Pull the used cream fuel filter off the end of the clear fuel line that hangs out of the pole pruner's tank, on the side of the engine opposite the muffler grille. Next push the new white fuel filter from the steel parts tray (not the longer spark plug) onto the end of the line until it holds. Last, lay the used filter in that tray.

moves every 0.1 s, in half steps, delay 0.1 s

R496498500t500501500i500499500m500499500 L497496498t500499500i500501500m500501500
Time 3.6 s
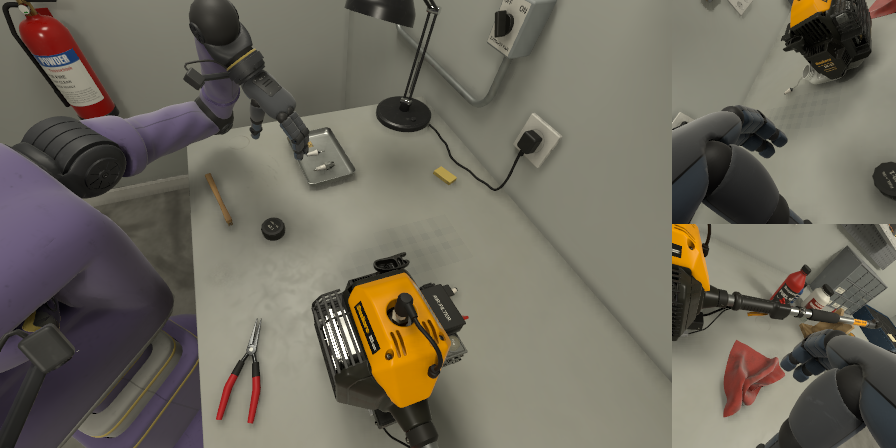C554 R468584241500600499589500454083t517489604i526592607m507592607e400553193 L475594368500600499411500546083t517511604i526408607m507408607e430611413

R497496508499498497500t500511501i500488500m500488500 L504496493t500489501i500512500m500512500
R498492522499494494500 L517494487500504500500e499476509
R496488547499488490500t500515501i500489500m500489500 L537492476500508500500t500485501i500512500m500512500e504458512
R494482572500482486500t500513500i500489500m500489500 L557490463499510497500t500487500i500511500m500511500e516444508
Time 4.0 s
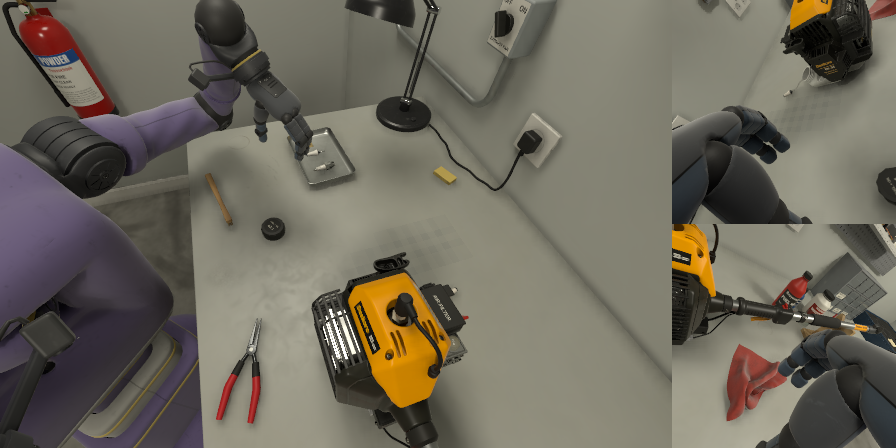C554 R468583247504600499591496459065t517500605i526581607m507581607e400552195 L480593365499600499413500549065t517500605i526419607m507419607e430606414

R497480586497476482500t500513500i500488500m500488500 L572490451499512497500t500487500i500512500m500512500e531434500
R496478595497474482500t500513500i500488500m500488500 L578488448499514497500t500487500i500512500m500512500
R495478597498474480500t500511500i500488500m500488500 L581488447499514497500t500489500i500512500m500512500
R495478597498474480500t500504500i500497500m500499500 L581486447499514497500t500496500i500503500m500501500
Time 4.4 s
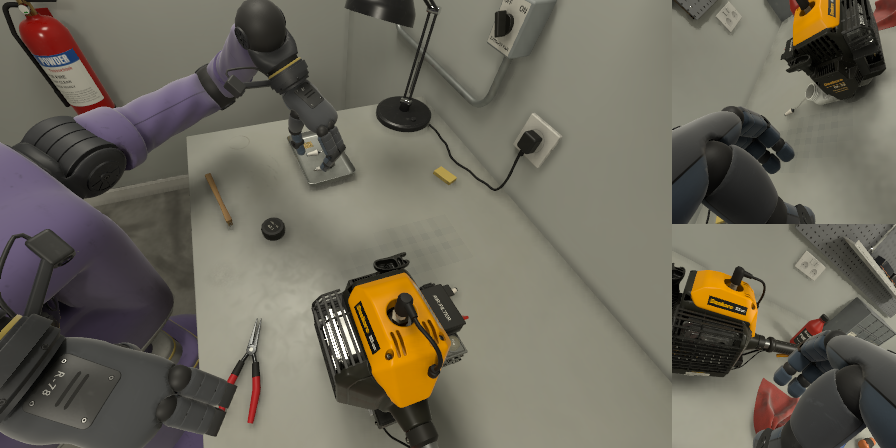C554 R468579267518598499596482477036t517515606i526567607m507567607e404549204 L498591354500600499418501557036t517485606i526433607m507433607e438590413

R494478598498474480500t501515497i500490497m500495499e508478555 L580486444499514497500t501484497i500510497m500505499
R494478598498474480500t500502500i500496500m500496500e494456562 L582486446498514496500t500498500i500503500m500503500
R495478597497474479500t501507499i500491498m500495499e491458563 L582488446497514498500t500493499i500509498m500505499
R495478597498474477500t501517495i500484495m500491498 L581486447499514497500t501484495i500516495m500509498
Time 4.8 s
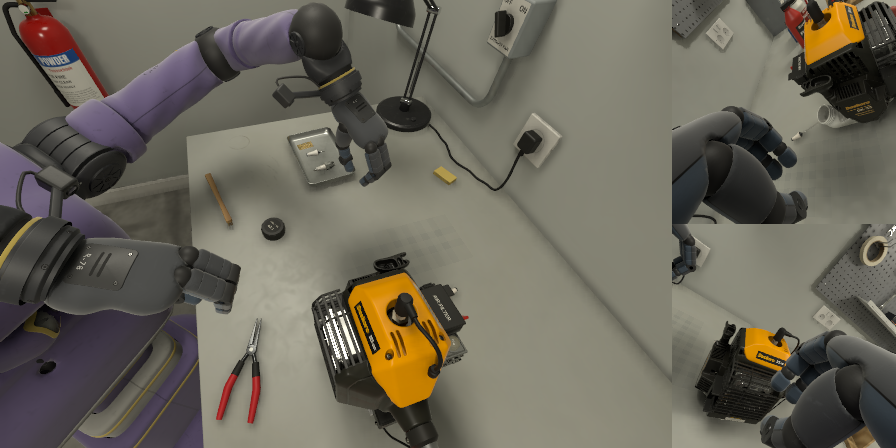C554 R468576286530595501595470494023t517523605i526561606m507561606e404544214 L514589344501600498424502565023t517477605i526438606m507438606e444574408

R496480592498476480500t500497500i500501500m500501500 L582486446499514497500t500504500i500500501m500500501
R496482588499476483500t499493501i500503501m500503501 L582486446499514497500t500507501i500497501m500497501e557454418
R497484572500480486500e503498544 L579486446499514497500t499512503e559474412
R495486549500486488500e493486533 L578486448497514498500
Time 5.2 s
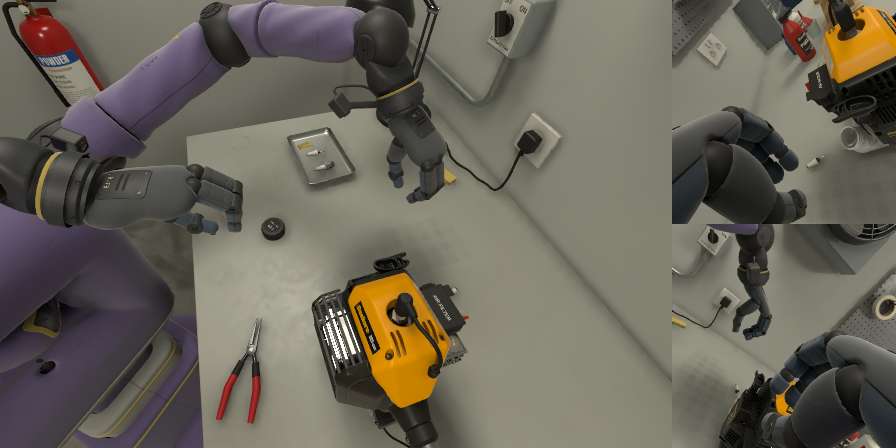C554 R468572306543590507590457512021t517523605i526560606m507560606e405541227 L533586332501600498431502573021t517477605i526441606m507441606e455559393

R496490526500492493500e492486521 L569486451498512499500
R496494510 L557488458499510497500
L549490465499508497500
L542492472499506497500
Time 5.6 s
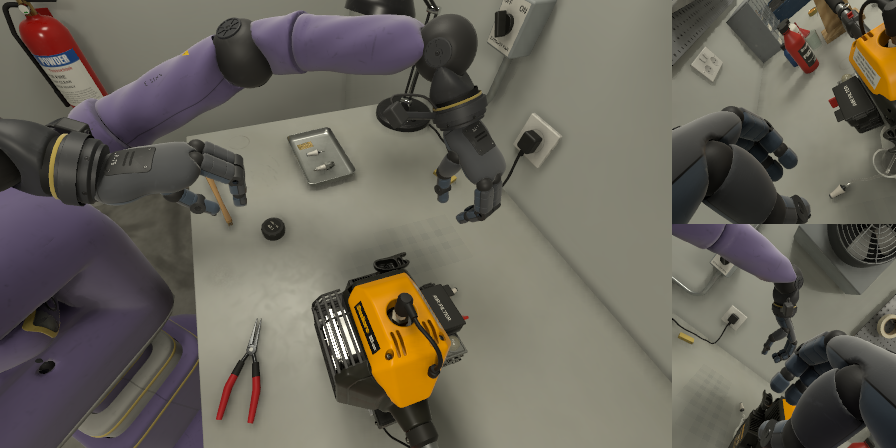C554 R468571311546588508587453516026t516519605i526561606m507561606e403538232 L548584322502600497438504579026t517481606i526439606m507439606e467557372

L531492477501504498500
L519494486501504498500
hold
L496496500
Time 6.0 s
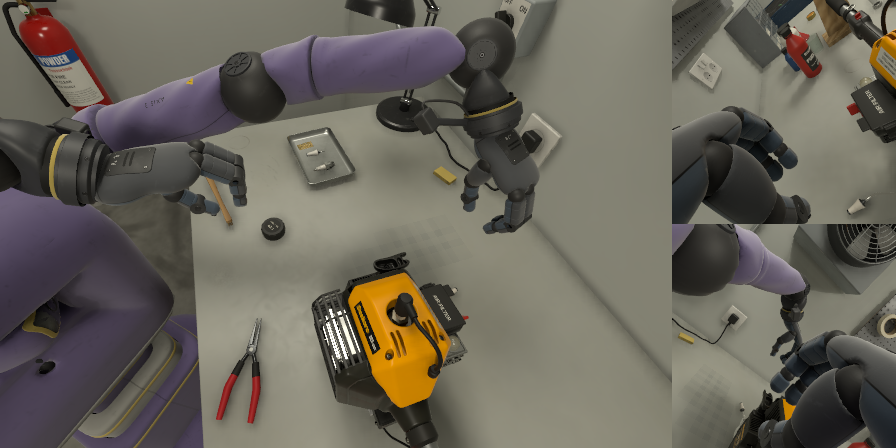C554 R468571311546588509587453516026t516519605i526561606m507561606e403538232 L555584318503600496442504581026t517481606i526439606m507439606e473560354

hold
hold
hold
hold
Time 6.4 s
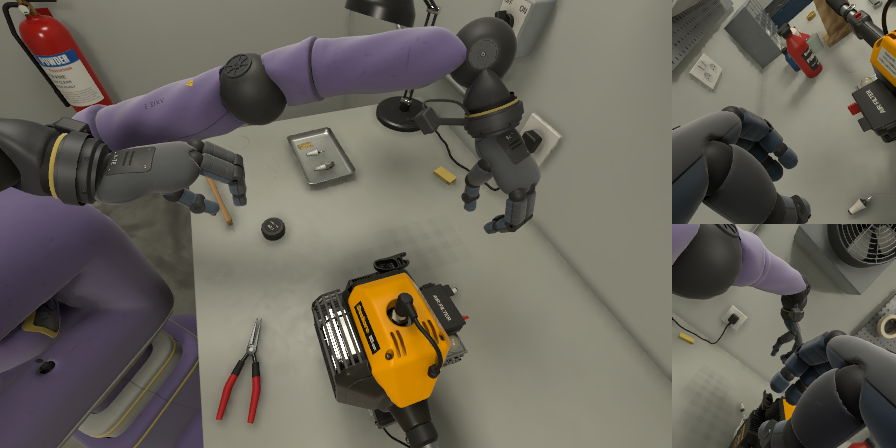C554 R468571311546588509587453516026t516519605i526561606m507561606e403538232 L555583318503600496441505581026t517481606i526439606m507439606e473560353

R495496497
hold
hold
R497496498
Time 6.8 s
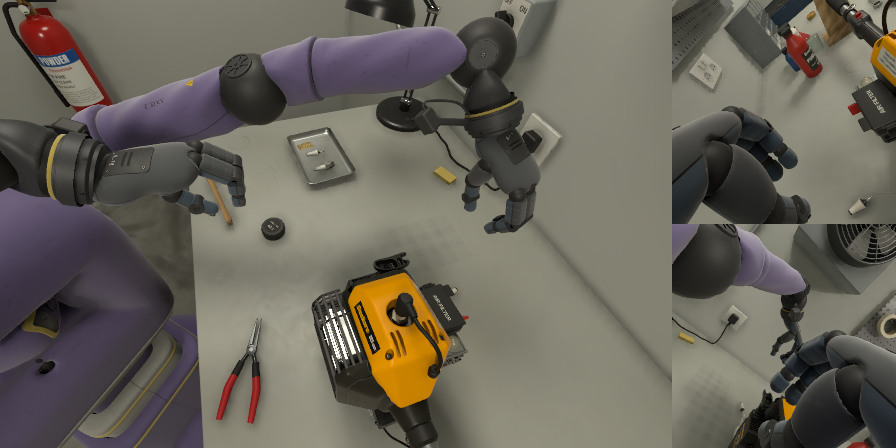C554 R468571311546588509587453516026t516519605i526561606m507561606e403538231 L555583318503600496441505581026t517481606i526439606m507439606e473560353

hold
hold
R496498500 L494500498
R498506499e506512499 L494508498e505514496
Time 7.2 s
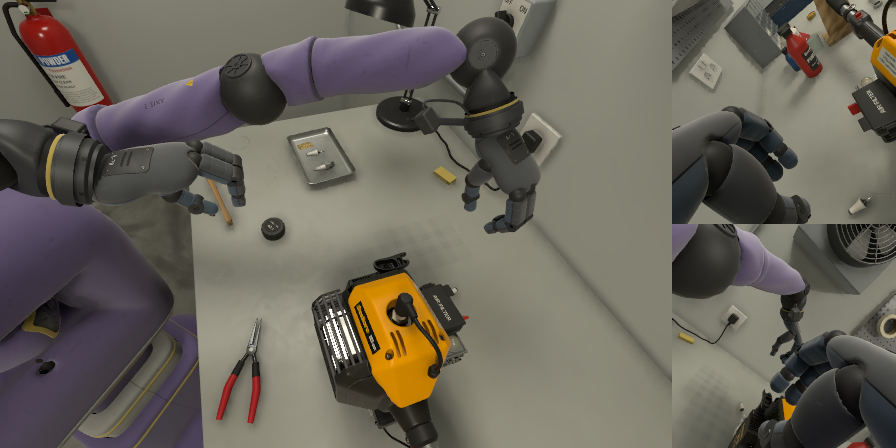C554 R468571311546588509587453516026t516519605i526561606m507561606e403538231 L555583318503600496441505581026t517481606i526439606m507439606e473560353

R499518497e509526496 L495520497e507526504
R499532497e513538494 L497534498e510536514
R499540497e516546494 L497542498500500500500e510542521
R498550499502500501500e520552494 L496550500e510548525
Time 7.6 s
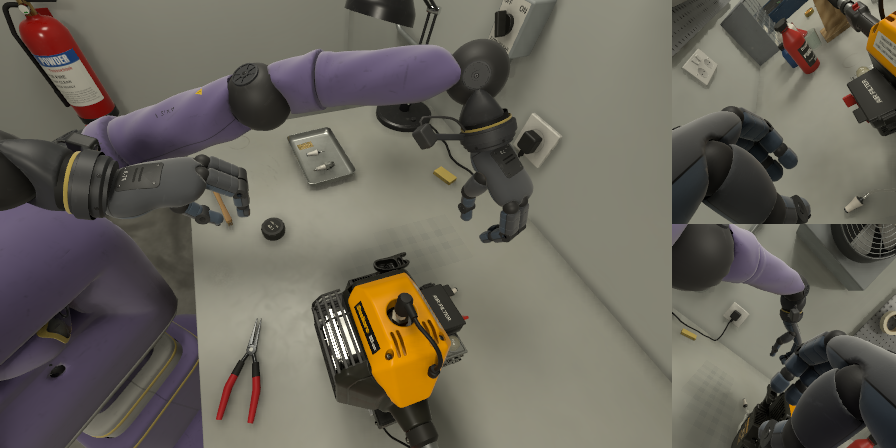C554 R468577311546589509587453516026t516519605i526561606m507561606e404543231 L555590318502600497441504581026t517481606i526439606m507439606e474564355

R498554499e520552494 L496554500e510550525
R498550499e520550494 L496550500e510550521
R496542500e519546496 L496542500e510546514
R496534500e517542496 L494534498499500502500e509540508
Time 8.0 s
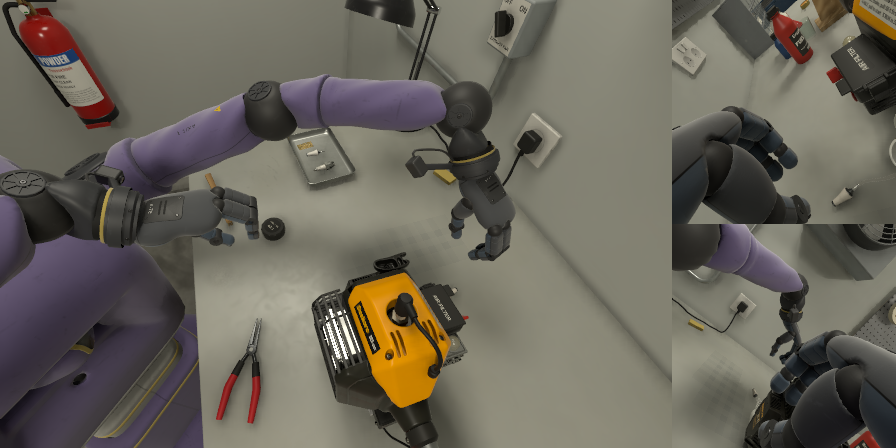C554 R469589311545589509587454516026t516519605i526561606m507561606e408553229 L556602318502600497441504581026t517481606i526439606m507439606e475574362

R496534500e515540495 L494534498e510540506
R497536498e517542496 L496536500e511540509
R498534499e517540496 L496532500e509538508
R496532500e514538497 L496530500e509536508
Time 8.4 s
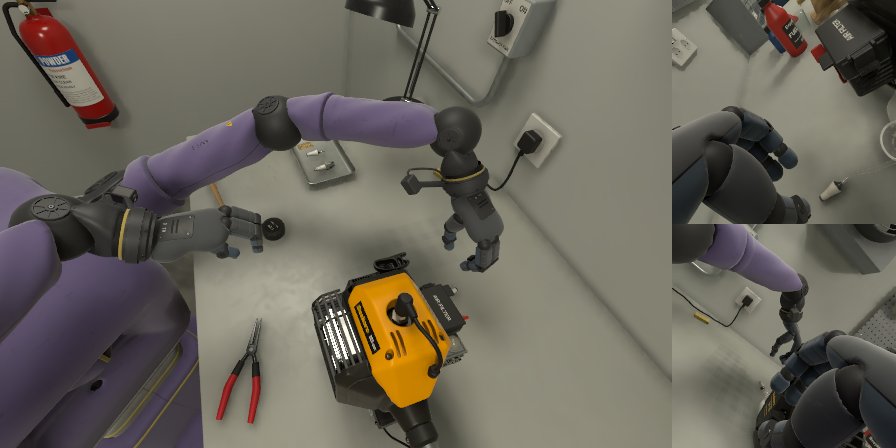C554 R469597310545589509587454516026t516519605i526561606m507561606e412562229 L555611318502600497441504581026t517481606i526439606m507439606e477583366

R494534501e515540498 L496532500e509540508
R496534500e517540496 L496532500e509540508
R496530500e514536497 L496528500e507534507
R493528500e514536497 L493526500e506534509
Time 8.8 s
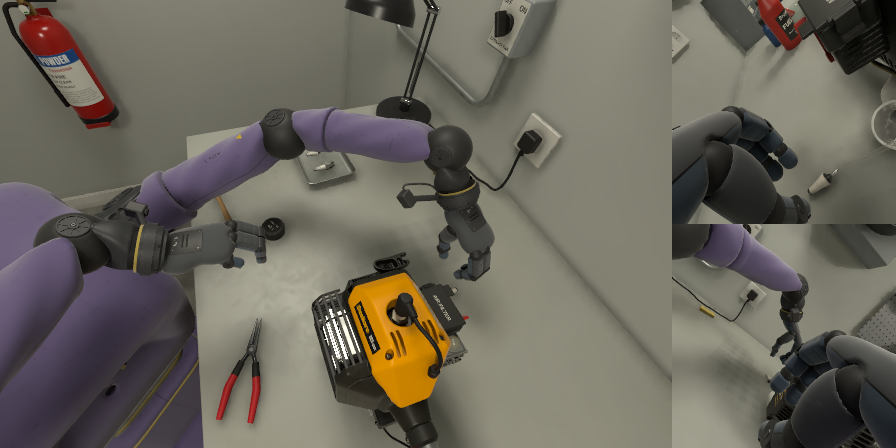C554 R469606311545589509587454516026t516519605i526561606m507561606e415572228 L555619318502600496441504581026t517481606i526439606m507439606e478592370

R494524501e513534499 L493522500499500497500e505532508
R494514501499500497500e510528499 L493510500e504526505
R494502501 L493498500e504510498
hold
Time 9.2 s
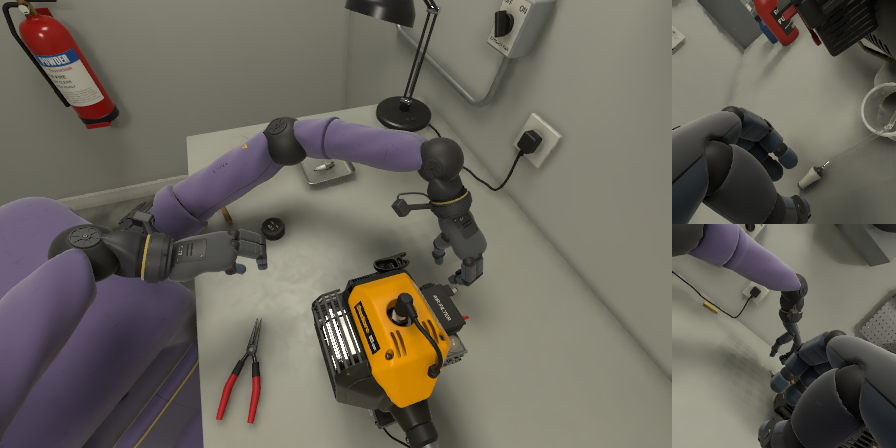C554 R468610311546588509587453516026t516519605i526561606m507561606e417576228 L555623318503600496441505581026t517481606i526439606m507439606e478597372

hold
hold
hold
hold
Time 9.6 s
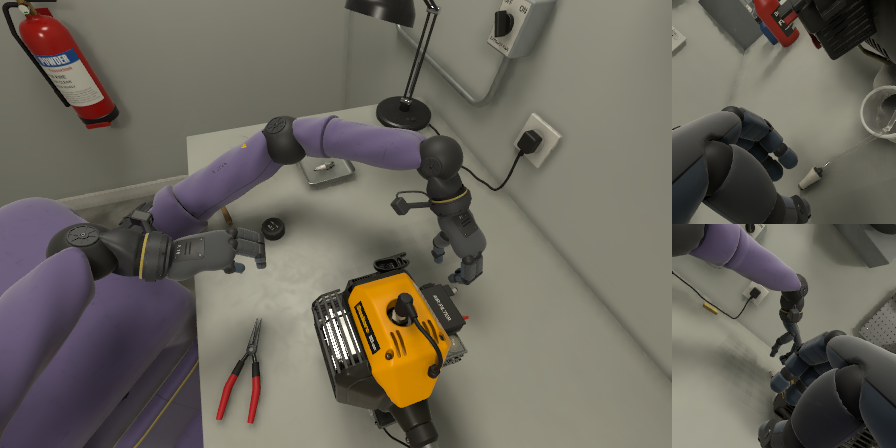C554 R468610311546588509587453516026t516519605i526561606m507561606e417577228 L554622318503600496441505581026t517481606i526439606m507439606e478597373

hold
hold
R497498498
hold
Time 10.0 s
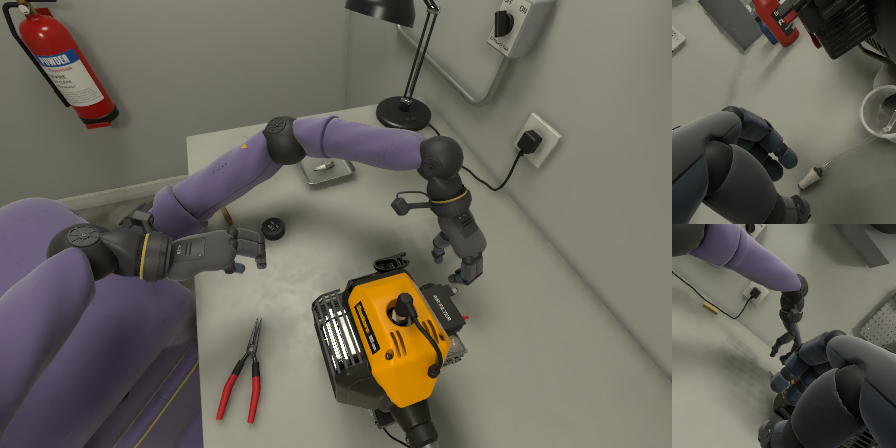C554 R468610311546588509587453516026t516519605i526561606m507561606e417577228 L554622318503600496441505581026t517481606i526439606m507439606e478597372

hold
L481498507497504498500t500508500i500492500m500492500
L462496519493508496500t500513500i500486500m500486500
L437494531490514494500
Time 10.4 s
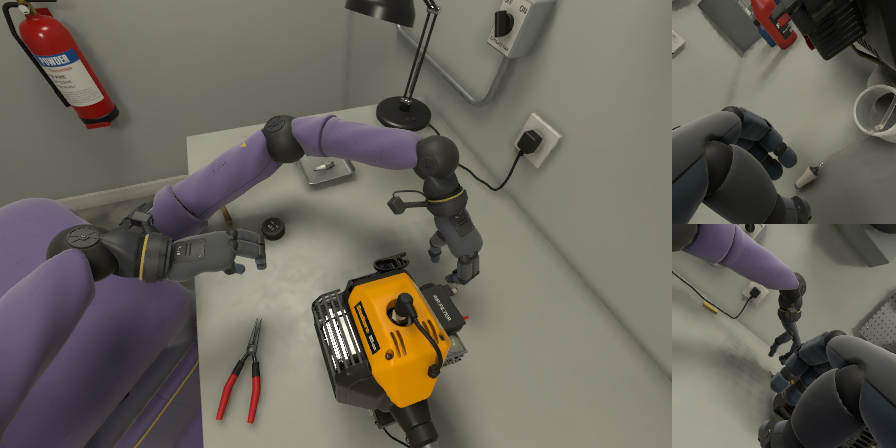C554 R468610311546588509587453516026t516519605i526561606m507561606e417577228 L552623319504600495443507582033t517484606i526436606m507436606e477597374

L416494534485518493500
L407498524482522491500
L405500508478524490500
L407504493478524490500
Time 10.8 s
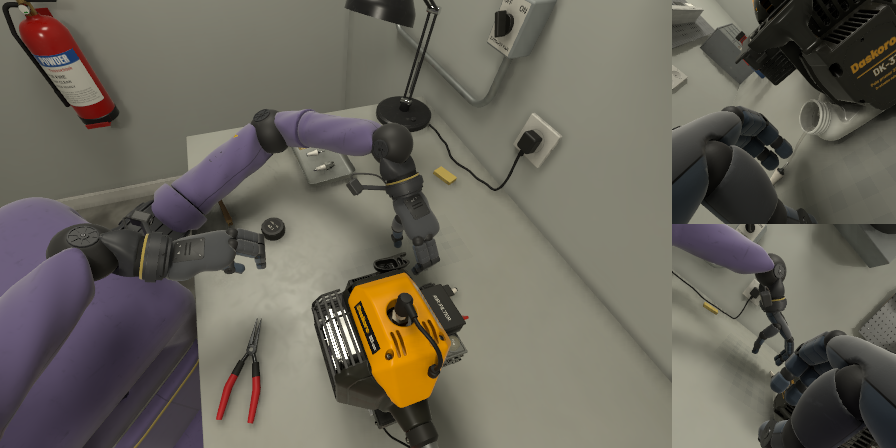C554 R468610311546588509587453516026t516519605i526561606m507561606e417577228 L535622325509598482456520587052t517494606i526426606m507426606e467606392

L413506485479522492500
L427506477484518495500
L446506473488512497500
L466504476
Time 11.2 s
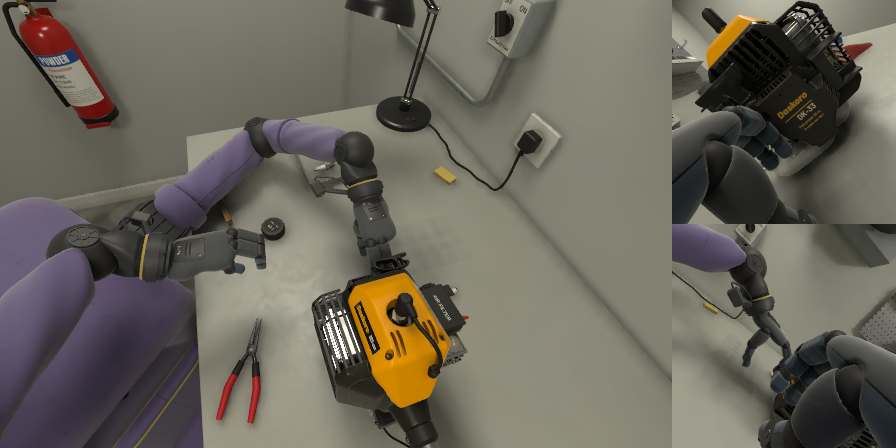C554 R468610311546588509587453516026t516519605i526561606m507561606e417577228 L517624320511593466471536589053t517494606i526425606m507425606e458619402

L480502483
L490500489
hold
hold
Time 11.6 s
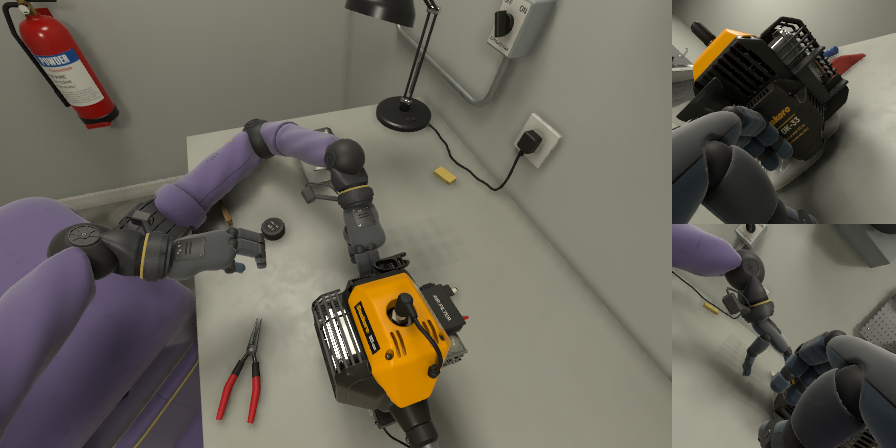C554 R468610311546588509587453516026t516519605i526561606m507561606e417577228 L515625318511593465471537588052t517494606i526426606m507426606e457620403

hold
L495498490
L494498487
L492498483i500498500m500498500
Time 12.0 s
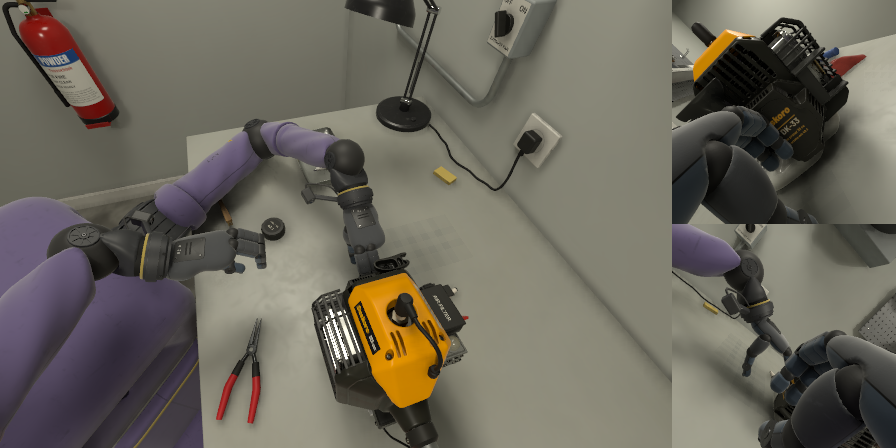C554 R468610311546588509587453516026t516519605i526561606m507561606e417577228 L515625318511593464471537588051t517494606i526427606m507427606e457620403

L491498480i500497500m500497500
L491496480506502499500
L492496483
L492496483i500496500m500496500
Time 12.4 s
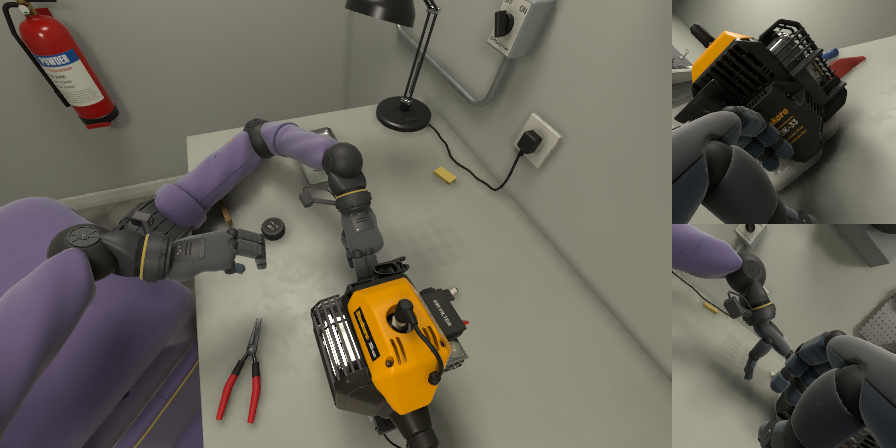C554 R468610311546588509587453516026t516519605i526561606m507561606e417577228 L514625316511593464471537588051t517494606i526427607m507427607e458620402

L490496482
L491496480
L491496480
L490496482
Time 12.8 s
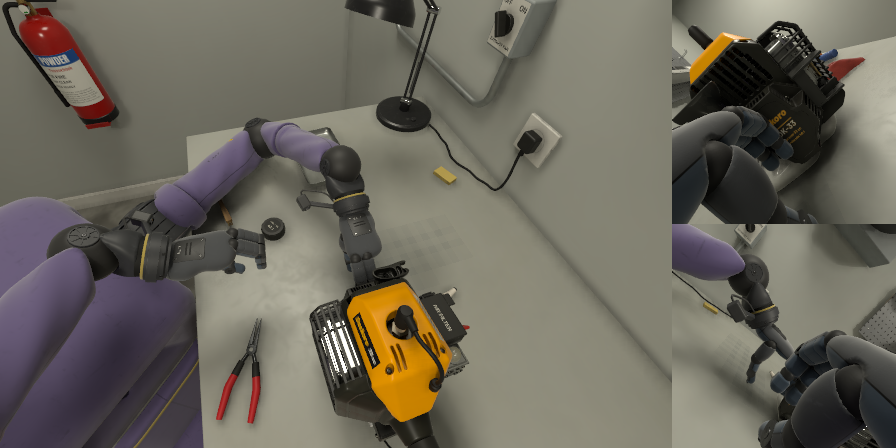C554 R468610311546588509587453516026t516519605i526561606m507561606e417577228 L513625314511593464471537588052t517494606i526426607m507426607e458619402

L492496483506504499500
L492496483i500496499m500496499
L493496481
L492496486
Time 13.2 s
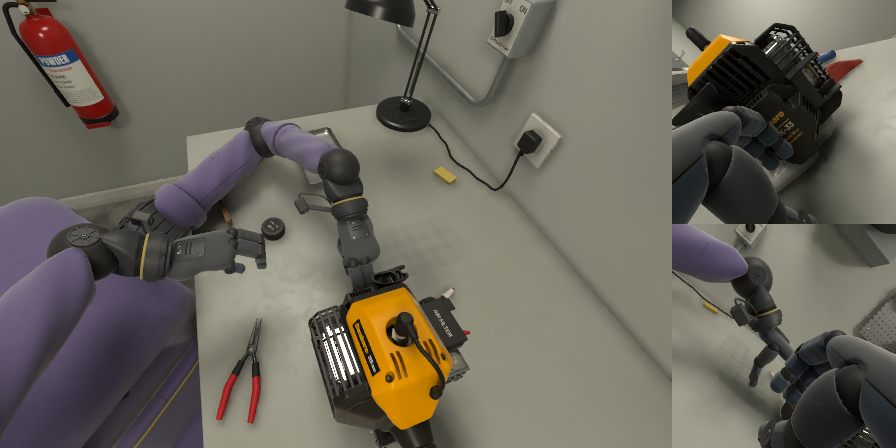C554 R468610311546588509587453516026t516519605i526561606m507561606e417577228 L512625312511593465472537589053t517494606i526426607m507426607e459618401

L495496490
L495496492504502500500
hold
Li500498499m500498499
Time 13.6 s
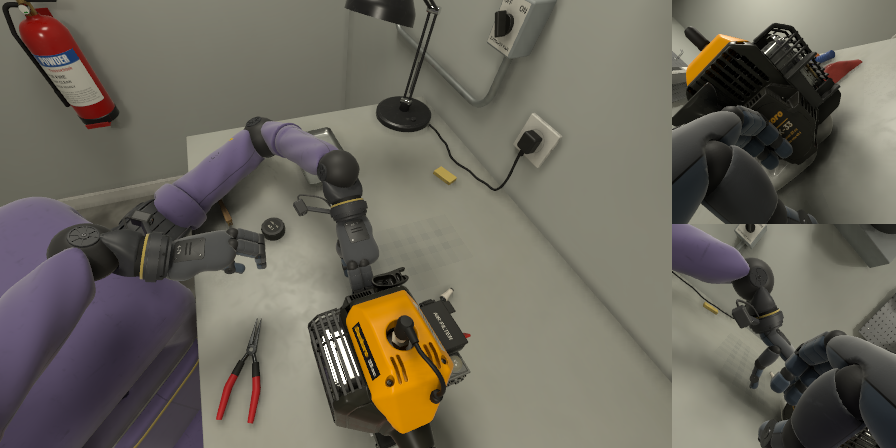C554 R468610311546588509587453516026t516519605i526561606m507561606e417577228 L511626311510593465471536589054t517494606i526425607m507425607e459618401

L495494490
L492494486
L490494482
L490494482i500497500m500497500
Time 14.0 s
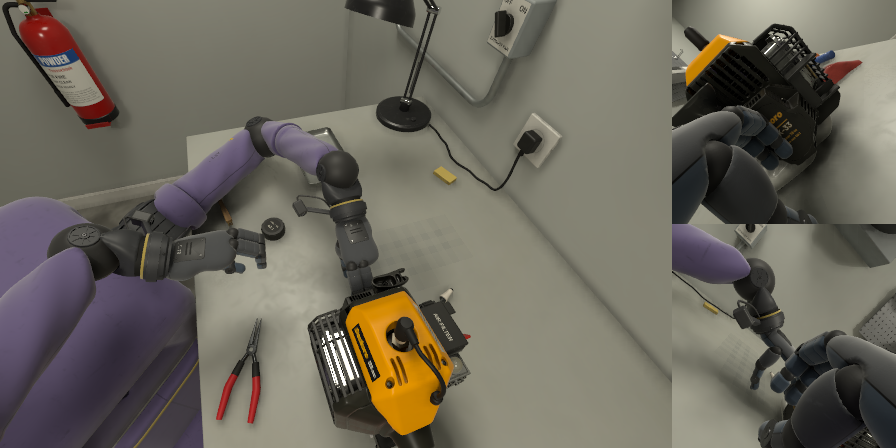C554 R468610311546588509587453516026t516519605i526561606m507561606e417577228 L511625310510593465471536589052t517494606i526426606m507426606e459617401

L489494484
L489494484506502499500
L489494484
L492494483
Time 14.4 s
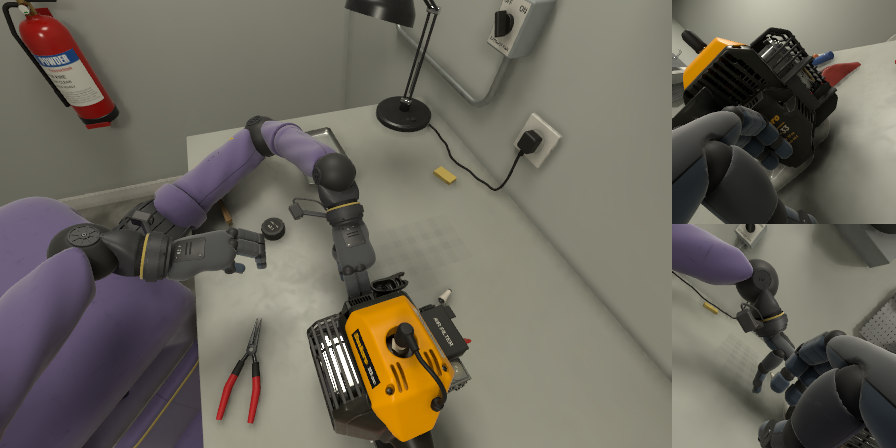C554 R468610311546588509587453516026t516519605i526561606m507561606e417577228 L509625308510593466471536589053t517494606i526425606m507425606e460616400

L494496487
hold
hold
hold
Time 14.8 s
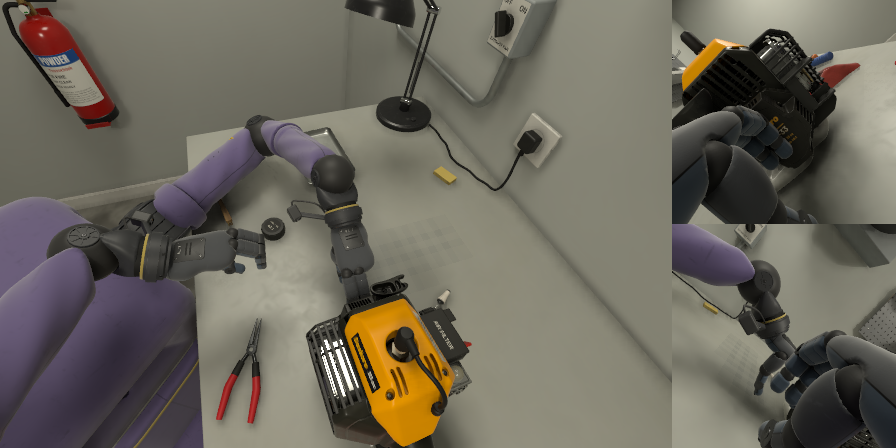C554 R468610311546588509587453516026t516519605i526561606m507561606e417577228 L509625308510593466471536589053t517494606i526426606m507426606e460616400

L493494500t500495500i500505500m500505500
L494490510506502499500t500488500i500512500m500512500
L510488525509494501500
L531486534511486502500t500500499i500501500m500501500
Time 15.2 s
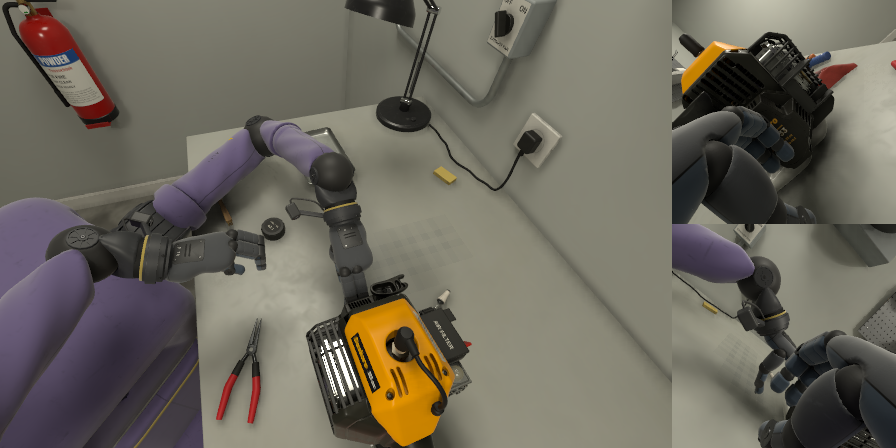C554 R468610311546588509587453516026t516519605i526561606m507561606e417577228 L509624309511594468471534590040t517488606i526432607m507432607e460616400

L554488530514478504500t501491499i500506499m500503500
L575488524519474507500t500498500i500503500m500503500e528460471
L586492517520472510500i500505500m500505500e537450457
L589500509520472510500t500495499i500505499e539450449
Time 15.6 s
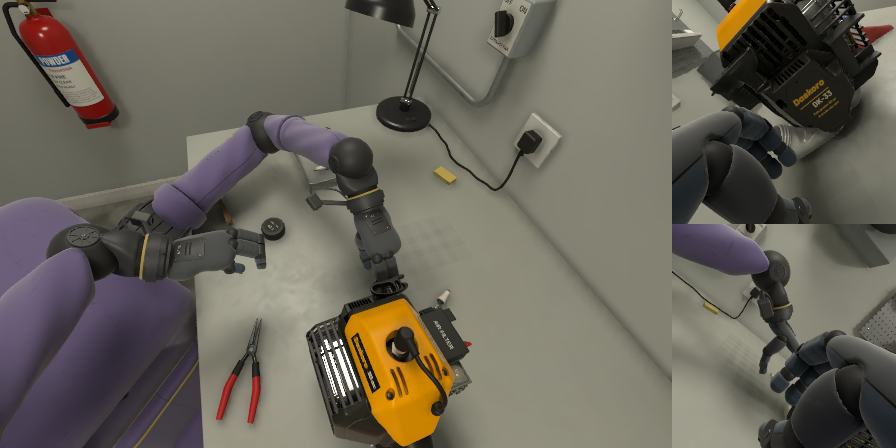C554 R468610311546588509587453516026t516519605i526561606m507561606e417577228 L523622316510598480455522587028t517482605i526437606m507437606e462612397

L588504504520472510500t501482495i500513496m500507498e544450438
L586508495518474509500t500495499i500504499m500502500
L575514483515480507500t500504501i500498501m500498501
L564522470510484506500
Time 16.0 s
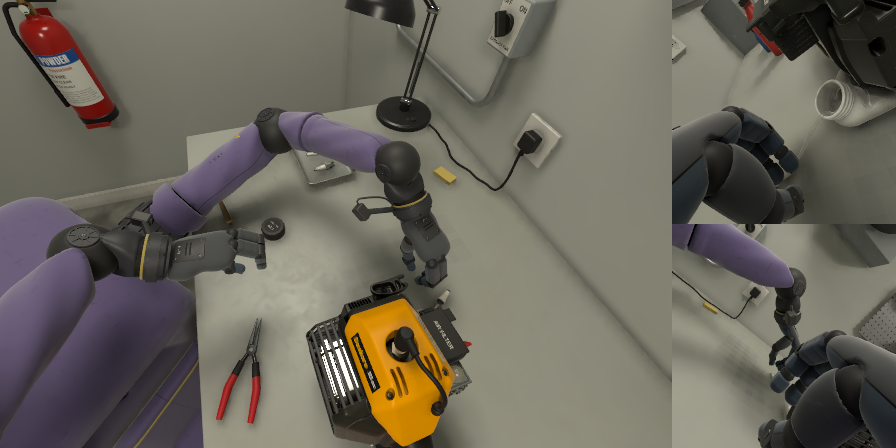C554 R468610311546588509587453516026t516519605i526561606m507561606e417577228 L544625316503600496436505577016t517474604i526443606m507443606e473599381

L556526460507486504500
L550524458505488503500
L538518467503490502500
L524512477503494499500
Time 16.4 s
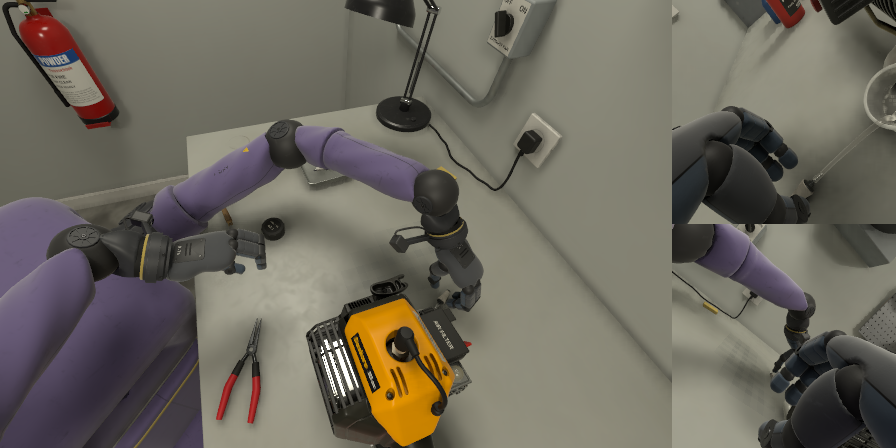C554 R468610311546588509587453516026t516519605i526561606m507561606e417577228 L555630308499600500430499571026t517480605i526439607m507439607e479597370

L511504490503496499500
hold
hold
hold
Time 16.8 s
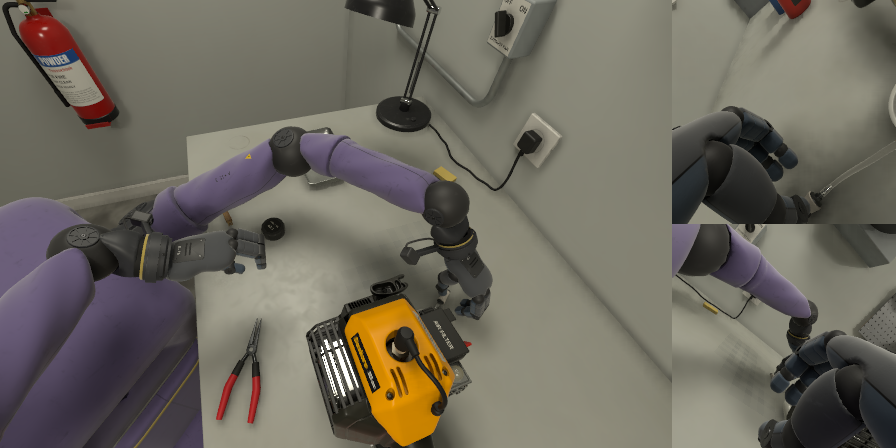C554 R468610311546588509587453516026t516519605i526561606m507561606e417577228 L557632306499600502428498570026t517481605i526439607m507439607e482597364

hold
hold
L494492498
hold
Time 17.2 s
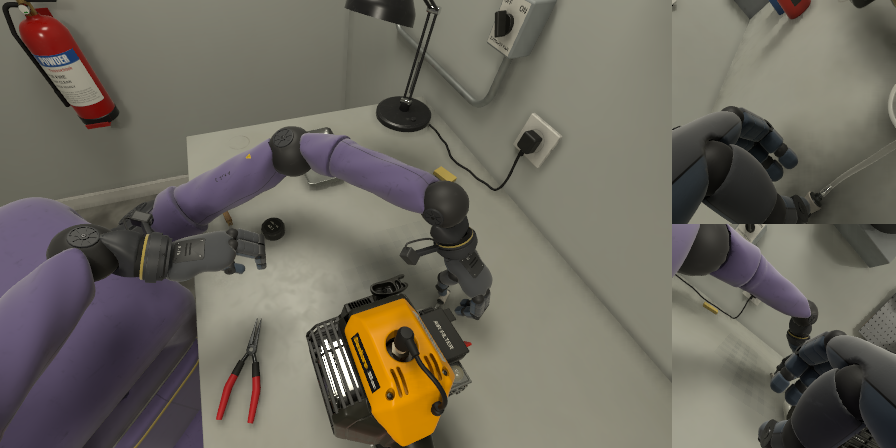C554 R468610311546588509587453516026t516519605i526561606m507561606e417577228 L557631306499600502428498570026t517481605i526439607m507439607e482596364

L496494500
hold
hold
hold
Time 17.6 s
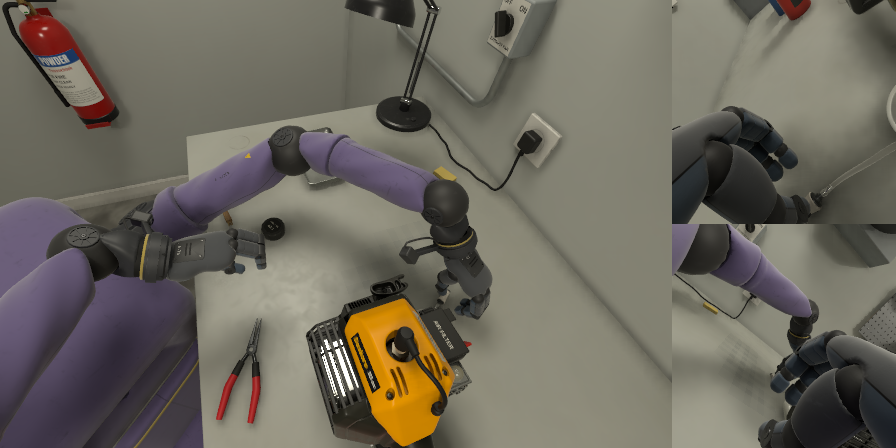C554 R468610311546588509587453516026t516519605i526561606m507561606e417577228 L557631306499600502428498570026t517481605i526439607m507439607e481596365

L494498501498500499500
L493502503
L492504505498500499500
L491506506
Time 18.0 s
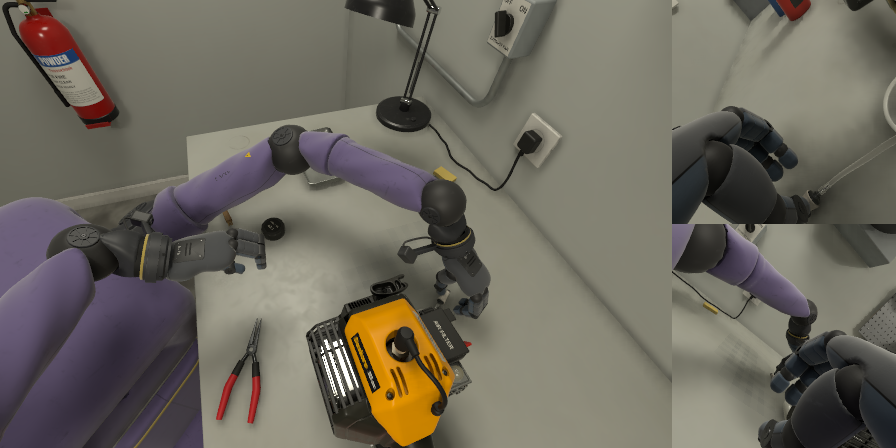C554 R468610311546588509587453516026t516519605i526561606m507561606e417577228 L557632307500600501428499570026t517481605i526439607m507439607e481597366

L493506507498500499500
L494504506
L493504503
L494506501
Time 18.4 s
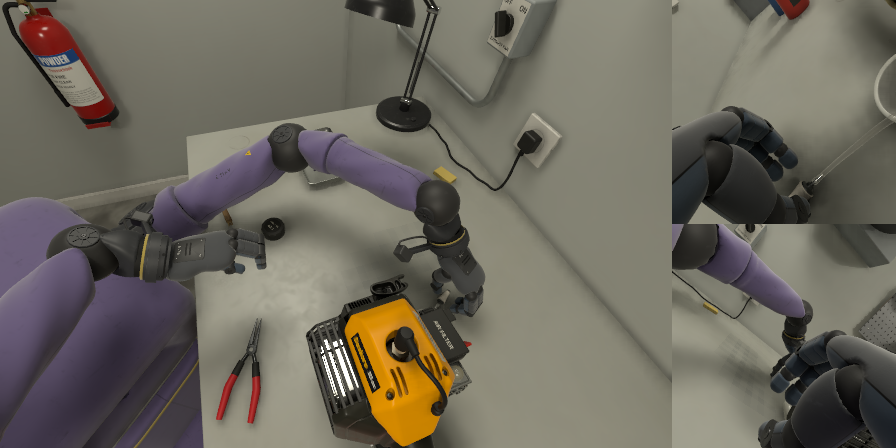C554 R468610311546588509587453516026t516519605i526561606m507561606e417577228 L556634308500600500428500570026t517481605i526439607m507439607e480598369

L496508500
L497508498
L497508498
L496508500
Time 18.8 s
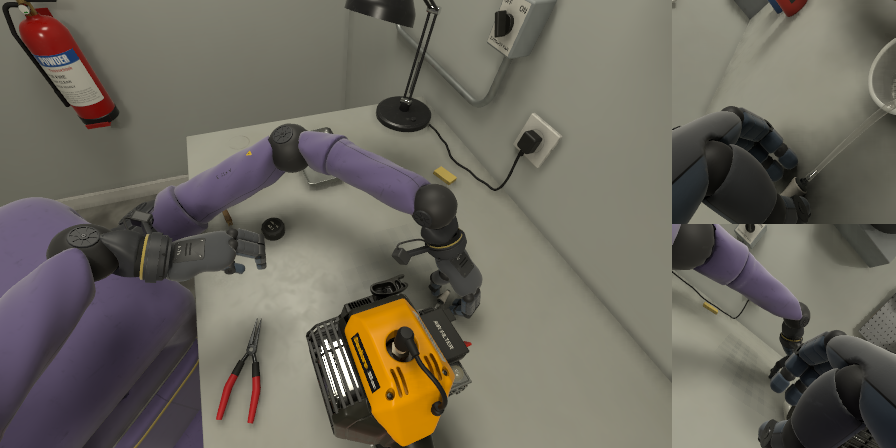C554 R468610311546588509587453516026t516519605i526561606m507561606e417577228 L556636308500600500428500570026t517481605i526439607m507439607e480598369

L497508501
L497496501500500500500
hold
hold
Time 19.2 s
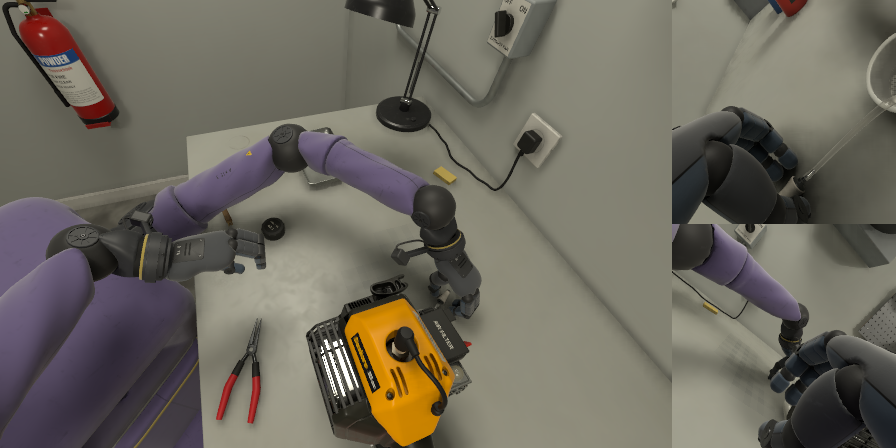C554 R468610311546588509587453516026t516519605i526561606m507561606e417577228 L556636308500600499428501570026t517481605i526439607m507439607e480599369

hold
hold
hold
L494496498t500496500i500504500m500504500
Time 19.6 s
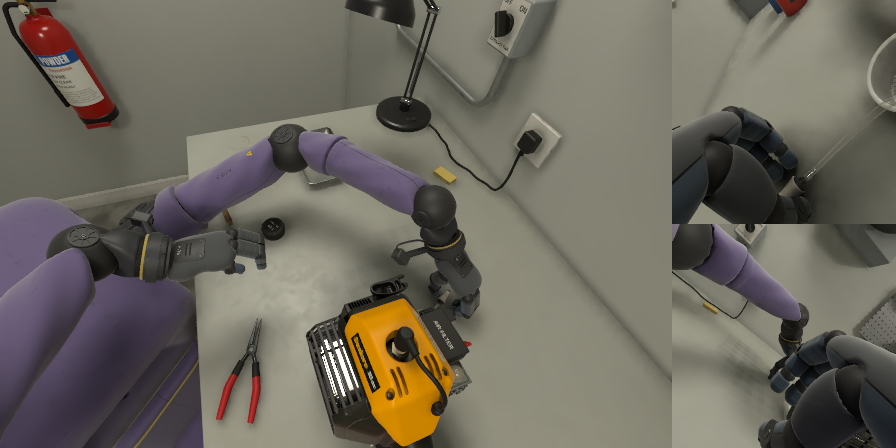C554 R468610311546588509587453516026t516519605i526561606m507561606e417577228 L556636308500600499428501570026t517481605i526439607m507439607e480599369

L493496500t500495500i500505500m500505500
Lt500495500i500506500m500506500
L496498500t500496500i500506500m500506500
Lt500496500i500506500m500506500
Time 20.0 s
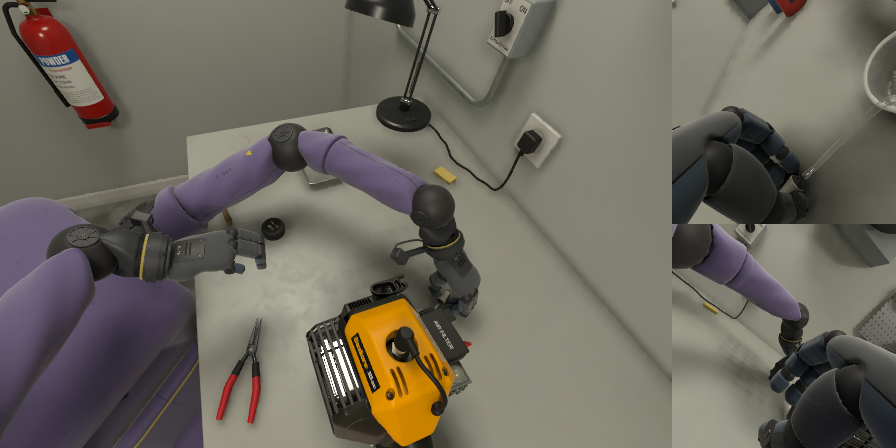C554 R468610311546588509587453516026t516519605i526561606m507561606e417577228 L555636308500600500428501570016t517476605i526444607m507444607e480599370

Li500506500m500506500
Lt500498500i500503500m500506500
Lt500501500i500500499m500506500
Lt500495499i500504498m500502499
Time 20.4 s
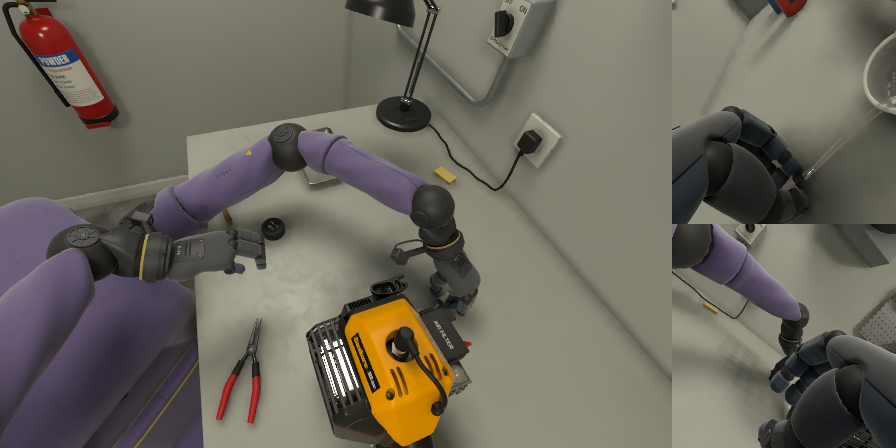C554 R468610311546588509587453516026t516519605i526561606m507561606e417577228 L555636308500600499428501570011t517476606i526449607m507449607e480599370

Lt501485496i500509496m500505498
Lt502477492i500513493m500507496
Lt503477491i500514492m500508496
Lt503477491i500515492m500509496
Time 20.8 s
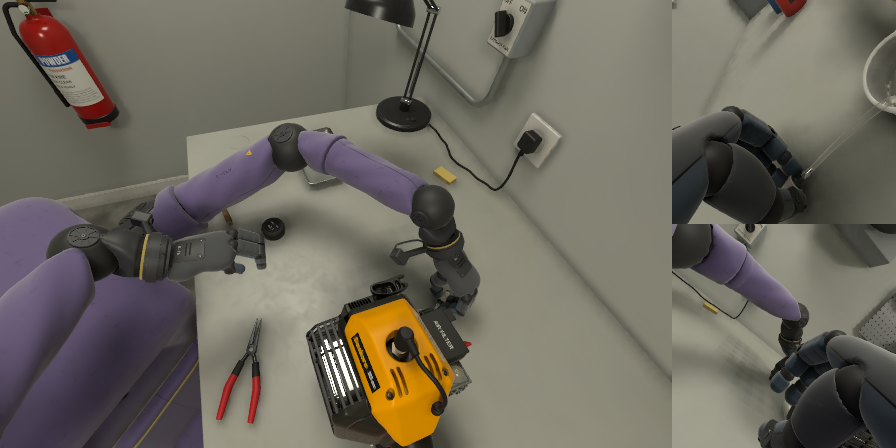C554 R468610311546588509587453516026t516519605i526561606m507561606e417577228 L555636308500600500428500570007t517473605i526450606m507450606e480599370

Li500515493
Lt502479492
hold
Rt507501500i500498500m500498500
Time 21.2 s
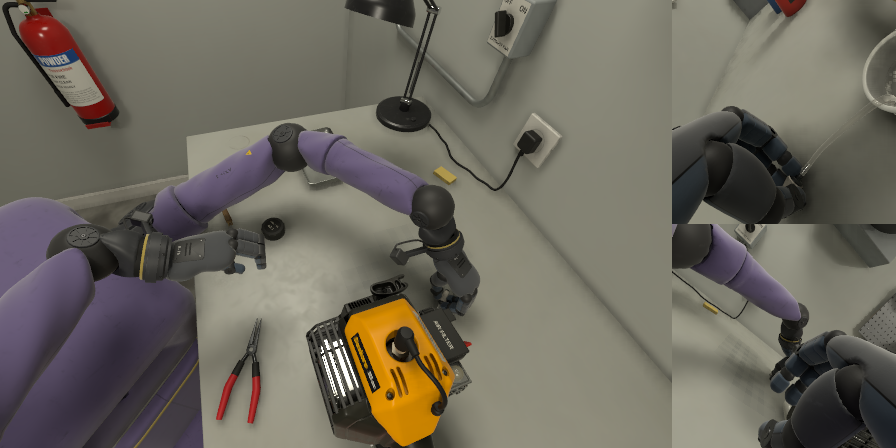C554 R468610311546588509587453516026t516519605i526561606m507561606e417577228 L555636308500600499428500570006t517472605i526451606m507451606e480599370

Rt509501500
hold
hold
hold
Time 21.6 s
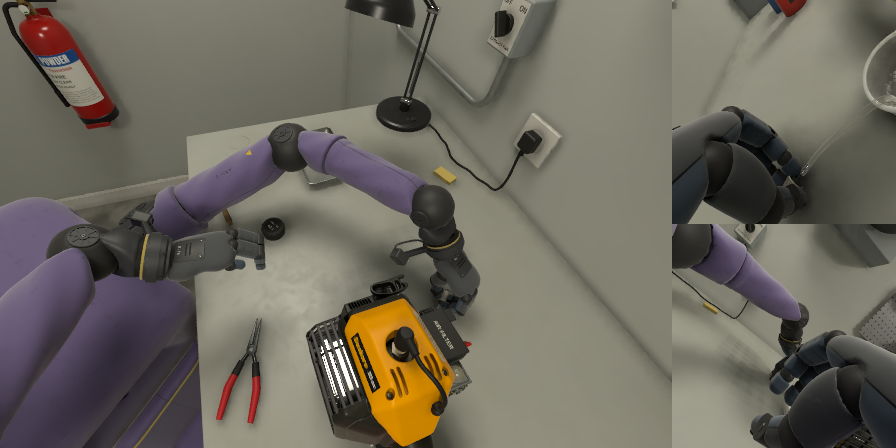C554 R468610311546588509587453516023t525520605i526559606m507559606e417577228 L555636308500600499428500570006t517472605i526451606m507451606e480599370

hold
hold
hold
hold
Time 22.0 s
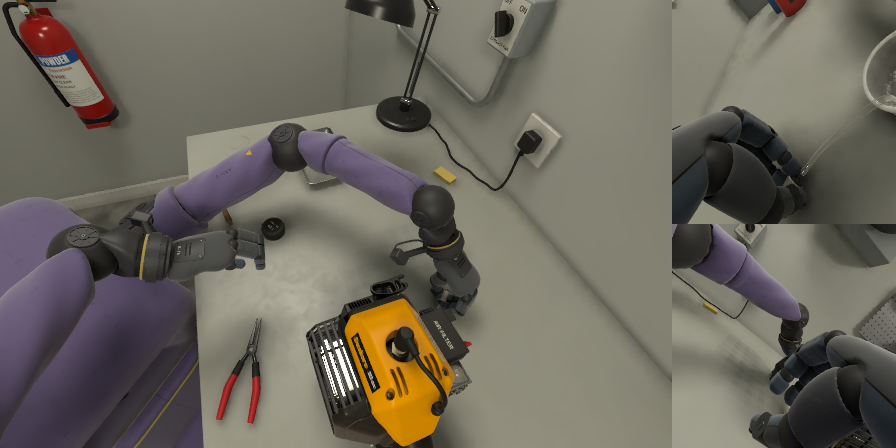C554 R468610311546588509587453516023t525520605i526559606m507559606e417577228 L555636308500600499428500570006t517472605i526451606m507451606e480599370

hold
L496490500
L493482503501498503500
L490470508502494508500
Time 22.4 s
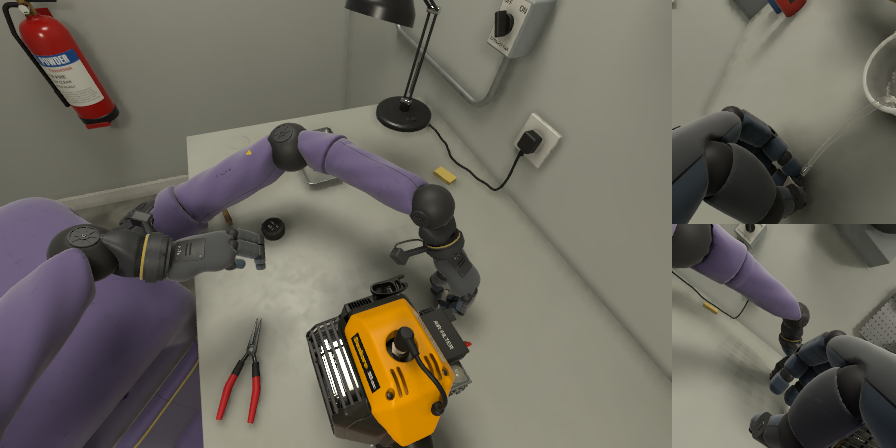C554 R468610311546588509587453516023t525520605i526559606m507559606e417577228 L555635309499600500428500569006t517472605i526451606m507451606e480598370

R498496499 L486464515504490512500
R504496498502498497500 L477462521505484518500
R513494494503498495500e495494492 L469464526507480523500
R531490489505496489500e492490486 L467468526507478526500
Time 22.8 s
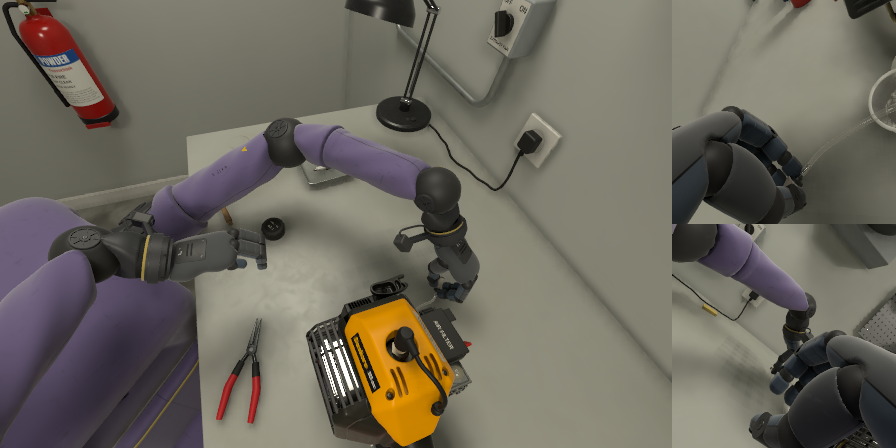C554 R469610311547588510586452516023t525520605i526559606m507559606e417577228 L551629312488599502422490562006t517472605i526451606m507451606e479595369

R546484484508492484500e502502478 L466472523509478527500
R559482478510490480500 L464478520509480527500
R564482477511490479500 L461480516507480526500
R564482477510490478500e529542466 L459478512506478528500
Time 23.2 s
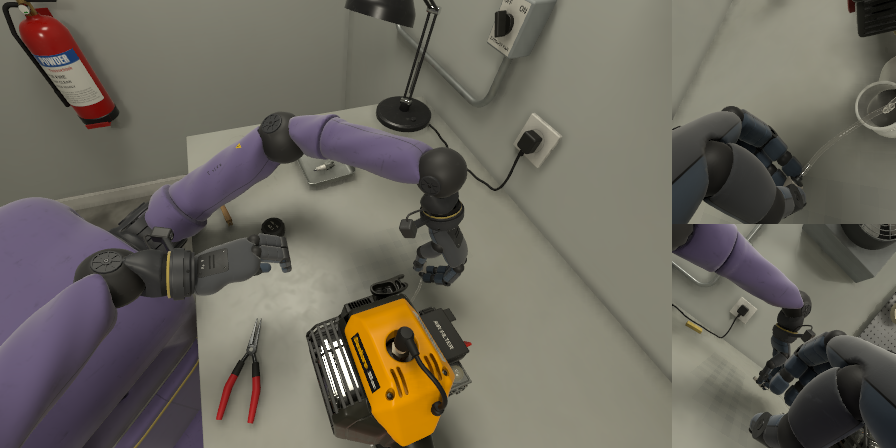C554 R481606308557580518578441518023t525520605i526559606m507559606e417577223 L543624317468595504418470549006t517472605i526451606m507451606e478591367

R562484478510490478500e531550465 L457478508506478528500t501479492
R561490479510492480500e527544477 L457484504509480527500
R556498486508494484500 L457488501509480527500
R548510492506496490500 L456490498507478526500
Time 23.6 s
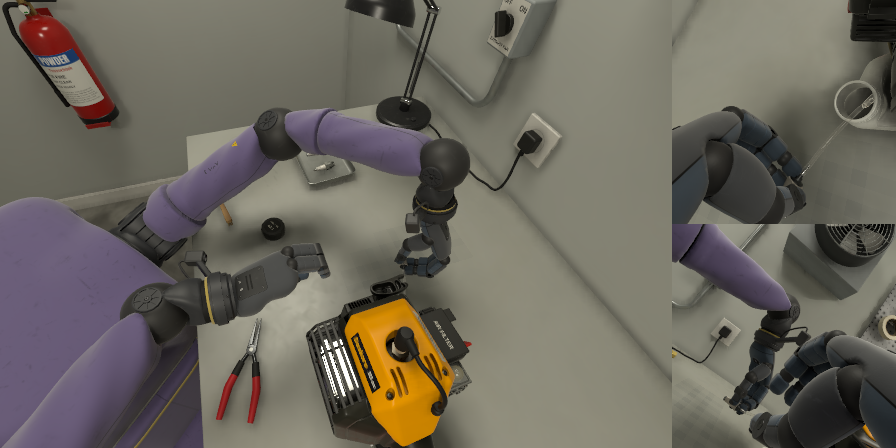C554 R495604304566570528567429518023t525520605i526559606m507559606e422585217 L534620319448585502420450533006t517472605i526451606m507451606e477588366

R542522498503498495500 L458496492507478526500
R535526501 L458496488507480526500
R531526500e521544511 L459498486507480526500
R521518501 L462498485507480526500
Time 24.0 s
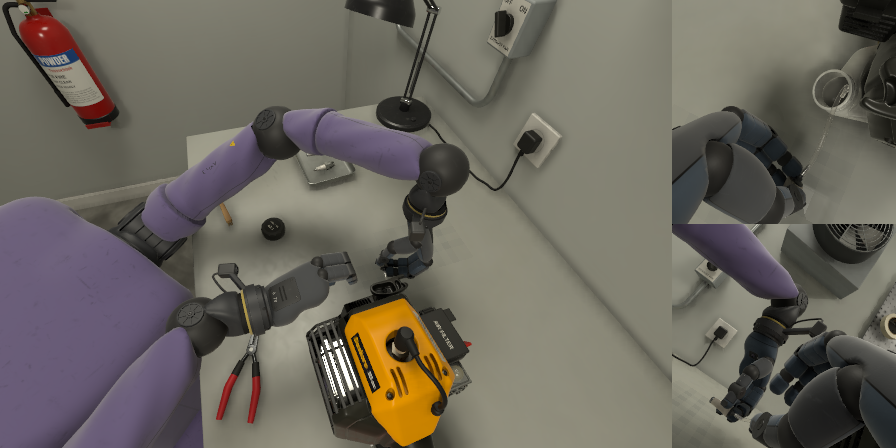C554 R505609304568567530565426518023t525520605i526559606m507559606e426592218 L525620317432573497427434518006t517472605i526451606m507451606e476586365

R513510501 L466500483507482523500
R504502500 L475498484504486517500
L481498488502490511500
R497498498
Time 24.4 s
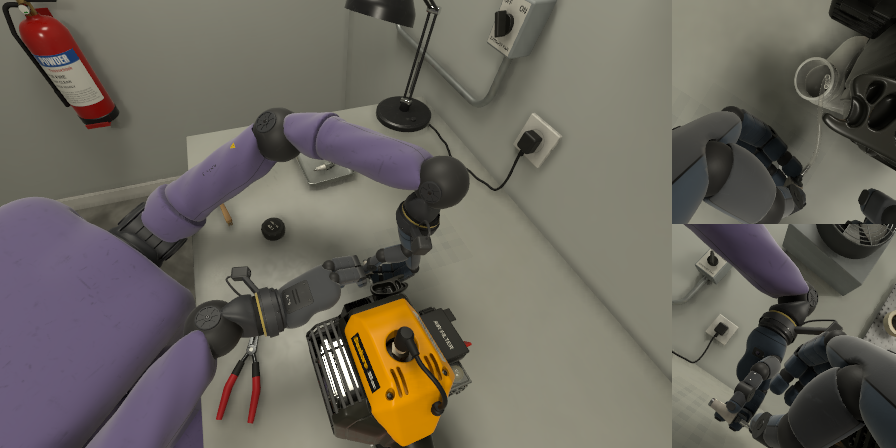C554 R508611304568567530565426518023t525520605i526559606m507559606e428597219 L519620314422562491437423506006t517472605i526451606m507451606e477586363

hold
hold
L496496500500500500500
hold
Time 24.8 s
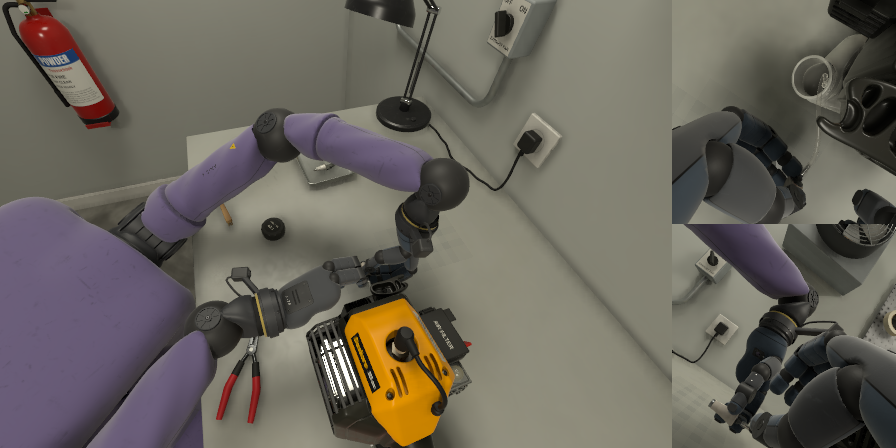C554 R508612304568567530565426518023t525520605i526559606m507559606e428597219 L518620313422561490438422506006t517472605i526451606m507451606e477586363

hold
hold
R502502501 L496494500
R511508502 L493490500
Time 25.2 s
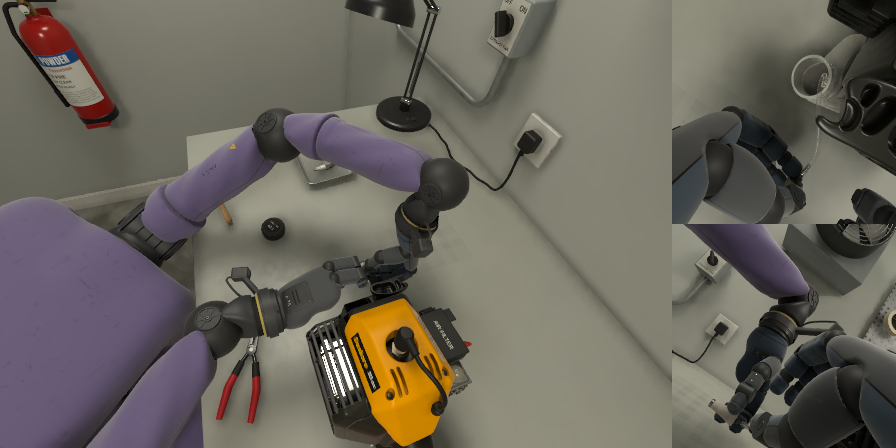C554 R508612304568567530565426518023t525520605i526559606m507559606e428597219 L518620313421561490438421505006t517472605i526451606m507451606e477586363

R517516504 L491488499
R521520504e513536513 L489488498
R519520503e514540511
R517516504e511536512
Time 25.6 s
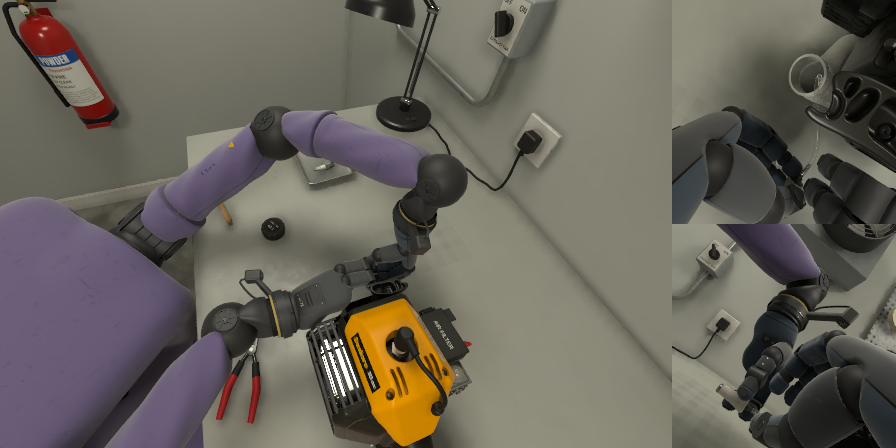C554 R513616305568567530565426518023t525520605i526559606m507559606e430603222 L517618313421561490438422505006t517472605i526451606m507451606e476586363

R512510503
R508506503
R504506500
R503504499
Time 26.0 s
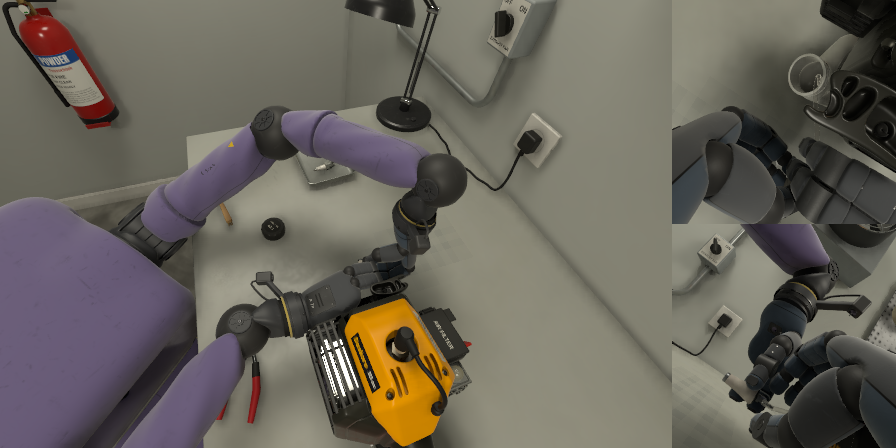C554 R515619306568567530564426518023t525520605i526559606m507559606e431606224 L517618313421561490438422506006t517472605i526451606m507451606e476585363

R501502498
hold
hold
hold
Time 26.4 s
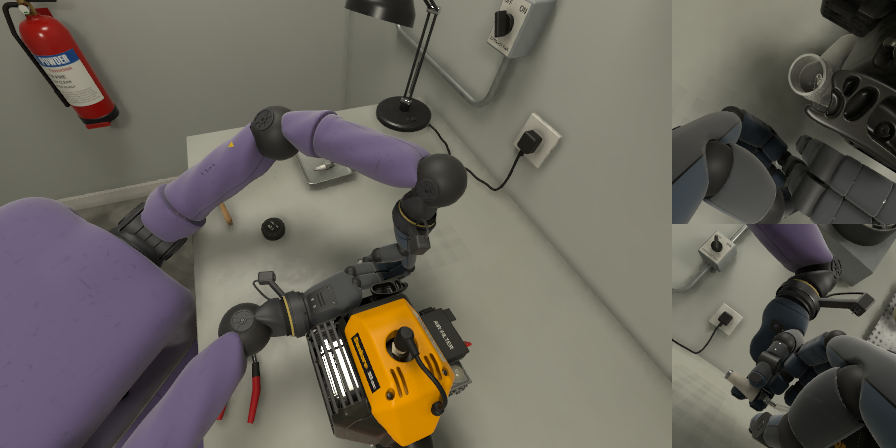C554 R516619306568567530565426518023t525520605i526559606m507559606e431606224 L517618313421561490438422505006t517472605i526451606m507451606e476586363

hold
R499496497 L493496500
hold
L493496500
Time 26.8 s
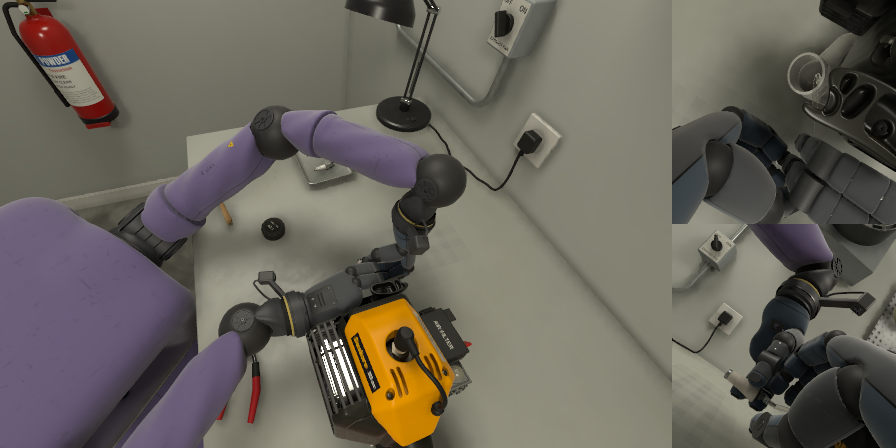C554 R516619306568567530565426518023t525520605i526559606m507559606e431606224 L516618313421561490438421506006t517472605i526451606m507451606e476585364

L496496500
hold
hold
hold
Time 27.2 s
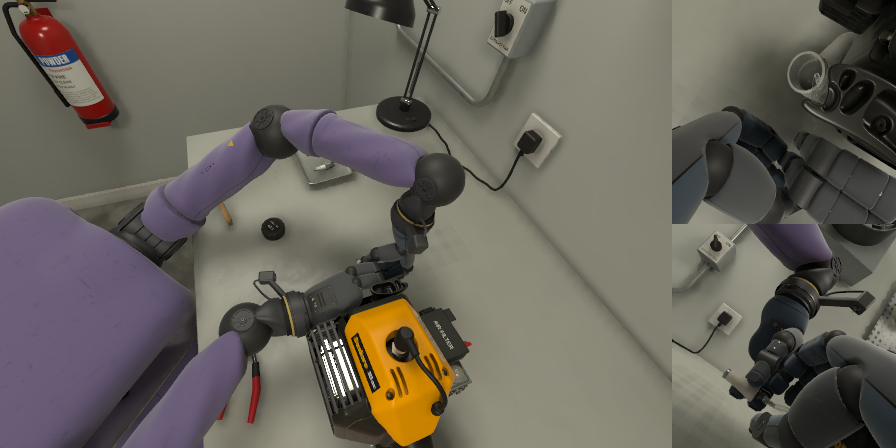C554 R516619306568567530565426518023t525520605i526559606m507559606e431606225 L516618314421561490438422505006t517472605i526451606m507451606e476585364

Rt501510500i500490500m500490500
hold
Ri500492500m500492500
Rt501504500 Lt500479491i500514493m500507497
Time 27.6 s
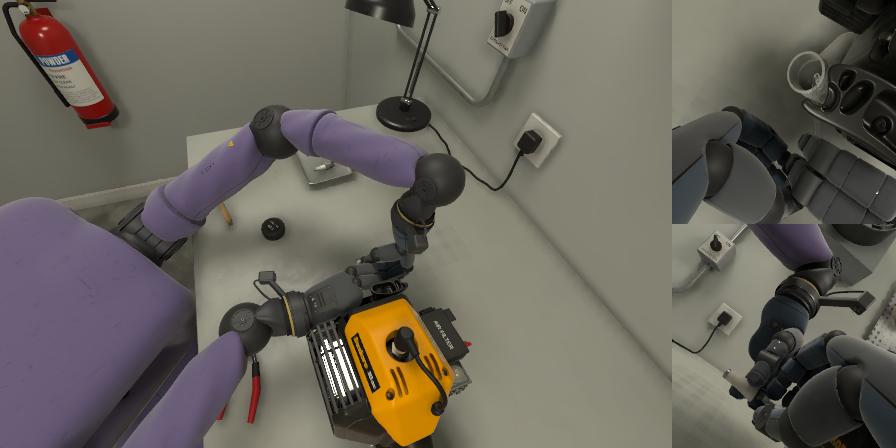C554 R516619306568567530565426518008t526528605i526551606m507551606e431606225 L516618313421561490438422505006t517472605i526451606m507451606e476585364

hold
Rt501503500
Rt500502500
hold
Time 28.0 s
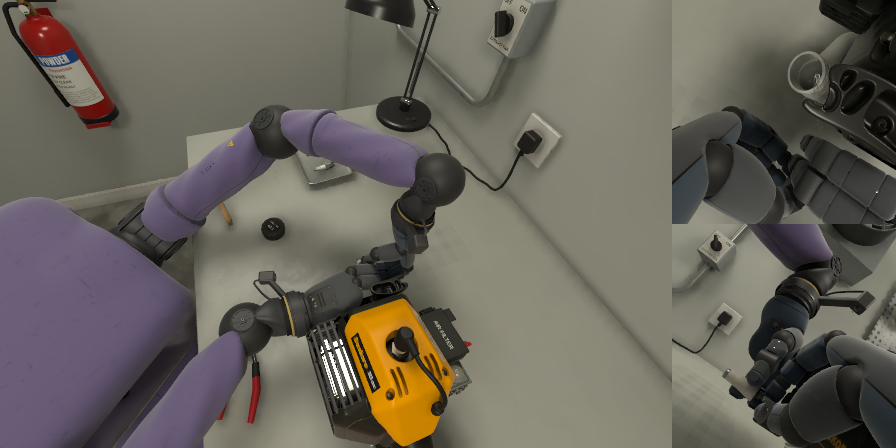C554 R516619306568567530565426518005t526529606i526549606m507549606e431606224 L516618314421561490438422505005t517472605i526451606m507451606e476585364

Rt500501500
hold
hold
L496496500498500499500
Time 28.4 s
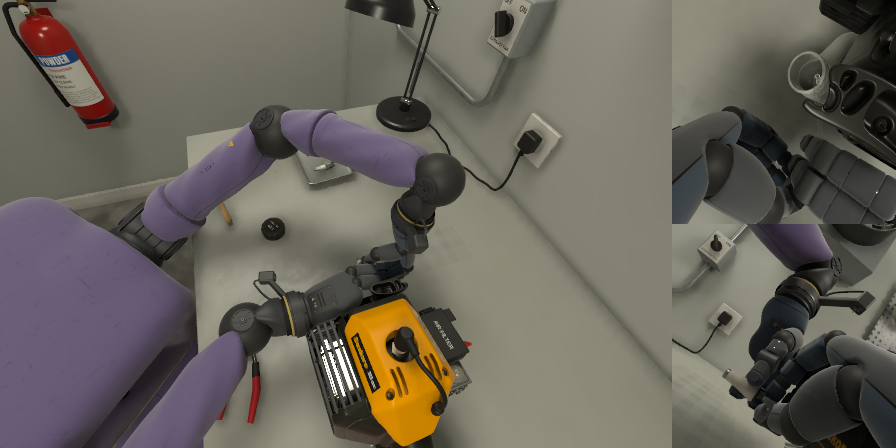C554 R516619306568567530565426518005t526529606i526549606m507549606e431606224 L516618314421561490438422505005t517472605i526451606m507451606e476585364

L494496501
hold
hold
hold
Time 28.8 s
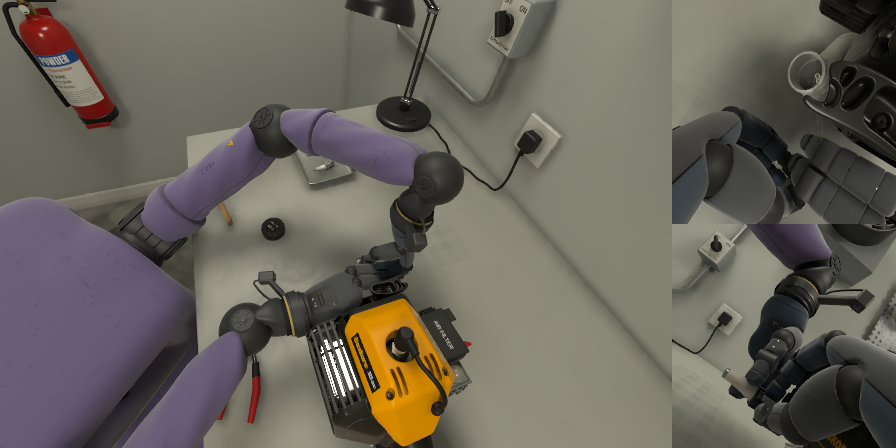C554 R516619306568567530565426518005t526529606i526549606m507549606e431606224 L516618314422561490438422506005t517472605i526451606m507451606e476585365

hold
hold
Rt501504499i500499500m500499500
hold
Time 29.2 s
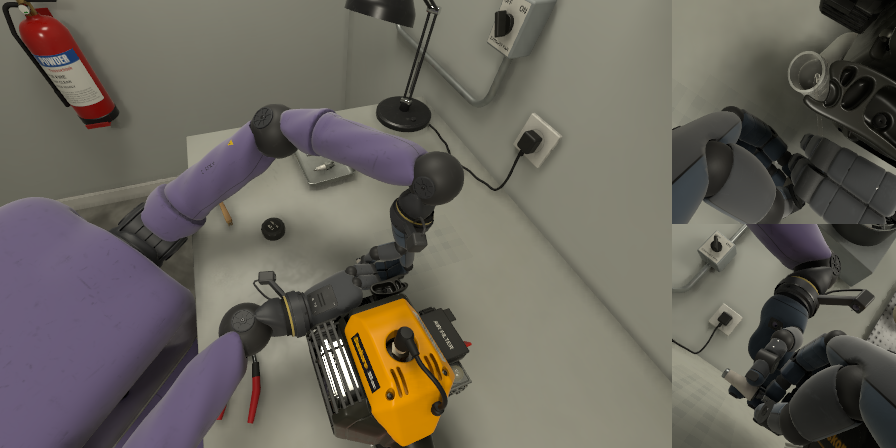C554 R516619306568567530565426518005t526529606i526549606m507549606e431606224 L516618314422561490438422506005t517472605i526451606m507451606e476585365

hold
Rt500506499i500499500m500499500
Rt500508498
Rt500510497
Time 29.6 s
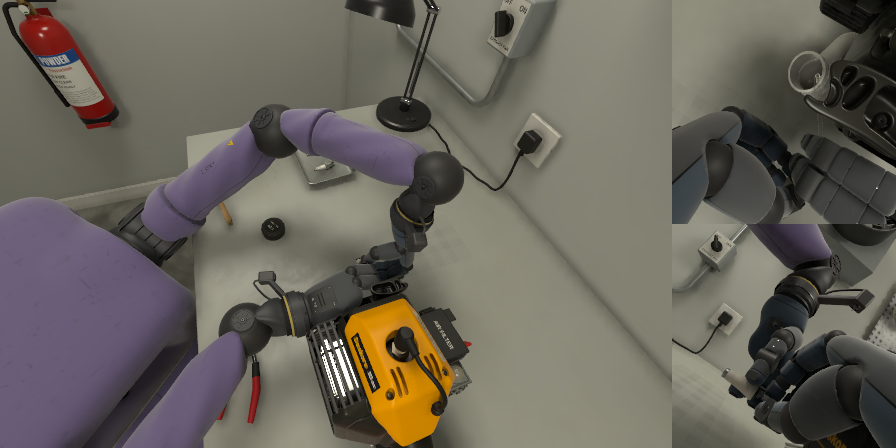C554 R516619306568567530565426518002t526531606i526549607m507549607e431606224 L516618314422561490438422506005t517472605i526451606m507451606e476586365

Rt501511496 L496498500
hold
Rt501510496
Ri500498499m500498499
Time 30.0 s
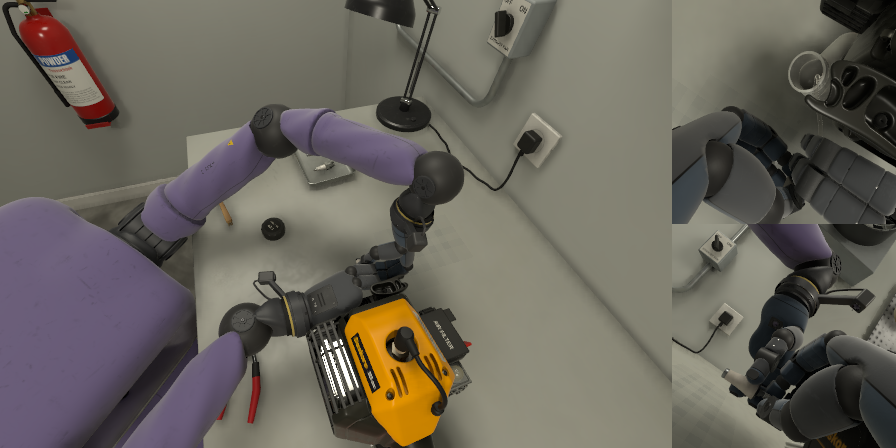C554 R516619306568567530565426519000t526533605i526549607m507549607e431606224 L516618314422561490438422506005t516472605i526451606m507451606e476586365

Ri500496499m500496499
Rt501508497i500495499m500495499
Rt503501499i500498499m500498499
Rt505497499i500500499m500500499
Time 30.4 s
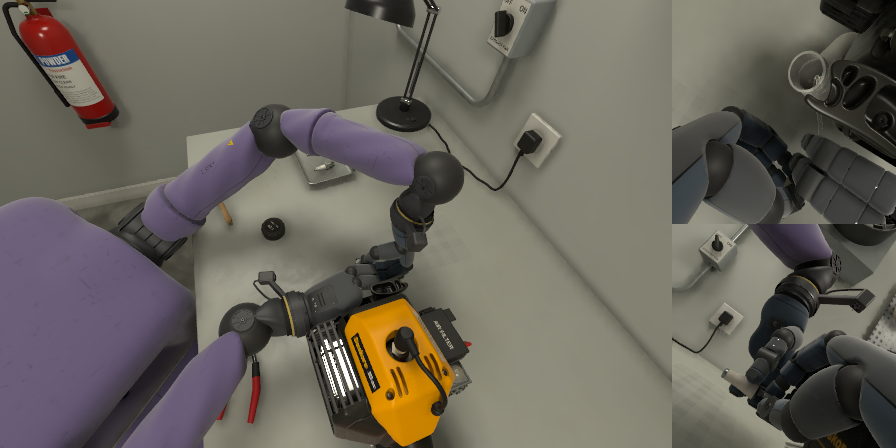C554 R516619306568567530565426519000t526533605i526548607m507548607e431606224 L516618314422561490438422506005t516472605i526451606m507451606e476586365

Rt505494499i500502499m500502499 Lt501482493i500512494m500507497
Rt505493499i500504499m500504499 Lt501485496i500510496m500505498
Rt505493499i500502500m500502500
Rt500498501 Lt501485495
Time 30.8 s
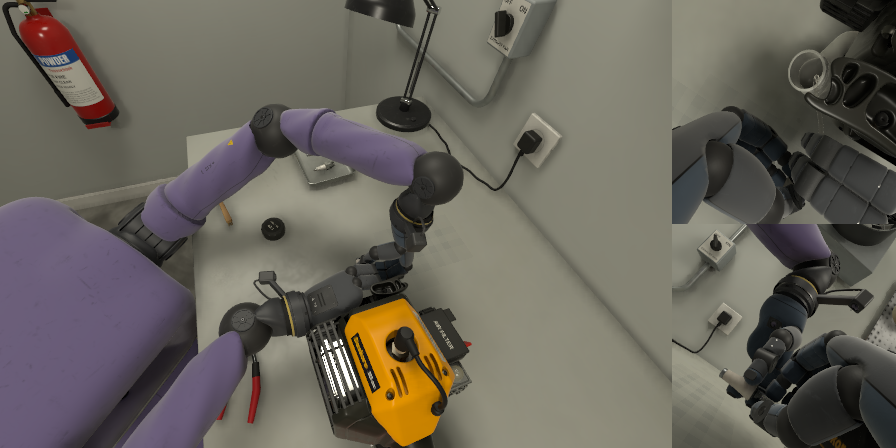C554 R516619306568567529565426518010t531526604i526551606m507551606e431606225 L516618314422561490438422506006t517472605i526451607m507450607e476586365

Rt497502502i500500501m500500501
Rt495503502
Li500511494m500507497
Rt497502500
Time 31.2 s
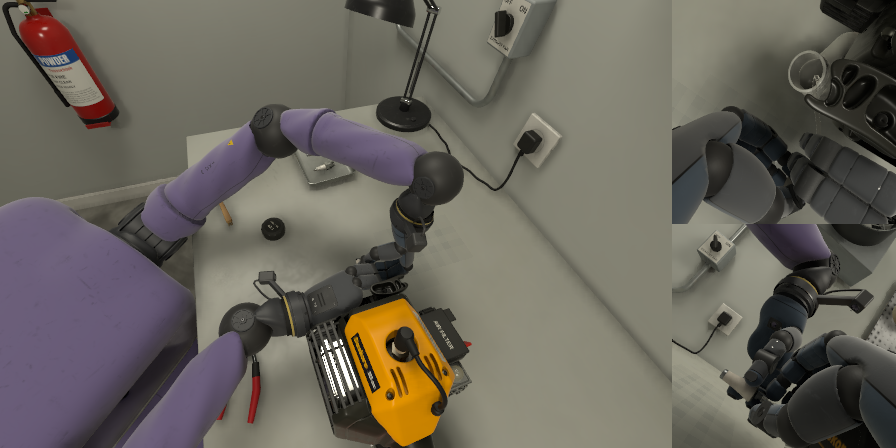C554 R516619306568567530565426518009t528526606i526551607m507551607e431606224 L516618314422561490438422506006t517472605i526450607m507450607e476586365

Lt501484494i500512494
Lt501483494
hold
Lt501482493i500512494
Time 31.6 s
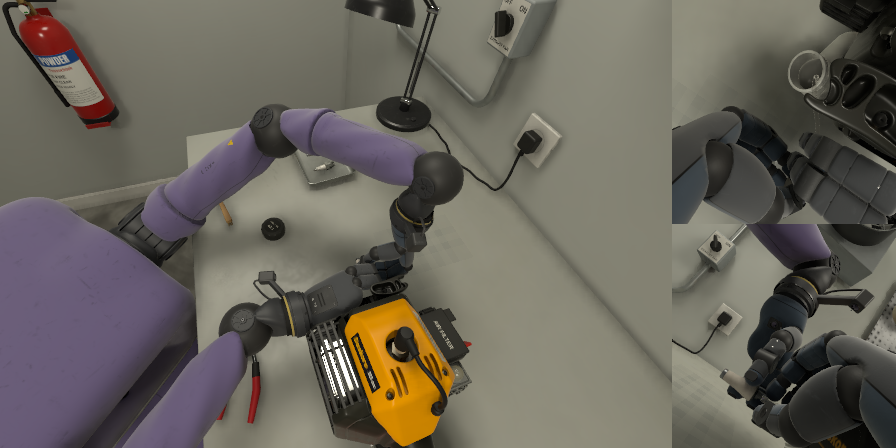C554 R516619306568567530565426518008t526528606i526551607m507551607e431606224 L516618314422561490438422506006t517472605i526451606m507451607e476586365

L497498501i500513494
L499498502t501481493m500507497
hold
Li500514493
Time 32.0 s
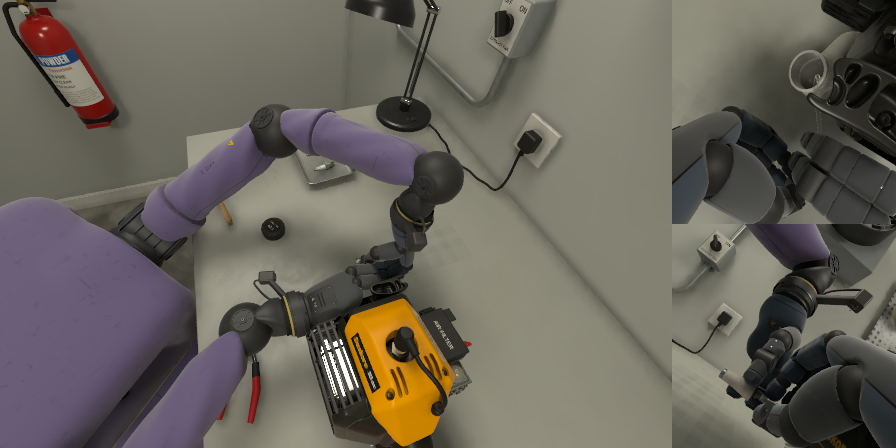C554 R516619306568567530565426518008t526528606i526551607m507551607e431606224 L516618314422561490438422506005t517472605i526451607m507451607e476586365

L498496499t502480492m500508497
hold
Lt502479492
hold
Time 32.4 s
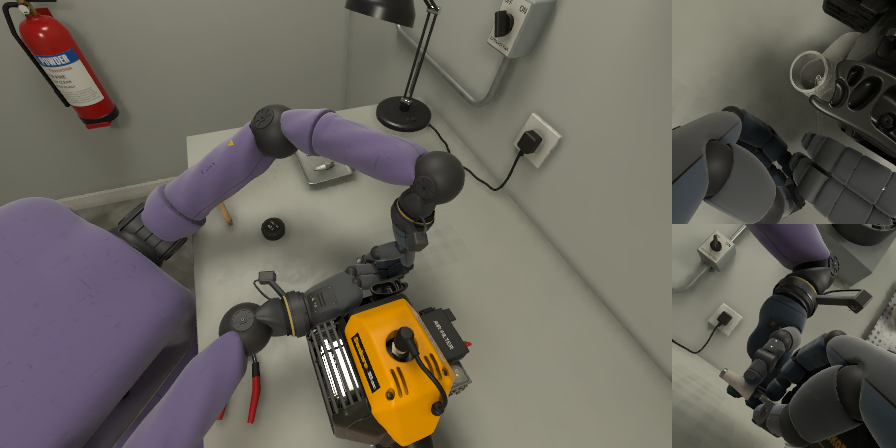C554 R516619306568567530565426518008t526528606i526551607m507551607e431606225 L516618314422561490438422506005t517472605i526451607m507451607e476586364

hold
Rt500503500i500494498m500493498
hold
Rt500503500
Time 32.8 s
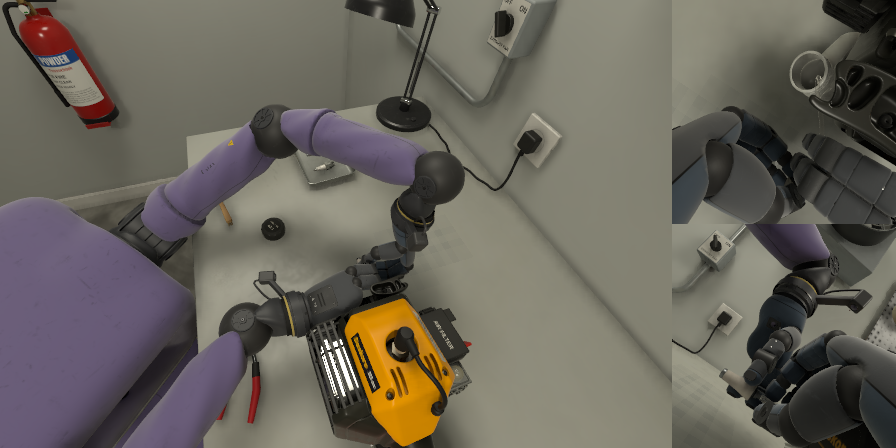C554 R516619306568567530565426518004t526529606i526549606m507549606e431606225 L516618314422561490438422506005t517472605i526451607m507451607e476586364

Rt500503500i500497499
Rt499505499i500496498m500495498
Rt499506498i500494497m500494497
Rt499508497i500493496m500493496
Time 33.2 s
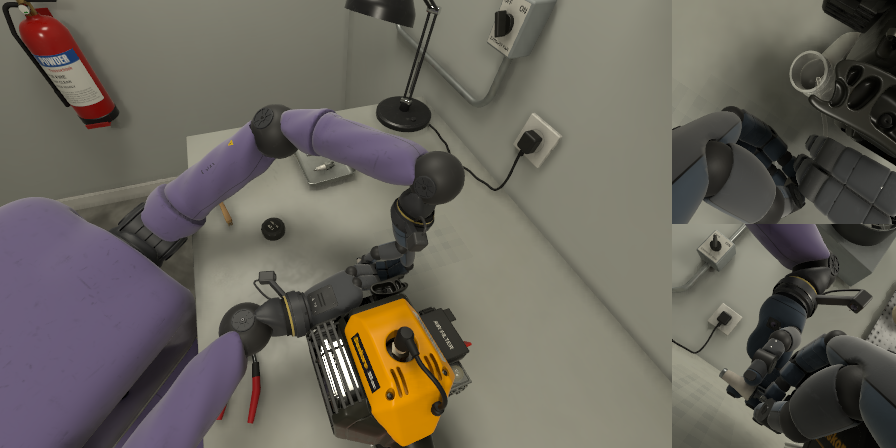C554 R516619306568567530565426518001t526530606i526546605m507546605e431606225 L516618314422561490438422506005t517472605i526451607m507451607e476586364

Rt501508496i500493495m500492495
Rt502510496i500492495m500492495
hold
hold
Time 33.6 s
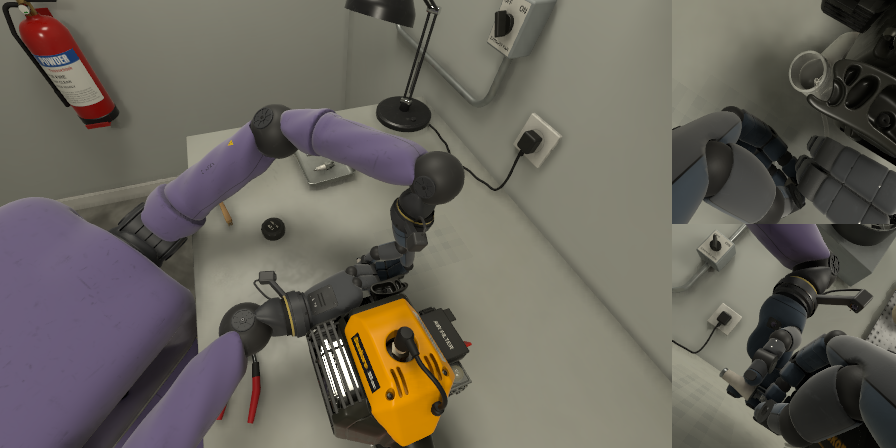C554 R516619306568567529565426518000t527529605i526544604m507544604e431606225 L516618314422561490438422506005t517472605i526451607m507451607e476586364

L497498501502500501500
hold
L498498503
hold
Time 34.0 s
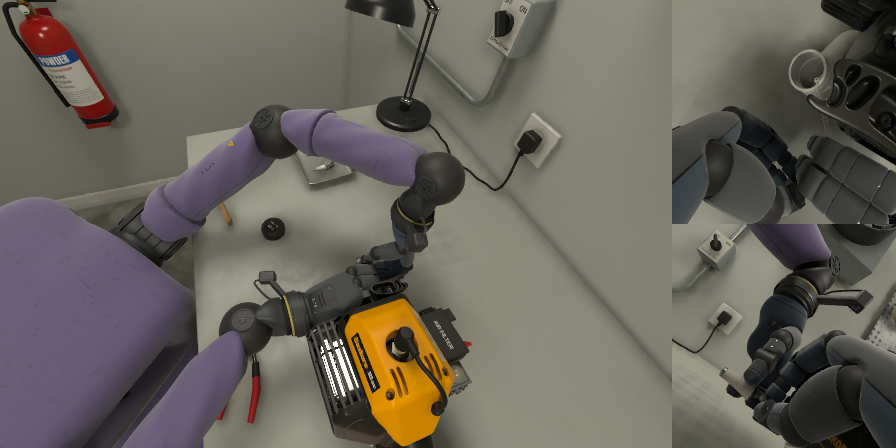C554 R516619306568567529565426518000t527529605i526544604m507544604e431606225 L516618314421561490438421506005t517472605i526451607m507451607e476586364

hold
hold
L497496501
hold
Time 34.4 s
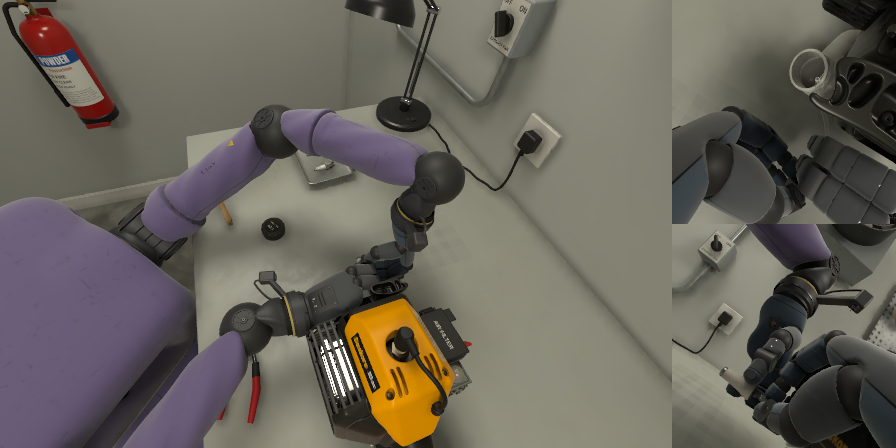C554 R516619306568567530565426518000t527529605i526544604m507544604e431606225 L516618314421561490439421506005t517472605i526451607m507451607e476586364

hold
hold
L496496502
hold
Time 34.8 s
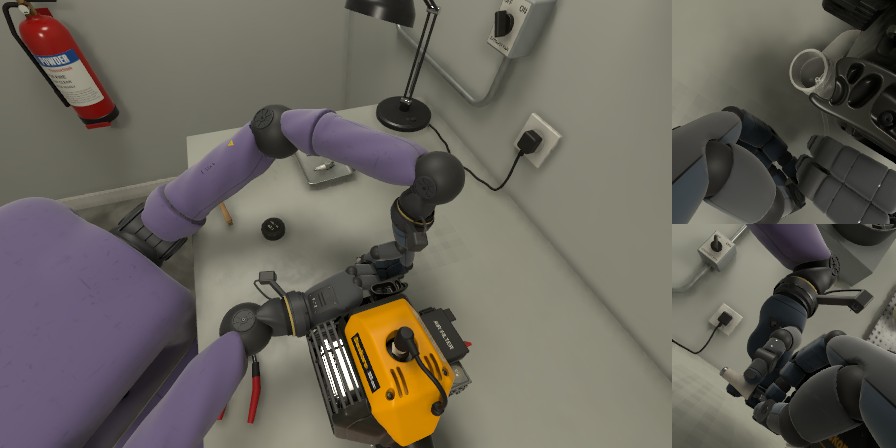C554 R516619306568567530565426518000t527529605i526544604m507544604e431606225 L516618314421561490438421506005t517472605i526451607m507451607e476586364

L496498502
L496498502
hold
hold
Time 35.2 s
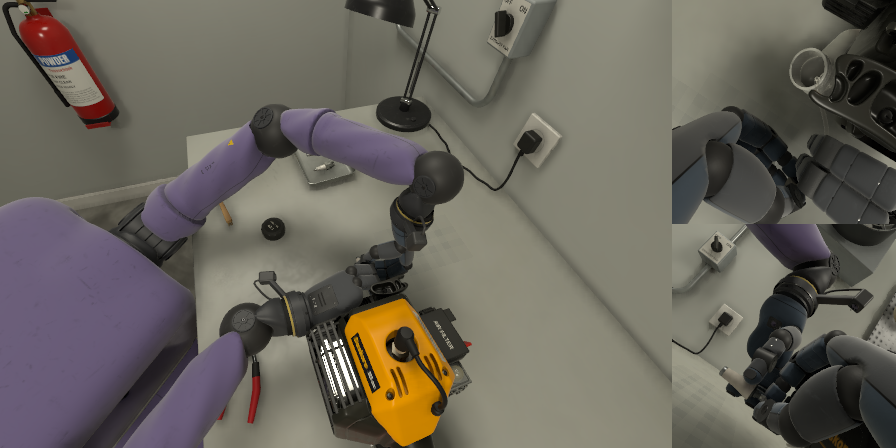C554 R516619306568567530565426518000t527529605i526544604m507544604e431606225 L516618315421561490438421506005t517472605i526451607m507451607e476586365

L496496502
L495496504
hold
L494498501
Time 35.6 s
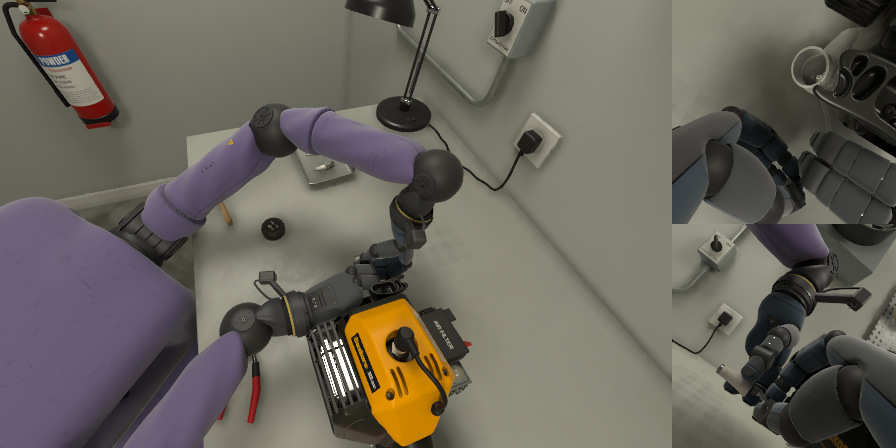C554 R516619306568567530565426518000t527529605i526544603m507544603e431606225 L516618315421561490438421506005t517472605i526451607m507451607e476586365

hold
hold
L498496499
hold
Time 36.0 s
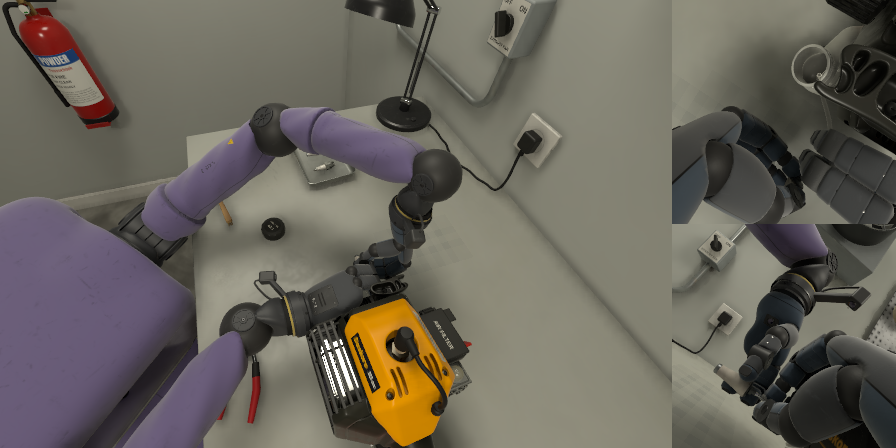C554 R516619306568567530565426518000t527529605i526544603m507544603e431606225 L516618316421561490438421506005t517472605i526451607m507451607e475586365

hold
hold
hold
L495496504
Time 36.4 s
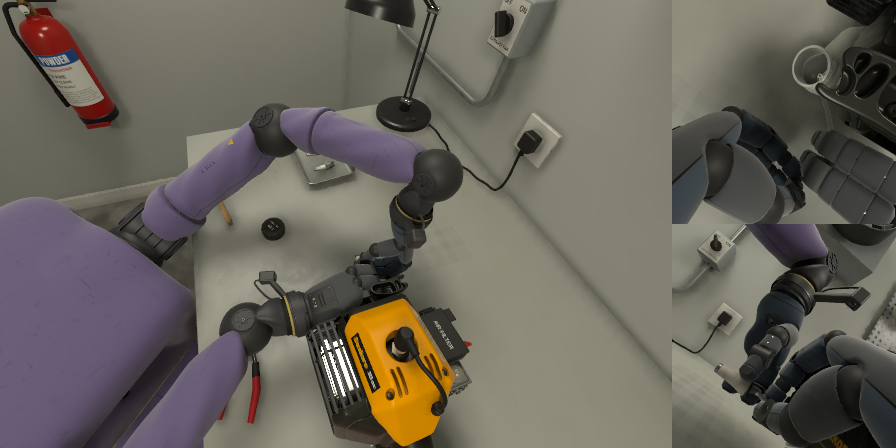C554 R516619306568567530565426518000t527529605i526544603m507544603e431606225 L516618316421561490438421506005t517472605i526451607m507451607e475586365

L494496510
L492498516
L491498518
L493496519
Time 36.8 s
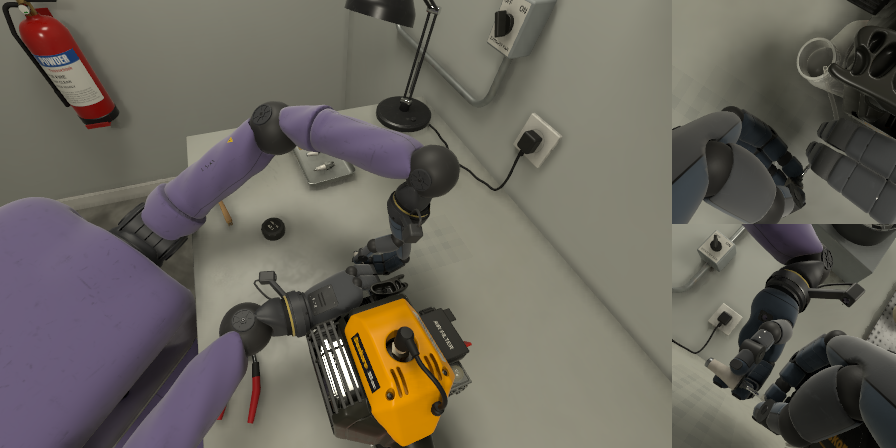C554 R516619306568567530565426518000t527529605i526544603m507544603e431606225 L515618319421561490438421506005t517472605i526451607m507451607e474586368

L494496517
L494496510
hold
hold
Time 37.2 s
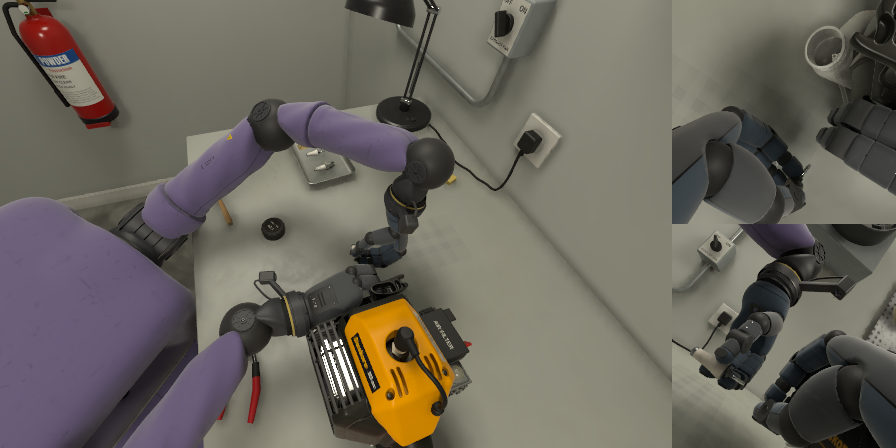C554 R516619306568567530565426518000t527529605i526544603m507544603e431606225 L514618321421561490438421506005t517472605i526451607m507451607e474587370

hold
L497496508
L497494519501498498500
L498494532500496496500
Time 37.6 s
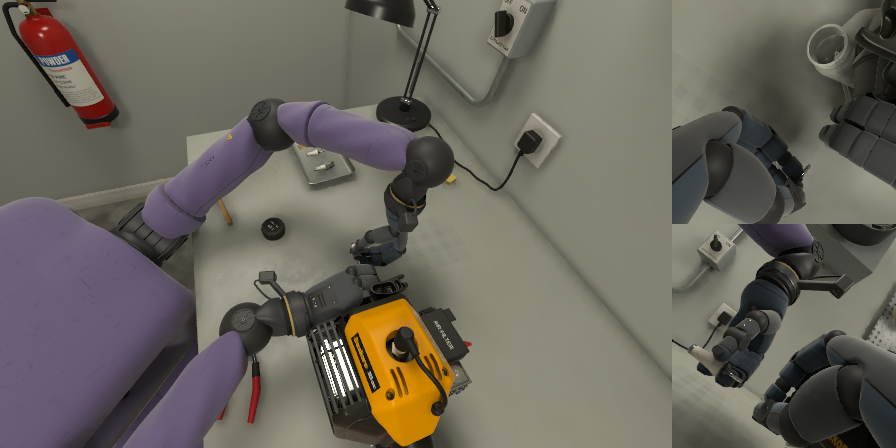C554 R516619306568567530565426518000t527529605i526544603m507544603e431606225 L514618323421561490438421505005t517472605i526451607m507451607e473587371

L500494540501494491500
L503498540504490483500
L507500533506486475500
L511502531506484473500
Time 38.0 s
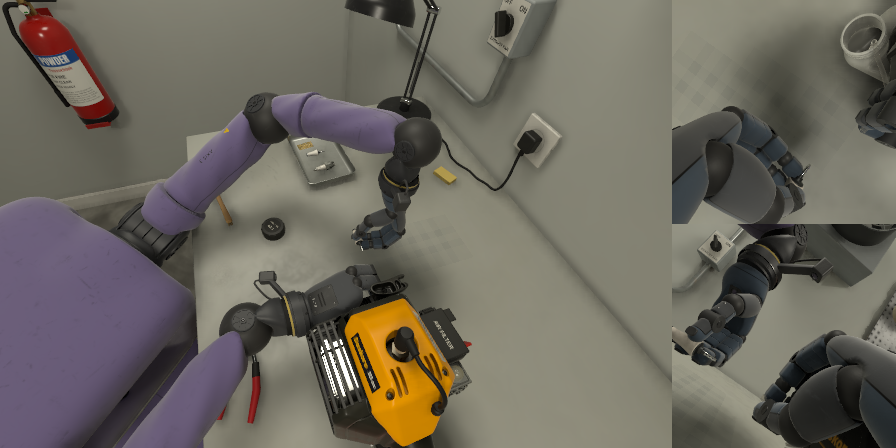C554 R516619306568567530565426518000t527529605i526544603m507544603e431606224 L516618331428568487431428500005t517472605i526451607m507451607e470588377

L512502529507484471500
L511502528507482471500
L511502528505482470500
L512504529507482471500
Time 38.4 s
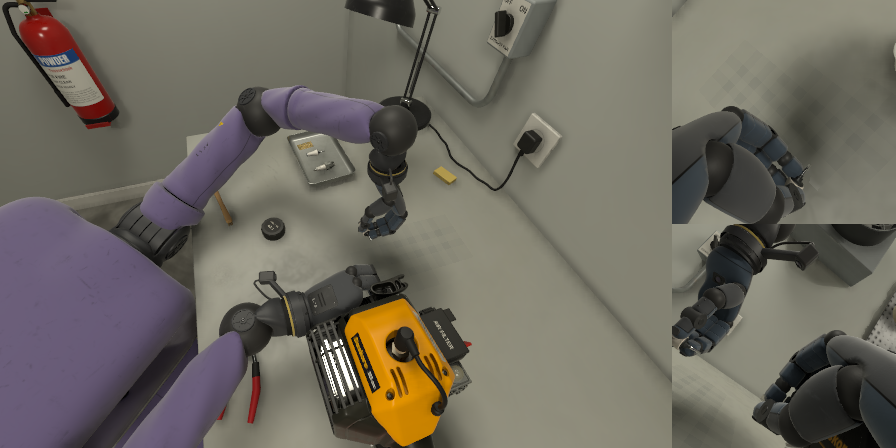C554 R516619306568567530565426518000t527529605i526544603m507544603e431606224 L519620337447583481418444487005t517472605i526451607m507451607e465590385

L512504529508482472500
L511506531511482471500
L510508533514482474500e492524521
L512508534516482475500
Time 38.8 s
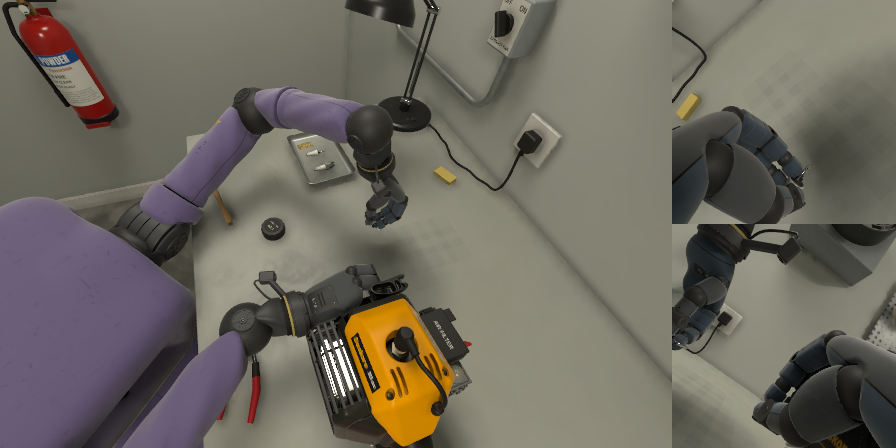C554 R516619306568567530565426518000t527529605i526544603m507544603e431606224 L524622345471594483411467469005t517471605i526451607m507451607e460596394

L513510532518482476500
L513510532518482476500
L513510532517482477500
L510514530516484479500
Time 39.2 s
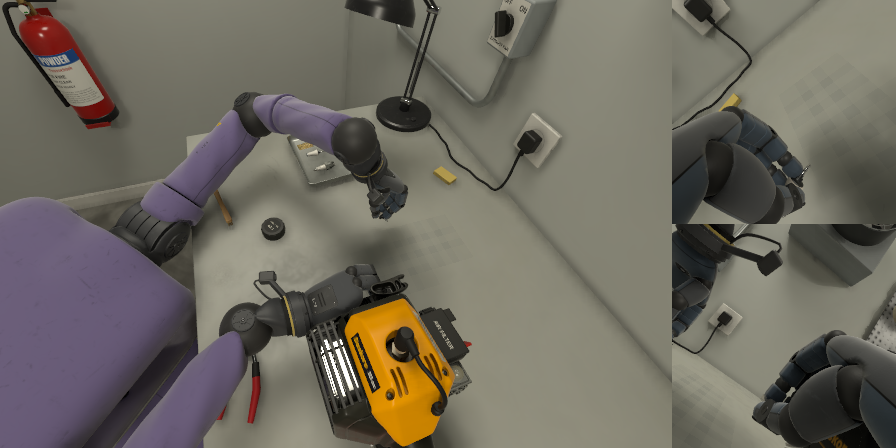C554 R516619306568567530565426518000t527529605i526544603m507544603e431606224 L527625352488599491412485455005t517471605i526451607m507451607e459599396

L507518526514486483500
L504524517510490488500
L500528507506494494500
L499524502
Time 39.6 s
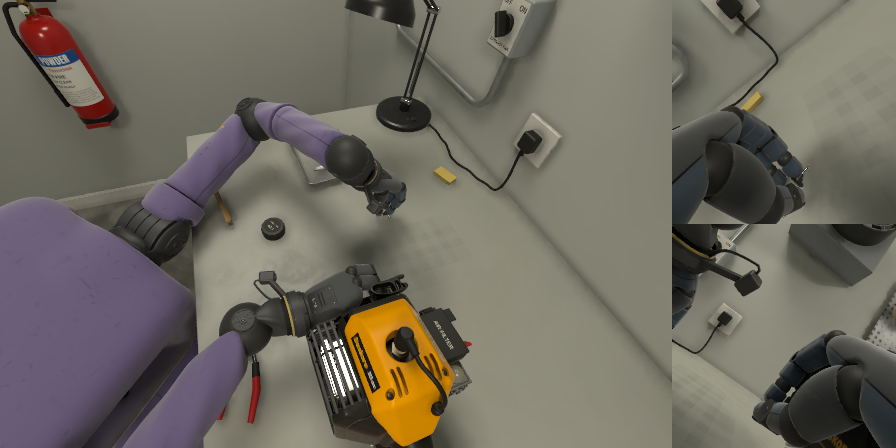C554 R516619306568567530565426518000t527529605i526544603m507544603e431606224 L530630357500600500416500446005t517471605i526451607m507451607e458604399

L497516501
L496506500
hold
hold
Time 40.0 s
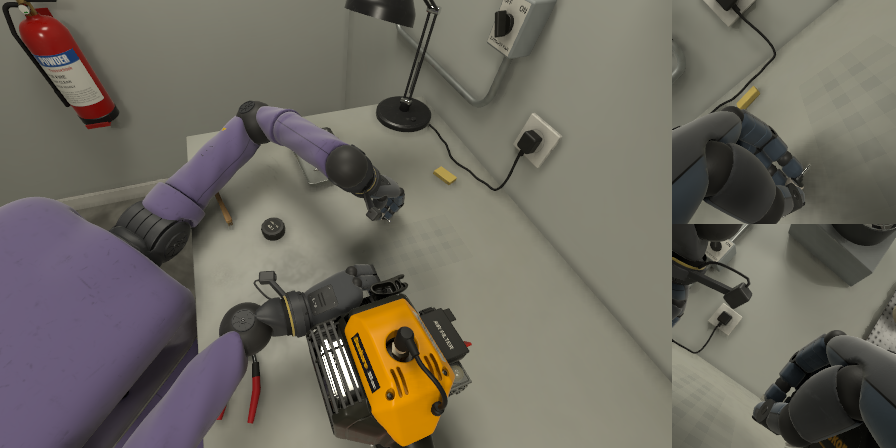C554 R516619306568567530565426518000t527529605i526544603m507544603e431606224 L530634358500600500416500446005t517471605i526451607m507451607e458606399

hold
L498502499
L498506499
L496508500
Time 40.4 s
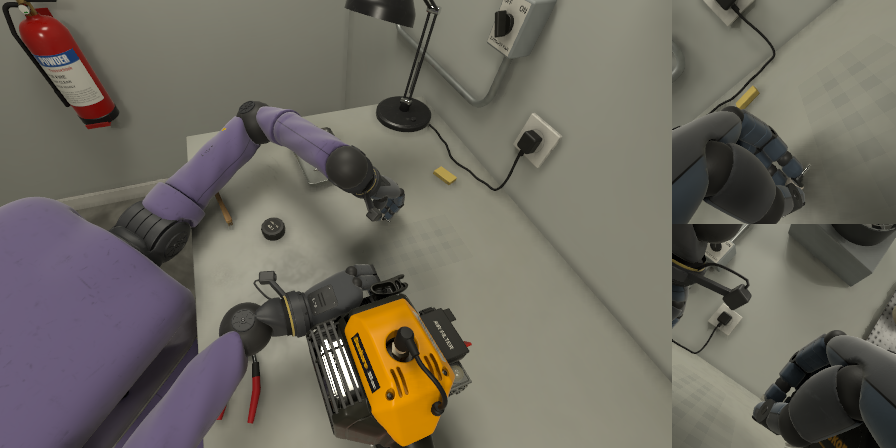C554 R516619306568567530565426518000t527529605i526544603m507544603e431606224 L530635358500600500416500446005t517471605i526451607m507451607e458606399

L496506500
L497506501
L497508501
L497508498
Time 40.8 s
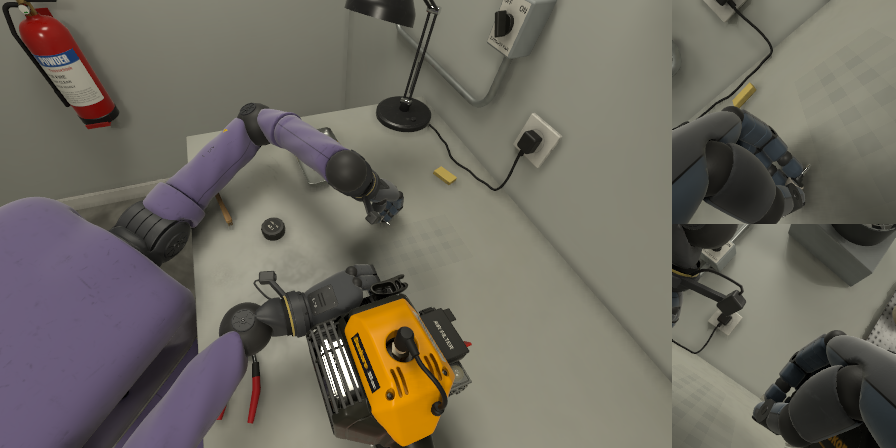C554 R516619306568567530565426518000t527529605i526544603m507544603e431606224 L530637358500600500416500446005t517471605i526451607m507451607e458608400

R497498498500500500500 L498496499
R498498499
hold
L496496500
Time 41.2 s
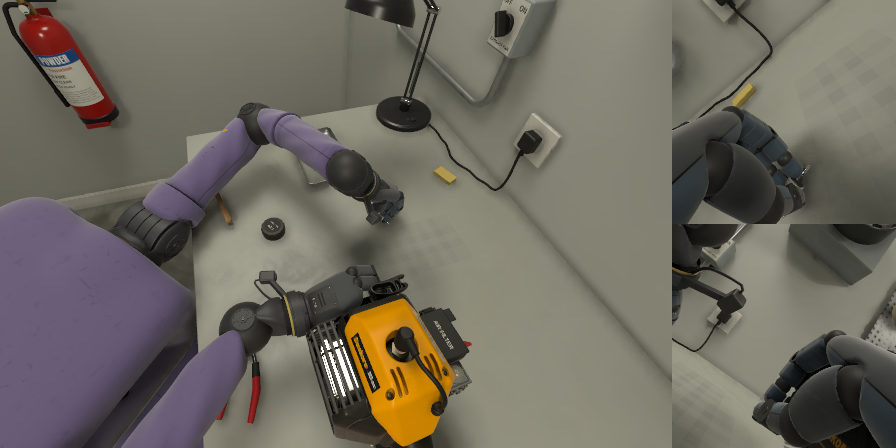C554 R516619306568567529565426518000t527529605i526544603m507544603e431606225 L530637358500600500416500446005t517471605i526451607m507451607e458607400

hold
hold
Lt501489497i500507497m500504499
Lt500501500i500501500m500501500
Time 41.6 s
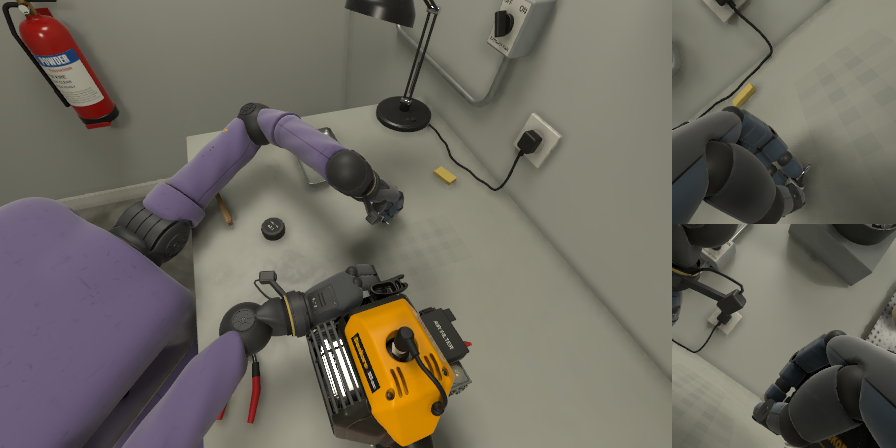C554 R516619306568567529565426518000t527529605i526544603m507544603e431606225 L530637358500600500416500446005t517471605i526451607m507451607e458608400

Lt500502500i500498500m500498500
Lt500504500i500496500m500496500
Lt500509499i500488499m500489499
Lt500510499i500487499m500488499
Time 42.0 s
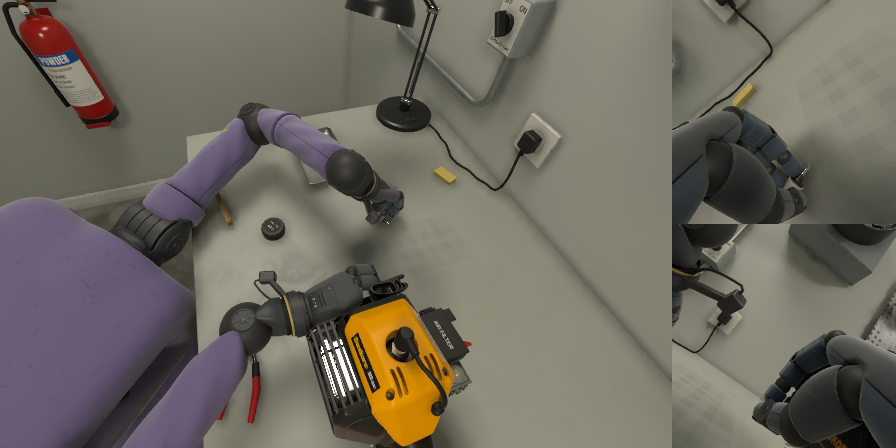C554 R516619306568567529565426518000t527529605i526544603m507544603e431606225 L530637358500600500416500446014t516476605i526446607m507446607e458608400

Lt500505500i500491500m500492500
Li500497500
hold
Li500501500m500501500
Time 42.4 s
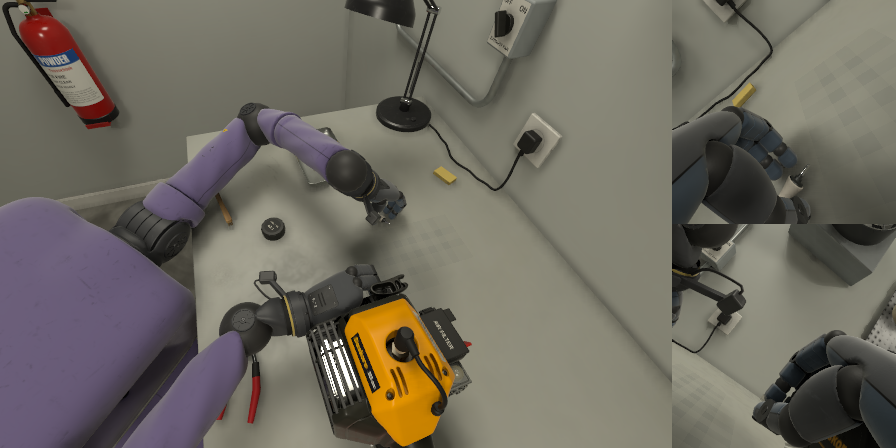C554 R516619306568567529565426518000t527529605i526544603m507544603e431606225 L530637358500600500416500446028t516482605i526438607m507438607e458608400

hold
hold
hold
hold
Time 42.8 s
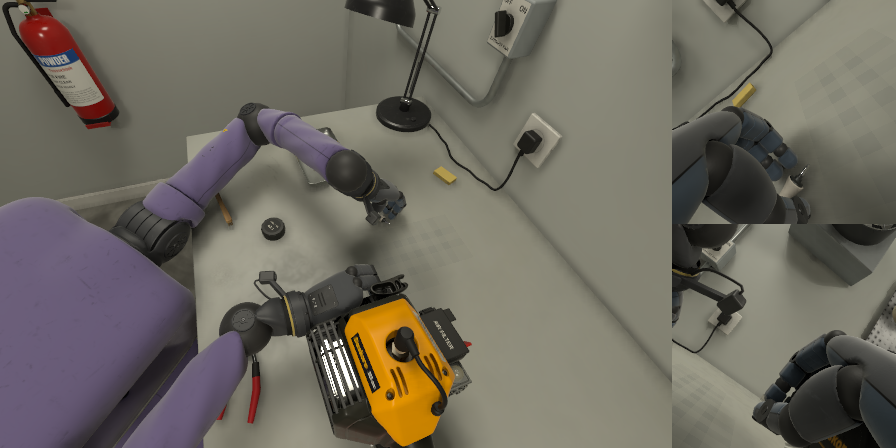C554 R516619306568567529565426518000t527529605i526544603m507544603e431606225 L530637358500600500416500446027t516481605i526439606m507439606e458608400

L496486500
L496472502
L493458507501494498500
L488448519501488498500
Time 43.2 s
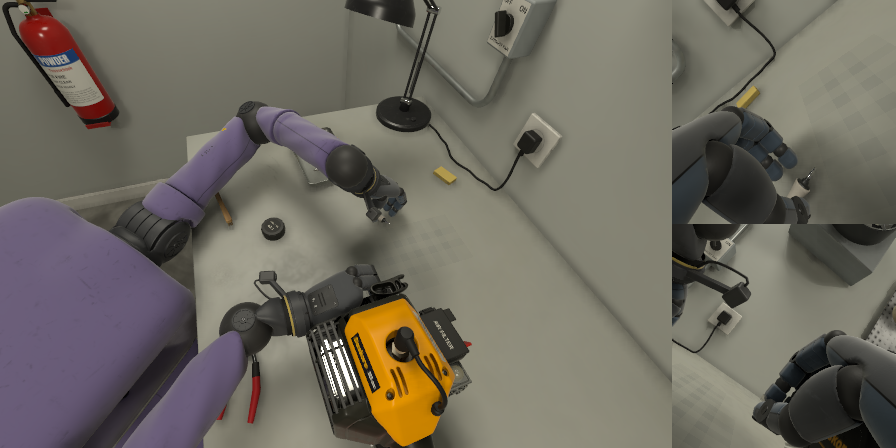C554 R516619306568567529565426518000t527529605i526544603m507544603e431606225 L530633358500600500416500445027t516481605i526439606m507439606e458606399

L479446534501480498500
L470454547500470500500
L463466557500466500500
L460474560500464500500e484510514
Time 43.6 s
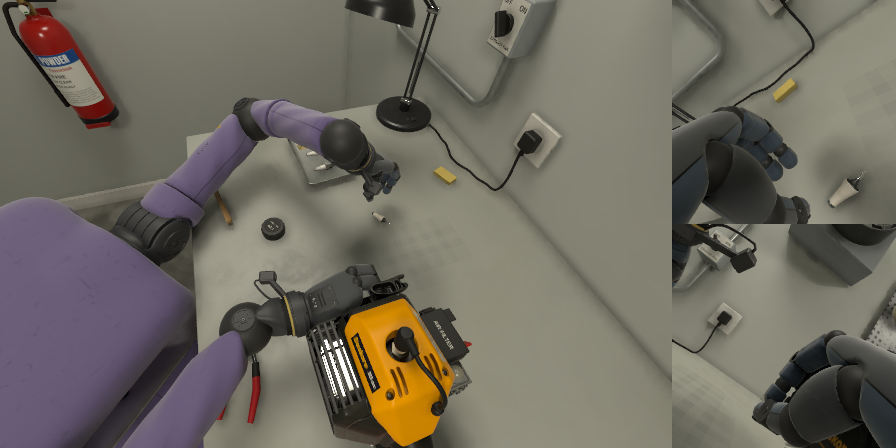C554 R516619306568567530565426518000t527529605i526544603m507544603e431606225 L525623366500600500427500431027t516481605i526439606m507439606e456605400

L461482554502468501500e480500513
L464484548503472499500e471482512
L467488548503474499500e462468511
L460486555500470500500e452462512
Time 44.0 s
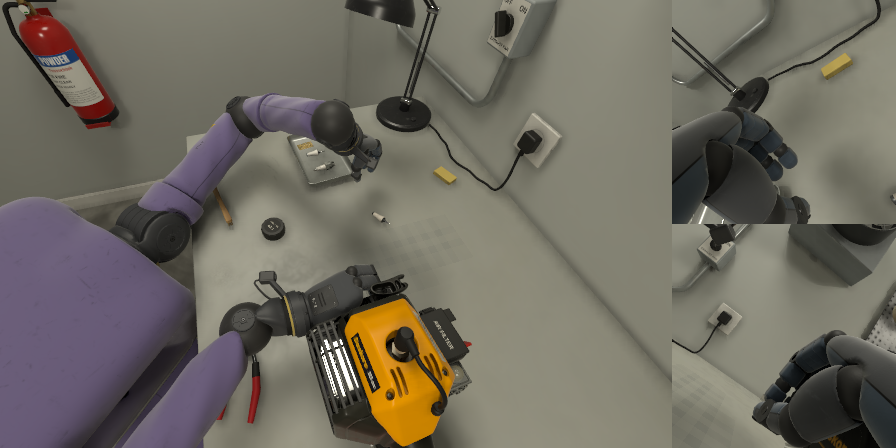C554 R516619306568567529565426518000t527529605i526544603m507544603e431606225 L518620378501600500445501416027t516481605i526439606m507439606e451606403

L455484564500466500500e449460510
L453484567500464500500e446454506
L454486565502464501500e445448501
L454490561502464501500e448448493
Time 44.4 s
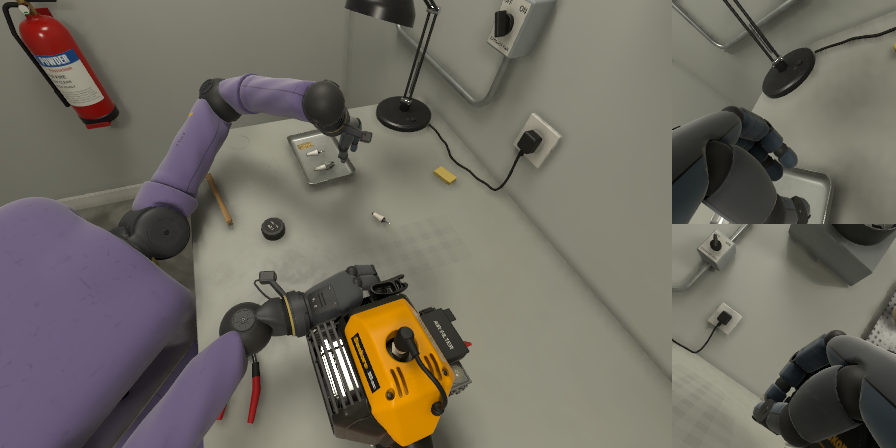C554 R516619306568567529565426518000t527529605i526544603m507544603e431606225 L507617394500600500472500404027t516481605i526439606m507439606e436594406

L455496556500464500500e453452489
L456508550500464500500e459454486
L457516546501464498500e465456480
L460520541503466499500e473458478
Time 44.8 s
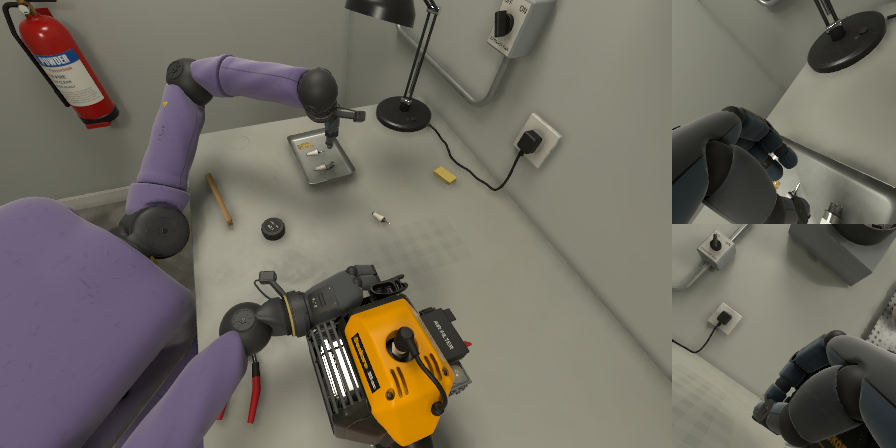C554 R516619306568567529565426518000t527529605i526544603m507544603e431606225 L499619404500600500496500400027t516481605i526439606m507439606e427587404

L465520537502468501500e484472485
L471514527500476500500
L480508516500486500500
L488502507500494500500
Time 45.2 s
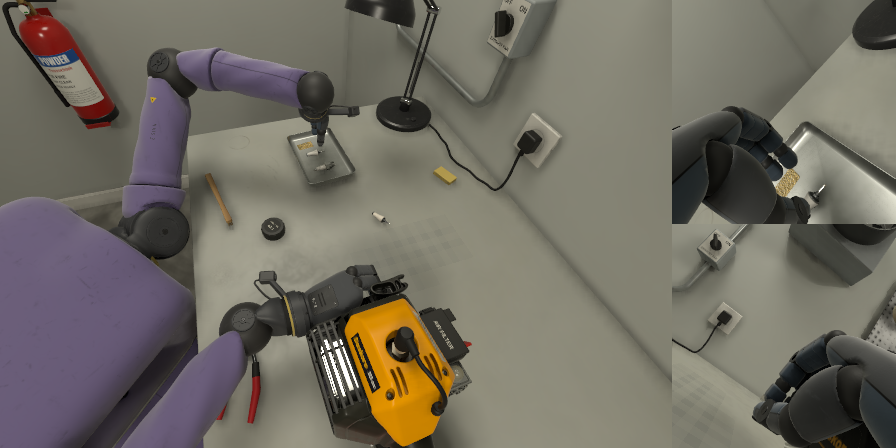C554 R516619306568567529565426518000t527529605i526544603m507543603e431606225 L493623411500600501517501401027t516481605i526439606m507439606e422581401

L494498501500498500500
hold
L498496499
hold
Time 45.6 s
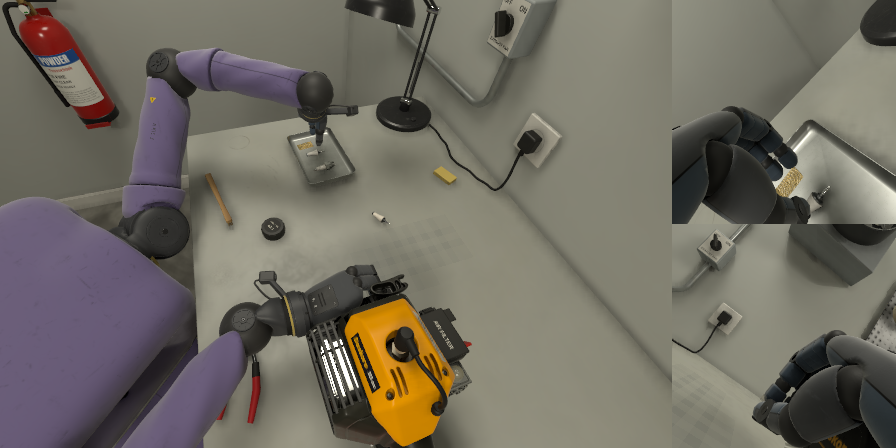C554 R516619306568567529565426518000t527529605i526544603m507543603e431606225 L492624412500600500519501402027t516481605i526439606m507439606e421581402

hold
hold
L498496499
hold
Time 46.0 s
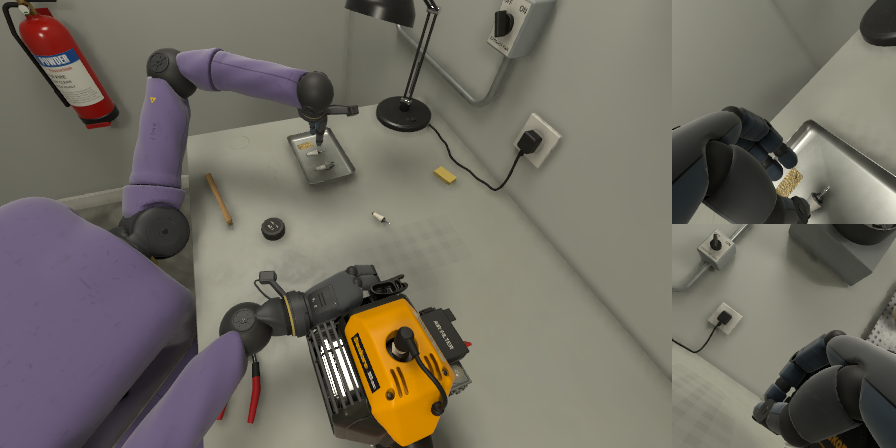C554 R516619306568567529565426518000t527529605i526544603m507543603e431606225 L492624412500600501518501402027t516481605i526439606m507439606e421581402

L498498499
hold
hold
L496500500500498500500
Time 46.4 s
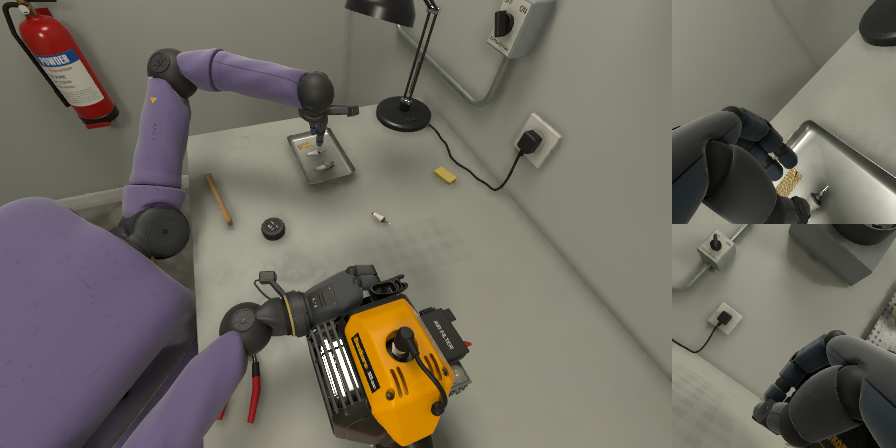C554 R516619306568567529565426518000t527529605i526544603m507543603e431606225 L493624411500600501518501402027t516481605i526439606m507439606e421581402

L494508498
L491518499500496500500
L490526501499492497500
L490526501
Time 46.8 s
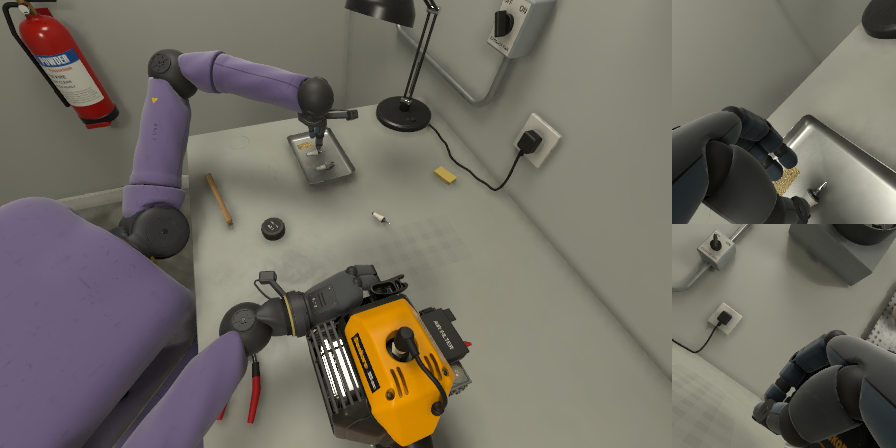C554 R516619306568567529565426518000t527529605i526544603m507543603e431606225 L492627412500600500521500402027t516481605i526439606m507439606e421581402

L491520499500496500500
L494512498500496500500
L496504500
hold
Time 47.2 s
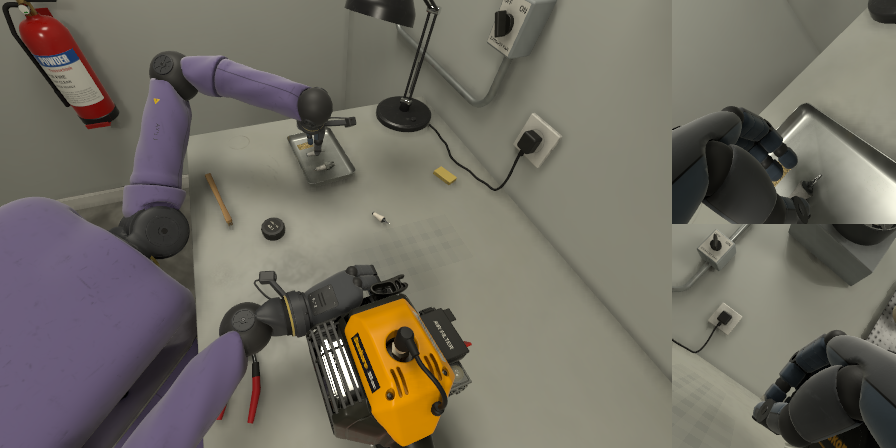C554 R516619306568567529565426518000t527529605i526544603m507543603e431606225 L491632412500600500524500403027t516481605i526439606m507439606e421583403

hold
hold
L497500501
L497504501
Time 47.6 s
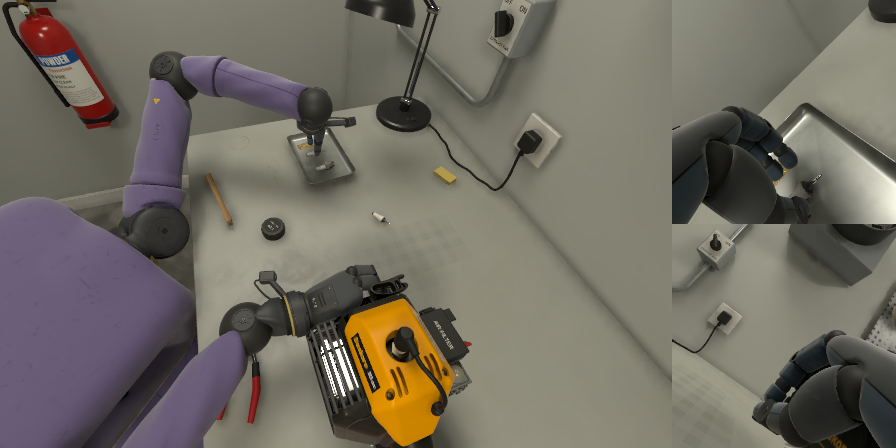C554 R516619306568567529565426518000t527529605i526544603m507543603e431606225 L491632412500600500524500403027t516481605i526439606m507439606e421583403

L496506500
L497506498
L498506499
L497508501
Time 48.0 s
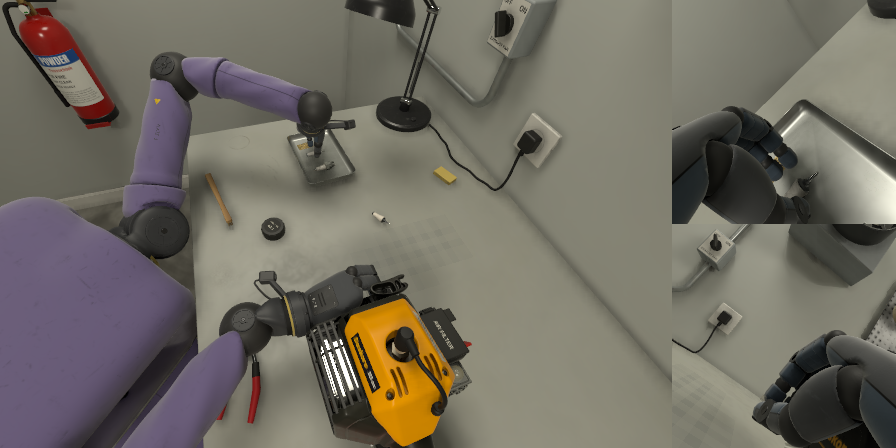C554 R516619306568567529565426518000t527529605i526544603m507543603e431606225 L491634412500600500524500403027t516481605i526439606m507439606e421583403

L497508501
L497506498
L497506498
L497506501
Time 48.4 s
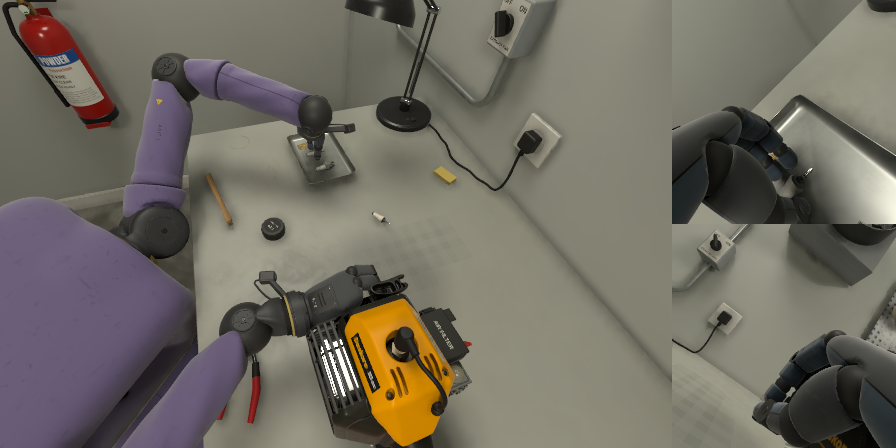C554 R516619306568567529565426518000t527529605i526544603m507543603e431606225 L491636412500600500524500403027t516481605i526439606m507439606e421584404

L497506501
L498496499
Lt501499500
hold
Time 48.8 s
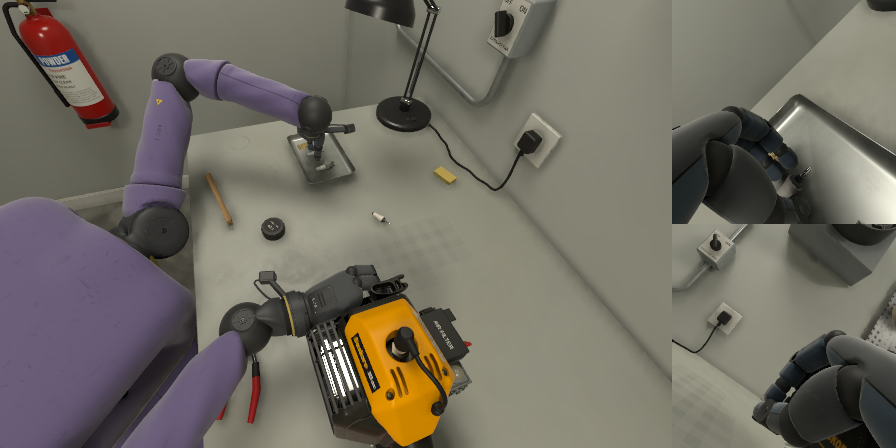C554 R516619306568567529565426518000t528529605i526544603m507543603e431606225 L491636412500600500524500403027t516481605i526439606m507439606e422584404

hold
L496498500
hold
Lt500496500i500505500m500505500
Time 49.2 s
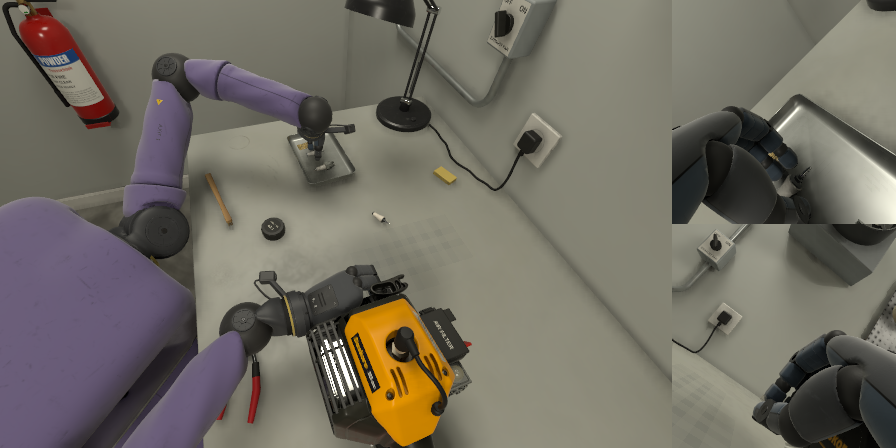C554 R516619306568567529565426518000t528529605i526544603m507543603e431606225 L491636412500600500524500403026t517481605i526439606m507439606e422584404

L494496501
L491496504i500505500m500505500
Lt500496500i500505500m500505500
Lt500497500i500505500m500505500
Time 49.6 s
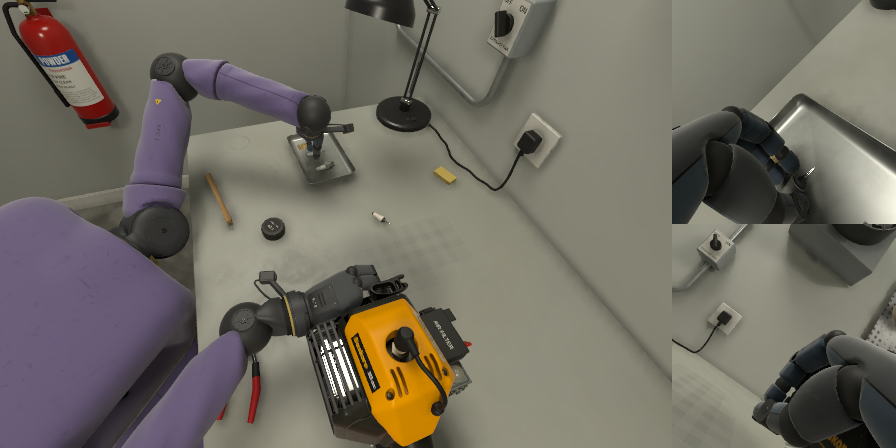C554 R516619306568567529565426518000t528529605i526544603m507543603e431606225 L490636412500600500524500403017t517477605i526445607m507445607e421584404

Lt500497500i500505500m500505500
Lt500496500i500505500m500505500
L498498499t500501500i500500499m500505500
Li500499500m500505500
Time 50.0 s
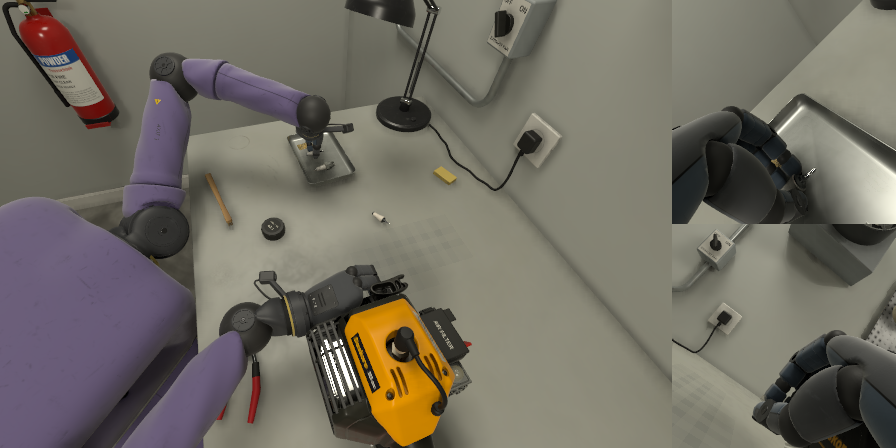C554 R516619306568567529565426518000t528529605i526544603m507543603e431606225 L490636412500600500525500403011t517475606i526449607m507449607e421584404

Lm500506500
hold
hold
Lt500495499i500503498m500502499
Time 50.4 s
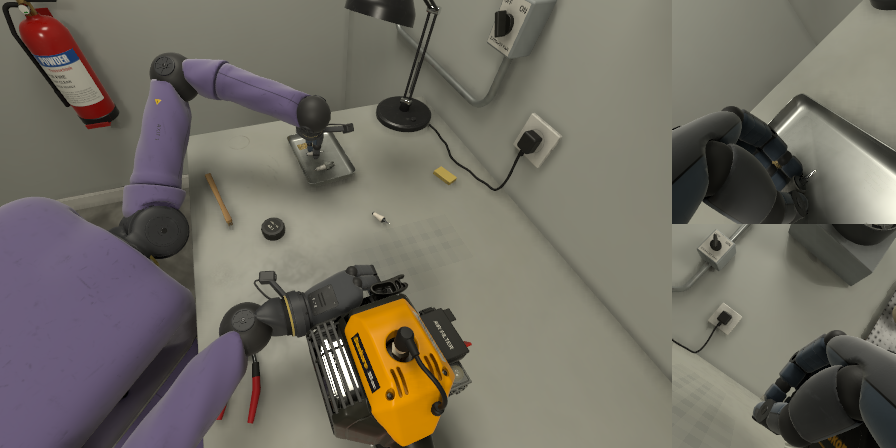C554 R516619306568567529565426518000t528529605i526544603m507543603e431606225 L490636412500600500525500403011t517477606i526450607m507450607e421584404

L498496496t501486497i500509496m500505498
L499496494t502479493i500514493m500508496
Lt503477492i500515492m500508496
Li500515492m500509496
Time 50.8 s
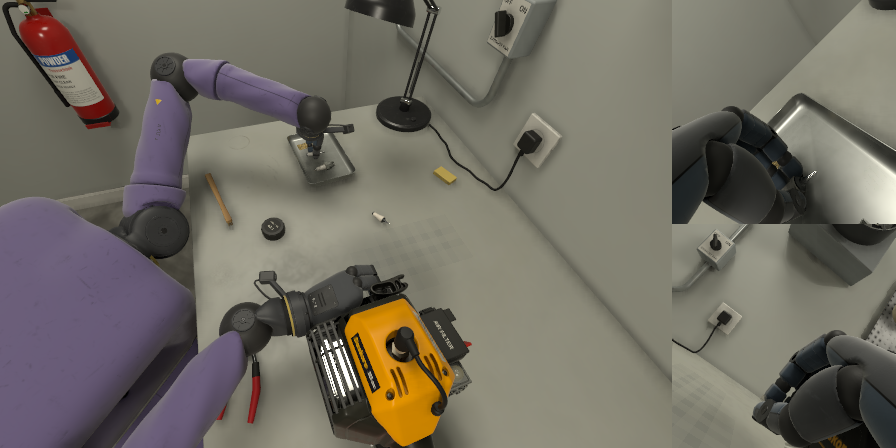C554 R516619306568567529565426518000t528529605i526544603m507543603e431606225 L490636412500600500524500403008t516475605i526451606m507451606e421584404

L497496501
hold
hold
hold
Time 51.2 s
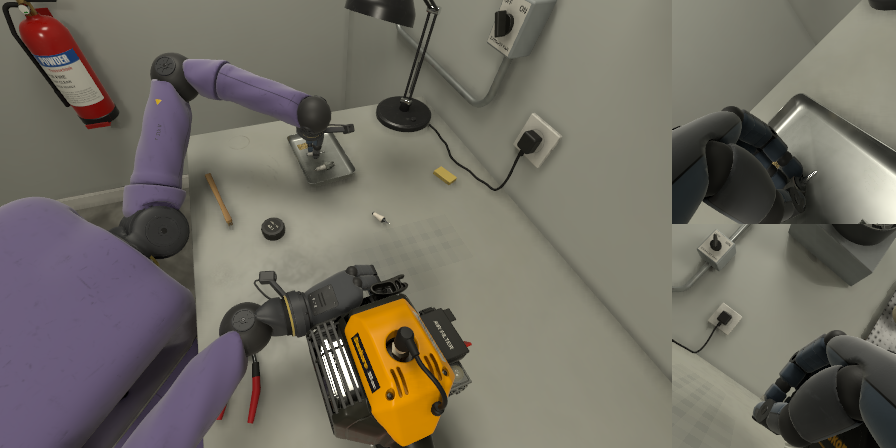C554 R516619306568567529565426518000t528529605i526544603m507543603e431606225 L490636412500600500524500403007t516474605i526451606m507451606e421584404

Lt502489497i500508497m500504498
Lt500501500i500501500m500501500
Lt500502500i500498500m500498500
Lt500504500i500496500m500496500
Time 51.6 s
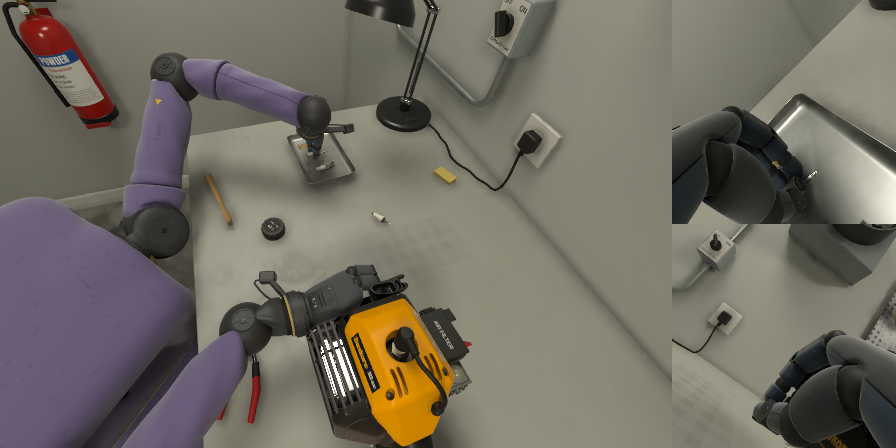C554 R516619306568567529565426518000t528529605i526544603m507543603e431606225 L490636412500600500524500403010t516477605i526451607m507451607e421584404

Li500495500m500495500
hold
Lt501499500i500496500m500496500
Lt501498500
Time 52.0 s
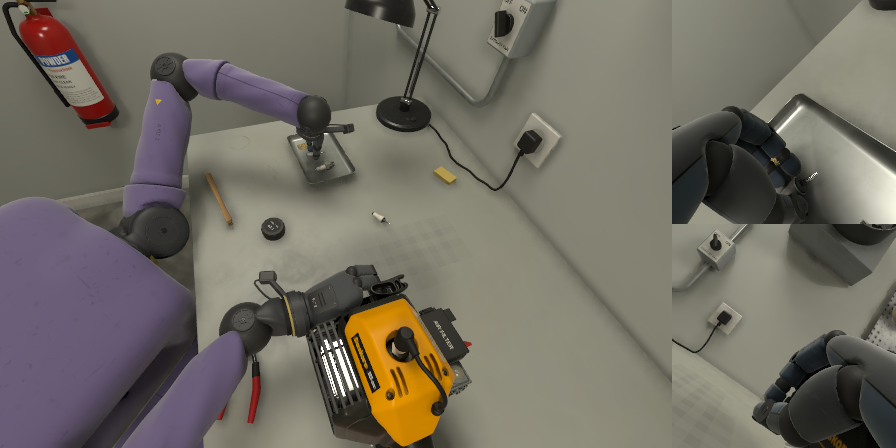C554 R516619306568567529565426518000t528529605i526544603m507543603e431606225 L490636412500600500524500403017t516479605i526446607m507446607e421584404

hold
L498498496i500499500m500499500
L499498497
L503496499
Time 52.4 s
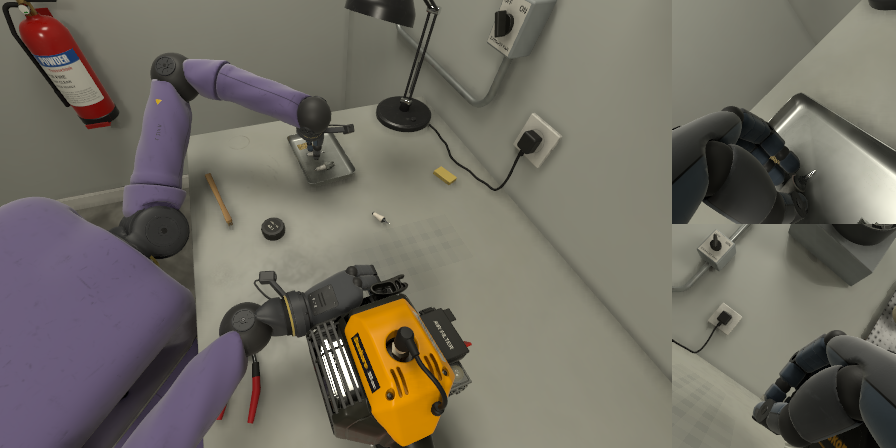C554 R516619306568567529565426518000t528529605i526544603m507543603e431606225 L490636411500600500524500403017t516477605i526444607m507444607e421584404

L503496499
hold
L498496499500500500500
hold
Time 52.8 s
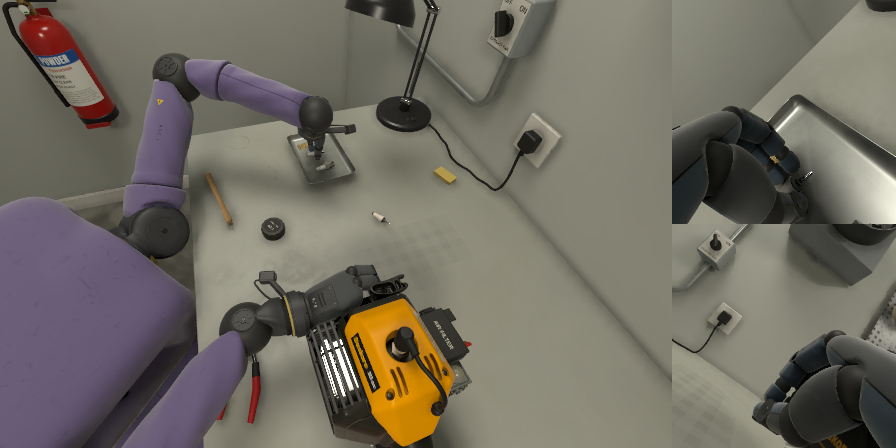C554 R516619306568567529565426518000t528529605i526544603m507543603e431606225 L491636412500600500524500403018t516477605i526444607m507444607e422584404

hold
Lt500496500i500506500m500506500
hold
Lt500496500
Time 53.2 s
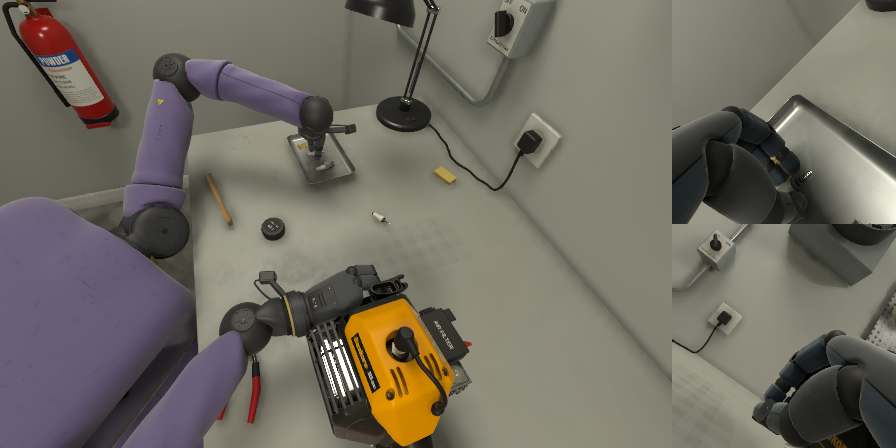C554 R516619306568567529565426518000t528529605i526544603m507543603e431606225 L491636412500600500524500403012t517475605i526447607m507447607e422584404

Lt500501500i500506500m500501500
Li500506500
hold
Li500506499
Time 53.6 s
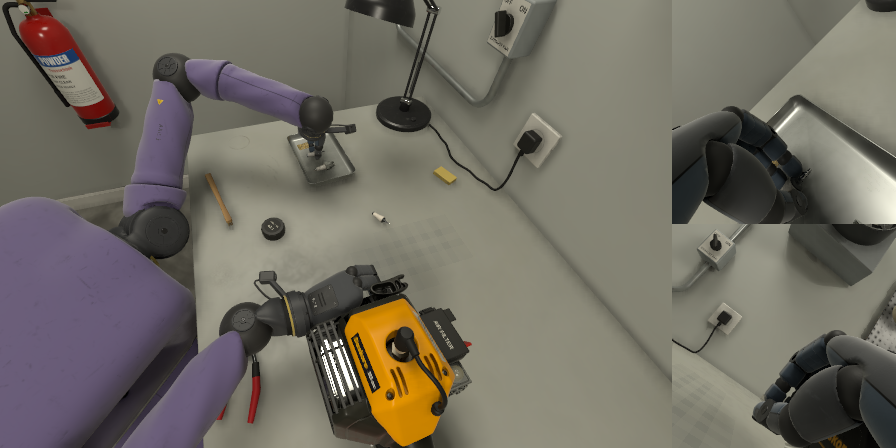C554 R516619306568567529565426518000t528529605i526544603m507543603e431606225 L491636412500600500524500403011t517476606i526450607m507450607e422584404

Lt501491498i500506497m500503498
Lt502483495i500511494m500506497
Lt502476492i500515492m500508496
Lt501478492
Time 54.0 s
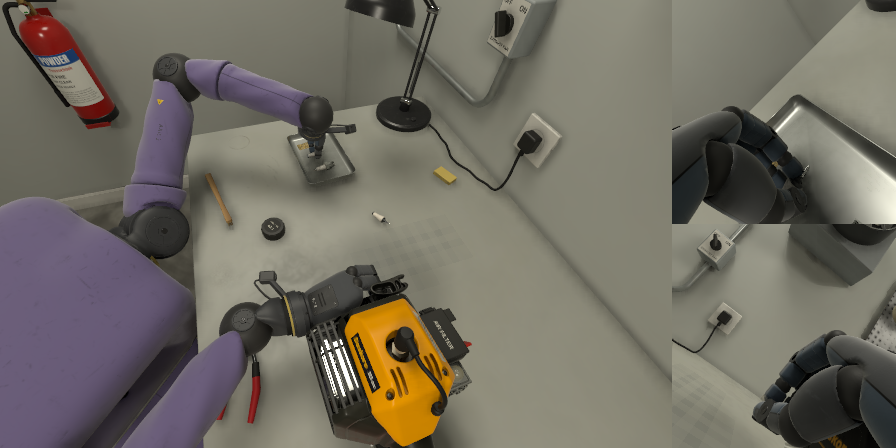C554 R516619306568567529565426518000t528529605i526543603m507543603e431606225 L491636412500600500524500403006t517474605i526452606m507452606e422584404

hold
Lm500508497
hold
hold
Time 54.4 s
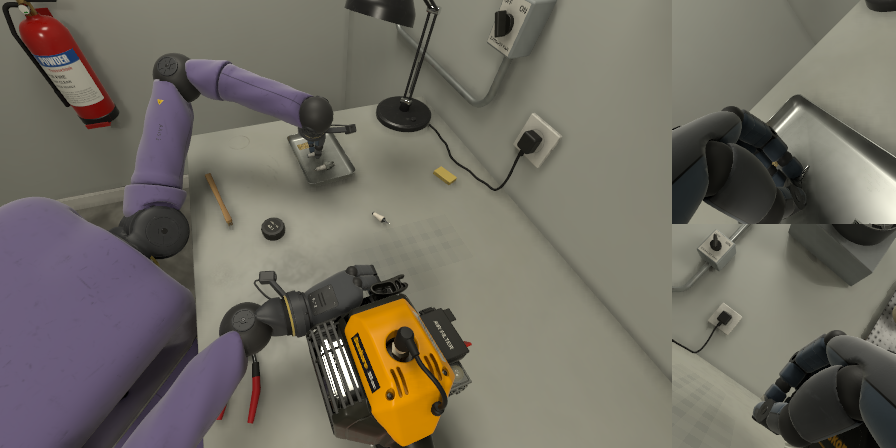C554 R516619306568567529565426518000t528529605i526543603m507543603e431606225 L491636412500600500524500403005t517473605i526452606m507452606e422584404

L496486500
L498474499
L500460496500504500500
L504450490500510500500
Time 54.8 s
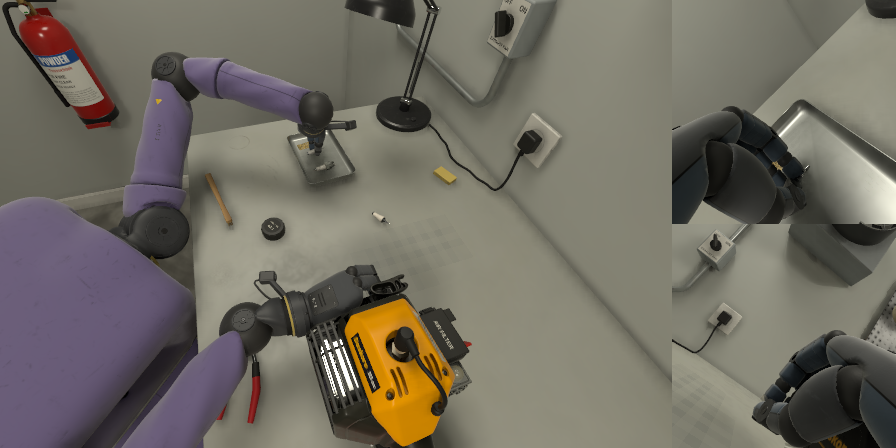C554 R516619306568567529565426518000t528529605i526543603m507543603e431606225 L491633411500600500524500403005t517473605i526452606m507452606e422583403

L512450481500520500500
L520458472500528500500
L524462466500534500500
L525466464500536500500
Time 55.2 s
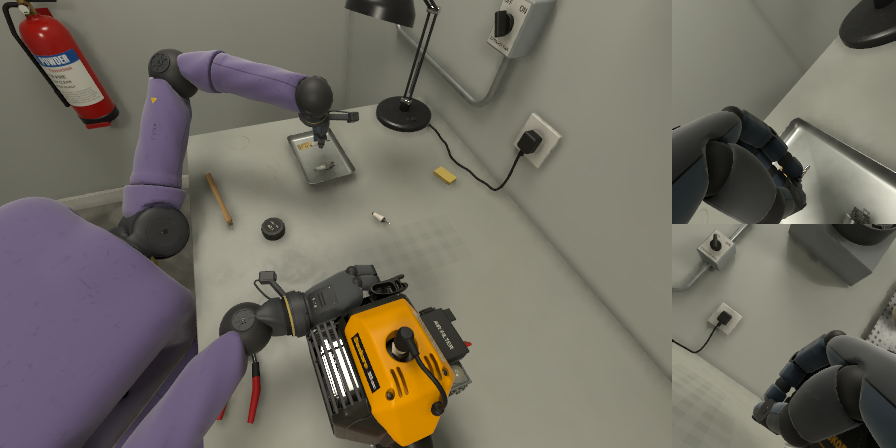C554 R516619306568567529565426518000t528529605i526543603m507543603e431606225 L496622406500600500504500400005t517473605i526452606m507452606e422581402

L525468461500536500500
L526470460497536501500
L523476456496536502500
L521484449493536503500
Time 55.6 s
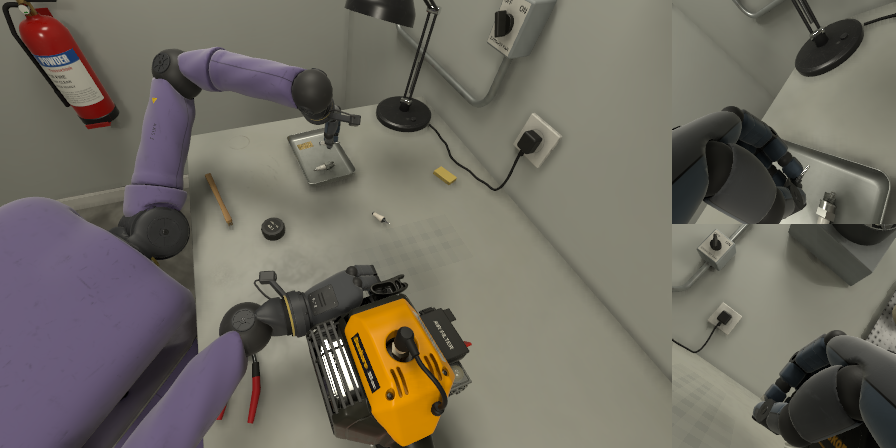C554 R516619306568567529565426518000t528529605i526543603m507543603e431606225 L501617398499600499480499402005t517473605i526452606m507452606e424581401

L519494444491536504500
L519498441488536504500
L520500439488536504500
L520500439490534505500
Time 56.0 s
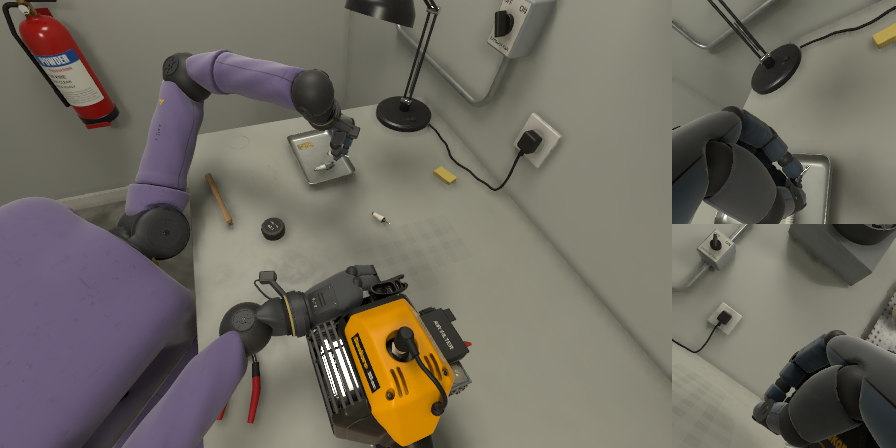C554 R516619306568567529565426518000t528529605i526543603m507543603e431606225 L506616384494600492450490414005t517473605i526452606m507452606e429583402

L518500438490534505500
L518500438488536504500
L520500439488536504500
L518500438490534505500
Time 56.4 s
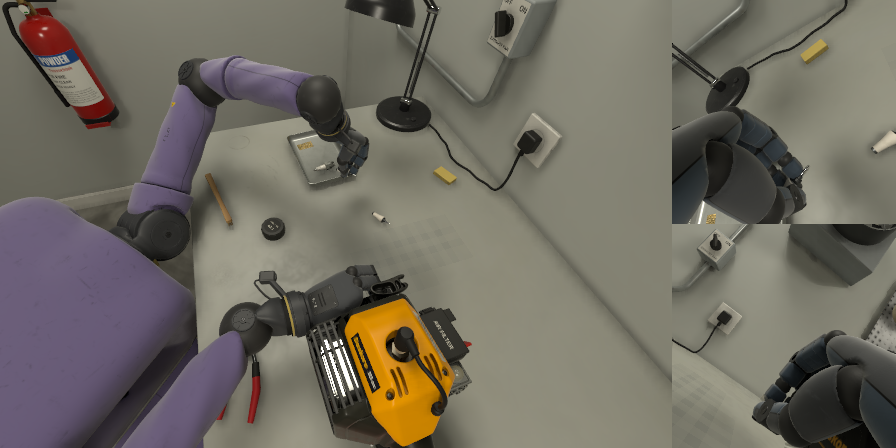C554 R516619306568567529565426518000t528529605i526543603m507543603e431606225 L511617370488598486430482431005t517473605i526452606m507452606e437585401

L519500436490534505500
L518500438488534504500
L516500441488534507500
L514498445488532511500t500480492
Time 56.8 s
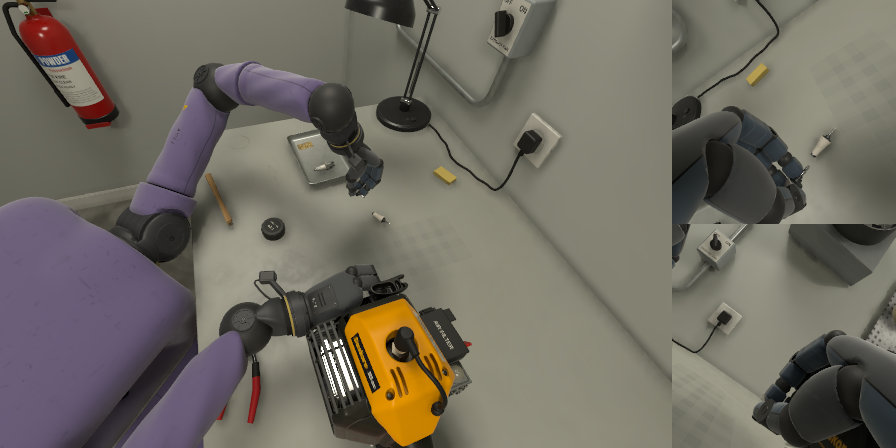C554 R516619306568567529565426518000t528529605i526543603m507543603e431606225 L515617359481597483417475450005t517473605i526452606m507452606e442586399

L507498452488526519500
L499498457489524524500
L496498457490522527500
L495498459490520527500
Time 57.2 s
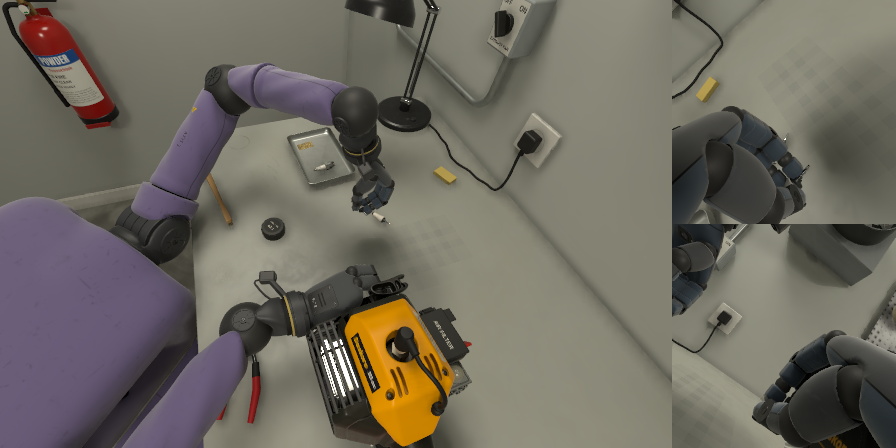C554 R516619306568567529565426518000t528529605i526543603m507543603e431606225 L516617347459589481415456473005t517473605i526452606m507452606e452583391

L494498461492520528500
L492498460491522530500
L494498458491522530500
L495500459492520528500
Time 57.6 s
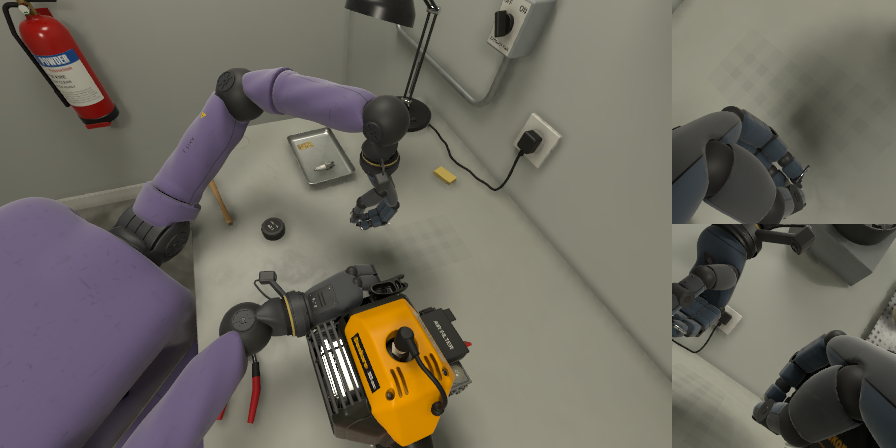C554 R516619306568567529565426518000t528529605i526543603m507543603e431606225 L515617339440579483422438488005t517473605i526452606m507452606e458581385

L494500458492520528500
L492498460491518525500
L494500461493514519500
L496500462497508512500
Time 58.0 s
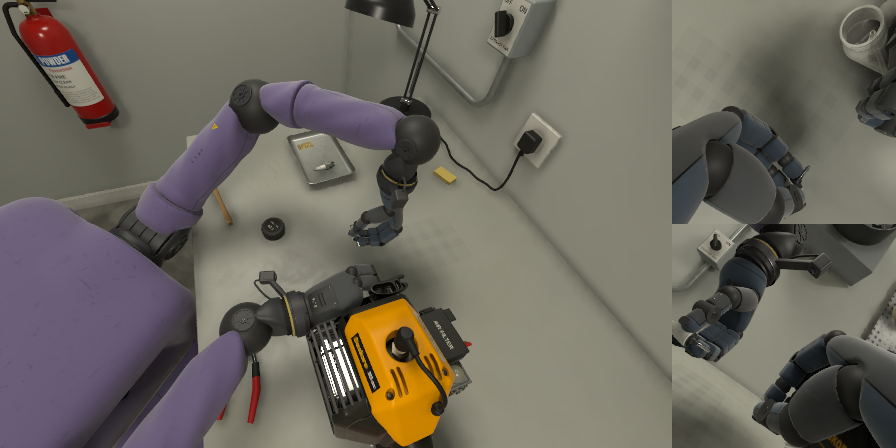C554 R516619306568567529565426518000t528529605i526543603m507543603e431606225 L514617330424564489435424503005t517472605i526452606m507452606e466580375

L496500465
L497500467
L499500476498500499500
L499498483
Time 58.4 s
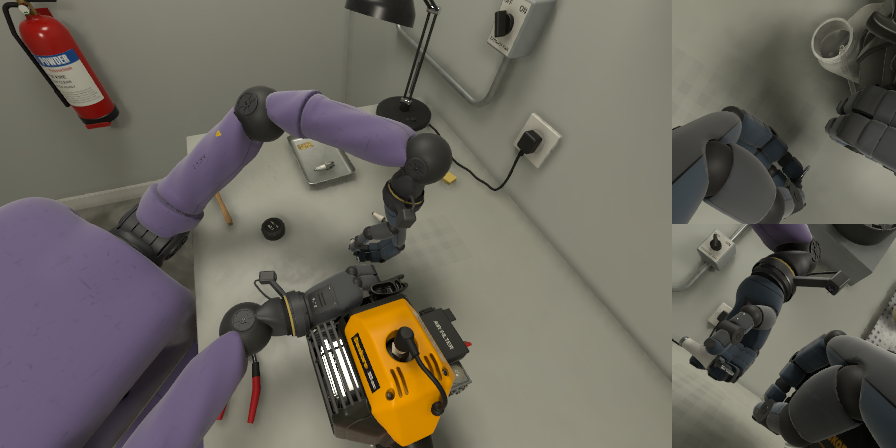C554 R516619306568567529565426518000t528529605i526543603m507543603e431606225 L514618322421561490438421506005t517472605i526452606m507452606e470580368

hold
hold
hold
hold
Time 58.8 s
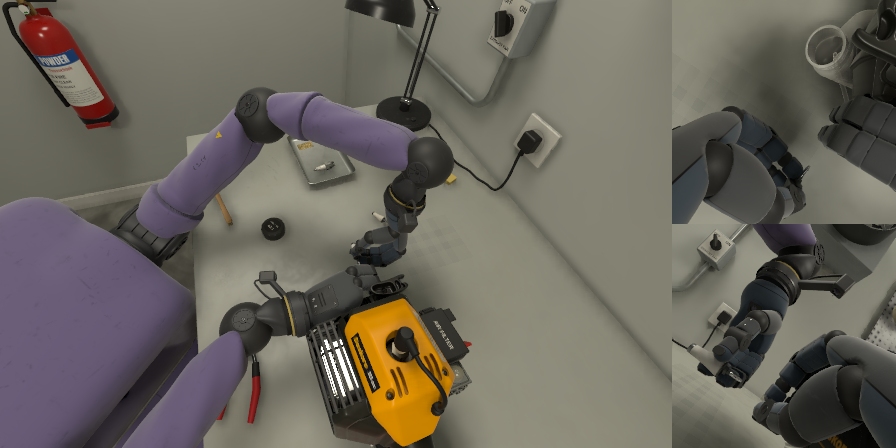C554 R516619306568567529565426518000t528529605i526543603m507543603e431606225 L514618321421561490438422506005t517472605i526452606m507452606e470580367

hold
hold
hold
L496496500
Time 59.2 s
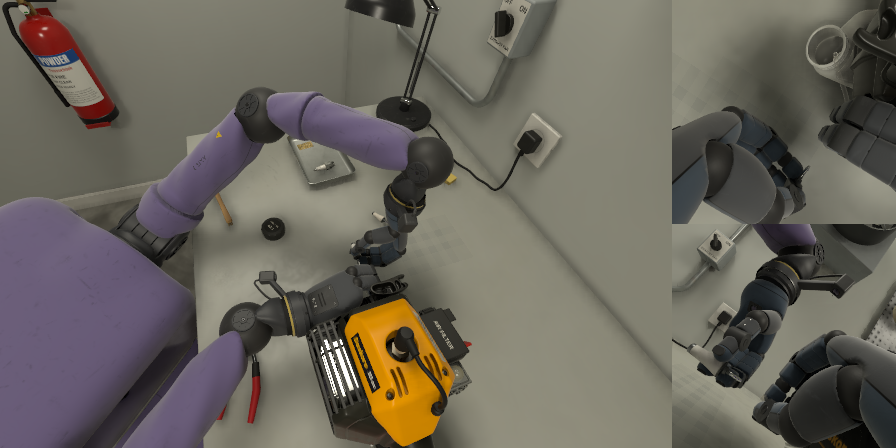C554 R516619306568567529565426518000t528529605i526543603m507543603e431606225 L514618322421561490438422506005t517472605i526452606m507452606e470580367

hold
L496498500
hold
hold
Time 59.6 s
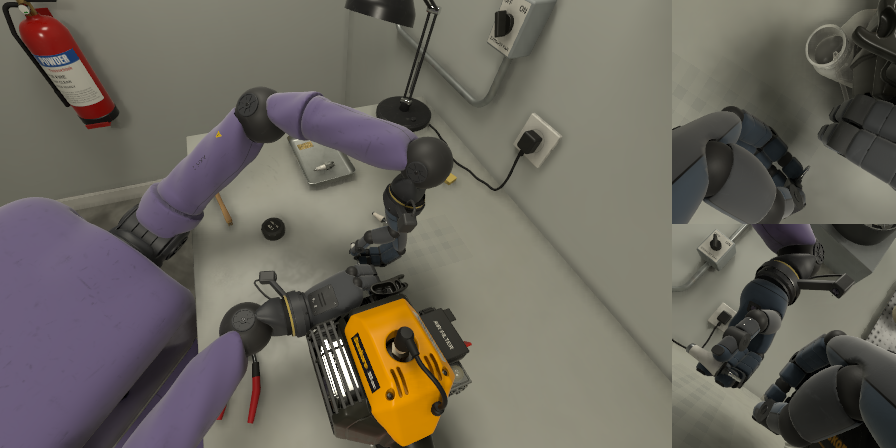C554 R516619306568567529565426518000t528529605i526543603m507543603e431606225 L514618322421561490438422506005t517472605i526452606m507452606e470580368

L496494491
L498494480
L500496478e517508480
L500496481t499480492e518510483
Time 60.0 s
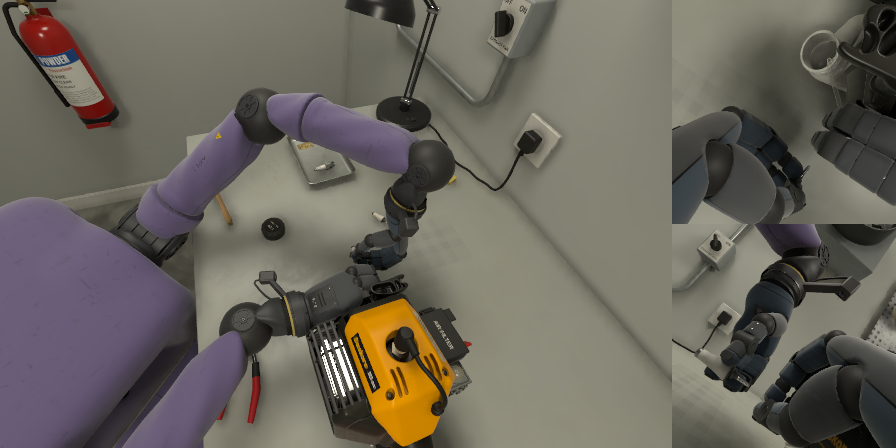C554 R516619306568567529565426518000t528529605i526543603m507543603e431606225 L514618319421561490438422506005t517472605i526452606m507452606e470579366

L501498484e515508484
L500498486
L500496488
L499496490
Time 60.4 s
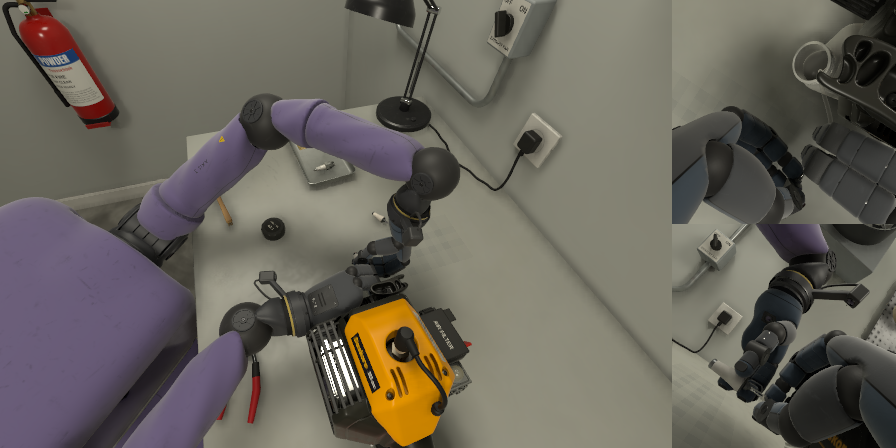C554 R516619306568567529565426518000t528529605i526543603m507543603e431606225 L515618316421561490438422506005t516472605i526452606m507452606e472581364

L497498493
hold
hold
hold
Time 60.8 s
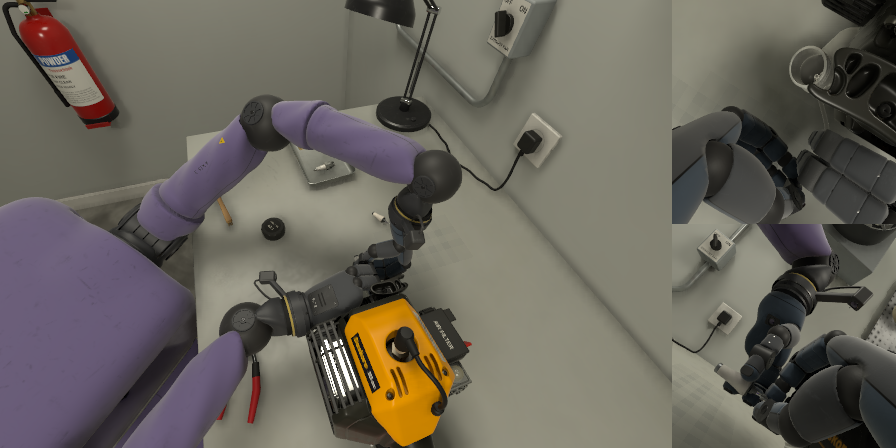C554 R516619306568567529565426518000t528529605i526543603m507543603e431606225 L515618315421561490438422506005t516472605i526452606m507452606e473580363

hold
L499496497
L499496494e511508490
L497498493e513514494
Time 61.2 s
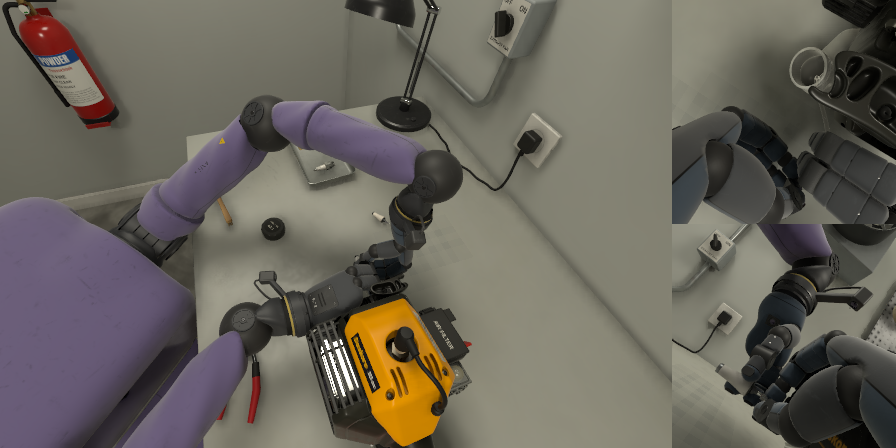C554 R516619306568567529565426518000t528529605i526543603m507543603e431606225 L516618314421561490438422506005t516472605i526452606m507452606e473580363

L499498494e512512493
Le510508492
Lt499483493i500512494m500506497
Lt500481492i500513493m500507497
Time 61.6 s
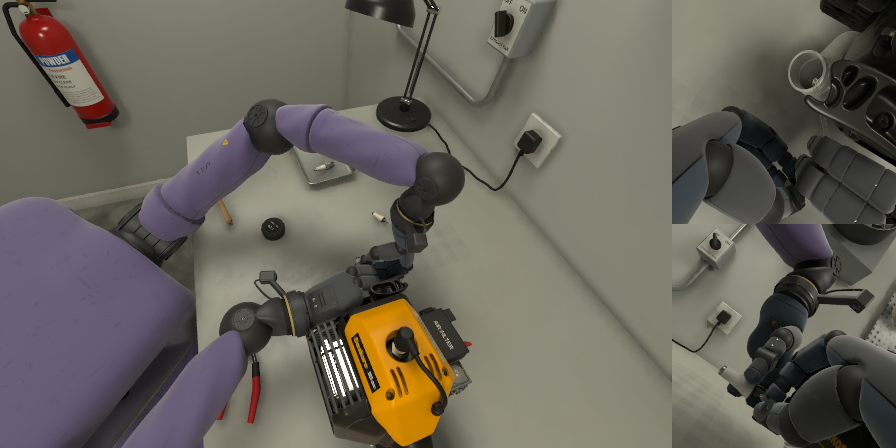C554 R516619306568567529565426518000t527529605i526543603m507543603e431606225 L516618314421561490438422506005t516472605i526452606m507452606e474582363

Lt500482493i500512494m500506497
Lt500481493i500513494m500507497
Lt500480492i500514493
hold
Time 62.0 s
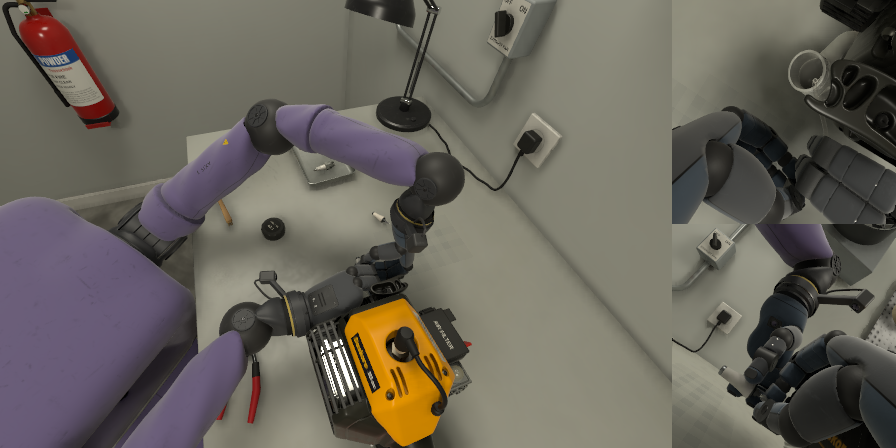C554 R516619306568567529565426518000t527529605i526543603m507543603e431606225 L516618314421561490438422506005t516473605i526452606m507452606e474582363

hold
hold
L498496496
hold
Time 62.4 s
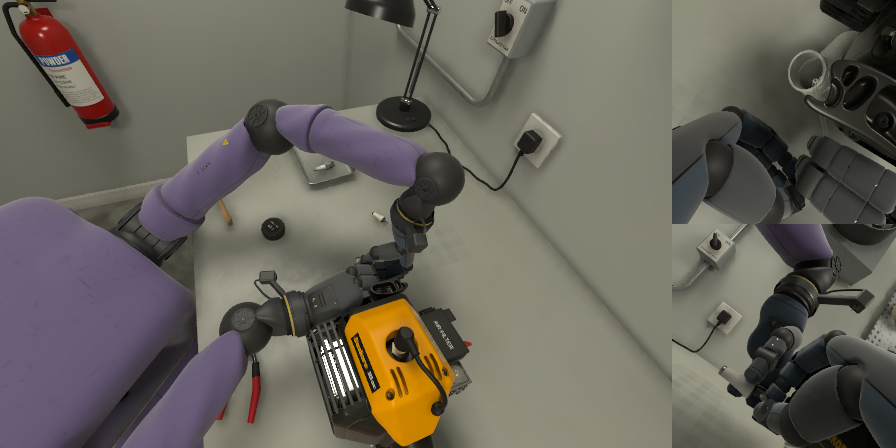C554 R516619306568567529565426518000t527529605i526543603m507543603e431606225 L516618314421561490438422506005t516473605i526452606m507452606e474582363

Rt499502501i500502502m500502502 L496496495
Rt498504500i500504503m500504503 L496496495500500500500
Rt496506500i500505504m500505504
Rt498508499i500504503
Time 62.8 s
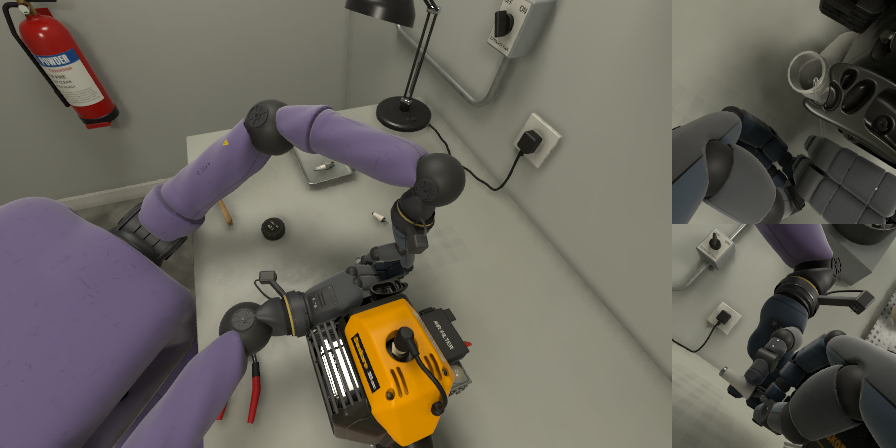C554 R516619306568567529565426518001t526529606i526546605m507546605e431606225 L516618313421561490438421506005t516472605i526452606m507452606e474582363

Rt501509499i500501501m500500501 L497496498
Rt501508498i500498499m500498499
Rt501507497i500496497m500496497
Rt501505496i500494495m500494495
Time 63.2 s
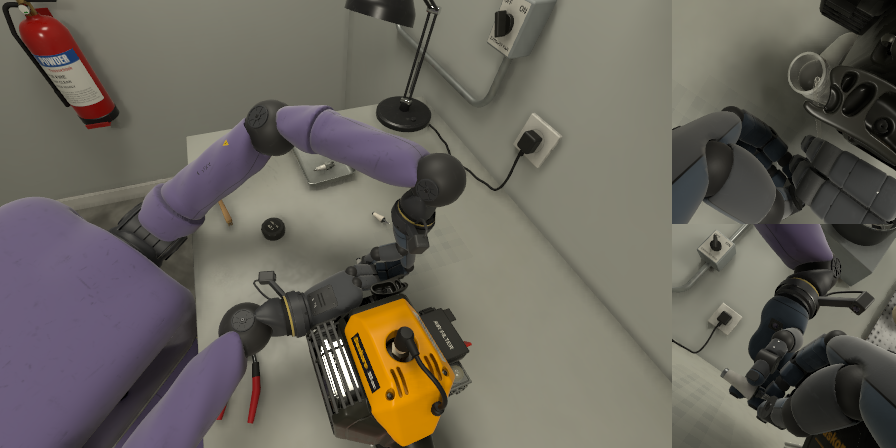C554 R516619306568567530565426518000t524533606i526548607m507548607e431606225 L516618313421561490438421506005t516472605i526452606m507452606e475582362

Rt502504496i500493495m500492495
Rt502503496i500491494m500491494
Rt502503497i500490494m500490494
Rt502503499m500490495
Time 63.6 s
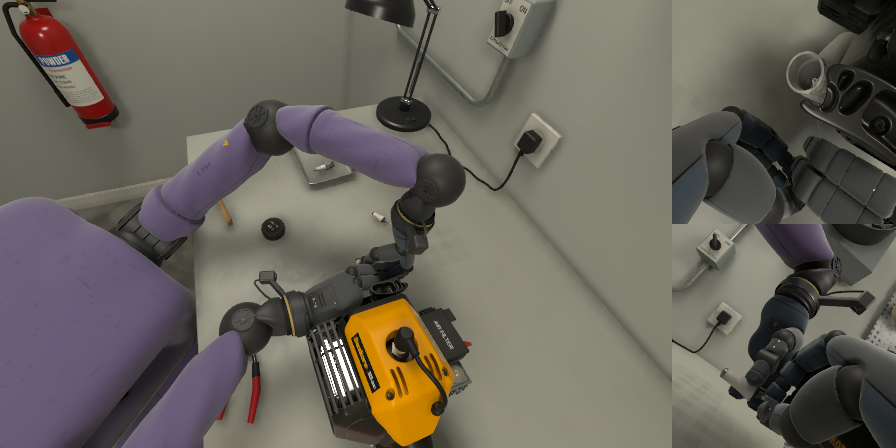C554 R516619306568567529565426518000t525531604i526545604m507545604e431606225 L516618313421561490439421506005t516472605i526452606m507452606e474582362

hold
L498496499
hold
hold
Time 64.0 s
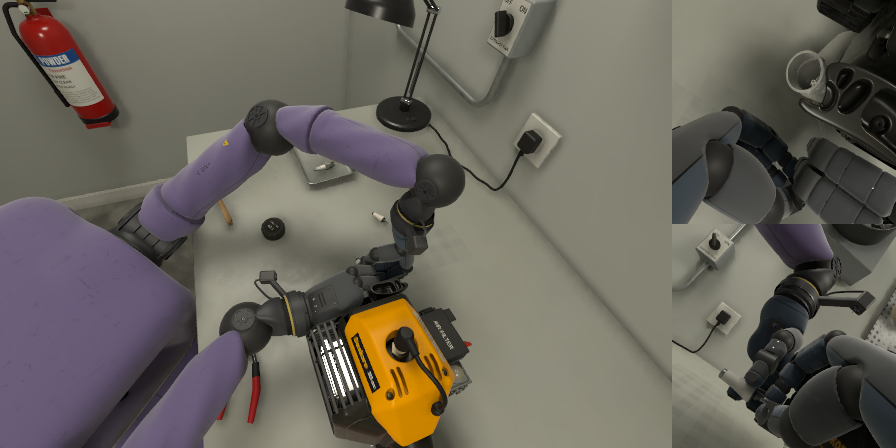C554 R516619306568567529565426518000t525529605i526541602m507541602e431606225 L516618313421561491439421506005t516472605i526452607m507452607e474582363

L499496502
L497494505
L495494508
Rt504504499i500506504m500506504 L494496510t500483494i500512494m500507497
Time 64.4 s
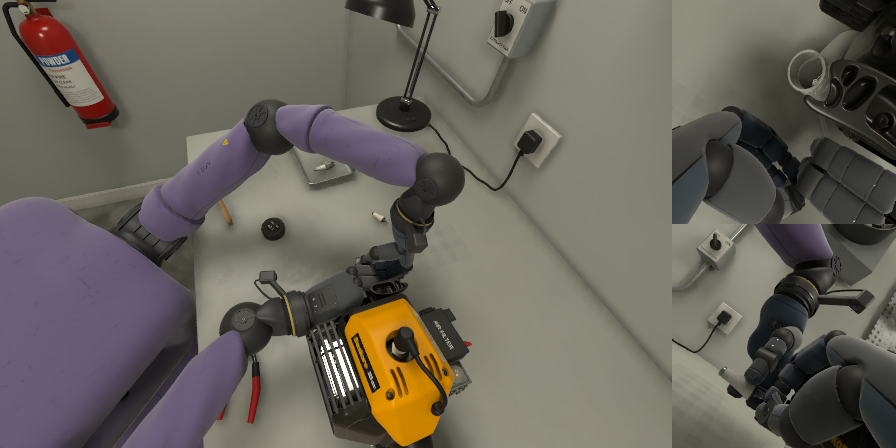C554 R516619306568567529565426518000t526530605i526539601m507539601e431606225 L516618314421561490438421506005t516472605i526452607m507452607e474582363

Rm500506504 L494498513t500486496i500510495m500505498
R497496498 L497496498
hold
hold
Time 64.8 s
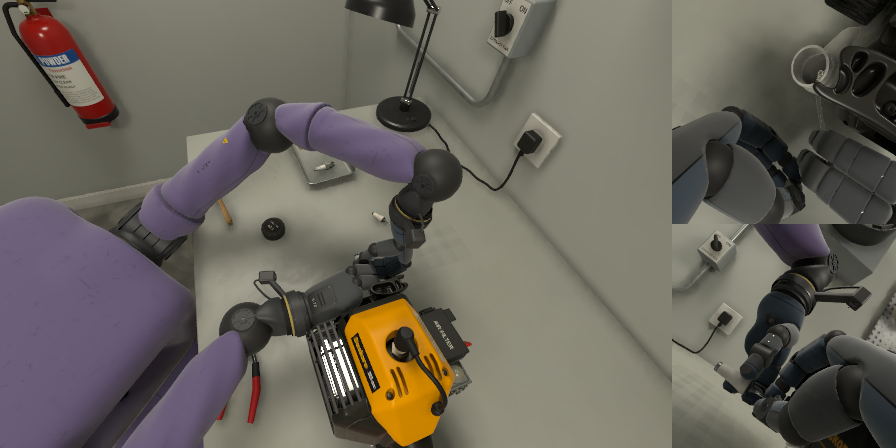C554 R516619306568567530565426518000t529531605i526545605m507545605e431606225 L516618315421561490438421506006t516473605i526452607m507452607e474582364

hold
hold
hold
hold
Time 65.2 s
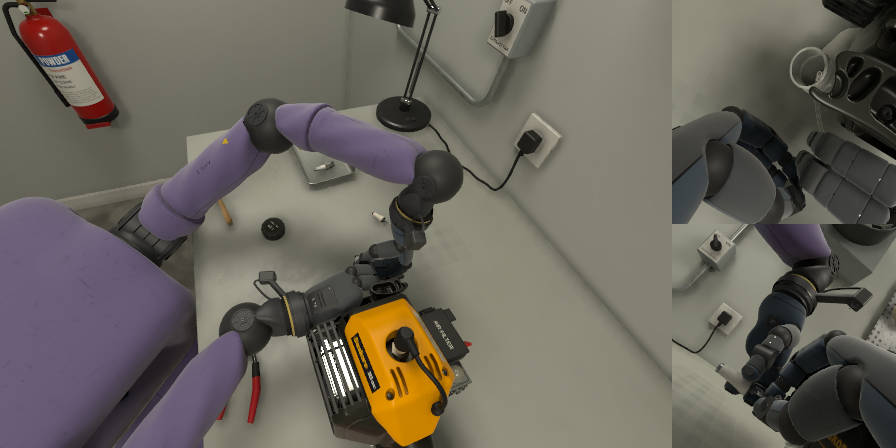C554 R516619306568567530565426518000t529532605i526545605m507545605e431606225 L516618315421561490438421506006t516473605i526452607m507452607e474582364

hold
R497498501 L494498506
L494498513
R499498502 L498496522500500496500
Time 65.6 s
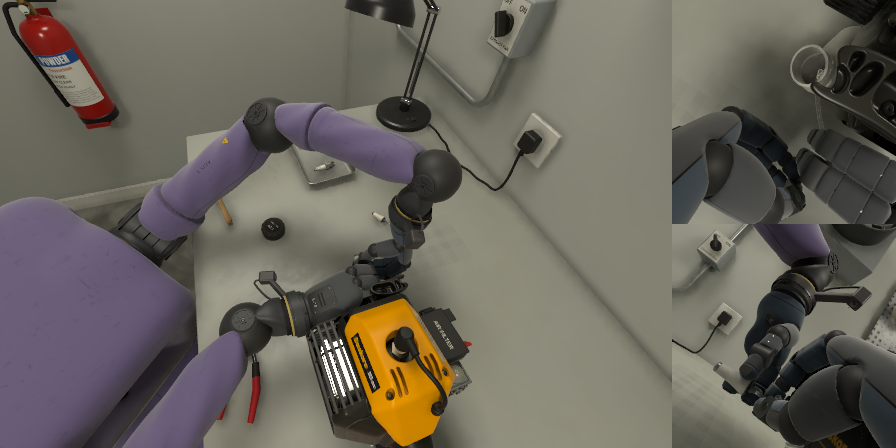C554 R516619306568567530565426518000t529532605i526545605m507545605e431606225 L515618316421561490438421506006t516473605i526452607m507452607e474582364

R500496500 L504496531501500491500
R499496502 L512498536502498482500
R499496502 L521498537502498475500
R499496502 L527498536502500468500
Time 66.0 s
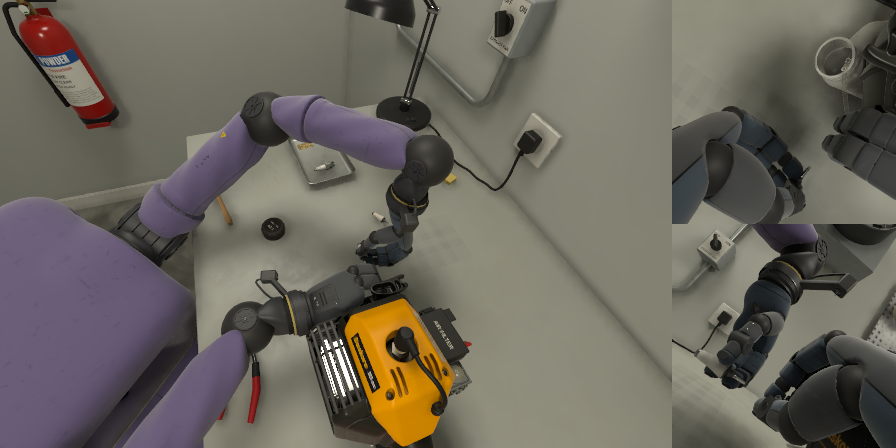C554 R517619307568567530565426518000t529532605i526545605m507545605e431606225 L518618323428568490431428505006t516473605i526452607m507452607e472583369

L531500534503500466500
R498498499 L530504531504498467500
L529510525505498465500
L527512524505500465500
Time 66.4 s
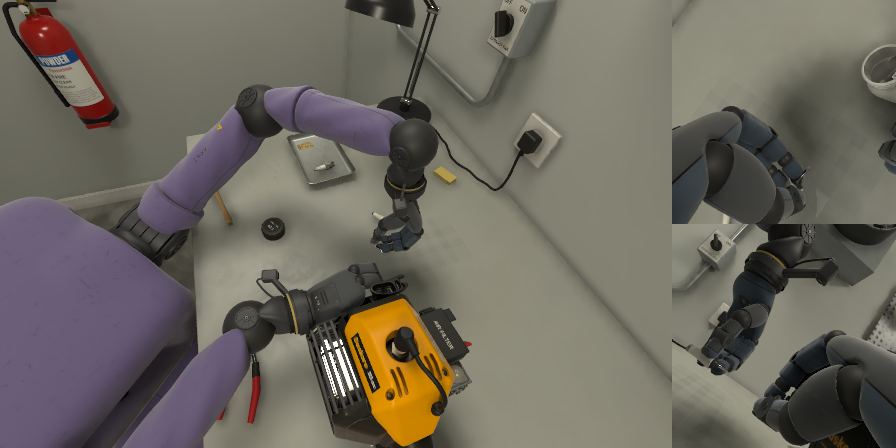C554 R517619307568567530565426518000t529532605i526545605m507545605e431607226 L526620330447584491415447502006t516473605i526452607m507452607e468583376

L528514523505500465500
L528514523507500467500
L528516523507500467500
L525518521504500467500
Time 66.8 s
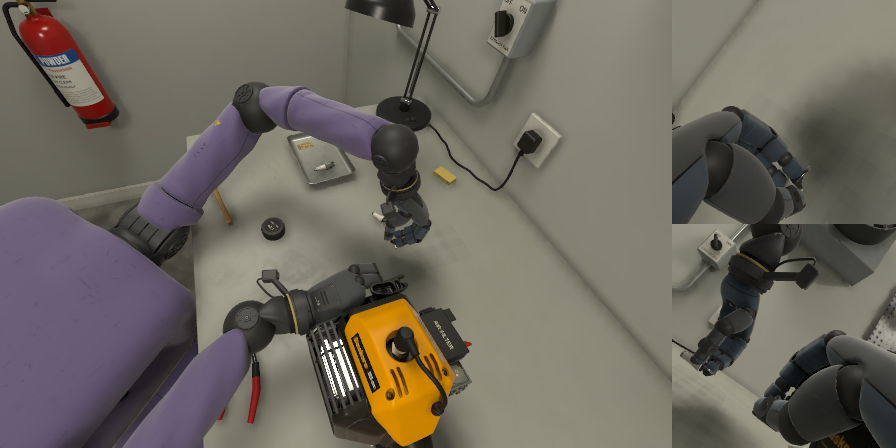C554 R517619307568567530565426518000t529532605i526545605m507545605e431607226 L533624335470595495405470500005t516473605i526452607m507452607e465586383

L521522518504500467500
L516526512505500470500
L510528506503500476500
L504524505504500483500
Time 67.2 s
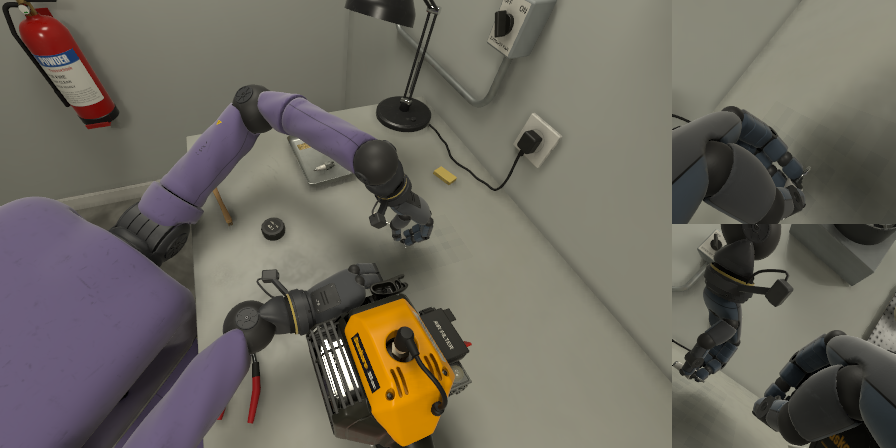C554 R517619307568567530565426518000t529532605i526545605m507545605e431607226 L539630339493600499400493499005t516473605i526452607m507452607e462591389

L501514503503500488500
L497506501
hold
hold
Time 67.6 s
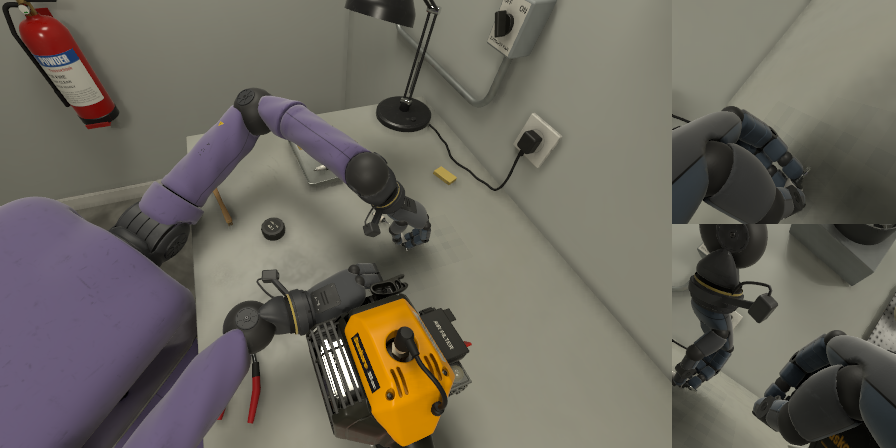C554 R517619307568567530565426518000t529532605i526545605m507545605e431607226 L540634340500600500400500499005t516473605i526452607m507452607e461594392

hold
L498498499
L498502499
L496504500
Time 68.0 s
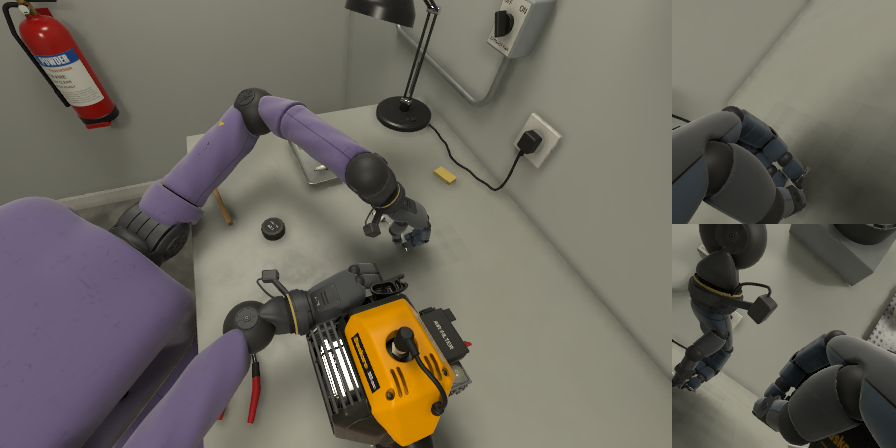C554 R517619307568567530565426518000t529532605i526545605m507545605e431607226 L540634340500600500400500499005t516473605i526452607m507452607e461594392

L496506500
L497506501
L497508501
L496506500
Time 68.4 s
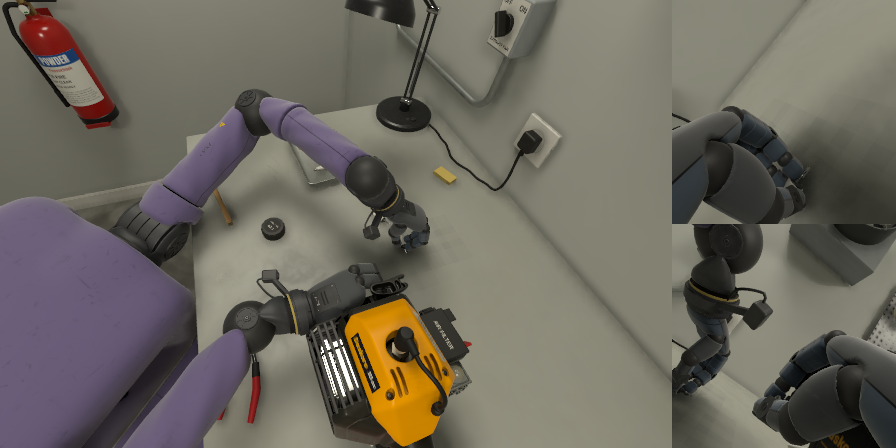C554 R517619307568567530565426518000t529532605i526545605m507545605e431607226 L540636340500600500400500499005t516473605i526452607m507452607e461595392

L497496501
L498496499t501483494i500511495m500506498
hold
hold
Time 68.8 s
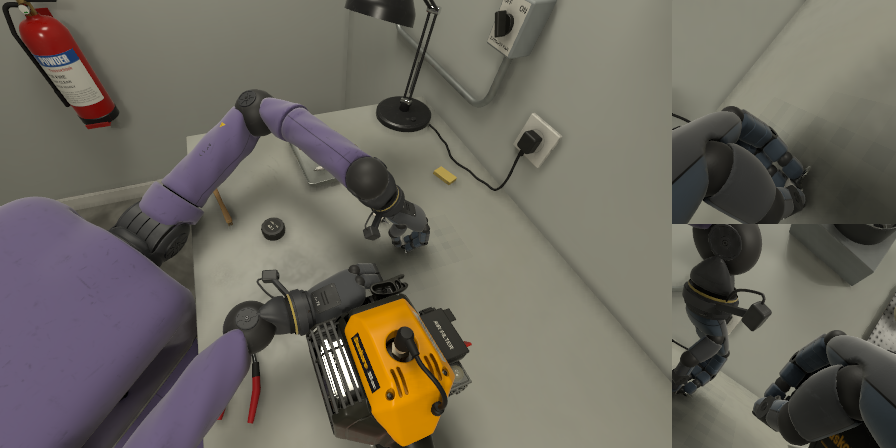C554 R517619307568567530565426518000t529532605i526545605m507545605e431607226 L540636340500600500400500499005t516473605i526452607m507452607e461595392

Lm500506497
hold
Lt501484494
Lt500492498i500505498m500503499
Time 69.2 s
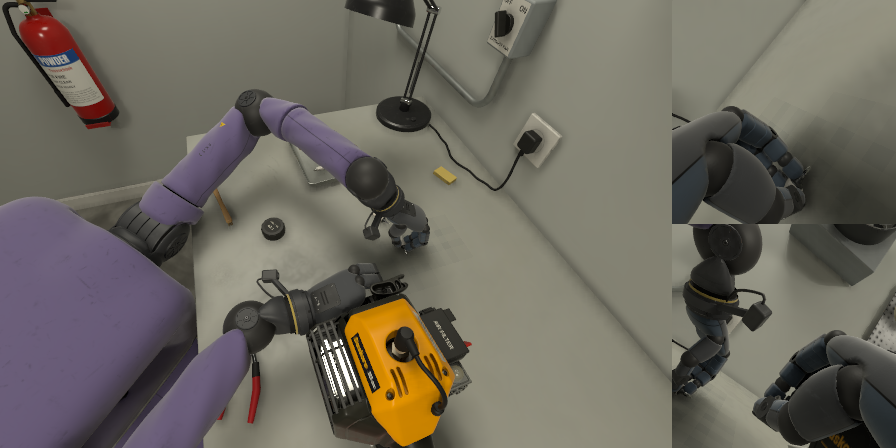C554 R517619307568567530565426518000t529532605i526545605m507545605e431607226 L540636340500600500400500499005t516472605i526452607m507452607e461595392

Lt500501500i500499500m500499500
Lt500502500i500497500m500497500
L496498500t500504500i500496500m500495500
Lt500510500i500488500m500489500
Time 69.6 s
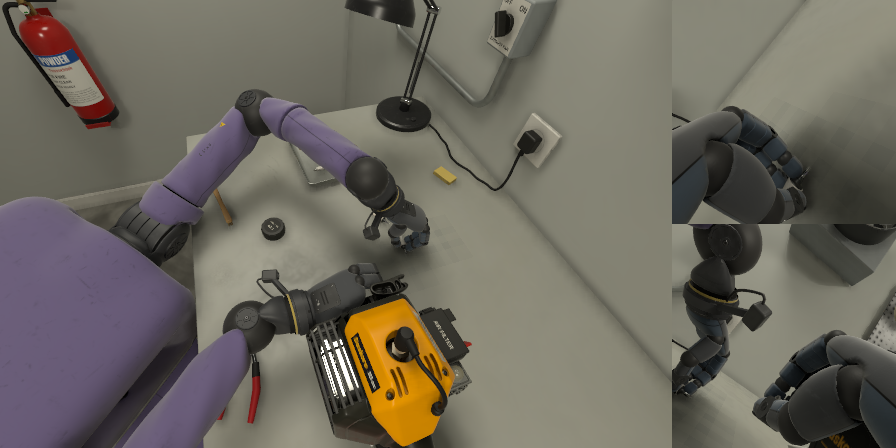C554 R517619307568567530565426518000t529532605i526545605m507545605e431607226 L540636340500600500400500499009t516475605i526450607m507450607e461595392

Lt500510500m500488500
Lt500504500m500492500
Li500497500
hold
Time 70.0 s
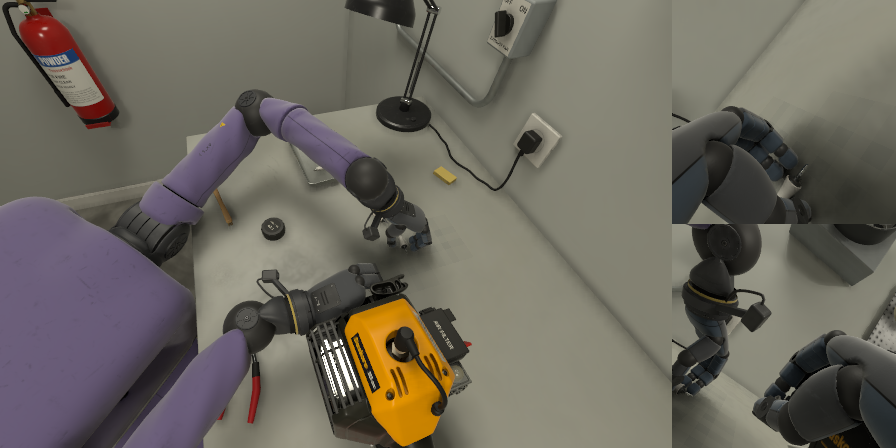C554 R517619307568567530565426518000t529532605i526545605m507545605e431607226 L540637340500600500400500499028t516483605i526438607m507438607e461595392

hold
hold
hold
hold
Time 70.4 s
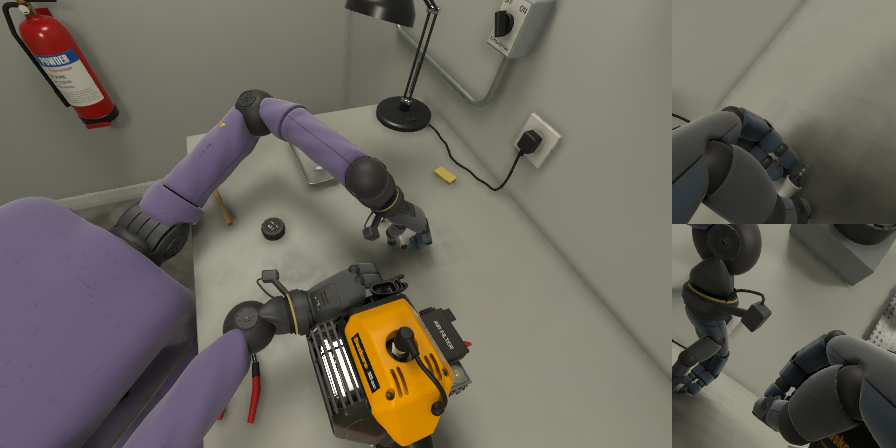C554 R517619307568567530565426518000t529532605i526545605m507545605e431607226 L540636340500600500400500499027t516481605i526438607m507438607e461595392

hold
hold
L495494504499488494500
L494492510499474490500
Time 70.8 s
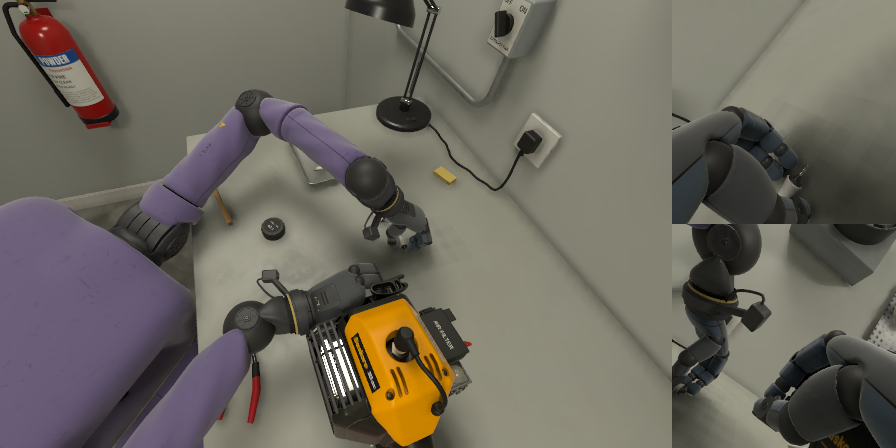C554 R517619307568567530565426518000t529532605i526545605m507545605e431607226 L540636340500600500400500497027t516481605i526438607m507438607e461595392

L492494512501470491500
L494498510501474491500
L494502506502484494500
hold
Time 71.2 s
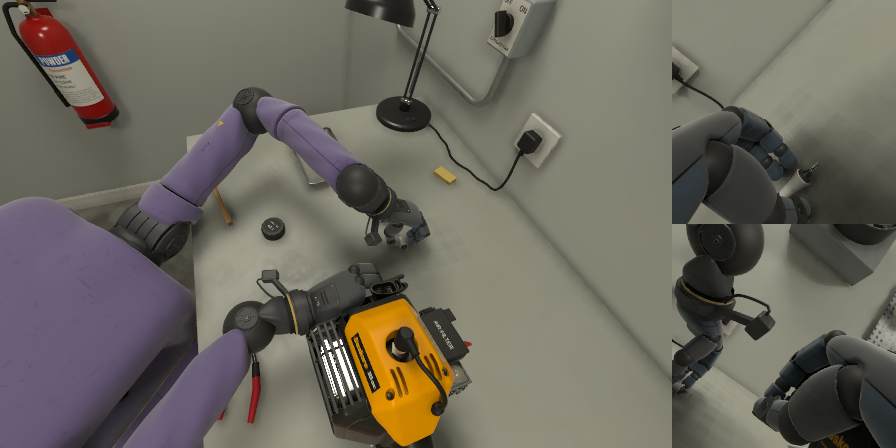C554 R517619307568567530565426518000t529532605i526545605m507545605e431607226 L540636342507600501403507478027t516481605i526438607m507438607e460594392

hold
hold
Lt500495500i500506499m500506499
hold
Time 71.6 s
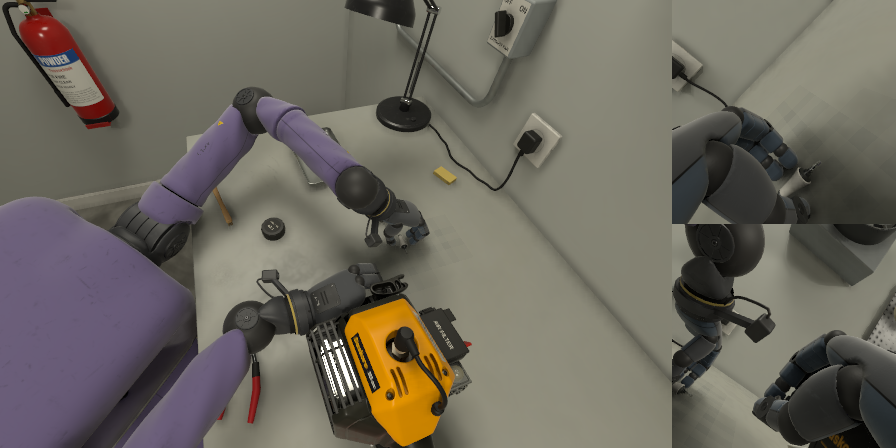C554 R517619307568567530565426518000t529532605i526545605m507545605e431607226 L539637342507600501403507477027t516481605i526438607m507438607e460594392

Li500506500m500506500
L497498501t500496500i500505500m500505500
Lt500496500i500504500m500504500
Li500505500m500505500
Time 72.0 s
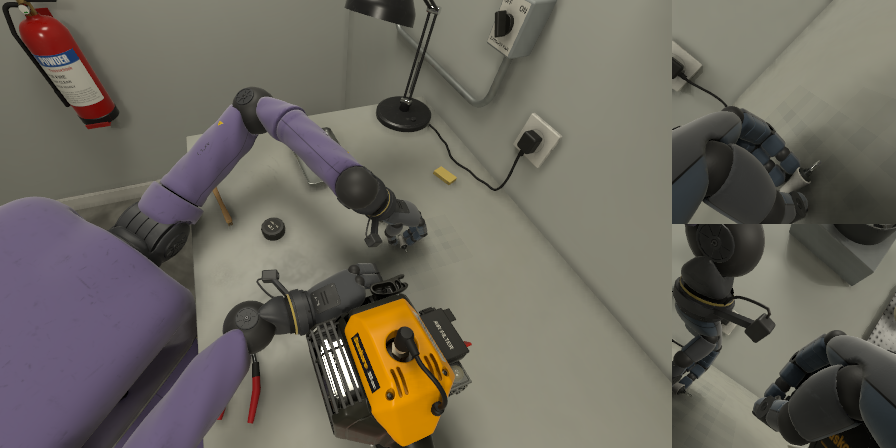C554 R517619307568567530565426518000t529532605i526545605m507545605e431607226 L539637342507600502403507477015t517476606i526446607m507446607e460594392

Lt500496500i500505500m500505500
Lt500496500i500505500m500505500
Lt500499500i500499500m500505500
Lt501495498i500503498m500501499
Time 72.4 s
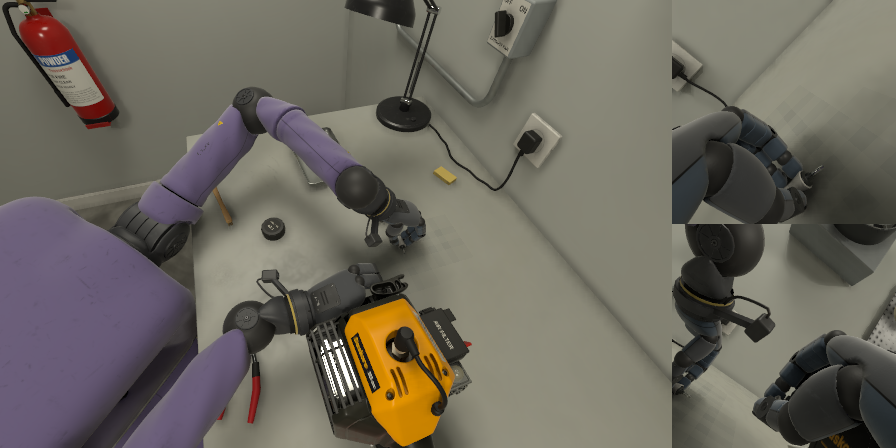C554 R517619307568567530565426518000t529532605i526545605m507545605e431607226 L539636342507600501403507477008t517474606i526450607m507450607e460594392

Lt501486496i500508496m500504498
Lt503477491i500514492m500508496
Lt503476490i500516492
Lm500509496
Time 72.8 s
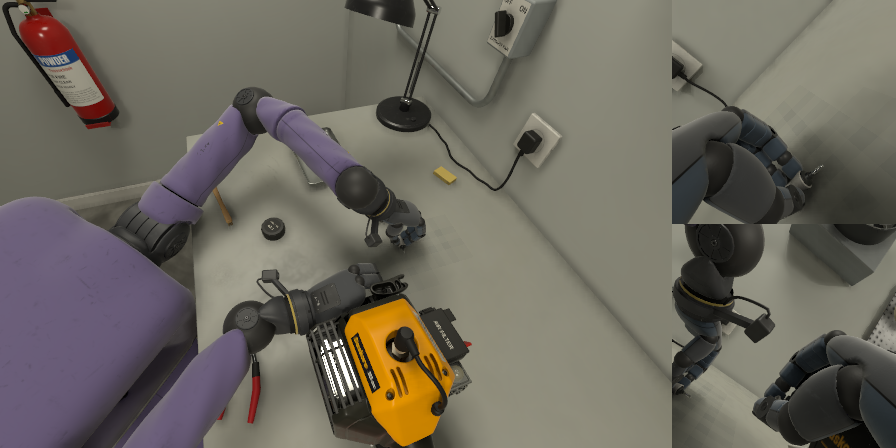C554 R517619307568567530565426518000t529532605i526545605m507545605e431607226 L539637342507600502403507477005t516471605i526451606m507451606e460594392

Lt503478491i500516492
hold
hold
hold
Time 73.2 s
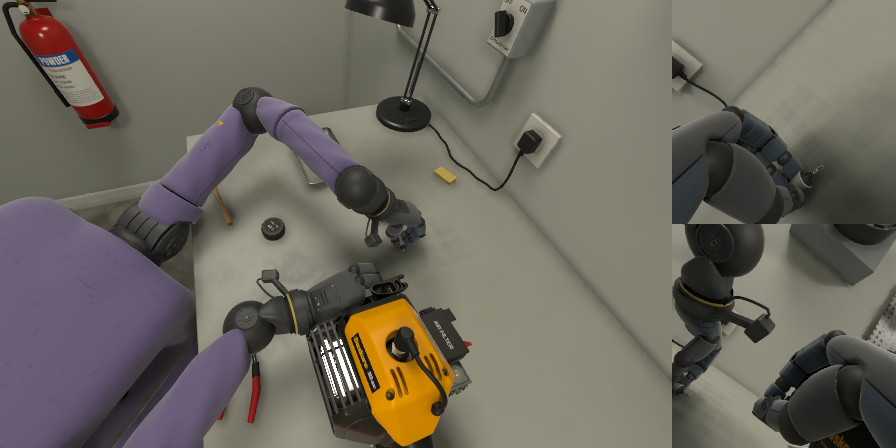C554 R517619307568567530565426518000t529532605i526545605m507545605e431607226 L539637342507600502403507477004t516471605i526451606m507451606e460594392

hold
hold
L496490500
L494482498499500502500
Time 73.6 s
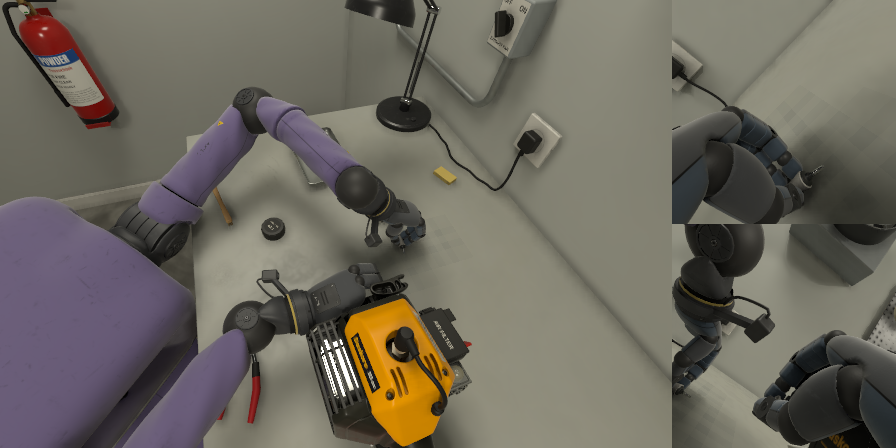C554 R517619307568567530565426518000t529532605i526545605m507545605e431607226 L539636342507600502403507477004t516471605i526451606m507451606e460594392

L490472494496498510500
L483466489496494517500
L476466485494490525500
L472466480492488531500
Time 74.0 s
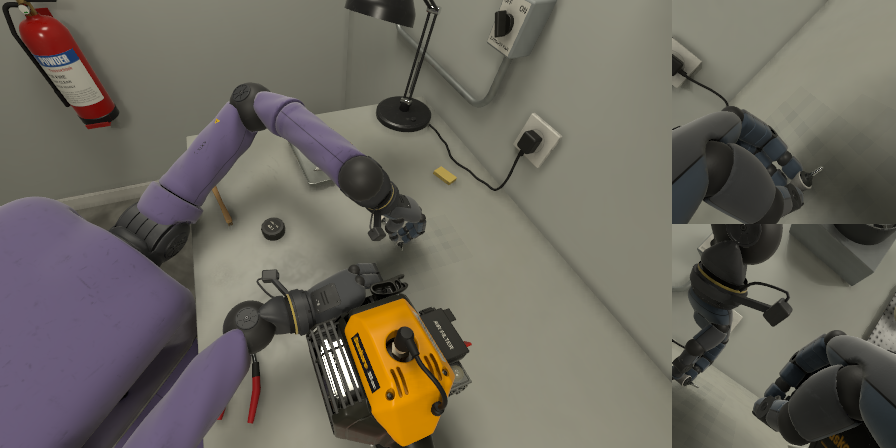C554 R517619307568567530565426518000t529532605i526545605m507545605e431607226 L537631341498600499404498474004t516471605i526451606m507451606e460591390

L469466478491490532500
L467468477490490534500
L468470480490488534500
L471474479490488534500t505478491
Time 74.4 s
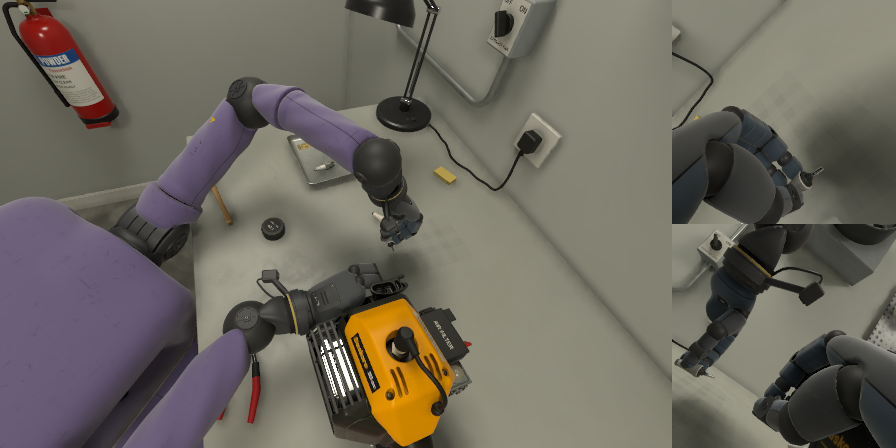C554 R517619307568567530565426518000t529532605i526545605m507545605e431607226 L529624335470595489411468467004t516471605i526452606m507452606e463583382

L472478477490488534500
L473482476491488532500
L475484477491488532500
L473484478492488535500
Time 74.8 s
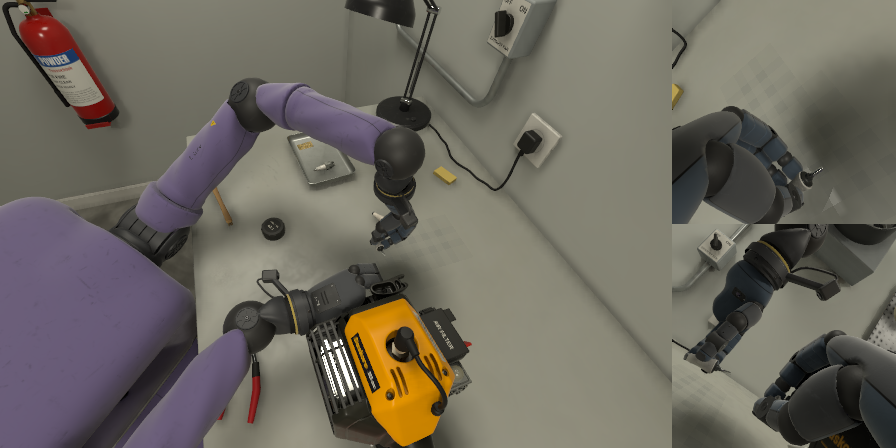C554 R517619307568567530565426518000t529532605i526545605m507545605e431607226 L523620330448583479426445463004t516471605i526452606m507452606e466580375

L472484477490490534500
L468486480491490532500
L462488485491488532500
L461488487492490528500
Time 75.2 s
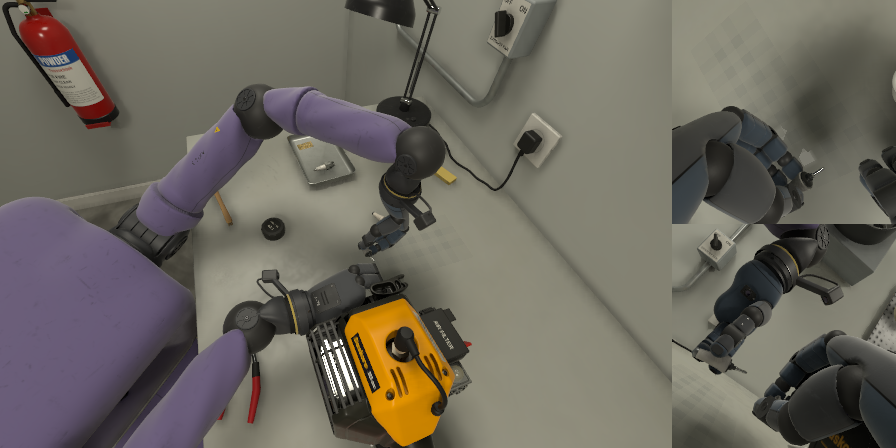C554 R517619307568567530565426518000t529532605i526545605m507545605e431607226 L516617325431566469445425462003t516471605i526452606m507452606e469581371

L465490485494494520500t504484494i500511495m500505498
L474492481497496512500t505485495m500505498
L484494480498498506500t501491497i500507497m500502500
L497498501500500500500t499503503i500500502m500500502
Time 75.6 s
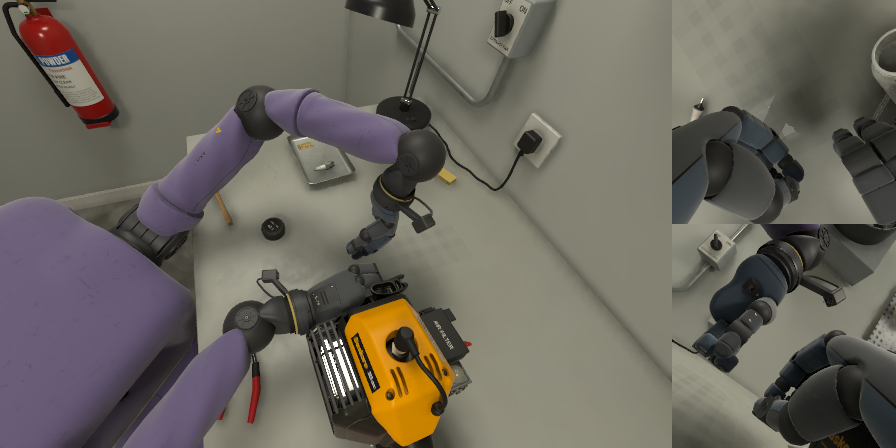C554 R517619307568567530565426518000t529532605i526545605m507545605e431607226 L511616322426557465455419463000t517463603i526456604m507456604e469581371

hold
Lt500501502
Lt501497499i500502499
L497496498t502488495i500508496m500504498
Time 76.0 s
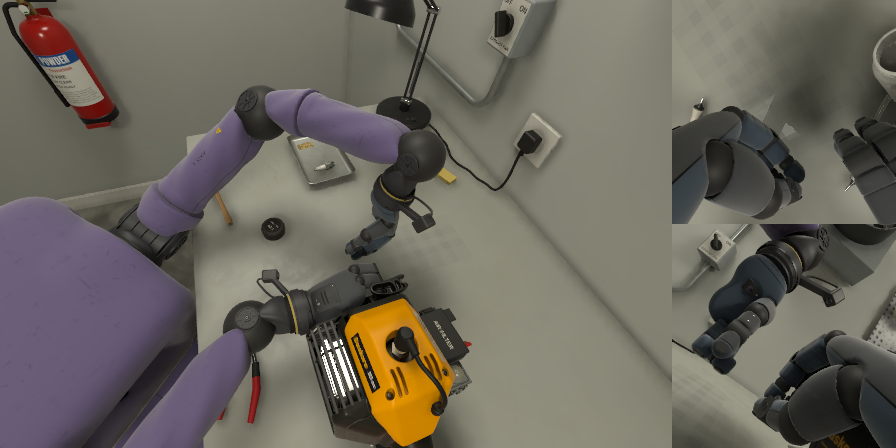C554 R517619307568567530565426518000t529532605i526545605m507545605e431607226 L511616323426557465455419463000t517466606i526456606m507456606e469581371

Lt502480491i500514492m500508496
Lt503478489i500516491m500509496
hold
L498496499498498496500t502486493i500508494m500502498
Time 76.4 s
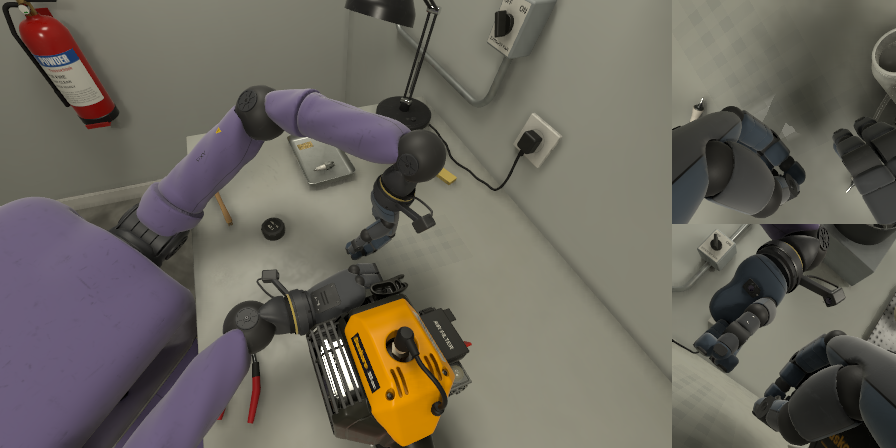C554 R517619307568567530565426518000t529532605i526545605m507545605e431607226 L511616323426557465455419463000t517462604i526458606m507458606e469581371

L498498499494494494500t501505500i500492500m500488501
L498498499490488489500t500524502i500477501m500477502
L501500498485484483500t500528502m500475501
L501500498482482479500i500481500
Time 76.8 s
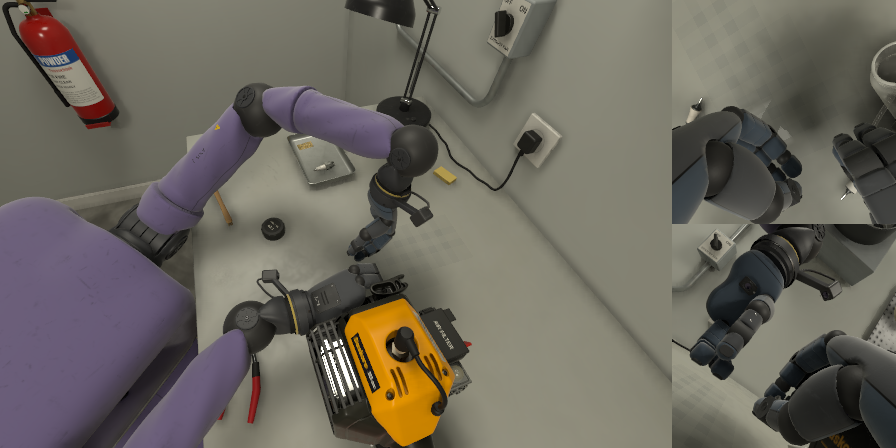C554 R517619307568567530565426518000t529532605i526545605m507545605e431607226 L512616322432560457452420464012t517472605i526444607m507444607e468582374

L501502498481480478500
L502500497479478477500m500495500
L500500496478478479500i500498500m500498500
L500500496480478480500
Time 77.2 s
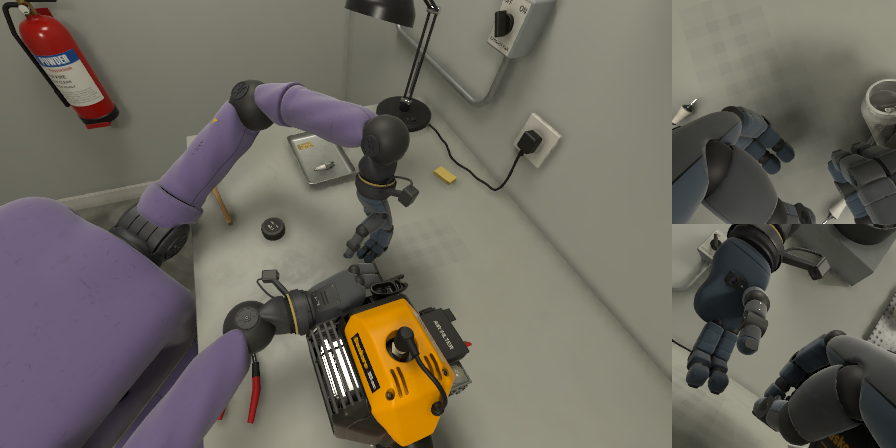C554 R517619307568567530565426518000t529532605i526545605m507545605e431607226 L513617321450562439444423468043t517489606i526431606m507431606e462586385

L500502496481478478500
L500502496479478477500
L500502496479480477500
L500502496480480480500
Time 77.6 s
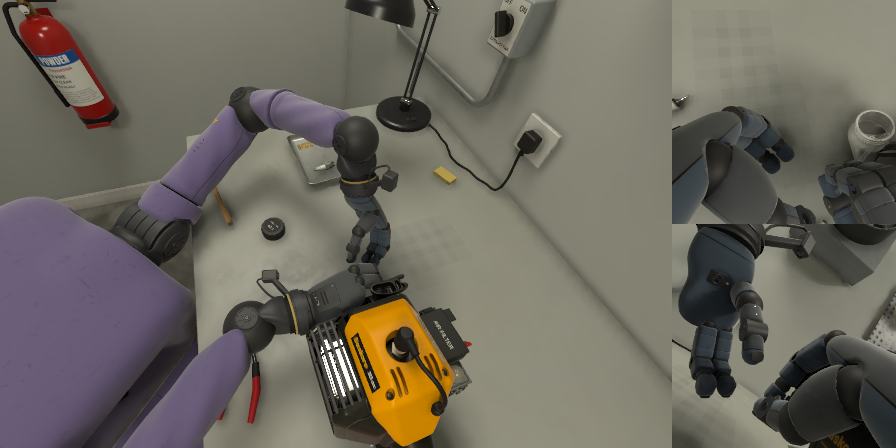C554 R517619307568567530565426518000t529532605i526545605m507545605e431607226 L515618320474556421436429470044t517490606i526430607m507430607e457599397

L502502494481480481500
L499502490486484484500
L498502489492490490500
L498500489496496495500
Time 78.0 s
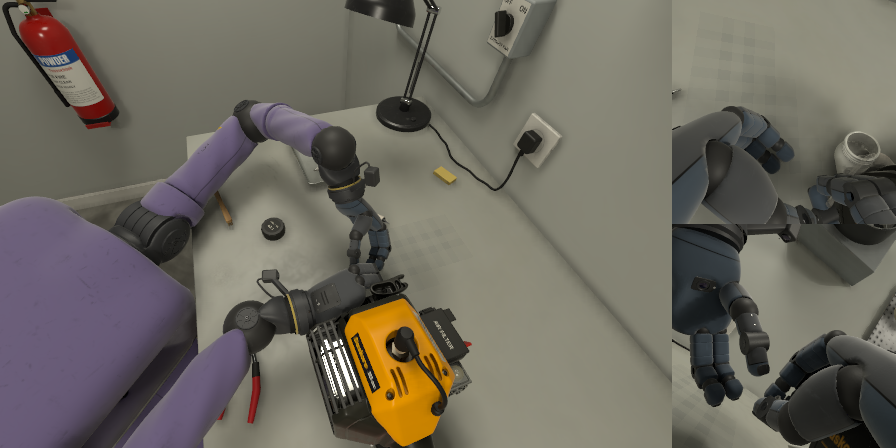C554 R517619307568567530565426518000t529532605i526545605m507545605e431607226 L516619318489550414432433470044t517490606i526430607m507430607e455607401

L498500492
hold
L496498500500500500500
hold
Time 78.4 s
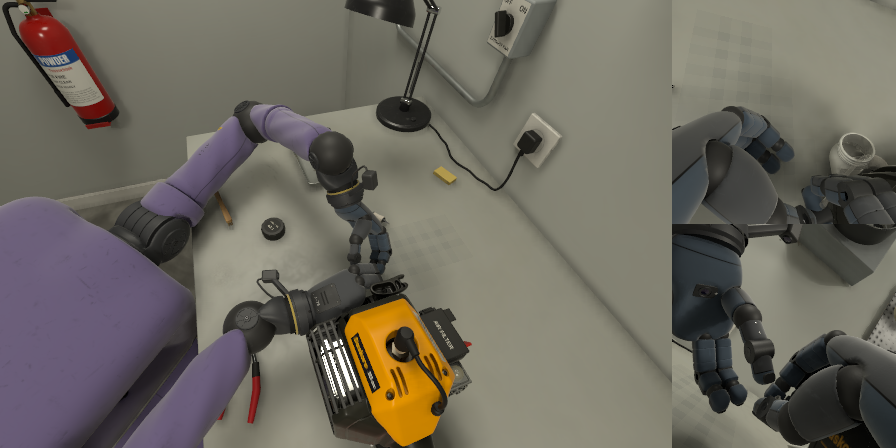C554 R517619307568567530565426518000t529532605i526545605m507545605e431607226 L516619317491549413432433470044t517490606i526430607m507430607e456607401

hold
hold
hold
R500496500
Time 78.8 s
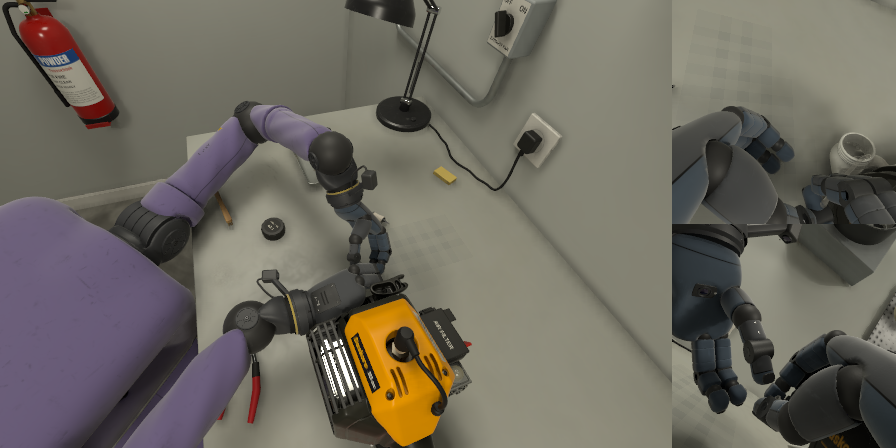C554 R517619307568567530565426518000t529532605i526545605m507545605e431607226 L516619317491549413432433470044t517490606i526430607m507430607e455608402

R502496501
R502498501
R500498500
hold
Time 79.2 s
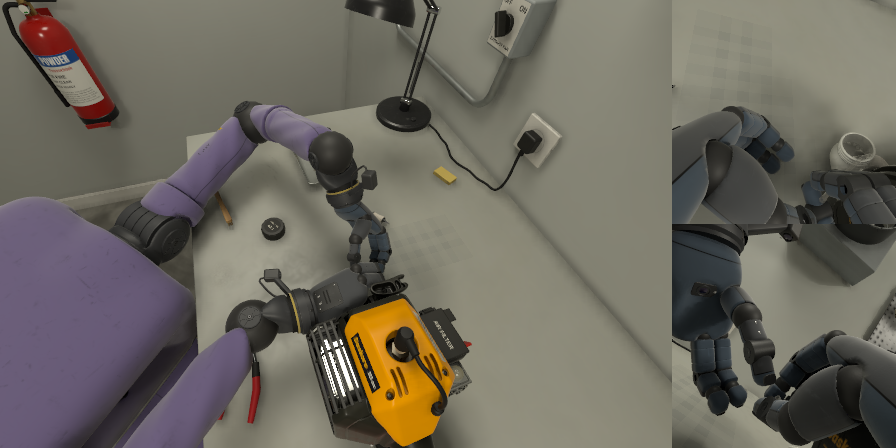C554 R518619307568567530565426518000t529532605i526545605m507545605e431607227 L516619317491549413432433470044t517490606i526430607m507430607e455608402

hold
hold
hold
hold
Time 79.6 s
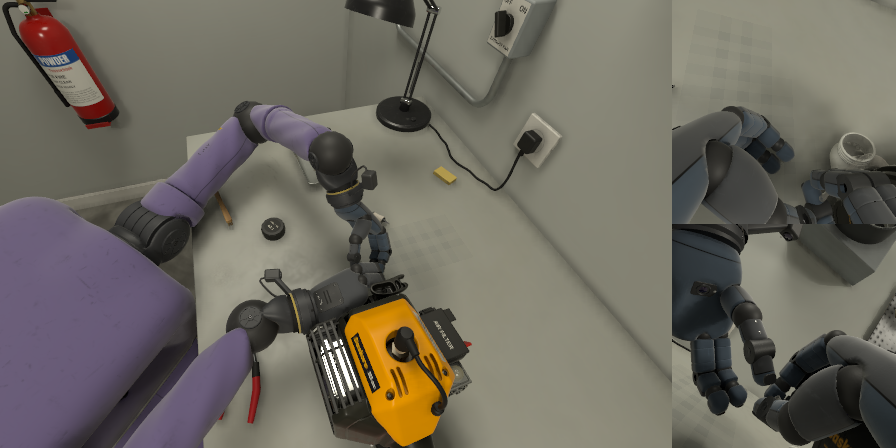C554 R518619307568567530565426518000t529532605i526545605m507545605e431607227 L516619317491549413432433470044t517490606i526430607m507430607e455608402

R497496501
hold
R496496500
hold
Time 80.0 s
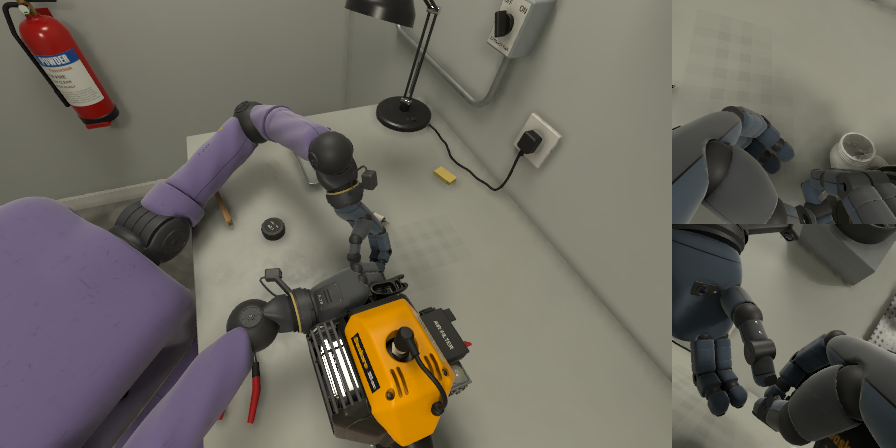C554 R518619308568567530565426518000t529532605i526545605m507545605e431607227 L516619317491549413432433470044t517490606i526430607m507430607e455608402

hold
Rt496500502i500506502m500506502
hold
Rt496500501
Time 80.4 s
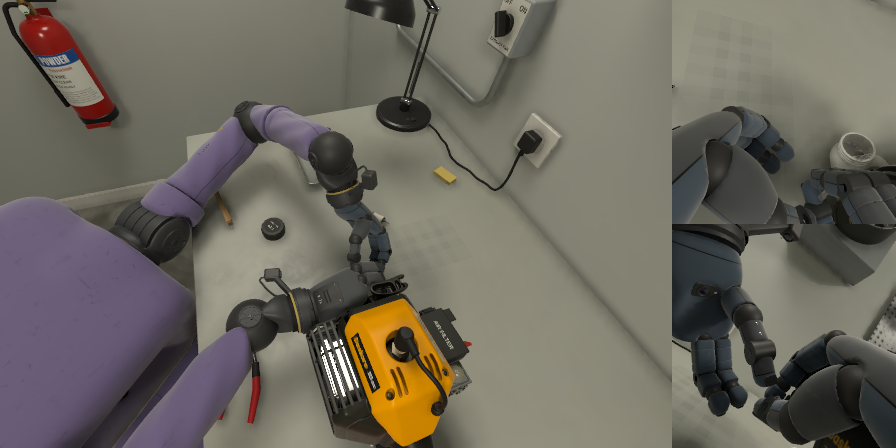C554 R518619308568567530565426518000t528532605i526547606m507547606e431607227 L516619317491549413432433470044t517490606i526430607m507430607e455608402

hold
Ri500501500m500501500
hold
hold
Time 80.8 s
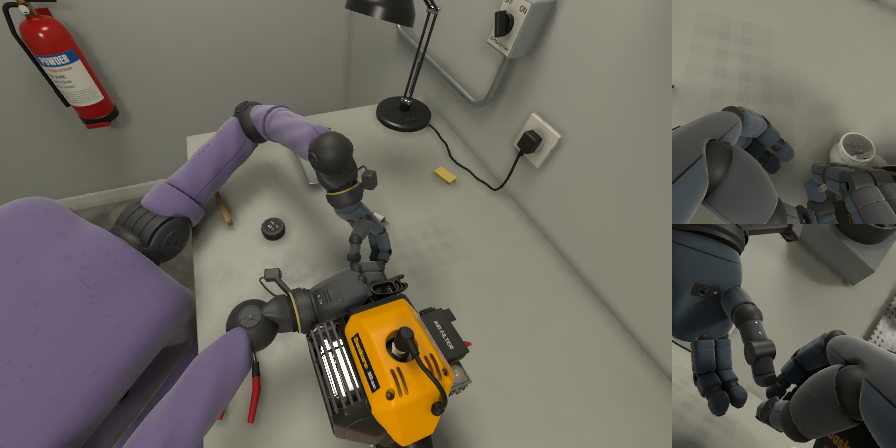C554 R518619308568567530565426518004t525532606i526551607m507551607e431607227 L516619317491549413432433470044t517490606i526430607m507430607e455608402

hold
hold
hold
hold
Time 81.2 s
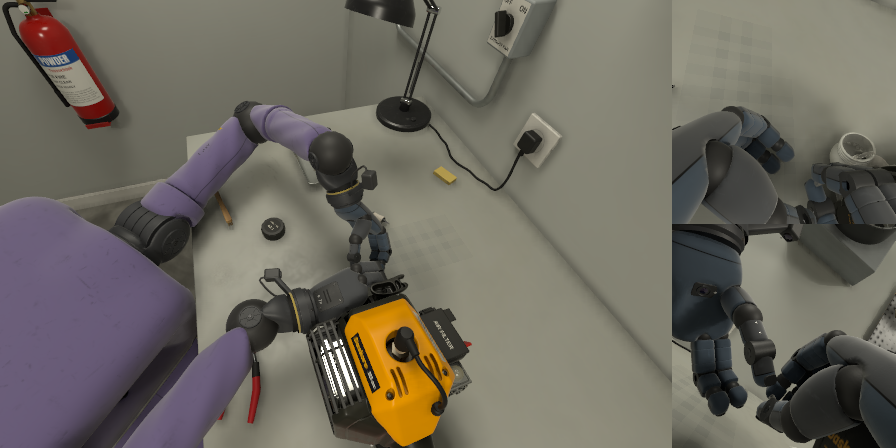C554 R518619308568567530565426518004t525532606i526551607m507551607e431607227 L516619317491549413432433470044t517490606i526430607m507430607e455608402

Rt499506498
hold
hold
Rt499507497
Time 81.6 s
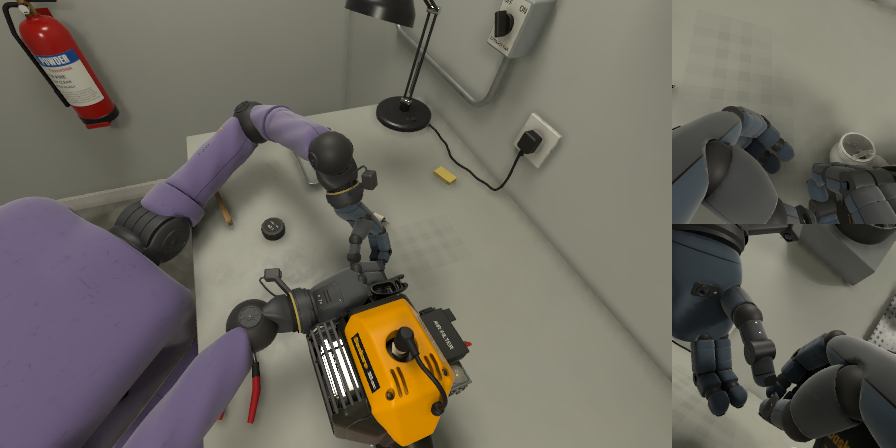C554 R518619308568567530565426518000t524535605i526551607m507551607e431607227 L516619317491549413432433470044t517490606i526430607m507430607e455608402

Rt499508497
Rt499507497
Rt500502500
Rt500499501
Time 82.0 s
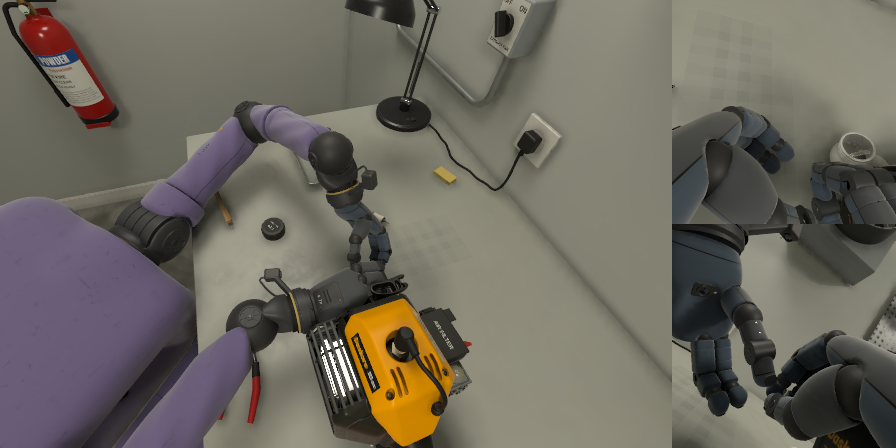C554 R518619308568567530565426518000t523540603i526552607m507552607e431607227 L516619317491549413432433470044t517490606i526430607m507430607e455608402

hold
Rt501499500
hold
hold
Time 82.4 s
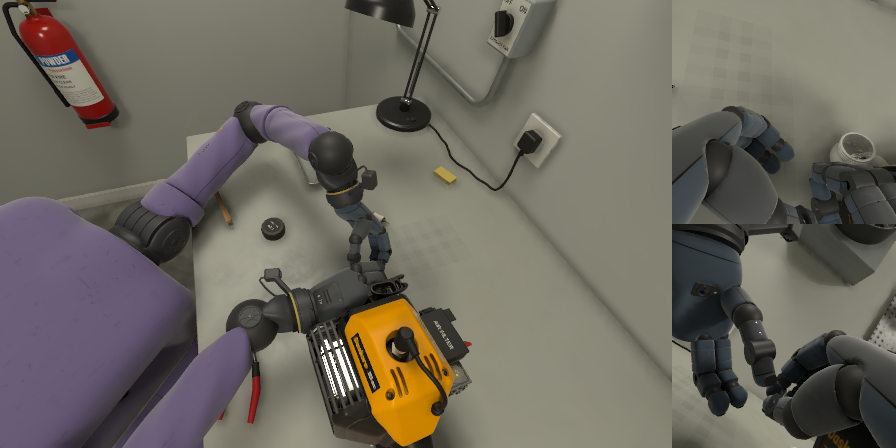C554 R518619308568567530565426518000t524538604i526552607m507552607e431607227 L516619317491549413432433470044t517490606i526430607m507430607e455608402

hold
hold
hold
hold
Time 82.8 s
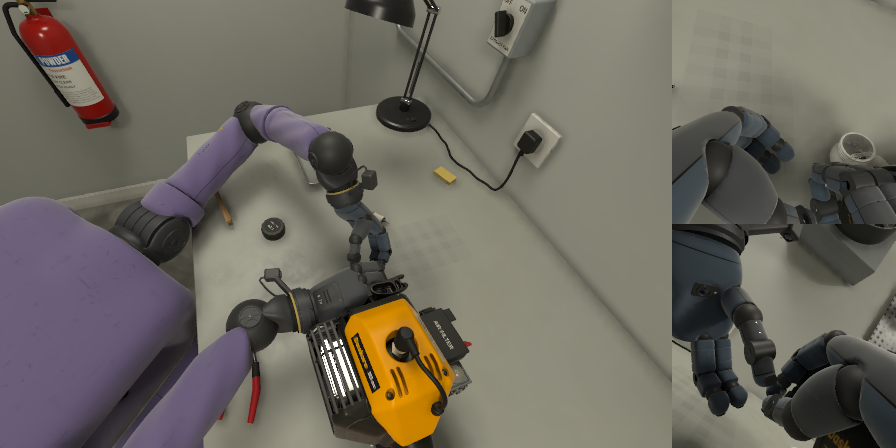C554 R518619308568567530565426518000t524538604i526552607m507552607e431607227 L516619317491549413432433470044t517490606i526430607m507430607e455608402

hold
R496498495498502499500
R497498493497502498500
R497498493497504498500
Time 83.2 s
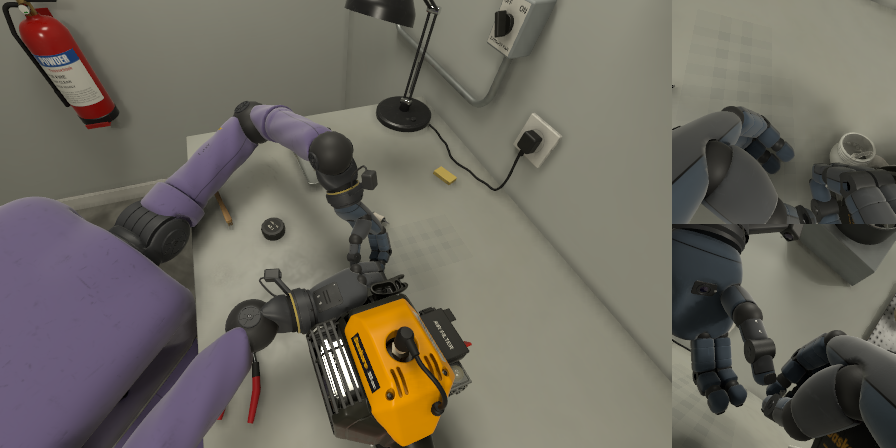C554 R518620307569567529565426518000t524538604i526552607m507552607e431607227 L516619317491549413432433470044t517490606i526430607m507430607e455608402

R497500493497504498500
R497500493497502498500
R498498492497504498500
R497496498500500500500
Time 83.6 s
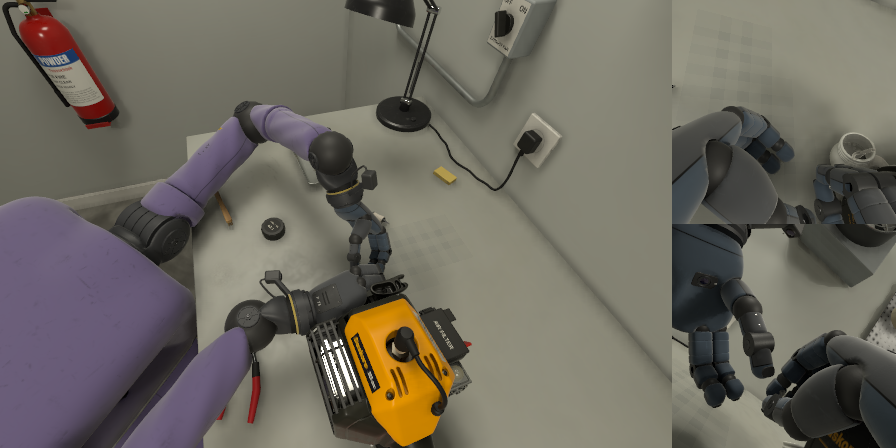C554 R518620306570567525564425519000t524538604i526552607m507552607e431606227 L516619317491549413432433470044t517490606i526430607m507430607e455608402

hold
hold
hold
hold
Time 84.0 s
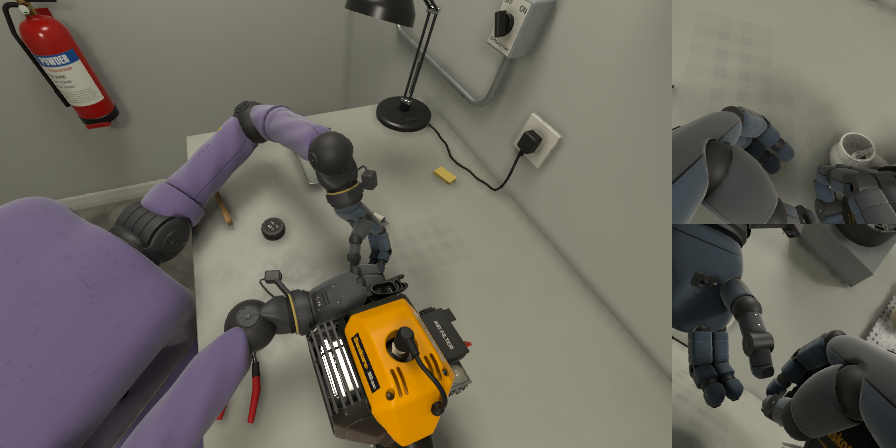C554 R518620306570567525564425519000t524538604i526552607m507552607e431606227 L516619317491549413432433470044t517490606i526430607m507430607e455608402

hold
R497496501500502500500t498496502
Rt502495502
hold
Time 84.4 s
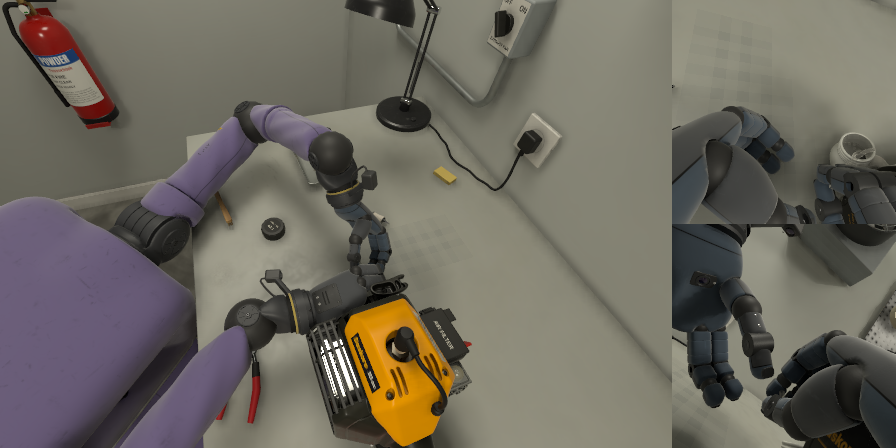C554 R518620306570567525564426518000t524536605i526552607m507552607e431606227 L516619317491549413432433470044t517490606i526430607m507430607e455608402

hold
Rt501499500
hold
R497498498
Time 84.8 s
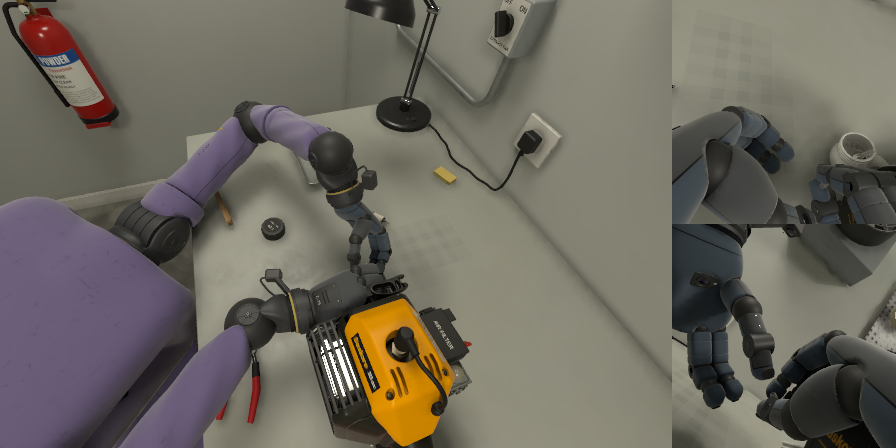C554 R518620306570567525564426518003t526533606i526551607m507551607e431606227 L516619317491549413432433470044t517490606i526430607m507430607e455608402

hold
hold
hold
Rt500502499
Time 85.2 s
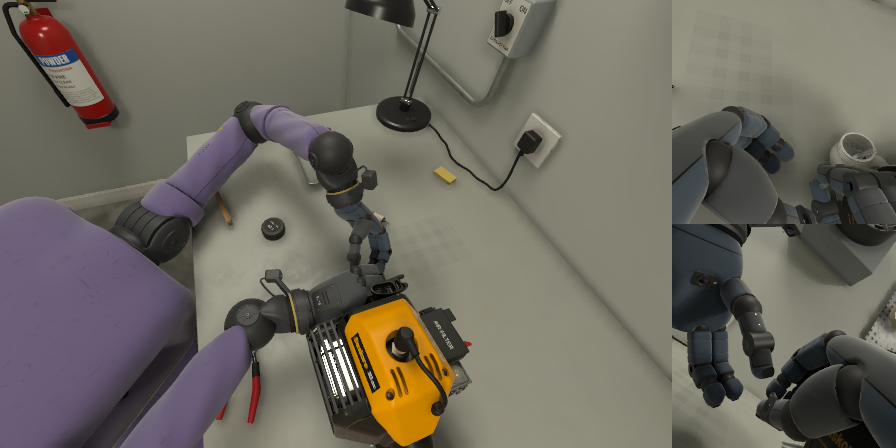C554 R518620306570567525564426518003t526533606i526551607m507551607e431606227 L516619317491549413432433470044t517490606i526430607m507430607e455608402

hold
hold
hold
hold
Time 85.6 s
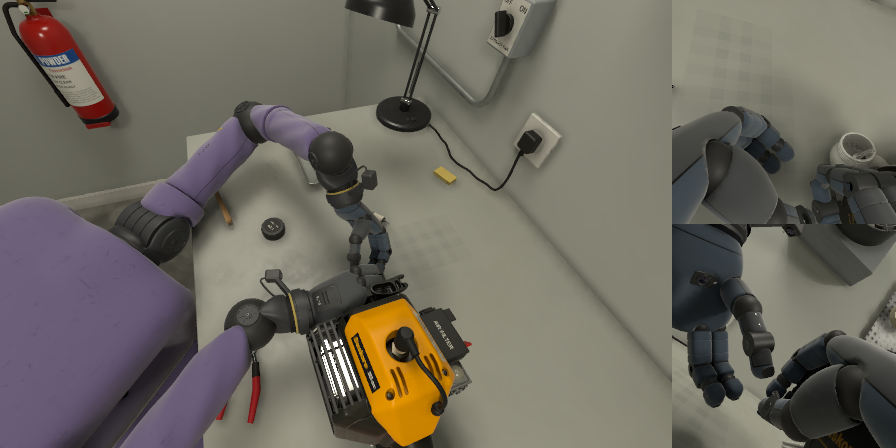C554 R518620306570567525564426518001t526535605i526551607m507551607e431606227 L516619317491549413432433470044t517490606i526430607m507430607e455608402

hold
hold
hold
hold
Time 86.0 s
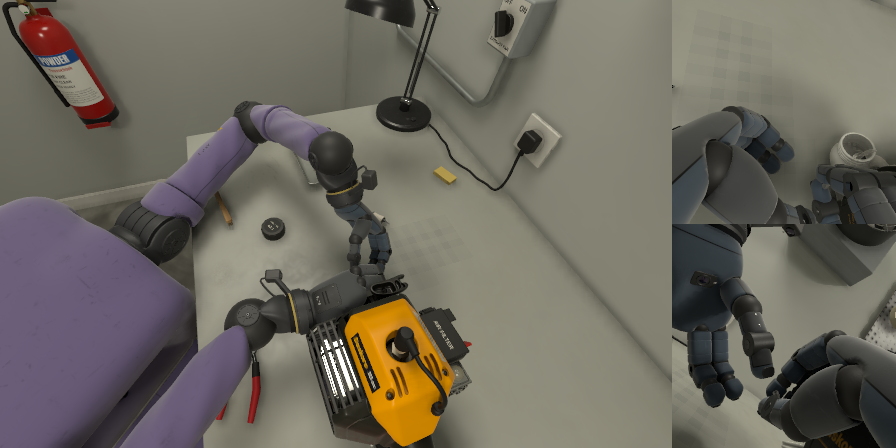C554 R518620306570567525564426518001t526535605i526551607m507551607e431606227 L516619317491549413432433470044t517490606i526430607m507430607e455608402

L503498495
L509498489
L511498486
L511498486
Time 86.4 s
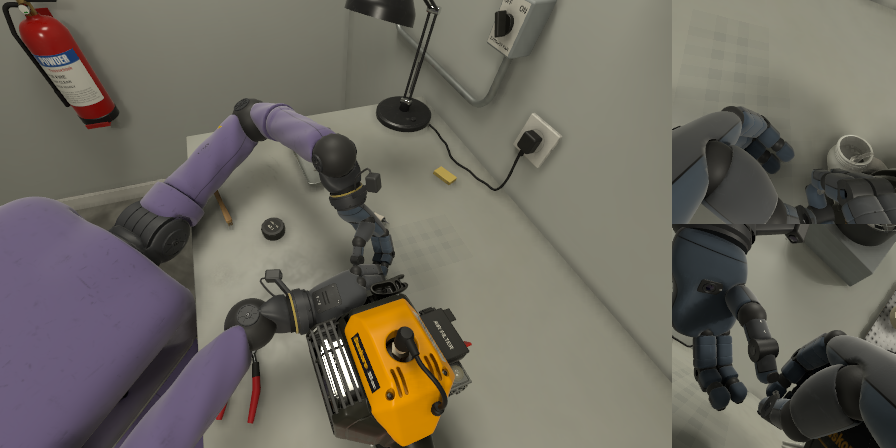C554 R518620306570567525564426518001t526535605i526551607m507551607e431606227 L518620315491549413432433470044t517490606i526430607m507430607e456606401

L508498488
L501498491
L500498493
L500498493
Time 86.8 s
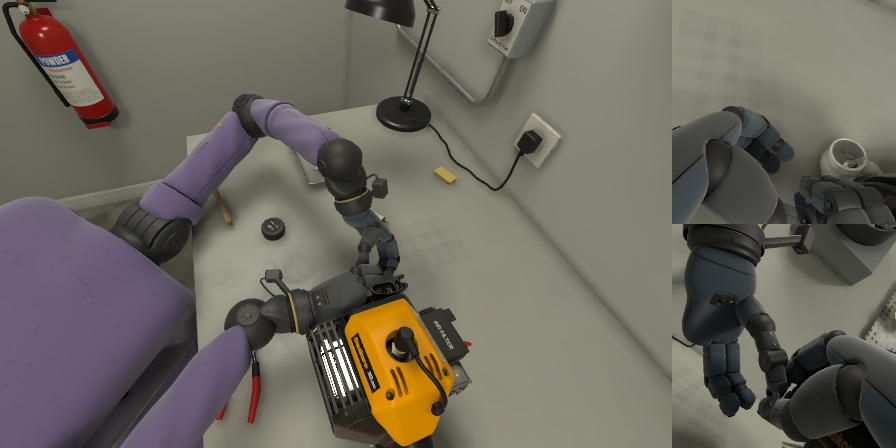C554 R518620306570567525564426518001t526535605i526551607m507551607e431606227 L520620313491549413432433470044t517490606i526430607m507430607e457602399

hold
L498496499
hold
hold
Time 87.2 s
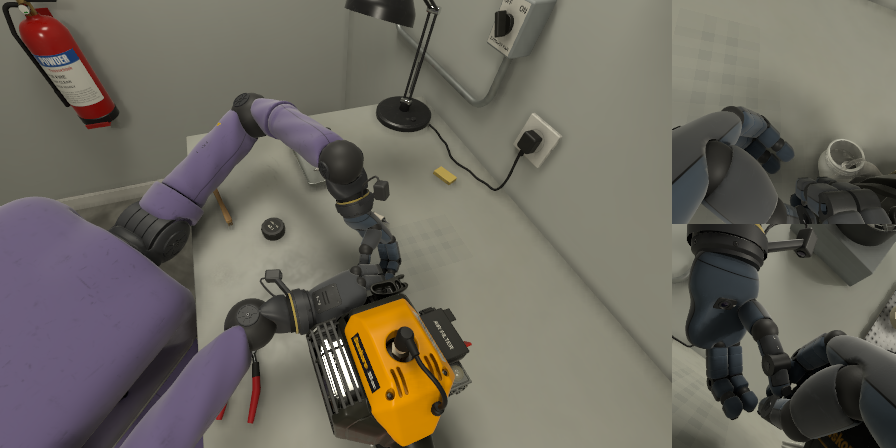C554 R518620306570567525564426518001t526535605i526551607m507551607e431606227 L520620312491549413432433470044t517490606i526430607m507430607e457601398

hold
Rt500495501
hold
Rt500496501
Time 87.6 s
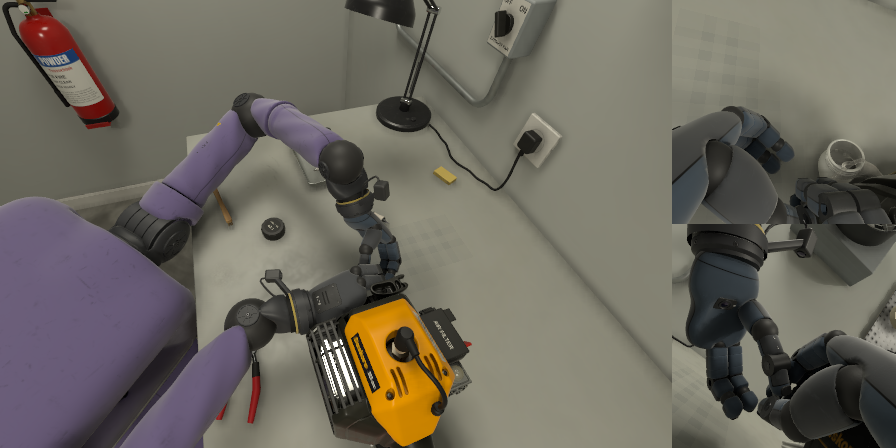C554 R518620306570567525564426518003t526533605i526551607m507551607e431606227 L520620312491549413432433470044t517490606i526430607m507430607e457601398

hold
hold
hold
hold
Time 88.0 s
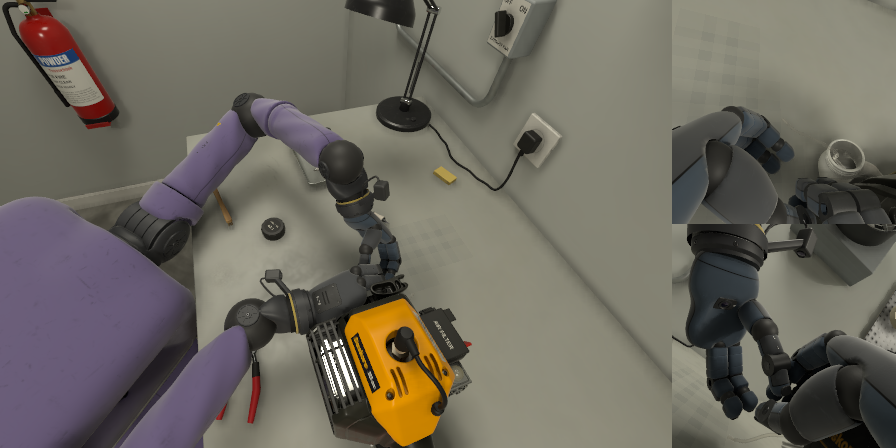C554 R518620306570567525564426518006t526530606i526551607m507551607e431606227 L520620312491549413432433470044t517490606i526430607m507430607e457601398

hold
hold
hold
L495496504t500494500i500505500m500505500
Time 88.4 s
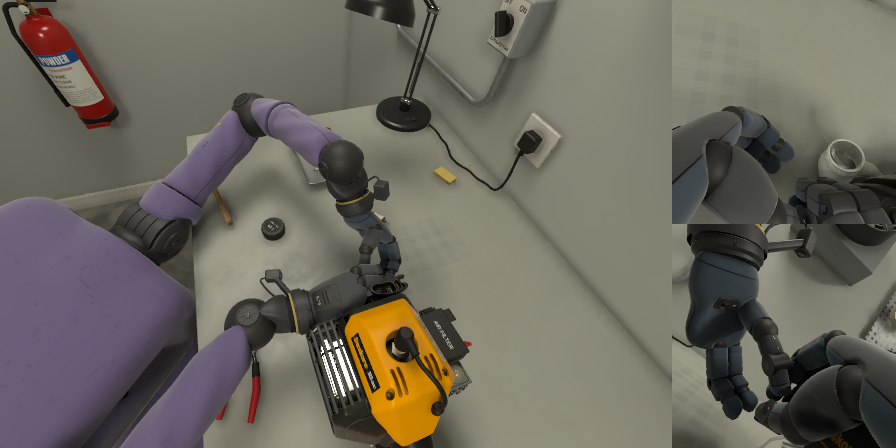C554 R518620306570567525564426518006t526530606i526551607m507551607e431606227 L520620312491549413432433470044t517490606i526430607m507430607e457601398

L494496510
L492494521i500505500m500505500
R496496500 L490494527503502499500i500502500m500501500
R493494500 L493490526507508497500t500490498i500507498m500504499
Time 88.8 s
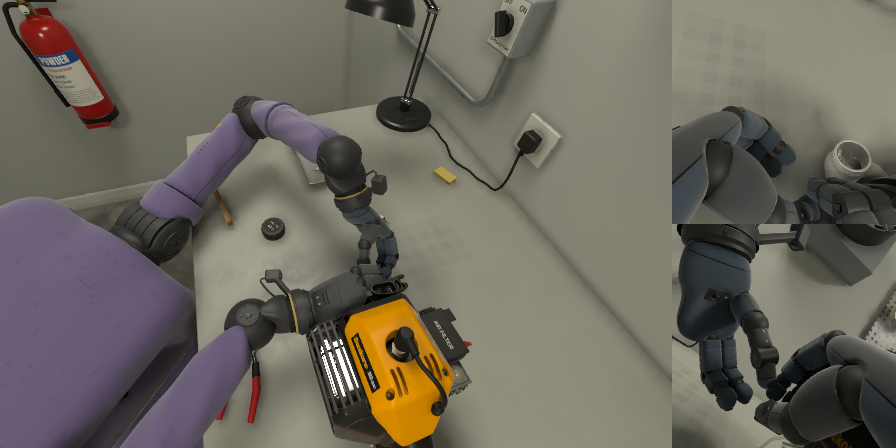C554 R518620306570567525564426518006t526530606i526551607m507551607e431606227 L520620316491549413432433470034t517485606i526435607m507435607e456603400

R488488500 L498488525512514493500t500497499i500503499m500502499
R479478496501498498500 L503486521516520489500t501489498i500509498m500505499
R467470493 L507484519520524487500t500504501i500499501m500499501
R452460490500500500500 L508484517523526486500t500504501
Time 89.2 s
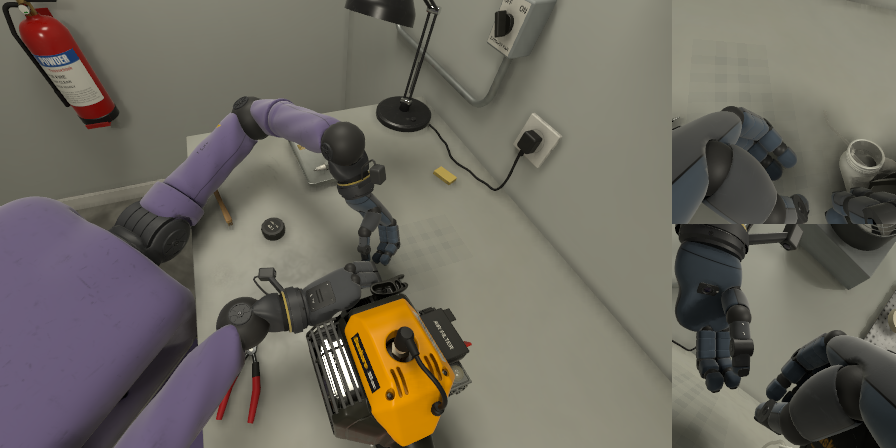C554 R515617306570566526564425518006t526530606i526551607m507551607e431605226 L520618321484558420424441472022t517477604i526440605m507440605e456604400

R440454490498500503500 L508484517523526486500
R425460488496500507500 L506484516522526488500
R410468488496502510500 L509484515522526488500
R400474489494504513500 L509484515521526485500
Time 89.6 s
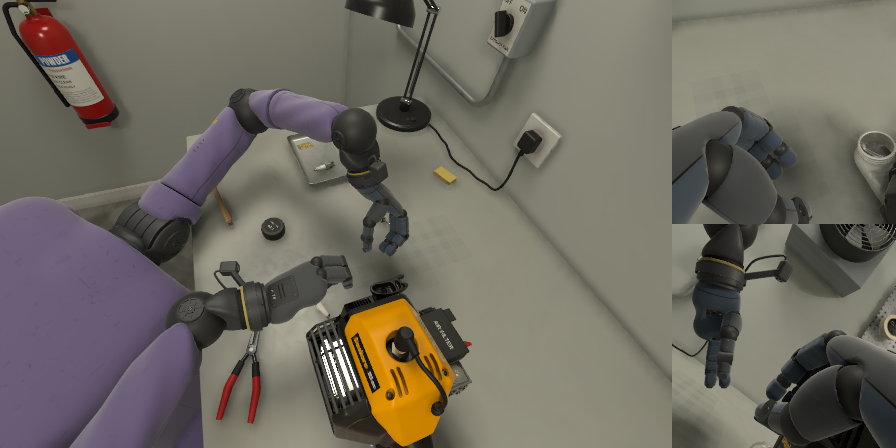C554 R501609303568569524566428519006t526530606i526551607m507551607e428596219 L522616325476572435414453480030t517482606i526437607m507437607e457598397

R396478488493504515500e461430483 L506486513521526485500
R393480489493504515500e453422489 L504488509519526486500
R395480490493504515500e445422493 L504488505516528486500
R408484491493504515500e452438498 L504490500514530485500
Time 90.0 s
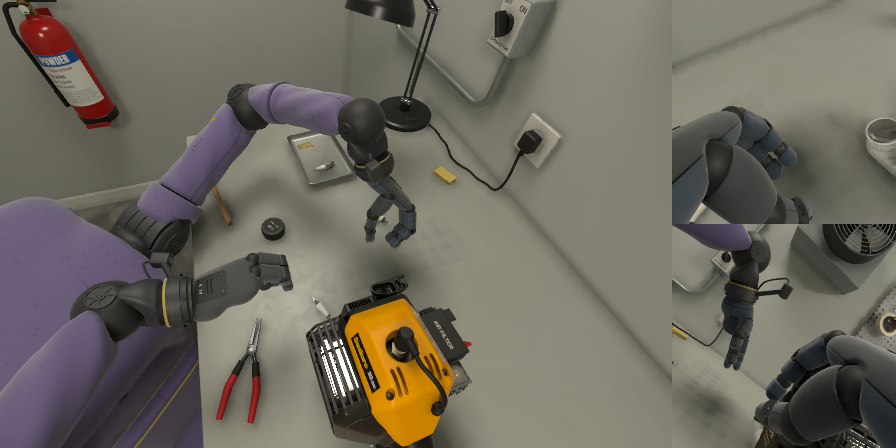C554 R476605300561578517575437520006t526530606i526551607m507551607e416577214 L524613329473584454406466494030t517483606i526437607m507437607e458593394

R427486492494504513500 L502492497512532484500
R456490495497502508500 L503494495512530484500
R478494498 L503492495514530485500
R491496499499500502500 L502492497514530485500
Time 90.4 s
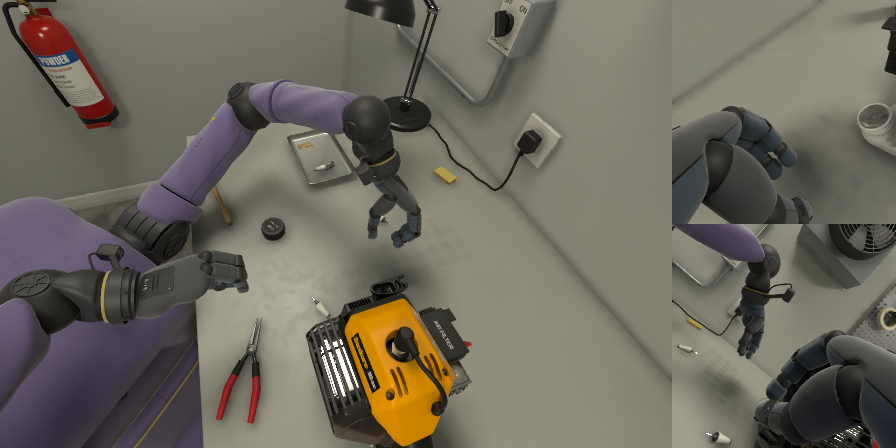C554 R465604299556581514579442520006t526530606i526551607m507551607e412572213 L525613328474591467404476511030t517483606i526437607m507437607e459592392

L500492496512530484500
L500492496511530486500
L500492496511532486500
R497498498 L500492496512532484500
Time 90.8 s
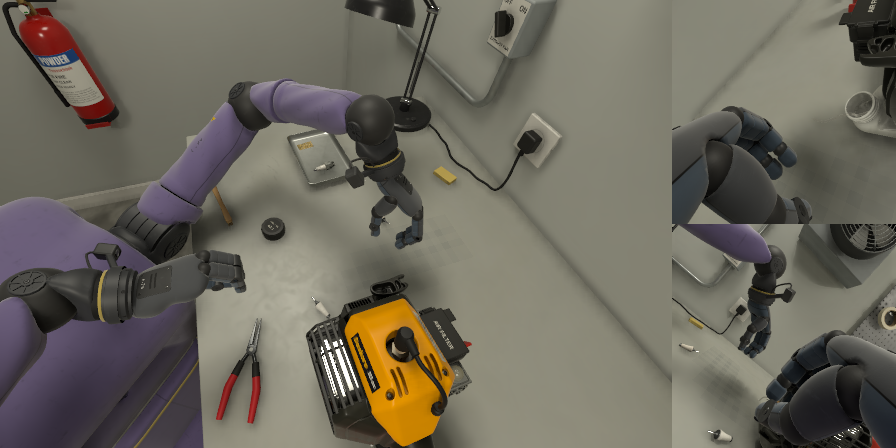C554 R465604299556582514579443521006t526530606i526551607m507551607e411571213 L527612328479596484407486535030t517483606i526437607m507437607e460590390

L500492496512530484500
L498494496511530486500
L496496495509532489500
L491496492505534492500
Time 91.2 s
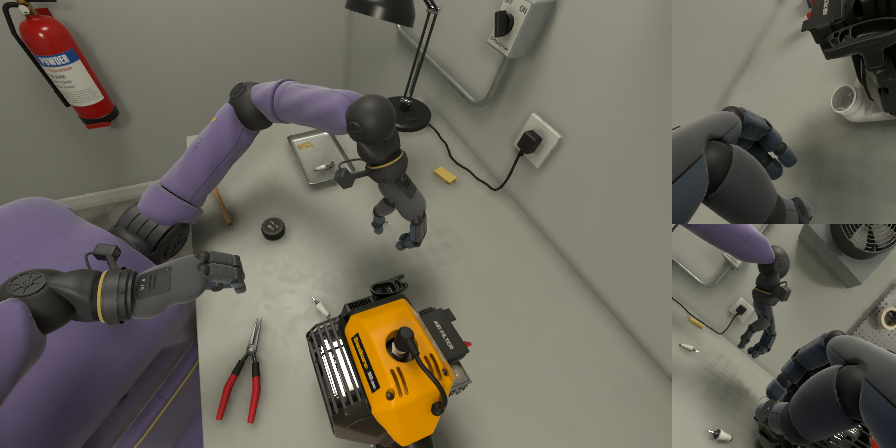C554 R465604299556582514579443521006t526530606i526551607m507551607e411572213 L527611328487599495415491552030t517483606i526437607m507437607e461590389

L487498491502536494500
L485498490499536494500
L483498489499536494500
L483498489499536494500
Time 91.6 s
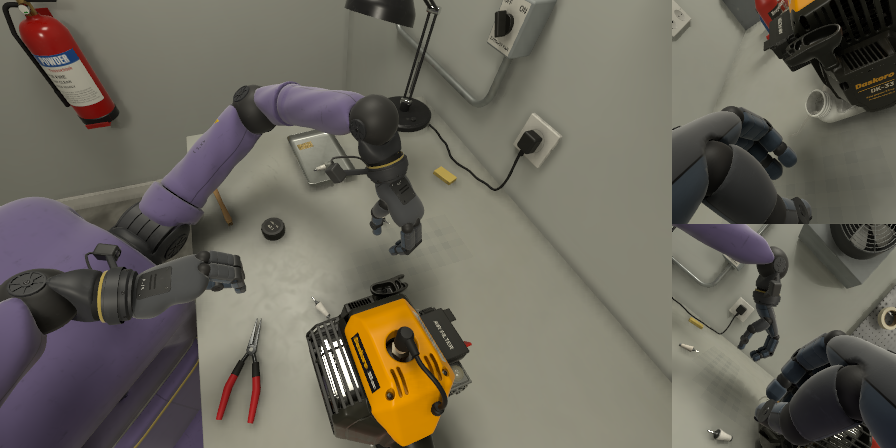C554 R465604299556582514579443521006t526530606i526551607m507551607e411572213 L525611326492600499435495575030t517483606i526437607m507437607e462592390

L483500489499536494500
L483500489498534496500
L482498491498536496500
L482498491499536494500
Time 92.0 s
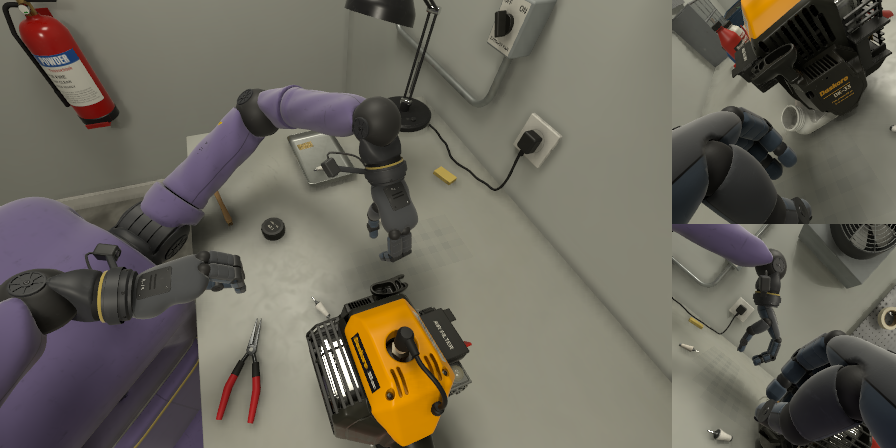C554 R465604299556582514579443521006t526530606i526551607m507551607e411572213 L522612324495600500454498589030t517483606i526437607m507437607e463593390

L483498489500536496500
L483500489499536497500
L481500488498536496500
L480502487499536497500
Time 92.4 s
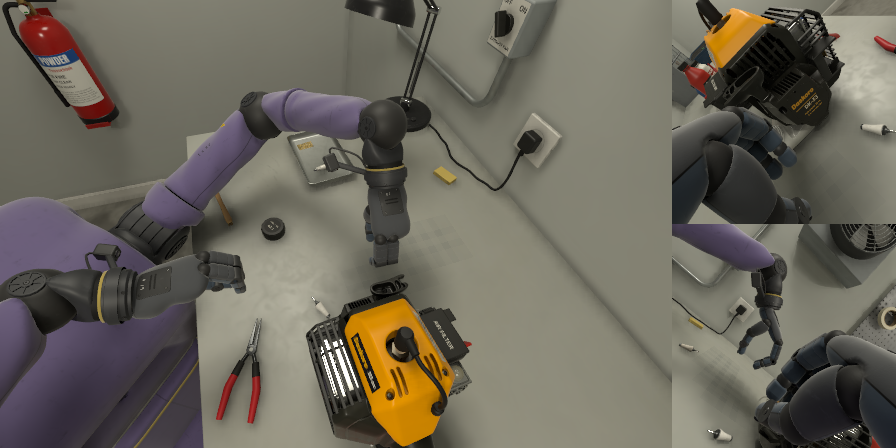C554 R465604299556582514579443521006t526530606i526551607m507551607e411572213 L519612322499600500480500598030t517483606i526437607m507437607e465594388

L477504483501536498500
L477504481500536500500
L477504481500536500500
L477506481500536500500
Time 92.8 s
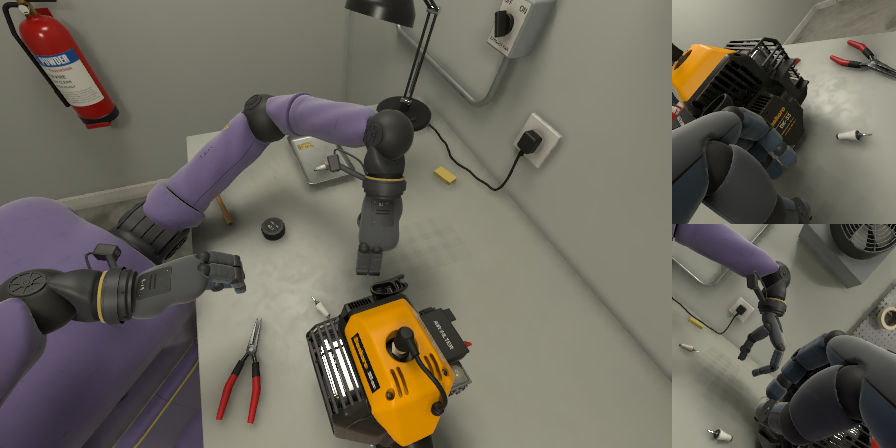C554 R465604299556582514579443521006t526530606i526551607m507551607e411572213 L514614318500600500512500599030t517483606i526437607m507437607e468594385

L474506481500536500500
L474506481500536500500
L475506479500536500500
L476506482499536502500
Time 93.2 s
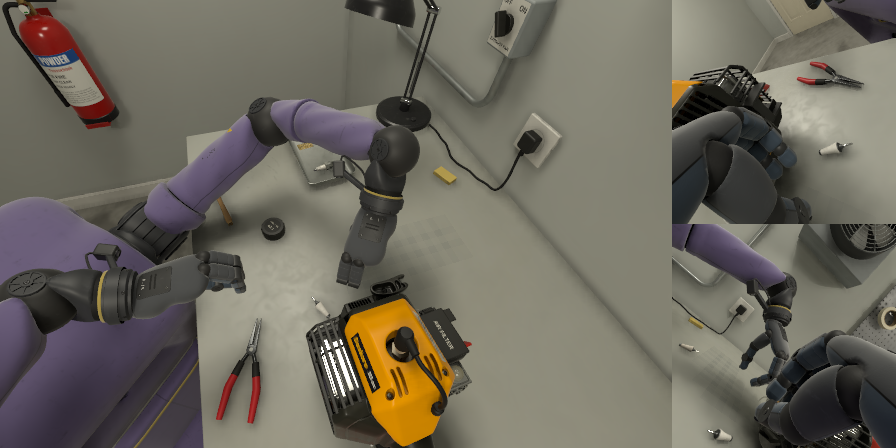C554 R465604299556582514579443521006t526530606i526551607m507551607e411572213 L510616313500600500539500592030t517483606i526437607m507437607e471593381

L476506482499536502500
L477506481500536500500
L475508479502534501500
L472514480500528500500
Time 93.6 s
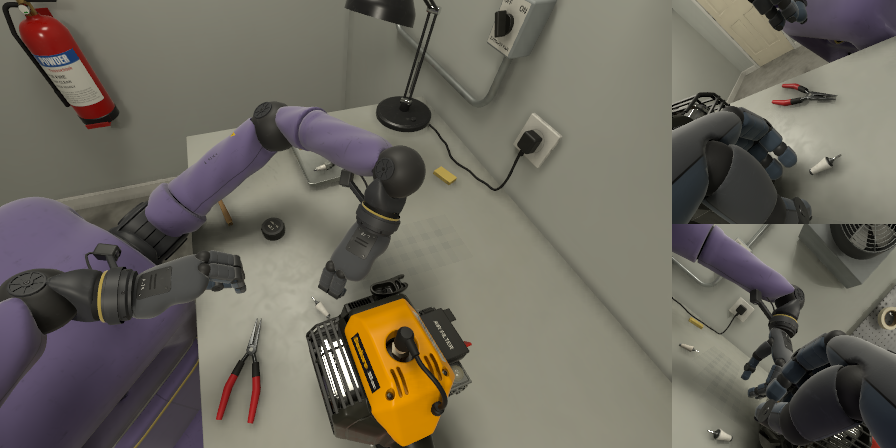C554 R465604299556582514579443521006t526530606i526551607m507551607e411572213 L506618310500600500560500580030t517483606i526437607m507437607e473592377

L470524481500522500500
L468534480500512500500
L468538480
L474532486
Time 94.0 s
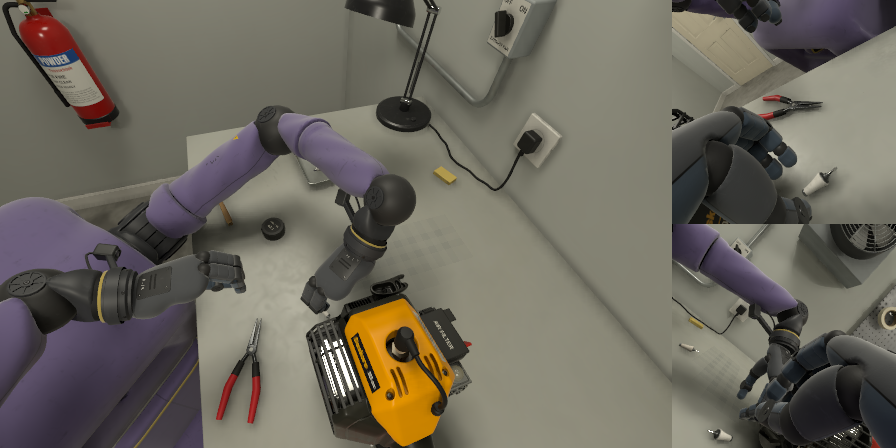C554 R465604299556582514579443521006t526530606i526551607m507551607e411571213 L500624305500600500570500571030t517483606i526437607m507437607e474593375

L480520490
L490508494
hold
hold
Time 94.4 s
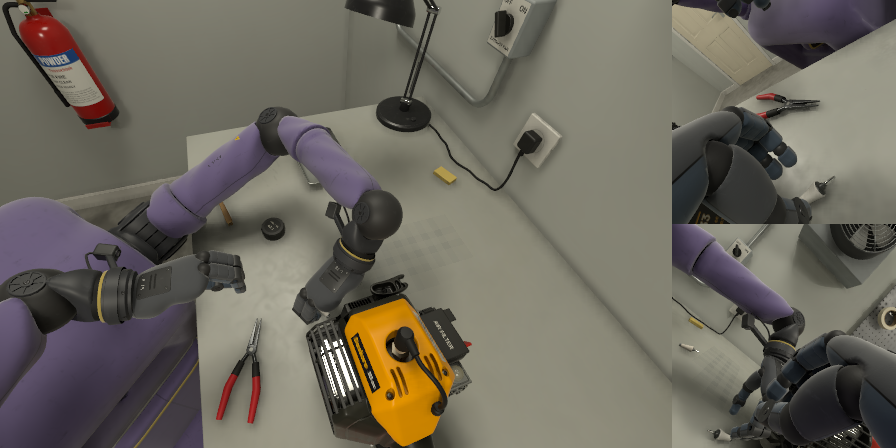C554 R465604299556582514579443521006t526530606i526551607m507551607e411571213 L497629304500600500570500572030t517483606i526437607m507437607e474595377

hold
L497500501
L497504501499500502500
L497508501499498502500
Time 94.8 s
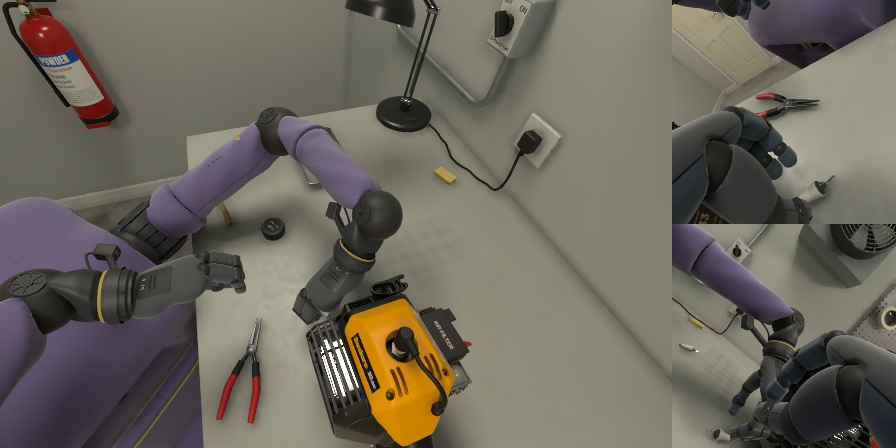C554 R465604299556582514579443521006t526530606i526551607m507551607e411572213 L497629304500600500570500572030t517483606i526437607m507437607e474595377

L499508502497498501500
L499508502497498501500
L497508501498496503500
L497508501
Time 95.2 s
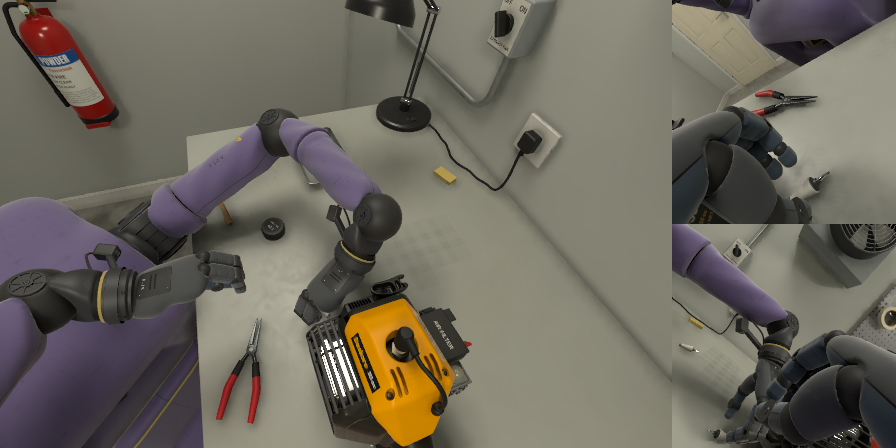C554 R465604299556582514579443521006t526530606i526551607m507551607e411572213 L497632304498600498568503573030t517483606i526437607m507437607e474597378

L498508503497498501500
L498508503497498501500
L497508501499498502500
L497508498
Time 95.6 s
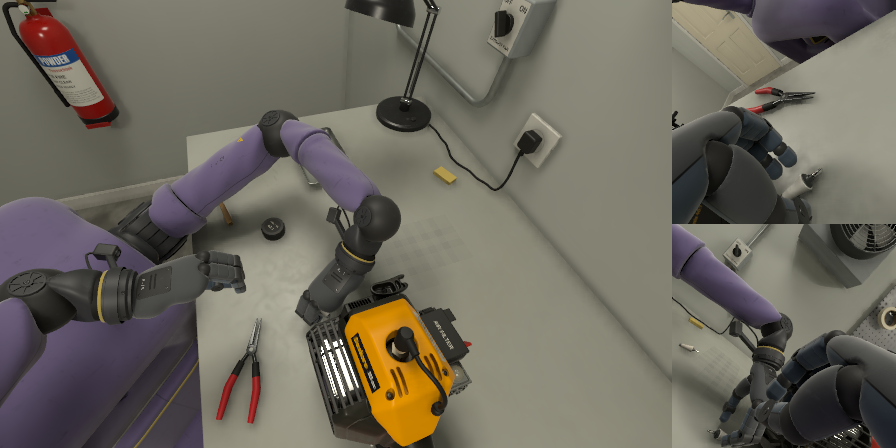C554 R465604299556582514579443521006t526530606i526551607m507551607e411572213 L497634304497600496567505574030t517483606i526437607m507437607e474598379

L497506498
L497506501
L497506501
L497506501
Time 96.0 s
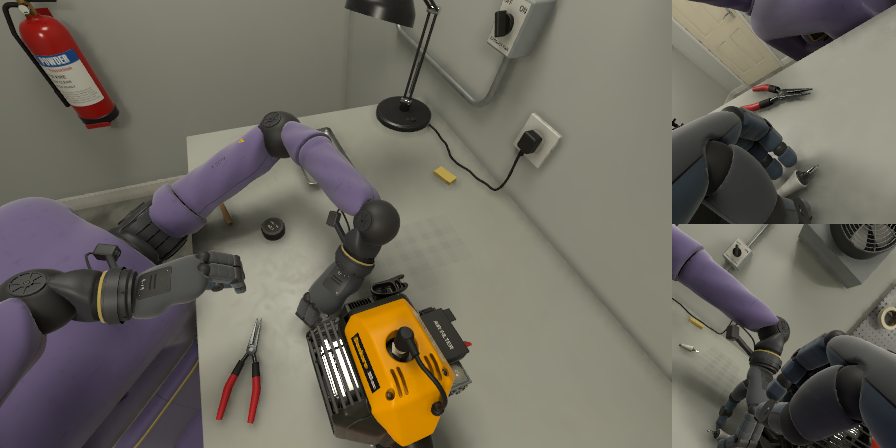C554 R465604299556582514579443521006t526530606i526551607m507551607e411571213 L497636304496600496567505574030t517483605i526437607m507437607e474599380

L498496499
hold
hold
hold
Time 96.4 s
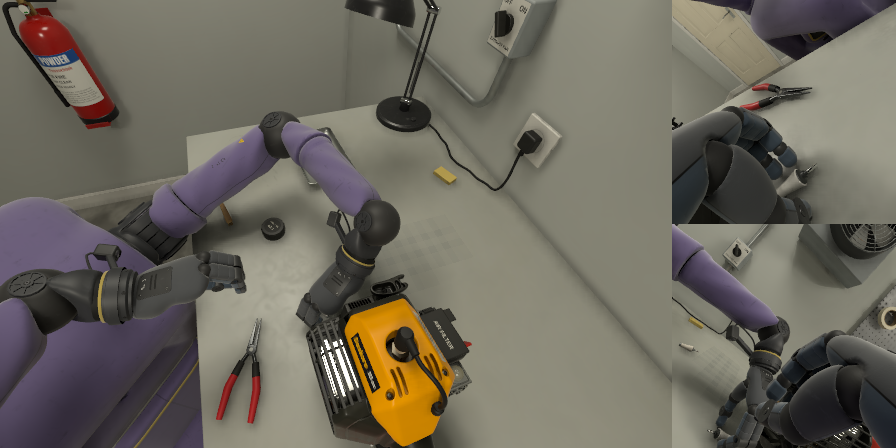C554 R465604299556582514579443521006t526530606i526551607m507551607e411572213 L497636304496600496567505574030t517483605i526437607m507437607e475599380

hold
hold
Lt500494500i500505500m500505500
L497498501
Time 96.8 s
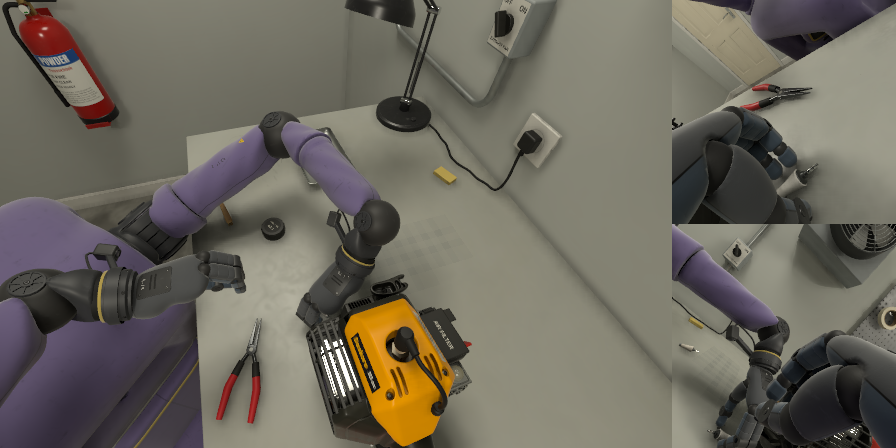C554 R465604299556582514579443521006t526530606i526551607m507551607e411572213 L497636304496600496567505574029t517482606i526438607m507438607e475599380

Li500505500m500505500
Lt500496500i500505500m500505500
L497498498t500496500i500505500m500505500
Li500505500m500505500
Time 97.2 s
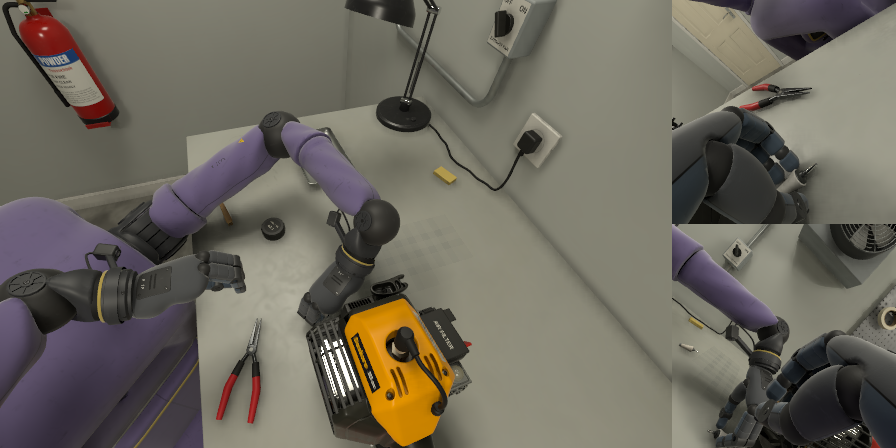C554 R465604299556582514579443521006t526530606i526551607m507551607e411571213 L497636305496600496567505574018t517477606i526444607m507444607e474599380

Lt500496500i500505500m500505500
Lt500496500i500505500m500505500
Lt500495500i500505500m500505500
Lt500498499i500501499m500501499
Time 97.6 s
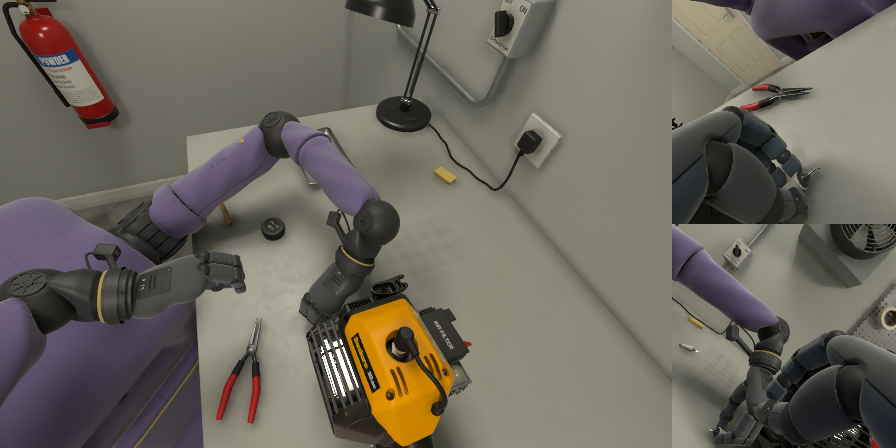C554 R465604299556582514579443521006t526530606i526551607m507551607e411572213 L497636304497600496567505574010t517474606i526449607m507449607e475599380

Lt500494498i500503498m500501499
Lt500492497i500504497m500502498
Lt500494498i500503498m500502499
Lt500495499i500504499
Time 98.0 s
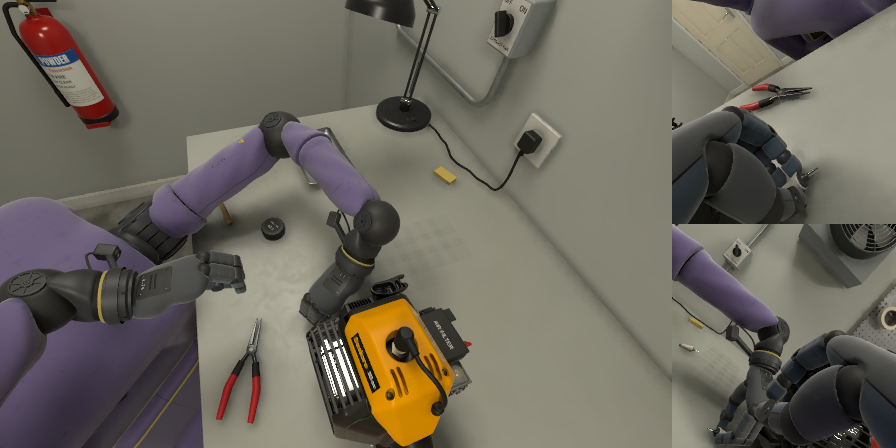C554 R465604299556582514579443521006t526530606i526551607m507551607e411572213 L497636304496600496567505574009t517473605i526449606m507449606e475599380

hold
hold
L497498501
hold
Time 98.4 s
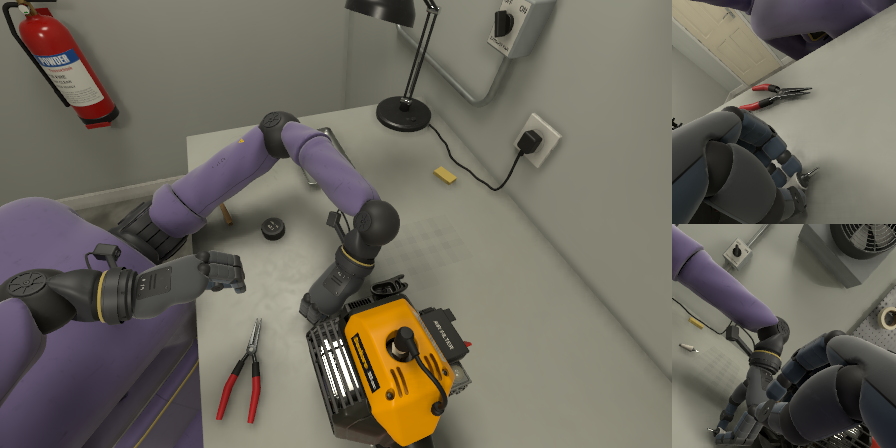C554 R465604299556582514579443521006t526530606i526551607m507551607e411572213 L497636304496600496567505574009t517473605i526449607m507449607e474599380

hold
Lt501494498m500503499
Lt501493498i500505498
hold
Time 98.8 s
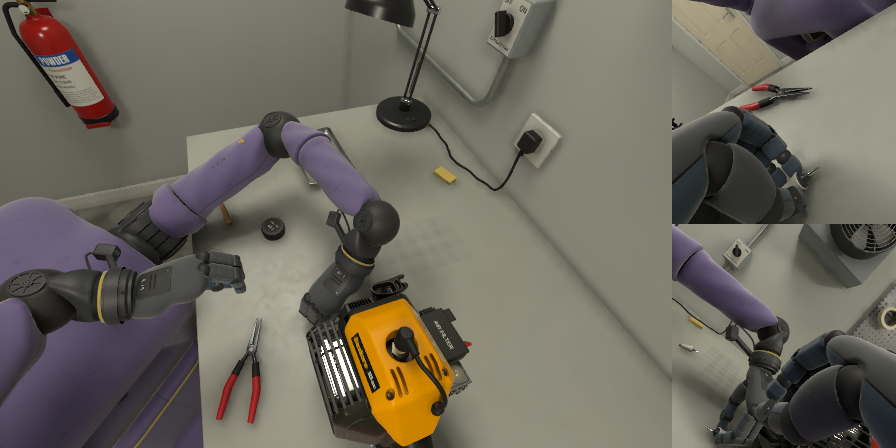C554 R465604299556582514579443521006t526530606i526551607m507551607e411572213 L497636304496600496567505574009t517473605i526449607m507449607e474599380

Lt501495499i500504498m500502499
hold
hold
L497492501t501496499i500503499
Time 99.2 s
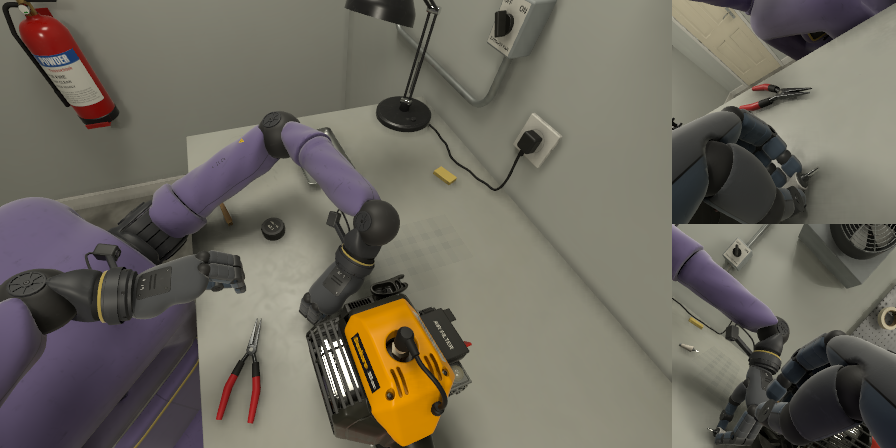C554 R465604299556582514579443521006t526530606i526551607m507551607e411572213 L497636304496600496567505574009t517473605i526449606m507449606e474599380

L498482503
L500466507498498499500
L505456510499496497500
L518450521500488496500
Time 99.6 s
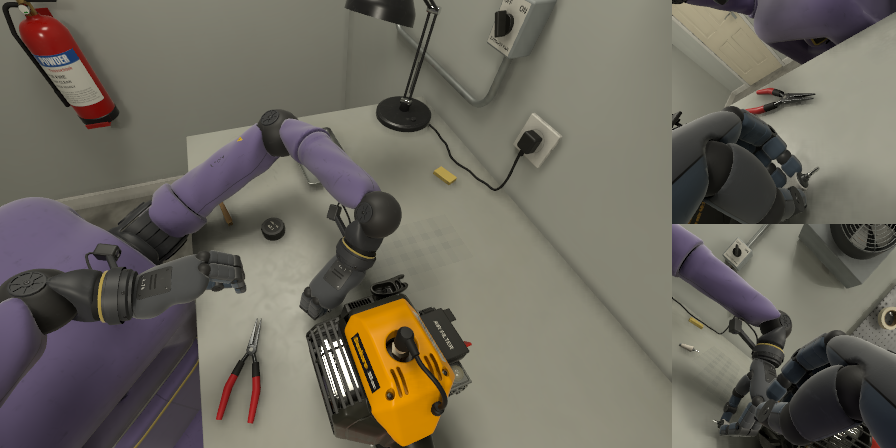C554 R465604299556582514579443521006t526530606i526551607m507551607e411572213 L498632306497600496566505575009t517474605i526449606m507449606e474598380

L531446529500478493500
L542446539499472490500
L550450541500468488500
L555460537500466488500
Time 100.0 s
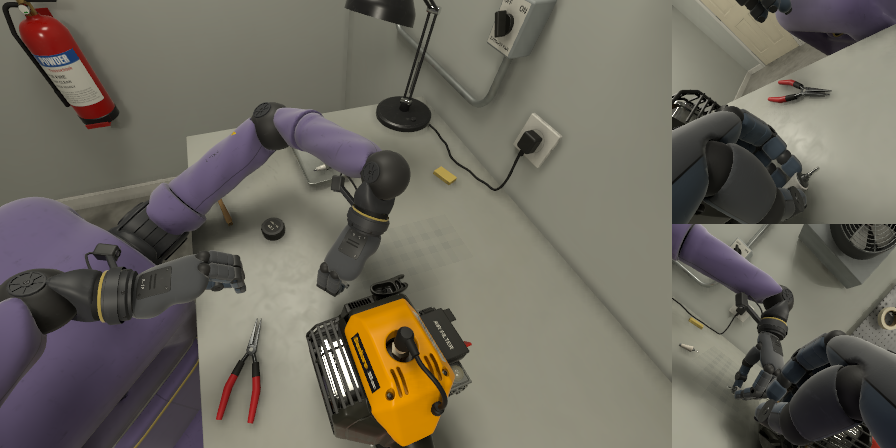C554 R465604299556582514579442521006t526530606i526551607m507551607e411571213 L507620314505600495550502587009t517474605i526449606m507449606e470596384

R498498499 L557470534499466487500
R508500503501500498500 L560480529498466485500
R522504507502498497500 L560490524498466485500
R548510514504498493500 L562494523499466487500
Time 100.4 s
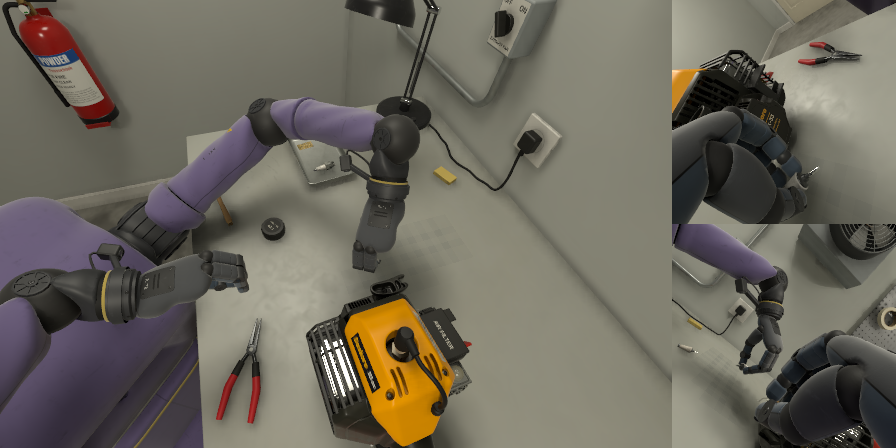C554 R467604300557581515578441521006t526530606i526551607m507551607e412573214 L521616321516599496525499597009t517474605i526449606m507449606e469595385

R570516521505498489500 L563494521499466487500
R583520527506496487500 L564498515498468485500
R588522525507496485500 L566504504498470485500
R584522520507496485500 L572512487500472486500
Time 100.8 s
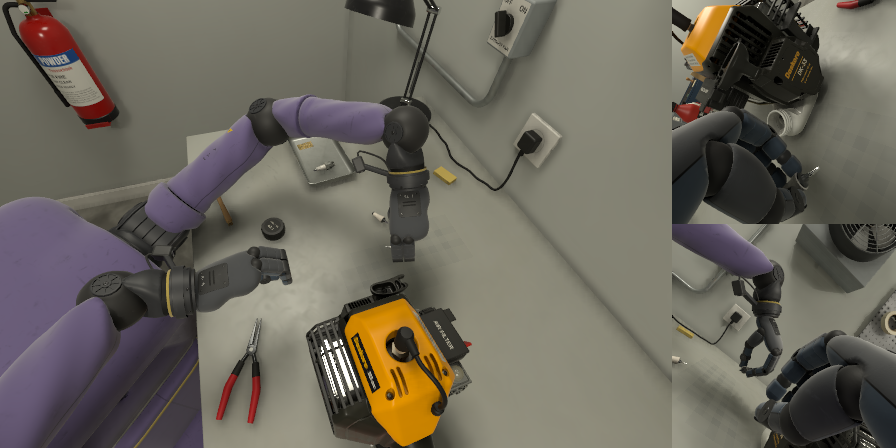C554 R486609305563575520573434520006t526530606i526551607m507551607e420581220 L537616324525597500501500600009t517474605i526449606m507449606e470595384

R577524513506498487500e538562522 L579520469500476486500
R568524505504498490500e538572510 L577528457500478486500
R561526501503498492500 L572532454500480486500
R553526498503498492500 L557532451500484486500
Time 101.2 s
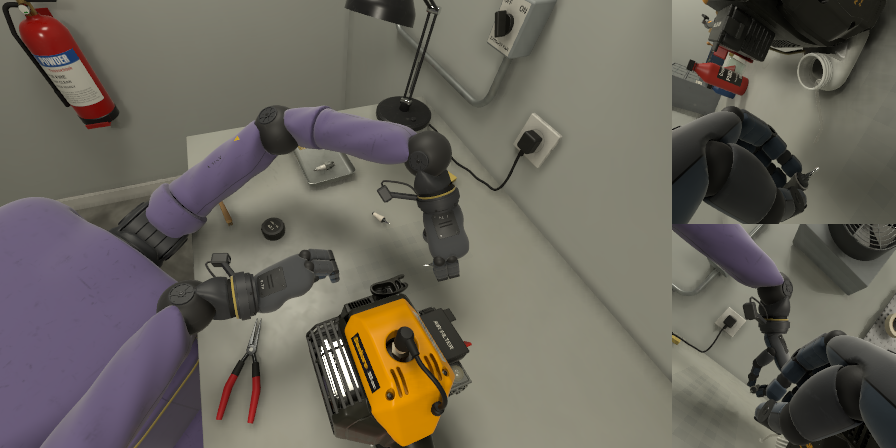C554 R500614307567570523568429519006t526530606i526551607m507551607e426591222 L553621318533594504485501599009t517474605i526449606m507449606e474593376

R549524498504498493500e522560507 L538530451500488488500
R538518496503500495500e518556505 L521530452498494492500
R525512497502500497500e512538508 L512530455499498494500
R510502499e503516502 L503522469
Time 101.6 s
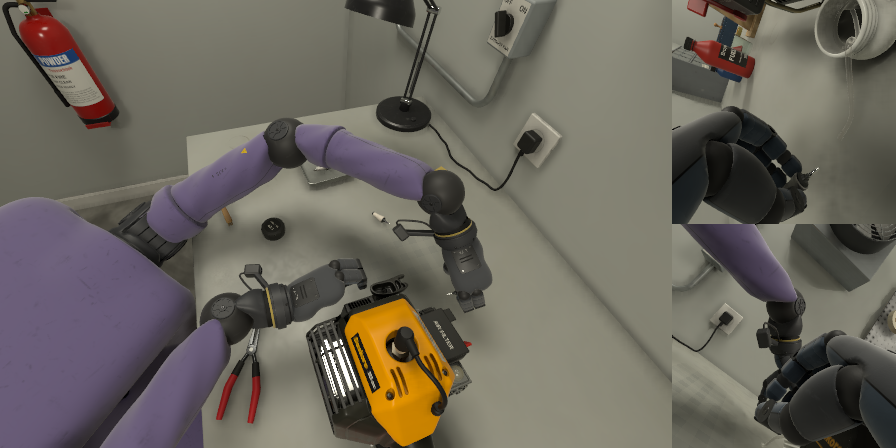C554 R511619308570567525564426518006t526530606i526551607m507551607e431604225 L562630306539592507477503597009t517474605i526449606m507449606e480594366

L500514478499500497500
L496504488
hold
R498498499
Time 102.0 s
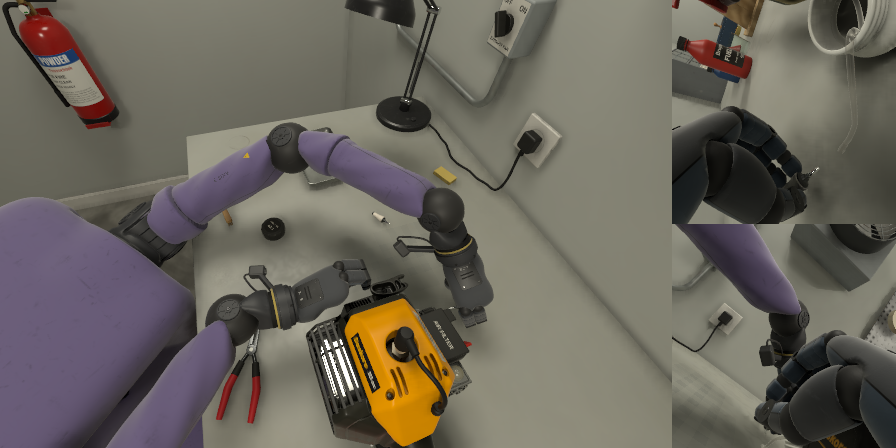C554 R512619308570567525564426518006t526530606i526551607m507551607e431604225 L562632303540591507477503597009t517474605i526449606m507449606e481595365

hold
hold
L495498497
L493502496
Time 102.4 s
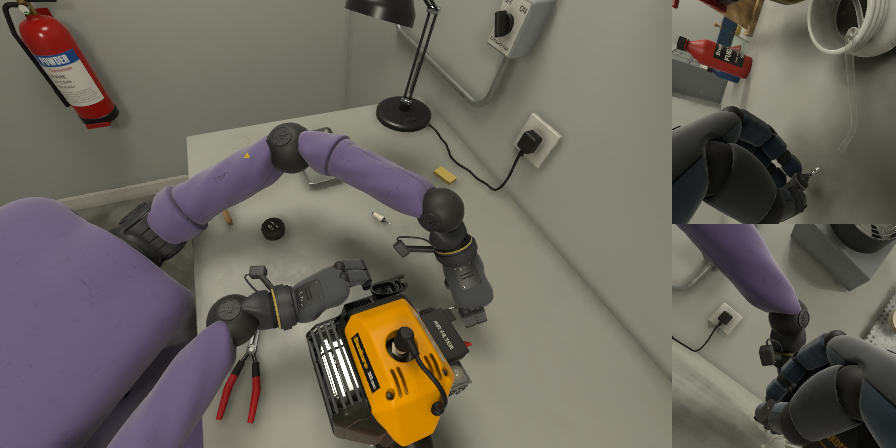C554 R512619307570567525564426518006t526530606i526551607m507551607e431604225 L562632303540591506477503597009t517474605i526449606m507449606e481595365

L489504495
L487506494
L487506494
L489504495
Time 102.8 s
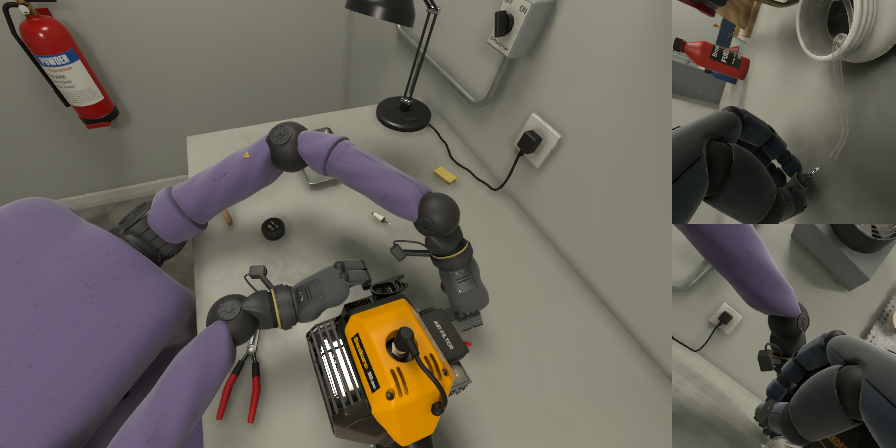C554 R512619308570567525564426518006t526530606i526551607m507551607e431604225 L560634302540591507477503597009t517474605i526449606m507449606e480595366

L492500497
L494498498
hold
hold
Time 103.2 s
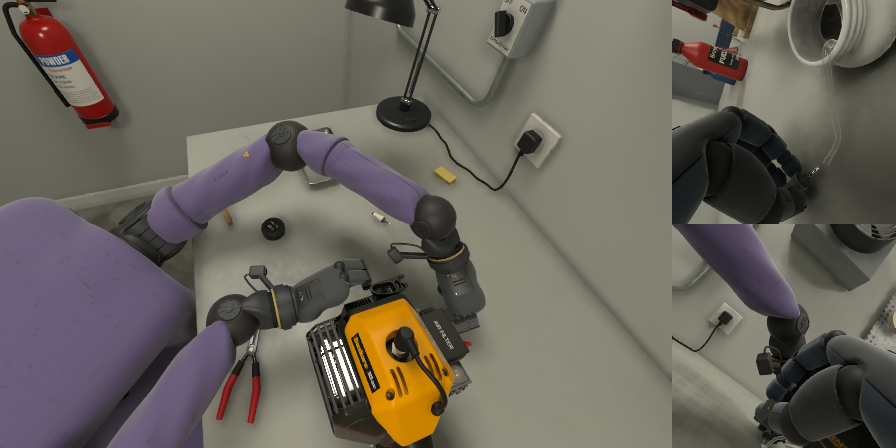C554 R512619308570567525564426518006t526530606i526551607m507551607e431604225 L560635302540591507477503597009t517474605i526449606m507449606e480595366

hold
L493498500
L491498499
L493498500
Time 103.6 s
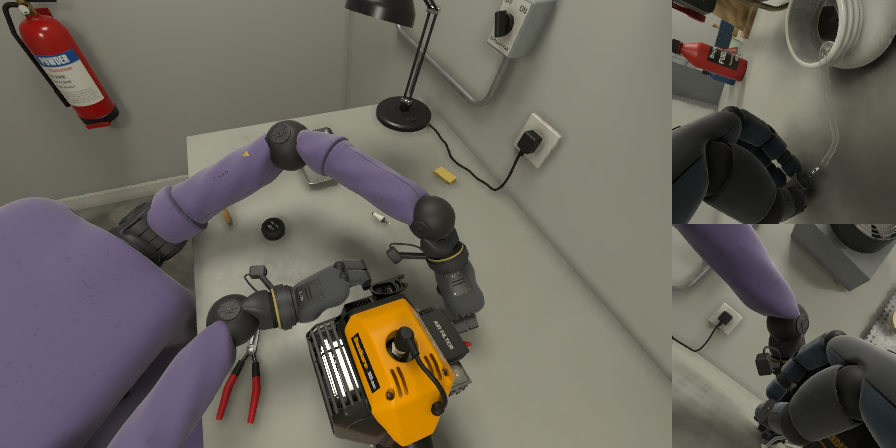C554 R512619308570567525564426518006t526530606i526551607m507551607e431604225 L559635302540591507477503597009t517474605i526449606m507449606e480595366

L493498500
L493498500
L494498498
hold
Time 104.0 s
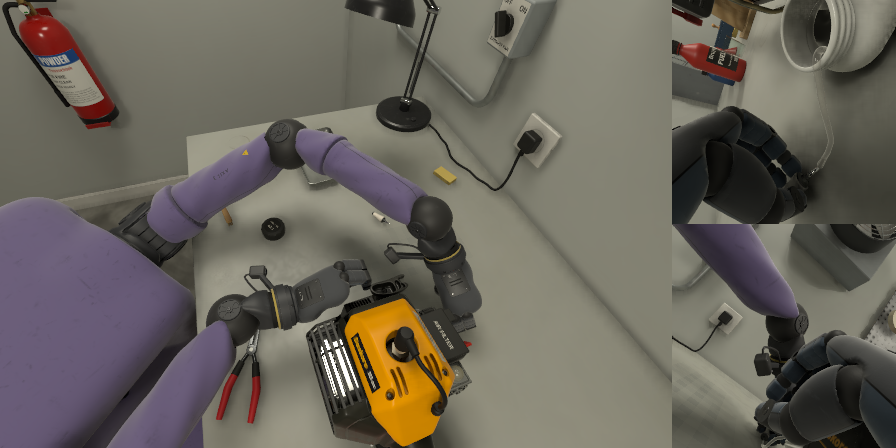C554 R512619308570567525564426518006t526530606i526551607m507551607e431604225 L558635302540591507477503597009t517474605i526449606m507449606e480594367

hold
hold
hold
hold
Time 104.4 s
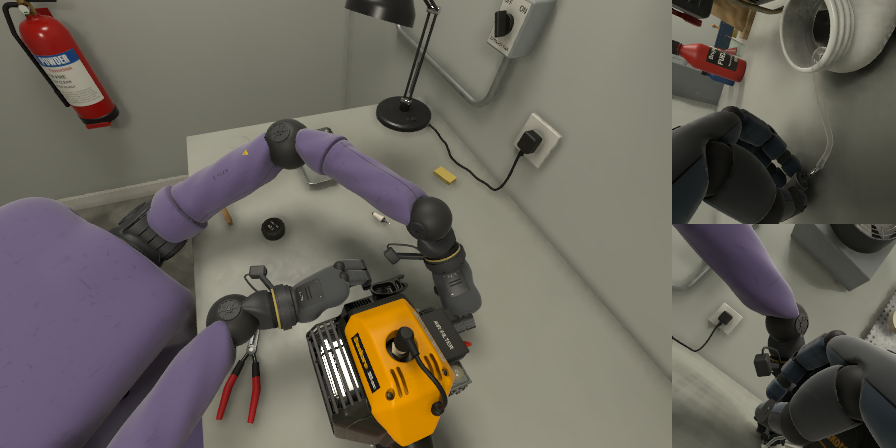C554 R512619307570567525564426518006t526530606i526551607m507551607e431604225 L558635302540591507477503597009t517474605i526449606m507449606e480594367

L496496500
L493496500
hold
L494496498
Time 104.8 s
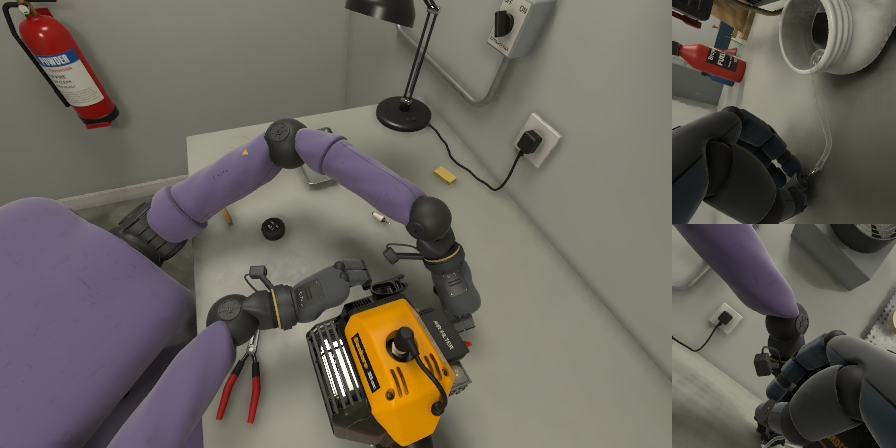C554 R512619307570567525564426518006t526530606i526551607m507551607e431604225 L558635302540591507477503597009t517474605i526449606m507449606e479594367

L494496498
L493496500
hold
L496496500
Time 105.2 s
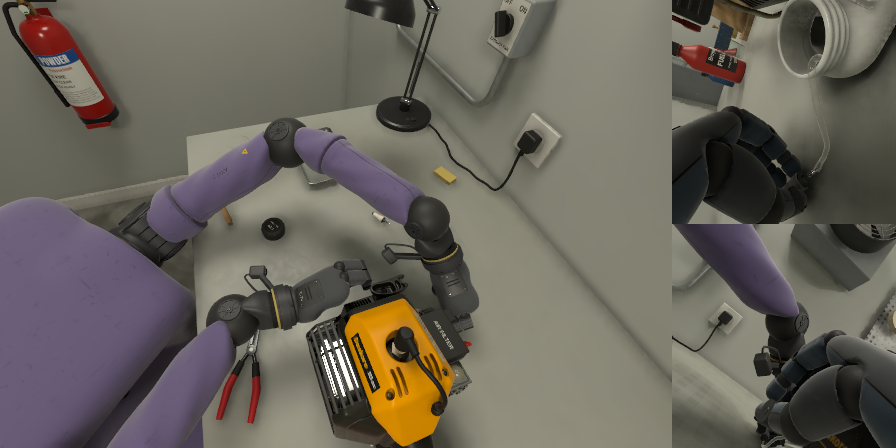C554 R512619307570567525564426518006t526530606i526551607m507551607e431604225 L557635302540591507477503597009t517474605i526449606m507449606e479594368

hold
hold
hold
hold
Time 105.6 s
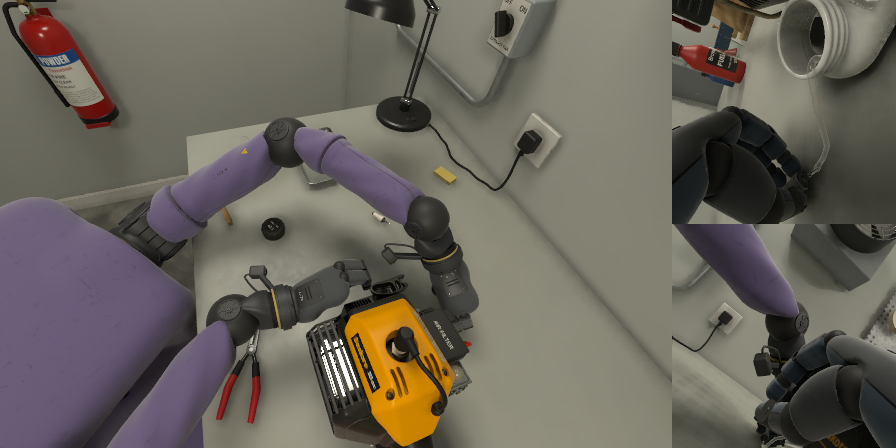C554 R512619307570567525564426518006t526530606i526551607m507551607e431604225 L557635302540591507477503597009t517474605i526449606m507449606e479594368

L497496498501500503500
L497496498498500506500
L496496500497498508500
L497496501499498509500
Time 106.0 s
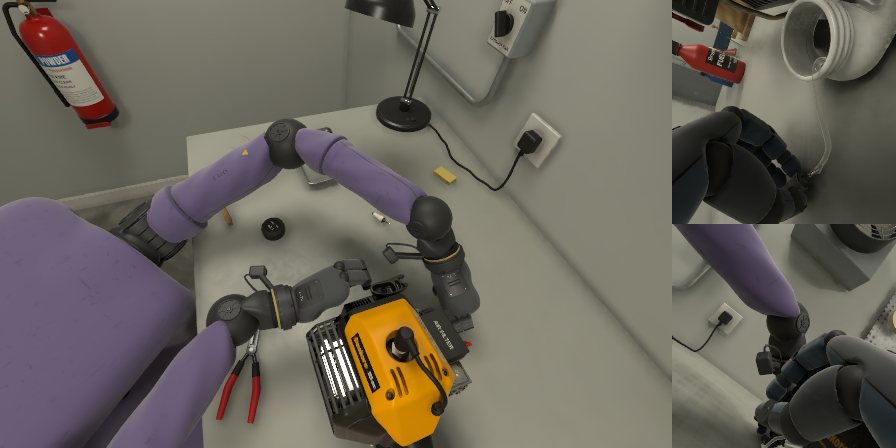C554 R512619307570567525564426518006t526530606i526551607m507551607e431604225 L557635302537593506477503597009t517474605i526449606m507449606e480594367

L496496500499500509500
L496498500499500509500
L496496500499500509500
L497496498498500506500
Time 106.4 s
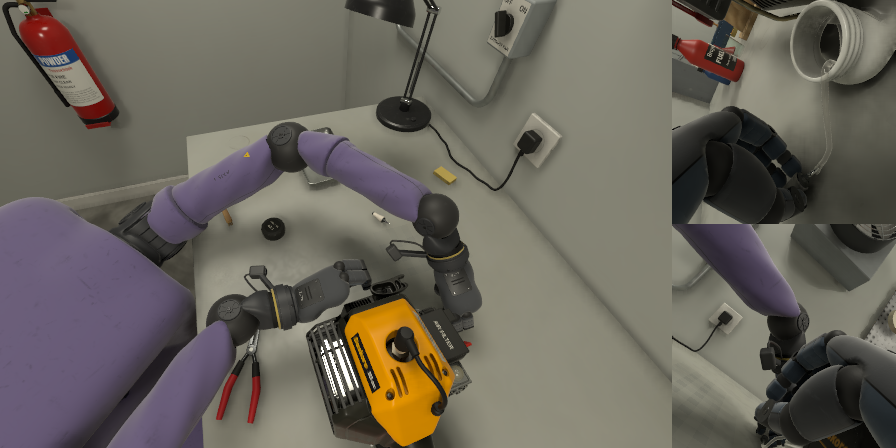C554 R512619308570567525564426518006t526530606i526551607m507551607e431604225 L557635302531595505476502597009t517474605i526449606m507449606e480595366

L497496498500500504500
L497496501
hold
hold
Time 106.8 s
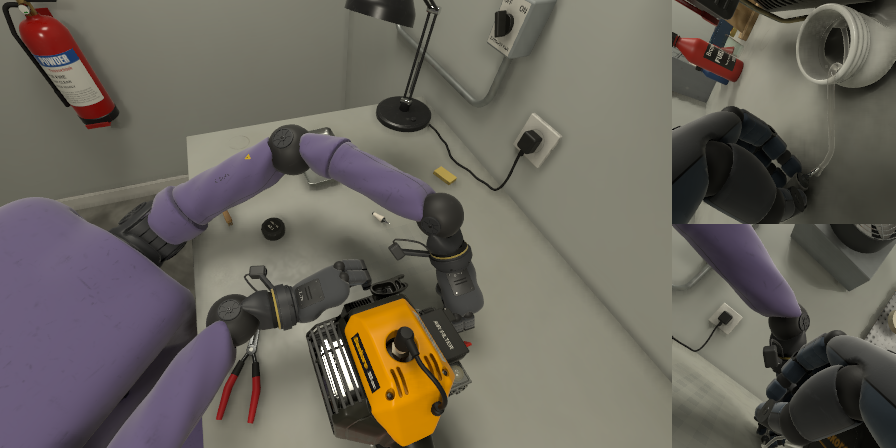C554 R512619307570567525564426518006t526530606i526551607m507551607e431604225 L557635302528596505476502597009t517474605i526449606m507449606e481595364

L499496502499500497500
L502496501502500494500
L502494501502500489500
L503494499502500489500
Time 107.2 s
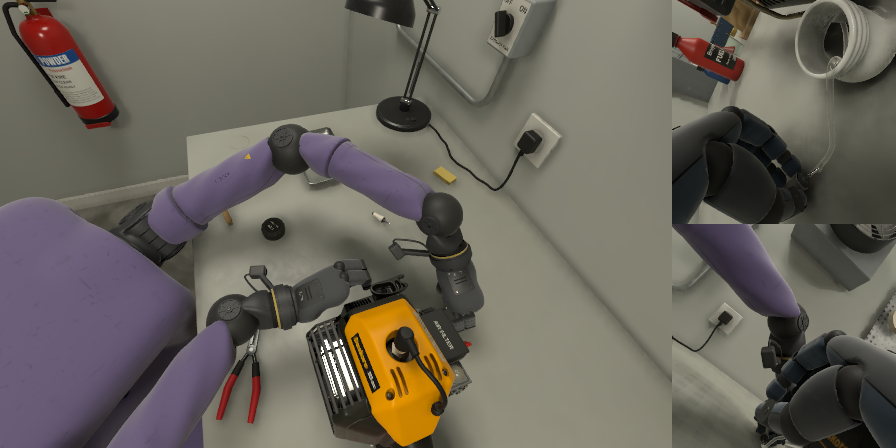C554 R512619308570567525564426518006t526530606i526551607m507551607e431604225 L558635302531595506476502597009t517474605i526449606m507449606e481595365

L502496501502500489500
L498498499502500489500
L496498500501500491500
L494498498
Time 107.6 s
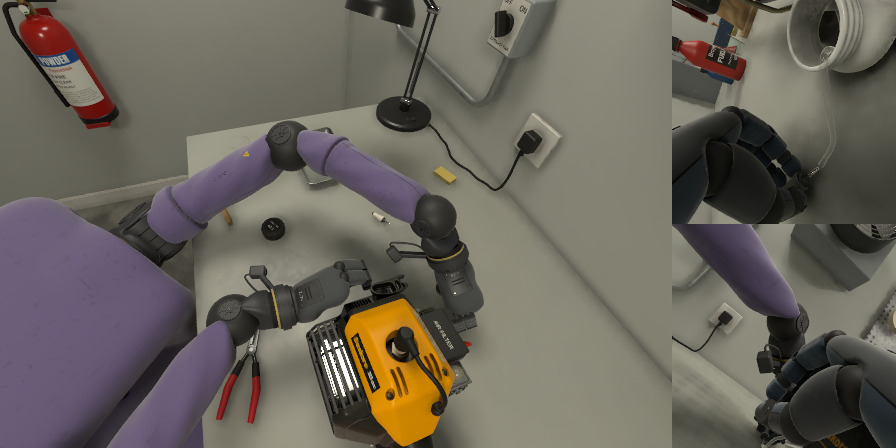C554 R512619307570567525564426518006t526530606i526551607m507551607e431604225 L559635302538592507476503597009t517474605i526449606m507449606e480595366

L496498500499500497500
L496498500
hold
hold
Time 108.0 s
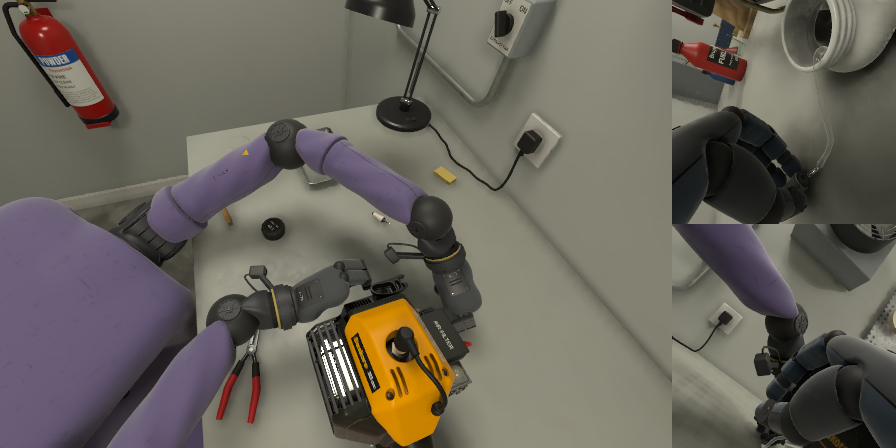C554 R512619307570567525564426518006t526530606i526551607m507551607e431604225 L558635302540592506477503597009t517474605i526449606m507449606e480595367

hold
L494496498
L491496499
L491496499
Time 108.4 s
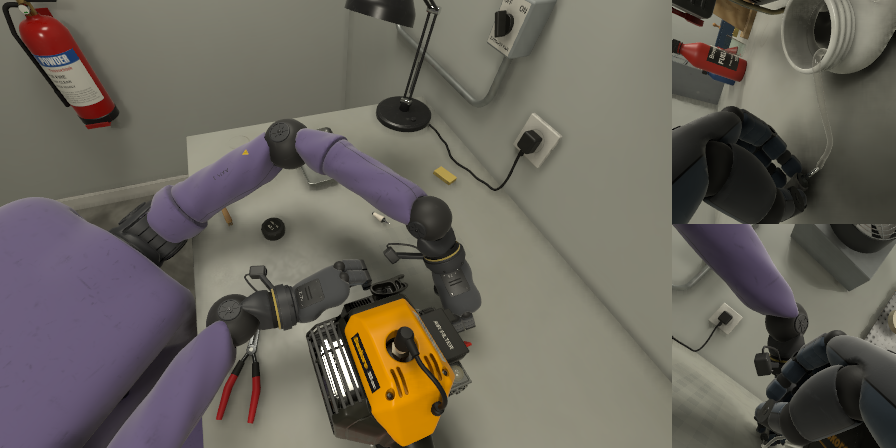C554 R512619307570567525564426518006t526530606i526551607m507551607e431604225 L558635302540592507477503597009t517474605i526449606m507449606e480595367

L493496500
L494496498
L492496497
L491496499
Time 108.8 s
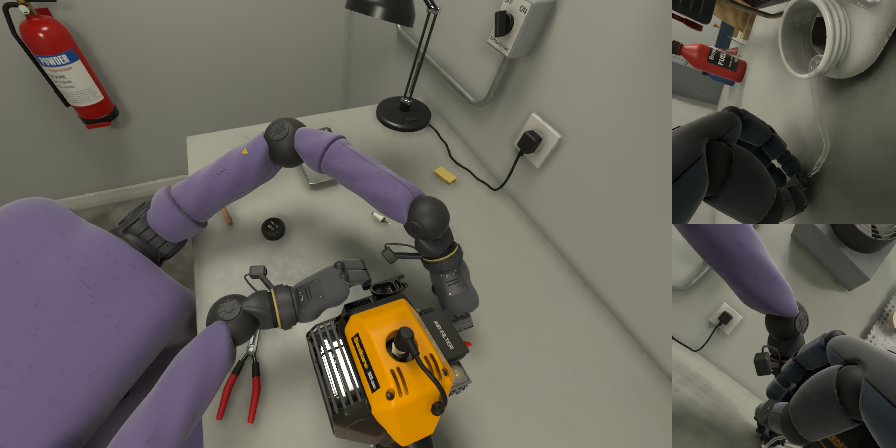C554 R512619308570567525564426518006t526530606i526551607m507551607e431604225 L557635302539592506476503597009t517474605i526449606m507449606e479594368

L493496500
hold
hold
hold
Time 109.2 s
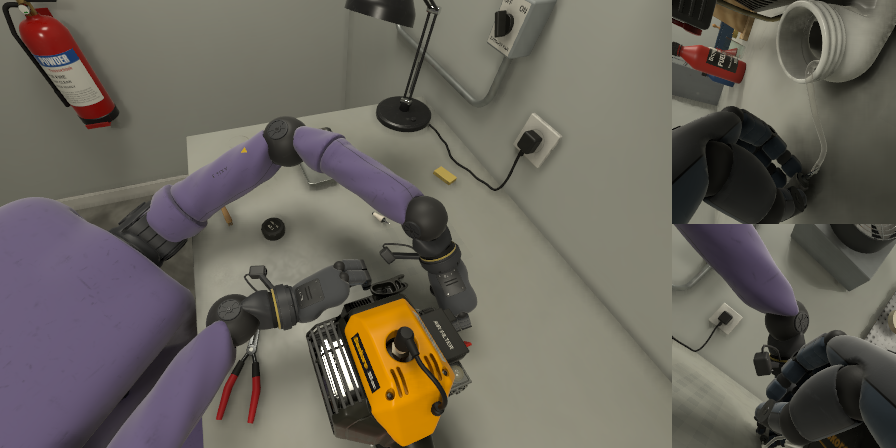C554 R512619307570567525564426518006t526530606i526551607m507551607e431604225 L556635302540592507476503597009t517474605i526449606m507449606e479594368

hold
L494496498
hold
L494494498
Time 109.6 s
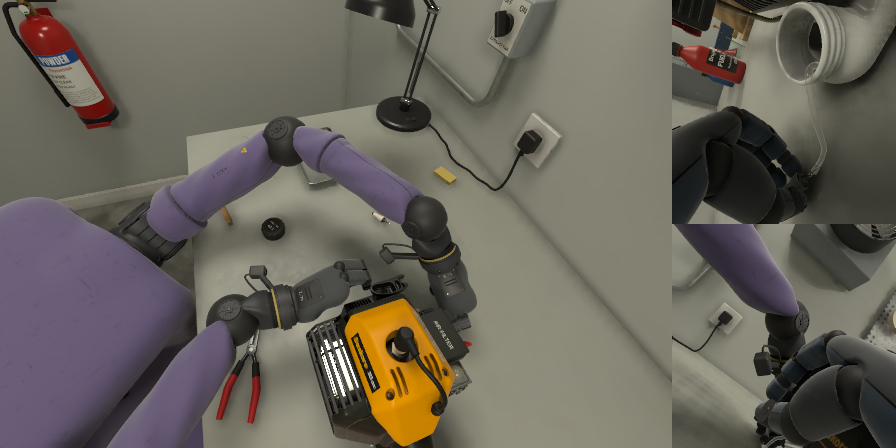C554 R512619307570567525564426518006t526530606i526551607m507551607e431604225 L556635302540592507476503597009t517474605i526449606m507449606e479594369

hold
L496494500
hold
hold
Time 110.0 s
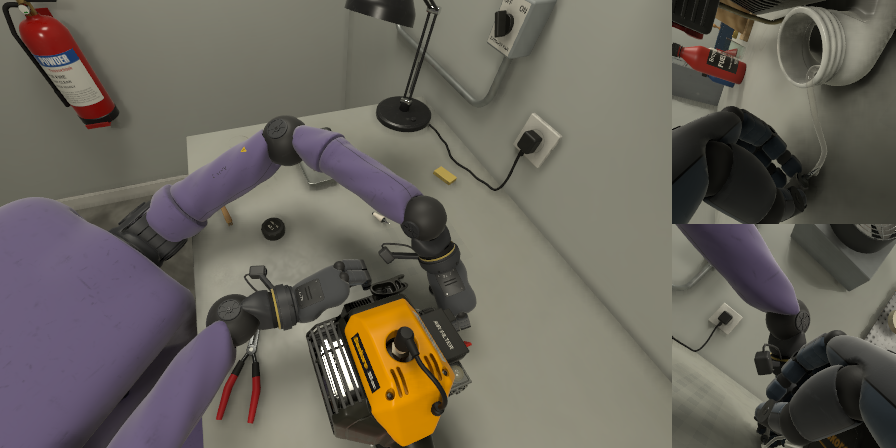C554 R512619307570567525564426518006t526530606i526551607m507551607e431604225 L556635302540592507476503597009t517474605i526449606m507449606e479594369

L497494498
hold
hold
L497496501
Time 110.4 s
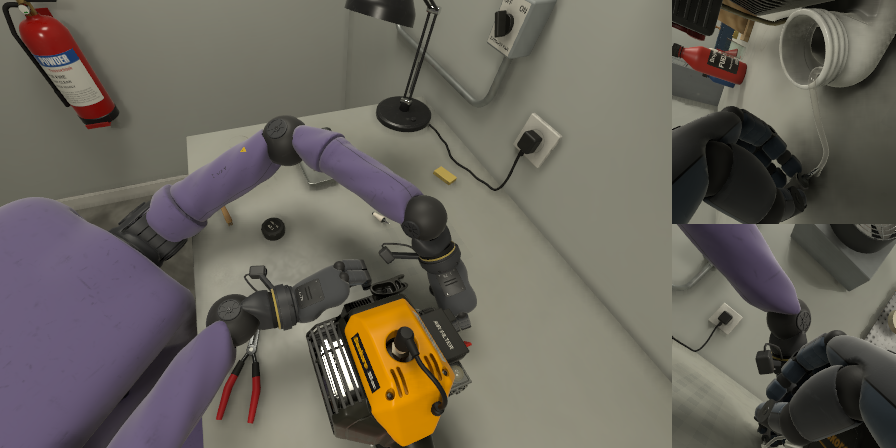C554 R512619307570567525564426518006t526530606i526551607m507551607e431604225 L556634302539592507476503597009t517474605i526449606m507449606e479594368

hold
hold
L500496500
L503492502
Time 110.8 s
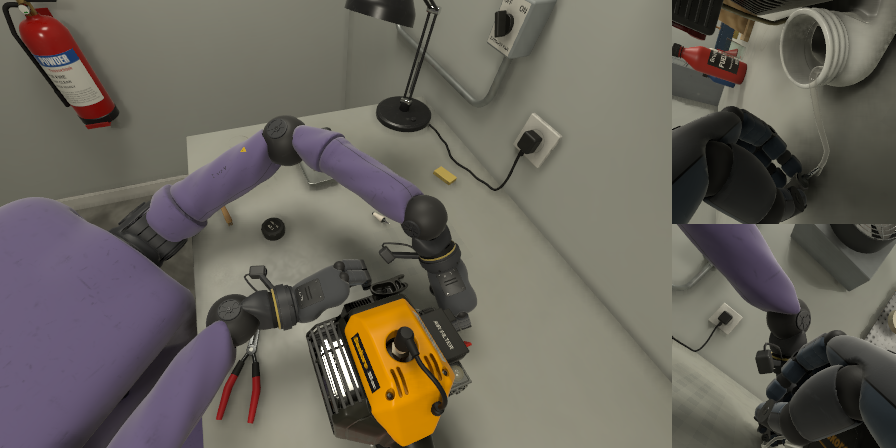C554 R512619307570567525564426518006t526530606i526551607m507551607e431604225 L556634302540592506476503597009t517474605i526449606m507449606e479594368

L510480506500496504500
L513468513497490508500
L509458520496482510500
L504454527495476511500
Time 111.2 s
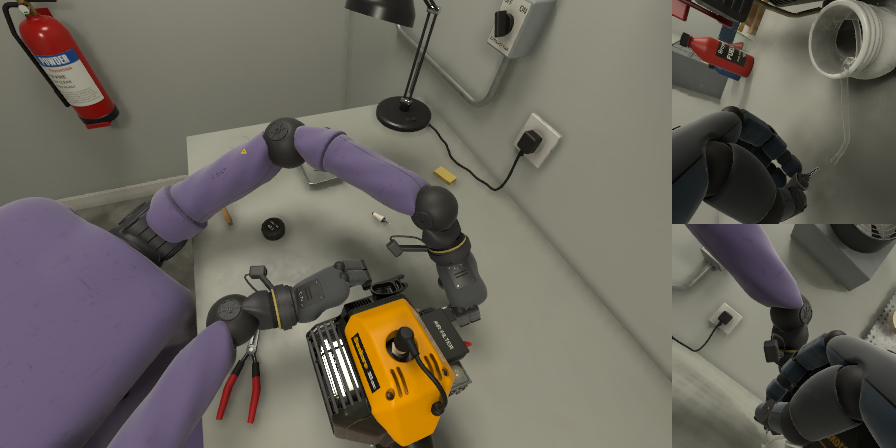C554 R512619307570567525564426518006t526530606i526551607m507551607e431604225 L559629305534594508469503595009t517474605i526449606m507449606e479592366

L497464531492470512500
L491480537492466509500
L487492539493466507500
L486496536493466507500
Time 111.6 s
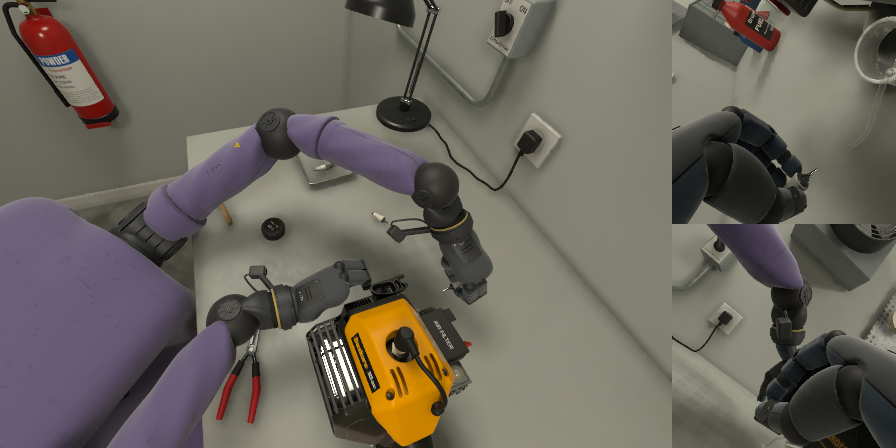C554 R512619308570567525564426518006t526530606i526551607m507551607e431604225 L558625312525596509450505586009t517474605i526449606m507449606e477590368

L484496537493466507500
L484496537493466507500
L485496538491466506500
L485496538491466506500
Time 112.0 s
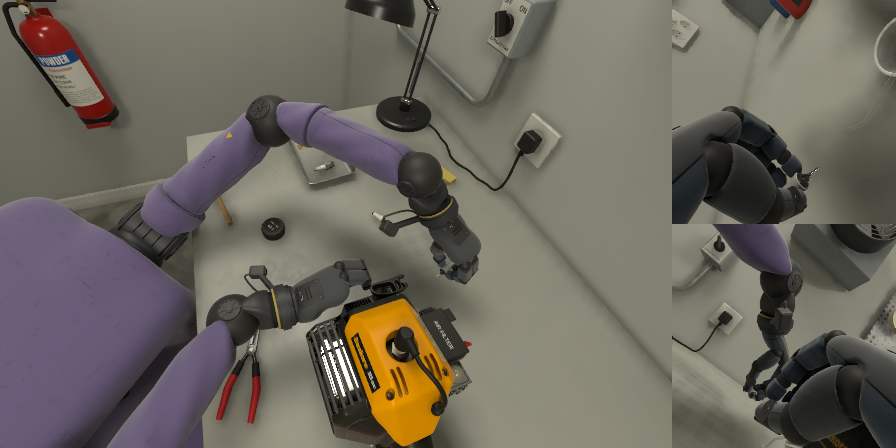C554 R512619308570567525564426518006t526530606i526551607m507551607e431604225 L555625320517598509429506570009t517474605i526449606m507449606e472587374

L484496537493466507500
L484496537493466507500
L480498535494466506500
L479502534493464503500
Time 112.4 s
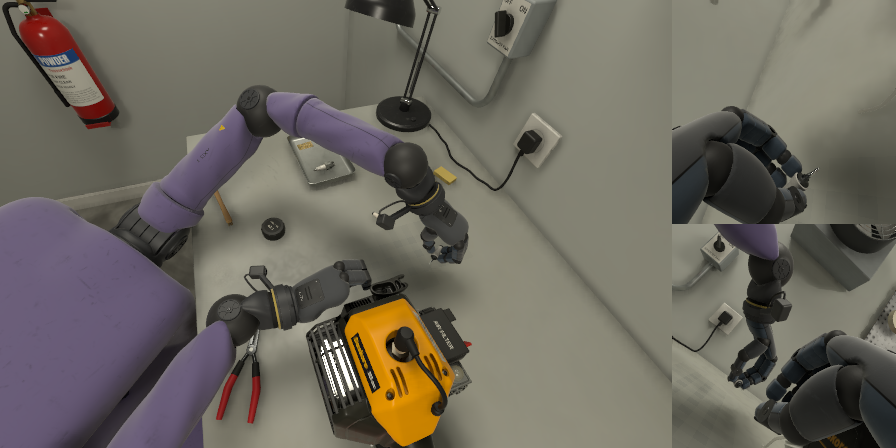C554 R512619308570567525564426518006t526530606i526551607m507551607e431604225 L552625329509599506411505546009t517474605i526449606m507449606e466585380

L475502532493464503500e476484511
L472504529493464503500
L472504529494464501500
L472504529496466500500
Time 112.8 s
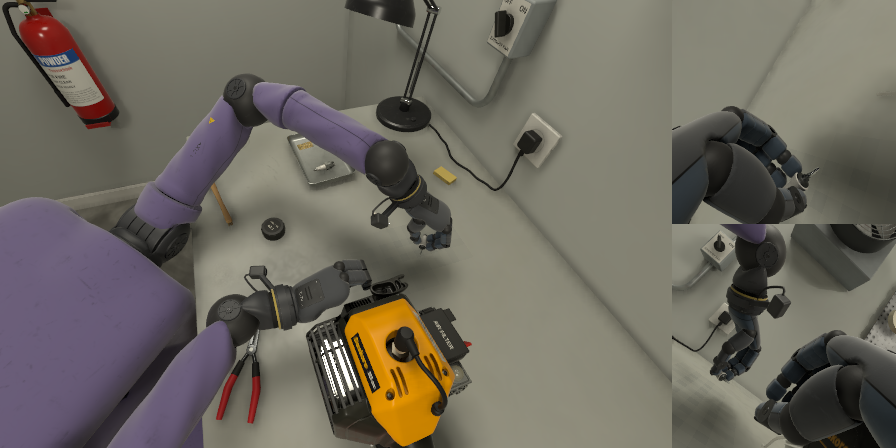C554 R512619307570567525564426518006t526530606i526551607m507551607e431604225 L547627336506600503402506520009t517474605i526449606m507449606e460582384

L474506526494468501500
L476510523494470501500
L482518517497478501500
L489524510499488502500
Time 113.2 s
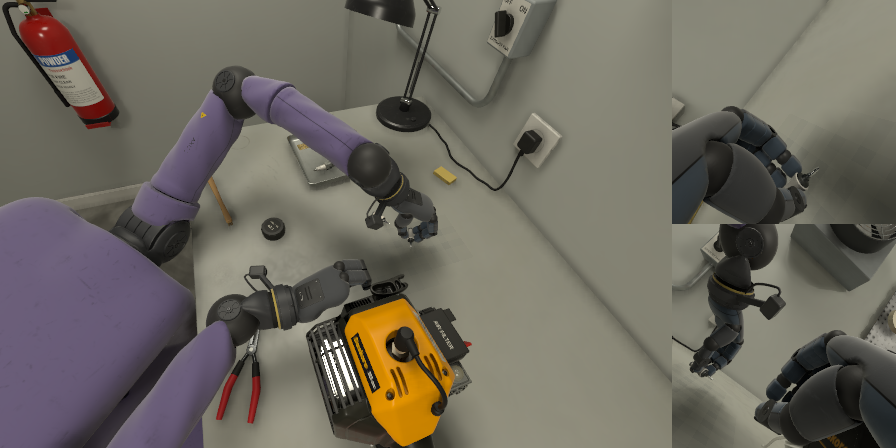C554 R512619307570567525564426518006t526530606i526551607m507551607e431604225 L542630341505600501400505498009t517474605i526449606m507449606e456580386

L493522503
L494516501
hold
hold
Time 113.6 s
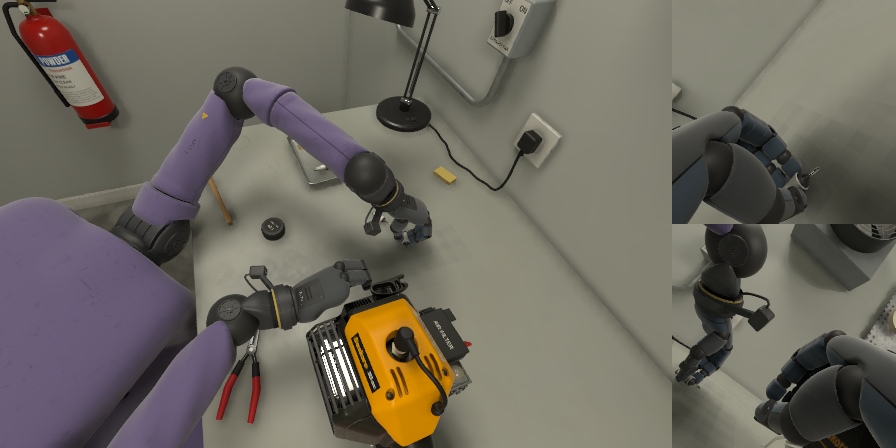C554 R512619308570567525564426518006t526530606i526551607m507551607e431604225 L542634342504600500400504496009t517474605i526449606m507449606e456581387

L498496499
hold
hold
L496498500
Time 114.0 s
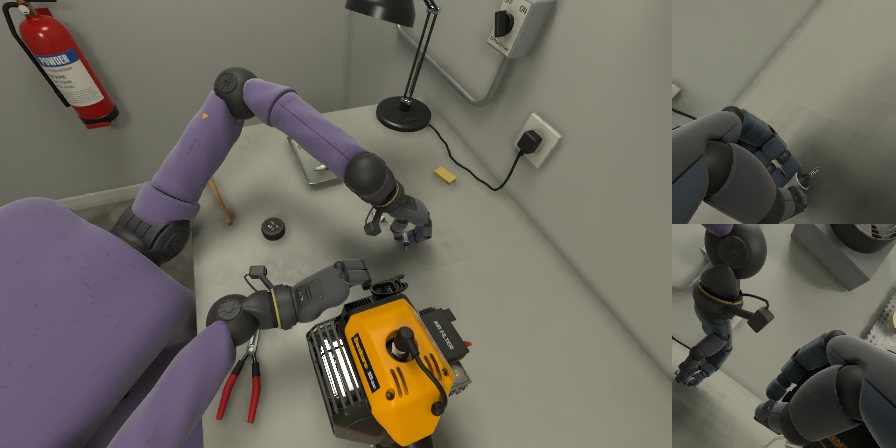C554 R512619308570567525564426518006t526530606i526551607m507551607e431604225 L542634342504600500400504496009t517474605i526449606m507449606e456581387

L496500500
L497502501
L498504499
L498504499
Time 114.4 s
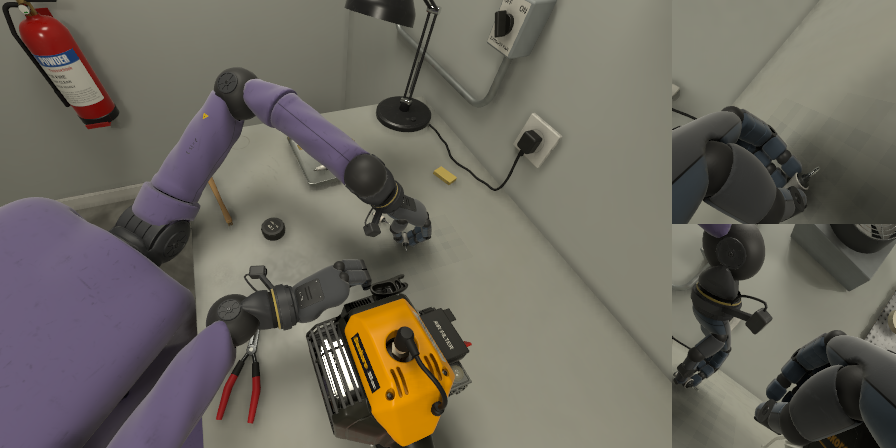C554 R512619308570567525564426518006t526530606i526551607m507551607e431604225 L542635342504600500400504496009t517474605i526449606m507449606e456582387

L496502500
L496502500
L497502501
L497502501
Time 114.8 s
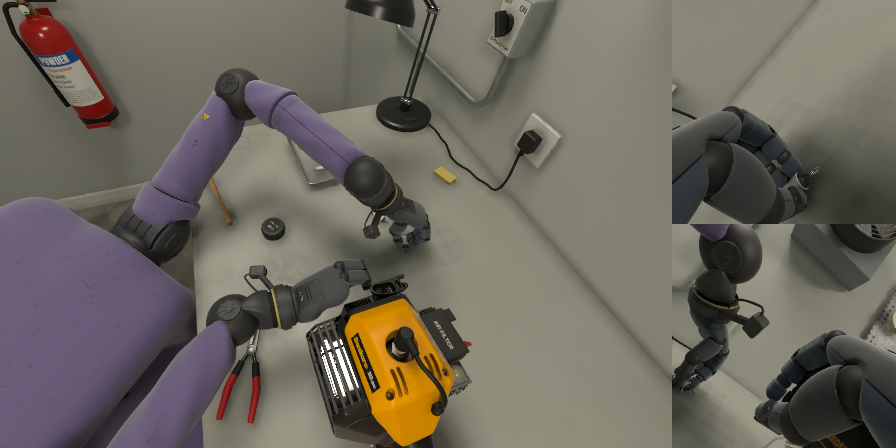C554 R512619308570567525564426518006t526530606i526551607m507551607e431604225 L542637342505600500400505496009t517474605i526449606m507449606e456582387

L496504500
L497496501
L497496501
hold
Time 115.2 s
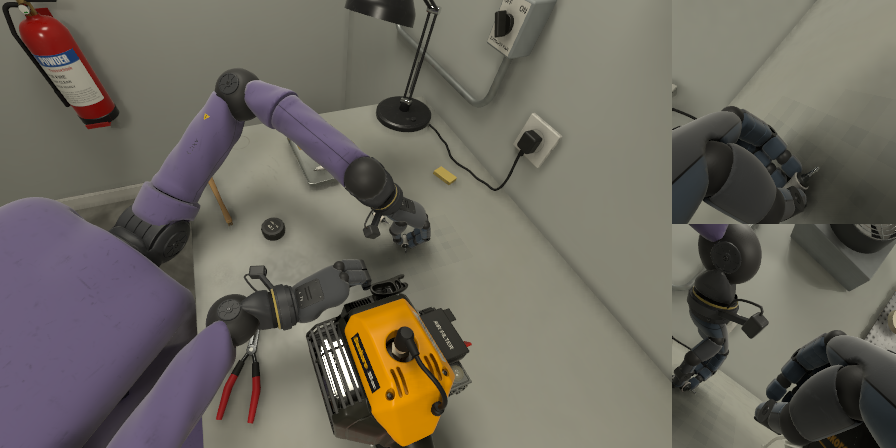C554 R512619307570567525564426518006t526530606i526551607m507551607e431604225 L542637342504600500400504496009t517474605i526449606m507449606e457582387

hold
hold
hold
Lt501503501i500499500m500499500
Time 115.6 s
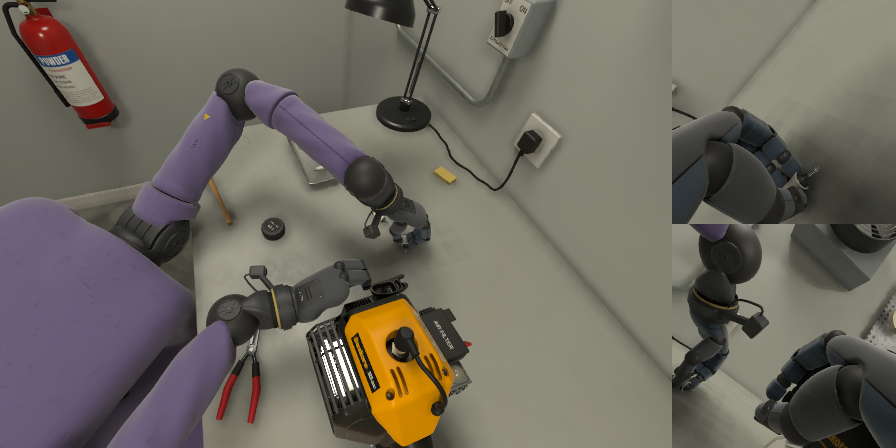C554 R512619308570567525564426518006t526530606i526551607m507551607e431604225 L542637342504600500400504496009t517474605i526449606m507449606e457582387

Lt502504501
hold
Lt502502500i500499500m500499500
Li500499500m500499500
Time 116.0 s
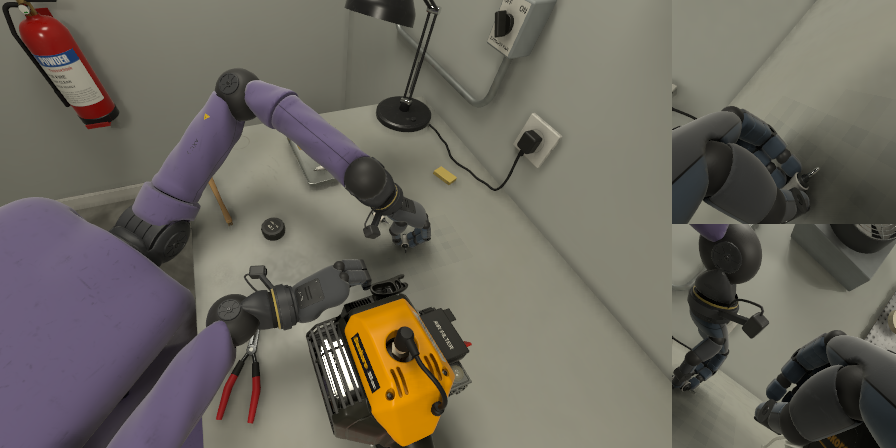C554 R512619308570567525564426518006t526530606i526551607m507551607e431604225 L542637342504600500400504496012t518476606i526448606m507448606e456582387

hold
Lt499501500i500499500m500499500
Lt498501499i500499500m500499500
Li500499500m500499500
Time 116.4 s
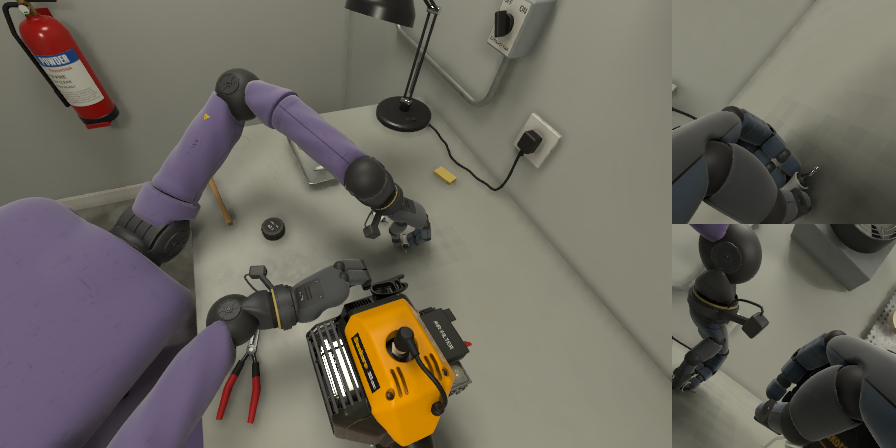C554 R512619307570567525564426518006t526530606i526551607m507551607e431604225 L542637342504600500400504496014t518477606i526447606m507447606e457582387

Li500499500m500499500
Lt499503500i500499500m500499500
Lt499504501i500499500m500499500
Li500499500m500499500
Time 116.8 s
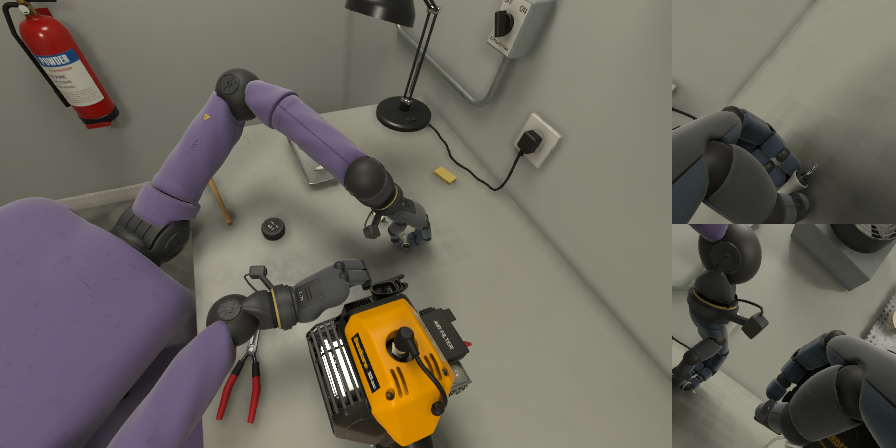C554 R512619307570567525564426518006t526530606i526551607m507551607e431604225 L542637342504600501400504496017t517478605i526446606m507446606e457582387

Lt500504501i500499500m500499500
Lt500504500i500499500m500499500
Li500499500m500499500
L497490498t501503500i500499500m500499500
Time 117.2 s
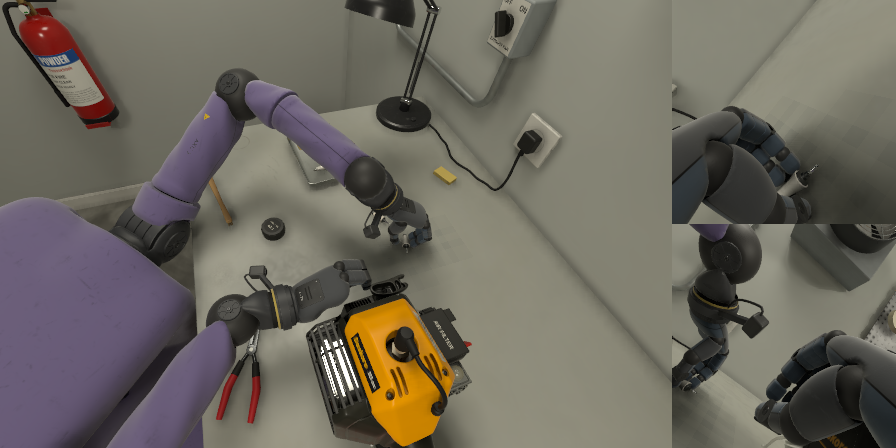C554 R512619307570567525564426518006t526530606i526551607m507551607e431604225 L542637342504600500400504496022t517482606i526445606m507445606e456582387

L497480498t501501500i500499500m500499500
L500468496499504497500t500499500i500499500m500499500
L503464492499510497500i500499500m500499500
L505470484500520500500i500499500m500499500
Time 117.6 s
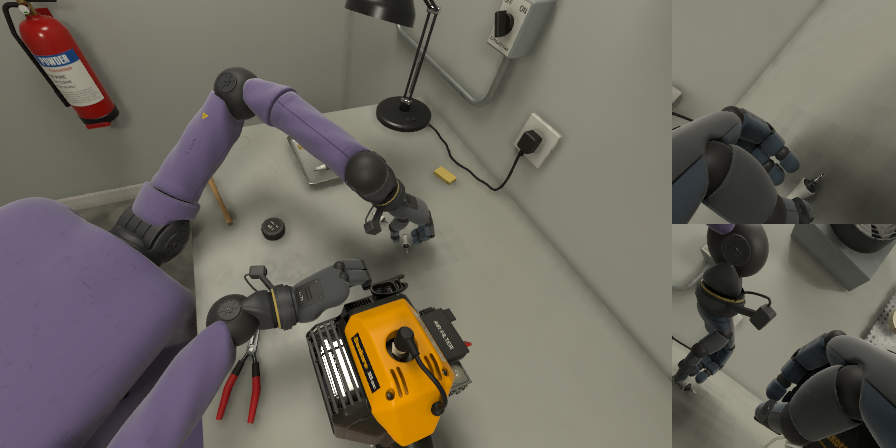C554 R512619308570567525564426518006t526530606i526551607m507551607e431604225 L542631341505600500400505500024t517483606i526444607m507444607e456582387

L508476477500528500500t500499500i500499500m500499500
L510482473500532500500i500499500m500499500
L513484473500534500500i500499500m500499500
L513486473500536500500i500499500m500499500
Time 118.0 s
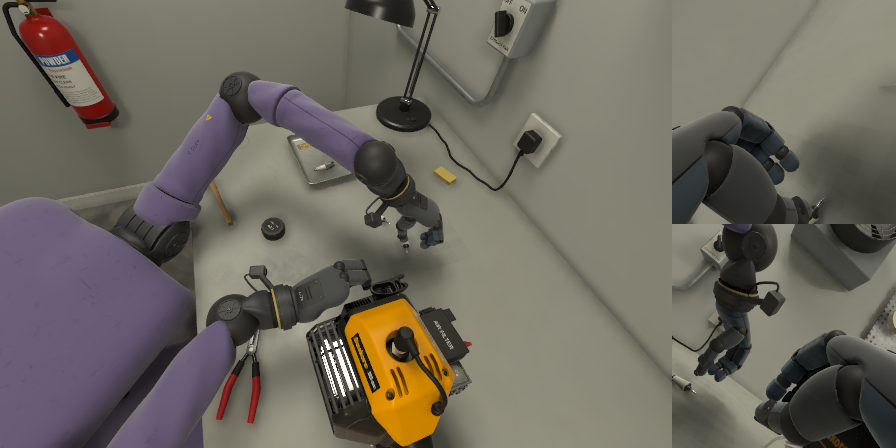C554 R512619307570567525564426518006t526530606i526551607m507551607e431604225 L545628335505600499403505523024t517482606i526443607m507443607e459584386

L511486471498536499500i500499500m500499500
L511486471498536499500i500499500m500499500
L511488471501536498500i500499500m500499500
L508490472501536498500i500499500m500499500
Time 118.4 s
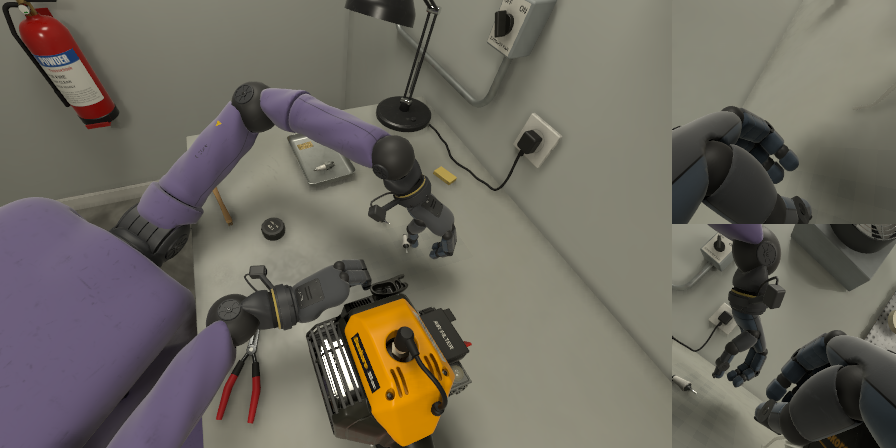C554 R512619308570567525564426518006t526530606i526551607m507551607e431604225 L548625330505600497411506546025t517482606i526442607m507442607e463587385

L505492470501536498500i500499500m500499500
L505496470501536498500i500499500m500499500
L503498469501536498500i500499500m500499500
L502500471501534498500i500499500m500499500
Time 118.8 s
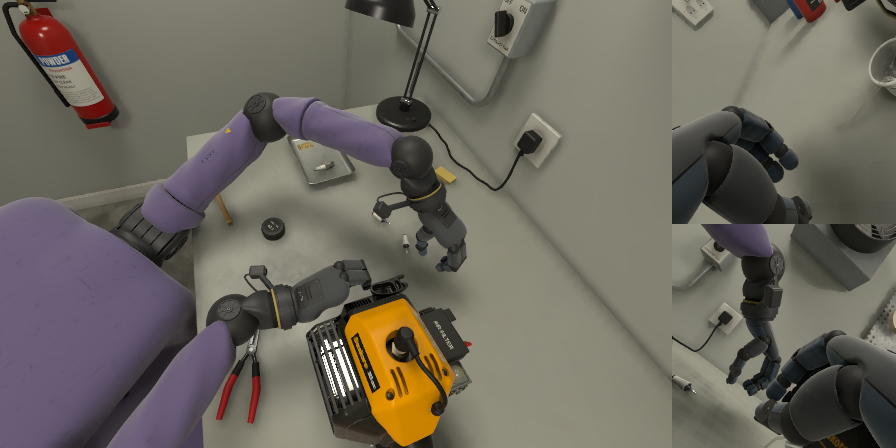C554 R512619307570567525564426518006t526530606i526551607m507551607e431604225 L550625323505600497430506571026t517482606i526440607m507440607e470591380

L502500471501534498500i500498500m500498500
L502500471501536498500
L503498469501536498500
L505498470501536498500i500499500m500499500
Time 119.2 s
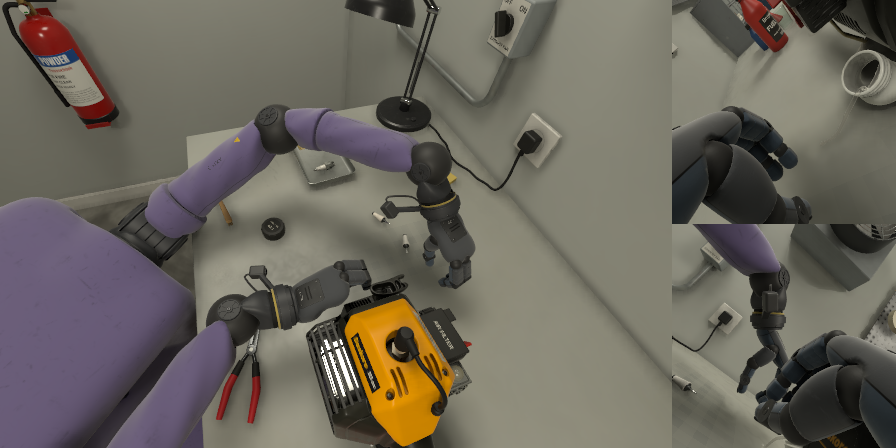C554 R512619307570567525564426518006t526530606i526551607m507551607e431604225 L551625317505600496448506585028t517482606i526439607m507439607e474592375

L504498472501536498500
L502500471501534498500
L502500471501534498500
L500506469501532498500e530526446
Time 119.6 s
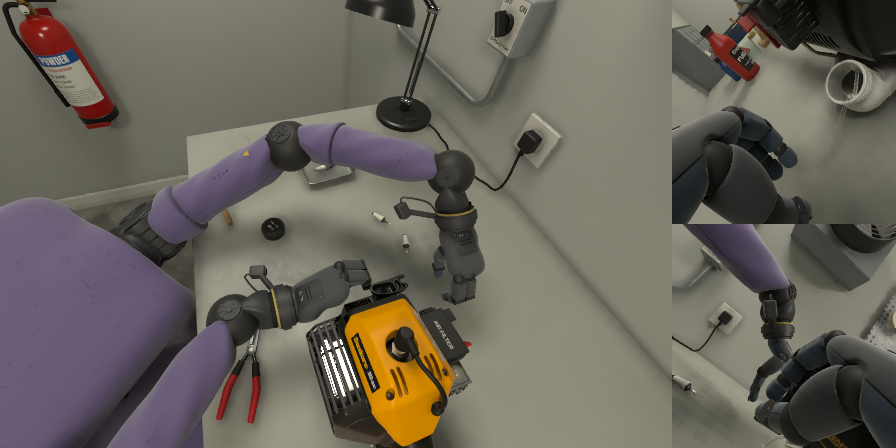C554 R512619307570567525564426518006t526530606i526551607m507551607e431604225 L553626310506600495473506596029t517482606i526438607m507438607e480595366

L498514470501528498500e529532454
L494524472500520500500e523528465
L492524476500516500500e517524470
L493522481500512500500
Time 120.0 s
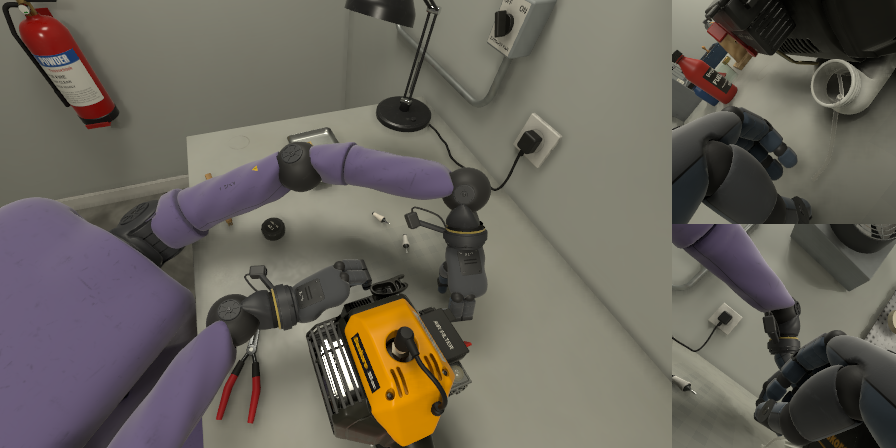C554 R512619308570567525564426518006t526530606i526551607m507551607e431604225 L553631304505600494494506600029t517482606i526438607m507438607e486601357

L494514487500506500500
L494504494
L495498497
hold
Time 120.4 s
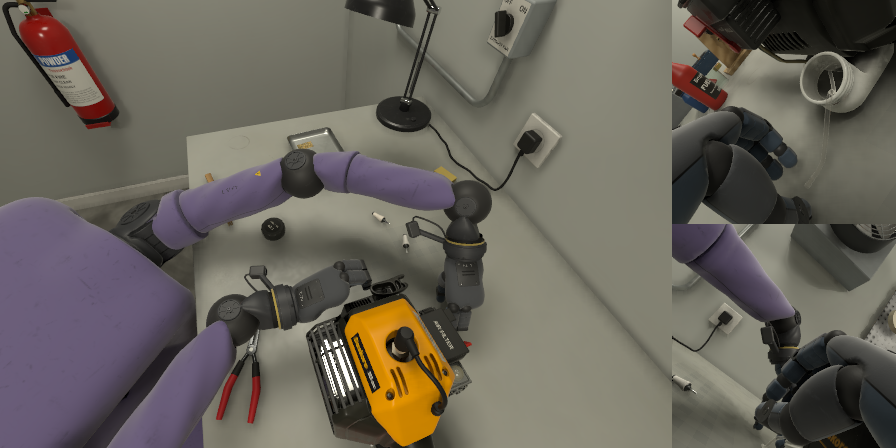C554 R512619308570567525564426518006t526530606i526551607m507551607e431604225 L553633302505600494497506600029t517482606i526438607m507438607e486602356

hold
Lt502497500i500502500m500502500
hold
Lt502497500
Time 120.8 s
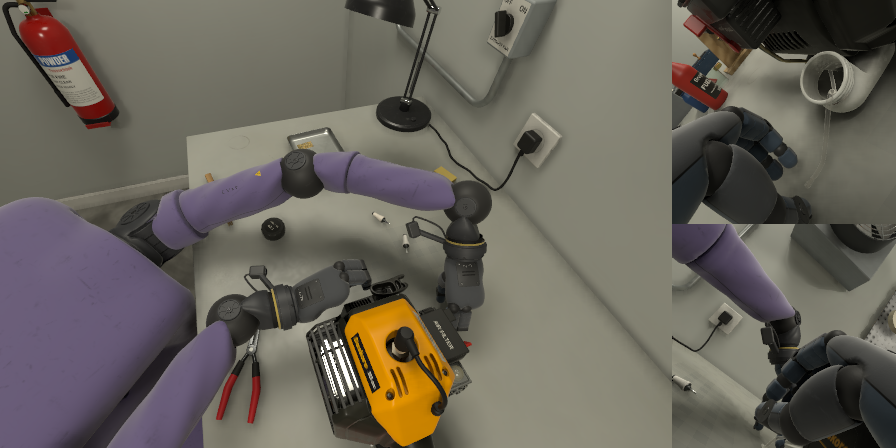C554 R512619307570567525564426518006t526530606i526551607m507551607e431604225 L553633302505600494496506600026t518480606i526439607m507439607e486602356

Lt502497500i500502500m500502500
Lt502497500
Li500502500m500502500
Li500502500m500502500
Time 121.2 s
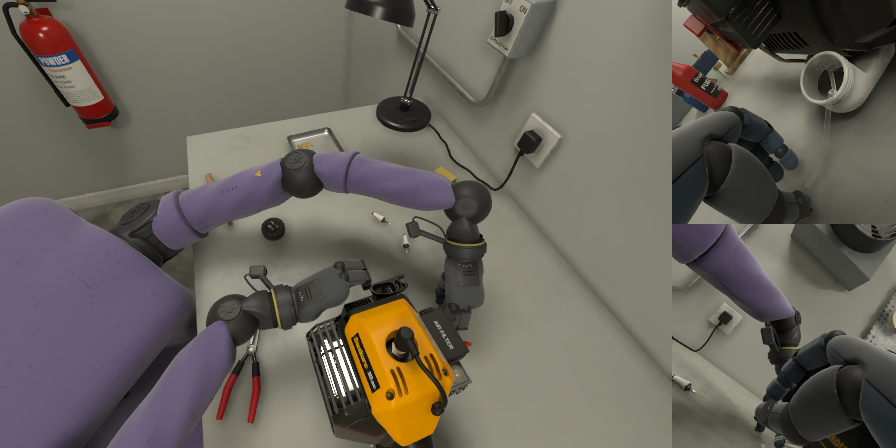C554 R512619307570567525564426518006t526530606i526551607m507551607e431604225 L553633302505600494496506600021t520477606i526441607m507441607e486602356

Lt501500500
Lt501500500
Lt501500500i500501500m500501500
Lt501500500
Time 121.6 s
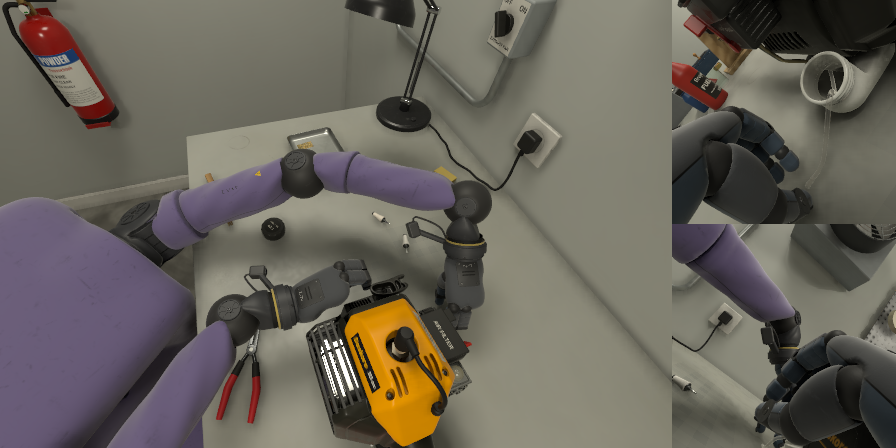C554 R512619307570567525564426518006t526530606i526551607m507551607e431604225 L553633302505600494496506600019t521477606i526443607m507443607e486602356

hold
Lt505500500
L494500498501502498500
L494504498t505500500
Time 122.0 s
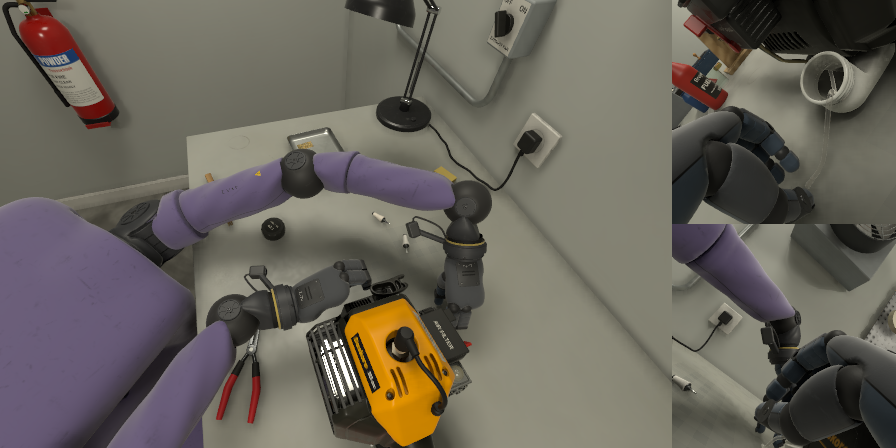C554 R512619307570567525564426518006t526530606i526551607m507551607e431604225 L553633302505600494497506600018t525477606i526443607m507443607e486602356

L494506501t504501500
L494506501t504501500
L496504500t504501500
L496504500
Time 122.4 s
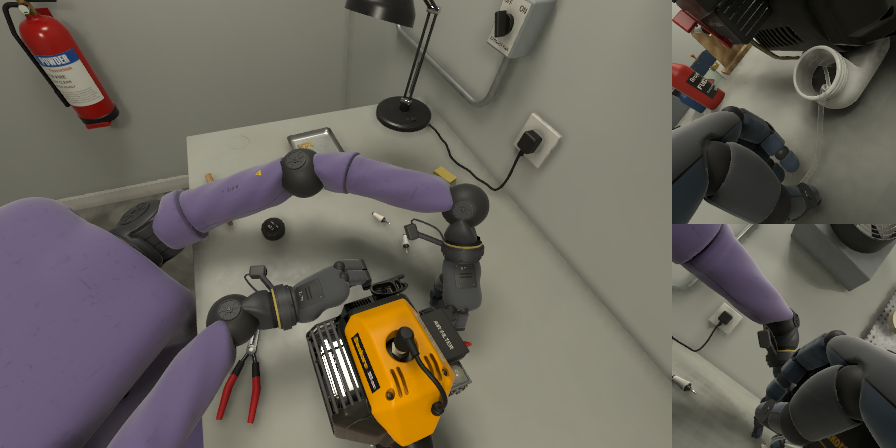C554 R512619308570567525564426518006t526530606i526551607m507551607e431604225 L553635302505600494497506600019t529478606i526443607m507443607e486603357

L496504500
L496502500
L496496500t501499500
Lt501499499
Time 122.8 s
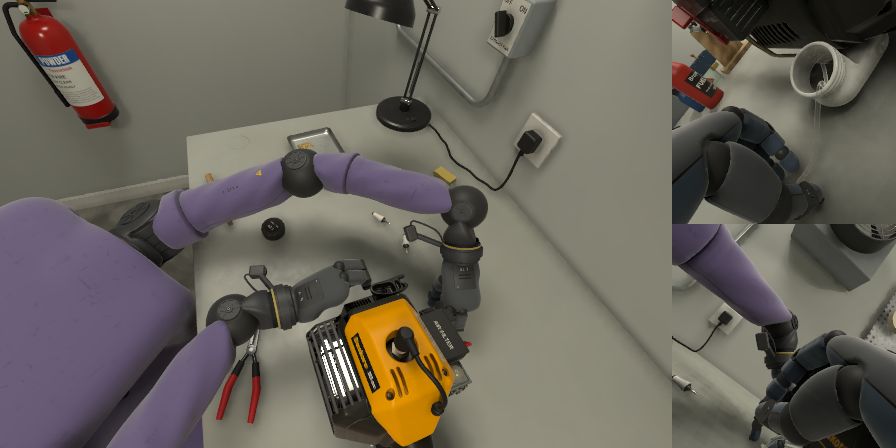C554 R512619308570567525564426518006t526530606i526551607m507551607e431604225 L552636302505600494497506600019t530478606i526443607m507443607e486603357

hold
Lt501499499
Lt501500500
Lt500501500
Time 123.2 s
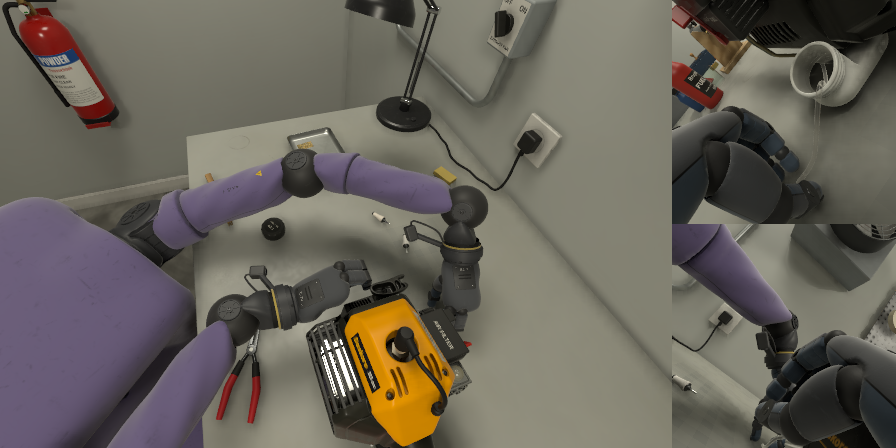C554 R512619307570567525564426518006t526530606i526551607m507551607e431604225 L553636302505600494497506600018t532477605i526443607m507443607e486603357

hold
L496498500503500499500
L497498498504500500500
L497498498504500500500
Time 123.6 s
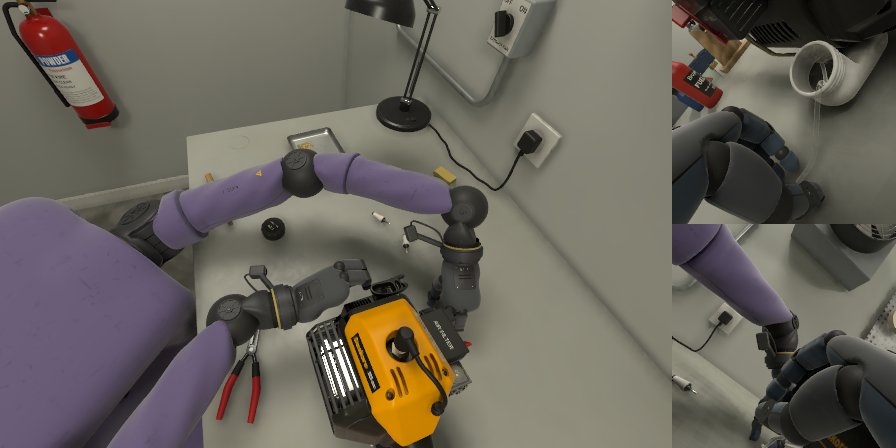C554 R512619308570567525564426518006t526530606i526551607m507551607e431604225 L553636302505600496497505600019t532478605i526443607m507443607e486603357

L496500500504500500500
hold
L497500501503500499500t501500501
Lt500500501
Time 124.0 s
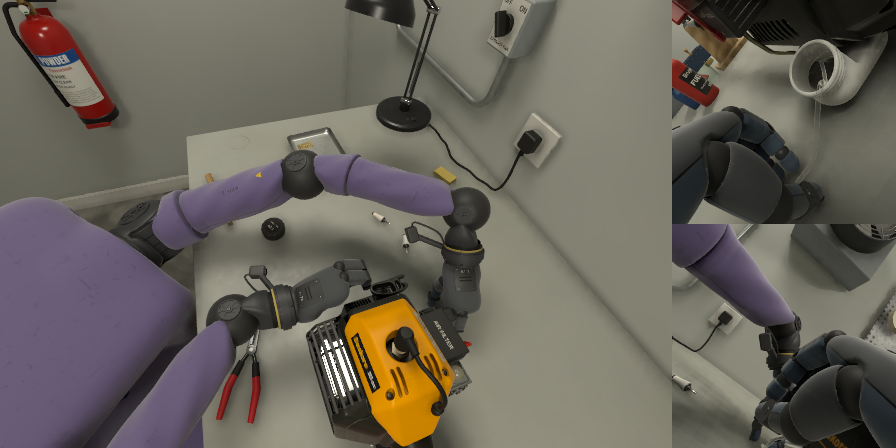C554 R512619307570567525564426518006t526530606i526551607m507551607e431604225 L553636302505600498497502600019t531478605i526443607m507443607e487603355

hold
L497500498t501501500
hold
L496500500t501502499
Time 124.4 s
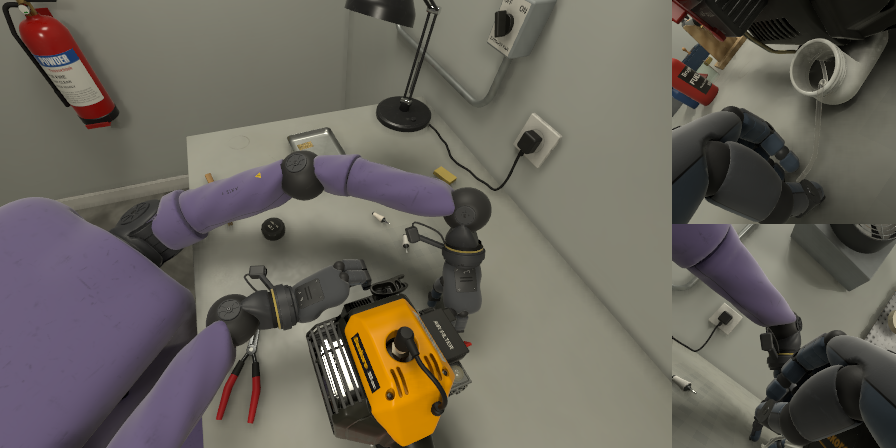C554 R512619308570567525564426518006t526530606i526551607m507551607e431604225 L553636302505600499497501600019t532478606i526443607m507443607e487603355

Lt501501499
hold
hold
L496500500499500502500t499499501
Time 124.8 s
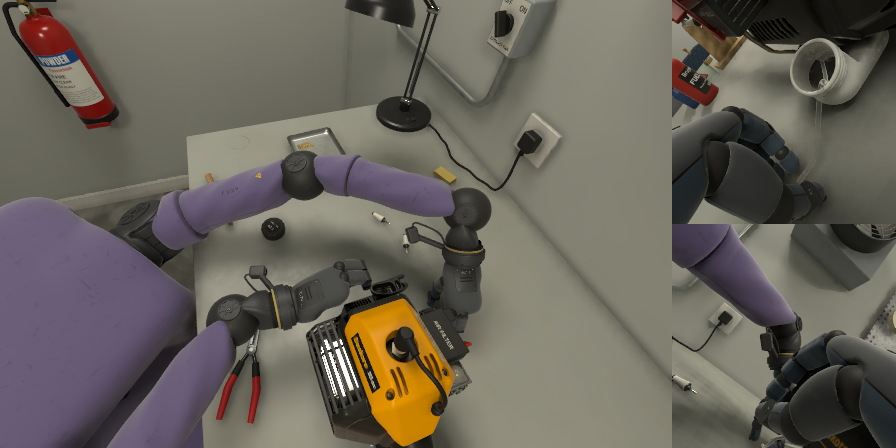C554 R512619307570567525564426518006t526530606i526551607m507551607e431604225 L553636302505600498497502600020t533479605i526443607m507443607e487603355

L493502500496500502500t498499501
L493502500496502502500
L494504501496500502500t500498500
Lt501499500
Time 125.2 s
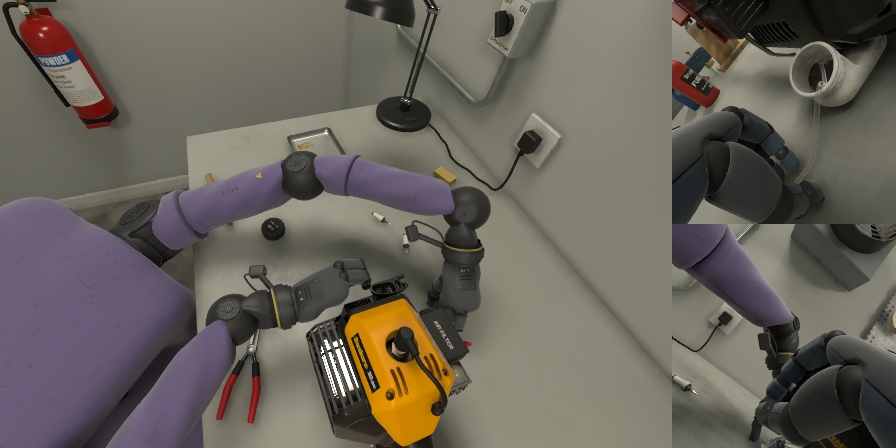C554 R512619308570567525564426518006t526530606i526551607m507551607e431604225 L552636302503600496497504600019t531478605i526443607m507443607e487603355

hold
hold
Lt501494500i500504500m500504500
Lt502493500
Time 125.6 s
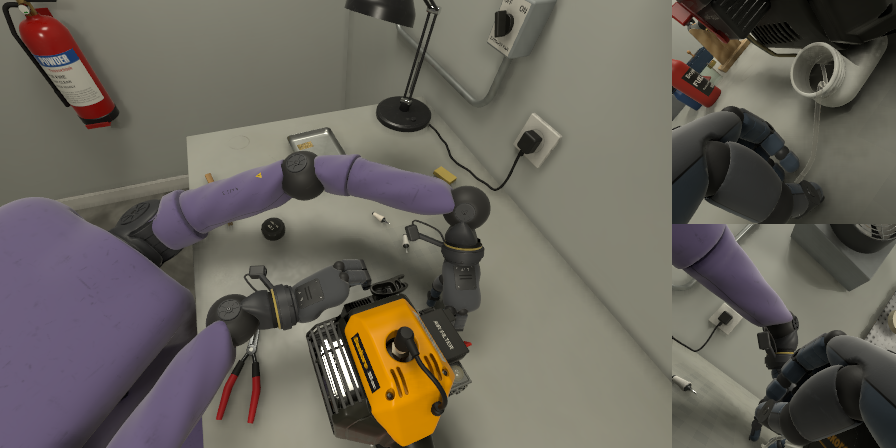C554 R512619308570567525564426518006t526530606i526551607m507551607e431604225 L552636302503600496497505600018t531478606i526444607m507444607e487603355

Lt501492500i500504500m500504500
Lt501490499
Lt501490498
Lt501495498
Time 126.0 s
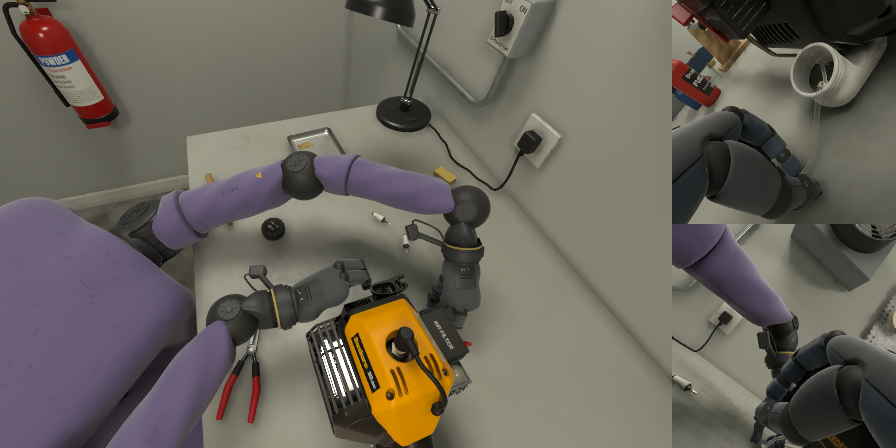C554 R512619308570567525564426518006t526530606i526551607m507551607e431604225 L552636302503600496497504600008t532472606i526448607m507448607e487603355

Lt501502499
Lt501505500
Lt501506500
Lt501508501i500499500m500499500
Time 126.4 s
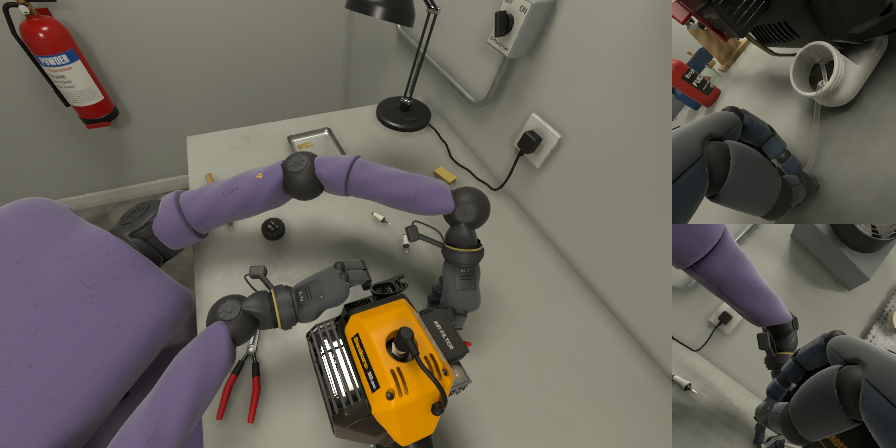C554 R512619307570567525564426518006t526530606i526551607m507551607e431604225 L552636302503600495497505600006t533470604i526448606m507448606e487603355

L496502500t501511501
Lt501512502i500498500m500498500
Lt501513502i500499500m500499500
L496496500t501508502
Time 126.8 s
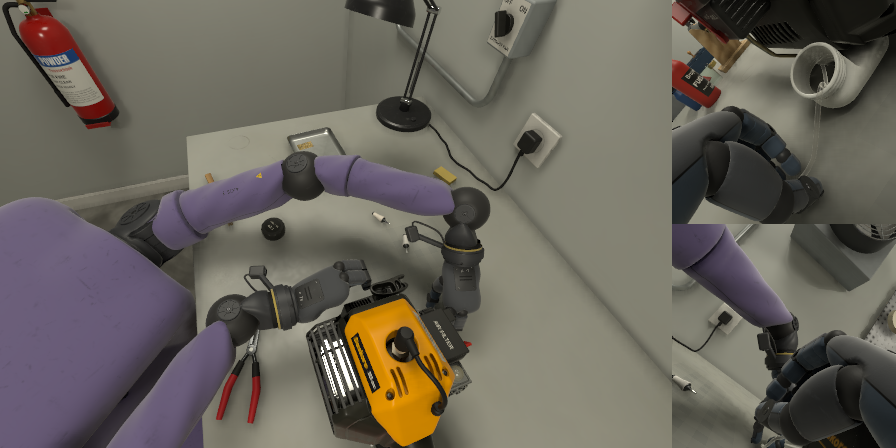C554 R512619307570567525564426518006t526530606i526551607m507551607e431604225 L552636302503600495497505600014t534476605i526447606m507447606e487603355

L496490502497500501500t500504502i500501500m500501500
L497486505490500501500t499497501
L495486508479500499500t497492500
L494494513472502499500t496493499
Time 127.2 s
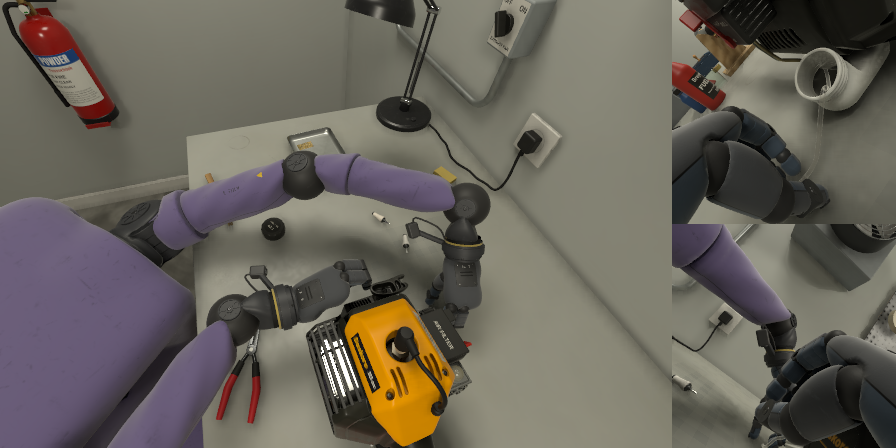C554 R512619308570567525564426518006t526530606i526551607m507551607e431604225 L552634303503599488497512599015t533478607i526448606m507448606e486604358

L495500516468502498500
L497500512472500499500
L496498510479498499500
L495496504488500500500
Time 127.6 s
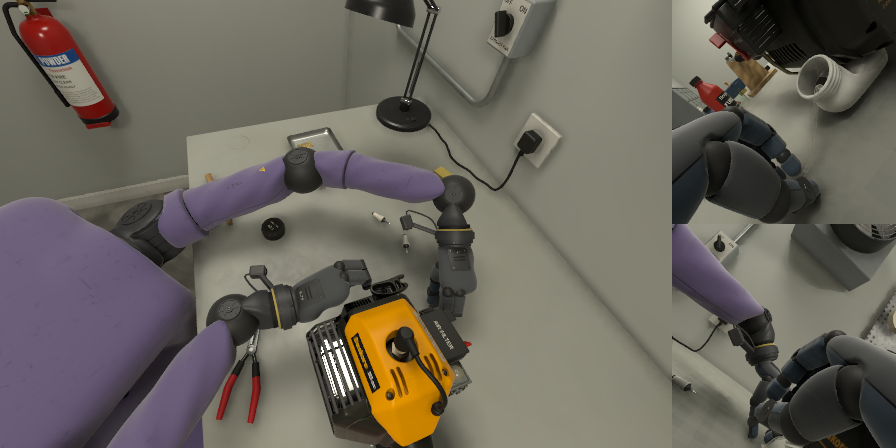C554 R512619308570567525564426518006t526530606i526551607m507551607e431604225 L552634305503595469498531595010t530474606i526448606m507448606e485609365

L494498501496500500500
hold
hold
Lt501492499i500495500m500495500
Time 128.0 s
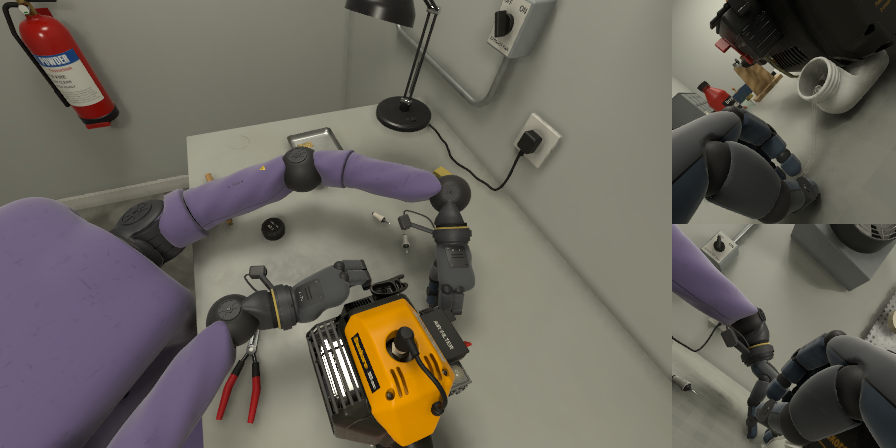C554 R512619307570567525564426518006t526530606i526551607m507551607e431604225 L552635305504594466498534594010t530474606i526448606m507448606e485610367

Lt501484495i500496500m500496500
Li500496500m500496500
Lt501485494i500495500m500495500
Lt500489494i500495500m500495500
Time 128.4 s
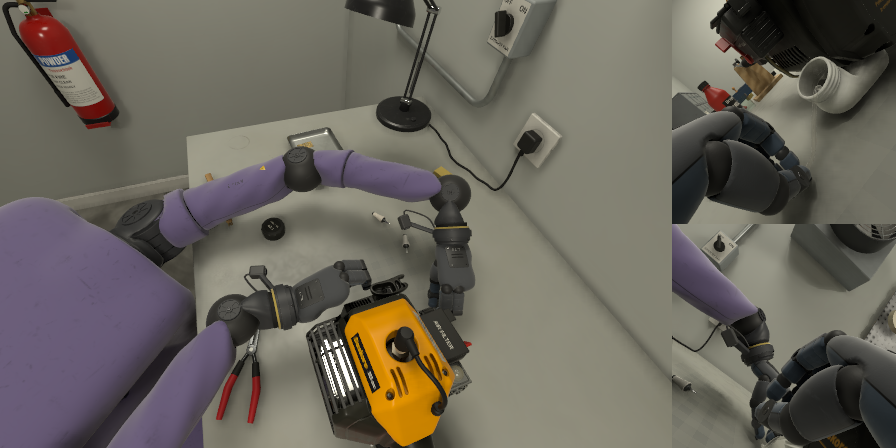C554 R512619308570567525564426518006t526530606i526551607m507551607e431604225 L552635305504594466498534594001t531460602i526443606m507443606e485610367

Lt500492496i500495500m500495500
Li500494500m500494500
Li500494500m500494500
Li500494500m500494500
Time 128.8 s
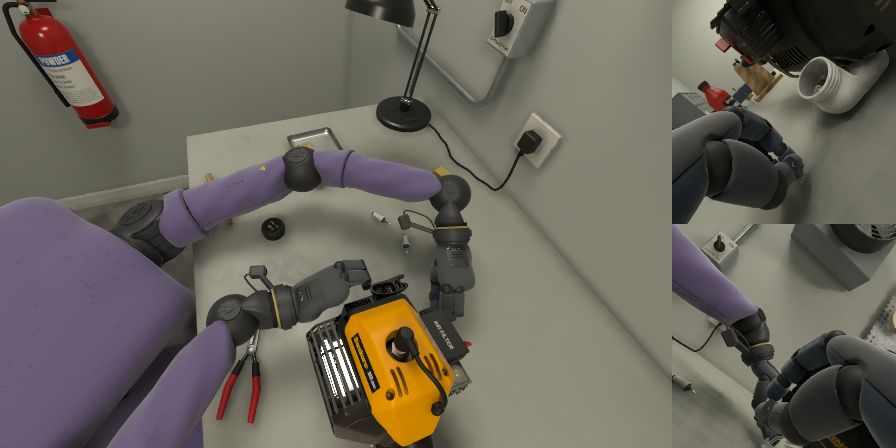C554 R512619308570567525564426518006t526530606i526551607m507551607e431604225 L552635305504594466498534594000t531451597i526437607m507437607e485610367

hold
hold
hold
Li500493500m500493500
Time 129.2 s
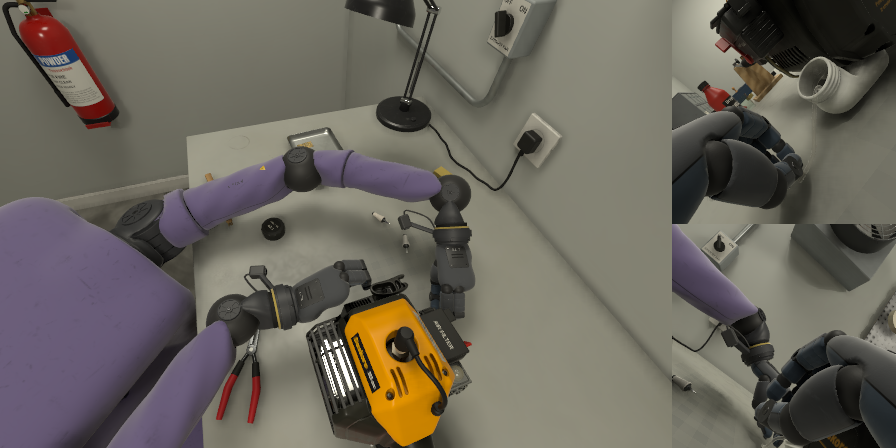C554 R512619308570567525564426518006t526530606i526551607m507551607e431604225 L552635305504594466498534594003t531450597i526432607m507432607e485610367

hold
hold
Li500498500m500498500
hold
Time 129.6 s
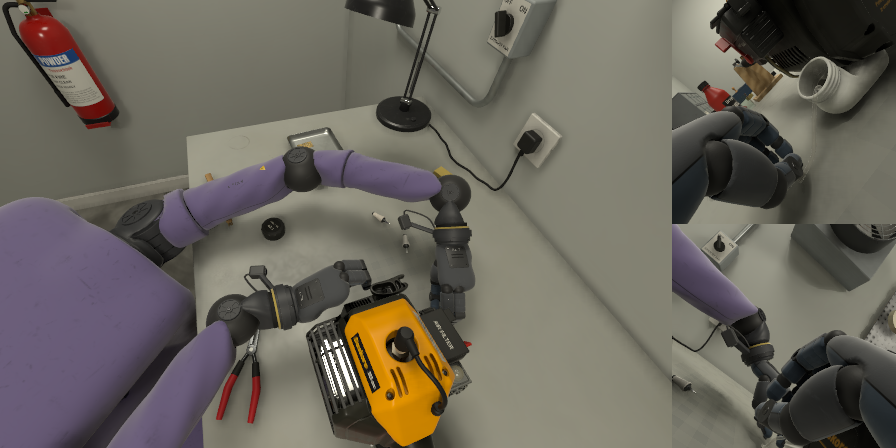C554 R512619308570567525564426518006t526530606i526551607m507551607e431604225 L552635305504594466498534594009t531450597i526426607m507426607e485610367

hold
hold
hold
hold
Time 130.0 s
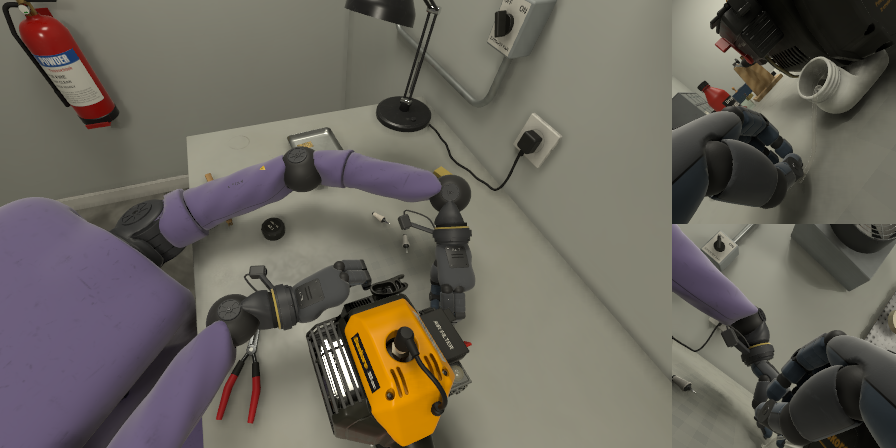C554 R512619308570567525564426518006t526530606i526551607m507551607e431604225 L552635305504594466498534594009t531450597i526426607m507426607e485610367

L494500501497502501500
L492504502493502500500
L491510504491502499500
L491510504491502499500
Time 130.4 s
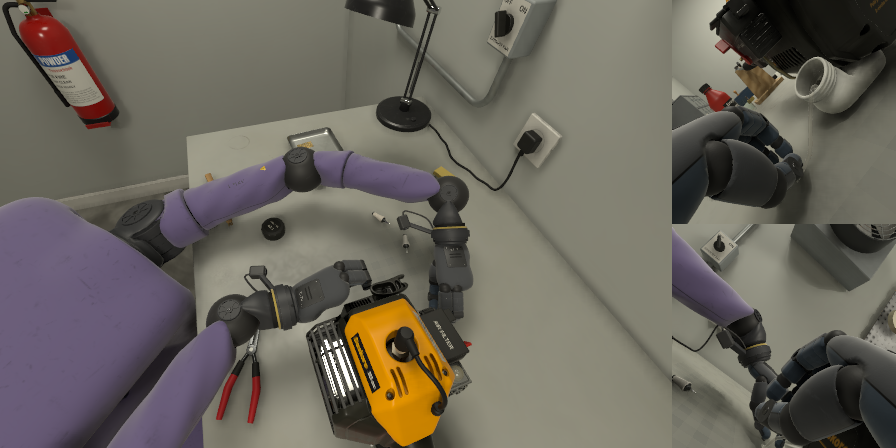C554 R512619308570567525564426518006t526530606i526551607m507551607e431604225 L551636306503592462499538592009t531450597i526426607m507426607e485612369

L493510500
L494506498497500501500
L494502498
L496500500
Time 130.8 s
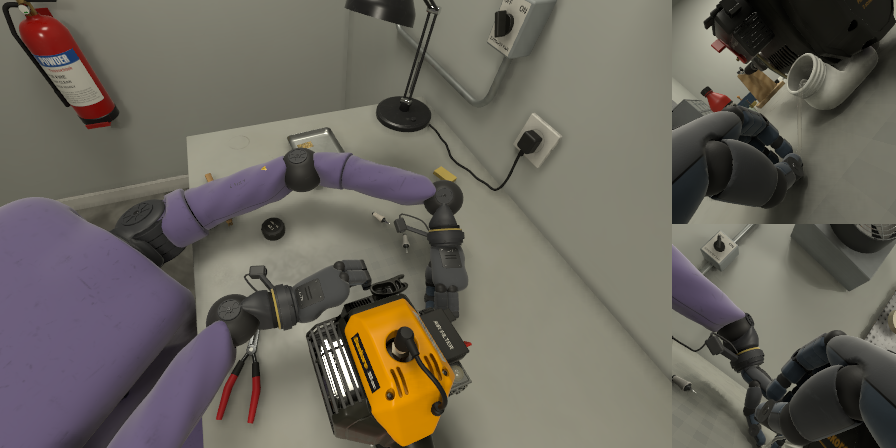C554 R512619307570567525564426518006t526530606i526551607m507551607e431604225 L551638306503591459499541591009t531450597i526426607m507426607e484614370

hold
hold
hold
L497498501
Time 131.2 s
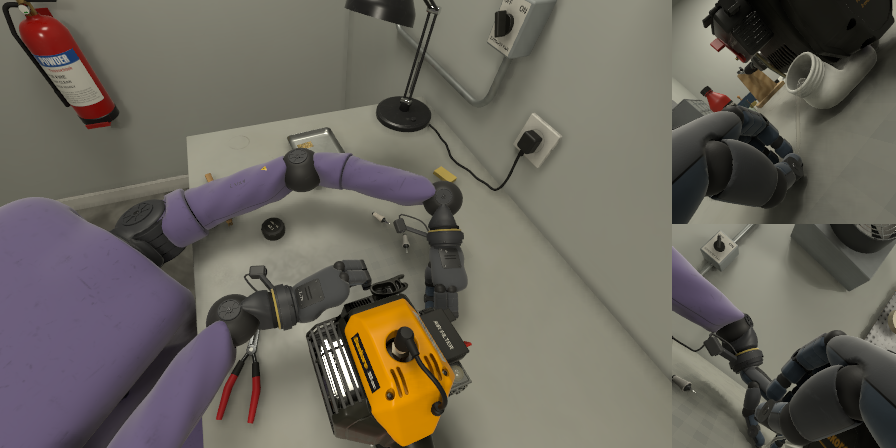C554 R512619307570567525564426518006t526530606i526551607m507551607e431604225 L551638306503591459499541591009t531450597i526426607m507426607e484614370

hold
L496498500
hold
L496498500
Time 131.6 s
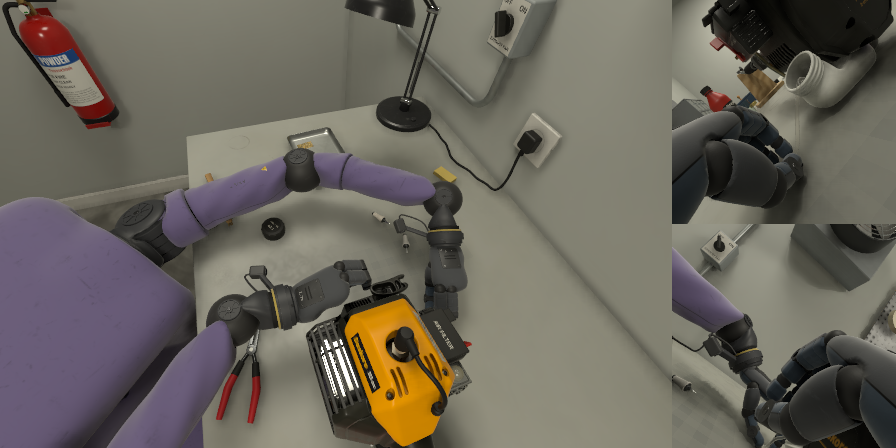C554 R512619307570567525564426518006t526530606i526551607m507551607e431604225 L551639306503591459499541591009t531450597i526426607m507426607e484614370

L496500500
hold
hold
hold
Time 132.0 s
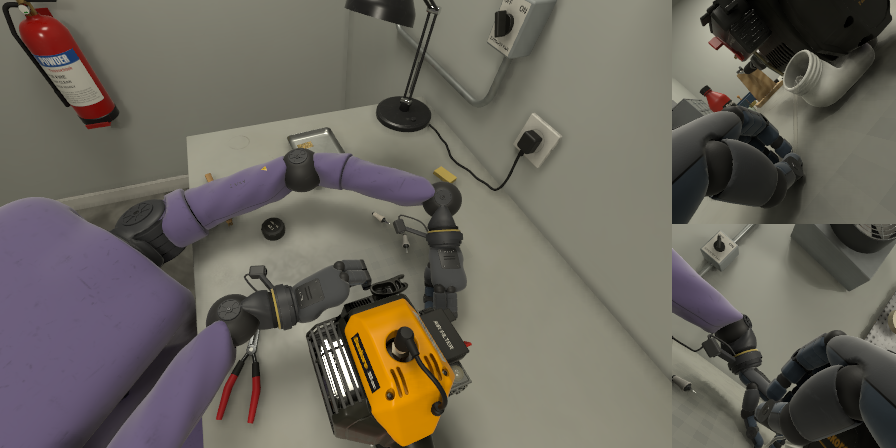C554 R512619308570567525564426518006t526530606i526551607m507551607e431604225 L551639306503591459499541591009t531450597i526426607m507426607e484614370

Lt500501500
hold
Lt500502500
hold
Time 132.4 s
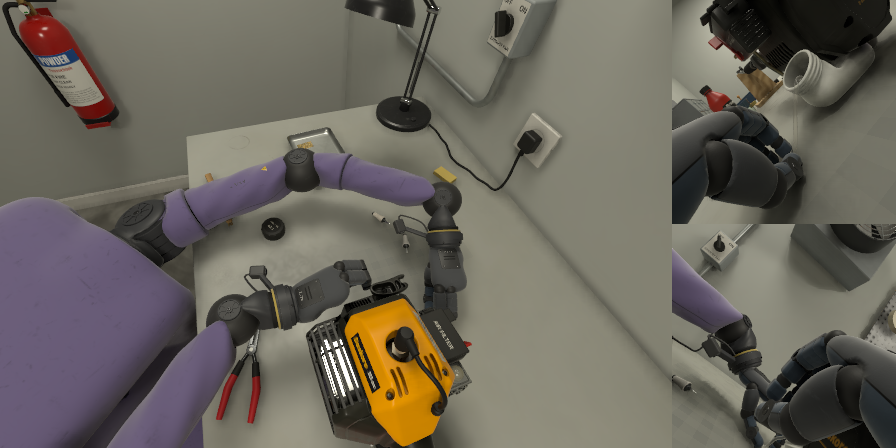C554 R512619307570567525564426518006t526530606i526551607m507551607e431604225 L551639306503591459499541591009t531450597i526426607m507426607e484614370

hold
L498496499
Lt500500501
L498496499t500499501
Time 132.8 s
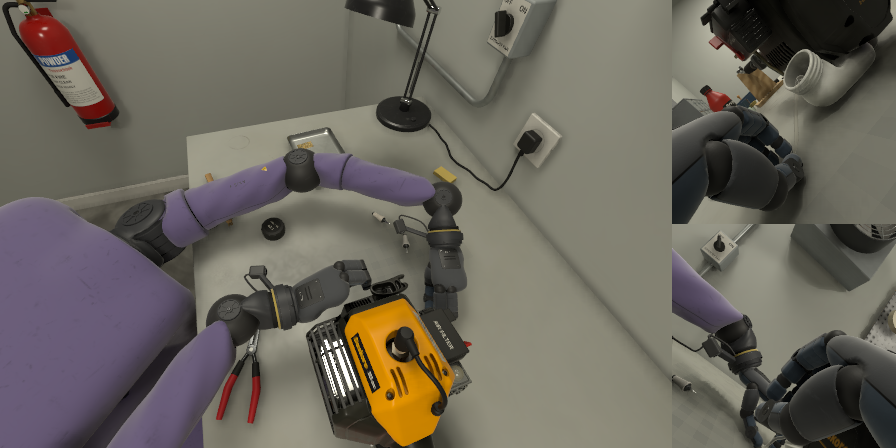C554 R512619307570567525564426518006t526530606i526551607m507551607e431604225 L551639306503591459499541591010t531451597i526426607m507426607e484614370

L498496499t500498500
Lt500497500
Lt500498500
Lt500501500
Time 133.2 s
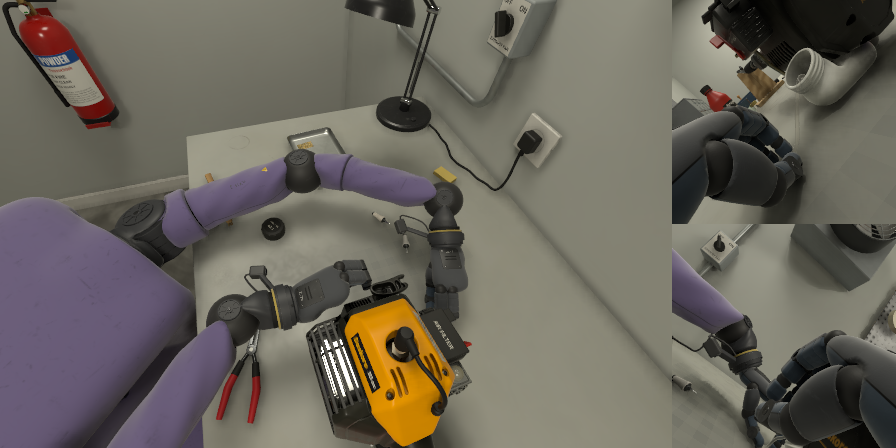C554 R512619307570567525564426518006t526530606i526551607m507551607e431604225 L551639306503591459499541591008t531449597i526426607m507426607e484614369

hold
hold
hold
Lt499500500i500506500m500506500
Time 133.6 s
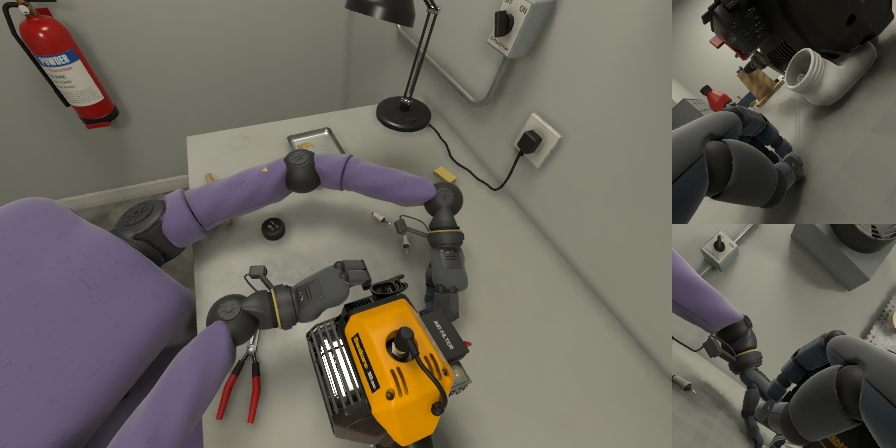C554 R512619308570567525564426518006t526530606i526551607m507551607e431604225 L551639306503591459499541591009t531450597i526426607m507426607e484614369

Lt501500500i500507500m500507500
Li500507500m500507500
Lt501500500i500506500m500506500
hold
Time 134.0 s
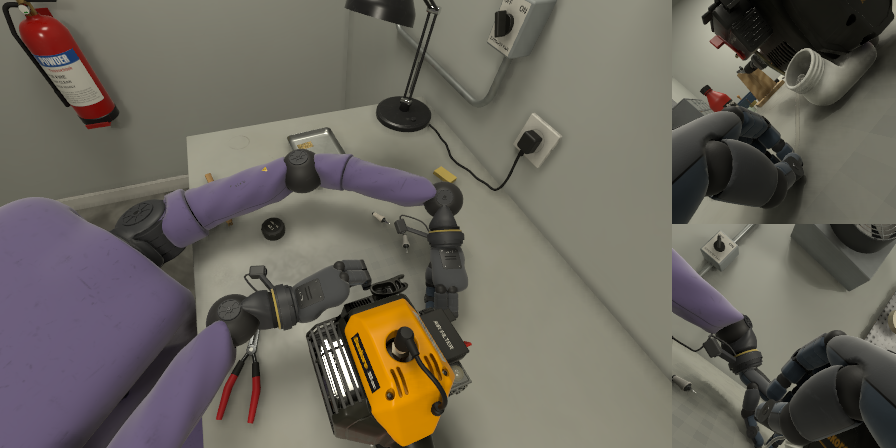C554 R512619307570567525564426518006t526530606i526551607m507551607e431604225 L551639306503591459499541591003t531450597i526432607m507432607e484614369

Li500506500m500506500
Li500507499m500507499
Li500507499m500507499
hold
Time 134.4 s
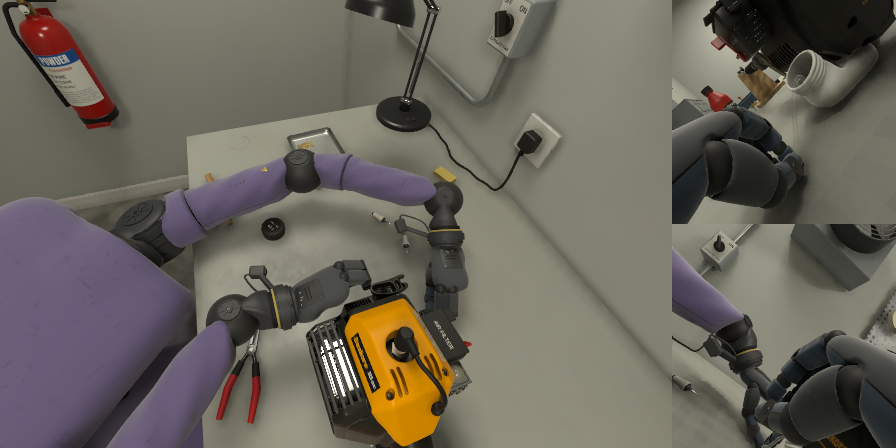C554 R512619307570567525564426518006t526530606i526551607m507551607e431604225 L551639306503591459499541591000t532451597i526437607m507437607e484614369

Li500503499m500503499
Li500501499m500501499
Li500499499m500499499
Lt500499499i500497499m500497499
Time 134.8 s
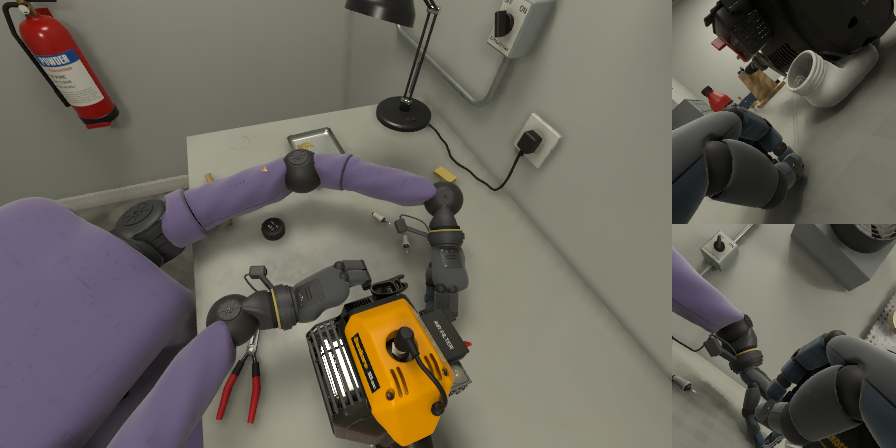C554 R512619307570567525564426518006t526530606i526551607m507551607e431604225 L551639306503591459499541591000t531451597i526438606m507438606e484614369

Lt500499500i500496500m500496500
Li500495501m500495501
Li500497501m500497501
Li500500501m500500501
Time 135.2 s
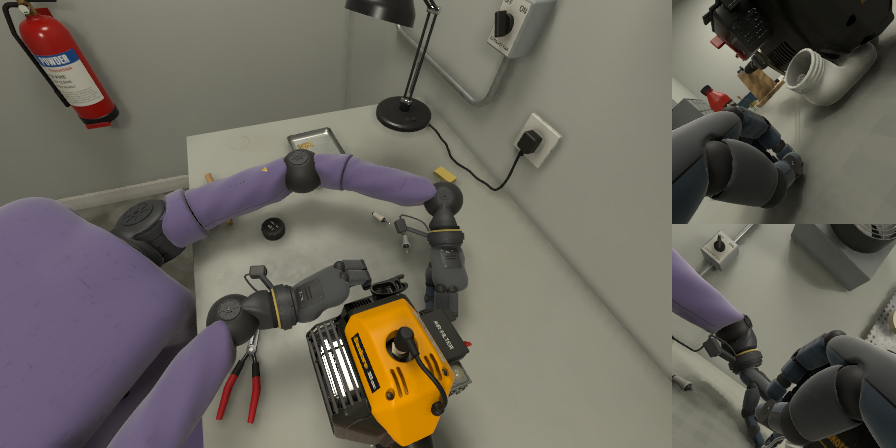C554 R512619308570567525564426518006t526530606i526551607m507551607e431604225 L551639306503591459499541591002t532450597i526432606m507432606e484614369

Lt500501500i500504501m500504501
hold
Li500505501m500505501
Li500506500m500506500
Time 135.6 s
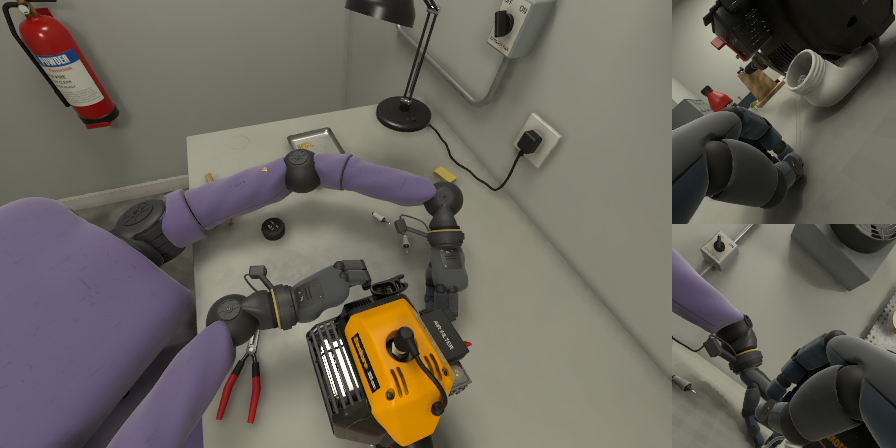C554 R512619307570567525564426518006t526530606i526551607m507551607e431604225 L551639306503591459499541591001t531451597i526434607m507434607e484614369

Li500507498m500507498
Li500504499m500504499
Li500501499m500500499
Li500498499m500498499
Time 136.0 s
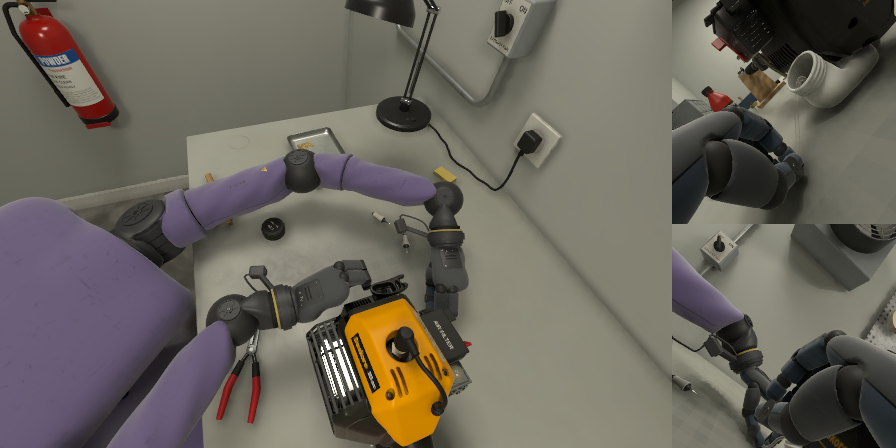C554 R512619307570567525564426518006t526530606i526551607m507551607e431604225 L551639306503591459499541591000t531451597i526437607m507437607e484614369

Li500496499m500496499
Li500496499m500496499
hold
hold
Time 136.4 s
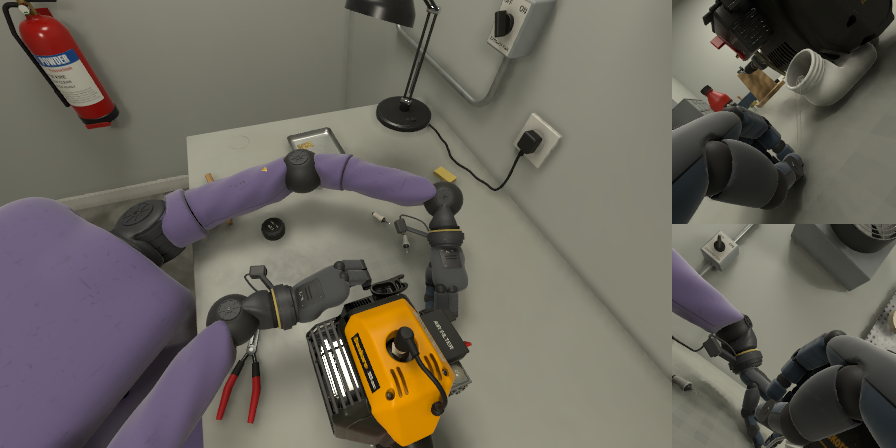C554 R512619308570567525564426518006t526530606i526551607m507551607e431604225 L551639306503591459499541591002t531451597i526434606m507434606e484614369

Li500501500m500501500
Li500502501m500502501
Lt500501501
Li500504501m500504501
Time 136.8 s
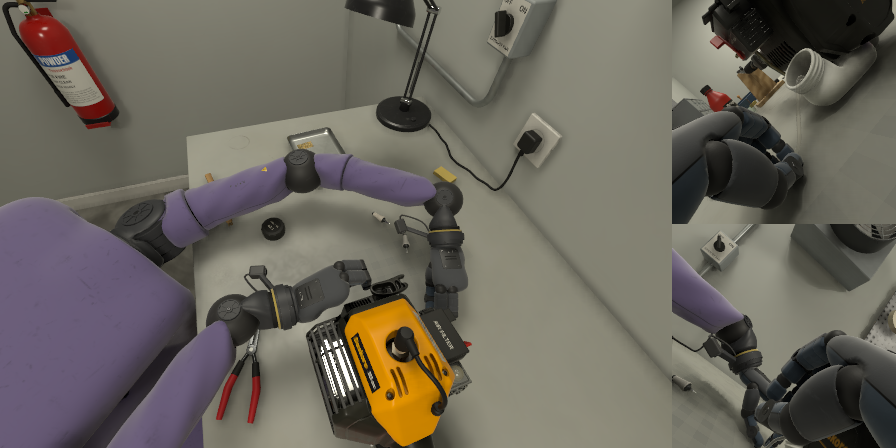C554 R512619308570567525564426518006t526530606i526551607m507551607e431604225 L551639306503591459499541591001t531451597i526434606m507434606e484614369

Lt500499500i500504501m500504501
Li500505500m500505500
Li500505500m500505500
Li500505499m500505499
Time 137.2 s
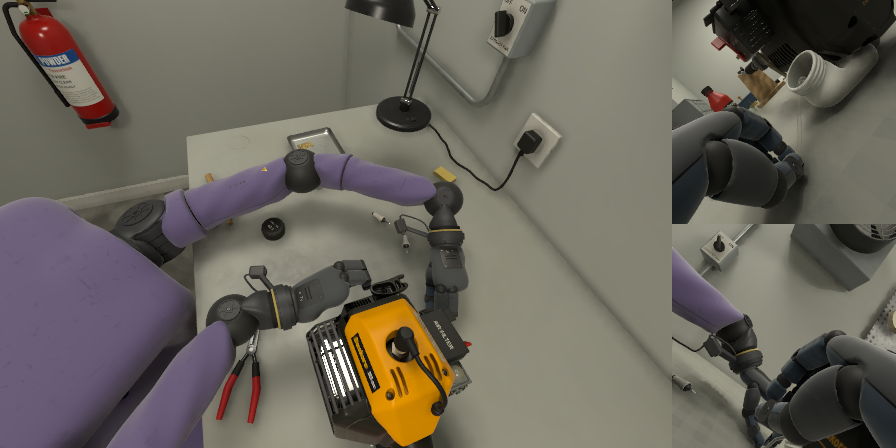C554 R512619307570567525564426518006t526530606i526551607m507551607e431604225 L551639306503591459499541591000t532451597i526436607m507436607e484614369

Li500503499m500503499
Li500500499m500500499
Li500498499m500497499
Li500496499m500496499
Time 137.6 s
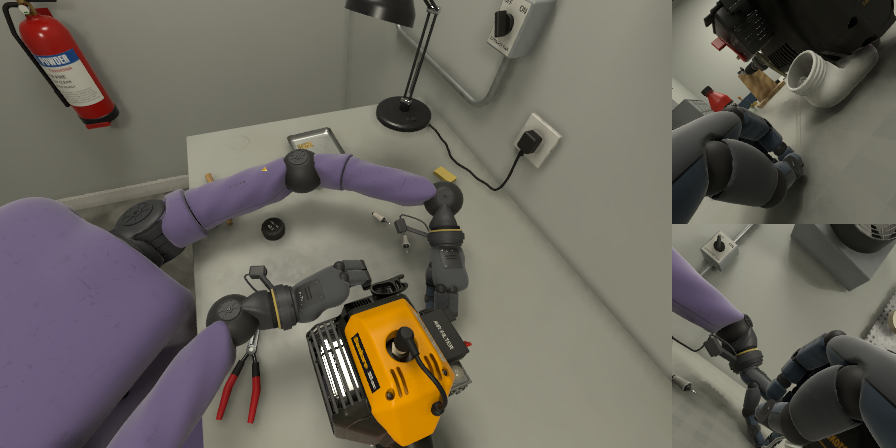C554 R512619307570567525564426518006t526530606i526551607m507551607e431604225 L551639306503591459499541591000t531450597i526436607m507437607e484614369

Li500496499m500496499
hold
Li500501500m500501500
Lt500501500
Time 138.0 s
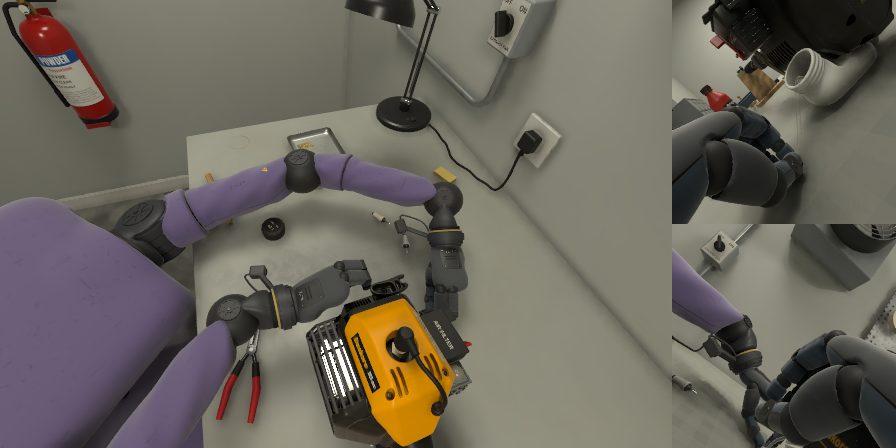C554 R512619308570567525564426518006t526530606i526551607m507551607e431604225 L551639306503591459499541591001t531450597i526433606m507433606e484614369

Lt500503501i500503501m500503501
Lt500501500i500504501m500504501
hold
Li500504501m500504501
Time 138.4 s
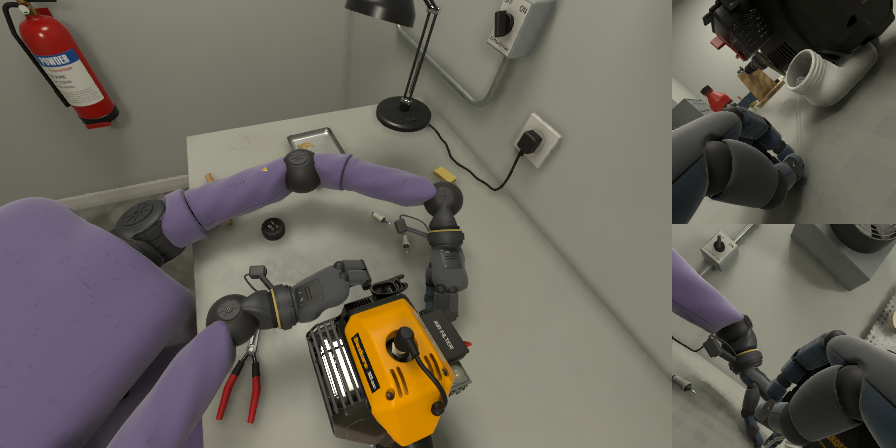C554 R512619307570567525564426518006t526530606i526551607m507551607e431604225 L551639306503591459499541591001t531451597i526435607m507435607e484614369

Li500504500m500504500
hold
Li500504499m500504499
Li500501499m500501499
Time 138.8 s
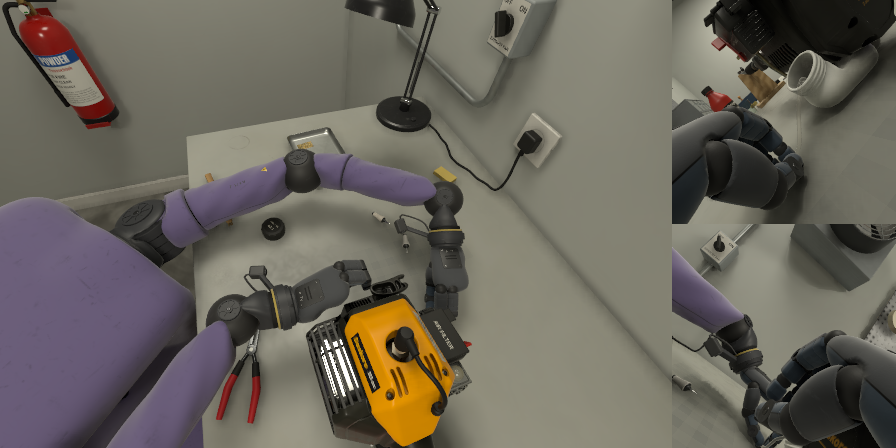C554 R512619307570567525564426518006t526530606i526551607m507551607e431604225 L551639306503591459499541591000t531451597i526436607m507436607e484614369

Li500499499m500499499
Li500497499m500497499
Li500497499m500497499
hold
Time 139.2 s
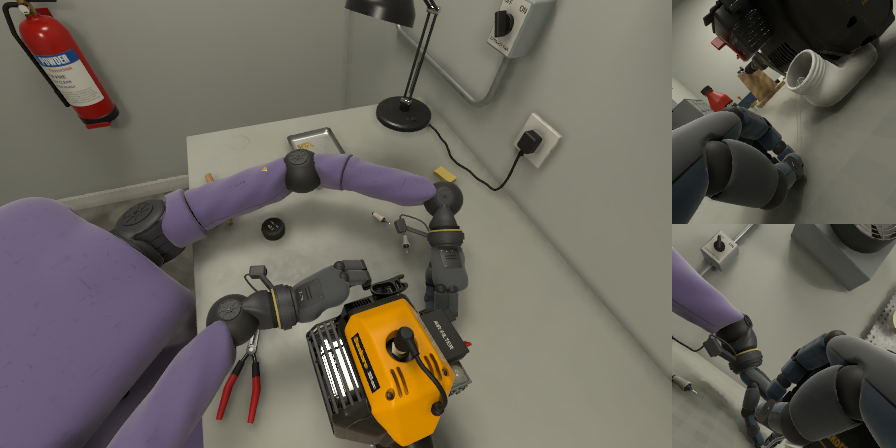C554 R512619308570567525564426518006t526530606i526551607m507551607e431604225 L551639306503591459499541591000t531451597i526435606m507435606e484614369

hold
Li500501500m500501500
Li500503501m500503501
Li500504501m500504501
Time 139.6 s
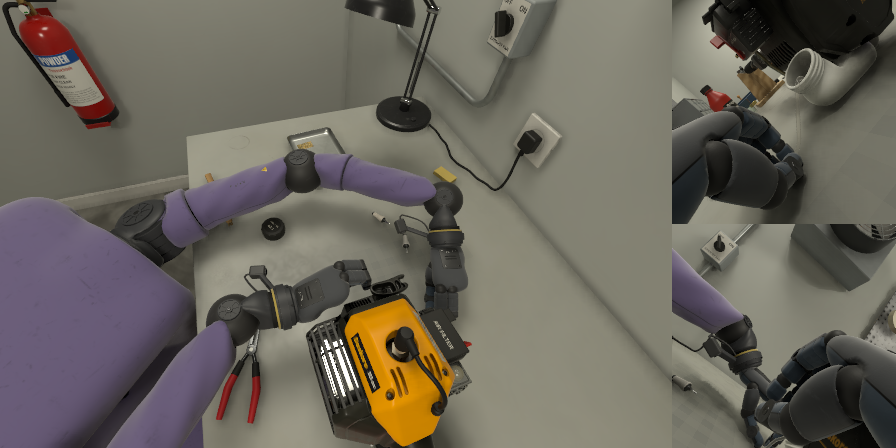C554 R512619308570567525564426518006t526530606i526551607m507551607e431604225 L551639306503591459499541591001t531451597i526434606m507434606e484614369

hold
Li500504501m500504501
hold
Li500504500m500504500
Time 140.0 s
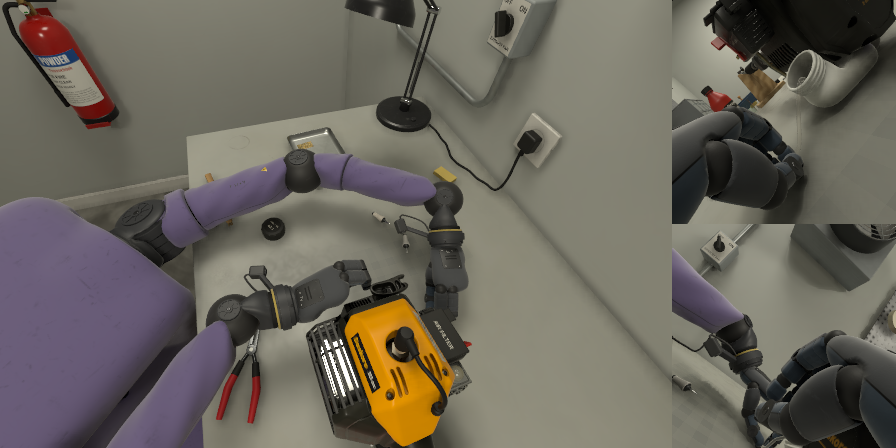C554 R512619307570567525564426518006t526530606i526551607m507551607e431604225 L551639306503591459499541591000t531451597i526436607m507436607e484614369

Li500503499m500503499
Li500500499m500500499
Li500497499m500497499
Li500496499m500496499
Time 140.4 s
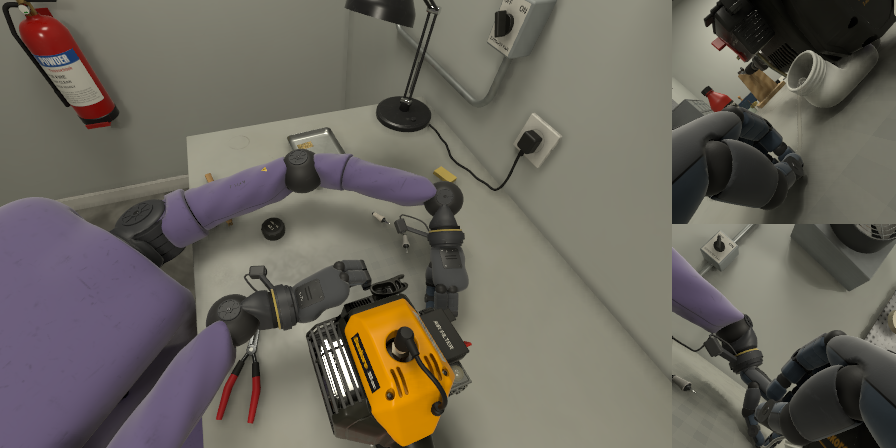C554 R512619307570567525564426518006t526530606i526551607m507551607e431604225 L551639306503591459499541591000t531451597i526436607m507436607e484614369

Li500496499m500496499
Li500498499m500498499
Li500501499m500501499
Li500503500m500503500
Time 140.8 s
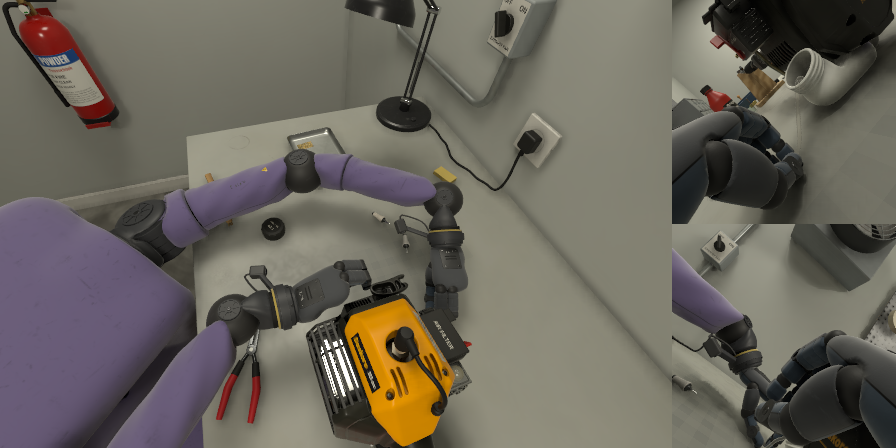C554 R512619308570567525564426518006t526530606i526551607m507551607e431604225 L551639306503591459499541591002t531451597i526432606m507432606e484614369

hold
Lt500502502i500492501m500492501
Lt500501501
Li500491501m500491501
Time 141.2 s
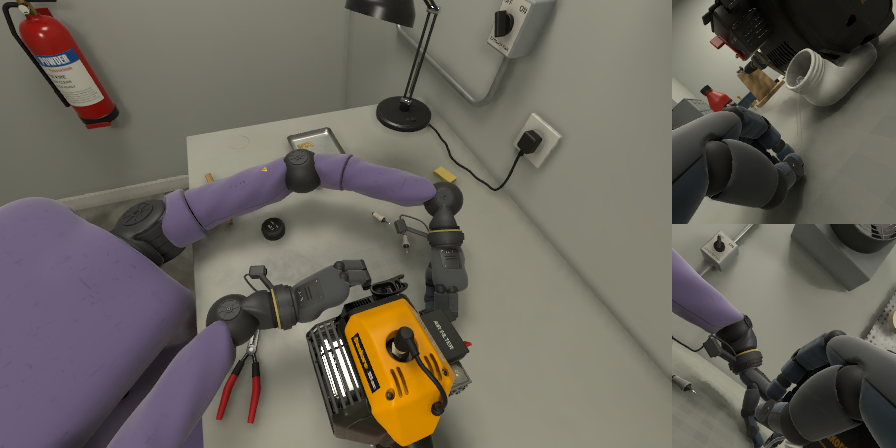C554 R512619308570567525564426518006t526530606i526551607m507551607e431604225 L551639306503591459499541591006t531451597i526429606m507429606e484614369

Lt500502501i500496500m500496500
Lt500503502i500499500m500499500
Lt500504502i500501500m500501500
Lt500505503
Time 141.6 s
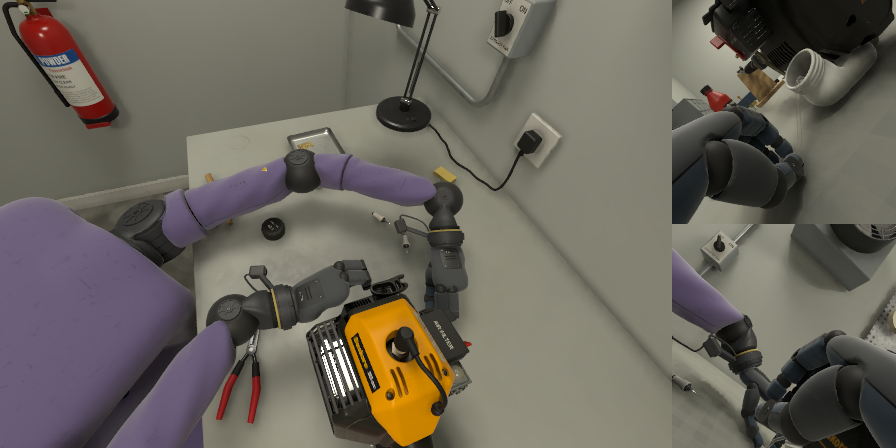C554 R512619307570567525564426518006t526530606i526551607m507551607e431604225 L551639306503591459499541591010t531451598i526425607m507425607e484614369

Lt500506503
Lt500506503i500501500m500501500
hold
hold
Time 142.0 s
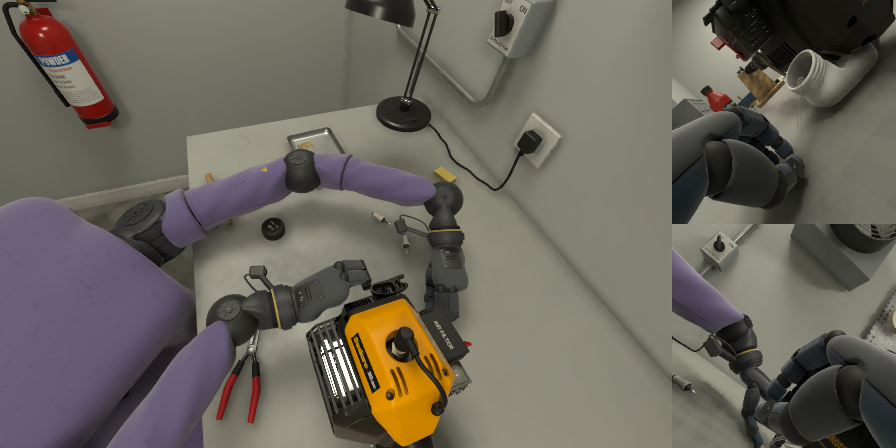C554 R512619307570567525564426518006t526530606i526551607m507551607e431604225 L551639306503591459499541591010t531452598i526426607m507426607e484614369

hold
hold
L497494501t500504502
L496486500
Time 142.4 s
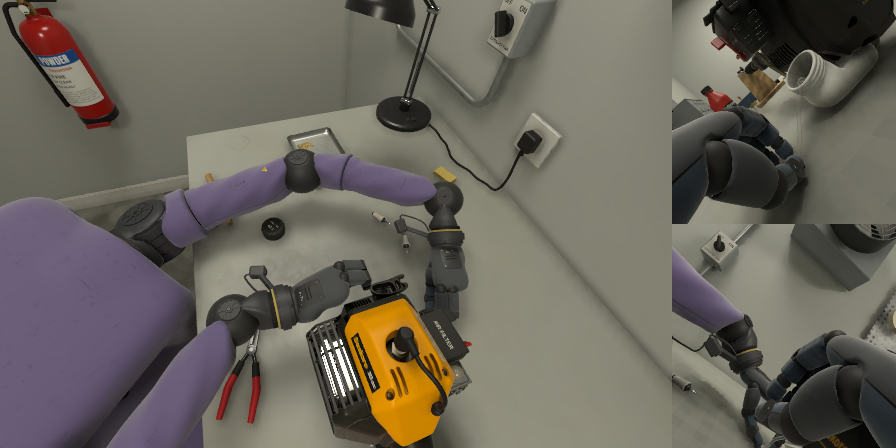C554 R512619307570567525564426518006t526530606i526551607m507551607e431604225 L551638306503591459499541591011t531453599i526427607m507427607e485614369

L493476496506500499500t500501501
L490468489513502499500t500498499
L487464483523502498500t500497499
L485466479533500497500t500497499
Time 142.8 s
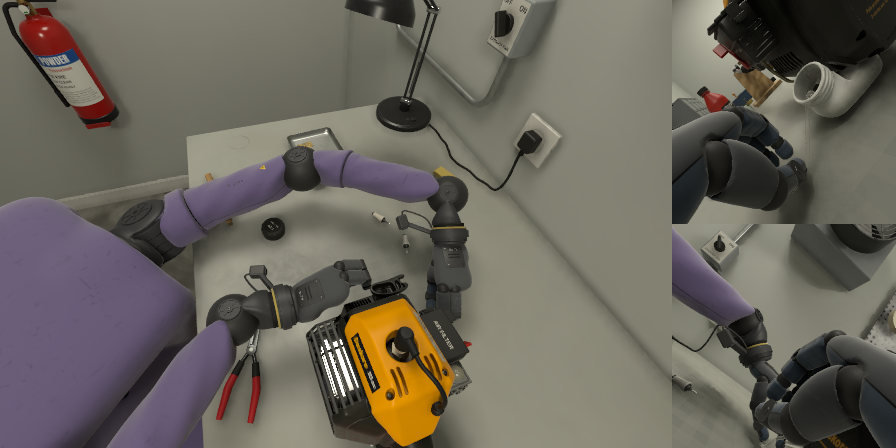C554 R512619308570567525564426518006t526530606i526551607m507551607e431604225 L551634305503594466500534594012t531454599i526427607m507427607e485611368

L482464477535502496500t500498499
L481466478533502497500
L483472482527500498500
L489480488520500498500
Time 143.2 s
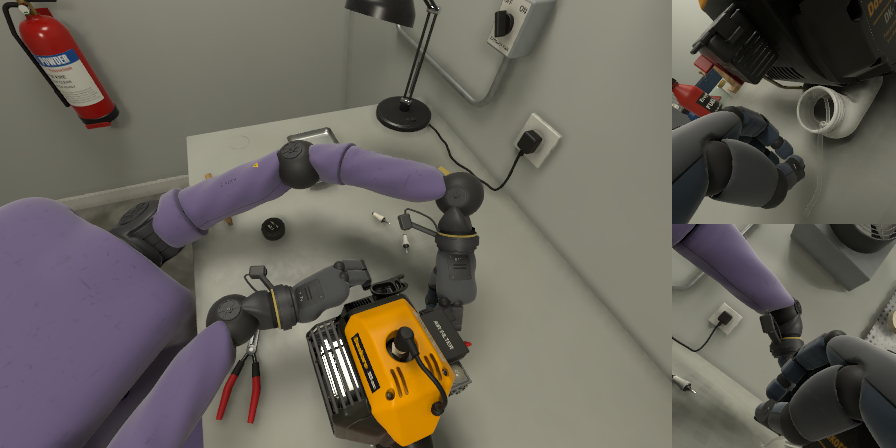C554 R512619307570567525564426518006t526530606i526551607m507551607e431604225 L547627301505600492501508600010t531452598i526427607m507427607e485600359

L493488493510500499500
hold
hold
Lt499509505i500506500m500506500
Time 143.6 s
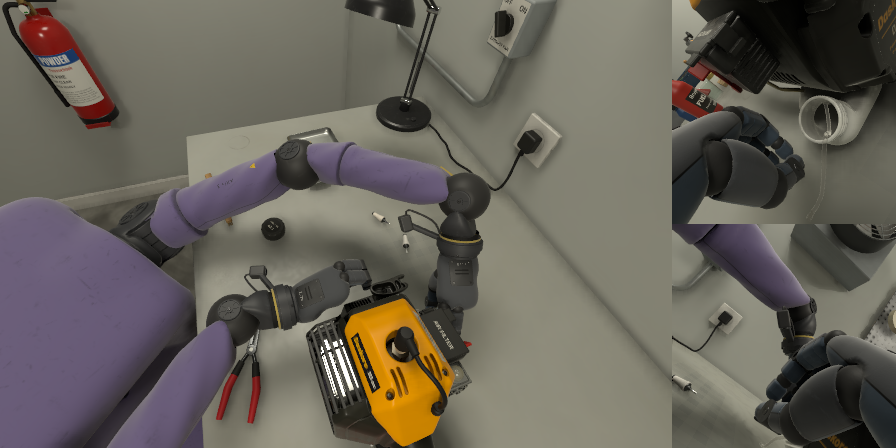C554 R512619308570567525564426518006t526530606i526551607m507551607e431604225 L547626300505600497501503600010t531452598i526427607m507427607e485598357

Lt500513505
Lt501512505i500506500m500506500
Lt501510503i500506500m500506500
Lt501510502i500506500m500506500
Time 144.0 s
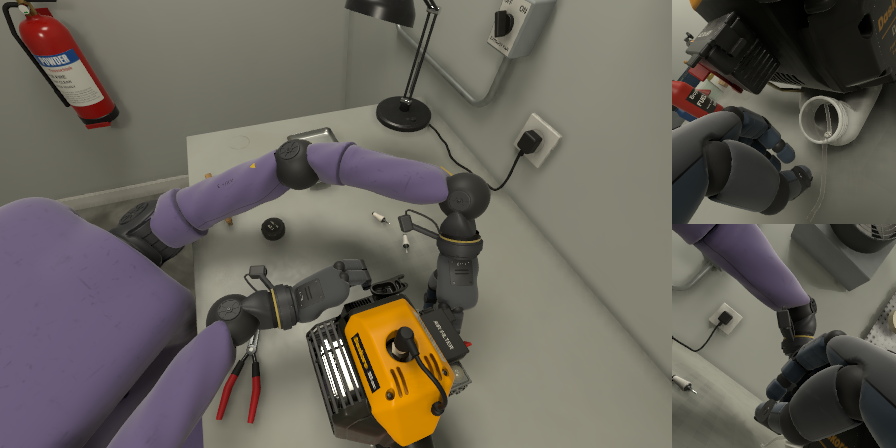C554 R512619308570567525564426518006t526530606i526551607m507551607e431604225 L547626300505600496501503600015t532463603i526433607m507433607e485598358

Lt500509502i500506500m500506500
Lt500509501i500506500m500506500
Lt499509501i500505500m500505500
hold
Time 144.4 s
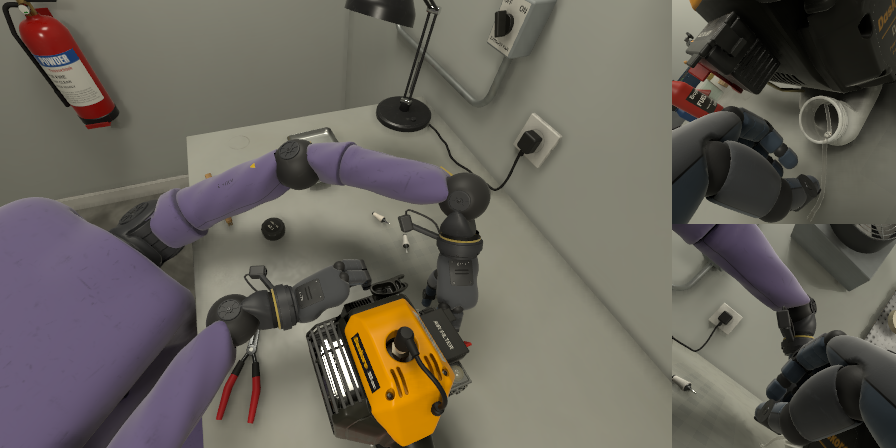C554 R512619307570567525564426518006t526530606i526551607m507551607e431604225 L547626300505600496501504600018t532473605i526440607m507440607e485598358

hold
L503506502501504498500t500502500
L510516506502508501500
L513524509502508501500
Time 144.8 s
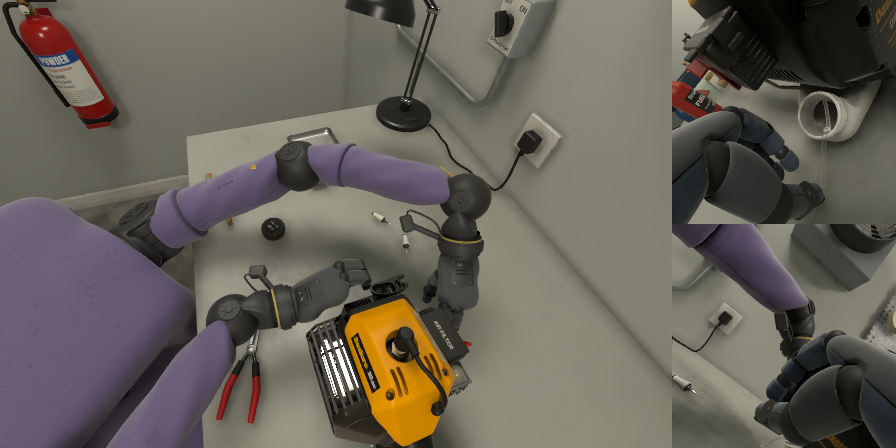C554 R512619307570567525564426518006t526530606i526551607m507551607e431604225 L548628300505600497503503600021t531479605i526442607m507442607e485599357

L512528508502508501500
L506524506
L500516500
L496510500
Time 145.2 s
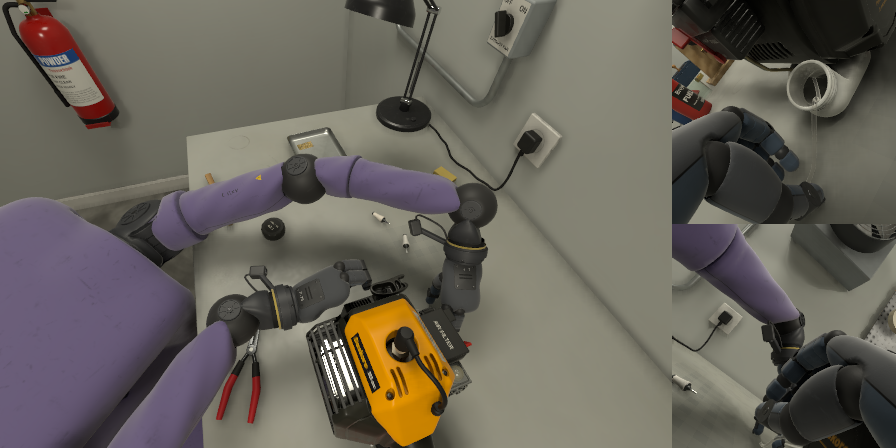C554 R512619307570567525564426518006t526530606i526551607m507551607e431604225 L551634302504600497507503600021t531479605i526442607m507442607e487603353

L494508498
L496506500
hold
hold
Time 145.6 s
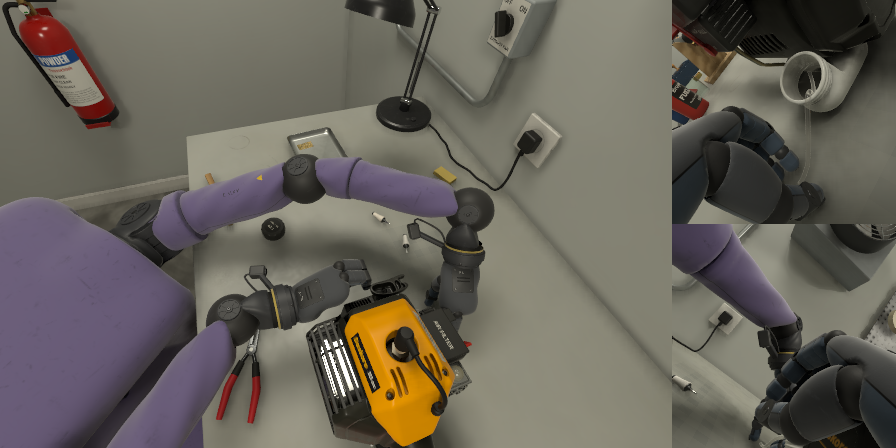C554 R512619308570567525564426518006t526530606i526551607m507551607e431604225 L551636302504600497507502600021t531479605i526442607m507442607e487603353

hold
hold
L494498498
L493500500
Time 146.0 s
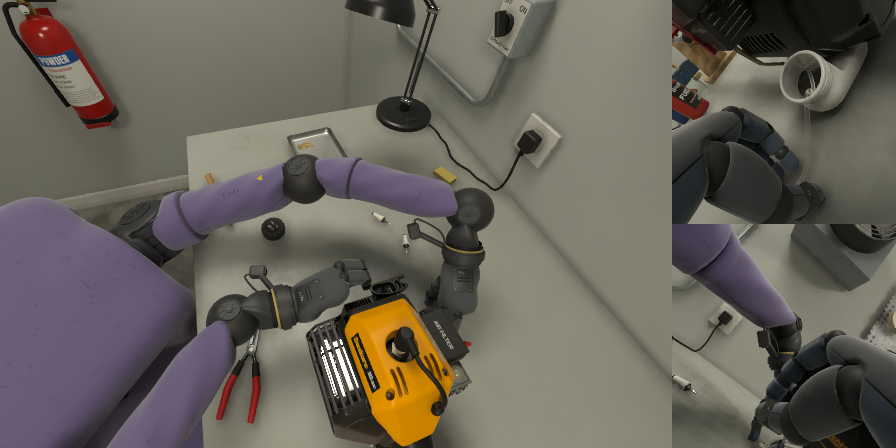C554 R512619307570567525564426518006t526530606i526551607m507551607e431604225 L551636302504600497507503600021t531479605i526442607m507442607e487603353

hold
hold
Lt501501500
hold
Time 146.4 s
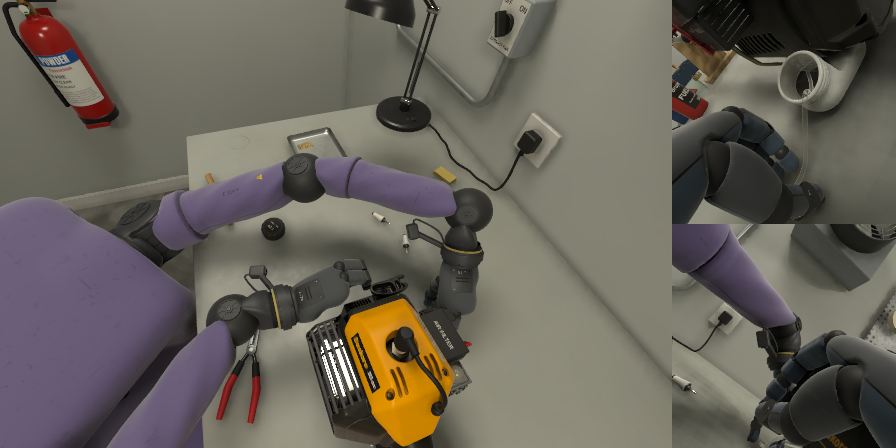C554 R512619307570567525564426518006t526530606i526551607m507551607e431604225 L550636302504600497507502600021t531479605i526442607m507442607e487603354

Li500505500m500505500
Lt502494500i500504501m500504501
Lt502495501i500504501m500504501
Li500504500m500504500
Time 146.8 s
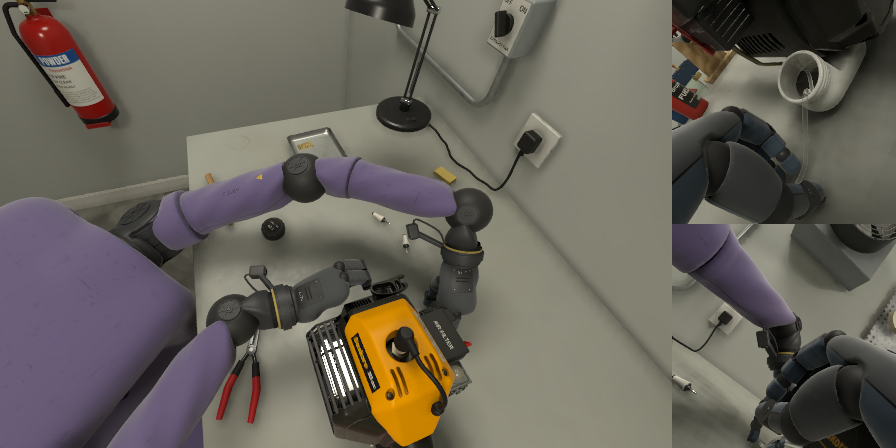C554 R512619307570567525564426518006t526530606i526551607m507551607e431604225 L550636302504600497507503600014t533476606i526446607m507446607e487603354

Lt500498500i500504500m500504500
Lt500498500i500505500m500505500
Li500505499m500505499
Li500503499m500503499
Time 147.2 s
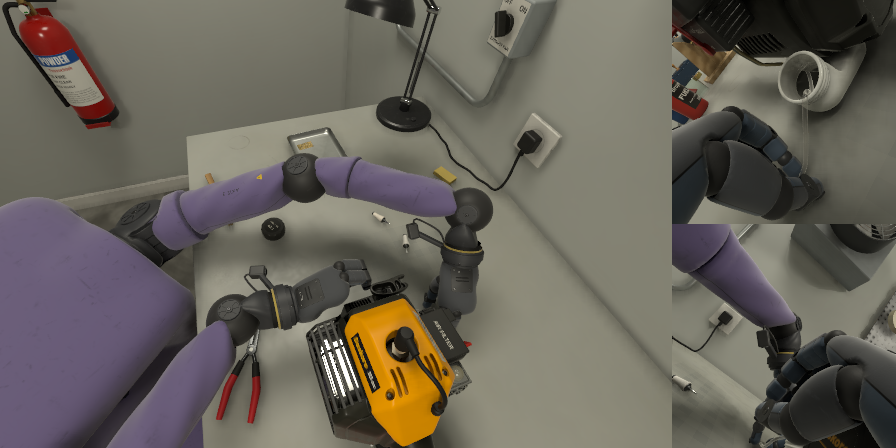C554 R512619308570567525564426518006t526530606i526551607m507551607e431604225 L550636302504600497507502600008t533474606i526451607m507451607e487603354

Lt501499500
hold
Li500499500m500499500
hold
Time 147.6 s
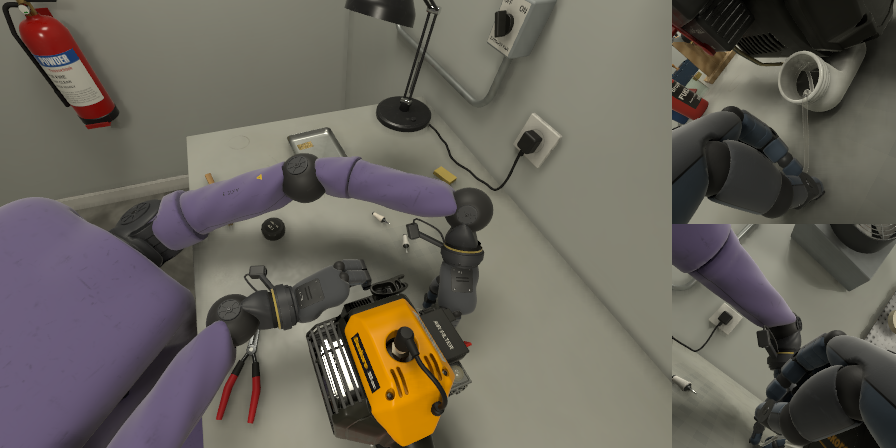C554 R512619308570567525564426518006t526530606i526551607m507551607e431604225 L550636302504600497507502600006t534474606i526453606m507453606e487603354

hold
hold
hold
hold
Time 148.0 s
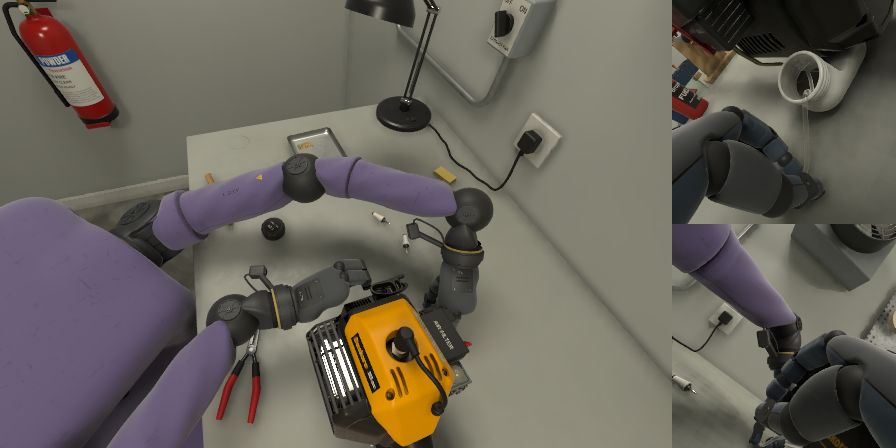C554 R512619308570567525564426518006t526530606i526551607m507551607e431604225 L550636302504600497507502600006t534474606i526452607m507452607e487603354

L497498498
hold
hold
hold
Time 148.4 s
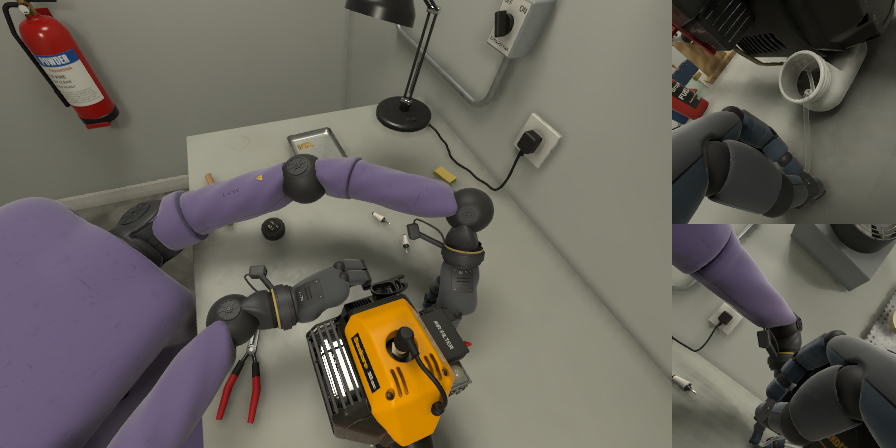C554 R512619307570567525564426518006t526530606i526551607m507551607e431604225 L551636302504600497507502600007t534474606i526452607m507452607e487603354

hold
Lt499490498i500503498m500503498
Lt498486497
L496496500t498486496
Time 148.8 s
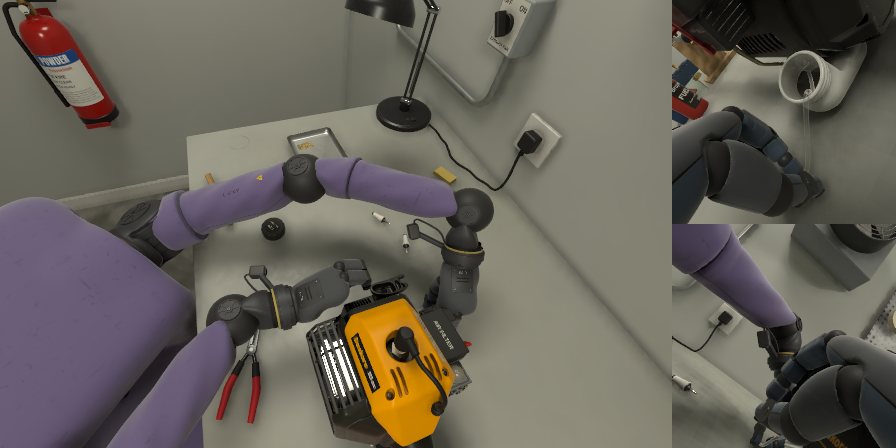C554 R512619307570567525564426518006t526530606i526551607m507551607e431604225 L551636302504600497507502600000t533468605i526454605m507454605e487603354

hold
Lt499496498
Lt498501500
Lt498502501
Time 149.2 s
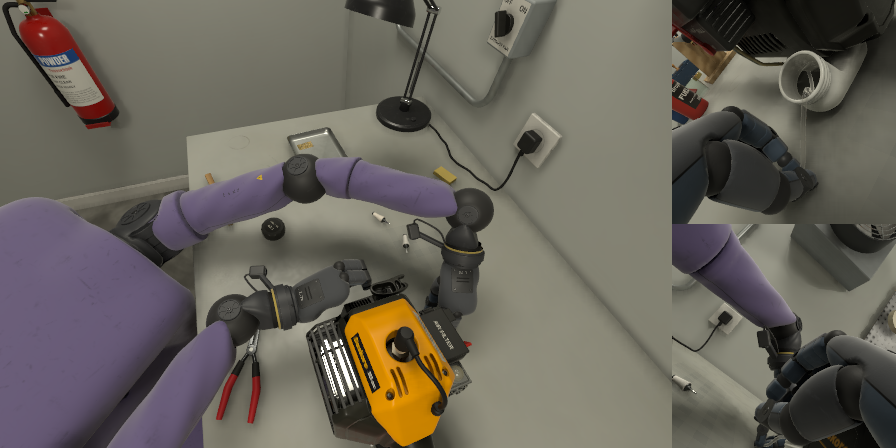C554 R512619307570567525564426518006t526530606i526551607m507551607e431604225 L551636302504600497507502600000t533467605i526453605m507453605e487603354

hold
Lt498501501
hold
hold
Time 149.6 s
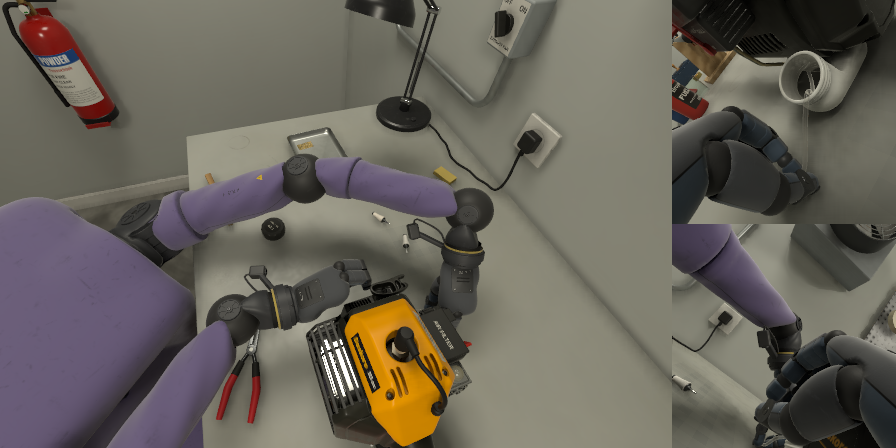C554 R512619307570567525564426518006t526530606i526551607m507551607e431604225 L551636302504600497507503600000t532469606i526454605m507454605e487603354

hold
hold
hold
L496494500
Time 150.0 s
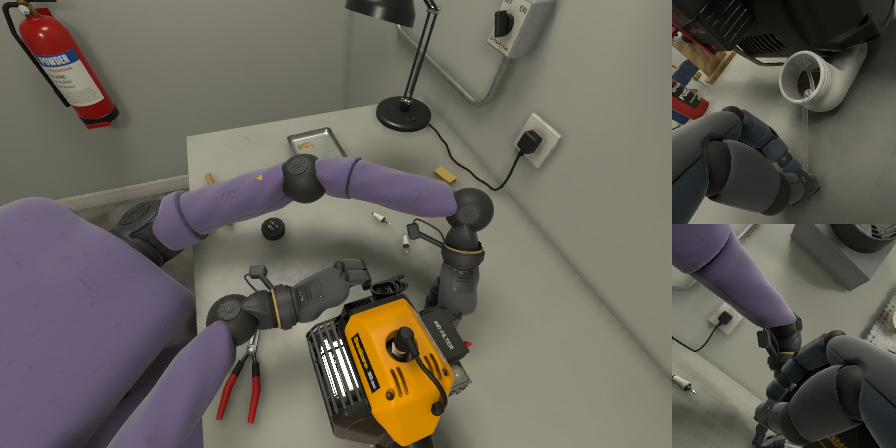C554 R512619307570567525564426518006t526530606i526551607m507551607e431604225 L551636302504600497507503600000t532470606i526454605m507454605e487603354

L496492500
L494488498
L494486498
L496486500
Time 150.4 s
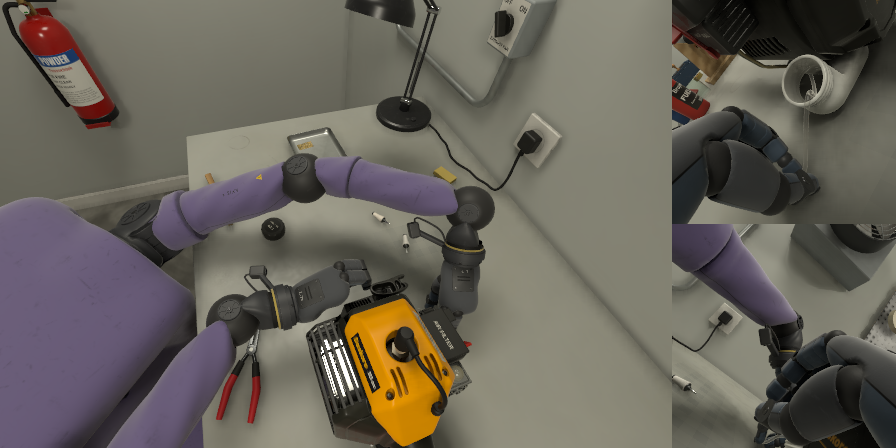C554 R512619308570567525564426518006t526530606i526551607m507551607e431604225 L550634302504600497507502600000t532470606i526454605m507454605e487603353

L496486500
hold
hold
hold
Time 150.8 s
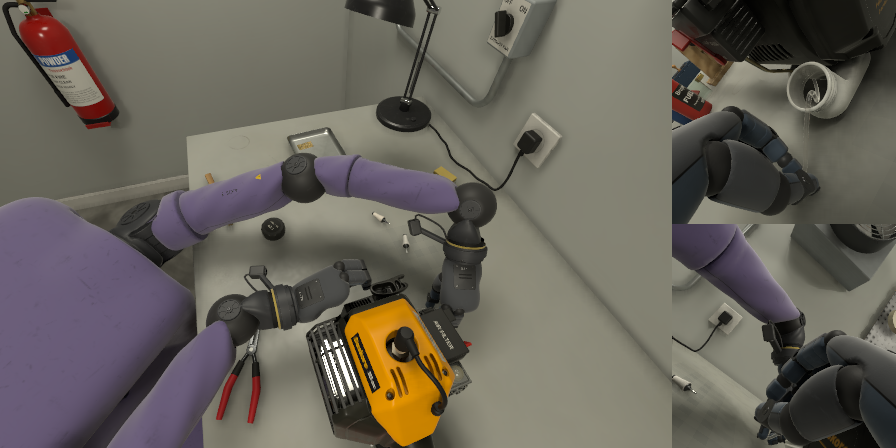C554 R512619307570567525564426518006t526530606i526551607m507551607e431604225 L550633302504600497507503600000t532470606i526454605m507454605e487602353

hold
hold
hold
Rt500498500i500501500m500501500
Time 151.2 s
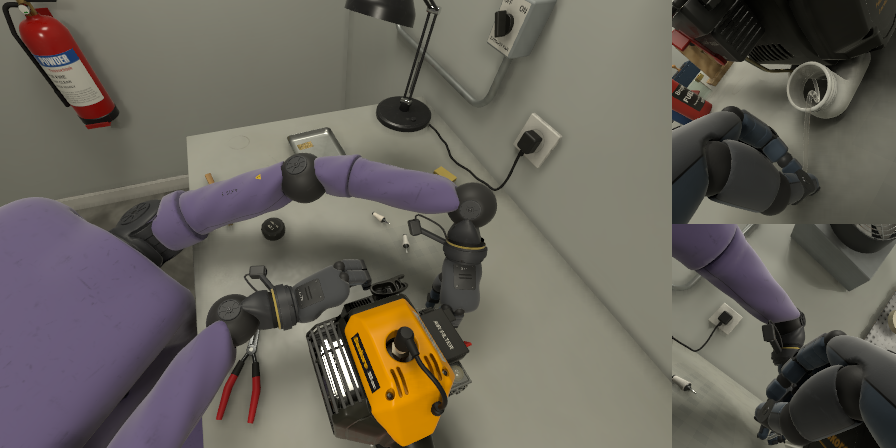C554 R512619307570567525564426518006t526530606i526551607m507551607e431604225 L550633302504600497507503600000t532470606i526454605m507454605e487602353

hold
hold
Rt500498500i500501500m500501500
Rt500498500i500501500m500501500
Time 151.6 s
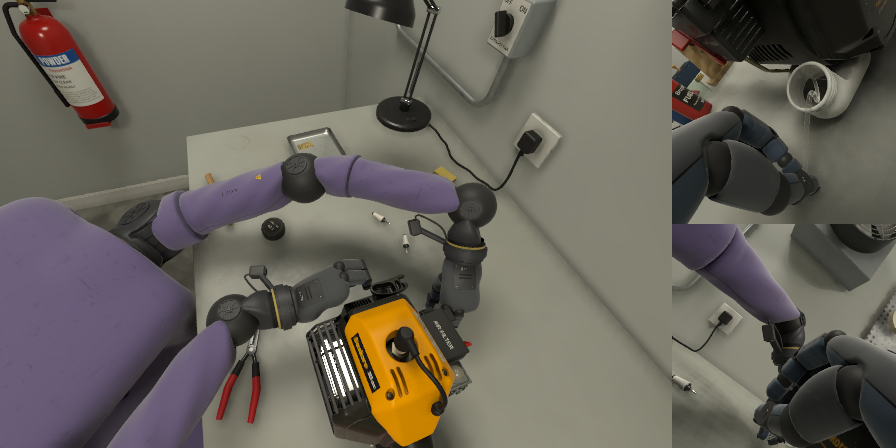C554 R512619307570567525564426518008t526528606i526552607m507552607e431604225 L550633302504600497507503600000t532470606i526454605m507454605e487602353

Rt500498500i500501500m500501500
Rt500497500i500501500m500501500
Ri500501500m500501500
Rt500497500i500501500m500501500
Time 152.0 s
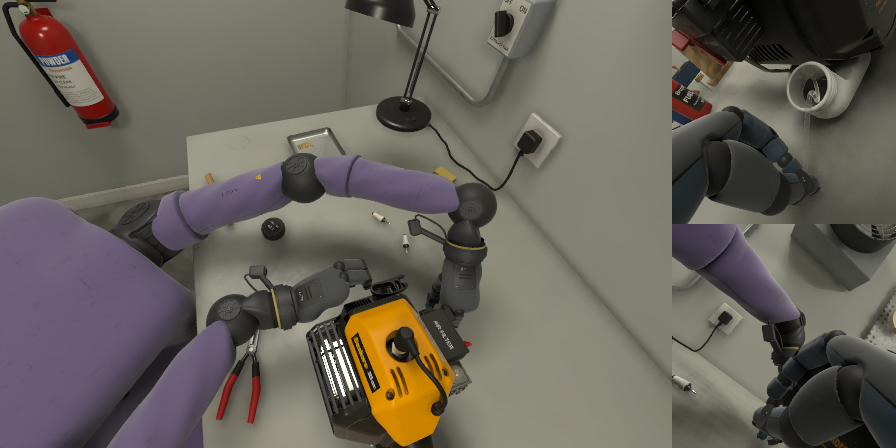C554 R512619307570567525564426518012t525526606i526553607m507553607e431604225 L550633302504600497507503600000t532470606i526454605m507454605e487602353

Rt500497500i500501500m500501500
Rt500497500i500501500m500501500
Rt500497500i500501500m500501500
Rt501494500i500504500m500504500
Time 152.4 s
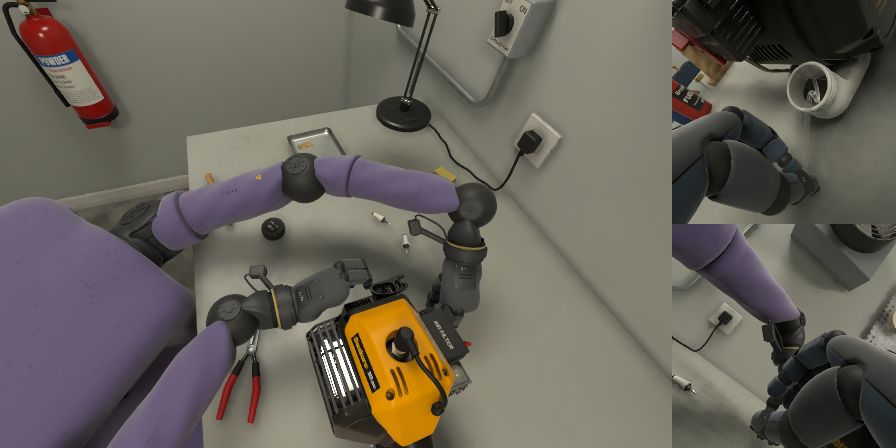C554 R512619307570567525564426518016t525522606i526554607m507554607e431604225 L550633302504600497507503600000t532470606i526454605m507454605e487602353

R501496498 L496494502502496501500
R507496497i500504500m500504500 L497490505502488501500
R512498496i500505500m500505500 L496486507503478502500
R516498494i500505500m500505500 L495482511504472505500
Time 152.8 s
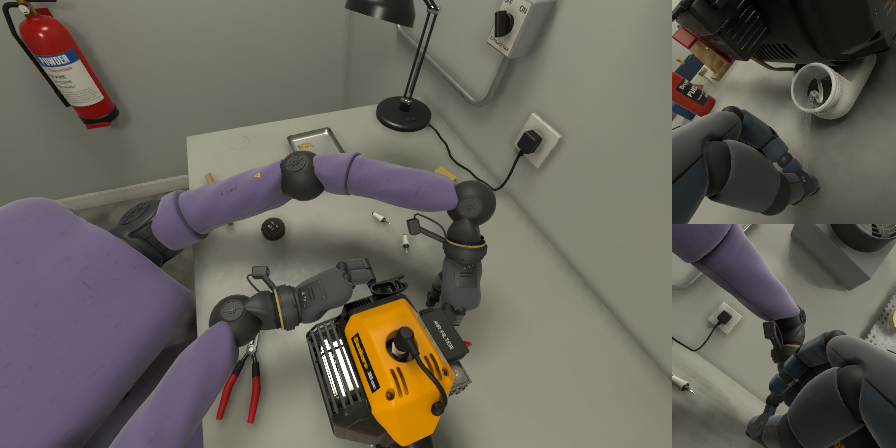C554 R514619307570567525564426518026t526517606i526559607m507559607e431604226 L550632303502600499498501600000t532470606i526454605m507454605e486601355

R516500494 L496480514506468506500
R515500495 L496480514506466506500
R510500495 L493480515507464507500
R505500496 L489480517507466507500
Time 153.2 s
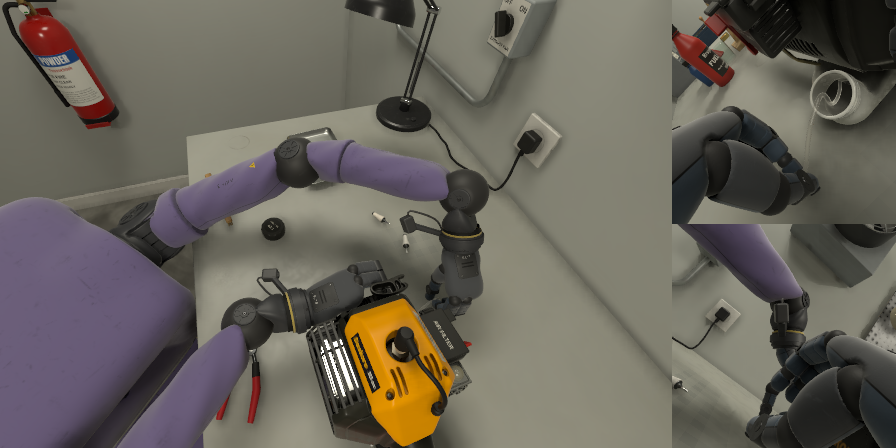C554 R518620306570567526564426518030t526517606i526563607m507563607e431606227 L550628306496600504473496596000t532470606i526454605m507454605e484597359

L485480516509466508500
L484482518508466510500
L484482518507468512500
L482484517507468512500
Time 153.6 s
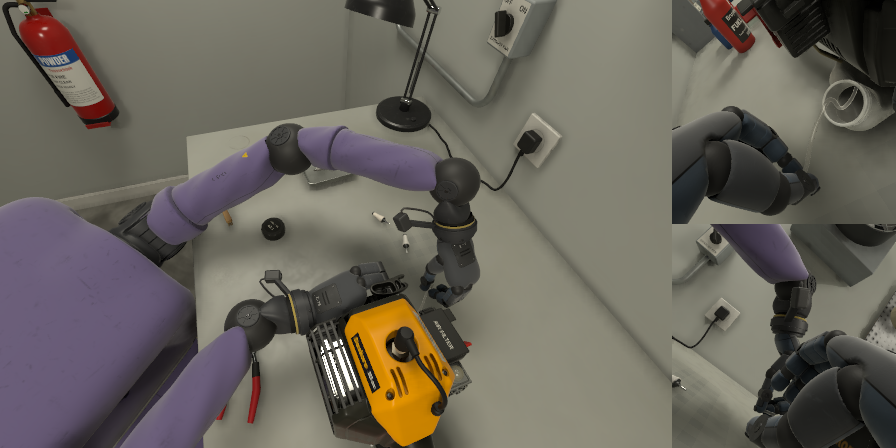C554 R518620306570567526564426518031t526517606i526563607m507563607e431606227 L547625310487599507451487586000t532470606i526454605m507454605e480593363

L481486514506468513500
R497496498 L481490514504468517500
L481490511501468517500
L481492511501468517500
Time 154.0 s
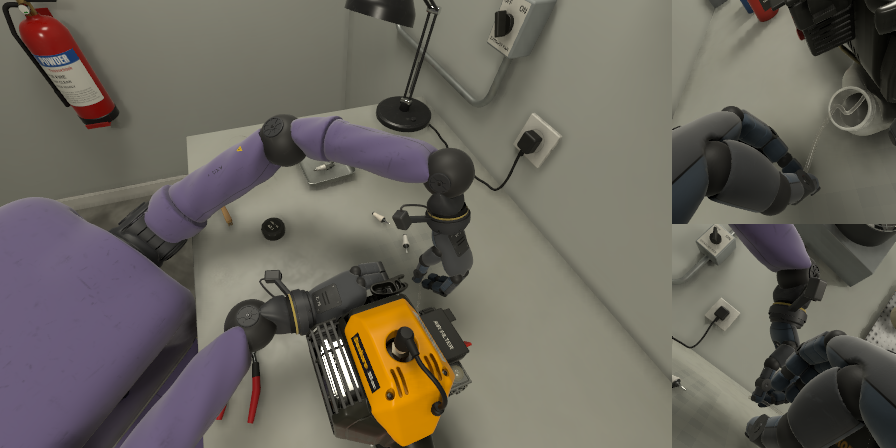C554 R518620306570567526564425518031t526517606i526563607m507563607e431606227 L544623313475597506435479573000t532470606i526454605m507454605e479590365

L481492511500468519500
L481492511498470518500
L479494510496470517500
L479496508495468516500
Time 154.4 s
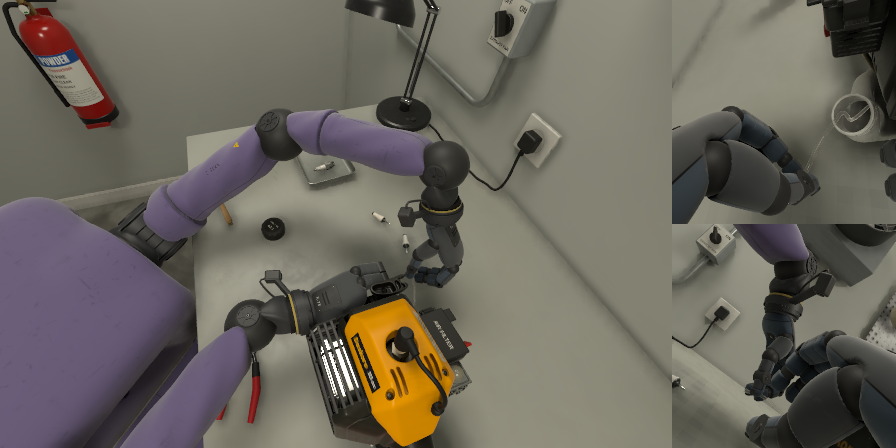C554 R518620306570567526564426518031t526517606i526563607m507563607e431606227 L539622316460592496422468554000t532470606i526454605m507454605e476589368

L477494507493468515500
L477496507493468515500
L478496505493468515500
L478498505491468513500
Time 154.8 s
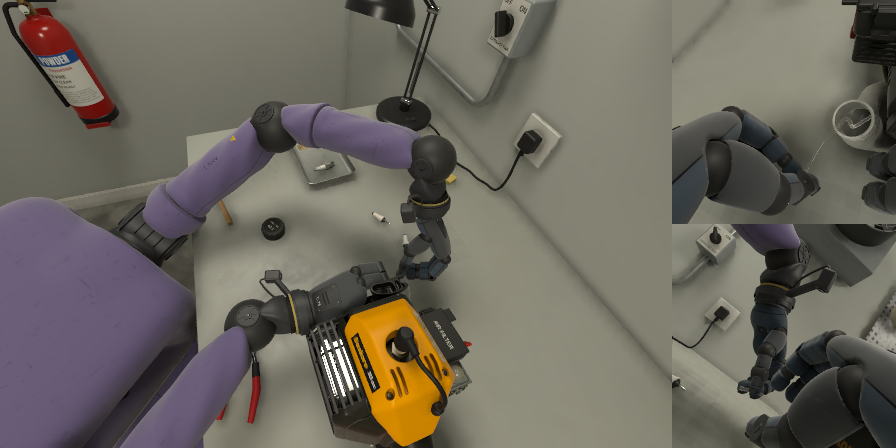C554 R518620306570567526564425518031t526517606i526563607m507563607e431606227 L535622317453587483416462538000t532470606i526454605m507454605e474589372

L478498505491468513500
L476498504491468513500
L477498499490470512500
L479498499491472511500
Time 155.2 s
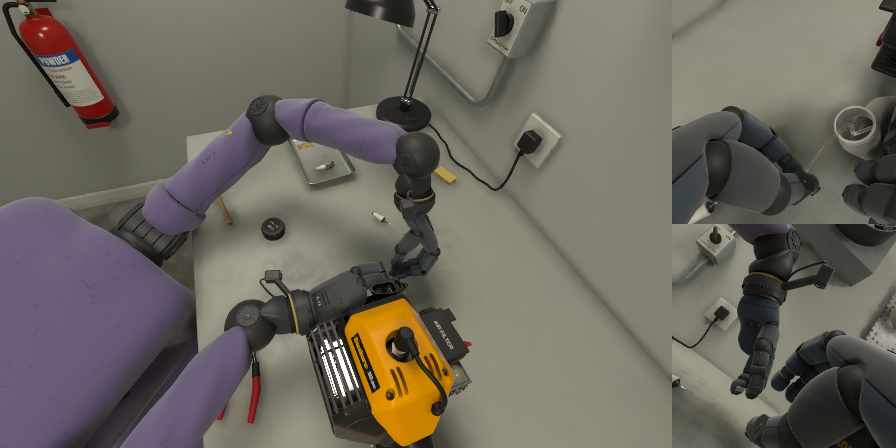C554 R518620306570567526564426518031t526517606i526563607m507563607e431606227 L531622317451580465413455520000t532470606i526454605m507454605e471590378

L482498498494478510500
L487498499494486506500
hold
L496496500500498500500
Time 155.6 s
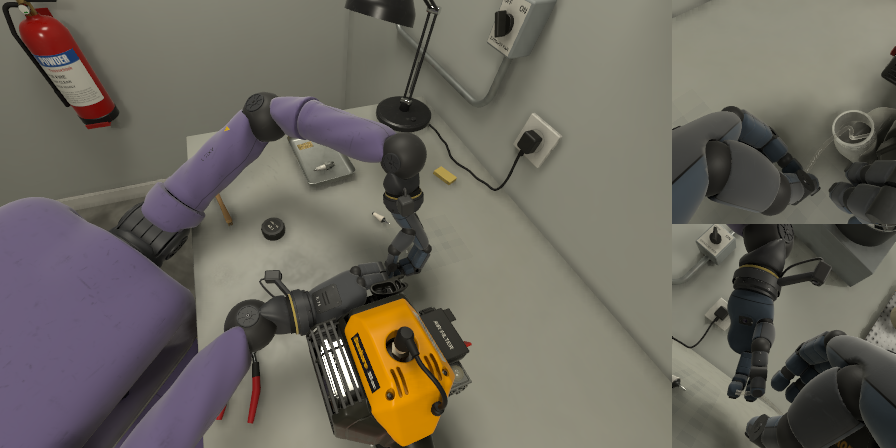C554 R518620306570567525564426518031t526517606i526563607m507563607e431606227 L528622317452574454414450510000t532470606i526454605m507454605e468591383

L497496498
hold
hold
hold
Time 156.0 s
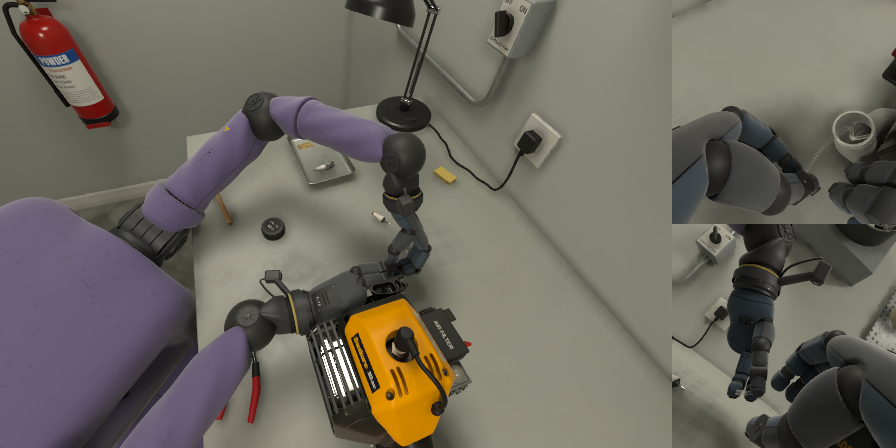C554 R518620306570567525564426518031t526517606i526563607m507563607e431606227 L528622316452575454414450510000t532470606i526454605m507454605e468591383

L493498500499496502500
L488500500495490504500
L482500498492482505500
L478500498491476506500
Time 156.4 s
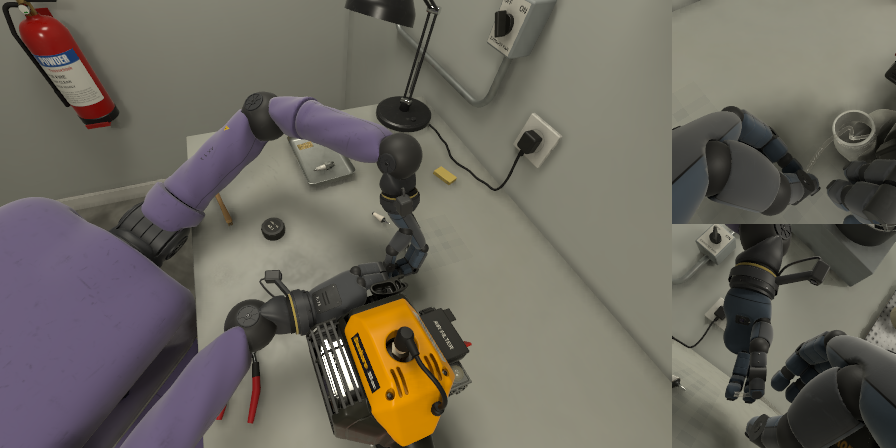C554 R518620306570567525564426518031t526517606i526563607m507563607e431606227 L527623316454572448415448505000t532470606i526454605m507454605e466592385

L475500498491474506500
L476498497492476505500
L477496495496482502500
L479496496500486500500
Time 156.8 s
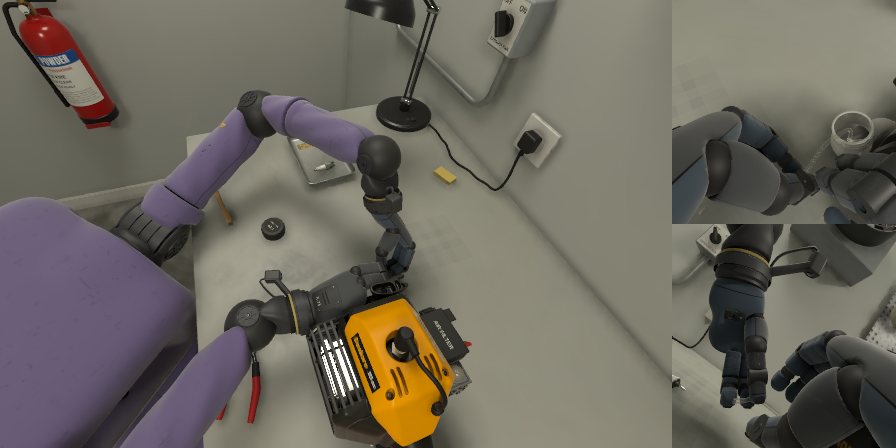C554 R518620306570567526564425518031t526517606i526563607m507563607e431606227 L523623315460567438417445494000t532470606i526454605m507454605e463594390

L482494498501490498500
L487494499500492500500
hold
hold
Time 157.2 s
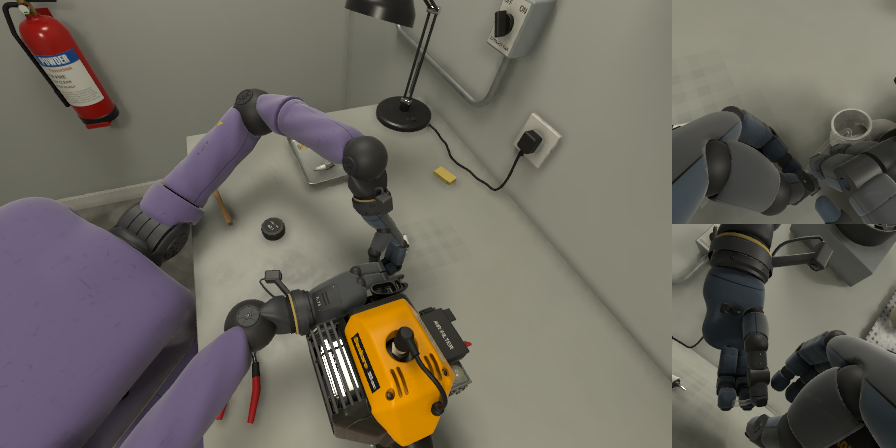C554 R518620306570567525564425518031t526517606i526563607m507563607e431606227 L520623315465568435417445487000t532470606i526454605m507454605e461595392

L496498500
hold
hold
hold
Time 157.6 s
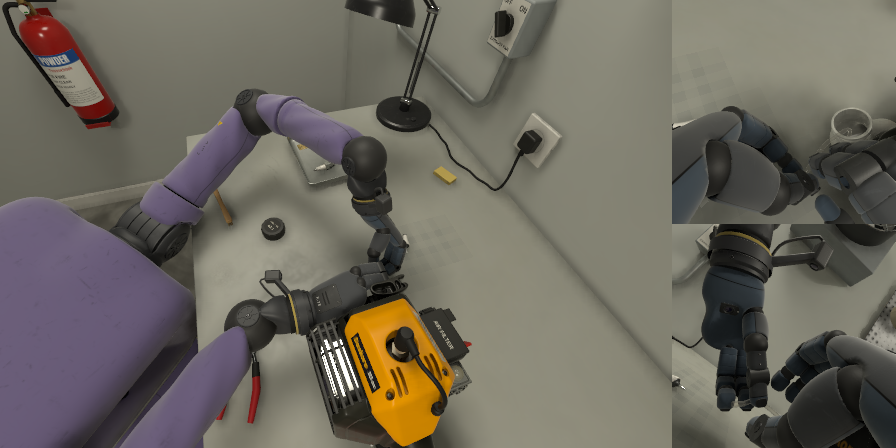C554 R518620306570567525564426518031t526517606i526563607m507563607e431606227 L520623315465568435417445488000t532470606i526454605m507454605e461595392

L494494498503498499500
L492492497
L488490497503496499500
L485488498504496500500
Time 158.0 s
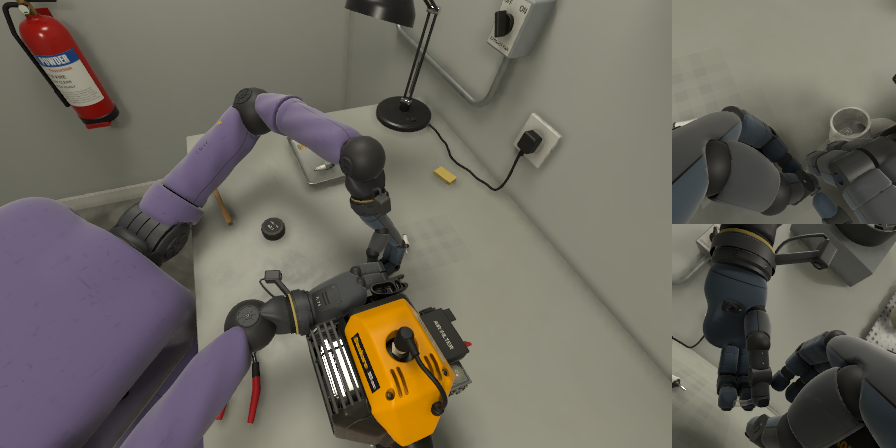C554 R518620306570567526564425518031t526517606i526563607m507563607e431606227 L519622315466568436418445486000t532470606i526454605m507454605e461594392

L485486498504496500500
L487488499504496500500
L491492499503496502500
L494492498
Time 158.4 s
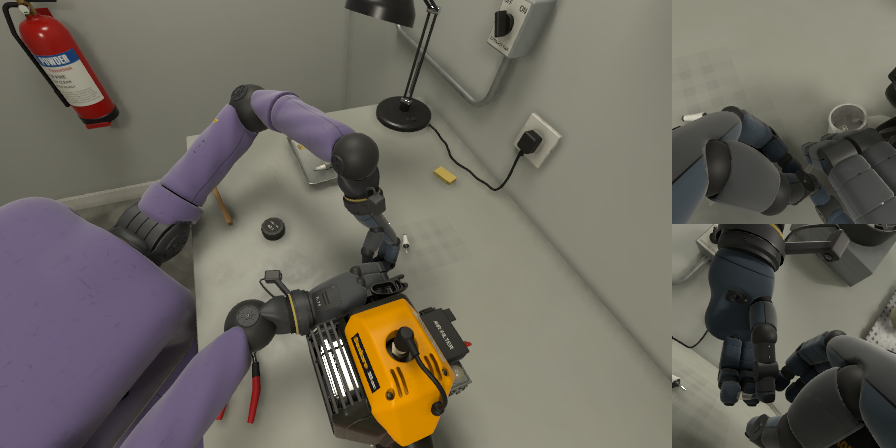C554 R518620306570567525564425518031t526517606i526563607m507563607e431606227 L517620314467570437418445481000t532470606i526454605m507454605e460593392

hold
L496496500501500498500
L496496500
hold
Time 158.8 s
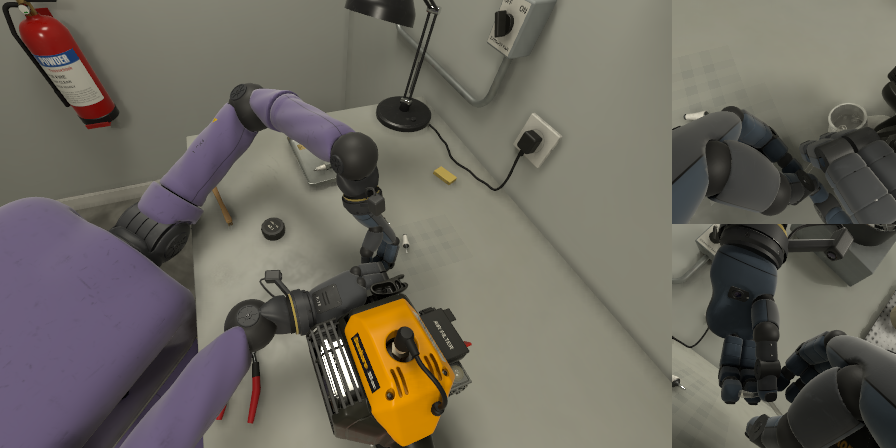C554 R518620306570567525564426518031t526517606i526563607m507563607e431606227 L517620314467571437419445480000t532470606i526454605m507454605e459592392

hold
L496496500
L494496498
hold
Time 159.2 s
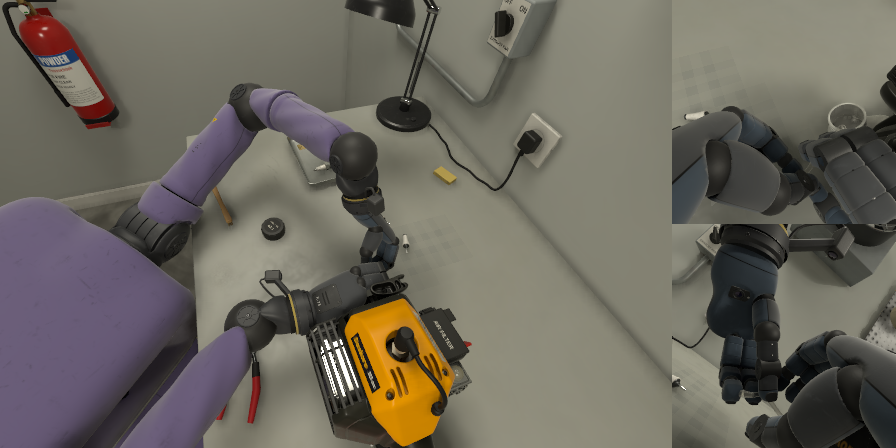C554 R518620306570567526564426518031t526517606i526563607m507563607e431606227 L516620314467571437419445480000t532470606i526454605m507454605e459592392

hold
hold
Rt498508500i500496501m500496501
Rt498507501
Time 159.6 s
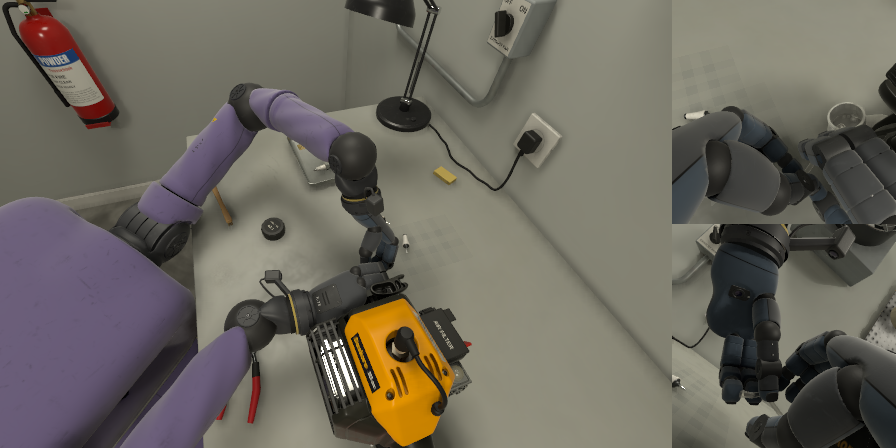C554 R518620306570567525564426518030t526517606i526563607m507563607e431606227 L516620314468571437419445480000t532470606i526454605m507454605e459592392

Rt498507501
Rt500508500i500495500m500495500
Rt500509499i500495500m500495500
Rt500507499i500494499m500494499
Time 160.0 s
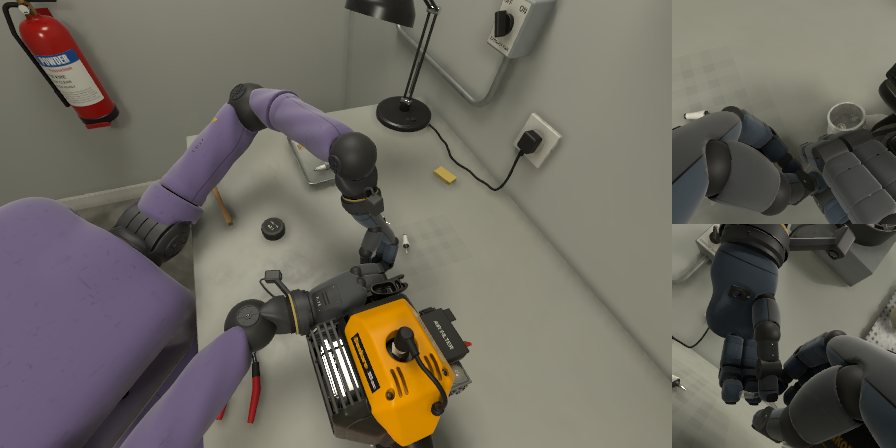C554 R518620306570567525564425518013t525528606i526557608m507557608e431606227 L516620314467571437419445480000t532470606i526454605m507454605e459592392

Ri500494499m500494499
Ri500494499m500494499
Ri500494499m500494499
Ri500495499m500495499
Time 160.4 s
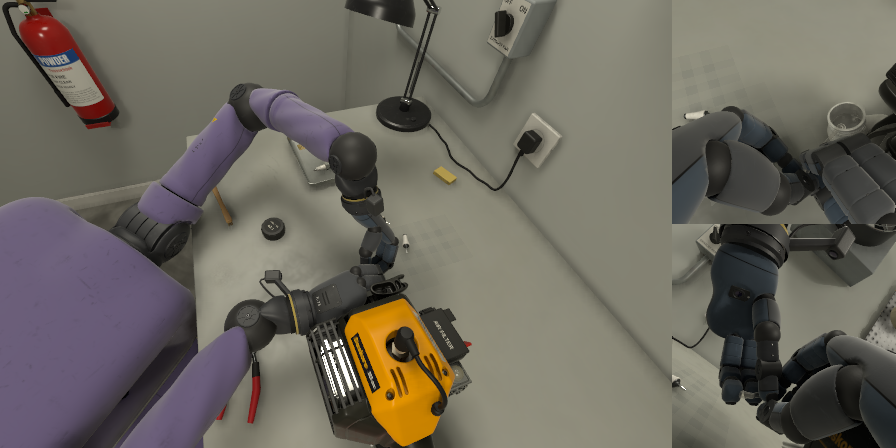C554 R518620306570567526564426518003t525531606i526550607m507550607e431606227 L516620314467571437419445480000t532470606i526454605m507454605e459592392

hold
hold
hold
hold
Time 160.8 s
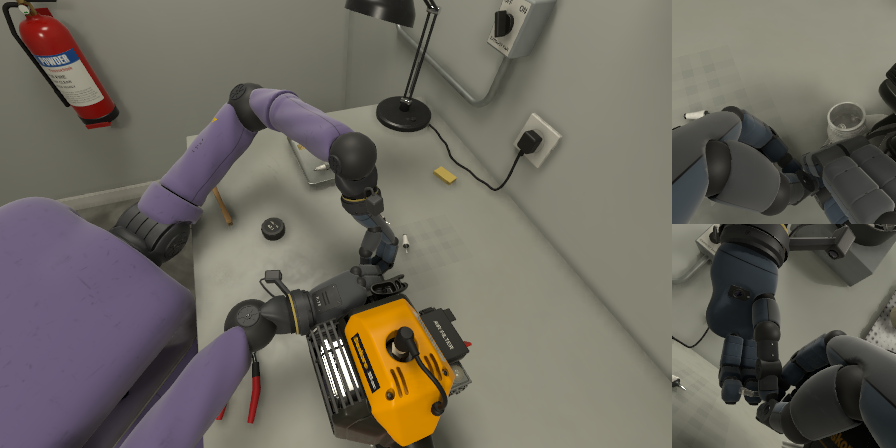C554 R518620306570567525564426518001t525531606i526548606m507548606e431606227 L516620314467571437419445480000t532470606i526454605m507454605e459592392

Lt499504499i500494501m500494501
Li500495501m500495501
Lt499505499i500494501m500494501
Lt500504500i500495501m500495501
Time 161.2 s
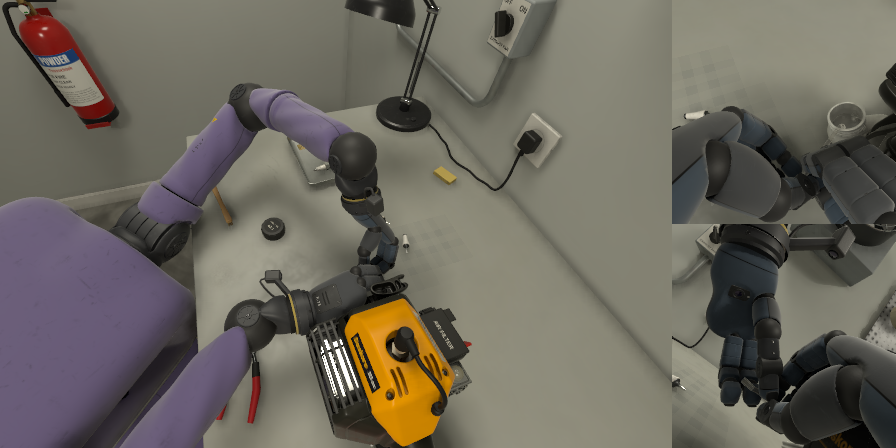C554 R518620306570567525564426518001t525531606i526548606m507548606e431606227 L516620314467571437419445480007t531473605i526450606m507450606e459592392

hold
hold
hold
hold
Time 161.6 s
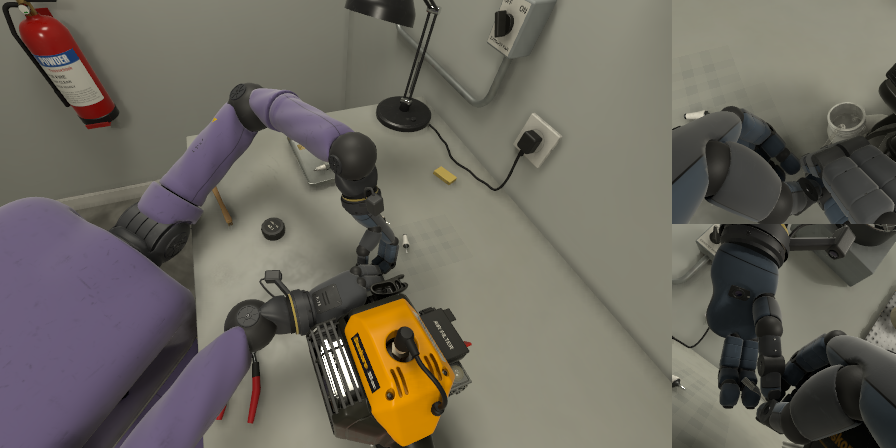C554 R518620306570567525564426518001t525531606i526548606m507548606e431606227 L516620314467571437419445480014t531476605i526446607m507446607e459592392

hold
hold
L494496501502498501500
L491496506501496503500
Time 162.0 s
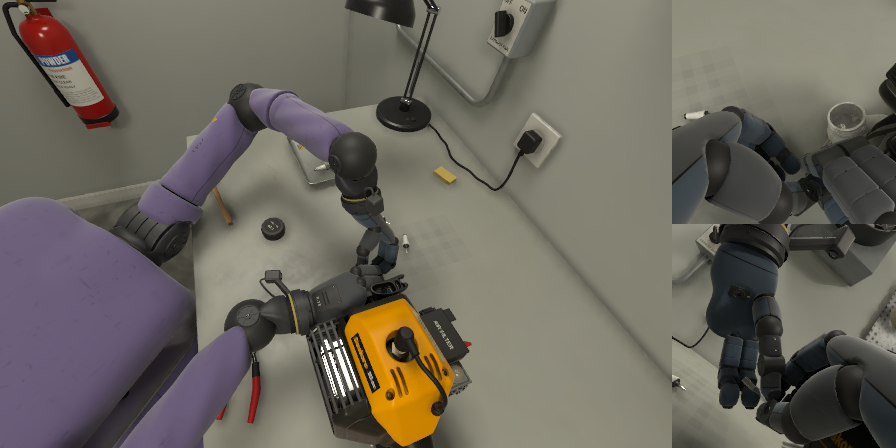C554 R518620306570567525564426518001t525531606i526548606m507548606e431606227 L516620314468571437419445480015t531476605i526446607m507446607e459592392

L490494512502494504500
L489494514504492505500
L489492510502494504500
L490494508502496504500
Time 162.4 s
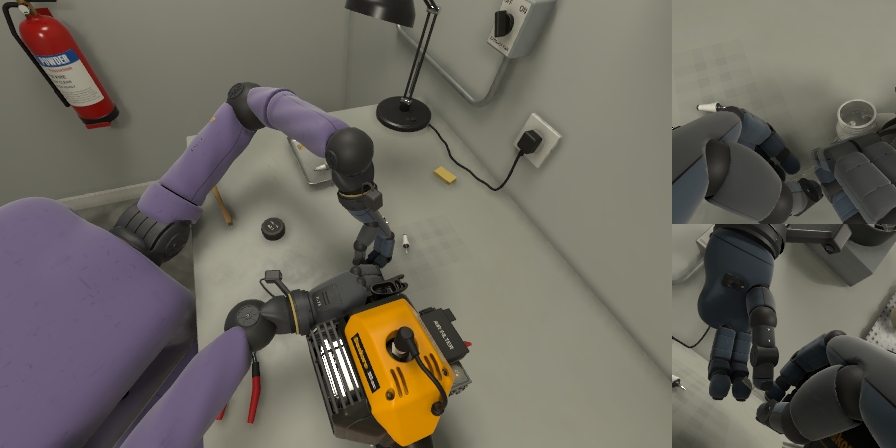C554 R518620306570567525564425518001t525531606i526548606m507548606e431606227 L515619317468571437422443475015t531476605i526446607m507446607e458592393

hold
L497496501
hold
hold
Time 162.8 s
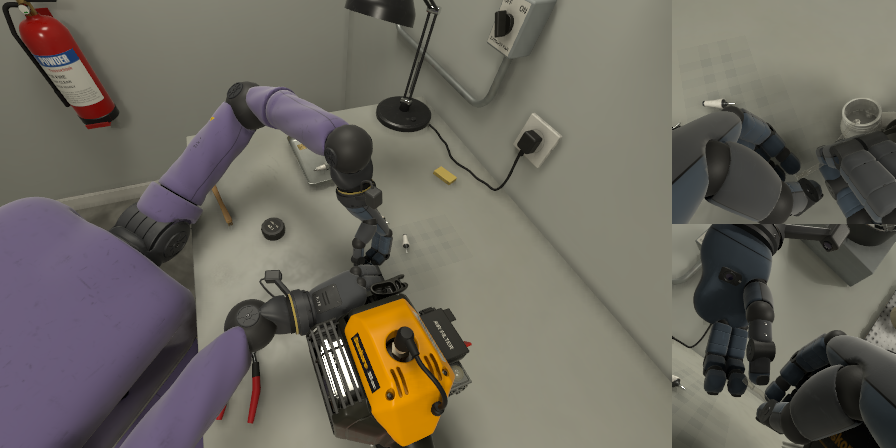C554 R518620306570567525564426518001t525531606i526548606m507548606e431606227 L514619318468571437423442474015t531476605i526446607m507446607e458592393

hold
hold
hold
L496496502
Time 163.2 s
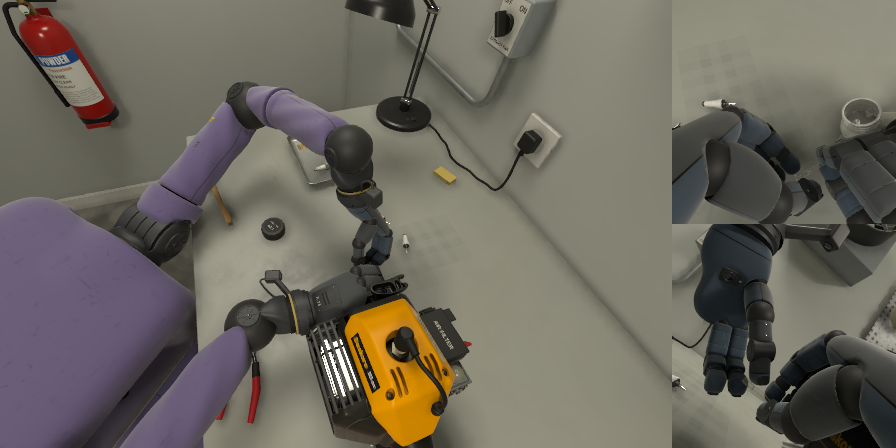C554 R518620306570567525564426518001t525531606i526548606m507548606e431606227 L514619318468571437423442474015t531476605i526446607m507446607e458592393

hold
hold
hold
Lt499494501i500504501m500504501
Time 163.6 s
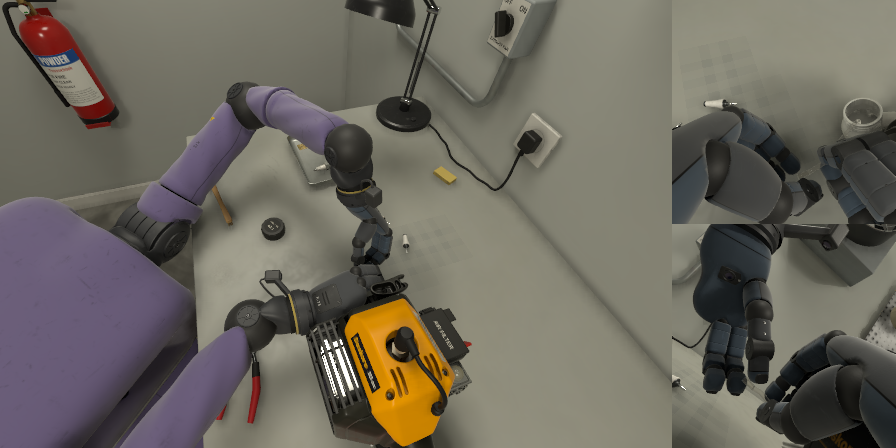C554 R518620306570567525564426518001t525531606i526548606m507548606e431606227 L514619318468571437423442474015t531476605i526446607m507446607e458592393

hold
Lt499494500i500504500m500504500
Li500504499m500504499
hold
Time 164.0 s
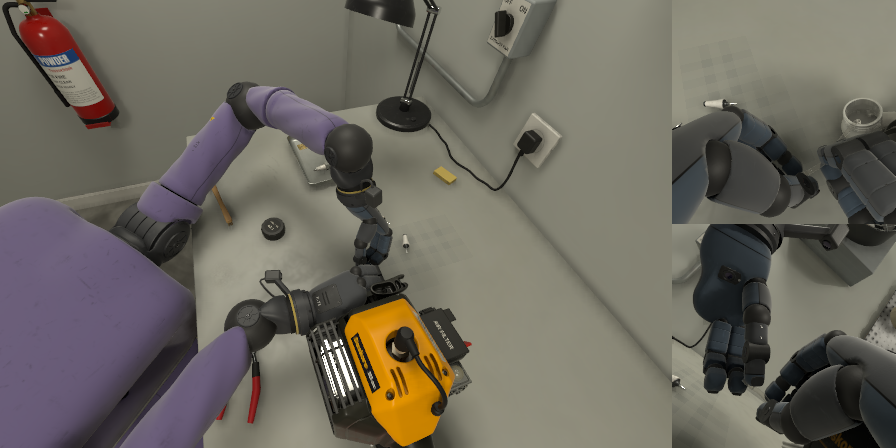C554 R518620306570567525564426518001t525531606i526548606m507548606e431606227 L514619318468571437423442474005t530470606i526449607m507449607e458592393

hold
hold
Lt501499500i500502500m500502500
hold
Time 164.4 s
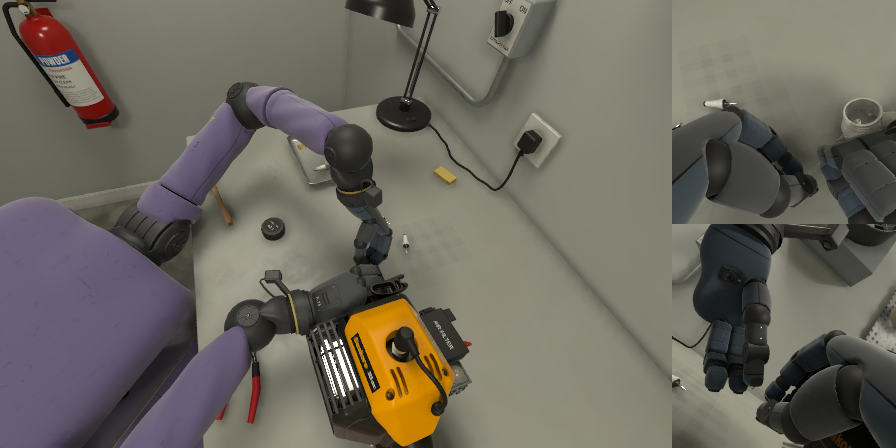C554 R518620306570567525564426518001t525531606i526548606m507548606e431606227 L514619318468571437423442474003t530470606i526452607m507452607e458592393

Lt501498500
Lt501497499
Li500501499m500501499
Lt501499499i500503498m500503498
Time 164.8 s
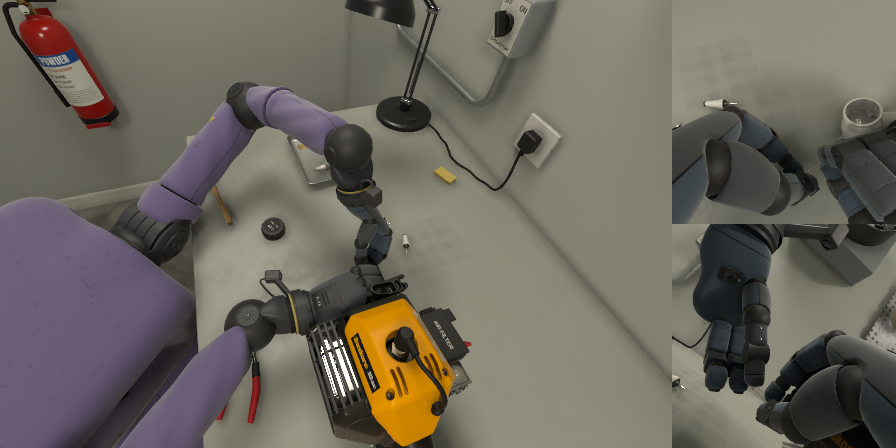C554 R518620306570567525564426518001t524531606i526548606m507548606e431606227 L514619318468571437423442474001t532469606i526453607m507453607e458592393

Lt501500499
Lt501501499i500504497m500504497
Lt501499499i500504497m500505497
Lt501498499i500504497
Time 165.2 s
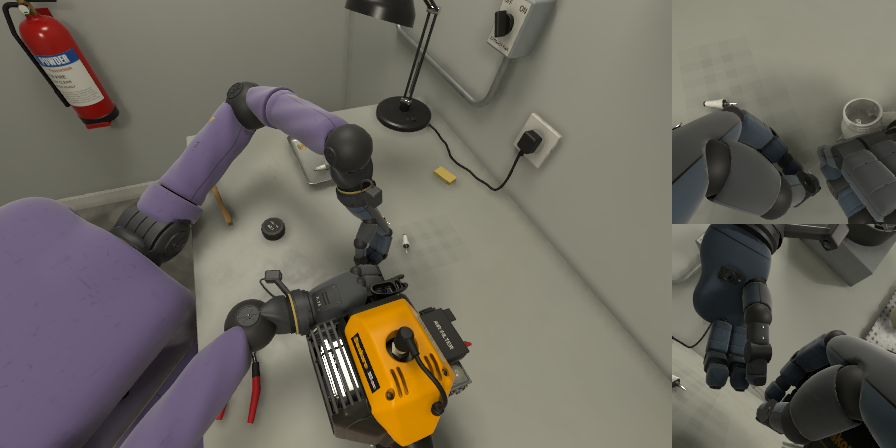C554 R518620306570567525564426518001t524531606i526548606m507548606e431606227 L514619318468571437423442474001t533471605i526455605m507455605e458592393

Lt501495500m500504498
Lt501494500
hold
hold
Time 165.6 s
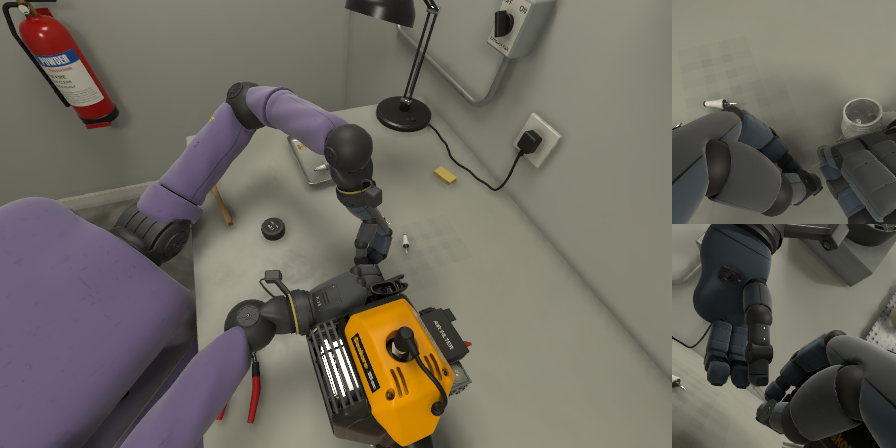C554 R518620306570567526564426518002t524531606i526548606m507548606e431606227 L514619318468571437423442474000t534471606i526456604m507456604e458592393

hold
Lt495505501i500494502m500494502
Lt494504500
Lt495502499
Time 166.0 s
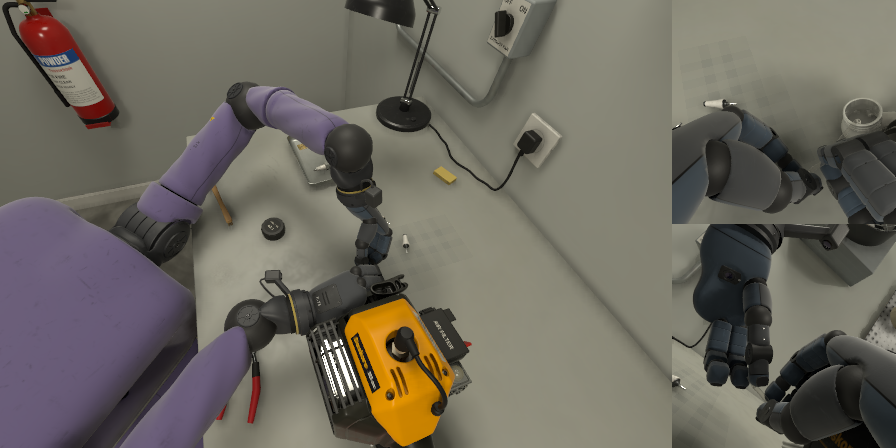C554 R518620306570567525564426518001t524531606i526548606m507548606e431606227 L514619318468571437423442474002t533472606i526454604m507454604e458592393

Lt496503499i500494501m500494501
Lt498501500i500496501m500496501
hold
Lt499499500
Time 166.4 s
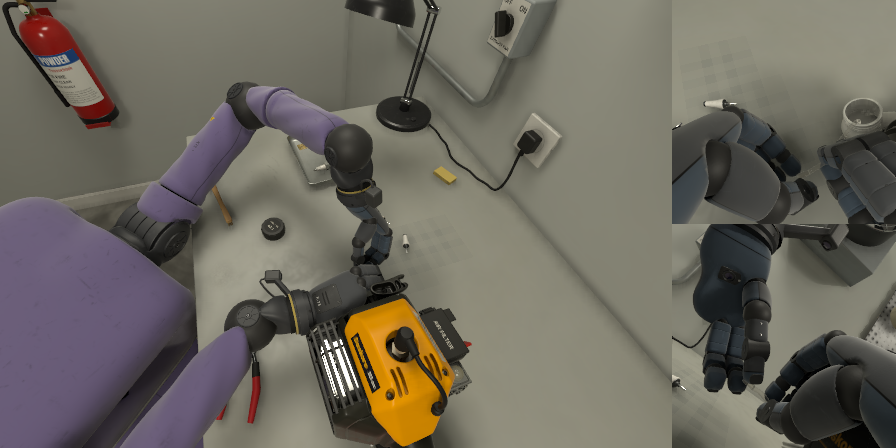C554 R518620306570567525564426518001t524531606i526548606m507548606e431606227 L514619318468571437423442474011t528474606i526448606m507448606e458592393

hold
hold
L499498497
hold
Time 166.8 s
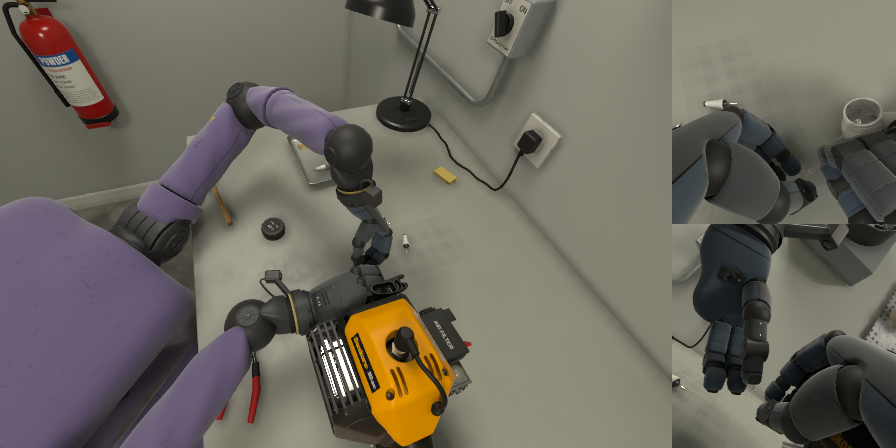C554 R518620306570567525564426518001t524531606i526548606m507548606e431606227 L514619318468571437423442474010t527473606i526447606m507447606e458592393

L498496496
hold
hold
L497496501
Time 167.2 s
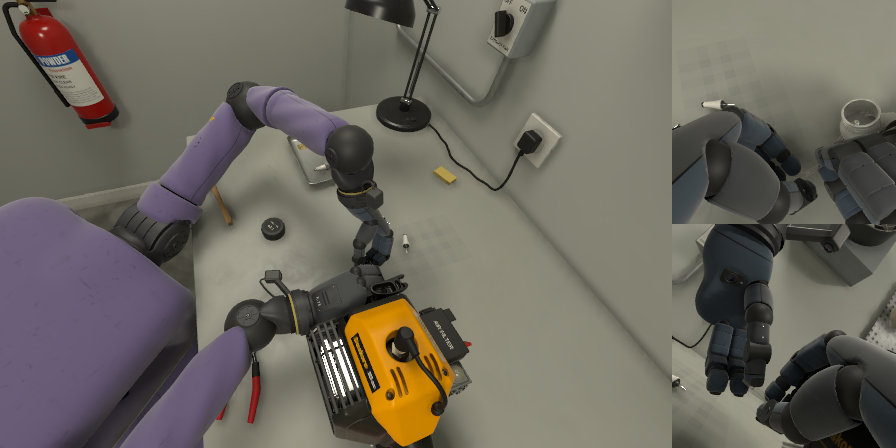C554 R518620306570567525564426518001t524531606i526548606m507548606e431606227 L514619317468571437423442474010t527473606i526447606m507447606e458591393

Lt499496501i500505500m500505500
hold
Lt500496500i500505499m500505499
Li500503499m500503499
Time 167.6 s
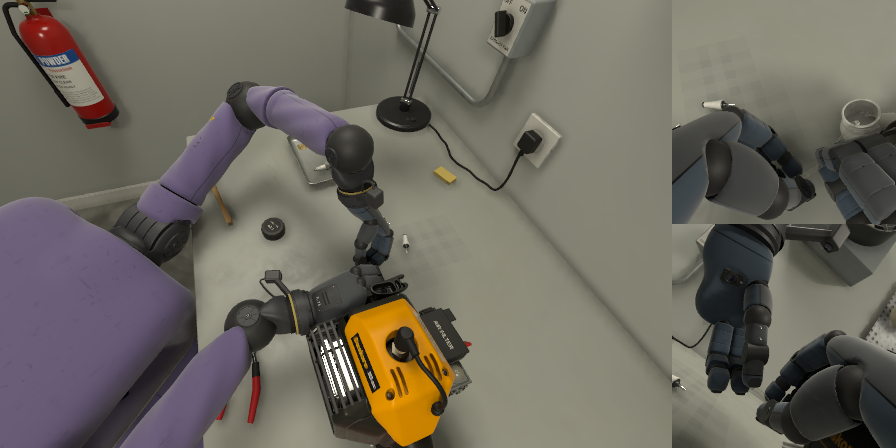C554 R518620306570567525564426518001t524531606i526548606m507548606e431606227 L514619317468571437423442474004t527471607i526451606m507451606e458591393

Lt500498499i500503499m500503499
Lt501498499i500504499m500504499
Li500505499m500505499
Lt501497498i500505498m500505498
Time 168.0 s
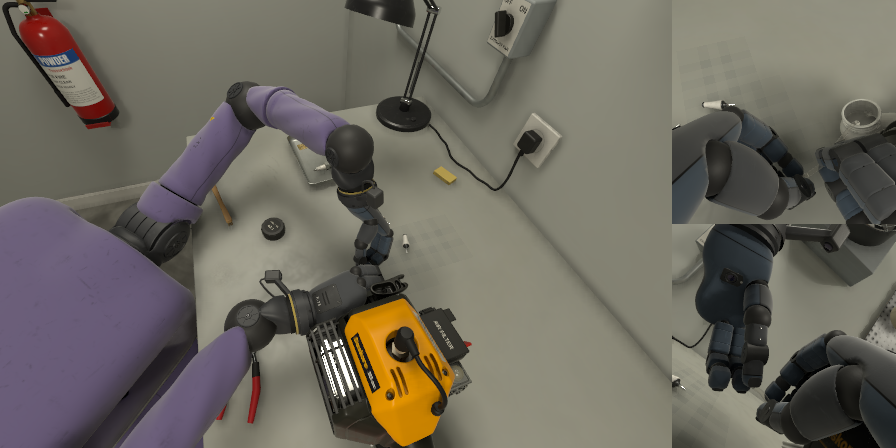C554 R518620306570567525564426518001t524531606i526548606m507548606e431606227 L514619317468571437423442474001t527470606i526454606m507454606e458591393

Lt501495498
Lt501493498i500502498m500503498
hold
hold
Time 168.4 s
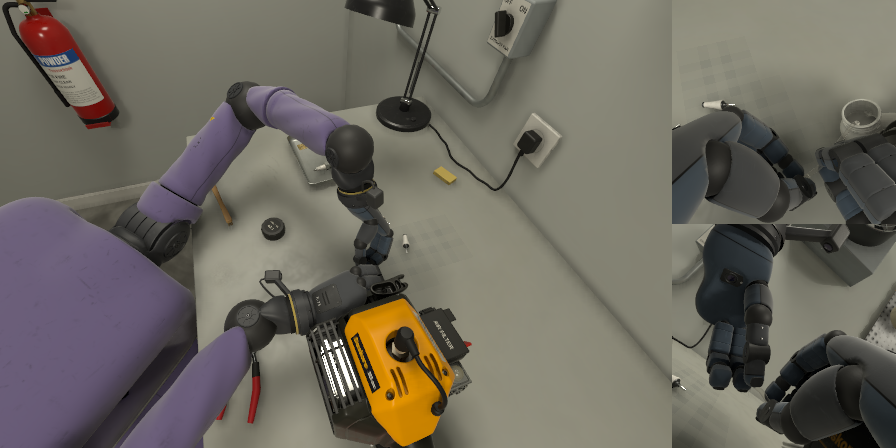C554 R518620306570567526564426518001t524531606i526548606m507548606e431606227 L514619317468571437423442474000t528471606i526455605m507455605e458591393

Rt502495500i500504500m500504500
hold
Ri500504500m500504500
Ri500503500m500503500
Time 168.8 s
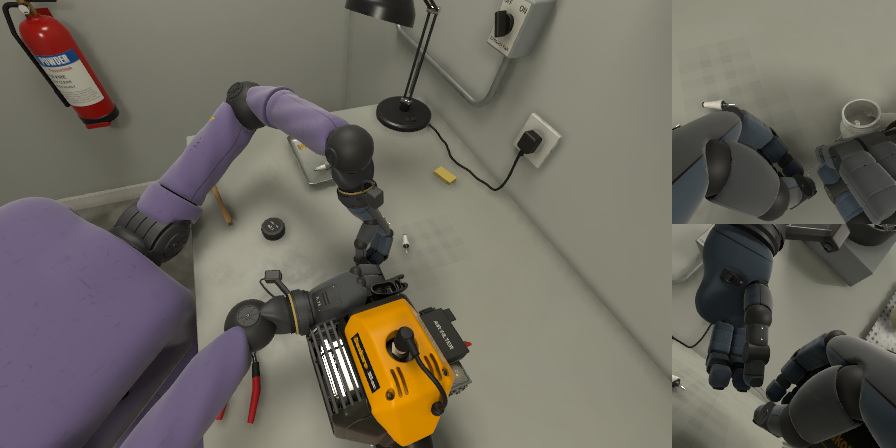C554 R518620306570567525564426518009t526527606i526551606m507551606e431606227 L514619317468571437423442474000t528470606i526455605m507455605e458591393

hold
hold
hold
hold
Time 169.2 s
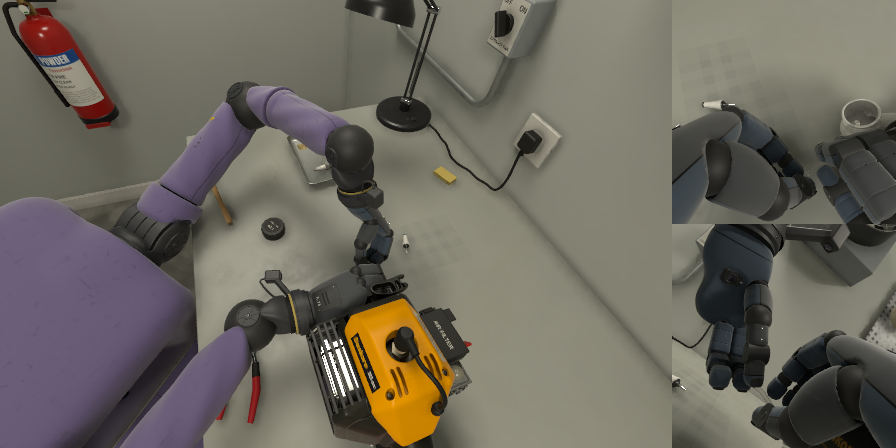C554 R518620306570567525564426518012t526526606i526553606m507553606e431606227 L514619317468571437423442474000t528470606i526455605m507455605e458591393

hold
L499500497497502501500
L503502495493506503500
L508502491490512505500
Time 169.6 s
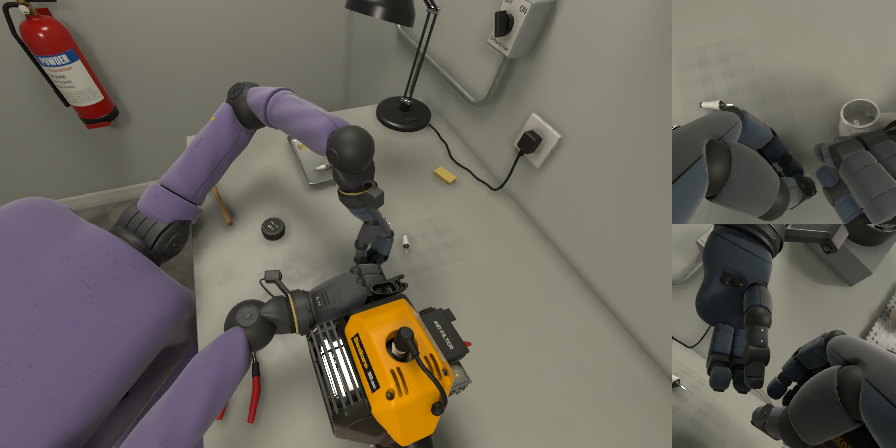C554 R518620306570567526564426518012t526526606i526553606m507553606e431606227 L515620317466569436423441477000t528470606i526455605m507455605e459592393

L510502488487514506500
L508502488489510502500
L505502489493506500500
L504500490496504500500
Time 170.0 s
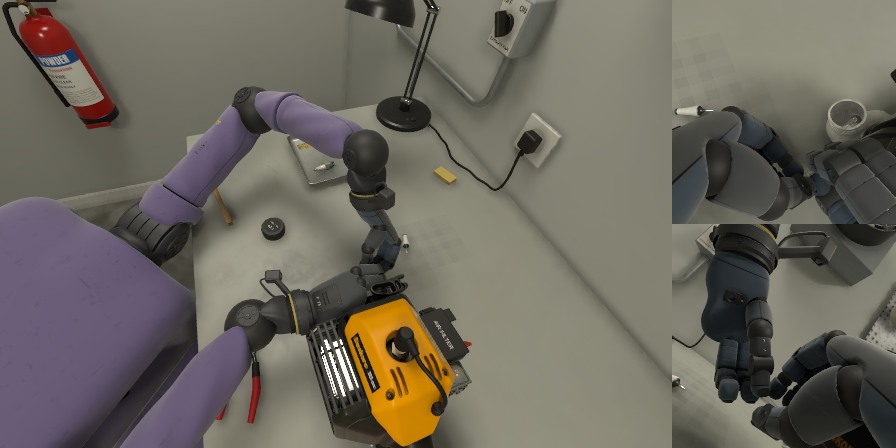C554 R518620306570567525564426518012t526526606i526553606m507553606e431606227 L517620315459564434423437487000t528470606i526455605m507455605e461593392

L502498494
L498498496
hold
hold
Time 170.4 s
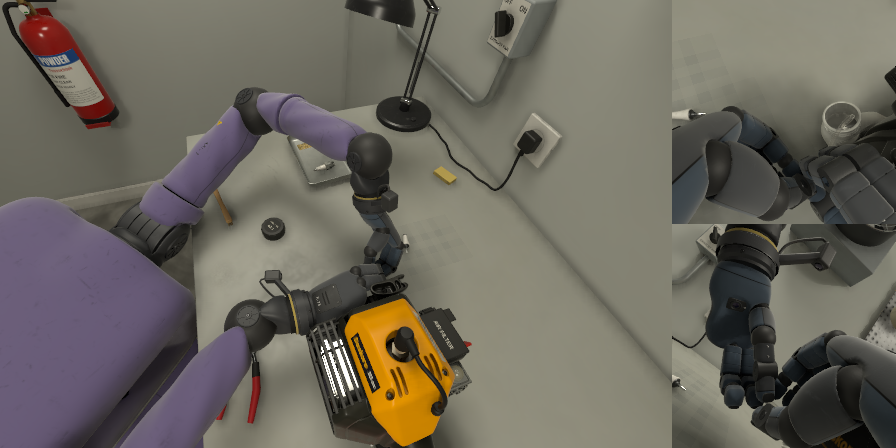C554 R518620306570567525564426518012t526526606i526553606m507553606e431606227 L518621314458563434423437489000t528470606i526455605m507455605e462593391

L497496501
hold
hold
L498496496
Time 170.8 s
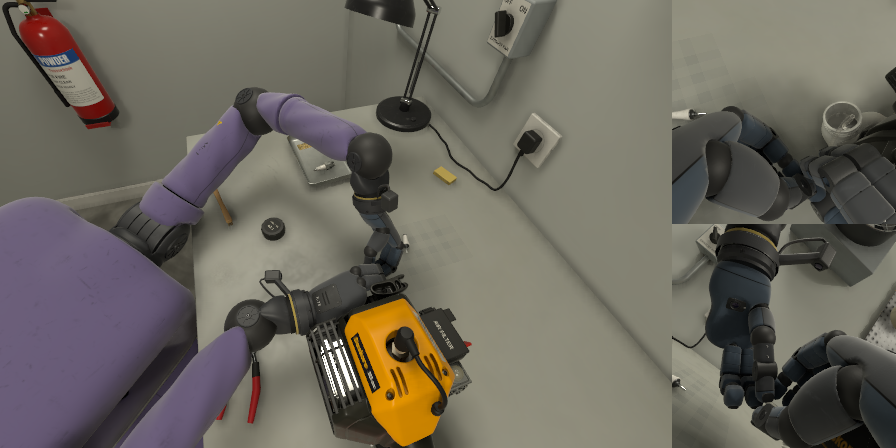C554 R518620306570567525564426518012t526526606i526553606m507553606e431606227 L518621314459563434423437489000t528470606i526455605m507455605e462593391

L497496493
hold
hold
hold
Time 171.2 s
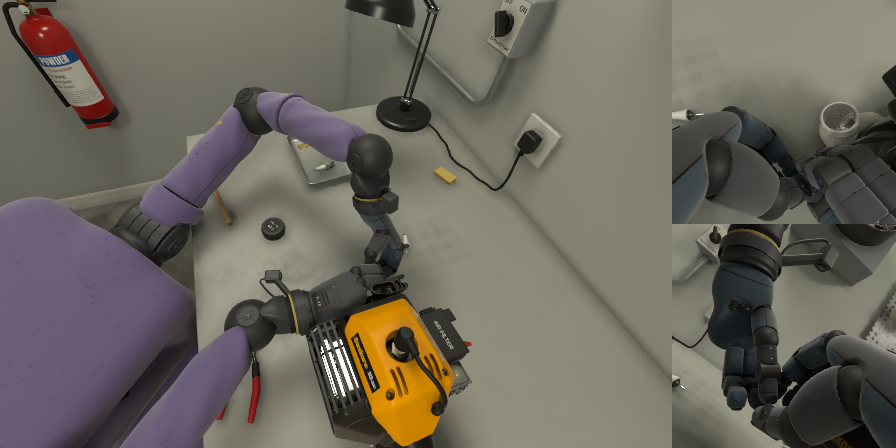C554 R518620306570567525564426518012t526526606i526553606m507553606e431606227 L518621313458563434423437489000t528470606i526455605m507455605e462593390

Rt500504500i500496500m500496500
hold
Ri500496500m500496500
Ri500497500m500497500
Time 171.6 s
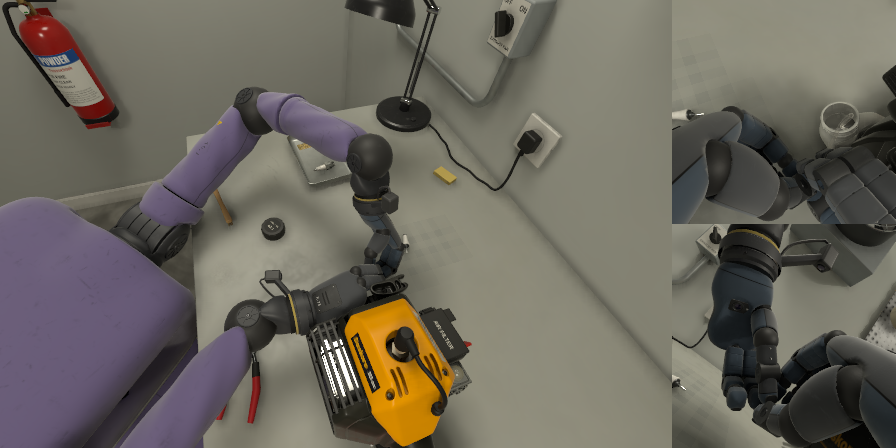C554 R518620306570567526564425518006t526528606i526550607m507550607e431606227 L518621313458563434423437489000t528470606i526455605m507455605e462593390

Lt498498500i500499501m500499501
Lt500497500i500498501m500498501
Ri500498500m500498500 Lt501496500i500497501m500497501
Ri500499500m500499500 Lt501495500
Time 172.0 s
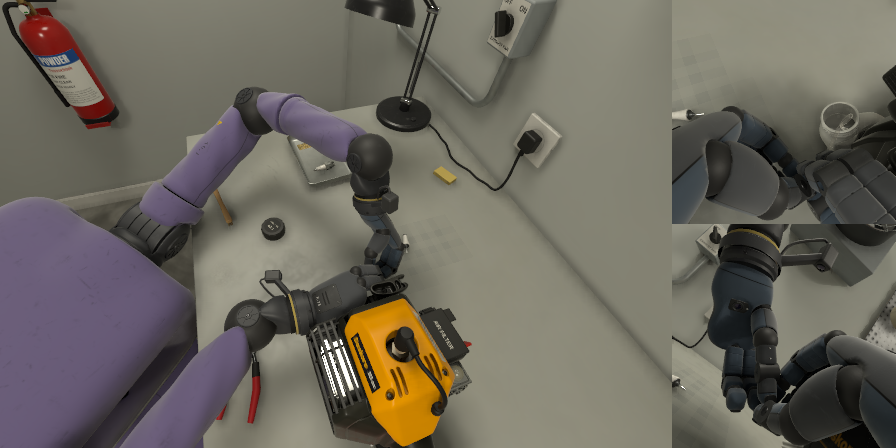C554 R518620306570567525564426518004t526529606i526548607m507548607e431606227 L518621313459563434423437489002t528470606i526452606m507452606e462593390

Lt501494499i500500499m500501500
Li500503499m500503499
hold
hold
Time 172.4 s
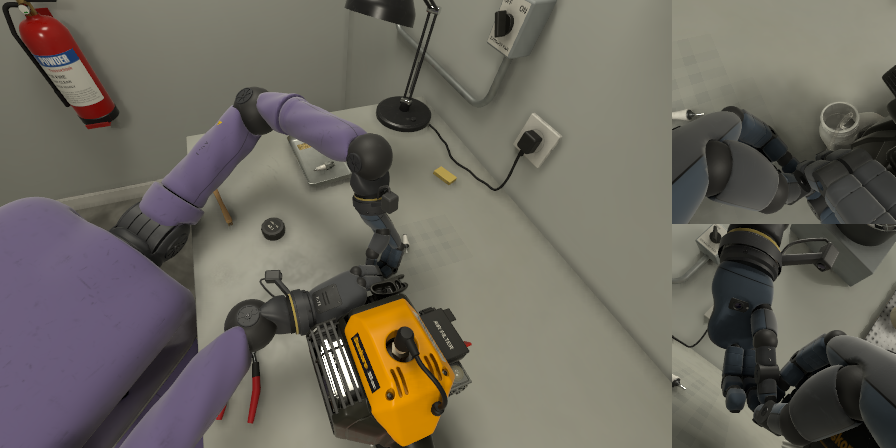C554 R518620306570567525564426518004t526528606i526548607m507548607e431606227 L518620313458563434423437489001t528468606i526452606m507452606e462593390

Ri500500499m500500499 L496496500t498501499
Lt498503499i500504498m500504498
Ri500500499m500500499 L496494500t499503499i500505498m500505498
L494494498t501502499i500505498m500505498
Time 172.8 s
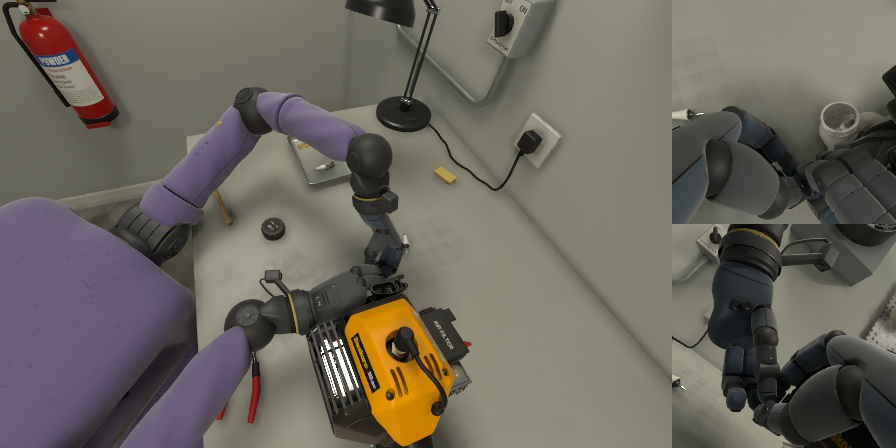C554 R518620306570567526564425518004t526529606i526548606m507548606e431606227 L518620313459563434423437489002t527471606i526453606m507453606e462593390

Lt501499499m500504498
Ri500499501m500499501 Lt501495499i500502499
Rt501502500
Rt501503499i500497500m500497500
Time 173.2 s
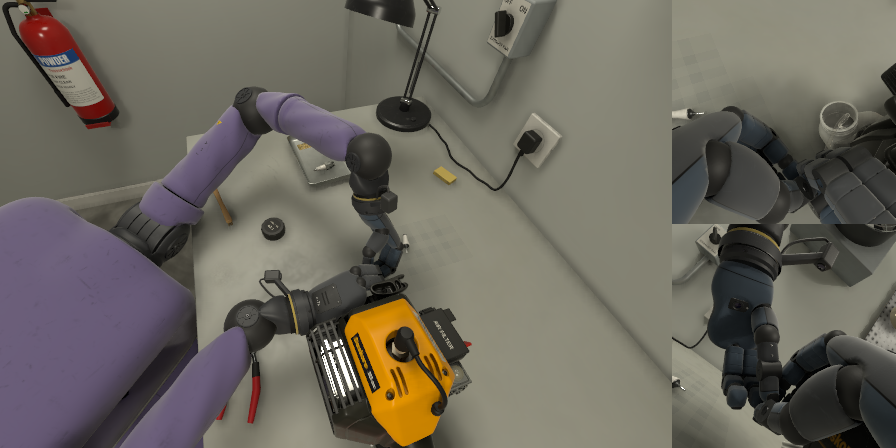C554 R518620306570567526564425518003t526529606i526548606m507548606e431606227 L517620313459563434423437489001t528472606i526456605m507456605e462593391

Ri500498500m500498500
Rt501504499i500498500m500498500 Lt504496499i500497501m500497501
Lt504503499i500495501m500495501
Lt506506499
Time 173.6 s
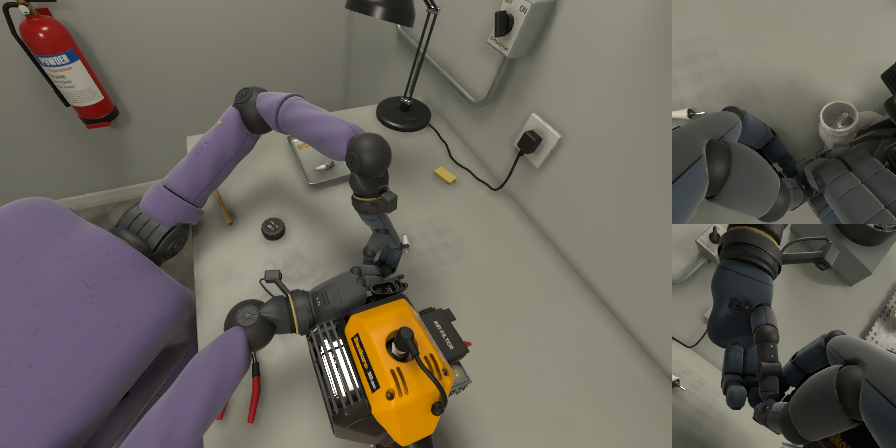C554 R518620306570567525564426518002t527530606i526548607m507548607e431606227 L517620313458563434423437489002t529471606i526454605m507454605e462593391

Li500496500m500496500
Lt499502500i500496500m500496500
Lt496499501
Lt495497501i500499501m500499501
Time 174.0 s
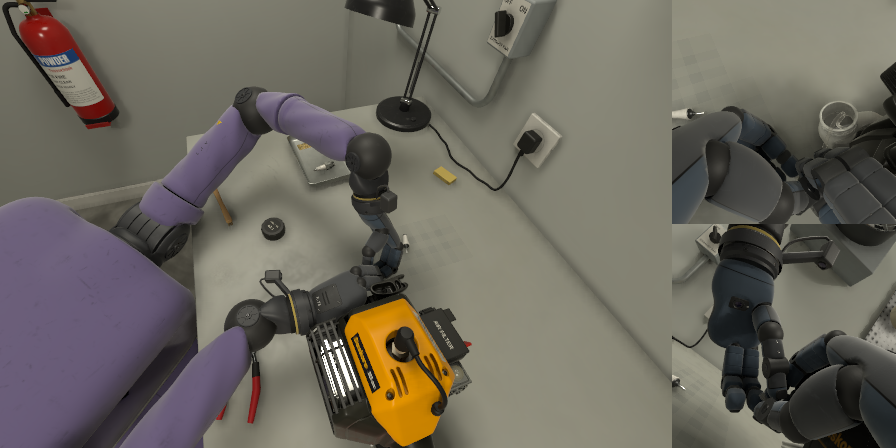C554 R518620306570567525564426518002t527530606i526548607m507548607e431606227 L517620313459563434423437489012t532476605i526448606m507448606e462593391

Rt499500499i500502499m500502499
Rt501500500i500504500m500504500 Lt498498500
hold
Ri500501499m500501499
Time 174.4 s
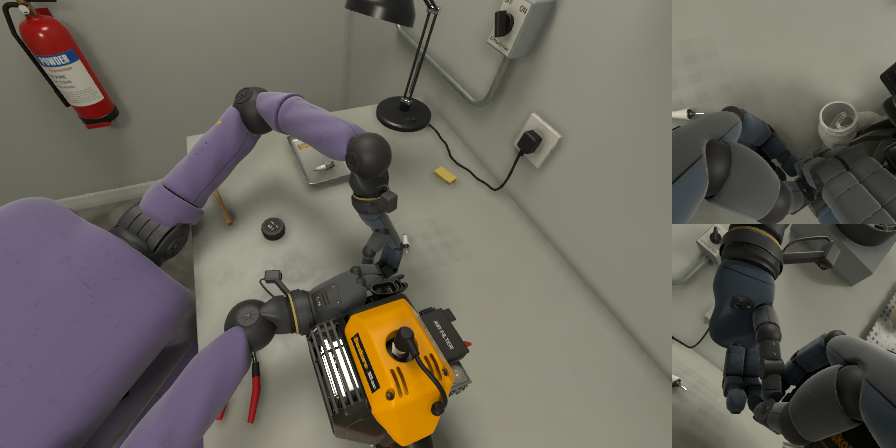C554 R518620306570567526564426518005t527530606i526551607m507551607e431606227 L517620313459563434423437489010t528473606i526448607m507448607e462593391

Rt499500500i500498499m500498499
hold
Ri500498500m500498500
hold
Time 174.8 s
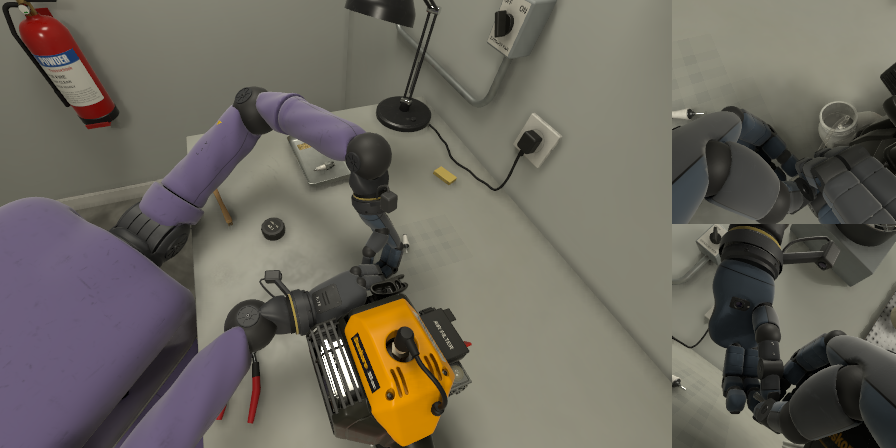C554 R518620306570567526564426518004t527530606i526549606m507549606e431606227 L517620313459563434423437489009t528473606i526448607m507448607e462593390

Ri500499500m500499500
hold
hold
hold
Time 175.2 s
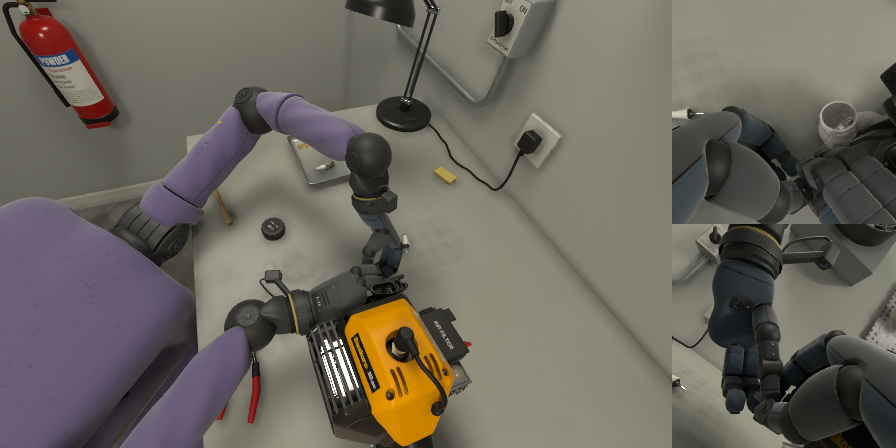C554 R518620306570567525564425518003t526530606i526548606m507548606e431606227 L517620313459563434423437489009t528473606i526448607m507448607e462593390

hold
hold
R496496502 L496496502
L494496506
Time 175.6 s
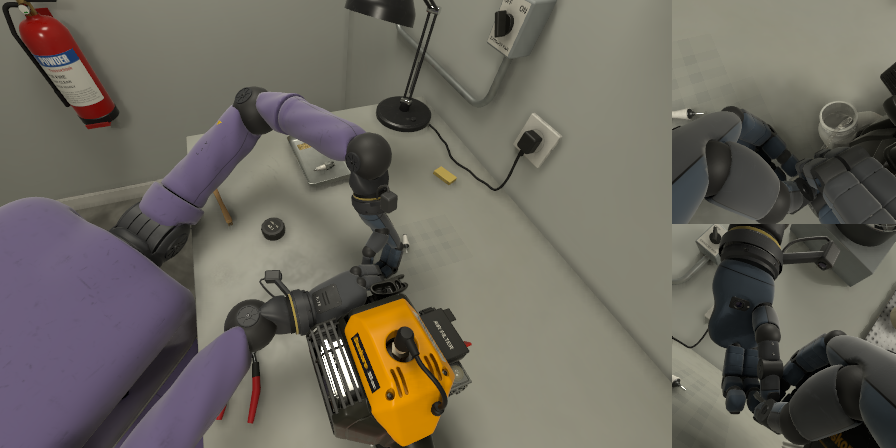C554 R518620306570567526564425518003t526530606i526548606m507548606e431606227 L517620313459563434423437489009t528473606i526448607m507448607e462593391

R495496504 L492494505
R495496504 L493494503
hold
R496498500 L494496501
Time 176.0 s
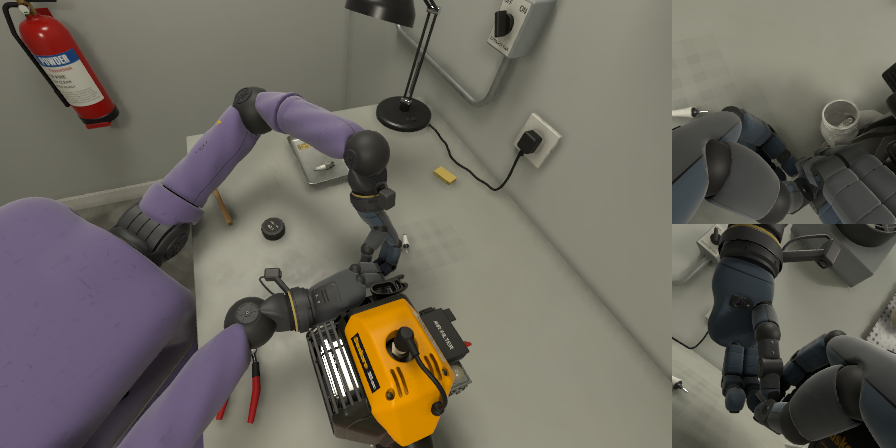C554 R518620307570567526564425518003t526530606i526548606m507548606e431606228 L517620314459563434423437489009t528473606i526448607m507448607e461593391

L496496500
hold
hold
hold
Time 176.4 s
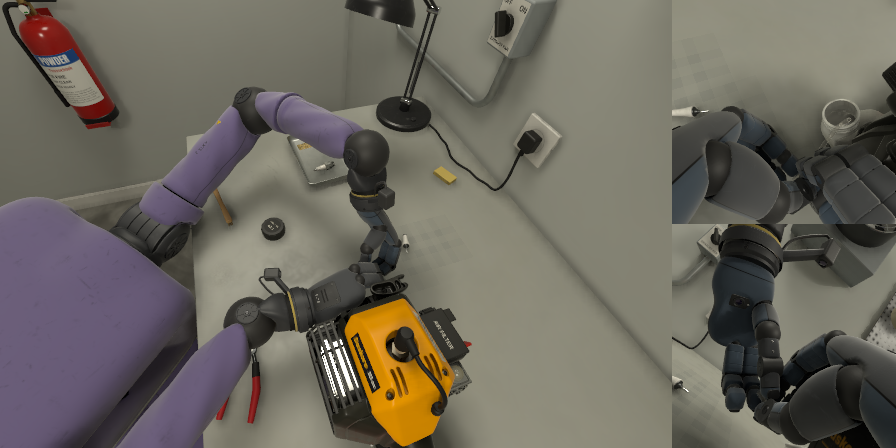C554 R518620307570567526564425518003t526530606i526548606m507548606e431606228 L517620314459563434423437489009t528473606i526448607m507448607e461593392

hold
hold
L496496500
L494496498
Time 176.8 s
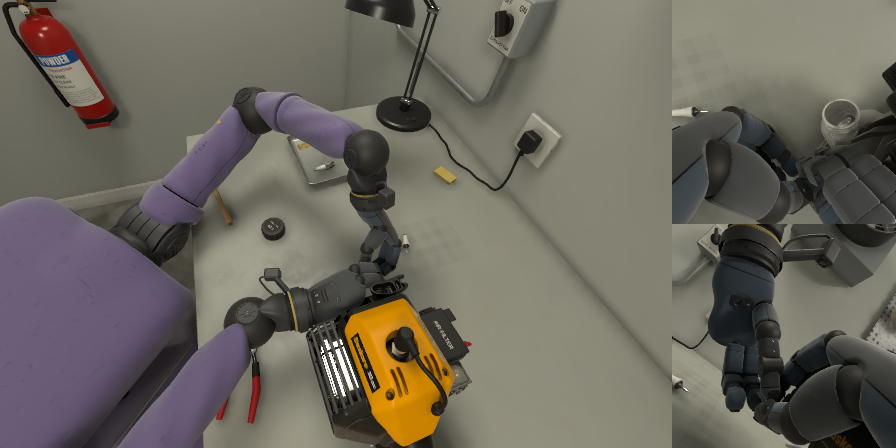C554 R518620307570567526564426518003t526530606i526548606m507548606e431606228 L517620314459563434423437489009t528473606i526448607m507448607e461593392

hold
hold
Li500499499m500499499
hold
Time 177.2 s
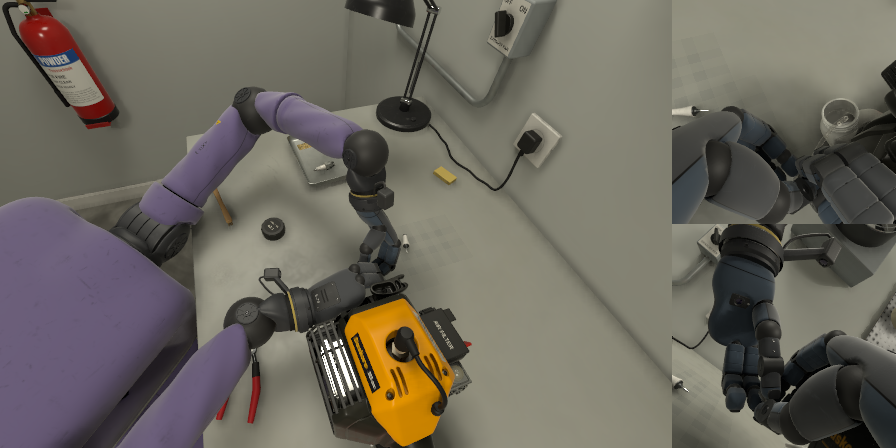C554 R518620307570567526564426518003t526530606i526548606m507548606e431606228 L516620314459563434423437489009t528473606i526448607m507448607e461593392

hold
hold
Li500501500m500501500
hold
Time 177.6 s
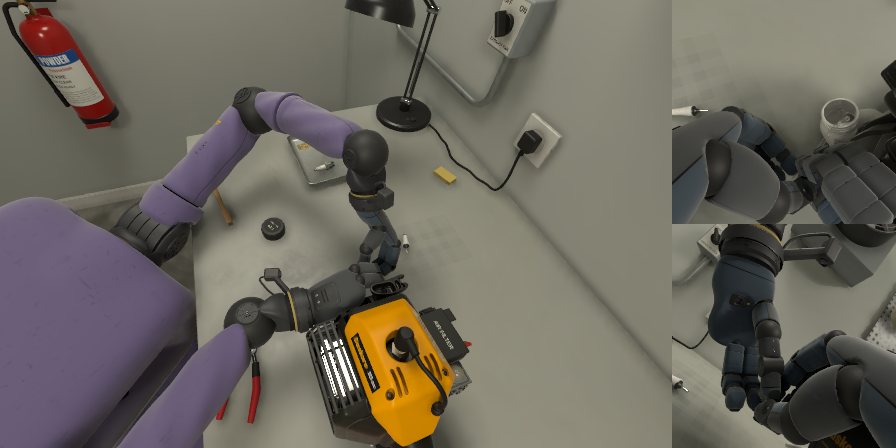C554 R518620307570567526564425518003t526530606i526548606m507548606e431606228 L516620314459563434423437489010t528473606i526447606m507447606e461593392

Rt500501500i500498499m500498499
hold
hold
Rm500498499 Li500500501m500500501
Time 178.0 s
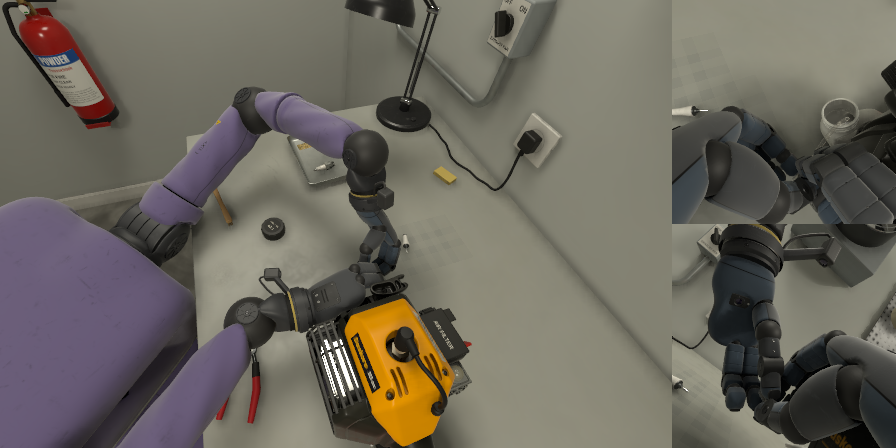C554 R518620307570567526564425518002t526530606i526547606m507547606e431606228 L516620314459563434423437489010t528473606i526448606m507448606e461593392

Rt500502500i500497499m500497499
Rt501503500
Rt501504499i500497499m500496499
Rt501506498 Li500501500m500501500
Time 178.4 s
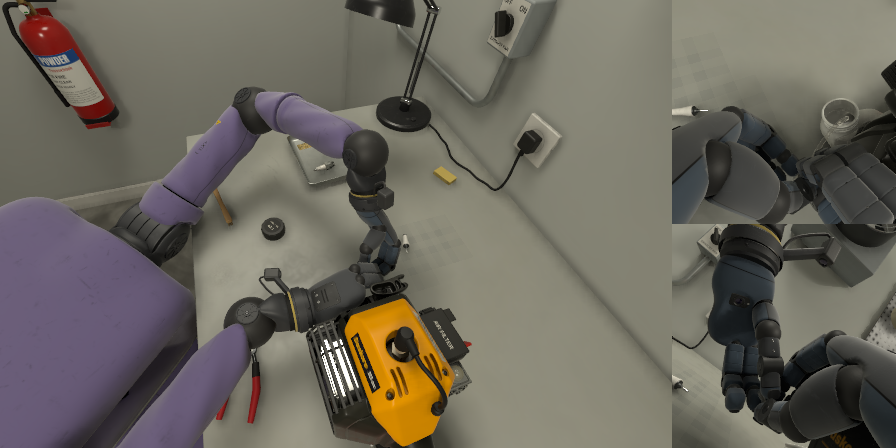C554 R518620307570567526564425518000t526530607i526546606m507546606e431606228 L516620314459563434423437489010t528473606i526447607m507447607e461594392

Rm500497499
Rm500498499 Li500501499m500501499
Rt501506498i500499499m500499499 Li500501499m500501499
Rt501507498i500500499
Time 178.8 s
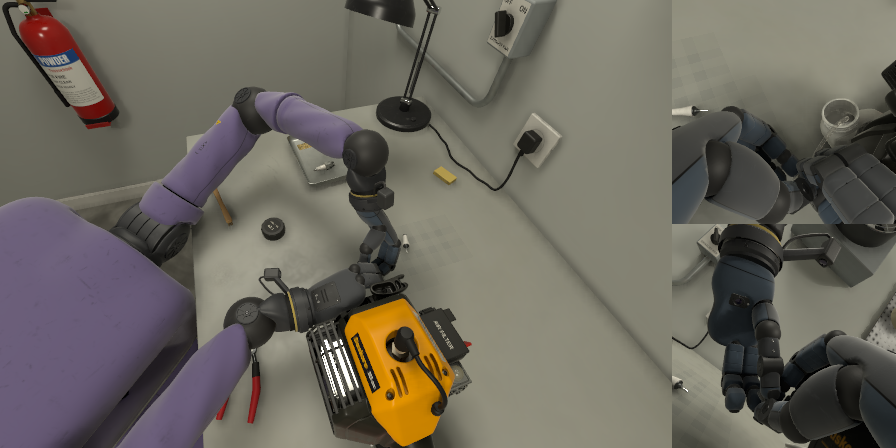C554 R518620307570567526564425518000t526530606i526546606m507546606e431606228 L516620314459563434423437489009t528473606i526448607m507448607e461594392

Li500501498m500501498
Li500500499m500500499
L499496502
L500496504i500499501m500499501
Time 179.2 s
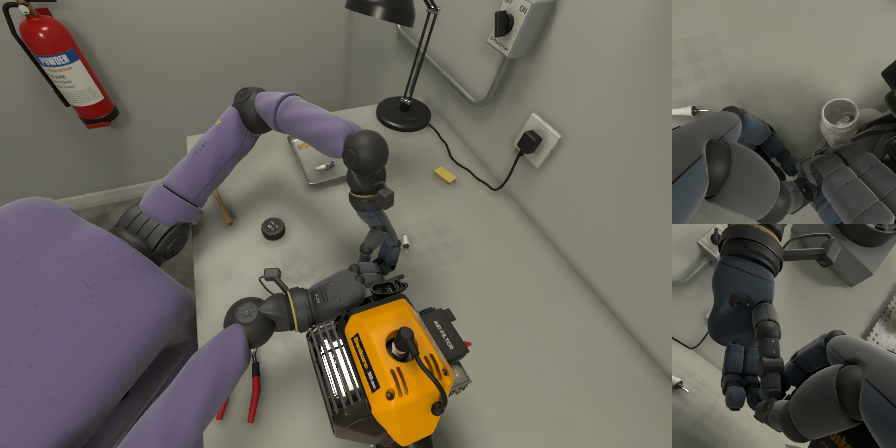C554 R518620307570567526564425518000t526531606i526547605m507547605e431606228 L516620314458563434423437489009t528473606i526448605m507448605e461593392

L500496504
Li500500501
Rt499500500i500499500m500499500
Rt501500500i500499501m500499501
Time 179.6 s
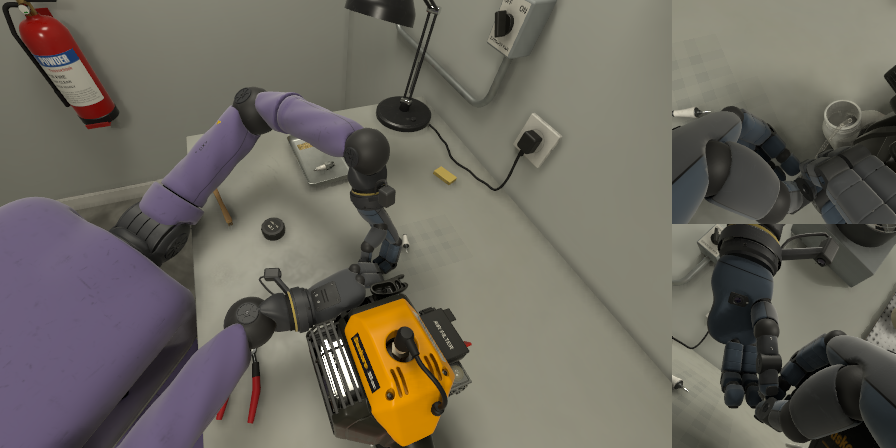C554 R518620307570567526564426518000t526531606i526547605m507547605e431606228 L517619315459563434423437489010t528473606i526447606m507447606e461594392

hold
Rm500498501
Rt501503499i500499500m500498500
Rt502497499i500504500m500504500
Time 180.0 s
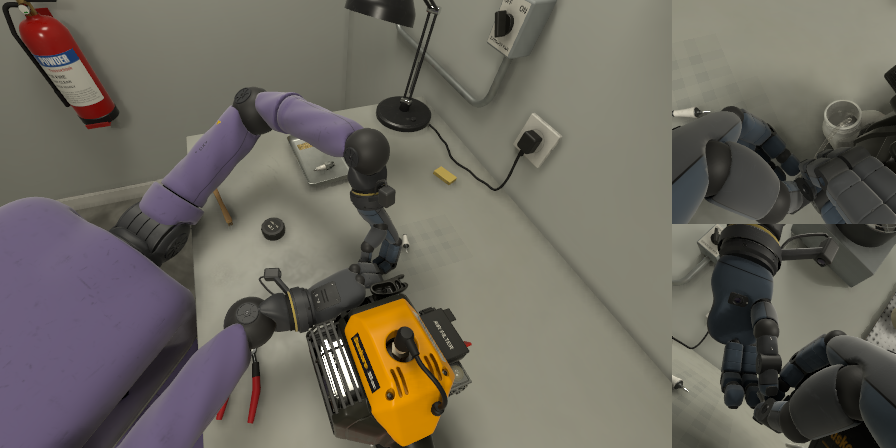C554 R518620307570567526564426518001t527530606i526546607m507546607e431606228 L517619315459563434423437489010t528473606i526447607m507447607e461594392

Rt502496499
Rt503495499
Rt500497500i500504500m500504500
Rt499500501
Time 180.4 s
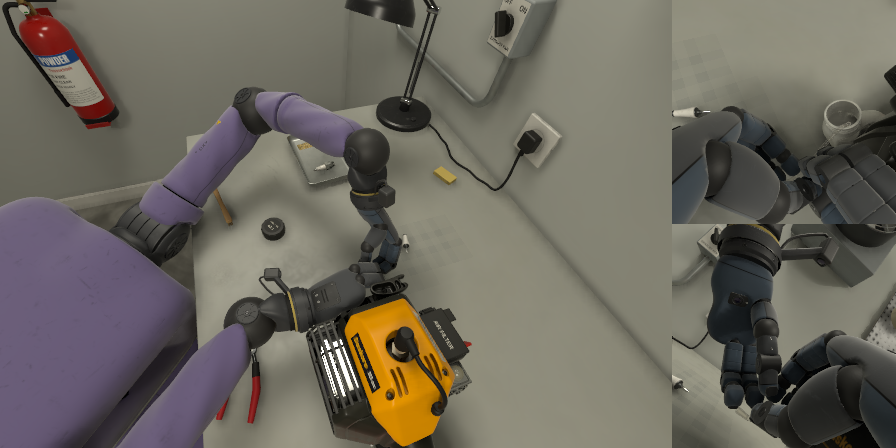C554 R518620307570567526564425518009t529526605i526550606m507550606e431606228 L517619315459563434423437489010t528473606i526447607m507447607e461594392

Rt498502501i500502500m500502500
hold
hold
Rt499501500
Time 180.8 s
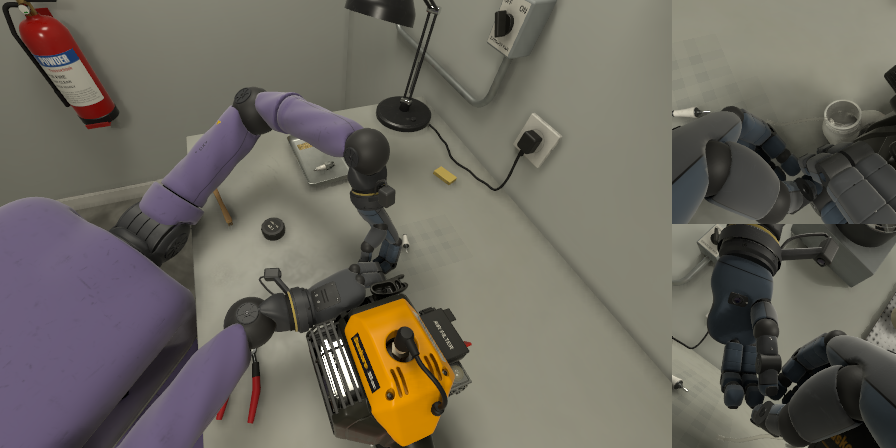C554 R518620307570567526564426518009t527527606i526552606m507552606e431606228 L517619315459563434423437489010t528473606i526447607m507447607e461594392

hold
hold
hold
hold
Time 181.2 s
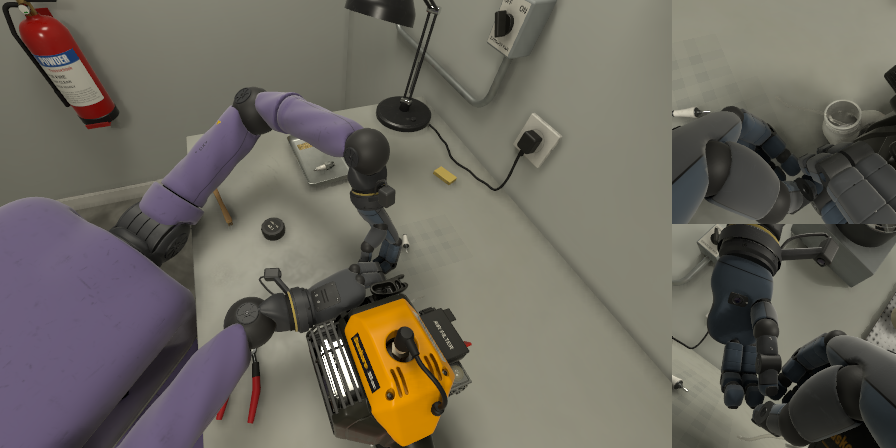C554 R518620307570567526564426518009t527528606i526552606m507552606e431606228 L517619315459563434423437489010t528473606i526447607m507447607e461594392

L499500502501502498500
L501502506501504498500
L506506509500506496500
L510506511503510492500
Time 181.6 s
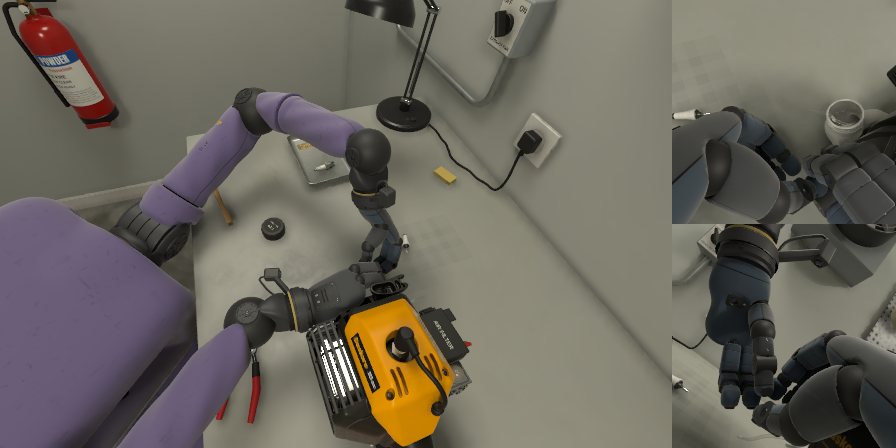C554 R518620307570567526564425518009t527528606i526552606m507552606e431606228 L517620316458563435422438490010t528473606i526447607m507447607e461594392

L516504508503518488500
L521500504505524484500
L525500502506526483500
L524498499505528482500
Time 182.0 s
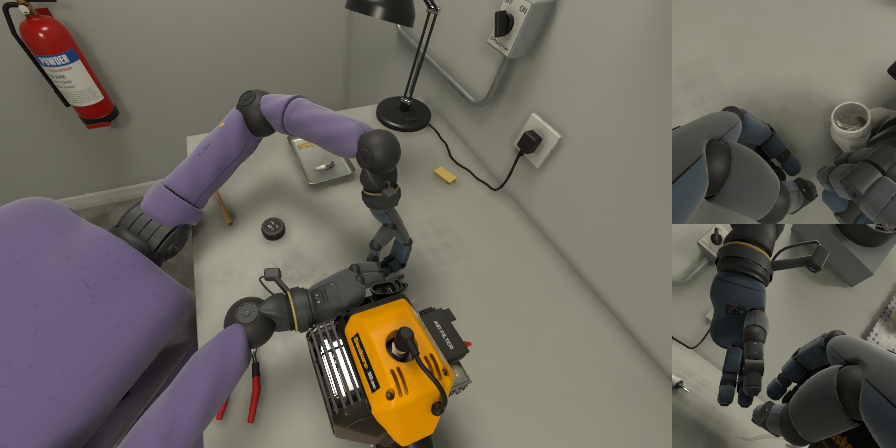C554 R518620307570567526564426518009t527528606i526552606m507552606e431606228 L522622318455569443416446500010t528473606i526447607m507447607e463594390

L524496499506528480500
L524496499506528480500
L523496498506528480500
L519498496506528480500
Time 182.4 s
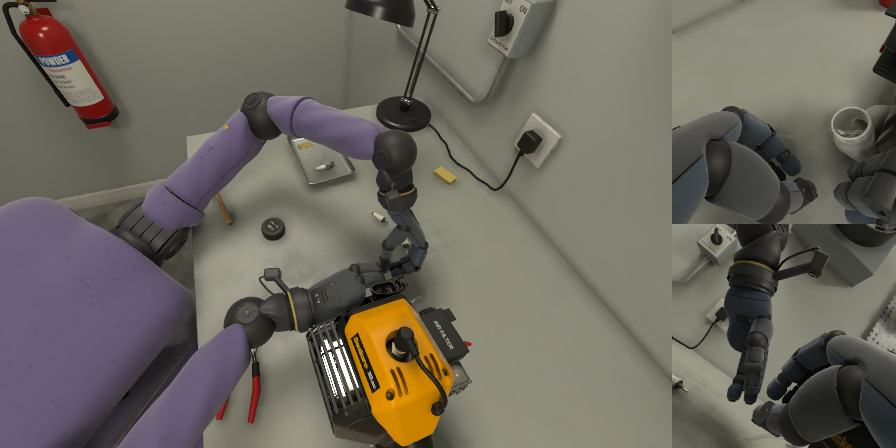C554 R518620307570567526564426518009t527528606i526552606m507552606e431606228 L529622318456579458410460520010t528473606i526447607m507447607e467593385

L516500494506528480500
L513500491506528480500
R498496496 L513500491506528480500
R499496494 L513500491506528480500
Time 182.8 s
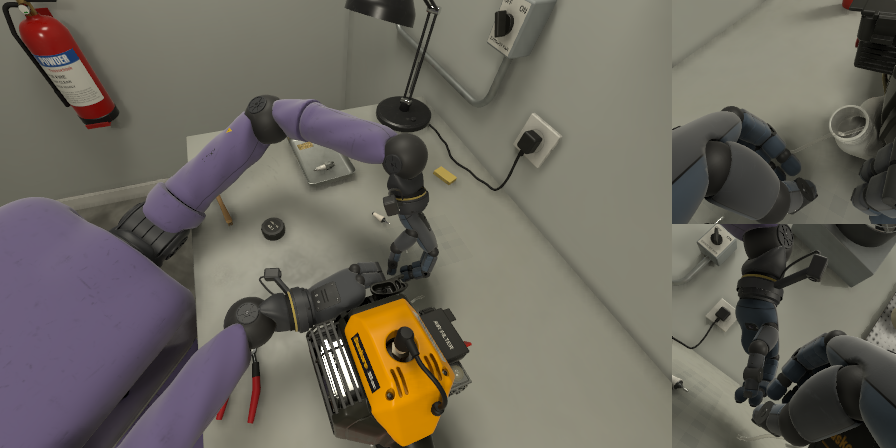C554 R518620307570567526564426518009t527528606i526552606m507552606e431606228 L533623317460586469411472535010t528473606i526447607m507447607e469592383

R499498494 L511500490506530480500
R498498496498500499500 L513500491506528483500
L513500491506528483500
L513500491506528480500
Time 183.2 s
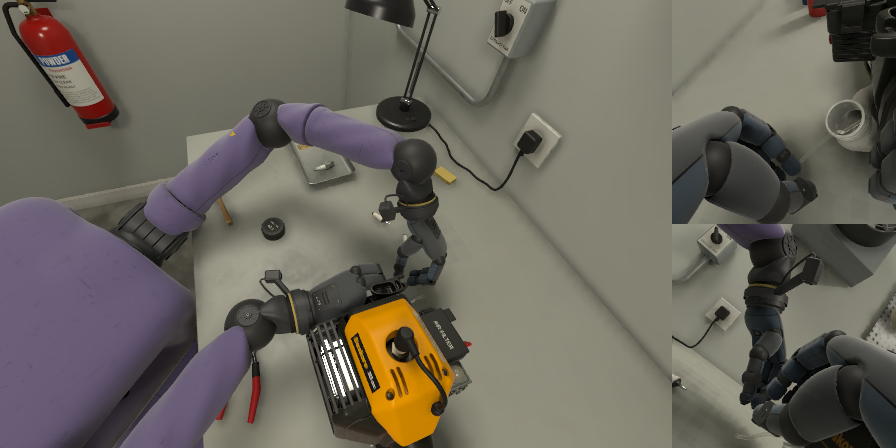C554 R518620306570567525564425519009t527528606i526552606m507552606e431606227 L536624315467593481417482553010t528473606i526447607m507447607e471592380

R497496498 L511500490506528480500
L511500490506528480500
L511502490506530480500
L509504489506530480500
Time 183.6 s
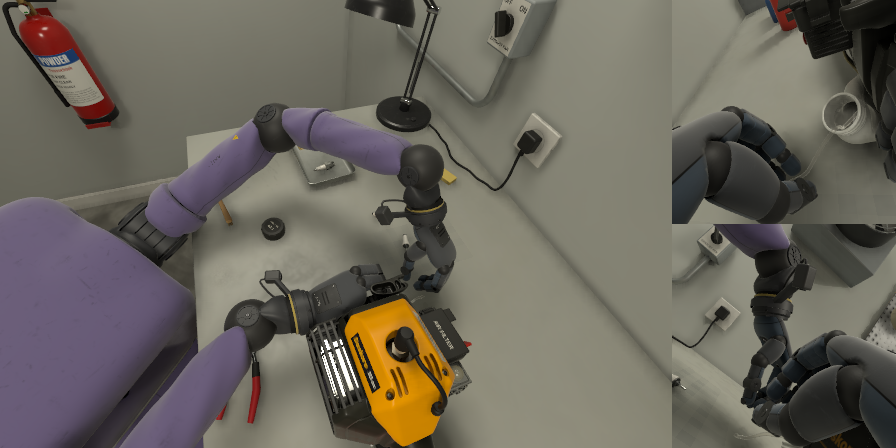C554 R518620306570567525564425519009t527528606i526552606m507552606e431606227 L540625314479597491429491570010t528473606i526447607m507447607e473593377

L506510490505528482500
L505512489505528482500
L503514488506528480500
L502514485505526482500
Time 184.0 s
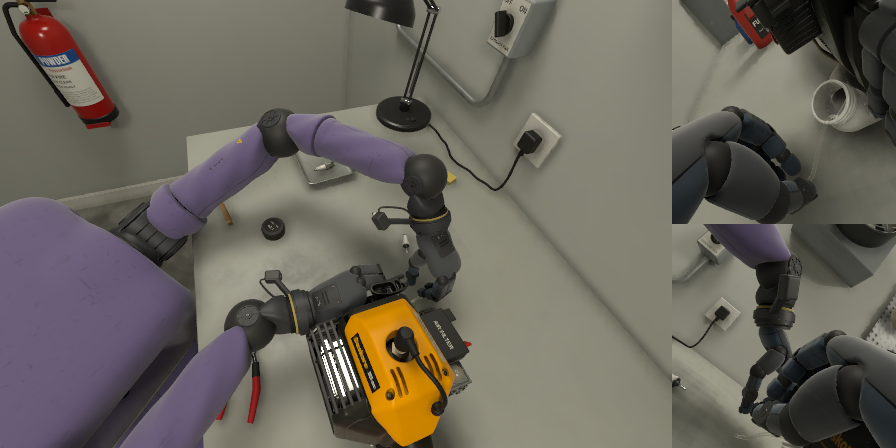C554 R518620306570567525564425519009t527528606i526552606m507552606e431606227 L543628311495600499447498585010t528473606i526447607m507447607e476595375

L502510489504520486500
L500506493504514490500
hold
hold
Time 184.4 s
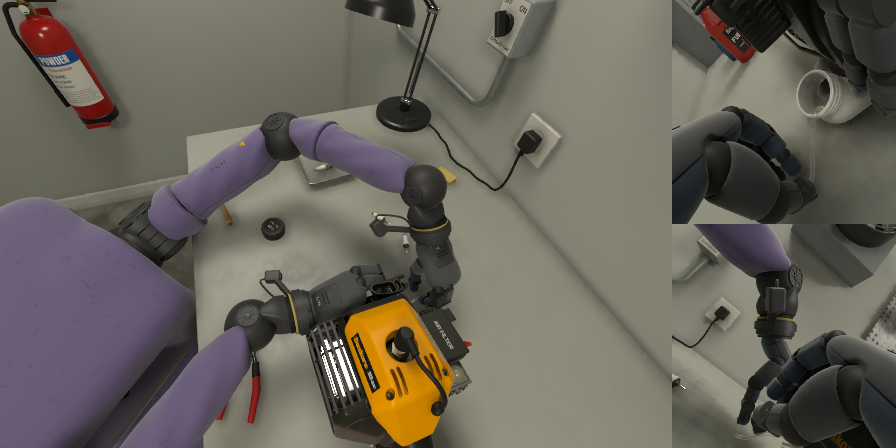C554 R518620306570567525564425519009t527528606i526552606m507552606e431606227 L544631310502600501457500590010t528473606i526447607m507447607e476596374

hold
L497502498
L498506499
L498510499
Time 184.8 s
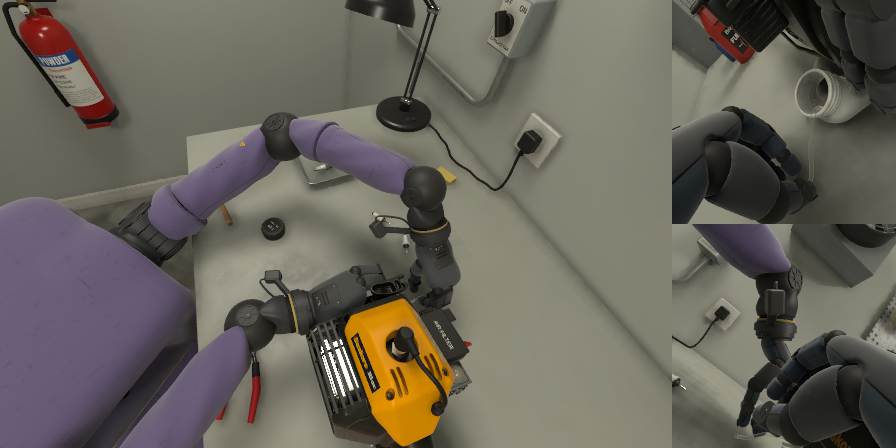C554 R518620306570567525564425519009t527528606i526552606m507552606e431606227 L544631309502600501457500590010t528473606i526447607m507447607e476596374

L498512499
L497512498
L497510498
L497506501
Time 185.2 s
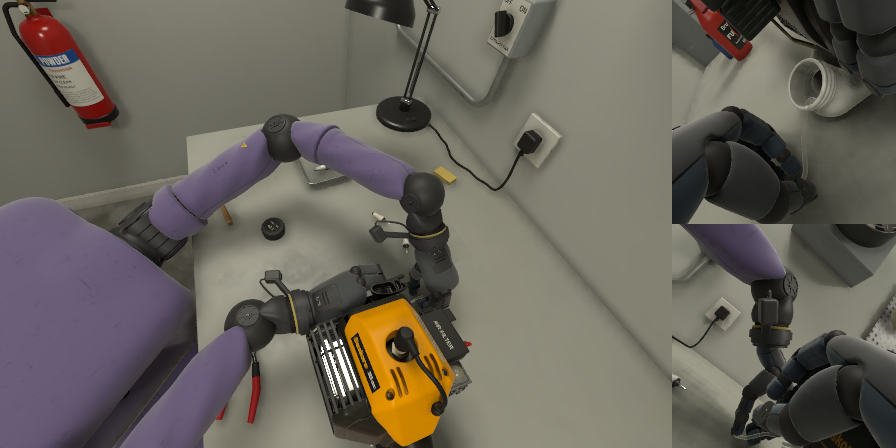C554 R518620306570567525564425519009t527528606i526552606m507552606e431606227 L544635309502600501456500590010t528473606i526447607m507447607e477597375

L497502501
hold
hold
hold
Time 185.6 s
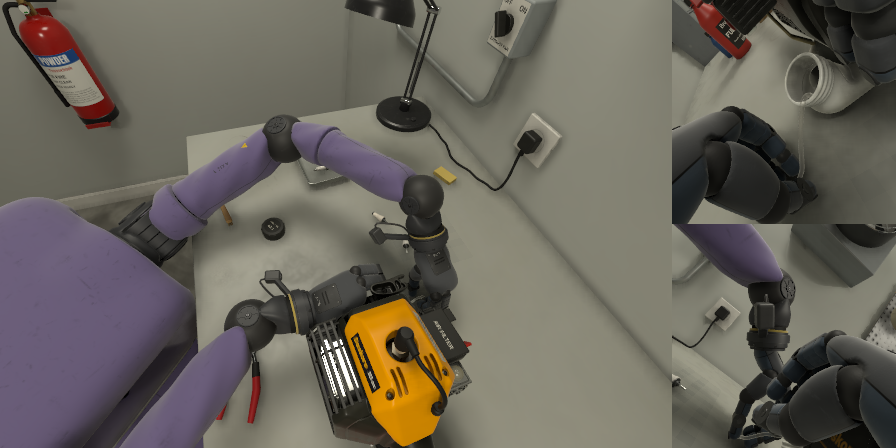C554 R518620306570567525564425519009t527528606i526552606m507552606e431606227 L544635309502600501456500590010t528473606i526447607m507447607e477598375

Lt499496500i500505499m500505499
hold
Li500505499m500505499
Li500503500m500503500
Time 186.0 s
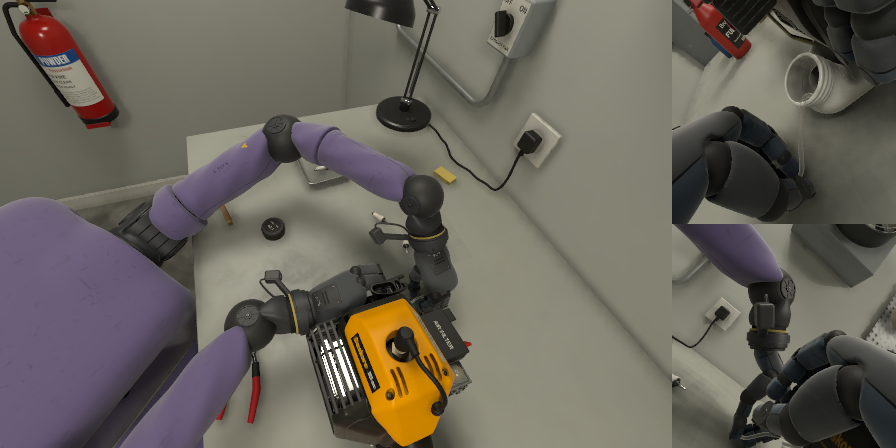C554 R518620306570567525564425519009t527528606i526552606m507552606e431606227 L544635309502600501456500590003t527470606i526452606m507452606e477598375

hold
hold
hold
hold
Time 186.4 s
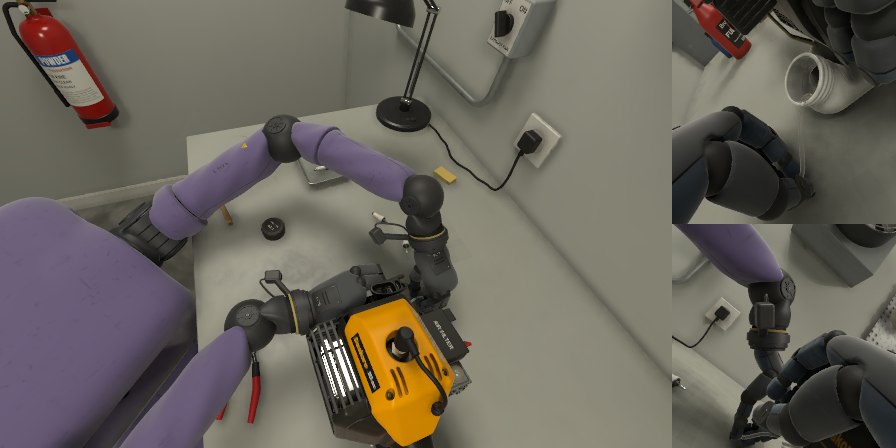C554 R518620306570567525564425519009t527528606i526552606m507552606e431606227 L544635309502600501456500590002t527470606i526453606m507453606e477598375

hold
L496494500
L496490500
L497486498
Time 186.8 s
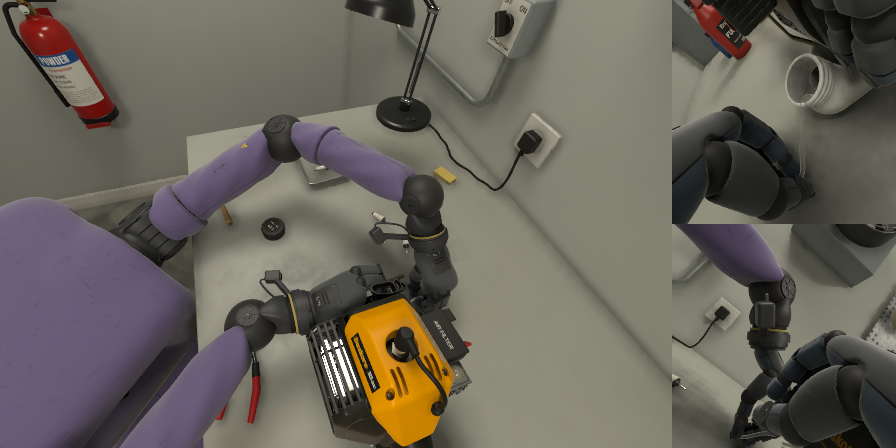C554 R518620306570567525564425519009t527528606i526552606m507552606e431606227 L544635309502600501456500590002t527470606i526453606m507453606e477597375

L498484499
L498488499
hold
L496496500
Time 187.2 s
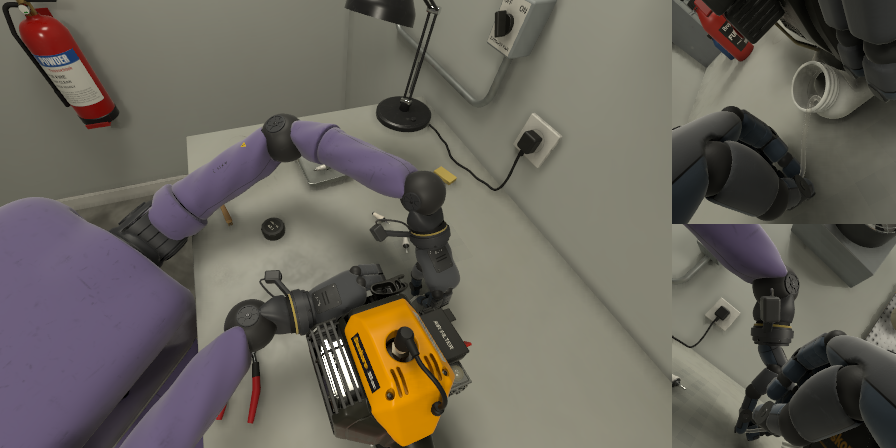C554 R518620306570567525564425519009t527528606i526552606m507552606e431606227 L544633309502600501456500590002t527470606i526453606m507453606e477597374

hold
hold
hold
hold
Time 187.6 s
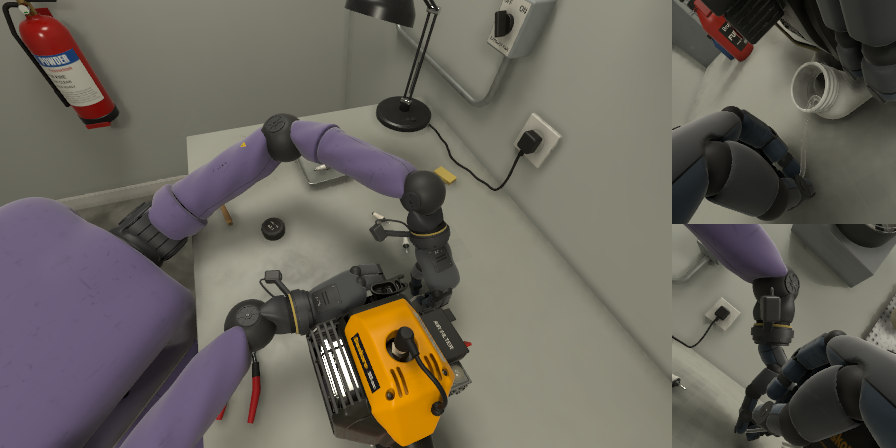C554 R518620306570567525564425519009t527528606i526552606m507552606e431606227 L544633309502600501456500590002t527470606i526453606m507453606e477597374

hold
hold
hold
hold
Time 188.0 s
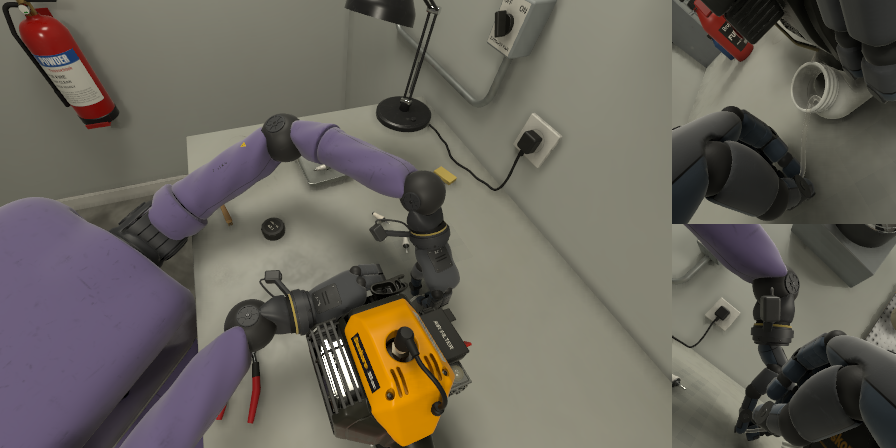C554 R518620306570567525564425519009t527528606i526552606m507552606e431606227 L544633309502600501456500590002t527470606i526453606m507453606e477597374

hold
hold
hold
hold
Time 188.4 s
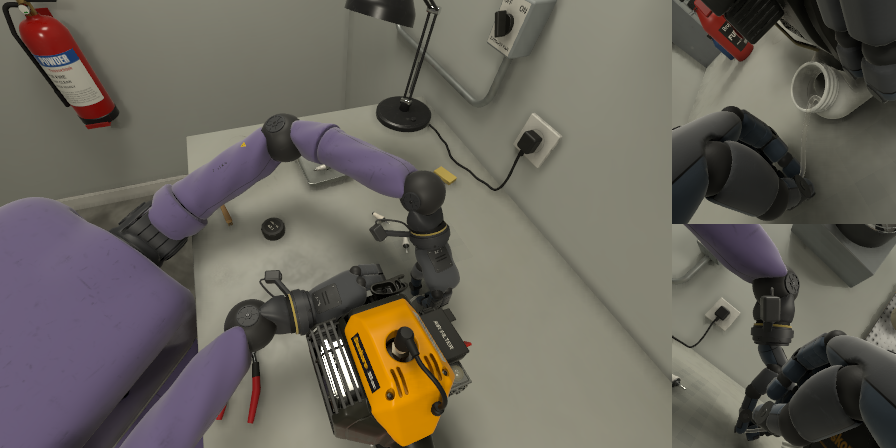C554 R518620306570567525564425519009t527528606i526552606m507552606e431606227 L544633309502600501456500590002t527470606i526453606m507453606e477597374

Rt501494500i500504500m500504500
hold
Rt501494500i500504500m500504500
Rt500494500i500505500m500505500
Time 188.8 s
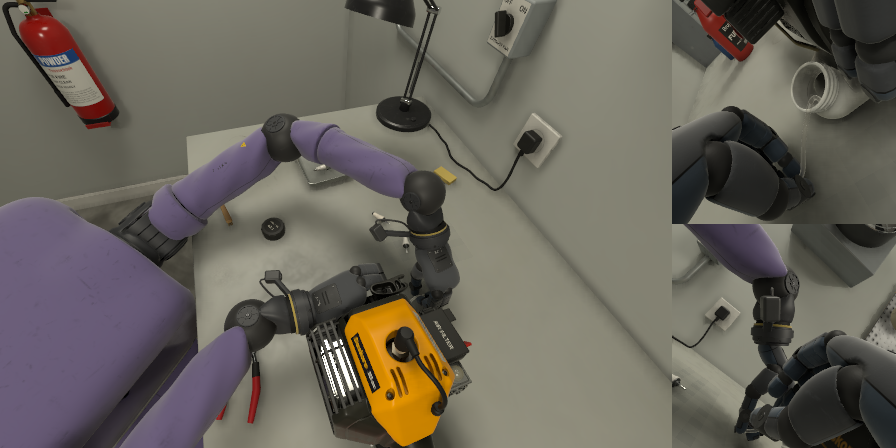C554 R518620306570567525564425519017t527523606i526556606m507556606e431606227 L544633309502600501456500590002t527470606i526453606m507453606e477597374

Ri500505500m500505500
Ri500505500m500505500
hold
hold
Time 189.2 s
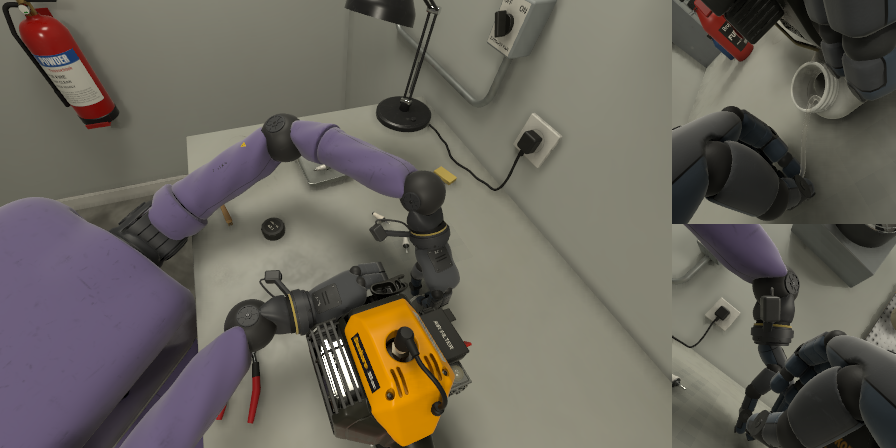C554 R518620306570567525564425519027t527519606i526561607m507561607e431606227 L544633309502600501456500590002t527470606i526453606m507453606e477597374

hold
hold
L497490501502500501500
L499482502502498504500
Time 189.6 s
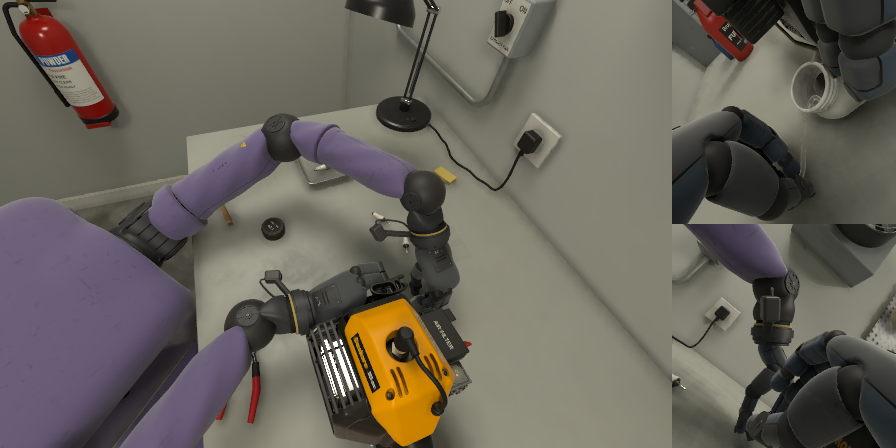C554 R518620306570567525564425519028t527518606i526562607m507562607e431606227 L544633310502600502456499590002t527470606i526453606m507453606e477596374

L499472502505494508500
L501466503507490512500
L498470503509484515500
L496476507507476519500
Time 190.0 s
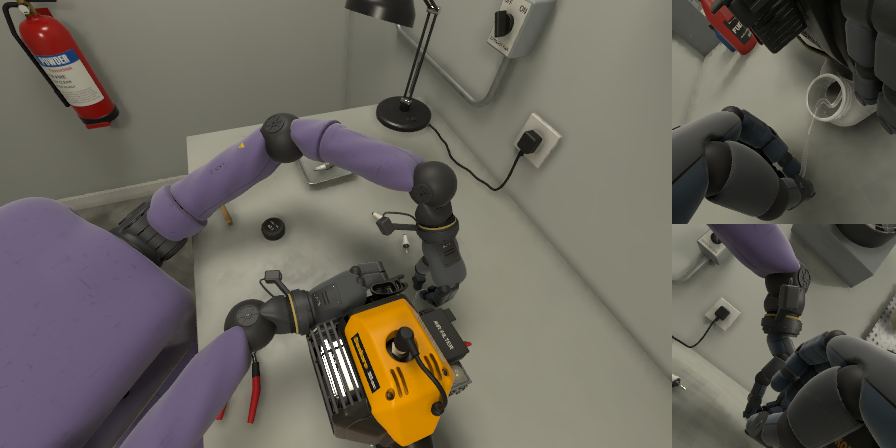C554 R518620306570567525564425519028t527518606i526562607m507562607e431606227 L545628310494600505452493587002t527470606i526453606m507453606e478594371

L494480510507472519500
L492482509509472520500
L490484508506470520500
L488488507503470518500
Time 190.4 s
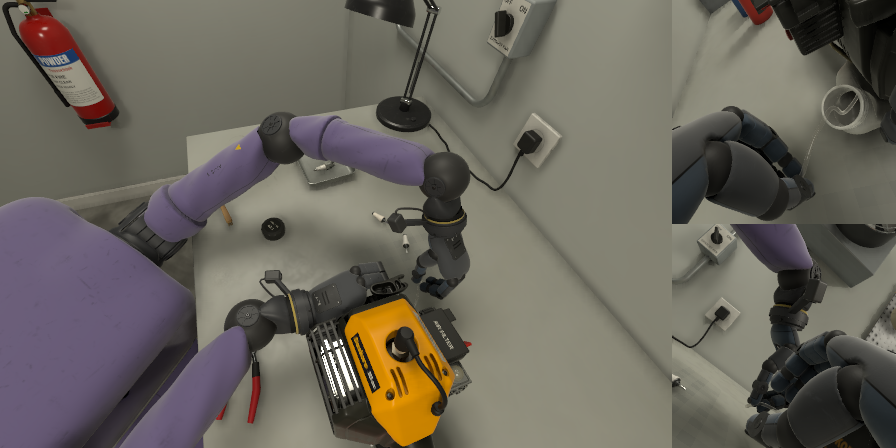C554 R518620306570567525564425519028t527518606i526562607m507562607e431606227 L543624312475597507435478573002t527470606i526453606m507453606e478589365

L486490508501470517500
L486492508500470519500
L486494508498470518500
L485494509496468517500
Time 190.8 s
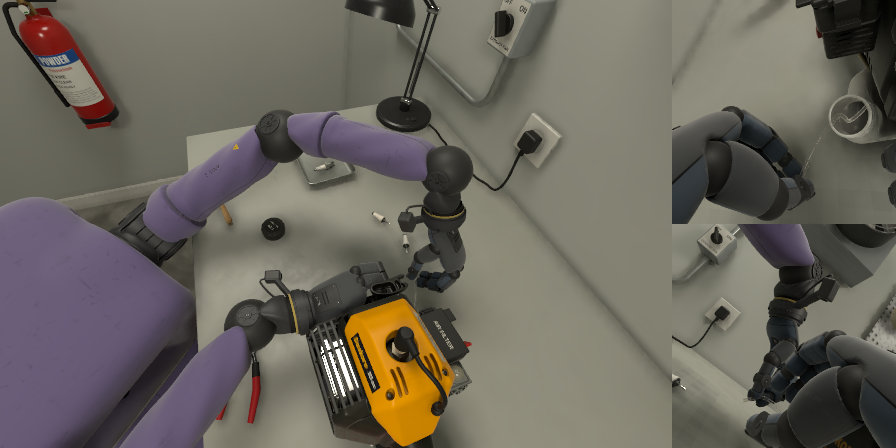C554 R518620306570567525564425519028t527518606i526562607m507562607e431606227 L541623314462593501426469559002t527470606i526453606m507453606e477588365

L483494508496468517500
L483494508498470518500
L484496506498470518500
L482496505495468516500
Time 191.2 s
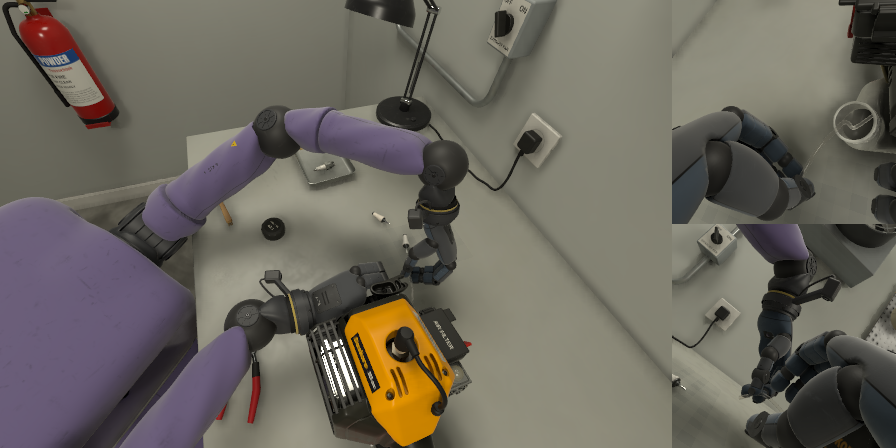C554 R518620306570567525564425519028t527518606i526562607m507562607e431606227 L537622315450586487418458539002t527470606i526453606m507453606e476587367

L480496506496468514500
L480496506494468513500
L479496503494466513500
L478498505494466513500
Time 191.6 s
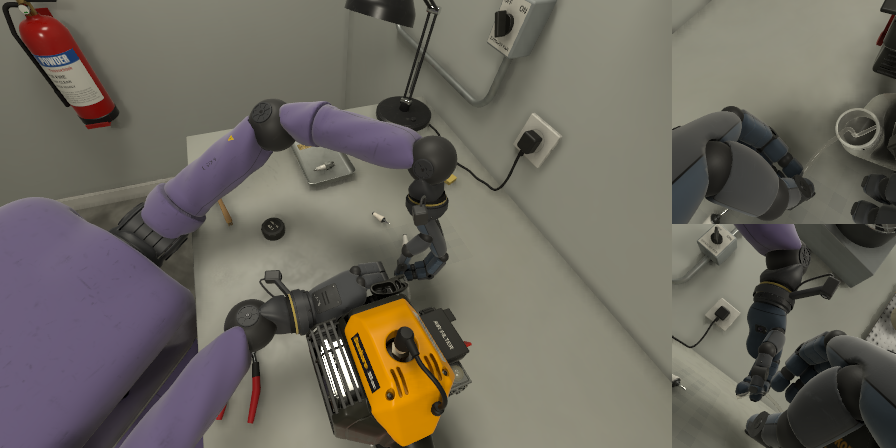C554 R518620306570567525564425519028t527518606i526562607m507562607e431606227 L533622316447579470416450520002t527470606i526453606m507453606e473587373

L477498502495468511500
L477498502494468510500
L476498501492466509500
L476500501491466511500
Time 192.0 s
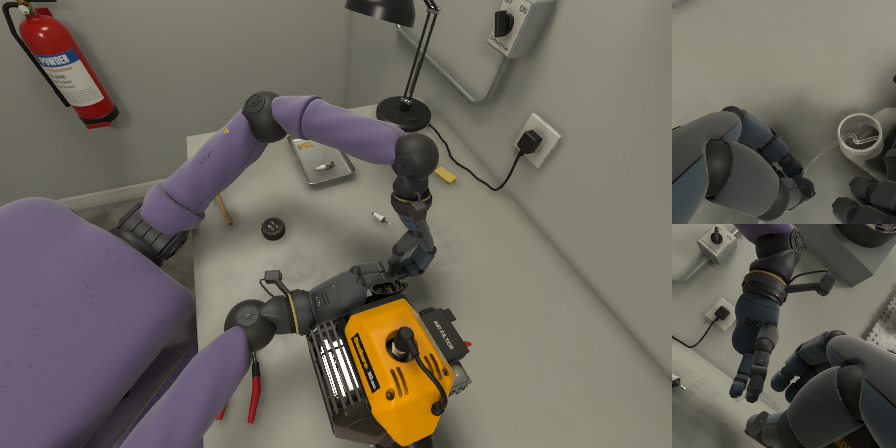C554 R518620306570567525564425519028t527518606i526562607m507562607e431606227 L530622316449574456417444503002t527470606i526453606m507453606e470587377

L475500498491468511500
L475500498492468509500
L473500497493470507500
L473498497494472506500
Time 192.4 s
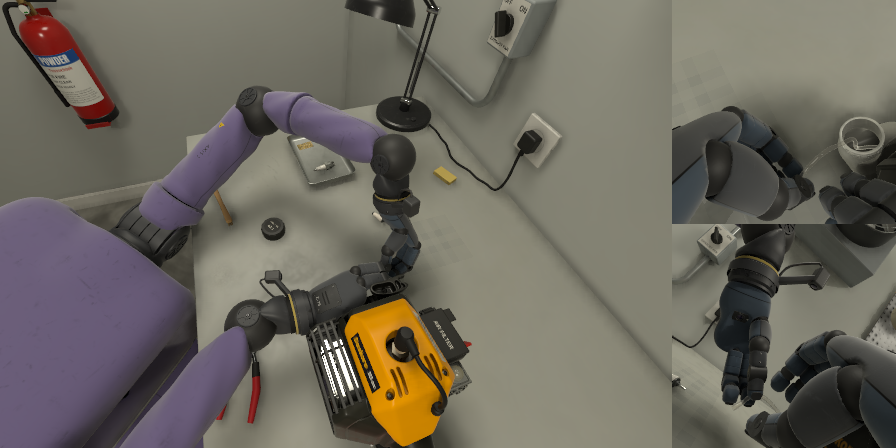C554 R518620306570567525564425519028t527518606i526562607m507562607e431606227 L525623316457566439423438487002t527470606i526453606m507453606e465589384

L473496497500478504500
L473494497503486502500
L475490494506490502500
L479488496506492502500
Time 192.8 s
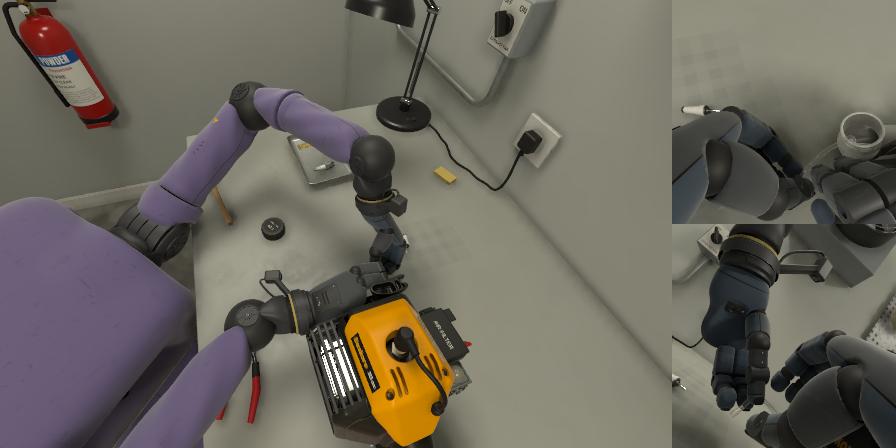C554 R518620306570567525564425519028t527518606i526562607m507562607e431606227 L519622315465566433428436475002t527470606i526453606m507453606e460588389

L482486495506494502500
L483486496504494500500
L486486496504496500500
L489490498
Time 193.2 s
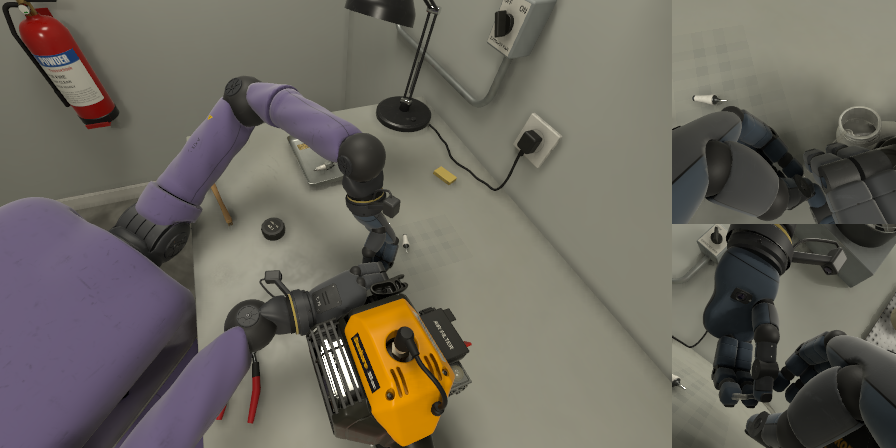C554 R518620306570567525564425519028t527518606i526562607m507562607e431606227 L516620314467568434430436469002t527470606i526453606m507453606e459586388

L494494498502498501500
hold
hold
hold
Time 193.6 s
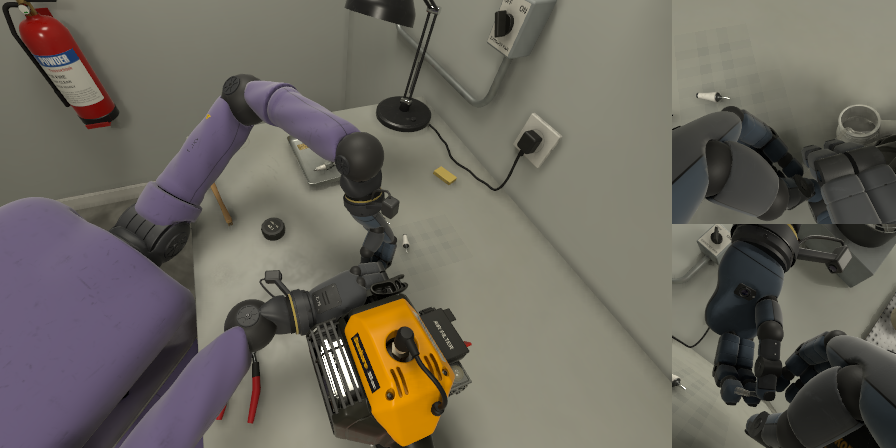C554 R518620306570567525564425519028t527518606i526562607m507562607e431606227 L516620314467568435430436468002t527470606i526453606m507453606e459585388

hold
L496496500
L494494498
hold
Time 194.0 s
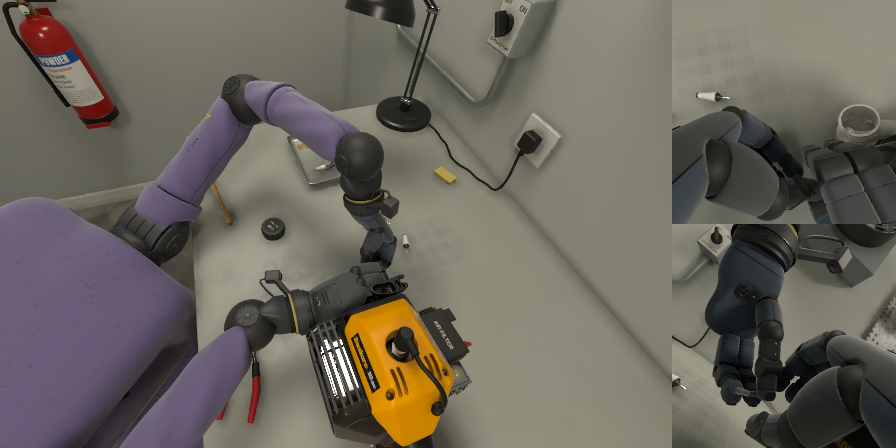C554 R518620306570567525564425519028t527518606i526562607m507562607e431606227 L516620314467568435430436468002t527470606i526453606m507453606e459585388

hold
hold
hold
hold
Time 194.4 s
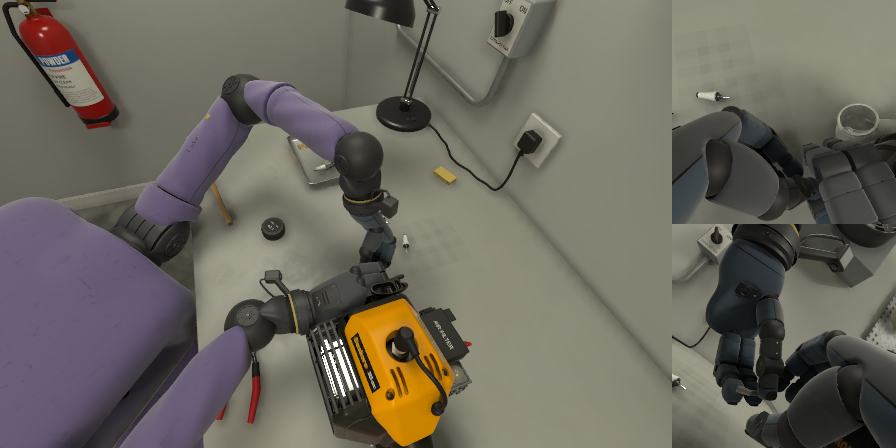C554 R518620306570567525564425519028t527518606i526562607m507562607e431606227 L516619314467568435430436468002t527470606i526453606m507453606e458585388

Rt498508500i500496501m500496501
hold
Rt499508500
Rt500508499i500495500m500495500
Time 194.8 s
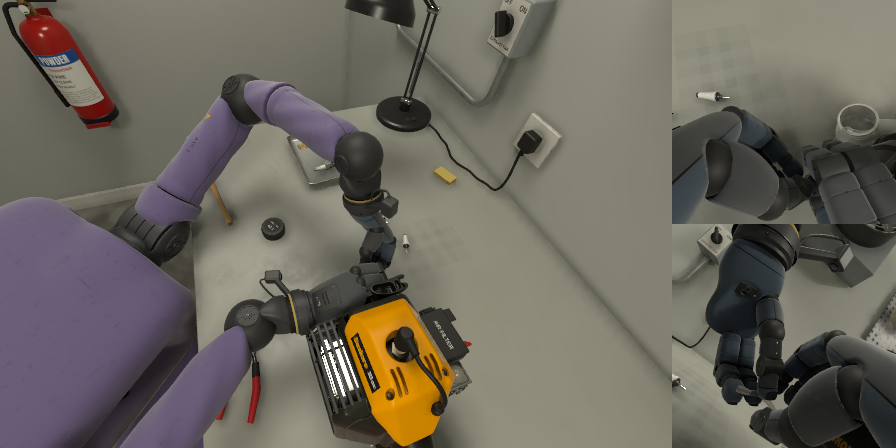C554 R518620306570567525564425519019t526524606i526559607m507559607e431606227 L516619314467568435430436468002t527470606i526453606m507453606e458585388

Ri500495500m500495500
Ri500495500m500495500
Rt500502500i500494499m500494499
Ri500494499m500494499
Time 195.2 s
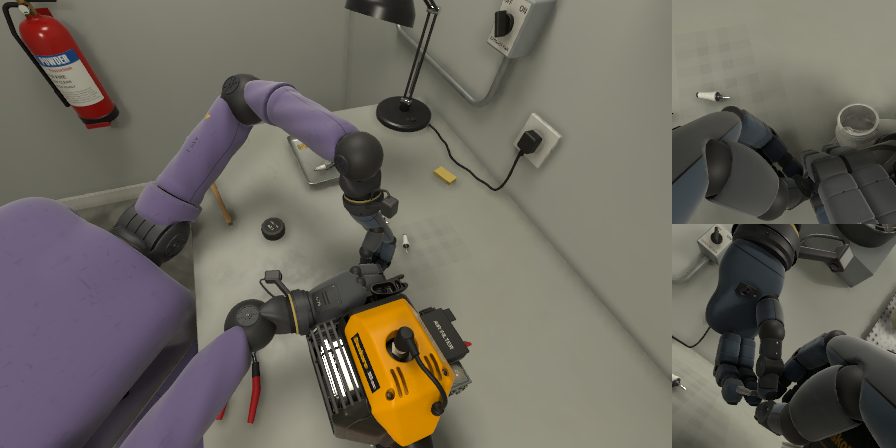C554 R518620306570567525564425519007t526531606i526554607m507554607e431606227 L516619314467568435430436468002t527470606i526453606m507453606e458585388

Ri500494498m500494498
hold
hold
hold
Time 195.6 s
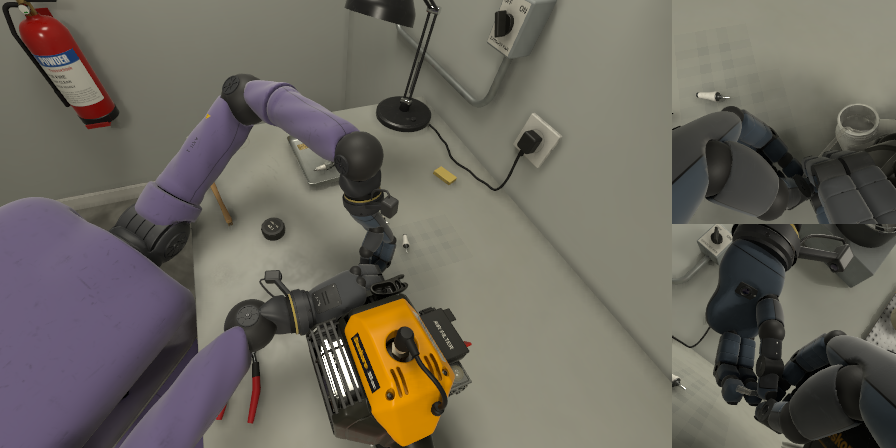C554 R518620306570567525564425519002t526531606i526548606m507548606e431606227 L516619314467568435430436468002t527470606i526453606m507453606e458585388

hold
Lt500504500i500496500m500496500
hold
Li500496500m500496500
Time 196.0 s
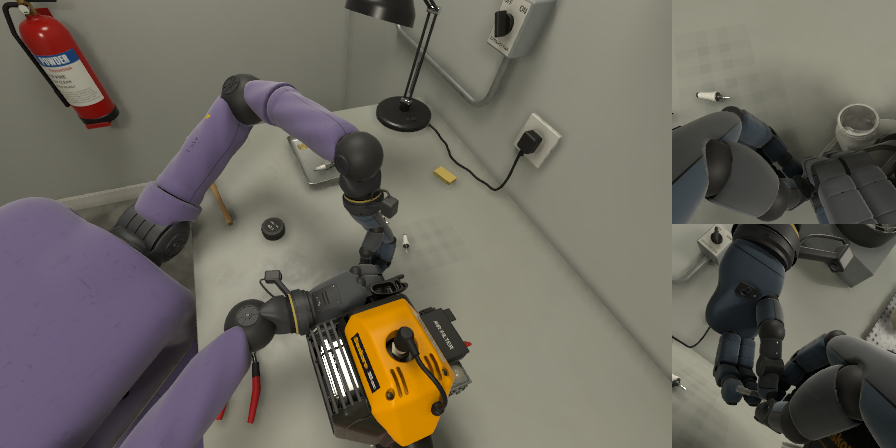C554 R518620306570567525564425519002t526530606i526548606m507548606e431606227 L516619314467568435430436468005t527471606i526451606m507451606e458585388

Li500496500m500496500
hold
hold
hold
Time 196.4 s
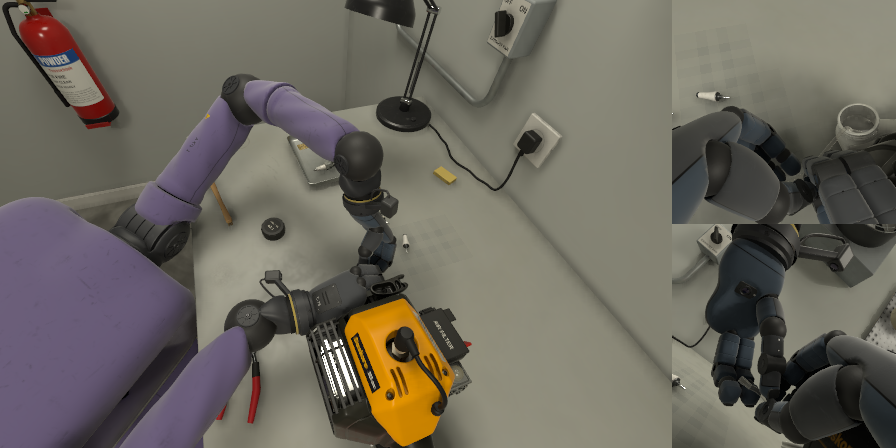C554 R518620306570567525564425519002t526530606i526548606m507548606e431606227 L516619314467568435430436468012t527474606i526447606m507447606e458585388

hold
hold
hold
hold
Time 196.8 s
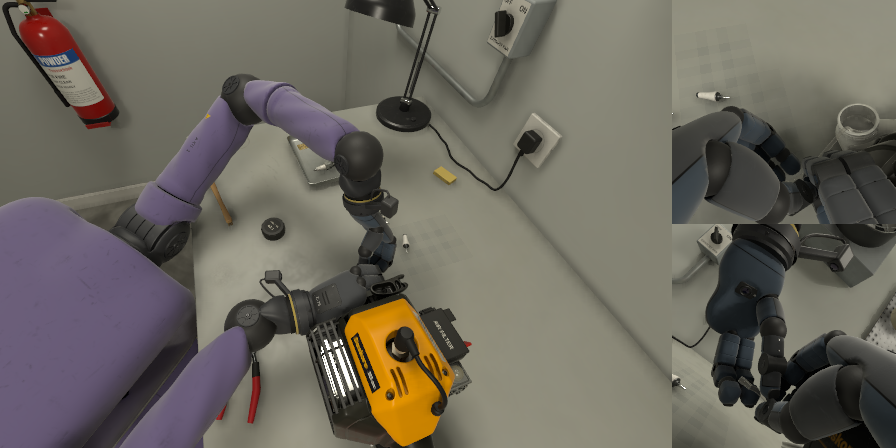C554 R518620306570567525564425519002t526530606i526548606m507548606e431606227 L516619314467568435430436468012t527474606i526446606m507446606e458585388

L496498502
L495498504499500497500
L492496509
L492496512
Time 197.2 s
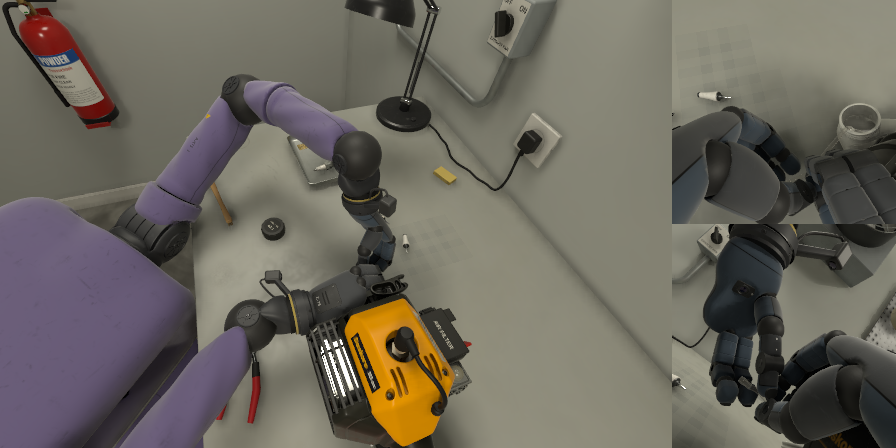C554 R518620306570567525564425519002t526530606i526548606m507548606e431606227 L515619315468568434430436468012t527474606i526446606m507446606e458586389

L491498513499498497500
L490498512
L491496511
L493496507
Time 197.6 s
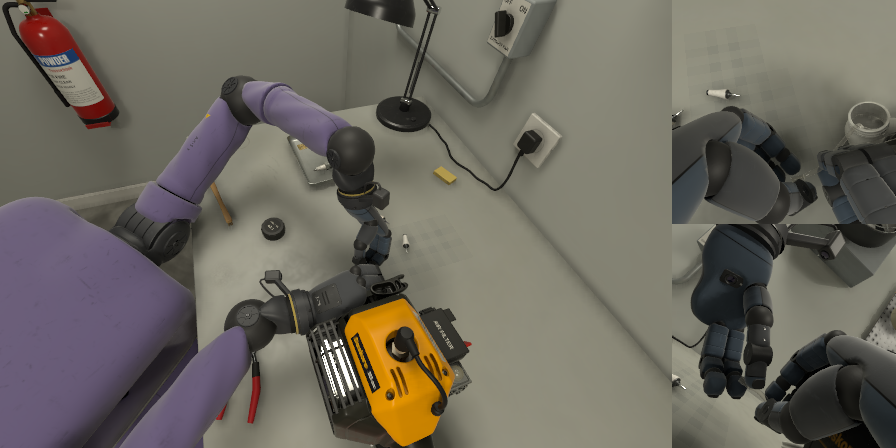C554 R518620306570567525564425519002t526530606i526548606m507548606e431606227 L514620317469568434429437468012t527474606i526446606m507446606e456588392

hold
hold
hold
L498498499498504499500
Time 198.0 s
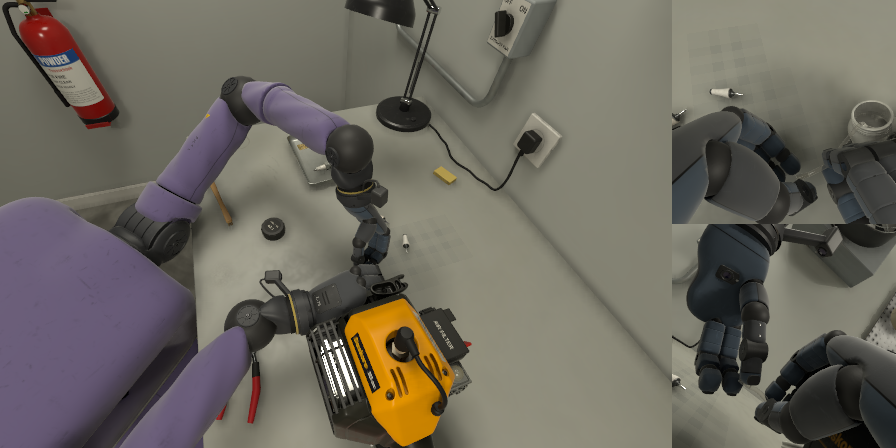C554 R518620306570567525564425519002t526530606i526548606m507548606e431606227 L514620318469568434429437468012t527474606i526446606m507446606e456589392

L500498500497508498500
L502498501494512498500
L500498500492516497500
L500498500495514497500
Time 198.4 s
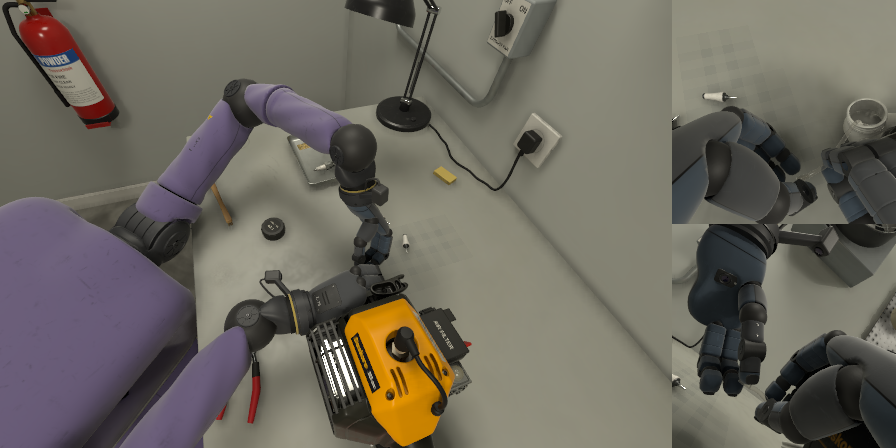C554 R518620306570567525564425519002t526530606i526548606m507548606e431606227 L514620318465567434426437475012t527474606i526446606m507446606e457590393

L500498500497510498500
hold
hold
hold
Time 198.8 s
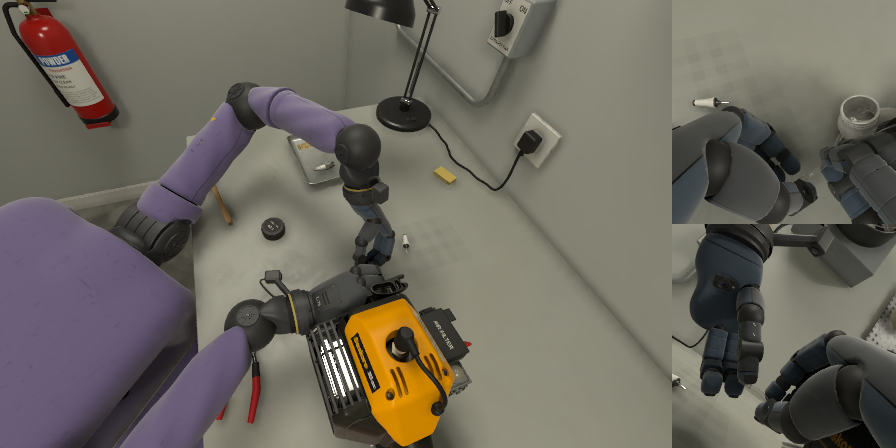C554 R518620306570567525564425519002t526530606i526548606m507548606e431606227 L515620318462565435424437481012t527474606i526446606m507446606e458592393

Lt500495500i500504500m500504500
hold
hold
Li500503500m500503500
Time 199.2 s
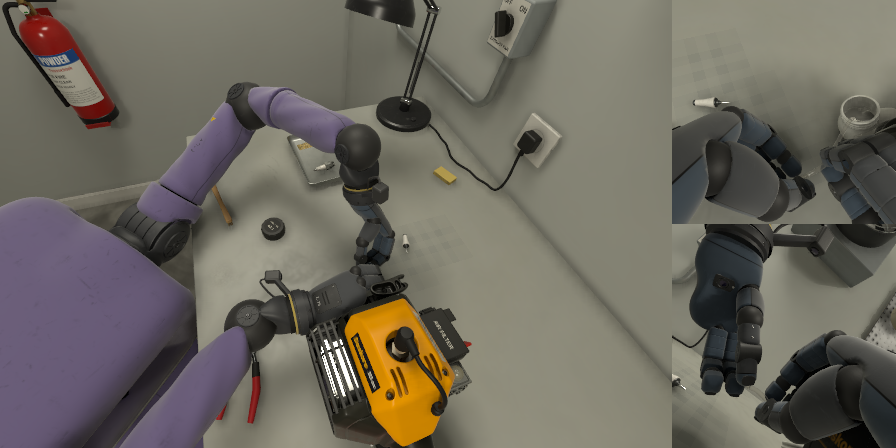C554 R518620306570567525564425519002t526530606i526548606m507548606e431606227 L515620318462566435424437481004t527470606i526450606m507450606e458592393

hold
hold
Lt500499500i500502500m500502500
Lt501498499
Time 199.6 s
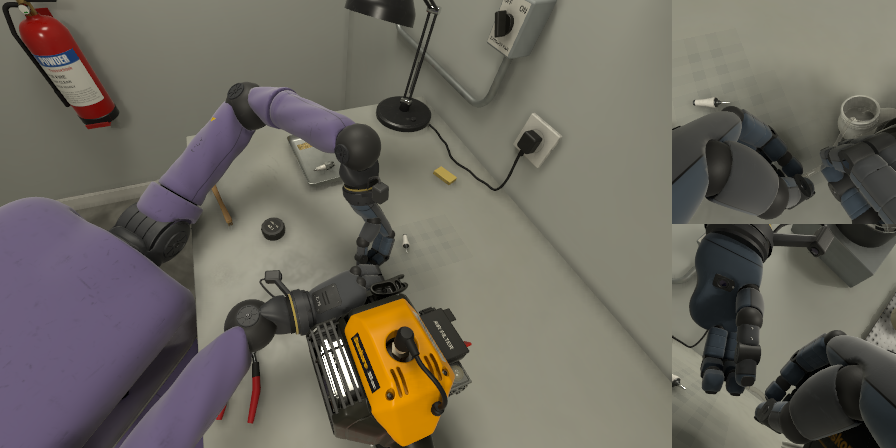C554 R518620306570567525564425519002t526530606i526548606m507548606e431606227 L515620318462566435424437481003t527470606i526451606m507451606e458592394

Lt501497499i500503500m500503500
Lt501496499
Lt501496499i500502500m500502500
Lt501495499i500501500m500501500
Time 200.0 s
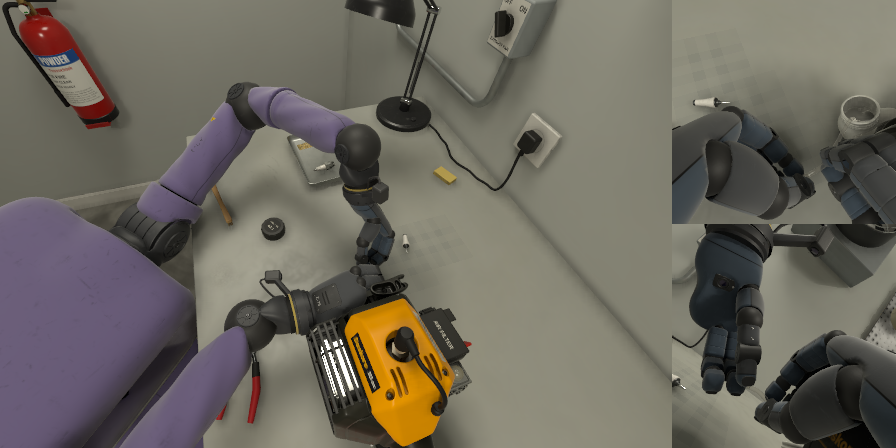C554 R518620306570567525564425519002t526530606i526548606m507548606e431606227 L515620318462566435424437481001t528469606i526453607m507453607e458592394

Lt502501499i500497500m500497500
Lt502504499i500496500m500496500
Lt503503499
Lt502505500i500497500m500497500
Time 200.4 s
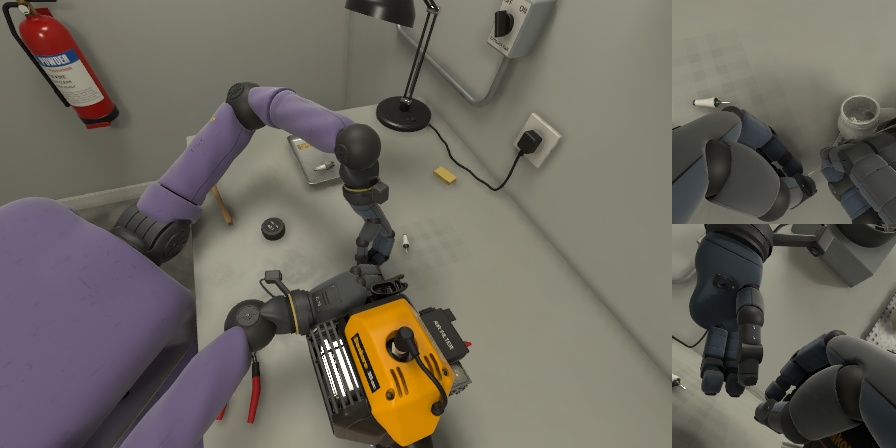C554 R518620306570567525564425519002t526530606i526548606m507548606e431606227 L515620318462566435424437481007t530471605i526449607m507449607e458592394

Lt499502501i500499500m500499500
Lt498500501
Lt497499500i500501499m500501499
Lt498499500
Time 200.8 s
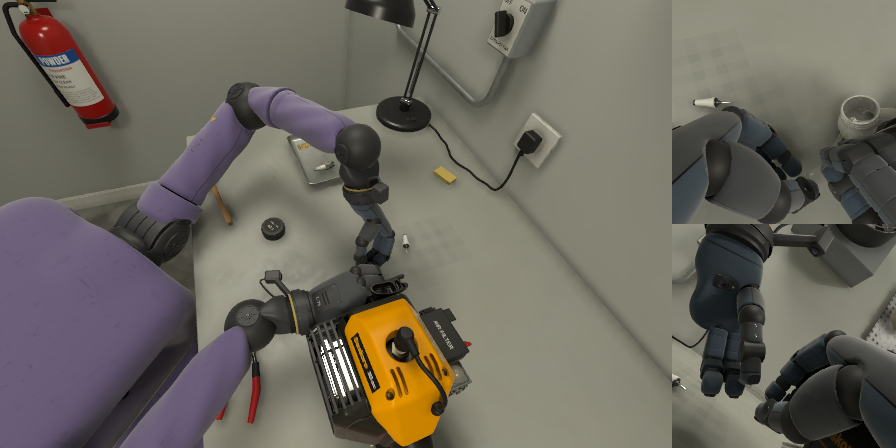C554 R518620306570567525564425519002t526530606i526548606m507548606e431606227 L515620318462566435424437481009t529473606i526448607m507448607e458592393

hold
hold
L494496501
hold
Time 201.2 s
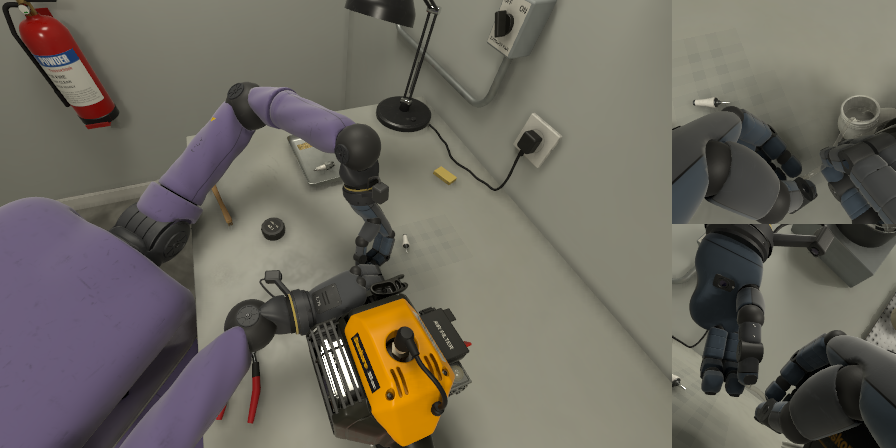C554 R518620306570567525564425519002t526530606i526548606m507548606e431606227 L515620318462566435424437481008t528473606i526449606m507449606e458592393

hold
hold
hold
hold
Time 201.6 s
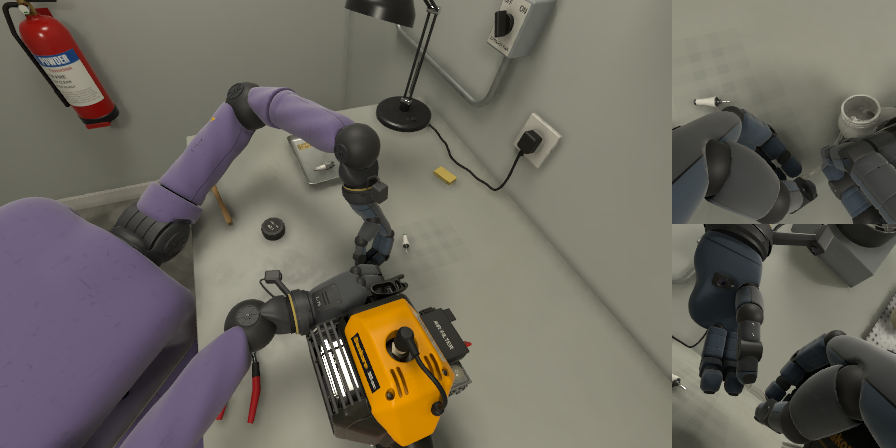C554 R518620306570567525564425519002t526530606i526548606m507548606e431606227 L515620319462566435424437481008t528473606i526449606m507449606e457592394

Lt499496500i500503500m500503500
hold
hold
hold
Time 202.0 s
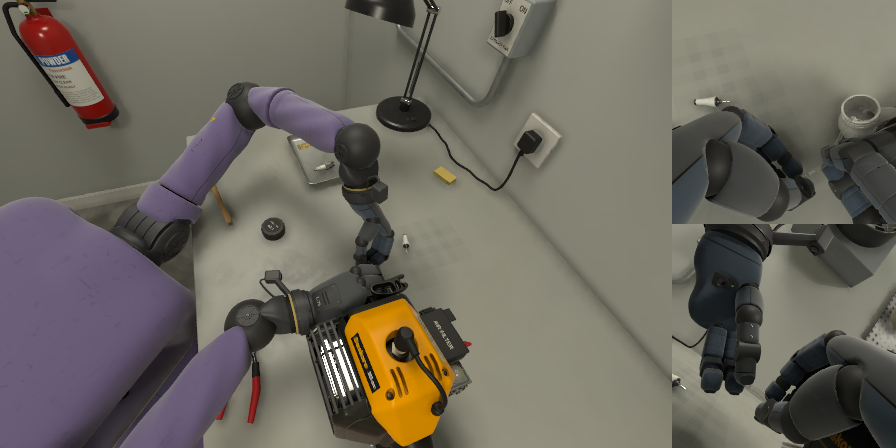C554 R518620306570567525564425519002t526530606i526548606m507548606e431606227 L515620319462566435424437481003t527470606i526451606m507451606e457592394

Lt500498500
Lt501498500i500501500m500501500
Lt501497500i500502501m500502501
Lt501496499
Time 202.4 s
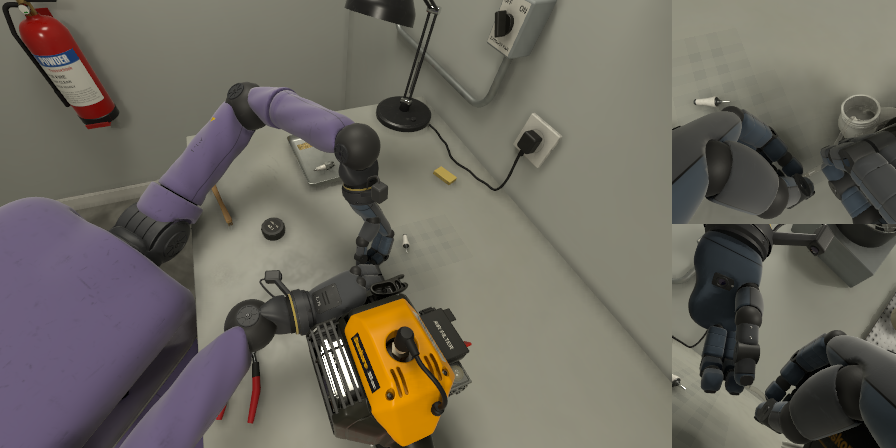C554 R518620306570567525564425519002t526530606i526548606m507548606e431606227 L515620319462566435424437481002t527469606i526452607m507452607e457592394

Li500502500m500502500
Li500502499m500502499
hold
hold
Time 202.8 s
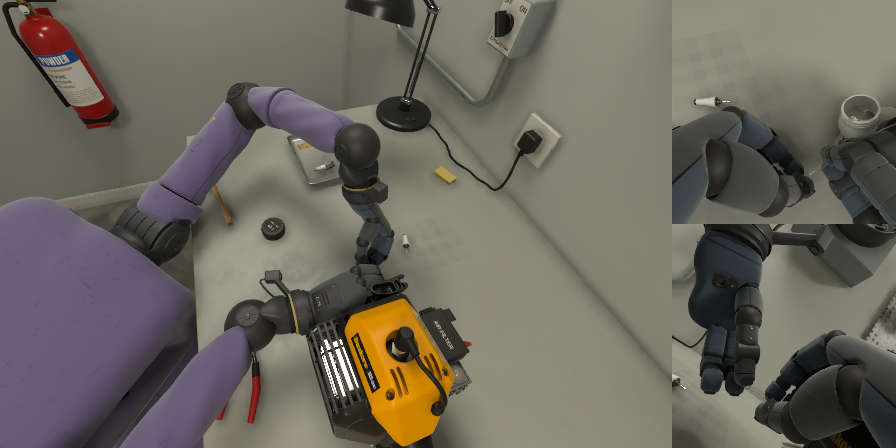C554 R518620306570567525564425519002t526530606i526548606m507548606e431606227 L515620319462566435424437481001t528469606i526452607m507452607e457592394

Rt501495500i500505501m500505501
hold
Ri500505501m500505501
hold
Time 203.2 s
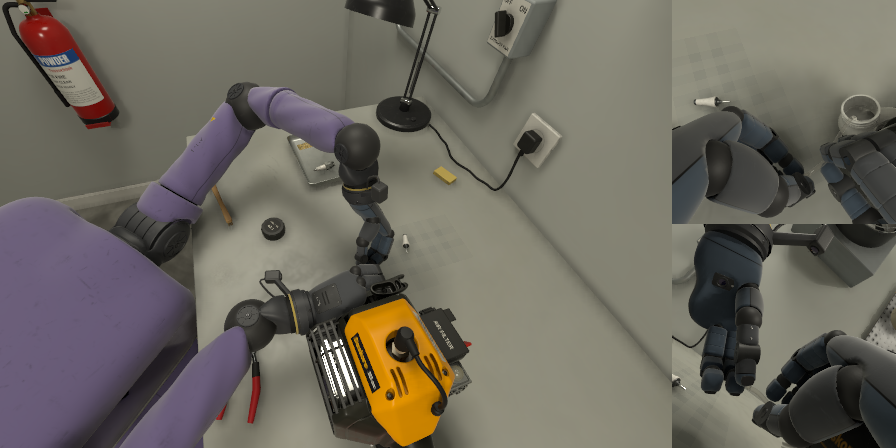C554 R518620306570567525564425519009t526527606i526552607m507552607e431606227 L515620319462566435424437481001t528469606i526452607m507452607e457592394

Ri500501500m500501500
hold
hold
hold
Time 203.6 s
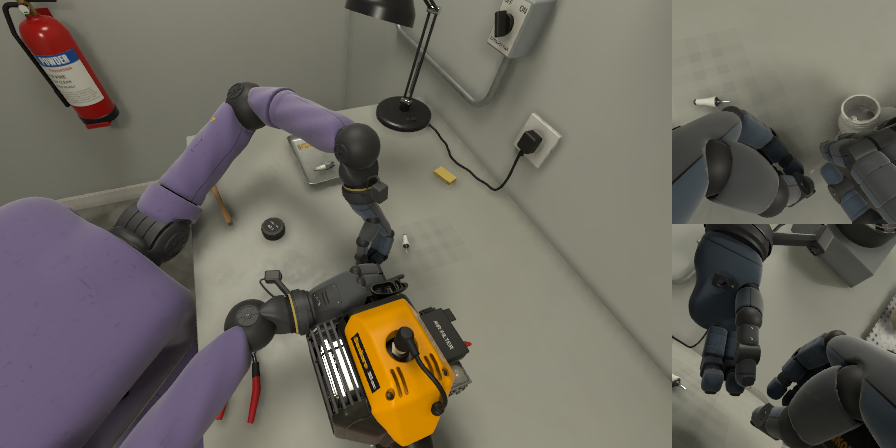C554 R518620306570567525564425519012t527526606i526553607m507553607e431606227 L515620319462566435424437481001t528469606i526452607m507452607e457592394

hold
L498496496498500499500
L501496491499500497500
L501496487500500496500
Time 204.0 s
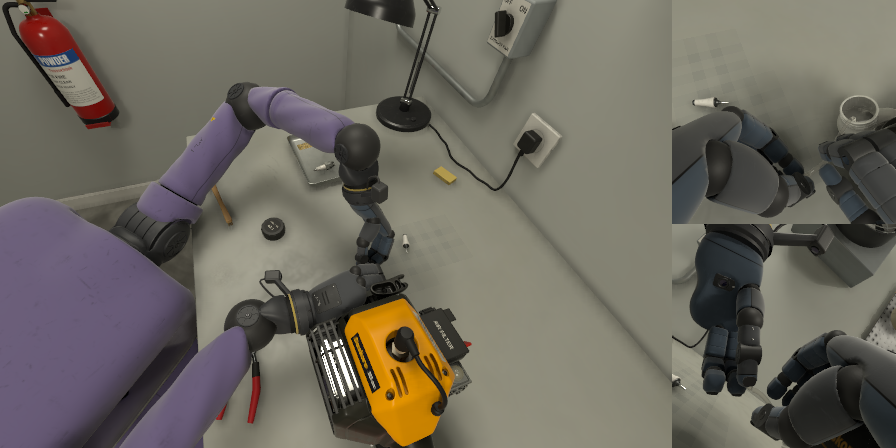C554 R518620306570567525564425519012t527526606i526553607m507553607e431606227 L515620318462565434424438482001t528469606i526452607m507452607e457592394

L504496483
L505496484499500497500
L503496488498500499500
L501496491498502499500
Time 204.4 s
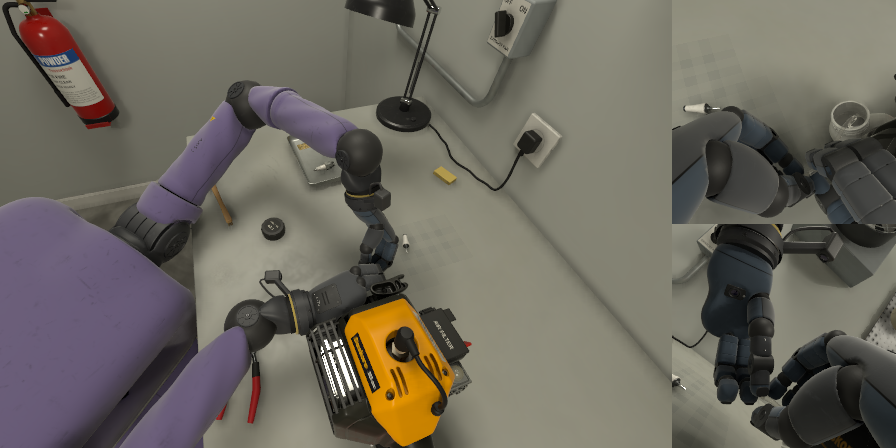C554 R518620306570567525564425519012t527526606i526553607m507553607e431606227 L516620315464566434423439482001t528469606i526452607m507452607e459590391

L500496493
hold
L498498499
hold
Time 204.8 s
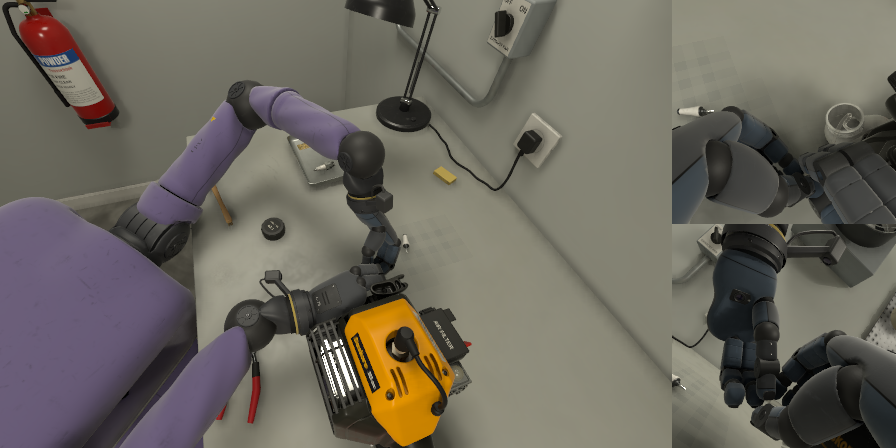C554 R518620306570567525564425519012t527526606i526553607m507553607e431606227 L517620314463566434422439483001t528469606i526452607m507452607e459590391

hold
hold
L497498498
L498498496
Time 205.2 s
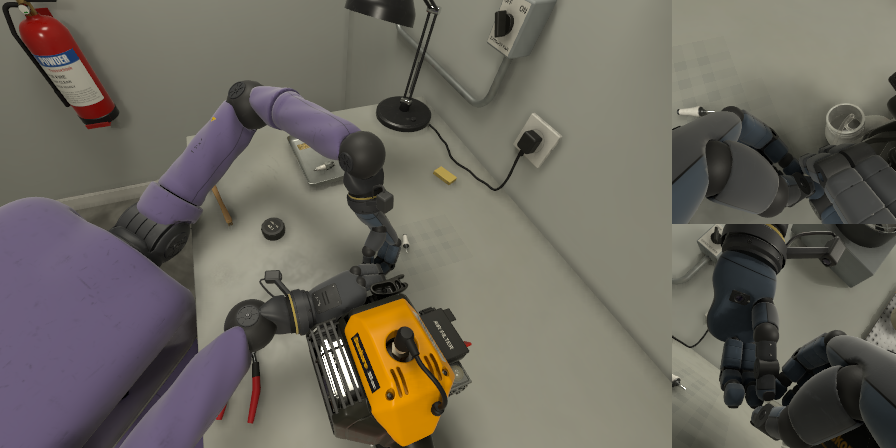C554 R518620306570567525564425519012t527526606i526553607m507553607e431606227 L517620314463566434422439483001t528469606i526452607m507452607e459590391

hold
hold
hold
Rt500505500i500495500m500495500
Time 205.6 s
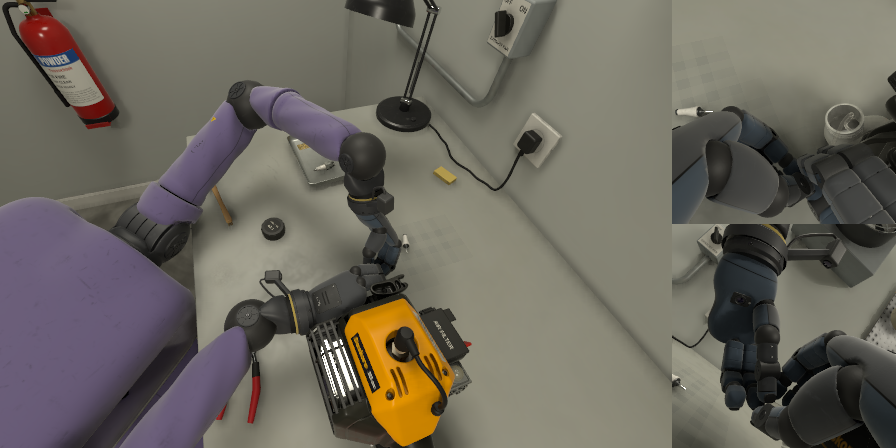C554 R518620306570567525564425519012t527526606i526553607m507553607e431606227 L517620313463566434422439483001t528469606i526452607m507452607e459589390

hold
hold
hold
hold
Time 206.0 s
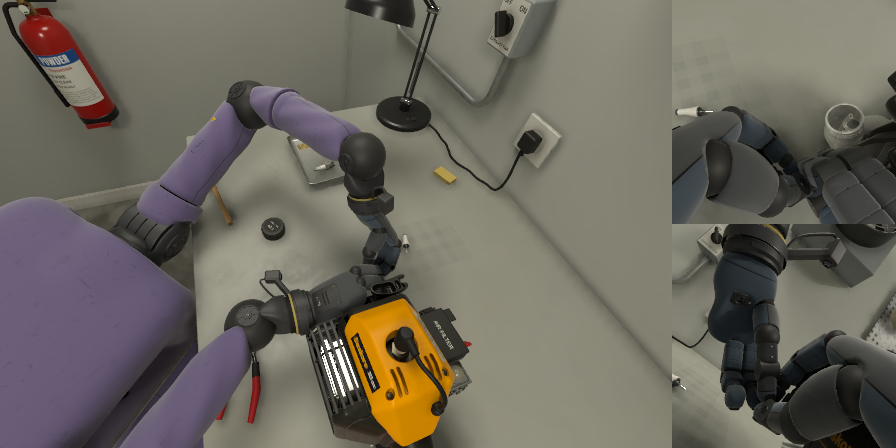C554 R518620306570567525564425519004t527530606i526549607m507549607e431606227 L517620313463566434422439483001t528469606i526452607m507452607e459589390

Rt499502500
Rt500503499i500498499m500498499
Rt501505499
Rt501505499i500497499m500497499
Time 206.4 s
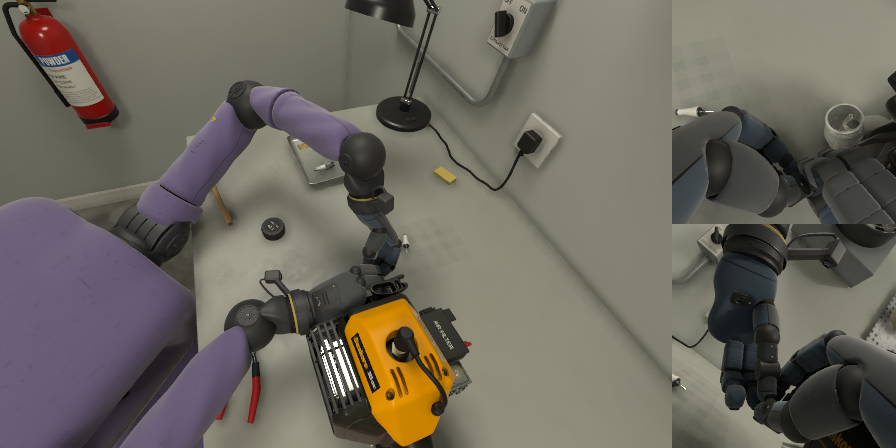C554 R518620306570567525564425519003t527530606i526549607m507549607e431606227 L517620313463566434422439483001t528469606i526452607m507452607e459589390

Rt501506499i500497499m500497499 Lt499500500i500499499m500499499
Rt501506498 Lt500500499i500498499m500498499
Rt501504498i500496498m500496498 Li500497499m500497499
Rt501502499i500495497m500495497 Lt501500499i500499499m500499499
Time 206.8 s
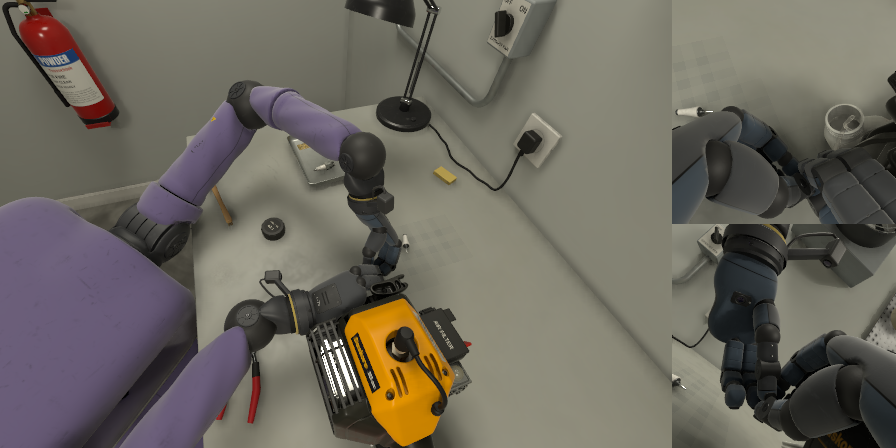C554 R518620306570567525564425519001t527531606i526548607m507548607e431606227 L517620313463566434422439483003t528469606i526451607m507451607e459589390

Rt501502499i500494497m500494497 Li500501500m500501500
Rt501503499i500493497m500493497 Lt500499500
Rt501504499i500493497m500493497 Lt499499500
Rt501506498 Li500501500m500501500
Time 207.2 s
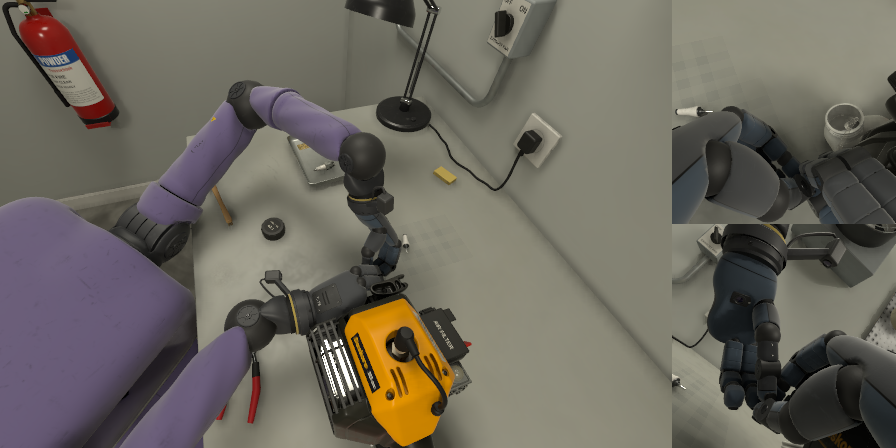C554 R518620306570567525564425519001t528529606i526546605m507546605e431606227 L517620313463566434422439483004t528470606i526451606m507451606e459589390

Rt501508498i500496498 Li500501500m500501500
Lt500499500
hold
hold
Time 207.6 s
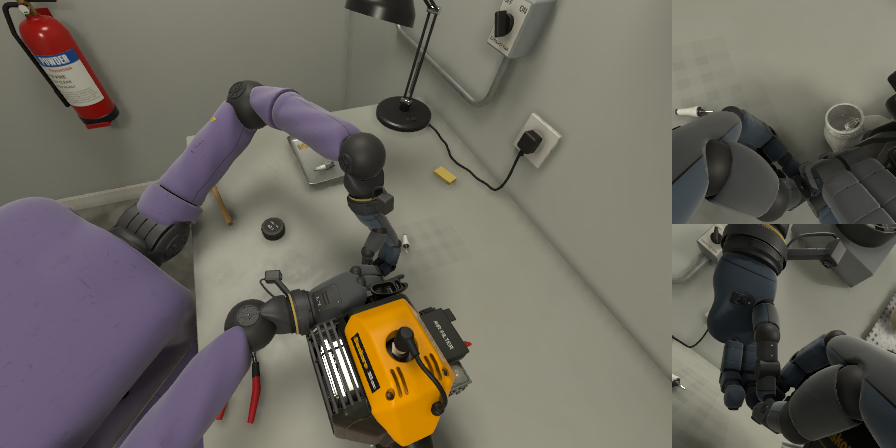C554 R518620306570567525564425519000t528529606i526545605m507545605e431606227 L517620313463566434422439483003t527470606i526451607m507451607e459589390

hold
Lt500504500i500496500m500496500
hold
Li500496500m500496500
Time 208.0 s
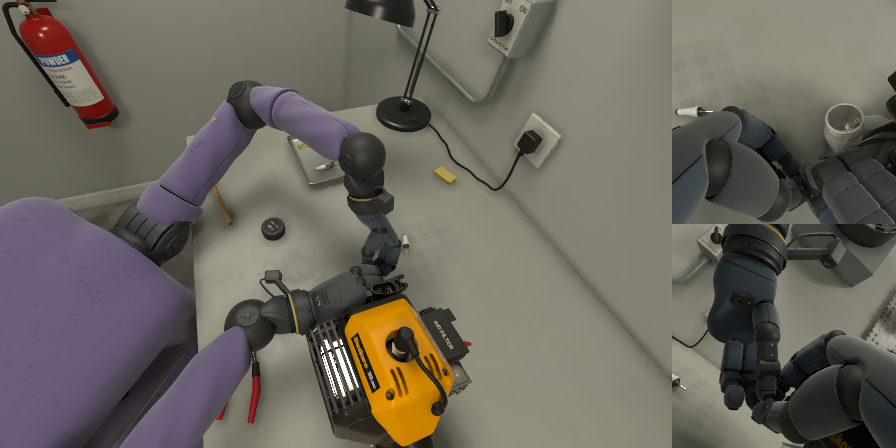C554 R518620306570567525564425519000t528529606i526545605m507545605e431606227 L517620313463566434422439483008t527473606i526449607m507449607e459589390

hold
hold
Lt501500500i500499500m500499500
hold
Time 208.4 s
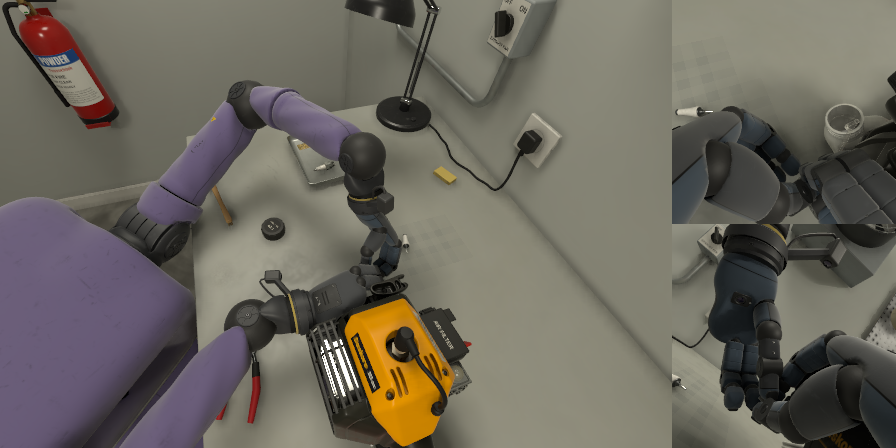C554 R518620306570567525564425519000t528529606i526545605m507545605e431606227 L517620313463566434422439483011t527474606i526447607m507447607e459589390

hold
hold
L496498507
L494496513
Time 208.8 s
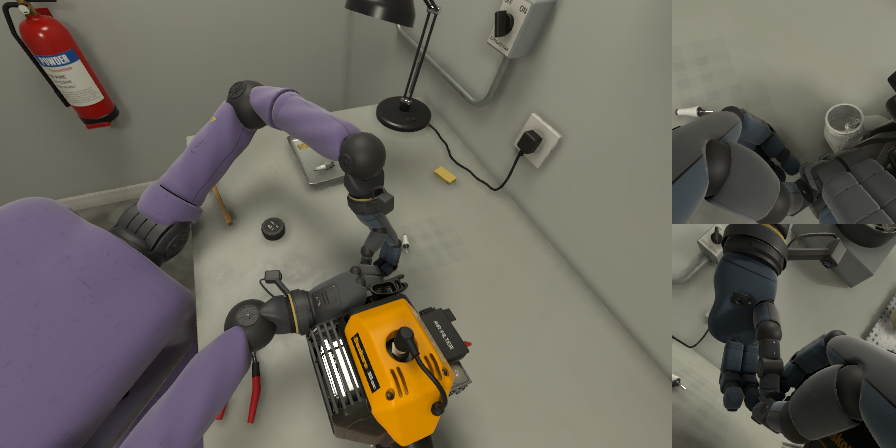C554 R518620306570567525564425519000t528529606i526545605m507545605e431606227 L517620314463566434422439483012t527474606i526446607m507446607e459589390

L494496517
L494496517
L495496511
hold
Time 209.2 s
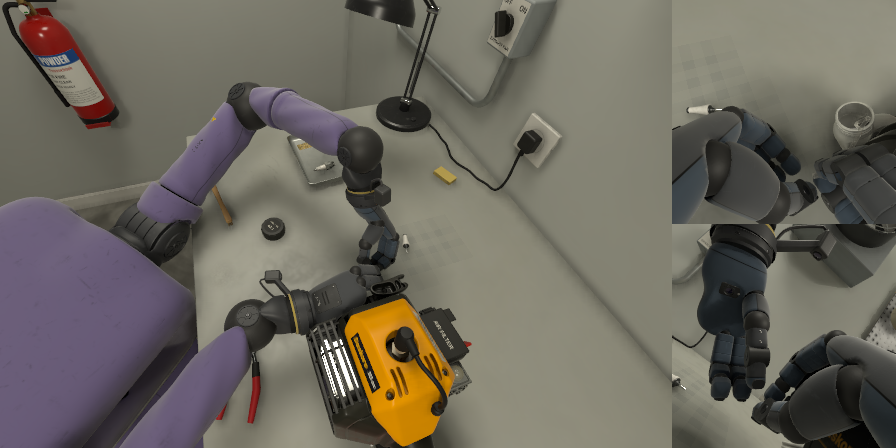C554 R518620306570567525564425519000t528529606i526545605m507545605e431606227 L517620317463566434422439483012t527474606i526446607m507446607e458592393

hold
L497494508502500497500t489505500i500494500m500494500
L498492518506502494500t489507500i500492500m500492500
L502490527514506490500
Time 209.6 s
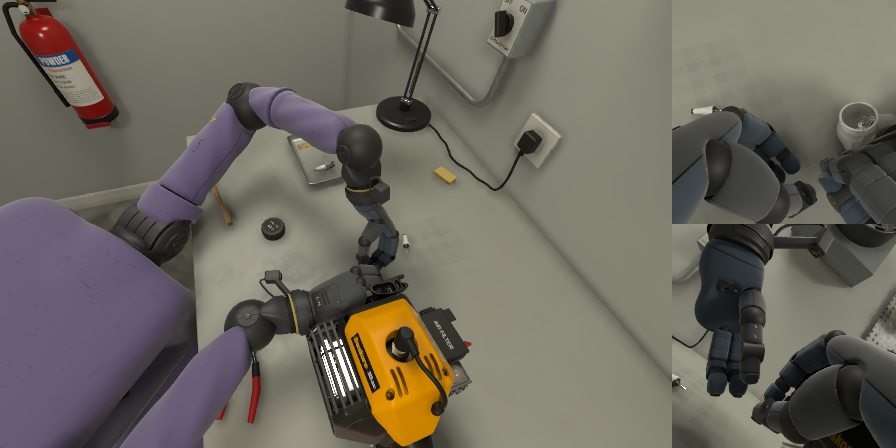C554 R518620306570567525564425519000t528529606i526545605m507545605e431606227 L517620319464568436421441482020t520478606i526442607m507442607e458592394

L507490533520508484500
L513492532523510482500i500499500m500499500
L519492529523512482500
L523492527525512480500
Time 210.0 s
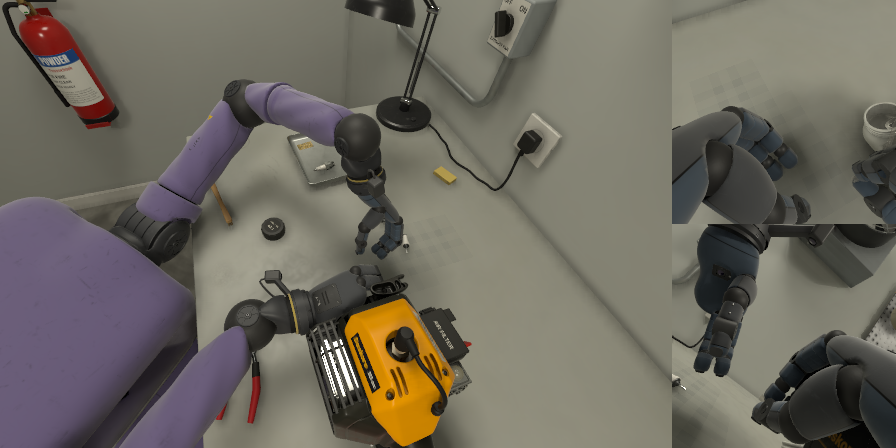C554 R518620306570567525564425519000t528529606i526545605m507545605e431606227 L520619326469580448414453480027t517481606i526439607m507439607e456591394

L524494525525512480500
L523494524525512480500
L524496525525512480500
L525496523526512478500
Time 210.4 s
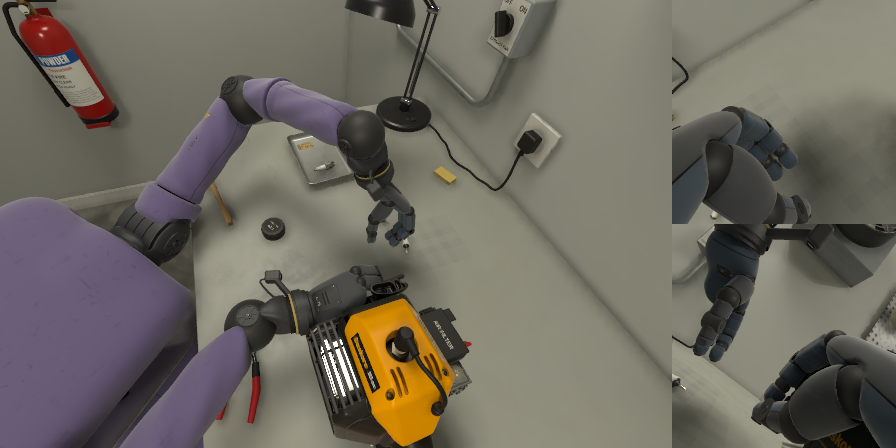C554 R518620306570567525564425519000t528529606i526545605m507545605e431606227 L526619332478592467407470481027t517481606i526439607m507439607e456588392

L525498523525512480500
L528508523523512479500
L532522520524510477500
L534532517521508478500
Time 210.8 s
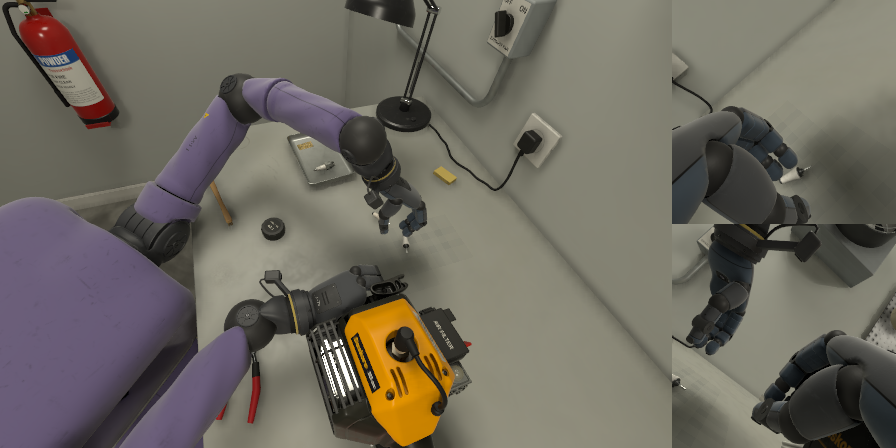C554 R518620306570567525564425519000t528529606i526545605m507545605e431606227 L534622339493599488401491486027t517481606i526439607m507439607e457587390

L534534514520508480500
L526528512515506484500
L515516507509504489500
L505506503
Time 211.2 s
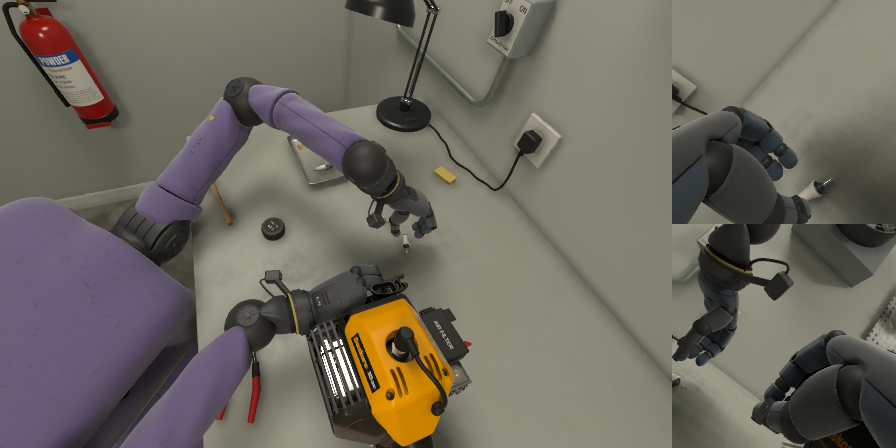C554 R518620306570567525564425519000t528529606i526545605m507545605e431606227 L541628341504600499401504490027t517481606i526439607m507439607e458588390

hold
hold
hold
L497502501501500498500
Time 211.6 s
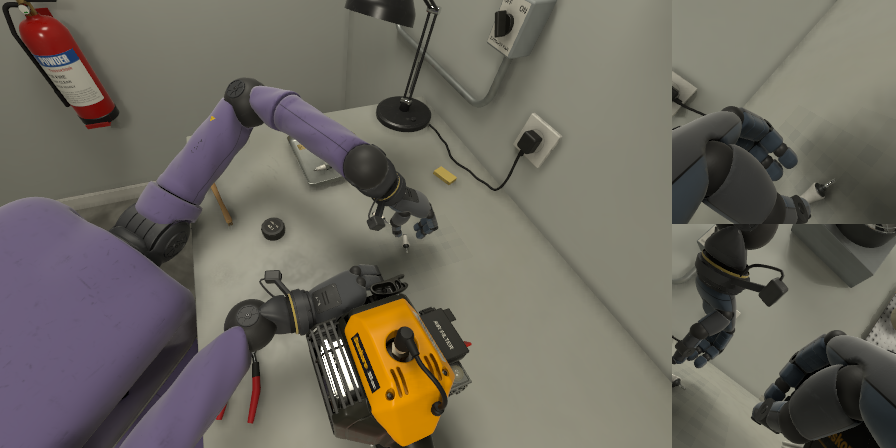C554 R518620306570567525564425519000t528529606i526545605m507545605e431606227 L541629342505600500401505490027t517481606i526439607m507439607e458588390

L497510501
L497520501
L496524500
L496520500
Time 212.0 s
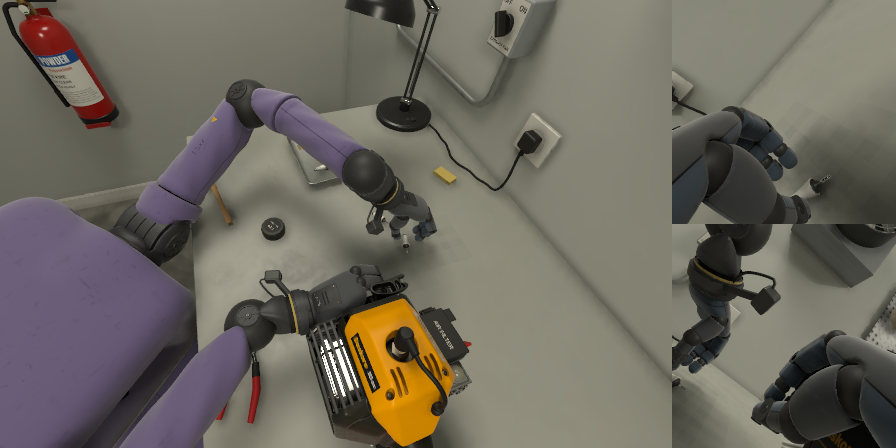C554 R518620306570567525564425519000t528529606i526545605m507545605e431606227 L541632342505600500401505490027t517481606i526439607m507439607e459589391

L496514500
L496506500
hold
hold
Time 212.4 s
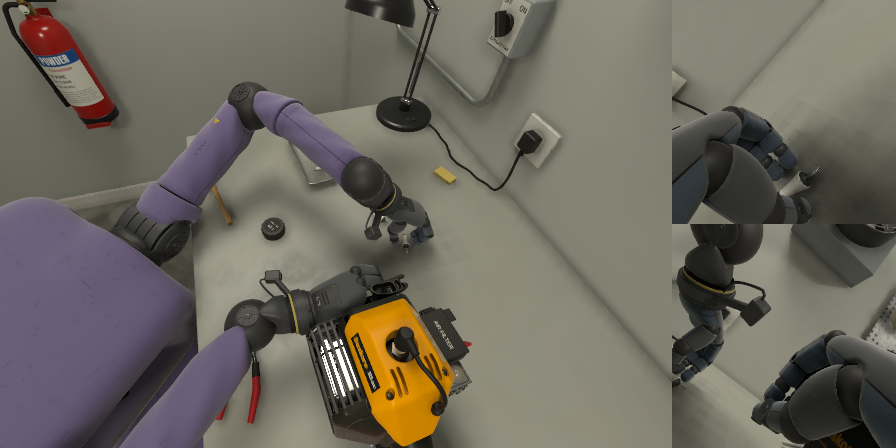C554 R518620306570567525564425519000t528529606i526545605m507545605e431606227 L541636342505600500401505490027t517481606i526439607m507439607e459591392

hold
L497498501
L497502501
L498504499
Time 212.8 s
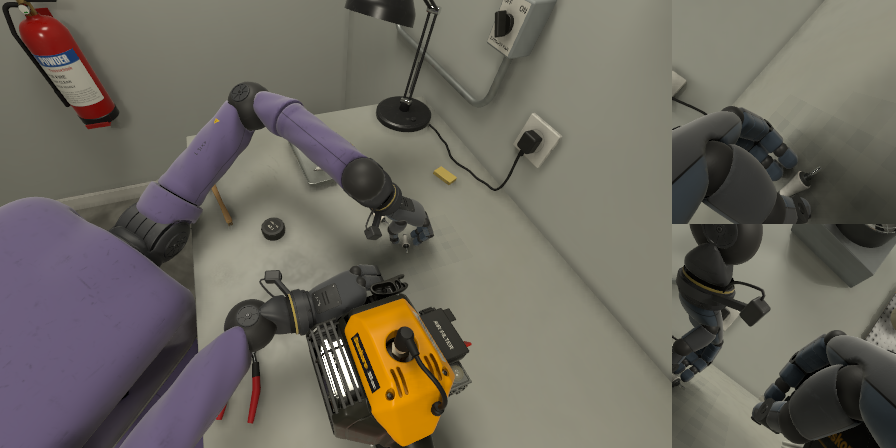C554 R518620306570567525564425519000t528529606i526545605m507545605e431606227 L541636342505600500401505490027t517481606i526439607m507439607e459591392

L498504499500502500500
hold
L497496501t501499500
hold
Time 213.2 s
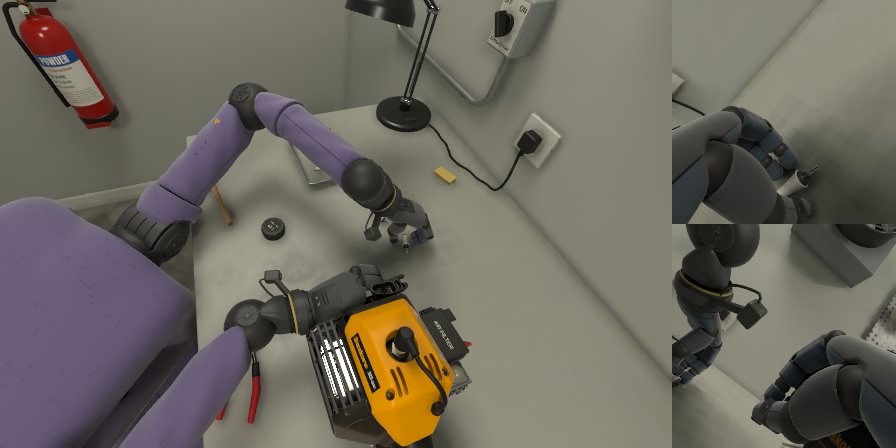C554 R518620306570567525564425519000t528529606i526545605m507545605e431606227 L541636342505600500401505491027t516481606i526439607m507439607e459591392

hold
Lt500499499
hold
hold
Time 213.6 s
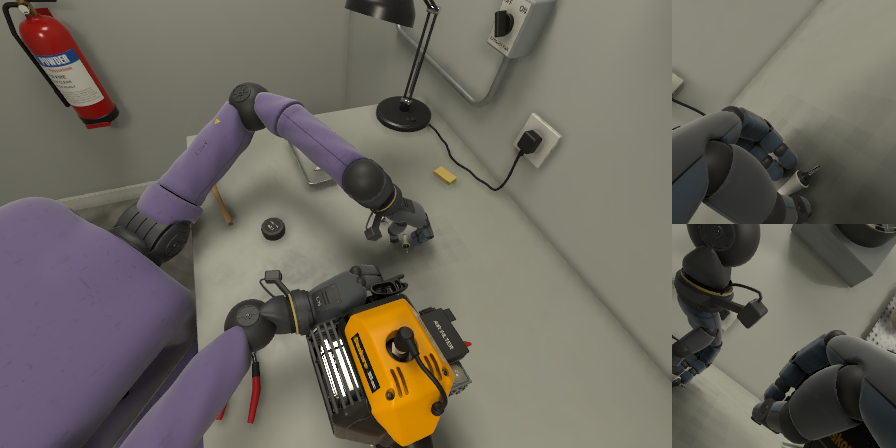C554 R518620306570567525564425519000t528529606i526545605m507545605e431606227 L542637342505600500401505491026t517480606i526439607m507439607e459591392

L496496500i500502500m500502500
L496498500t500497501i500505500m500505500
Li500505500m500505500
L496498500t500496501i500505500m500505500
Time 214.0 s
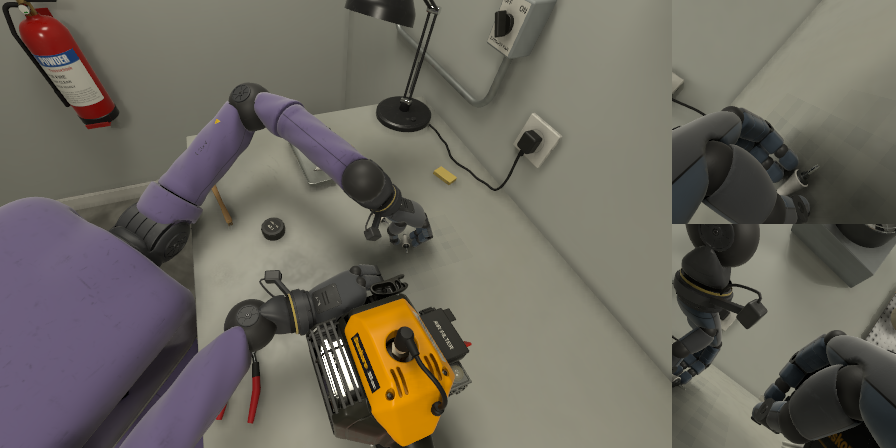C554 R518620306570567525564425519000t528529606i526545605m507545605e431606227 L541637342505600500401505491022t517479606i526442607m507442607e459591392

Lt500495500i500505500m500505500
Lt500494500i500505500m500505500
Lt500493500i500505500m500505500
Lt500494500i500505500m500505500
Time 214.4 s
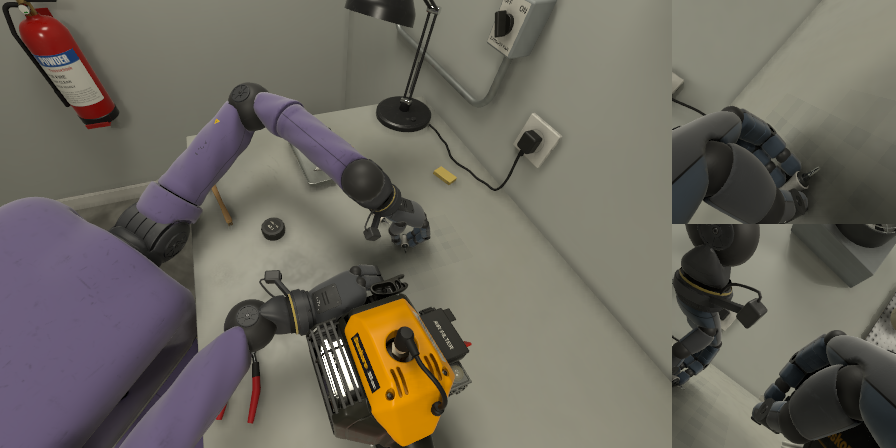C554 R518620306570567525564425519000t528529606i526545605m507545605e431606227 L541636342505600500401505491011t517474606i526448607m507448607e459591392

Lt500498499i500501500m500503500
Lt500494498i500503499m500501499
Lt501490497i500505497m500502498
hold
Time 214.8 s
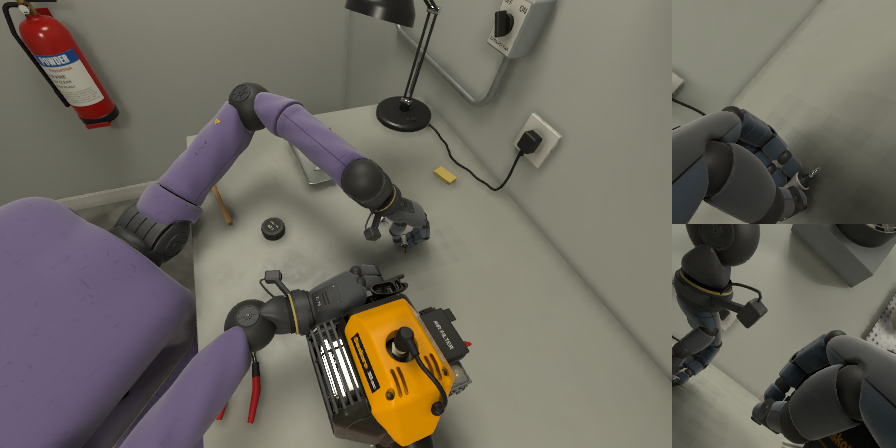C554 R518620306570567525564425519000t528529606i526545605m507545605e431606227 L541637342505600500401505491009t517473606i526449607m507449607e459592392

Li500506498m500503499
hold
L498492499t501492498i500505498
L498484499t501493498
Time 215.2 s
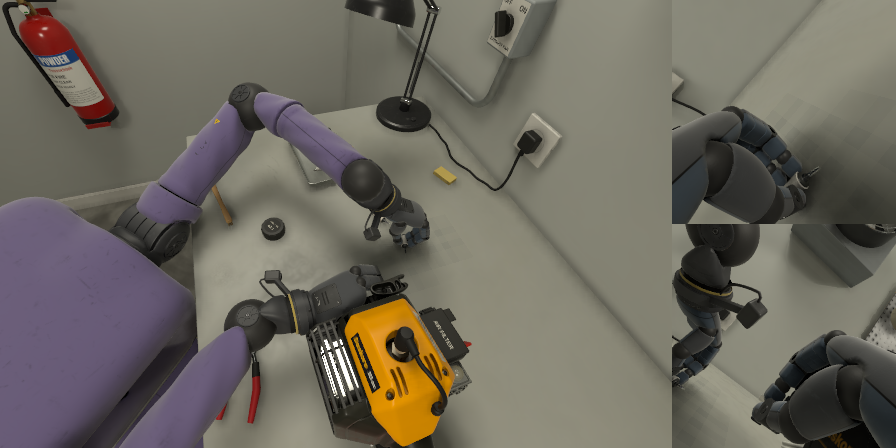C554 R518620306570567525564425519000t528529606i526545605m507545605e431606227 L541637342505600500401505491008t517473606i526449607m507449607e459592392

L497478501501500498500i500504498
L496478500
Lt501494498
hold
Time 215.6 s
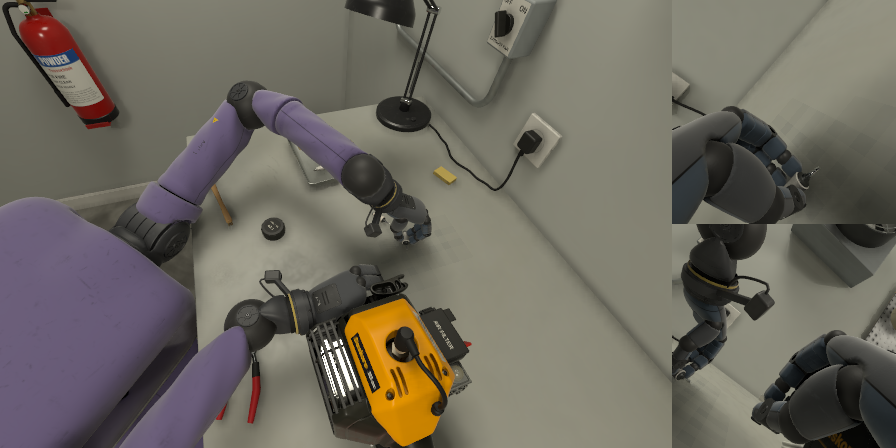C554 R518620306570567525564425519000t528529606i526545605m507545605e431606227 L541633342506600501401506491008t517473606i526449607m507449607e459590391

hold
L494488498499498502500m500502499
L490480496500498504500
L483472494501496510500
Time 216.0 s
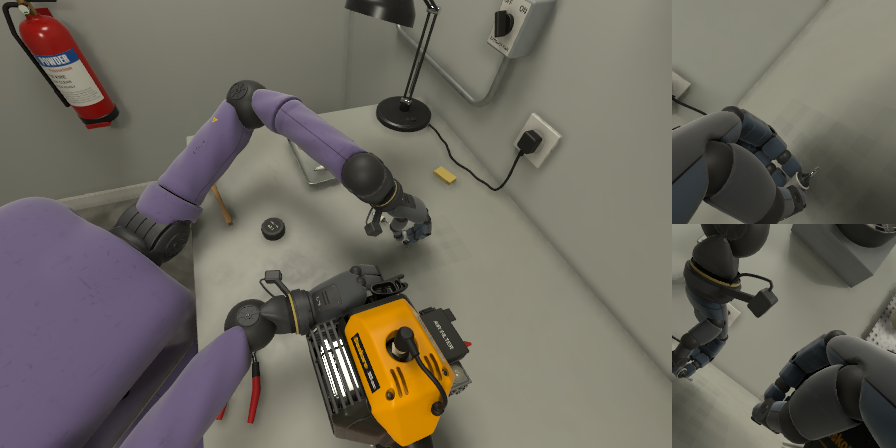C554 R518620306570567525564425519000t528529606i526545605m507545605e431606227 L541632342504600500401504490008t517473606i526449606m507449606e459589391

L478470490501494517500
L477470488500492526500
L475474487500490533500
L474476486500490533500
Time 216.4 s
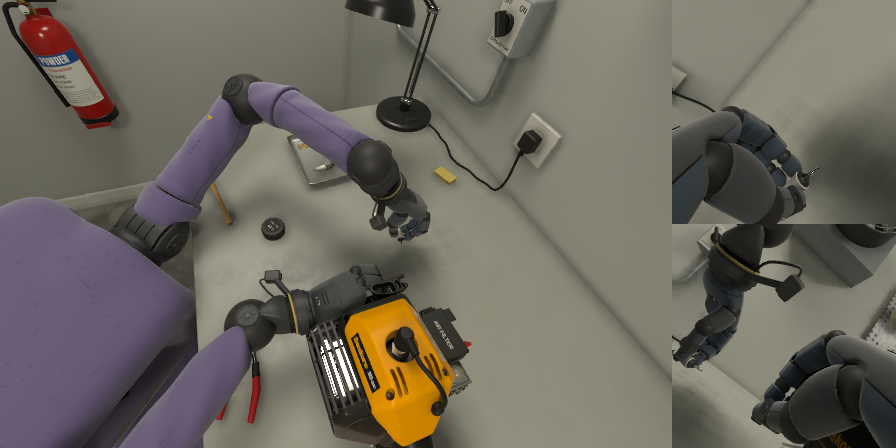C554 R518620306570567525564425519000t528529606i526545605m507545605e431606227 L535626339485599500402485484008t517473606i526449606m507449606e460583385

L474476486500490533500
L474474486500490533500
L474476486499488535500
L472480484499488535500
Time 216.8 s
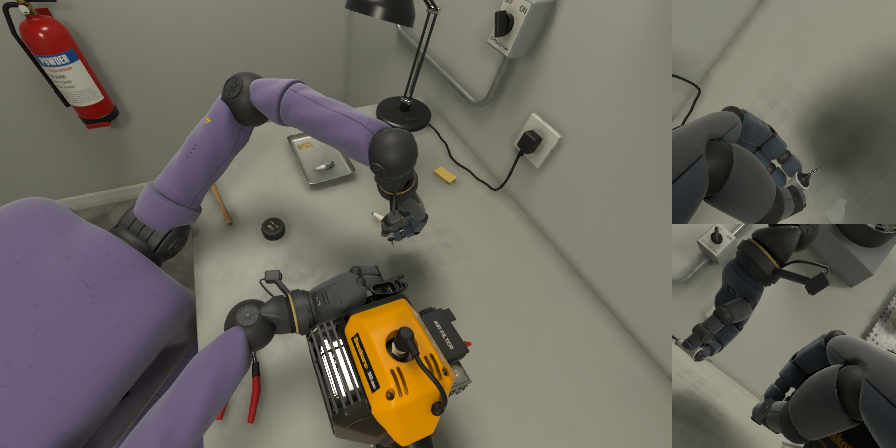C554 R518620306570567525564425519000t528529606i526545605m507545605e431606227 L530622336463593498409464478008t517473606i526449606m507449606e462579378

L472484484500490533500
L470490481500490533500
L468494480500490533500
L466496479500490533500
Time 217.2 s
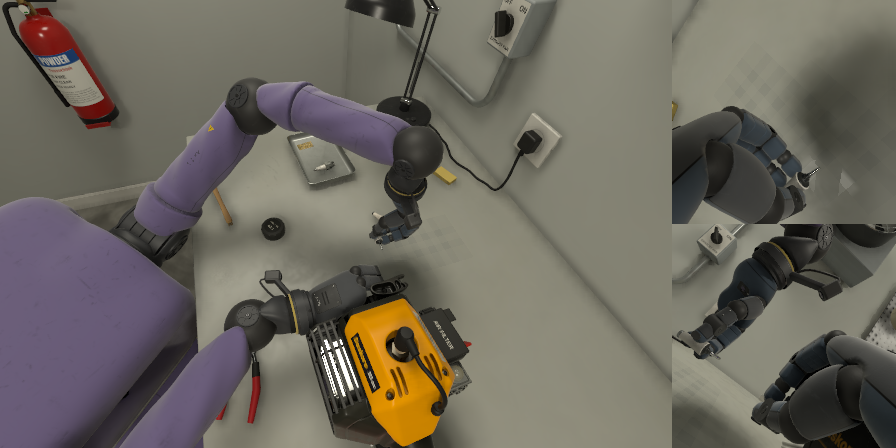C554 R518620306570567525564425519000t528529606i526545605m507545605e431606227 L524619332441580494424442472008t517473606i526449606m507449606e467577370

L466496479500490533500
L468498480498490532500
L470498481500490531500
L476498485499492523500
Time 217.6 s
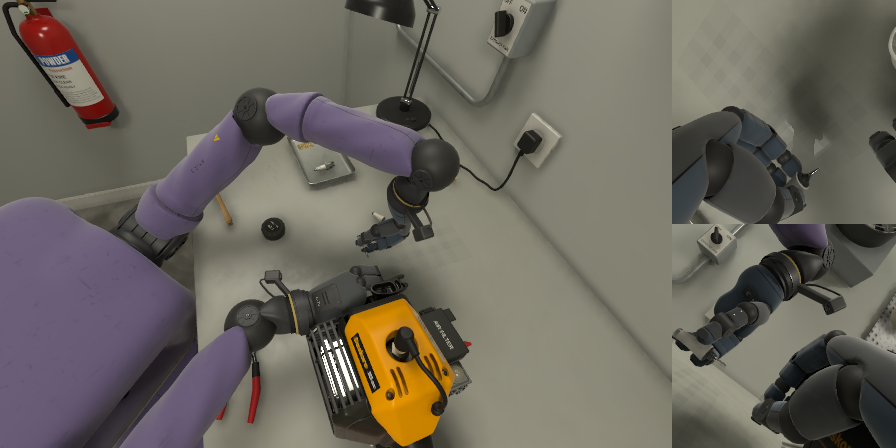C554 R518620306570567525564425519000t528529606i526545605m507545605e431606227 L516619327421561488445423467008t517473606i526449606m507449606e471578363

L483496489500496514500
L490496496500498507500
hold
hold
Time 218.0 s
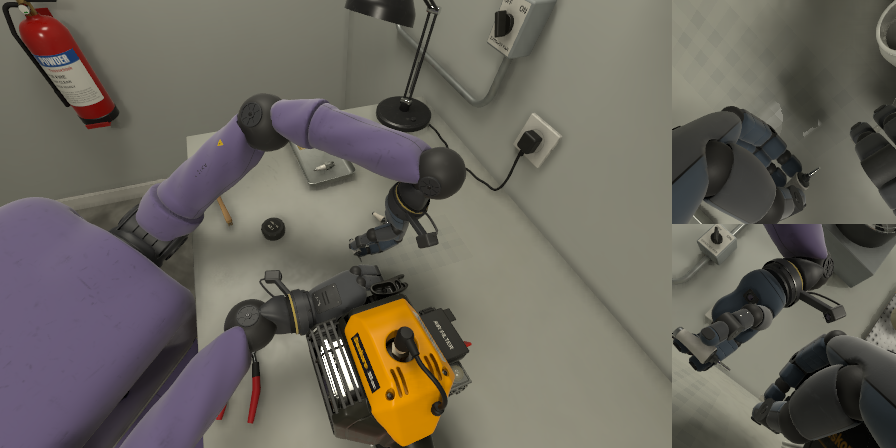C554 R518620306570567525564425519000t528529606i526545605m507545605e431606227 L514618326418555486452419466008t517473606i526449606m507449606e472579361

L499498494t501493498i500505498m500503499
L501500491500502500500t501490498i500506498m500504499
L502500485501506498500
L506498480501508498500
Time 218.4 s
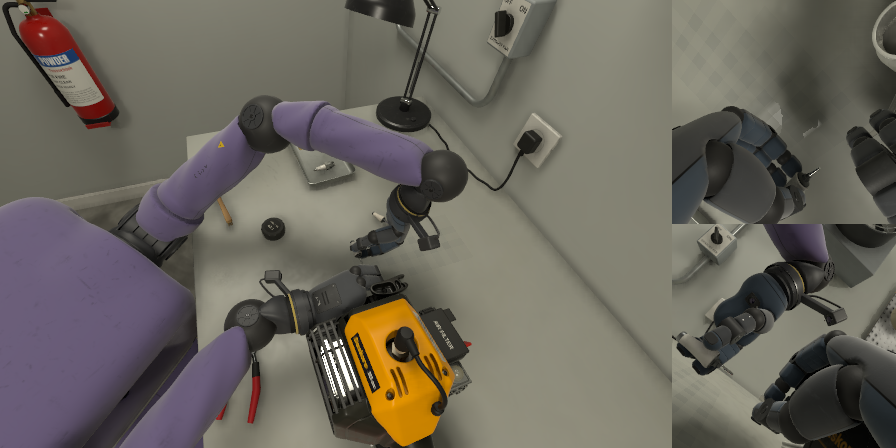C554 R518620306570567525564425519000t528529606i526545605m507545605e431606227 L515619324417555488451419467007t517472606i526449607m507449607e473579359

L508496477500508500500i500507497
L507498478500508500500
L504498483501506498500
L500498488
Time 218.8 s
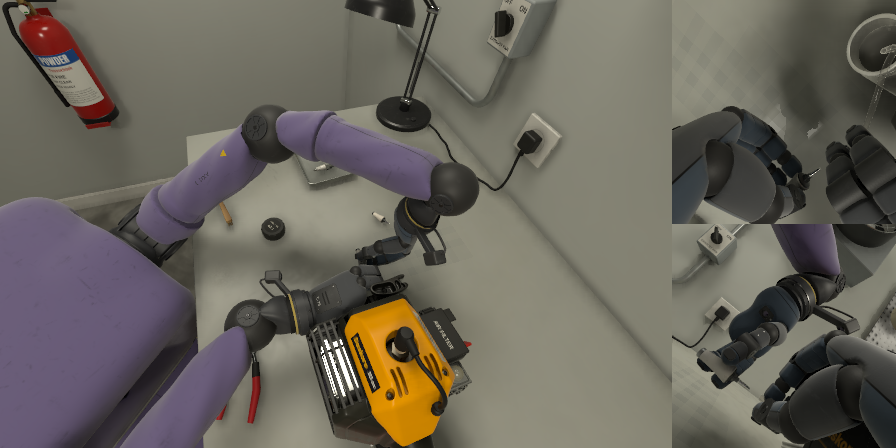C554 R518620306570567525564425519000t528529606i526545605m507545605e431606227 L517619320417555493449420469007t517472606i526449607m507449607e475580354

L499498494500502500500
hold
hold
L496496500
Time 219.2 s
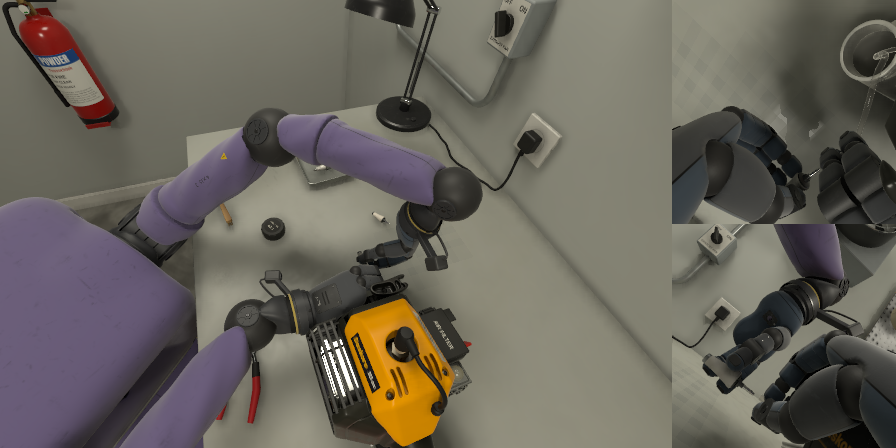C554 R518620306570567525564425519000t528529606i526545605m507545605e431606227 L517619319417555494449420470007t517472606i526450607m507450607e476580353

hold
L498496496
L499494494
L499494490
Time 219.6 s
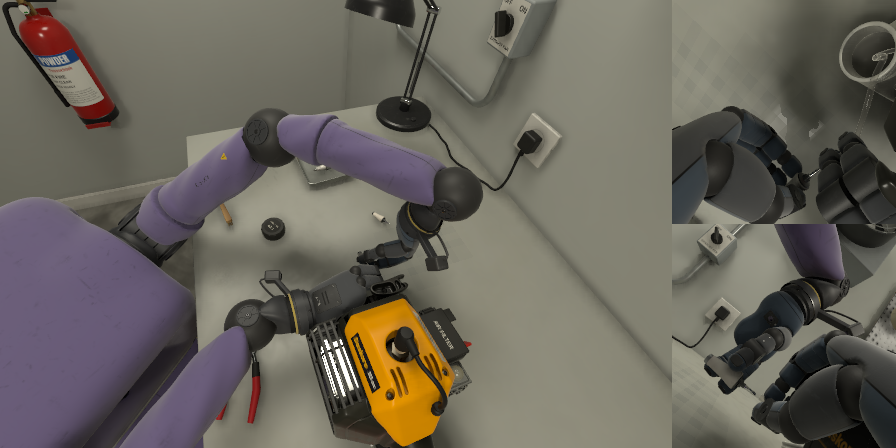C554 R518620306570567525564425519000t528529606i526545605m507545605e431606227 L518619319417555494449420470007t517472606i526450607m507450607e476580352

L499496487
L498498489e512514489
L498498492e513518494
hold
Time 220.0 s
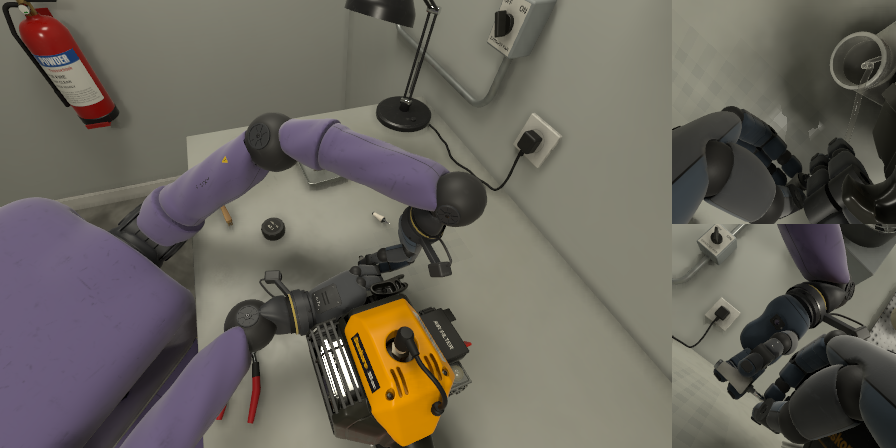C554 R518620306570567525564425519000t528529606i526545605m507545605e431606227 L518619317417555494449420470007t517472606i526450607m507450607e477581351

L497496498
hold
hold
L498498496
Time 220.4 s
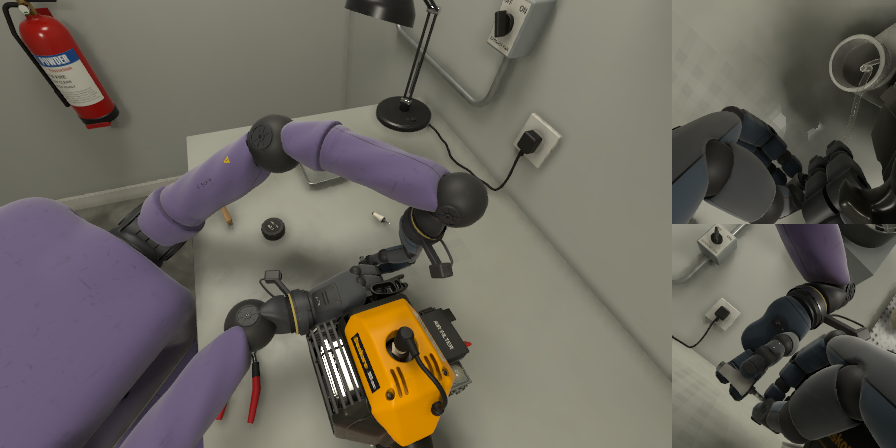C554 R518620306570567525564425519000t528529606i526545605m507545605e431606227 L518619316417555494449420470007t517472606i526450607m507450607e477582351

L499498494499500497500
L497496493
L496496495499502497500
hold
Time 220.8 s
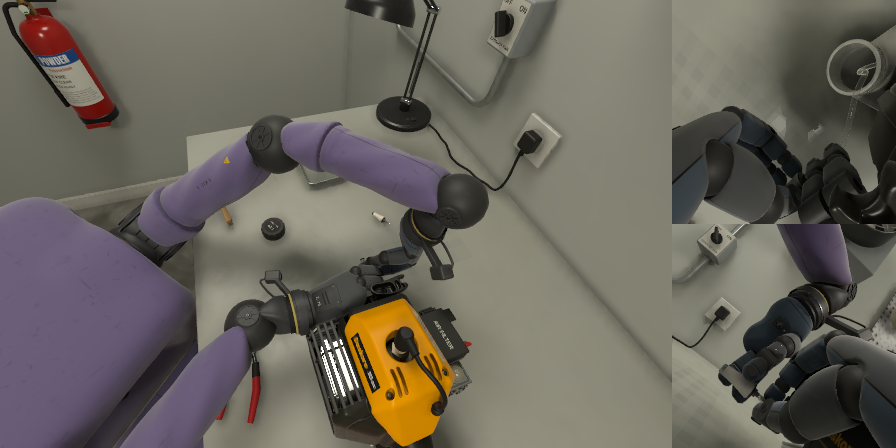C554 R518620306570567525564425519000t528529606i526544605m507544605e431606227 L518619316418556494448420470007t516472606i526450607m507450607e477582351

hold
hold
hold
hold
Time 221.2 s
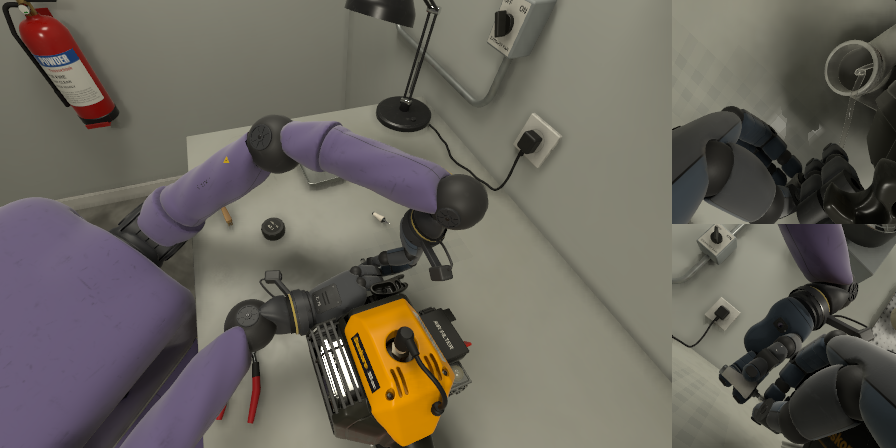C554 R518620306570567525564425519000t528529606i526544605m507544605e431606227 L518619315418557494447420471007t516472606i526450607m507450607e477581351

L498496496
hold
hold
hold
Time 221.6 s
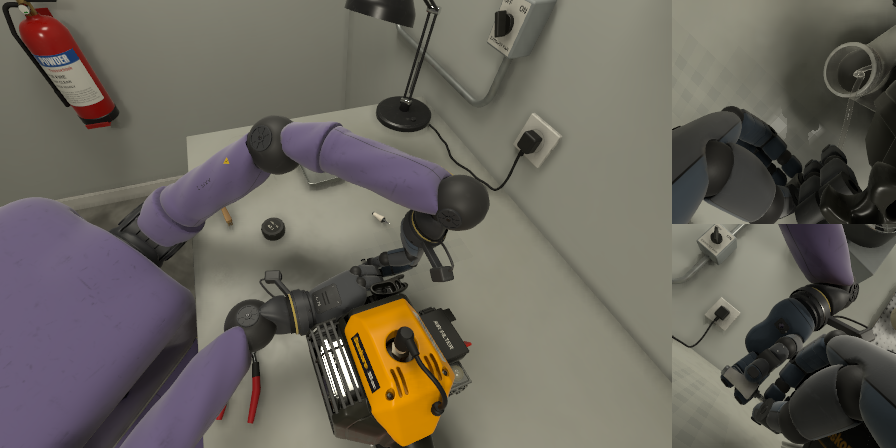C554 R518620306570567525564425519000t528529606i526544605m507544605e431606227 L519619315418557494447420471007t516472606i526450607m507450607e478581350

Lt503490497
hold
hold
L496496495
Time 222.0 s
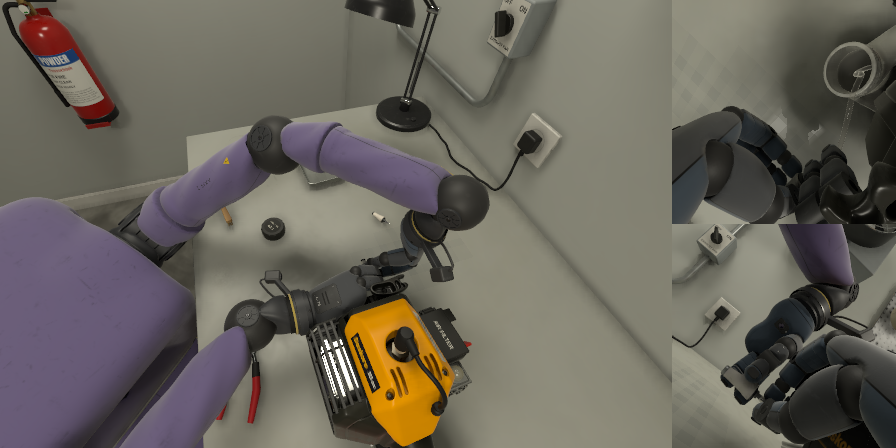C554 R518620306570567525564425519000t528529606i526544605m507544605e431606227 L519619315418557494447420471007t517472606i526449607m507449607e478581350

L497496493
hold
hold
hold
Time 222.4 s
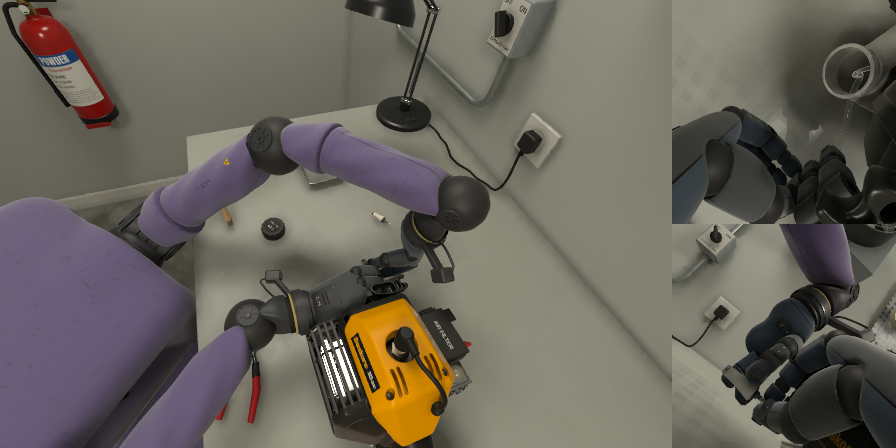C554 R518620306571567524564425519000t527529606i526544605m507544605e431606227 L519619315418557494447420471007t517472606i526449607m507449607e478581350

hold
hold
L496498500
hold
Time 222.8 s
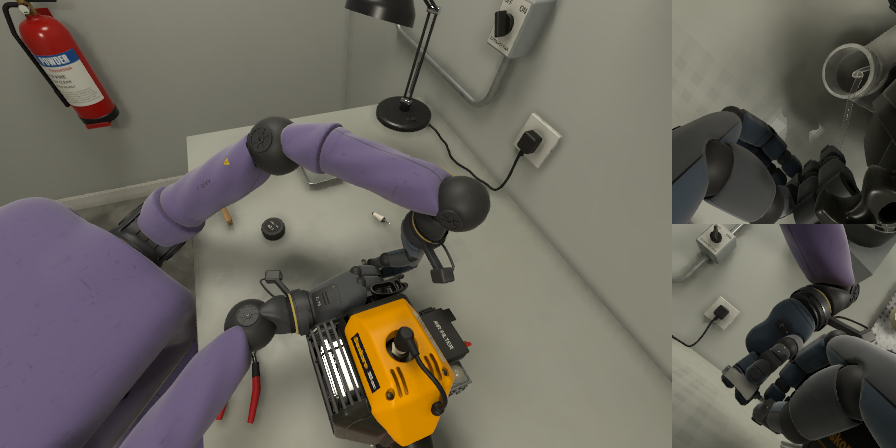C554 R518620306571567524564425519000t527529606i526544605m507544605e431606227 L519619315418557494447420471007t517472606i526449607m507449607e478581350

L496496502
L496496502
hold
hold
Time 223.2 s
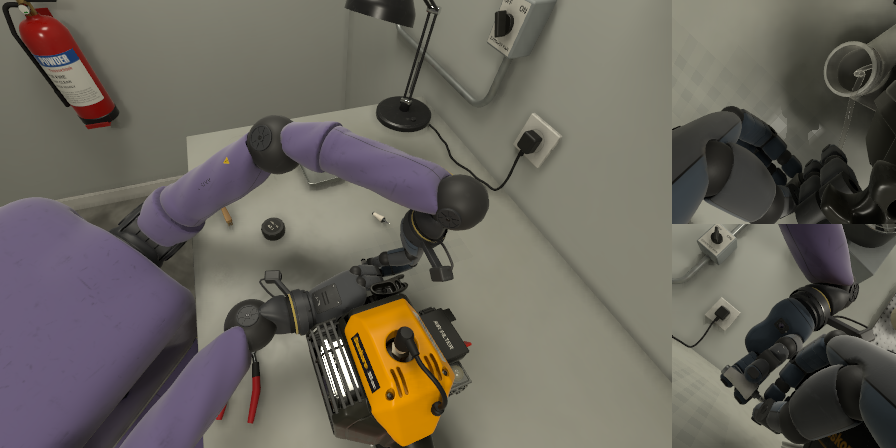C554 R518620306570567525564425519000t527529606i526544605m507544605e431606227 L519619315418557494447420471007t517472606i526450607m507450607e477581351

L496496500
hold
hold
L496498502
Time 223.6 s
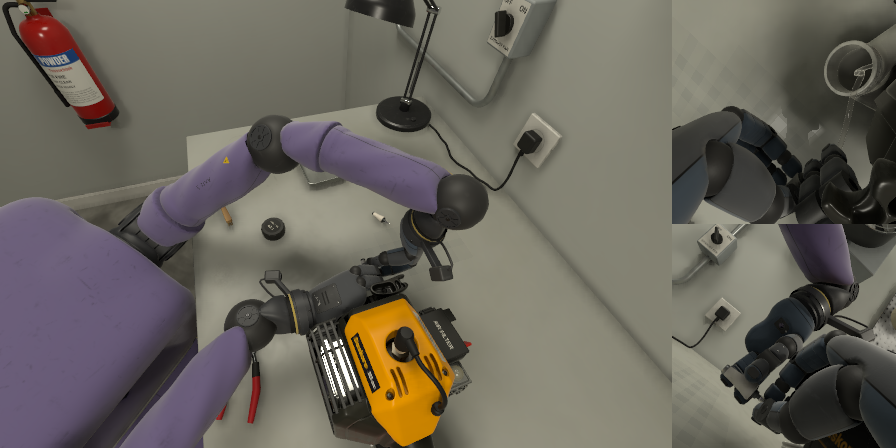C554 R518620306570567525564425519000t527529606i526544605m507544605e431606227 L518619315418557494447420471007t517472606i526449607m507449607e477581351

hold
L495496504
L495496504
hold
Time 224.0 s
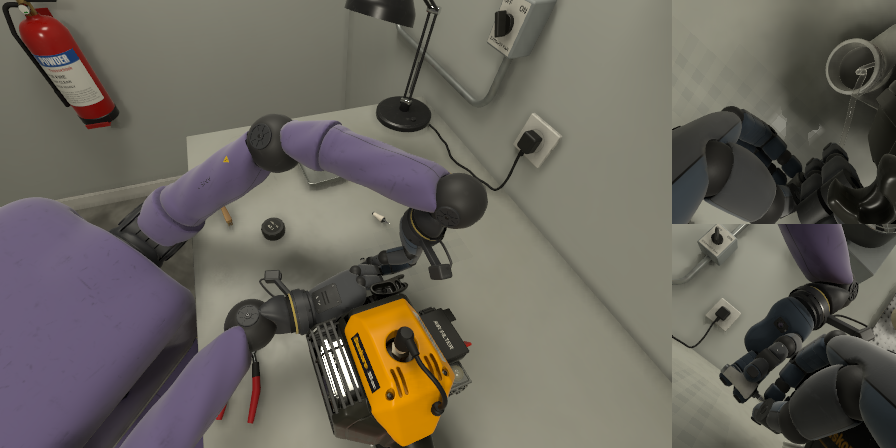C554 R518620306570567525564425519000t528529606i526544605m507544605e431606227 L518619316418557494447420471007t517472606i526450607m507450607e477581351

hold
hold
hold
hold
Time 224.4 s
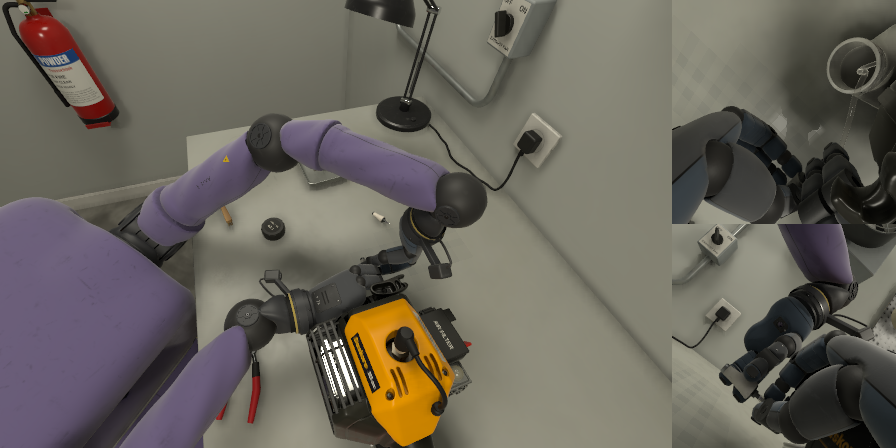C554 R518620306570567525564425519000t528529606i526544605m507544605e431606227 L518619316418557494447420471007t518472606i526450607m507450607e477581351

Rt504495499i500505501m500505501
Rt506496498
Rt507497498i500504500m500504500
Rt502495499i500505500m500505500
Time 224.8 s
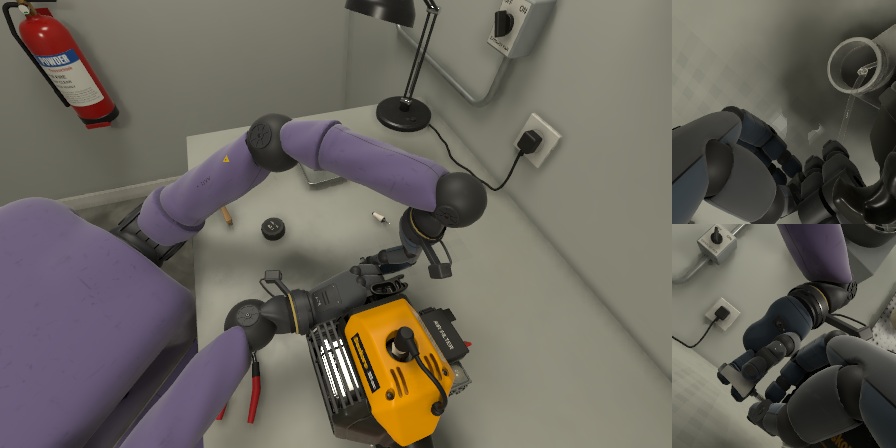C554 R518620306570567525564425519007t532526605i526548606m507548606e431606227 L518619316418557494447420471007t517472606i526450607m507450607e477581352

Rt496497501i500506501m500506501
Rt494499501
Rt494501501 Lt501491497m500504498
hold
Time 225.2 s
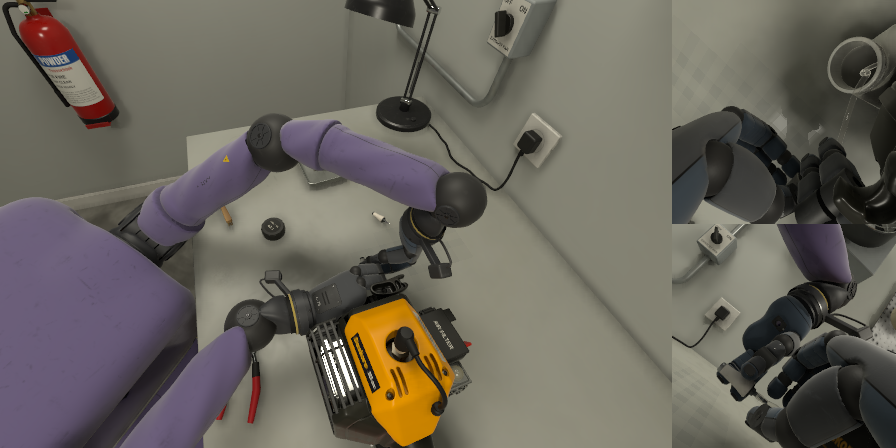C554 R518620306570567525564425519015t529523605i526554606m507554606e431606227 L518619316418557494447420471007t517472606i526450607m507450607e477581352

hold
hold
R492492497
R486488496 L497498501t501492498i500505498m500503499
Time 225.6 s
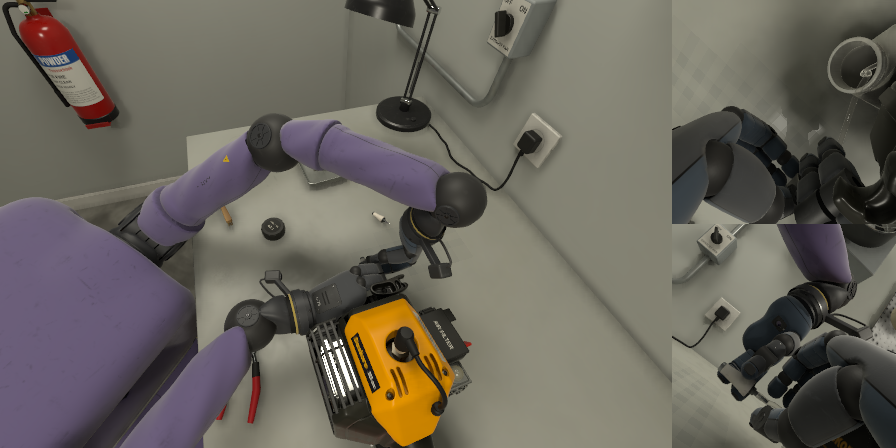C554 R518620306570567525564425519015t527524606i526555607m507555607e431605227 L518619316418557494447420471007t517472606i526450606m507450606e477581352

R480480494 L498500503
R474474493 L500500504
R462466492498500503500 L500500504m500502499
R452460490497498508500 L503500507498504496500
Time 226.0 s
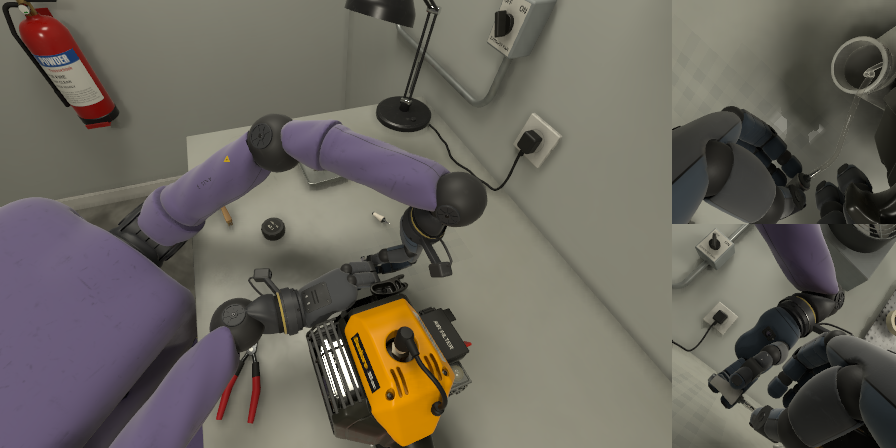C554 R513616305570567525564426519015t527524606i526555607m507555607e430603224 L519619317418557494447420471007t517473606i526450606m507450606e477582352

R440460490497498512500 L509498508495510490500t501492498i500504498
R430460486495500516500 L516498508492516486500
R420462480491504518500 L521498508490522482500
R416466472490506520500 L525498509490524479500
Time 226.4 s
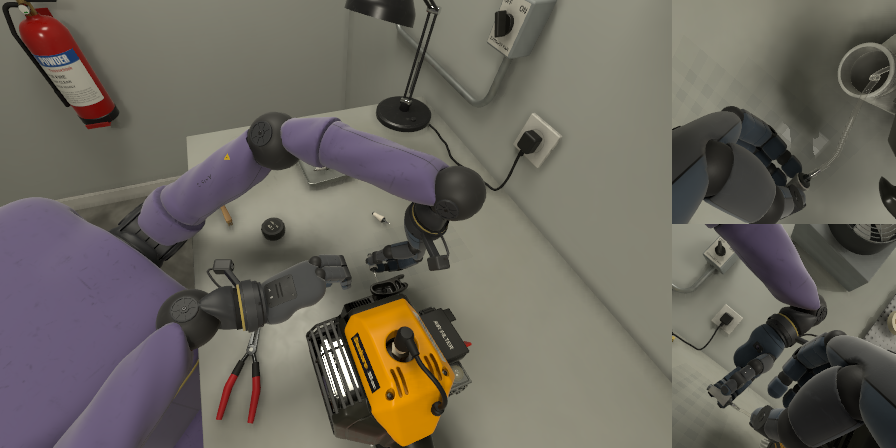C554 R500608302563574522571433521015t527524606i526555607m507555607e426592218 L522620319422563499439424479007t517472606i526450606m507450606e477582353

R413468469492506521500e463444472 L528500508488526478500
R415470465492508521500e451434476 L530504505488526478500
R418474457492508521500e447438471 L531506503489524476500
R422476451494510520500e458462461 L531506503489524476500
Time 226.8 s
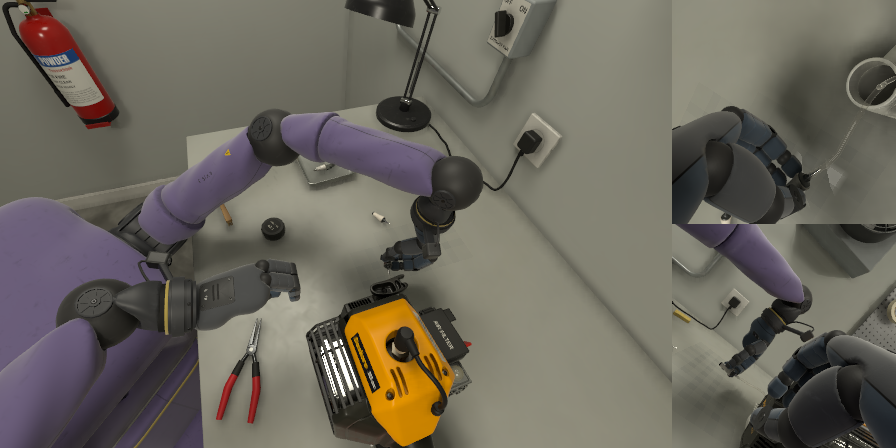C554 R481602294552584513581446521015t527524606i526555607m507555607e417578212 L530621321434575506425434499007t517472606i526450606m507450606e477582356

R427476444497510519500e471484453 L531506500488526478500
R431478442496510517500 L531508496488524478500
R441482448496508514500 L530508493488524478500
R453484463497506512500 L529508492488526478500
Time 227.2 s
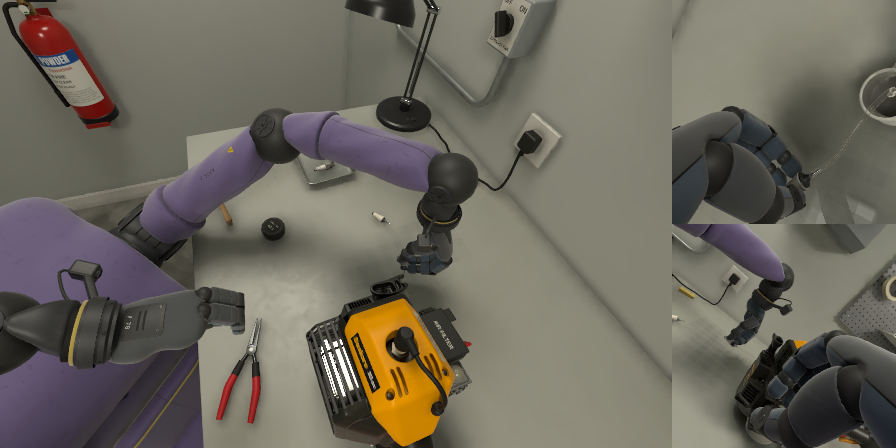C554 R466598282542591507589458516015t527524606i526555607m507555607e408572202 L538624321450586510416449519007t517472606i526450606m507450606e477584360

R472490477499504509500 L528510489488526478500
R488494490 L527510487486524477500
L526510486486524477500
L522510483488524478500
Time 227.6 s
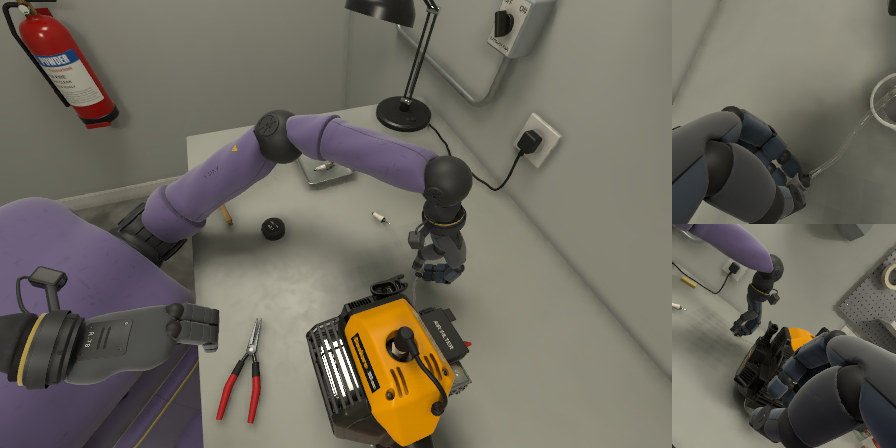C554 R461597278537593506592462514015t527524606i526555607m507555607e404570198 L546627318469595509415469542007t517472606i526450606m507450606e478588364

L519510481488524478500
L517510480488526478500
L517512480488526478500t501494498
L516514479488524478500t501495499i500503499
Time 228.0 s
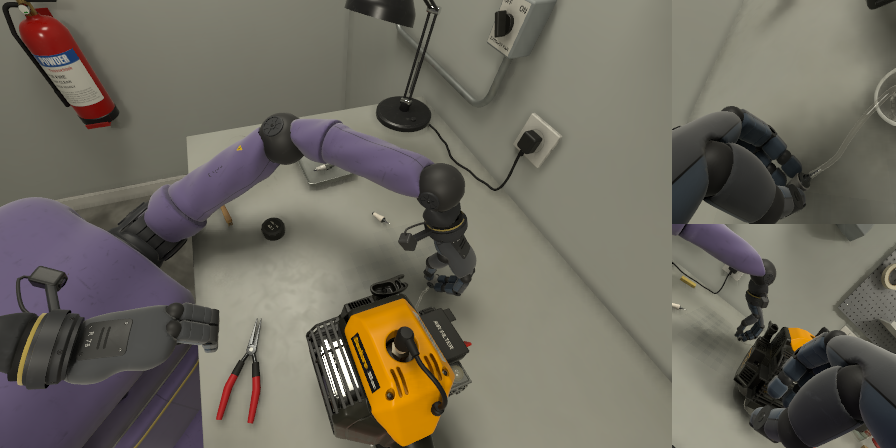C554 R461597278537593506592462514015t527524606i526555607m507555607e404570198 L551630314485599505420485558007t517472606i526450606m507450606e478591367

L511516479488524478500
L507514481489522481500
L504510486492516486500
L502506489495510490500
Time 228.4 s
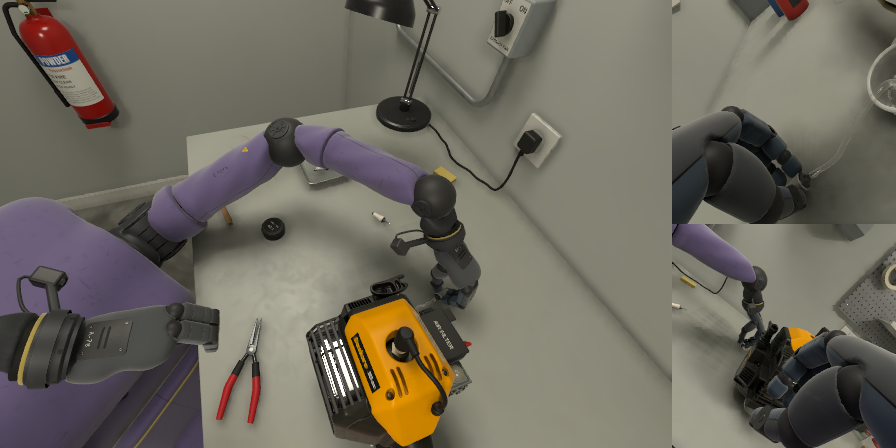C554 R461597278537593506592462514015t527524606i526555607m507555607e404570198 L555634310500600498430502571007t517473606i526450606m507450606e479596370

L499502494
L498498499498502499500
hold
hold
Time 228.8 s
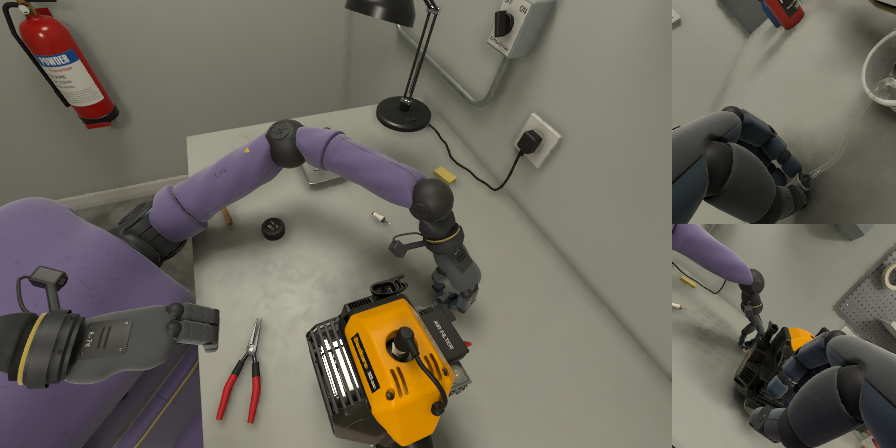C554 R461597278537593506592462514015t527524606i526555607m507555607e404570198 L555635309503600496432505574007t517473606i526450606m507450606e479598371

L496498500
L496500500
L496504500
L496506500
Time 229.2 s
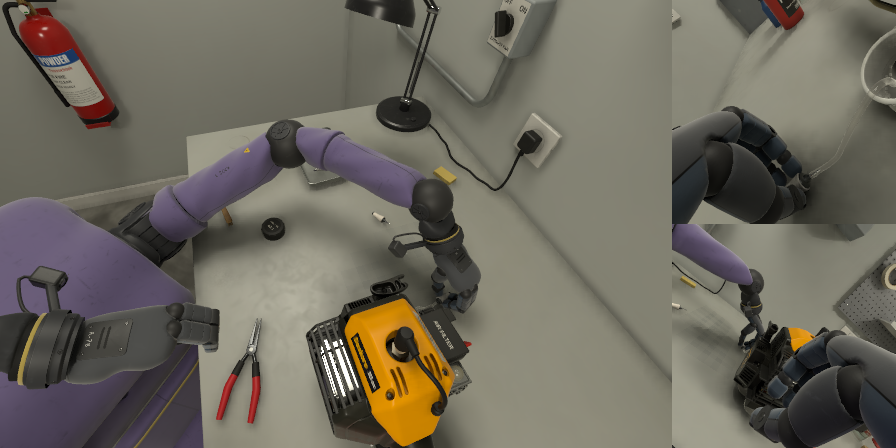C554 R461597278537593506592462514015t527524606i526555607m507555607e404570198 L555635309503600496432505573007t517473606i526450606m507450606e479598371

L497504498
L497504498
L497496501t502493498i500504498
L497496501
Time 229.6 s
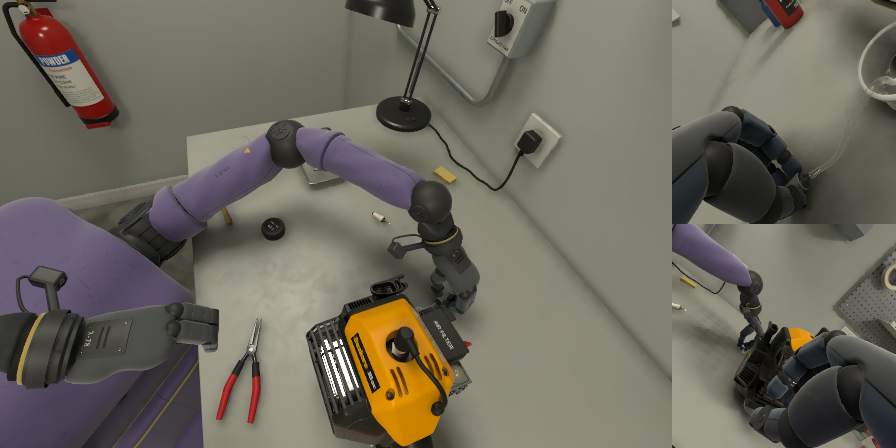C554 R461597278537593506592462514015t527524606i526555607m507555607e404570198 L555636309504600496432506573007t517473606i526450606m507450606e479598371

hold
hold
hold
hold
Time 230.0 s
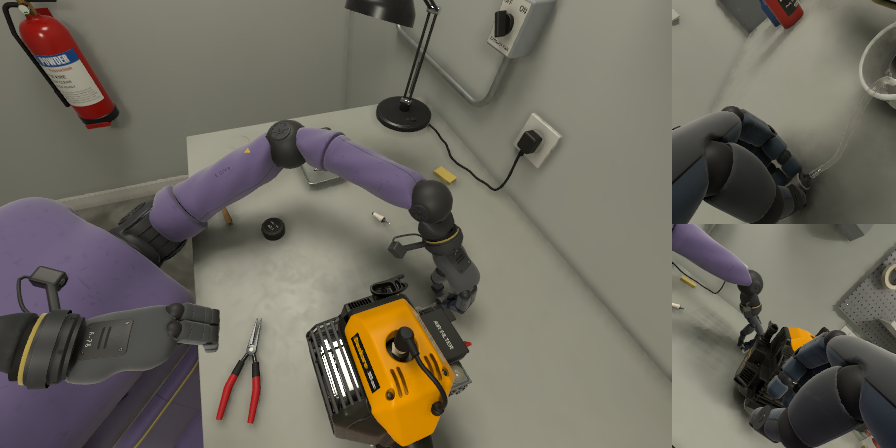C554 R461597278537593506592462514015t527524606i526555607m507555607e404570198 L555636309503600496432505573007t517472606i526450606m507450606e479598371

Lt501494499i500503499
Lt500498500i500501500m500501500
Lt500501500i500499500m500499500
Lt500503500i500497500m500497500
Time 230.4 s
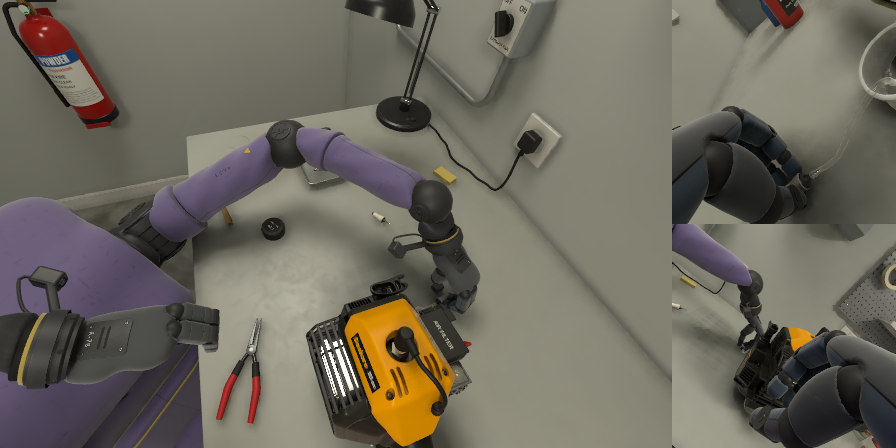C554 R461597278537593506592462514015t527524606i526555607m507555607e404570198 L555636309503600496432505573008t517473606i526450606m507450606e479598371

Lt500505500i500495500m500495500
Lt500509499i500490500m500491500
Lm500492500
Lt500504499
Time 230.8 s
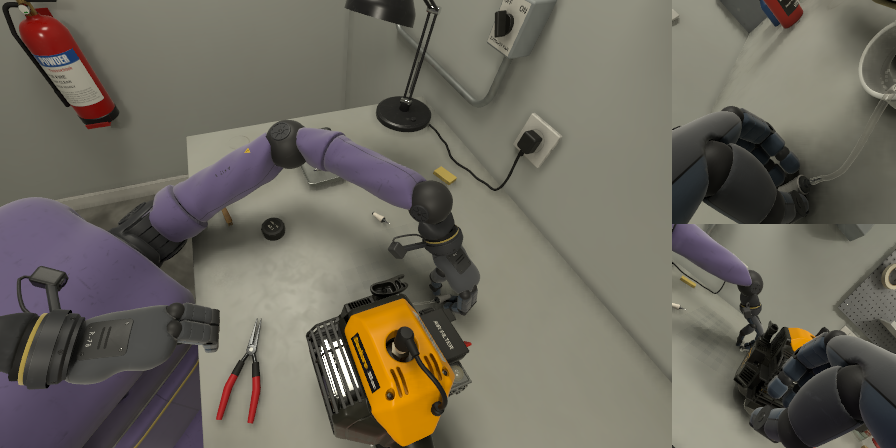C554 R461597278537593506592462514015t527524606i526555607m507555607e404570198 L555636309503600496432505573021t516479606i526443606m507443606e479598371

hold
Lt500499500
hold
hold
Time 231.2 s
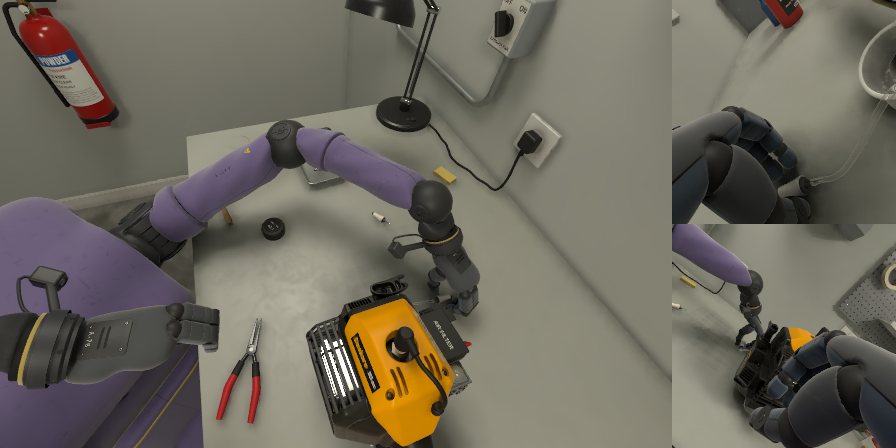C554 R461597278537593506592462514015t527524606i526555607m507555607e404570198 L555636309503600496432505573027t516481605i526439606m507439606e479598371

hold
hold
L497490498
L497480498
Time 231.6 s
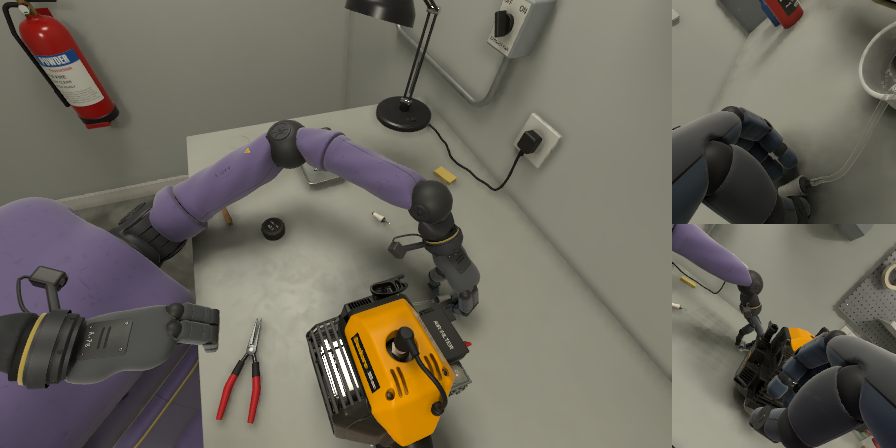C554 R461597278537593506592462514015t527524606i526555607m507555607e404570198 L555635309503600496432505573026t516481605i526439606m507439606e479598371

L497470501
L497462505500496500500
L496462514500488500500
L492468523501480498500
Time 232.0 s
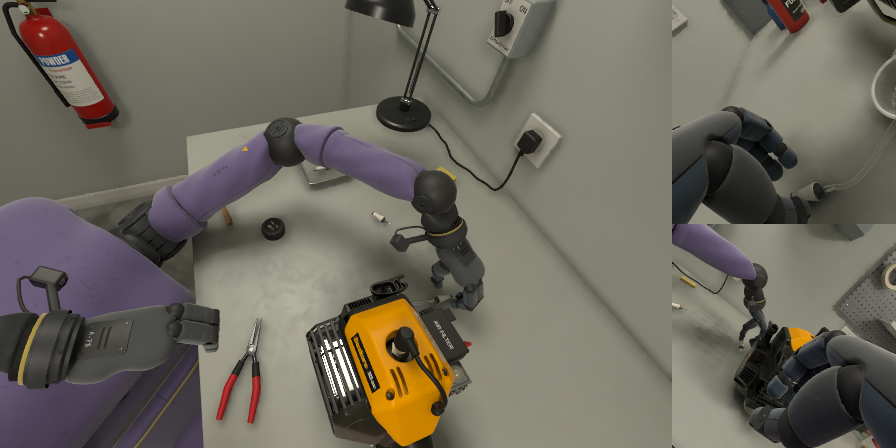C554 R461597278537593506592462514015t527524606i526555607m507555607e404570198 L555630310503600496431505572026t516481605i526439606m507439606e479596371

L490474534501472498500
L490478541500466500500
L491478544500462500500
L491480544500462500500
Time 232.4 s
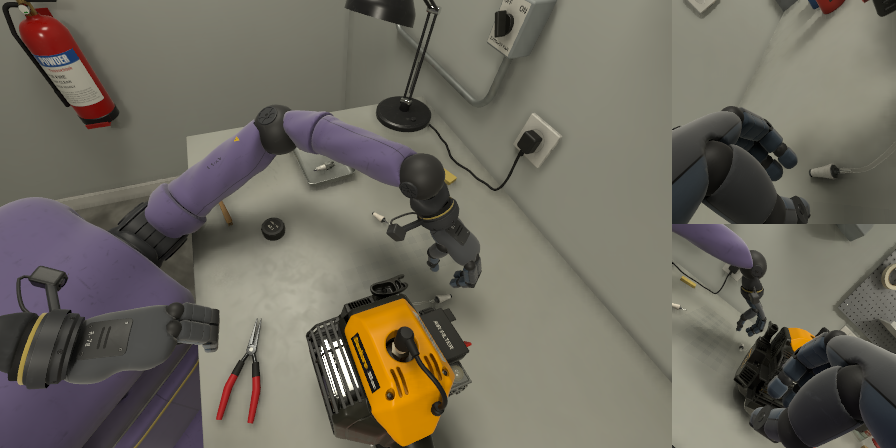C554 R461597278537593506592462514015t527524606i526555607m507555607e404570198 L554624319504600497414505551026t516481605i526439606m507439606e473592377

L488482542501464498500
L486484541501464498500
L483488541500464500500
L479492541500464500500
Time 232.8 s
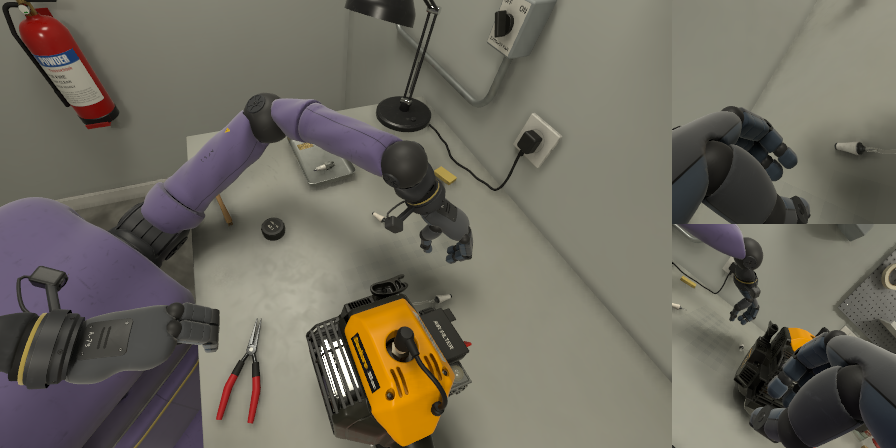C554 R461597278537593506592462514015t527524606i526555607m507555607e404570198 L551622328505600498403505526026t516481605i526439606m507439606e468590382

L477494540500464500500
L477496540500464500500
L477498540500464500500
L477498540501464498500
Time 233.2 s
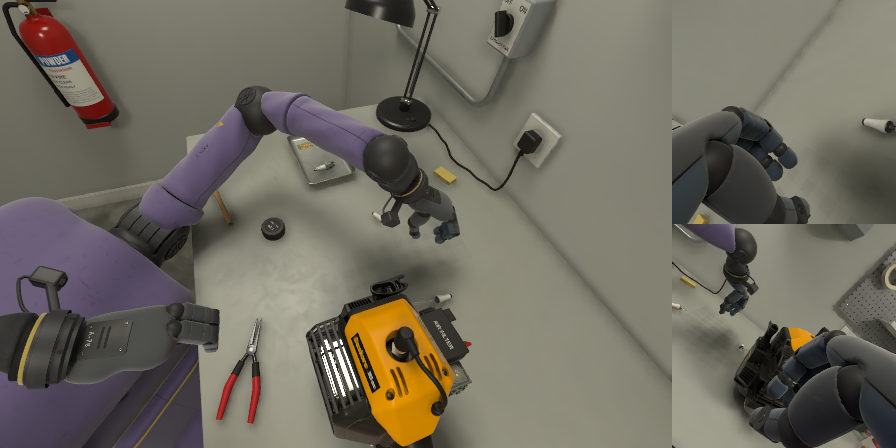C554 R461597278537593506592462514015t527524606i526555607m507555607e404570198 L548622337505600499400505502026t516481605i526439606m507439606e464589385

L476496542503464499500
L474496540502464501500
L474498538500464500500
L473502535500464500500
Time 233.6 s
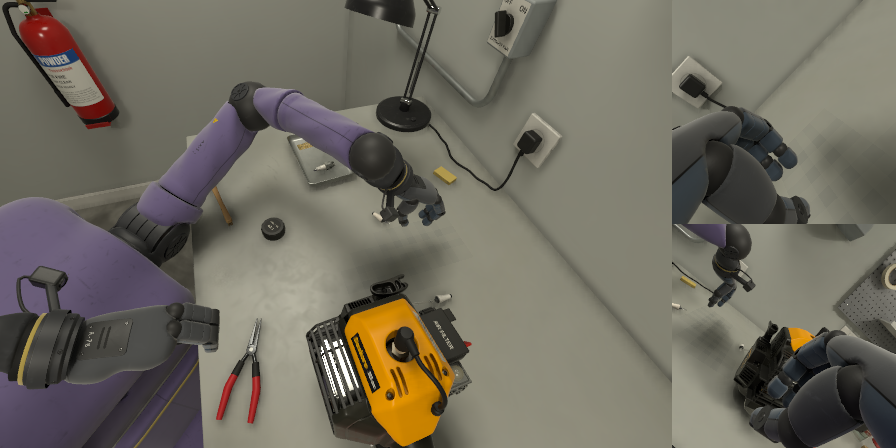C554 R461597278537593506592462514015t527524606i526555607m507555607e404570198 L543622346505600501404505474026t516481605i526439606m507439606e461589389

L470506533500464500500
L467510529500464500500
L464512527500464500500
L465512525502464501500
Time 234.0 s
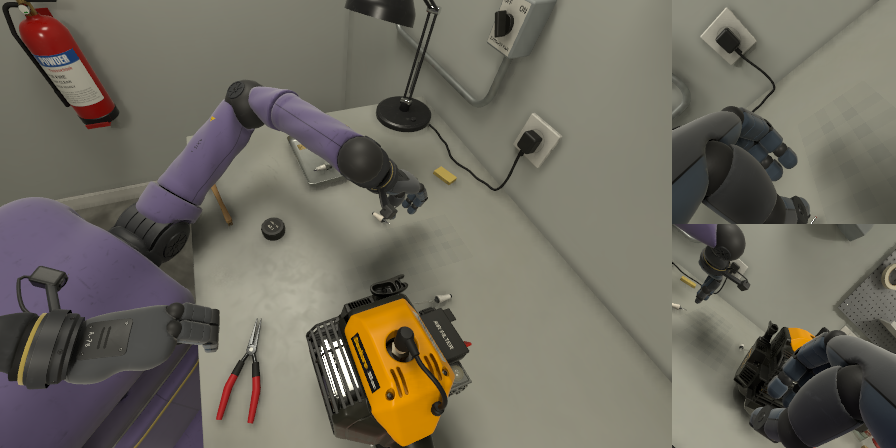C554 R461597278537593506592462514015t527524606i526555607m507555607e404570198 L537625353505600502414505449026t516481605i526439606m507439606e458590392

L465512525502464501500
L466510523500468500500
L475508517500476500500
L484504511500484500500
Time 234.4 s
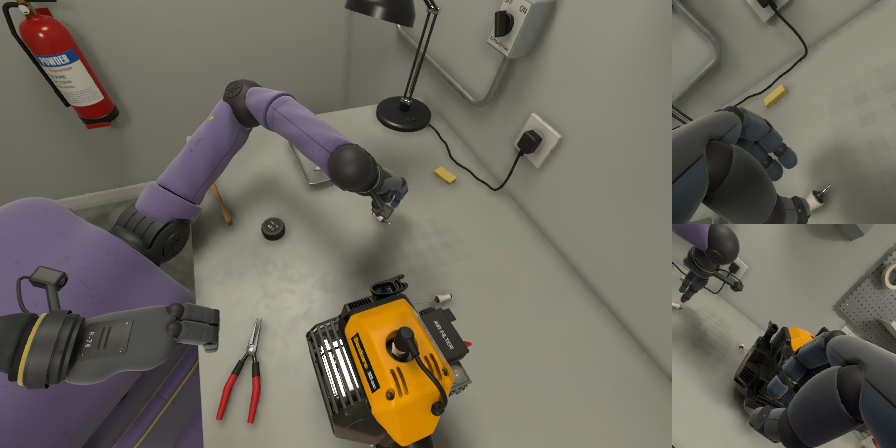C554 R461597278537593506592462514015t527524606i526555607m507555607e404570198 L529628358503600503431505427026t516481605i526439606m507439606e457591394

L490500505500492500500
hold
hold
hold
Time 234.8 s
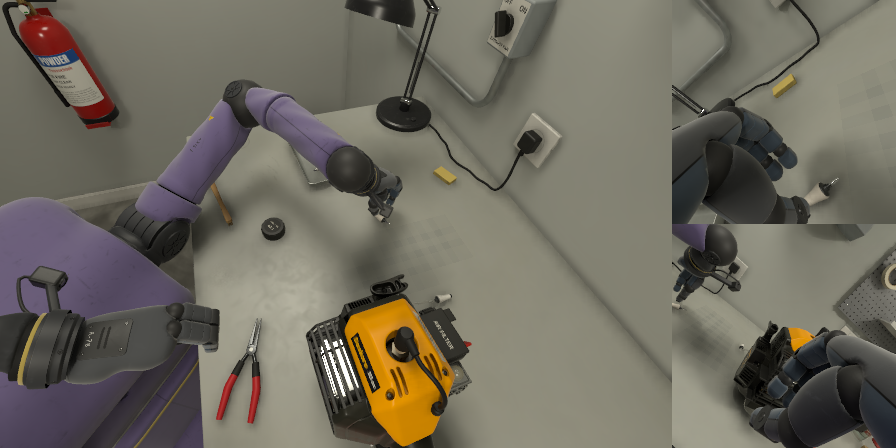C554 R461597278537593506592462514015t527524606i526555607m507555607e404570198 L528629359503600504434505425026t516481605i526439606m507439606e456591394

L498502499
L497510498500498500500
L498520496502496501500
L498526496503496499500
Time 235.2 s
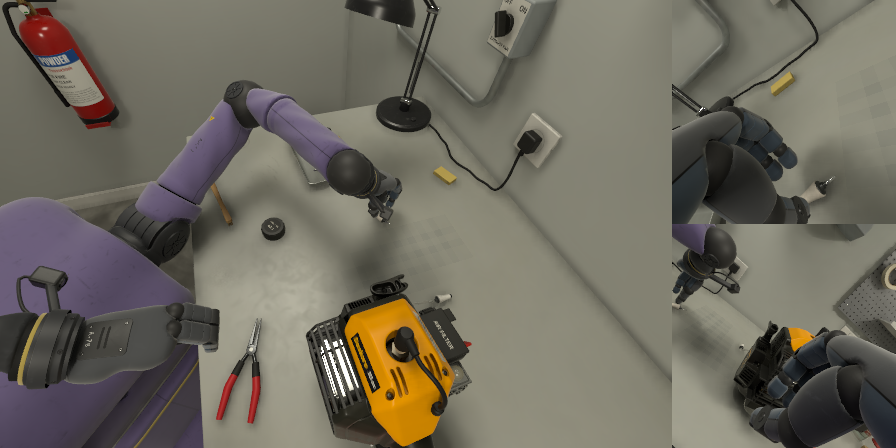C554 R461597278537593506592462514015t527524606i526555607m507555607e404570198 L528631359503600504435505424026t516481605i526439606m507439606e457591394

L497522498501496498500
L498514499
L498506499
hold
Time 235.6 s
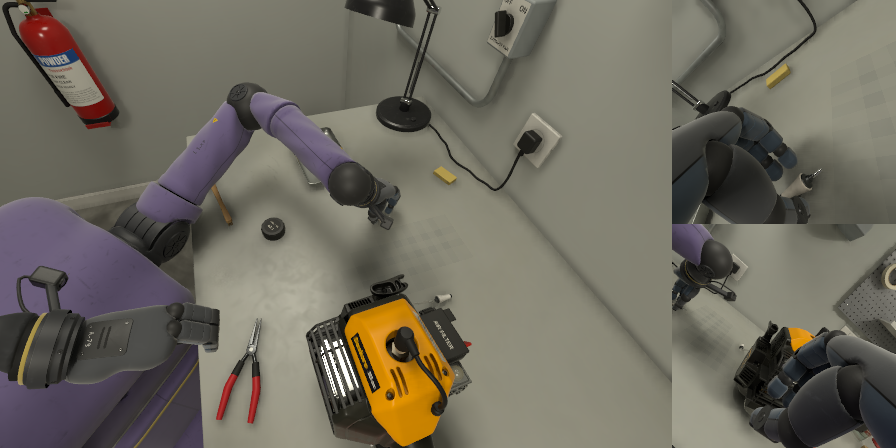C554 R461597278537593506592462514015t527524606i526555607m507555607e404570198 L529636358503600505437506423026t516481605i526439606m507439606e458592393

hold
hold
hold
L497500501
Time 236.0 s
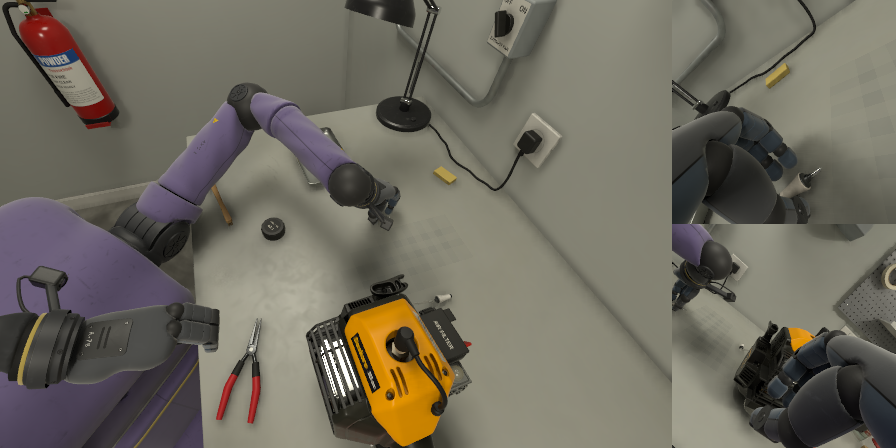C554 R461597278537593506592462514015t527524606i526555607m507555607e404570198 L529636358503600505437506423026t516481605i526439606m507439606e458592393

L496502500
L496504500
L497502501498498499500
hold
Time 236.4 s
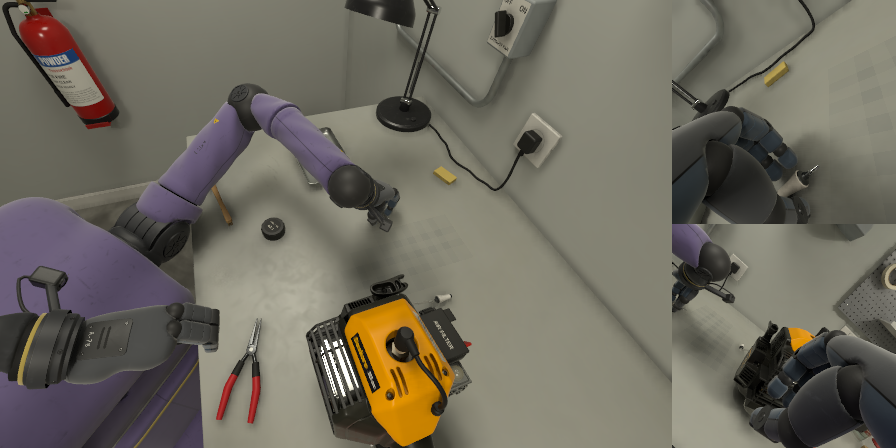C554 R461597278537593506592462514015t527524606i526555607m507555607e404570198 L529637358503600504437505423026t516481605i526439606m507439606e458593393

hold
Lt501496500i500504500m500504500
hold
Li500504500m500504500
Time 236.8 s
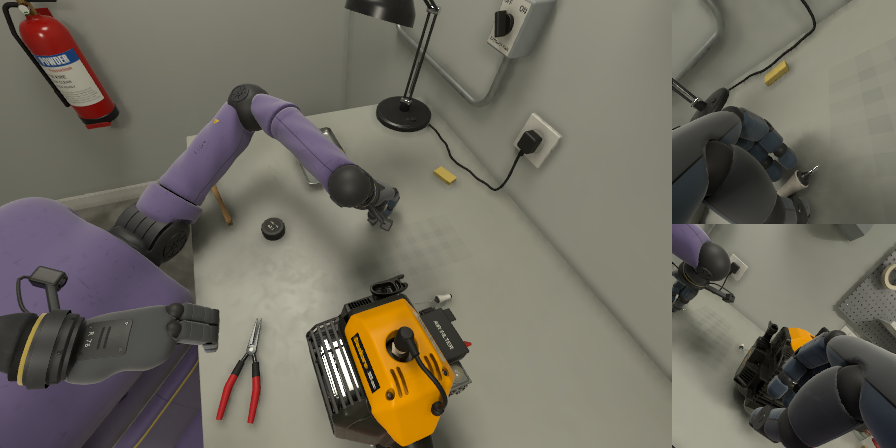C554 R461597278537593506592462514015t527524606i526555607m507555607e404570198 L529637358503600504437505422022t516479605i526442606m507442606e458593394

Lt500496500i500504500m500504500
Lt500496500i500504500m500504500
Li500504500m500504500
Lt500496500i500504500m500504500
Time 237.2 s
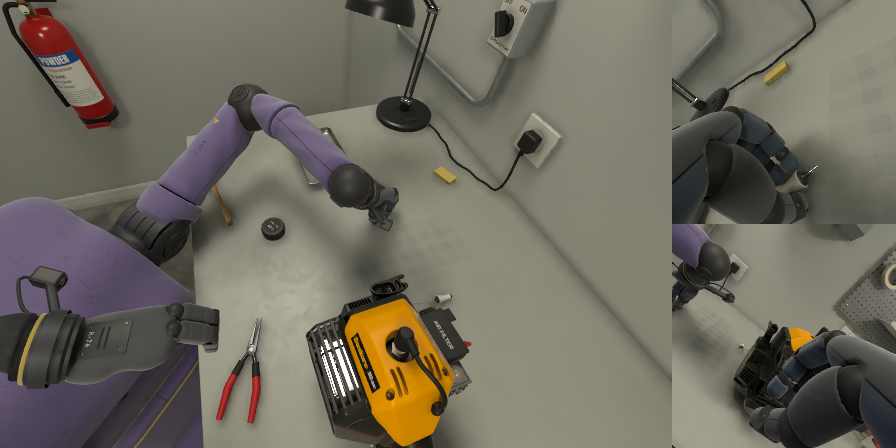C554 R461597278537593506592462514015t527524606i526555607m507555607e404570198 L529637358503600504437505422014t517476605i526446606m507446606e458593394

Lt500496500i500504500m500504500
Lt500496500i500504500m500504500
Lt500501500i500499500m500504500
Lt500497499i500501499m500500499
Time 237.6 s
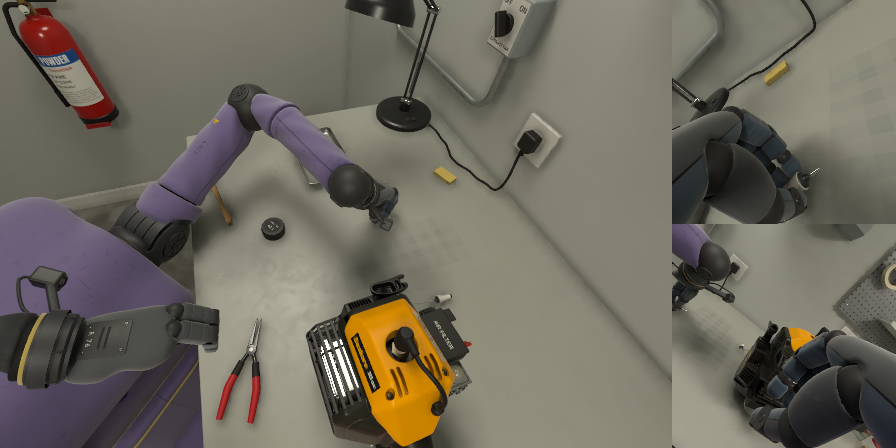C554 R461597278537593506592462514015t527524606i526555607m507555607e404570198 L529637359504600504437505422010t517474606i526449607m507449607e458593394

Lt501493498i500503498m500501499
L496498500
hold
Lt500496499i500502499
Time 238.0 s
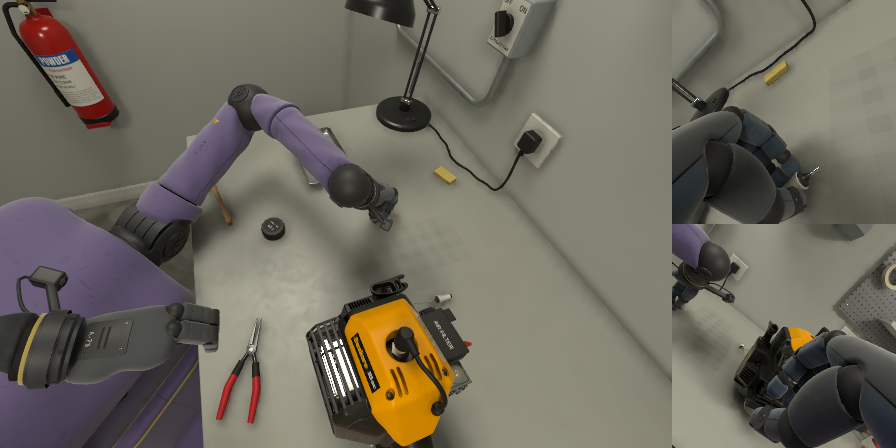C554 R461597278537593506592462514015t527524606i526555607m507555607e404570198 L529637359503600504437505422009t517473605i526449606m507449606e458593394

hold
hold
hold
hold
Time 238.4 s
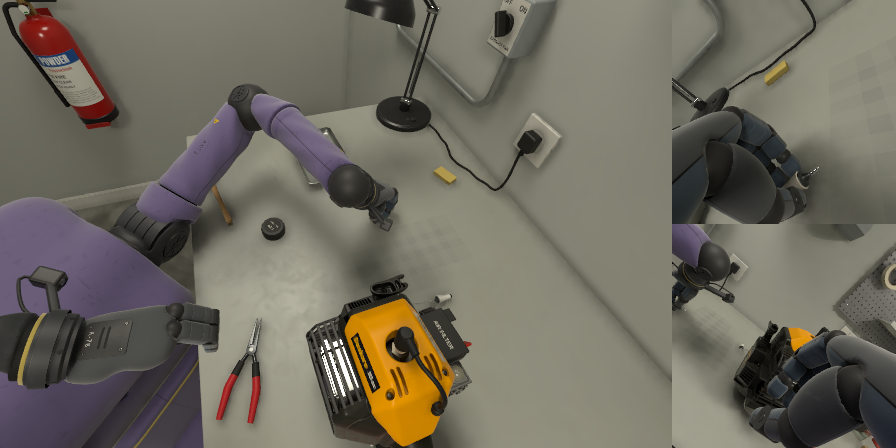C554 R461597278537593506592462514015t527524606i526555607m507555607e404570198 L529637359504600504437505422009t517473605i526449606m507449606e458593394

hold
L497490501
L497482501
L498476499t500497500
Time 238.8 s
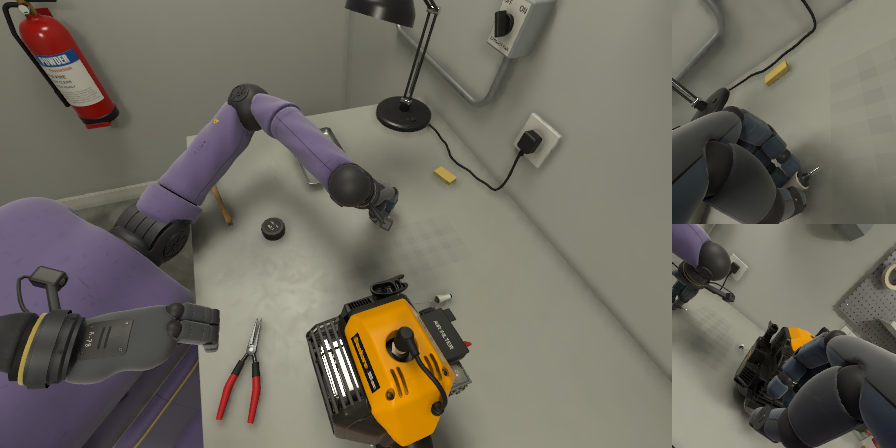C554 R461597278537593506592462514015t527524606i526555607m507555607e404570198 L529636359503600504437505422009t517473605i526449606m507449606e458593394

L497478498
L496486500
hold
hold
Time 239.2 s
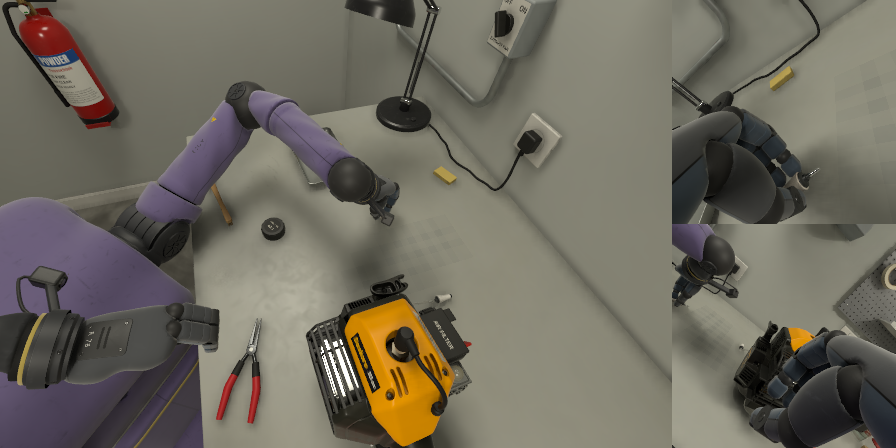C554 R461597278537593506592462514015t527524606i526555607m507555607e404570198 L529633359504600504437505422009t517474606i526449606m507449606e458592393

hold
L495488504500498500500t501496499i500503500m500502500
L488476511500494500500
L479464525500486500500t501495499
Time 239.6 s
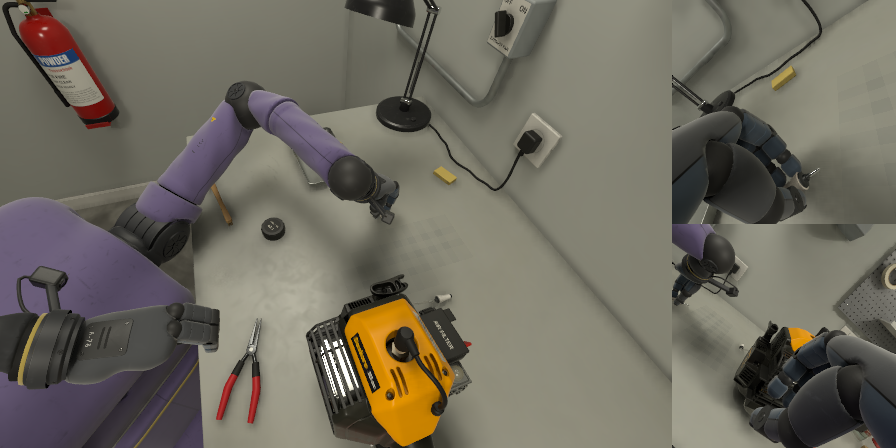C554 R461597278537593506592462514015t527524606i526555607m507555607e404570198 L528632359503600504438505422009t517473606i526449606m507449606e457591393

L469462542500480500500i500503499e477482507
L456466558502474501500e459468509
L447472568502468501500e445460508
L444478573500466500500e438454504
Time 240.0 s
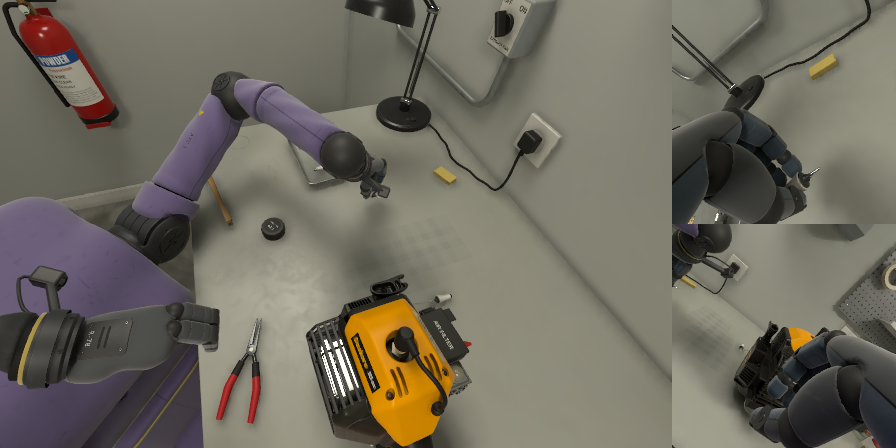C554 R461597278537593506592462514015t527524606i526555607m507555607e404570198 L521625370502600504452505412008t517473606i526449607m507449607e451588396

L444482576501466498500t500494498i500504498m500502499e437452498
L446488577503466499500t500493498i500505498m500503499e444464498
L447496575502466501500e451470495
L450500575500464500500t501493498e459478498
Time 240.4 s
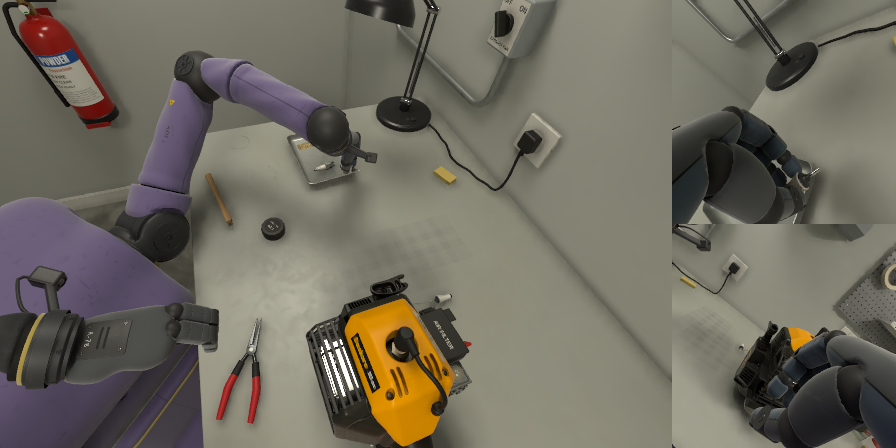C554 R461597278537593506592462514015t527524606i526555607m507555607e404570198 L509623386501600505476505403008t516473606i526450606m507450606e437579397

L450500575500464500500
L452504571502466501500
L455508566502468501500
L460514555502474501500t501494499i500504499
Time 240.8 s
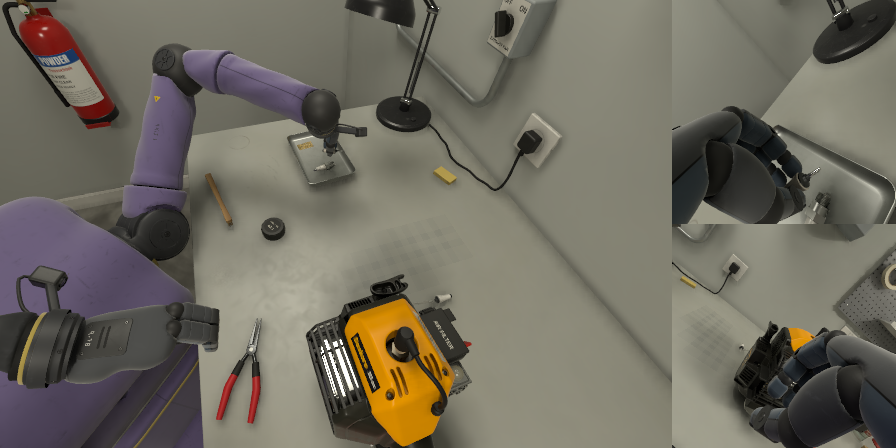C554 R461597278537593506592462514015t527524606i526555607m507555607e404570198 L498625404500600505506505400008t517473606i526450606m507450606e425577399

L467522541500480500500t501495499i500503499
L477532525500488500500
L483534515500492500500
L490526508
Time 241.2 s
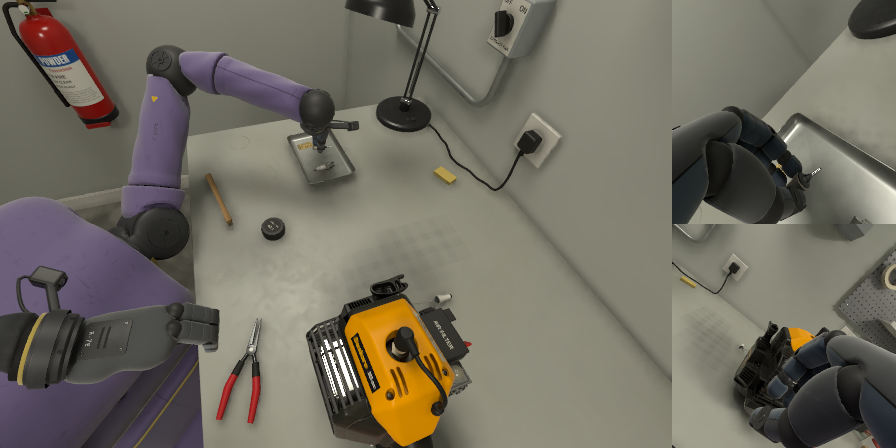C554 R461597278537593506592462514015t527524606i526555607m507555607e404570198 L493631411499600504516505401008t517473606i526450606m507450606e423579400

L492516505503498499500
L494506501
L496500500500500500500
hold
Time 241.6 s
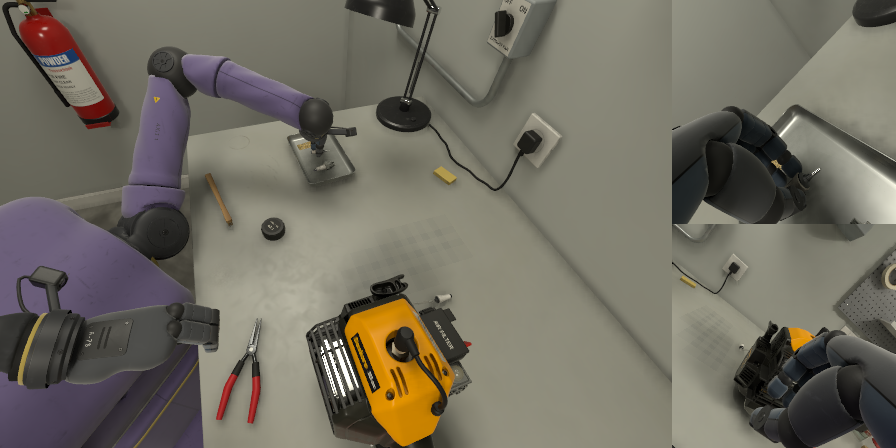C554 R461597278537593506592462514015t527524606i526555607m507555607e404570198 L492635412499600506518506402008t517473606i526450606m507450606e423580401

L498496499
L498496499
L498500499
L497506501
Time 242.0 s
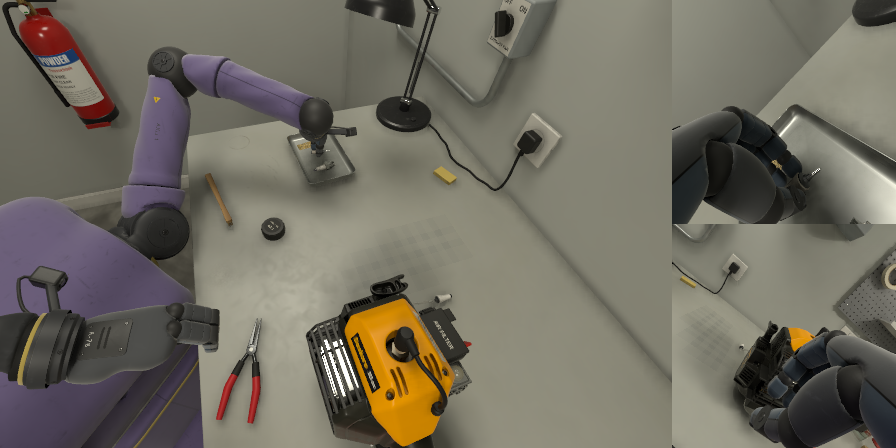C554 R461597278537593506592462514015t527524606i526555607m507555607e404570198 L492635412499600505518505402008t517473606i526450606m507450606e423580401

L497508501
L497506501
L498496499t501494499i500504499
Lt501493498
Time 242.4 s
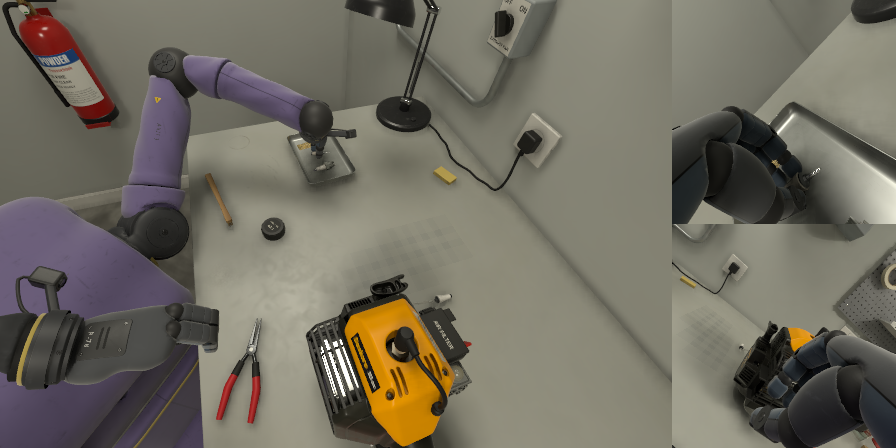C554 R461597278537593506592462514015t527524606i526555607m507555607e404570198 L492636412499600505518505402008t517473606i526450606m507450606e423580401

hold
L496498500
hold
hold
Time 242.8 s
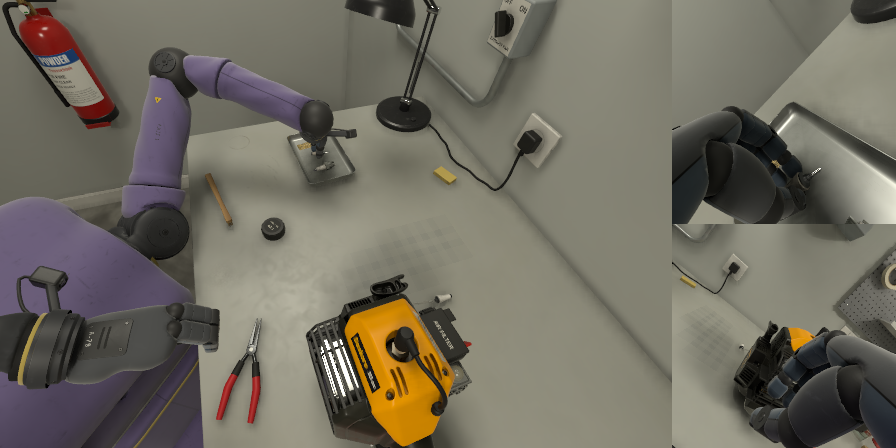C554 R461597278537593506592462514015t527524606i526555607m507555607e404570198 L492636412499600505518505402007t517473606i526450607m507450607e423580401

Lt501495499i500503499
Lt500498500i500501500m500501500
Lt500501500i500499500m500499500
Lt500503500i500497500m500497500
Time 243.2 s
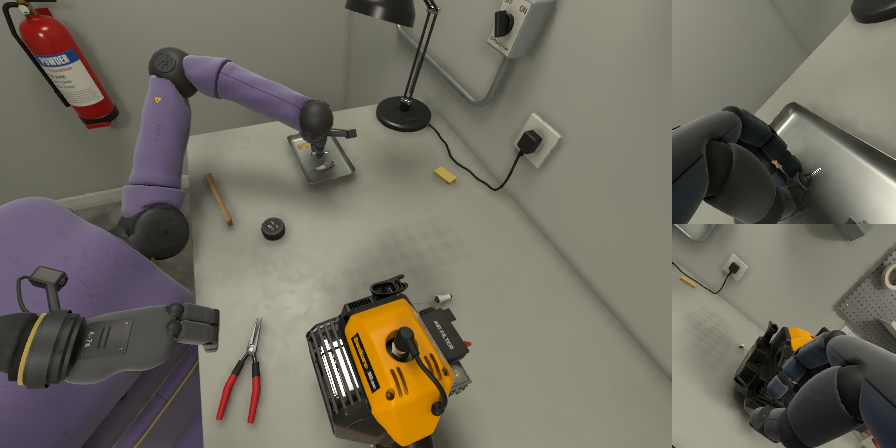C554 R461597278537593506592462514015t527524606i526555607m507555607e404570198 L492636412499600505518505402008t517474606i526450607m507450607e423580401

Lt500505500i500495500m500495500
Lt500509500i500489500m500489500
Lt500510500i500491500m500491500
Li500494500m500494500
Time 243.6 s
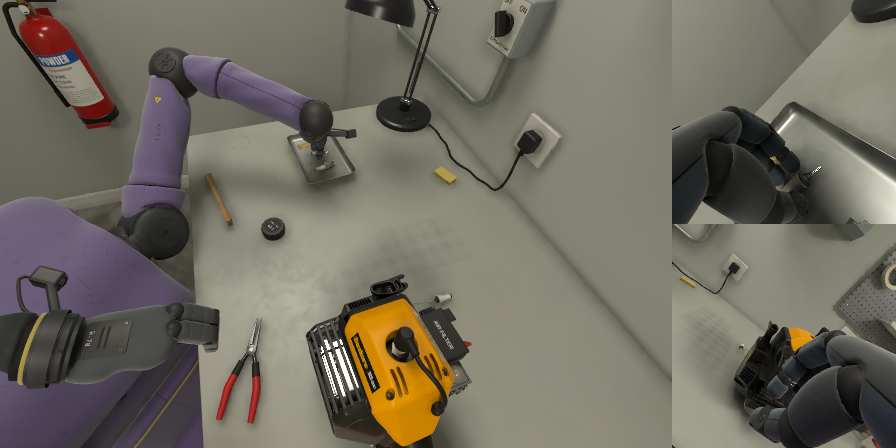C554 R461597278537593506592462514015t527524606i526555607m507555607e404570198 L492636412499600505518505402021t517479606i526442607m507442607e423580401

Lt500506499
hold
hold
Lt501501500
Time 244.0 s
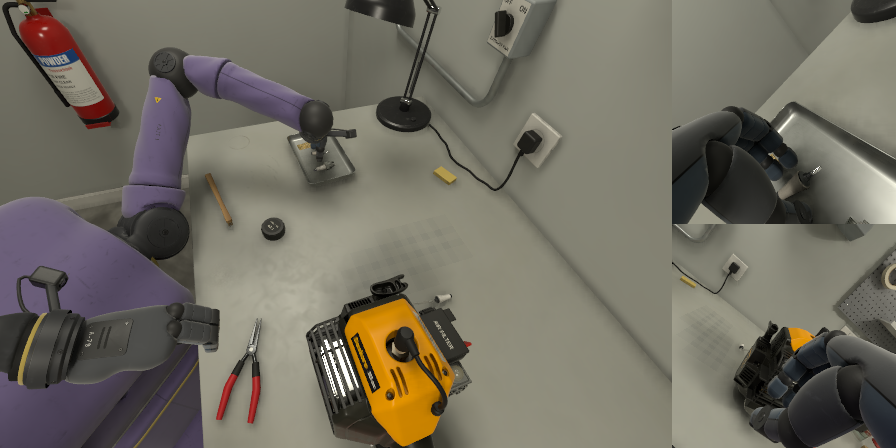C554 R461597278537593506592462514015t527524606i526555607m507555607e404570198 L492636412499600505518505402031t516485605i526438607m507438607e423580401

Lt501500500
Lt501498501
Lt500497501
Lt500497501
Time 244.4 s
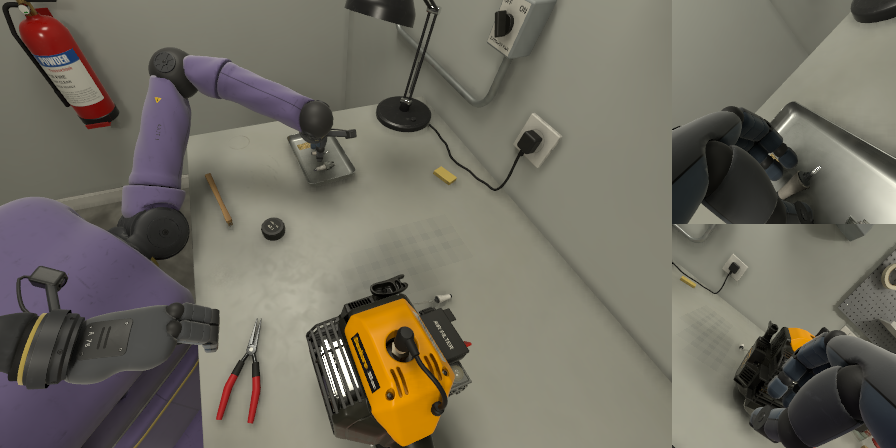C554 R461597278537593506592462514015t527524606i526555607m507555607e404570198 L492636412499600505518505402031t517485605i526438607m507438607e423580401

Lt500497500
Lt500497500
L498492499t500497500
L498482499t500497500
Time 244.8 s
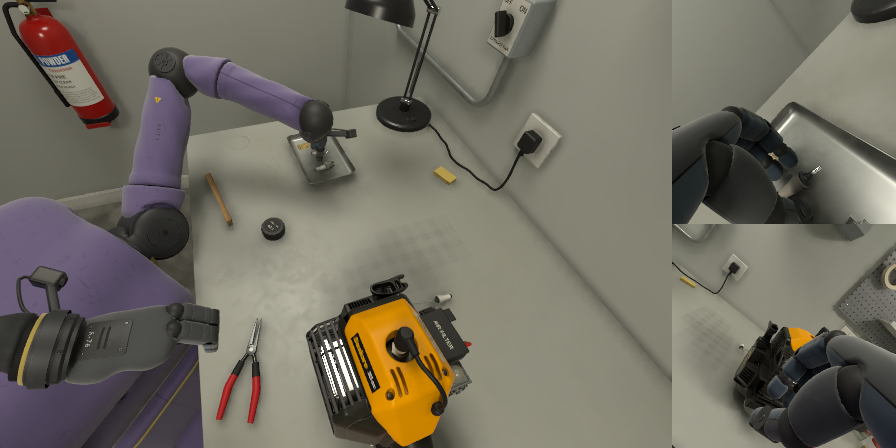C554 R461597278537593506592462514015t527524606i526555607m507555607e404570198 L492636412499600505518505402029t517483606i526438607m507438607e423580401

L497468498
L496456495500502500500
L497446482501510498500
L500440467503518499500
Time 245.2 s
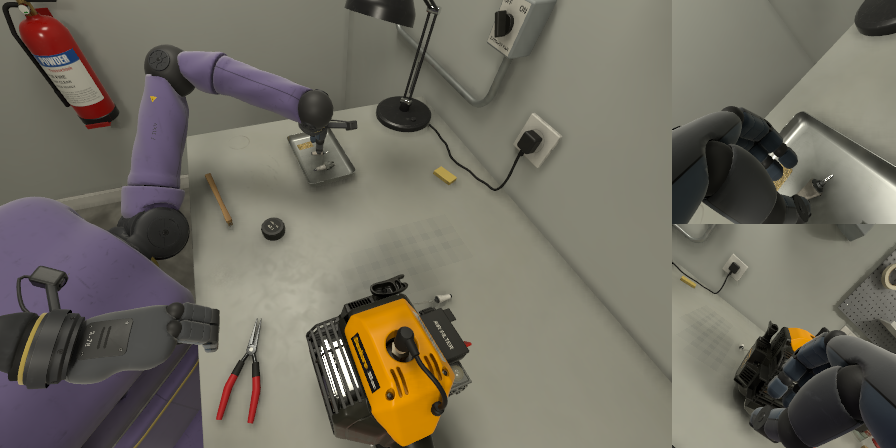C554 R461597278537593506592462514015t527524606i526555607m507555607e404570198 L492629411499600505516505401026t517480606i526438607m507438607e422579400

L501436451504526500500
L499436438504532500500
L498440432506536499500
L498448432506536499500
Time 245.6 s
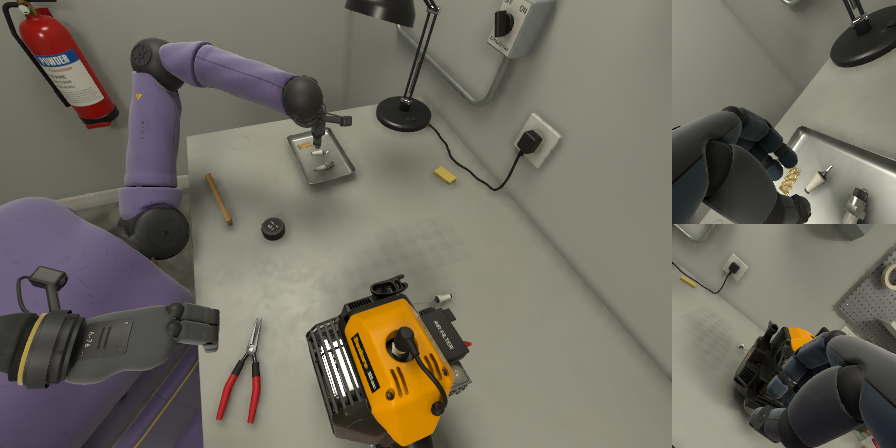C554 R461597278537593506592462514015t527524606i526555607m507555607e404570198 L493614398501600509491509401026t517480606i526438607m507438607e418574396

L497454434506536499500
L498460437504534500500
L496468450503526499500
L495478466501516498500
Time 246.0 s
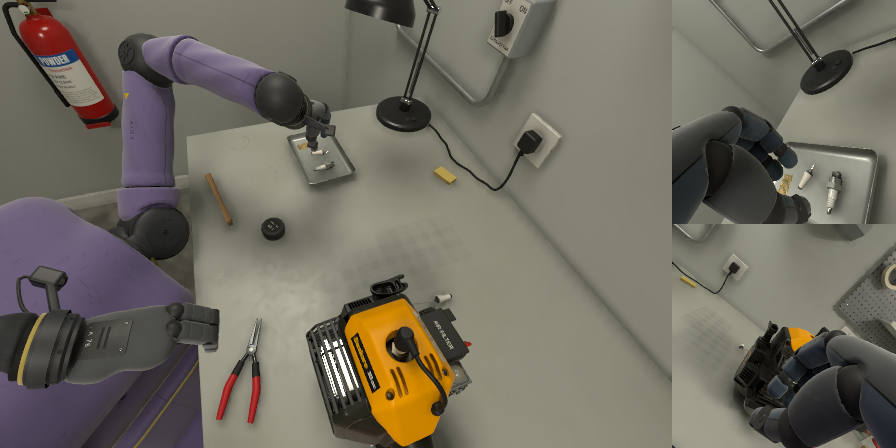C554 R461597278537593506592462514015t527524606i526555607m507555607e404570198 L493606386504599513470513406026t517480606i526438607m507438607e416572395

L497488482501510498500
hold
L498496499
hold
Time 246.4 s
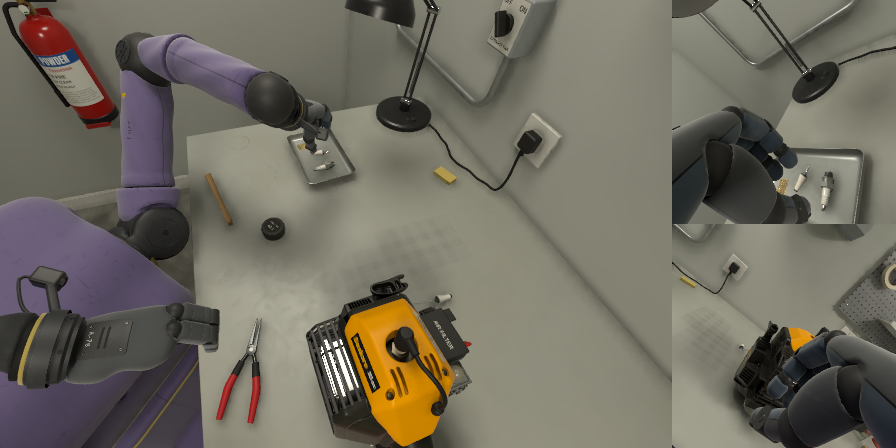C554 R461597278537593506592462514015t527524606i526555607m507555607e404570198 L493605383505599513464514408026t517480606i526438607m507438607e416571394

hold
hold
hold
hold
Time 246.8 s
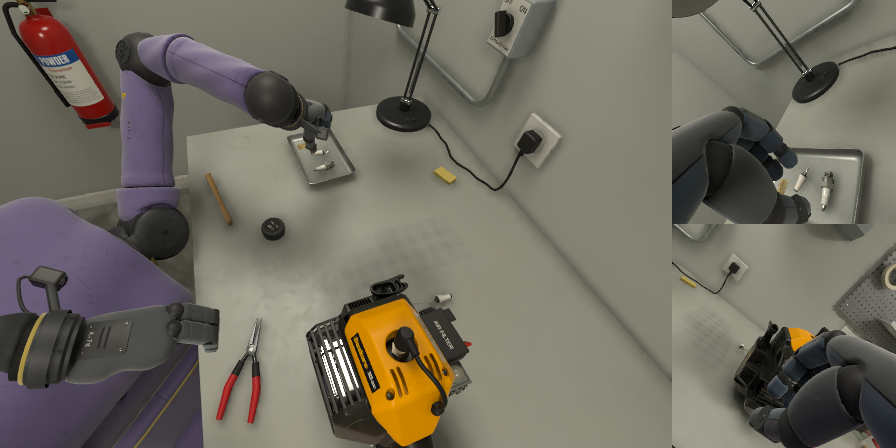C554 R461597278537593506592462514015t527524606i526555607m507555607e404570198 L493605383505599513464514408026t517480606i526438607m507438607e416571394

hold
hold
hold
hold
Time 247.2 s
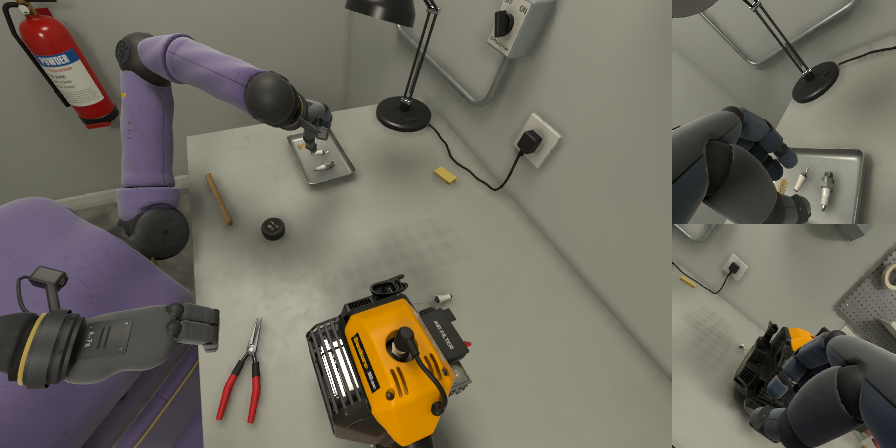C554 R461597278537593506592462514015t527524606i526555607m507555607e404570198 L493605383505599513464514408026t517480606i526438607m507438607e416571394

hold
hold
hold
hold
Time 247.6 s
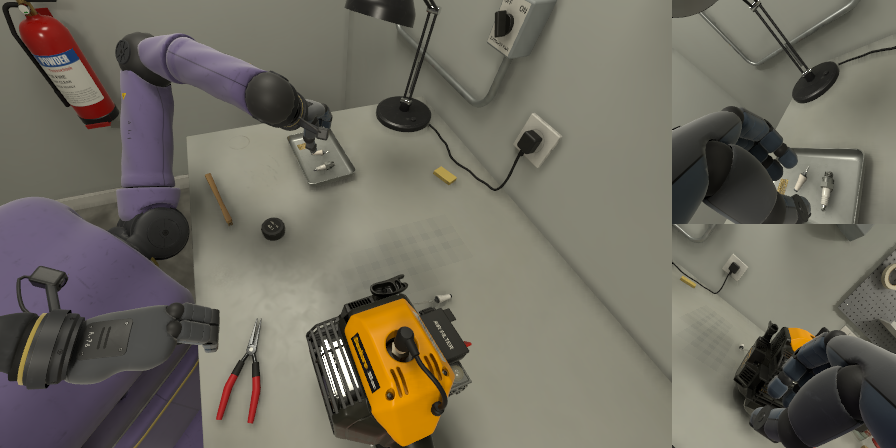C554 R461597278537593506592462514015t527524606i526555607m507555607e404570198 L493605383505599513464514408026t517480606i526438607m507438607e416571394

hold
hold
hold
hold
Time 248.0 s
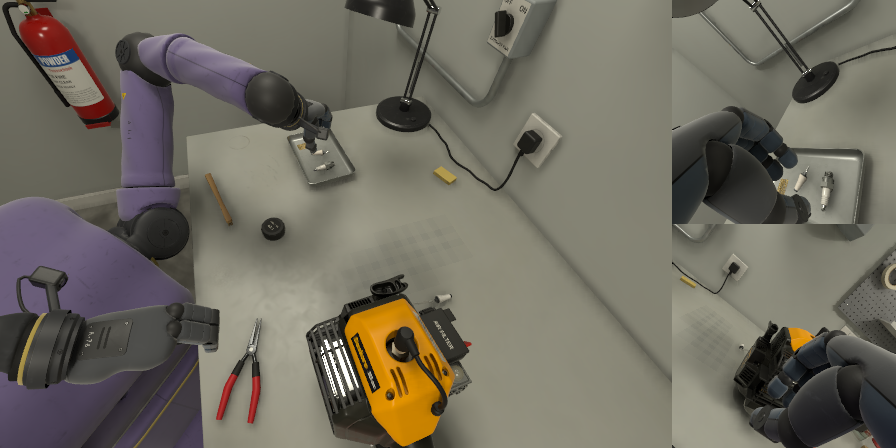C554 R461597278537593506592462514015t527524606i526555607m507555607e404570198 L493605383505599513464514408026t517480606i526438607m507438607e416571394

done
